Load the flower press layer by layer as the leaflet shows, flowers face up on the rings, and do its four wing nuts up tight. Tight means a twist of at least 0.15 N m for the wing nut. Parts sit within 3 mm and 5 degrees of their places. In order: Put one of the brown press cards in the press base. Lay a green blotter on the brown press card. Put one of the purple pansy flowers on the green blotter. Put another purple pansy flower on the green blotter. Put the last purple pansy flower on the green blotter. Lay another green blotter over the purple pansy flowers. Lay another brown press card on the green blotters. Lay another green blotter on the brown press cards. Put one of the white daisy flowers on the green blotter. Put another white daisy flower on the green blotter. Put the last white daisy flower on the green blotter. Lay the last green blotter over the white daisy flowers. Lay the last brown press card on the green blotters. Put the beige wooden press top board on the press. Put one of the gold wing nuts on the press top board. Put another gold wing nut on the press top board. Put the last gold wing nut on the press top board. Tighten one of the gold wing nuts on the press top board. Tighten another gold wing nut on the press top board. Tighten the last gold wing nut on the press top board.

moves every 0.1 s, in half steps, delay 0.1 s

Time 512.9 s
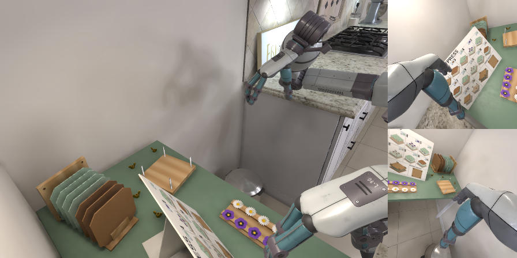C534 R564596440499600500401499488119t521487652i530630654m506630655e620614528 L544593299501600500599499512119t521513652i530370654m506370654e627625258

hold
R500496500 L500496500
R500486500e506480504 L500486500e499488504
R502472499e509462508 L503472501e499476504
R503458501e511452507 L503458501e499464504
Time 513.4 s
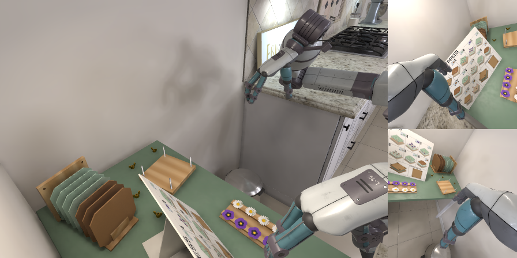C534 R564594439500600500401499488119t521487652i530630654m506630655e620613528 L544591299501600500599499511119t521513652i530370654m506370654e627624259

R503452501e505452503 L503450501e498458507
R500448500e504450501 L500444500501500502500e498452507
R500454500501500502500e506454500 L500454500e502458506
R500458500e509454503 L499458498e504460505
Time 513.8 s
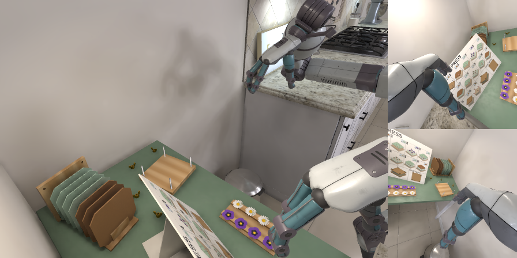C534 R565584440499600500401499488119t521487652i530630654m506630655e621602529 L544580299500600500599500511119t521513652i530370654m506370654e627615260

R502454499e509450503 L502454499e502456506
R500456500e509452503 L502456499e504458505
R500454500e509450501 L500452500e502456506
R500458500e509454503 L500456500e504456505
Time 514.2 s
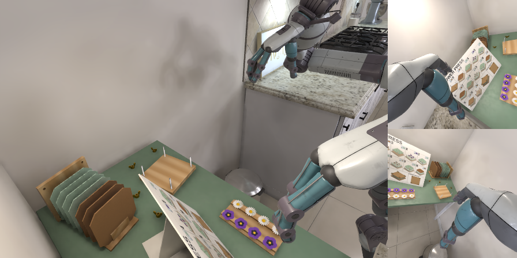C534 R565575440499600500401499488119t521487652i530630654m506630655e623592529 L544571299500600500599500512119t521513652i530370654m506370654e627606261

R502456499e509452503 L501458502498500501500e504458505
R502456499e509454501 L500458500e504460507
R500456500e511452503 L500456500e506456506
R500454500e513448502 L500452500e508454506
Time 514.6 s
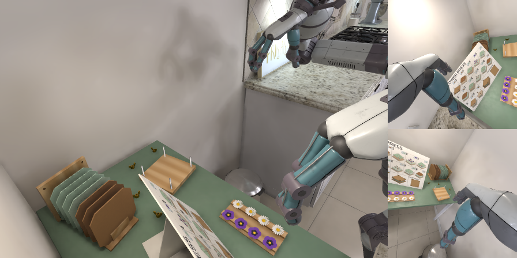C534 R565565440498600500401498488119t521487652i530630654m506630655e624581529 L544561299500600500599500511119t521513652i530370654m506370654e628597263

R500454500e514448504 L500454500e509454508
R500456500e516448503 L500456500e509456508
R500464500e518452505 L500464500e511460507
R498474501e521458506 L498476501e515468508
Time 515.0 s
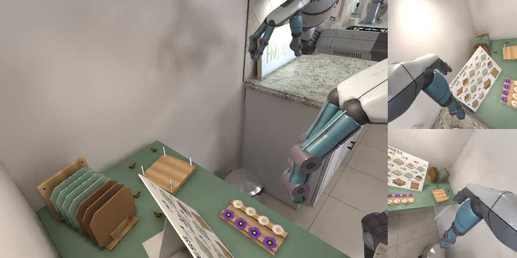C534 R565556440499600500401499488119t521487652i530630654m506630655e627570530 L544552299500600500599500512119t521513652i530370654m506370654e629587264

R496486501499500498500e521468506 L496490499e515478508
R496500499e512484505 L496504499501500497500e507494508
R497508499
L498504501
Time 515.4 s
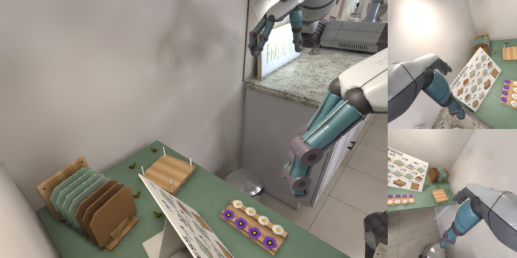C534 R565553440500600500401499488119t521487652i530630654m506630655e630563530 L544550299500600500599500512119t521514652i530370654m506370654e632582266

hold
hold
R503496501
Li499500500m500508500
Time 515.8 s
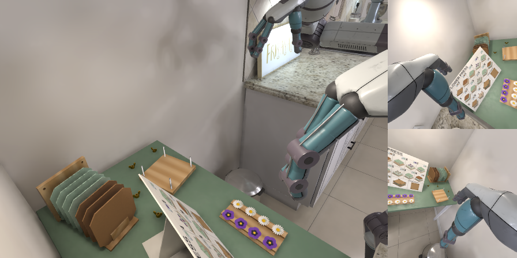C534 R564554439500600500401500488119t521487652i530630654m506630655e630564530 L544551299501600500599499511119t521513652i530370654m506370654e632583266

Li496500500m500532494
Li493500499m501562471
Li493500499m502563445
hold
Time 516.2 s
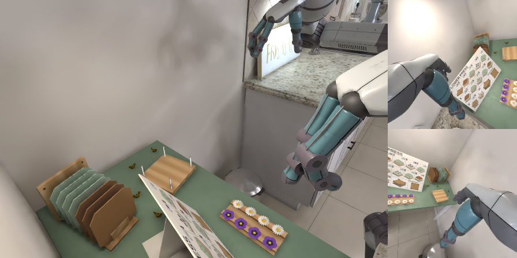C534 R564554440500600500401499488119t521487652i530630654m506630655e630563530 L544551299501600500599499511105t521514652i526371653m506406646e632583266

hold
Lm501503491
Lm501501493
hold
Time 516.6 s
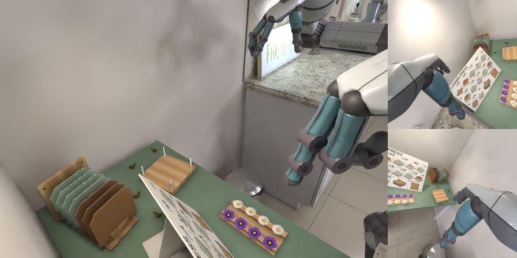C534 R564554440499600500401499488119t521487652i530630654m506630655e630563530 L544550299501600500599499511085t521514652i522371653m508445597e632583266

hold
Ri499500500m500498500
Ri497500500m500476498
Ri494500500m501446482
Ri493500499m502433454
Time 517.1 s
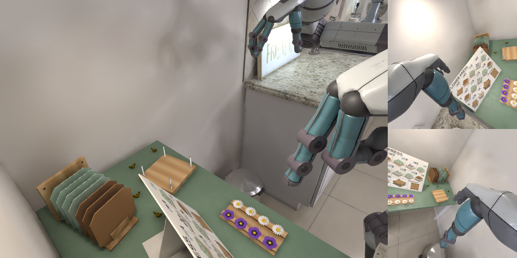C534 R564554440499600500401499488119t521486652i529630654m506629654e630563530 L544551299501600500599499511085t521514652i522371653m509445593e632583266

Rm502452448
Rm502479463
hold
Rm500498492
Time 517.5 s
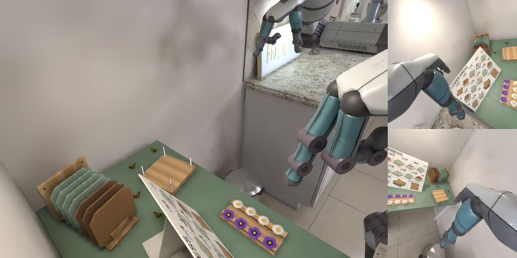C534 R564554440499600500401499488085t521486652i522626654m508557606e630563530 L544550299501600500599499511085t521514652i522371653m509445593e632583266

Rm500500494
hold
B501500500
B507498497
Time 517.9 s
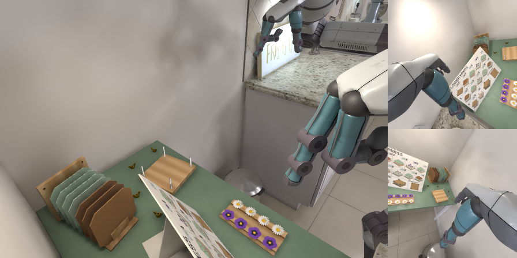C534 R564554440499600500401499488083t521486652i522625654m508555593e630563530 L544550299501600500599499511085t521514652i522371653m509445593e632583266

B518495493
B529492488
B540488484
B549485480
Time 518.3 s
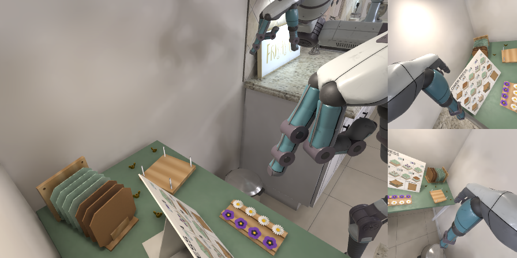C534 R561553443499600500401499490084t521486652i522625654m508555593e626563533 L537549303500600500600500510085t521514652i522371653m509445593e623583269

B556483478
B561482476
B564481475
B565481474
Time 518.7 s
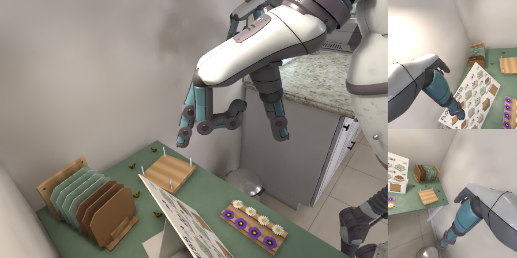C534 R539554459499600500400499496084t521486652i522625654m508555593e612563544 L507550320501600500600499503085t521514652i522371653m509445593e592583281

B564481474
B561482475
B556483477
B549486480
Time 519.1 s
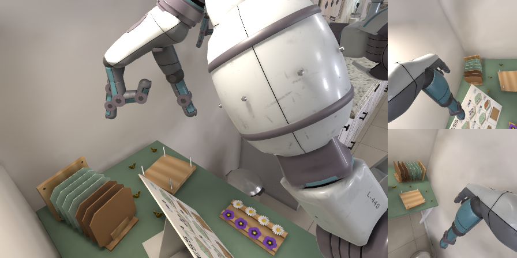C534 R516554478500600500400500504084t521486652i522625654m508555593e596563558 L474551343501600500600499496085t521514652i522371653m509445593e556583297

B540488484
B531491488
B520494492
hold
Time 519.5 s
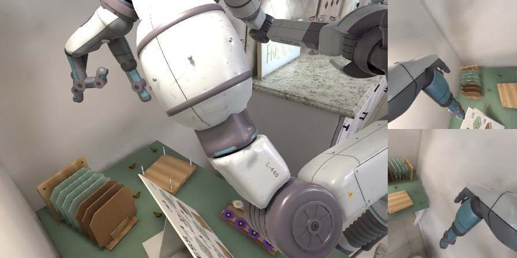C534 R502554493500600499400500508084t521486652i522625654m508555593e586563568 L453551359501600500600499491085t521514652i522371653m509445593e533583309

hold
hold
hold
hold
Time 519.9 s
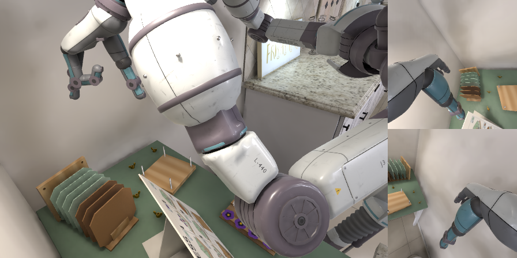C534 R502553494499600500400499509084t521486652i522625654m508555593e585563569 L452550361501600500600499490085t521514652i522371653m509445593e531583310

hold
hold
hold
hold
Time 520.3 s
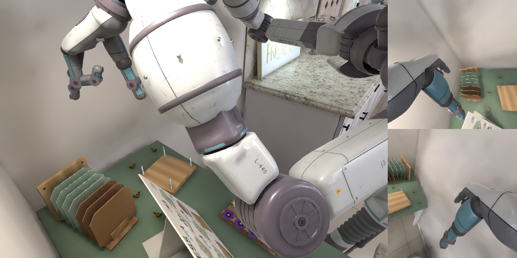C534 R501554494500600500400500509084t521486652i522625654m508555593e585563569 L451551361501600500600499490085t521514652i522371653m509445593e531583310

hold
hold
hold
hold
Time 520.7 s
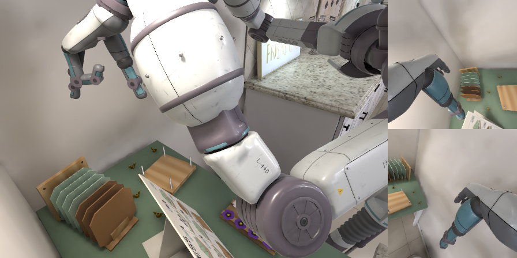C534 R502553494499600500400499509084t521486652i522625654m508555593e585563569 L452550361501600500600499490085t521514652i522371653m509445593e531583310

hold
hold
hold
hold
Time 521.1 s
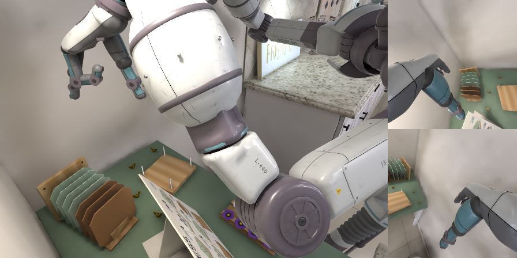C534 R502554494499600500400499509084t521486652i522625654m508555593e585563569 L452550361501600500600499490085t521514652i522371653m509445593e531583310

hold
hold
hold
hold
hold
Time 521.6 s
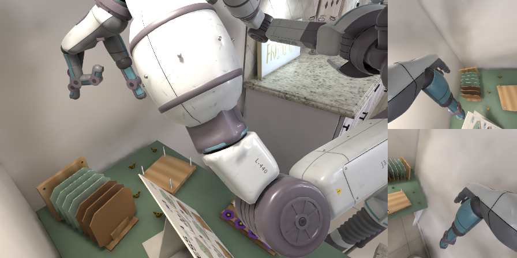C534 R502554494499600500400499509084t521486652i522625654m508555593e585563569 L452550361501600500600499490085t521514652i522371653m509445593e531583310

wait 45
R513502506500498500500 L496514499500504500500t500498501i500509502e509500482
R530506515500496500500 L491532497498508501500t500494501i500513502e517498463
R553512527500494500500 L485556492496514501500t500491501i500514501e530504444
R570518536500492500500 L480574492497518503500t500489501i500512500e533518447
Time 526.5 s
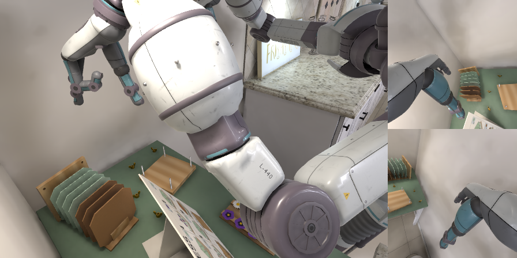C534 R506555496499600500400499507084t521486652i522625654m508555593e589564571 L450555360501600499599499486077t521511652i522381655m509445593e533582307

R579518542499492498500 L476590491497522503500t500489501i500510500e531538460
R575518539499492498500 L472602490497524503500i500510500
R558514530499494498500 L469608489496526501500t500496498i500511500
R538508519499496498500 L469606487496524501500t500494499i500511500
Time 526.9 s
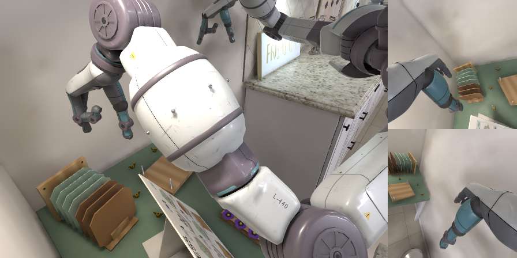C534 R521559505499600500400499502084t521486652i522625654m508555593e608564579 L445574359499600495595500470058t522498654i522395654m509445593e539589299

R518506509 L469604487497522503500t500491499i500511500
L472598490497520503500t500490500i501511500
L483562493t500489500i501511500
L493526498498504501500t500489500i501511500
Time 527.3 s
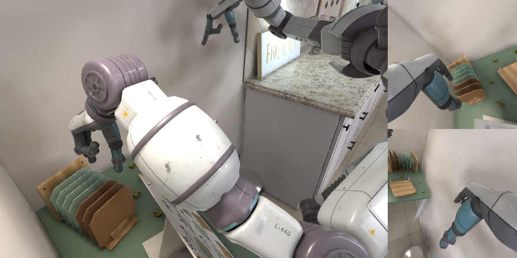C534 R525559506500600500400500500084t521486652i522625654m508555593e616564582 L439595356497600493590500456041t522488653i522409655m509445593e544599296

Lt500489500i501511500
Lt500489500i501511500
Lt500490500i501509500
Lt500490500i500504500
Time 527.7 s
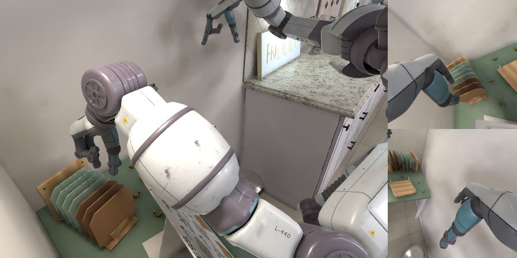C534 R525559506500600500400500500084t521486652i522625654m508555593e616563582 L439596356496600492589500455020t521475653i524423655m509446593e545600296

Lt500490500i500503500
R500500500 Lt500489500i500501500
L500500500t500493500i500499500
Lt500498499i501504499m500500499e504494492
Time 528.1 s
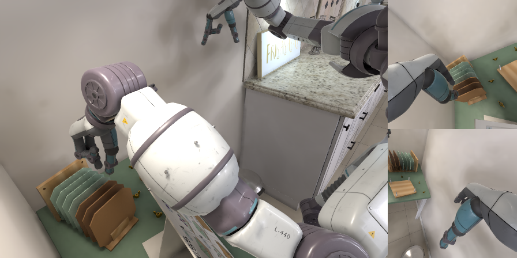C534 R525559506500600500400500500084t521486652i522625654m508555593e616563582 L439596356497600492589500455006t522463653i524426655m509446593e545600296

Lt499500500i500501500m499500500e507476477
Lt500497500e509456463
Le511448456
Lt500501500e512446458
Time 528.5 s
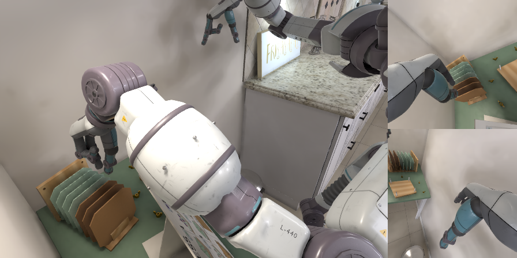C534 R525559506500600500400500500084t521486652i522625654m508555593e616563582 L439596356497600492589499455003t521460653i524427655m508446593e546595292

Lt500498499i500503499m501500499e513446462
L500496500503502501500t500499500i500499500m501500500e512444465
L500498500i500501500e511444469
Lt500496499i500503499m500500498e510446474
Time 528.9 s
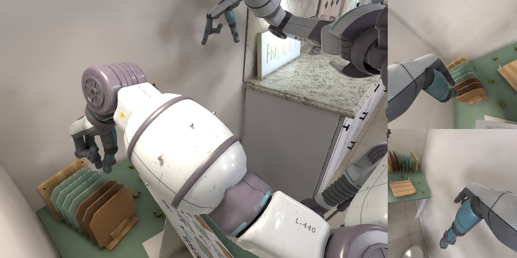C534 R525559506500600500400500500084t521486652i522625654m508555593e616563582 L439596356496600492589500455001t522458653i524428654m509445593e548583285

Lt500492498i501508498m500501496e509446476
Le510448478
Lm500500496e507448483
Lt500505502i499492502m500499504e510444484
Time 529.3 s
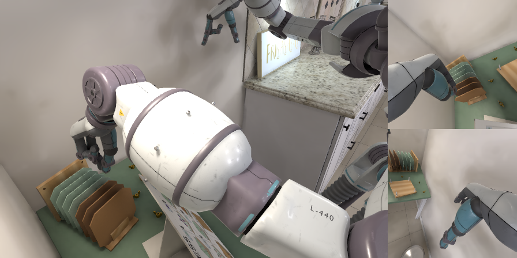C534 R525560506500600500400500500084t521486652i522625654m508555593e616564582 L439597356496600492589500455000t522452651i525434653m509446589e550572280

Li499492502e508448487
Le510450486
Le506450492
hold
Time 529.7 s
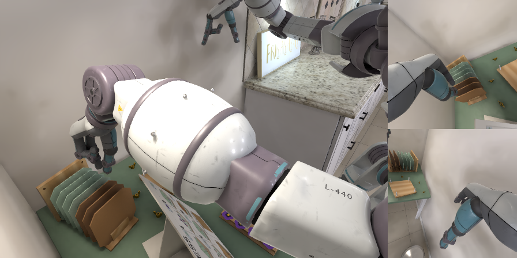C534 R525559506500600500400500500084t521486652i522625654m508555593e616563582 L439597356496600492589500455000t522457653i524427655m509445593e551561277

Le503484497
hold
hold
hold
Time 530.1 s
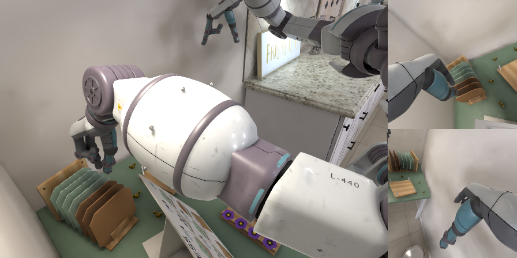C534 R525560506500600500400500500084t521486652i522625654m508555593e616563582 L439596356496600493589500455001t522457653i524426655m509445593e552556276

L499506498
L493540498500504500500
L488574495498510501500
L488592495498512501500
L491582497498508501500e502526499
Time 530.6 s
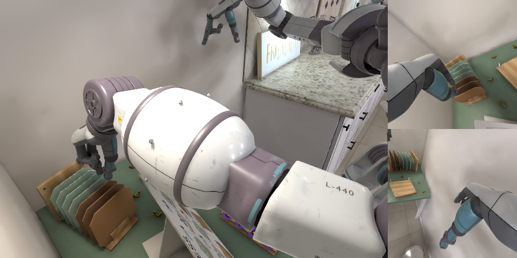C534 R525559506500600500400500500084t521486652i522625654m508555593e616563582 L438604356496600492588500452001t522457653i524426655m509445593e552560276

L496562499498504501500
L500538500
L503520501
hold
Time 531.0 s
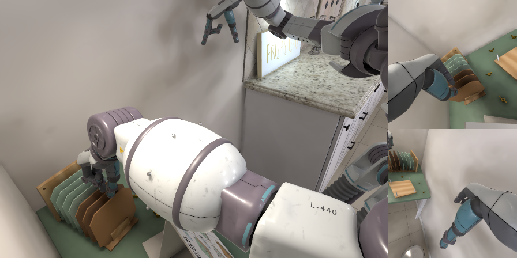C534 R524559506500600500400500500084t521486652i522625654m508555593e616563582 L436617355496600491586499448001t522457653i524426655m509445593e552564277

hold
hold
L497510499
L498520501
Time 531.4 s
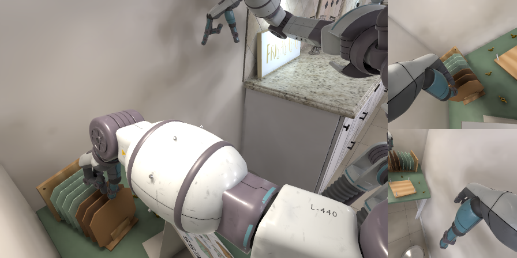C534 R525559506500600500400500500084t521486652i522625654m508555593e616563582 L437619355495600491586500448001t522457653i524426655m509445593e552565276

L500528500502502499500
L500528500
L499528498
L500526500
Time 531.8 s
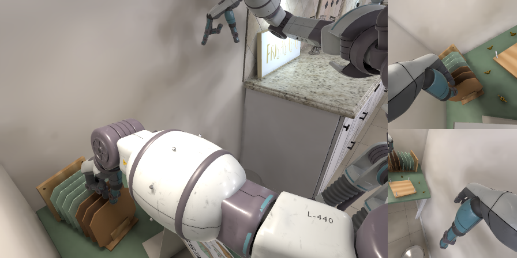C534 R525559506500600500400500500084t521486652i522625654m508555593e616563582 L437624355496600492585500447001t522457653i524426655m509445593e552567277

L500524500
L500520500
L500512500
hold
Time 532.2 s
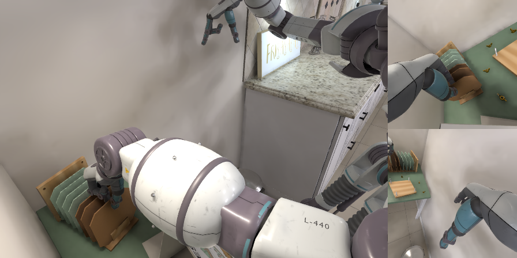C534 R525559506500600500400500500084t521486652i522625654m508555593e616563582 L437629355495600492585500447001t522457653i524426655m509445593e552569277

hold
Lt500498500i500501500
Lt500495500i500504500
Lt500495500
Lt500495500i501505500
Lt500495500i501505500
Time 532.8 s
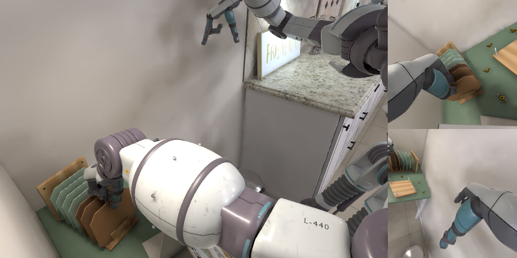C534 R525559506500600500400500500084t521486652i522625654m508555593e616563582 L437629355495600492585500447000t522453653i524430655m509445593e552570277

Lt500498500
Lt500497499i500503499m500500499
Lt501494497i501506497m500501496
Lt501490496i501508496
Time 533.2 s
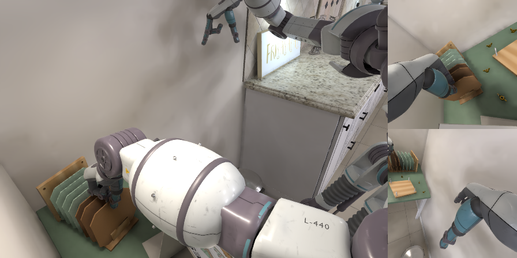C534 R525559506500600500400500500084t521486652i522625654m508555593e616563582 L437629355495600492585500447000t522452654i525432655m509445593e552569277

Lt501491497m500500496
Li501509497m500500496
Lm500500496
L500498500m500500496
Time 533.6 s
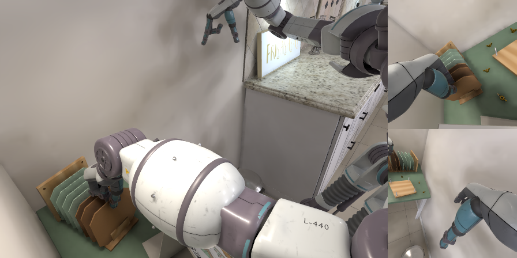C534 R525559506500600500400500500084t521486652i522625654m508555593e616563582 L437629355495600492585500447000t522451653i525432654m509446588e552570277

L500484500e498486501
L500468500m500500496
L500452500
L503446501m500500496
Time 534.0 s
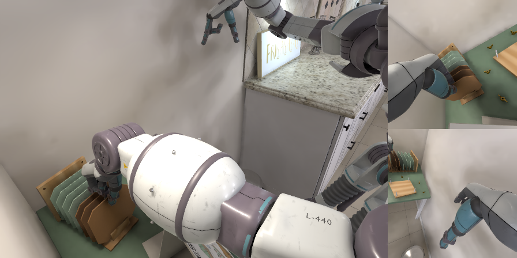C534 R525559506500600500400500500084t521486652i522625654m508555593e616563582 L436626355495600492585500448000t522451653i525432655m509446583e552567277

L500426500
L500410500
L500396500m500499498e495456504
L501388502e492452507
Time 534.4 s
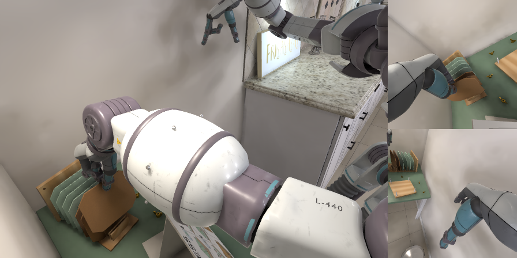C534 R525559506500600500400500500084t521486652i522625654m508555593e616563582 L437611355495600492585500447000t521451653i525432655m509446580e552563276

L502384508497502499500e489452512
L507394515493504498500e483456520
L513424540485512499500e474458531
L521464565475520495500
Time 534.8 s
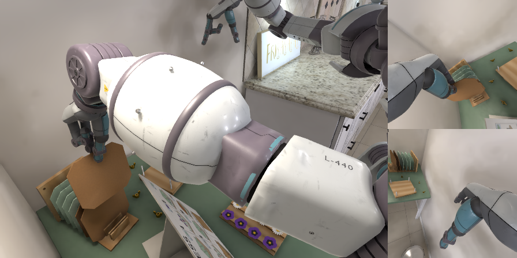C534 R525559506500600500400500500084t521486652i522625654m508555593e616563582 L437585357495599489584498446000t521451653i525432655m509445578e550553279

L526498580471526495500
L526506582471526495500
L530514579471526495500e461476557
L531514578471526495500
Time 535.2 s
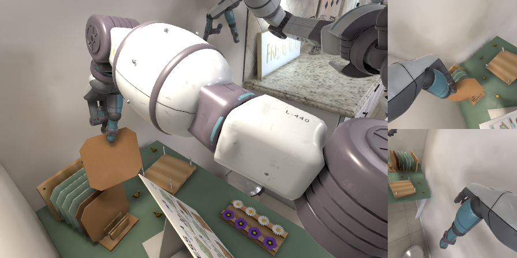C534 R525559506500600500400500500084t521486652i522625654m508555593e616563582 L442584370495596473574485434000t521451653i525432655m509445578e542548289

L533512578469528495500
L536516579469528495500
L533516578471526495500e465480568
L535518577471526495500e468478569
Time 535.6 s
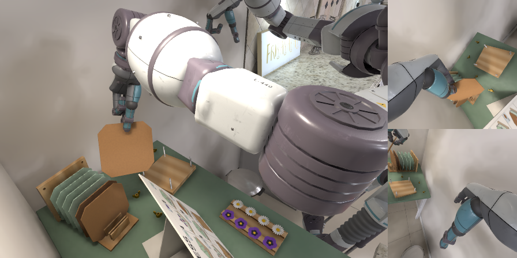C534 R525559506500600500400500500084t521486652i522625654m508555593e616563582 L449587388490587452557465425000t521451653i525432655m509445578e534544301

L537520574471526495500e469480573
L538520574471526495500e471484574
L538518574471526495500e474486576
L540522571471526495500e475490578
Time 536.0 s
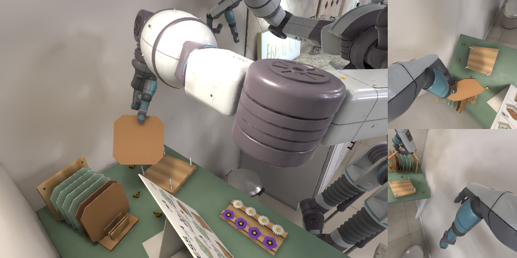C534 R525559506500600500400500500084t521486652i522625654m508555593e616563582 L457591403483576437541447425000t521451653i525432655m509445578e527540316

L540524571471526495500e478486581
L539524569471526495500
L540524565471526495500
L540534561471526495500
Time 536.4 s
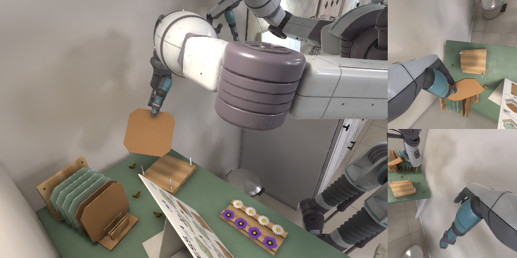C534 R525559506500600500400500500084t521486652i522625654m508555593e616563582 L464595417472562427524431432000t521451653i525432655m509445578e522537333

L539544555471526495500
L536556547471526495500
L531572536471526495500e491518564
L528582529473526496500e492526559
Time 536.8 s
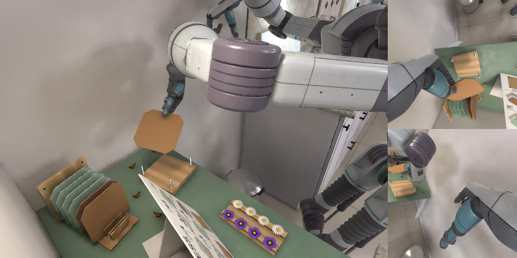C534 R525559506500600500400500500084t521486652i522625654m508555593e616563582 L472604428459547422509417445000t521451653i525432655m509445578e519539348

L523590520473524496500e493532551
L518594511475522495500e495538544
L514594504478520497500e496540535
L511584501482518497500e498536528
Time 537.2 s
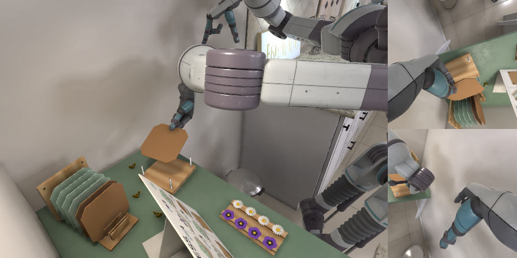C534 R525560506500600500400500500084t521486652i522625654m508555593e615564582 L475621431449535422499409460000t521451653i525432655m509445578e518545360

L510568497486514496500
L506544498491510499500
L502522499
L502510499499502498500
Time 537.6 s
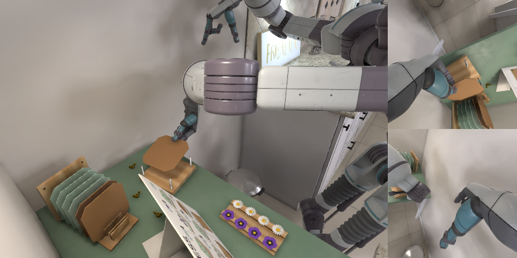C534 R525559506500600500400500500084t521486652i522625654m508555593e616563582 L477634431441528424494405470000t521451653i525432655m509445578e517552365

Lt502492497
hold
hold
hold
L499508496503498503500
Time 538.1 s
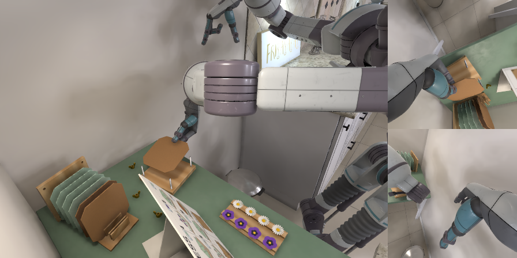C534 R525559506500600500400500500084t521486652i522625654m508555593e616563582 L477636431440528425493405471000t522451652i525432655m509445578e517552365

L498518494506496506500
L498528492
L498534494503498503500
L499536498
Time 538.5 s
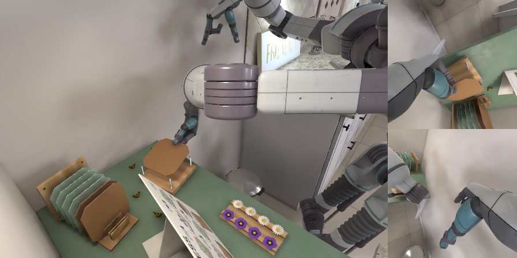C534 R525559506500600500400500500084t521486652i522625654m508555593e616563582 L477639430441528424496405468000t522451652i525432655m509445578e517554364

L501536502
L501534502
L503534501e500516506
L501530502e500512506
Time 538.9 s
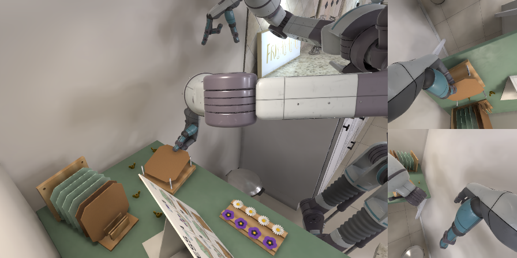C534 R525559506500600500400500500084t521486652i522625654m508555593e616563582 L477646430441528424497406467000t522451652i525432655m509445578e517560364

L501526502e500512506
L500516500
hold
hold
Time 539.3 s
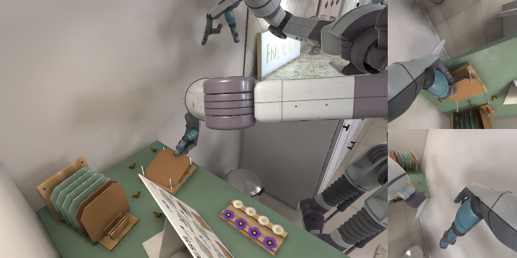C534 R525559506500600500400500500084t521486652i522625654m508555593e616563582 L477652430441528424497406467000t522451652i525432655m509445578e517562366

hold
Lt502496499i501504499
Lt500499500i500501500
Lt500501500i500499500
hold
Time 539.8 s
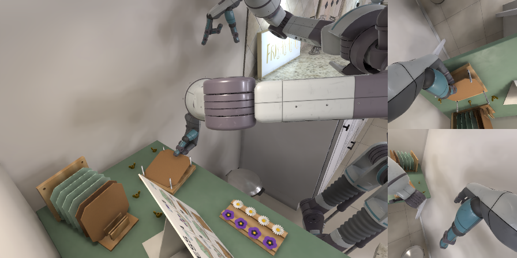C534 R525559506500600500400500500084t521486652i522625654m508555593e616563582 L477652430441528424497406467000t522451653i525432655m509445578e517562365

Lt500501500i500499500
Lt500501500i500499500
Lt500503500i499497500
Lt500502500
Li500499500
hold
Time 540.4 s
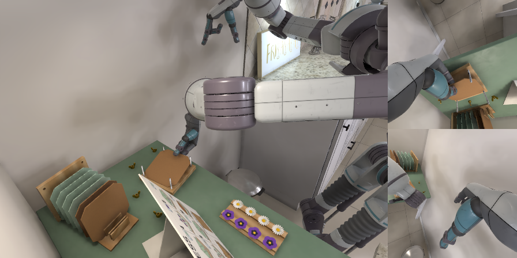C534 R525559506500600500400500500084t521486652i522625654m508555593e616563582 L477652430441528424497406467000t521454653i524429655m509445578e517562365

L504500505
L509502514
L512506519503500497500
L510508518507500496500
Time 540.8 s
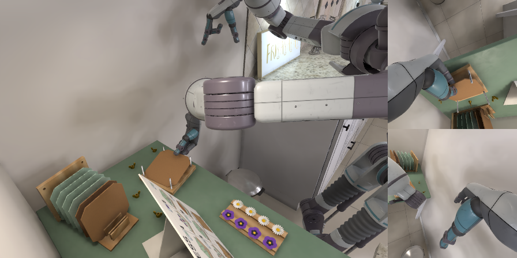C534 R525559506500600500400500500084t521486652i522625654m508555593e616563582 L477652431441528424497406467000t521455653i524429655m509445578e517562367

L509506514512500492500
L507502510516500491500
L504498505519500488500m500500502
L501496502521500487500t500501500i499499500
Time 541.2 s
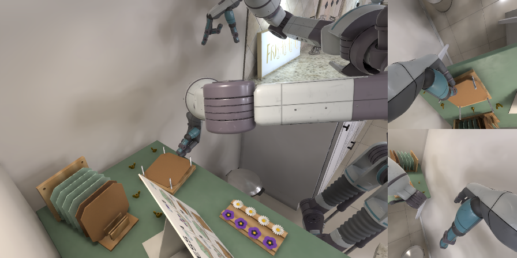C534 R525559506500600500400500500084t521486652i522625654m508555593e616563582 L480654435443537427492409460000t521455653i524429655m509445578e517564365

L496494495519500488500t500502500m500501508
L494494487517500488500i500498500m500501505
L491496486516500491500i500499500m500501509
L492500488512500492500t500501500m500500506
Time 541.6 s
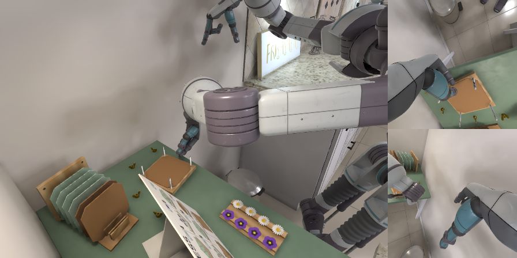C534 R525559506500600500400500500084t521486652i522625654m508555593e616563582 L480653435446550432485415449000t521456653i524428655m509446583e517565355

L495506491507500496500m500500506
L496510495m500500504e501500491
L497508497
L494504496
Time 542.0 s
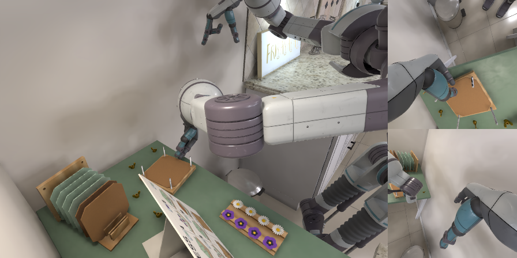C534 R525559506500600500400500500084t521486652i522625654m508555593e616563582 L479654433449558436482420442000t521457653i524428655m509446592e518566350

L496504493i499498501
Li499497501
Li499496501
Li499495501
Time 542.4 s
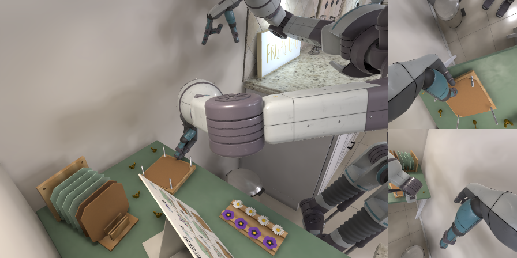C534 R525559506500600500400500500084t521486652i522625654m508555593e616563582 L478655432449558436482420443000t521457653i524429655m509446593e518566350

hold
L499500498i499494501
L499496498
L496494495i499494501
L493494490i499495501
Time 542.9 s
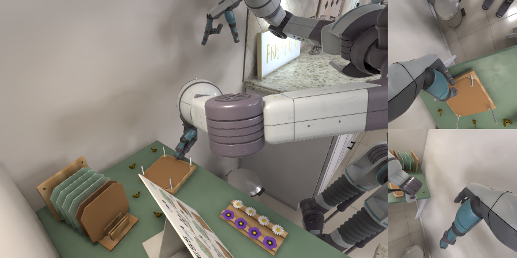C534 R525559506500600500400500500084t521486652i522625654m508555593e616563582 L478654432449558436482420443000t521457653i524427655m509446593e518565349

L492498488
L495506491
L496508495i500499501
hold
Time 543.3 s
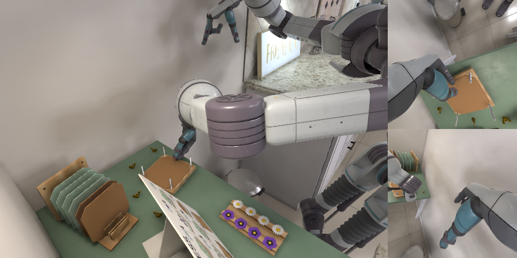C534 R525559506500600500400500500084t521486652i522625654m508555593e616563582 L477654430449558436482420442001t521457653i524426655m509446593e518565348

L499506498
L500506500
L501504502
hold
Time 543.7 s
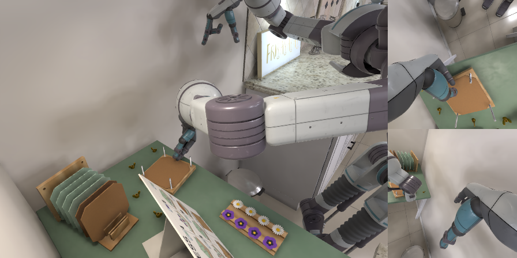C534 R525559506500600500400500500084t521486652i522625654m508555593e616563582 L477654430449558436482420442000t521457653i524428655m509446593e518565348

Li499495501
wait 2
L501504502i499494501
L503504503
hold
L503502503i499493501
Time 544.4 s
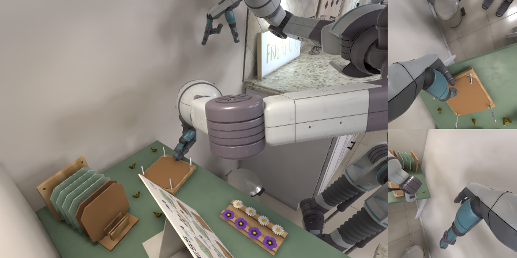C534 R525559506500600500400500500084t521486652i522625654m508555593e616563582 L477654431449558436482420443000t521457653i524428655m509446593e518565348

hold
Li499493501
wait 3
L497500497i499493502
L494498496
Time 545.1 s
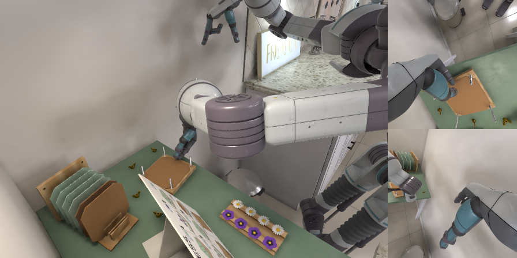C534 R525559506500600500400500500084t521486652i522625654m508555593e616563582 L477654431449558436482420443000t521457653i524427654m509446593e518565349

L493500492
L493504492
L496510493i499496501
L496514495
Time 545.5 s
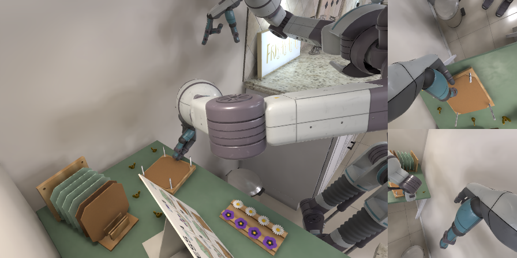C534 R525559506500600500400500500084t521486652i522625654m508555593e616563582 L477653430449558436482420442001t521457653i524425655m509446593e518565348

L497514497i499496501
L499510498
L499508498i499493502
L500508500
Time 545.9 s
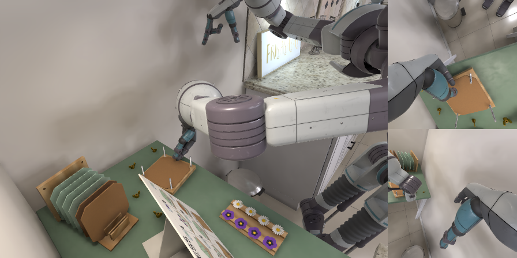C534 R525559506500600500400500500084t521486652i522625654m508555593e616563582 L477654430449558436482420442000t521457653i524429654m509446593e518566348

Li498491502
hold
Li498489502
hold
Li498488502
L503506501
L503506503i498487503
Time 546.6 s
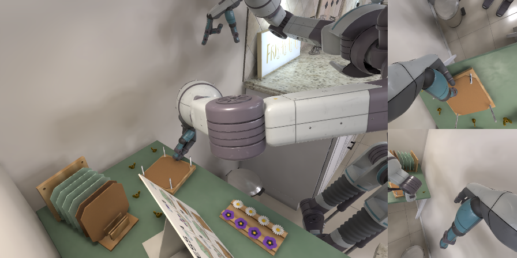C534 R525559506500600500400500500084t521486652i522625654m508555593e616563582 L477654430449558436482420442000t521457653i524429654m509446593e518566348

Li498487503
Li498486503
hold
hold
L500498500i498486503
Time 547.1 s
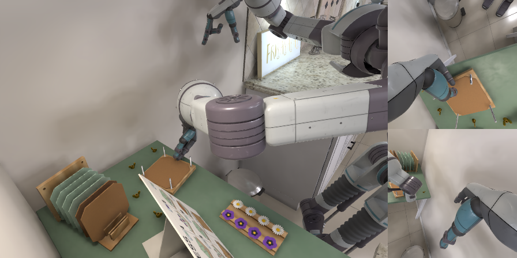C534 R525559506500600500400500500084t521486652i522625654m508555593e616563582 L477654431449557436482420443000t521457653i524428655m509446593e518566349

L500490500i498485503
L500488500501496496500e499488498
L497488499502490493500
L495486497505482488500i499494500
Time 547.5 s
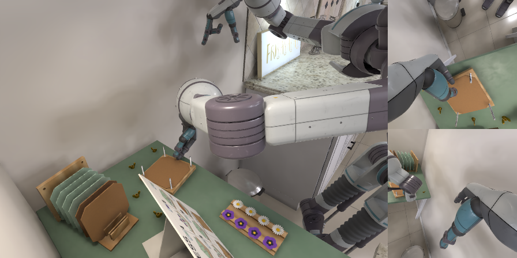C534 R525559506500600500400500500084t521486652i522625654m508555593e616563582 L477653431449558436482420443003t521457653i523422656m509446593e518565348

L494484494506476486500i499498500
L491480492507472483500i500506499
L491478490508470480500i501510498
L490476489508468480500i501509498
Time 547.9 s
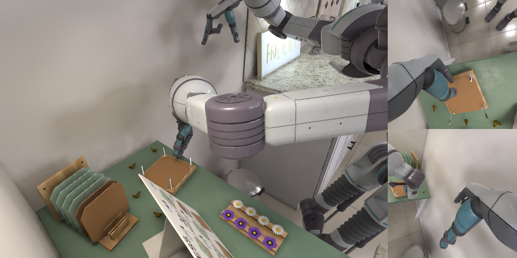C534 R525559506500600500400500500084t521486652i522625654m508555593e616563582 L477650430464564432483424437006t521457653i522415657m509446593e518565348

L490480489510466484500i501506499
L489484485512466492500e503500476
L486492477512466498500e505498463
L484494471514466504500
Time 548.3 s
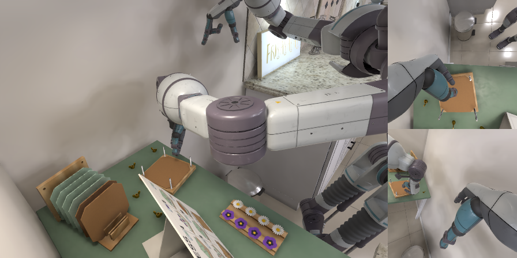C534 R525559506500600500400500500084t521486652i522625654m508555593e616563582 L476645427491573432492431428001t521457653i524426655m509446593e518566345

L487496473515468508500
L486496471516468510500
L487498473516468510500
L484498471516466510500
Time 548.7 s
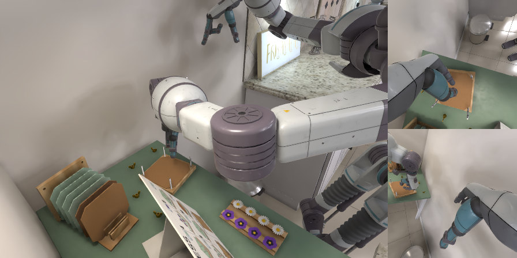C534 R525559506500600500400500500084t521486652i522625654m508555593e616563582 L474644422502578438511438422000t521457653i524427655m509446593e520567334

L485498473515466508500
L484496471515468508500e516500446
L488498470516468510500e518498446
L486496471516468510500
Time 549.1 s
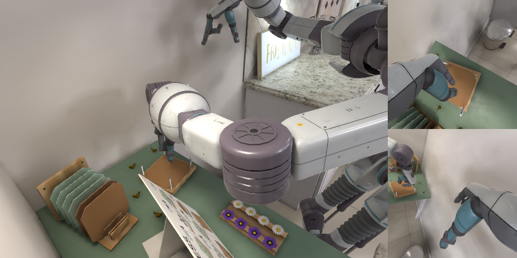C534 R525559506500600500400500500084t521486652i522625654m508555593e616563582 L471644416512586450536449422000t521457653i524427655m509446593e523568323

L488498470518468509500
L488498470517468507500
L488498470515466508500
L484500469516466510500
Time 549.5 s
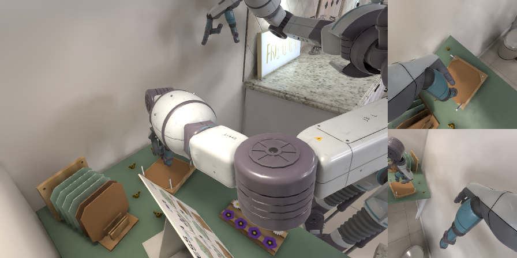C534 R525559506500600500400500500084t521486652i522625654m508555593e616563582 L469644411516591462555460427000t521457653i524427655m509446593e528569312

L485506467516468510500
L480514458514470512500e528512449
L476526451513472513500e528512451
L474538452510476511500
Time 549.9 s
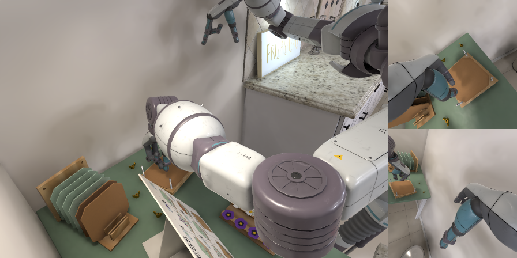C534 R525559506500600500400500500084t521486652i522625654m508555593e616563582 L465645404516596477576473441000t521457653i524427655m509446593e533571302

L479542461507482510500
L487542479504490507500
L496534493
L500520500
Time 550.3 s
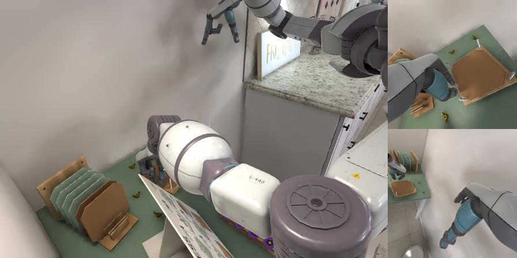C534 R525559506500600500400500500084t521486652i522625654m508555593e616563582 L460653396512598485585482451000t521457653i524427655m509446593e538576296

hold
hold
hold
L499502498
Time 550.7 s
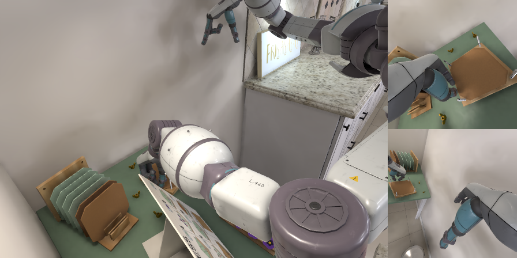C534 R525559506500600500400500500084t521486652i522625654m508555593e616563582 L460655396512598485585482451000t521457653i524427655m509446593e538577296

L497504497
L497506499
L500506500
Li500499500
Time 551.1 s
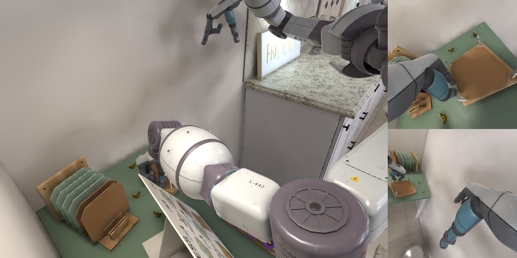C534 R525559506500600500400500500084t521486652i522625654m508555593e616563582 L460656396512598485585482451000t521457653i524427655m509446593e538577296

L503502503
L504500505
L504500505
hold
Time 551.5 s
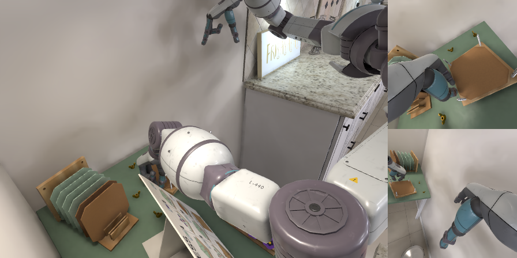C534 R525559506500600500400500500084t521486652i522625654m508555593e616563582 L460656396512598485585482451000t521457653i524426655m509446593e538578296

L501500504
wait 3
L500500500
L499498498
Li500500499
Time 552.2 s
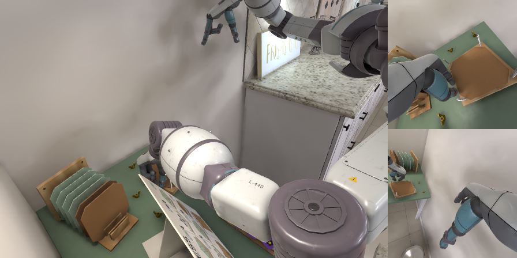C534 R525559506500600500400500500084t521486652i522625654m508555593e616563582 L460656396512598485585482451000t521457653i524426655m509446593e538578296

L500496500
L501498502i499500500
L501498504i500500501
L501500504
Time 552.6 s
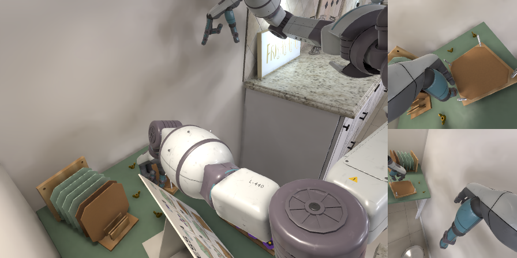C534 R525559506500600500400500500084t521486652i522625654m508555593e616563582 L460656396512598485585482451000t521457653i524426654m509446593e538578296

L503500503
L503500503
L501498504
L501488502
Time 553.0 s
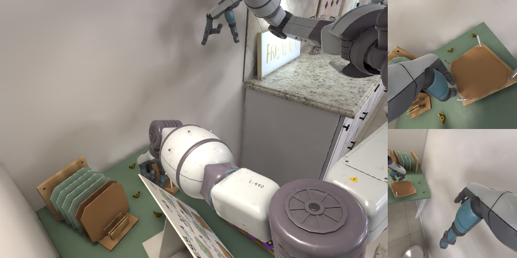C534 R525559506500600500400500500084t521486652i522625654m508555593e616563582 L461656396512598485585482451000t521457653i524426655m509446593e538578296

L500480500
L499484498e499486498
hold
hold
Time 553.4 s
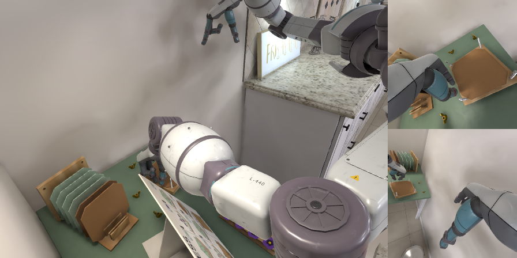C534 R525559506500600500400500500084t521486652i522625654m508555593e616563582 L461653397512598485585482451000t521457653i524426655m509446593e538576296

hold
hold
hold
L499508498
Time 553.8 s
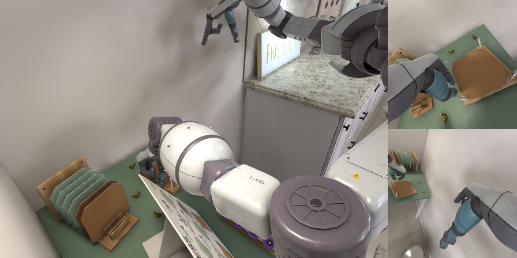C534 R525559506500600500400500500084t521486652i522625654m508555593e616563582 L461653396512598485585482451000t521457653i524426655m509446593e538576296

L497516497
L499516498
hold
L501500504
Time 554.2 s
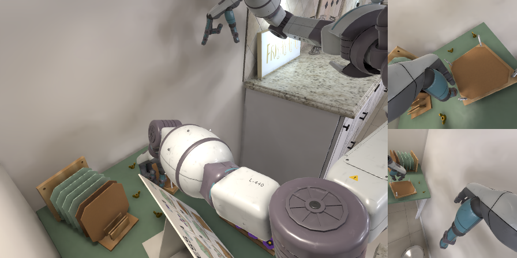C534 R525559506500600500400500500084t521486652i522625654m508555593e616563582 L461656396512598485585482451000t521457653i524426655m509446593e538577296

L502500506
L504500505
L503500503
hold
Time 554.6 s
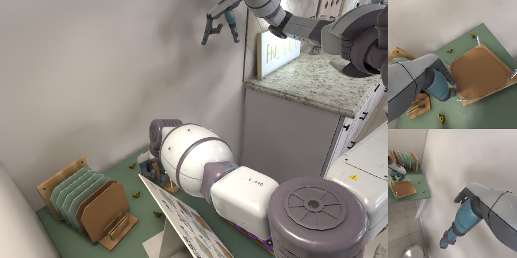C534 R525559506500600500400500500084t521486652i522625654m508555593e616563582 L461655397512598485585482451000t521457653i524426655m509446593e538577296

hold
hold
L501500502
L503500503
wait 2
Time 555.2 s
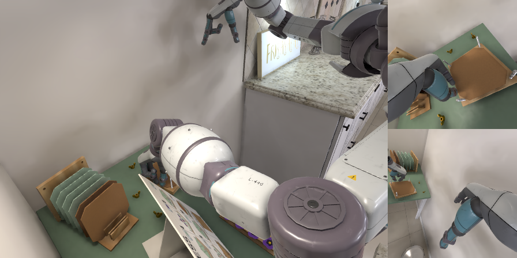C534 R525559506500600500400500500084t521486652i522625654m508555593e616563582 L461655397512598485585482451000t521457653i524426655m509446593e538577296

hold
L497494499
L497488497
L497476497
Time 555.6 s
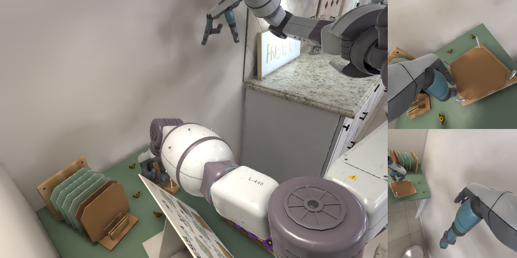C534 R525559506500600500400500500084t521486652i522625654m508555593e616563582 L461655397512598485585482451000t521457653i524426655m509446593e538577296

L500464500
L500440500e498470494
L497424497e499460492
L476416483501500502500e503462489
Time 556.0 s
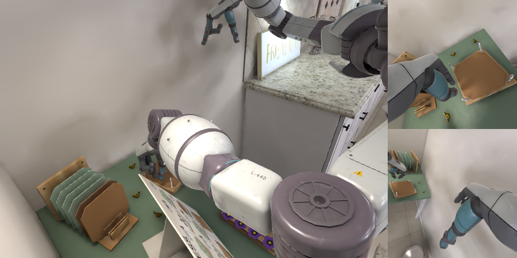C534 R525559506500600500400500500084t521486652i522625654m508555593e616563582 L461645397512598485585482451000t521457653i524426655m509446593e538574295

L452422467504500505500e505468488
L432434452504502507500
L423438445502502508500
L421440444502502508500
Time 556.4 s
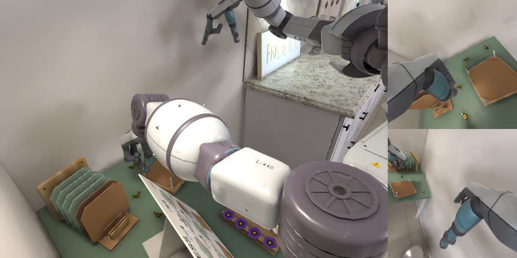C534 R525559506500600500400500500084t521486652i522625654m508555593e616563582 L452631391508599487585486450000t521457653i524426655m509446593e538567293

L419440444503500510500
L420438446503500510500e498478501
L422440445502502508500e496478506
L421444444502502508500e493482511
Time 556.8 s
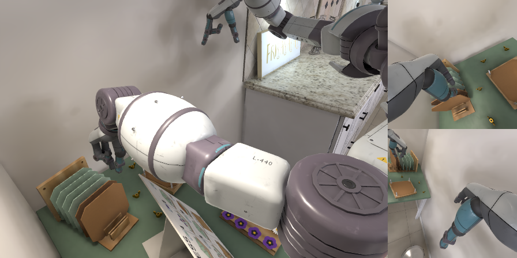C534 R525559506500600500400500500084t521486652i522625654m508555593e616563582 L435619379503599489586492449000t521457653i524426655m509446593e538563292

L423458445505500509500e493490511
L437500455502500508500
L457542470502500508500
L477554486
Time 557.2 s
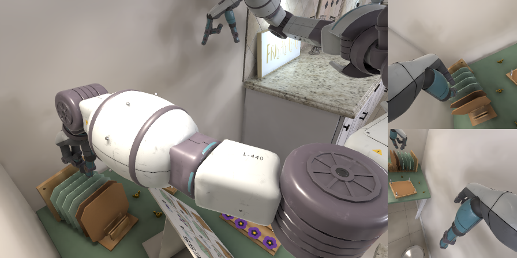C534 R525559506500600500400500500084t521486652i522625654m508555593e616563582 L418612367497600491585498448000t521457653i524426655m509446593e537561295

L492540494
L500520500
L503508501
hold
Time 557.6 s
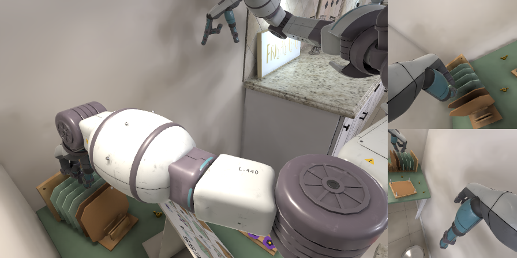C534 R524559506500600500400500500084t521486652i522625654m508555593e616563582 L416619366496600492585499448000t521457653i524426655m509446593e537565295

hold
hold
hold
L501512502
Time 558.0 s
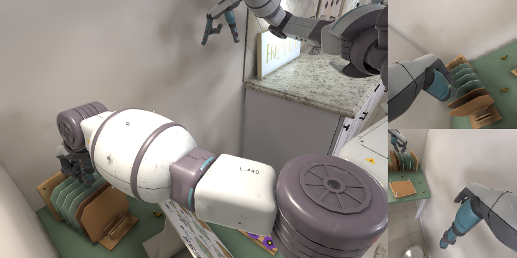C534 R525559506500600500400500500084t521486652i522625654m508555593e616563582 L416619366495600492585500448000t521457653i524426655m509446593e537566295

L501524504497502499500
L501530504
L501528502
L500528500
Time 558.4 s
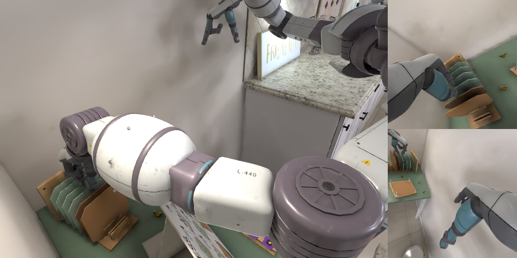C534 R525559506500600500400500500084t521486652i522625654m508555593e616563582 L417623367496600491585499447000t521457653i524426655m509446593e536567296

L500524500
L500514500e500500500
hold
hold
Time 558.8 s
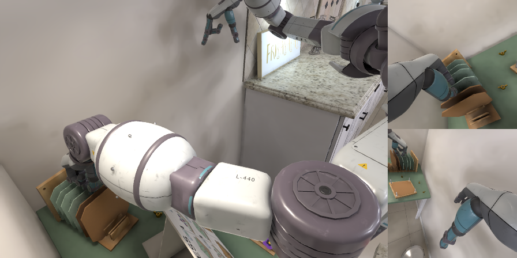C534 R525559506500600500400500500084t521486652i522625654m508555593e616563582 L417628367496600491585499447000t521457653i524426655m509446593e536569296

hold
Li500503500
Lt500496501i500506500
Li501506500
Lt500496500i501507499
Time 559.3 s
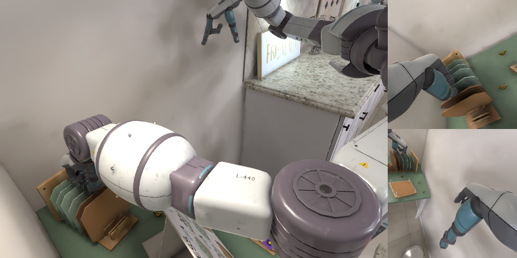C534 R525559506500600500400500500084t521486652i522625654m508555593e616563582 L417628367496600491585499447000t521456653i524430656m509446593e536569296

Lt500494500
Lt501496499i501504499
Lt501493498i501507498m500500497
Lt501490496i502511496m500501496
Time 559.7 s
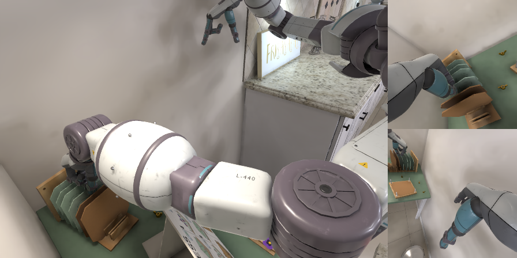C534 R525559506500600500400500500084t521486652i522625654m508555593e616563582 L417628367496600491585499447000t521453654i525433655m509446593e536569296

L500498500
L500484500m500500496
L500468500m500500496
L500452500m500500496
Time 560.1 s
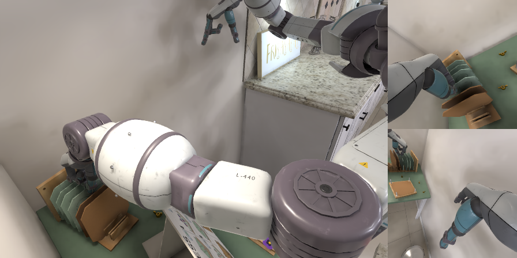C534 R525559506500600500400500500084t521486652i522625654m508555593e616563582 L417626367496600491585499447000t522452653i525434655m509447588e536568296

L500442500m500500496
L501426502e498466501
L503412501t501490497i501510497m500500496e498458501
L502396499e497452503
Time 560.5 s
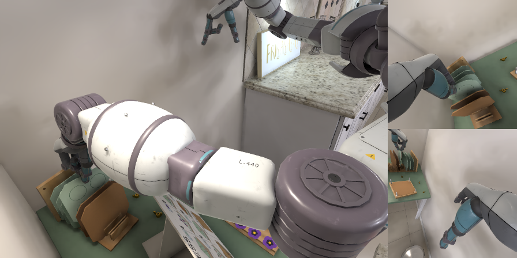C534 R525559506500600500400500500084t521486652i522625654m508555593e616563582 L417613367496600491585499447000t521452653i525434655m509446583e536563296

L503390501e496452508
L504386505499502498500m500499498e494450513
L509392514495504497500e492448520
L522428535484512497500e488456527
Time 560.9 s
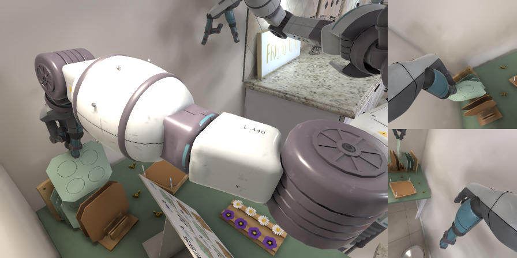C534 R525559506500600500400500500084t521486652i522625654m508555593e616563582 L417590367496600491584498446000t521452653i525435655m509446580e536553297

L536464560476522497500t502490497m500498499e484464535
L546498571471526495500e483476537
L546506571471526495500e483476539
L547512569471526495500
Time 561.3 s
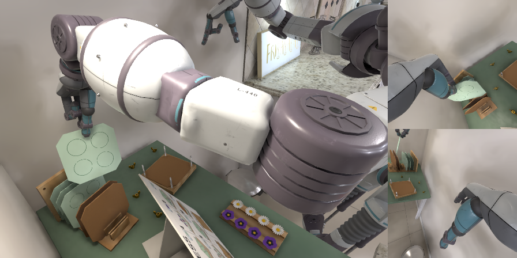C534 R525559506500600500400500500084t521486652i522625654m508555593e616563582 L425583379496597475575486435000t521452653i525435655m509444578e533546303

L550512570471528495500
L551516568471528495500
L553516567471526495500
L553516567471526495500e481478552
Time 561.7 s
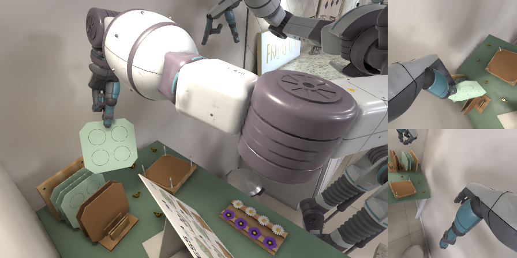C534 R525559506500600500400500500084t521486652i522625654m508555593e616563582 L435586392492590456560469426000t521452653i525435655m509444578e529542312

L553516567471526495500
L557518566471526495500
L556520564471526495500
L558520563471526495500
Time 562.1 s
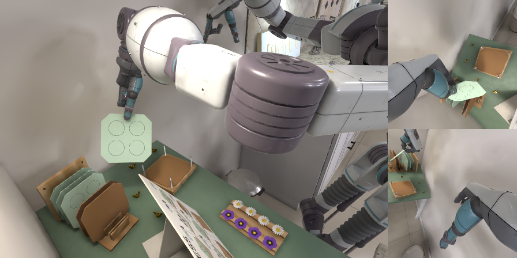C534 R525559506500600500400500500084t521486652i522625654m508555593e616563582 L446589405485579440544452425000t521452653i525435655m509444578e525539322

L558522561471526495500e486484561
L559522561471526495500e489482562
L561522558471526495500e489486564
L560526556471526495500e490490566
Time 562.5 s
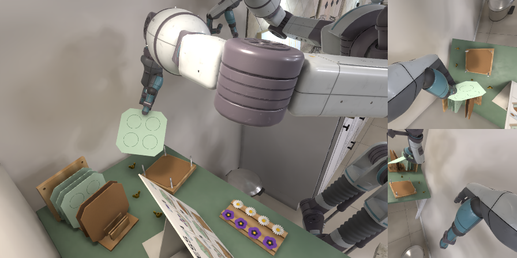C534 R525559506500600500400500500084t521486652i522625654m508555593e616563582 L457593416476567430530437429000t521452653i525435655m509444578e522536334

L556536551471526495500
L552544544471524495500
L548554539471524495500
L542570533471526495500
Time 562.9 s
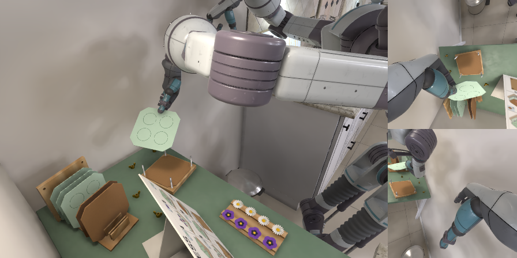C534 R525559506500600500400500500084t521486652i522625654m508555593e616563582 L469600428462551423513420441000t521452653i525435655m509444578e520535347

L535582524471526495500t503490497e492526555
L530592515473524494500e494530548
L524594509475522495500e495536542
L516590503480520496500e495540537
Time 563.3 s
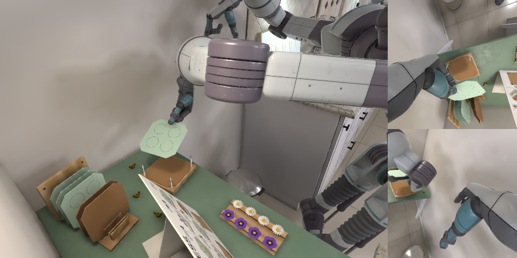C534 R525560506500600500400500500084t521486652i522625654m508555593e616563582 L475615432451538422501410456000t521452653i525435655m509444578e518541359

L512588498482518495500e497542528
L506564498487514498500e499530521
L506546498491508499500
L504524499496504499500
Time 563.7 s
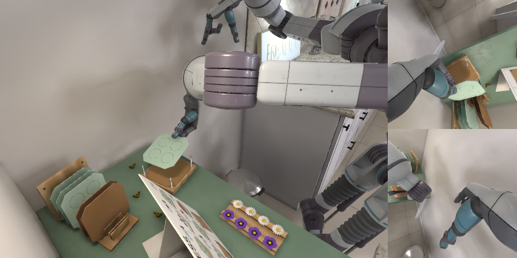C534 R525559506500600500400500500084t521486652i522625654m508555593e616563582 L477632432442529424494405469000t521452653i525435655m509444578e518549365

L502508499
hold
hold
hold
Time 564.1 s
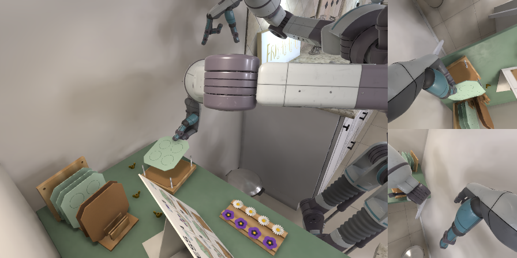C534 R525559506500600500400500500084t521486652i522625654m508555593e616563582 L478635432440527425493405471000t521452653i525435655m509444578e517550366

L500506500505498503500
L498514501508496506500
L497524499511496509500
L497530499511496509500
L497534499508496506500
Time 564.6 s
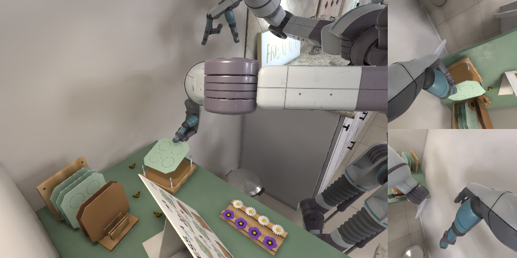C534 R525559506500600500400500500084t521486652i522625654m508555593e616563582 L478638432441529425497406466000t521452653i525435655m509444578e517552365

L500538500503498503500
L501540502
L501538504e499516511
L501534502
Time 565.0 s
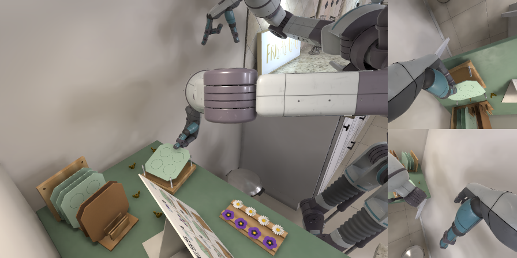C534 R525559506500600500400500500084t521486652i522625654m508555593e616563582 L478645432442530424501407463000t521452653i525435655m509444578e517557365

L500530500
L500516500
hold
hold
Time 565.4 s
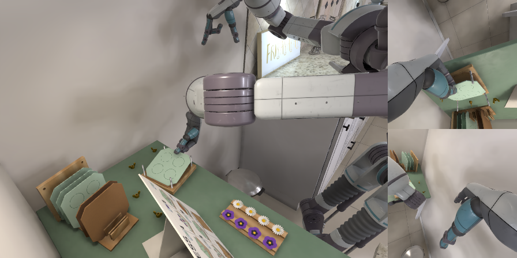C534 R525559506500600500400500500084t521486652i522625654m508555593e616564582 L478651433442529424501407463000t521452653i525435655m509444578e517560366

L500500500
Lt503492498i501507498
Lt501497499i500502499
Lt500501500i500499500
hold
Lt500501500i500499500
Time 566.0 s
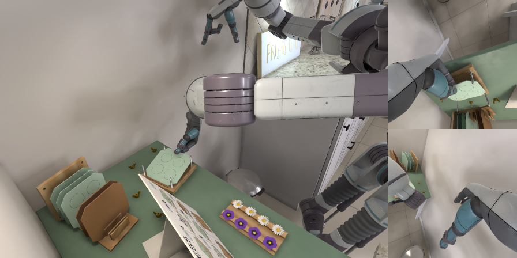C534 R525559506500600500400500500084t521486652i522625654m508555593e616564582 L478651433441530425501407463000t521453653i525434655m509444578e517560366

Lt500501500
Lt500503500i499497500
Lt500505500i499493499m500501504
Li499494500m500502508
Lt501501500m500501509
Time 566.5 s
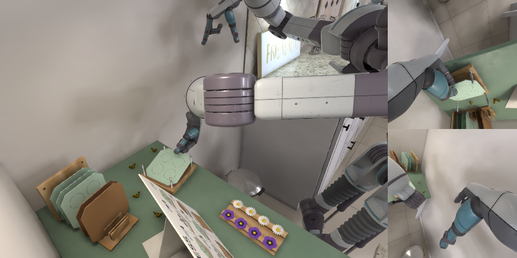C534 R525559506500600500400500500084t521486652i522625654m508555593e616563582 L478651433441530425501407463000t521457653i524429655m509445581e517560366

L501500502i500499500m500500503
L504502505m500500503
L507504508m500500503
L508506512503500497500
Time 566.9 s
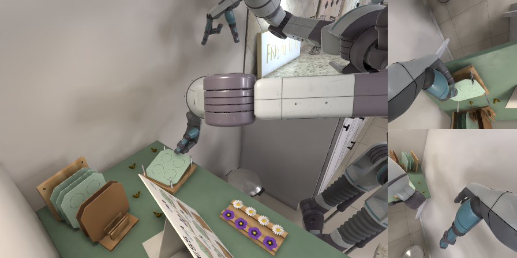C534 R525559506500600500400500500084t521486652i522625654m508555593e616563582 L478652433441530425501407463001t521458653i524426655m509446587e517560367

L509506514509500495500m500500503
L508506512514500491500m500500503
L507506508517500488500
L504504505519500488500
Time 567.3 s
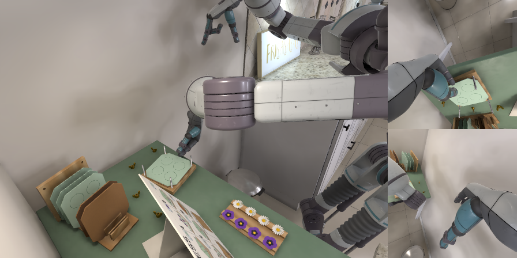C534 R525559506500600500400500500084t521486652i522625654m508555593e616563582 L480653436443538427497410456001t521457653i524426655m509446592e517562366

L500502500519500488500
L494500494519500488500
L491498486517500488500
L491498486514500491500
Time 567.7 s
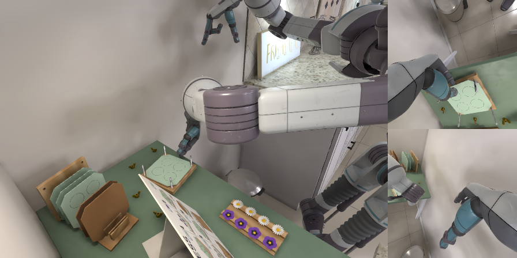C534 R525559506500600500400500500084t521486652i522625654m508555593e616563582 L480654436447552433489418444001t521457653i524426655m509446592e517564357

L492498488509500495500e502496472
hold
L500498500502500499500
hold
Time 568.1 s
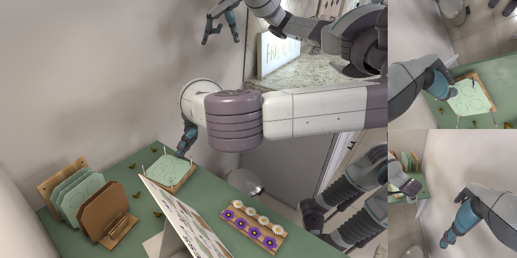C534 R525559506500600500400500500084t521486652i522625654m508555593e616563582 L479654434449558436487421440001t521457653i524426655m509446592e517563351

hold
R500506485500496500500t500502500i499498500 L501496502505500496500
R499516471500490500500t500505501i499494500 L502490506508500493500
R497530451500484500500t500508501i500492500 L504478507508500493500
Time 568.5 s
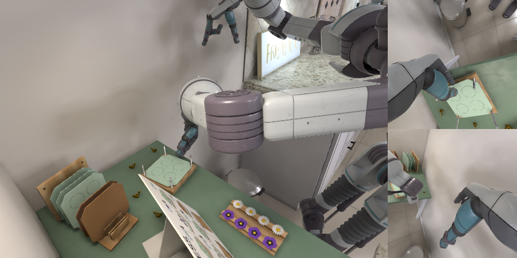C534 R525560505500600500400500498080t522488652i522622655m508555593e615564582 L479653435450560438485423438001t521457653i524426655m509446592e517564350

R495540432500480500500t500509501i500494499 L506464506509500495500
R496548417500476500500t500510500i500495498 L505438509513498494500
R496552409500472500500t500510500i500494499 L500420506517496493500e503464470
R497554404500472500500t500511500i500492500 L483418487519486494500
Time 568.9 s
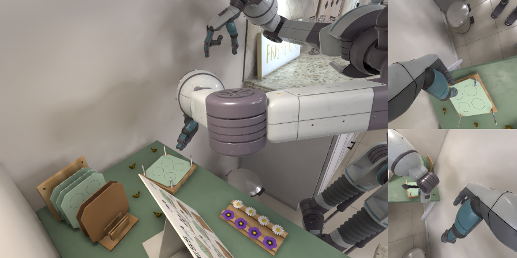C534 R524569490500600500401500483064t522499653i521612655m508555593e608568579 L480644437453567443482429432001t521457653i524426655m509446592e518561346

R497554404498472501500t500511500i500491496 L462428462520474498500
R494556403498472501500t500510496i501490490e445532472 L447438448521468500500
R494556403497472499500t501511490i502490486 L442446443521466500500
R495554405499474498500t502510484i503491485 L441450441521466500500
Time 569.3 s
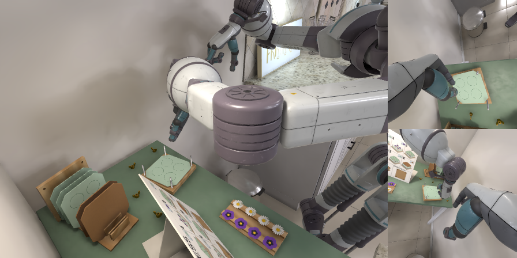C534 R523581469500600500407500463043t522513651i522599648m508555593e596575574 L473629430464576446495440420001t521457653i524426655m509446592e520556335

R495554407500476500500t502507486i502496492 L443452441521466500500
R495554405498476501500t501505490i501497495 L444452442521466501500e519488441
R497554404498476501500t500506495i500497498 L444454442521466501500e518488446
R497554404498476501500t500502500i500499500 L444454442521468501500e518492450
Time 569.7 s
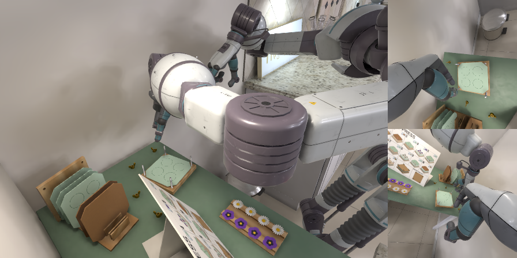C534 R522592449500600500415500447030t524523635i525592636m508555593e582583564 L461620417477584451517454413001t521457653i524426655m509446592e524554322

R495556405498478501500t500499500i500499500 L443454441521468500500e518496452
R495554405498478501500t500501499i500499500 L443452441521468501500e519494456
R497556406500476500500t500499500i500497499 L445456440521466501500
R497554406501476502500t500503500i501496499m500500497 L445456440520466502500
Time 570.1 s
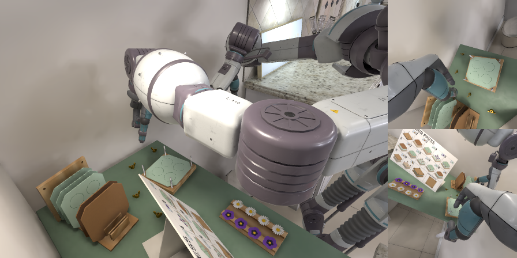C534 R522604429500600500425500433027t524525634i525590635m508555593e570592552 L450610405488591460538467413001t521457653i524426655m509446592e527553312

R495556405498478501500t500501499i500499500m500499500 L445458440519466500500
R495554405498478501500t500502499i500501500m500500501 L444454438521468501500
R495554405498478501500 L445454440521468501500e515492470
R497554404498478501500 L445456440521466501500e513490475
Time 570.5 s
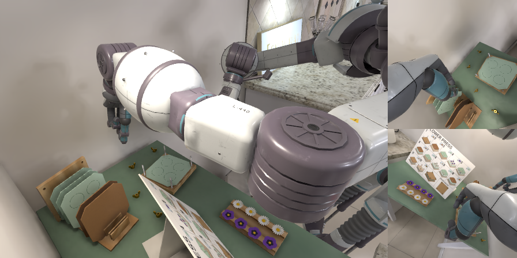C534 R521615409500600501438501422024t524527633i525588635m508554593e560600537 L439601393496596473558480421001t521457653i524426655m509446592e531553305

R497554406498476501500 L446454442520466502500e512492479
R495554407499476503500 L447456439520468502500e512494479
R495554407499478503500 L447458439520468502500
R495556407498478501500 L450460443520468502500
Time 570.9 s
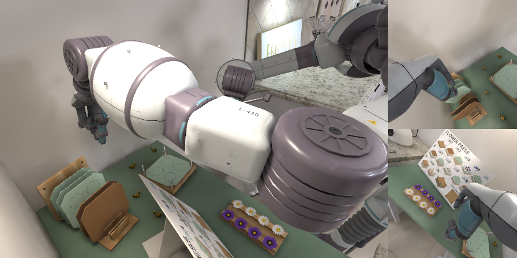C534 R520627389500600501452500412024t524527633i525589635m508555593e552607521 L428592381501599487576491436001t521457653i524426655m509446592e533551301

R494556409498478501500 L454462448519470500500
R495562420498478501500 L464470459513478502500
R496570436498480501500 L477482474509486501500
R497576457498482501500e496514474 L490492489
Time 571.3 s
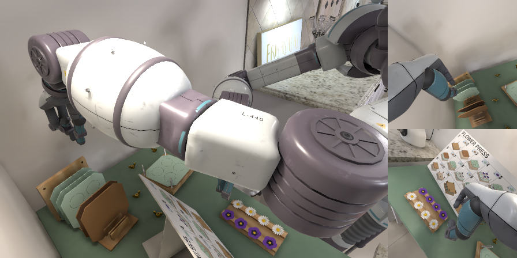C534 R519640371500600501467501406024t524527633i525589635m508555593e547612506 L419585371502600499587498451001t521457653i524426655m509446592e535550299

R498574475498484501500e484470501 L497496497501498502500
R498558492e482452514
R497538503498496501500e490464516
R499522504e497488511
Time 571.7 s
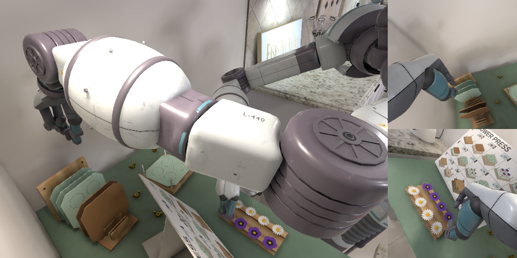C534 R519653365500600500475500403024t524527633i525589635m508555593e544608502 L418584370501600501588499453001t521457653i524426655m509446592e535550298

Re500498506
hold
hold
hold
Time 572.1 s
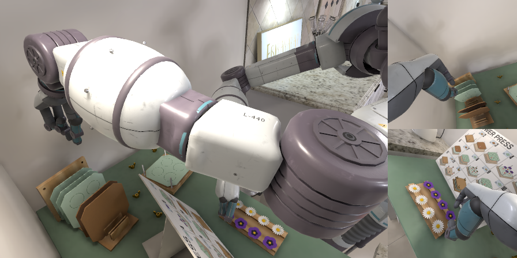C534 R519655366500600500476500403024t524527633i525589635m508555593e544607504 L418584370501600500588499453001t521457653i524426655m509446592e535550298

hold
R497508497
R496516493
R496522493500502500500e498502494
R494522494e497498497
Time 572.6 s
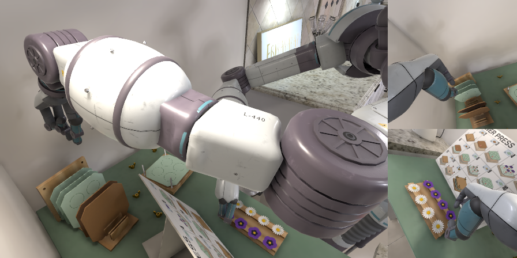C534 R519656365500600500476500403024t524527633i525589635m508555593e544608503 L418584370501600500588499453001t521457653i524426655m509446592e535550298

R497520497e499500498 L500500500
R499516498e502502499
R500510500
hold
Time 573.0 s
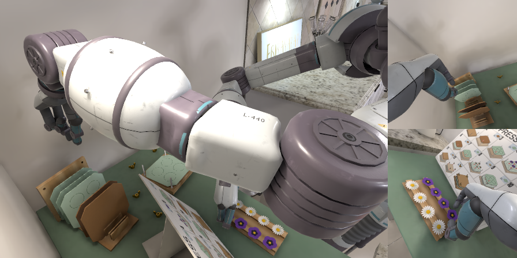C534 R518661364500600500475500403024t524527633i525589635m508555593e544608502 L418584370501600500588499453001t521457653i524426655m509446592e535550298

hold
hold
Rt500502500i500498500
Rt500505500i500495500
Rt500508500i501492500
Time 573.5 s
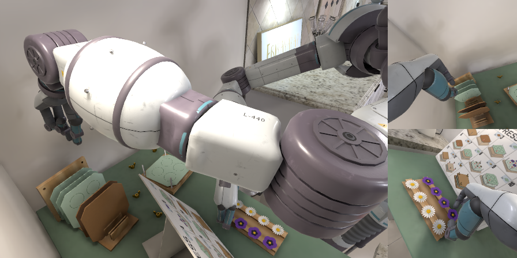C534 R518661364500600500475500403024t524527633i525589635m508555593e544608502 L418584370501600500588499452001t521457653i524426655m509446592e535550298

Rt500509500i500495500
Rt500507500i500495500
Rt500496500i500499500
Rt501497499i501497499m500499497
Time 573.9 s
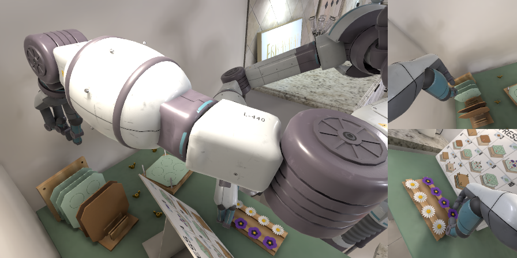C534 R518661364500600500475500403014t524535634i526583635m508555593e544608502 L418584370501600500588499452001t521457653i524426655m509446592e535550298

Rt501497498m500499496
Rt500501499i500497499
Rm500500496
Rt500502500i500498500m500500496
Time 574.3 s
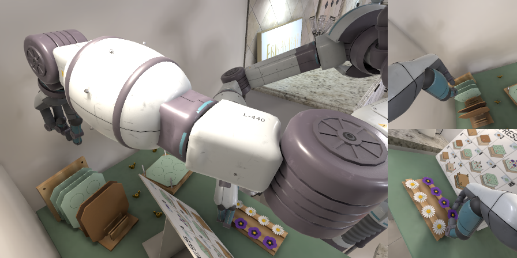C534 R518662364500600500475500403015t524532633i526580635m508554590e544608502 L418584370501600500588499453001t521457653i524426655m509446592e535550298

Rt500502499i500497499m500500496
Rt500502499m500500497
Rm500501497
hold
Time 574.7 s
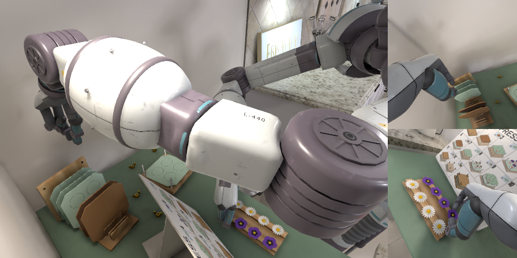C534 R518661364500600500475500403014t524533633i526580635m508554585e544608502 L418584370501600500588499452001t521457653i524426655m509446592e535550298

hold
R500498500
R500490500
R501478502
R497468509500502500500
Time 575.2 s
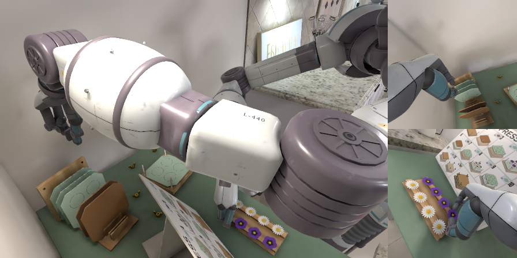C534 R518661364500600500475500403014t524533633i526580635m508555583e544607502 L418584370501600500588499453001t521457653i524426655m509446592e535550298

R492464521500506500500
R481466546499516498500
R470470569499524498500
R454472580500530500500
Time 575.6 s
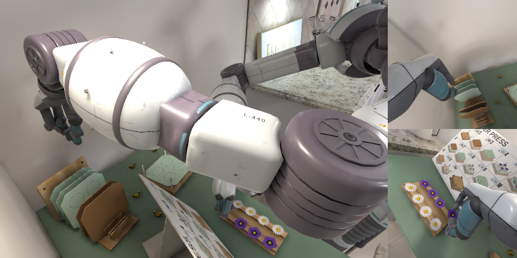C534 R516654369500600500470500405014t524533633i526580635m508555583e544604507 L418584370501600500588499452001t521457653i524426655m509446592e535550298

R442472580500532500500
R431472573500532500500
R425472566502532499500
R416472559502532499500
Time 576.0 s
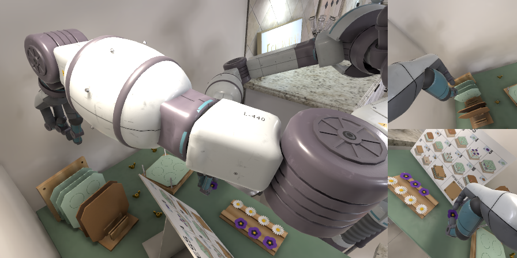C534 R504648386500600499449499414014t524533633i526580635m508555583e548600519 L418584371501600500588499452001t521457653i524426655m509446592e535550298

R412472553503532501500
R411474550501532502500
R410476548501534502500
R412488547501534502500
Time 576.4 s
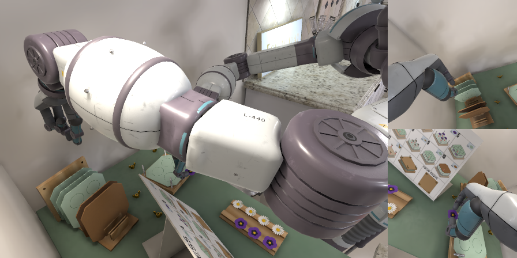C534 R486642397501600499430500428014t524533633i526580635m508555583e548596523 L418584370501600500588499453001t521457653i524426655m509446592e535550298

R419504543501530502500
R442534529501524502500
R466556517503518501500
R487556506503510501500
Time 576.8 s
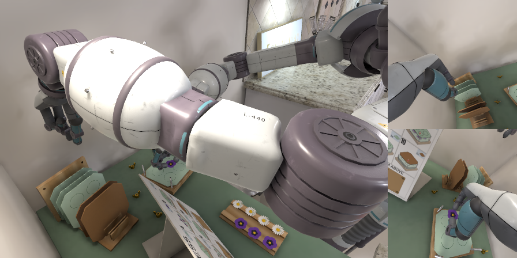C534 R471641405501600499418500443014t524533633i526580635m508555583e548595522 L418584370501600500588499453001t521457653i524426655m509446592e535550298

R496538501501504502500
R502520499
hold
R500502500
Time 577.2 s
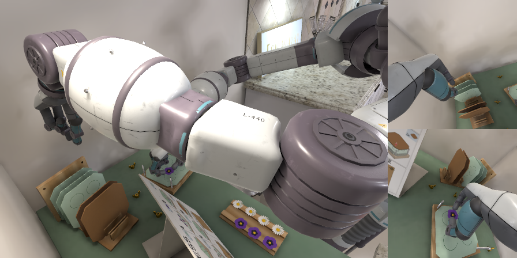C534 R468651407501600500414500449014t524533633i526580635m508555583e548600521 L418584370501600500588499453001t521457653i524426655m509446592e535550298

hold
hold
hold
R500512500
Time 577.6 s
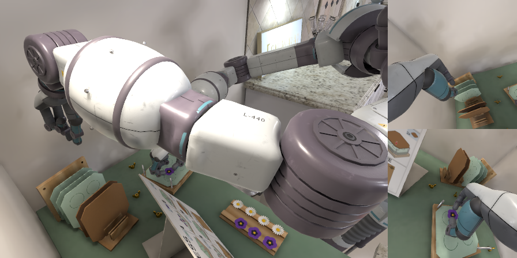C534 R468652407500600500414500449014t524533633i526580635m508555583e549600521 L418584370501600500588499453001t521457653i524426655m509446592e535550298

R500524500
R500530500
R500526500
R500516500
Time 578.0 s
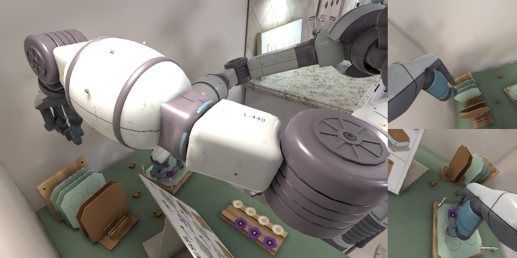C534 R468656407500600500414500449014t524533633i526580635m508555583e549601520 L418584370501600500588499453001t521457653i524426655m509446592e535550298

hold
hold
R502500499
hold
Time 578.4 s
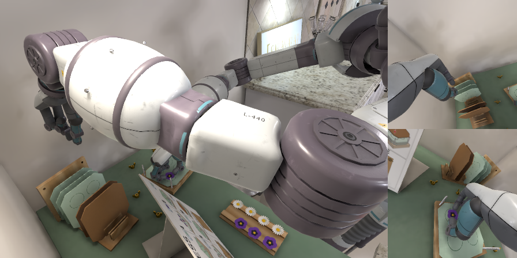C534 R468657407500600500414500449014t524533633i526580635m508555583e549602520 L418584370501600500588499452001t521457653i524426655m509446592e535550298

hold
Ri500498500
Rt499500500i500499500
Rt500499500i500501500
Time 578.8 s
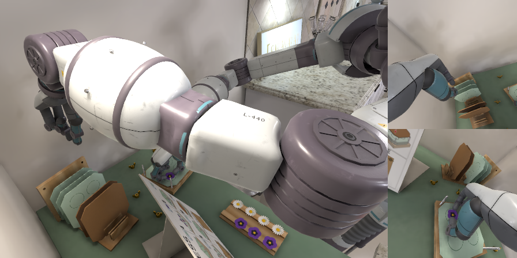C534 R468658407500600500414500449014t524533633i526580635m508555583e549602520 L418584370501600500588499452001t521457653i524426655m509446592e535550298

hold
Rt501498500i500502500
Rt500496500i499505500m500500503
Rt500494500i499508500m500499506
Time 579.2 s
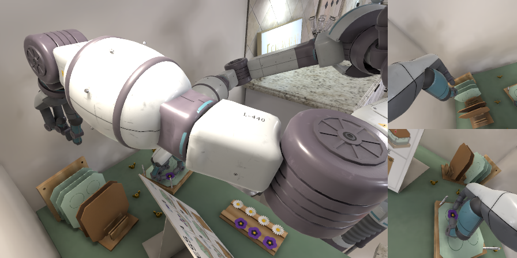C534 R468658407500600500414500449016t525532633i526582635m508555583e549602520 L418584370501600500588499453001t521457653i524426655m509446592e535550298

Rt499496500m500500507
Rm500500506
Rm500500504
hold
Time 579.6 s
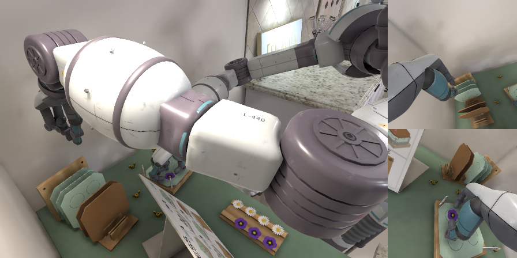C534 R468658407500600500414500449025t524527633i525589635m508555590e549602520 L418584370501600500588499452001t521457653i524426655m509446592e535550298

hold
R500494500
R500482500
R498462501
R500442500
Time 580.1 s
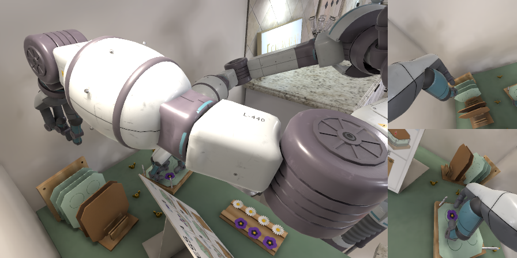C534 R468656407500600500414500449024t524527633i525589635m508554592e549602520 L418584370501600500588499452001t521457653i524426655m509446592e535550298

R513432489500496500500
R534434470500486500500e492478501
R560448451500476500500
R575462438500468500500
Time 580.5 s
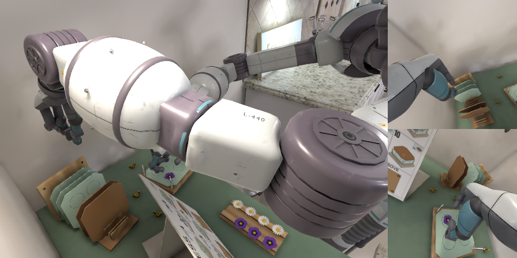C534 R471643404500600499416499445024t524527633i525589635m508554592e547596521 L418584370501600500588499453001t521457653i524426655m509446592e535550298

R583474431499466498500
R586482428499466498500
R586488426499468498500
R586492426499468498500
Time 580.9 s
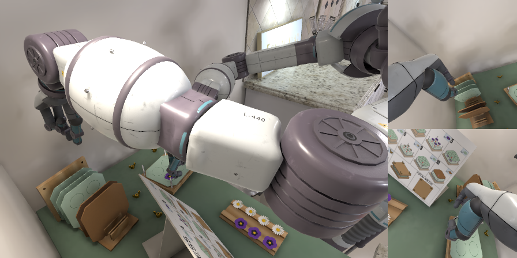C534 R486637392499600499429499430025t524527633i525589635m508554592e545594518 L418584370501600500588499452001t521457653i524426655m509446592e535550298

R588496428499470498500
R588498428499470498500
R586502428500470500500
R584508429500470500500
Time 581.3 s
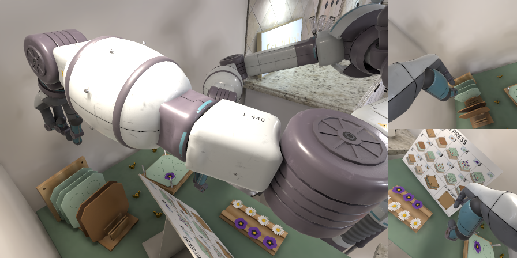C534 R504636377500600499447499415025t524527633i525589635m508554592e542595511 L418584370501600500588499452001t521457653i524426655m509446592e535550298

R576526436499472498500
R564544446499474498500
R548562461499480498500
R531574478499486498500
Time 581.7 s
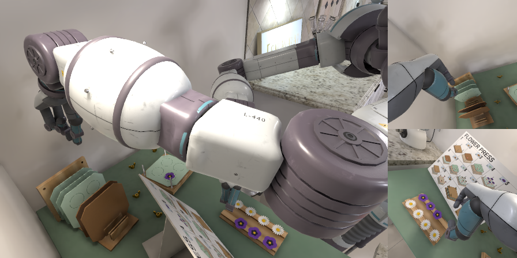C534 R523641362500600500468500405025t524527633i525589635m508554592e539598501 L418584370501600500588499453001t521457653i524426655m509446592e535550298

R513568489499490498500e515542493
R505552496
R502530499
R500514500
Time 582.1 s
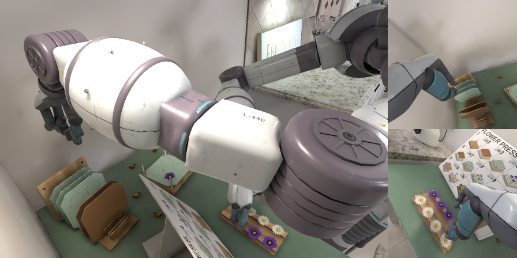C534 R527654359501600500475500403025t524527633i525589635m508554592e542606498 L418584370501600500588499452001t521457653i524426655m509446592e535550298

R500504500
hold
hold
hold
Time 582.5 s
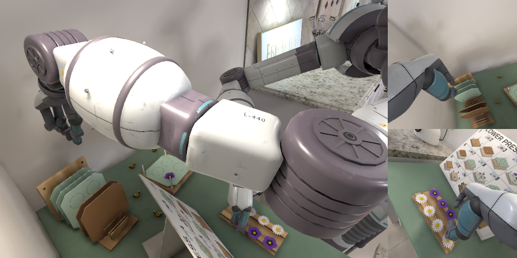C534 R527656359501600500475500403025t524527633i525589635m508554592e542607498 L418584370501600500588499453001t521457653i524426655m509446592e535550298

R499506496
R497514490
R498520488
R498520488
R498518492e498500494
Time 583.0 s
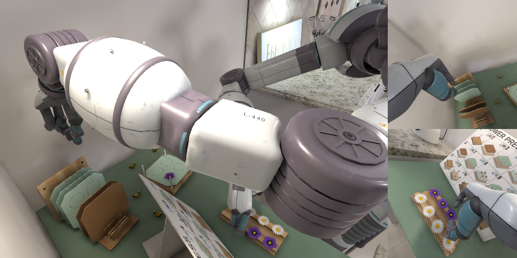C534 R527659357501600500475500403025t524527633i525589635m508554592e542608497 L418584370501600500588499453001t521457653i524426655m509446592e535550298

R499516498e496490499
Re497490503
R501504502
hold
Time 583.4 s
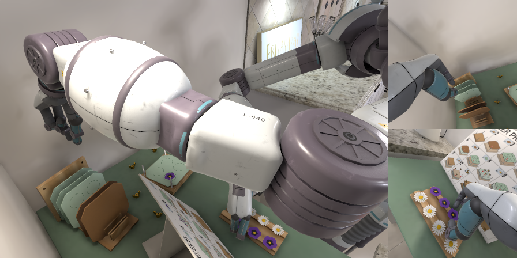C534 R527662356501600500475500403025t524527633i525589635m508554592e542607496 L418584370501600500588499453001t521457653i524426655m509446592e535550298

hold
Rt500502500i500498500
Rt501505500i501495500
Rt501508500i501492500
Rt500510500i500495500
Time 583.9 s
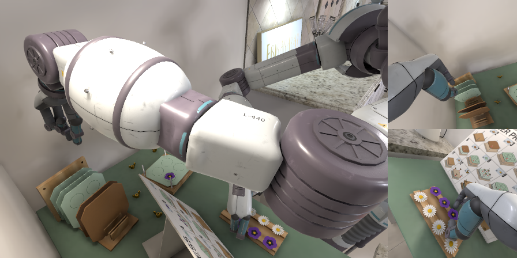C534 R527662356501600500475500403022t524529633i525587635m508554592e542607496 L418584370501600500588499452001t521457653i524426655m509446592e535550298

Rt500507500i500495500
Rt500497500i500499500
Ri501497499m500500498
Rt500496499m500500496
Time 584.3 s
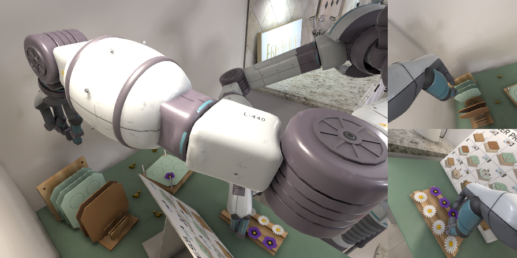C534 R527662356501600500475500403013t524535634i526583636m508554592e542607496 L418584370501600500588499452001t521457653i524426655m509446592e535550298

Rt500501499i500496499
Rm500500496
Rm500500496
Rt500502499i500497499m500500496
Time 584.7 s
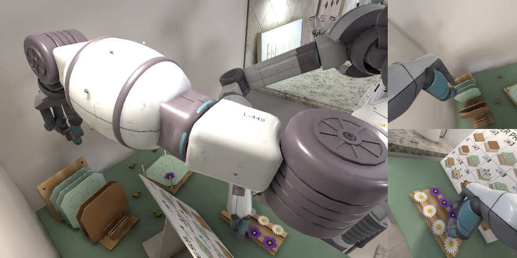C534 R527662356501600500475500403015t524532633i526580635m508554588e542607496 L418584370501600500588499452001t521457653i524426655m509446592e535550298

Rm500500497
hold
hold
hold
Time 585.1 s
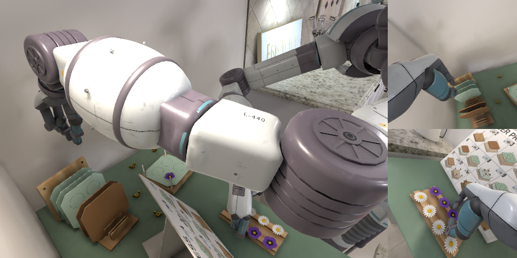C534 R527662356501600500475500403014t524533633i526580635m508554584e542607496 L418584370501600500588499453001t521457653i524426655m509446592e535550298

R500498500
R499488498
R498476501
R492468509501502502500
R481468521500506500500
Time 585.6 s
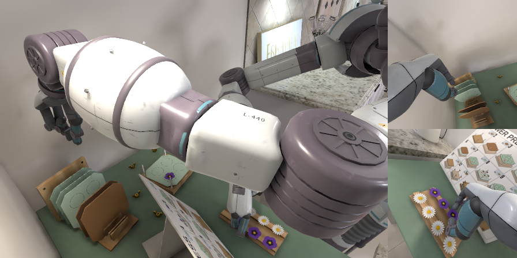C534 R527660356501600500475500403014t524533633i526580635m508554584e541606496 L418584370501600500588499453001t521457653i524426655m509446592e535550298

R463472543500514500500
R445478564500522500500
R432480576500526500500
R431480579500526500500
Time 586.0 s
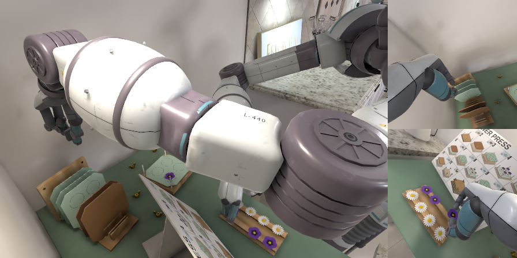C534 R519653365500600500466500406014t524533633i526580635m508554584e542602503 L418584370501600500588499453001t521457653i524426655m509446592e535550298

R431478581500526500500
R430478581500526500500
R430480581500524500500
R429480580500524500500
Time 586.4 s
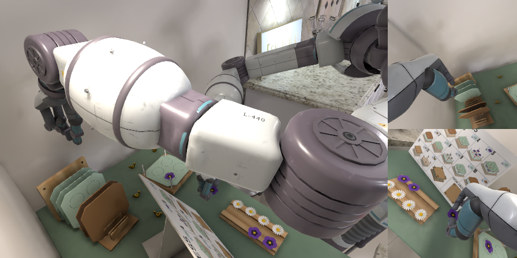C534 R506649379500600499451499413014t524533633i526580635m508554584e546598516 L418584370501600500588499452001t521457653i524426655m509446592e535550298

R429478580500524500500
R430478581503524501500
R430480581503522501500
R431480581500522500500 L500500500
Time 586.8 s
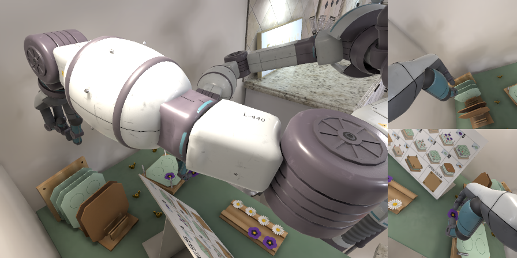C534 R489644398500600499434499424014t524533633i526580635m508554584e549594525 L418584370501600500588499452001t521457653i524426655m509446592e535550298

R431480581500522500500
R429480580501524502500
R431492579501524502500
R437508573500522500500
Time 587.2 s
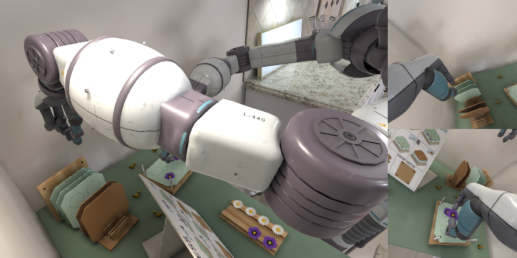C534 R474640415500600499423499436014t524533633i526580635m508554584e552590532 L418584370501600500588499453001t521457653i524426655m509446592e535550298

R454536553502518499500
R472556532503516501500
R490556514
R497540503501504502500
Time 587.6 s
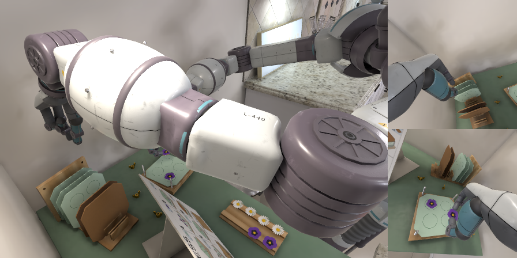C534 R464644426501600499416500447014t524533633i526580635m508554584e554592534 L418584371501600500588499453001t521457653i524426655m509446592e535550298

R500520500
R502508499
hold
R500502500
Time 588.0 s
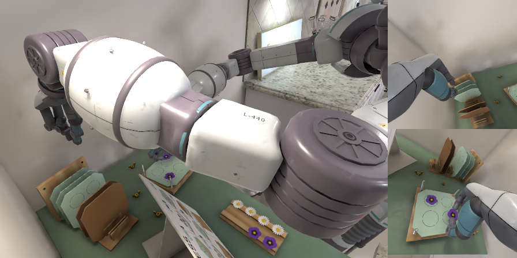C534 R463651427500600499414500449014t524533633i526580635m508554584e555595534 L418584370501600500588499453001t521457653i524426655m509446592e535550298

hold
hold
R500512500
R500524500
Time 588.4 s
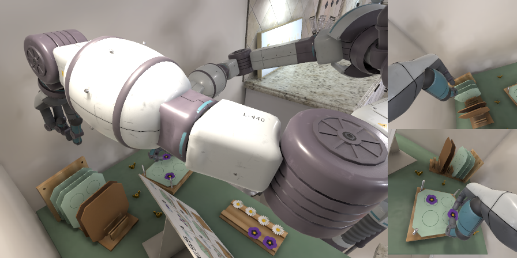C534 R463652427500600499414500449014t524533633i526580635m508554584e555595534 L418584370501600500588499453001t521457653i524426655m509446592e535550298

R502530499
R501526497
R499514498
R500504500
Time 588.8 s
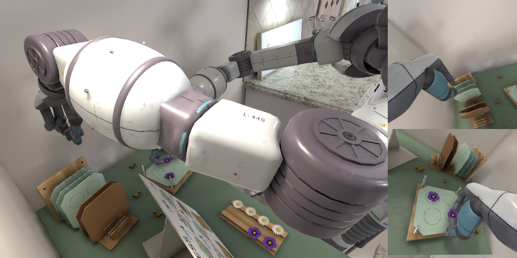C534 R464656427500600499414500449014t524533633i526580635m508554584e556597533 L418584370501600500588499452001t521457653i524426655m509446592e535550298

hold
R500500500
Rt499501500
Ri500499500
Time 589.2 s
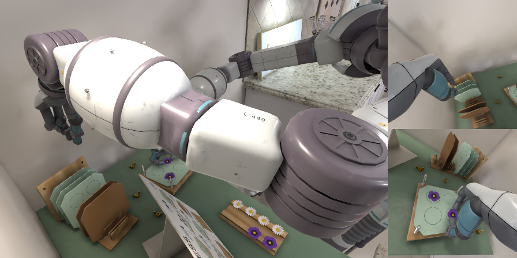C534 R463657427500600499414500449014t524533633i526580635m508554584e556598533 L418584370501600500588499453001t521457653i524426655m509446592e535550298

Rt500499500i500501500
hold
Rt501498500i500501500
Rt500497500i499504500m500500502
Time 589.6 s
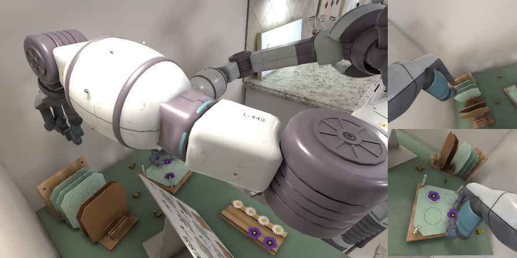C534 R463658427500600499414500449015t524532633i526581635m508554584e556598533 L418584370501600500588499453001t521457653i524426655m509446592e535550298

Rt500494500i499507500m500500505
Rt500496500m500500507
Rt500499500m500500506
Rm500500504
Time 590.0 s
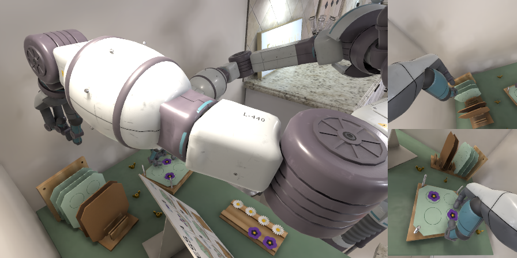C534 R463657427500600499414500449023t524527633i525587635m508554588e556598533 L418584370501600500588499453001t521457653i524426655m509446592e535550298

Ri500501500
hold
R500498500m500500501
R500488500
R500474500
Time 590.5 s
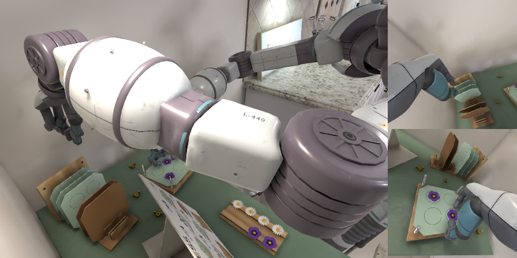C534 R463657427500600499414500449023t524528633i525589635m508554593e556598533 L418584370501600500588499453001t521457653i524426655m509446592e535550298

R500454500
R503438497497498499500
R517426488491498497500
R536424476482498495500
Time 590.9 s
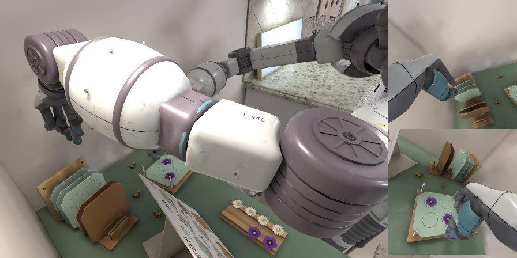C534 R464647427500600498414499449023t524528633i525589635m508554593e555594534 L418584370501600500588499452001t521457653i524426655m509446592e535550298

R554428464473496494500
R565436454468494491500
R571440452465494490500
R572442450463494489500
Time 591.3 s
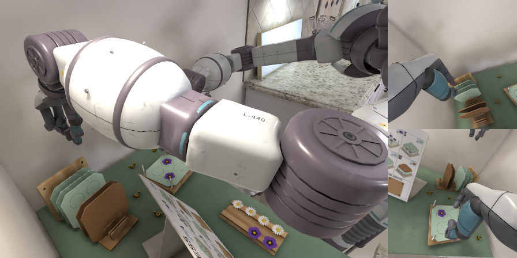C534 R476632418505598479416493447023t524528633i525589635m508554593e558592539 L418584371501600500588499452001t521457653i524426655m509446592e535550298

R570444450463496489500
R569444448463494489500
R569442448463494489500
R570442450463494489500
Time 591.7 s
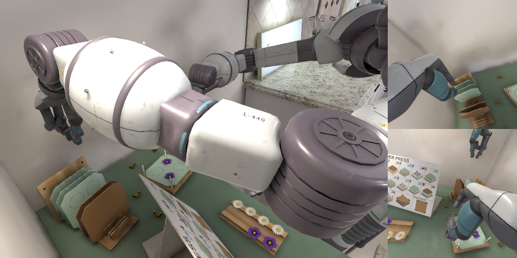C534 R491619407513588455417485446023t524528633i525589635m508554593e563596543 L418584370501600500588499452001t521457653i524426655m509446592e535550298

R571444448463494489500
R571444448463494489500
R571444448463494489500
R571444448463494489500
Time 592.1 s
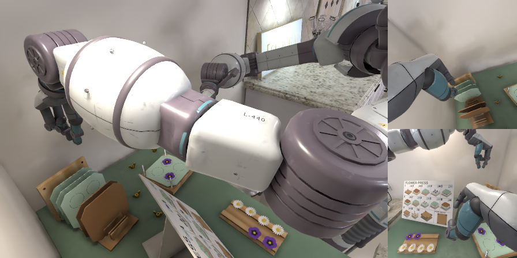C534 R505608397520575437418478448023t524528633i525589635m508554593e567602544 L418584370501600500588499452001t521457653i524426655m509446592e535550298

R571444446461494489500
R571446446463496491500
R564450450466496492500
R557458456470496491500
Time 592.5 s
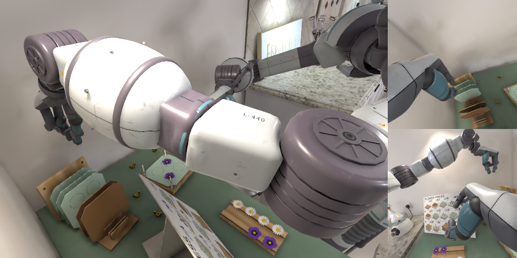C534 R520595386527555421418471451023t524528633i525589635m508554593e570611541 L418584370501600500588499452001t521457653i524426655m509446592e535550298

R542468468477496493500
R528480476484496497500
R513490487491498499500
hold
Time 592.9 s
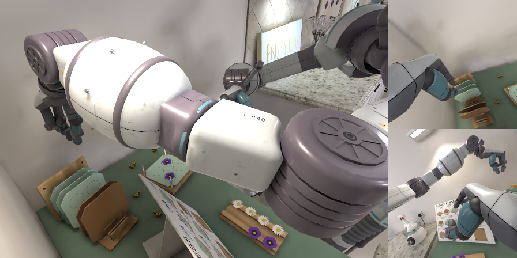C534 R530587378532540414418467454023t524528633i525589635m508554593e571619537 L418584370501600500588499452001t521457653i524426655m509446592e535550298

hold
hold
R500500500499500498500
R502498499497500497500e497496503
R505492496496498493500e496496501
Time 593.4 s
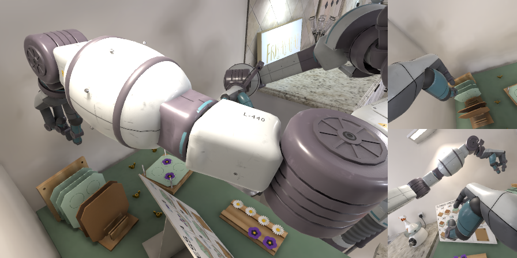C534 R531586378532539414417467455023t524528633i525589635m508554593e571620536 L418584370501600500588499452001t521457653i524426655m509446592e535550298

R506486494492496488500e495498497
R510480491490496482500e494496496
R513478489486496477500e494498496
R515470487483494474500e492498494
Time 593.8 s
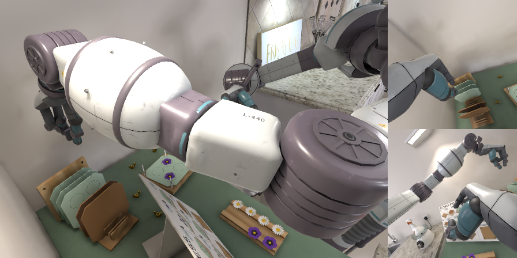C534 R532583376538530412415473454023t524528633i525589635m508554593e570619536 L418584370501600500588499453001t521457653i524426655m509446592e535550298

R515464487481492466500e491498490
R513458487479492461500e488496489
R511454488477490455500e488496489
R508450487476488451500e486496488
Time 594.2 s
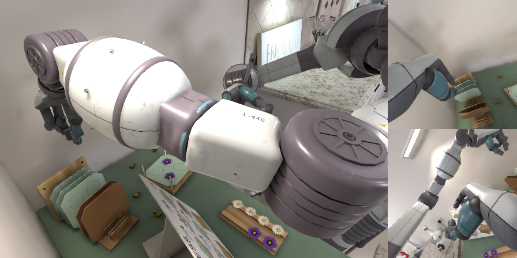C534 R536574374547507412413489452023t524528633i525589635m508554593e568618535 L418584370501600500588499453001t521457653i524426655m509446592e535550298

R505446488472488446500e485494486
R499446490472488440500e486494488
R491446492473488435500e485496486
R486446494472486431500e482494485
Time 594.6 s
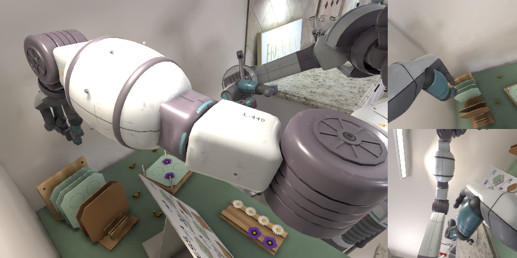C534 R537561372550469419418514444023t524528633i525589635m508554593e565617532 L418584370501600500588499453001t521457653i524426655m509446592e535550298

R477450495470486426500e482492485
R467454496470486421500e480490483
R458462495472484419500e479488481
R451476493473484416500
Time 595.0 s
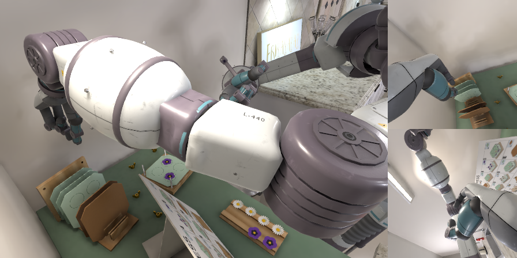C534 R530549371530431434441541430023t524528633i525589635m508554593e562615528 L418584370501600500588499453001t521457653i524426655m509446592e535550298

R443484491474484412500
R440498490473484410500
R439512486474486407500
R438526482476488407500
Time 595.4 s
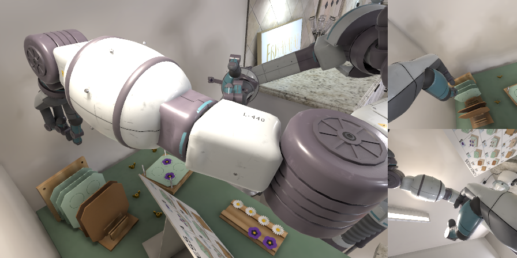C534 R516546370485414451483551416023t524528633i525589635m508554593e558614523 L418584370501600500588499453001t521457653i524426655m509446592e535550298

R441540479478488404500
R446556475479490404500
R453568473481492403500e476474483
R466578471484494404500e475472481
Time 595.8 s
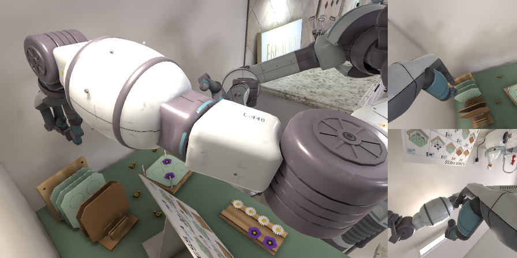C534 R503554366440431459518538409023t524528633i525589635m508554593e553611519 L418584370501600500588499453001t521457653i524426655m509446592e535550298

R476588472484496404500e476474483
R487596473486498406500e477476482
R500596473490502409500e477474480
R514598477494504409500e479474480
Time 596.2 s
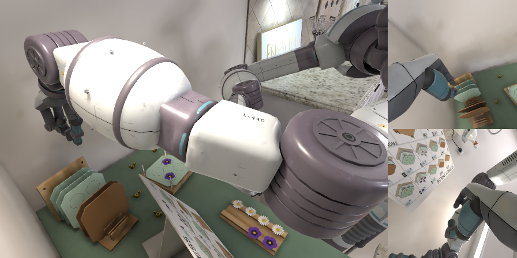C534 R496578359408488462538502407023t524528633i525589635m508554593e549608514 L418584370501600500588499453001t521457653i524426655m509446592e535551298

R525598479497506413500e479476481
R534594483498508416500e481476481
R540588487500510420500e481476481
R548584493503512423500e482476483
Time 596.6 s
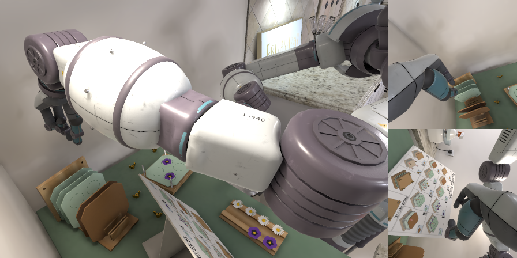C534 R501598356413537466529481406023t524528633i525589635m508554593e545604510 L418584370501600500588499452001t521457653i524426655m509446592e535550298

R554580497506514429500e484480482
R558568498508514434500e484480482
R559560502509514438500e486480482
R559552506511514442500e486482483
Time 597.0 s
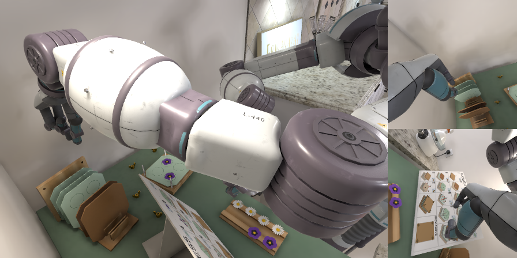C534 R515619355445580477505475403023t524528633i525589635m508554593e542600506 L418584370501600500588499453001t521457653i524426655m509446592e535550298

R557544507511514448500e489484485
R553538508512514454500e489486485
R549532509512514460500e489486487
R545526511512512465500e493488490
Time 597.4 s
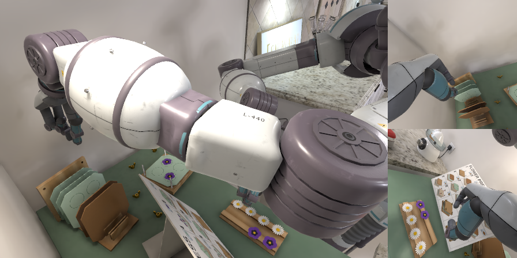C534 R527628357471595487489483402023t524528633i525589635m508554593e540598503 L418584370501600500588499453001t521457653i524426655m509446592e535550298

R539522511511510469500e493490492
R532516509509508476500e495492491
R527512506508506480500e496494493
R521506506506506486500e496494493
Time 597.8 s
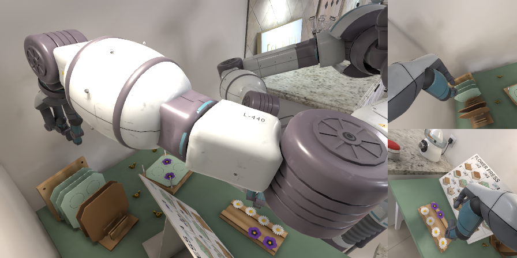C534 R537633360494600496478495403023t524528633i525589635m508554593e539596501 L418584370501600500588499453001t521457653i524426655m509446592e535550298

R512504505505504490500
R507504502
hold
R500500500499500498500
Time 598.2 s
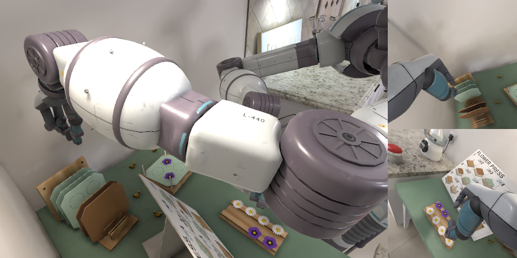C534 R540634361500600500476500403023t524528633i525589635m508554593e538595500 L418584370501600500588499452001t521457653i524426655m509446592e535551298

hold
hold
R496510487t500499500
R490522474
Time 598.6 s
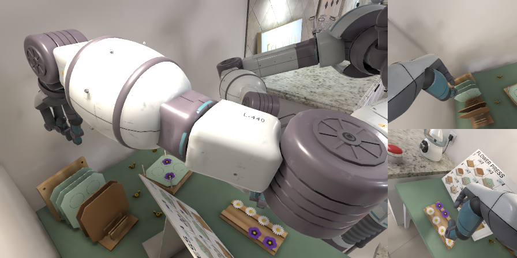C534 R540634361500600499475499403023t524528633i525589635m508554593e538595500 L418584370501600500588499453001t521457653i524426655m509446592e535550298

R485542459
R482558451
R488574464
R494578483e512538486
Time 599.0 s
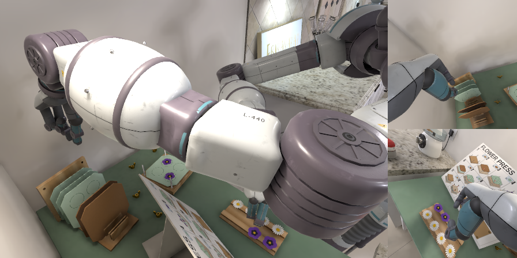C534 R537644352501600500476500403024t524527633i525589635m508554593e538600493 L418584370501600500588499453001t521457653i524426655m509446592e535550298

R499566496
R500544500
R503522501
R500510500
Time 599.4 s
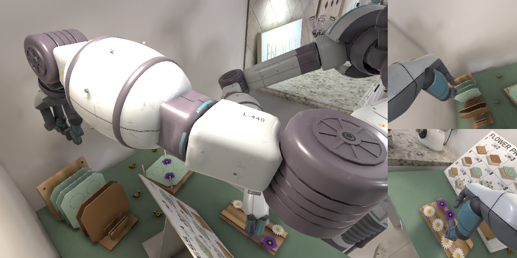C534 R536656351501600500475500403024t524527633i525589635m508554593e540607491 L418584371501600500588499452001t521457653i524426655m509446592e535550298

hold
hold
hold
hold
R498506494
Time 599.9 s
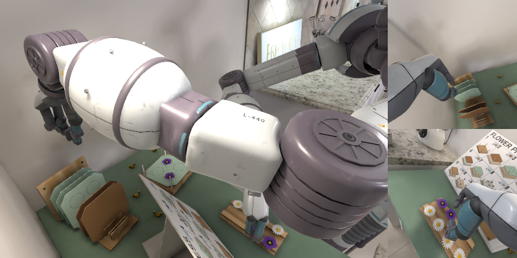C534 R536657351500600499475499403024t524527633i525589635m508554593e541608491 L418584370501600500588499452001t521457653i524426655m509446592e535550298

R497512490
R496518487
R496518489501500502500
R498518492
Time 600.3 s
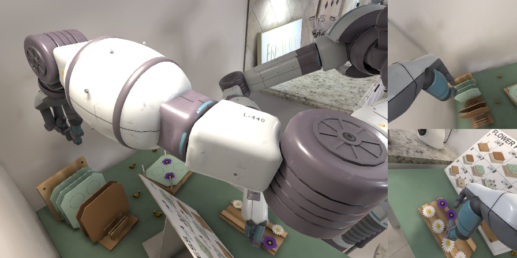C534 R535659349500600500475500403024t524527633i525589635m508554593e541609490 L418584370501600500588499453001t521457653i524426655m509446592e535550298

R499516498
R500512500
hold
R500500500
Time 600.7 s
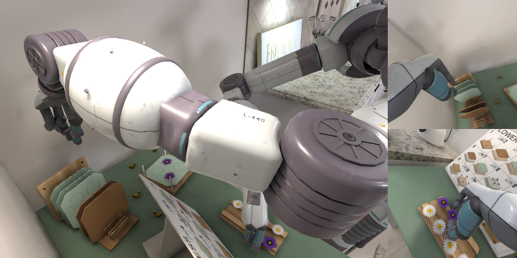C534 R535662348500600500475500403024t524527633i525589635m508554593e541610489 L418584370501600500588499452001t521457653i524426655m509446592e535550298

hold
Rt500502500i500498500
Rt500505500i501495500
Rt500509500i501491500
Rt500510500i501495500
Rt500507500i500495500
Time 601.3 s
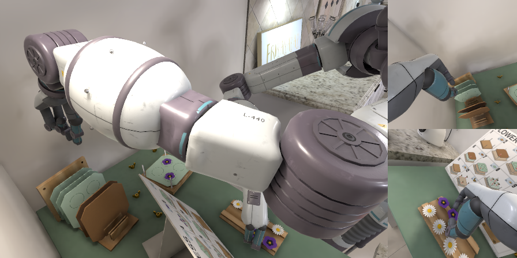C534 R535662348500600500475500403016t524533634i526583635m508554593e541610489 L418584370501600500588499453001t521457653i524426655m509446592e535550298

Rt500497499i500498499m500500499
Rt500496498i500497498m500500496
hold
Rt500501499i500497499m500500496
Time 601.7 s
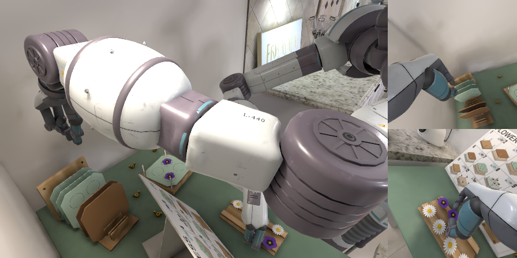C534 R535662348500600500475500403016t524532633i526581635m508554592e541610489 L418584370501600500588499453001t521457653i524426655m509446592e535551298

Rm500500496
Rm500500496
Rm500500496
Rm500501497
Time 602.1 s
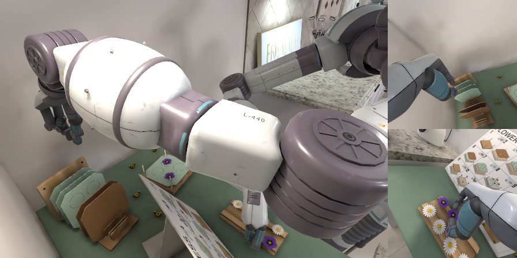C534 R535662348500600500475500403015t524532633i526581635m508554586e541610489 L418584370501600500588499452001t521457653i524426655m509446592e535550298

hold
R500498500i500497500
R500488500
R499478503
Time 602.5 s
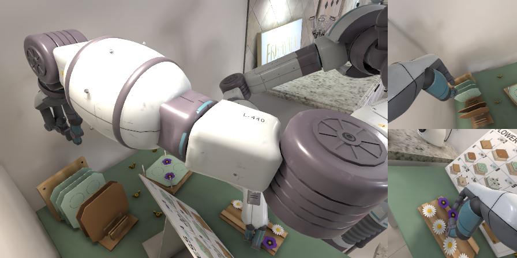C534 R535662348500600500475500403016t524532633i526581635m508555583e541610489 L418584370501600500588499453001t521457653i524426655m509446592e535550298

R492470507t500502500i501496499
R480468517500498500500
R462472538500494500500e492462534
R443478558499492498500
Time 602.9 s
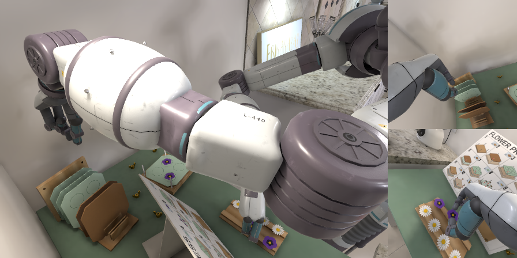C534 R532655351499600499476499403015t524532634i526580636m508555583e540607490 L418584370501600500588499453001t521457653i524426655m509446592e535550298

R432482575499494498500
R431482581499494498500
R434480582500494500500
R435478584502496499500
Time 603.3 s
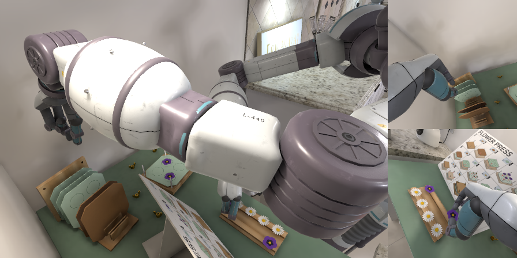C534 R519651366500600499482499402015t524532634i526580636m508555583e541600503 L418584371501600500588499452001t521457653i524426655m509446592e535551298

R434480582502498499500
R429480580500496500500
R424482577e511474541
R421482574502498499500
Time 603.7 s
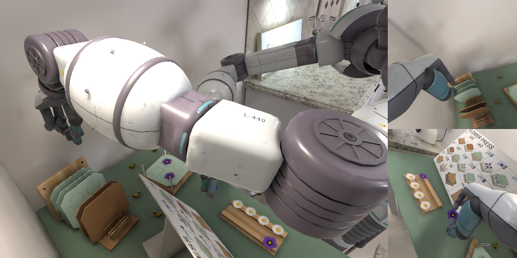C534 R504647383500600499484499401015t524532634i526580636m508555583e544595515 L418584370501600500588499453001t521457653i524426655m509446592e535550298

R418480566502498499500
R415482563502496499500
R411482558
R409482557500498500500e492484496
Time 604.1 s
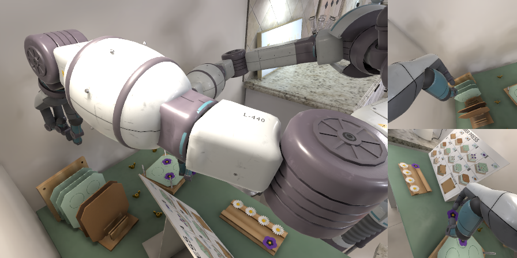C534 R486643397500600500487500401015t524532634i526580636m508555583e545591520 L418584370501600500588499453001t521457653i524426655m509446592e535550298

R408484555500498500500e488482489
R407486551e485486480
R410498548503496501500e484494471
R417514543e485500467
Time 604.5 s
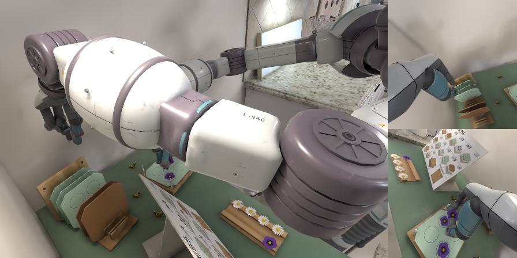C534 R467640408501600499488499401015t524532634i526580636m508555583e543588518 L418584371501600500588499453001t521457653i524426655m509446592e535550298

R441540532e491512471
R464558520501498502500e497522478
R486556509
R494538502
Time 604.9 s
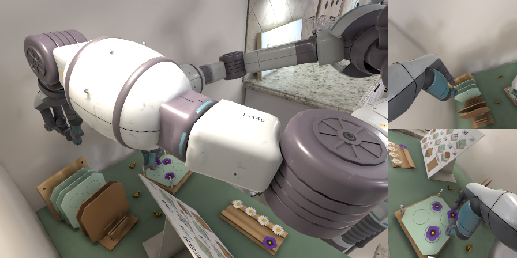C534 R456648414501600499491499400015t524532634i526580636m508555583e541591512 L418584370501600500588499453001t521457653i524426655m509446592e535550298

R500520500
hold
R500500500
hold
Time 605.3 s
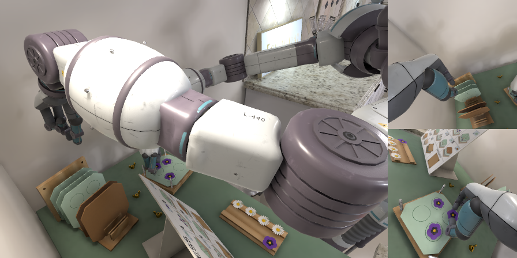C534 R455652414500600500491500400015t524532634i526580636m508555583e542594511 L418584370501600500588499452001t521457653i524426655m509446592e535550298

hold
R502512499
R502524499
R503528501
R501522502
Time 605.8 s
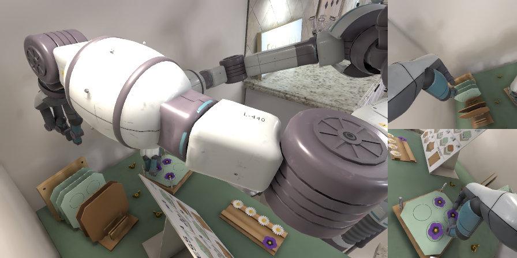C534 R456655414500600500490500400015t524532634i526580636m508555583e542595510 L418584370501600500588499453001t521457653i524426655m509446592e535550298

R502514499
hold
hold
R500500500
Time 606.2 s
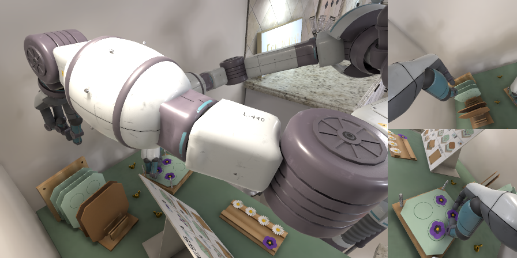C534 R456657414500600500490500400015t524532634i526580636m508555583e542596510 L418584370501600500588499452001t521457653i524426655m509446592e535550298

hold
Ri500497498
Rt500501500i500499500
Rt500499500i500501500
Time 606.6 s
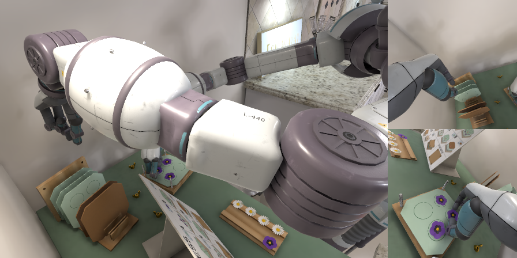C534 R456658414500600500490500400015t524532634i526580636m508555583e542596510 L418584370501600500588499453001t521457653i524426655m509446592e535550298

hold
Rt500498500i500501500
Rt500498500i500503500m500500501
Rt500495500i499507500m500499505
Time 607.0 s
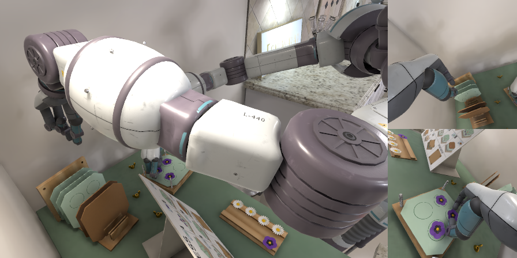C534 R456658414500600500490500400017t524531634i526581636m508555583e542596510 L418584370501600500588499453001t521457653i524426655m509446592e535550298

Ri499507499m500500507
Rm500500507
Rt500500499
Rm500500503
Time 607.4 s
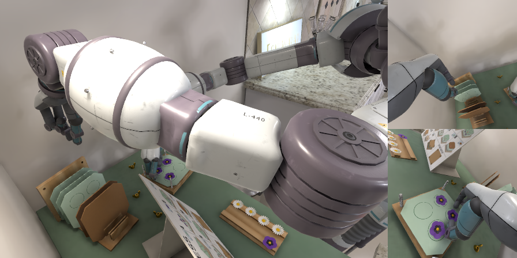C534 R456658414500600500490500400025t524526634i525589635m508555591e542596510 L418584370501600500588499453001t521457653i524426655m509446592e535550298

Rt500501500
R500498500
R500488500
R500472500
R500450500e492472507
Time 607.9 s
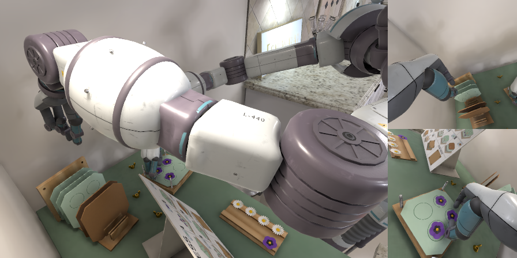C534 R456656414500600500490500400024t524527634i525589635m508555593e542596510 L418584370501600500588499452001t521457653i524426655m509446592e535550298

R503436497e490464509
R525434479499502498500e497468516
R554446458e502478518
R573460441500504500500e504484518
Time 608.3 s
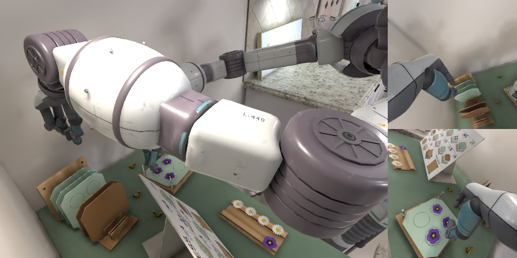C534 R458645413500600500490500401024t524527634i525589635m508555593e541590513 L418584370501600500588499452001t521457653i524426655m509446592e535550298

R583472431500504500500e502490514
R588482428499504498500e501494508
R588486428499504498500
R586484428499504498500
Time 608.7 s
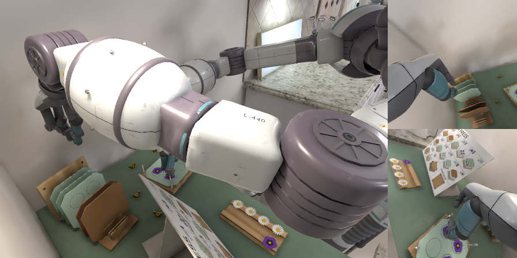C534 R477638397500600500487500401024t524527634i525589635m508555593e542587516 L418584370501600500588499452001t521457653i524426655m509446592e535551298

R588488428497504499500
R590494427498504501500e493498485
R591498429500504500500e491496480
R588496428e489498472
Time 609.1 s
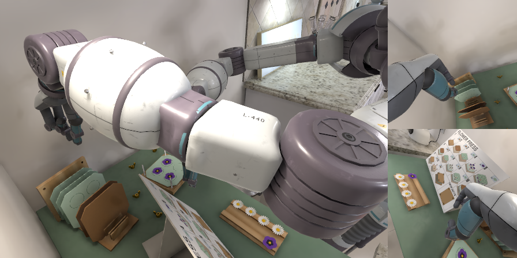C534 R496636382499600500483500401024t524527634i525589635m508555593e541587514 L418584370501600500588499452001t521457653i524426655m509446592e535551298

R588502428499504498500e487506466
R588502428e485508461
R588500428500504500500e485510454
R588498428500504500500e485510448
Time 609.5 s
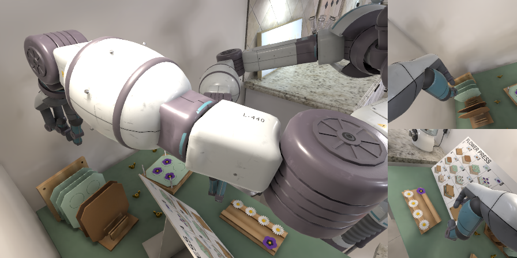C534 R512636369500600500481500402024t524527634i525589635m508555593e538587506 L418584370502600500588499452001t521457653i524426655m509446592e535551298

R588500428e484512444
R589506429497502499500e487516439
R584514433498504501500
R573532441500504500500
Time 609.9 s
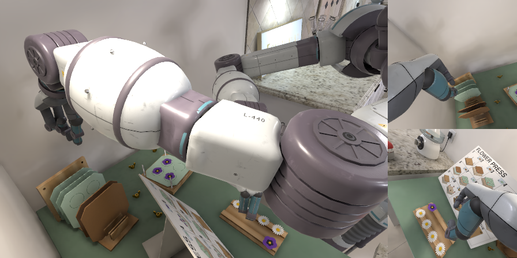C534 R531637354500600500478500402024t524527634i525589635m508555593e535590494 L418584370501600500588499452001t521457653i524426655m509446592e535550298

R560554451500504500500
R540570466
R521572481e513546483
R508562493e511534496
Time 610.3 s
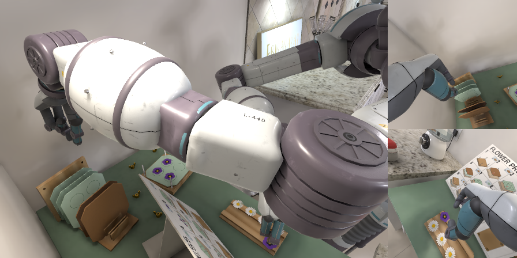C534 R544649343500600500475500403024t524527634i525589635m508555593e535598483 L418584370501600500588499453001t521457653i524426655m509446592e535550298

R504544499e509524501
R501522502
R500508500
hold
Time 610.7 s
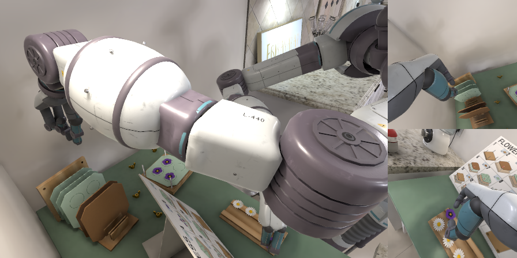C534 R545656343500600500476500403024t524527634i525589635m508555593e537604483 L418584371501600500588499452001t521457653i524426655m509446592e535550298

hold
hold
R498510492
R497520484
R498526486
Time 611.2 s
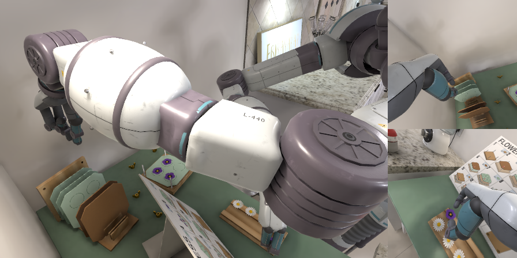C534 R545657342500600500476500403024t524527634i525589635m508555593e537604482 L418584370501600500588499453001t521457653i524426655m509446592e535550298

R498526492
R499516498
hold
hold
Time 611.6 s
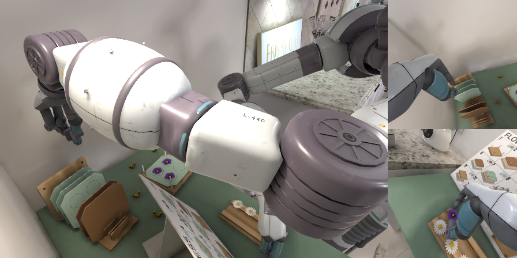C534 R544662340500600500476500403024t524527634i525589635m508555593e538607480 L418584370501600500588499453001t521457653i524426655m509446592e535550298

hold
R500502500t500502500i500499500
Rt500505499i500495500
Rt500509500i501492501
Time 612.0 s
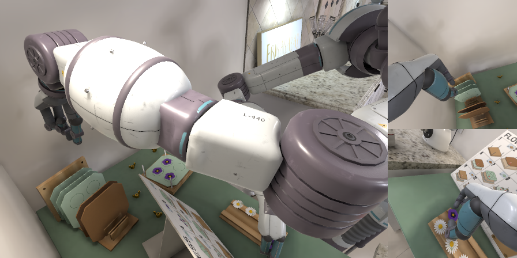C534 R544662340500600500476500403024t524527634i525589635m508555593e538607481 L418584370501600500588499452001t521457653i524426655m509446592e535550298

Rt500504500i500499500
Rt500501499i500499499m500500498
Ri500499499m500499496
Rt500500499
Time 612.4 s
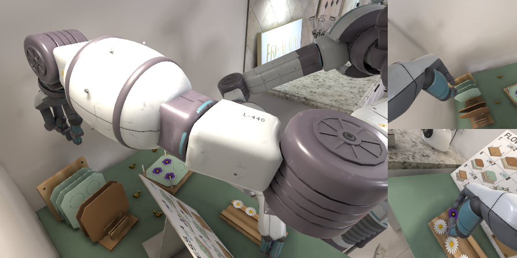C534 R544662340500600500476500403016t524534633i525585635m508555592e538607481 L418584370501600500588499452001t521457653i524426655m509446592e535550298

Rt500501500i500498500m500500496
Rt500501501i500498501m500500503
Rt500500501i500500501
Rt500501500i500499500m500500503
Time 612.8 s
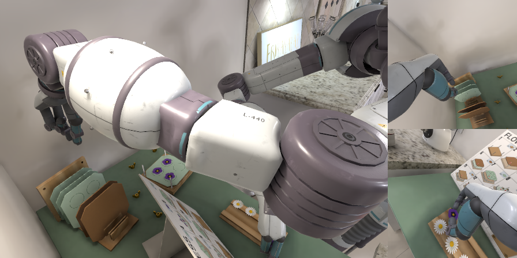C534 R544662340500600500476500403014t524533633i526583635m508554589e538607481 L418584370501600500588499453001t521457653i524426655m509446592e535550298

Rt500502500i500498499m500500497
Rt500503499i500497499
Rm500500496
R500498500m500500496
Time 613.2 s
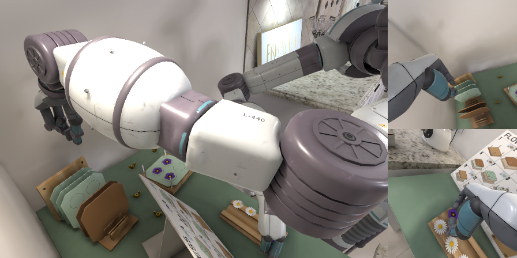C534 R544662340500600500476500403014t524534633i526582635m508554589e538607481 L418584370501600500588499452001t521457653i524426655m509446592e535550298

R500488500m500500496
R499476503m500500497
R489468512m500501498
R477466526
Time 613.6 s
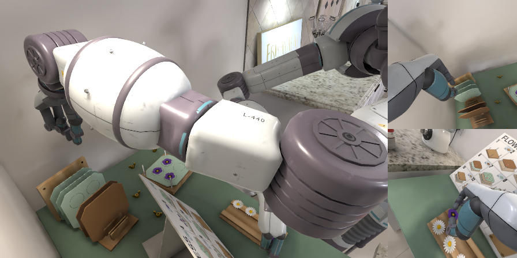C534 R544659341500600500476500403013t524534633i526582635m509554584e538606481 L418584370501600500588499452001t521457653i524426655m509446592e535550298

R456470552500498500500e494462552
R439478572499496498500
R426480585499494498500
R425480587
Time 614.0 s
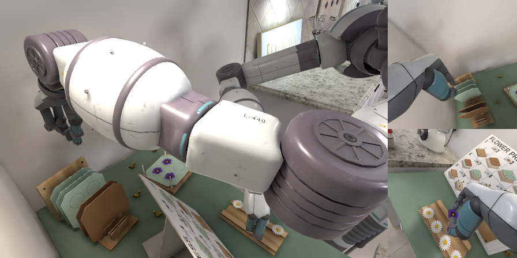C534 R534653352500600499478499403014t524534633i526582635m508555583e537599491 L418584370501600500588499453001t521457653i524426655m509446592e535551298

R425478587500496500500
R425480587502494499500
R426480589502494499500e515464567
R425480587e518466563
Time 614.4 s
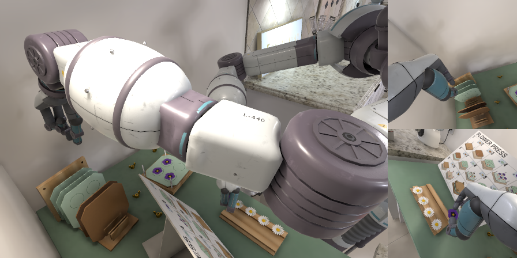C534 R518648371500600500482500402014t524534633i526582635m508555583e540593507 L418584370501600500588499453001t521457653i524426655m509446592e535551298

R425480587500496500500e520474557
R425478587500496500500e520478550
R428480588501496497500
R427480587501496497500
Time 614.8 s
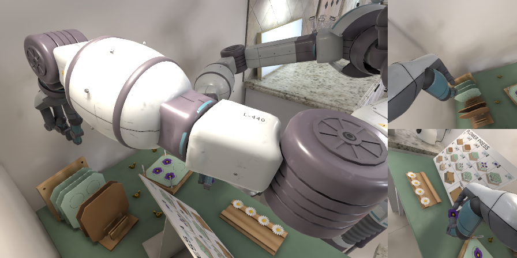C534 R504644387500600499484499401014t524534633i526582635m508555583e544587520 L418584370501600500588499452001t521457653i524426655m509446592e535550298

R425480587502496499500
R425482587502496499500
R427488587500496500500e512490524
R433502580500496500500e510496518
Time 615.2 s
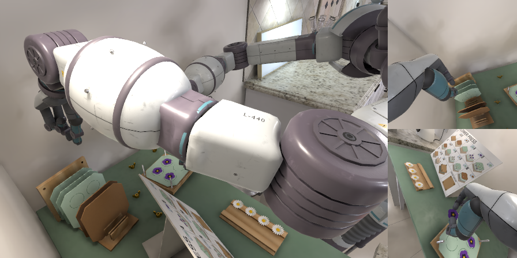C534 R486640407501600499488499401014t524534633i526582635m508555583e547585527 L418584370501600500588499453001t521457653i524426655m509446592e535550298

R449532563502496499500e509512508
R466558538e506526498
R485560518e504526494
R495542504501500502500e503518497
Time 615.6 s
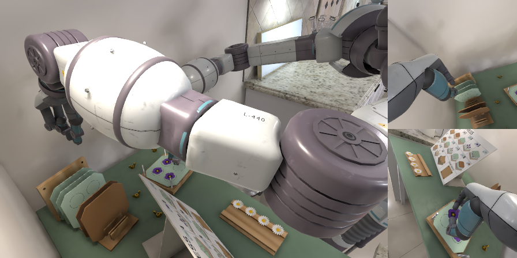C534 R477646419501600499490499400014t524534633i526582635m508555583e549587530 L418584371501600500588499453001t521457653i524426655m509446592e535550298

R499520498
R502510499
hold
hold
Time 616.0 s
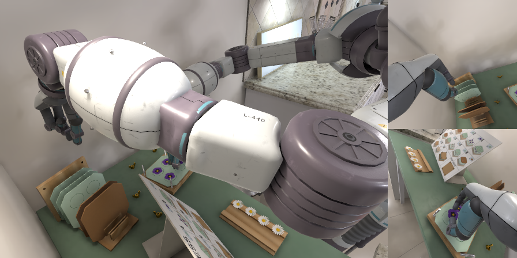C534 R476652419500600499490499400014t524534633i526582635m508555583e550590529 L418584370501600500588499452001t521457653i524426655m509446592e535550298

hold
R500512500
R501524502500498500500
R501530502
R500526500
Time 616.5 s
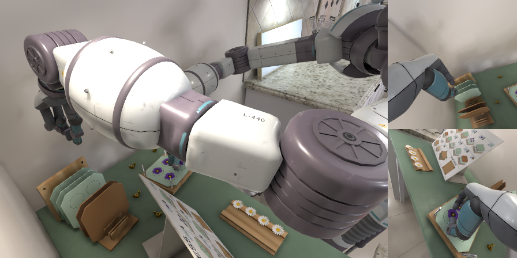C534 R476654419500600500491500400014t524534633i526582635m508555583e550591529 L418584370501600500588499453001t521457653i524426655m509446592e535550298

R500516500
hold
hold
hold
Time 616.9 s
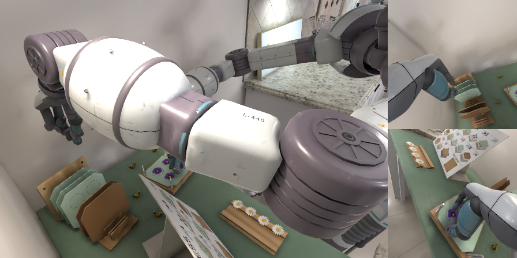C534 R476658419500600499491500400014t524534633i526582635m508555583e551593528 L418584370501600500588499452001t521457653i524426655m509446592e535550298

L494514500498500501500
Rt500501500i500499500 L488532502496502501500
Rt500499500i500501500 L480558502493504504500e493516511
R498498501 L473576502491506505500e492522513
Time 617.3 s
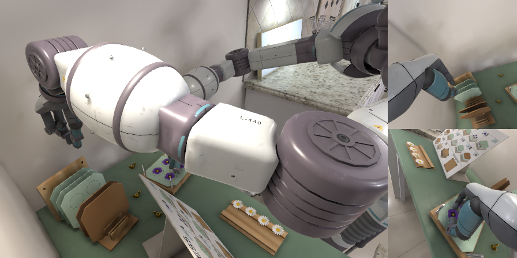C534 R477658419500600500491500400014t524534633i526582635m508555583e551593528 L417587370501600499588499452001t521457653i524426655m509446592e534552299

R497488499t500498500i500502500 L473590500491506505500e490530516
R500474500t500497500i499503500m500500502 L475600502491506505500e490540516
R500448500t500494500i499506500m500499506 L484590503e496538508
R503432503500502500500m500500507 L494582500497502503500e499536503
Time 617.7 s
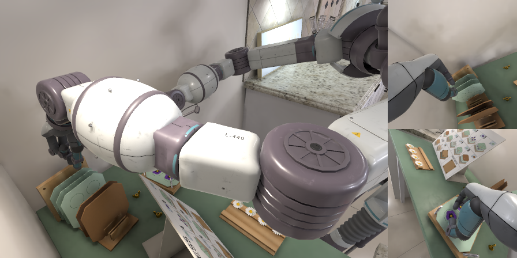C534 R476655419500600499491499400017t524532633i525584635m508555584e550592529 L412605371498600493586498448001t521457653i524426655m509446592e532558303

R514424523500512500500m500500506 L499560498
R525418546500522500500 L500540500
R539426567500532500500m500500502e549450581 L501520502
R543428576499536498500e559446586
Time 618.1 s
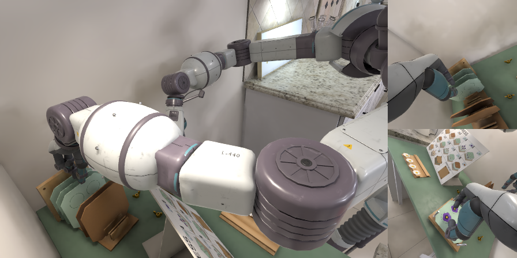C534 R480638426500600500480500402024t524527633i525589635m508555592e553584536 L410619370497600492585498448001t521457653i524426655m509446592e532564303

R545430580499538498500m500500501
R543428576499538498500
R543426574499536498500
R543426574499536498500 L499502498
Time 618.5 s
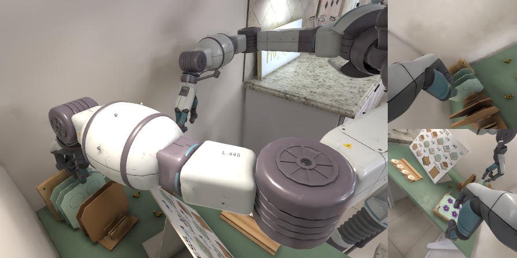C534 R488625440500600500457500410024t524527633i525589635m508555593e567574554 L411619371496600491585499448001t521457653i524426655m509446592e532564303

R541424575502536499500e571452559
R543426574502536499500e572452553
R543424574499536498500
R541424575499536498500
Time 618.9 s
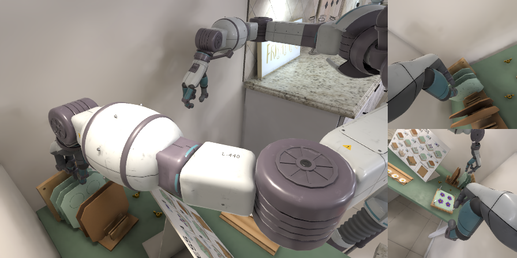C534 R498607458499600500432499427024t524527633i525589635m508555593e582564567 L411620371496600491585499448001t521457653i524426655m509446592e532565303

R541424575502536499500
R541424575502536499500
R540424573501536497500
R541426575501536497500e567466525
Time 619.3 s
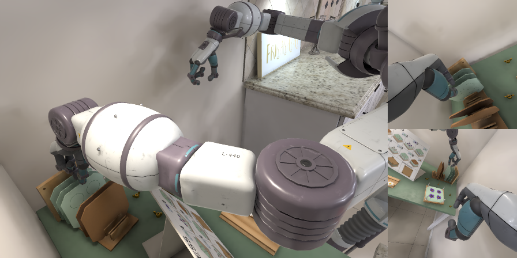C534 R507591474499600499415499448024t524527633i525589635m508555593e598558576 L411620371496600491585499448001t521457653i524426655m509446592e532564303

R541424575501536497500
R541424575501536497500
R540424573502536499500
R538424574502536499500
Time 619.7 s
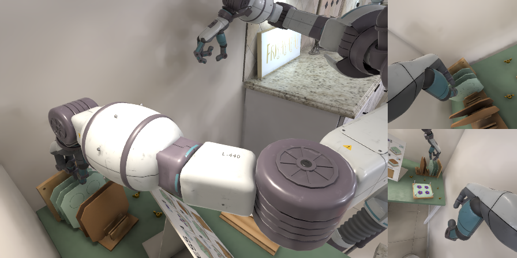C534 R514577488500600499405500469024t524527633i525589635m508555593e613552581 L411620371496600491585499448001t521457653i524426655m509446592e532565303

R537430570501534497500
R532438561501530497500
R525454545503522497500
R516468529504514499500
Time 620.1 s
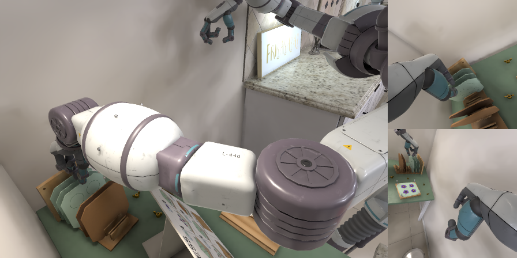C534 R523561504499600499400499496024t524527633i525589635m508555593e623550583 L411620371496600491585499448001t521457653i524426655m509446592e532565303

R506486513502506499500
hold
R498500501 L500500500
hold
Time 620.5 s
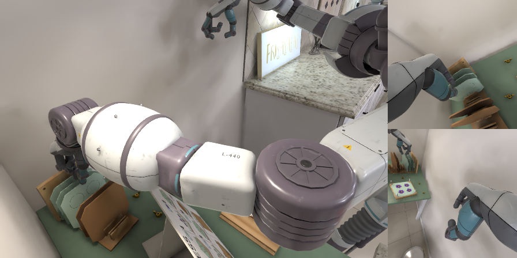C534 R525558507500600500400500500024t524527633i525589635m508555593e625549584 L411620371496600491585499448001t521457653i524426655m509446592e532565303

L500502500
L498510501
L496522501
L496530501
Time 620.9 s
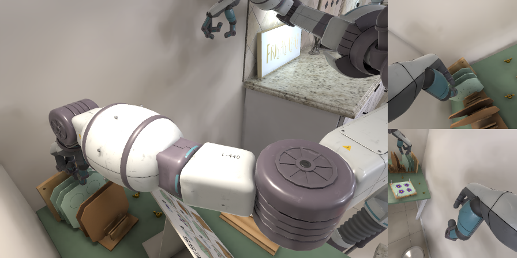C534 R525558507500600500400500500024t524527633i525589635m508555593e625549584 L410621371496600491585499448001t521457653i524426655m509446592e532565303

L498530501
L501526502
L501524502e502504499
L500514500
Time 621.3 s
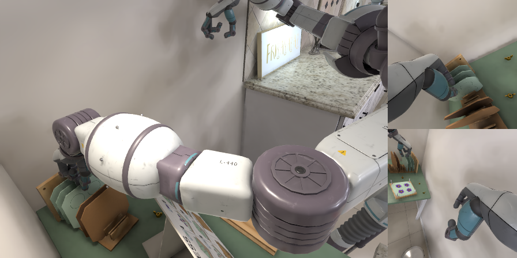C534 R524558507500600500400500500024t524527633i525589635m508555593e625549584 L410627371497600491585498448001t521457653i524426655m509446592e532568304

L500504500
hold
hold
Lt500498500i500501500
Lt500495500i500504500
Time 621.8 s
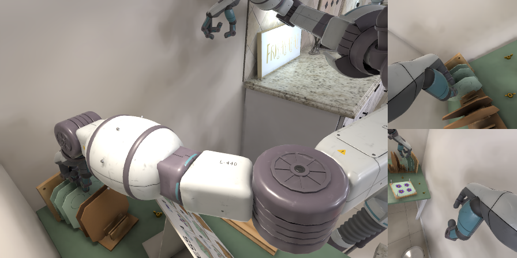C534 R524558507500600500400500500024t524527633i525589635m508555593e625549584 L410628371496600491585499448001t521457653i524426655m509446592e532568304

Lt500495500
Lt500495500i501504500
Lt500495500i501505500
hold
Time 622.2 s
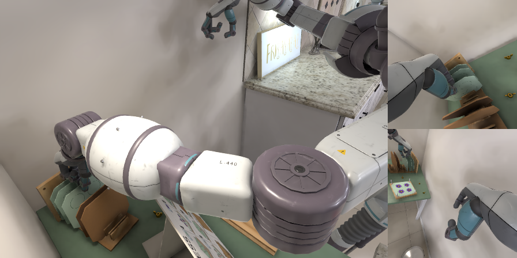C534 R524558507500600500400500500024t524527633i525589635m508555593e625549584 L410628371496600491585499448000t522452653i524430655m509446592e532568304

Lt500499499i500501499
Lt500495498i500504498m500500499
Lt501491497i501508497m500501496
Lt501491497
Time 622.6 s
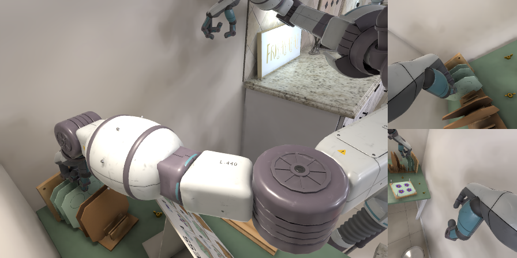C534 R525558507500600500400500500024t524527633i525589635m508555593e625549584 L410628371496600491585499448000t521451653i525431655m509446592e532568304

L500496500i502509497m500500496
L500484500m500500496
L500468500m500500496
L500452500m500500496
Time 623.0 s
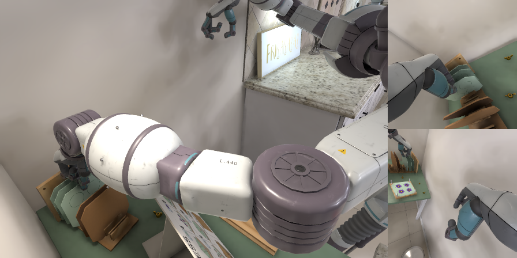C534 R524558507500600500400500500024t524527633i525589635m508555593e625549584 L410626371496600491585499448000t522450653i525432655m509446586e532567304

L502442499
L502426499i501508497m500500496
L502412499e497458503
L500398500e497448505
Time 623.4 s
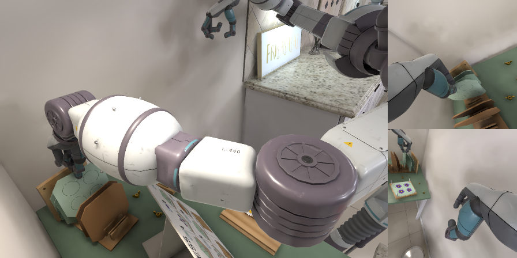C534 R524558507500600500400500500024t524527633i525589635m508555593e625549584 L410613371496600492585499448000t521450653i525432655m509446582e532563303

L500388500m500499498e498446507
L504388505497502499500e496448514
L511392513494506500500e495448516
L526426536484514497500e492454526
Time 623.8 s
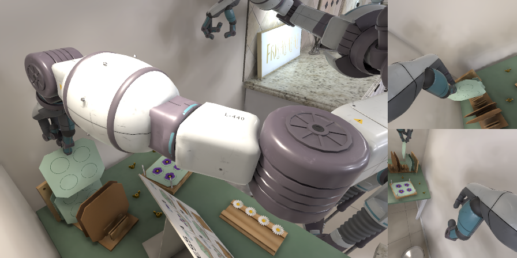C534 R524558507500600500400500500024t524527633i525589635m508555593e625549584 L411590371496599491585498447000t521450653i525432654m509445579e531552305

R500500500 L542470554475522495500e490466528
L551496566471526495500
L553506567471526495500
L555514566470526493500
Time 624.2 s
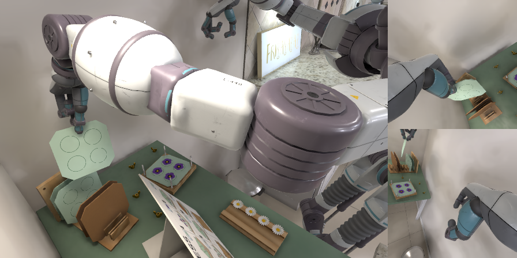C534 R524558507500600500400500500024t524527633i525589635m508555593e625549584 L419583382496597475575486435000t521450653i525432654m509445579e529544310

L556514564471526495500
L558512563471526495500e490478535
L558516563471526495500e486476542
L559516565471526495500e487480544
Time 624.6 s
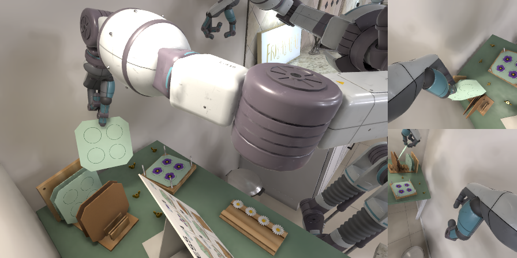C534 R524558507500600500400500500024t524527633i525589635m508555593e625549584 L431586394492589456561469427000t521450653i525432654m509445579e527541316

L560518563471526495500e486486547
L561518560470526493500e488484548
L563520559470526493500e489484550
L563522559471526495500e489484552
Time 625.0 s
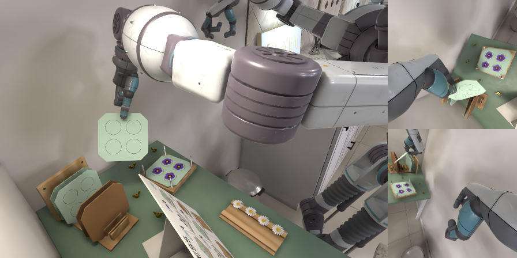C534 R524558507500600500400500500024t524527633i525589635m508555593e625549584 L443589407485579440545451425000t521450653i525432654m509445579e524537325

L563520558471526495500t503492498m500499499
L565520557471526495500
L566524554471526495500
L565528551471526495500
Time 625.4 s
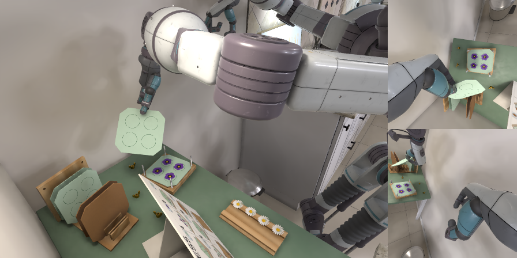C534 R524558507500600500400500500024t524527633i525589635m508555593e625549584 L456593418475565429528434430000t522450653i525432654m509444578e522535336

L561532547471526495500
L558544542470526493500e493502557
L552556538471526495500e494504559
L545570530471524495500e493516557
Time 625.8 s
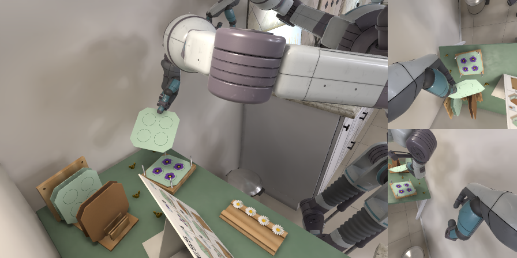C534 R524558507500600500400500500024t524527633i525589635m508555593e625549584 L467599427463552423514421440000t522450653i525432654m509444578e520534348

L539582523473524494500e492530553
L531590513475524493500e492538547
L523594507475522495500e495538542
L516592503478520497500e495538537
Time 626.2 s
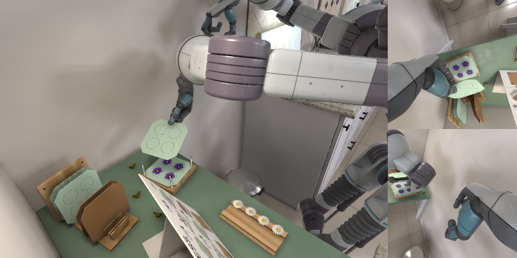C534 R524558507500600500400500500024t524527633i525589635m508555593e625549584 L475615432451538422501410456000t522450653i525432654m509444578e518540359

L511586501482518497500e496538533
L508568498487514498500
L506542498491510499500
L504522499
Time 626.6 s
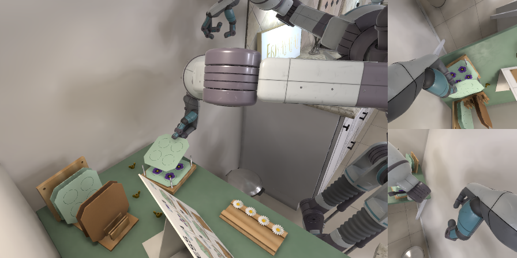C534 R524558507500600500400500500024t524527633i525589635m508555593e625549584 L477632432442528424494405469000t522450653i525432655m509444578e518547366

L502508499499502498500
hold
hold
L500508500499498504500
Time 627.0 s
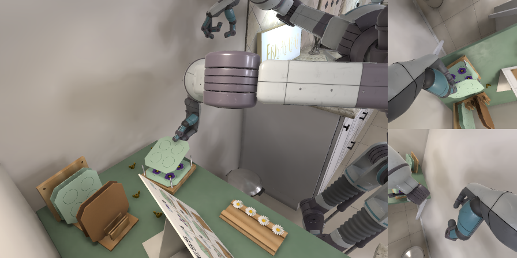C534 R524558507500600500400500500024t524527633i525589635m508555593e625549584 L478635432440528425493405471000t522450653i525432655m509444578e517549366

L500516500499498511500
L500526500500498513500
L498532501502498512500
L500536500
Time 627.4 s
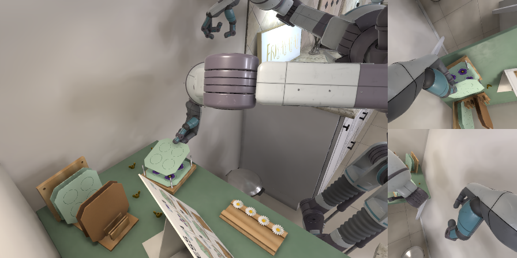C534 R524558507500600500400500500024t524527633i525589635m508555593e625549584 L478638432440523424500404471000t522450653i525432654m509444578e517550368

L500536500
L501536502
L501536502
L503532501e501514510
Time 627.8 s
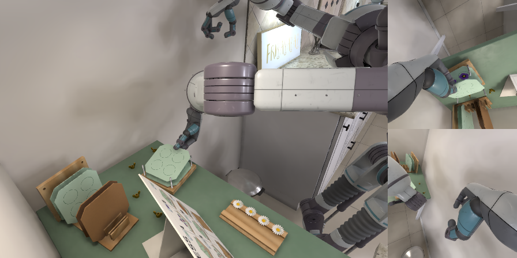C534 R524558507500600500400500500024t524527633i525589635m508555593e625549584 L478646432439523424502404470000t522450653i525432654m509444578e517556369

L501524502
L500514500
hold
L500500500
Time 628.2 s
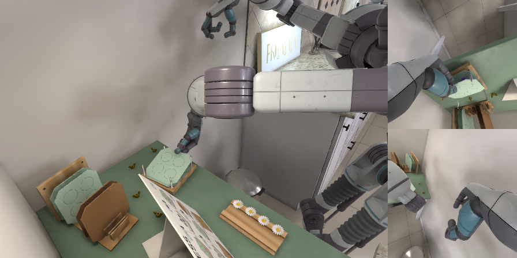C534 R524558507500600500400500500024t524527633i525589635m508555593e625549584 L478651432439522424502404471000t522450653i525432654m509444578e517558371

L500500500
Lt502494498i501506498
Lt501498499i500502499
Lt500501500i500499500
hold
Lt500501500i500499500
Lt500501500i500499500
Lt500503500i499497500
Lt500503500
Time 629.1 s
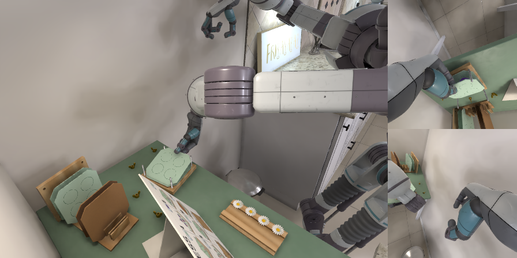C534 R524558507500600500400500500024t524527633i525589635m508555593e625549584 L478651432439523424502405470000t522452653i525430655m509444578e517558371

Li500498500
hold
L501500502
L504500505505500496500
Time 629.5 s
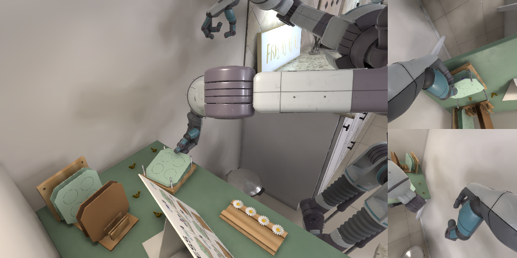C534 R524558507500600500400500500024t524527633i525589635m508555593e625549584 L478651432439523424502405470000t521455653i525427655m509444578e517558371

L507500510511500494500
L508502512512500492500
L509506514514500491500
L508508512516500491500
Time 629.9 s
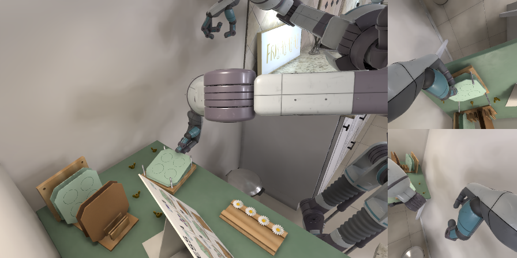C534 R524558507500600500400500500024t524527633i525589635m508555593e625549584 L479651435440531426497407464000t521455653i525427655m509444578e517559368

L505508509517500488500
L502504506519500488500
L501500502521500487500t500502500m500501506
L498498492519500488500i499500500m500502509
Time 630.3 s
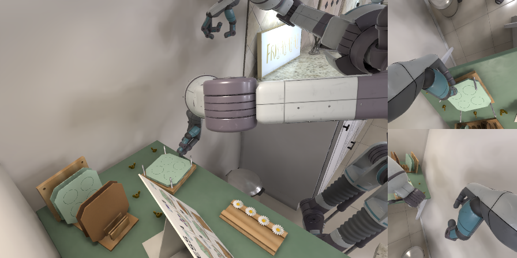C534 R524558507500600500400500500024t524527633i525589635m508555593e625549584 L480653437444545430490413452000t521455653i525427655m509444578e517561363

L494498487517500488500m500501510
L491500486514500491500t500501500i499499500m500500507
L493498490509500495500m499500505
Lm499500504
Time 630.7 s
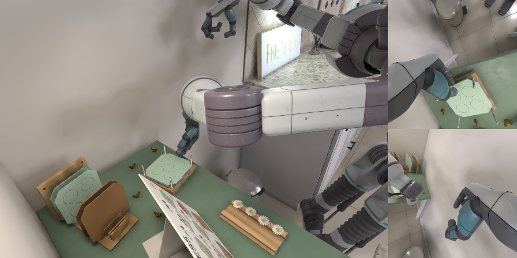C534 R524558507500600500400500500024t524527633i525589635m508555593e625549584 L479653435447556436484420442000t521457653i524427655m509446590e517562353

L497500499502500499500
L500500500m500500501e500494500
L500500500
hold
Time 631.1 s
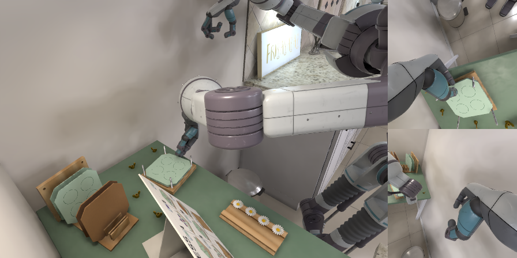C534 R524558507500600500400500500024t524527633i525589635m508555593e625549584 L479653434448558437484421441001t521457653i524426655m508446593e517562351

hold
L501496504505500496500
L504488505508500493500
L504476507508500493500
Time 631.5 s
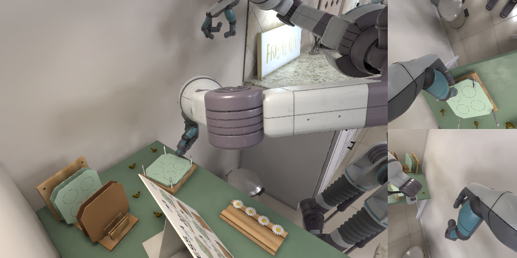C534 R524558507500600500400500500024t524527633i525589635m508555593e625549584 L479653435449560438483423439001t521457653i524426655m508446593e518562351

L504464507509500495500
L504440507513498494500
L501424502517494493500e504468461
L487430479520484496500e508472445
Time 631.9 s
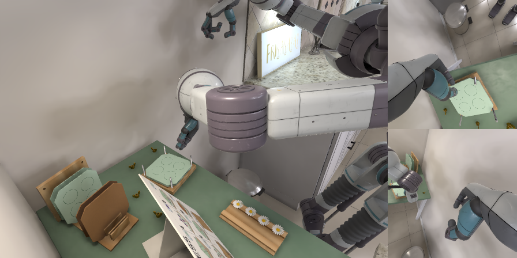C534 R524558507500600500400500500024t524527633i525589635m508555593e625549584 L480643437452567443480429433001t521457653i524426655m508446593e518559346

L468448453523472499500e511484429
L458464440523468499500
L454470435521468501500
L454472435520466502500
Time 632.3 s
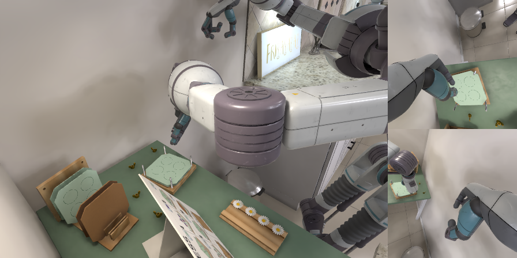C534 R525558507500600500400500500024t524527633i525589635m508555593e625549584 L476634429462575446491439421001t521457653i524426655m508446593e520555333

L453472433520466502500
L453470433521468501500e525496429
L452470429522468503500
L449466426520466504500
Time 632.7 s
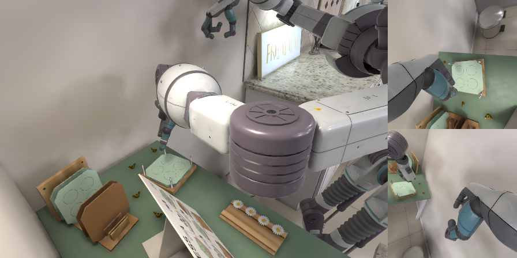C534 R524558507500600500400500500024t524527633i525589635m508555593e625549584 L466628415473582450512451413001t521457653i524426655m508446593e525556318

L448470424520466502500
L446468425520468502500
L446468423520468504500e530496442
L447466420522468503500e530496444
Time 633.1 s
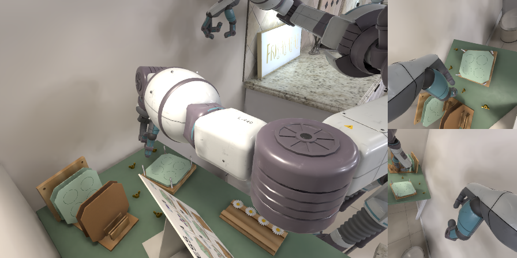C534 R524558507500600500400500500024t524527633i525589635m508555593e625549584 L455621398484590458537466413001t521457653i524426655m508446593e531556305

L446464418522468503500e530498448
L449466420520468502500e531502452
L447468420520466502500e527502460
L447468420520466502500e528502462
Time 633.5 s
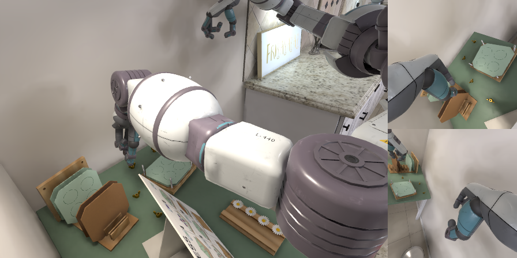C534 R525558507500600500400500500024t524527633i525589635m508555593e625549584 L444614382491595470558480421001t521457653i524426655m508446593e537556294

L447470420520468504500e524502465
L450478424520468504500e522504470
L454494429520468504500e521512472
L463524445518470503500e518520477
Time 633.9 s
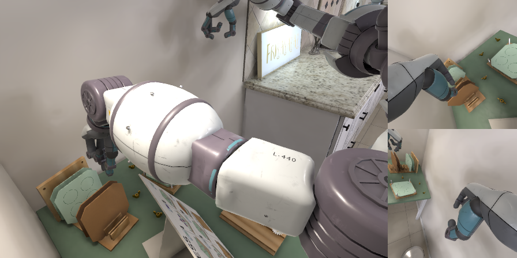C534 R524558507500600500400500500024t524527633i525589635m508555593e625549584 L434609366496598483576492435001t521457653i524426655m508446593e542556287

L476554464515476501500e515528482
L488558483509486503500
L496540493505492503500
L500522500
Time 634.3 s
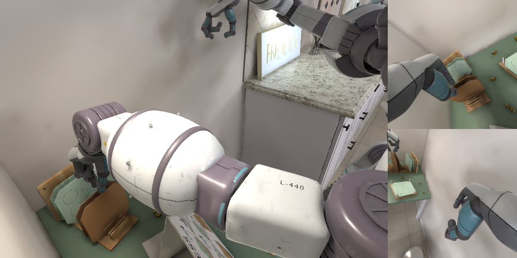C534 R524558507500600500400500500024t524527633i525589635m508555593e625549584 L429618359496600492585499447001t521457653i524426655m508446593e546561283

L501508502
hold
hold
hold
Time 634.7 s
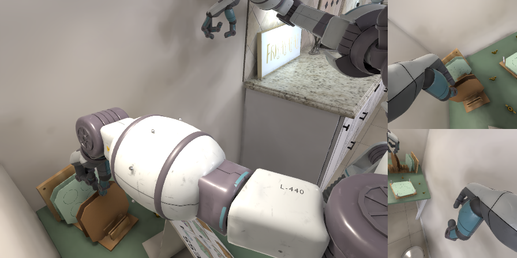C534 R525558507500600500400500500024t524527633i525589635m508555593e625549584 L429620359496600492585499448001t521457653i524426655m508446593e546563283

L500512500
L501522502
L501530502
L500528500498500501500
L500528500
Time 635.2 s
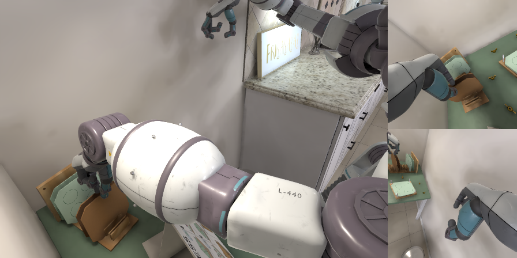C534 R524558507500600500400500500024t524527633i525589635m508555593e625549584 L429623359496600492585499448001t521457653i524426655m508446593e546564283

L500524500
L500514500
hold
hold
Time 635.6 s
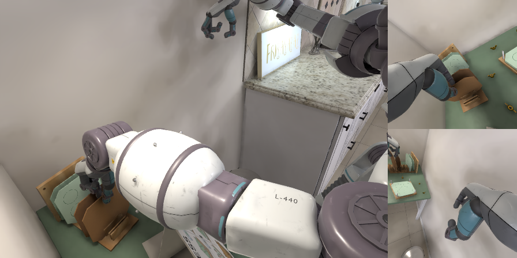C534 R524558507500600500400500500024t524527633i525589635m508555593e625549584 L429628359496600491585499448001t521457653i524426655m508446593e546566284

hold
Lt500499500i500501500
Lt500495500i500504500
hold
Lt500495500i500505500
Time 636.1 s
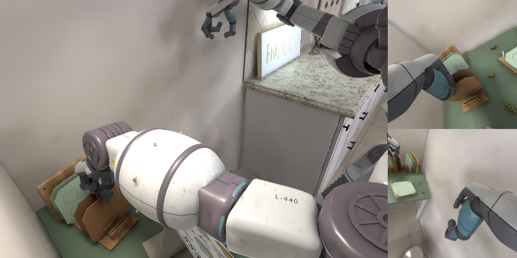C534 R524558507500600500400500500024t524527633i525589635m508555593e625549584 L429628359496600491585499448000t521456653i524427655m508446593e546566283

Lt500496500i500505500
Lt500496500i501505500
Lt500498499i500502499
Lt501494498i501505498m500500497
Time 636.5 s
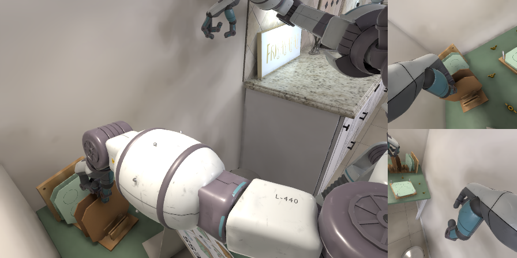C534 R524558507500600500400500500024t524527633i525589635m508555593e625549584 L429628359496600491585499448000t521452654i524431656m508446593e546566283

Lt501491496i501508496m500501496
hold
Lt501491497i502509497m500500496
Lm501500496
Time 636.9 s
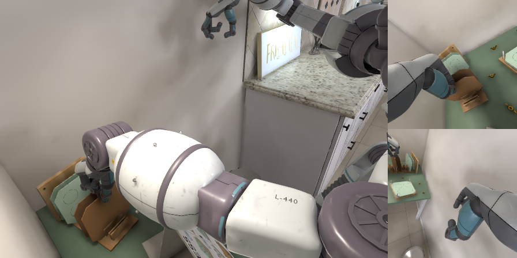C534 R524558507500600500400500500024t524527633i525589635m508555593e625549584 L429628359496600491585499448000t522451653i525432654m508447589e546566283

Lm501500496
Lm500500496
L500498500
L500486500m500500496
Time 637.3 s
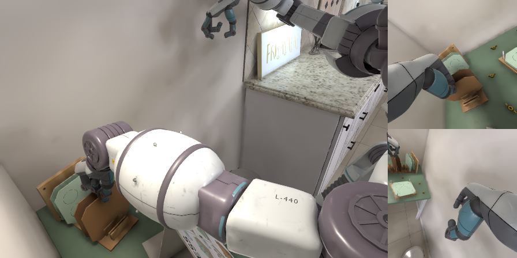C534 R524558507500600500400500500024t524527633i525589635m508555593e625549584 L429628359496600491585499448000t522451653i525432655m509446584e546566283

L500468500
L502452499e499476498
L502444499i501509497m500499498e499472498
L502428499e498468501
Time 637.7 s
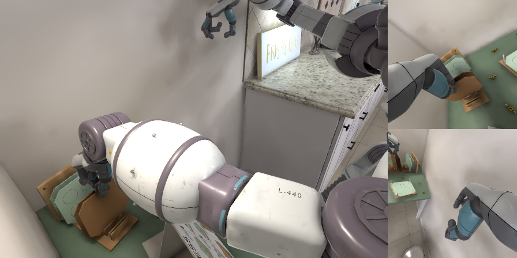C534 R524558507500600500400500500024t524527633i525589635m508555593e625549584 L429622359496600491585499448000t522451653i525432655m509446580e546564283

L501412502e500466500
R500500500 L501394502e497458503
L503392501e492458509
L502384506497502499500e494454513
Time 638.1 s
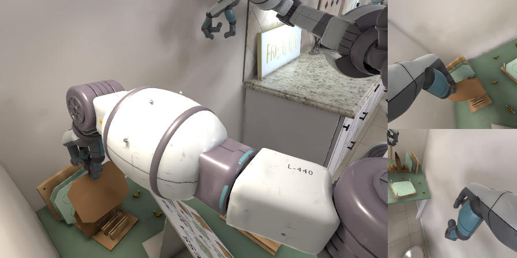C534 R524558507500600500400500500024t524527633i525589635m508555593e625549584 L430602359496600491585499448000t521450653i525432655m509445579e546557283

L507392515495506497500e488452521
L519430538486514496500e480458530
L528470562475522495500e470466543
L533498578471526495500e466474551
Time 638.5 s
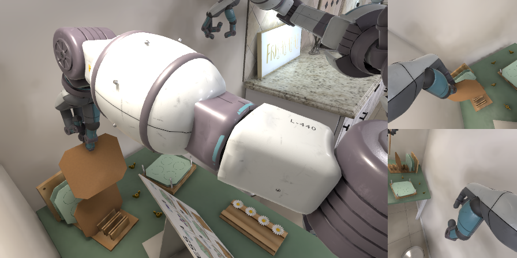C534 R525558507500600500400500500024t524527633i525589635m508555593e625549584 L432583364496599485581494442000t521450653i525432655m509445579e543547287

L534504579469526495500e468474552
L537512576469526495500e469478554
L539514576471526495500e470480556
L538512574471526495500e470480558
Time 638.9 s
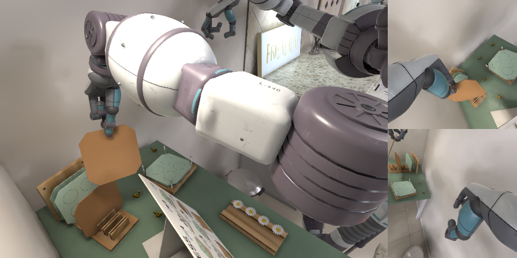C534 R524558507500600500400500500024t524527633i525589635m508555593e625549584 L439585380495593464568477430000t521450653i525432655m509445579e537542297

L540518573471526495500e471482560
L541518575471526495500e473482561
L542514573471526495500e476478562
L546520571471526495500
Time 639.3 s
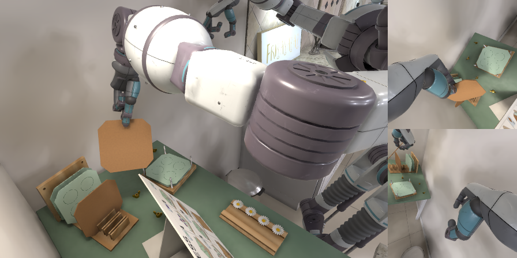C534 R524558507500600500400500500024t524527633i525589635m508555593e625549584 L446587393490586449555462425000t521450653i525432655m509445579e531538309

L546520571471526495500
L545518569471526495500t503492498m500499499
L545522568471526495500
L547524567471526495500e483486573
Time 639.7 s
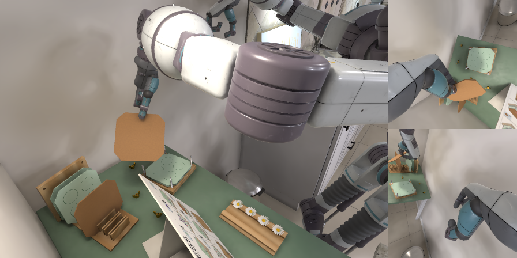C534 R524558507500600500400500500024t524527633i525589635m508555593e625549584 L456590407482574435539444426000t521450653i525432655m509445579e525535323

L549524566471526495500e486484574
L549526562471526495500e488488573
L546534559471526495500e488498573
L542540552471526495500e489504571
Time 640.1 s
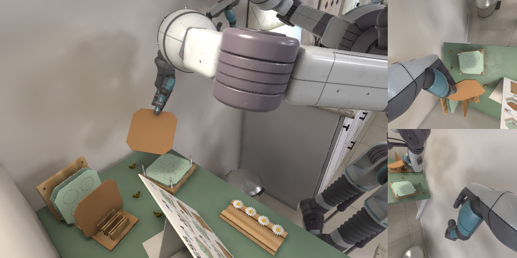C534 R525558507500600500400500500024t524527633i525589635m508555593e625549584 L466596422469558425520427435000t522450653i525432655m509444578e522533339

L539556544471526495500e491512564
L536570535473526494500e492520559
L532580528473526494500e492528555
L526592517473524496500e491538551
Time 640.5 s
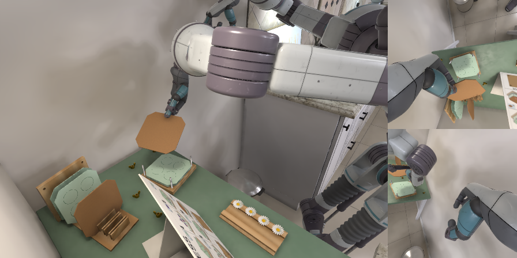C534 R524558507500600500400500500024t524527633i525589635m508555593e625549584 L474608430456543422506414449000t522450653i525432655m509444578e520535353

L520594510475522495500e494540546
L514594504478520497500e495542537
L510584499482518497500e497536528
L510570497486514496500
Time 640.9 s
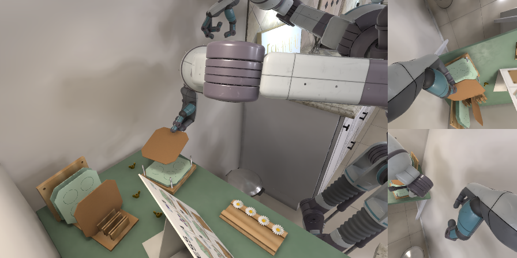C534 R524558507500600500400500500024t524527633i525589635m508555593e625549584 L477627432444531423496406465000t522450653i525432655m509444578e518543363

L504542499491510499500
L502522499496504499500
hold
hold
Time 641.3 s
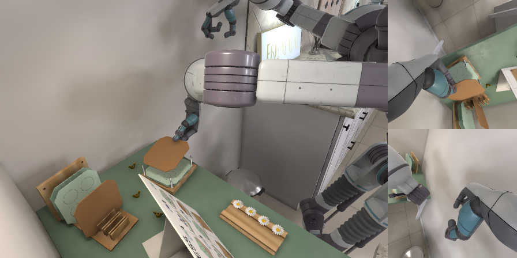C534 R524558507500600500400500500024t524527633i525589635m508555593e625549584 L478635432440527424493404471000t522450653i525432655m509444578e517549367

hold
L500508500505500503500
L500518500510500505500
L500530500510498505500
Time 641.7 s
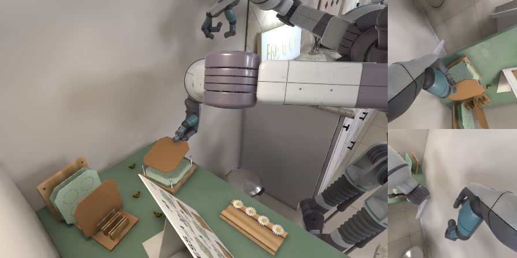C534 R524558507500600500400500500024t524527633i525589635m508555593e625549584 L478635432440528425494405470000t522450653i525432655m509444578e517549366

L500536500508500506500
L501542502
L501540502
L501536502500500500500
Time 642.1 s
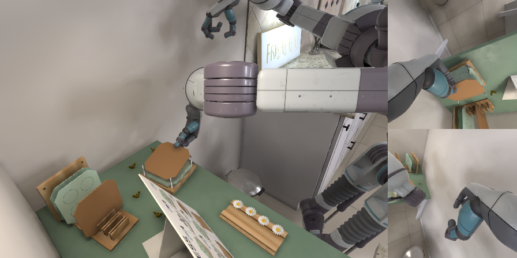C534 R524558507500600500400500500024t524527633i525589635m508555593e625549584 L478644432440530426498406465000t522450653i525432655m509444578e517553365

L503530501e501512508
L500518500
hold
hold
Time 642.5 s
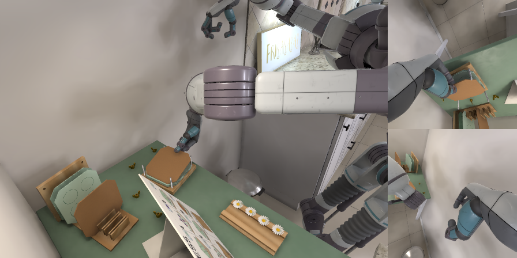C534 R524558507500600500400500500024t524527633i525589635m508555593e625549584 L478649432440529426498406465000t522450653i525432655m509444578e517556366

hold
Lt502494498i500507498
Lt501498499i500502499
Lt500501500i501500500
Li500499500
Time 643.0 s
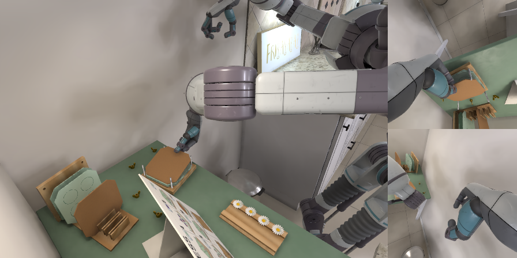C534 R524558507500600500400500500024t524527633i525589635m508555593e625549584 L478649432440530426498407465000t522451653i525432655m509444578e517557366

Lt500501500i500499500
hold
Lt501503500i500497500
Lt501503500i500496500
Lt500503500
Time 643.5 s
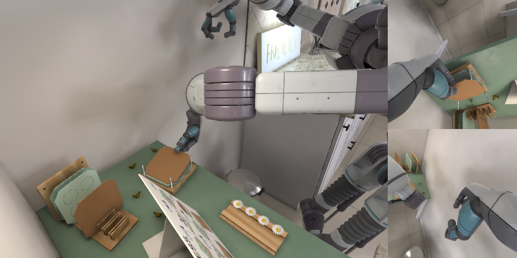C534 R524558507500600500400500500024t524527633i525589635m508555593e625549584 L478649432440530426498407465000t522454653i525429655m509444578e517557366

Li500499500
hold
L504502505
L507506510
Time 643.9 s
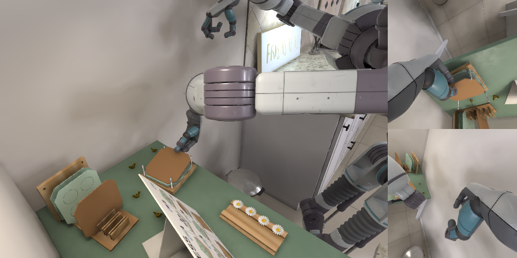C534 R524558507500600500400500500024t524527633i525589635m508555593e625549584 L478649432440530426498407465000t522456653i525427655m509444578e517557366

L509508514503500497500
L509508514507500496500
L507510510512500492500
L507510508517500488500m500501503
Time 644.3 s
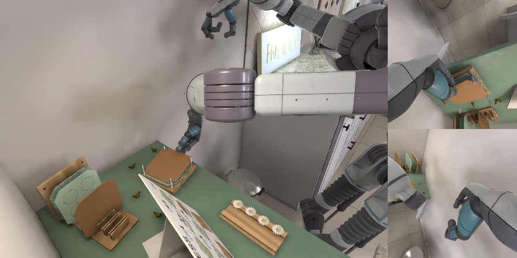C534 R524558507500600500400500500024t524527633i525589635m508555593e625549584 L480651435440533427496408462000t522456653i525427655m509444578e517558367

L504506505521500487500m500501504
L501502502521500487500t500501500i499500500m500501506
L496498493519500488500m500500507
L492498488518500490500m500500504
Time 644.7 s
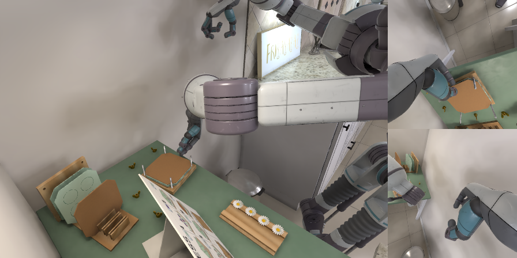C534 R524558507500600500400500500024t524527633i525589635m508555593e625549584 L480652436444549433488415449000t521456653i524427655m509446583e517560360

L492498488514500491500t500501500m500500503
L493500490509500495500m500500503
L496500495505500496500
Lm500500503
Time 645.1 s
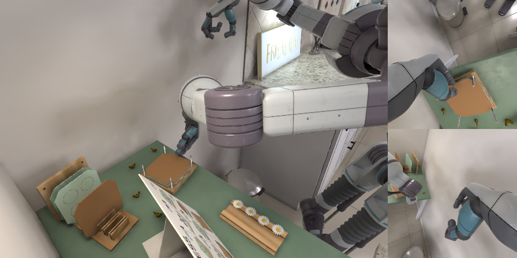C534 R524558507500600500400500500024t524527633i525589635m508555593e625549584 L479652434447557437484420442000t521457653i524427655m509446588e517561352

L500500500500500500500m500500504
hold
L500498500500500500500
L501494504505500496500
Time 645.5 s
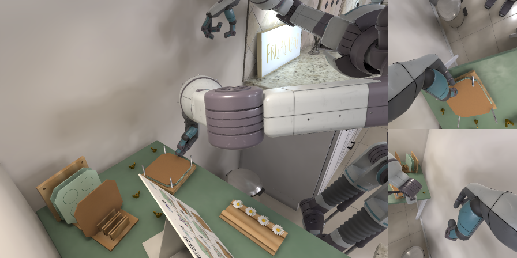C534 R524558507500600500400500500024t524527633i525589635m508555593e625549584 L479652434447558438483421441001t521457653i524427655m509446592e517562351

L504488505509500495500
L504478507509500495500e501488485
L504464507509500495500e500480487
L505440509512498492500e501472479
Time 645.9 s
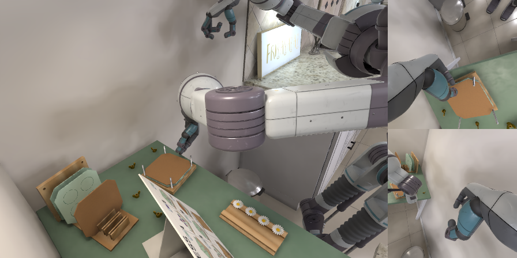C534 R524558507500600500400500500024t524527633i525589635m508555593e625549584 L480649435449563441481425437001t521457653i524427655m509446593e518561348

L500424506516494491500e504472467
L475424489520484496500e507474456
L454446467521474500500
L439464453521468501500
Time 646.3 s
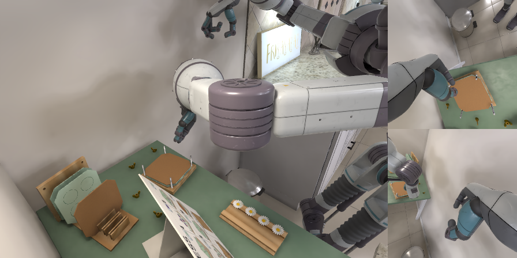C534 R525558507500600500400500500024t524527633i525589635m508555593e625549584 L478635435456571445483434427001t521457653i524427655m509446593e519555342

L433468448521466501500
L433472448521466501500
L432472446521466501500e514498447
L432470446520468504500
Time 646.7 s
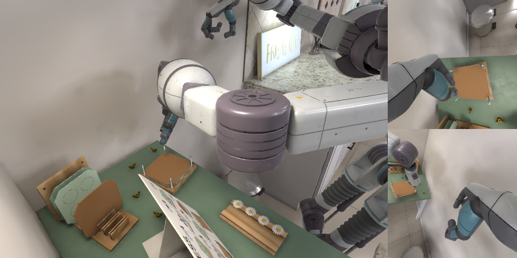C534 R524558507500600500400500500024t524527633i525589635m508555593e625549584 L464629424469579448503446416001t521457653i524427655m509446593e521555330

L430468445520468504500
L427472442522468503500
L423470438522466503500
L422468439520466504500e512498467
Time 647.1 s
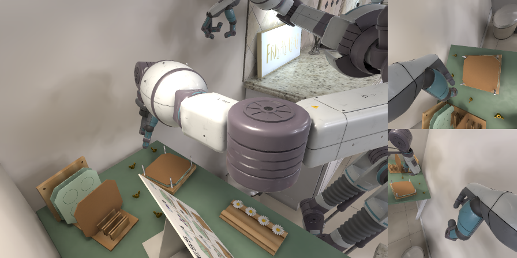C534 R525558507500600500400500500024t524527633i525589635m508555593e625549584 L452624414478586453523458412001t521457653i524427655m509446593e524556320

L423468437520468502500e510496472
L423466437520468504500e510498474
L423468437520468504500e510502478
L421466437520468504500e509500482
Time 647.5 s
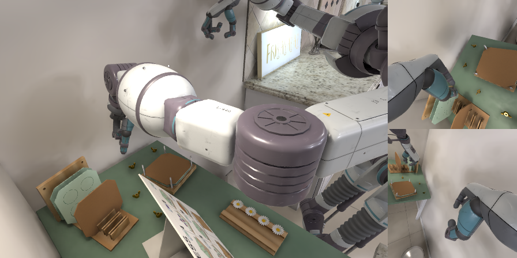C534 R524558507500600500400500500024t524527633i525589635m508555593e625549584 L434617399488592463548473416001t521457653i524427655m509446593e526556314

L422470435522468503500e503502489
L420470435520466504500
L421468437520466504500
L426478440520468504500
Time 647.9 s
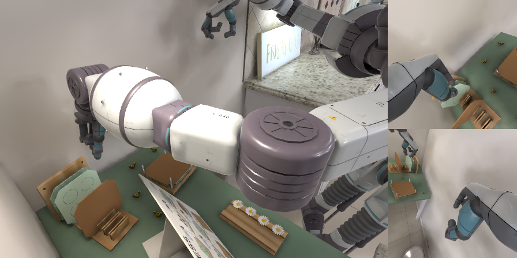C534 R524558507500600500400500500024t524527633i525589635m508555593e625549584 L418610386494597476567486427001t521457653i524427655m509446593e527556312

L434494444520468504500
L448526456518470505500
L463554470514476504500e503528495
L480558483508484504500
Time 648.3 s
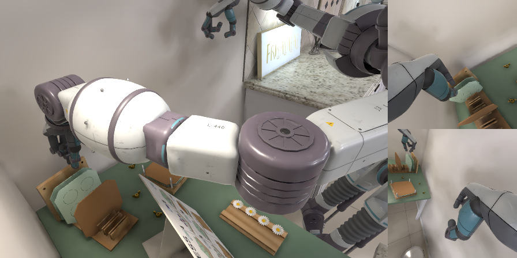C534 R525558507500600500400500500024t524527633i525589635m508555593e625549584 L405612376497599489582496443001t521457653i524427655m509446593e527559313

L492540496503492503500
L501522502
L503508501
hold
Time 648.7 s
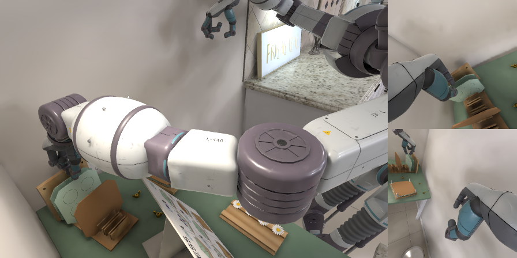C534 R524558507500600500400500500024t524527633i525589635m508555593e625549584 L403619375496600491585499448001t521457653i524427655m509446593e527563312

hold
hold
L501514502502500499500
L501526502
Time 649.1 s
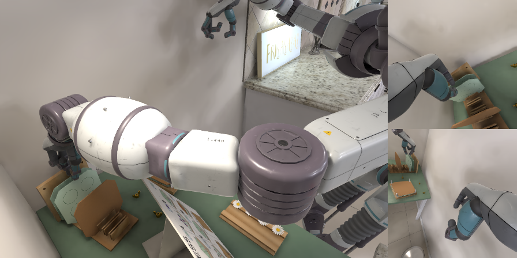C534 R524558507500600500400500500024t524527633i525589635m508555593e625549584 L404619375496600491585499448001t521457653i524427655m509446593e528563312

L501532502
L501530502
L500528500
L500526500
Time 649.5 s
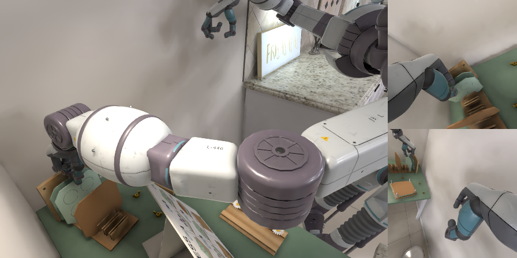C534 R524558507500600500400500500024t524527633i525589635m508555593e625549584 L404626375496600492585499448001t521457653i524427655m509446593e528566312

L500516500
hold
hold
hold
Lt500497500i500504500
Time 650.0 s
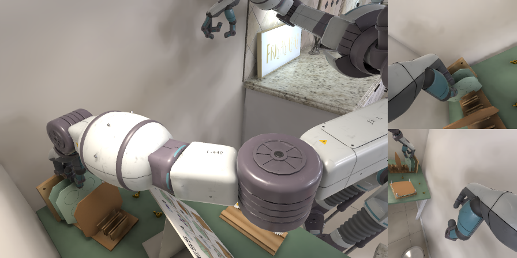C534 R524558507500600500400500500024t524527633i525589635m508555593e625549584 L404629375496600492585499448001t521457653i524427655m509446593e528568312

Lt500496500i501505500
Lt500496500i501505500
Lt500496500i501506500
Lt500496500
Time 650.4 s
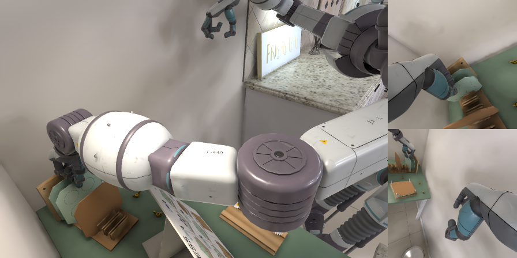C534 R524558507500600500400500500024t524527633i525589635m508555593e625549584 L404629375496600492585499448000t522454653i525432655m509446593e528568312

Lt500500499i500502499
Lt500497499i500505498m500500499
Lt501492497i501507497m500500496
Lt501488496i501506497
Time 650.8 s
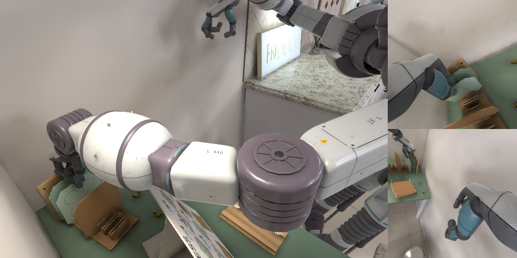C534 R524558507500600500400500500024t524527633i525589635m508555593e625549584 L404629375496600492585499448000t521455653i525437655m509446592e528568312

Li501504498m500500496
Lt501489497i501504498m500500496
Li501504498m500500496
Lm500500496
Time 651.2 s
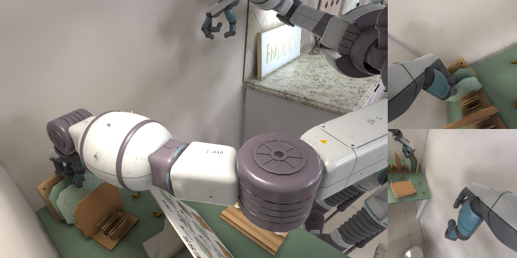C534 R524558507500600500400500500024t524527633i525589635m508555593e625549584 L404629375496600492585499448000t522455653i525437655m509445587e528568312

hold
L500492500m500500496
L500476500e499482498
L500460500m500500496
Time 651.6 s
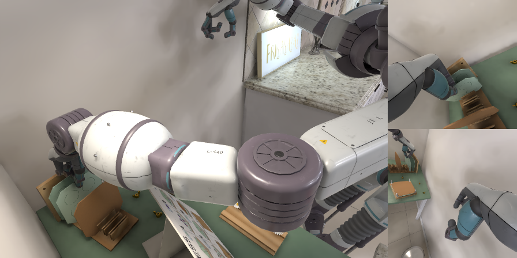C534 R524558507500600500400500500024t524527633i525589635m508555593e625549584 L404628375496600492585499448000t522455653i526437655m509445582e528568312

L500448500
L500436500m500499498
L500418500
L501404502e497452503
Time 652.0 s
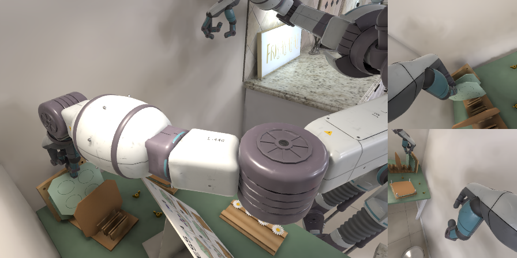C534 R524558507500600500400500500024t524527633i525589635m508555593e625549584 L404618375496600492585499448000t521454653i526437654m509445579e528563312

L503392501e497444505
L505386503497502499500e497442511
L506384506e497442516
L519410521491508497500
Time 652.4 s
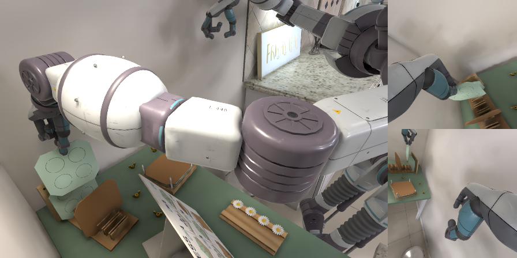C534 R524558507500600500400500500024t524527633i525589635m508555593e625549584 L404596375496600492585499447000t521454653i526437654m509445578e527552312

L539450542480518496500
L553484559471526495500
L558502563469528495500
L560510563471526495500t503489497i500503498
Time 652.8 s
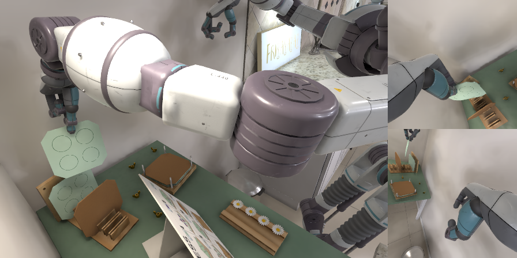C534 R524558507500600500400500500024t524527633i525589635m508555593e625549584 L413583384496597477576488437000t521454653i526437654m509444578e526544316

L561514560471526495500e493478525
L563514559471526495500e493476530
L565514559470526493500e493480532
L566516561470526493500e494482533
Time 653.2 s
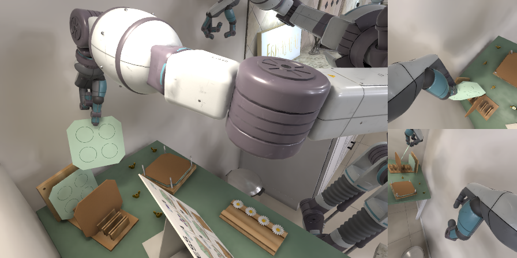C534 R524558507500600500400500500024t524527633i525589635m508555593e625549584 L425586396493591458563472428000t521454653i525437654m509444578e525540321

L566520561470526493500
L565516559471526495500
L566520556471526495500
L568522554471526495500
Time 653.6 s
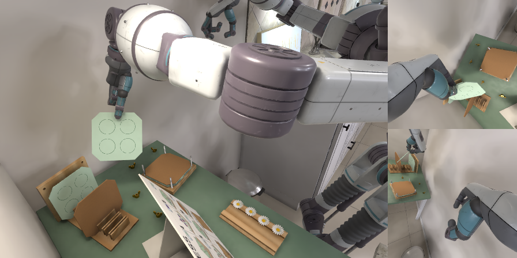C534 R524558507500600500400500500024t524527633i525589635m508555593e625549584 L439589407486580442547453425000t521454653i525437654m509444578e524537328

L570522555471526495500e493484544
L572522553470526493500e494480548
L572520553470526493500
L571524551471526495500
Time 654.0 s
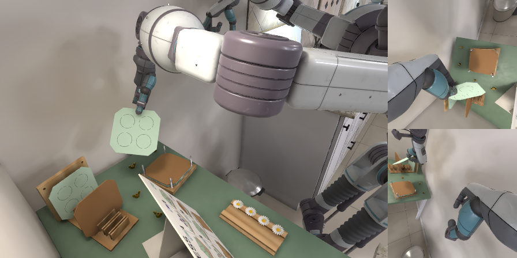C534 R524558507500600500400500500024t524527633i525589635m508555593e625549584 L453593418476567430530436429000t521454653i525437654m509444578e522534337

L570530547471526495500
L563538541471526495500
L560550535471526495500e494500554
L552564532471524495500
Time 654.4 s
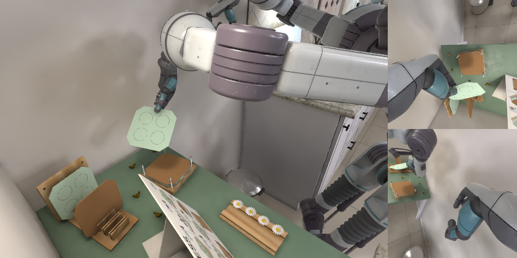C534 R525558507500600500400500500024t524527633i525589635m508555593e625549584 L466599427463552423514422440000t521454653i525437654m509444578e521533347

L546574525471524495500t504489497i500502499
L537586517473524494500
L528594510475524493500e493538542
L520594504477522495500e494538540
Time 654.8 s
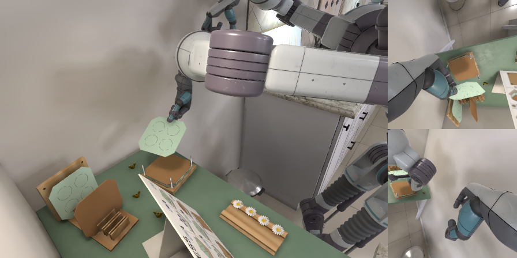C534 R525558507500600500400500500024t524527633i525589635m508555593e625549584 L475615432451538422502410456000t521454653i525437654m509444578e519537358

L515592500480518496500e496538533
L510576499484516497500
L508556498489512497500
L504532501493506498500
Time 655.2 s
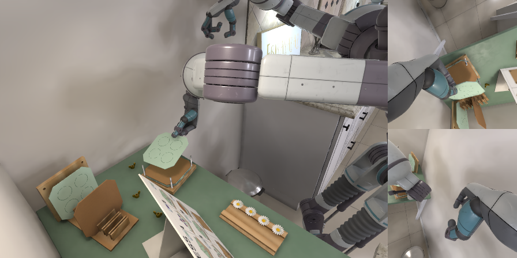C534 R524558507500600500400500500024t524527633i525589635m508555593e625549584 L477632432442529424494405469000t521454653i525437655m509444578e518545366

L502516499497502499500
hold
hold
hold
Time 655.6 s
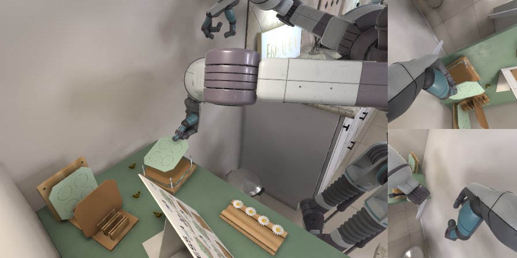C534 R524558507500600500400500500024t524527633i525589635m508555593e625549584 L478635432441527424493405471000t521454653i525437655m509444578e518548367

L500504500501498504500
L500512500505498509500
L499520503506496513500
L498524501507494515500
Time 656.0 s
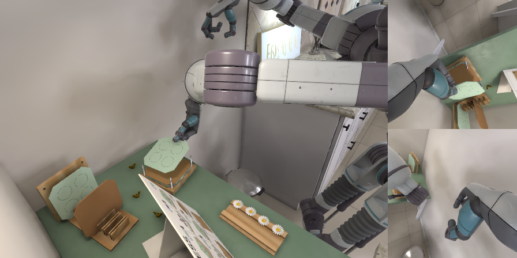C534 R524558507500600500400500500024t524527633i525589635m508555593e625549584 L478636432440527424496405470000t521454653i525437655m509444578e518548367

L498528501506494511500
L500534500
L501536502501500502500
L501534502e501514508
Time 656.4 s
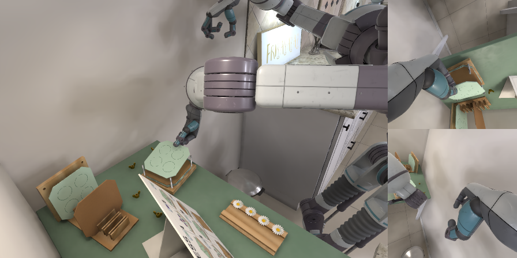C534 R524558507500600500400500500024t524527633i525589635m508555593e625549584 L478642432442525423504406466000t521454653i525437655m509444578e517552368

L501530502
L503526501
L502516499
hold
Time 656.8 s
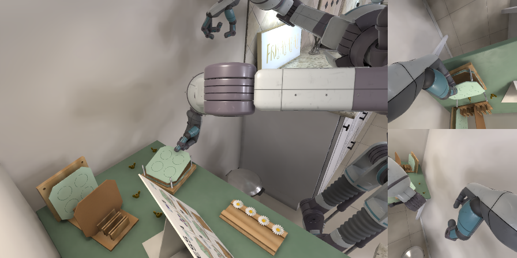C534 R524558507500600500400500500024t524527633i525589635m508555593e625549584 L478649432441525423504406466000t521454653i525437655m509444578e517556370

hold
hold
Lt502491497
Lt501497499i500501500
Lt500501500i500499500
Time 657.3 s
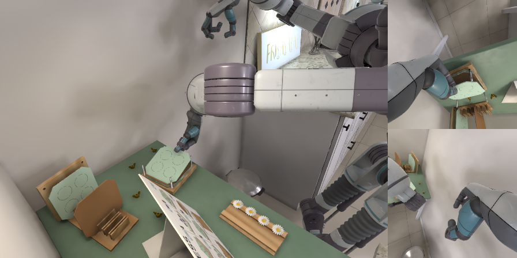C534 R524558507500600500400500500024t524527633i525589635m508555593e625549584 L478649432441525423504406466000t521454653i525437655m509444578e517556369

hold
Li500499500
Lt501500500i500497501
Lt501502500i499494502
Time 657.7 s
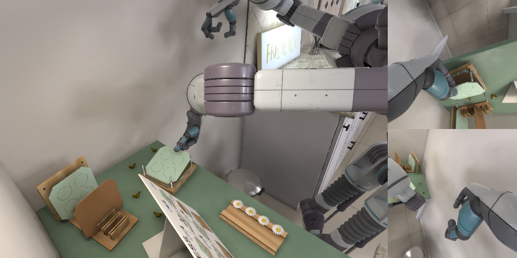C534 R524558507500600500400500500024t524527633i525589635m508555593e625549584 L478649432441525423504406466000t521457654i526438654m509444578e517556369

Lt501506499i498485502m500501504
Li497486500m500500507
Lt500502500i499494499m500499509
L501500502t500499500i500500499m500500504
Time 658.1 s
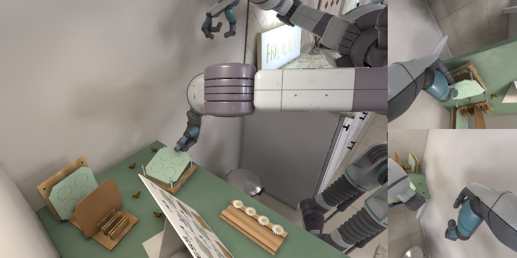C534 R524558507500600500400500500024t524527633i525589635m508555593e625549584 L478649432441525423504406466003t522460653i524428656m509445581e517556369

L504500505504500499500t500497500m500500503
L505500509507500496500t499497500i500502500m499500503
L507502510509500495500t500497500
L508506512512500492500m500500503
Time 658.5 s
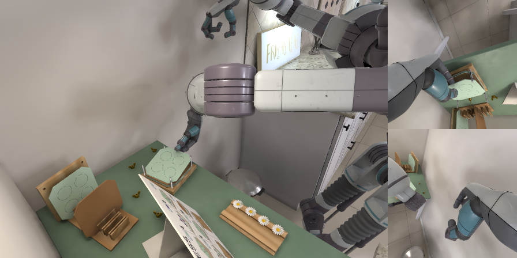C534 R524558507500600500400500500024t524527633i525589635m508555593e625549584 L478649433441527424503407464004t521460653i524426655m509445588e517556369

L508510512515500489500m500500502
L505510509519500488500m500500502
L504508505519500488500m500501502
L500502500519500488500
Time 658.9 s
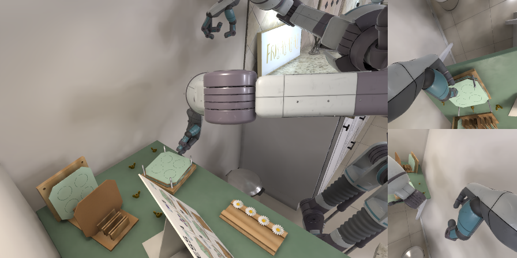C534 R524558507500600500400500500024t524527633i525589635m508555593e625549584 L480651436444539427497411454002t522458653i524426655m508445591e517558364

L496498493519500488500
L492498488518500490500e501498451
L492500488514500491500
L493498490509500495500
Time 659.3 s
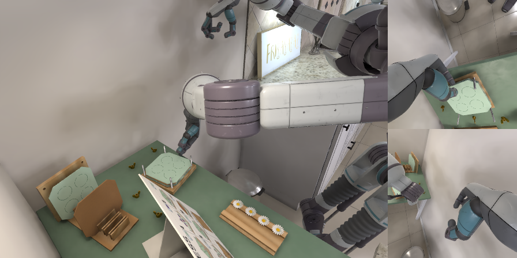C534 R524558507500600500400500500024t524527633i525589635m508555593e625549584 L480652435448553434490419443001t522458653i524426655m509446593e517560355

L496500495505500496500
hold
hold
R500508487500498500500i500499499 L503494503505500496500
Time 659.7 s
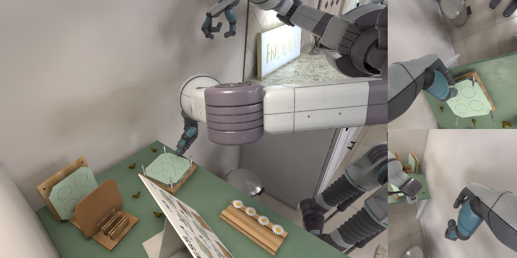C534 R524558507500600500400500500024t524527633i525589635m508555593e625549584 L479652434449558436487422439001t522458653i524426655m509446593e517560351

R501518470500494500500t501502500i501497499m500500499 L504488505509500495500
R502532447500490500500t500501500i500498500m500500501 L504478505509500495500
R503544430500486500500i500499500m500499500e473498494 L504466507509500495500
R503554417500484500500t500503500i500497500m500500498e461496489 L506438511510498493500
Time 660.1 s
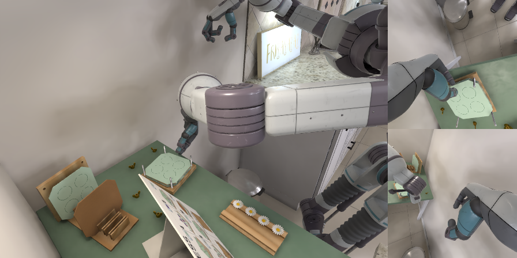C534 R525562501500600500400500496022t524528633i525587635m508555592e622549583 L480650435451562439485425435001t522458653i524426655m509446593e518559349

R503558411500482500500t500501500i500501500m500500499 L502418508514496491500
R504560406497482499500i500501500m500500501 L484416488519486494500e508466453
R503560405497482499500 L463426464522476497500e511472438
R502560403500482500500m500500501 L447436448523470499500
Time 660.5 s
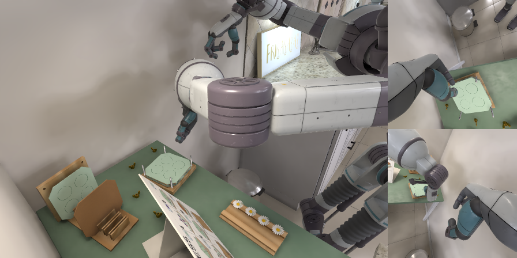C534 R525574483500600500401500484020t524530633i525587635m508554592e613549581 L480635436457570444485433427001t522458653i524426655m509446593e519554342

R502562403500482500500 L443448441521466500500
R501560405498482501500 L441450441521466500500
R502560407498484501500 L442452443521466500500
R504560408498484501500e421518462 L444456442521466500500e520490443
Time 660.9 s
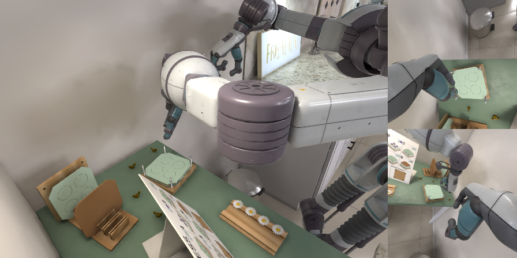C534 R526586462501600500404501471021t524530633i525587635m508554593e597552575 L469623425470579447503445416001t522458653i524426655m509446593e522551328

R504560406498484501500e421518456 L443454441521466501500
R503560405498484501500e419522450 L445456440521468501500
R503562405498484501500 L445458440521468501500
R502560407501486502500 L443458441520468502500
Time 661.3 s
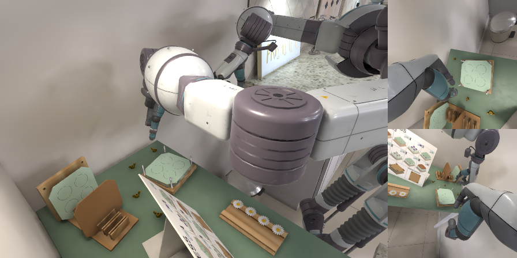C534 R527599443501600500408501460021t524530633i525587635m508554593e580557565 L458614413482587454525459412001t522458653i524426655m509446593e526550317

R504560406500486500500 L443458441519466500500
R504560406498484501500e428536433 L444458442521466500500
R504560406498484501500e434536431 L445458440521468501500
R504560406499486503500e436540426 L445456440521468501500
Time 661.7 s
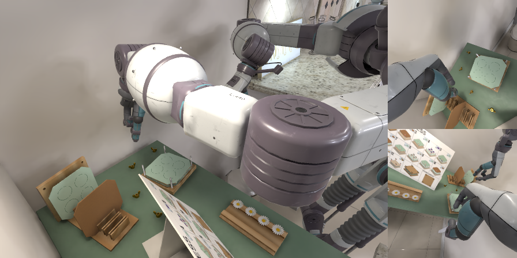C534 R528612422501600500413501450021t524530633i525587635m508554593e563564551 L446606401492593464546472416001t522458653i524426655m509446593e529550308

R503560405499486503500e439544423 L445458440521466501500
R501562405498484501500e443546422 L445460440521466501500
R502560407498484501500e450544422 L445458440520468502500
R502562409498486501500e455546420 L445458440520468502500
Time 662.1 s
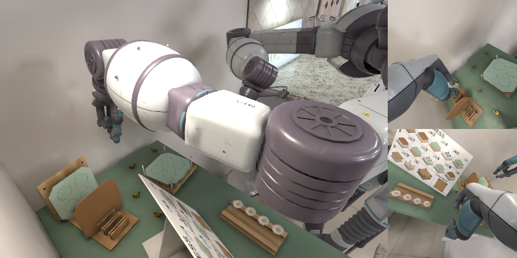C534 R528625402500600500419500441021t524530633i525587635m508554593e550572535 L435597389499598478566484427001t522458653i524426655m509446593e533549302

R500560410498486501500e462544422 L447456441520466502500
R501570420498486501500e474548431 L450462443520468502500
R502574434499486503500 L454464448520472502500
R500578456499488503500 L466474460515478501500
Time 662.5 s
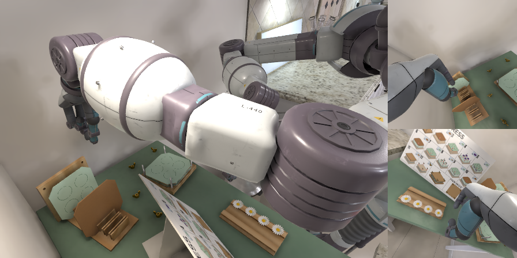C534 R529638384501600500426501433021t524530633i525587635m508554593e541582518 L424588377502600493582494443001t522458653i524426655m509446593e534548299

R500578475498490501500 L477484476509486501500
R498560492498494501500e507534496 L488490489503492501500
R498542501e507520502
R499520503
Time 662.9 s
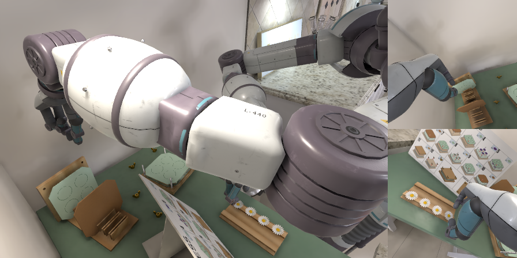C534 R529654377500600500431501428021t524530633i525587635m508554593e541591512 L418584370502600501588499453001t522458653i524426655m509446593e535548298

hold
R500502500
hold
hold
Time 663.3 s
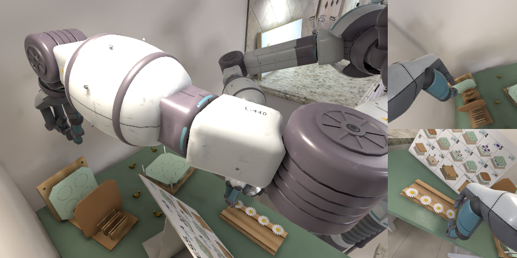C534 R529656377500600500431500428021t524530633i525587635m508554593e542593512 L419584371502600500588499453001t522458653i524426655m509446593e535548298

hold
R497506497
R493512492500498500500
R491518490
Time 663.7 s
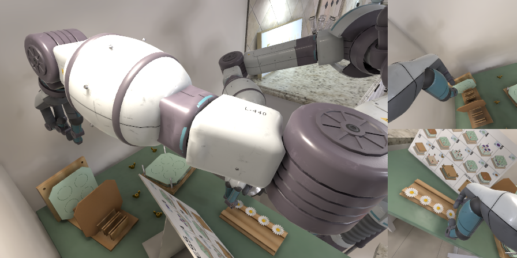C534 R529657376500600500431500427021t524530633i525587635m508554593e542593512 L419584371502600500588499453001t522458653i524426655m509446593e535548298

R491520492
R496520495
R499516498
R500508500
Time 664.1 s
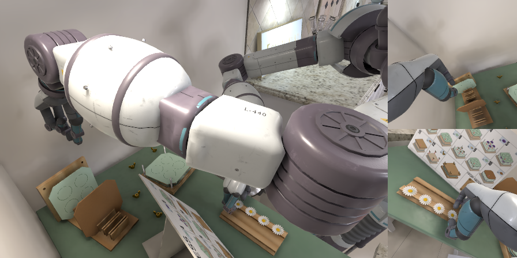C534 R527661375500600500432500427021t524530633i525587635m508554593e542595510 L418584371502600500588499453001t522458653i524426655m509446593e535548298

hold
R500500500
hold
Rt500501500i500499500
Rt500505500i500495500
Rt500508500i501492500
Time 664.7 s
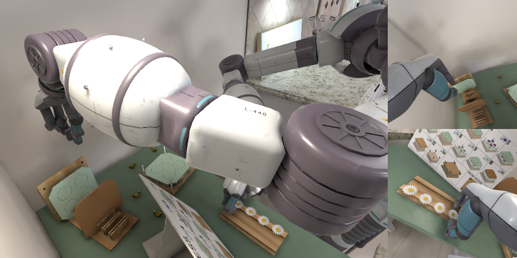C534 R527662375500600500432500427020t524530633i525587635m508554593e542596510 L418584371502600500588499453001t522458653i524426655m509446593e535548298

Rt500505500i500496500
Rt500500499m500500498
Rt500500499i500500499m500499496
Ri500499499
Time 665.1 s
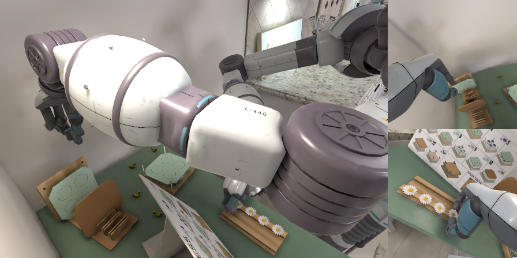C534 R527662375500600500432500427013t524535633i526582635m508554592e542596510 L418584371502600500588499453001t522458653i524426655m509446593e535548298

Rt500501500i500498499m500500496
Ri500499500m500500496
hold
Rt500501500i500499500m500501498
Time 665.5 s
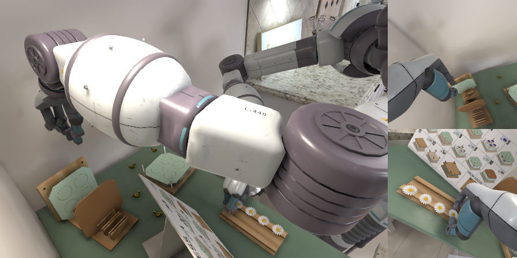C534 R527662375500600500432500427012t524535633i526581634m509554587e542596510 L418584371502600500588499453001t522458653i524426655m509446593e535548298

hold
hold
Rt500502500
R500498500
R500490500i500498500
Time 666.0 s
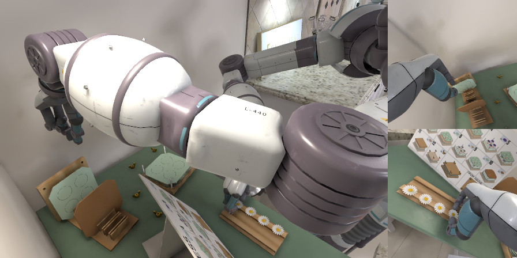C534 R527662375500600500432500427012t524535633i526581635m508555585e542596510 L418584371502600500588499453001t522458653i524426655m509446593e535548298

R498478501
R491468505500502500500e493474504
R480464511
R457466524500506500500
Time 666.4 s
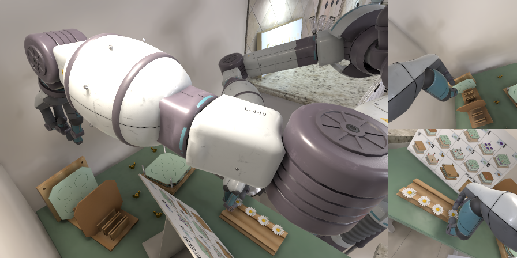C534 R527658375500600500431500427012t524535633i526581635m508555585e541594511 L418584371502600500588499453001t522458653i524426655m509446593e535548298

R434470536500510500500
R418470545500512500500e506466532
R413468549500512500500e504462532
R411468550500512500500e505464530
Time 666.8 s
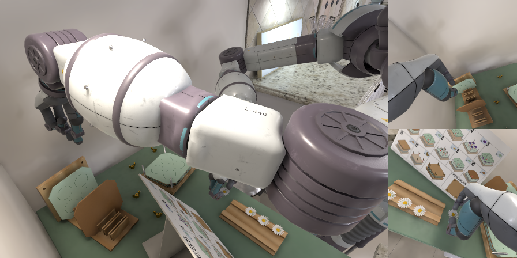C534 R514651382500600500427500432012t524535633i526581635m508555585e542587516 L419584371502600500588499453001t522458653i524426655m509446593e535548298

R413470549500512500500t500502499m500500499e506470525
R411466550500512500500e505468522
R413468549500512500500t500503499i500497499e504472520
R413468551501510502500m500500499e503474516
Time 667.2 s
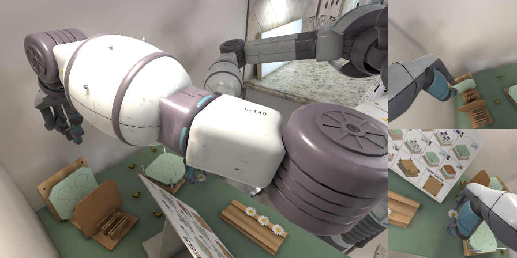C534 R496644392500600500421500438012t524535633i526581635m508555585e543580521 L418584371502600501588499453001t522458653i524426655m509446593e535548298

R411468550501510502500e504476511
R413480549500512500500e502484506
R420498545500512500500e501494502
R443530533500508500500e500514500
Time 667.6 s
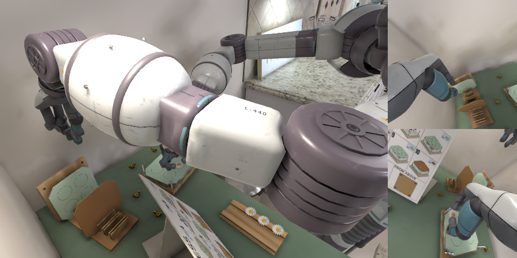C534 R477638402500600500417500445012t524535633i526581635m509555584e543575524 L418584371502600500588499453001t522458653i524426655m509446593e535548298

R464552520501506502500e501526497 Le500494500
R486554509
R497536503501502502500
R502518499
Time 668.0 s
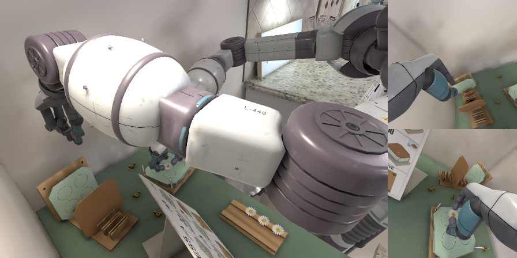C534 R468646407501600500414500449012t524535633i526581635m509555584e544579523 L418584371502600500588499453001t522458653i524426655m509446593e535548298

hold
hold
R500502500
hold
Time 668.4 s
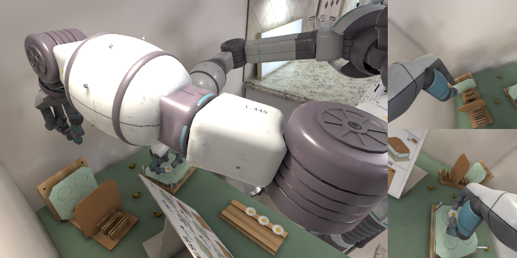C534 R468649407500600500414500449012t524535633i526581635m509555584e544581523 L419584371502600500588499453001t522458653i524426655m509446593e535547298

hold
R502510499
R503524497
R503530497
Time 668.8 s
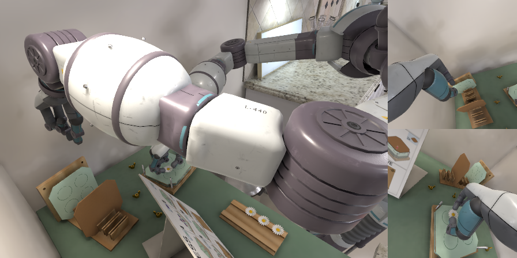C534 R468649407500600500414500449012t524535633i526581635m509555584e544581523 L418584371502600500588499453001t522458653i524426655m509446593e535547298

R500524500
R500514500
hold
R500500500
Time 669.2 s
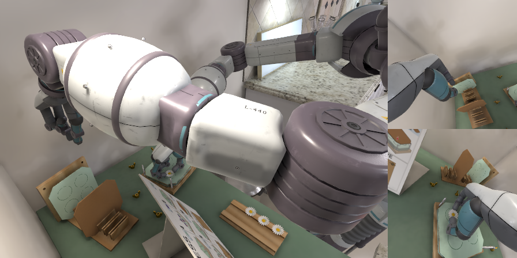C534 R469655407500600500414500449012t524535633i526581635m509555584e544584522 L418584371502600500588499453001t522458653i524426655m509446593e535547298

hold
Rt500502499i500498499
Rt500501500i500499500
Rt500499500i500501500
hold
Rt500498500i500502500
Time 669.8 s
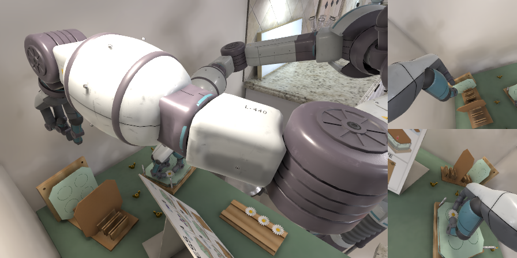C534 R469655407500600500414500449012t524535633i526581635m509555584e544584522 L418584371502600500588499453001t522458653i524426655m509446593e535547298

Rt500497500i500503500m500500501
Rt500495500i499505500m500500505
Rm500500507
Rm500500506
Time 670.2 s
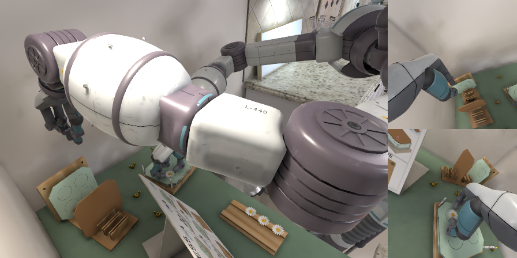C534 R469655407500600500414500449017t524532633i526584635m509555585e544584522 L418584371502600500588499453001t522458653i524426655m509446593e535547298

Ri500501500m500500504
hold
Rm500500502
R500498500
R500488500
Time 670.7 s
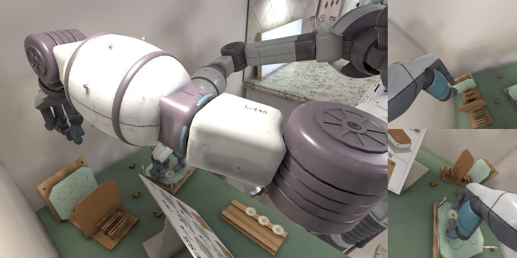C534 R469655407500600500414500449020t524530633i525587635m508554592e544584522 L418584371502600500588499453001t522458653i524426655m509446593e535547298

R500474500e499480503
R500454500e497470505
R505440496e496466506
R529444484500496500500e497472505
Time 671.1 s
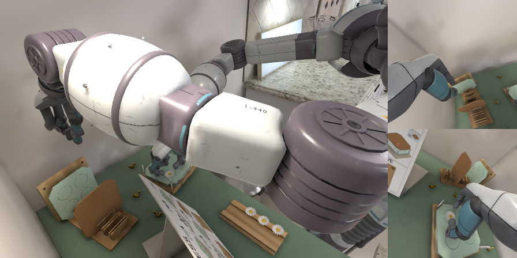C534 R468649407500600500414500449020t524530633i525587635m508554593e544581523 L418584371502600501588499453001t522458653i524426655m509446593e535547298

R553456470500492500500e499478504
R576474457500490500500e497490499
R591494450500490500500e496504493
R596504446499488498500e494510489
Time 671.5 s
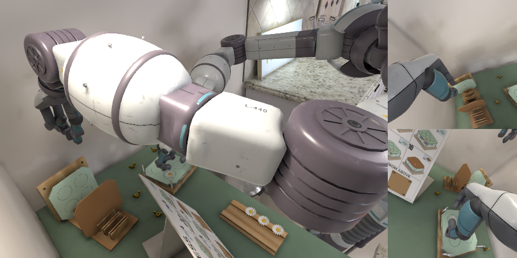C534 R479640402499600500416499445020t524530633i525587635m508554593e544576524 L418584371502600500588499453001t522458653i524426655m509446593e535547298

R596500446499488498500e493508483
R596502446501488497500e491510478
R596502446502490499500e489512472
R595502444500490500500e486512469
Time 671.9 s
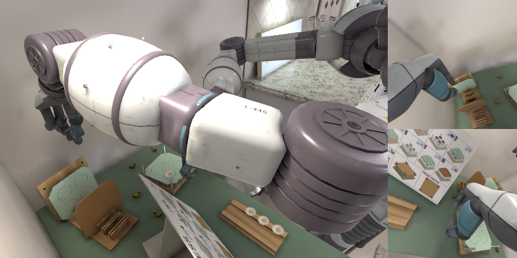C534 R499640390500600500421500438020t524530633i525587635m508554593e542579521 L418584371502600500588499453001t522458653i524426655m509446593e535547298

R597504443499490498500e485514465
R596504446499490498500e483516461
R594504447500490500500e483516455
R589518450500490500500e487524452
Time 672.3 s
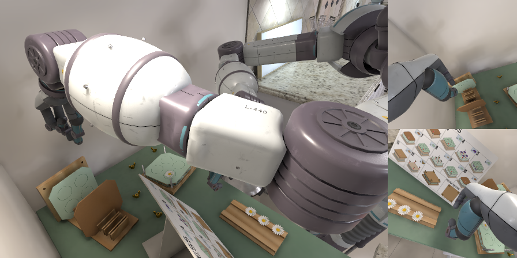C534 R520641379500600499426499433020t524530633i525587635m508554593e539582514 L418584371502600500588499453001t522458653i524426655m509446593e535547298

R580530453499490498500e490532455
R559550466499492498500e497540465
R536566482500494500500
R515556493500496500500
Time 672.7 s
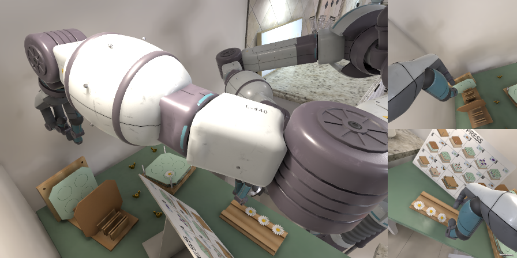C534 R535645370500600499430499429020t524530633i525587635m508554593e537588505 L419584371502600500588499453001t522458653i524426655m509446593e535547298

R504540499
R500520500
hold
hold
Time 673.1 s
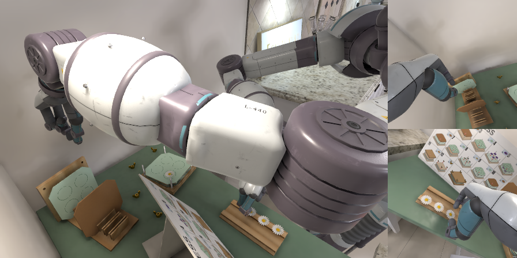C534 R538656369500600500432500427021t524530633i525587635m508554593e539595504 L418584371502600500588499453001t522458653i524426655m509446593e535547298

hold
hold
R494512494
R488522489
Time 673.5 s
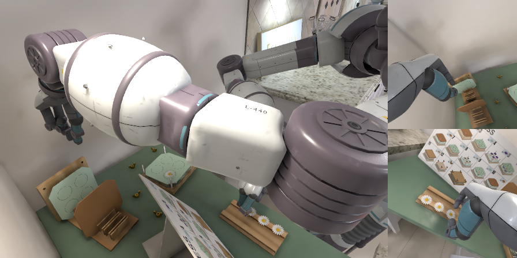C534 R538657369500600499432499427021t524530633i525587635m508554593e539595504 L418584371502600500588499453001t522458653i524426655m509446593e535547298

R491526490
R496524495e502508493
R499516498
hold
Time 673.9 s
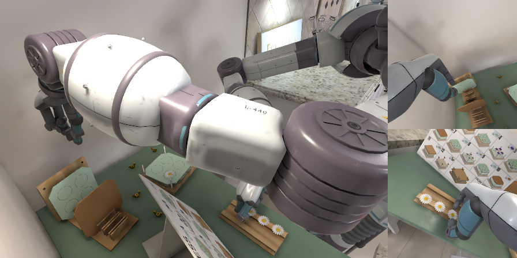C534 R536662367500600500432500427021t524530633i525587635m508554593e539597502 L418584371502600500588499453001t522458653i524426655m509446593e535547298

hold
hold
Rt500502500i500498500
Rt501505500i501495500
Rt500508500i501491500
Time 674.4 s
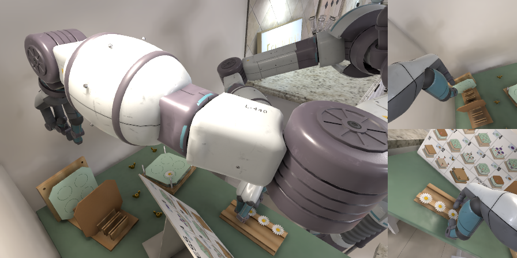C534 R536662367500600499432500427020t524530633i525587635m508554593e539597502 L418584371502600500588499453001t522458653i524426655m509446593e535547298

Rt500509500i500495500
Rt500506500i500495500
Rt500497499i500498499m500500499
Rt501497498i501497498m500499496
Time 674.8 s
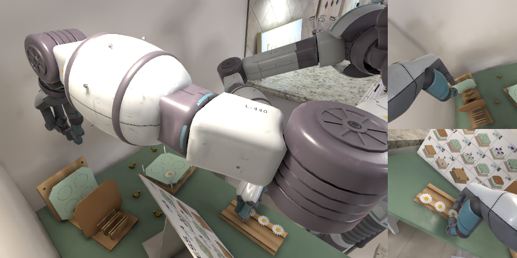C534 R536662367500600499432499427012t524536634i526581636m509554593e539597502 L419584371502600500588499453001t522458653i524426655m509446593e535547298

hold
Rt500502499i500497499m500500496
Ri500498500m500500496
Rt500502500
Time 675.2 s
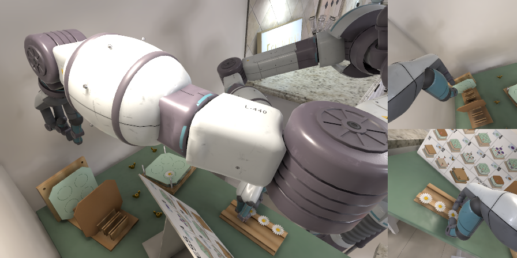C534 R536662367500600499432500427013t524533633i526579634m509554589e539597502 L418584371502600500588499453001t522458653i524426655m509446593e535547298

Rm500500497
hold
hold
R500498500
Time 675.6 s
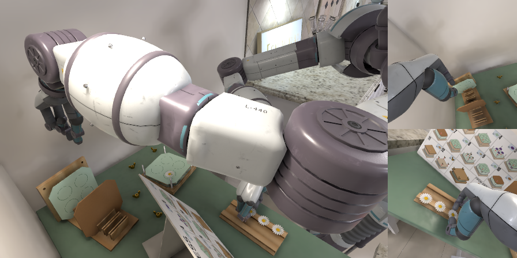C534 R536662367500600499432499427012t524534633i526580635m509554585e539597502 L418584371502600500588499453001t522458653i524426655m509446593e535547298

R500490500
R498478501
R491468505500498500500
R482466514500494500500
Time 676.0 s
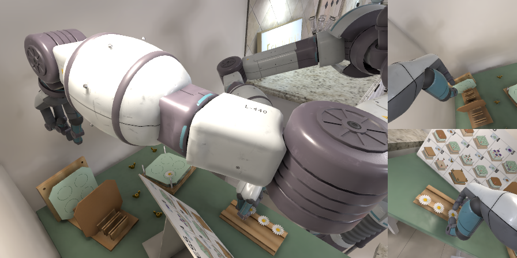C534 R536659367500600499432499427012t525534633i526579635m509554585e539596502 L418584371502600500588499453001t522458653i524426655m509446593e535547298

R462468533500486500500
R441472553500480500500e508440563
R428474565500476500500e513432572
R423472569499476498500e516432568
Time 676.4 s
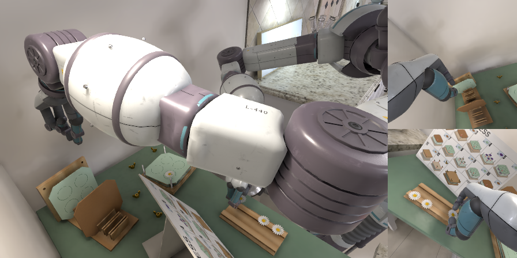C534 R527652375499600500440499420012t525534633i526579635m509554585e539587510 L418584370502600501588499453001t522458653i524426655m509446593e535547298

R421472569499476498500e518436562
R421472569499476498500e520438555
R421472569499476498500
R421470569499478498500t500502499i501496499
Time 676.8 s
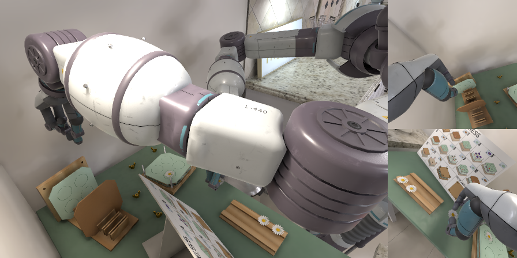C534 R511646389500600500456500410012t525534633i526580635m509554585e543574523 L418584371502600500588499453001t522458653i524426655m509446593e535547298

R421472569500478500500m500501499
R421472567500478500500
R421472569500478500500
R423476569501478497500
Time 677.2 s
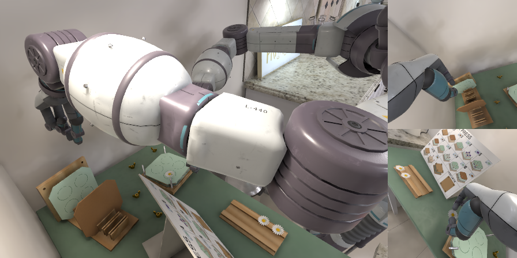C534 R494640404500600499471499404012t525534633i526579636m509555584e546567530 L418584371502600500588499453001t522458653i524426655m509446593e535547298

R425488566502478499500
R431502560500478500500e499518496
R450534546500482500500
R469554527502488499500
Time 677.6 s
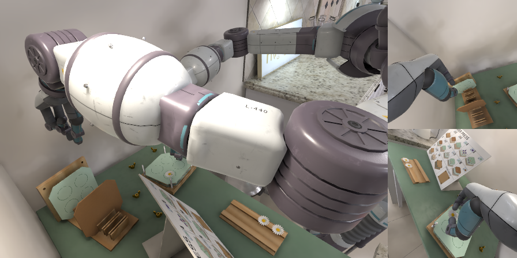C534 R481638416500600499485499401012t525534633i526579636m509555584e548570532 L419584371502600500588499453001t522458653i524426655m509446593e535547298

R489554510502494499500
R495536504
R500518500501498502500
R502508499
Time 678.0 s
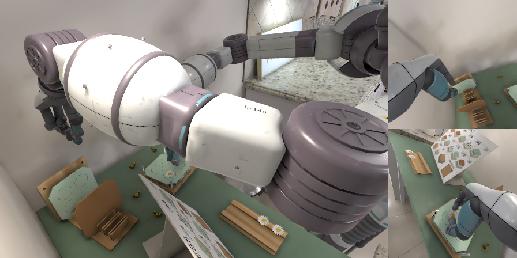C534 R476648419501600499491499400012t525534633i526579636m509555584e547577530 L418584371502600500588499453001t522458653i524426655m509446593e535547298

hold
hold
R499514498
R501526497
R501530497e498508494
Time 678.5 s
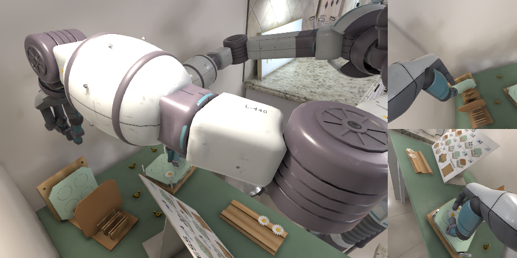C534 R476649419500600500491500400012t525534633i526579636m509555584e547578530 L418584371502600500588499453001t522458653i524426655m509446593e535547298

R499524498
R500514500
hold
R500500500
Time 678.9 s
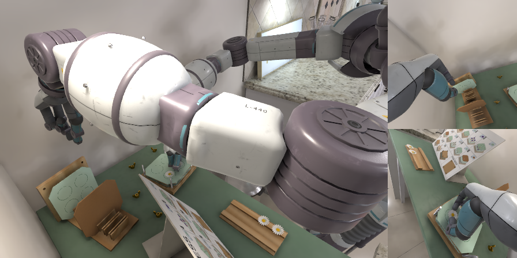C534 R476655419500600500491500400012t525534633i526579636m509555584e547580529 L418584371502600500588499453001t522458653i524426655m509446593e535547298

hold
Ri500497499m500500499
Rt500501500i500499500m500500499
Rt500499500i500501500m500500501
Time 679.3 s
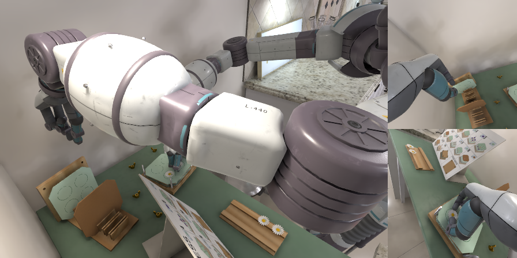C534 R476655419500600500491500400012t525534633i526579636m509555584e547580529 L418584371502600500588499453001t522458653i524426655m509446593e535547298

Rm500500501
Rt500498500i500501500
Rt500497500i500504500m500500502
Rt500494500i499507499m500499505
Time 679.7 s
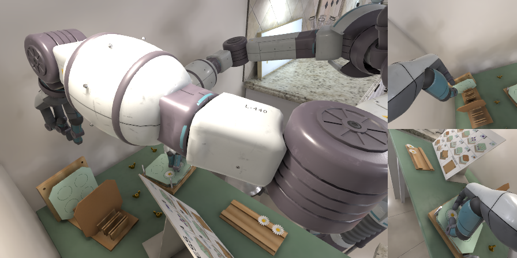C534 R476655419500600500491500400014t525534633i526580636m509555584e547580529 L418584371502600500588499453001t522458653i524426655m509446593e535547298

Rt500496500m500499506
Rt500499500m500500506
hold
hold
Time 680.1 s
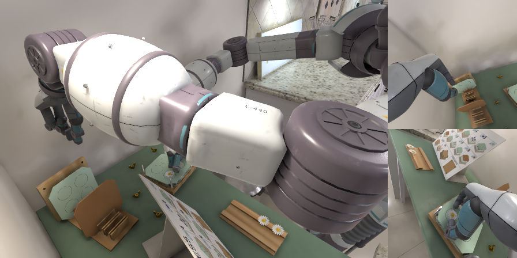C534 R476655419500600500491500400022t524528633i525587635m509554590e547580529 L418584371502600500588499453001t522458653i524426655m509446593e535547298

Rm500500501
R500498500
R500488500
R500474500
R500454500
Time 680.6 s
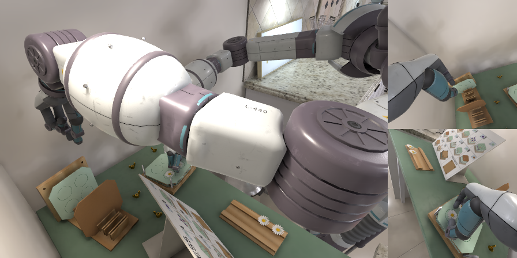C534 R476654419500600500491500400021t524529633i525587635m509554593e547580529 L418584371502600500588499453001t522458653i524426655m509446593e535547298

R503442497
R523442480500502500500e498462507
R548454459500504500500e497462505
R568476443500504500500e496472501
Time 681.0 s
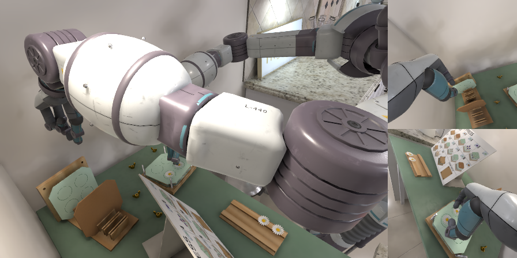C534 R478643417500600499491499400021t524529633i525587635m509554593e547574530 L418584371502600500588499453001t522458653i524426655m509446593e535547298

R577492433500504500500e494482494
R582502429500506500500e490484489
R582500427499506498500e486484483
R584502429499506498500e484488478
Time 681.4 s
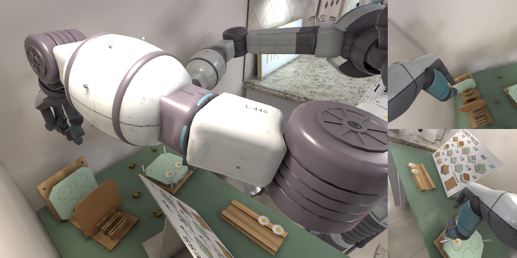C534 R494640404499600500487500401021t524529633i525587635m509554593e546569529 L418584371502600501588499453001t522458653i524426655m509446593e535547298

R584500429e483488472
R584500427498504501500e481490466
R584504427498504501500e479498461
R582502427498506501500e478502457
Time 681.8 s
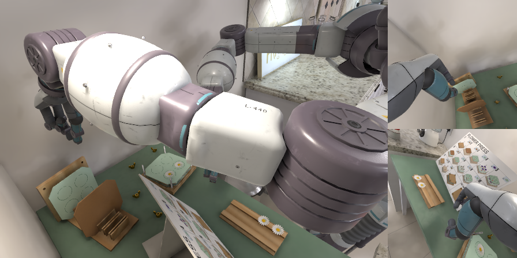C534 R512641389500600500483500401021t524529633i525587635m509554593e542566523 L418584371502600500588499453001t522458653i524426655m509446593e535547298

R582500429500506500500e476508451
R584504429499504498500e476516445
R582504429500504500500e477522440
R577516433500504500500e478532438
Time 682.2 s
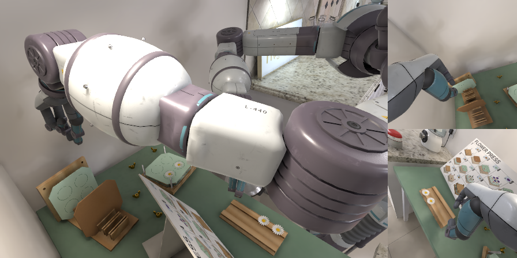C534 R529641374500600500479500402021t524529633i525587635m509554593e537568513 L418584371502600500588498453001t522458653i524426655m509446593e535547298

R569532440500504500500e483544440
R549550457498504501500e492554456
R527560474e500554473
R514558491
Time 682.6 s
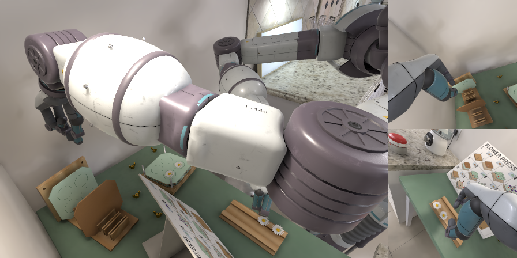C534 R543647362500600500476500403021t524529633i525587635m509554593e534576501 L418584370502600501588499453001t522458653i524426655m509446593e535547298

R504540499
R500520500
R502510499500500500500
hold
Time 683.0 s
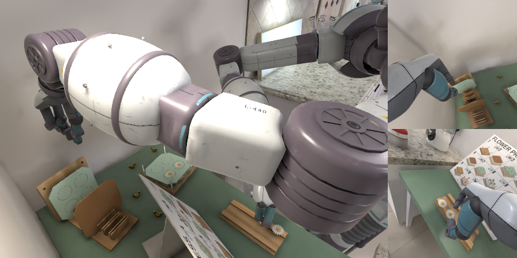C534 R545656361500600500476500403021t524529633i525587635m509554593e534583499 L418584371502600500588499453001t522458653i524426655m509446593e535547298

R500500500
hold
hold
R498510492
R495520485
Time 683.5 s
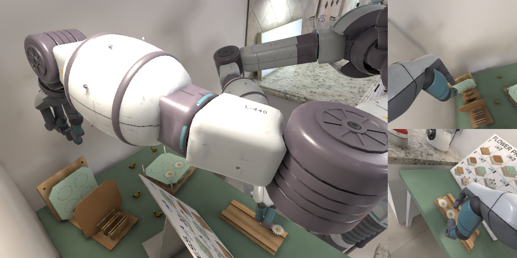C534 R545657361500600500476500403021t524529633i525587635m509554593e534583499 L418584371502600500588499453001t522458653i524426655m509446593e535547298

R498526486
R498524492
R499516498
hold
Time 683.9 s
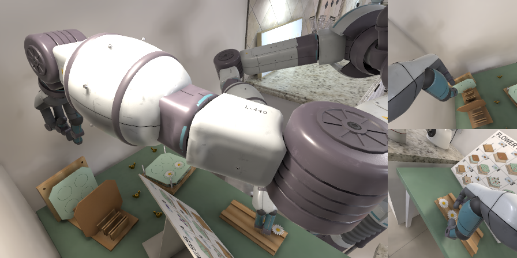C534 R544661358500600500476500403021t524529633i525587635m509554593e534587496 L418584370502600500588499453001t522458653i524426655m509446593e535547298

hold
hold
Rt500502500i500499500
Rt499505500i500495501
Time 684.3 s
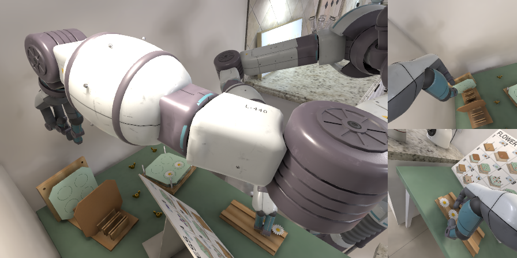C534 R544662358500600500476500403021t524529633i525587635m509554593e535587496 L419584371502600500588499453001t522458653i524426655m509446593e535547298

Rt500508500i501492501
Rt500507500
Rt500500499i500499499m500500499
Rt500500499i500500498m500499496
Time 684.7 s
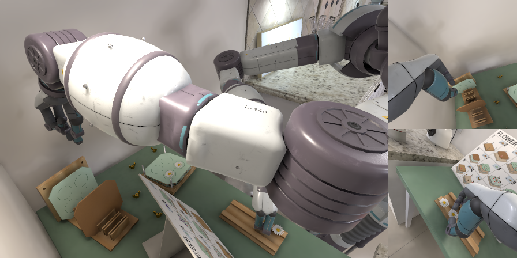C534 R544662358500600500476500403012t524535634i526581636m509554593e535587496 L418584371502600500588499453001t522458653i524426655m509446593e535547298

Rt500501499i500498499
R500500500m500500496
Rm500500496
hold
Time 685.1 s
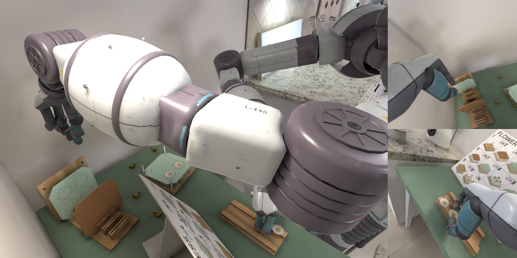C534 R544662358500600500476500403012t524535633i526581635m509554588e535587496 L418584371502600500588499453001t522458653i524426655m509446593e535547298

Rt500502499m500501498
hold
Ri500498499
hold
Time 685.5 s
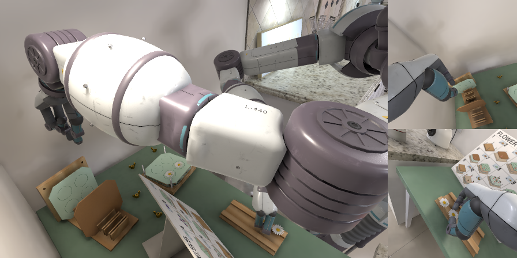C534 R544662358500600500476500403012t524535633i526581635m509555585e535587496 L418584371502600500588499453001t522458653i524426655m509446593e535547298

R500498500
R500488500
R498476501e496478501
R489468506e496468506
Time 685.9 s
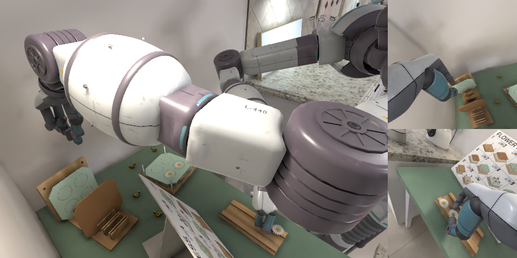C534 R544660358500600500476500403012t524535633i526581635m509555585e535587496 L418584371502600500588499453001t522458653i524426655m509446593e535547298

R477466514e497464516
R455472531500498500500e502460531
R432478545500496500500
R415480555500496500500
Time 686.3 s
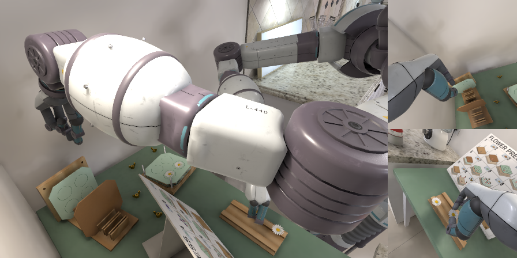C534 R538654362499600500477499403012t524535633i526581635m509555585e534580500 L419584370502600501588499453001t522458653i524426655m509446593e535547298

R411482558499496498500
R410478559499496498500
R409478557500494500500e510462537
R411478556i500497499m500500499
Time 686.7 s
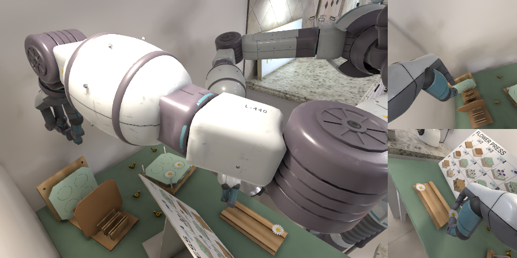C534 R519649374500600499480499402012t524535633i526581635m509555585e536571510 L418584371502600500588499453001t522458653i524426655m509446593e535547298

R411478558502496499500t500503500
R411478558502496499500
R410478559502496499500m500500499e511498522
R411480558500496500500e509502516
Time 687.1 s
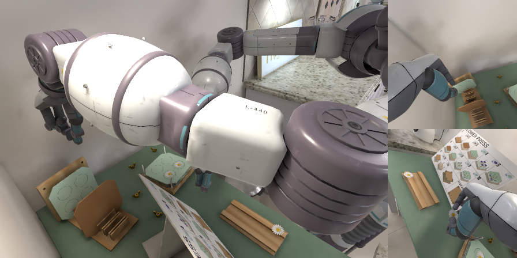C534 R500645386500600500483500401012t524535634i526580635m509555584e539567517 L418584371502600500588499453001t522458653i524426655m509446593e535547298

R410478559500496500500e506504513
R411480558e504508507
R411480556502496499500e500508500
R409476557e498504494
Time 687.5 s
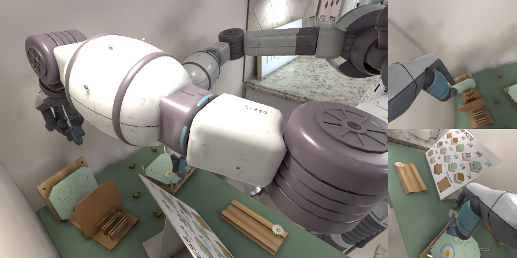C534 R481640398501600499486500401012t524535634i526580635m509555584e540569520 L418584371502600500588499453001t522458653i524426655m509446593e535548298

R411482558501496502500e494508489
R413490555501496502500e493510483
R422508550502496499500e490516476
R443538537e493526477
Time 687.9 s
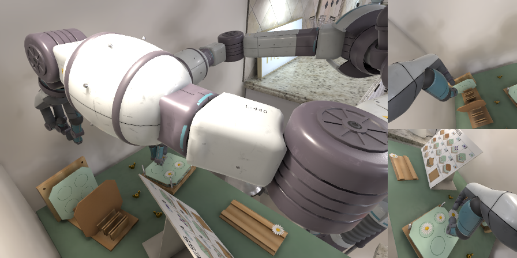C534 R465637409500600499489499401012t524535634i526580635m509555584e539571517 L418584371502600500588499453001t522458653i524426655m509446593e535547298

R463556522501498502500e496532480
R484554509e500528487
R495538504e500518494
R502520499
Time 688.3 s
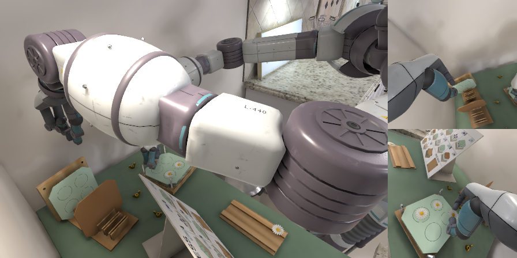C534 R455647414501600499491499400012t524535634i526580635m509555584e538577513 L418584371502600500588499453001t522458653i524426655m509446593e535547298

hold
hold
R500500500
hold
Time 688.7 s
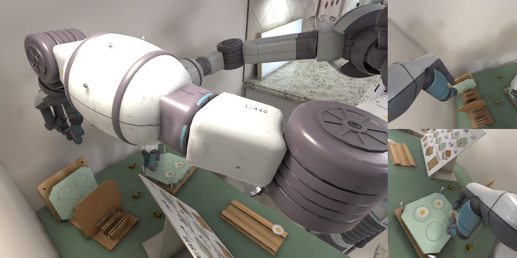C534 R456648414500600500491500400012t524535634i526580635m509555584e538578513 L418584371502600500588499453001t522458653i524426655m509446593e535547298

hold
R500512500
R502526499
R502532499
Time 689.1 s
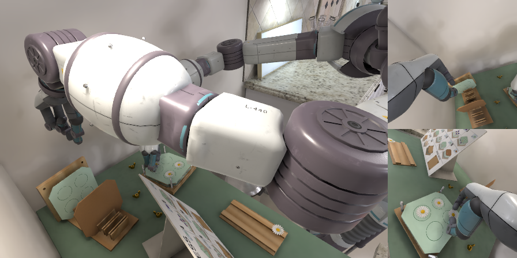C534 R456649414500600500491500400012t524535634i526580635m509555584e538579513 L418584371502600500588499453001t522458653i524426655m509446593e535547298

R500524500
R500514500
hold
hold
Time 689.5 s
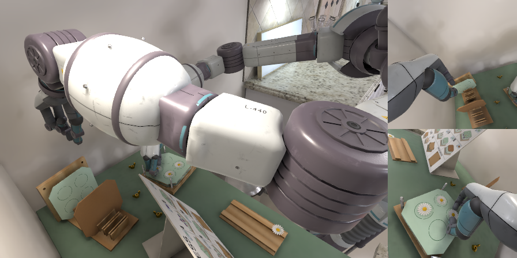C534 R456655414500600500491500400012t524535634i526580635m509555584e539582512 L418584371502600500588499453001t522458653i524426655m509446593e535547298

Ri500498499
Rt500501500i500499500
Rt500499500i500501500
hold
Rt500498500i500502500
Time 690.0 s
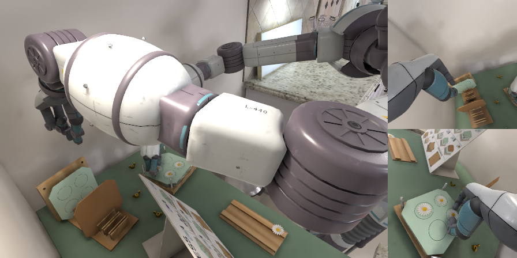C534 R456655414500600500491500400012t524535634i526580635m509555584e539582512 L418584371502600500588499453001t522458653i524426655m509446593e535547298

Rt500497500i499503500m500500502
Rt500494500i499506500m500499505
Rt500496500m500500507
Rm500500506
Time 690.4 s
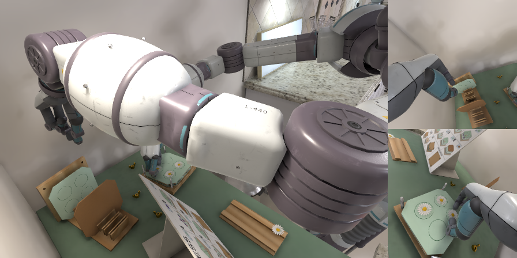C534 R456655414500600500491500400017t524532634i525584635m509555586e539582512 L418584371502600500588499453001t522458653i524426655m509446593e535547298

Rm500500504
hold
Rm500500501
R500498500m500500501
R500488500
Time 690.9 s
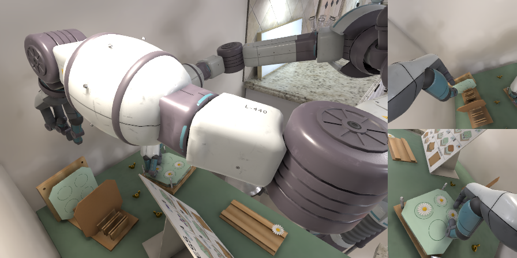C534 R456655414500600500491500400021t524530634i525587635m509554592e539582512 L418584371502600500588499453001t522458653i524426655m509446593e535547298

R500474500
R500454500e497470505
R504440499e497462509
R526440483e501462516
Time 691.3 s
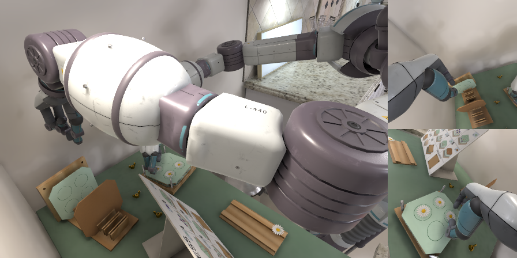C534 R456650414500600500491500400021t524530634i525587635m509554593e539579513 L418584371502600500588499453001t522458653i524426655m509446593e535547298

R556458465500502500500e505470523
R576476450500504500500e508474525
R589492442499504498500e507480521
R596502440499504498500e505484515
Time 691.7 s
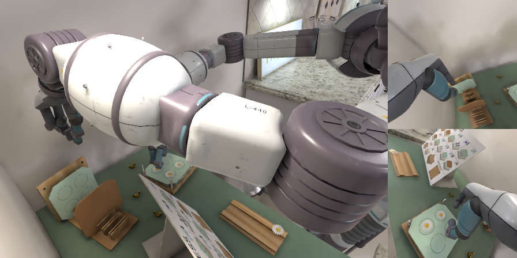C534 R466640408499600500489500401021t524530634i525587635m509554593e540571518 L418584371502600501588499453001t522458653i524426655m509446593e535547298

R594500440500504500500e503482510
R592500439500504500500e501480502
R594502438497504499500e496480495
R596502440497504499500
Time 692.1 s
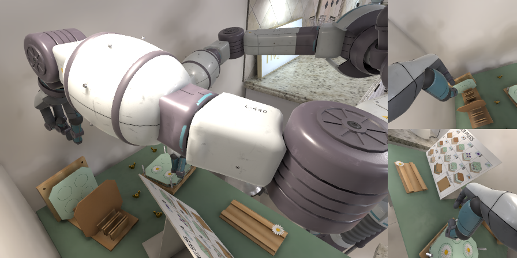C534 R486640396499600501486500401021t524530634i525587635m509554593e540567519 L418584371502600500588499453001t522458653i524426655m509446593e535547298

R594500440499504498500
R592500439e488482476
R592502439499502498500e486484471
R594502438498504501500e485490467
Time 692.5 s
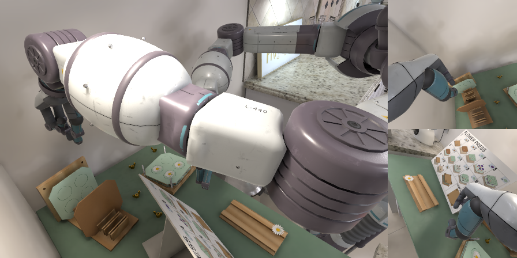C534 R506640383500600500483500401021t524530634i525587635m509554593e538563516 L418584371502600500588499453001t522458653i524426655m509446593e535547298

R594502440500504500500e484498463
R594500440500504500500e482506457
R592500439e481512456
R594502438499504498500e481520447
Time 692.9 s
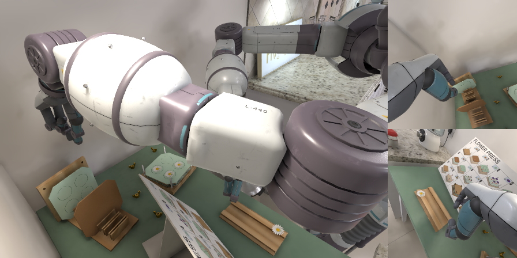C534 R525641371500600500480500402021t524530634i525587635m509554593e535562508 L418584371502600500588499453001t522458653i524426655m509446593e535547298

R592502439500504500500e483526440
R589514442500504500500e485536440
R580530449e489548440
R558552465500502500500e494558456
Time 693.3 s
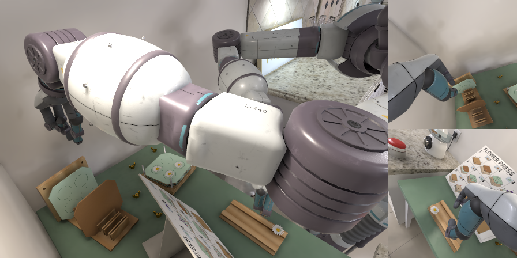C534 R542641360500600500477500403021t524530634i525587635m509554593e531567496 L418584371502600500588499453001t522458653i524426655m509446593e535547298

R533562479498502501500e502558472
R516558491
R505538496
R500522500
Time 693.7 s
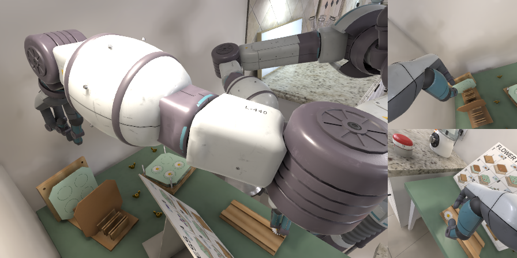C534 R554654353500600500476500403021t524530634i525587635m509554593e531579489 L418584370502600500588499453001t522458653i524426655m509446593e535547298

hold
hold
R500500500
hold
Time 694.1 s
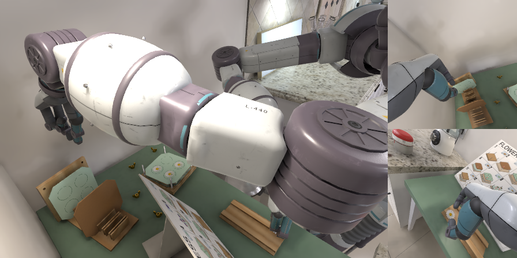C534 R554656352500600499476499403021t524530634i525587635m509554593e532581489 L419584371502600500588499453001t522458653i524426655m509446593e535547298

hold
R498510492
R498520486
R498526488
R498524494
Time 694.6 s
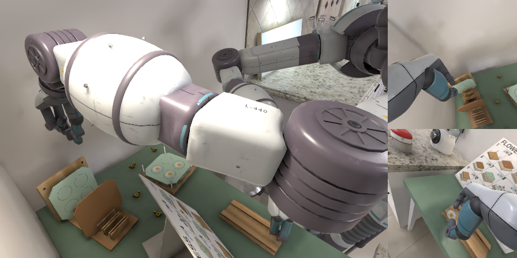C534 R553659351500600499476500403021t524530634i525587635m509554593e532583487 L419584371502600500588499453001t522458653i524426655m509446593e535547298

R499516498
hold
hold
hold
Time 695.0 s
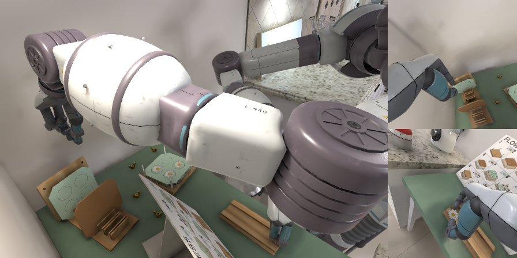C534 R553662350500600499476499403021t524530634i525587635m509554593e532585486 L418584371502600500588499453001t522458653i524426655m509446593e535547298

Rt500502500i500498500
Rt501505500i501495500
Rt500509500i501491500
Rt500509500i500495500
Ri501495500
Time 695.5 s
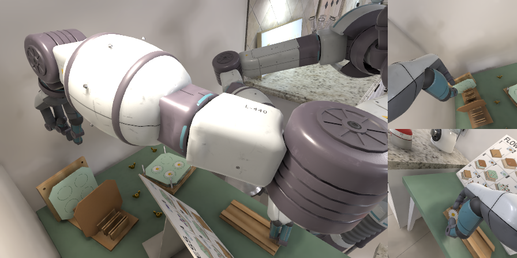C534 R553662350500600499476499403014t524534634i526582635m509554593e532585486 L418584371502600500588499453001t522458653i524426655m509446593e535547298

Rt500495499i500498499
Rt501496498i501496498m500500497
Rm500499496
Rt500501499i500497499
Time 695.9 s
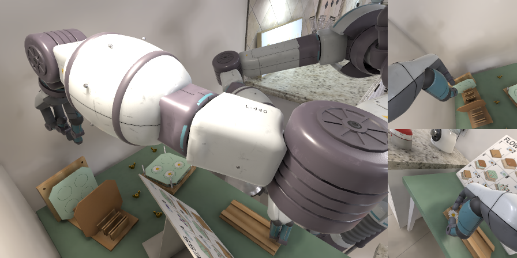C534 R553662350500600499476499403012t524535634i526580635m509554593e532585486 L419584371502600500588499453001t522458653i524426655m509446593e535547298

Ri500498500m500500496
Rt500502500m500500496
Rm500500496
Rm500500497
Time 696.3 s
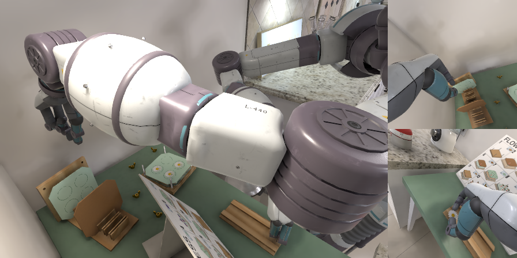C534 R553662350500600499476499403012t524534633i526578635m509554587e532585486 L418584371502600500588499453001t522458653i524426655m509446593e535547298

Rt500502499i501496499m500501498
Rm500501498
hold
R500500500
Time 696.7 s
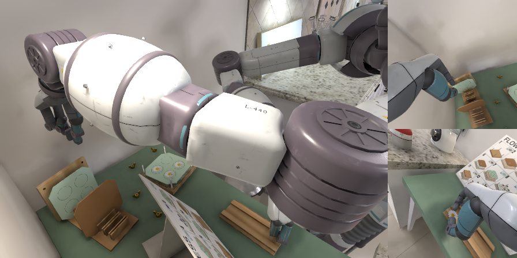C534 R553662350500600499476499403012t525534633i527578635m509555583e532585486 L418584371502600500588499453001t522458653i524426655m509446593e535547298

R500490500
R498476501500502500500e496478499
R490468507500504500500
R478466517500506500500
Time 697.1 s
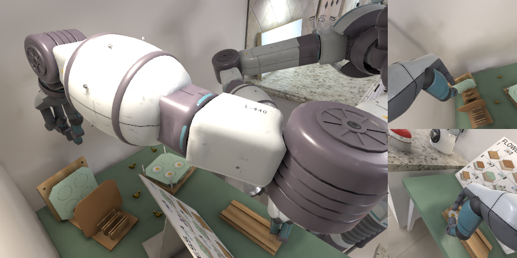C534 R553658350500600499475499403011t525535633i527578635m509555583e532584486 L418584371502600500588499453001t522458653i524426655m509446593e535547298

R458474539502512499500
R436478556500518500500
R423482567500520500500e514478571
R420482572500520500500e516472570
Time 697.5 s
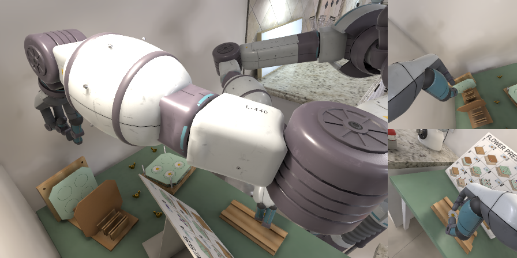C534 R542653359500600499465499406011t525535633i527578635m509555583e533579495 L418584370502600501588499453001t522458653i524426655m509446593e535547298

R420480570500522500500e518472568
R420480570500522500500e521476565
R420482570502520499500e522478560
R418482573502520499500e523476558
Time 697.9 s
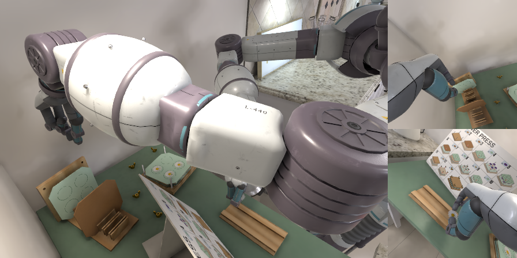C534 R528649372500600499453499412011t525535633i527578635m509555583e536574510 L418584371502600500588499453001t522458653i524426655m509446593e535548298

R418482573500520500500e523476553
R420480572500518500500
R420480570501518502500
R420480570503518501500
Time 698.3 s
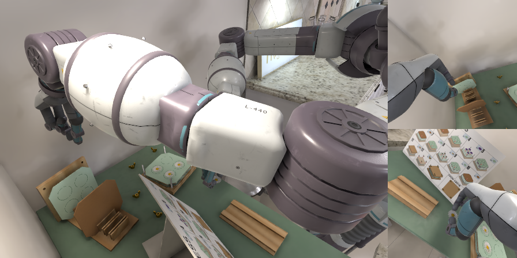C534 R508645389500600499440500420011t525535633i527578635m509555583e541569521 L418584371502600500588499453001t522458653i524426655m509446593e535547298

R420480572502518499500e520478536
R420480572500518500500e519476534
R420482572501520502500e518480530
R420482572501520502500e517486526
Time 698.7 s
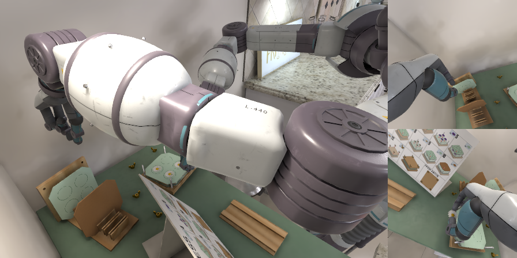C534 R493641402500600499431500428011t525535633i527578635m509555583e546564530 L418584371502600501588499453001t522458653i524426655m509446593e535547298

R418478573500518500500e516486522
R420482572500518500500e512488519
R423494569503518501500e509494514
R428510563503518501500e507504508
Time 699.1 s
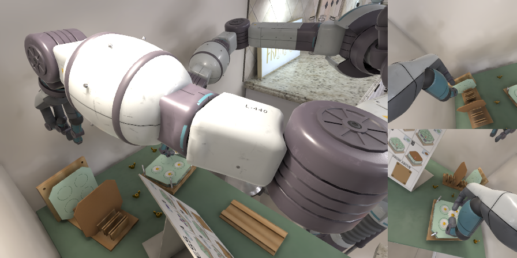C534 R476637417500600499422500438011t525535633i527578635m509555583e549562535 L418584371502600500588499453001t522458653i524426655m509446593e535547298

R446534547501516502500e503518501
R467556527501514502500e499530498
R489560510500508500500e499532496
R496540501
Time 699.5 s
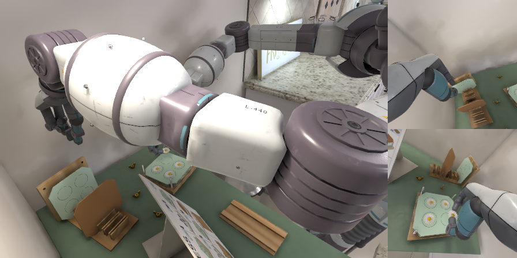C534 R464645428501600500414500448011t525535633i527578635m509555583e549565535 L419585371502600500588499453001t522458653i524426655m509446593e535547298

R500516500
R504512501
hold
hold
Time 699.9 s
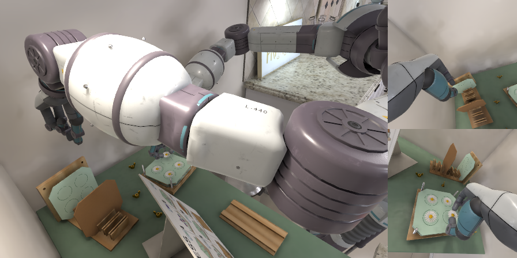C534 R464649428500600500414500448011t525535633i527578635m509555583e549568535 L419584371502600500588499453001t522458653i524426655m509446593e535547298

hold
R497512497500502500500
R497524497
R499530496
R499524498
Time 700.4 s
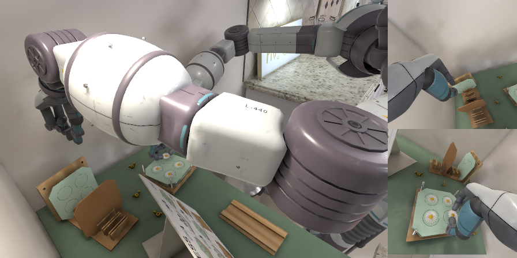C534 R463651427500600500414500449011t525535633i527578635m509555583e549569534 L419584371502600500588499453001t522458653i524426655m509446593e535547298

R500514500
hold
hold
hold
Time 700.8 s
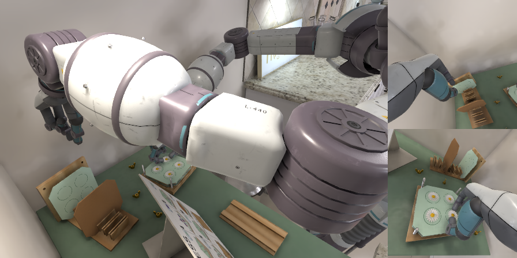C534 R463654427500600500414500449011t525535633i527578635m509555583e549572534 L418584371502600500588499453001t522458653i524426655m509446593e535547298

Rt499501500i500497499 L490510503
Rt500501500i500499500 L480522509498502501500
Rt500499500i500501500 L463538516495504504500
R498500501 L450550522493504504500
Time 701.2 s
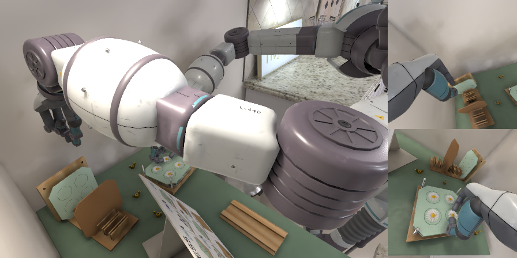C534 R463654427500600500414500449011t525535634i526578636m509555583e549572534 L416587372501600500588499452001t522458653i524426655m509446593e534548300

R498488501t500498500i500502500 L442562527493506504500
R498474501t500497500i499505500m500500503 L436568529491506505500
R500452500t500494500i499508499m500500506e500468506 L445576524494504506500e472528564
R503436503t500496500i499506500m500500507e504460511 L457580518494504506500e480530548
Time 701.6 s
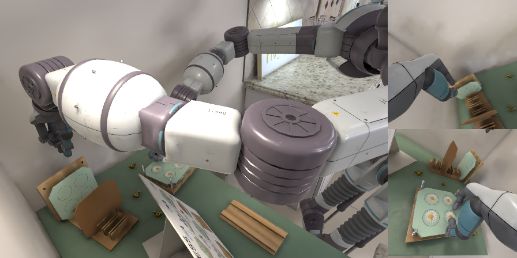C534 R463652427500600500414500449015t525532634i526580636m509555583e549570534 L405598376499600495586498449001t522458653i524426655m509446593e527553313

R517420520500504500500t500499500m500500506e517456528 L475578508e488534529
R534422540500508500500m500500504e532458547 L489572504e494536514
R546422559500512500500e547458561 L496554501499500503500e499526503
R556430568499514498500e557462566 L499536503
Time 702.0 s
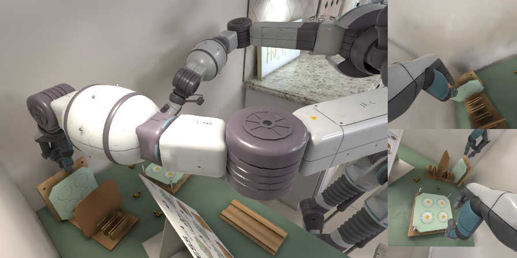C534 R467635433499600500412499453021t524529633i525586636m509554592e552562540 L398616378497600492585498448001t522458653i524426655m509446593e524560320

R557430572499514498500m500500501e561464565 L501518502
R554428571499514498500e564464561 L500506500
R556430568501512497500e565466557
R553428567501512497500e568466556
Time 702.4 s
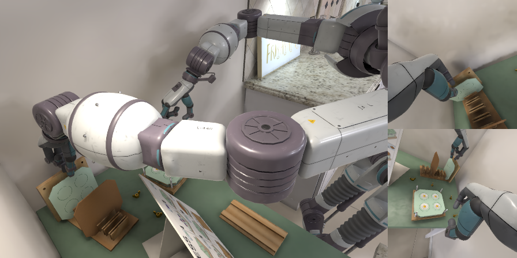C534 R478622446499600499408499461020t525529633i525586636m509554593e565554554 L398620379497600492585498447001t522458653i524426655m509446593e524563320

R554428569501514497500e569468551 L500500500
R554428569501514497500e570470547
R554426569501514497500e574472546
R554426569501514497500e575476543
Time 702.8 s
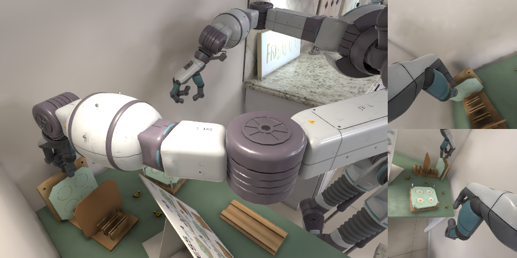C534 R490605462499600499404499471020t525530633i525586636m509554593e580548565 L398620378497600492585499447001t522458653i524426655m509446593e524563320

R554426569501514497500e576480541
R554426569501512497500e577480536
R553424567499512498500
R554426569499514498500
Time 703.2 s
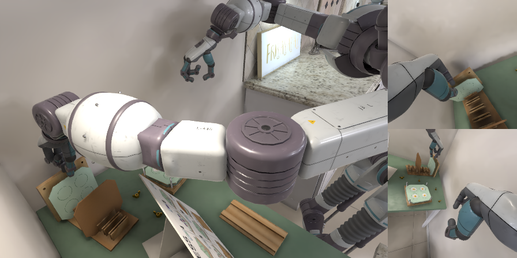C534 R502589477499600499402499480020t525530633i525586636m509554593e596543574 L398619378496600492585499447001t522458653i524426655m509446593e524563320

R554426569501514497500
R554426569501514497500
R552428569501514497500
R551428568501514497500
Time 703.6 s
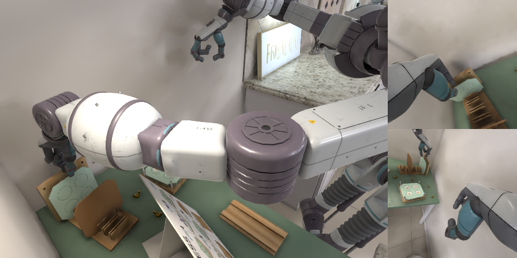C534 R512576489499600499401499489020t525530633i525586636m509554593e612542580 L398620378497600492585499447001t522458653i524426655m509446593e524563320

R547432562501512497500e561496512
R543440555502510499500e549498509
R532456542502508499500e535500505
R521472527501506497500e520500504
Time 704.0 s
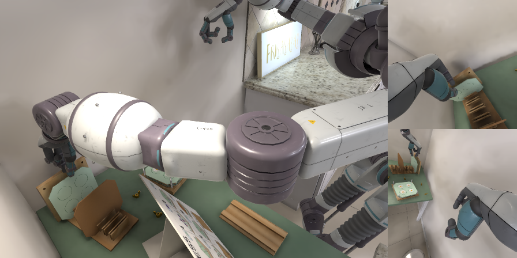C534 R522562503499600499400499497020t525530633i525586636m509554593e625543583 L398620378497600492585499447001t522458653i524426655m509446593e524563320

R509486514e509498501
hold
hold
hold
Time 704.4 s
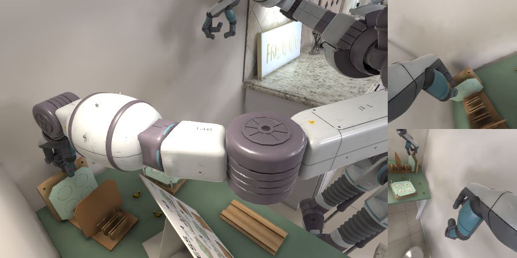C534 R525558507500600500400500500020t525530633i525586636m509554593e628543584 L398620378497600492585499447001t522458653i524426655m509446593e524563320

hold
hold
L496512501
L492522502
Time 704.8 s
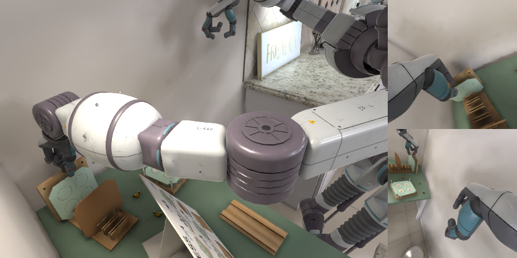C534 R525558507500600500400500500020t525530633i525586636m509554593e628542584 L398620378496600492585499447001t522458653i524426655m509446593e524563320

L494530502
L496528501
L498528501
L500524500
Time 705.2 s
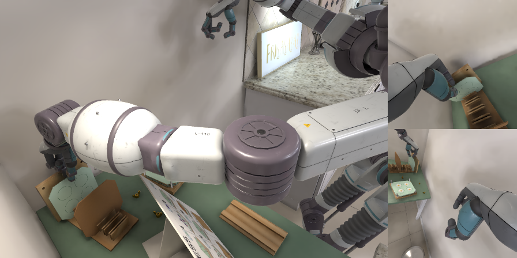C534 R524558507500600500400500500020t525530633i525586636m509554593e628542584 L397625379497600492585498447001t522458653i524427655m509446593e524565322

L500516500
hold
Li500497500
hold
Lt500499500i500499500
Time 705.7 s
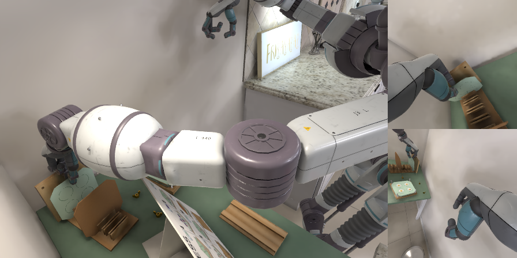C534 R525558506500600500400500500020t525530633i525586636m509554593e628542584 L397628378496600492585499447000t522458653i524429654m509446593e524567322

Lt500495500i500502501
hold
Lt500495500i500503501
Lt500496500i501505500
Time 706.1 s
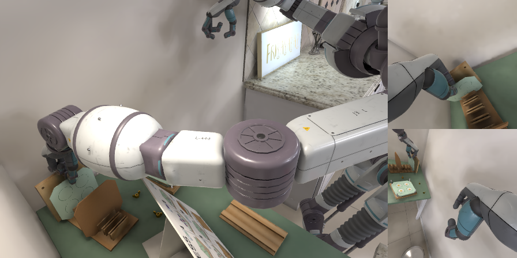C534 R525558506500600500400500500020t525530633i525586636m509554593e628542584 L397628379496600492585499447000t522454653i524430655m509446593e524567322

Lt500496500
Lt500499500
Lt500495498i501506498m500500498
Lt500492497i501509497m500501496
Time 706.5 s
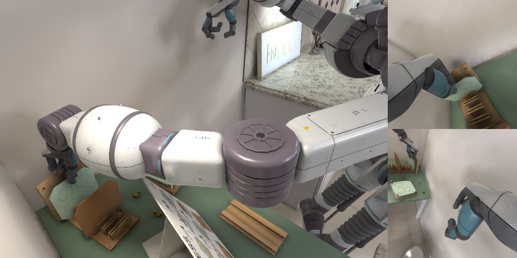C534 R525558507500600500400500500020t525530633i525586636m509554593e628542584 L397628379497600492585499447000t522452654i525432656m509446593e524567322

Lt501490496i501509496
L500498500t501490497i502510497m500500496
L500484500i502510497m500500496
L500468500m500500496
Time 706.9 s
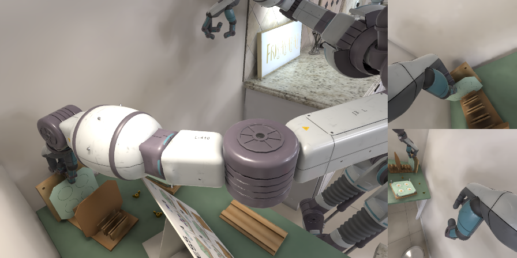C534 R524558507500600500400500500020t525530633i525586636m509554593e628542584 L397628379497600492585499447000t522451653i525433655m509446588e524567322

L500452500m500500496e503472497
L502442499e499466498
L503426501m500500496e499460498
L503414501
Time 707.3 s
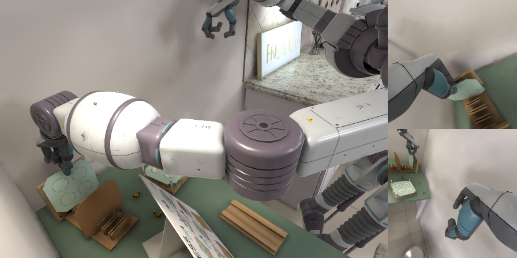C534 R525558506500600500400500500020t525530633i525586636m509554593e628542584 L397617379496600492585499447000t521451653i525434655m509446583e524562322

L500398500m500499497
L501386502
L506386504497502499500e500440515
L514394512493504498500m500499499
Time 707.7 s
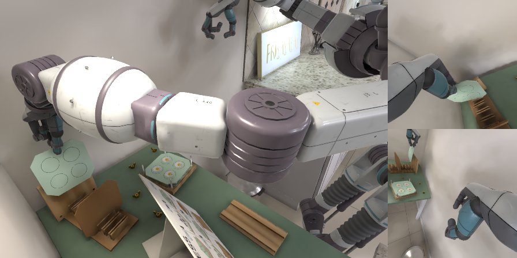C534 R524558506500600500400500500020t525530633i525586636m509554593e628542584 L397596379496600492585499447000t521451653i525434655m509445580e523553322

L533428529485512499500
L551468549476522497500
L563498558471526495500
L565506559470526493500e502476512
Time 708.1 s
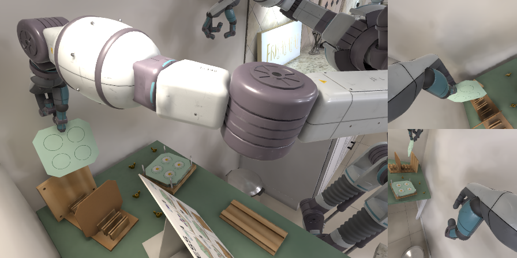C534 R525558507500600500400500500020t525530633i525586636m509554593e628542584 L405583386496598480578491439000t521451653i525434655m509444579e524544324

L567514558470526493500
L567512558471528495500
L569516558471528495500t503490497
L570516555470526493500
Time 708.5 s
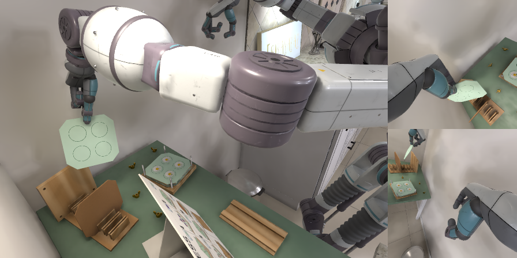C534 R525558507500600500400500500020t525530633i525586636m509554593e628542584 L419585397493592461565474428000t521451653i525434655m509444579e524540326

L570518555470526493500e498480526
L572520555471526495500e497478528
L574520554471526495500e495482531
L574520554470526493500e496484535
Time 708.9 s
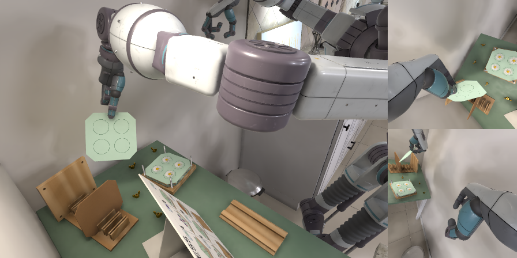C534 R524558507500600500400500500020t525530633i525586636m509554593e628542584 L434588408487582444549456425000t522451653i525434655m509444579e523536331

L576522553470526493500
L575520551471526495500
L577524549471526495500
L576524547470526493500
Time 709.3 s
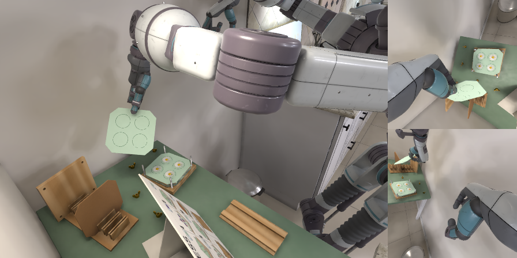C534 R525558507500600500400500500020t525530633i525586636m509554593e628542584 L449592418477569431533439428000t522451653i525434655m509444579e522533338

L575526545470526493500e496486547
L572532542471526495500e497486549
L569544537471526495500
L561556533471526495500
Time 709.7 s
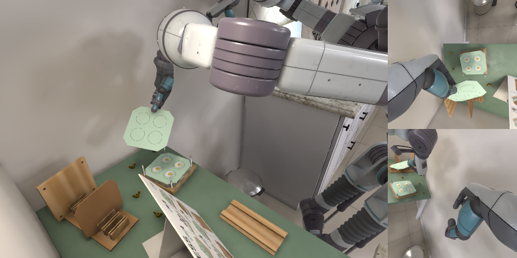C534 R525558507500600500400500500020t525530633i525586636m509554593e628542584 L464598427465554424517423438000t522451653i525434655m509444579e521531347

L552572525470524493500
L544582519473524494500e493526549
L533590512473524496500e494530546
L525594507475522495500e493538544
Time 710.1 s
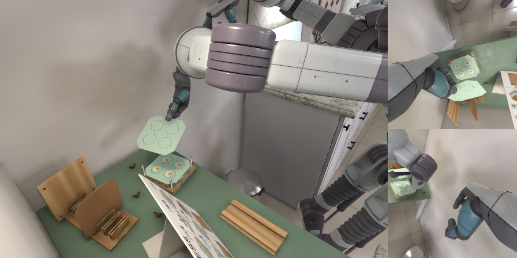C534 R525558507500600500400500500020t525530633i525586636m509554593e628542584 L473610431454541422504413451000t522451653i525434655m509444579e519535357

L518594503477520495500e494542540
R500500500 L512588498482518495500e495542531
L508566498487514498500
L506542498491508499500
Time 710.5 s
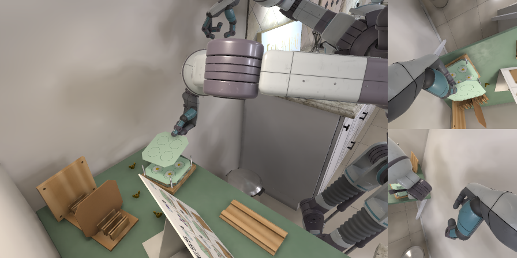C534 R524558507500600500400500500020t525530633i525586636m509554593e628542584 L477631432442529424495405468000t522451653i525434655m509444579e518543366

L504522499496504499500
L502508499
Lt504490497i501509497
hold
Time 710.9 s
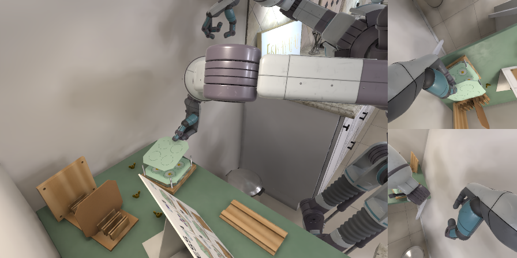C534 R525558507500600500400500500020t525530633i525586636m509554593e628542584 L478635432440527425493404471000t522451653i525434655m509444579e518546368

hold
L500506500505498503500
L498514501510496505500
L498524501513496506500
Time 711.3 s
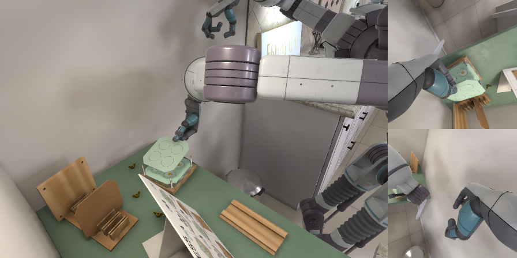C534 R525558507500600500400500500020t525530633i525586636m509554593e628542584 L478635432440528425494405470000t522451653i525434655m509444579e518547367

L498532501513496506500
L501538502
L501538502503500503500
L501536502e499516509
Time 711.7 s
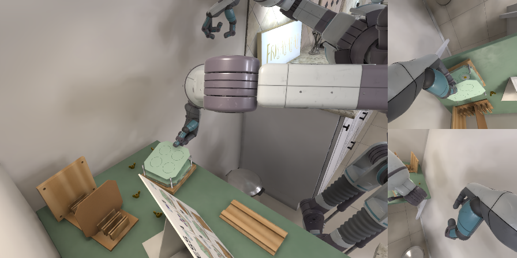C534 R525558506500600500400500500020t525530633i525586636m509554593e628542584 L477643432442531425499407462000t522451653i525434655m509444579e517551365

L500530500e499512509
L500518500
hold
hold
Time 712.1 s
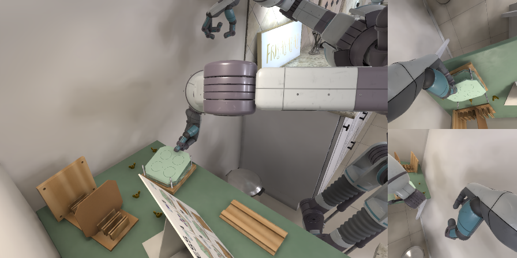C534 R524558507500600500400500500020t525530633i525586636m509554593e628542584 L478648432441530425500407462000t522451653i525434655m509444579e517554367

hold
Lt503493498i501507498
Lt501498499i500502499
Lt500501500i500499500
hold
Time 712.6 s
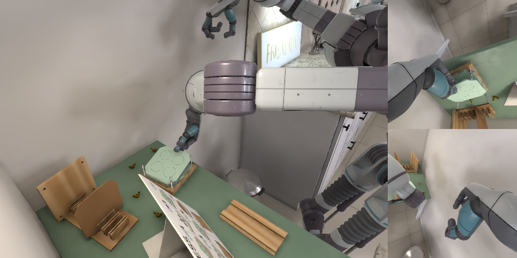C534 R524558507500600500400500500020t525530633i525586636m509554593e628542584 L477648432441531425500407462000t522452653i525433655m509444579e517554367

Lt500501500i500499500
hold
Lt501503500i500497500
Lt500505500i499493499m500501504
Li499494499m500501508
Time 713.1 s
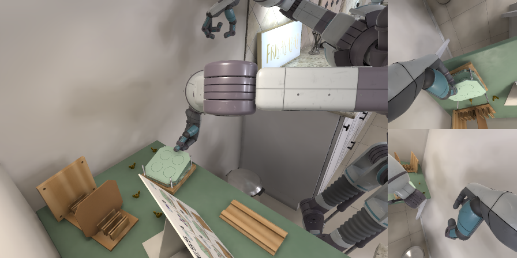C534 R525558507500600500400500500020t525530633i525586636m509554593e628542584 L477648432441531425500407462000t522455653i525430655m509444579e517554367

Lt499502500i499497500m500503506
L501500502m500500507
L504500505m500500506
L507500510
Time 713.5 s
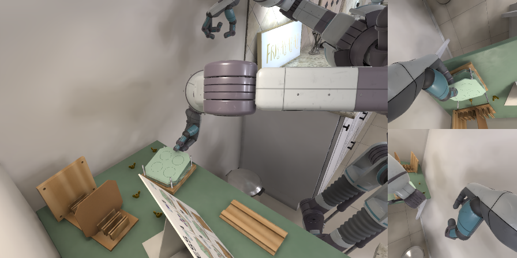C534 R525558506500600500400500500020t525530633i525586636m509554593e628542584 L478648433441531425500407462001t521458653i524426655m509446588e517554367

L509504514501500497500
L509508514505500496500m500500502
L508508512512500492500
L507508508517500488500
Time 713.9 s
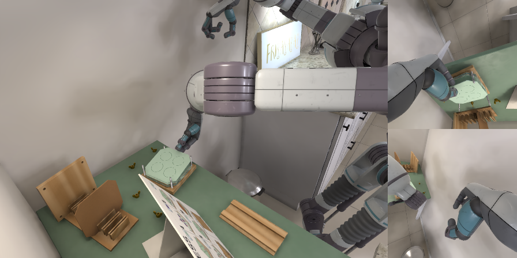C534 R525558507500600500400500500020t525530633i525586636m509554593e628542584 L479649435442534426498408460001t521458653i524426655m509446592e517555368

L503504503519500488500
L501500502519500488500
L496498493519500488500
L492498488518500490500
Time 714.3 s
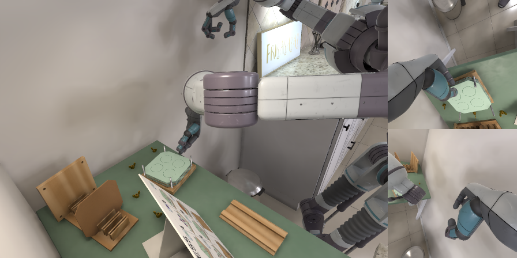C534 R525558506500600500400500500020t525530633i525586636m509554593e628542584 L480650436445547431491414449001t521458653i524426655m509446593e517557361

L491500486514500491500
L493498490509500495500
L496500495505500496500
hold
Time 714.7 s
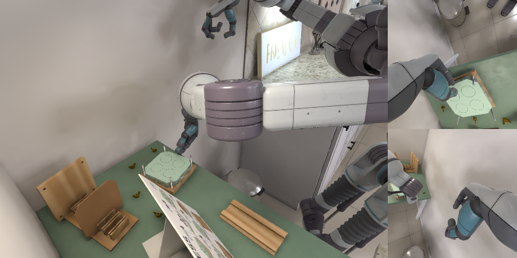C534 R524558506500600500400500500020t525530633i525586636m509554593e628542584 L479650434448557436486421440001t521458653i524426655m509446593e517558352

L501500502500500500500
Le500492506
L500500500
hold
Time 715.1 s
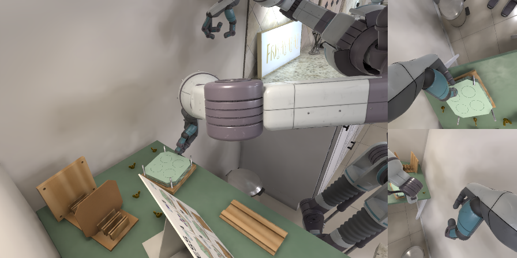C534 R525558507500600500400500500020t525530633i525586636m509554593e628542584 L479650435448558437486421440001t521458653i524426655m509446593e517558352

hold
hold
L503496501505500496500
L504488505508500493500
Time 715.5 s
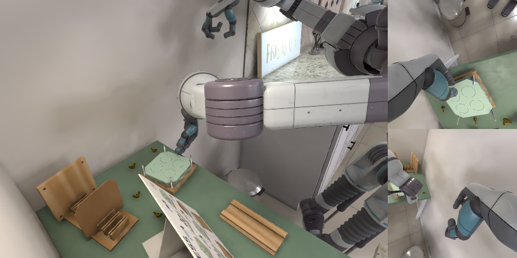C534 R524558507500600500400500500020t525530633i525586636m509554593e628542584 L479650434449558437486421440001t521458653i524426655m509446593e517557352

L504478507508500493500
L505464509509500495500
L505442509513498494500
L499424504517494493500e505468465
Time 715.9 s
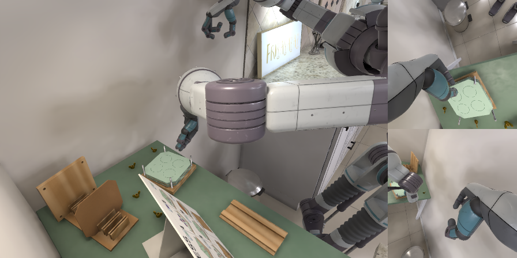C534 R524558506500600500400500500020t525530633i525586636m509554593e628542584 L480646436451564440482426435001t521458653i524426655m509446593e518556349

L484432482520484496500
L466448459523474499500
L452466442523468499500
L446470437521466501500
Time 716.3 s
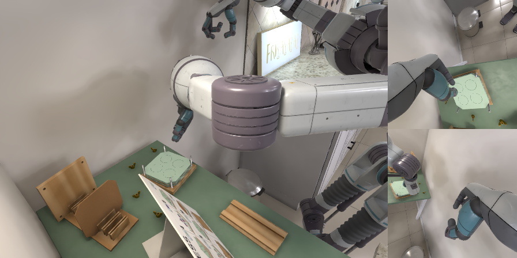C534 R525558507500600500400500500020t525530633i525586636m509554593e628542584 L477633433459573445488436424001t521458653i524426655m509446593e519552338

L446474437520466502500e518498431
L448474437520468504500e519496435
L446472436520468504500e521498434
L445472434522468503500e522502436
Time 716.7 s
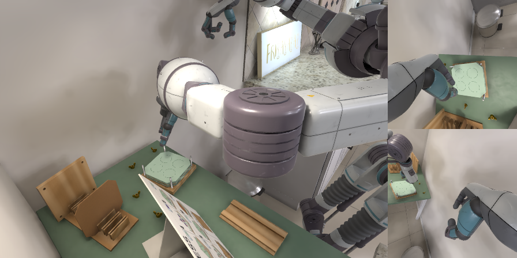C534 R524558507500600500400500500020t525530633i525586636m509554593e628542584 L465627418472581449512450414001t521458653i524426655m509446593e523552323

L444470430521468501500
L441468429520468502500
L441470427520468502500
L441472427520468504500e524502450
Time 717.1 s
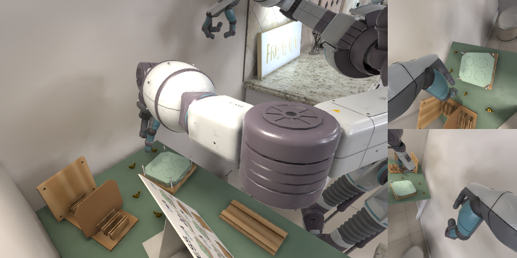C534 R524558506500600500400500500020t525530633i525586636m509554593e628542584 L454621404483588456533463413001t521458653i524426655m509446593e528552311

L440470425520468504500e525500452
L440468425522468503500e524502457
L440470425521468501500e521504462
L438470423520468504500e521502466
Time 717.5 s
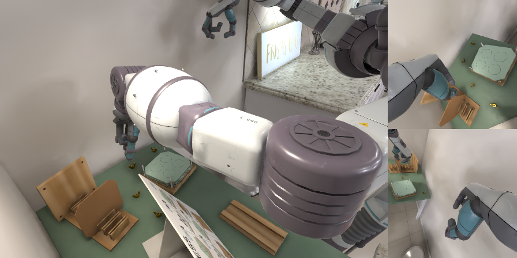C534 R525558507500600500400500500020t525530633i525586636m509554593e628542584 L442614388490594467554477419001t521458653i524426655m509446593e533553301

L439470423520468504500e517504469
L440470425520468504500e517504474
L443484428520468502500e512510479
L448496435520468504500e512512479
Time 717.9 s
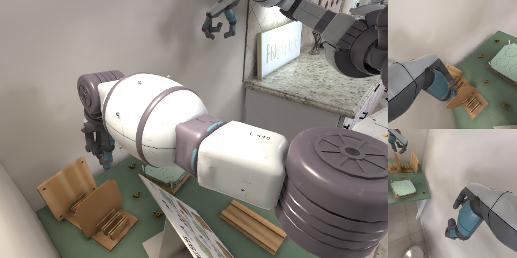C534 R525558507500600500400500500020t525530633i525586636m509554593e628542584 L429609373495598480572489432001t521458653i524426655m509446593e537554294

L460530448518472503500e511522482
L474552464514478504500
L486554483509486503500
L496542495
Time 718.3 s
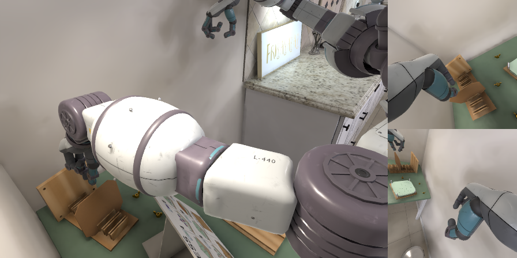C534 R525558506500600500400500500020t525530633i525586636m509554593e628542584 L422614364497599490583497445001t521458653i524426655m509446593e539558291

L501520502501498502500
L501508502
hold
hold
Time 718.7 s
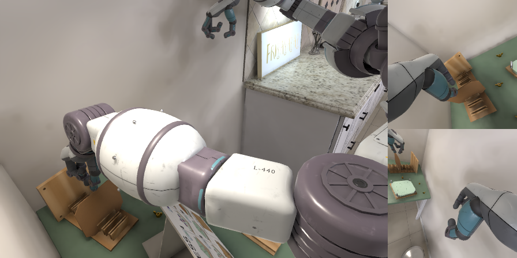C534 R525558507500600500400500500020t525530633i525586636m509554593e628542584 L422619363496600492585499447001t521458653i524426655m509446593e540561290

hold
L502512499
L504524501
L503532501
L501530502
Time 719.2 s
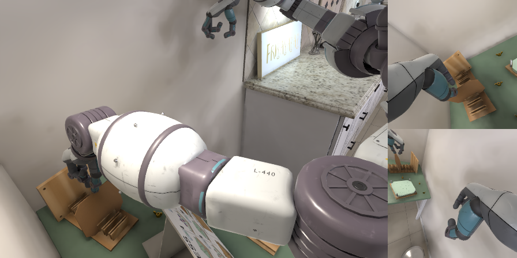C534 R525558507500600500400500500020t525530633i525586636m509554593e628542584 L422622363496600491585499447001t521458653i524426655m509446593e540562290

L500528500
L500526500e500504500
L500516500
hold
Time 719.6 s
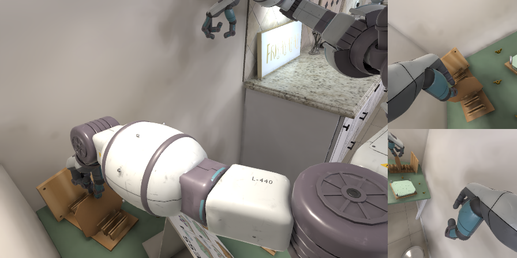C534 R524558507500600500400500500020t525530633i525586636m509554593e628542584 L422628363496600491585499447001t521458653i524426655m509446593e540564290

L500500500
hold
Lt500498500i500503500
Lt500495500i501506500
Li501506500
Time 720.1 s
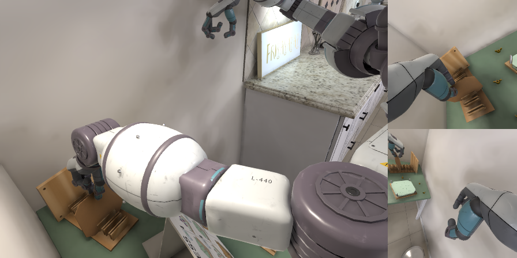C534 R525558507500600500400500500020t525530633i525586636m509554593e628542584 L422629363496600491585499447000t521457653i524427655m509446593e540564290

Lt500495500i501507500
Lt500496500
Lt500498499
Lt501495498i501506498m500500498
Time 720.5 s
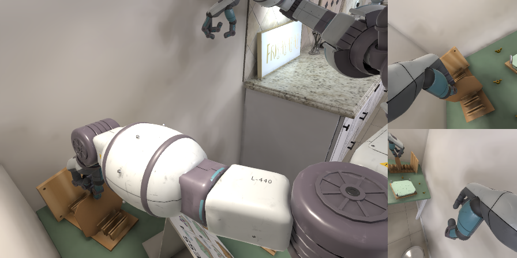C534 R525558507500600500400500500020t525530633i525586636m509554593e628542584 L422629363496600491585499447000t521453654i525432656m509446593e540564290

Lt501492497i501510497m500501496
L500498500t501491497i501509497
L500484500t501490497i502510497m500500496
L500468500m500500496
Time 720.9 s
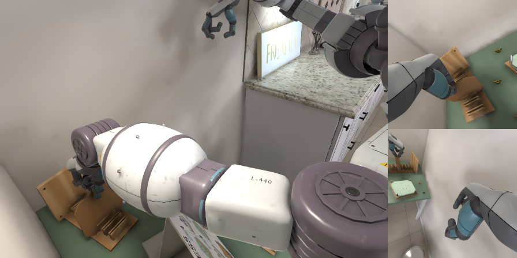C534 R524558507500600500400500500020t525530633i525586636m509554593e628542584 L422629363496600491585499447000t521453653i525434655m509447590e540564290

L500452500m500500496
L502444499m500500496
L500426500
L500410500m500500496e499460503
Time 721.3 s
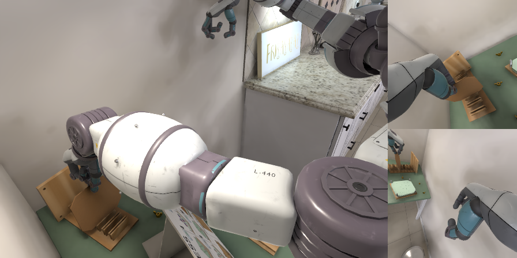C534 R524558507500600500400500500020t525530633i525586636m509554593e628542584 L422621363496600492585499447000t522453653i525434655m509447585e540561290

L500396500e497450505
L503388501m500499497e499450504
L504388507497500499500e495452512
L509394514495504497500e493452517
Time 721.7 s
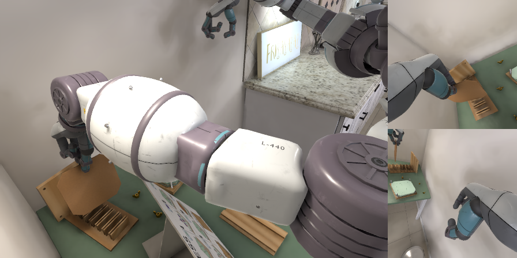C534 R525558507500600500400500500020t525530633i525586636m509554593e628542584 L422599363496600492585499447000t521452653i525434655m509446581e540552290

L520424538485514499500m500498498e486456528
L534468560475522495500e481466538
L538494574471526495500e477472545
L541506575471526495500e474478548
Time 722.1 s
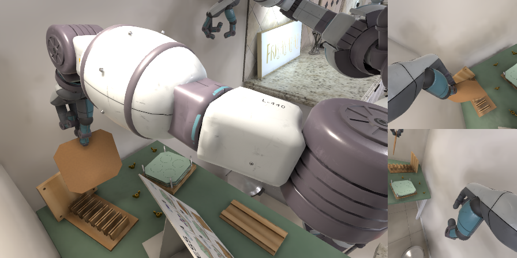C534 R525558506500600500400500500020t525530633i525586636m509554593e628542584 L426583370496598483580493440000t521452653i525434655m509444579e538544295

L544516572469526495500e475480548
L546514571469526495500e475478552
L546510571471526495500e479478551
L548516571471526495500e476482556
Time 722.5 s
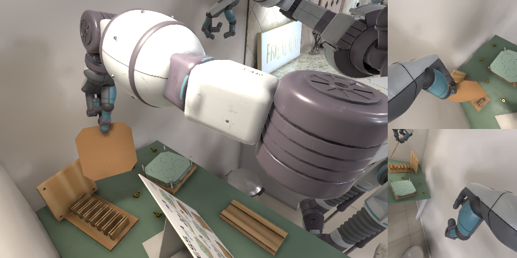C534 R524558507500600500400500500020t525530633i525586636m509554593e628542584 L435585385494592462567476429000t521452653i525434655m509444578e533539305

L547518569470526493500e479482557
L549516568470526493500t503490497e479482559
L551520568471526495500e481484559
L551522568471526495500e482488561
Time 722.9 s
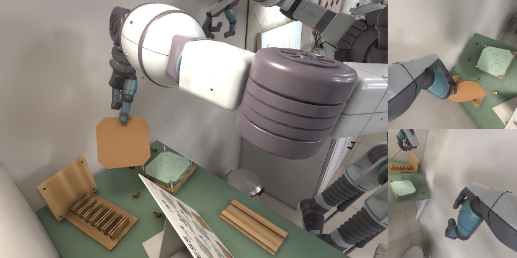C534 R525558507500600500400500500020t525530633i525586636m509554593e628542584 L443587397489584447553460425000t521452653i525434655m509444578e528535317

L551516566471526495500e483480566
L554522564471526495500
L554520563471526495500
L556524562471526495500
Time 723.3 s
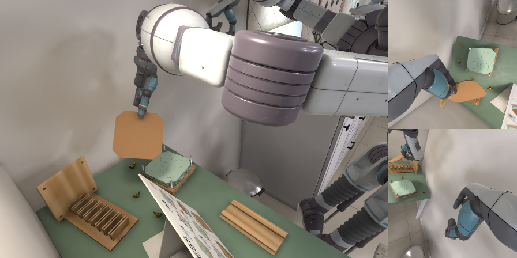C534 R525558507500600500400500500020t525530633i525586636m509554593e628542584 L455592412479570432535441427000t521452653i525434655m509444578e524532330

L554528558471526495500
L553534554471526495500e490494573
L549544549471526495500e491500570
L545554542471526495500e492508566
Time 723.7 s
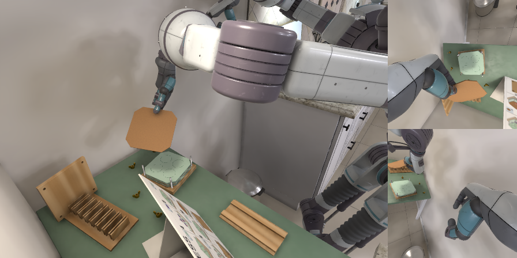C534 R524558507500600500400500500020t525530633i525586636m509554593e628542584 L466597424467556424519425437000t521452653i525434655m509444578e521531344

L538570534473526494500e491520562
L533580525473526494500e491528557
L528590514473524494500e492536553
L521594508475522495500e493540544
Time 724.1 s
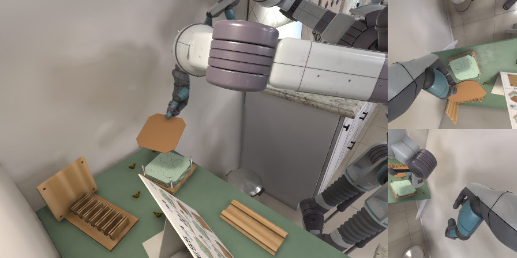C534 R525558507500600500400500500020t525530633i525586636m509554593e628542584 L473608431456543422506414449000t521452653i525434655m509444578e519534357

L516594503478520497500e494544540
L511586501482518497500e495540531
L508566499487514498500
L506546498491508497500
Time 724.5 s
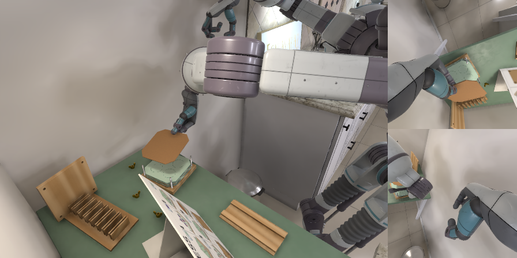C534 R524558507500600500400500500020t525530633i525586636m509554593e628542584 L477629432443530423495406467000t521452653i525434655m509444578e518543366

L504522499495504497500
hold
L500502500
hold
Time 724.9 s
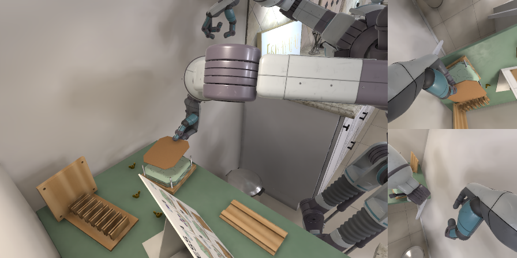C534 R524558507500600500400500500020t525530633i525586636m509554593e628542584 L478635432441527424493404471000t521452653i525434655m509444578e518546368

L500500500
hold
hold
Lt504490497i501509497
L500502500503500501500
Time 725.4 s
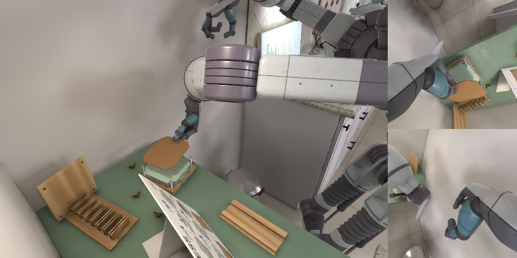C534 R524558507500600500400500500020t525530633i525586636m509554593e628542584 L478635432441528424493405471000t521452653i525434655m509444578e518546368

L497506499506500504500
L497510499512498505500
L497514499516496505500
L497520499514496506500
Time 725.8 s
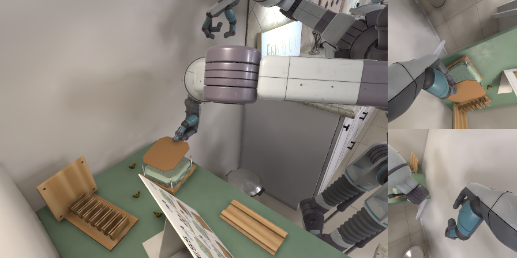C534 R525558507500600500400500500020t525530633i525586636m509554593e628542584 L478636432440529425495405468000t522452653i525434655m509444578e518547366

L500528500510498505500
L498532501504500505500
L501534502499500504500e499514511
L501534502497500503500
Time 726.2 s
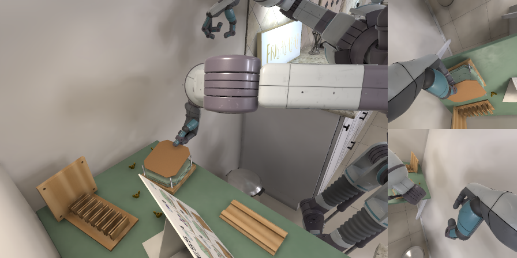C534 R525558506500600500400500500020t525530633i525586636m509554593e628542584 L477641432441533426500408460000t522452653i525434655m509444578e517550363

L501530502
L501520502498500501500
hold
hold
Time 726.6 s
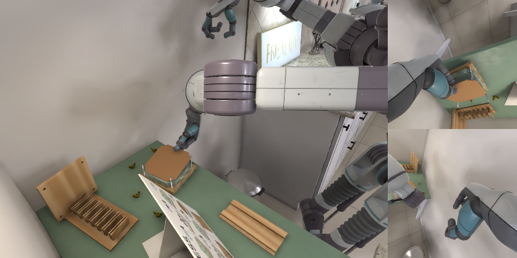C534 R524558507500600500400500500020t525530633i525586636m509554593e628542584 L477648432441530425501408462000t522452653i525434655m509444578e517554366

hold
Lt502495499i501504499
Lt499500500i500501500
Lt500501500i500499500
hold
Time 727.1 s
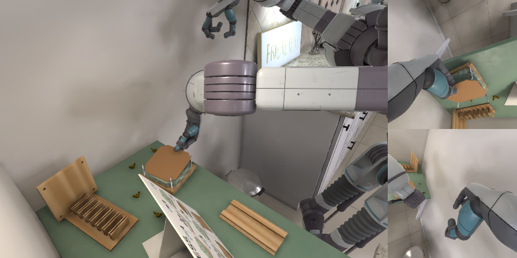C534 R525558507500600500400500500020t525530633i525586636m509554593e628542584 L477648432441530425501408462000t521453653i525434656m509444578e517554366

Lt501500500i500498500
Lt501500500i499495501
Lt501504499i499490500m500500501
Lt501505499i497483501m500501506
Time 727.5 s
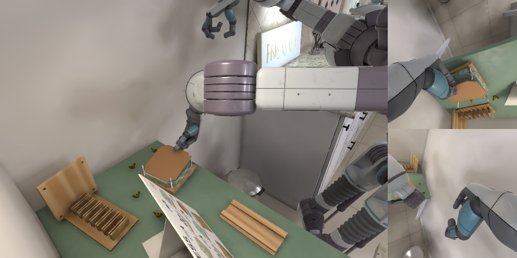C534 R525558507500600500400500500020t525530633i525586636m509554593e628542584 L477648432441530425501408462000t521456654i526435655m509444578e517554366

Lt500504500i498489499m500502509
Lt499501500i499498499m500501509
L503500503t500498500i501504499m500498505
L507500508m500500503
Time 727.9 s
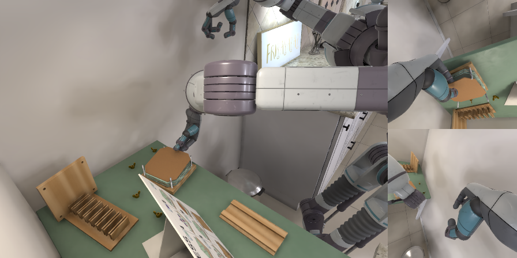C534 R525558507500600500400500500020t525530633i525586636m509554593e628542584 L477648432441530425501408462006t522460653i523422655m509446587e517554366

L509502514502500499500t500498500i500502500m500500503
L509500516504500499500m500500502
L509502514509500495500m500500502
L508506512516500491500m500500502
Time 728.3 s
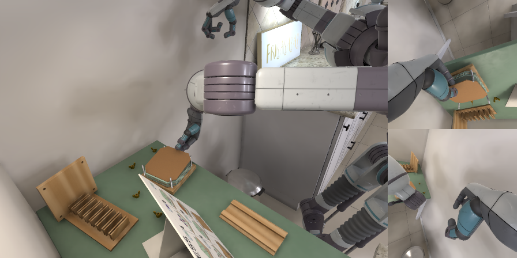C534 R525558507500600500400500500020t525530633i525586636m509554593e628542584 L479648434441531426501408461002t522458653i524426655m509445590e517554368

L506508506519500488500m500501502
L503506503521502487500
L497500497519502488500
L493498490517500488500e500498456
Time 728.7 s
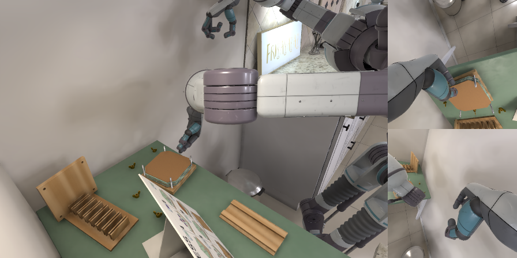C534 R525558507500600500400500500020t525530633i525586636m509554593e628542584 L480650437443545431494414449001t521457653i524426655m509445593e517556361

L491498486513500489500
L493498490512500492500
L496498493509500495500
hold
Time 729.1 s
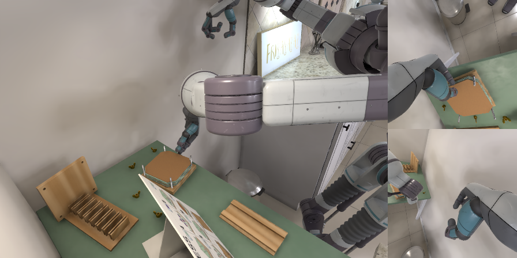C534 R525558507500600500400500500020t525530633i525586636m509554593e628542584 L479650435447556436488421440001t521457653i524426655m509446593e517556353

L499500498
hold
hold
L497500499
L497500497
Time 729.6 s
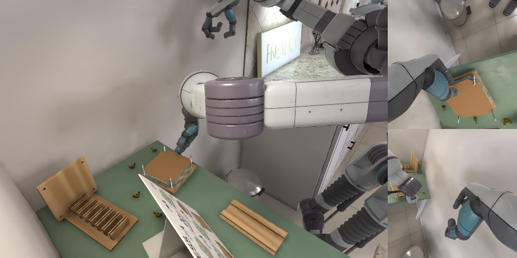C534 R525558507500600500400500500020t525530633i525586636m509554593e628542584 L479650435447558437487422439001t521457653i524426655m509446593e517557351

hold
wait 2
L499500498
L499500496
hold
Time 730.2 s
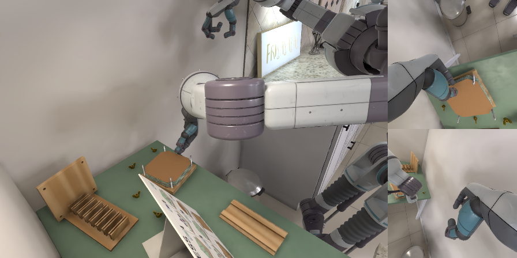C534 R525558507500600500400500500020t525530633i525586636m509554593e628542584 L479650434447558437487422439001t521457653i524426655m509446593e517557351

hold
hold
L501496502505500496500
L502490506509500495500
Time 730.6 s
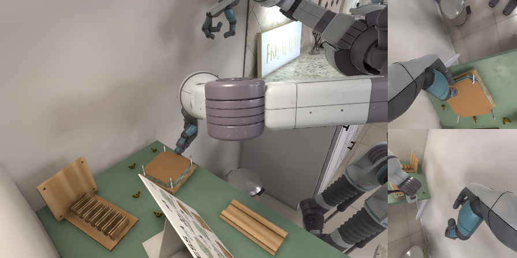C534 R525558506500600500400500500020t525530633i525586636m509554593e628542584 L478650434447558437487422439001t521457653i524426655m509446593e517557350

L504480507509500495500
L506472506507500496500
L507454510508498493500
L504440513510498493500
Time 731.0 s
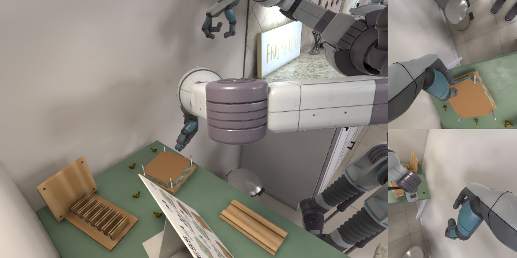C534 R524558506500600500400500500020t525530633i525586636m509554593e628542584 L479646435449563441484426435001t521457653i524426655m509446593e518556347

L487430504515492495500e505470475
L467436490518484496500
L452450474518478498500
L448472468516478499500
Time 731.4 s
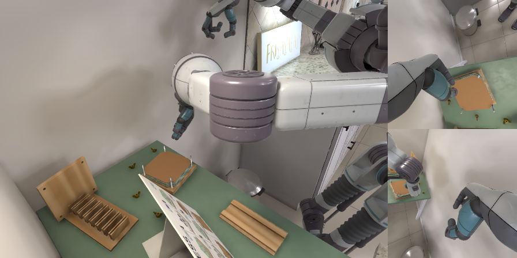C534 R525558507500600500400500500020t525530633i525586636m509554593e628542584 L476631436456572445487435425001t521457653i524426655m509446593e519551342

L456484474513482500500
L469490483507488502500
L485494492
hold
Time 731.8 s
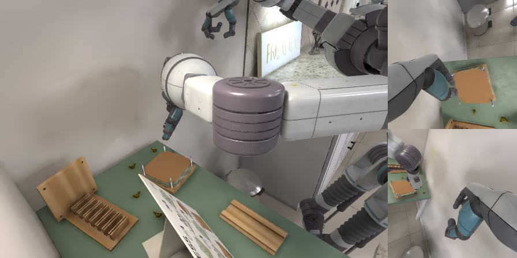C534 R524558506500600500400500500020t525530633i525586636m509554593e628542584 L468629430463576446497441419001t521457653i524426655m509446593e520551335

L503498501500500500500
L502500499
hold
Lt500506502i500492502m500500505
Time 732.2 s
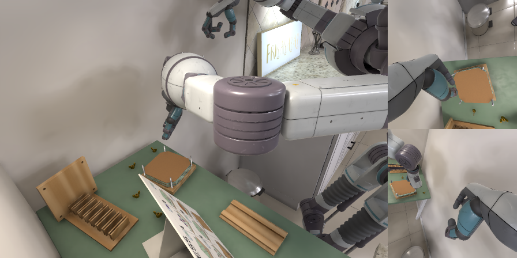C534 R525558507500600500400500500020t525530633i525586636m509554593e628542584 L468628431463576446497441419001t521457653i524426655m509446593e520551335

Lt499523504i502473504m499497525
Lt500539502i506457501m498472550
Lt501544498i506462498m499434553
Lt501536495i508470495m501436534
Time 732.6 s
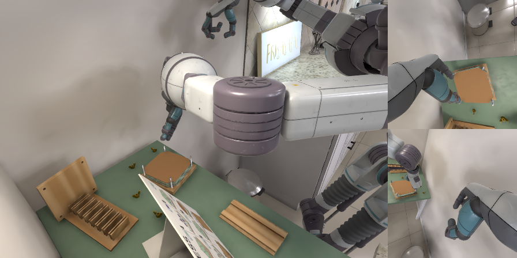C534 R524558507500600500400500500020t525530633i525586636m509554593e628542584 L468628430463576446497441419037t521478657i526400659m507441621e520551335

Lm503453510
Lm502479500
hold
L498500501t500499501i500501501m500503500
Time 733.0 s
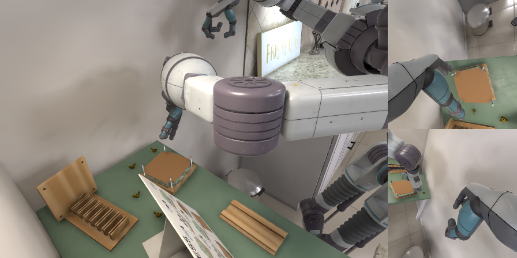C534 R524558507500600500400500500020t525530633i525586636m509554593e628542584 L468628430463576446497441419119t522514652i533370654m509372655e520551335

L490496495503496501500t500495501i500505501m500509500
L480492490506492500500t500492501i500508501m500512500
L469488481509486501500t500490501i500510500m500511500e505496482
L458486474511482501500t499490500i500510500m500511500e505496477
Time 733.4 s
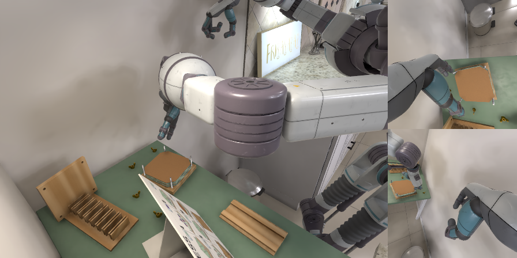C534 R525558507500600500400500500020t525530633i525586636m509554593e628542584 L465627429465577447500443418107t522507653i533378655m509381654e520551334

L450482468513478502500t499490500i500510500m500511500e506498473
L445480467515476501500t500489500i500510500m500511500e507504470
L440476465518476503500t500489500i500511500m500511500e508502472
L437476461518476503500t500489500i500511500m500511500
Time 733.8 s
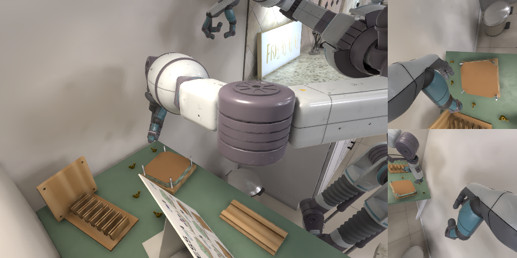C534 R524558507500600500400500500020t525530633i525586636m509554593e628542584 L455624423472582450515452414081t521494653i533391655m509395654e521551329

L437478459517474501500t500489500i500511500m500511500
L435478460517474501500t500490500i500511500m500511500
L433476461518474503500t500490500i500511500m500511500
L432474459516474503500t500491500i500511500m500511500e504498486
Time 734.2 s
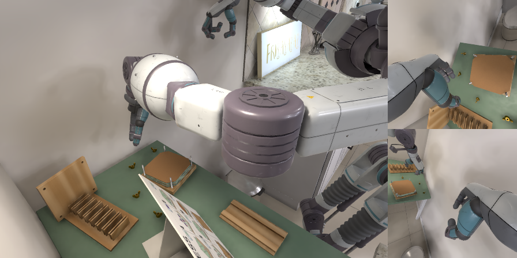C534 R525558506500600500400500500020t525530633i525586636m509554593e628542584 L444619415480587455529461413057t521482653i533403655m509407654e523553324

L431474455516474503500t500490500i500511500m500505500e503496489
L429472456516476503500t500490500i500506500m500505500e502500493
L429474456518476503500t500495500i500502500m500501500e501504496
L427474456518474503500t500498499i500503499m500504499e500502500
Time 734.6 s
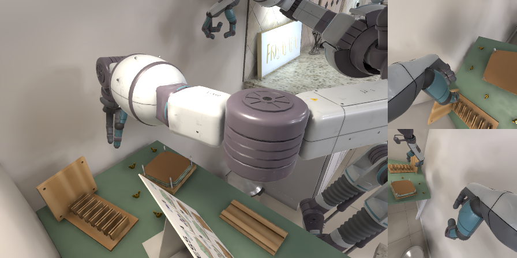C534 R525558507500600500400500500020t525530633i525586636m509554593e628542584 L429614406487592462546472416034t521471653i533416655m509417655e523553322

L426476454516474503500t500499500i500502500m500501500
L426474454516474503500t500497500i500502500
L429472456516474503500t500497500m500501500
L429474456516474503500t500499500m500499500
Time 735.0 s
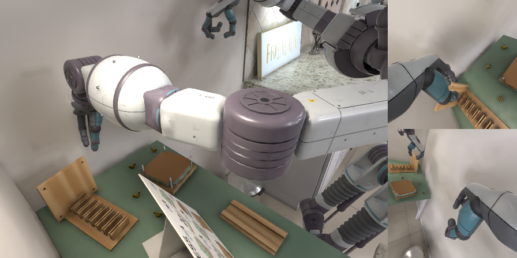C534 R524558507500600500400500500020t525530633i525586636m509554593e628542584 L412608396493596473564484425028t521467653i533418655m509419654e523553324

L430480458516474503500t500499500m500499500
L432488459516474503500m500499500e492500528
L442506462516476503500e493506523
L452520469514480504500
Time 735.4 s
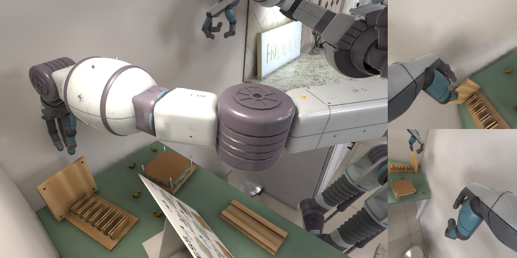C534 R525558507500600500400500500020t525530633i525586636m509554593e628542584 L400605388496598483576492436027t522466653i533419655m509418654e521554330

L464536478509482503500
L474544485507486502500
L488540495505492503500
L497532499503496501500
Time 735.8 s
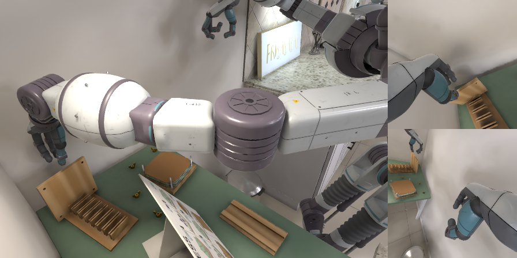C534 R524558507500600500400500500020t525530633i525586636m509554593e628542584 L391612383497600491585498447027t522466653i533419655m509418654e520558334

L500518500
hold
hold
hold
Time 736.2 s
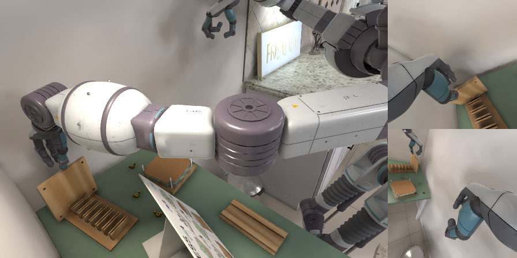C534 R525558506500600500400500500020t525530633i525586636m509554593e628542584 L391616383497600492585499448027t522466653i533419655m509418654e520561333

hold
L500512500
L501520502501500502500
L501528502
L498526501
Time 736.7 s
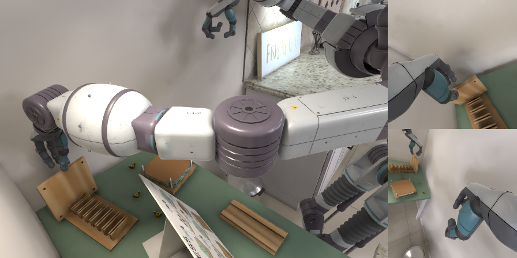C534 R525558507500600500400500500020t525530633i525586636m509554593e628542584 L391618383496600492585499448027t522466653i533419655m509418654e520562333

L498526501
L500526500
L500524500498500501500
L500520500
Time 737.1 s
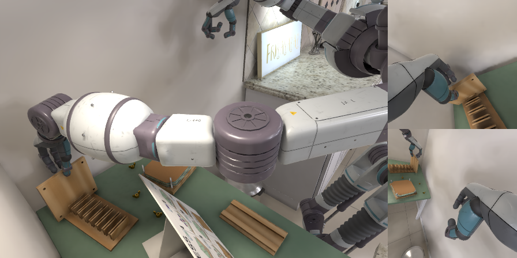C534 R524558507500600500400500500020t525530633i525586636m509554593e628542584 L391623383496600492585499447027t522466653i533419655m509418654e520565333

L500512500
hold
hold
hold
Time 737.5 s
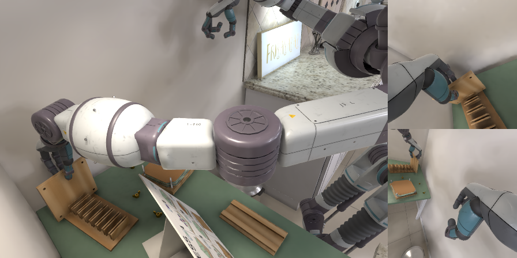C534 R525558507500600500400500500020t525530633i525586636m509554593e628542584 L391626383495600491585499448027t522466653i533419655m509418654e520567333

Lt500497500i500504500m500503500
Lt500495500i500505500m500505500
Li500505500
Lt500496500i500505500m500505500
Lt500496500i500505500m500505500
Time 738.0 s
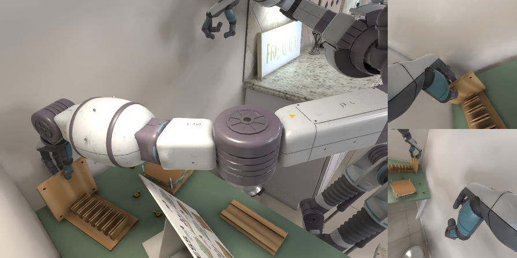C534 R525558507500600500400500500020t525530633i525586636m509554593e628542584 L391626383495600491585499448018t522462653i533423655m509423654e520567333

Lt500496500i500505500m500505500
Lt499496500i500506500m500505500
Lt499499500i500501500m500505500
Lt500494498i500504498m500502498
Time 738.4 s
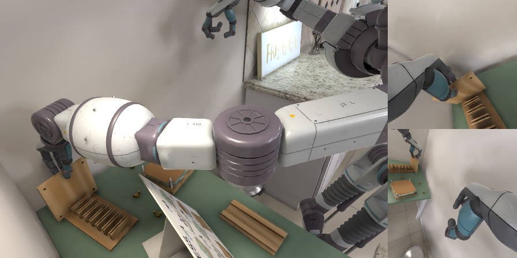C534 R525558507500600500400500500020t525530633i525586636m509554593e628542584 L391626383495600491585499448010t522458653i534428655m509428655e520567333

Lt502480493i498509496m499507496
L500500500t504468487i497515494m499513493
Lt504466485i497517493m499515492
Lm499516492
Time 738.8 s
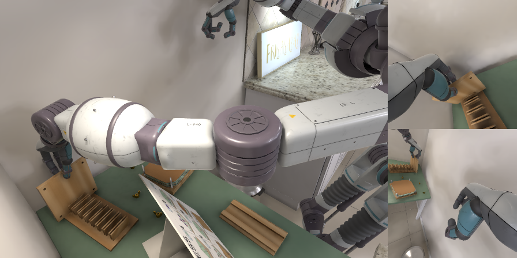C534 R524558507500600500400500500020t525530633i525586636m509554593e628542584 L391626383495600491585499448006t522456653i533429654m509429654e520567333

Li497518493
hold
hold
L500490500e498488501
L500476500e498480501
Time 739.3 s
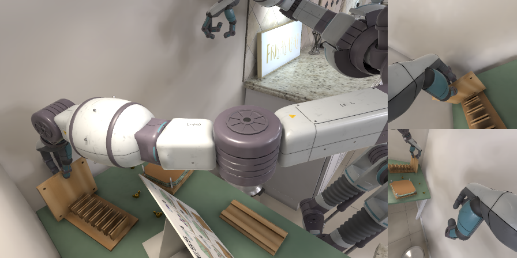C534 R524558507500600500400500500020t525530633i525586636m509554593e628542584 L391626383495600491585499448006t522455652i534430655m509429654e520567333

L500458500
L503446501
L503434501
L502418499
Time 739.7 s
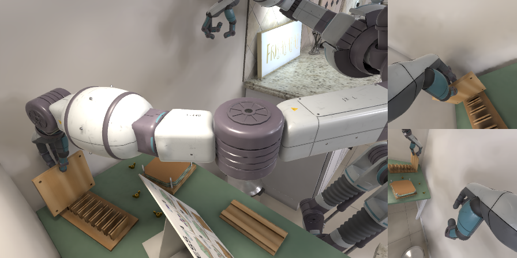C534 R524558507500600500400500500020t525530633i525586636m509554593e628542584 L391618383495600491585500448006t522455652i534430655m509429654e520562333

L506408504497502499500
L514400512493506498500e501442508
L531422526486510496500
L548460537477516493500
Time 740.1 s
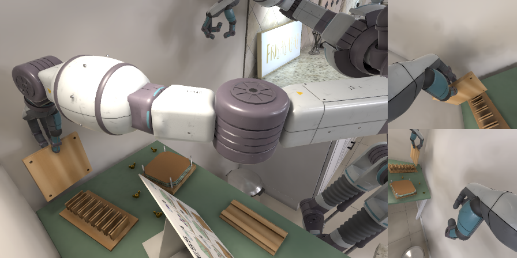C534 R524558506500600500400500500020t525530633i525586636m509554593e628542584 L393598385496599488584497445006t522455652i534430655m510429654e520553333

L557498547470520493500
L561510552468522493500
L562512549468524491500
L564516549468524491500e498478520
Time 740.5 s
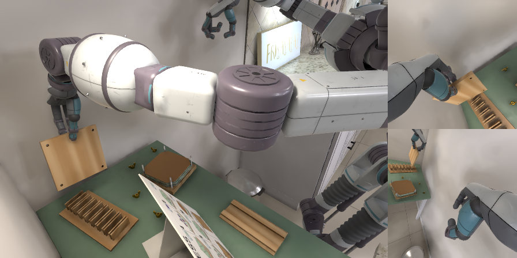C534 R524558507500600500400500500020t525530633i525586636m509554593e628542584 L405597394497595468574481436006t522455652i534430655m510429654e521547334

L566516548468522491500t505468486
L567516550468522491500
L553514540475518493500
L526508521
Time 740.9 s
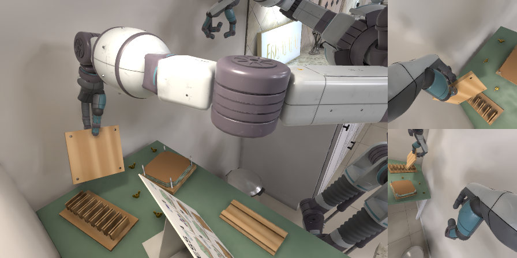C534 R525558507500600500400500500020t525530633i525586636m509554593e628542584 L418600403495586449561462431006t522455652i534430655m510429654e520543337

L505502503
hold
hold
hold
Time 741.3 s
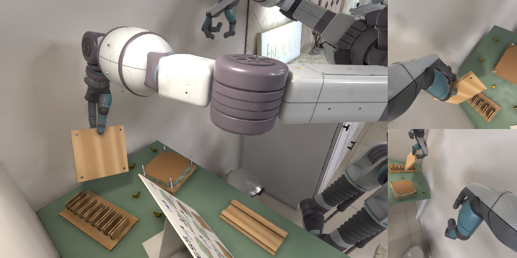C534 R524558506500600500400500500020t525530633i525586636m509554593e628542584 L420601404494584447560460431006t522455652i534430655m510429654e520543339

hold
L501498504
hold
hold
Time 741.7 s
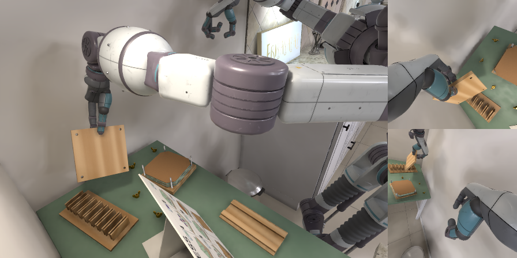C534 R525558507500600500400500500020t525530633i525586636m509554593e628542584 L420601404494584447560460431006t522455652i534430655m510429654e520543339

hold
L530508520487510498500
L558516538473518494500e501482523
L573522552467522494500
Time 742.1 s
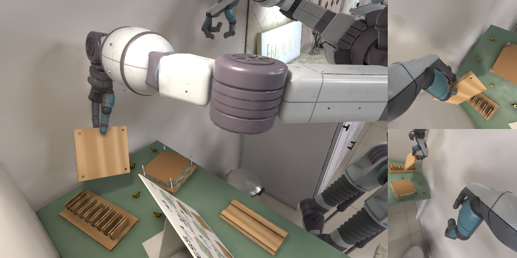C534 R524558506500600500400500500020t525530633i525586636m509554593e628542584 L422602405494583444558458430006t522455652i534430655m510429654e520543339

L573520550467522494500
L574526548468524491500
L573526544468524491500
L574526541468522491500e498490545
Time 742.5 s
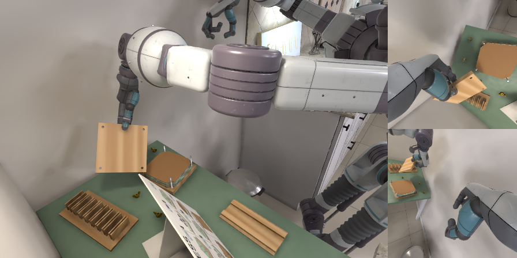C534 R525558507500600500400500500020t525530633i525586636m509554593e628542584 L438606416485567427542437434006t522455652i534430655m510429654e519540346

L574528541467522494500e499488549
L576526541467522494500e499490551
L579528542468522491500e499498551
L577530538468522491500e499500555
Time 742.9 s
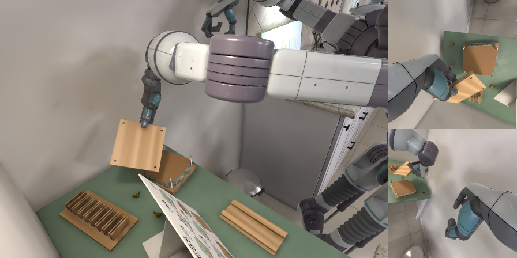C534 R524558507500600500400500500020t525530633i525586636m509554593e628542584 L453611423474549417529422445006t522455652i534430655m510429654e519538355

L574534533468522491500e499502557
L566536529467522494500e502504558
L561540527467522494500e503510560
L555544520468520493500e502516558
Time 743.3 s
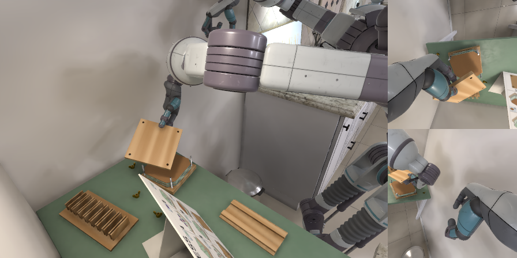C534 R524558507500600500400500500020t525530633i525586636m509554593e628542584 L466617429464534413518411458006t522455652i534430655m510429654e519539366

L549550516468520491500t506467486i496518492e503520554
L537552509468522491500e504524551
L529554505468522493500e504528551
L523554501471520495500
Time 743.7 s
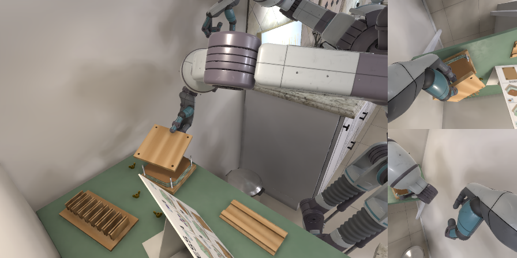C534 R524558507500600500400500500020t525530633i525586636m509554593e628542584 L476627433449514415506402480006t523456653i535430654m509430654e519543377

L518554498473518494500e502544531
L510538497478516497500e499546517
L507526496487510498500e498536507
L506514498493504498500e499520503
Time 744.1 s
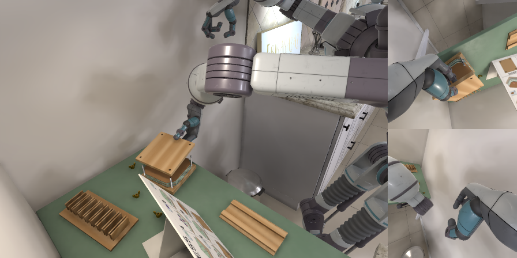C534 R524558507500600500400500500020t525530633i525586636m509554593e628542584 L478636433440502420501400496006t523456653i535430654m509430653e519551383

hold
L500500500498500501500
hold
hold
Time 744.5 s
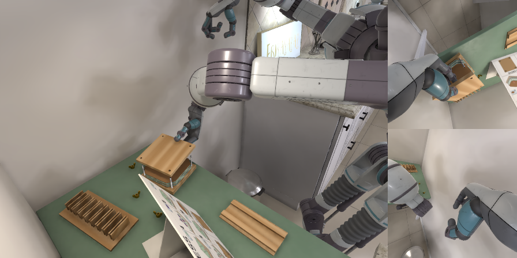C534 R524558506500600500400500500020t525530633i525586636m509554593e628542584 L479638433439501421500400499006t523456653i535430654m509430653e519553383

hold
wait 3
L499500498
Lt505466485m498514493
hold
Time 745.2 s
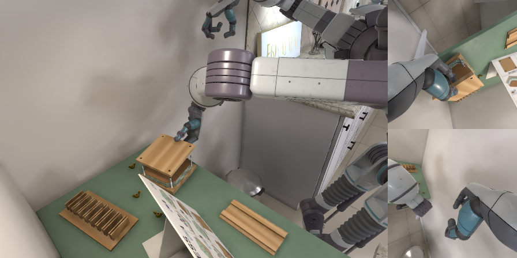C534 R525558507500600500400500500020t525530633i525586636m509554593e628542584 L478638432439501421500400499006t523456653i535430654m509430653e519553383

hold
L500506500500500500500
L500512500502500499500
L497516499501500497500
L497514499501500497500
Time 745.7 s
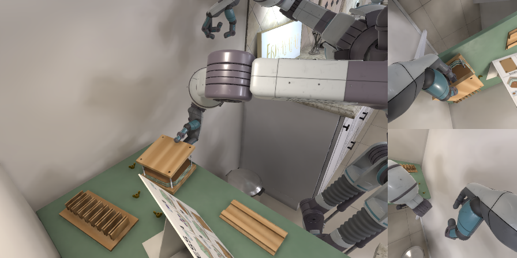C534 R525558507500600500400500500020t525530633i525586636m509554593e628542584 L478639432439501421500400499006t523456653i535430654m508430653e519554383

L497510499
hold
hold
hold
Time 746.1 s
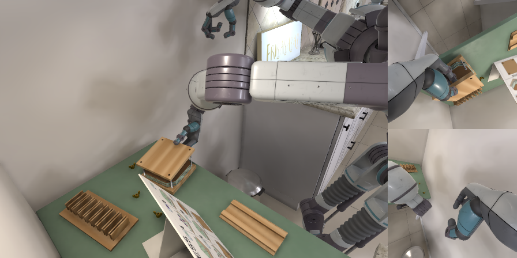C534 R524558507500600500400500500020t525530633i525586636m509554593e628542584 L478642432439503421499400497006t523456653i535430654m508430653e519556383

L501502502
L501506502
L501510502
L500510500
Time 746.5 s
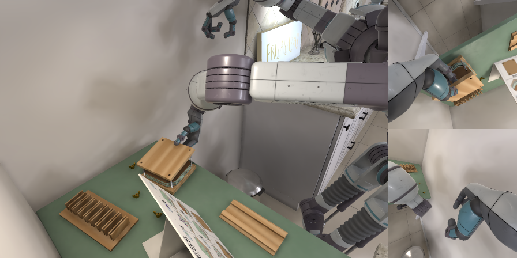C534 R525558507500600500400500500020t525530633i525586636m509554593e628542584 L478642432439503421498400497006t523456653i535430654m508430653e519556383

L500508500
L500506500
hold
L501502502
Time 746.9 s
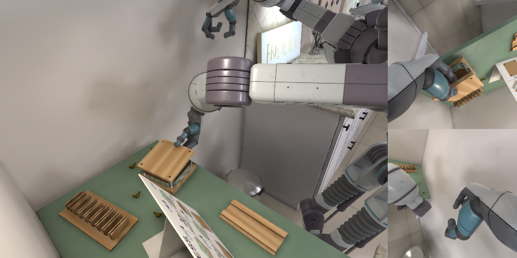C534 R524558507500600500400500500020t525530633i525586636m509554593e628542584 L478644432439503421499400497006t523456653i535430654m508430653e519558383

hold
hold
hold
L502498499502500499500
L501500497505500496500i495518492m499513494
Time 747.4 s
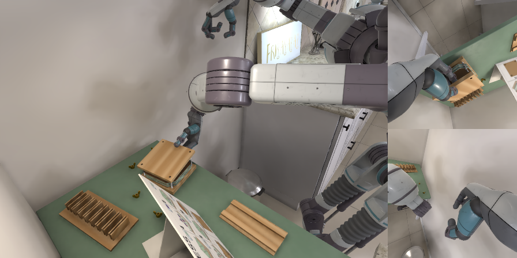C534 R524558507500600500400500500020t525530633i525586636m509554593e628542584 L478645433439503421499400497006t523456653i535430654m508430653e519558384

L499500498507500496500
L499500498507498496500
hold
hold
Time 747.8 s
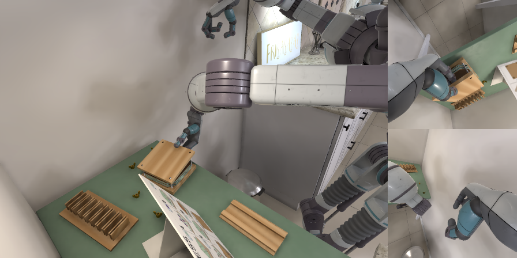C534 R524558506500600500400500500020t525530633i525586636m509554593e628542584 L478645432439509421496400492006t522456653i532430654m508430654e519558381

hold
L500496500500500500500t502482494i499509497m500507497
L500492500502500499500t499500500i500501500m500501500
L504492505505500496500t500501500i500499500m500499500
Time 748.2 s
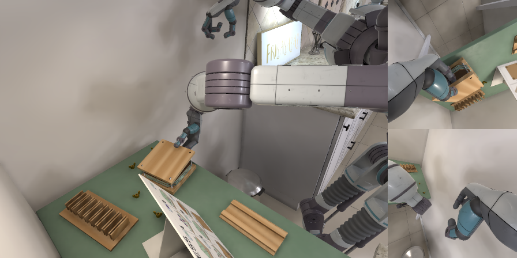C534 R524558507500600500400500500020t525530633i525586636m509554593e628542584 L478645432440509421495400492006t522456653i532430654m508430654e518558380

L506498511507500496500
L506502513509500495500t500500499i499500499m500500499
L505506509511500494500t500501499i500500499m500500499
L504506505512500492500t500502500i500499500m500499500
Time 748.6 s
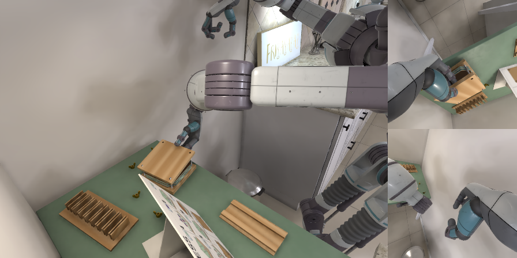C534 R524558507500600500400500500020t525530633i525586636m509554593e628542584 L479645434440516422492401486011t522458653i532427654m508427654e518557379

L503506503512500492500i500499500m500499500
L504506505512500492500
L504508505512500492500m499500499e499498484
L504508505512500492500
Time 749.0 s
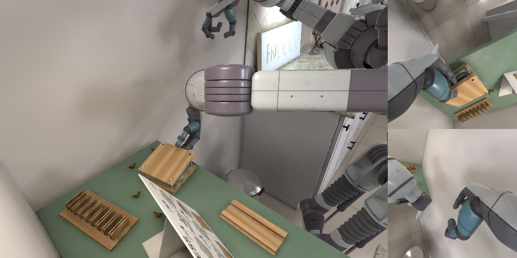C534 R524558506500600500400500500020t525530633i525586636m509554593e628542584 L480647435441526423486404477014t522460653i532426654m508426654e518558375

L504504507512500492500t500499500
L507502508518500490500
L504494507523500486500m501500501
L501488502528500483500
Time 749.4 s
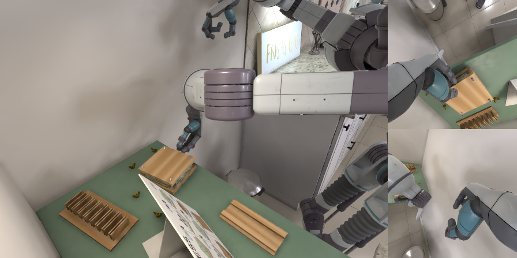C534 R525558507500600500400500500020t525530633i525586636m509554593e628542584 L481648437444539427480408467013t522459653i532426654m508426653e517559370

L498488494529500480500i501500500m501499501
L494490489531500479500i501499500
L493496485533500479500
L491500486531500479500
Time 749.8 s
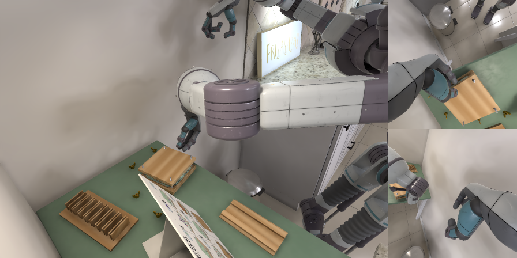C534 R525558507500600500400500500020t525530633i525586636m509554593e628542584 L481647437451561438468421448013t522459653i533425654m509426654e517560357

L492502488528500483500e506518435
L496508493523500486500e506518452
L498516494517500488500e505520465
L499518498510500493500
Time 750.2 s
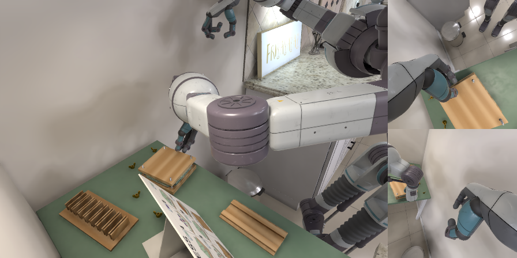C534 R524558506500600500400500500020t525530633i525586636m509554593e628542584 L480648436458576450460435435014t522459653i533425654m509425654e518564343

L497514499
L500510500
L500502500
L501484504504500499500
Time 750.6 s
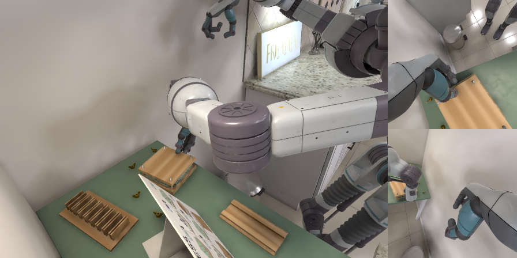C534 R525558507500600500400500500020t525530633i525586636m509554593e628542584 L480651435460579454458439432014t522460653i533425654m509425654e519567341

L504470505507500496500
L507460508509500495500
L507460510507500496500
L504472507
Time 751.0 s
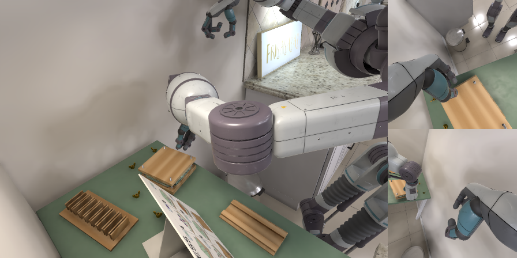C534 R524558506500600500400500500020t525530633i525586636m509554593e628542584 L481645437462582458457444429014t522459653i533425654m509425654e519566339

L501486504501500497500
hold
L498500501500500500500
hold
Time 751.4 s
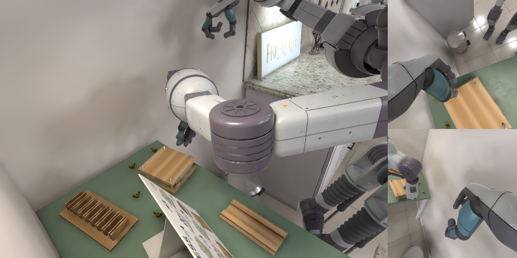C534 R525558507500600500400500500020t525530633i525586636m509554593e628542584 L482642438464583459456445429014t522459653i533425654m509425654e519565339

hold
R492510494500498500500t500502500i500498500 L502482499
R481522487501496502500t500505500i501495500 L499466496500498500500e500478494
R465538478503492501500i501495500 L482452485504490501500e502472480
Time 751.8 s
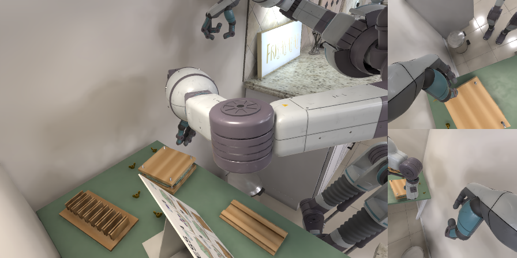C534 R523559506500600500400500499019t525530634i525585636m509554593e628542583 L482640438463583458456445429014t522459653i533425654m509425654e519564339

R452552469504490501500i501495500 L467450471509478501500e506476467
R441564460504488501500t500502500 L453450458513470500500e510482453
R433570454505486503500i500499500 L447452452515466501500
R433576454505486503500 L446460448513464502500
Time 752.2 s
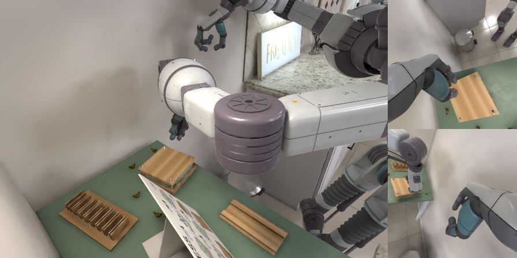C534 R513570499500600503400500491012t525535634i526580636m509554593e619542582 L475629431469586459470450419014t522459653i533425654m509425654e520559332

R433574456505486503500t500500499i500498499m500500499 L448460449513464502500
R434574458505486503500i499500500m499500500 L449460451513464502500
R433574456506486504500i500499500m499500500e433506475 L446462450513464502500e515488455
R433574456504488505500t500501500i500501500m500500501 L446464448513464502500e516486457
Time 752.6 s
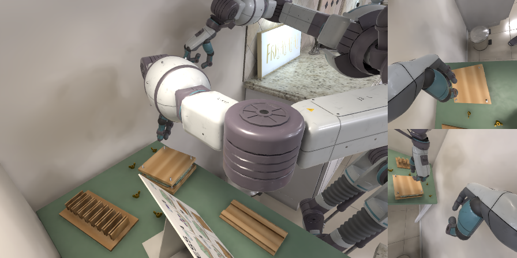C534 R499586490499600507402500481011t525535633i526579635m508554592e604543577 L464621421479589460493458409014t522459653i533425654m509425654e523558322

R433574454503488503500 L446464448514464504500e516490459
R433574456505488503500 L447466448514466504500e515494462
R433574456505488503500 L448466449513466502500e516494465
R433574456503488503500 L448466449515464501500e515494468
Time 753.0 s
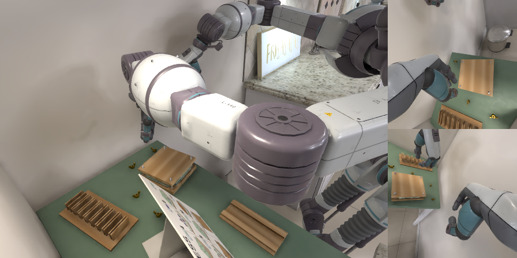C534 R485601480497599510404500473011t525536633i526580635m508554593e589545571 L453614410488593465518467407014t522459653i533425654m509425654e526555314

R432572457504488505500 L446464450516464503500e514492470
R433576456503488503500 L447468448513464502500e512494473
R433574456503488503500 L447466448513464502500e511492475
R432572457504488505500 L447464448514464504500m500499500
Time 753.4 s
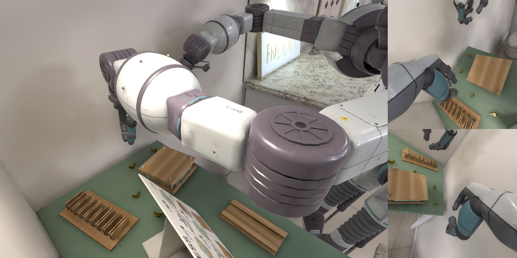C534 R472615472495599512406500465011t525536633i526580635m508554593e575550562 L444608401495596471540476411014t522459653i533425654m509425654e529554308

R433574456506488504500 L448466449514464504500
R434574458505488503500 L450464449514464504500
R437574459503488503500e444534444 L449466447513464502500
R445578465503490503500e455534451 L449466447513466502500
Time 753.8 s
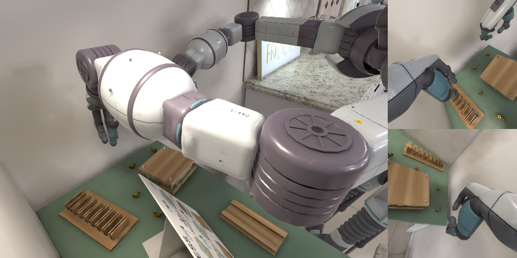C534 R456633462493599516410500456011t525536633i526580635m508554593e562557550 L432600389500598482565486425014t522459653i533425654m509425654e531553304

R457580472503490503500e463538457 L447466448514466504500
R471582482503492503500e475542468 L450468449514464504500
R485576492501494504500e485540480 L450468449513464502500
R493558498501496504500 L453468452511466503500
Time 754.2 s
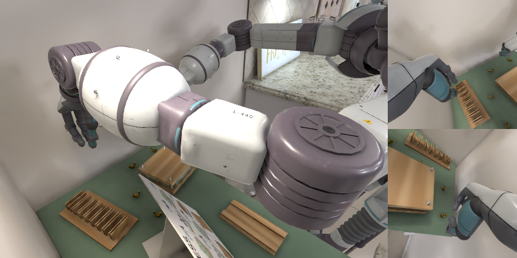C534 R449647456491598517413501451011t525536633i526580635m508554593e553565541 L422594379502600491580493441014t522459653i533425654m509424654e533551302

R498538501 L459472457509470503500
R500520500 L469474468508476504500
L478484478505484503500e502488499
L490494489503492501500
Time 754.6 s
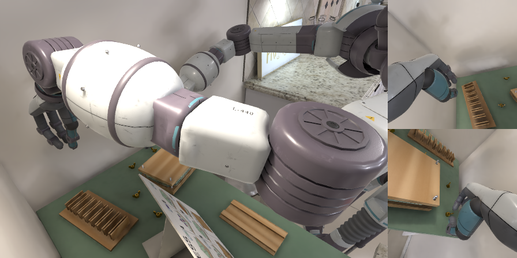C534 R448657456489598518414500449011t525536633i526580635m508554593e552570539 L413587370502600500592498461014t522459653i533425654m509424654e533549302

L497498497
hold
hold
hold
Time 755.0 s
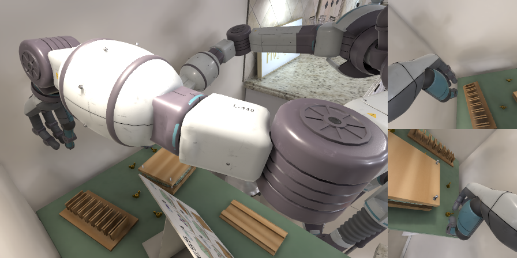C534 R448657456489598518414500449011t525536633i526580635m508554593e553570539 L412587369502600500593499463014t522459653i533425654m509424654e533548302

hold
R495508497499494498500
R491516497499488498500
R488526495500484500500
R489530497498486501500
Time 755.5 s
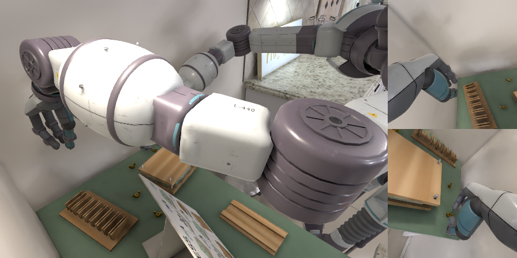C534 R447658455489598517416500446011t525536633i526580635m508554593e552570538 L412587369501600500593499463014t522459653i533425654m509424654e533548302

R493530498498492501500
R498526501
R500516500
hold
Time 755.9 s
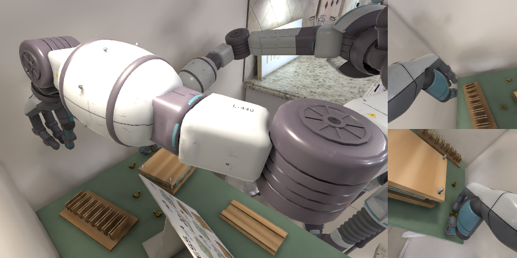C534 R445664455488598516420500440011t525536633i526580635m508554593e551573537 L412587369502600500593499463014t522459653i533425654m509424654e533548302

hold
hold
Rt500501500i500499501
Rt499504500i500496501
hold
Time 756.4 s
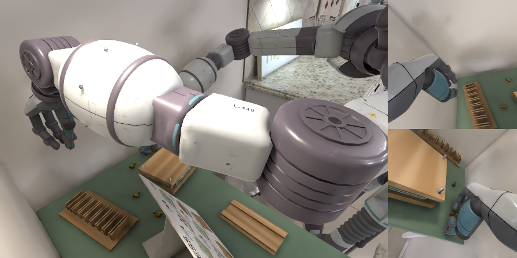C534 R445664455487598515420499440010t525537633i526579635m508554593e551574537 L412587369502600500593499463014t522459653i533425654m509424654e533548302

Rt500504500i501496500
Rt500503500i500495500
hold
Rt500503500i500496501
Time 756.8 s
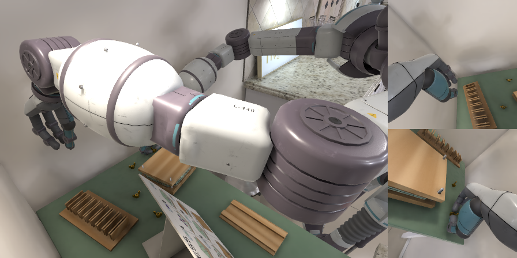C534 R445664455487598515420499440002t524541633i527574635m508554593e551574537 L412587369502600500593499463014t522459653i533425654m509424654e533548302

Rt500503500i500496501
Rt500499500i500501501
Rt500501499i500499499m500500499
Rt501503498i501497498m500499496
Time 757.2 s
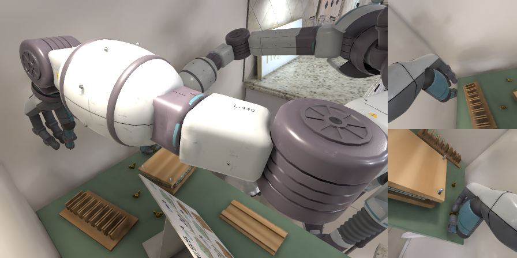C534 R445664455487598515420499440001t524542633i527572635m508554593e551574537 L412587369501600500593499463014t522459653i533425654m509424654e533548302

hold
Rt501504498i501496499m500500496
Rm500500496
Ri500496499m500500496
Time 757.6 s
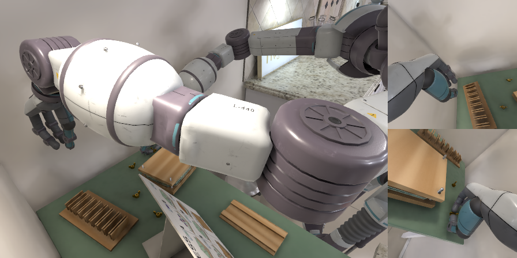C534 R445664455487598515420499440000t524542633i527572635m508554589e551574537 L412587369502600500593499463014t522459653i533425654m509424654e533548302

Rm500500496
hold
Rm500500496
hold
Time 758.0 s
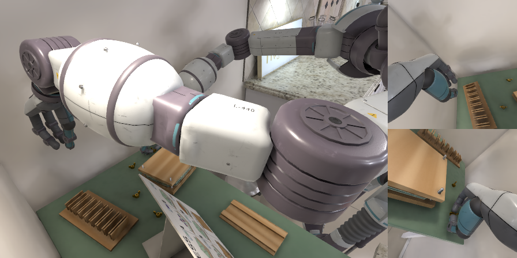C534 R445664455487598515420499440001t524542633i527572635m508554584e551574537 L412587369501600500593499463014t522459653i533425654m509424654e533548302

Rm500500496
hold
Rm500501498
hold
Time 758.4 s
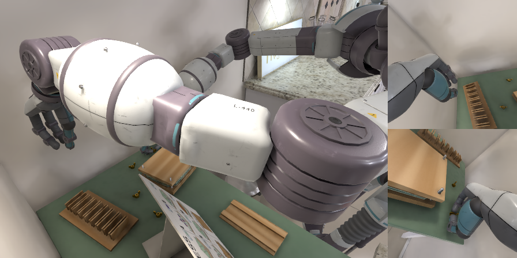C534 R445664455487598515420499440001t524542633i527572635m509554579e551574537 L412587369501600500593499463014t522459653i533425654m509424654e533548302

hold
R503494501e497488499
R501480502
R500460500
R501446497
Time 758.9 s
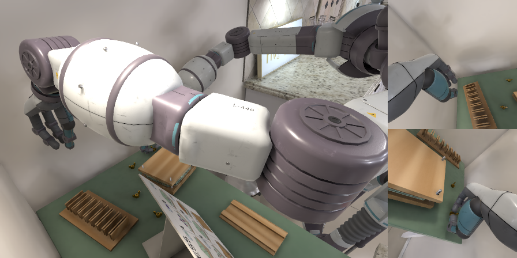C534 R445662455487598516420499440001t524542633i527572635m509555579e551572537 L412587369501600500593499463014t522459653i533425654m509424654e533548302

R511434490
R524428477e503460510
R543426457e502456508
R555432442
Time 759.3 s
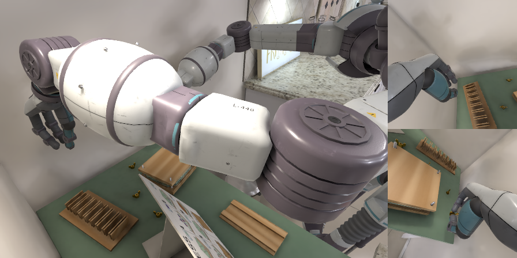C534 R449648452487598516420499440001t524542633i527572635m509555579e552566539 L412587369502600500593499463014t522459653i533425654m509424654e533548302

R555456442
R546482454
R527512474
R510526491
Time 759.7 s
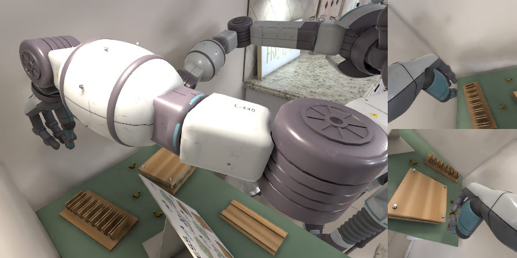C534 R459640442487598516420499440001t524542633i527572635m509555579e553561540 L413587369502600500593499463014t522459653i533425654m509424654e533548302

R501524497
R500510500
hold
hold
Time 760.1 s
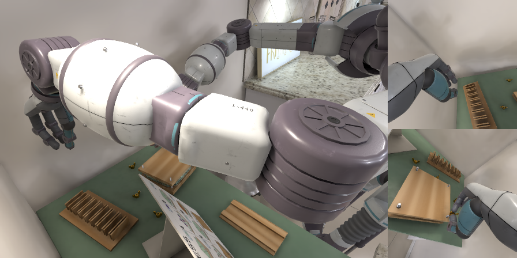C534 R460644441488598516420499440001t524542633i527572635m509555579e552563539 L412587369502600500593499463014t522459653i533425654m509424654e533548302

hold
hold
hold
hold
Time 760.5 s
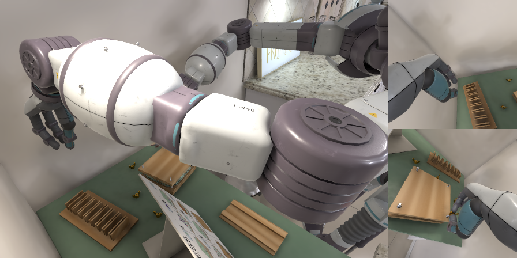C534 R460644441488598516420499440001t524542633i527572635m509555579e552563539 L412587369501600500593499463014t522459653i533425654m509424654e533548302

R500508500502500499500
R498514501e496498493
R498518501
R498514501t500504499i501496498m500501499
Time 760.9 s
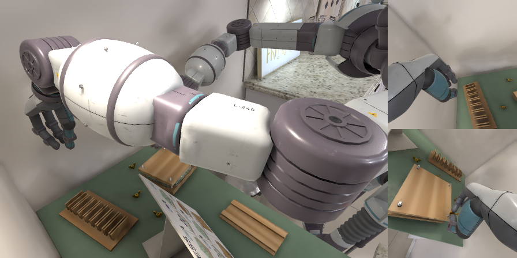C534 R460646441488598517420500440001t524542633i527572635m509555579e552563539 L412587369502600500593499463014t522459653i533425654m509424654e533548302

R502518499
R500514500
hold
R498504501
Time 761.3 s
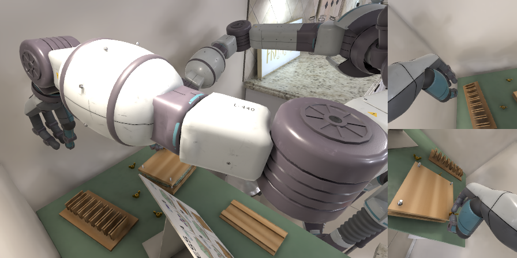C534 R460648441488598516420500440001t524542633i527571635m508556578e552565538 L412587369501600500593499463014t522459653i533425654m509424654e533548302

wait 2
Rt500502499i500498499
Rt500500501i500499500
Rt500499500i500501500
Rt500499500
R501504502t500499500i500502500
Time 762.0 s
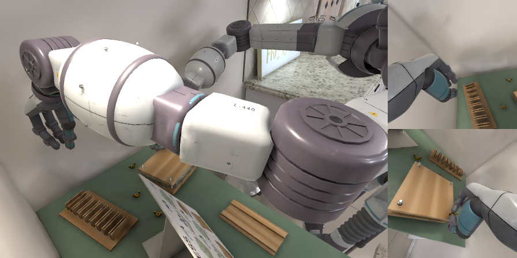C534 R460648441488598516420500440002t524541633i527571635m508556578e552565538 L412587369502600500593499463014t522459653i533425654m509424654e533548302

Rt500498500i500502500
Rt500494500i499506500m500500501
Rt500495500i499507501m500499506
Rt500498500m500500507
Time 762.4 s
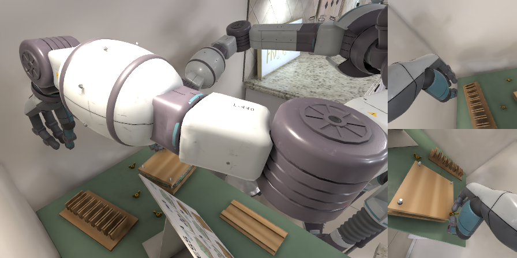C534 R460649441488598516420500440008t524537633i527575635m508556579e552565538 L412587369502600500593499463014t522459653i533425654m509424654e533548302

Rm500500507
Rm500500507
Rm500499506
R500492500m500499505
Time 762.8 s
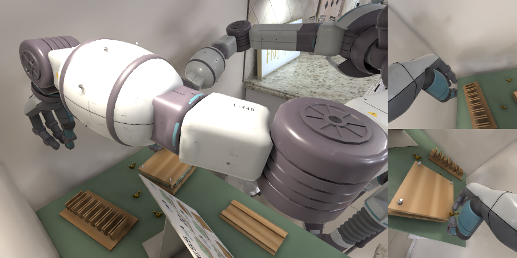C534 R460649441488598516420500440010t524537633i526579635m508555589e552565538 L412587369502600500593499463014t522459653i533425654m509424654e533548302

R500482500
R500466500m500500502
R499456498
R495450497500506500500e497472499
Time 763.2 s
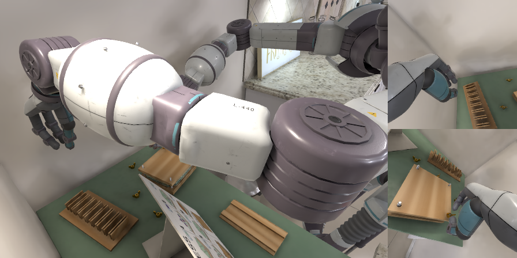C534 R460645441488598516420500440009t524537633i526579635m508554592e552563539 L412587369502600500593499463014t522459653i533425654m509424654e533548302

R488454495498516501500e494474494
R481468493496526499500
R478490490496534499500
R474502490496536501500
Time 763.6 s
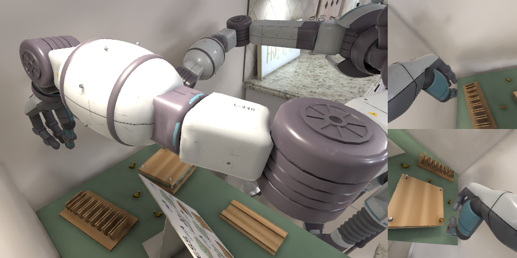C534 R457636440490598516412499452010t524537633i526579635m508554593e551559538 L412587369501600500593499463014t522459653i533425654m509424654e533548302

R471506488494538502500
R472508490494538502500e476510466
R472508490496538501500e475508462
R471506488496538501500e474510460
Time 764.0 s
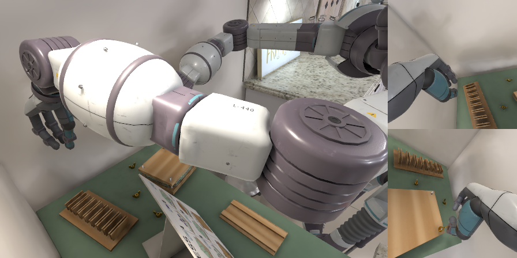C534 R452637437494599513403497477010t524537633i526579635m508554593e546562531 L412587369502600500593499463014t522459653i533425654m509424654e533548302

R470506486494538502500e476512457
R469508487494538502500e475512455
R469506487496536501500
R471510488496536501500
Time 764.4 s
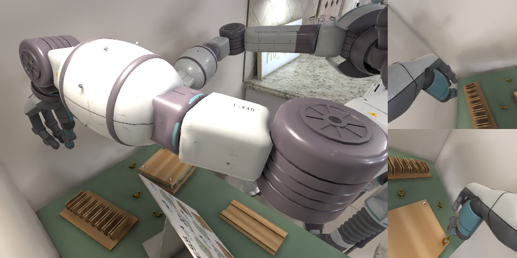C534 R446638435497599510400497502010t524537633i526579635m508554593e541564522 L412586369501600500593499463014t522459653i533425654m509424654e533548302

R467508490496538501500
R467508488496538501500
R469510487496538501500e477510442
R469510487496538501500e479508442
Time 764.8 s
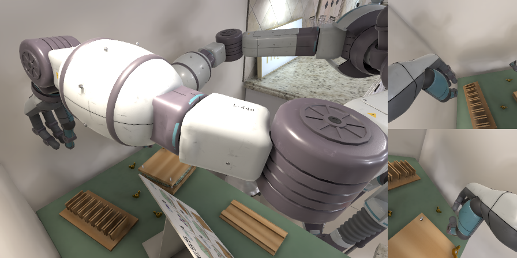C534 R440640432499600507404497529010t524537633i526579635m508554593e537568512 L412587369501600500593499463014t522459653i533425654m509424654e533548302

R469506487496538501500e481510441
R470514486496536501500e482518438
R471526488496536501500e484522438
R476544491496534501500e487530441
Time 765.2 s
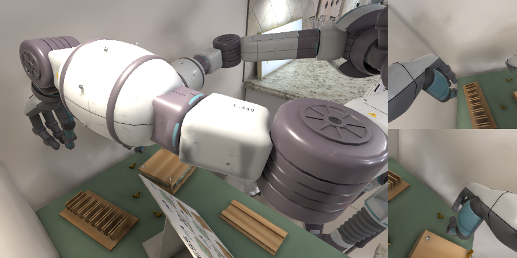C534 R433642429501600502418499557010t524537633i526579635m508554593e532570499 L412587369502600500593499463014t522459653i533425654m509424654e533548302

R484566495497530503500e494540447
R491566497499520503500e498538461
R496550499499510503500
R500530500
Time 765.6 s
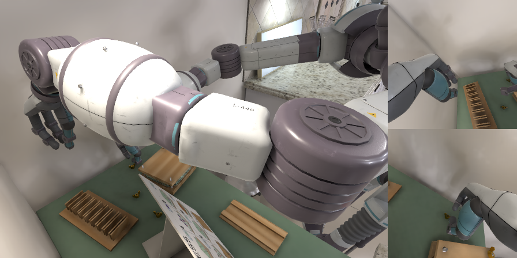C534 R429654428501600500430501571009t524537633i526579635m508554593e531578488 L412587369501600500593499463014t522459653i533425654m509424654e533548302

R500514500
hold
hold
hold
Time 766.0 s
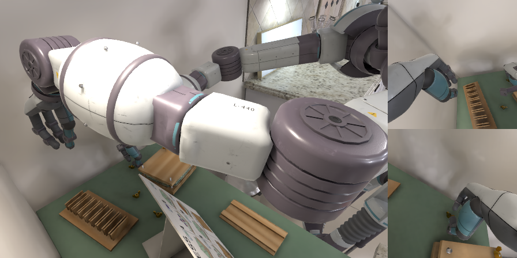C534 R429657428500600499430500572009t524537633i526579635m508554593e531580487 L412587369501600500593499463014t522459653i533425654m509424654e533548302

R500500500
hold
R499504503500502500500
R494512506501506497500
R492522507501506497500
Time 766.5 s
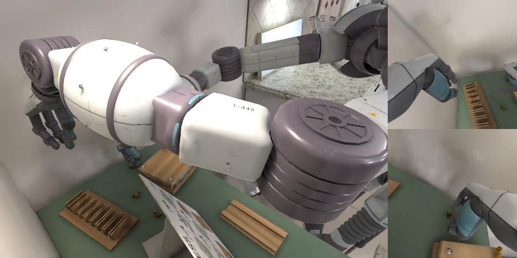C534 R429658428500600499431500572009t524537633i526579635m508554593e531580487 L412587369502600500593499463014t522459653i533425654m509424654e533548302

R493528504
R497528503500502500500
R500524500
R500516500
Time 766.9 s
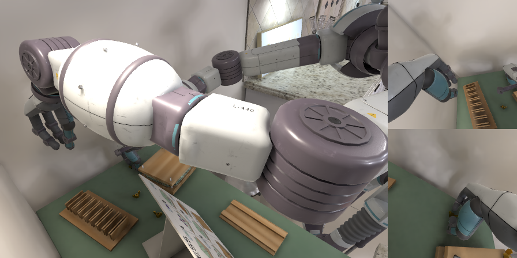C534 R428663429501600500433501574009t524537633i526579635m508554593e531583484 L412587369502600500593499463014t522459653i533425654m509424654e533548302

hold
hold
Ri499501500
hold
Rt500503500i500497500
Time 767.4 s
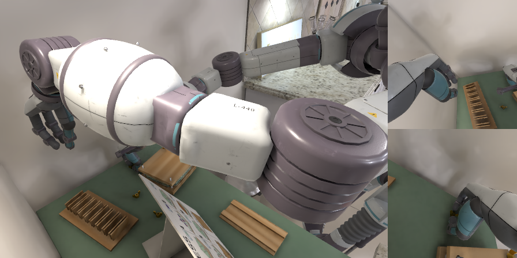C534 R428665429501600500433501574010t524537633i526579635m508554593e531585483 L412587369502600500593499463014t522459653i533425654m509424654e533548302

Rt500505500i500495500
hold
Rt500503500i500495500
Rt500502500i500495500
Rt500502500
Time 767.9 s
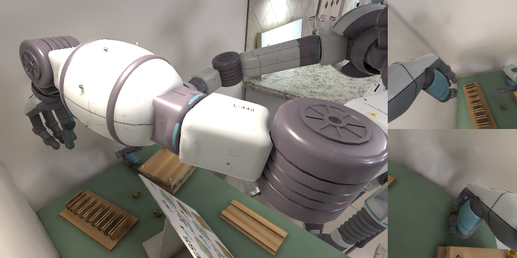C534 R428665429501600500433501574002t524541633i527574635m508554593e531585483 L412587369502600500593499463014t522459653i533425654m509424654e533548302

Rt500499500i500499500
Rt501501498i501498498m500500498
Rt501503498i501497498m500499496
hold
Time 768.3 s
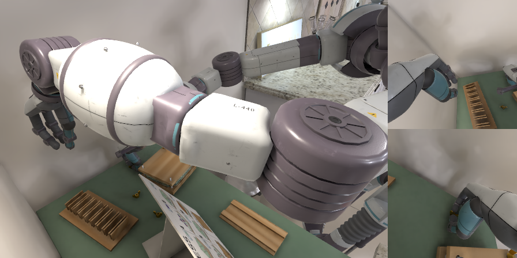C534 R428665429501600500433501574002t524541633i527572635m509554592e531585483 L412587369502600500593499463014t522459653i533425654m509424654e533548302

Rt500505499i500496499m500500496
Rm500500496
Rm500500496
Rm500500496
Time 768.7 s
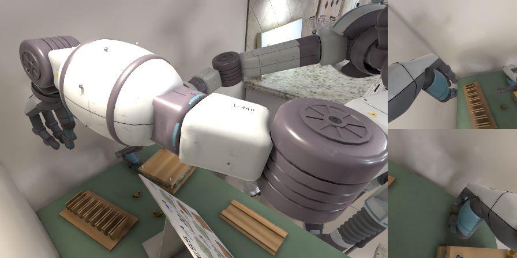C534 R428665429501600500433501574001t524542633i527572635m509554586e531585483 L412587369501600500593499463014t522459653i533425654m509424654e533548302

Rt501503499i501497499m500500496
Rt500502499i500498499m500501497
Rm500501500
Rm500501502
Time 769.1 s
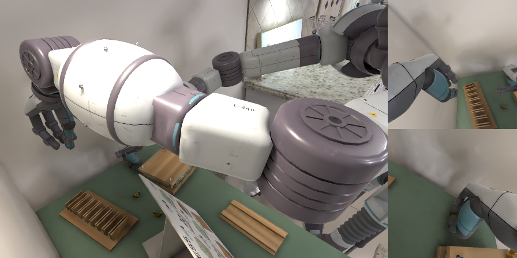C534 R428665429501600500433501574001t524541634i527572635m509554582e531585483 L412587369502600500593499463014t522459653i533425654m509424654e533548302

hold
R500496500
R500488500
R500474500
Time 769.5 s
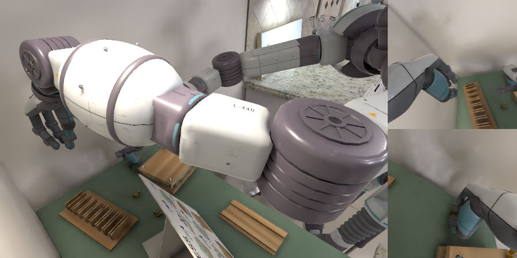C534 R428664429501600500433501574002t524541633i527572635m509555584e531585483 L412587369502600500593499463014t522459653i533425654m509424654e533548302

R500460500e496472508
R501448497500498500500e495466512
R503438497500496500500e497464518
R515444487500488500500
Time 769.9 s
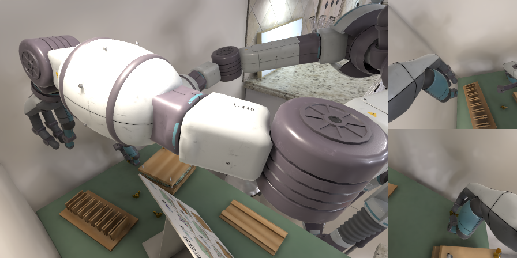C534 R428655429501600500432501574002t524541633i527572635m509555584e531580485 L412587369501600500593499463014t522459653i533425654m509424654e533548302

R523452474500476500500
R534462462499466498500t501503499
R538462461499464498500i501497498m500500499
R539460458499464498500t501504498m500500498e505472536
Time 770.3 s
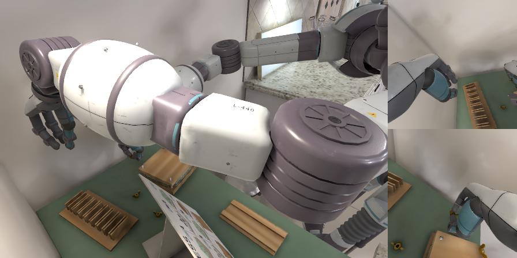C534 R434645423500600500420500560002t524542633i527572635m509555584e531574492 L412587369502600500593499463014t522459653i533425654m509424654e533548302

R541460457499464498500i501496498m500500497e504470532
R537472459497466499500m500500497e507480527
R529500467497470499500m500501497
R519522479497478499500
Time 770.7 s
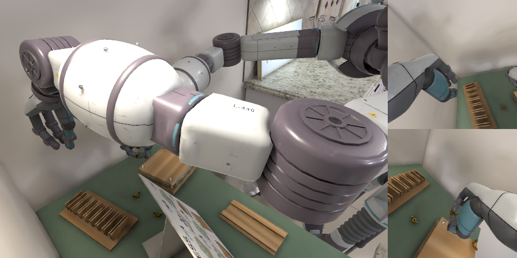C534 R442639415500600500407500538002t524542633i527572635m509555581e532569499 L412586369501600500593499463014t522459653i533425654m509424654e533548302

R510534491
R501524497
R498512501500500500500t500502499i500498499m500499501
Rm500499503
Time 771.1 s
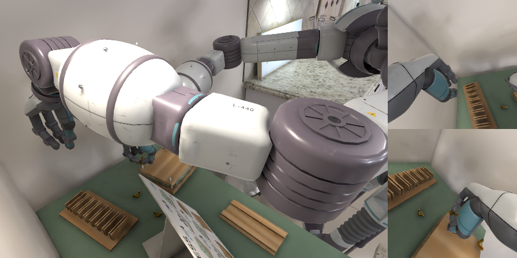C534 R444644413501600500405501531002t524542633i527572635m509556579e533572500 L412587369502600500593499463014t522459653i533425654m509424654e533548302

Rm500499504
Rm500499504
R500500500
hold
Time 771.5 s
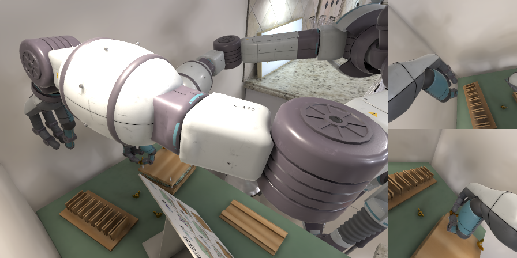C534 R444644413501600500405501531002t524541633i527572635m509554584e533572500 L412587369501600500593499463014t522459653i533425654m509424654e533548302

R500504500
R502510499
R502514499
R502514499
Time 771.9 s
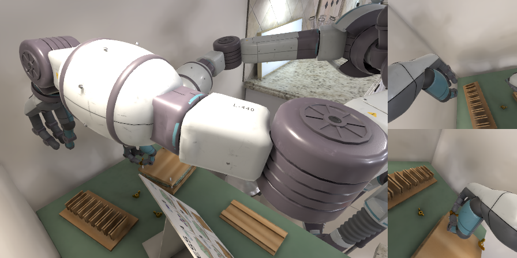C534 R444645413501600500405501531001t524542633i527572635m509554584e533573500 L412587369502600500593499463014t522459653i533425654m509424654e533548302

R500514500
R500516500
R500512500
hold
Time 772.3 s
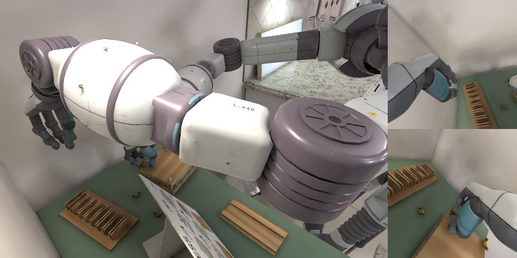C534 R444648413501600500405501531001t524542633i527572635m509554584e533575500 L412587369502600500593499463014t522459653i533425654m509424654e533548302

hold
Rt500501499m500500501
Rt500501500i500499500m500500501
Rt500499500i500501500m500500499
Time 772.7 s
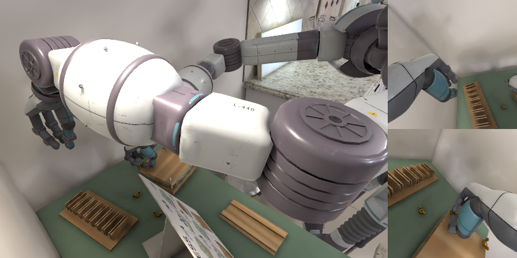C534 R444649413501600500405501531001t524541633i527572635m509554585e533575500 L412587369502600500593499463014t522459653i533425654m509424654e533548302

Rm500500499
Rt500498500i500502500
Rt500497500i499504500m500500503
Rt500495500i499506500m500500506
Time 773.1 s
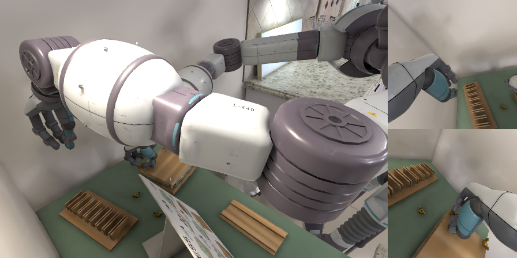C534 R444649413501600500405501531004t524540633i527574635m509554584e533575500 L412587369502600500593499463014t522459653i533425654m509424654e533548302

Rt500497500m500500507
hold
Rm500500503
hold
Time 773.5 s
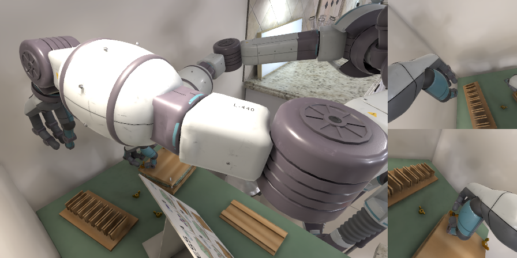C534 R444649413501600500405501531010t524537633i526579635m509554592e533575500 L412587369502600500593499463014t522459653i533425654m509424654e533548302

hold
R500498500
R500488500e499488503
R500476500e497482505
R500464500e501478508
R501458496498500501500e499478504
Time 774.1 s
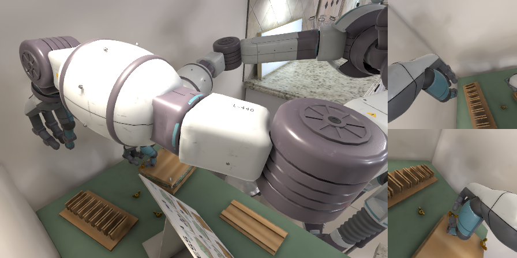C534 R444646413501600500405501531010t524537633i526579635m509554592e533573500 L412587369502600500593499463014t522459653i533425654m509424654e533548302

R496452482494500502500
R497464465490502503500
R495492439485504505500
R493520418482506508500e490528455
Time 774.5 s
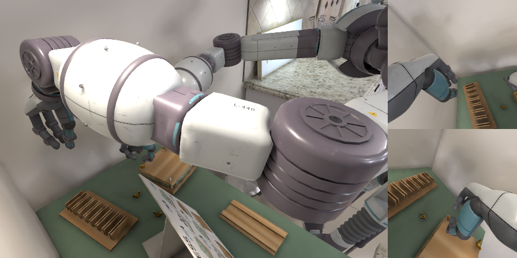C534 R444638410500600497405501531010t524537633i526579635m509554592e533570500 L412587369502600500593499463014t522459653i533425654m509424654e533548302

R494548416482506508500e492540450
R492556431483506507500e497546457
R497566457489504504500e502548472
R500570479492502502500e505544484
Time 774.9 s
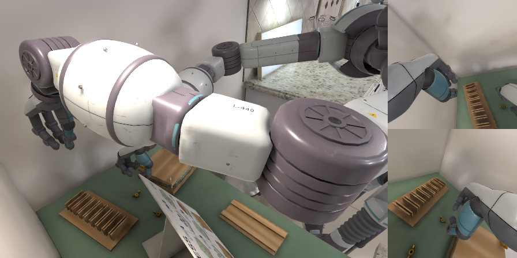C534 R442645392494598484407501536010t524537633i526579635m509554592e531577490 L412587369501600500593499463014t522459653i533425654m509424654e533548302

R501558496
R500536500
R500520500
R500508500
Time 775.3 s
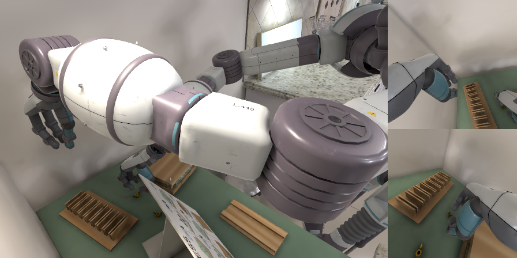C534 R442656390494598480407501536010t524537633i526579635m509554592e532584487 L412586369501600500593499463014t522459653i533425654m509424654e533548302

hold
R502502499
hold
hold
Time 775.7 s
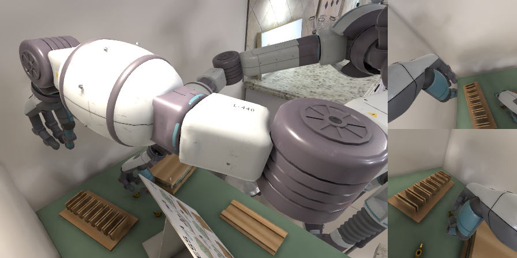C534 R442657389493598480407501536010t524537633i526579635m509554592e532585487 L412587369502600500593499463014t522459653i533425654m509424654e533548302

R494508502501496502500
R489518506499494503500
R490526507
R491528505500498500500
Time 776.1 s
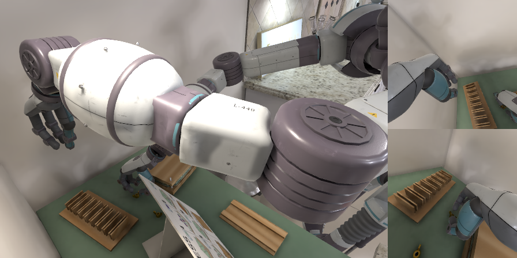C534 R440660390493598480406500534010t524537633i526579635m509554592e533586488 L412587369502600500593499463014t522459653i533425654m509424654e533548302

R494526502501498502500
R498522501e501506497
R500514500
hold
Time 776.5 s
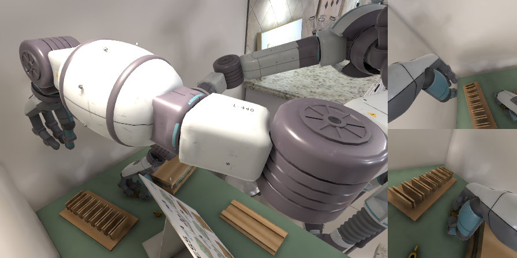C534 R439665391492598480406499533010t524537633i526579635m509554592e533589487 L412587369502600500593499463014t522459653i533425654m509424654e533548302

hold
hold
R500502500t500501500i500498500
Rt500504500i501495500
hold
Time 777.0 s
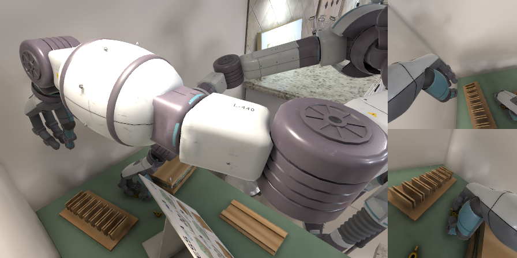C534 R439665390492598480406499533008t524537633i526579635m509554592e533589487 L412587369502600500593499463014t522459653i533425654m509424654e533548302

Rt500504500i501495500
Ri500495500
Rt500502500i500495500
Rt500502500i500495500
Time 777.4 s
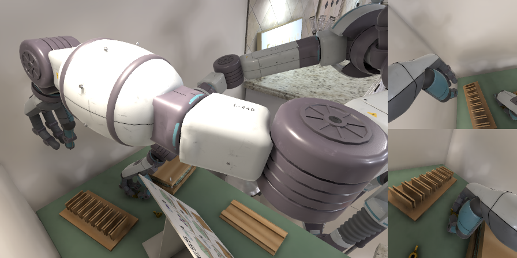C534 R439665390492598480406499533001t524541633i527573636m509554592e533589487 L412587369502600500593499463014t522459653i533425654m509424654e533548302

Rt500500499i500498499
Rt501502498i501497497m500500497
Rt501503498i501497497m500499496
Rt501505499i501495498
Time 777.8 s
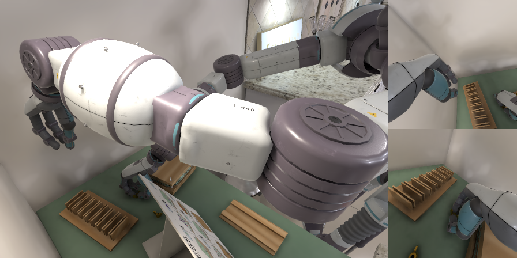C534 R439665391492598480406499533002t524541633i527572636m509554592e533589487 L412587369502600500593499463014t522459653i533425654m509424654e533548302

R500498500m500500496
R500490500t500503500i500496499m500500496
R500480500m500500496
R500462500i500498499m500501497
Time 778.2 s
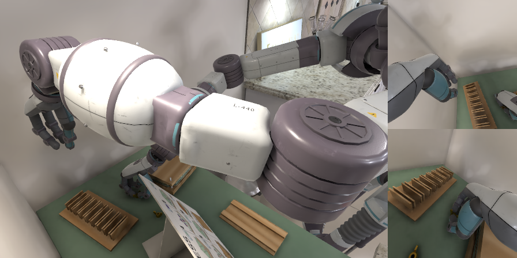C534 R440664391492598480406499533001t524541633i527571636m509553586e533589487 L412587369502600500593499463014t522459653i533425654m509424654e533548302

R502448499
R513438502m500501500e495464518
R531436505m500500501e497460530
R561440508e504466545
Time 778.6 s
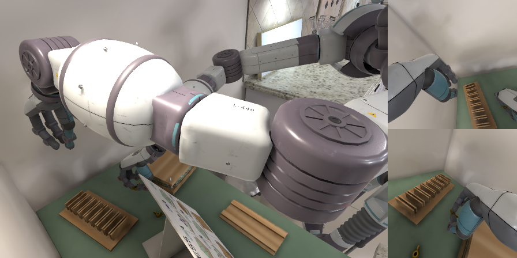C534 R441653391492598480406499533002t524541633i527572636m509554584e532584490 L412587369502600500593499463014t522459653i533425654m509424654e533548302

R587446510i500497499e509474554
R599450512i501496498e511476555
R600456512501500496500m500501499e512478549
R588478507t501504498m500501497e512490538
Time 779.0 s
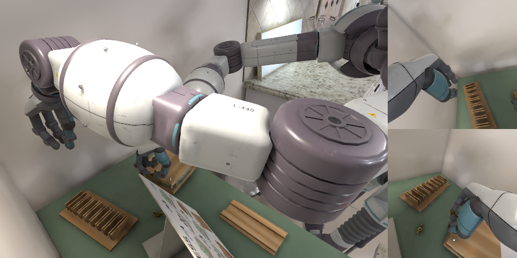C534 R459641393491598480406498533001t524541633i527572636m509554584e534578501 L412587369502600500593499463014t522459653i533425654m509424654e533548302

R569502505i501495498e510502526
R541524504m500500497e506512513
R515530501m500500497e503514503
R503522501t500504498i500496498
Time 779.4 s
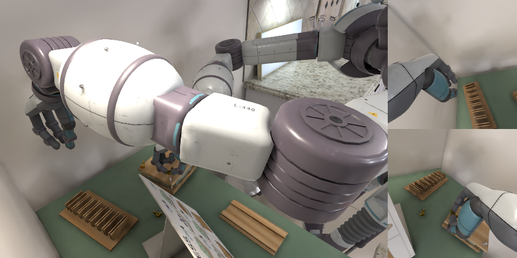C534 R472642394493598480406500533002t524541633i527571636m509555581e536577507 L413587369502600500593499463014t522459653i533425654m509424654e533548302

R500510500t500503499i500498499m500500501
R500502500m500500503
Rm500500504
Rm500500503
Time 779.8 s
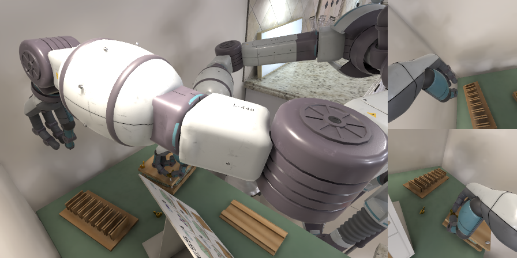C534 R472644394493598480406500533002t524541633i527571636m509555582e536579506 L412587369502600500593499463014t522459653i533425654m509424654e533548302

hold
R500502500
R497506499m500499501
R496510499
R497514499
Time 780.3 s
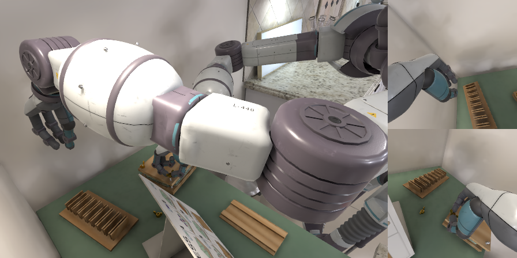C534 R471645394493598480406500533002t524541633i527571636m509555584e536579506 L412587369502600500593499463014t522459653i533425654m509424654e533548302

R498514501
R500514500
R500512500
R500510500
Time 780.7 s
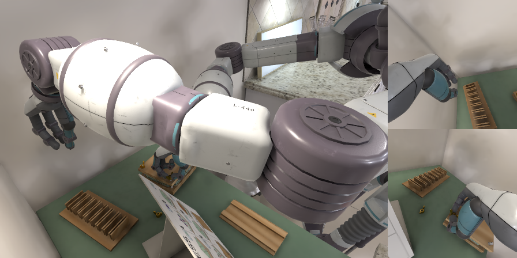C534 R471647394493598480406500533001t524541633i527571636m509554585e536581506 L412587369502600500593499463014t522459653i533425654m509424654e533548302

hold
hold
Rt500502499
Rt500501500i500499500
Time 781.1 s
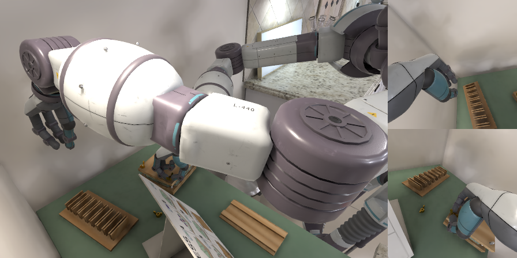C534 R471648394493598480406500533001t524541633i527571636m509554585e536581506 L412587369502600500593499463014t522459653i533425654m509424654e533548302

Rt500499500i500501500
hold
Rt500499500i500502500
Rt500498500
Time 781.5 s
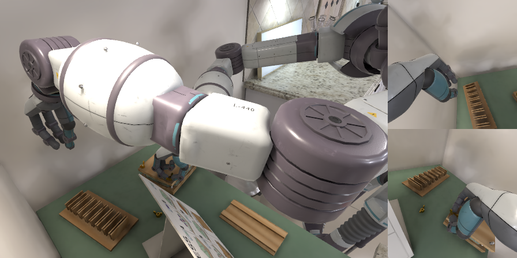C534 R471648394493598480406500533002t524540634i527572636m509554585e536581506 L412587369502600500593499463014t522459653i533425654m509424654e533548302

Rt500497500i499503500
Rt500494500i499507500m500500503
Rt500496500m500500505
Rt500499500m500500506
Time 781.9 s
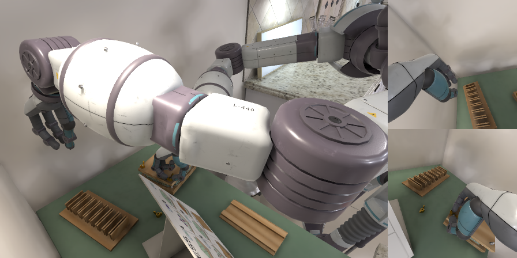C534 R471649394493598480406500533007t524537633i526575636m509554585e536582506 L412587369502600500593499463014t522459653i533425654m509424654e533548302

Ri500501499m500500505
hold
R500498500
R500488500
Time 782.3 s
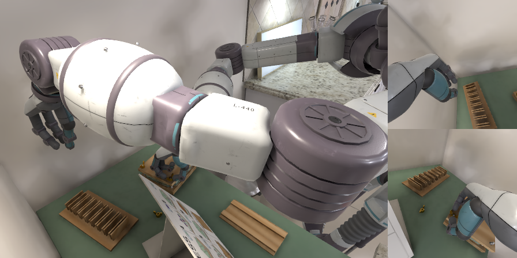C534 R471649394493598480406500533010t524536633i526579635m509554592e536582506 L412587369502600500593499463014t522459653i533425654m509424654e533548302

R500474500m500500501e497482503
R500458500e495472504
R499450498500498500500e496470506
R498450494503488501500e498470507
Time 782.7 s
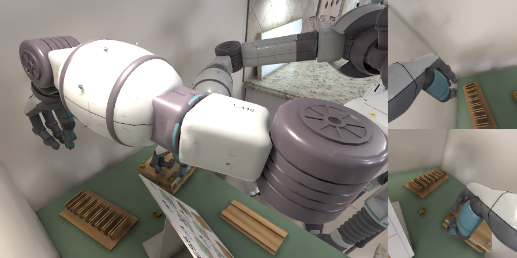C534 R471644394493598480406500533010t524536633i526579635m509554593e536578506 L412587369502600500593499463014t522459653i533425654m509424654e533548302

R494460489503476501500e501472510
R491478486503468501500e502478512
R493498485504464501500
R493508483505462503500
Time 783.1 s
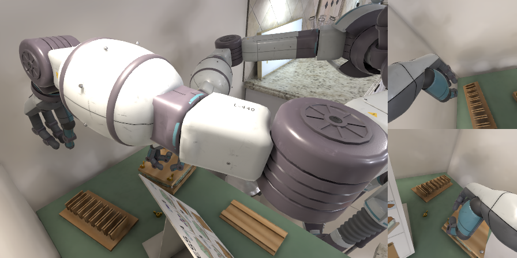C534 R470635392495598481402499519010t524536633i526579635m509554593e536572508 L412586369501600500593499463014t522459653i533425654m509424654e533548302

R490504482503460503500
R490506482503460503500
R492506482503462503500e501490502
R491506480503462503500e497486499
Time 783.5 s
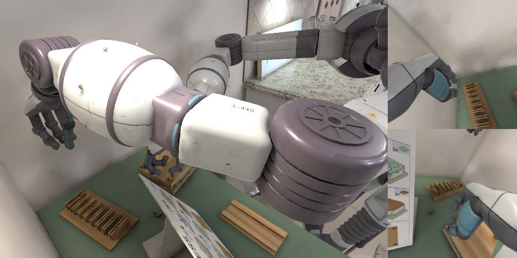C534 R469637389498599484400497494010t524536633i526579635m509554593e536572509 L412587369502600500593499463014t522459653i533425654m509424654e533548302

R491506480503462503500
R491510480503460501500
R489506478503460501500
R489506478503462503500
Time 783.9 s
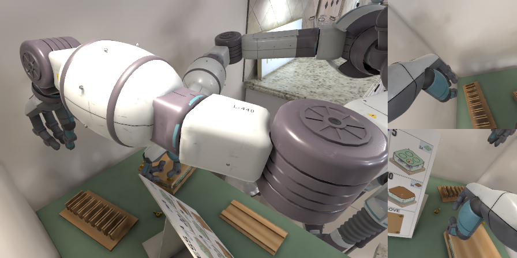C534 R467638384500599487407496463010t524536633i526579635m509554593e535570508 L412587369502600500593499463014t522459653i533425654m509424654e533548302

R491508480503462503500
R491506480505462503500e493488479
R491506478505462503500e492490475
R488506476503462503500e491498473
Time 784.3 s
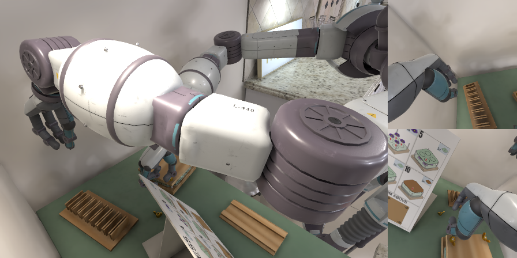C534 R465640380501600491421496438010t524536633i526579635m509554593e534568504 L412587369502600500593499463014t522459653i533425654m509424654e533548302

R491512478503462501500
R491506478504462501500
R491506480505462503500
R491518480505460503500
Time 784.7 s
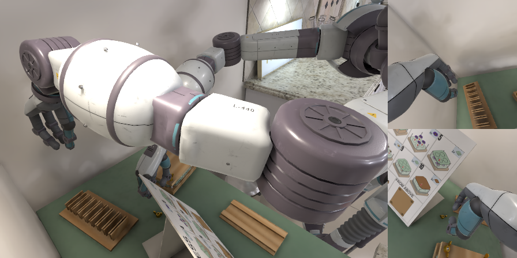C534 R463641375502600495442497419010t524536633i526579635m509554593e532569498 L412587369502600500593499463014t522459653i533425654m509424654e533548302

R492532482505462503500
R494552483503466501500
R495568491503472501500e502550466
R499564496503482501500
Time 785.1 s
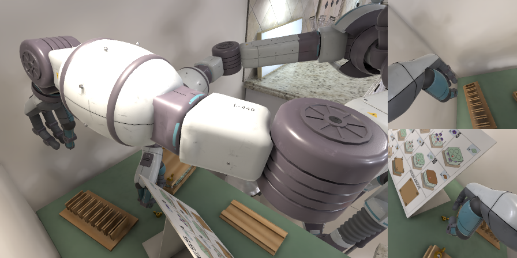C534 R462647371501600499466499406010t524536633i526579635m509554593e531577490 L412587369501600500593499463014t522459653i533425654m509424654e533548302

R499542498
R502520499
R501508502
hold
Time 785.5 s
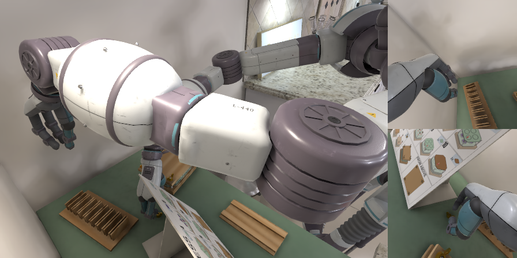C534 R461657371500600500474500404010t524536633i526579635m509554593e532584486 L412587369502600500593499463014t522459653i533425654m509424654e533548302

hold
hold
hold
R499502498500504500500
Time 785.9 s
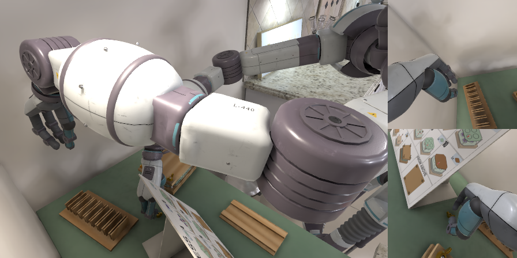C534 R461657371500600500473500404010t524536633i526579635m509554593e532584486 L412587369502600500593499463014t522459653i533425654m509424654e533548302

R499506496500512500500
R498512494500520500500
R498514492500526500500
R498518492500524500500e496486499
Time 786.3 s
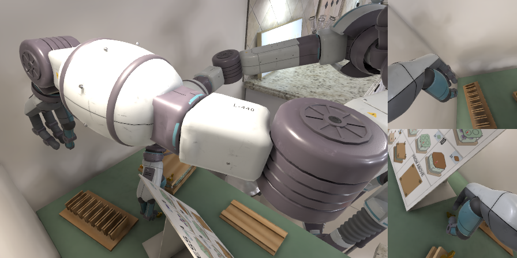C534 R461659370500600500466500406010t524536633i526579635m509554593e532583486 L412587369502600500593499463014t522459653i533425654m509424654e533548302

R500522494501516502500e497492499
R499526498501508502500e501504497
R500522500e503510497
R500516500e501508497
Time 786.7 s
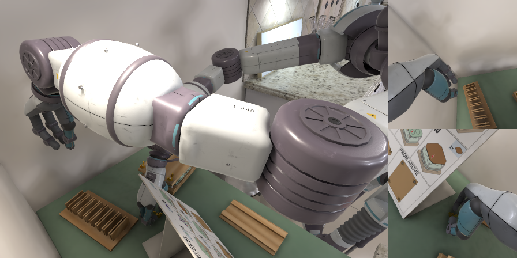C534 R461663369500600500454500411010t524536633i526579635m509554593e531582486 L412587369502600500593499463014t522459653i533425654m509424654e533548302

hold
hold
Ri500501501
Rt500502500i500499501
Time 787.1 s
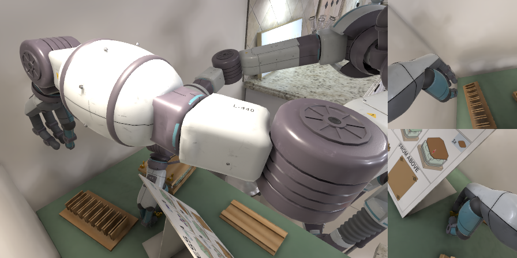C534 R461665369500600500454500411010t524536633i526579635m509554593e531583485 L412587369502600500593499463014t522459653i533425654m509424654e533548302

Rt500505500i500496501
hold
Rt500504500i500495500
Ri500495500
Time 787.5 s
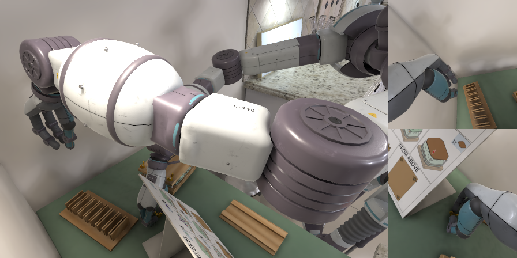C534 R461665369500600500454500411006t524539633i526577635m509554593e531583485 L412587369501600500593499463014t522459653i533425654m509424654e533548302

Rt500502500
Rt500503500i500496501
Rt500500499i500499500
Rt501502498i501498499m500500497
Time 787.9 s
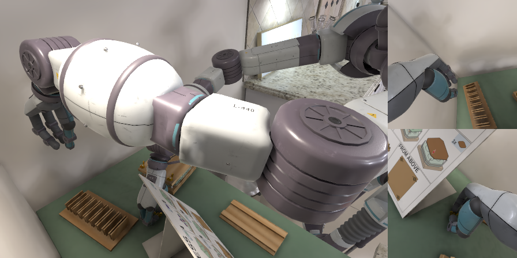C534 R461665369500600500454500411001t524542634i527572635m509554593e531583485 L412587369502600500593499463014t522459653i533425654m509424654e533548302

Rt501503498i501497498m500499496
hold
Rt501505498i500496499m500500496
Rm500500496
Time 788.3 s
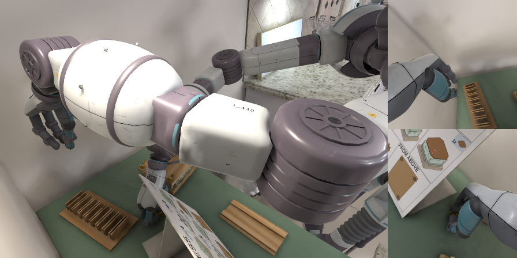C534 R461665369500600500454500411001t524541633i527572635m509553589e531583485 L412587369502600500593499463014t522459653i533425654m509424654e533548302

Rm500500496
Rm500500496
hold
Rm500500496
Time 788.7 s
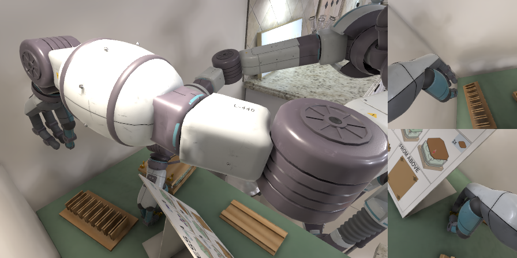C534 R461665369500600500454500411001t524541633i527572635m509553585e531583485 L412587369501600500593499463014t522459653i533425654m509424654e533548302

hold
Rm500501497
R499500503
R499492503
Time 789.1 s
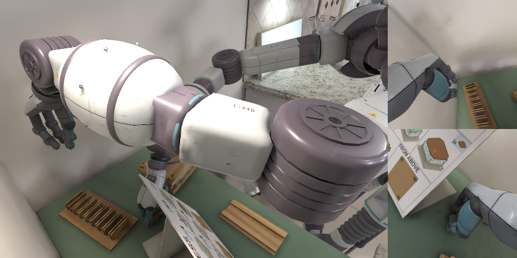C534 R461665369500600500454500411001t524541633i527572635m509554580e531583485 L412587369502600500593499463014t522459653i533425654m509424654e533548302

R500482500m500502499
R499464498
R502450499
R508440506e498460520
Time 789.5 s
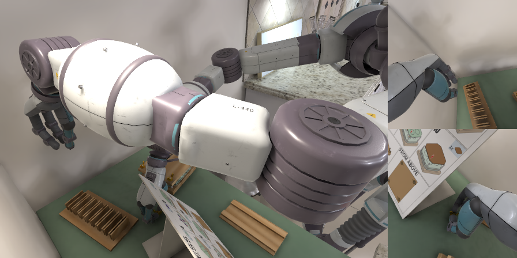C534 R461662369500600500454500411002t524542633i527572636m509556579e531581486 L412587369502600500593499463014t522459653i533425654m509424654e533548302

R521438514e500456534
R543438530e508454558
R564446549499500498500e517458579
R573450563e525458591
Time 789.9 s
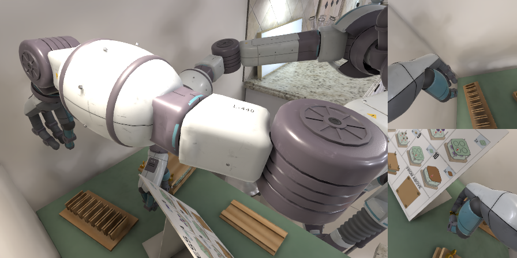C534 R465649372499600500454500411002t524542633i527572636m509556579e531572494 L412587369502600500593499463014t522459653i533425654m509424654e533548302

R571456572e529466591
R561464579e534472594
R553472586e540478592
R541480596e546484592
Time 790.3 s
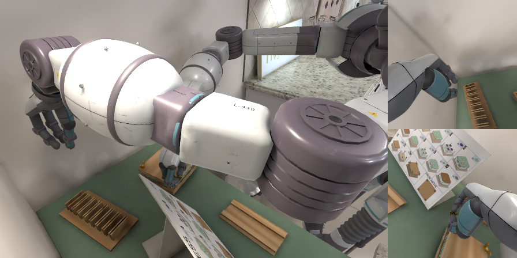C534 R478640385499600500454499411002t524542633i527572636m509556579e537565513 L412587369502600500593499463014t522459653i533425654m509424654e533548302

R533484603e550488591
R524492608e553494588
R517500604e555500579
R509518587e547508561
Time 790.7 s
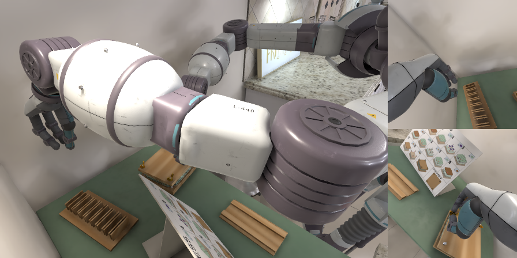C534 R486636405499600500454499411002t524542633i527572636m509556579e547562533 L412587369502600500593499463014t522459653i533425654m509424654e533549302

R508538563
R505546534
R499534511
R498518501
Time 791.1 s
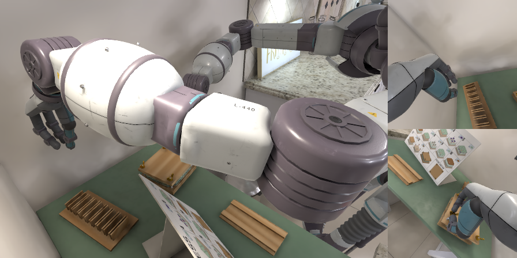C534 R489642422500600499454499411002t524542633i527572636m509556579e555565543 L413587369502600500593499463014t522459653i533425654m509424654e533548302

R500508500
hold
hold
hold
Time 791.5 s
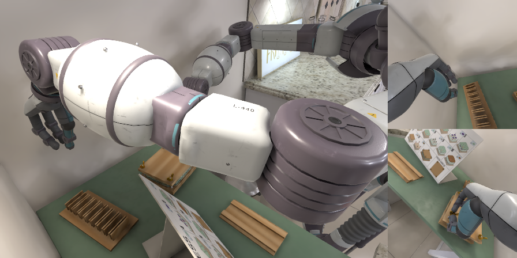C534 R488644422500600500454500411002t524542633i527572636m509556579e555567542 L412587369502600500593499463014t522459653i533425654m509424654e533548302

hold
R499506498500502500500
R499512498t501504499i501495497
R502516499
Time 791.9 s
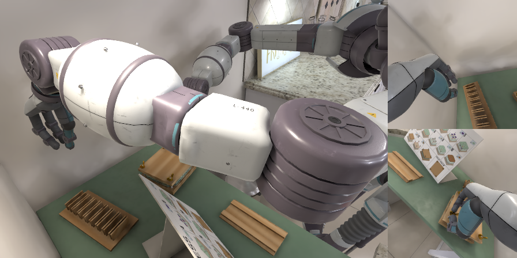C534 R488645422500600500453500412002t524542633i527572636m509556579e555567542 L412587369502600500593499463014t522459653i533425654m509424654e533548302

R500516500
R500514500
R500512500
R502508499
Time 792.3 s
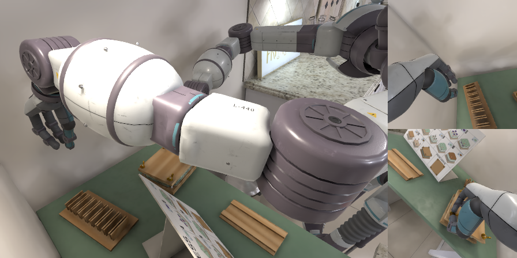C534 R488648422500600500453500412002t524541634i527571635m509556579e555569542 L412587369502600500593499463014t522459653i533425654m509424654e533548302

hold
hold
hold
Lt499506502i500492503m500504497
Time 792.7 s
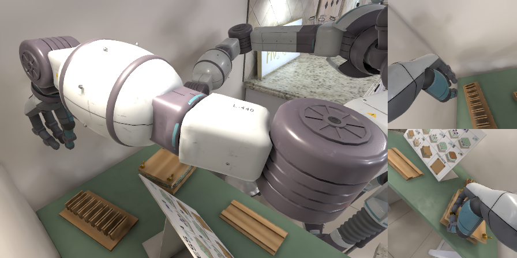C534 R488649422500600500453500412002t524541634i527571635m509556579e555569542 L412587369502600500593499463014t522459653i533425654m509424654e533548302

Lt499522503i498474504m499517482
Lt500539502i493458501m499524459
Ri501496498 Lt501544498i493458497m499516449
Lt501534496i493471495m501505463
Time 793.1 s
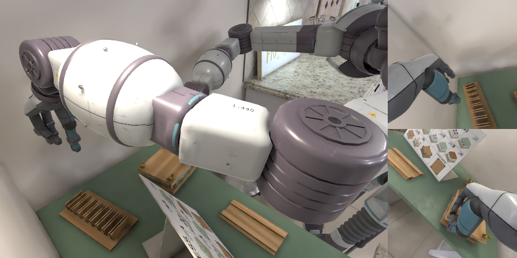C534 R488649422500600500453500412001t524542634i527571635m509556579e555569542 L412587369502600500593499463039t521480656i531399659m507442634e533548302

Li494486496
Lm501499494
Lm500498495
Rt500502499i500497498 Lt500499500i499501500
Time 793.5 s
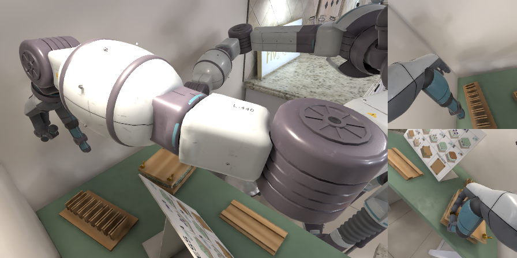C534 R488649422500600500453500412001t524542633i527571635m509556579e555569542 L412587369502600500593499463084t522513652i522371653m508447596e533548302

Rt500501500i500499500 Lt500495501i499505501
Rt500499500i500501500 Lt500492501i500508502
Lt500492501i500509501
Rt500498500i500501500 Lt500496501i500505501
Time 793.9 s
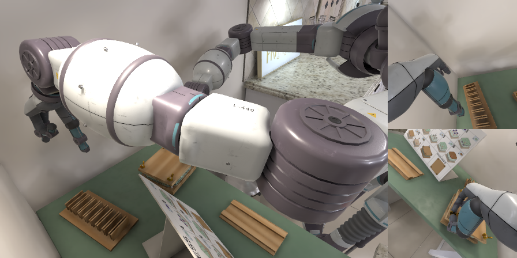C534 R488649422500600500453500412002t524542634i527572635m509556579e555569542 L412587369502600500593499463075t522507653i522377654m508445593e533548302

Ri500501500 Lt500496501i500505501m500500499
Rt500497500i499504500m500500501 Lt500499500i500501500m500501500
Rt500494500i499508500m500499506 Lt499500500i500501500
Rm500498509 Lt500497500i500503500m500500499
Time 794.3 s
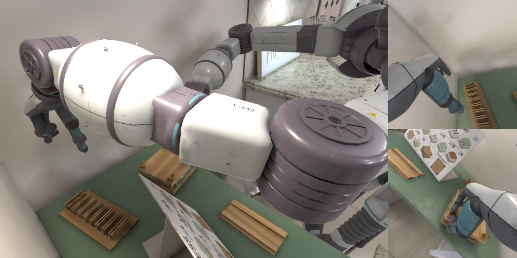C534 R488649422500600500453500412006t524539634i527575635m509556579e555569542 L412587369502600500593499463068t522503654i522383655m508446592e533548302

Rm500498509 Lt500494501i500507501m501501496
Rm500500507
Ri500501500m500500505 Lt500503499i500496499m500500502
L502500499t500504499
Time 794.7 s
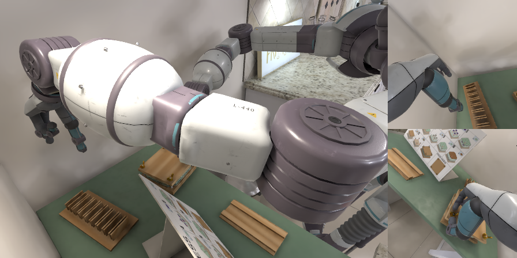C534 R488649422500600500453500412012t524535634i526581635m509554589e555569542 L412587369502600500593499463061t522498654i522388656m509447589e533548302

L512504505
Rm500500501 L526508508500498500500
R500492500 L545516517499498498500
R500482500e498484501 L561520520499498498500
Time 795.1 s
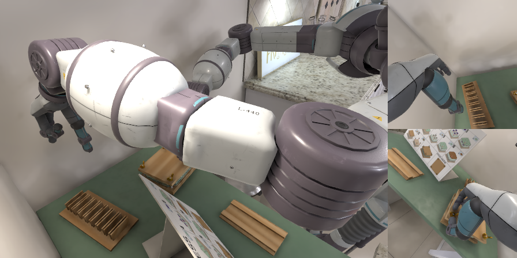C534 R488649422500600500453500412013t524535634i526581635m509554593e555569542 L416588370502600500593499464068t522502654i522382654m508446593e534549300

R500472500 L578524525499496496500
R500466500 L589528528499496496500e525502460
R500460500 L593528533501496496500e528500462
R500454500 L593530533501496496500e526502464
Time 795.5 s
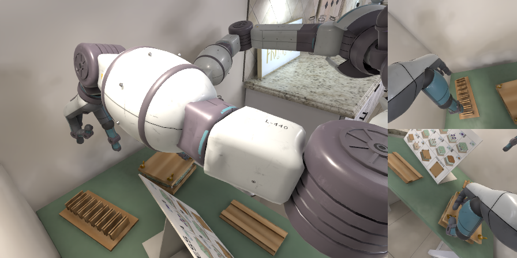C534 R488642422500600500453500412013t524535634i526581635m509554593e555566542 L433593376503600499594497466068t522502653i522381654m508446593e539550292

R500462500 L593530533500496494500e521504472
R500476500 L590532532498496494500e516506478
R498484501 L581526529498496494500e513504483
L569524524e510504486
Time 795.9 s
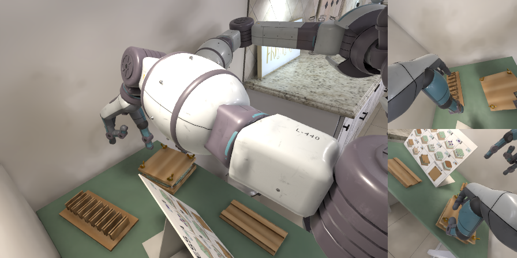C534 R489636422500600500453500412013t524535634i526581635m509554593e555562543 L450599382505600499595495469068t522502653i522381654m508446593e545551285

L550516518501498496500
L533512512
L515502508499498498500
L505502503
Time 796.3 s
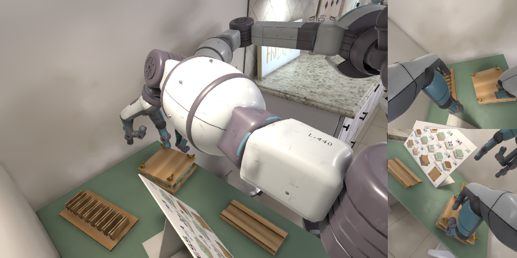C534 R488635422500600500453500412013t524535634i526581635m509554593e555562543 L462602387507600499596493471068t522502653i522381654m508446593e546552282

hold
hold
hold
Rt501497505i499505507
Rt500484515i496520516
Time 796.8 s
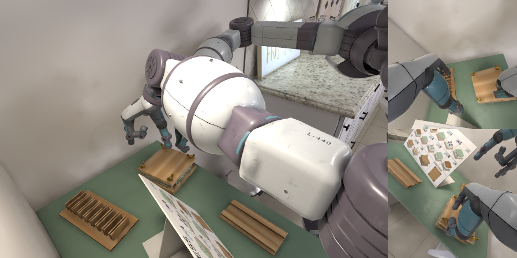C534 R488635422500600500453500412013t524535634i526581635m509554593e555562543 L462603387507600499596493472068t522502653i522381654m508446593e546551283

Rt500468519i496537517
Rt501459513i498536510
Rt499468504i499526501
Rt497483498
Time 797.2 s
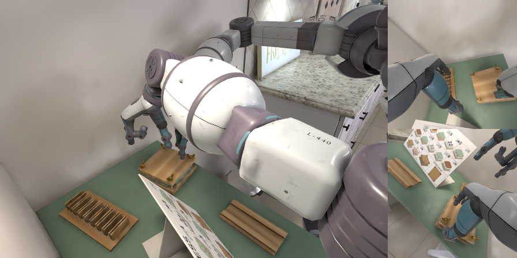C534 R488635422500600500453500412062t524504654i522618654m509554593e555562543 L462603387507600499596492472068t522502653i522381654m508446593e546551283

Rt497494498
Ri500501500
hold
R499500503t500507501i501499500 L503502501t500499500i500503500
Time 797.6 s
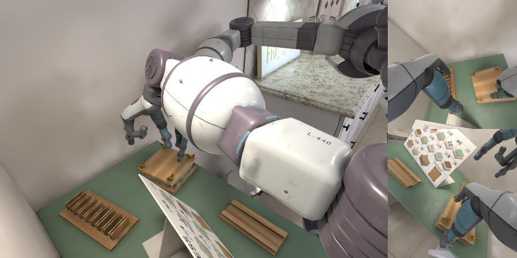C534 R488635422500600500453500412085t522487652i521629653m509554593e555562543 L462603387507600499596492472068t522502653i522381654m508446593e546551283

R491500511500506500500t500510501i500496501 L509508508500502500500t500496500i500507500
R482500523500512500500t500509501i500495501 L518520515501504502500t500492500i500509500
R471500539500522500500t499505500i499495500 L530536528501506502500t500490500
R460500553500528500500i500499499 L544550540501508504500t500499500i500502500
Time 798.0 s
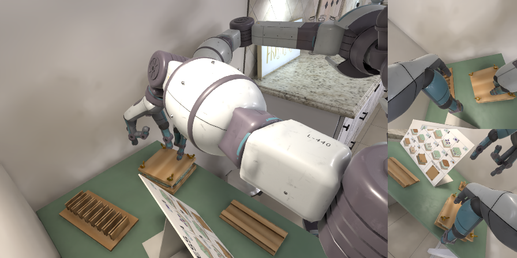C534 R487635424500600500450500414071t522495653i522621655m509554593e556562544 L464604388507600499595493470061t522498654i522388654m508446593e546552283

R453498561500534500500i500502498e519490519 L554560550501510504500t500493500i500511500m500500499e497524503
R450498567500536500500i500504498e516490518 L560566554501512504500t500501499i500503500m500499500e496526506
R451498564501534502500e516492516 L562568556503512503500t500497499m500499500e492528509
R457506556500532500500i500501499e510500511 L561574554503510503500t500499500m500500501e491536511
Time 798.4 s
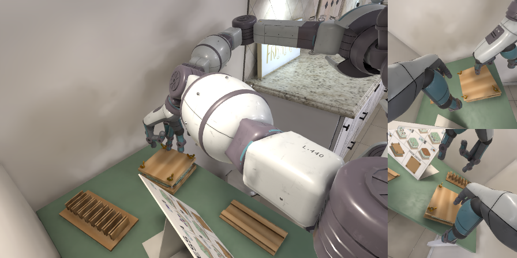C534 R478635435501600499433500425068t521497653i522617656m509554593e559560548 L472614396504600499594495465051t522492654i522396654m508446593e545557284

R469510540501522502500 L547578542501508504500e492540509
R483520520503512501500 L533582529501508504500e495542510
R494520508 L518578515e498540507
L506566504e501530502
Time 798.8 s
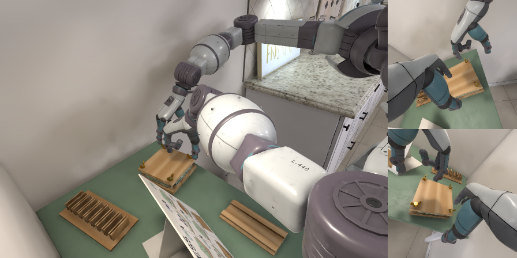C534 R470636445500600499420500440068t521497653i522618654m509554593e561561550 L483630407501600500591499458051t522491653i522394654m508446593e543565286

R500502500500500500500 L499556498
L500550500
L500540500
L500534500
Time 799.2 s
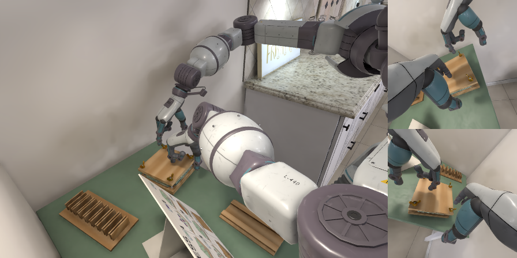C534 R470638445500600500420500441069t521497653i522618654m509554593e561561549 L485644408501600500590499457050t522490653i522394654m508446593e543572287

L499528498
L501536497
L501544497i500499501
L499550496
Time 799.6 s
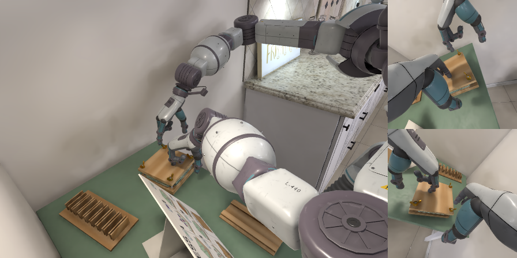C534 R471637445500600500420500441069t521497653i522618654m509554593e561561549 L485648408498600502590503457050t522490653i521394654m508446593e544575287

L499550496
hold
L497548497i502498502
hold
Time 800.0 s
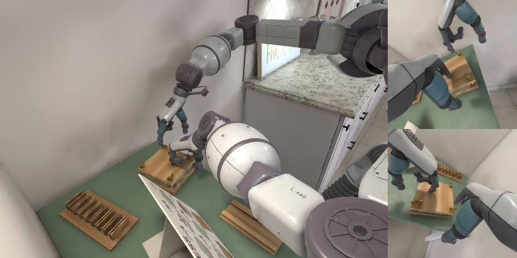C534 R471638445500600500420500441069t521497653i522618654m509554593e561561549 L485648408494600504590507457050t522490653i520395654m508446593e545576286

hold
hold
R490502501 Li503497501
R486504502
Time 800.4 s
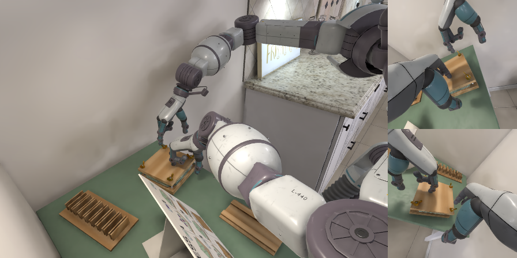C534 R471637445500600500420500441069t521497653i522618654m509554593e561561549 L485648408493600504590508457050t522490653i520395655m508446593e546577285

R482504504
Li503496500
hold
hold
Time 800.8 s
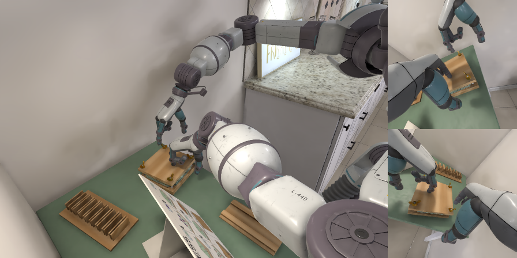C534 R470637445500600500420500441069t521497653i522618654m509554593e560561549 L485648408493600504590508457050t522490653i521395654m508446593e546577285

hold
R497516497 Li503496501
R500528494
R497534499
R490530507
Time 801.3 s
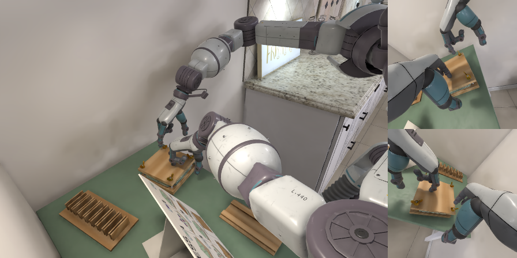C534 R471640444500600500420500441069t521497653i522618654m509554593e560563549 L485648408494600504590508457050t522490653i522394654m508446593e546577285

R483524518
R479516528
R486508534 Li502495502
R496506533
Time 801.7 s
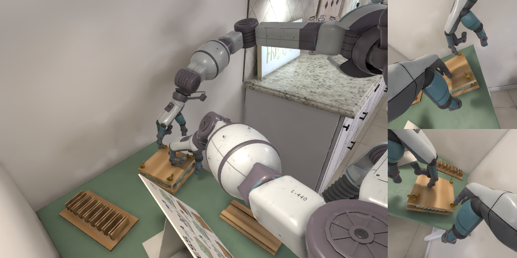C534 R469644448500600500420500441069t521497653i522619654m509554593e561565549 L485648408494600504590508457050t522490653i522395654m508446593e546577285

R509506529e519492519
R517506522i499497501 Li502494500
R522506510
R524506496i500496501
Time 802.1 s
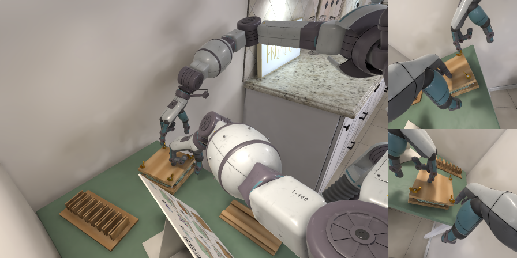C534 R473644453499600500420499441070t521497653i521621654m509554593e565564554 L485648408493600504590508457050t522490653i522395655m508446593e546577285

R520506483i501496501
R513506475 Li502494500
R500506468
R486506469 Li502494500
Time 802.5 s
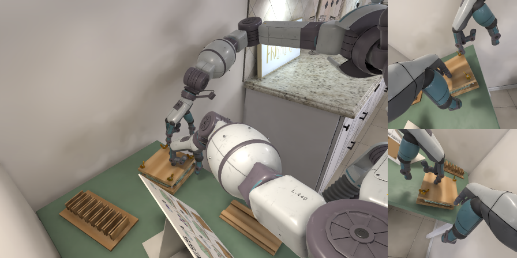C534 R478644450500600500419500441067t521497653i521616655m509554593e567565555 L485648408494600504590508457050t522490653i521394655m508446593e546577285

R472506473i501502499
R464506480i501503499e476496476
R460506494i501505499e479494480
R459506505i500506499
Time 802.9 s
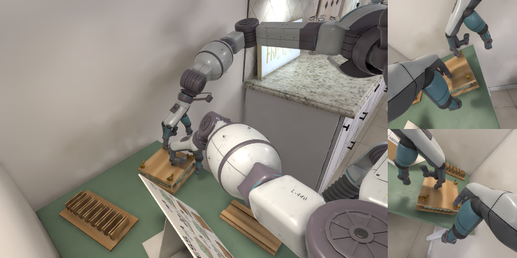C534 R474644444500600500420500441066t521497653i522614655m509554593e562565550 L485648408494600504590507457050t522490653i522394654m508446593e545577285

R464508518i499505499
R471508528i499504499 Li502494501
R484508535i498503499
R495508537
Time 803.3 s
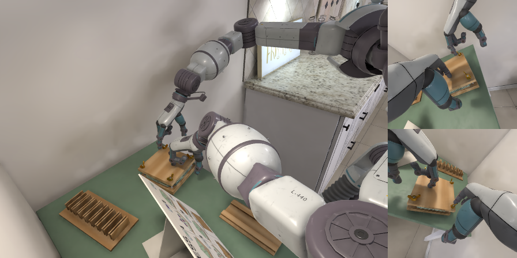C534 R469644447500600500420500440069t521497653i523619654m509554593e561565549 L485648408494600504590507457050t522490653i522394654m508446593e545577285

R508506531 Li501494501
R517506522i499498501
R524508509i499497501e518494517
R525508498i500495501
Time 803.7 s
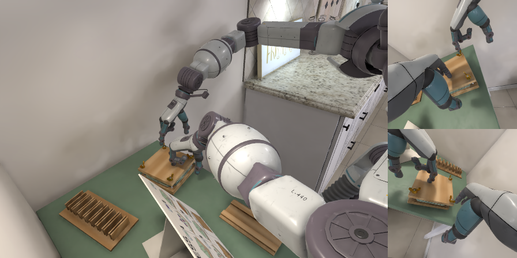C534 R472644453500600500420499441071t521497653i520623653m509554593e565565553 L485648408494600504590508457050t522490653i521394655m508446593e545577285

R520508485i501494501 Li502493501
R514508477i502495501
R502508468i502496501
R490506468
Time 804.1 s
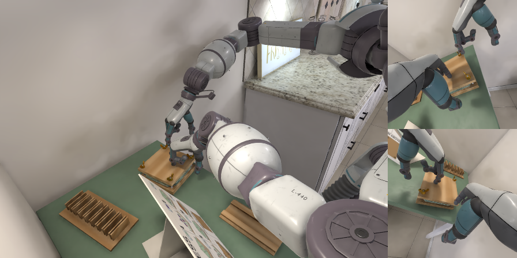C534 R477644451499600500419499441068t521497653i520617654m509554593e566565555 L485648408494600504590508457050t522490653i521394655m508446593e545577285

R476506472
R464506480i501503500
R460508494 Li503493500
R461508504i500506499e487494487
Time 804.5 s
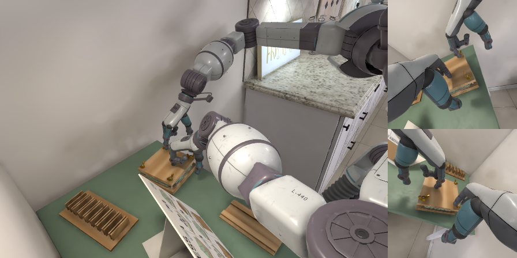C534 R474644444500600500420500441066t521497653i522614655m509554593e562565551 L485648408494600504590508457050t522490653i521394655m508446593e545577285

R473508507i499505499
R483506506i499505499 Li502493500
hold
Ri498503499
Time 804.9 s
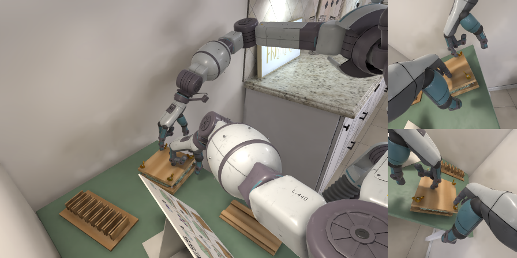C534 R471644445500600500420500440068t521497653i522618655m509554593e560565549 L485648408494600504590508457050t522490653i522394655m508446593e546577285

Li502493500
hold
R486508509i499501500
R479508519i499500500 Li502493500
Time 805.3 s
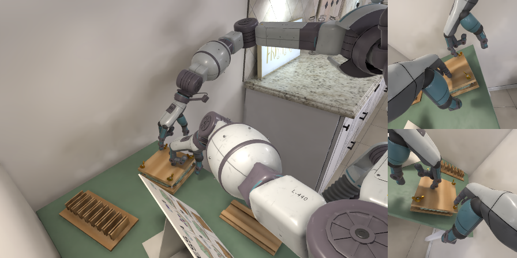C534 R471644445500600500420500440069t521497653i521620654m509554593e560565549 L485648408494600504590508457050t522490653i522394655m508446593e546577285

R478508528
R486508534i499499500 Li502494500
R500508534i499498500
R513508527i499497500
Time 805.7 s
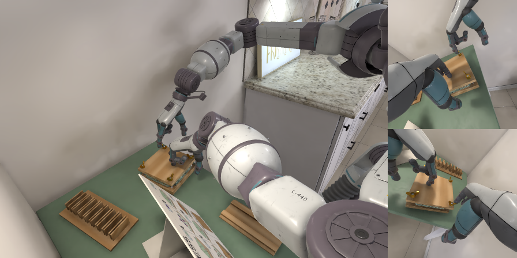C534 R469644451500600500420500440070t521497653i521621654m509554593e562565550 L485648408494600504590508457050t522490653i522394654m508446593e546577285

R520508517i500496501
R525506505
R524506490i501496501e509494508
R519508479i501496501
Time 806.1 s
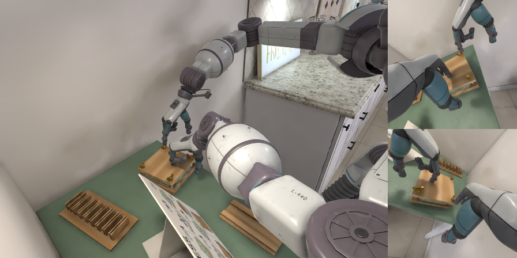C534 R475644453499600500419499441069t521497653i520619654m509554593e566565555 L485648408494600504590507457050t522490653i522394654m508446593e546577285

R507508470
R496508468i501499500 Li501493501
R482506470i502501500
R471506476
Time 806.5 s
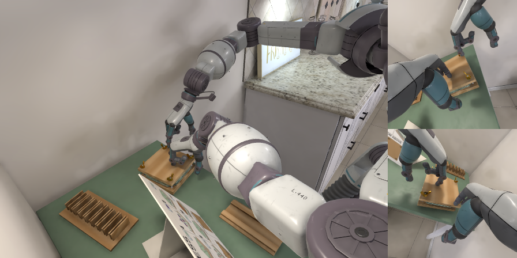C534 R478644447500600500419500441066t521497653i521614655m509554593e565565553 L485648408494600504590507457050t522490653i521394654m508446593e546577285

R464508486i501504499
R460508498i500505499
R459508511i500506499
R465508522i499506499e495494497
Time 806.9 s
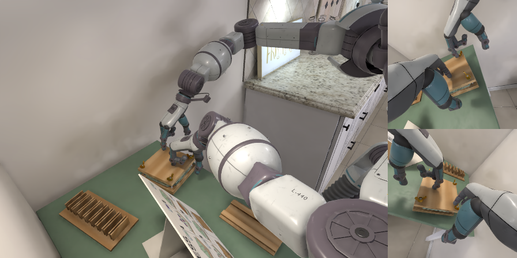C534 R472644444500600500420500440067t521497653i523615655m509554593e561566549 L485648408494600504590507457050t522490653i521394655m508446593e546577285

R474508531 Le483498520
R486508536
R498504534 Li502494500
R513508527i499499500
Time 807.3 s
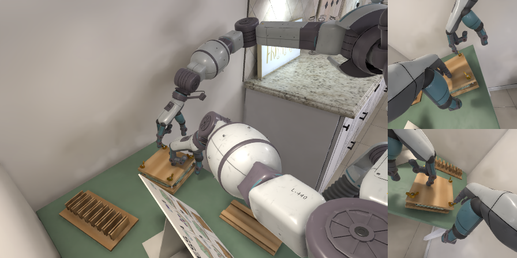C534 R469644449500600500420500440070t521497653i522622654m509554593e562564550 L485648408494600504590508457050t522490653i521394655m508446593e545576285

R521508519i499497501
R525508507i499496501
R523508493i499494501
R519506481i500494501
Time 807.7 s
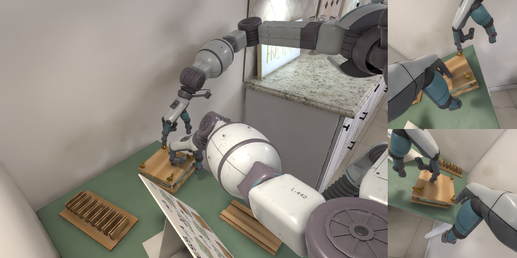C534 R475644453499600500419499441070t521497653i520622654m509554593e566565555 L485648408494600504590507457050t522490653i521394654m508446593e545576285

R508506472i501495501
R498508467i502497501
R484508469e476496478
R473508475i502501500
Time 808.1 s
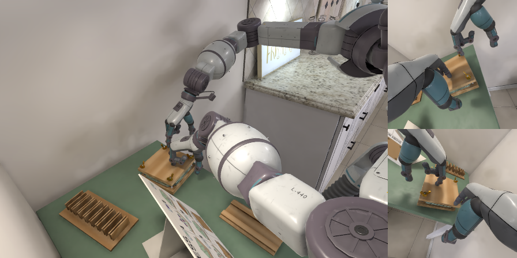C534 R478644447500600500419500441066t521497653i521614655m509554593e565565554 L485648408494600504590507457050t522490653i521394654m508446593e545576285

R464506486i501503499
R461506498i501505499 Li502494501
R468506504i500506499
Ri499506499
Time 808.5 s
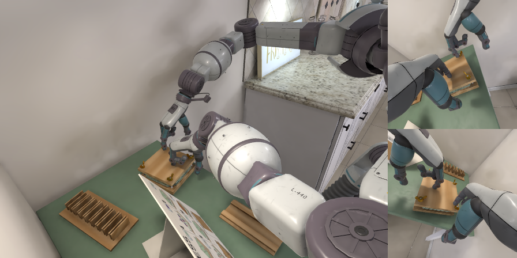C534 R472644444500600500420500440067t521497653i523615655m509554593e561565549 L485648408494600504590507457050t522490653i521394654m508446593e545576285

R487508504i499505499
Ri499504499
hold
R492508502i498503500
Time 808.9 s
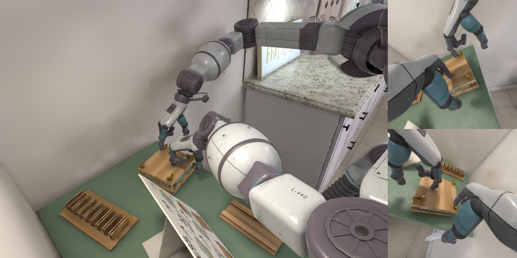C534 R471644445500600500420500440069t521497653i522619654m509554593e561565549 L485648408494600504590507457050t522490653i521394655m508446593e545576285

R490508509i498502500
R487508519i498501500
R485508524i499499500
R485508524
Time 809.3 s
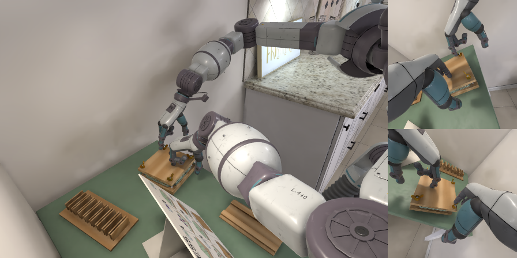C534 R471644447500600500420500440070t521497653i521621654m509554593e561565550 L485648408494600504590508457050t522490653i521394655m508446593e545576285

R487506519i499498500
Ri499497500
R491508505i499496500
Ri499496500
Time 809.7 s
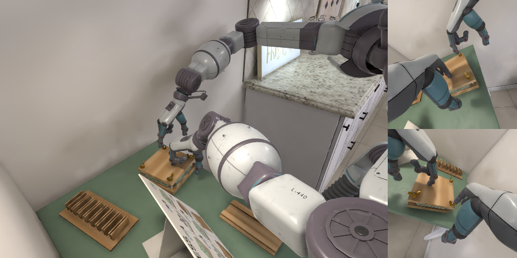C534 R470644449500600500420500440070t521497653i521621654m509554593e562565551 L485648408494600504590508457050t522490653i521394655m508446593e545576285

Ri499496500
Ri499496501
R493508504i500496501
R497506511
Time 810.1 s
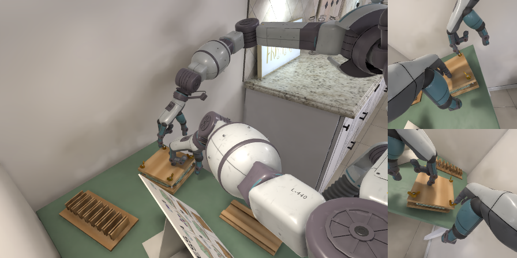C534 R470644450500600500420500440069t521497653i521619654m509554593e562565551 L485648408494600504590508457050t522490653i521394655m508446593e545576285

R501508516
R505508515i500496501
R506508511 Li502493500
R502506506i501496501
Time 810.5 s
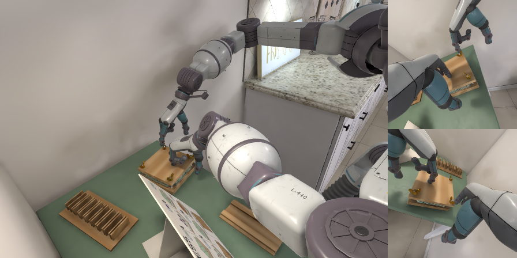C534 R472644452500600500420500441069t521497653i520619654m509554593e564565553 L485648408494600504590508457050t522490653i521394655m508446593e545576285

hold
hold
hold
R502508499e501492502
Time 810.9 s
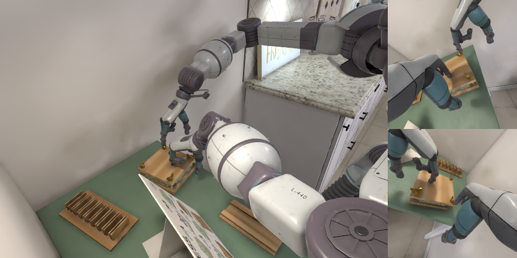C534 R472644452500600500419500441068t521497653i521618655m509554593e565565553 L485648408494600504590507457050t522490653i521394654m508446593e545576285

R510508497i501497500
R512506492
R510506486i502498500
hold
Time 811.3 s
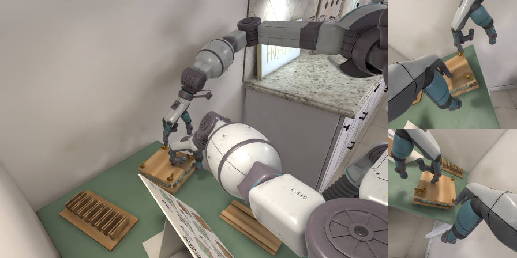C534 R475644451500600500419500441067t521497653i520616654m509554593e566564554 L485648408494600504590507457050t522490653i521394654m508446593e545576285

Ri502501501
Li502493501
Ri502502501
R494506496i503502500
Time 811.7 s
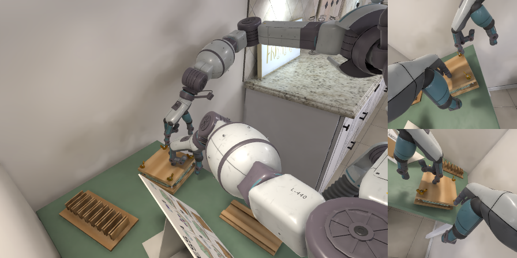C534 R476644451500600500419500441067t521497653i521616655m509554593e566565554 L485648408494600504590507457050t522490653i521394654m508446593e545576285

R496506489i503502500
R496506480i503503499
R493506477
R487506479i502505499
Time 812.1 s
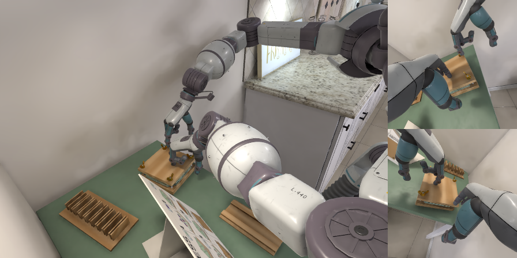C534 R477644448500600500419500441067t521497653i522615655m509554593e565565553 L485648408494600504590507457050t522490653i521394655m508446593e545576285

hold
R487506494i500506499
Ri500507499
Ri500508499
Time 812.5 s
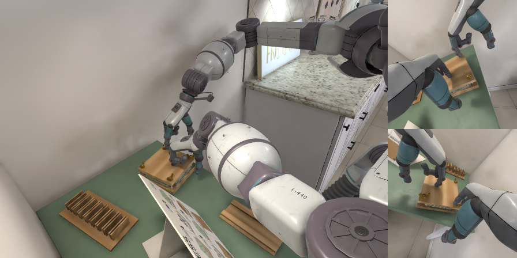C534 R476644446500600500419500441067t521497653i523615655m509554593e563565552 L485648408494600504590507457050t522490653i521394655m508446593e545576285

Ri500508499
Ri499508498
R487504498 Li501493500
R479504494
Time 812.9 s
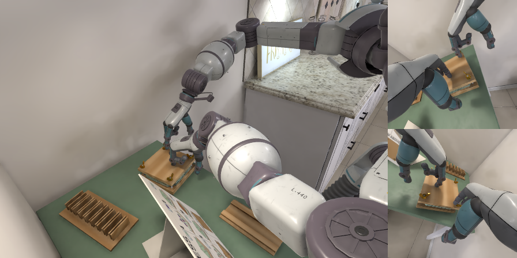C534 R476644446500600500419500441068t521497653i522617655m509554593e563565552 L485648408494600504590507457050t522490653i521394655m508446593e545576285

R472504497i499508498
R466506500
R472506505
hold
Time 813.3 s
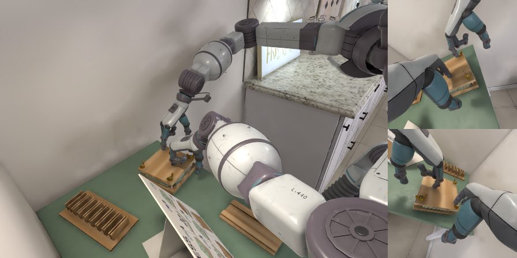C534 R473644445500600500420500440069t521497653i523620654m509554593e562565550 L485648408494600504590507457051t522490653i521393655m508446593e545576285

R487506504i498505499
Ri497504499 Li502494501
hold
Ri497502499
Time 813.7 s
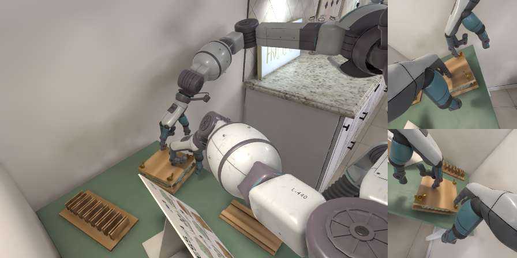C534 R473644445500600500420500440070t521497653i522621654m509554593e561565550 L485648408494600504590507457051t522490653i521393655m508446593e545576285

Ri498501500 Li502494500
hold
Ri498500500
R483506507
R480506515i498500499
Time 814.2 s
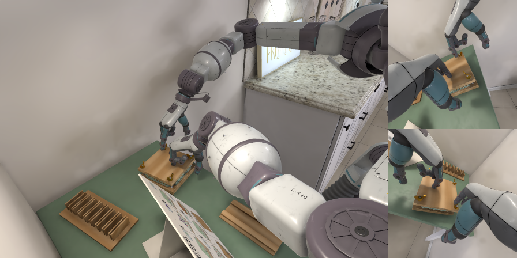C534 R472644445500600500420500440069t521497653i522620655m509554593e561565550 L485648408494600504590508457051t522490653i521393655m508446593e545576285

R475506521i498500499
R479508526e504492505 Li502495500
R483506524i497499499
R487506517
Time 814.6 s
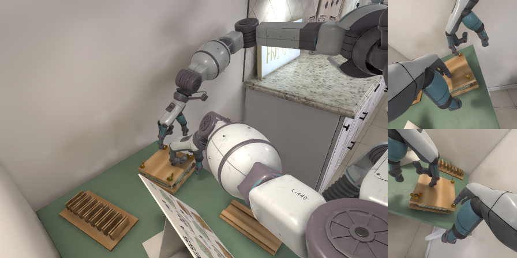C534 R470644448500600500420500440070t521497653i522621654m509554593e562565550 L485648408494600504590508457051t522490653i521393655m508446593e545576285

R489506510i497495501 Li502495500
hold
Ri498494502
Ri499493501 Li502495501
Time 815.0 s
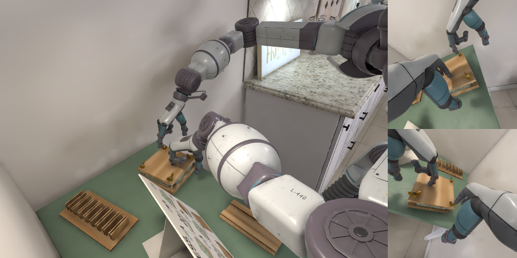C534 R470644449500600500420500440070t521497653i520622654m509554593e562564551 L485648408494600504590507457051t522490653i522394654m508446593e545576285

Ri499493501
Ri500493501
Ri500493501
hold
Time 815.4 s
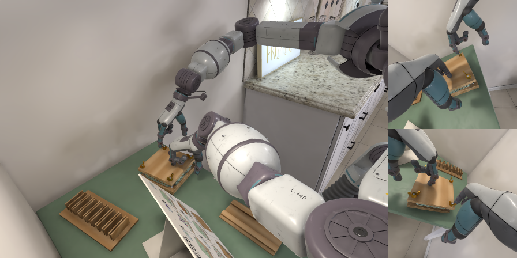C534 R470644449500600500420500440069t521497653i520620654m509554593e562564551 L485648408494600504590507457050t522490653i522394654m508446593e545576285

Ri500493501
Li501495502
Ri500493501
hold
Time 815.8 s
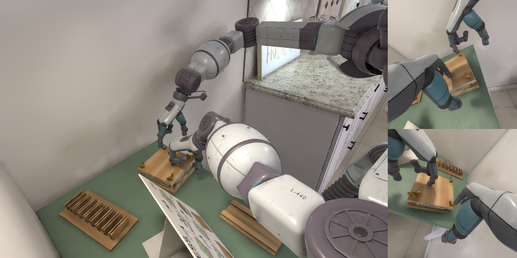C534 R470644449500600500420500440069t521497653i521619654m509554593e562564551 L485648408494600504590507457050t522490653i522394655m508446593e545576285

hold
Ri501493502
Li502494500
hold
Li502494499
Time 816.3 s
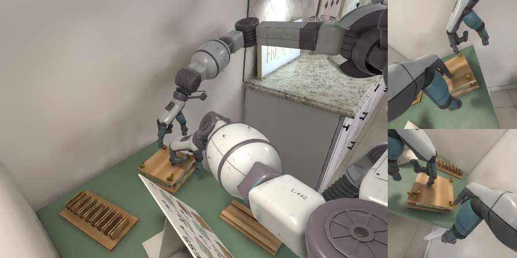C534 R470644449500600500420500440068t521497653i521618655m509554593e562564551 L485648408494600504590508457050t522490653i521394656m508446593e545576285

R495508510i500493501
R499508517
R504508520 Li501494500
R507508517i500493500
R506508511
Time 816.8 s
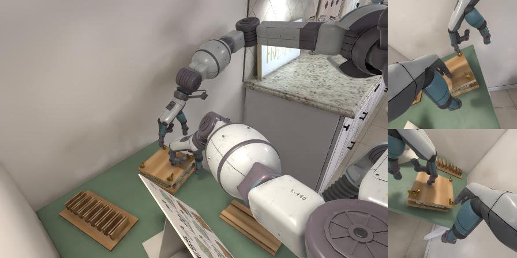C534 R470644451500600500420499440069t521497653i521619655m509554593e564564552 L485648408494600504590507457050t522490653i522394654m508446593e545576285

Li501494501
hold
hold
Ri501496501
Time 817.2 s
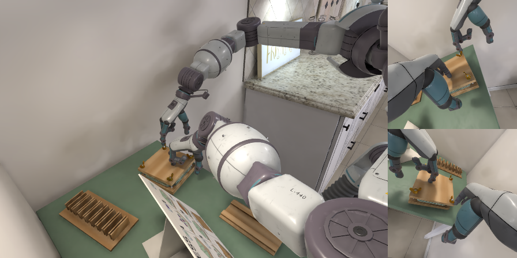C534 R472644453500600500419500441067t521497653i521616654m509554593e565564553 L485648408494600504590507457050t522490653i521394654m508446593e545576285

R498506501 Li502494501
R506506498i502497501
R511506494
R513506489
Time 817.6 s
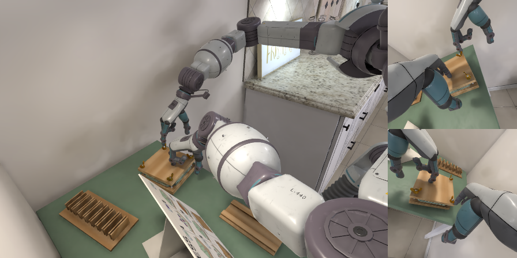C534 R473644452500600500419500441068t521497653i520617654m509554593e565565554 L485648408494600504590507457050t522490653i521394654m508446593e545576285

R510506486
hold
Ri503498501
hold
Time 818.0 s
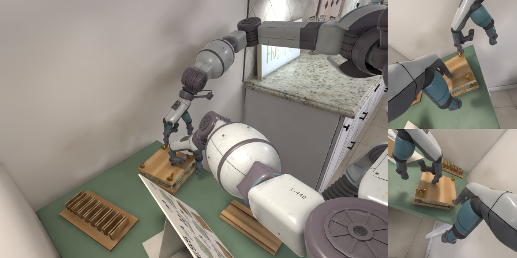C534 R476644451499600500419499442067t521497653i520615655m509554593e566565554 L485648408494600504590507457050t522490653i521394654m508446593e545576285

Ri503500501
Ri503501501 Li502493501
Ri504501501
Ri504501500
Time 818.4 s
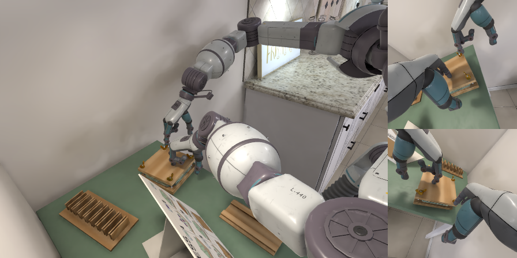C534 R476644451499600500419499442067t521497653i521616655m509554593e566565554 L485648408494600504590507457050t522490653i521394655m508446593e545576285

Ri504501500
Ri503502500
Ri503502500
Ri503503500
hold
Ri503503499
hold
Ri504503499 Li503493500
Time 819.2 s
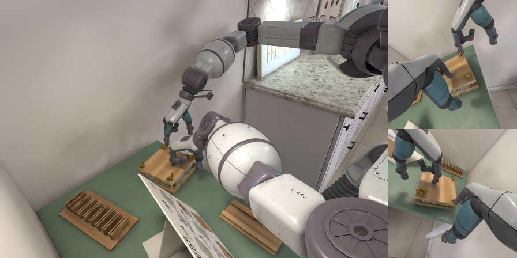C534 R476644451499600500419499442068t521497653i521617655m509554593e566565554 L485648408494600504590508457050t522490653i521394655m508446593e545576285

Ri503504500
hold
Ri503504500
hold
R494508494i504504499
R496508487i504505499 Li502493500
R498508480
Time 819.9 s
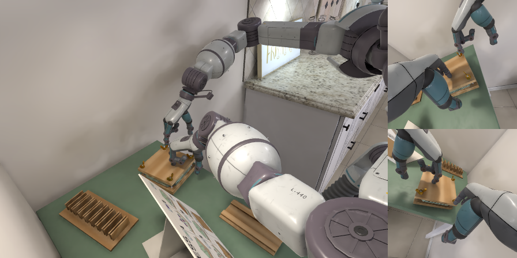C534 R476644451500600500419500442068t521497653i521617655m509554593e566565554 L485648408494600504590507457050t522490653i521394655m508446593e545576285

R498506480i504506500
hold
Ri506507500 Li503492500
Ri506508499
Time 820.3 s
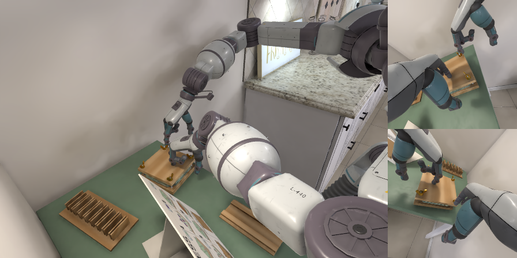C534 R476644450499600500418499443067t521497653i520616655m509554593e566565554 L485648408494600504590507458050t522490653i521394654m508446593e545576285

R496508489t500504501i504504500
R494508502t500508501i502498500
R490506516t500510501i502494500e506492506
R487498519t501511500i502490500 Li503493501
R483486518t500509500i500490500
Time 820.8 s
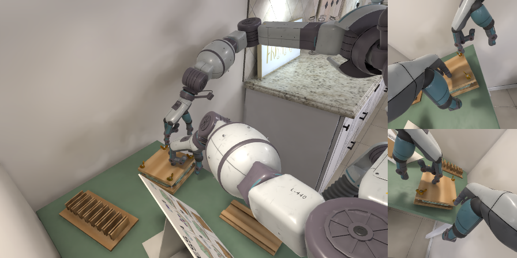C534 R476644451499600500418499442062t521503654i520615655m509554593e566565555 L485648408494600504590507458051t522490653i522393654m508446593e545576285

R485480511t500508500i500490500
R487478506t500509500i500490500 Li501494501
R485488499501496497500t500508500i500489500
R483500493501492497500t500508500i501489500
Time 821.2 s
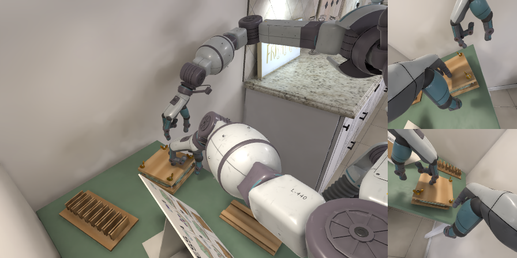C534 R475640454500600500419500441044t521514654i521602655m509554593e567562556 L485648408494600504590507457051t522490653i522393654m508446593e545576285

R479508488502488499500t500509500i501489500 Li501494501
R477508486502486499500t500509500i501489500
R477508486502484499500t500510500i501494500
R476508485502484499500t500510500i501494500e479496480
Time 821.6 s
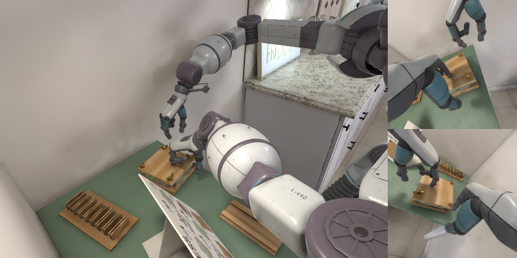C534 R472638451500600501424501435024t521526654i522587655m509554593e564562553 L485648408494600504590507457050t522490653i521394655m508446593e545576285

R476508485502484499500t501503499i501495499
R474508485502484499500t501513496i502483496m500500497
R476510485501484497500t500502500i500498500m499500500
R474508485503484497500t500503500i500499500
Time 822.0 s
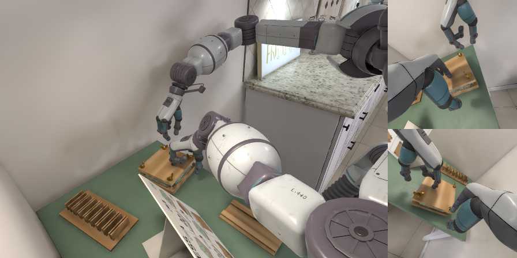C534 R469638448499600503432501427013t522533653i524580654m509554593e560562549 L485648408494600504590507457050t522490653i521394655m508446593e545576285

R474508485504484499500t500511497i501492497m500500498
R476508485502484499500t499499501i499503501m500500501 Li502494500
R476508485502484499500i499506502
R474508485502484499500m500500502
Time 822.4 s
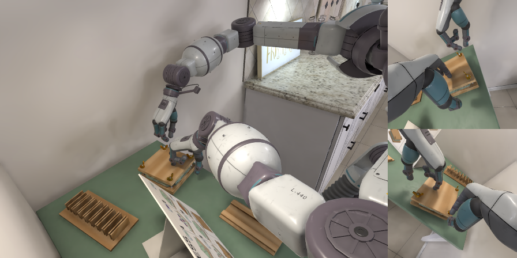C534 R466638445499600505441504419000t522543651i525570652m508554591e556563544 L485648408494600504590508457050t522490653i521394655m508446593e545576285

R476510485504484499500t500497500e479502473 Li502494500
R476508485504484499500e481500475
R479506488502488499500e485502480 Li502494500
R482508491499492498500e489506487
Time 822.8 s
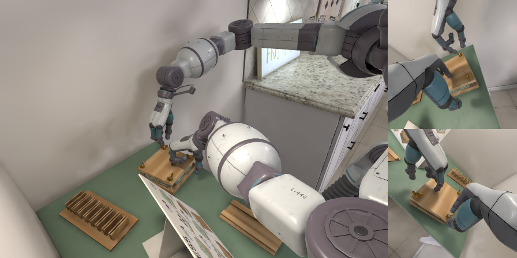C534 R462638441499600507452506412010t521537653i523579655m508554593e552564539 L485648408494600504590507457050t522490653i521394655m508446593e545576285

R487508498499496498500
hold
hold
hold
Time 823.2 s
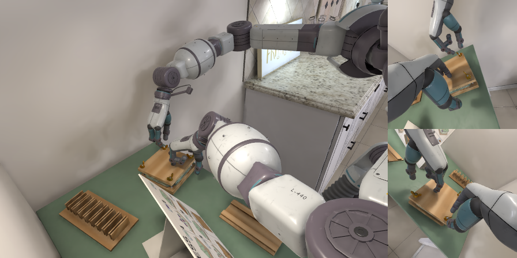C534 R461638440499600507456506410010t521537653i523579655m508554593e550565537 L485648408494600504590507457051t522490653i521393654m508446593e545576285

hold
hold
R492510502
R492514502 Li501495501
hold
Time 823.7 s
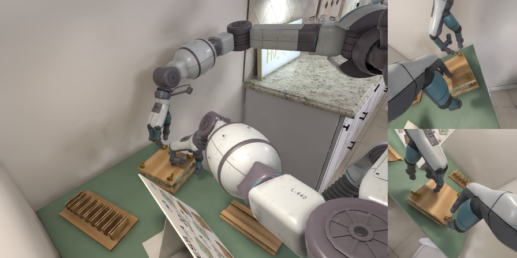C534 R461638440499600507456506411010t521537653i523579655m508554593e550565537 L485648408494600504590507457051t522490653i521393654m508446593e545576285

hold
hold
R494512500 Li502495500
R494516500
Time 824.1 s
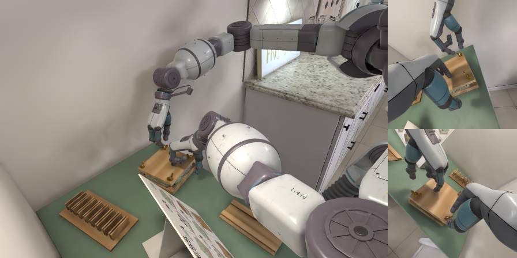C534 R461639440499600507456506411010t521536653i523579655m508554593e550565537 L485648408494600504590507457050t522490653i521394655m508446593e545576285

R492522502
R492524502
R494528502
R494526502500502500500 Li502495501
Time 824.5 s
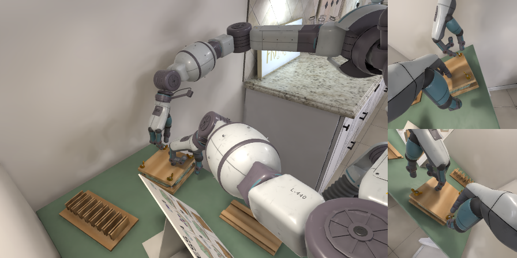C534 R461642440499600507456506411010t521536653i523579655m508554593e550567537 L485648408494600504590507457051t522490653i521394654m508446593e545576285

R492522502
R492518501
hold
hold
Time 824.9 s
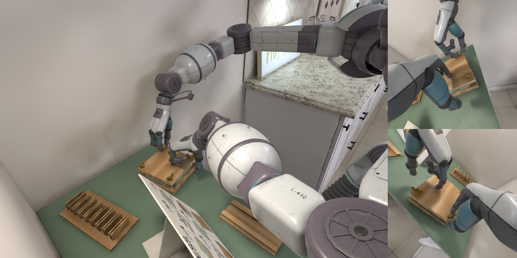C534 R461644440498600507455505411009t521536653i523578655m508554593e550568537 L485648408494600504590507457051t522490653i521393654m508446593e545576285

hold
Ri500502500 Li502496501
R492514502501506497500t500503500i500497500
R492512502502516499500t500504500i500496500
R493512504501528502500e504476507
R493514504501542502500t500504500i500496500
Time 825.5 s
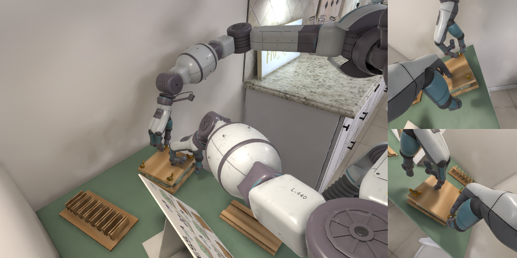C534 R461644439498600507448505415005t521539653i524576655m508554593e551567537 L485648408494600504590508457051t522490653i521393655m508446593e545576285

R493512504501550502500t500503500i500498500
R495512504501552502500t500499500i500501500
R495512504501552502500t502505498i501496498m500500498
R492512502501554504500t503512496i502489496m500499496e497496497
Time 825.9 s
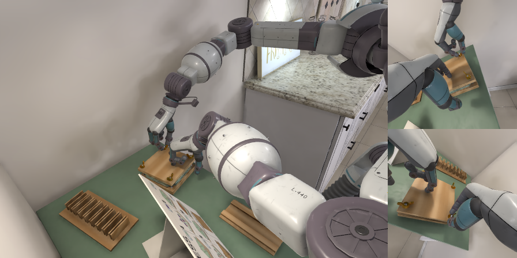C534 R461645440499600507422504438003t520541653i524573654m508554593e552562538 L485648408494600504590508457051t522490653i521393655m508446593e545576286

R492512502501548504500t504519494i503481493e494500494
R492510502501538504500t505514496i502487496m500500496e494504494
R492510502501524502500t506509498i500492498m500500496
R493508504500512500500t507503500i499498500
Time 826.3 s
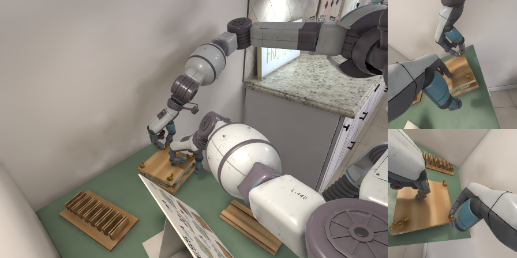C534 R461645439498600507407501464000t514543651i526570654m508554588e551562537 L485648408494600504590508457051t522490653i522394655m508446593e545576285

Rm500501499 Li501496501
hold
Ri500496499m500501501
Rm500500501
hold
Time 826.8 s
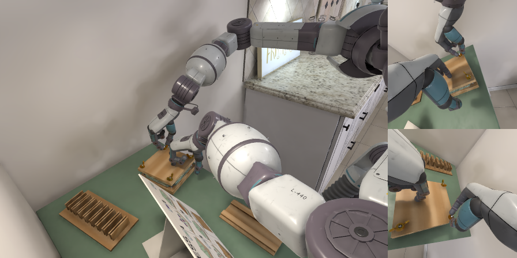C534 R461645439498600507406500466001t513542652i525571654m508555587e551563537 L485648408494600504590508457050t522490653i521394655m508446593e545576285

R491510505501500497500t508504500i500498499 Li502496500
R491510505501486497500t508491503i498511502m500500502
R494510506501472496500t505471503i496533503m500500504
R494510506501464496500t504459501i497538502m500500505
R491512505501462496500t503465498i497545498m500500503
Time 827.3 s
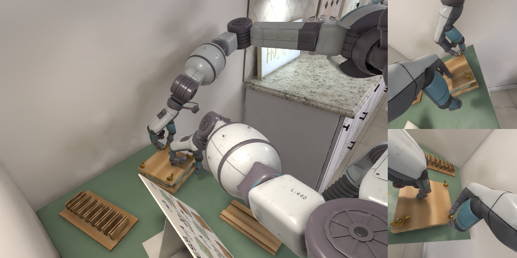C534 R462645439498600507410502456014t518532654i524577655m508554589e551562538 L485648408494600504590507457051t522490653i521393655m508446593e545576285

R490514501501462496500t503481498i499534495m500500502e499492498
R487506500501464496500t502493499i500515497 Li502497500
R489492499499468496500i500504499
R494486500499472496500i500495501
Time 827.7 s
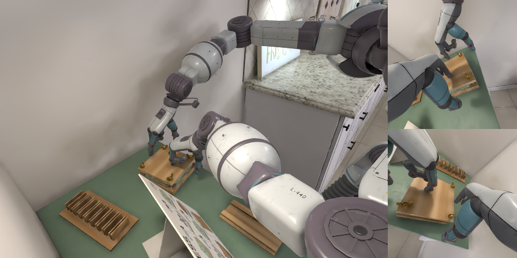C534 R461645440498600508425504434071t521498653i521625653m508554592e551560538 L485648408494600504590507457050t522490653i522394654m508446593e545576286

R492478502499480496500i500495501
R490478501501488496500i500495501
R482484491502494493500 Li501497501
R470490480504498492500
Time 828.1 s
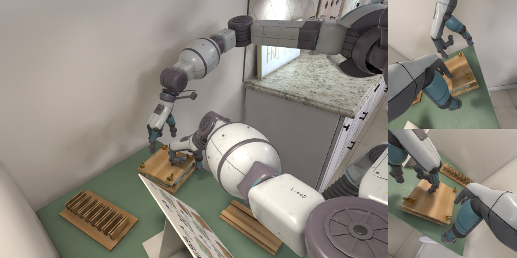C534 R461639440498600508437505423069t521498653i521619654m508554593e551560538 L485648408494600504590507457051t522490653i521394654m508446593e545576286

R455490466508498487500e457484438
R443484453512498484500e445480413 Li502497502
R439480446513498481500e442482399
R444488451512500484500
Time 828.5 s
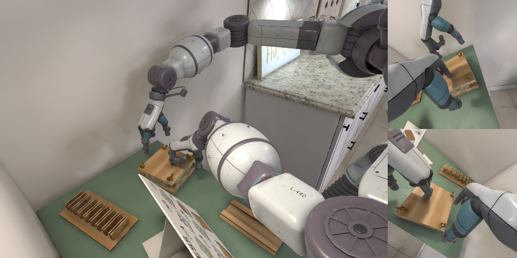C534 R455635433506599513439514422068t521498653i521618654m508554593e543557526 L485648408494600504590507457050t522490653i521394654m508446593e545576286

R458504467509500489500
R474518485
R487518498
R490512503500500500500
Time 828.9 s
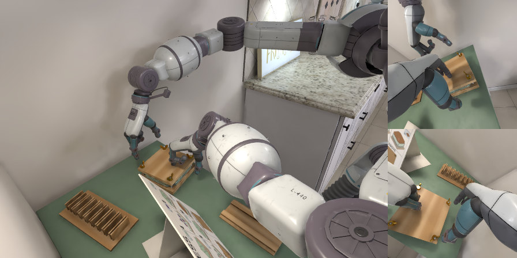C534 R448634425515597519441524423068t521498653i521618654m508554593e536557511 L485648408494600504590508457050t522490653i522394655m508446593e545576285

hold
hold
Li502496500
hold
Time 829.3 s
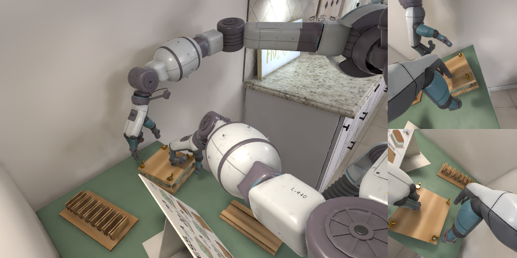C534 R448634426515597519441524423068t521498653i521618654m508554593e536557510 L485648408494600504590508457050t522490653i521394655m508446593e545576285

hold
R492508501
hold
R491514499
R491522497
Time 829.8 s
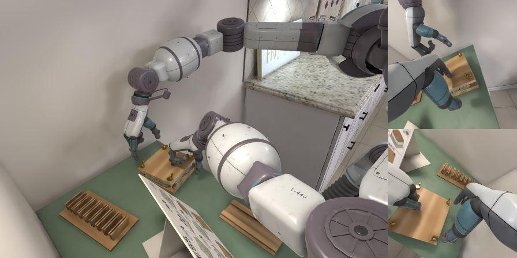C534 R448634425515597519441524423068t521498653i521618654m508554593e536557510 L485648408494600504590507457050t522490653i521394654m508446593e545576285

R492530496
R494534502
R501530510
R510522518
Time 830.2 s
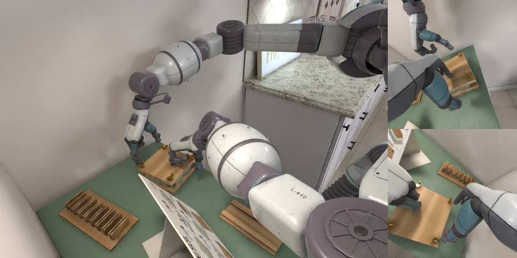C534 R448639425515597519441524423068t521498653i521618654m508554593e535560510 L485648408494600504590508457050t522490653i521394654m508446593e545576285

R518514517e510492526
R522510510e510488526
R522506497e508492518
R521508487e502496508 Li501496501
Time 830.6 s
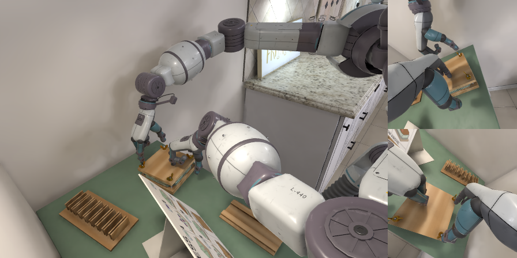C534 R453640427514597519441524423069t521498653i520619654m508554593e537559515 L485648408494600504590507457050t522490653i521394654m508446593e545576285

R512506477e499496496
R503508470499498498500e493500483
R491508467i501500501e488502476
R480508471i502501500e486504471
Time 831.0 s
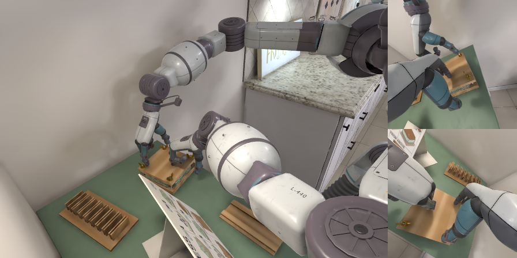C534 R457640423514597519441524423067t521498653i521616655m508554593e538558515 L485648408494600504590507457050t522490653i521394655m508446593e545576286

R470510480i501502500e486506469 Li502496500
R461506489i501503499
R459508503i500504499
R461508510i499504499
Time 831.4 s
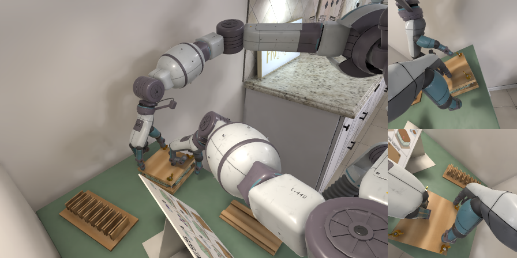C534 R452640418515597519441524423067t521498653i523616655m508554593e535559509 L485648408494600504590507457051t522490653i521393654m508446593e545576286

R469508522 Li502497501
R476508529i498503500
R488508533i498501500
R498508534i498499500
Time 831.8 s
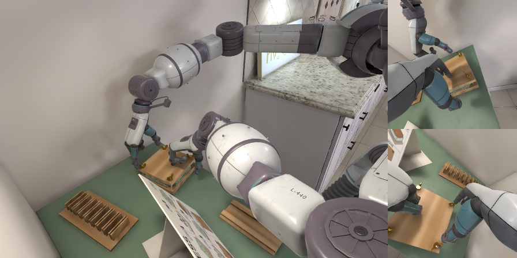C534 R448640423515597519442524422070t521498653i522622654m508554593e535561508 L485648408494600504590507457051t522490653i521393654m508446593e545576286

R509510529i499496500 Li502497501
R519508519e511488528
R523508507i500495501
R524506496
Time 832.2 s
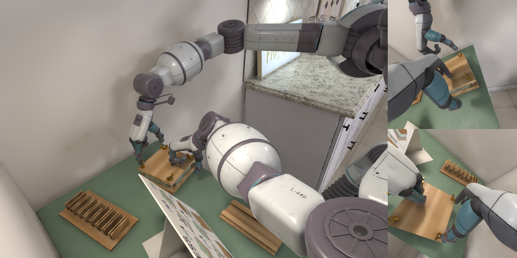C534 R451640428514597519441524423070t521498653i520621654m508554593e537560514 L485648408494600504590507457050t522490653i522394654m508446593e545576285

R521510487i501495501
R514508477
R503508470i502498501
R491506467
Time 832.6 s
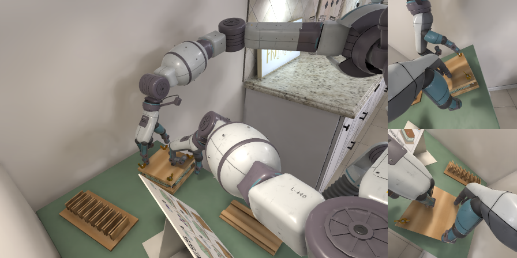C534 R456641424514597519441524423067t521498653i520615655m508554593e538559516 L485648408494600504590507457050t522490653i521394654m508446593e545576286

R481508473i502502500
R470508478i501504500
R463508491i501505499e486502471
R463508502i500505499e491500478
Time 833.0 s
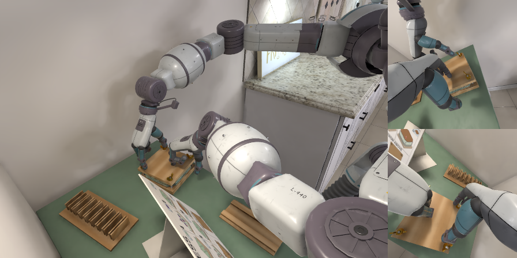C534 R454641419515597519441524423067t521498653i523615656m508554593e536560510 L485648408494600504590507457051t522490653i521394654m508446593e545576286

R469508508i499504499
hold
Ri498503499
hold
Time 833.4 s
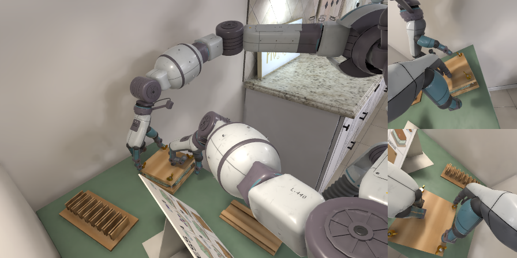C534 R450641419515597519442524422069t521498653i523619655m508554593e535560507 L485648408494600504590507457050t522490653i522394654m508446593e545576286

Ri498501499 Li501497502
hold
R489508504i498500500 Li501497501
R481508512i498499500
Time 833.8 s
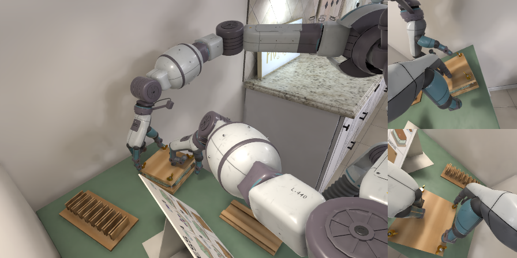C534 R450641419515597519441524423069t521498653i522620654m508554593e535560507 L485648408494600504590508457050t522490653i521394656m508446593e545576285

R476506523i499499500
R480508530i499498500
R491508532
R503508530 Li502497500
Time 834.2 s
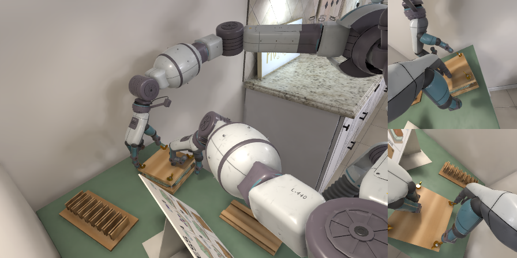C534 R448641424515597519441524423069t521498653i521620654m508554593e535561508 L485648408494600504590508457050t522490653i521394655m508446593e545576285

R514508523i500497501
R521508512i501496501
R524508503e509488520 Li502497500
R522508491e504486511
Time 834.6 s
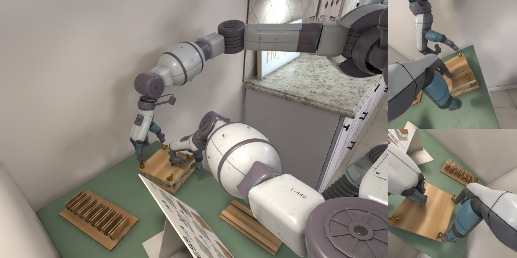C534 R452641428514597519441523423069t521498653i520619654m508554593e537560514 L485648408494600504590508457050t522490653i521394655m508446593e545576285

R517508482i501497501
R510508472i502498501
R496504468i502500500
R484506469
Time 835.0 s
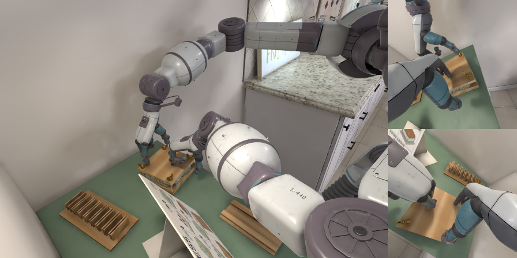C534 R457641423514597519441524423066t521498653i521614656m508554593e538558516 L485648408494600504590507457051t522490653i521394654m508446593e545576285

R476510476i501504499
R467508483i500505499
R460508494i500505499
R460508507i499505499
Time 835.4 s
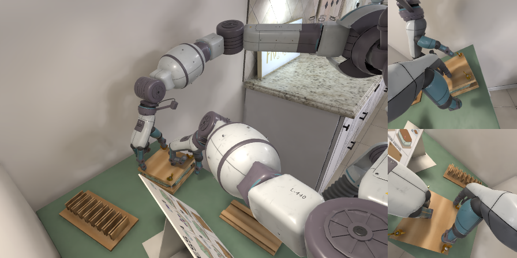C534 R453641419515597519441524423067t521498653i523616655m508554593e535560510 L485648408494600504590507457051t522490653i521393654m508446593e545576286

R466508517 Li502498502
R473506528i498503500e501498502 Li501498502
R483508531
R492508534
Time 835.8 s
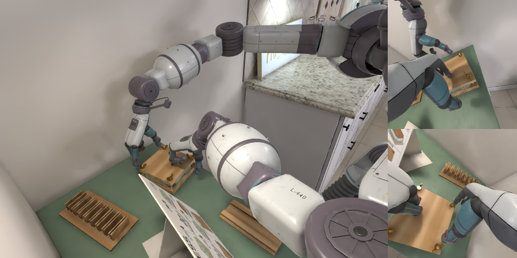C534 R448641421515597519442524422070t521498653i522621654m508554593e534561507 L485648408494600504590507457050t522490653i521394655m508446593e545576285

R503510530i499498500
R514508525i499496500
R521508514i499495500 Li502497500
R524508503i500495501
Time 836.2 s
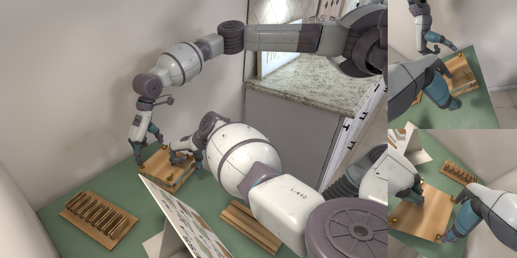C534 R451641427514597519441524423070t521498653i520622654m508554593e537561513 L485648408494600504590508457050t522490653i521394655m508446593e545576285

R522506491i501496501
R517506482i502496501e500488500
R508508472
R495508470i502499501 Li502497500
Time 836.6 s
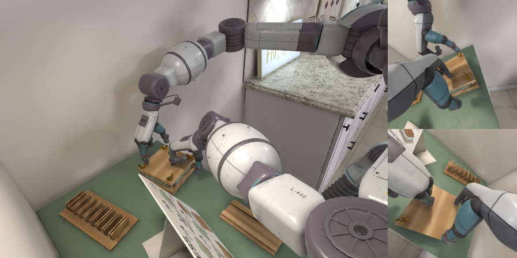C534 R456641425514597519441524423067t521498653i520616655m508554593e538559516 L485648408494600504590507457050t522490653i521394655m508446593e545576285

R487508473i502501500
R485506486i501503500
Ri501504499
Ri500505499
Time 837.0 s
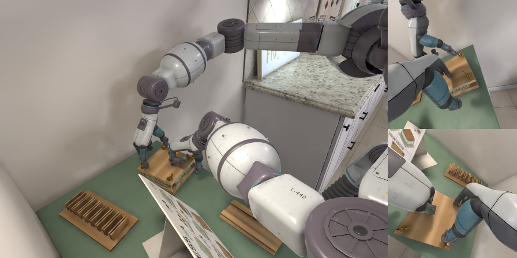C534 R456641421515597519441524423066t521498653i522614655m508554593e537559512 L485648408494600504590507457051t522490653i521393654m508446593e545576286

Ri500505499
R492508501
Ri499505499 Li502498502
R486508496
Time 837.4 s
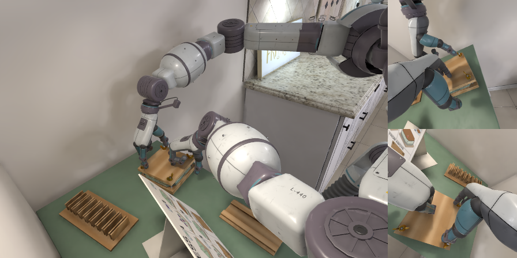C534 R456641421515597519441524423067t521498653i522616655m508554593e537559512 L485648408494600504590507457051t522490653i521393654m508446593e545576286

R479508494i499505499
R473508496
R470508499i499505499
R475508502
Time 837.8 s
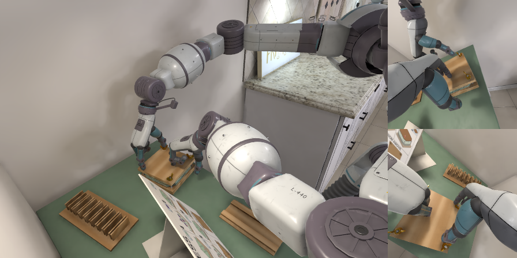C534 R453641420515597519441524423068t521498653i522618655m508554593e536560510 L485648408494600504590508457050t522490653i521394655m508446593e545576286

R484508503
hold
hold
Ri498501500 Li502498500
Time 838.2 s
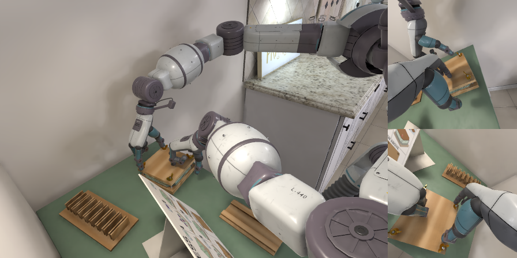C534 R452641420515597519442524422069t521498653i522620654m508554593e535560509 L485648408494600504590508457050t522490653i521394655m508446593e545576285

hold
R483508507
R476506512i498500499
R475508519
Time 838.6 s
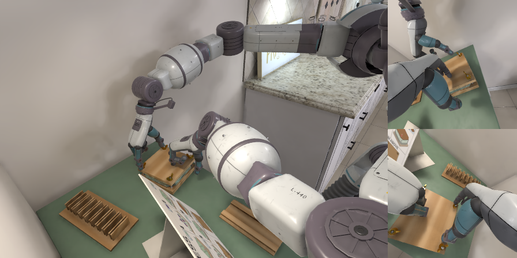C534 R451641420515597519442524422069t521498653i522620655m508554593e535561509 L485648408494600504590507457051t522490653i521393654m508446593e545576286

R478508522e501496502
R483508520i498498500
hold
Ri498495501
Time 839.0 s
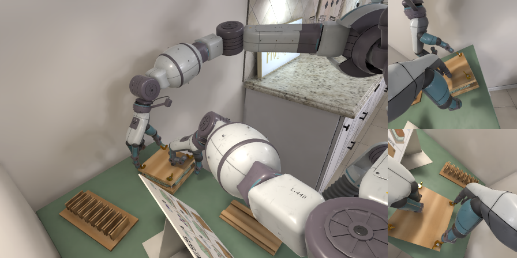C534 R448641423515597519442524422070t521498653i521622653m508554593e535560509 L485648408494600504590507457050t522490653i522394654m508446593e545576286

Ri499494501
Li501499501
Ri500494501
R494508506i500494501
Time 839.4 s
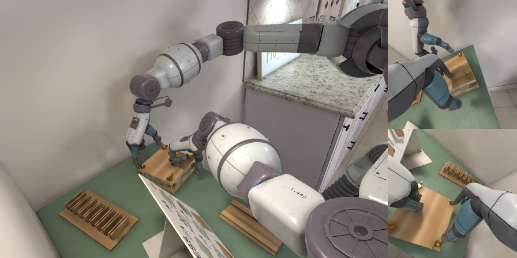C534 R448641423515597519442524422069t521498653i520620654m508554593e535561509 L485648408494600504590507457051t522490653i522394654m508446593e545576286

R494508514
R498508520i500494502
R504508520 Li501499502
R507508515i501493502
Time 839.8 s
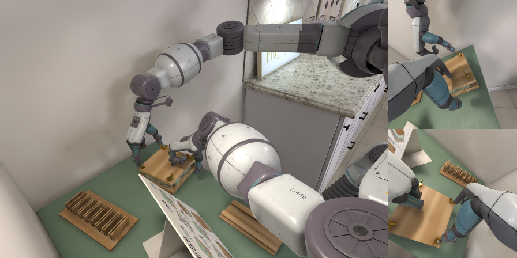C534 R449641425514597519441523422069t521498653i520620654m508554593e536561510 L485648408494600504590508457050t522490653i521394654m508446593e545576286

hold
Ri502493501
Li502498500
Li502497500
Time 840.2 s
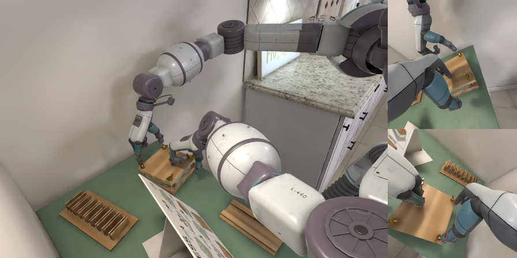C534 R450641426514597519441523423068t521498653i520618655m508554593e537560513 L485648408494600504590508457050t522490653i521395656m508446593e545576286

hold
R501508502i502496500
R509508501
R514508498
R515506493i502497501 Li502497500
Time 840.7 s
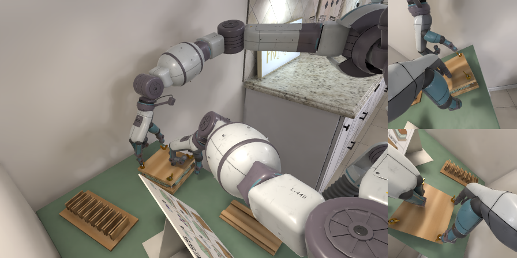C534 R451641426514597519441524423067t521498653i521617654m508554593e537560513 L485648408494600504590508457050t522490653i521394655m508446593e545576285

R512508492
R506508494
Ri503501500
Ri503503500
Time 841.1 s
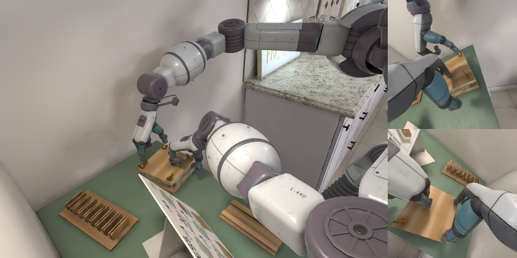C534 R454641425514597519440523423066t521498653i521613655m508554593e538559515 L485648408494600504590507457050t522490653i521394654m508446593e545576286

Ri502504500
Ri502504500
R495510497i501505500
R497510490
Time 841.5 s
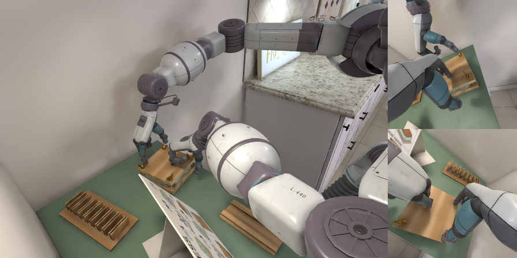C534 R455641425514597519440524423066t521498653i522614655m508554593e538559515 L485648408494600504590507457051t522490653i521394654m508446593e545576286

R501510483i501505499
R499510477i501506499e493494485
R495508477 Li503498502
Ri502507499
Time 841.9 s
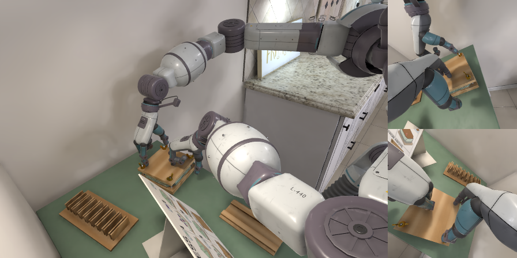C534 R455641423514597519441524423066t521498653i522615655m508554593e537559514 L485648408494600504590507457051t522490653i521394654m508446593e545576286

R491508492i501507498
Ri500508498
hold
Ri499508498 Li502498500
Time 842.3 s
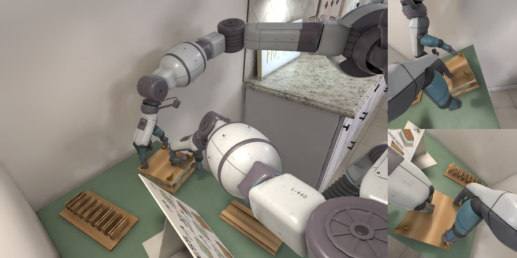C534 R455641421515597519441524423067t521498653i523616655m508554593e537559512 L485648408494600504590508457051t522490653i522394655m508446593e545576285

hold
R486506496
R480506492
R474506492i499507498
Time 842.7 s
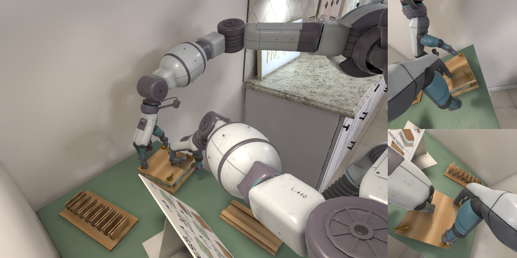C534 R455641421515597519441524423068t521498653i522618655m508554593e536559512 L485648408494600504590507457051t522490653i522393655m508446593e545576286

R470508497
R473508502i498505499
Li501499501
Ri497503499
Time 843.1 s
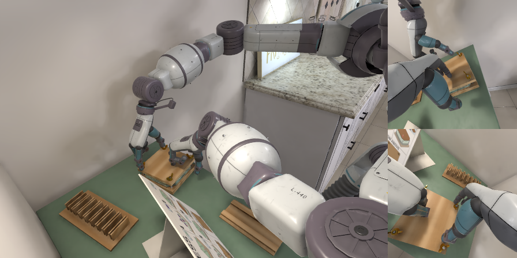C534 R452641420515597519442524422070t521498653i523621654m508554593e535560509 L485648408494600504590507457051t522490653i522393655m508446593e545576286

Ri497501499
hold
Ri497500500
R487508504i497499500
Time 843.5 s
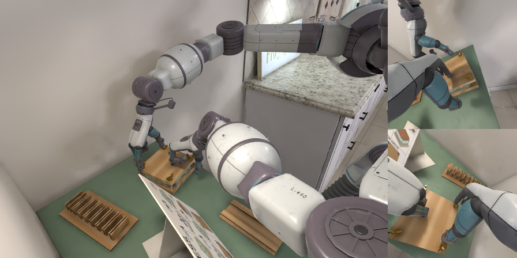C534 R452641420515597519442524422070t521498653i522622654m508554593e535560509 L485648408494600504590507457051t522490653i521393655m508446593e545576286

R480508511
R476508516i498499500
R478508522i498499500 Li502499501
R480508521i498498500
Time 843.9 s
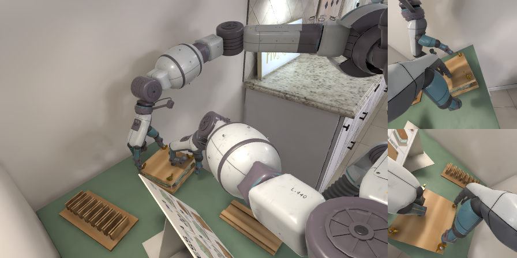C534 R451641420515597519442524422069t521498653i521621654m508554593e535561508 L485648408494600504590507457051t522490653i521393655m508446593e545576286

R483508518 Li502500501
Ri498495501
Ri497494501 Li502500500
Ri497493501
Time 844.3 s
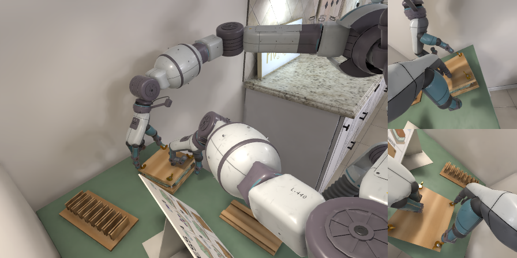C534 R449641422515597518442524422071t521498653i522623654m508554593e535561509 L485648408494600504590508457051t522490653i522394655m508446593e545576286

R490508509i498492501
R493508517i498491502 Li501500501
R494508521i498491502
R493508517i498491501
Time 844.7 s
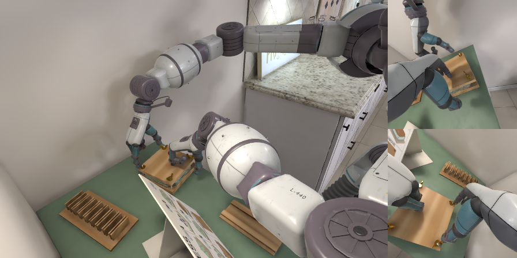C534 R449641424514597519442524422070t521498653i520621654m508554593e535561509 L485648408494600504590507457051t522490653i522394654m508446593e545576286

Ri499490501
R494508506i500491501
Ri501492501 Li502500502
R496506508
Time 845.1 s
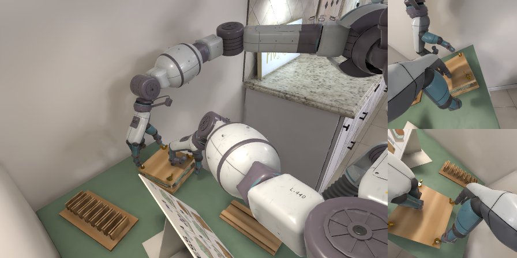C534 R448641425514597519441523422069t521498653i519619654m508554593e536561510 L485648408494600504590507457050t522490653i521394654m508446593e545576286

R502508512i502492501
R507508515i502491502
R513508513e506488517
R513506508i502490502 Li501499501
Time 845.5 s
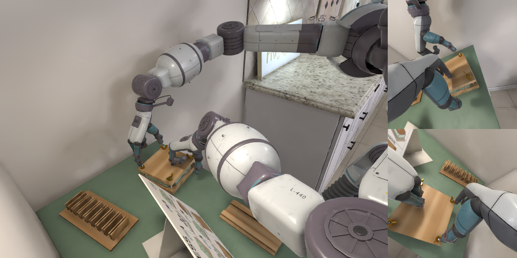C534 R450641426514597519441523423069t521498653i520619654m508554593e536561512 L485648408494600504590508457050t522490653i521395655m508446593e545576286

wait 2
R501508502i504489502 Li502498500
Ri505488502 Li502497500
R503508501
R508508498
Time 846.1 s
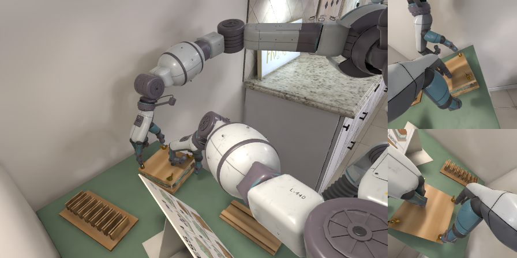C534 R451641426514597519440523423069t521498653i519620654m508554593e537559514 L485648408494600504590508457050t522491653i521395655m508446593e545576285

R513508496i505487503
hold
Ri507485503 Li502496501
Ri508484503
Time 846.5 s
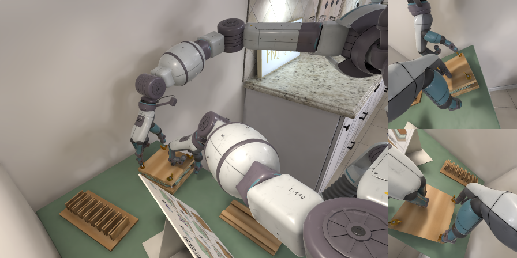C534 R452641426514597519439523424070t521498653i518622653m508554593e537559515 L484648408494600504590508457050t522491653i521395654m508446593e545576285

Ri508483503
R504508499t500502500i505492502
R491506505t500506500i503497501 Li501495501
R480504509t500509500i503498501
R477496507t500511500
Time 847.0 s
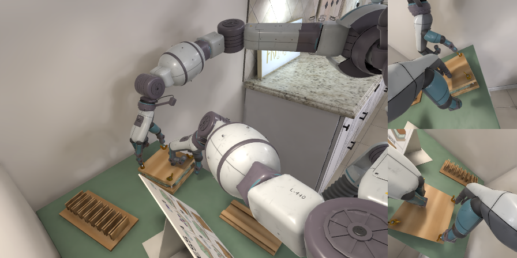C534 R451641427514597519439523424066t521502653i520621654m508554593e537559514 L485648408494600504590508457050t522491653i521394655m508446593e545576285

R480486502t500511500
R482478497t500511500 Li502497500
R486480496499496498500t500510500 Li502497500
R489492497499490498500t500509500
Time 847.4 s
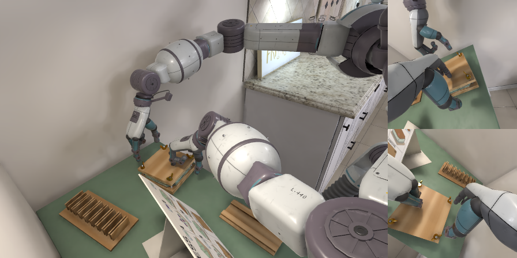C534 R449637427514597519441524423053t522513653i522619655m508554593e536559512 L485648408494600504590508457051t522491653i521393655m508446593e545576285

R490504495499484498500t500508500e494502487
R491512490497474499500t500507500e493510485 Li502498501
R488512489498466501500t500507500
R488512489498464501500t500507500
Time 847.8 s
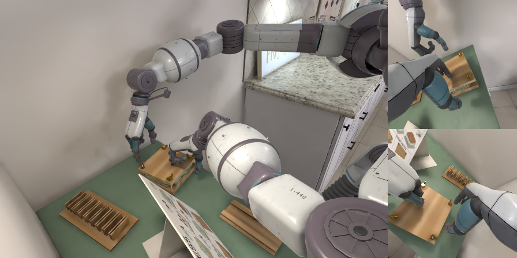C534 R448635425512597520454523414042t522524653i522619655m508554593e535559510 L485648408494600504590507457051t522490653i521393654m508446593e545576285

R489510487497464499500t500507500
R490510489497464499500t500507500
R490512489497464499500t500507500
R489512487497464499500t500501499i500492501m500500499 Li502498501
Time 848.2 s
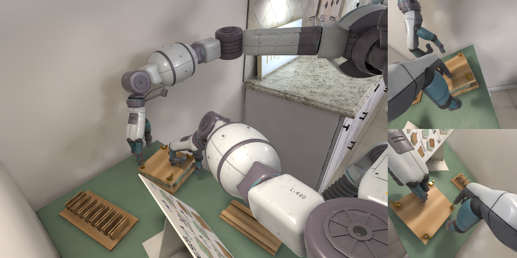C534 R447636422505598520478521405034t522533653i522619655m508554593e534564505 L485648408494600504590507457051t522490653i521393654m508446593e545576285

R487512487497464499500t500496500i500499500m500500501e490510461
R489512487497464499500t500499500i500497500
R490510489499464498500t500499500i500497499m500500501
R490512489499464498500i500492500
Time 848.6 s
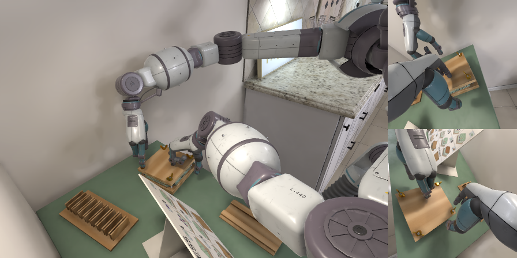C534 R446636419500598519504519402032t521532653i522615655m508554593e532567498 L485648408494600504590507457050t522490653i521394654m508446593e545576286

R488510489497464499500t500501500i500490500
R489512487497466499500i500489500
R490512489498466501500i500489500
R488510489500464500500i500489500
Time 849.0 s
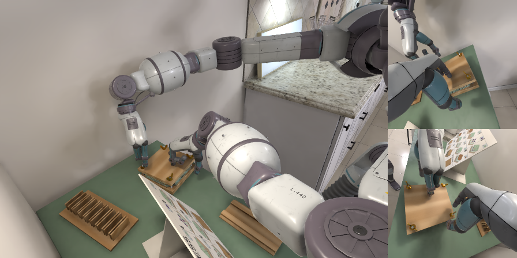C534 R445637416495599516529517406025t521533653i522602655m508554593e530570489 L485648408494600504590507457051t522490653i521394654m508446593e545576286

R488510489499464498500t500501500i500489500e491498440
R487510487499464498500t500502500i501489500e492496435
R488510489497464499500t500502500i501489500e493498439
R490510489498464501500t500503500i501489500e494500437
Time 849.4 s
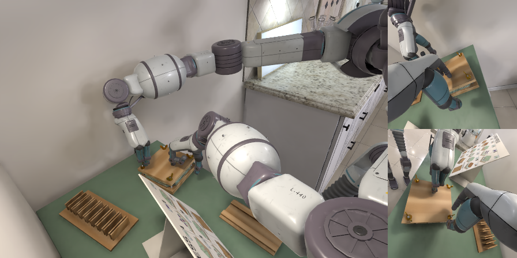C534 R445638414491599513553516417017t521534653i522589655m508554593e528571477 L485648408494600504590507457051t522490653i521394654m508446593e545576286

R490510489500466500500t501509498i501490498m500500498e498500434
R489508491500472500500t500498500i500499500m500500499e499498437
R490512495501482497500t500499500i500499500e501500451
R491508499502492499500t500505499i501494499m500500499
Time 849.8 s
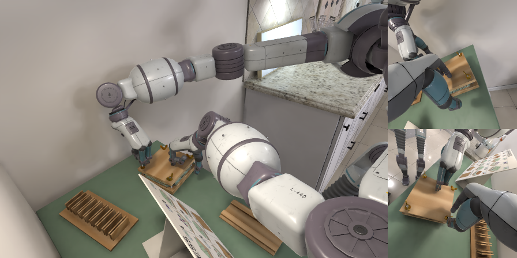C534 R444639411488599509570515431009t522538653i523580654m508554592e528571465 L485648408494600504590507457051t522490653i521393654m508446593e545576286

R492508501t500498500i500501500m500500501 Li501499501
Rt500499500i500502500
Rt500506499i500495499m500500499
Rt500499501i500500501m500500501
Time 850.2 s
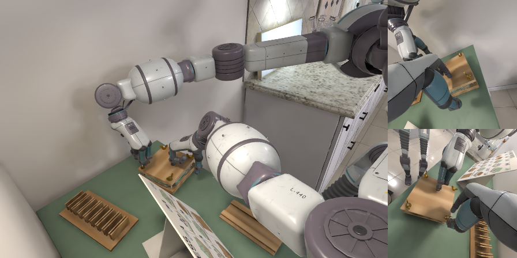C534 R444638411487599509572516432009t522537653i523580654m509554593e528570462 L485648408494600504590507457050t522490653i521394655m508446593e545576285

R492512501499498498500t500503500i500497500m500500499
R492518502499496498500t499495501i499504501m500500501
R494522502501494497500
R492524502502492499500 Li502499501
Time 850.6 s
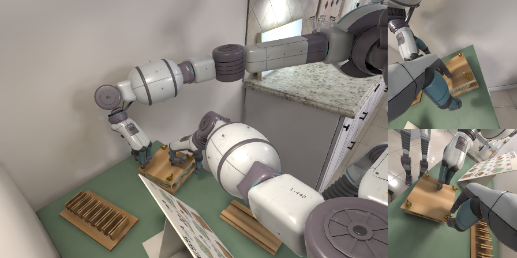C534 R444640411488599509573515433007t521539653i523578654m509554592e528571461 L485648408494600504590507457050t522490653i521394655m508446593e545576286

R492526502502492499500t500499500
R492526502501492497500
R492522502501494497500
R492516501
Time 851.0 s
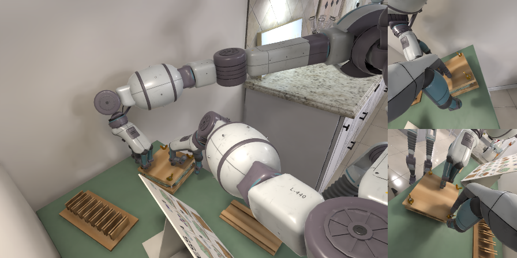C534 R444644412488599509577515438010t521537653i523579655m509554593e529573455 L485648408494600504590507457050t522490653i521394655m508446593e545576286

R492512502502498499500
hold
hold
hold
R492510501498510501500t500502500i500499500 Li502499501
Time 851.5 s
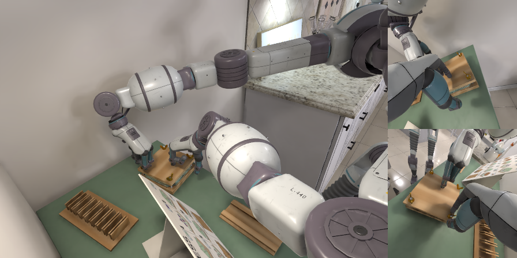C534 R444644412488599509578515439009t521537653i523579655m509554593e529573452 L485648408494600504590507457050t522490653i521394655m508446593e545576286

R492510501496522501500t500504500i500496500
R491510505495536504500t500504500
R493512504493548504500t500504500i500496500
R493510504491552505500t500499500i500501500e506506618
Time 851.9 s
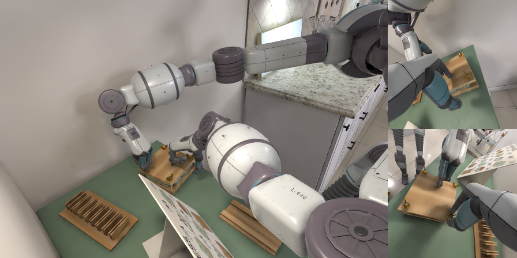C534 R444644412488599510564516425004t521541653i524575655m509554593e528574464 L485648408494600504590508457051t522490653i521394655m508446593e545576285

R492510502491552505500t501507498i501494498m500500498e511504606
R492510502491552505500t502517495i502485495m500499496e514504596
R494510502490552503500t503526491i504476491e517506587 Li502499500
R492508502490542503500t505527490i504476490m500500496e516502568
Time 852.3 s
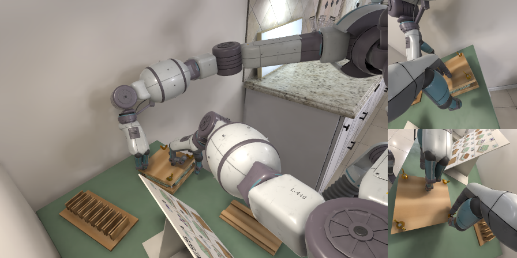C534 R444645412488599511532514406000t518543652i524571653m509554590e530575485 L485648408494600504590508457051t522490653i521394655m508446593e545576285

R490508503493530504500t507521493i503481493m500500496
R491506505497518503500t509509498i502488496m500500496
Rt510506499i502490496m500500496
Rt510504500i502490497m500500496
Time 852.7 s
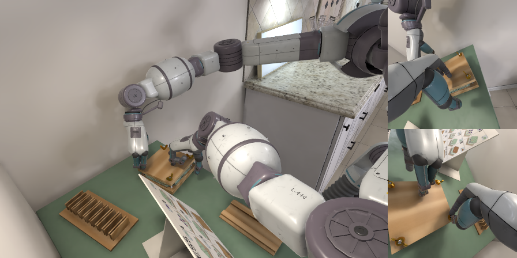C534 R444644412488599510514512402000t513553649i525569653m509554586e532575495 L485648408494600504590507457051t522490653i521393654m508446593e545576286

Rt509502500i501493497m500500496
R489508506497500499500t509500501i500494498 L497544499t500501500i502499502
R489510506499486498500t508488504i498507501m500500501 L497534499t500505500i502495502
R491508505503472497500t504465505i496531503m500500507 L497520499t500508500i502490501
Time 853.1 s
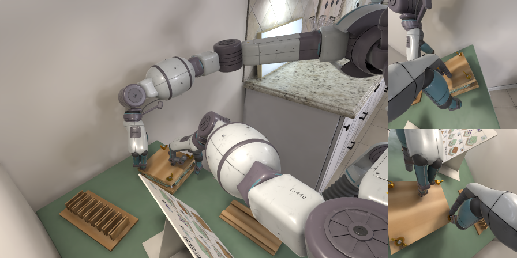C534 R444644412488599509515511402000t514552649i526569654m509554581e532575495 L485648408494600504590507457051t522491653i522393655m508446593e545576286

R490508503504464494500t506455504i496546501m500502508 L496506499t499511500i502486500
R492508502504464494500t505457501i497546500m500500507 L494490502t500508500i502485499
R495512497507462496500t503473499i498536497m500500506 L496466501i501490499e490468507
R499496498508462498500i500509498 L499444498i500495499e494460502
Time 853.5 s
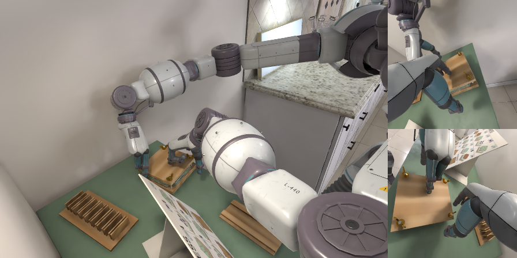C534 R443646413488599508540512409059t520506654i521616655m509554590e530576487 L485647408499600501590501457070t521502653i524378655m508446593e544574286

R503484497505466496500t501495500i500499500 L508446485499488498500i498504500e501472497
R506482498505472496500 L515466474499472498500i498507500e506486492
R501478497505480496500 L516486465499464498500e506498494
R498476501504488499500 L514498464499462498500e505502496
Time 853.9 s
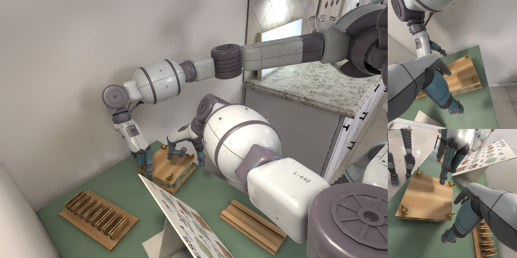C534 R443642412488599509560514421069t521497654i521619654m509554593e528574474 L487636404500600501595500469068t522503653i522382656m508446593e545569285

R504488505501498497500 L514508464499460498500e503506497
R511492513501510497500 L514506464497460499500
R519496521499520498500 L514504466497462499500
R526496529499528498500 L515506470498466501500
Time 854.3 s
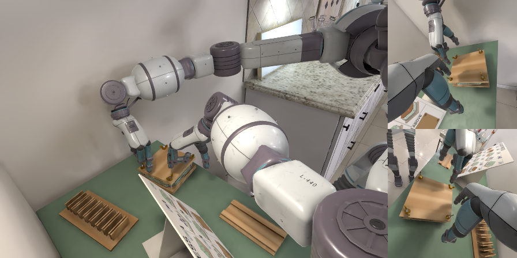C534 R444638413489599510559515420068t521498654i521619655m509554593e528571475 L489637397501600501600499497069t522503653i522382654m508446593e546569284

R532494534499534498500e519494603 L510516478498476501500
R534494535497536497500e523492604 L505524488497486499500
R534492535497536497500 L503520495
R535496537497538497500 L501512497500498500500
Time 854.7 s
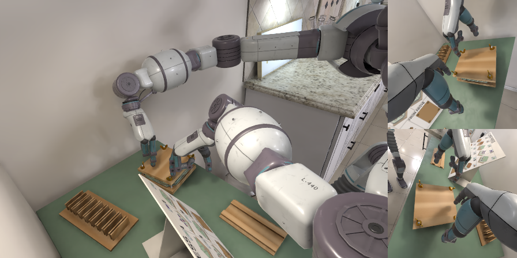C534 R451636421492599512538514409068t521498654i521619655m509554593e531570495 L491639393501600501599499512069t522503653i522382654m508446593e546571283

R535492537497538497500 L500506500500498500500
R535492537497536497500
R534494535497536497500e533488578
R532500534497534497500 L499502498
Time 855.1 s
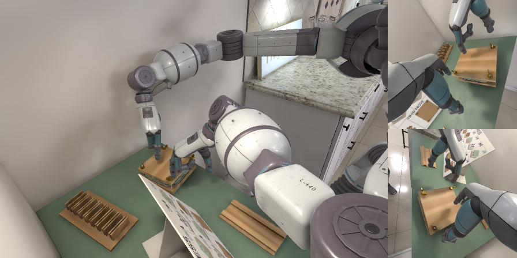C534 R458634428497599513512513402068t521498654i521619655m509554593e538568514 L491640393501600501599499513069t522503653i522382654m508446593e546572284

R523516524497524497500
R513538515497514499500
R506552506499506498500
R501548504
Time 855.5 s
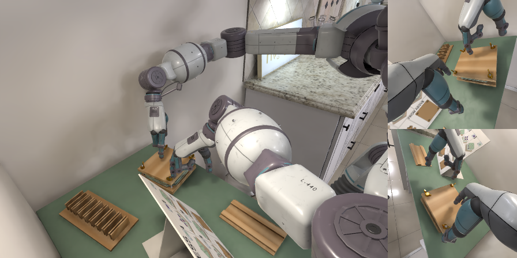C534 R462639433501599512496512401068t521498654i521619655m509554593e543569525 L491640392501600500599499513069t522503653i522382654m508446593e546572284

R500538500500500500500e501514496
R500532500e501508497
R501534502
R501542502
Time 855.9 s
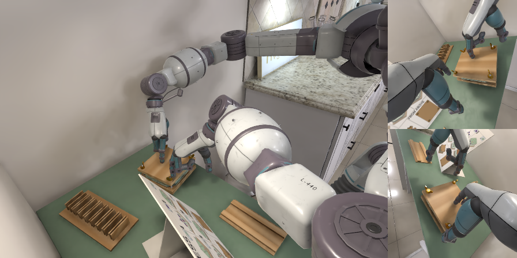C534 R462644433500599510496510401068t521498654i521618655m509554593e543572525 L491639392501600500599499513069t522503653i522382654m508446593e546572284

R499550503
R498556501
R498556501
hold
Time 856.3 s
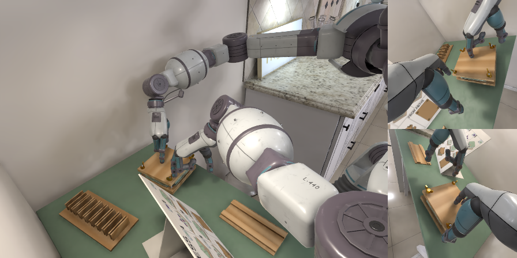C534 R462645433500600504496504400068t521498654i521618654m509554593e545575526 L492640393501600500599499513069t522503653i522382654m508446593e546572284

Ri501499501
L491502499
hold
hold
Ri501500500 L489502497
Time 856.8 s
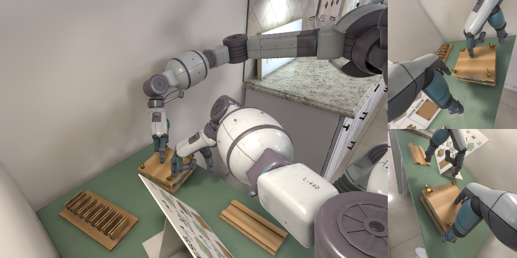C534 R462645433500600502496502400068t521498654i521618655m509554593e545577527 L492640393501600500599499513069t522503653i522382654m508446593e546572284

L485504499
L484506497
hold
Ri501500500
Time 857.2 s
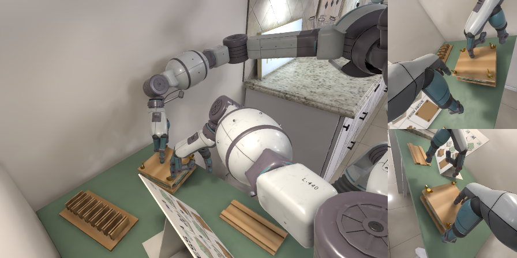C534 R462645433500600502496502400068t521498654i521618655m509554593e545577527 L491640392501600500599499513069t522503653i522382654m508446593e546572284

L491502499
hold
L491506499
L492514501
L492522502
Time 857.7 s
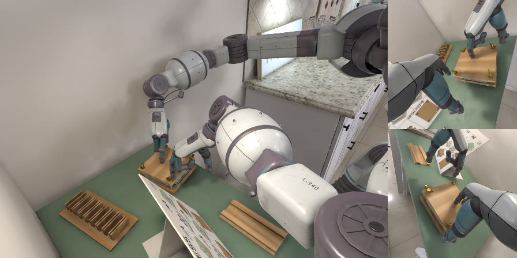C534 R462645433500600502496502400068t521498654i521618654m509554593e545577527 L491640392501600500599499513069t522503653i522382654m508446593e546572284

L489528499e499506503
Ri501499501 L482528495e500504500
L472520492e500502500
L465512495e498500501
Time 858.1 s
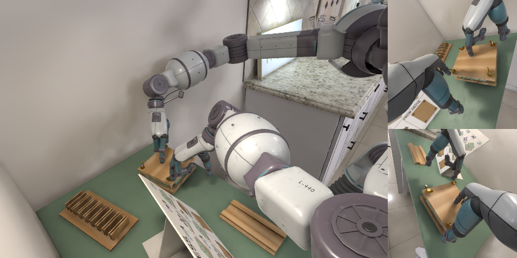C534 R462645433500600503496503400068t521498654i521618654m509554593e545576527 L491644393501600500599499513069t522503653i522382654m508446593e546574285

L460506500
L464504512
L469504522i500499500
L480506530
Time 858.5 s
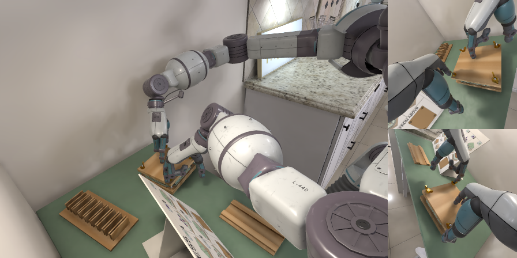C534 R462645433500600503496503400068t521498654i521618655m509554593e545576527 L484645393501600500599499513068t522503653i521383655m508446593e544574286

L493506530i500499500
L505506528
L516506522i501500500
L521506514e496498506
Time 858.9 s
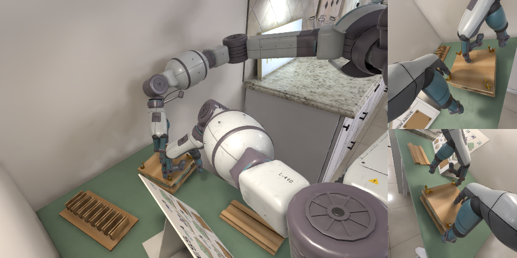C534 R462645433500600503496503400068t521498654i522618655m509554593e545576527 L484645399501600500599499514069t522503653i521380654m508446593e541575291

L525506500i501502501e503496495
L524506488i501504501e510498484
L516506478e516500478
L507506470i500505501e519496473
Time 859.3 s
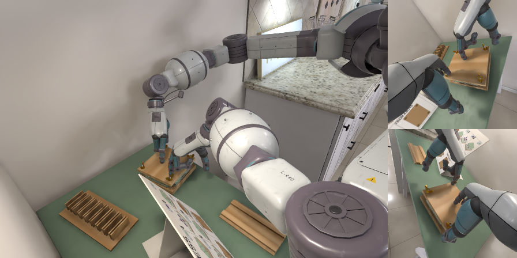C534 R462645433500600503496503400068t521498654i522618655m509554593e545576527 L490645400501600500599499513070t522503653i522379654m508446593e541575291

L495506466
L485508467i498502500
L472506471
L465506482i498498499
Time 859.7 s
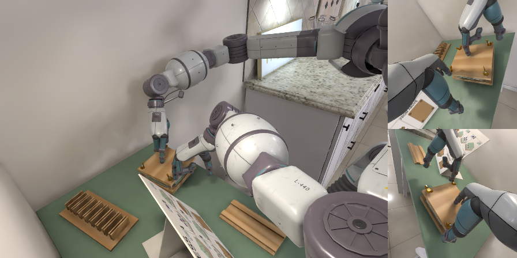C534 R462645433500600503496503400068t521498654i521618655m509554593e545576527 L491646394501600500599499513067t522503653i523385656m508446593e545575285

L460506494i499496499
L461506504500500500500i499495499
L465506515i500494499
L474506525i500495499e481498525
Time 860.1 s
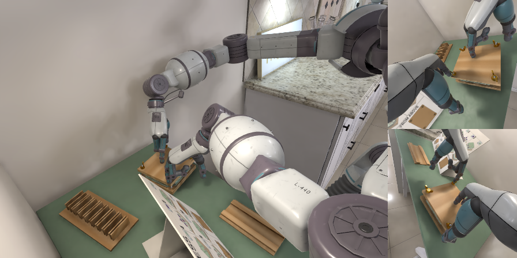C534 R462645433500600503496503400068t521498654i521618655m509554593e545576527 L486646392501600500599499513067t522503653i521386655m508446593e545574285

L485506530e479498528
L495506531i501497500e483500524
L509506529i501499500
L519506519
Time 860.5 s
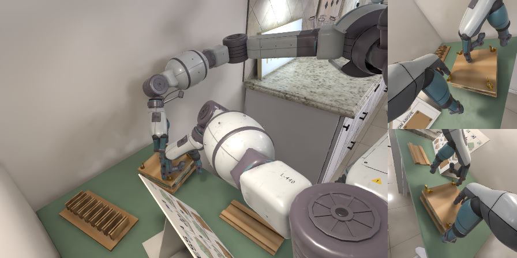C534 R462645433500600503496503400068t521498654i522618655m509554593e545576526 L483646398501600500599499513070t522503653i520379654m508446593e541574291

Ri500499500 L523506507i502503501
L524506496i502504501
L522506484i501505502
L515508474i500506501
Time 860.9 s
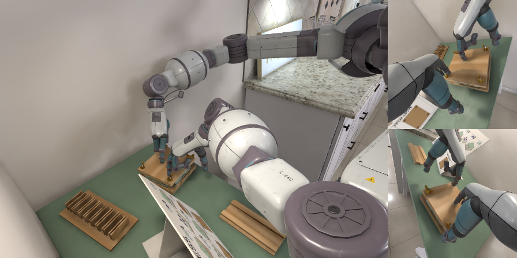C534 R462645433500600503496503400068t521498654i522618654m509554593e545576526 L488645401500600500599500513071t522503653i522377654m508446593e541575291

L504508467i499506501
L491506467e517490474
L478506471i498502500
L472506479i498500500
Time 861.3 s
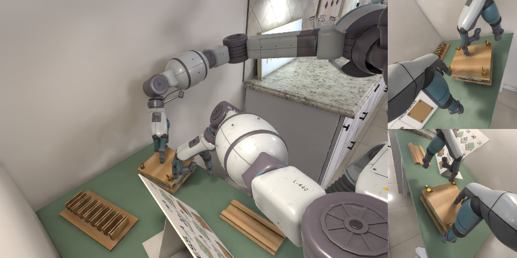C534 R462645433500600503496503400068t521498654i521619654m509554593e545576526 L492646396500600500599500512068t522503653i523384655m508446593e545575286

L480506490i499498500
Li499497499
Ri501498501 Li499496499
Li499495499
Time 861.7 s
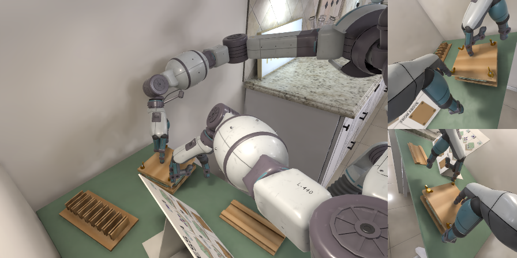C534 R462645433500600503496503400068t521498654i521618654m509554593e545576526 L489646393501600500599499512066t522503653i521386656m508446593e546574285

L486506496i499494499
L475506495
L466506498i500495499
L463506508i500495499
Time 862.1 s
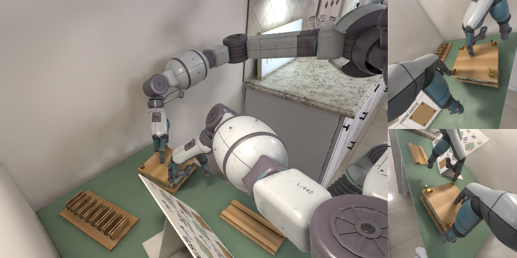C534 R462645433500600503496503400068t521498654i521618655m509554593e545576526 L488646392501600500599499513068t522503653i521384655m508446593e546574285

L468506519
L477506526
L489506531e481498525
L502508531
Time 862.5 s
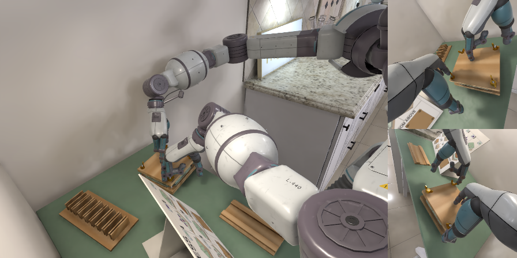C534 R462645433500600503496503400068t521498654i521618655m509554593e545576526 L483646395501600500599499513070t522503653i520379654m508446593e543575288

L512506525i502502500
Ri500499501 L519508515i502503501
L525506505i502505501
L525506492i501505501
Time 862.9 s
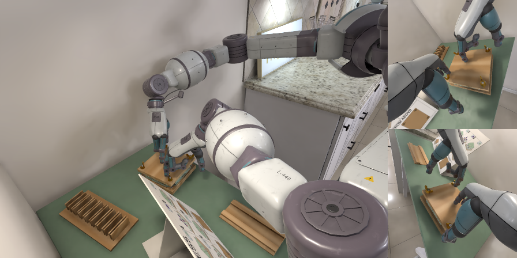C534 R462645433500600503496503400068t521498654i522618655m509554593e545576526 L486646400500600500599500513071t522503653i521378654m508446593e540575292

L519506481i501506501
L510508472i500505501
L500508466i499504501e519492473
Ri501498500 L489506466e517488476
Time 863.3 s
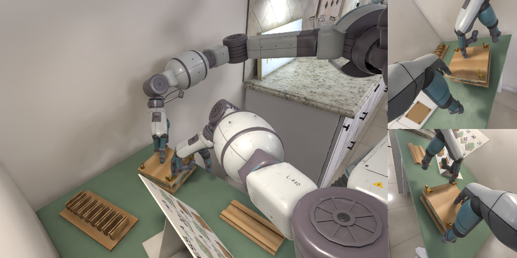C534 R462645433500600503496503400068t521498654i521619655m509554593e545576527 L491646399500600500599500512069t522503653i523381654m508446593e543576288

L478506469i498501500
L468506479i498499499
Ri501498500 L461506489i498497499
L458506501i499495499
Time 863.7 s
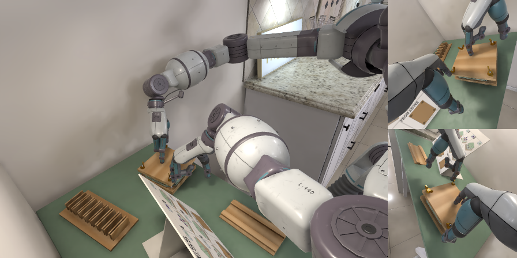C534 R462645433500600503496503400068t521498654i521618655m509554593e545576526 L489646392500600500599500512066t522503653i522387655m508446593e546574284

L462506512i499494499
L472506524i500494499
L482506529e479500526
Ri501499501 L493506532i501496500e481498525
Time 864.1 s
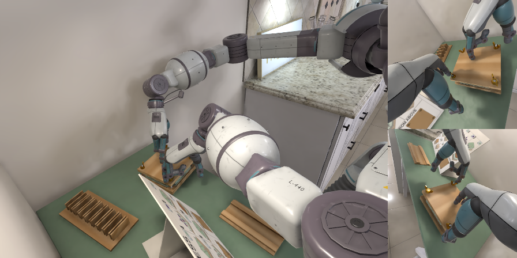C534 R462645433500600503496503400068t521498654i521618654m509554593e545576526 L483646394501600500599499513068t522503653i520383654m508446593e544575287

L503506530
L514504523i502501501
L523508512
L525506500i502505501
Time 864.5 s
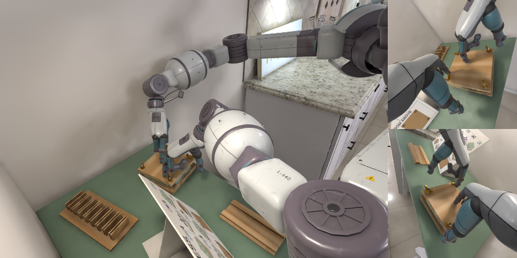C534 R462645433500600503496503400068t521498654i522618655m509554593e545576526 L485646400500600500599499513071t522503653i521377654m508446593e540575292

Ri500498501 L524506488i501505501
L518506477i500506501
L509508470
L495506466i499504500e519490473
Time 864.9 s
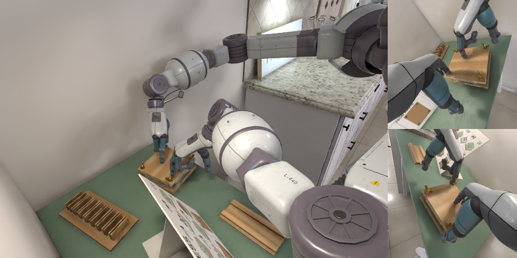C534 R462645433500600503496503400068t521498654i521619655m509554593e545576526 L491646399500600500599500513069t522503653i523380655m508446593e542576289

L483506468e514488479
Ri501498500 L471506474i498500500
L470508485
Ri501498500 L477506493i499497499
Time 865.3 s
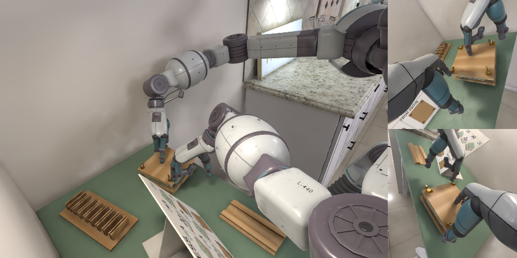C534 R462645433500600503496503400068t521498654i521618655m509554593e545576526 L491646393500600500599500513066t522503653i522386655m508446593e546574285

Li499496499
Li499494499
Li499494499
Li499494499
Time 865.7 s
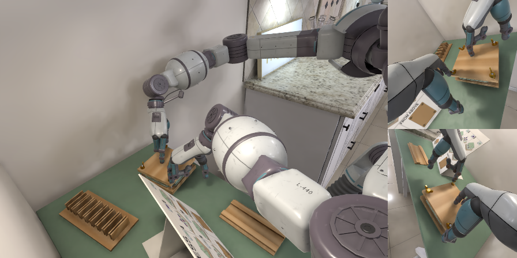C534 R462645433500600503496503400068t521498654i521618654m509554593e545576526 L488646392501600500599499513067t522503653i521385655m508446593e546574285

hold
Ri501498501 L485506500
L478504505
L476506510i501498499
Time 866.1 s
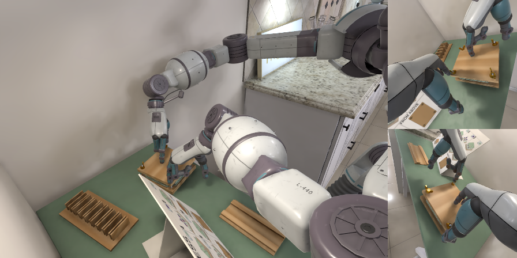C534 R462645433500600503496503400068t521498654i521618654m509554593e545576526 L488646392500600500599499513069t522503653i520381654m508446593e546574285

L475506514
L480506511
Li502497500
hold
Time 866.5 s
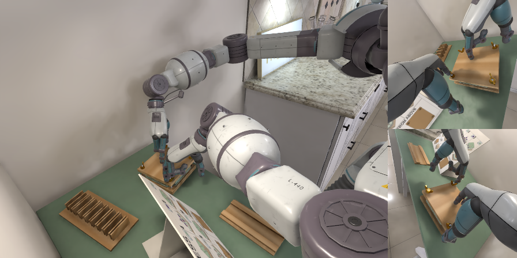C534 R462645433500600503496503400068t521498654i521618655m509554593e545576526 L485646394501600500599499513069t522503653i520381654m508446593e544574287

Li502499501
Li502500501
Li502501501
L492506507i501502500
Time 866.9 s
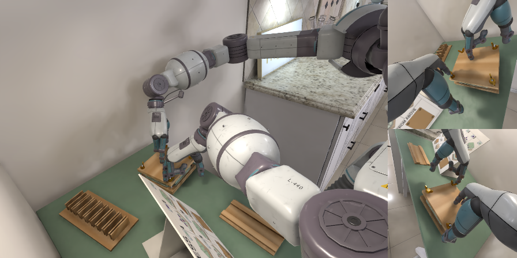C534 R462645433500600503496503400068t521498654i521618655m509554593e545576526 L485646394500600500599500513070t522503653i521379654m508446593e544574287

L490508516
L493508523i501502500
L497506522
L499506515i501503501
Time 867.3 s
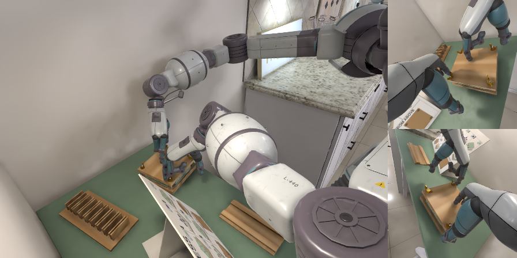C534 R462645433500600503496503400068t521498654i521618655m509554593e545576526 L484646397500600500599500513070t522503653i521380654m508446593e542575289

hold
Li501504501
hold
Li501505501
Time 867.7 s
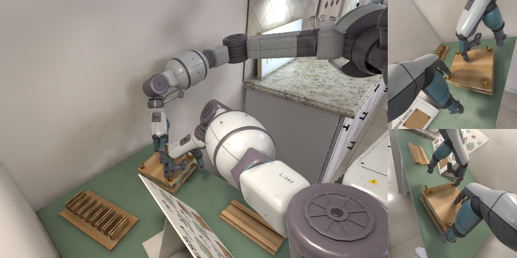C534 R462645433500600503496503400068t521498654i522618655m509554593e545576526 L485646399500600500599500513070t522503653i522380654m508446593e541576291

Li500505501
L496506501e498494501
Ri500498501 L502506506e497494503
L508506506i500505501
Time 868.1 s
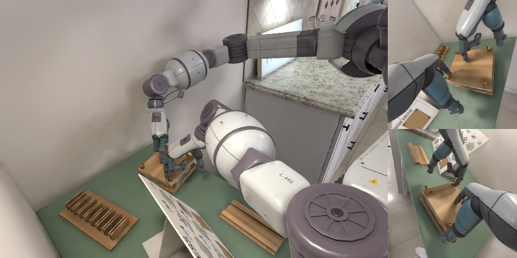C534 R462645433500600503496503400068t521498654i522618655m509554593e545576526 L485646399500600500599500513069t522503653i522381655m508446593e541575291

L511506503
L510508499
Li500506500
L497506497i499506500
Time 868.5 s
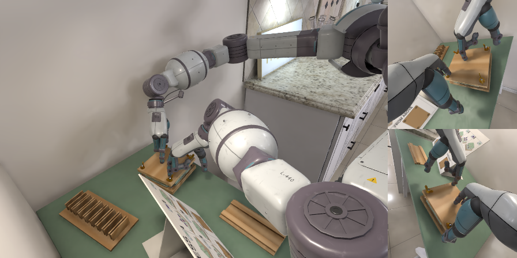C534 R462645433500600503496503400068t521498654i521618655m509554593e545576526 L488646400500600500599500513069t522503653i522381655m508446593e541575291

hold
hold
hold
L499506490i499502501
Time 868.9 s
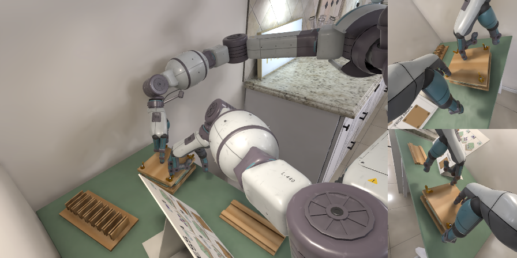C534 R462645433500600503496503400068t521498654i521618655m509554593e545576526 L488646400500600500599500512068t522503653i522384654m508446593e541575291

L505506484
L505506477
Ri501498500 L500506475i498502500
L496508480
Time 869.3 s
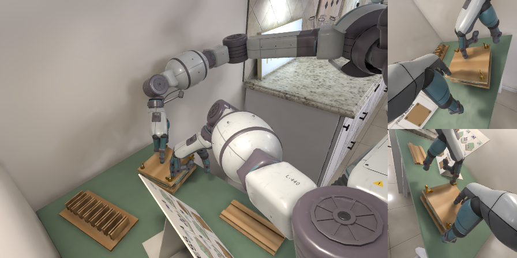C534 R462645433500600503496503400068t521498654i521619655m509554593e545576526 L490646398500600500599500512068t522503653i523383655m508446593e543575289

Ri501497500
Li496499499
Li496498499
Li496497499
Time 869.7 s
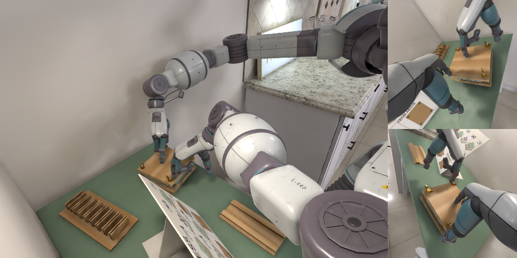C534 R462645433500600503496503400069t521498654i521619654m509554593e545576526 L491646396500600501599500511067t522503653i523385655m508446593e544575287

Li496497499
Li496496499
hold
Ri501496502
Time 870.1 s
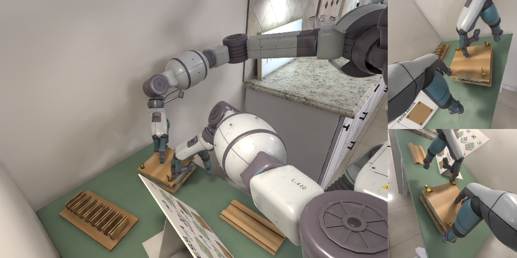C534 R462645433500600503496503400068t521498654i521619654m509554593e545576526 L491646396500600501599500511067t522503653i522384655m508446593e544575287

Li497496499
Li497496498
L488506489
L488506483i497495498
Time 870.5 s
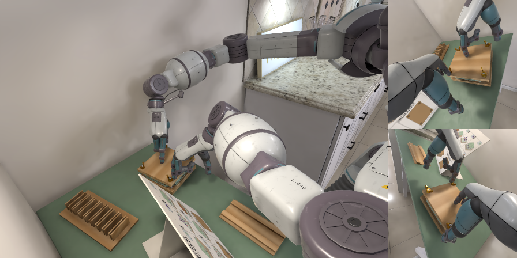C534 R462645433500600503496503400068t521498654i521618655m509554593e545576526 L491646396500600501599500511068t522503653i521383655m508446593e544575287

L488506483
hold
hold
Ri501496500 Li499494499
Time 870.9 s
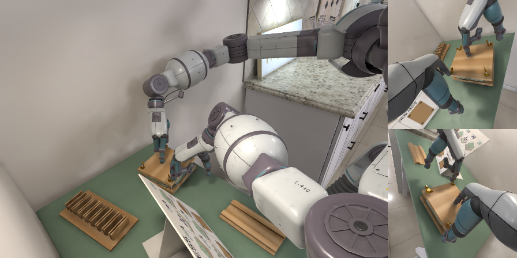C534 R462645433500600503496503400068t521498654i521618655m509554593e545576526 L491646395500600501599499512068t522503653i520384654m508446593e545575286

Ri501497500
Li499494499
L487506494i500494499
L481506485
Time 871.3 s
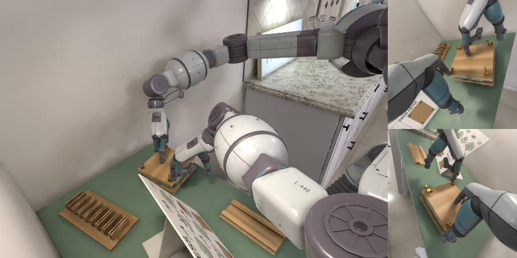C534 R462645433500600503496503400068t521498654i521618654m509554593e545576526 L491646394501600500599499512068t522503653i520383654m508446593e545575286

L472506479e505492490
L469506483e503490495
L471506488i499491498
L476506491i498489498
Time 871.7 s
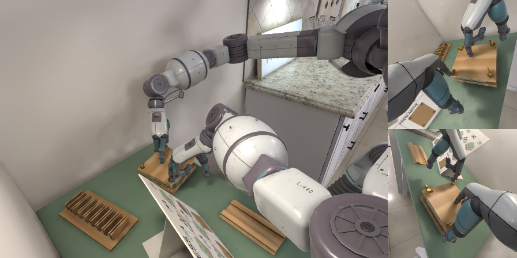C534 R462645433499600503496503400068t521498654i521619654m509554593e545576526 L488646393500600501599499511067t522503653i522386656m508446593e546574285

Li498486497
Li497485496
Ri502495502 Li497484496
L483508493i496482496
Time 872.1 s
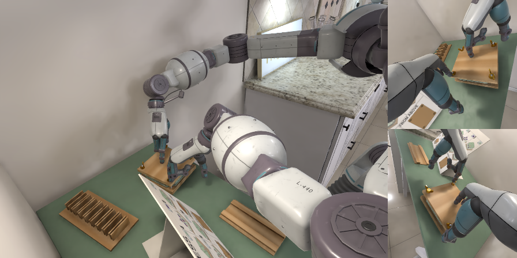C534 R462645433499600503496503400068t521498654i521619654m509554593e545576526 L487646393501600501599499511066t522503653i523388656m508446593e546574285

L477508495i496481495
L475508495
L475508495i496481494
Ri502495501 L479508494i496479494
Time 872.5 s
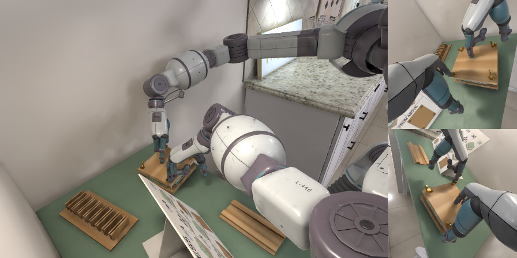C534 R462645433499600503496503400068t521498654i521619655m509554593e545576526 L487646393501600501599499511066t522503653i522387656m508446593e545574285

Li496477494
Li497476494
L482508491t500499500i499492498
L488506489t500495500i502506500
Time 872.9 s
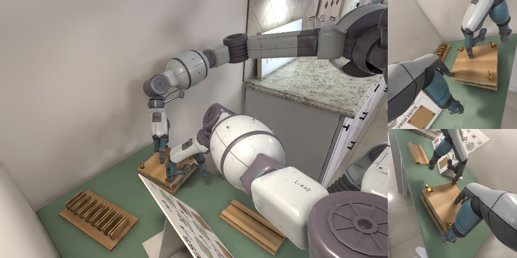C534 R462645433499600503496503400069t521498654i521619655m509554593e545576526 L487646393501600501599499511066t522503653i521386655m508446593e545574285

Ri502495501 L499502492t500492500i503519503
L506492492t500490499i502516501
L506484494t499490500i500512500
L503478497t499490500i500511500
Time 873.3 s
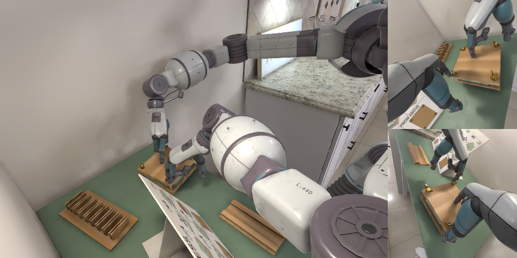C534 R462645433500600503496503400068t521498654i522619655m509554593e545576526 L487645391500600500599500513056t522495653i521390655m508446593e546573284

Ri501494501 L497478499499502498500t500489500i500511500
L492488501499508498500t500490500i500511500
L486500502497518499500t500491500i501511500
L482506502497528499500t500491500i501511500e507488489
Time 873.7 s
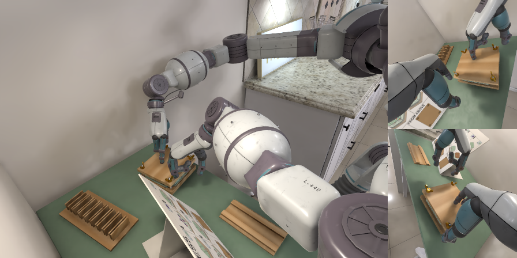C534 R462645433500600503496503400068t521498654i522618655m509554593e545576526 L488640391500600500599500511039t521484653i521403655m508446593e547571283

L480508502497536499500t500491500i501511500e510486486
Ri501494501 L479506500496538499500t500490500i501506500e512488484
L477504501496538499500t500490500i500505500e510488486
L478506503497538499500t500500499i500502500m500500499e511490488
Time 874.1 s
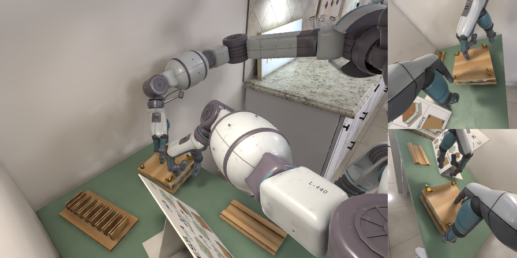C534 R462645433500600503496503400068t521498654i522618654m509554593e545576526 L486640392501600498600499490022t521473653i523416655m508446593e548569280

L478506505497538499500t501491497i502513497m500500497e509490489
L480506502497538499500t500499500i500501500m500500499e508490491
Ri501494502 L480506502497538499500t500498501i500500501m500500501e506490492
L478504503497538499500t499500502
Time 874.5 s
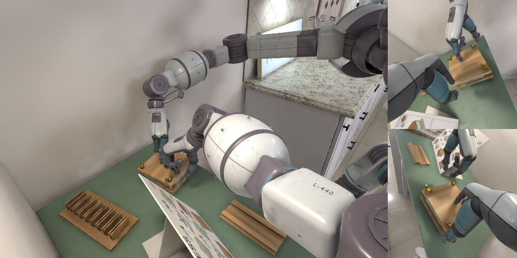C534 R462645432500600503496503400068t521498654i521618654m509554593e545576526 L483640392499600494592498460008t522464652i524425653m508446591e550567279

L478506503497538499500t501494499i501506499m500500499
L477506501497536499500t500498500i500499500m500500501
L477506501497536499500i500498500
Ri501493501 L480508502497538499500m500500501
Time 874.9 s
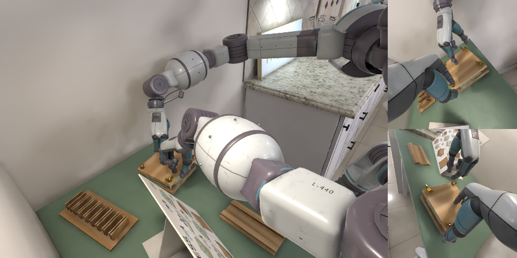C534 R462645433500600503496503400068t521498654i521619655m509554593e545576526 L480640393497600491577497436006t522461653i524424654m508446592e550565279

L480506502496538499500e490488509
L478506503496538499500e489488512
L478504503497538499500e489492512
L480508502497538497500
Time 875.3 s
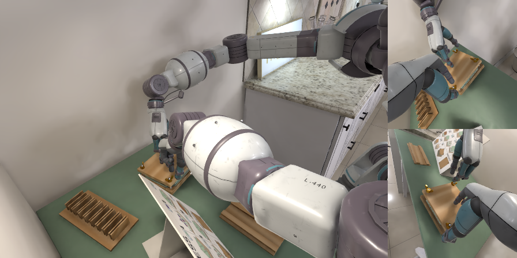C534 R462645432500600503496503400068t521498654i521618655m509554593e545576526 L477640393494599489556494418010t521463653i524421655m508446593e548563280

L480508502495538497500
L478506503496538499500
L480506502496534499500
L484508501497528499500
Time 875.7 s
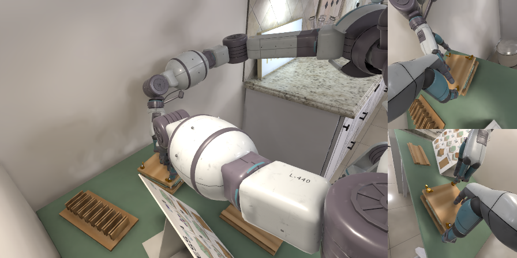C534 R462645432500600503496503400068t521498654i521618655m509554593e545576526 L474640394492599489531492405010t521463653i524421655m508446593e545563283

L485506500497520499500
hold
L492506501
L492506501
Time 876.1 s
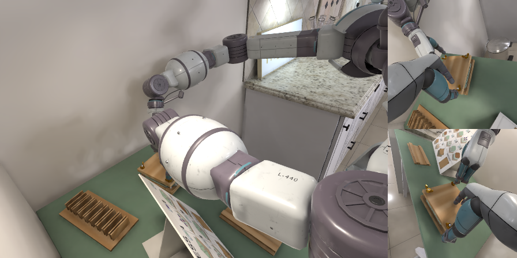C534 R462645433500600503496503400068t521498654i521618655m509554593e545576526 L472640394490599488517490402010t521463653i524421655m508446593e544564286

hold
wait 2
L494510500
hold
L494510500
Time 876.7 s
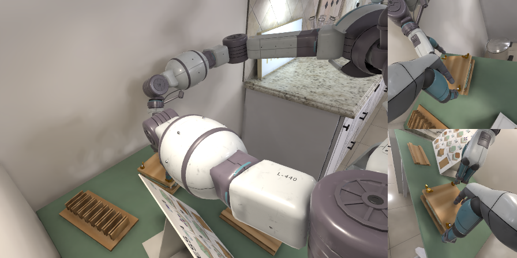C534 R462645433500600503496503400068t521498654i521618655m509554593e545576526 L472640395490599488517490402010t521463653i524421655m508446593e543564286

hold
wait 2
L494510500
L494516500
L494522500499502498500e499502503
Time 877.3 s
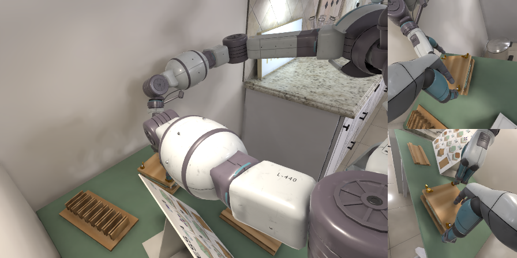C534 R462645433500600503496503400068t521498654i521618655m509554593e545576526 L472641395490599488517490402010t521463653i524421655m508446593e543565286

L494526500e497502503
L494526500500502500500e499506503
L496528499e499510503
L494522500
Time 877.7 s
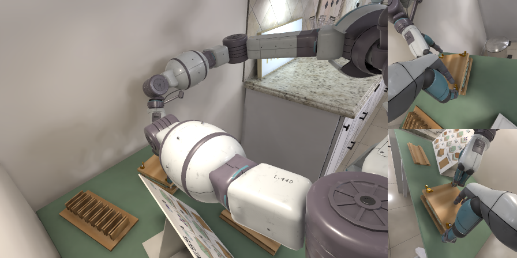C534 R462645433500600503496503400068t521498654i521618655m509554593e545576526 L473645395490599488516489402010t521463653i524421655m508446593e543566287

L494520500
hold
L493512498499502498500
hold
Li499499501
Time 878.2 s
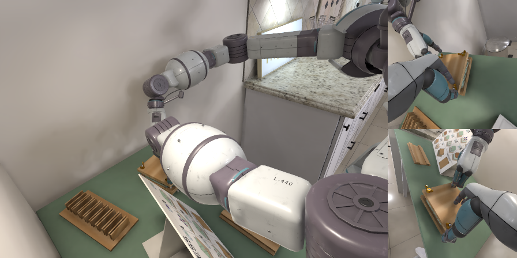C534 R462645433500600503496503400068t521498654i521618654m509554593e545576526 L473646395490599488515490402009t521463653i524422655m508446593e543567287

Lt500497500i500500501
L493512498499510496500t500494500i500503500
L493514498497520497500i501505500
L493514498494534496500t500497499i501504499
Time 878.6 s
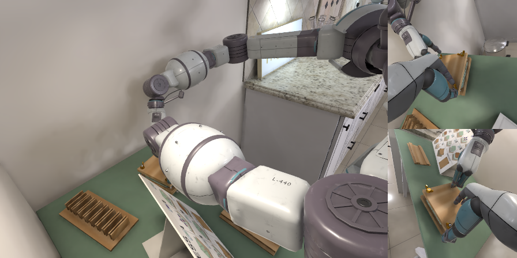C534 R462645433500600503496503400068t521498654i521618654m509554593e545576526 L473646395490599489510490401005t521459653i523423655m508446593e543567287

L493514498494544494500t501489497i502513497m500500497
L494514500493548492500t502481493i504520493m500501496e476508535
Ri502493502 L494512500493548492500t502479493i503520493m500501496e473504540
L494510502493550492500t501483495i502513495m500500496e474504542
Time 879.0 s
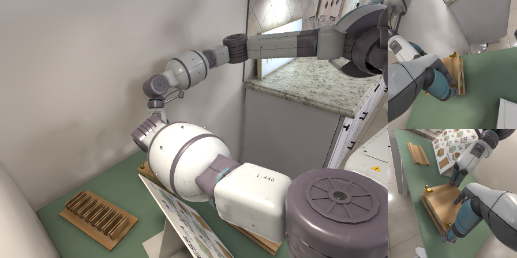C534 R462645432500600503496503400068t521498654i521618655m509554593e545576526 L473647395490599489484487402000t522455652i525431653m508446591e539569292

Ri502494502 L492508502494548494500t501486495i502510496m500500496
L490510503494540494500t501488496i502508497m500500496
L491510505496528495500t500490497i501506498m500500496
L493510504497516497500t499491497i500505498m500500496
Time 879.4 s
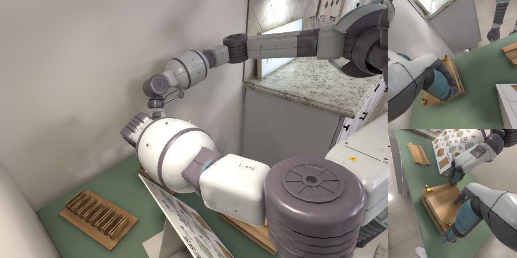C534 R462645433500600503496503400068t521498654i521618655m509554593e545576526 L473647395490599488451485414000t524455652i526433653m509446585e535570299

Ri501494501 Lt498492498i500504499m500500496
L492510502499502498500t498493498i500503499m500500497
Ri501494500 Li500502499m500499497
L492510502499502498500t498494498i500501499
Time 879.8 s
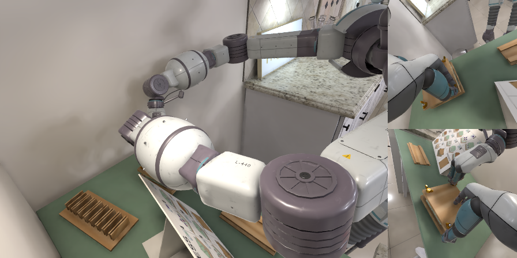C534 R462645433500600503496503400068t521498654i521618655m509554593e545576526 L473647395490599488447485416000t524455653i525433653m509446581e533570301

L492510502499512496500t498495499m500498498
Ri502494501 L492510502499522496500t498494498
L493510504496534495500t498492498i501505499e482498535
L493510504494544494500t498491497i501506498e477496545
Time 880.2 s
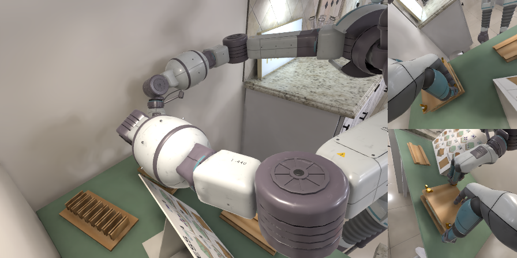C534 R462645432500600503496503400068t521498654i521618654m509554593e545576526 L473647395490599489439485423000t523455653i525431653m509444578e532571303

L493510504496540493500t498491497i501507498e479498545
L493510504496530495500t497491497i501506498
Ri501494502 L492510502497518497500t496491497
hold
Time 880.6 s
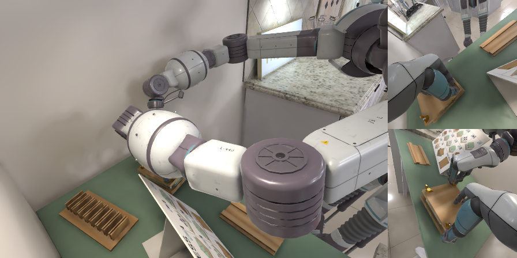C534 R462645433500600503496503400068t521498654i522618654m509554593e545576526 L473647395490599489422485439000t525455653i525431654m509444578e529570311

Li501505498
Lt495492497
hold
L493510504499510498500t495491497i501507498
L495510504499520496500t496488496i502509497
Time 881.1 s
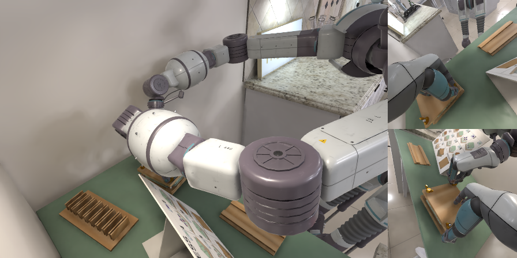C534 R462645433500600503496503400068t521498654i521618655m509554593e545576526 L473647395490599488420485442000t525456652i525431653m509444578e528570312

L493510504496530495500t496487496i502510497
L493510504496536495500
L493510504496534495500i501508497e486494534
L495510504497526497500t495489496
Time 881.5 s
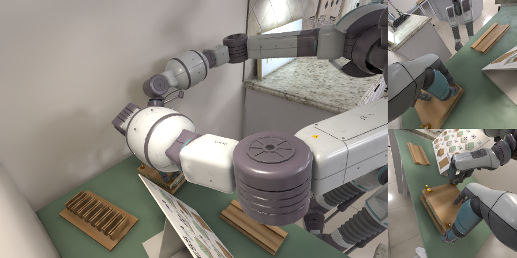C534 R462645432500600503496503400068t521498654i521618655m509554593e545576526 L473647395490599488410486458000t525456653i525432653m509444578e526570317

L495510504497516497500t495490497i501507498
Lt494491497i501506498
hold
L493510504t494491497
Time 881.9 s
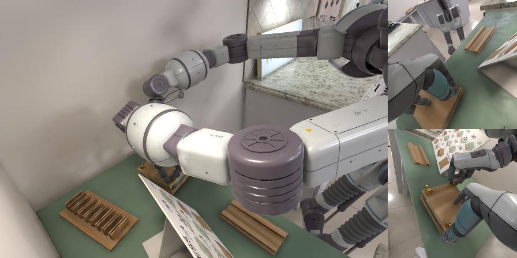C534 R462645433500600503496503400068t521498654i521618655m509554593e545576526 L473647395490599488406487469000t525456653i525432654m509444578e525569320

Lt494492497i501505498
Ri502495501 L494510506501510497500
L494510506499520496500
L496510506496530495500t494491497i501506498
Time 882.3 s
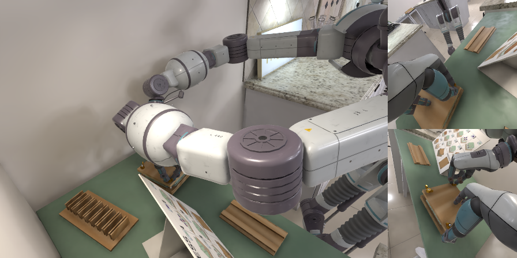C534 R462645432500600503496503400068t521498654i521618655m509554593e545576526 L473647395490599488405487472000t524456652i525431653m509444578e524569321

L496508506496536495500t494489496i501509497
L496508506496534495500t494488496
Ri501495501 L495510504497526497500t492488496i502510497e493492523
L495510504497516497500
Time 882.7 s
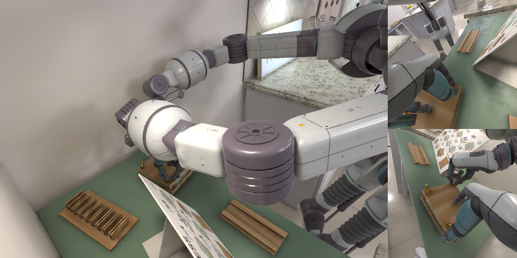C534 R462645433500600503496503400068t521498654i522618655m509554593e545576526 L473647395490599488401490493000t526456653i525430654m509444578e523569325

L495508504499508498500t490488496
hold
L493510504t490490497i502509497
L493510504499504498500t490491497i501508497
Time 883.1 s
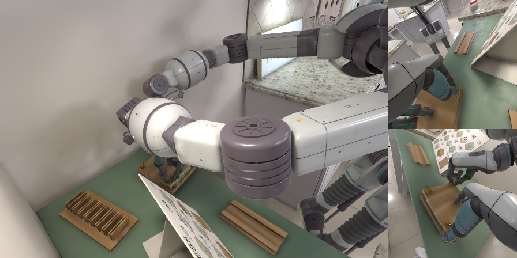C534 R462645433500600503496503400068t521498654i522618655m509554593e545576526 L473647395490599488400490499000t527456653i524430654m509444578e522568327

L495510504499508498500t490492497i501507497
L495510504499514498500t491492497
L495510504497524497500t491493497i501506498
L495510504496528495500t490490496i502509497
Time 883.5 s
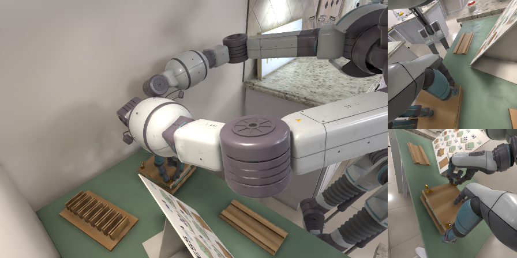C534 R462645432500600503496503400068t521498654i521618654m509554593e545576526 L473647395490599488400490503000t528456653i524429654m509444578e522568328

L495510504496526495500t495487496i502511497
L495508504497520497500t494486496i502513496
Lt493485495i502514495
L494510500499506498500i502513495
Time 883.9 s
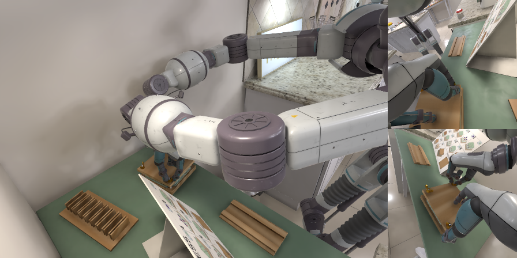C534 R462645433500600503496503400068t521498654i521619654m509554593e545576526 L473647395491599488402493519000t532456653i524429654m509444578e521568331

Lt491488496i502512496
Ri501494502 Li502511497
L494510500500500500500t493490497i501510497
L494510500501488502500t491503500i500497500m500500502
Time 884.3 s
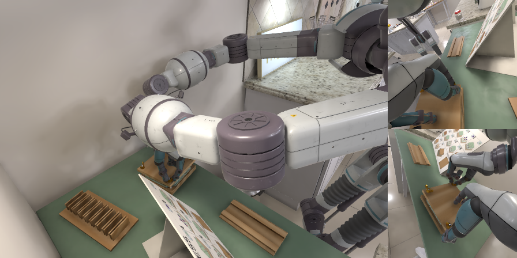C534 R462645433500600503496503400068t521498654i521619655m509554593e545576526 L473647395491599488402493520000t532455653i524429654m509444578e521568331

L494510500503474503500t489528503i498472503m500502508e503500484
L494510500505466503500t490539502i497460502m500503510
L494508500505464503500t493541499i498457501m500501510
Ri501494501 L492506501503464503500t498526497i499475497m500500508
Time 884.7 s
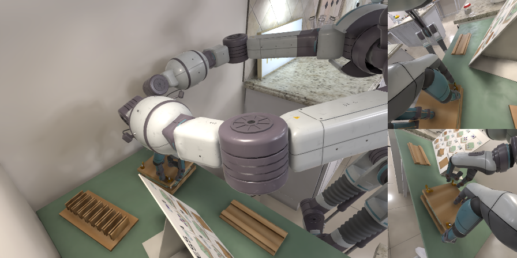C534 R462645433500600503496503400068t521498654i521618655m509554593e545576526 L473647395490599488401491504032t523478656i522406657m509446585e522568328

L491498499505464503500t499512498i500489498
Ri501493500 L493494498505466503500t500503499
L493486498505470503500e507490470
L493480498503480501500
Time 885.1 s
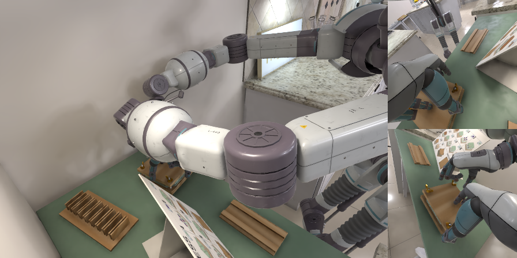C534 R462645433500600503496503400068t521498654i521618655m509554593e545576526 L473646395491599488403488477069t521503653i522381655m509446593e524569322

L494478500503486501500i500501500
L494486502502488499500
L499498503502486499500
L503506503502478499500
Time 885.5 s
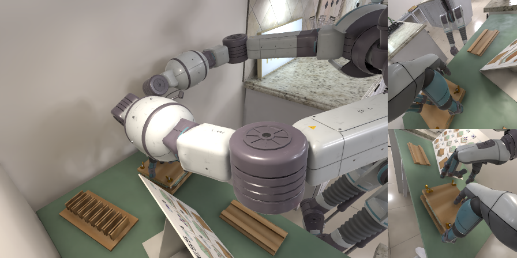C534 R462645432500600503496503400068t521498654i521618654m509554593e545576526 L473641395490599488407487465067t522502653i522382655m509446593e525567318

Ri501493502 L506506504504470499500
L508504506504464501500e514500464
L509504508504462501500e517498461
Ri501493502 L509504508504462501500e520500458
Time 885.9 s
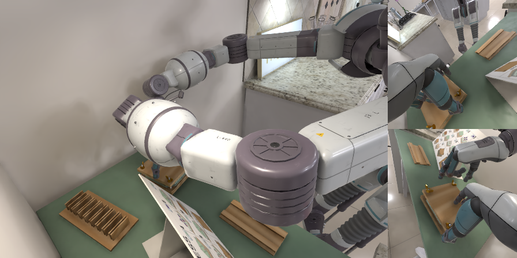C534 R462645432500600503496503400068t521498654i521618654m509554593e545576526 L476641397492599487416487447067t522502653i522382655m509446593e527567313

L511504507506462500500e520502458
L510504505506460500500
L510504505504460501500
L510504505504462501500
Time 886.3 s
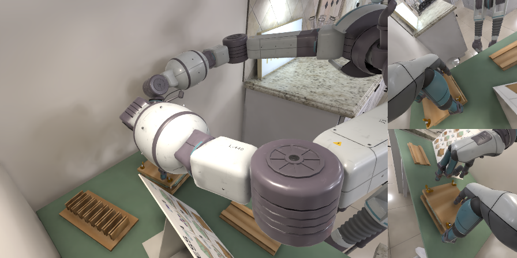C534 R462645433500600503496503400068t521498654i521618655m509554593e545576526 L479640399494599488435487425067t522502653i522382655m509446593e531567305

L509506508506462500500
L509504508506460500500e523496461
L510504505504460501500e523490461
L510502505504462501500e522490464
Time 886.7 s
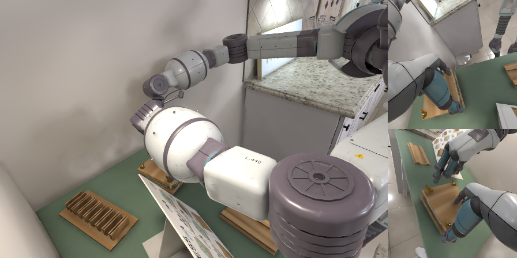C534 R462645433500600503496503400068t521498654i521618655m509554593e545576526 L483640400497599489459489409067t522502653i522382655m509446593e536567297

L510506505506462500500e522494465
L508504506506462500500
L510504505504462501500
L510504505504462501500
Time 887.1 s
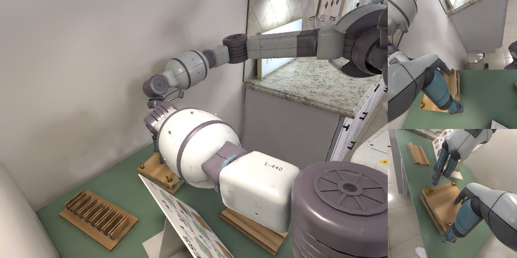C534 R462645433500600503496503400068t521498654i521618655m509554593e545576526 L486639402499600490483490402067t522502653i522382655m509446593e540565290

L511504507504462501500
L511504507504460501500
L511504507504460501500e516482478
L509502508504462501500
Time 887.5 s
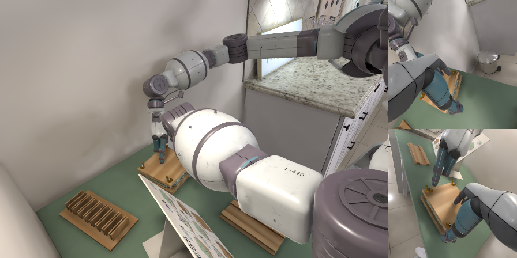C534 R462645433500600503496503400068t521498654i521618655m509554593e545576526 L490639404501600493515493401067t522502653i522382655m509446593e544563285

L510502505504462501500
Ri502493501 L510502505504462501500
L510504505503462501500
L511504507503462501500
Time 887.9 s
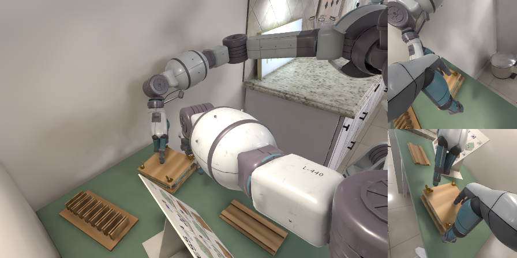C534 R462645433500600503496503400068t521498654i521618655m509554593e545576526 L494638405501600495539495408067t522502653i522382655m509446593e547560281

L511504507504460501500
L511504507504460501500
L511504507503462501500e499508503
Ri501493501 L509504508503464501500e494506508
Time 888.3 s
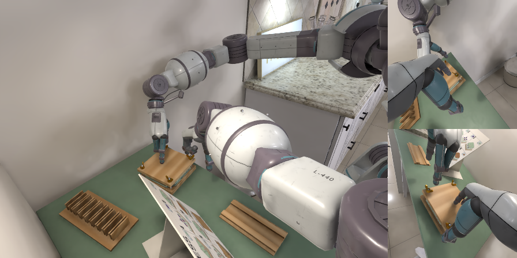C534 R462645432500600503496503400068t521498654i522618655m509554593e545576526 L498637407501600498566498425067t522502653i522382655m509446593e548562280

L509506508502468499500
L506516504502476499500
L499522503500486500500
R501550502 L494522500
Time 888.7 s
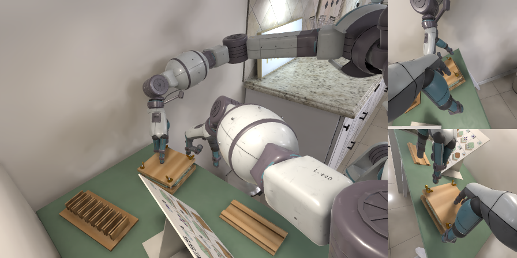C534 R462645432500600503496503400068t521498654i521618654m509554593e545576526 L501638408501600500582500442067t522502653i522382655m509446593e547564281

hold
Ri501493502 L491506499500500500500
hold
L494506500
L494506500
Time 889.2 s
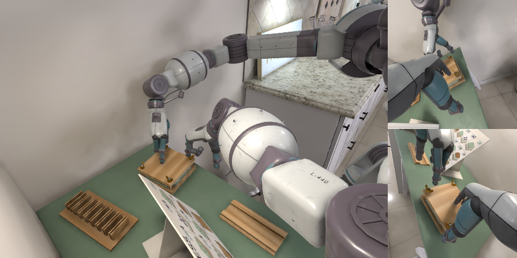C534 R462645433500600503496503400068t521498654i521618655m509554593e545576526 L501640408500600500583500445067t522502653i522382655m509446593e547566282

hold
L497514497
L499524496501500497500
L495530497
L488530502
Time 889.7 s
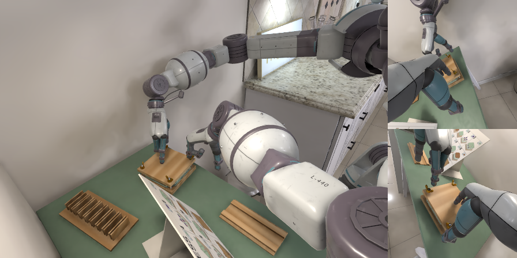C534 R462645433500600503496503400068t521498654i521618655m509554593e545576526 L502642408501600500583500444067t522502653i522382655m509446593e547567281

Ri502492502 L480524511
L475516521
Ri502493501 L478508528e478500528
L487508531500500500500e478500528
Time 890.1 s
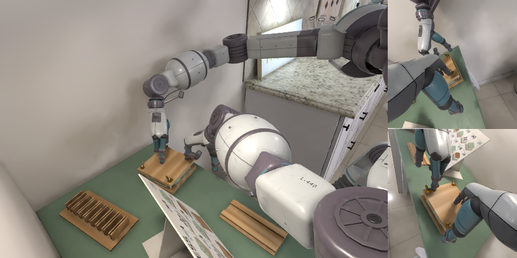C534 R462645433500600503496503400068t521498654i521618655m509554593e545576526 L499646410501600501583500444067t522502653i522382655m509446593e546570284

L502506531i500498500e482502523
L512506525
L522504516i501499500
L527504506
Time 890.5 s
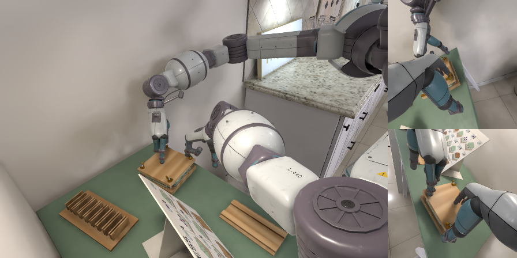C534 R462645432500600503496503400068t521498654i522618654m509554593e545576526 L501646417501600501583500445068t522502653i520380655m509446593e542570289

L527506493
L521506481i501503500
L510506472
L497506465i500504500
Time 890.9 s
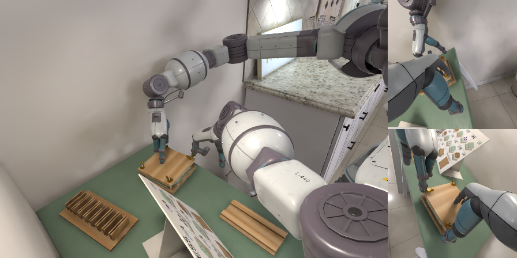C534 R462645433500600503496503400068t521498654i522619654m509554593e545576526 L507646415500600501583500444068t522502653i522380654m509446593e543571287

L485506467e519490475
L474504473e515488481
L465504482i499501501e506490492
L460506494
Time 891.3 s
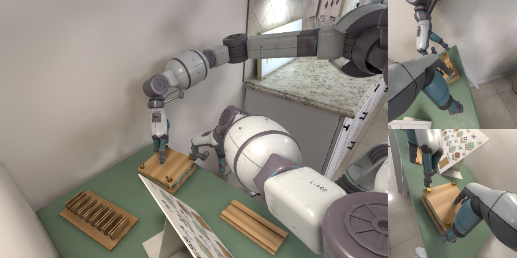C534 R462645433500600503496503400068t521498654i521618654m509554593e545576526 L505646409500600501583500444066t522502653i523384654m509446593e547570282

L462506506i498498500
Ri502492502 L464504518
L475504527i499496499
L485504532i500495499
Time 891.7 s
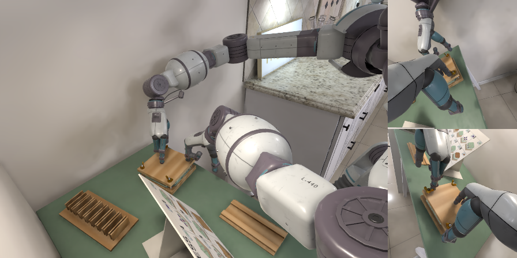C534 R462645432500600503496503400068t521498654i521618654m509554593e545576526 L500646410501600501583500444066t522502653i521386655m509446593e546569284

L500506532i500495499
L511506528
L521506519i501497500e491502511
L526506508e499500503
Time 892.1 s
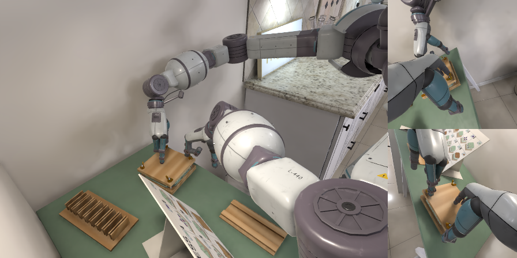C534 R462645432500600503496503400068t521498654i522618655m509554593e545576526 L500646416501600501583500445069t522502653i520380654m509446593e542570288

L528506495i502501500e508502491
L522506483i502504501e515500481
L514508472i501505501
L502506468i500505501
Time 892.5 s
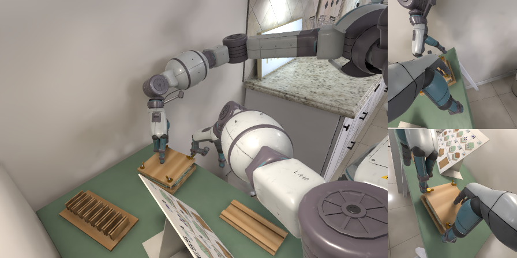C534 R462645433500600503496503400068t521498654i522618655m509554593e545576526 L507646415500600501583500445070t522502653i522378654m509446593e543570287

L488506468i500505501
L476506470i499504500
Ri501492501 L466504479
L464504493i498501500
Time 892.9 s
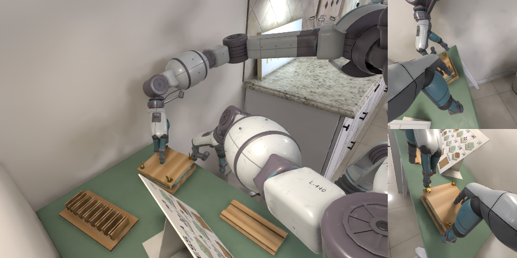C534 R462645433500600503496503400068t521498654i521618655m509554593e545576526 L505646409500600501583500444066t522502653i523384655m509446593e547570282

L472504498i499498500
Li499497500
Li499496499
hold
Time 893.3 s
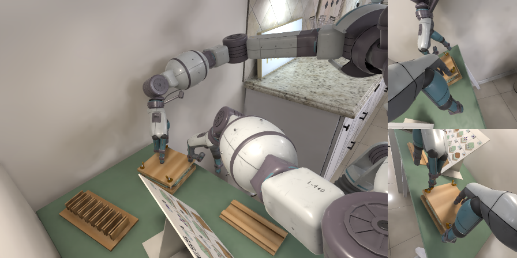C534 R462645432500600503496503400068t521498654i521618654m509554593e545576526 L502646408501600501583500444066t522502653i522385655m509446593e547570282

L490506501i499496499
L482506508i499496499
L471506516i499496499e485494518
L472506524
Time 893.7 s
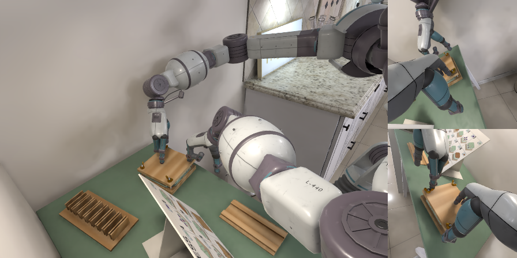C534 R462645432499600503496503400068t521498654i521618654m509554593e545576526 L501646409501600501583500444067t522502653i521384655m509446593e547570283

Ri502493502 L480504530i500496499
L497506530i501496500
L509506529
L519506519
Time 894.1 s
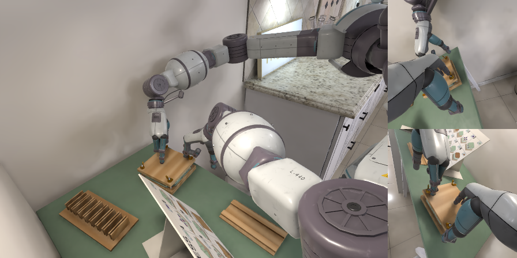C534 R462645433500600503496503400068t521498654i521618655m509554593e545576526 L499646415501600501583500445069t522502653i520379654m509446593e543570288

L525506511i502502500
L526506496i502503501
L522506484i502504501e512498484
L515506474i501505501e517494476
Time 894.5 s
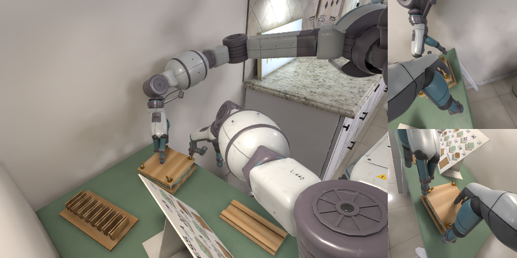C534 R462645433500600503496503400068t521498654i521619655m509554593e545576526 L504646417501600501583500445070t522502653i521378654m509446593e542571289

L505506469i500506501e521494472
L491506467i499505501e521494472
Ri502491501 L478504469
L467506475i498502500
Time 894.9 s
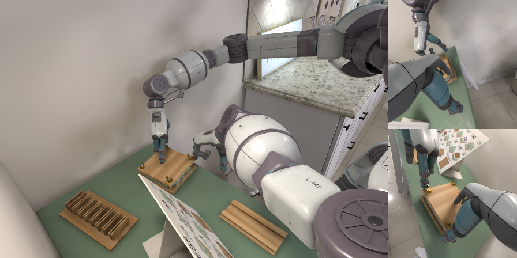C534 R462645433500600503496503400068t521498654i521618655m509554593e545576526 L507647411500600501583500444067t522502653i523383655m509446593e546570283

L460504488
L461504502i498499499
L463504514i499497499
L472506524i499496499
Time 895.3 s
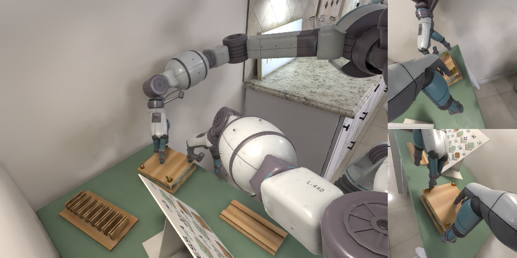C534 R462645432499600503496503400068t521498654i521617654m509554593e545576526 L501646409501600501583500444065t522502653i521387655m509446593e547569282

Ri502493502 L480506530i500494499
L493506532i500494499e479500526
L506506532i501495499
L518504524i501496500
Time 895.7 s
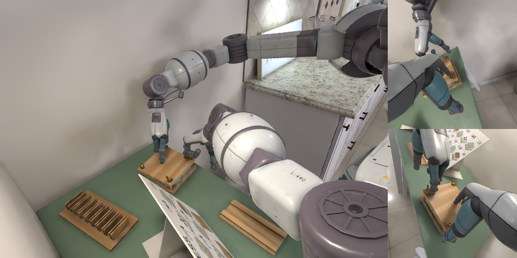C534 R462645432500600503496503400068t521498654i522618655m509554593e545576526 L499647414501600501583500445067t522502653i520383654m509446593e543570287

L524504515
L527504500i501501501
L525506486
L517506476i501505501
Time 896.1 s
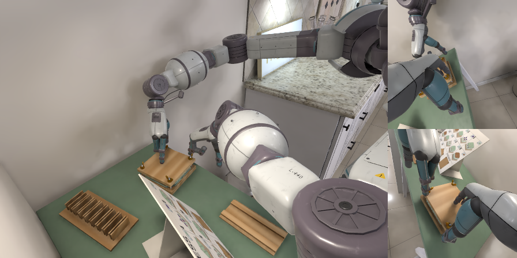C534 R462645433500600503496503400068t521498654i522619655m509554593e545576527 L505646417500600501583500445070t522502653i521377654m509446593e542571289

Ri501492501 L507506470i501506501
L493506466i501506501e521490472
L481506468i500505501e518488477
L469504476e510490486
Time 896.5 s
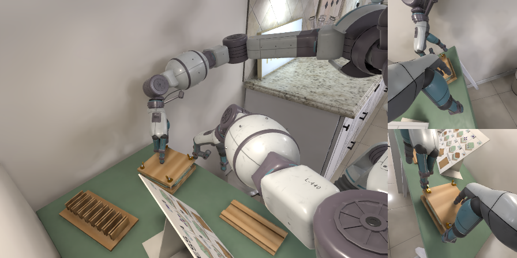C534 R462645433500600503496503400068t521498654i521618654m509554593e545576526 L507647412500600501583500444068t522502653i523381655m509446593e546571284

Ri501492502 L465506488i498501500
L473506496
L483504499i498498499
Li499497499
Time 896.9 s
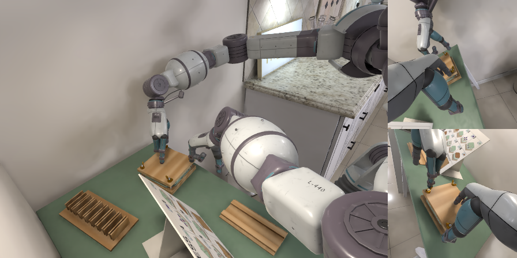C534 R462645433500600503496503400068t521498654i521618655m509554593e545576527 L503647409501600501583500444066t522502653i522386655m509446593e547569282

Ri502492501 Li499496499
Li499496499
Li499496499
Li500496499
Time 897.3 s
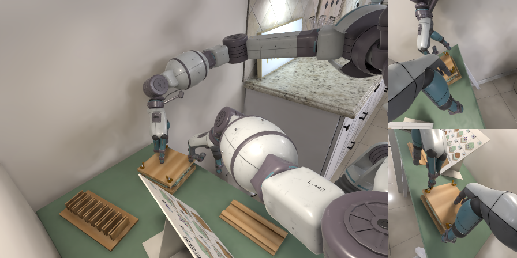C534 R462645432500600503496503400068t521498654i521618655m509554593e545576526 L503647408501600501583500444066t522502653i521384655m509446593e547569282

L492506501i500496500
L480504504i500496500
L470504512
L469504521i500496499
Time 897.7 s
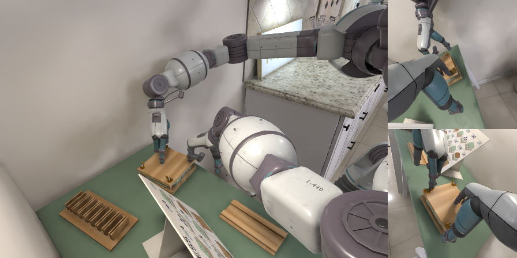C534 R462645432499600503496503400068t521498654i521618654m509554593e545576526 L501646409501600501583500444067t522502653i521383655m509446593e547569282

L478506528
L491506530
L503506530
L514506525e488500516
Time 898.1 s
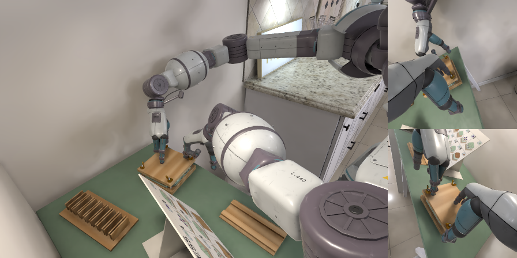C534 R462645432500600503496503400068t521498654i521618654m509554593e545576526 L499647414501600501583500445069t522502653i520380654m509446593e543570287

L524506515i501500500
L526504502i502502500
L526506490i502503501
Ri501492502 L518506477i501504501
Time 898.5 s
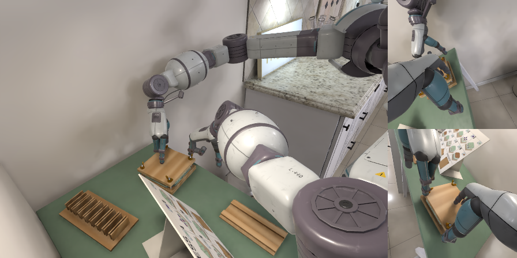C534 R462645433500600503496503400068t521498654i521618654m509554593e545576526 L504647417500600501583500445070t522502653i522378653m509446593e542570289

L510506472i500505501
L496506468i500506501
L483504468i499505501
L471504474i499504501e513488481
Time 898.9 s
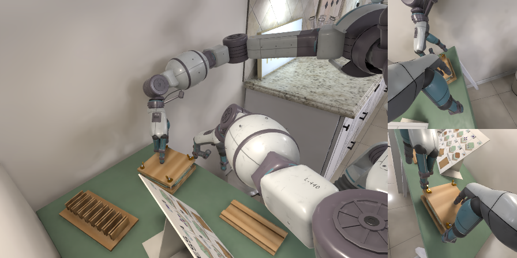C534 R462645433500600503496503400068t521498654i521619655m509554593e545576526 L507647411500600501583500444067t522502653i523382655m509446593e546571284

L463504483e504488492
L461506496i498500500e495494504
L462506506e488498514
L466504519i499496499
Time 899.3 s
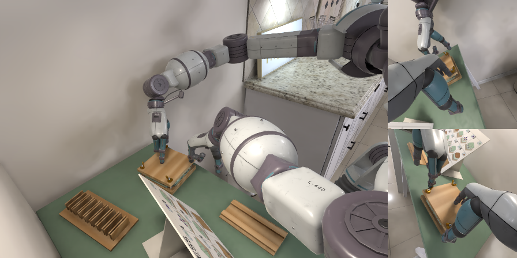C534 R462645432499600503496503400068t521498654i521618655m509554593e545576526 L502647408501600501583500444065t522502653i522386656m509446593e547569282

L474504529i499495499
Ri502492502 L490506533i500494499
Ri502492501 L502506531i500494499
L512506525
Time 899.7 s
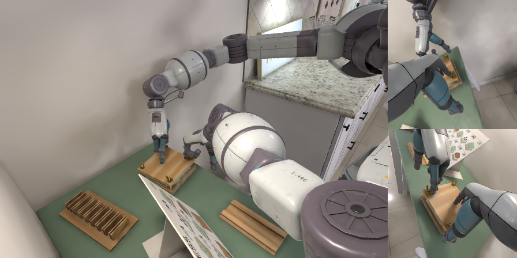C534 R462645432500600503496503400068t521498654i521618655m509554593e545576526 L499647413501600501583500445066t522502653i520384655m509446593e543569287

Ri502493501 L521504519
L527504506i502500500
L527506493e507498489
L521506481i502503501
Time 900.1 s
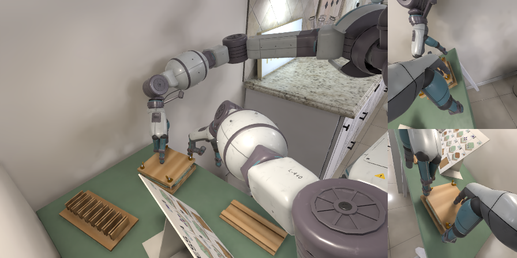C534 R462645433500600503496503400068t521498654i522618655m509554593e545576526 L503646417501600501583500445070t522502653i520378654m509446593e542571289

L512506473i501504501
L500506466i501505501
L487506466i500505501
L472504473i499504501
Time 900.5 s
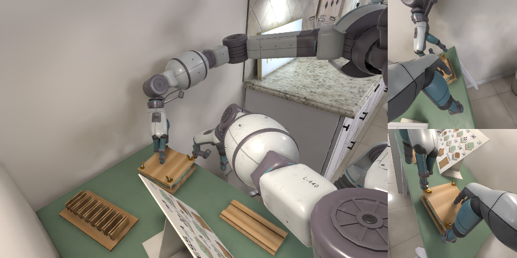C534 R462645433500600503496503400068t521498654i522619655m509554593e545576526 L507647412500600501583500444068t522502653i523380654m509446593e545570284

Ri501491502 L465504484i498503500
L472506492
L482506495i497499499
Ri502491501 Li498496499
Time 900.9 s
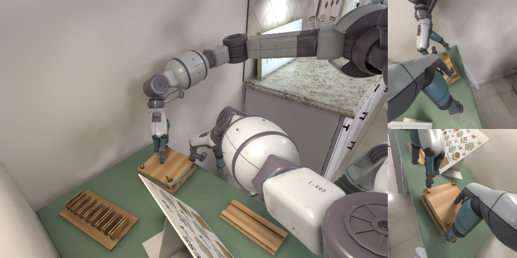C534 R462645433499600503496503400068t521498654i521618655m509554593e545576526 L504647409501600501583500444065t522502653i523387655m509446593e548570282

Li498494499
hold
Ri502492501 L480504502i498493499
L473504507i498492499e491494511
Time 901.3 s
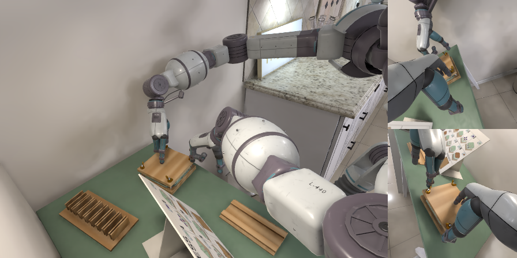C534 R462645432499600503496503400068t521498654i521618654m509554593e545576526 L504647408501600501583500444065t522502653i521386655m509446593e548570282

L470504512e486494515
Ri502492502 L475504514i499491498e486496515
L480504511i499488497
Li500486497
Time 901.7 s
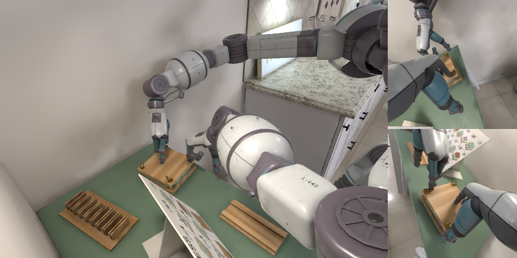C534 R462645432499600503496503400068t521498654i521618654m509554593e545576526 L501647410501600501583500444064t522502653i520389656m509446593e546569284

Li500484497
Li500484496
Ri502493502 Li500484496
L489504506
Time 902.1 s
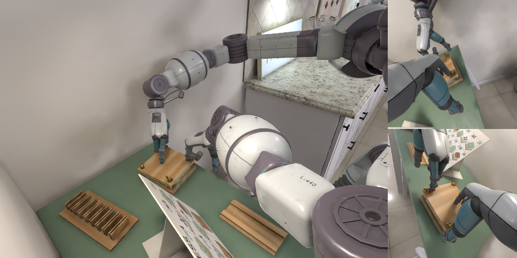C534 R462645432499600503496503400068t521498654i521618655m509554593e545576526 L500647410501600500583499445067t522502653i520383654m509446593e545569284

Li501489498
hold
Li502492498
Ri502493501 Li503495499
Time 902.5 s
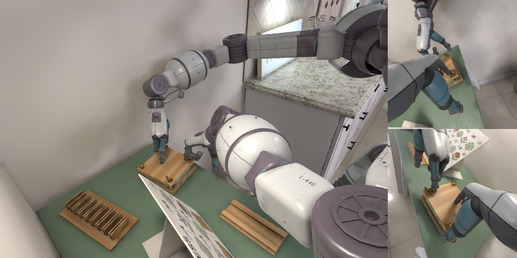C534 R462645432499600503496503400068t521498654i521618655m509554593e545576526 L500647410501600500584500445070t522502653i519377654m509446593e545569284

Li503496499
L493504511i503496499
L493504519i503497499
L493504519i503498500
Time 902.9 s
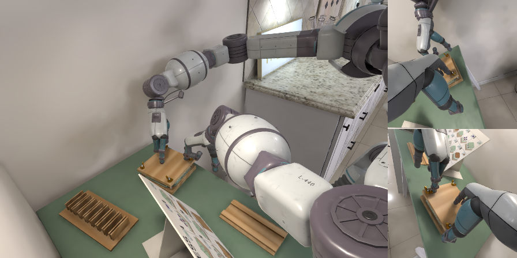C534 R462645432499600503496503400068t521498654i521617655m509554593e545576526 L500647411501600501584500445070t522502653i520378653m509446593e545569285

Ri502494501 Li503498500
Li503498500
Li503498500
Li503498500
L498504513i504499500
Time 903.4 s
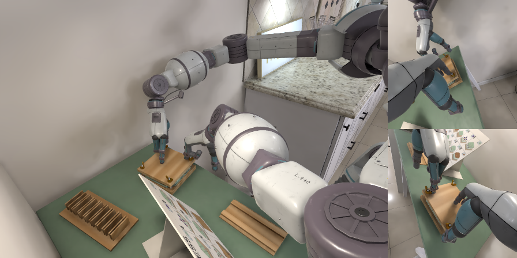C534 R462645432500600503496503400068t521498654i522618654m509554593e545576526 L499647412501600501584500446069t522502653i521380654m509446593e544569286

L502504520
L502504518i504499501
Li504500501
Ri501494502 L499504509
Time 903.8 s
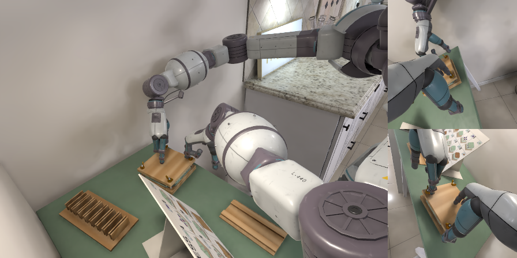C534 R462645432500600503496503400068t521498654i522618654m509554593e545576526 L500647414500600501584500446069t522502653i520380654m509446593e543570287

Li504501501
Ri501495502
Ri501495501 Lt500497501
L492506502t500493500i502505500
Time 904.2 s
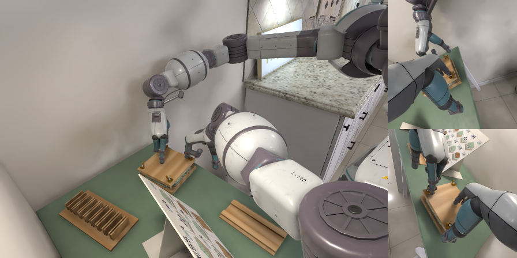C534 R462645433500600503496503400068t521498654i522618655m509554593e545576527 L500646414500600501584500446068t522502653i520380655m509446593e543570287

L483504493t500490500i501509500
L481498487t500489500i501511500
L487488485t499489500i500498500
Ri501493501 L492478488t500489500
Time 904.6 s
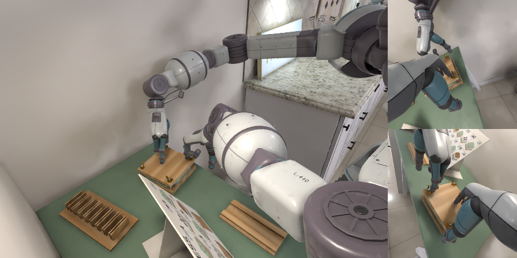C534 R462645433500600503496503400069t521498654i521619655m509554593e545576527 L498646412500600501583500445052t522491653i522390655m509446593e544569286

L493474492t500490500
Ri501493501 L491484499500496500500t500491500e499484498
L490498503499490498500t500491500
L488504508499484498500t500492500
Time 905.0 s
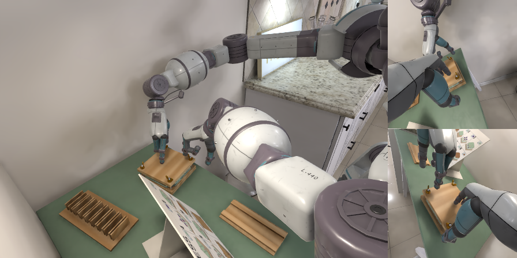C534 R462645433500600503496503400068t521498654i521618654m509554593e545576526 L498641411500600501584500446044t522479653i521382654m509446593e545566284

L485506511500480500500t500493500
L483506514500476500500t500493500
Ri502493501 L483508512500474500500t500493500
L483506512500476500500t500493500
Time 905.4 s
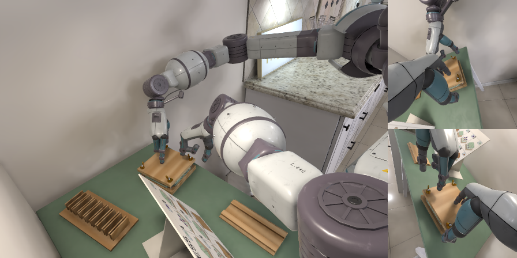C534 R462645433500600503496503400068t521498654i521618654m509554593e545576526 L496641413500600501592500460035t522470653i521382654m509446593e542568288

L485506511499476498500t500500499i500508501m500500499
L485506511498476501500t500504500i500502500m500499500e478502535
L485508513498476501500t500502500i500504500e478500535
Ri501493502 L485506513500474500500i500504500
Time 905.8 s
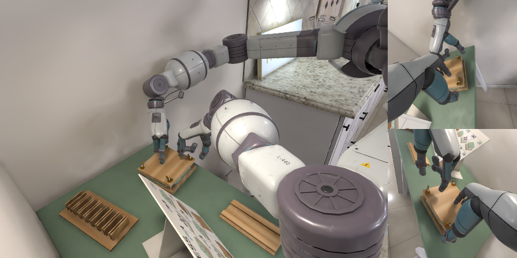C534 R462645432500600503496503400068t521498654i521618654m509554593e545576526 L494641416500600501597500477032t522468653i521386655m509446593e538569294

L483506512499474498500t500495500i500508500
L483508512497476499500t500499500i500510500
L485506511498476501500t500499500i500511500
Ri502492502 L485506513498476501500t500499500i500511500
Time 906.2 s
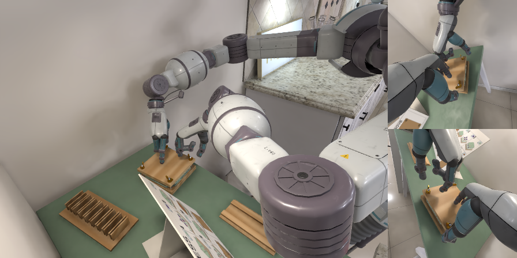C534 R462645433500600503496503400068t521498654i521619654m509554593e545576526 L493641418500600501600500493026t522466653i521394655m509445593e534571301

L483506512500476500500t500499500i501511500
L485506511500480500500i501511500e483500533
L487506506498484501500t500498500i501511500
L490506503i501511500
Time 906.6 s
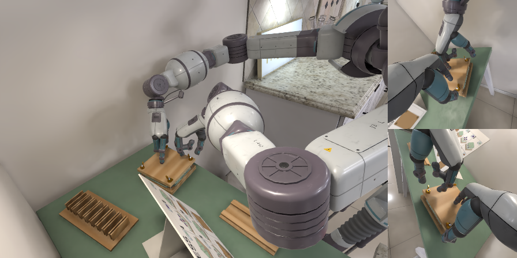C534 R462645433500600503496503400068t521498654i521618655m509554593e545576526 L491641421500600500599500511018t521465653i522409655m509445593e530572308

L492506501499496498500t500500499i500503500
Lt501485496i502515496m500501497
Lt500500501i500502500m500501500
Ri501492501 Lt500502501i500502500
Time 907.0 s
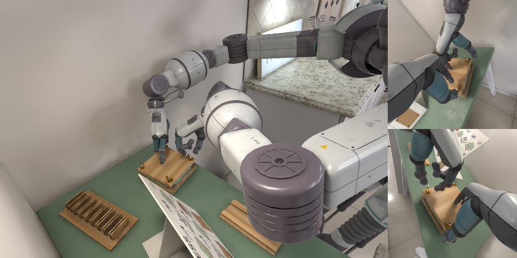C534 R462645433500600503496503400068t521498654i521618655m509554593e545576527 L490641421500600500599500514003t522458651i524422653m509446592e529572310

Lt501493498i502510498m500500498
L494508500500502500500t500503501i500500501m500499500
L494512500t500496499i500502499
L494520500500504500500t499507502i499493502m500500502
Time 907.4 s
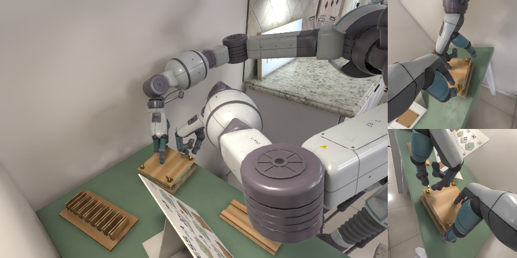C534 R462645432500600503496503400068t521498654i521618655m509554593e545576526 L491641421500600500599500514000t522456651i525427653m509446591e529572310

Ri502492501 L492526501499506498500
L492528501499506498500
L492524501502504499500
L492518501
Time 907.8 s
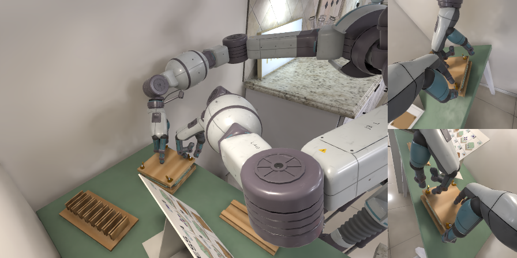C534 R462645432500600503496503400068t521498654i521618654m509554593e545576526 L490646421500600500600500510009t521463653i524421655m509446593e529574310

L494512500500502500500
L494508500
hold
hold
L494506500499510498500t500496500i500503500
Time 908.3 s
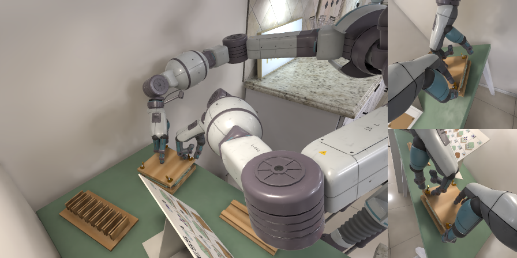C534 R462645432500600503496503400068t521498654i521618654m509554593e545576526 L490647421499600500600501509009t521463653i524421655m509446593e530575310

Ri501492502 L494504500499522498500t500494500i500505500
L491504499500534500500t500494500i500505500e513484469
L491504499502542499500t500498500i500501500e517480461
L493504498502548499500t500493498i501506498m500500498e520482458
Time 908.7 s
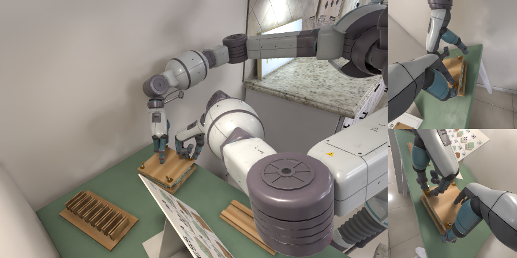C534 R462645433500600503496503400068t521498654i521618654m509554593e545576526 L490647421499600499600501491002t521457654i524425655m509446593e531574306

Ri502492502 L493506498501550497500t501489497i502511497m500501496
L492506501501550497500t500488496i502513496
L492504501502548499500t500488496i502514496m500500496
L494504500502538499500i502512496m500500496e514482477
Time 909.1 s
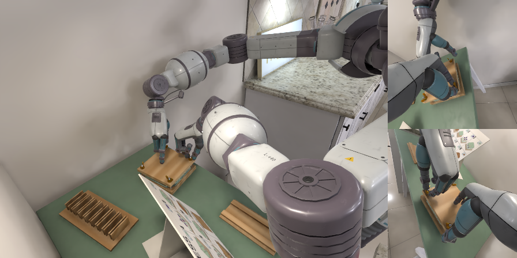C534 R462645432499600503496503400068t521498654i521618655m509554593e545576527 L490647421500600499592500461000t522455653i524427655m509446590e535570299

L494504500501528497500m500500496
L492504501501516497500t500491497i502510497m500500496
Lt500492498m500500496
Li501509497m500500496
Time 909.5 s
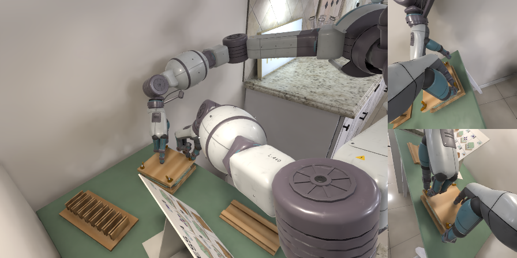C534 R462645432500600503496503400068t521498654i522618655m509554593e545576526 L490647421500600499581500442000t522453652i524428654m509446585e537568296

Lt499493498i501508497m500500496
Lt499494498i501507498m500499497
Lt499495498i501506498
Ri501492501 L494504500i501505499m500498499
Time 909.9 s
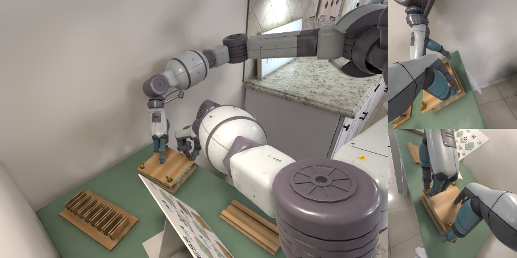C534 R462645433500600503496503400068t521498654i521618655m509554593e545576526 L490647421500600500581500442000t522454653i524428654m509446580e537568296

Lt499496499m500499499
Lt499495499
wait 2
L494504500500508500500t499498499i500503499m500500501
L494504500500518500500i500502499m500501503
Ri502492501 L494506500499528498500t499499500m500501505
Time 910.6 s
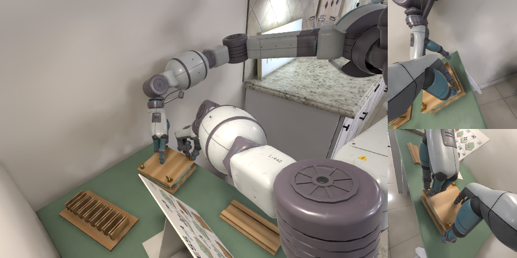C534 R462645432500600503496503400068t521498654i521618655m509554593e545576526 L490647421500600500580500440000t522454653i524428655m509444579e537567295

L494506500499534498500m500501505
L494504500499536498500t499496499i501506498
L494506502501536497500t498495498i501507498m500500499e499478498
L492506502502530499500m500499498
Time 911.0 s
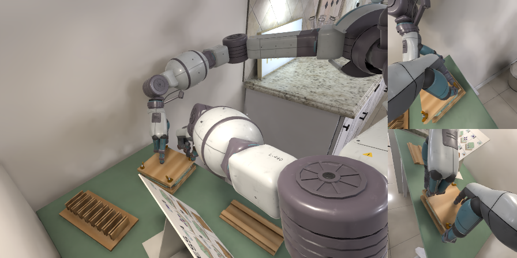C534 R462645432500600503496503400068t521498654i521618654m509554593e545576526 L490647421499600499565500424000t523455653i524426655m509446584e538565294

L494504502502522499500m500499497
L494504502501512497500t496493498i501509498m500499497
Ri501493502 Lt496491497i502510497
L494504502499502498500m500500498
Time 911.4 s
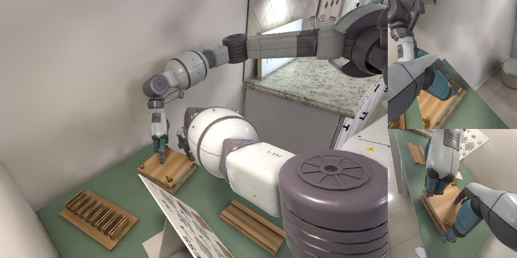C534 R462645432500600503496503400068t521498654i522618654m509554593e545576526 L490647421500600500551500414000t525456653i524426655m509444581e537562294

Lt495492498
Lt495493498i502509498m500500499
hold
L496504501500510500500t494494498i501508498
L494506502500520500500t494495498i501507498
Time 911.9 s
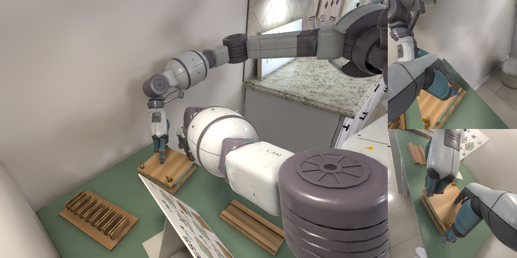C534 R462645432500600503496503400068t521498654i521618655m509554593e545576526 L490647421500600500551500414000t525456653i524426655m509444579e537562294

Ri502493502 L494506502499532498500t495496499i501506498m500500502
L494506502499540498500t495497499i501505499m500501503
L497506503501538497500t495497499i501504499m500501505
L497506503501528497500t494497499m500501505e494506508
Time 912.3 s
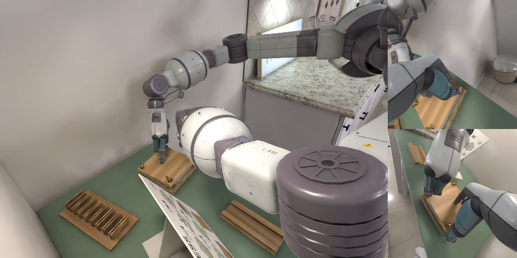C534 R462645433500600503496503400068t521498654i522618655m509554593e545576526 L489647421499600499533500406002t528457654i524425656m509445581e537561295

Ri501493501 L499506503499516498500t492498499m500500505
L499506503499508498500m500500504
Lm500500503
L501506502t491497499
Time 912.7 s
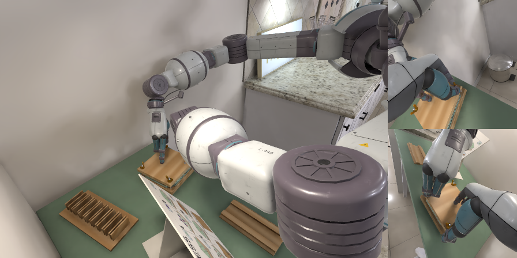C534 R462645432500600503496503400068t521498654i522618655m509554593e545576527 L489646421499600500522500402002t531457654i523424656m509446587e536561296

Ri501493501 L501506502499500498500t492497499
L501508502499488498500t490511502i499492501m500500501
L501508502501474497500t490535503i498466502m499500503
Ri501494501 L500508500501466497500t491554499i498451498
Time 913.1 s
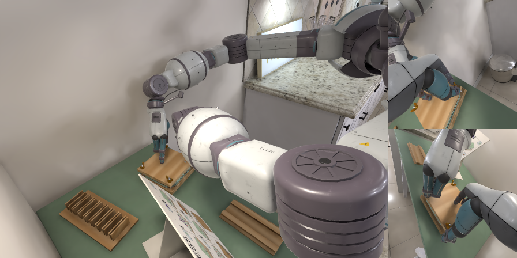C534 R462645432500600503496503400068t521498654i521618655m509554593e545576527 L490647422499600500528500404008t527461655i523420657m509446589e536561296

Ri501493501 L495506497499464498500t497545496i499458495m500500503e503490495
L493502498499462498500t500526495m500500502
L492500501500462500500
L494494500500466500500
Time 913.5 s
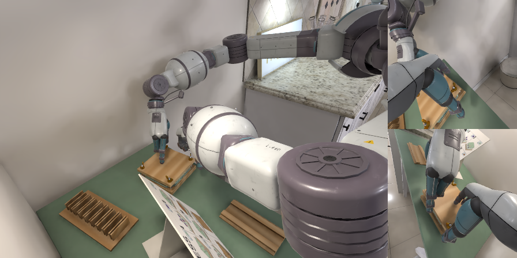C534 R462645433500600503496503400068t521498654i521618654m509554593e545576527 L490646422500600500553500415083t521512652i521372653m508446592e537559295

L494484500501472502500
L494478500500480500500e501490497
L494476500500488500500e500484500
L492476501500494500500e500482500
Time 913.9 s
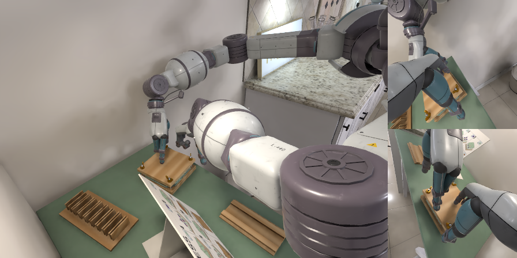C534 R462645432500600503496503400068t521498654i521618654m509554593e545576526 L490642422500600500568500427085t521514652i521371653m508446593e537560294

L491478499
Ri502492501 L489470497
L487464498498500501500
L487468498498498501500
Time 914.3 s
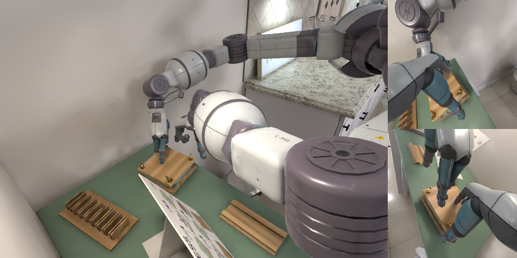C534 R462645432500600503496503400068t521498654i521618654m509554593e545576526 L490636422499600500569501428085t521514652i521371653m508446593e538556294

L491478499
L492492501
Ri502492502 L492500501
hold
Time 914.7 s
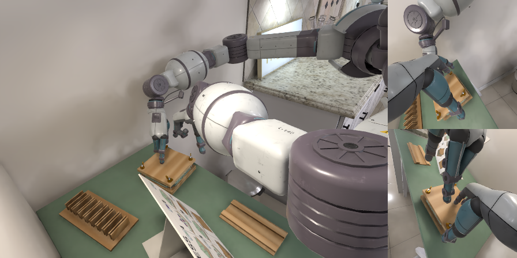C534 R462645432500600503496503400068t521498654i521618654m509554593e545576526 L489630421499600499570501429085t521514652i521371653m508446593e538554293

hold
R501538502 L501500491499498498500
R501526502i502492503 L513494483500494500500
R501512502 L527486472500488500500e521488472
R501496502 L542482461500484500500e528486464
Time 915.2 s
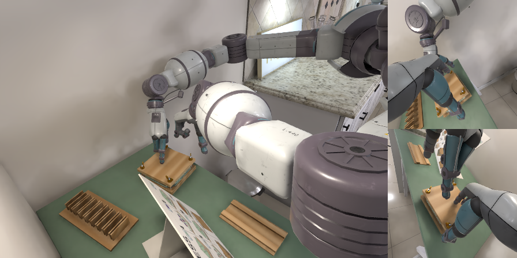C534 R462645433500600505496505400068t521498654i522619655m509554593e545576526 L491629419499600499572501431085t521514652i521371653m508446593e539553292

R503478501i501491501 L556474453499480498500e536486455
R504456501510502499500 L569472446499478498500e541490451
R519436507506510500500i499503499 L572466443500478500500e545486452
R537434516504518499500i499507498 L572470443499478498500
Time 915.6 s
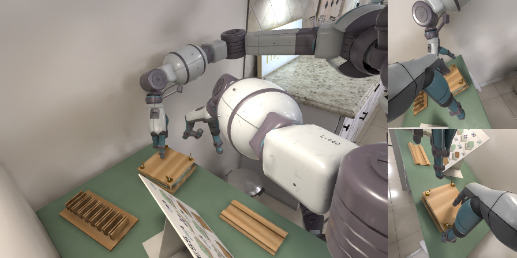C534 R462638433501599511495511401064t521498654i523610656m509554593e544570526 L503622409499600500582501442085t521514652i521371653m508446593e547551282

R554442525502526499500i499507499e539450563 L566474449499480498500
R565450532499534498500i499504499e551450574 L554480459497482499500
R570456534499538498500 L539486471497486499500
R570456534499538498500 L525492481497492497500
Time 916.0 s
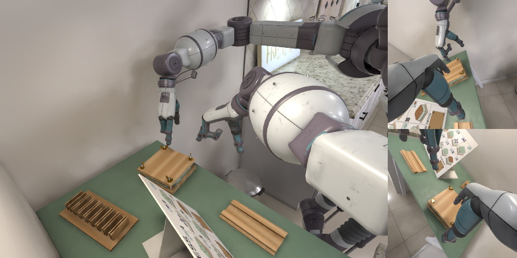C534 R473626438503599512477512403068t521498654i522617655m509554593e551560538 L515617400498600500588502453085t521514652i521371653m508446593e556549273

R567460531499534498500i500501500 L511500490
R561462527499530498500e553466552
R546472519499524498500e542472539
R530482514499516498500e526482523
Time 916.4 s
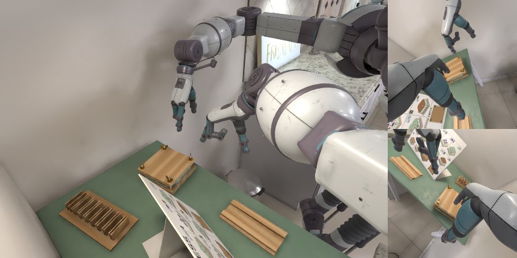C534 R487617445506599511453512412068t521498654i521618655m509554593e563551552 L518615397499600499590500456085t521514652i521371653m508446593e558549271

R514494506499508498500
R505502503
hold
hold
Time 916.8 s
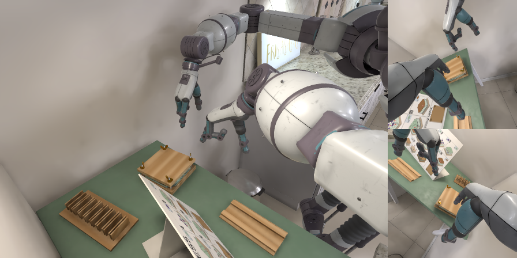C534 R491614446507599510447512416068t521498654i521618655m509554593e567549555 L518615397499600499590500456085t521514652i521371653m508446593e558549271

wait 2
L502502499
R504500499 L504500501
R506498498 L506498500
R506496498
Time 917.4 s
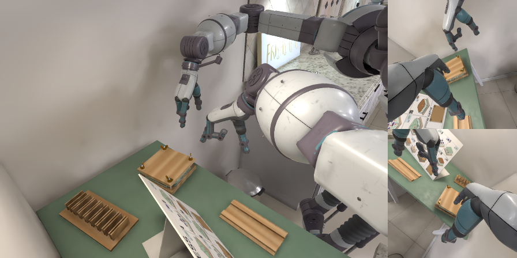C534 R491614446507599510447512416068t521498654i521618655m509554593e567549555 L519615397500600499590500456085t521514652i521371653m508446593e558549271

hold
hold
hold
hold
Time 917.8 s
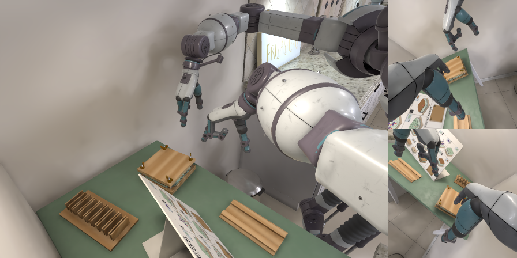C534 R492613446507599510447512416068t521498654i521618655m509554593e567549555 L519615397500600499590500456085t521514652i521371653m508446593e558548271

hold
hold
hold
R500502500
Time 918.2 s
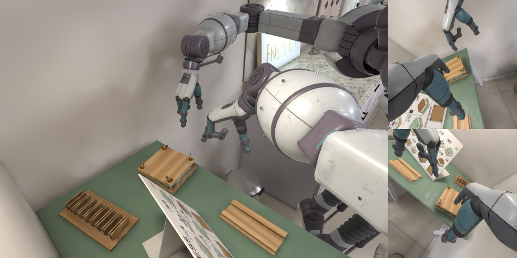C534 R492613446507599510447512416068t521498654i521618655m509554593e567549555 L519615397500600499590500456085t521514652i521371653m508446593e558548271

hold
hold
hold
hold
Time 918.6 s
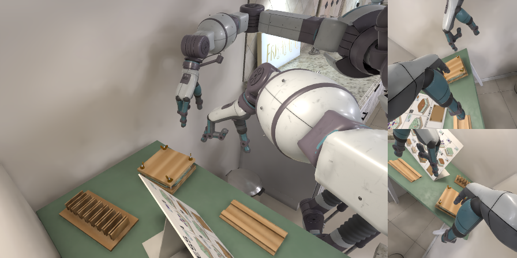C534 R492613446507599510447512416068t521498654i521618655m509554593e567549555 L519615397500600499590500456085t521514652i521371653m508446593e558548271

done
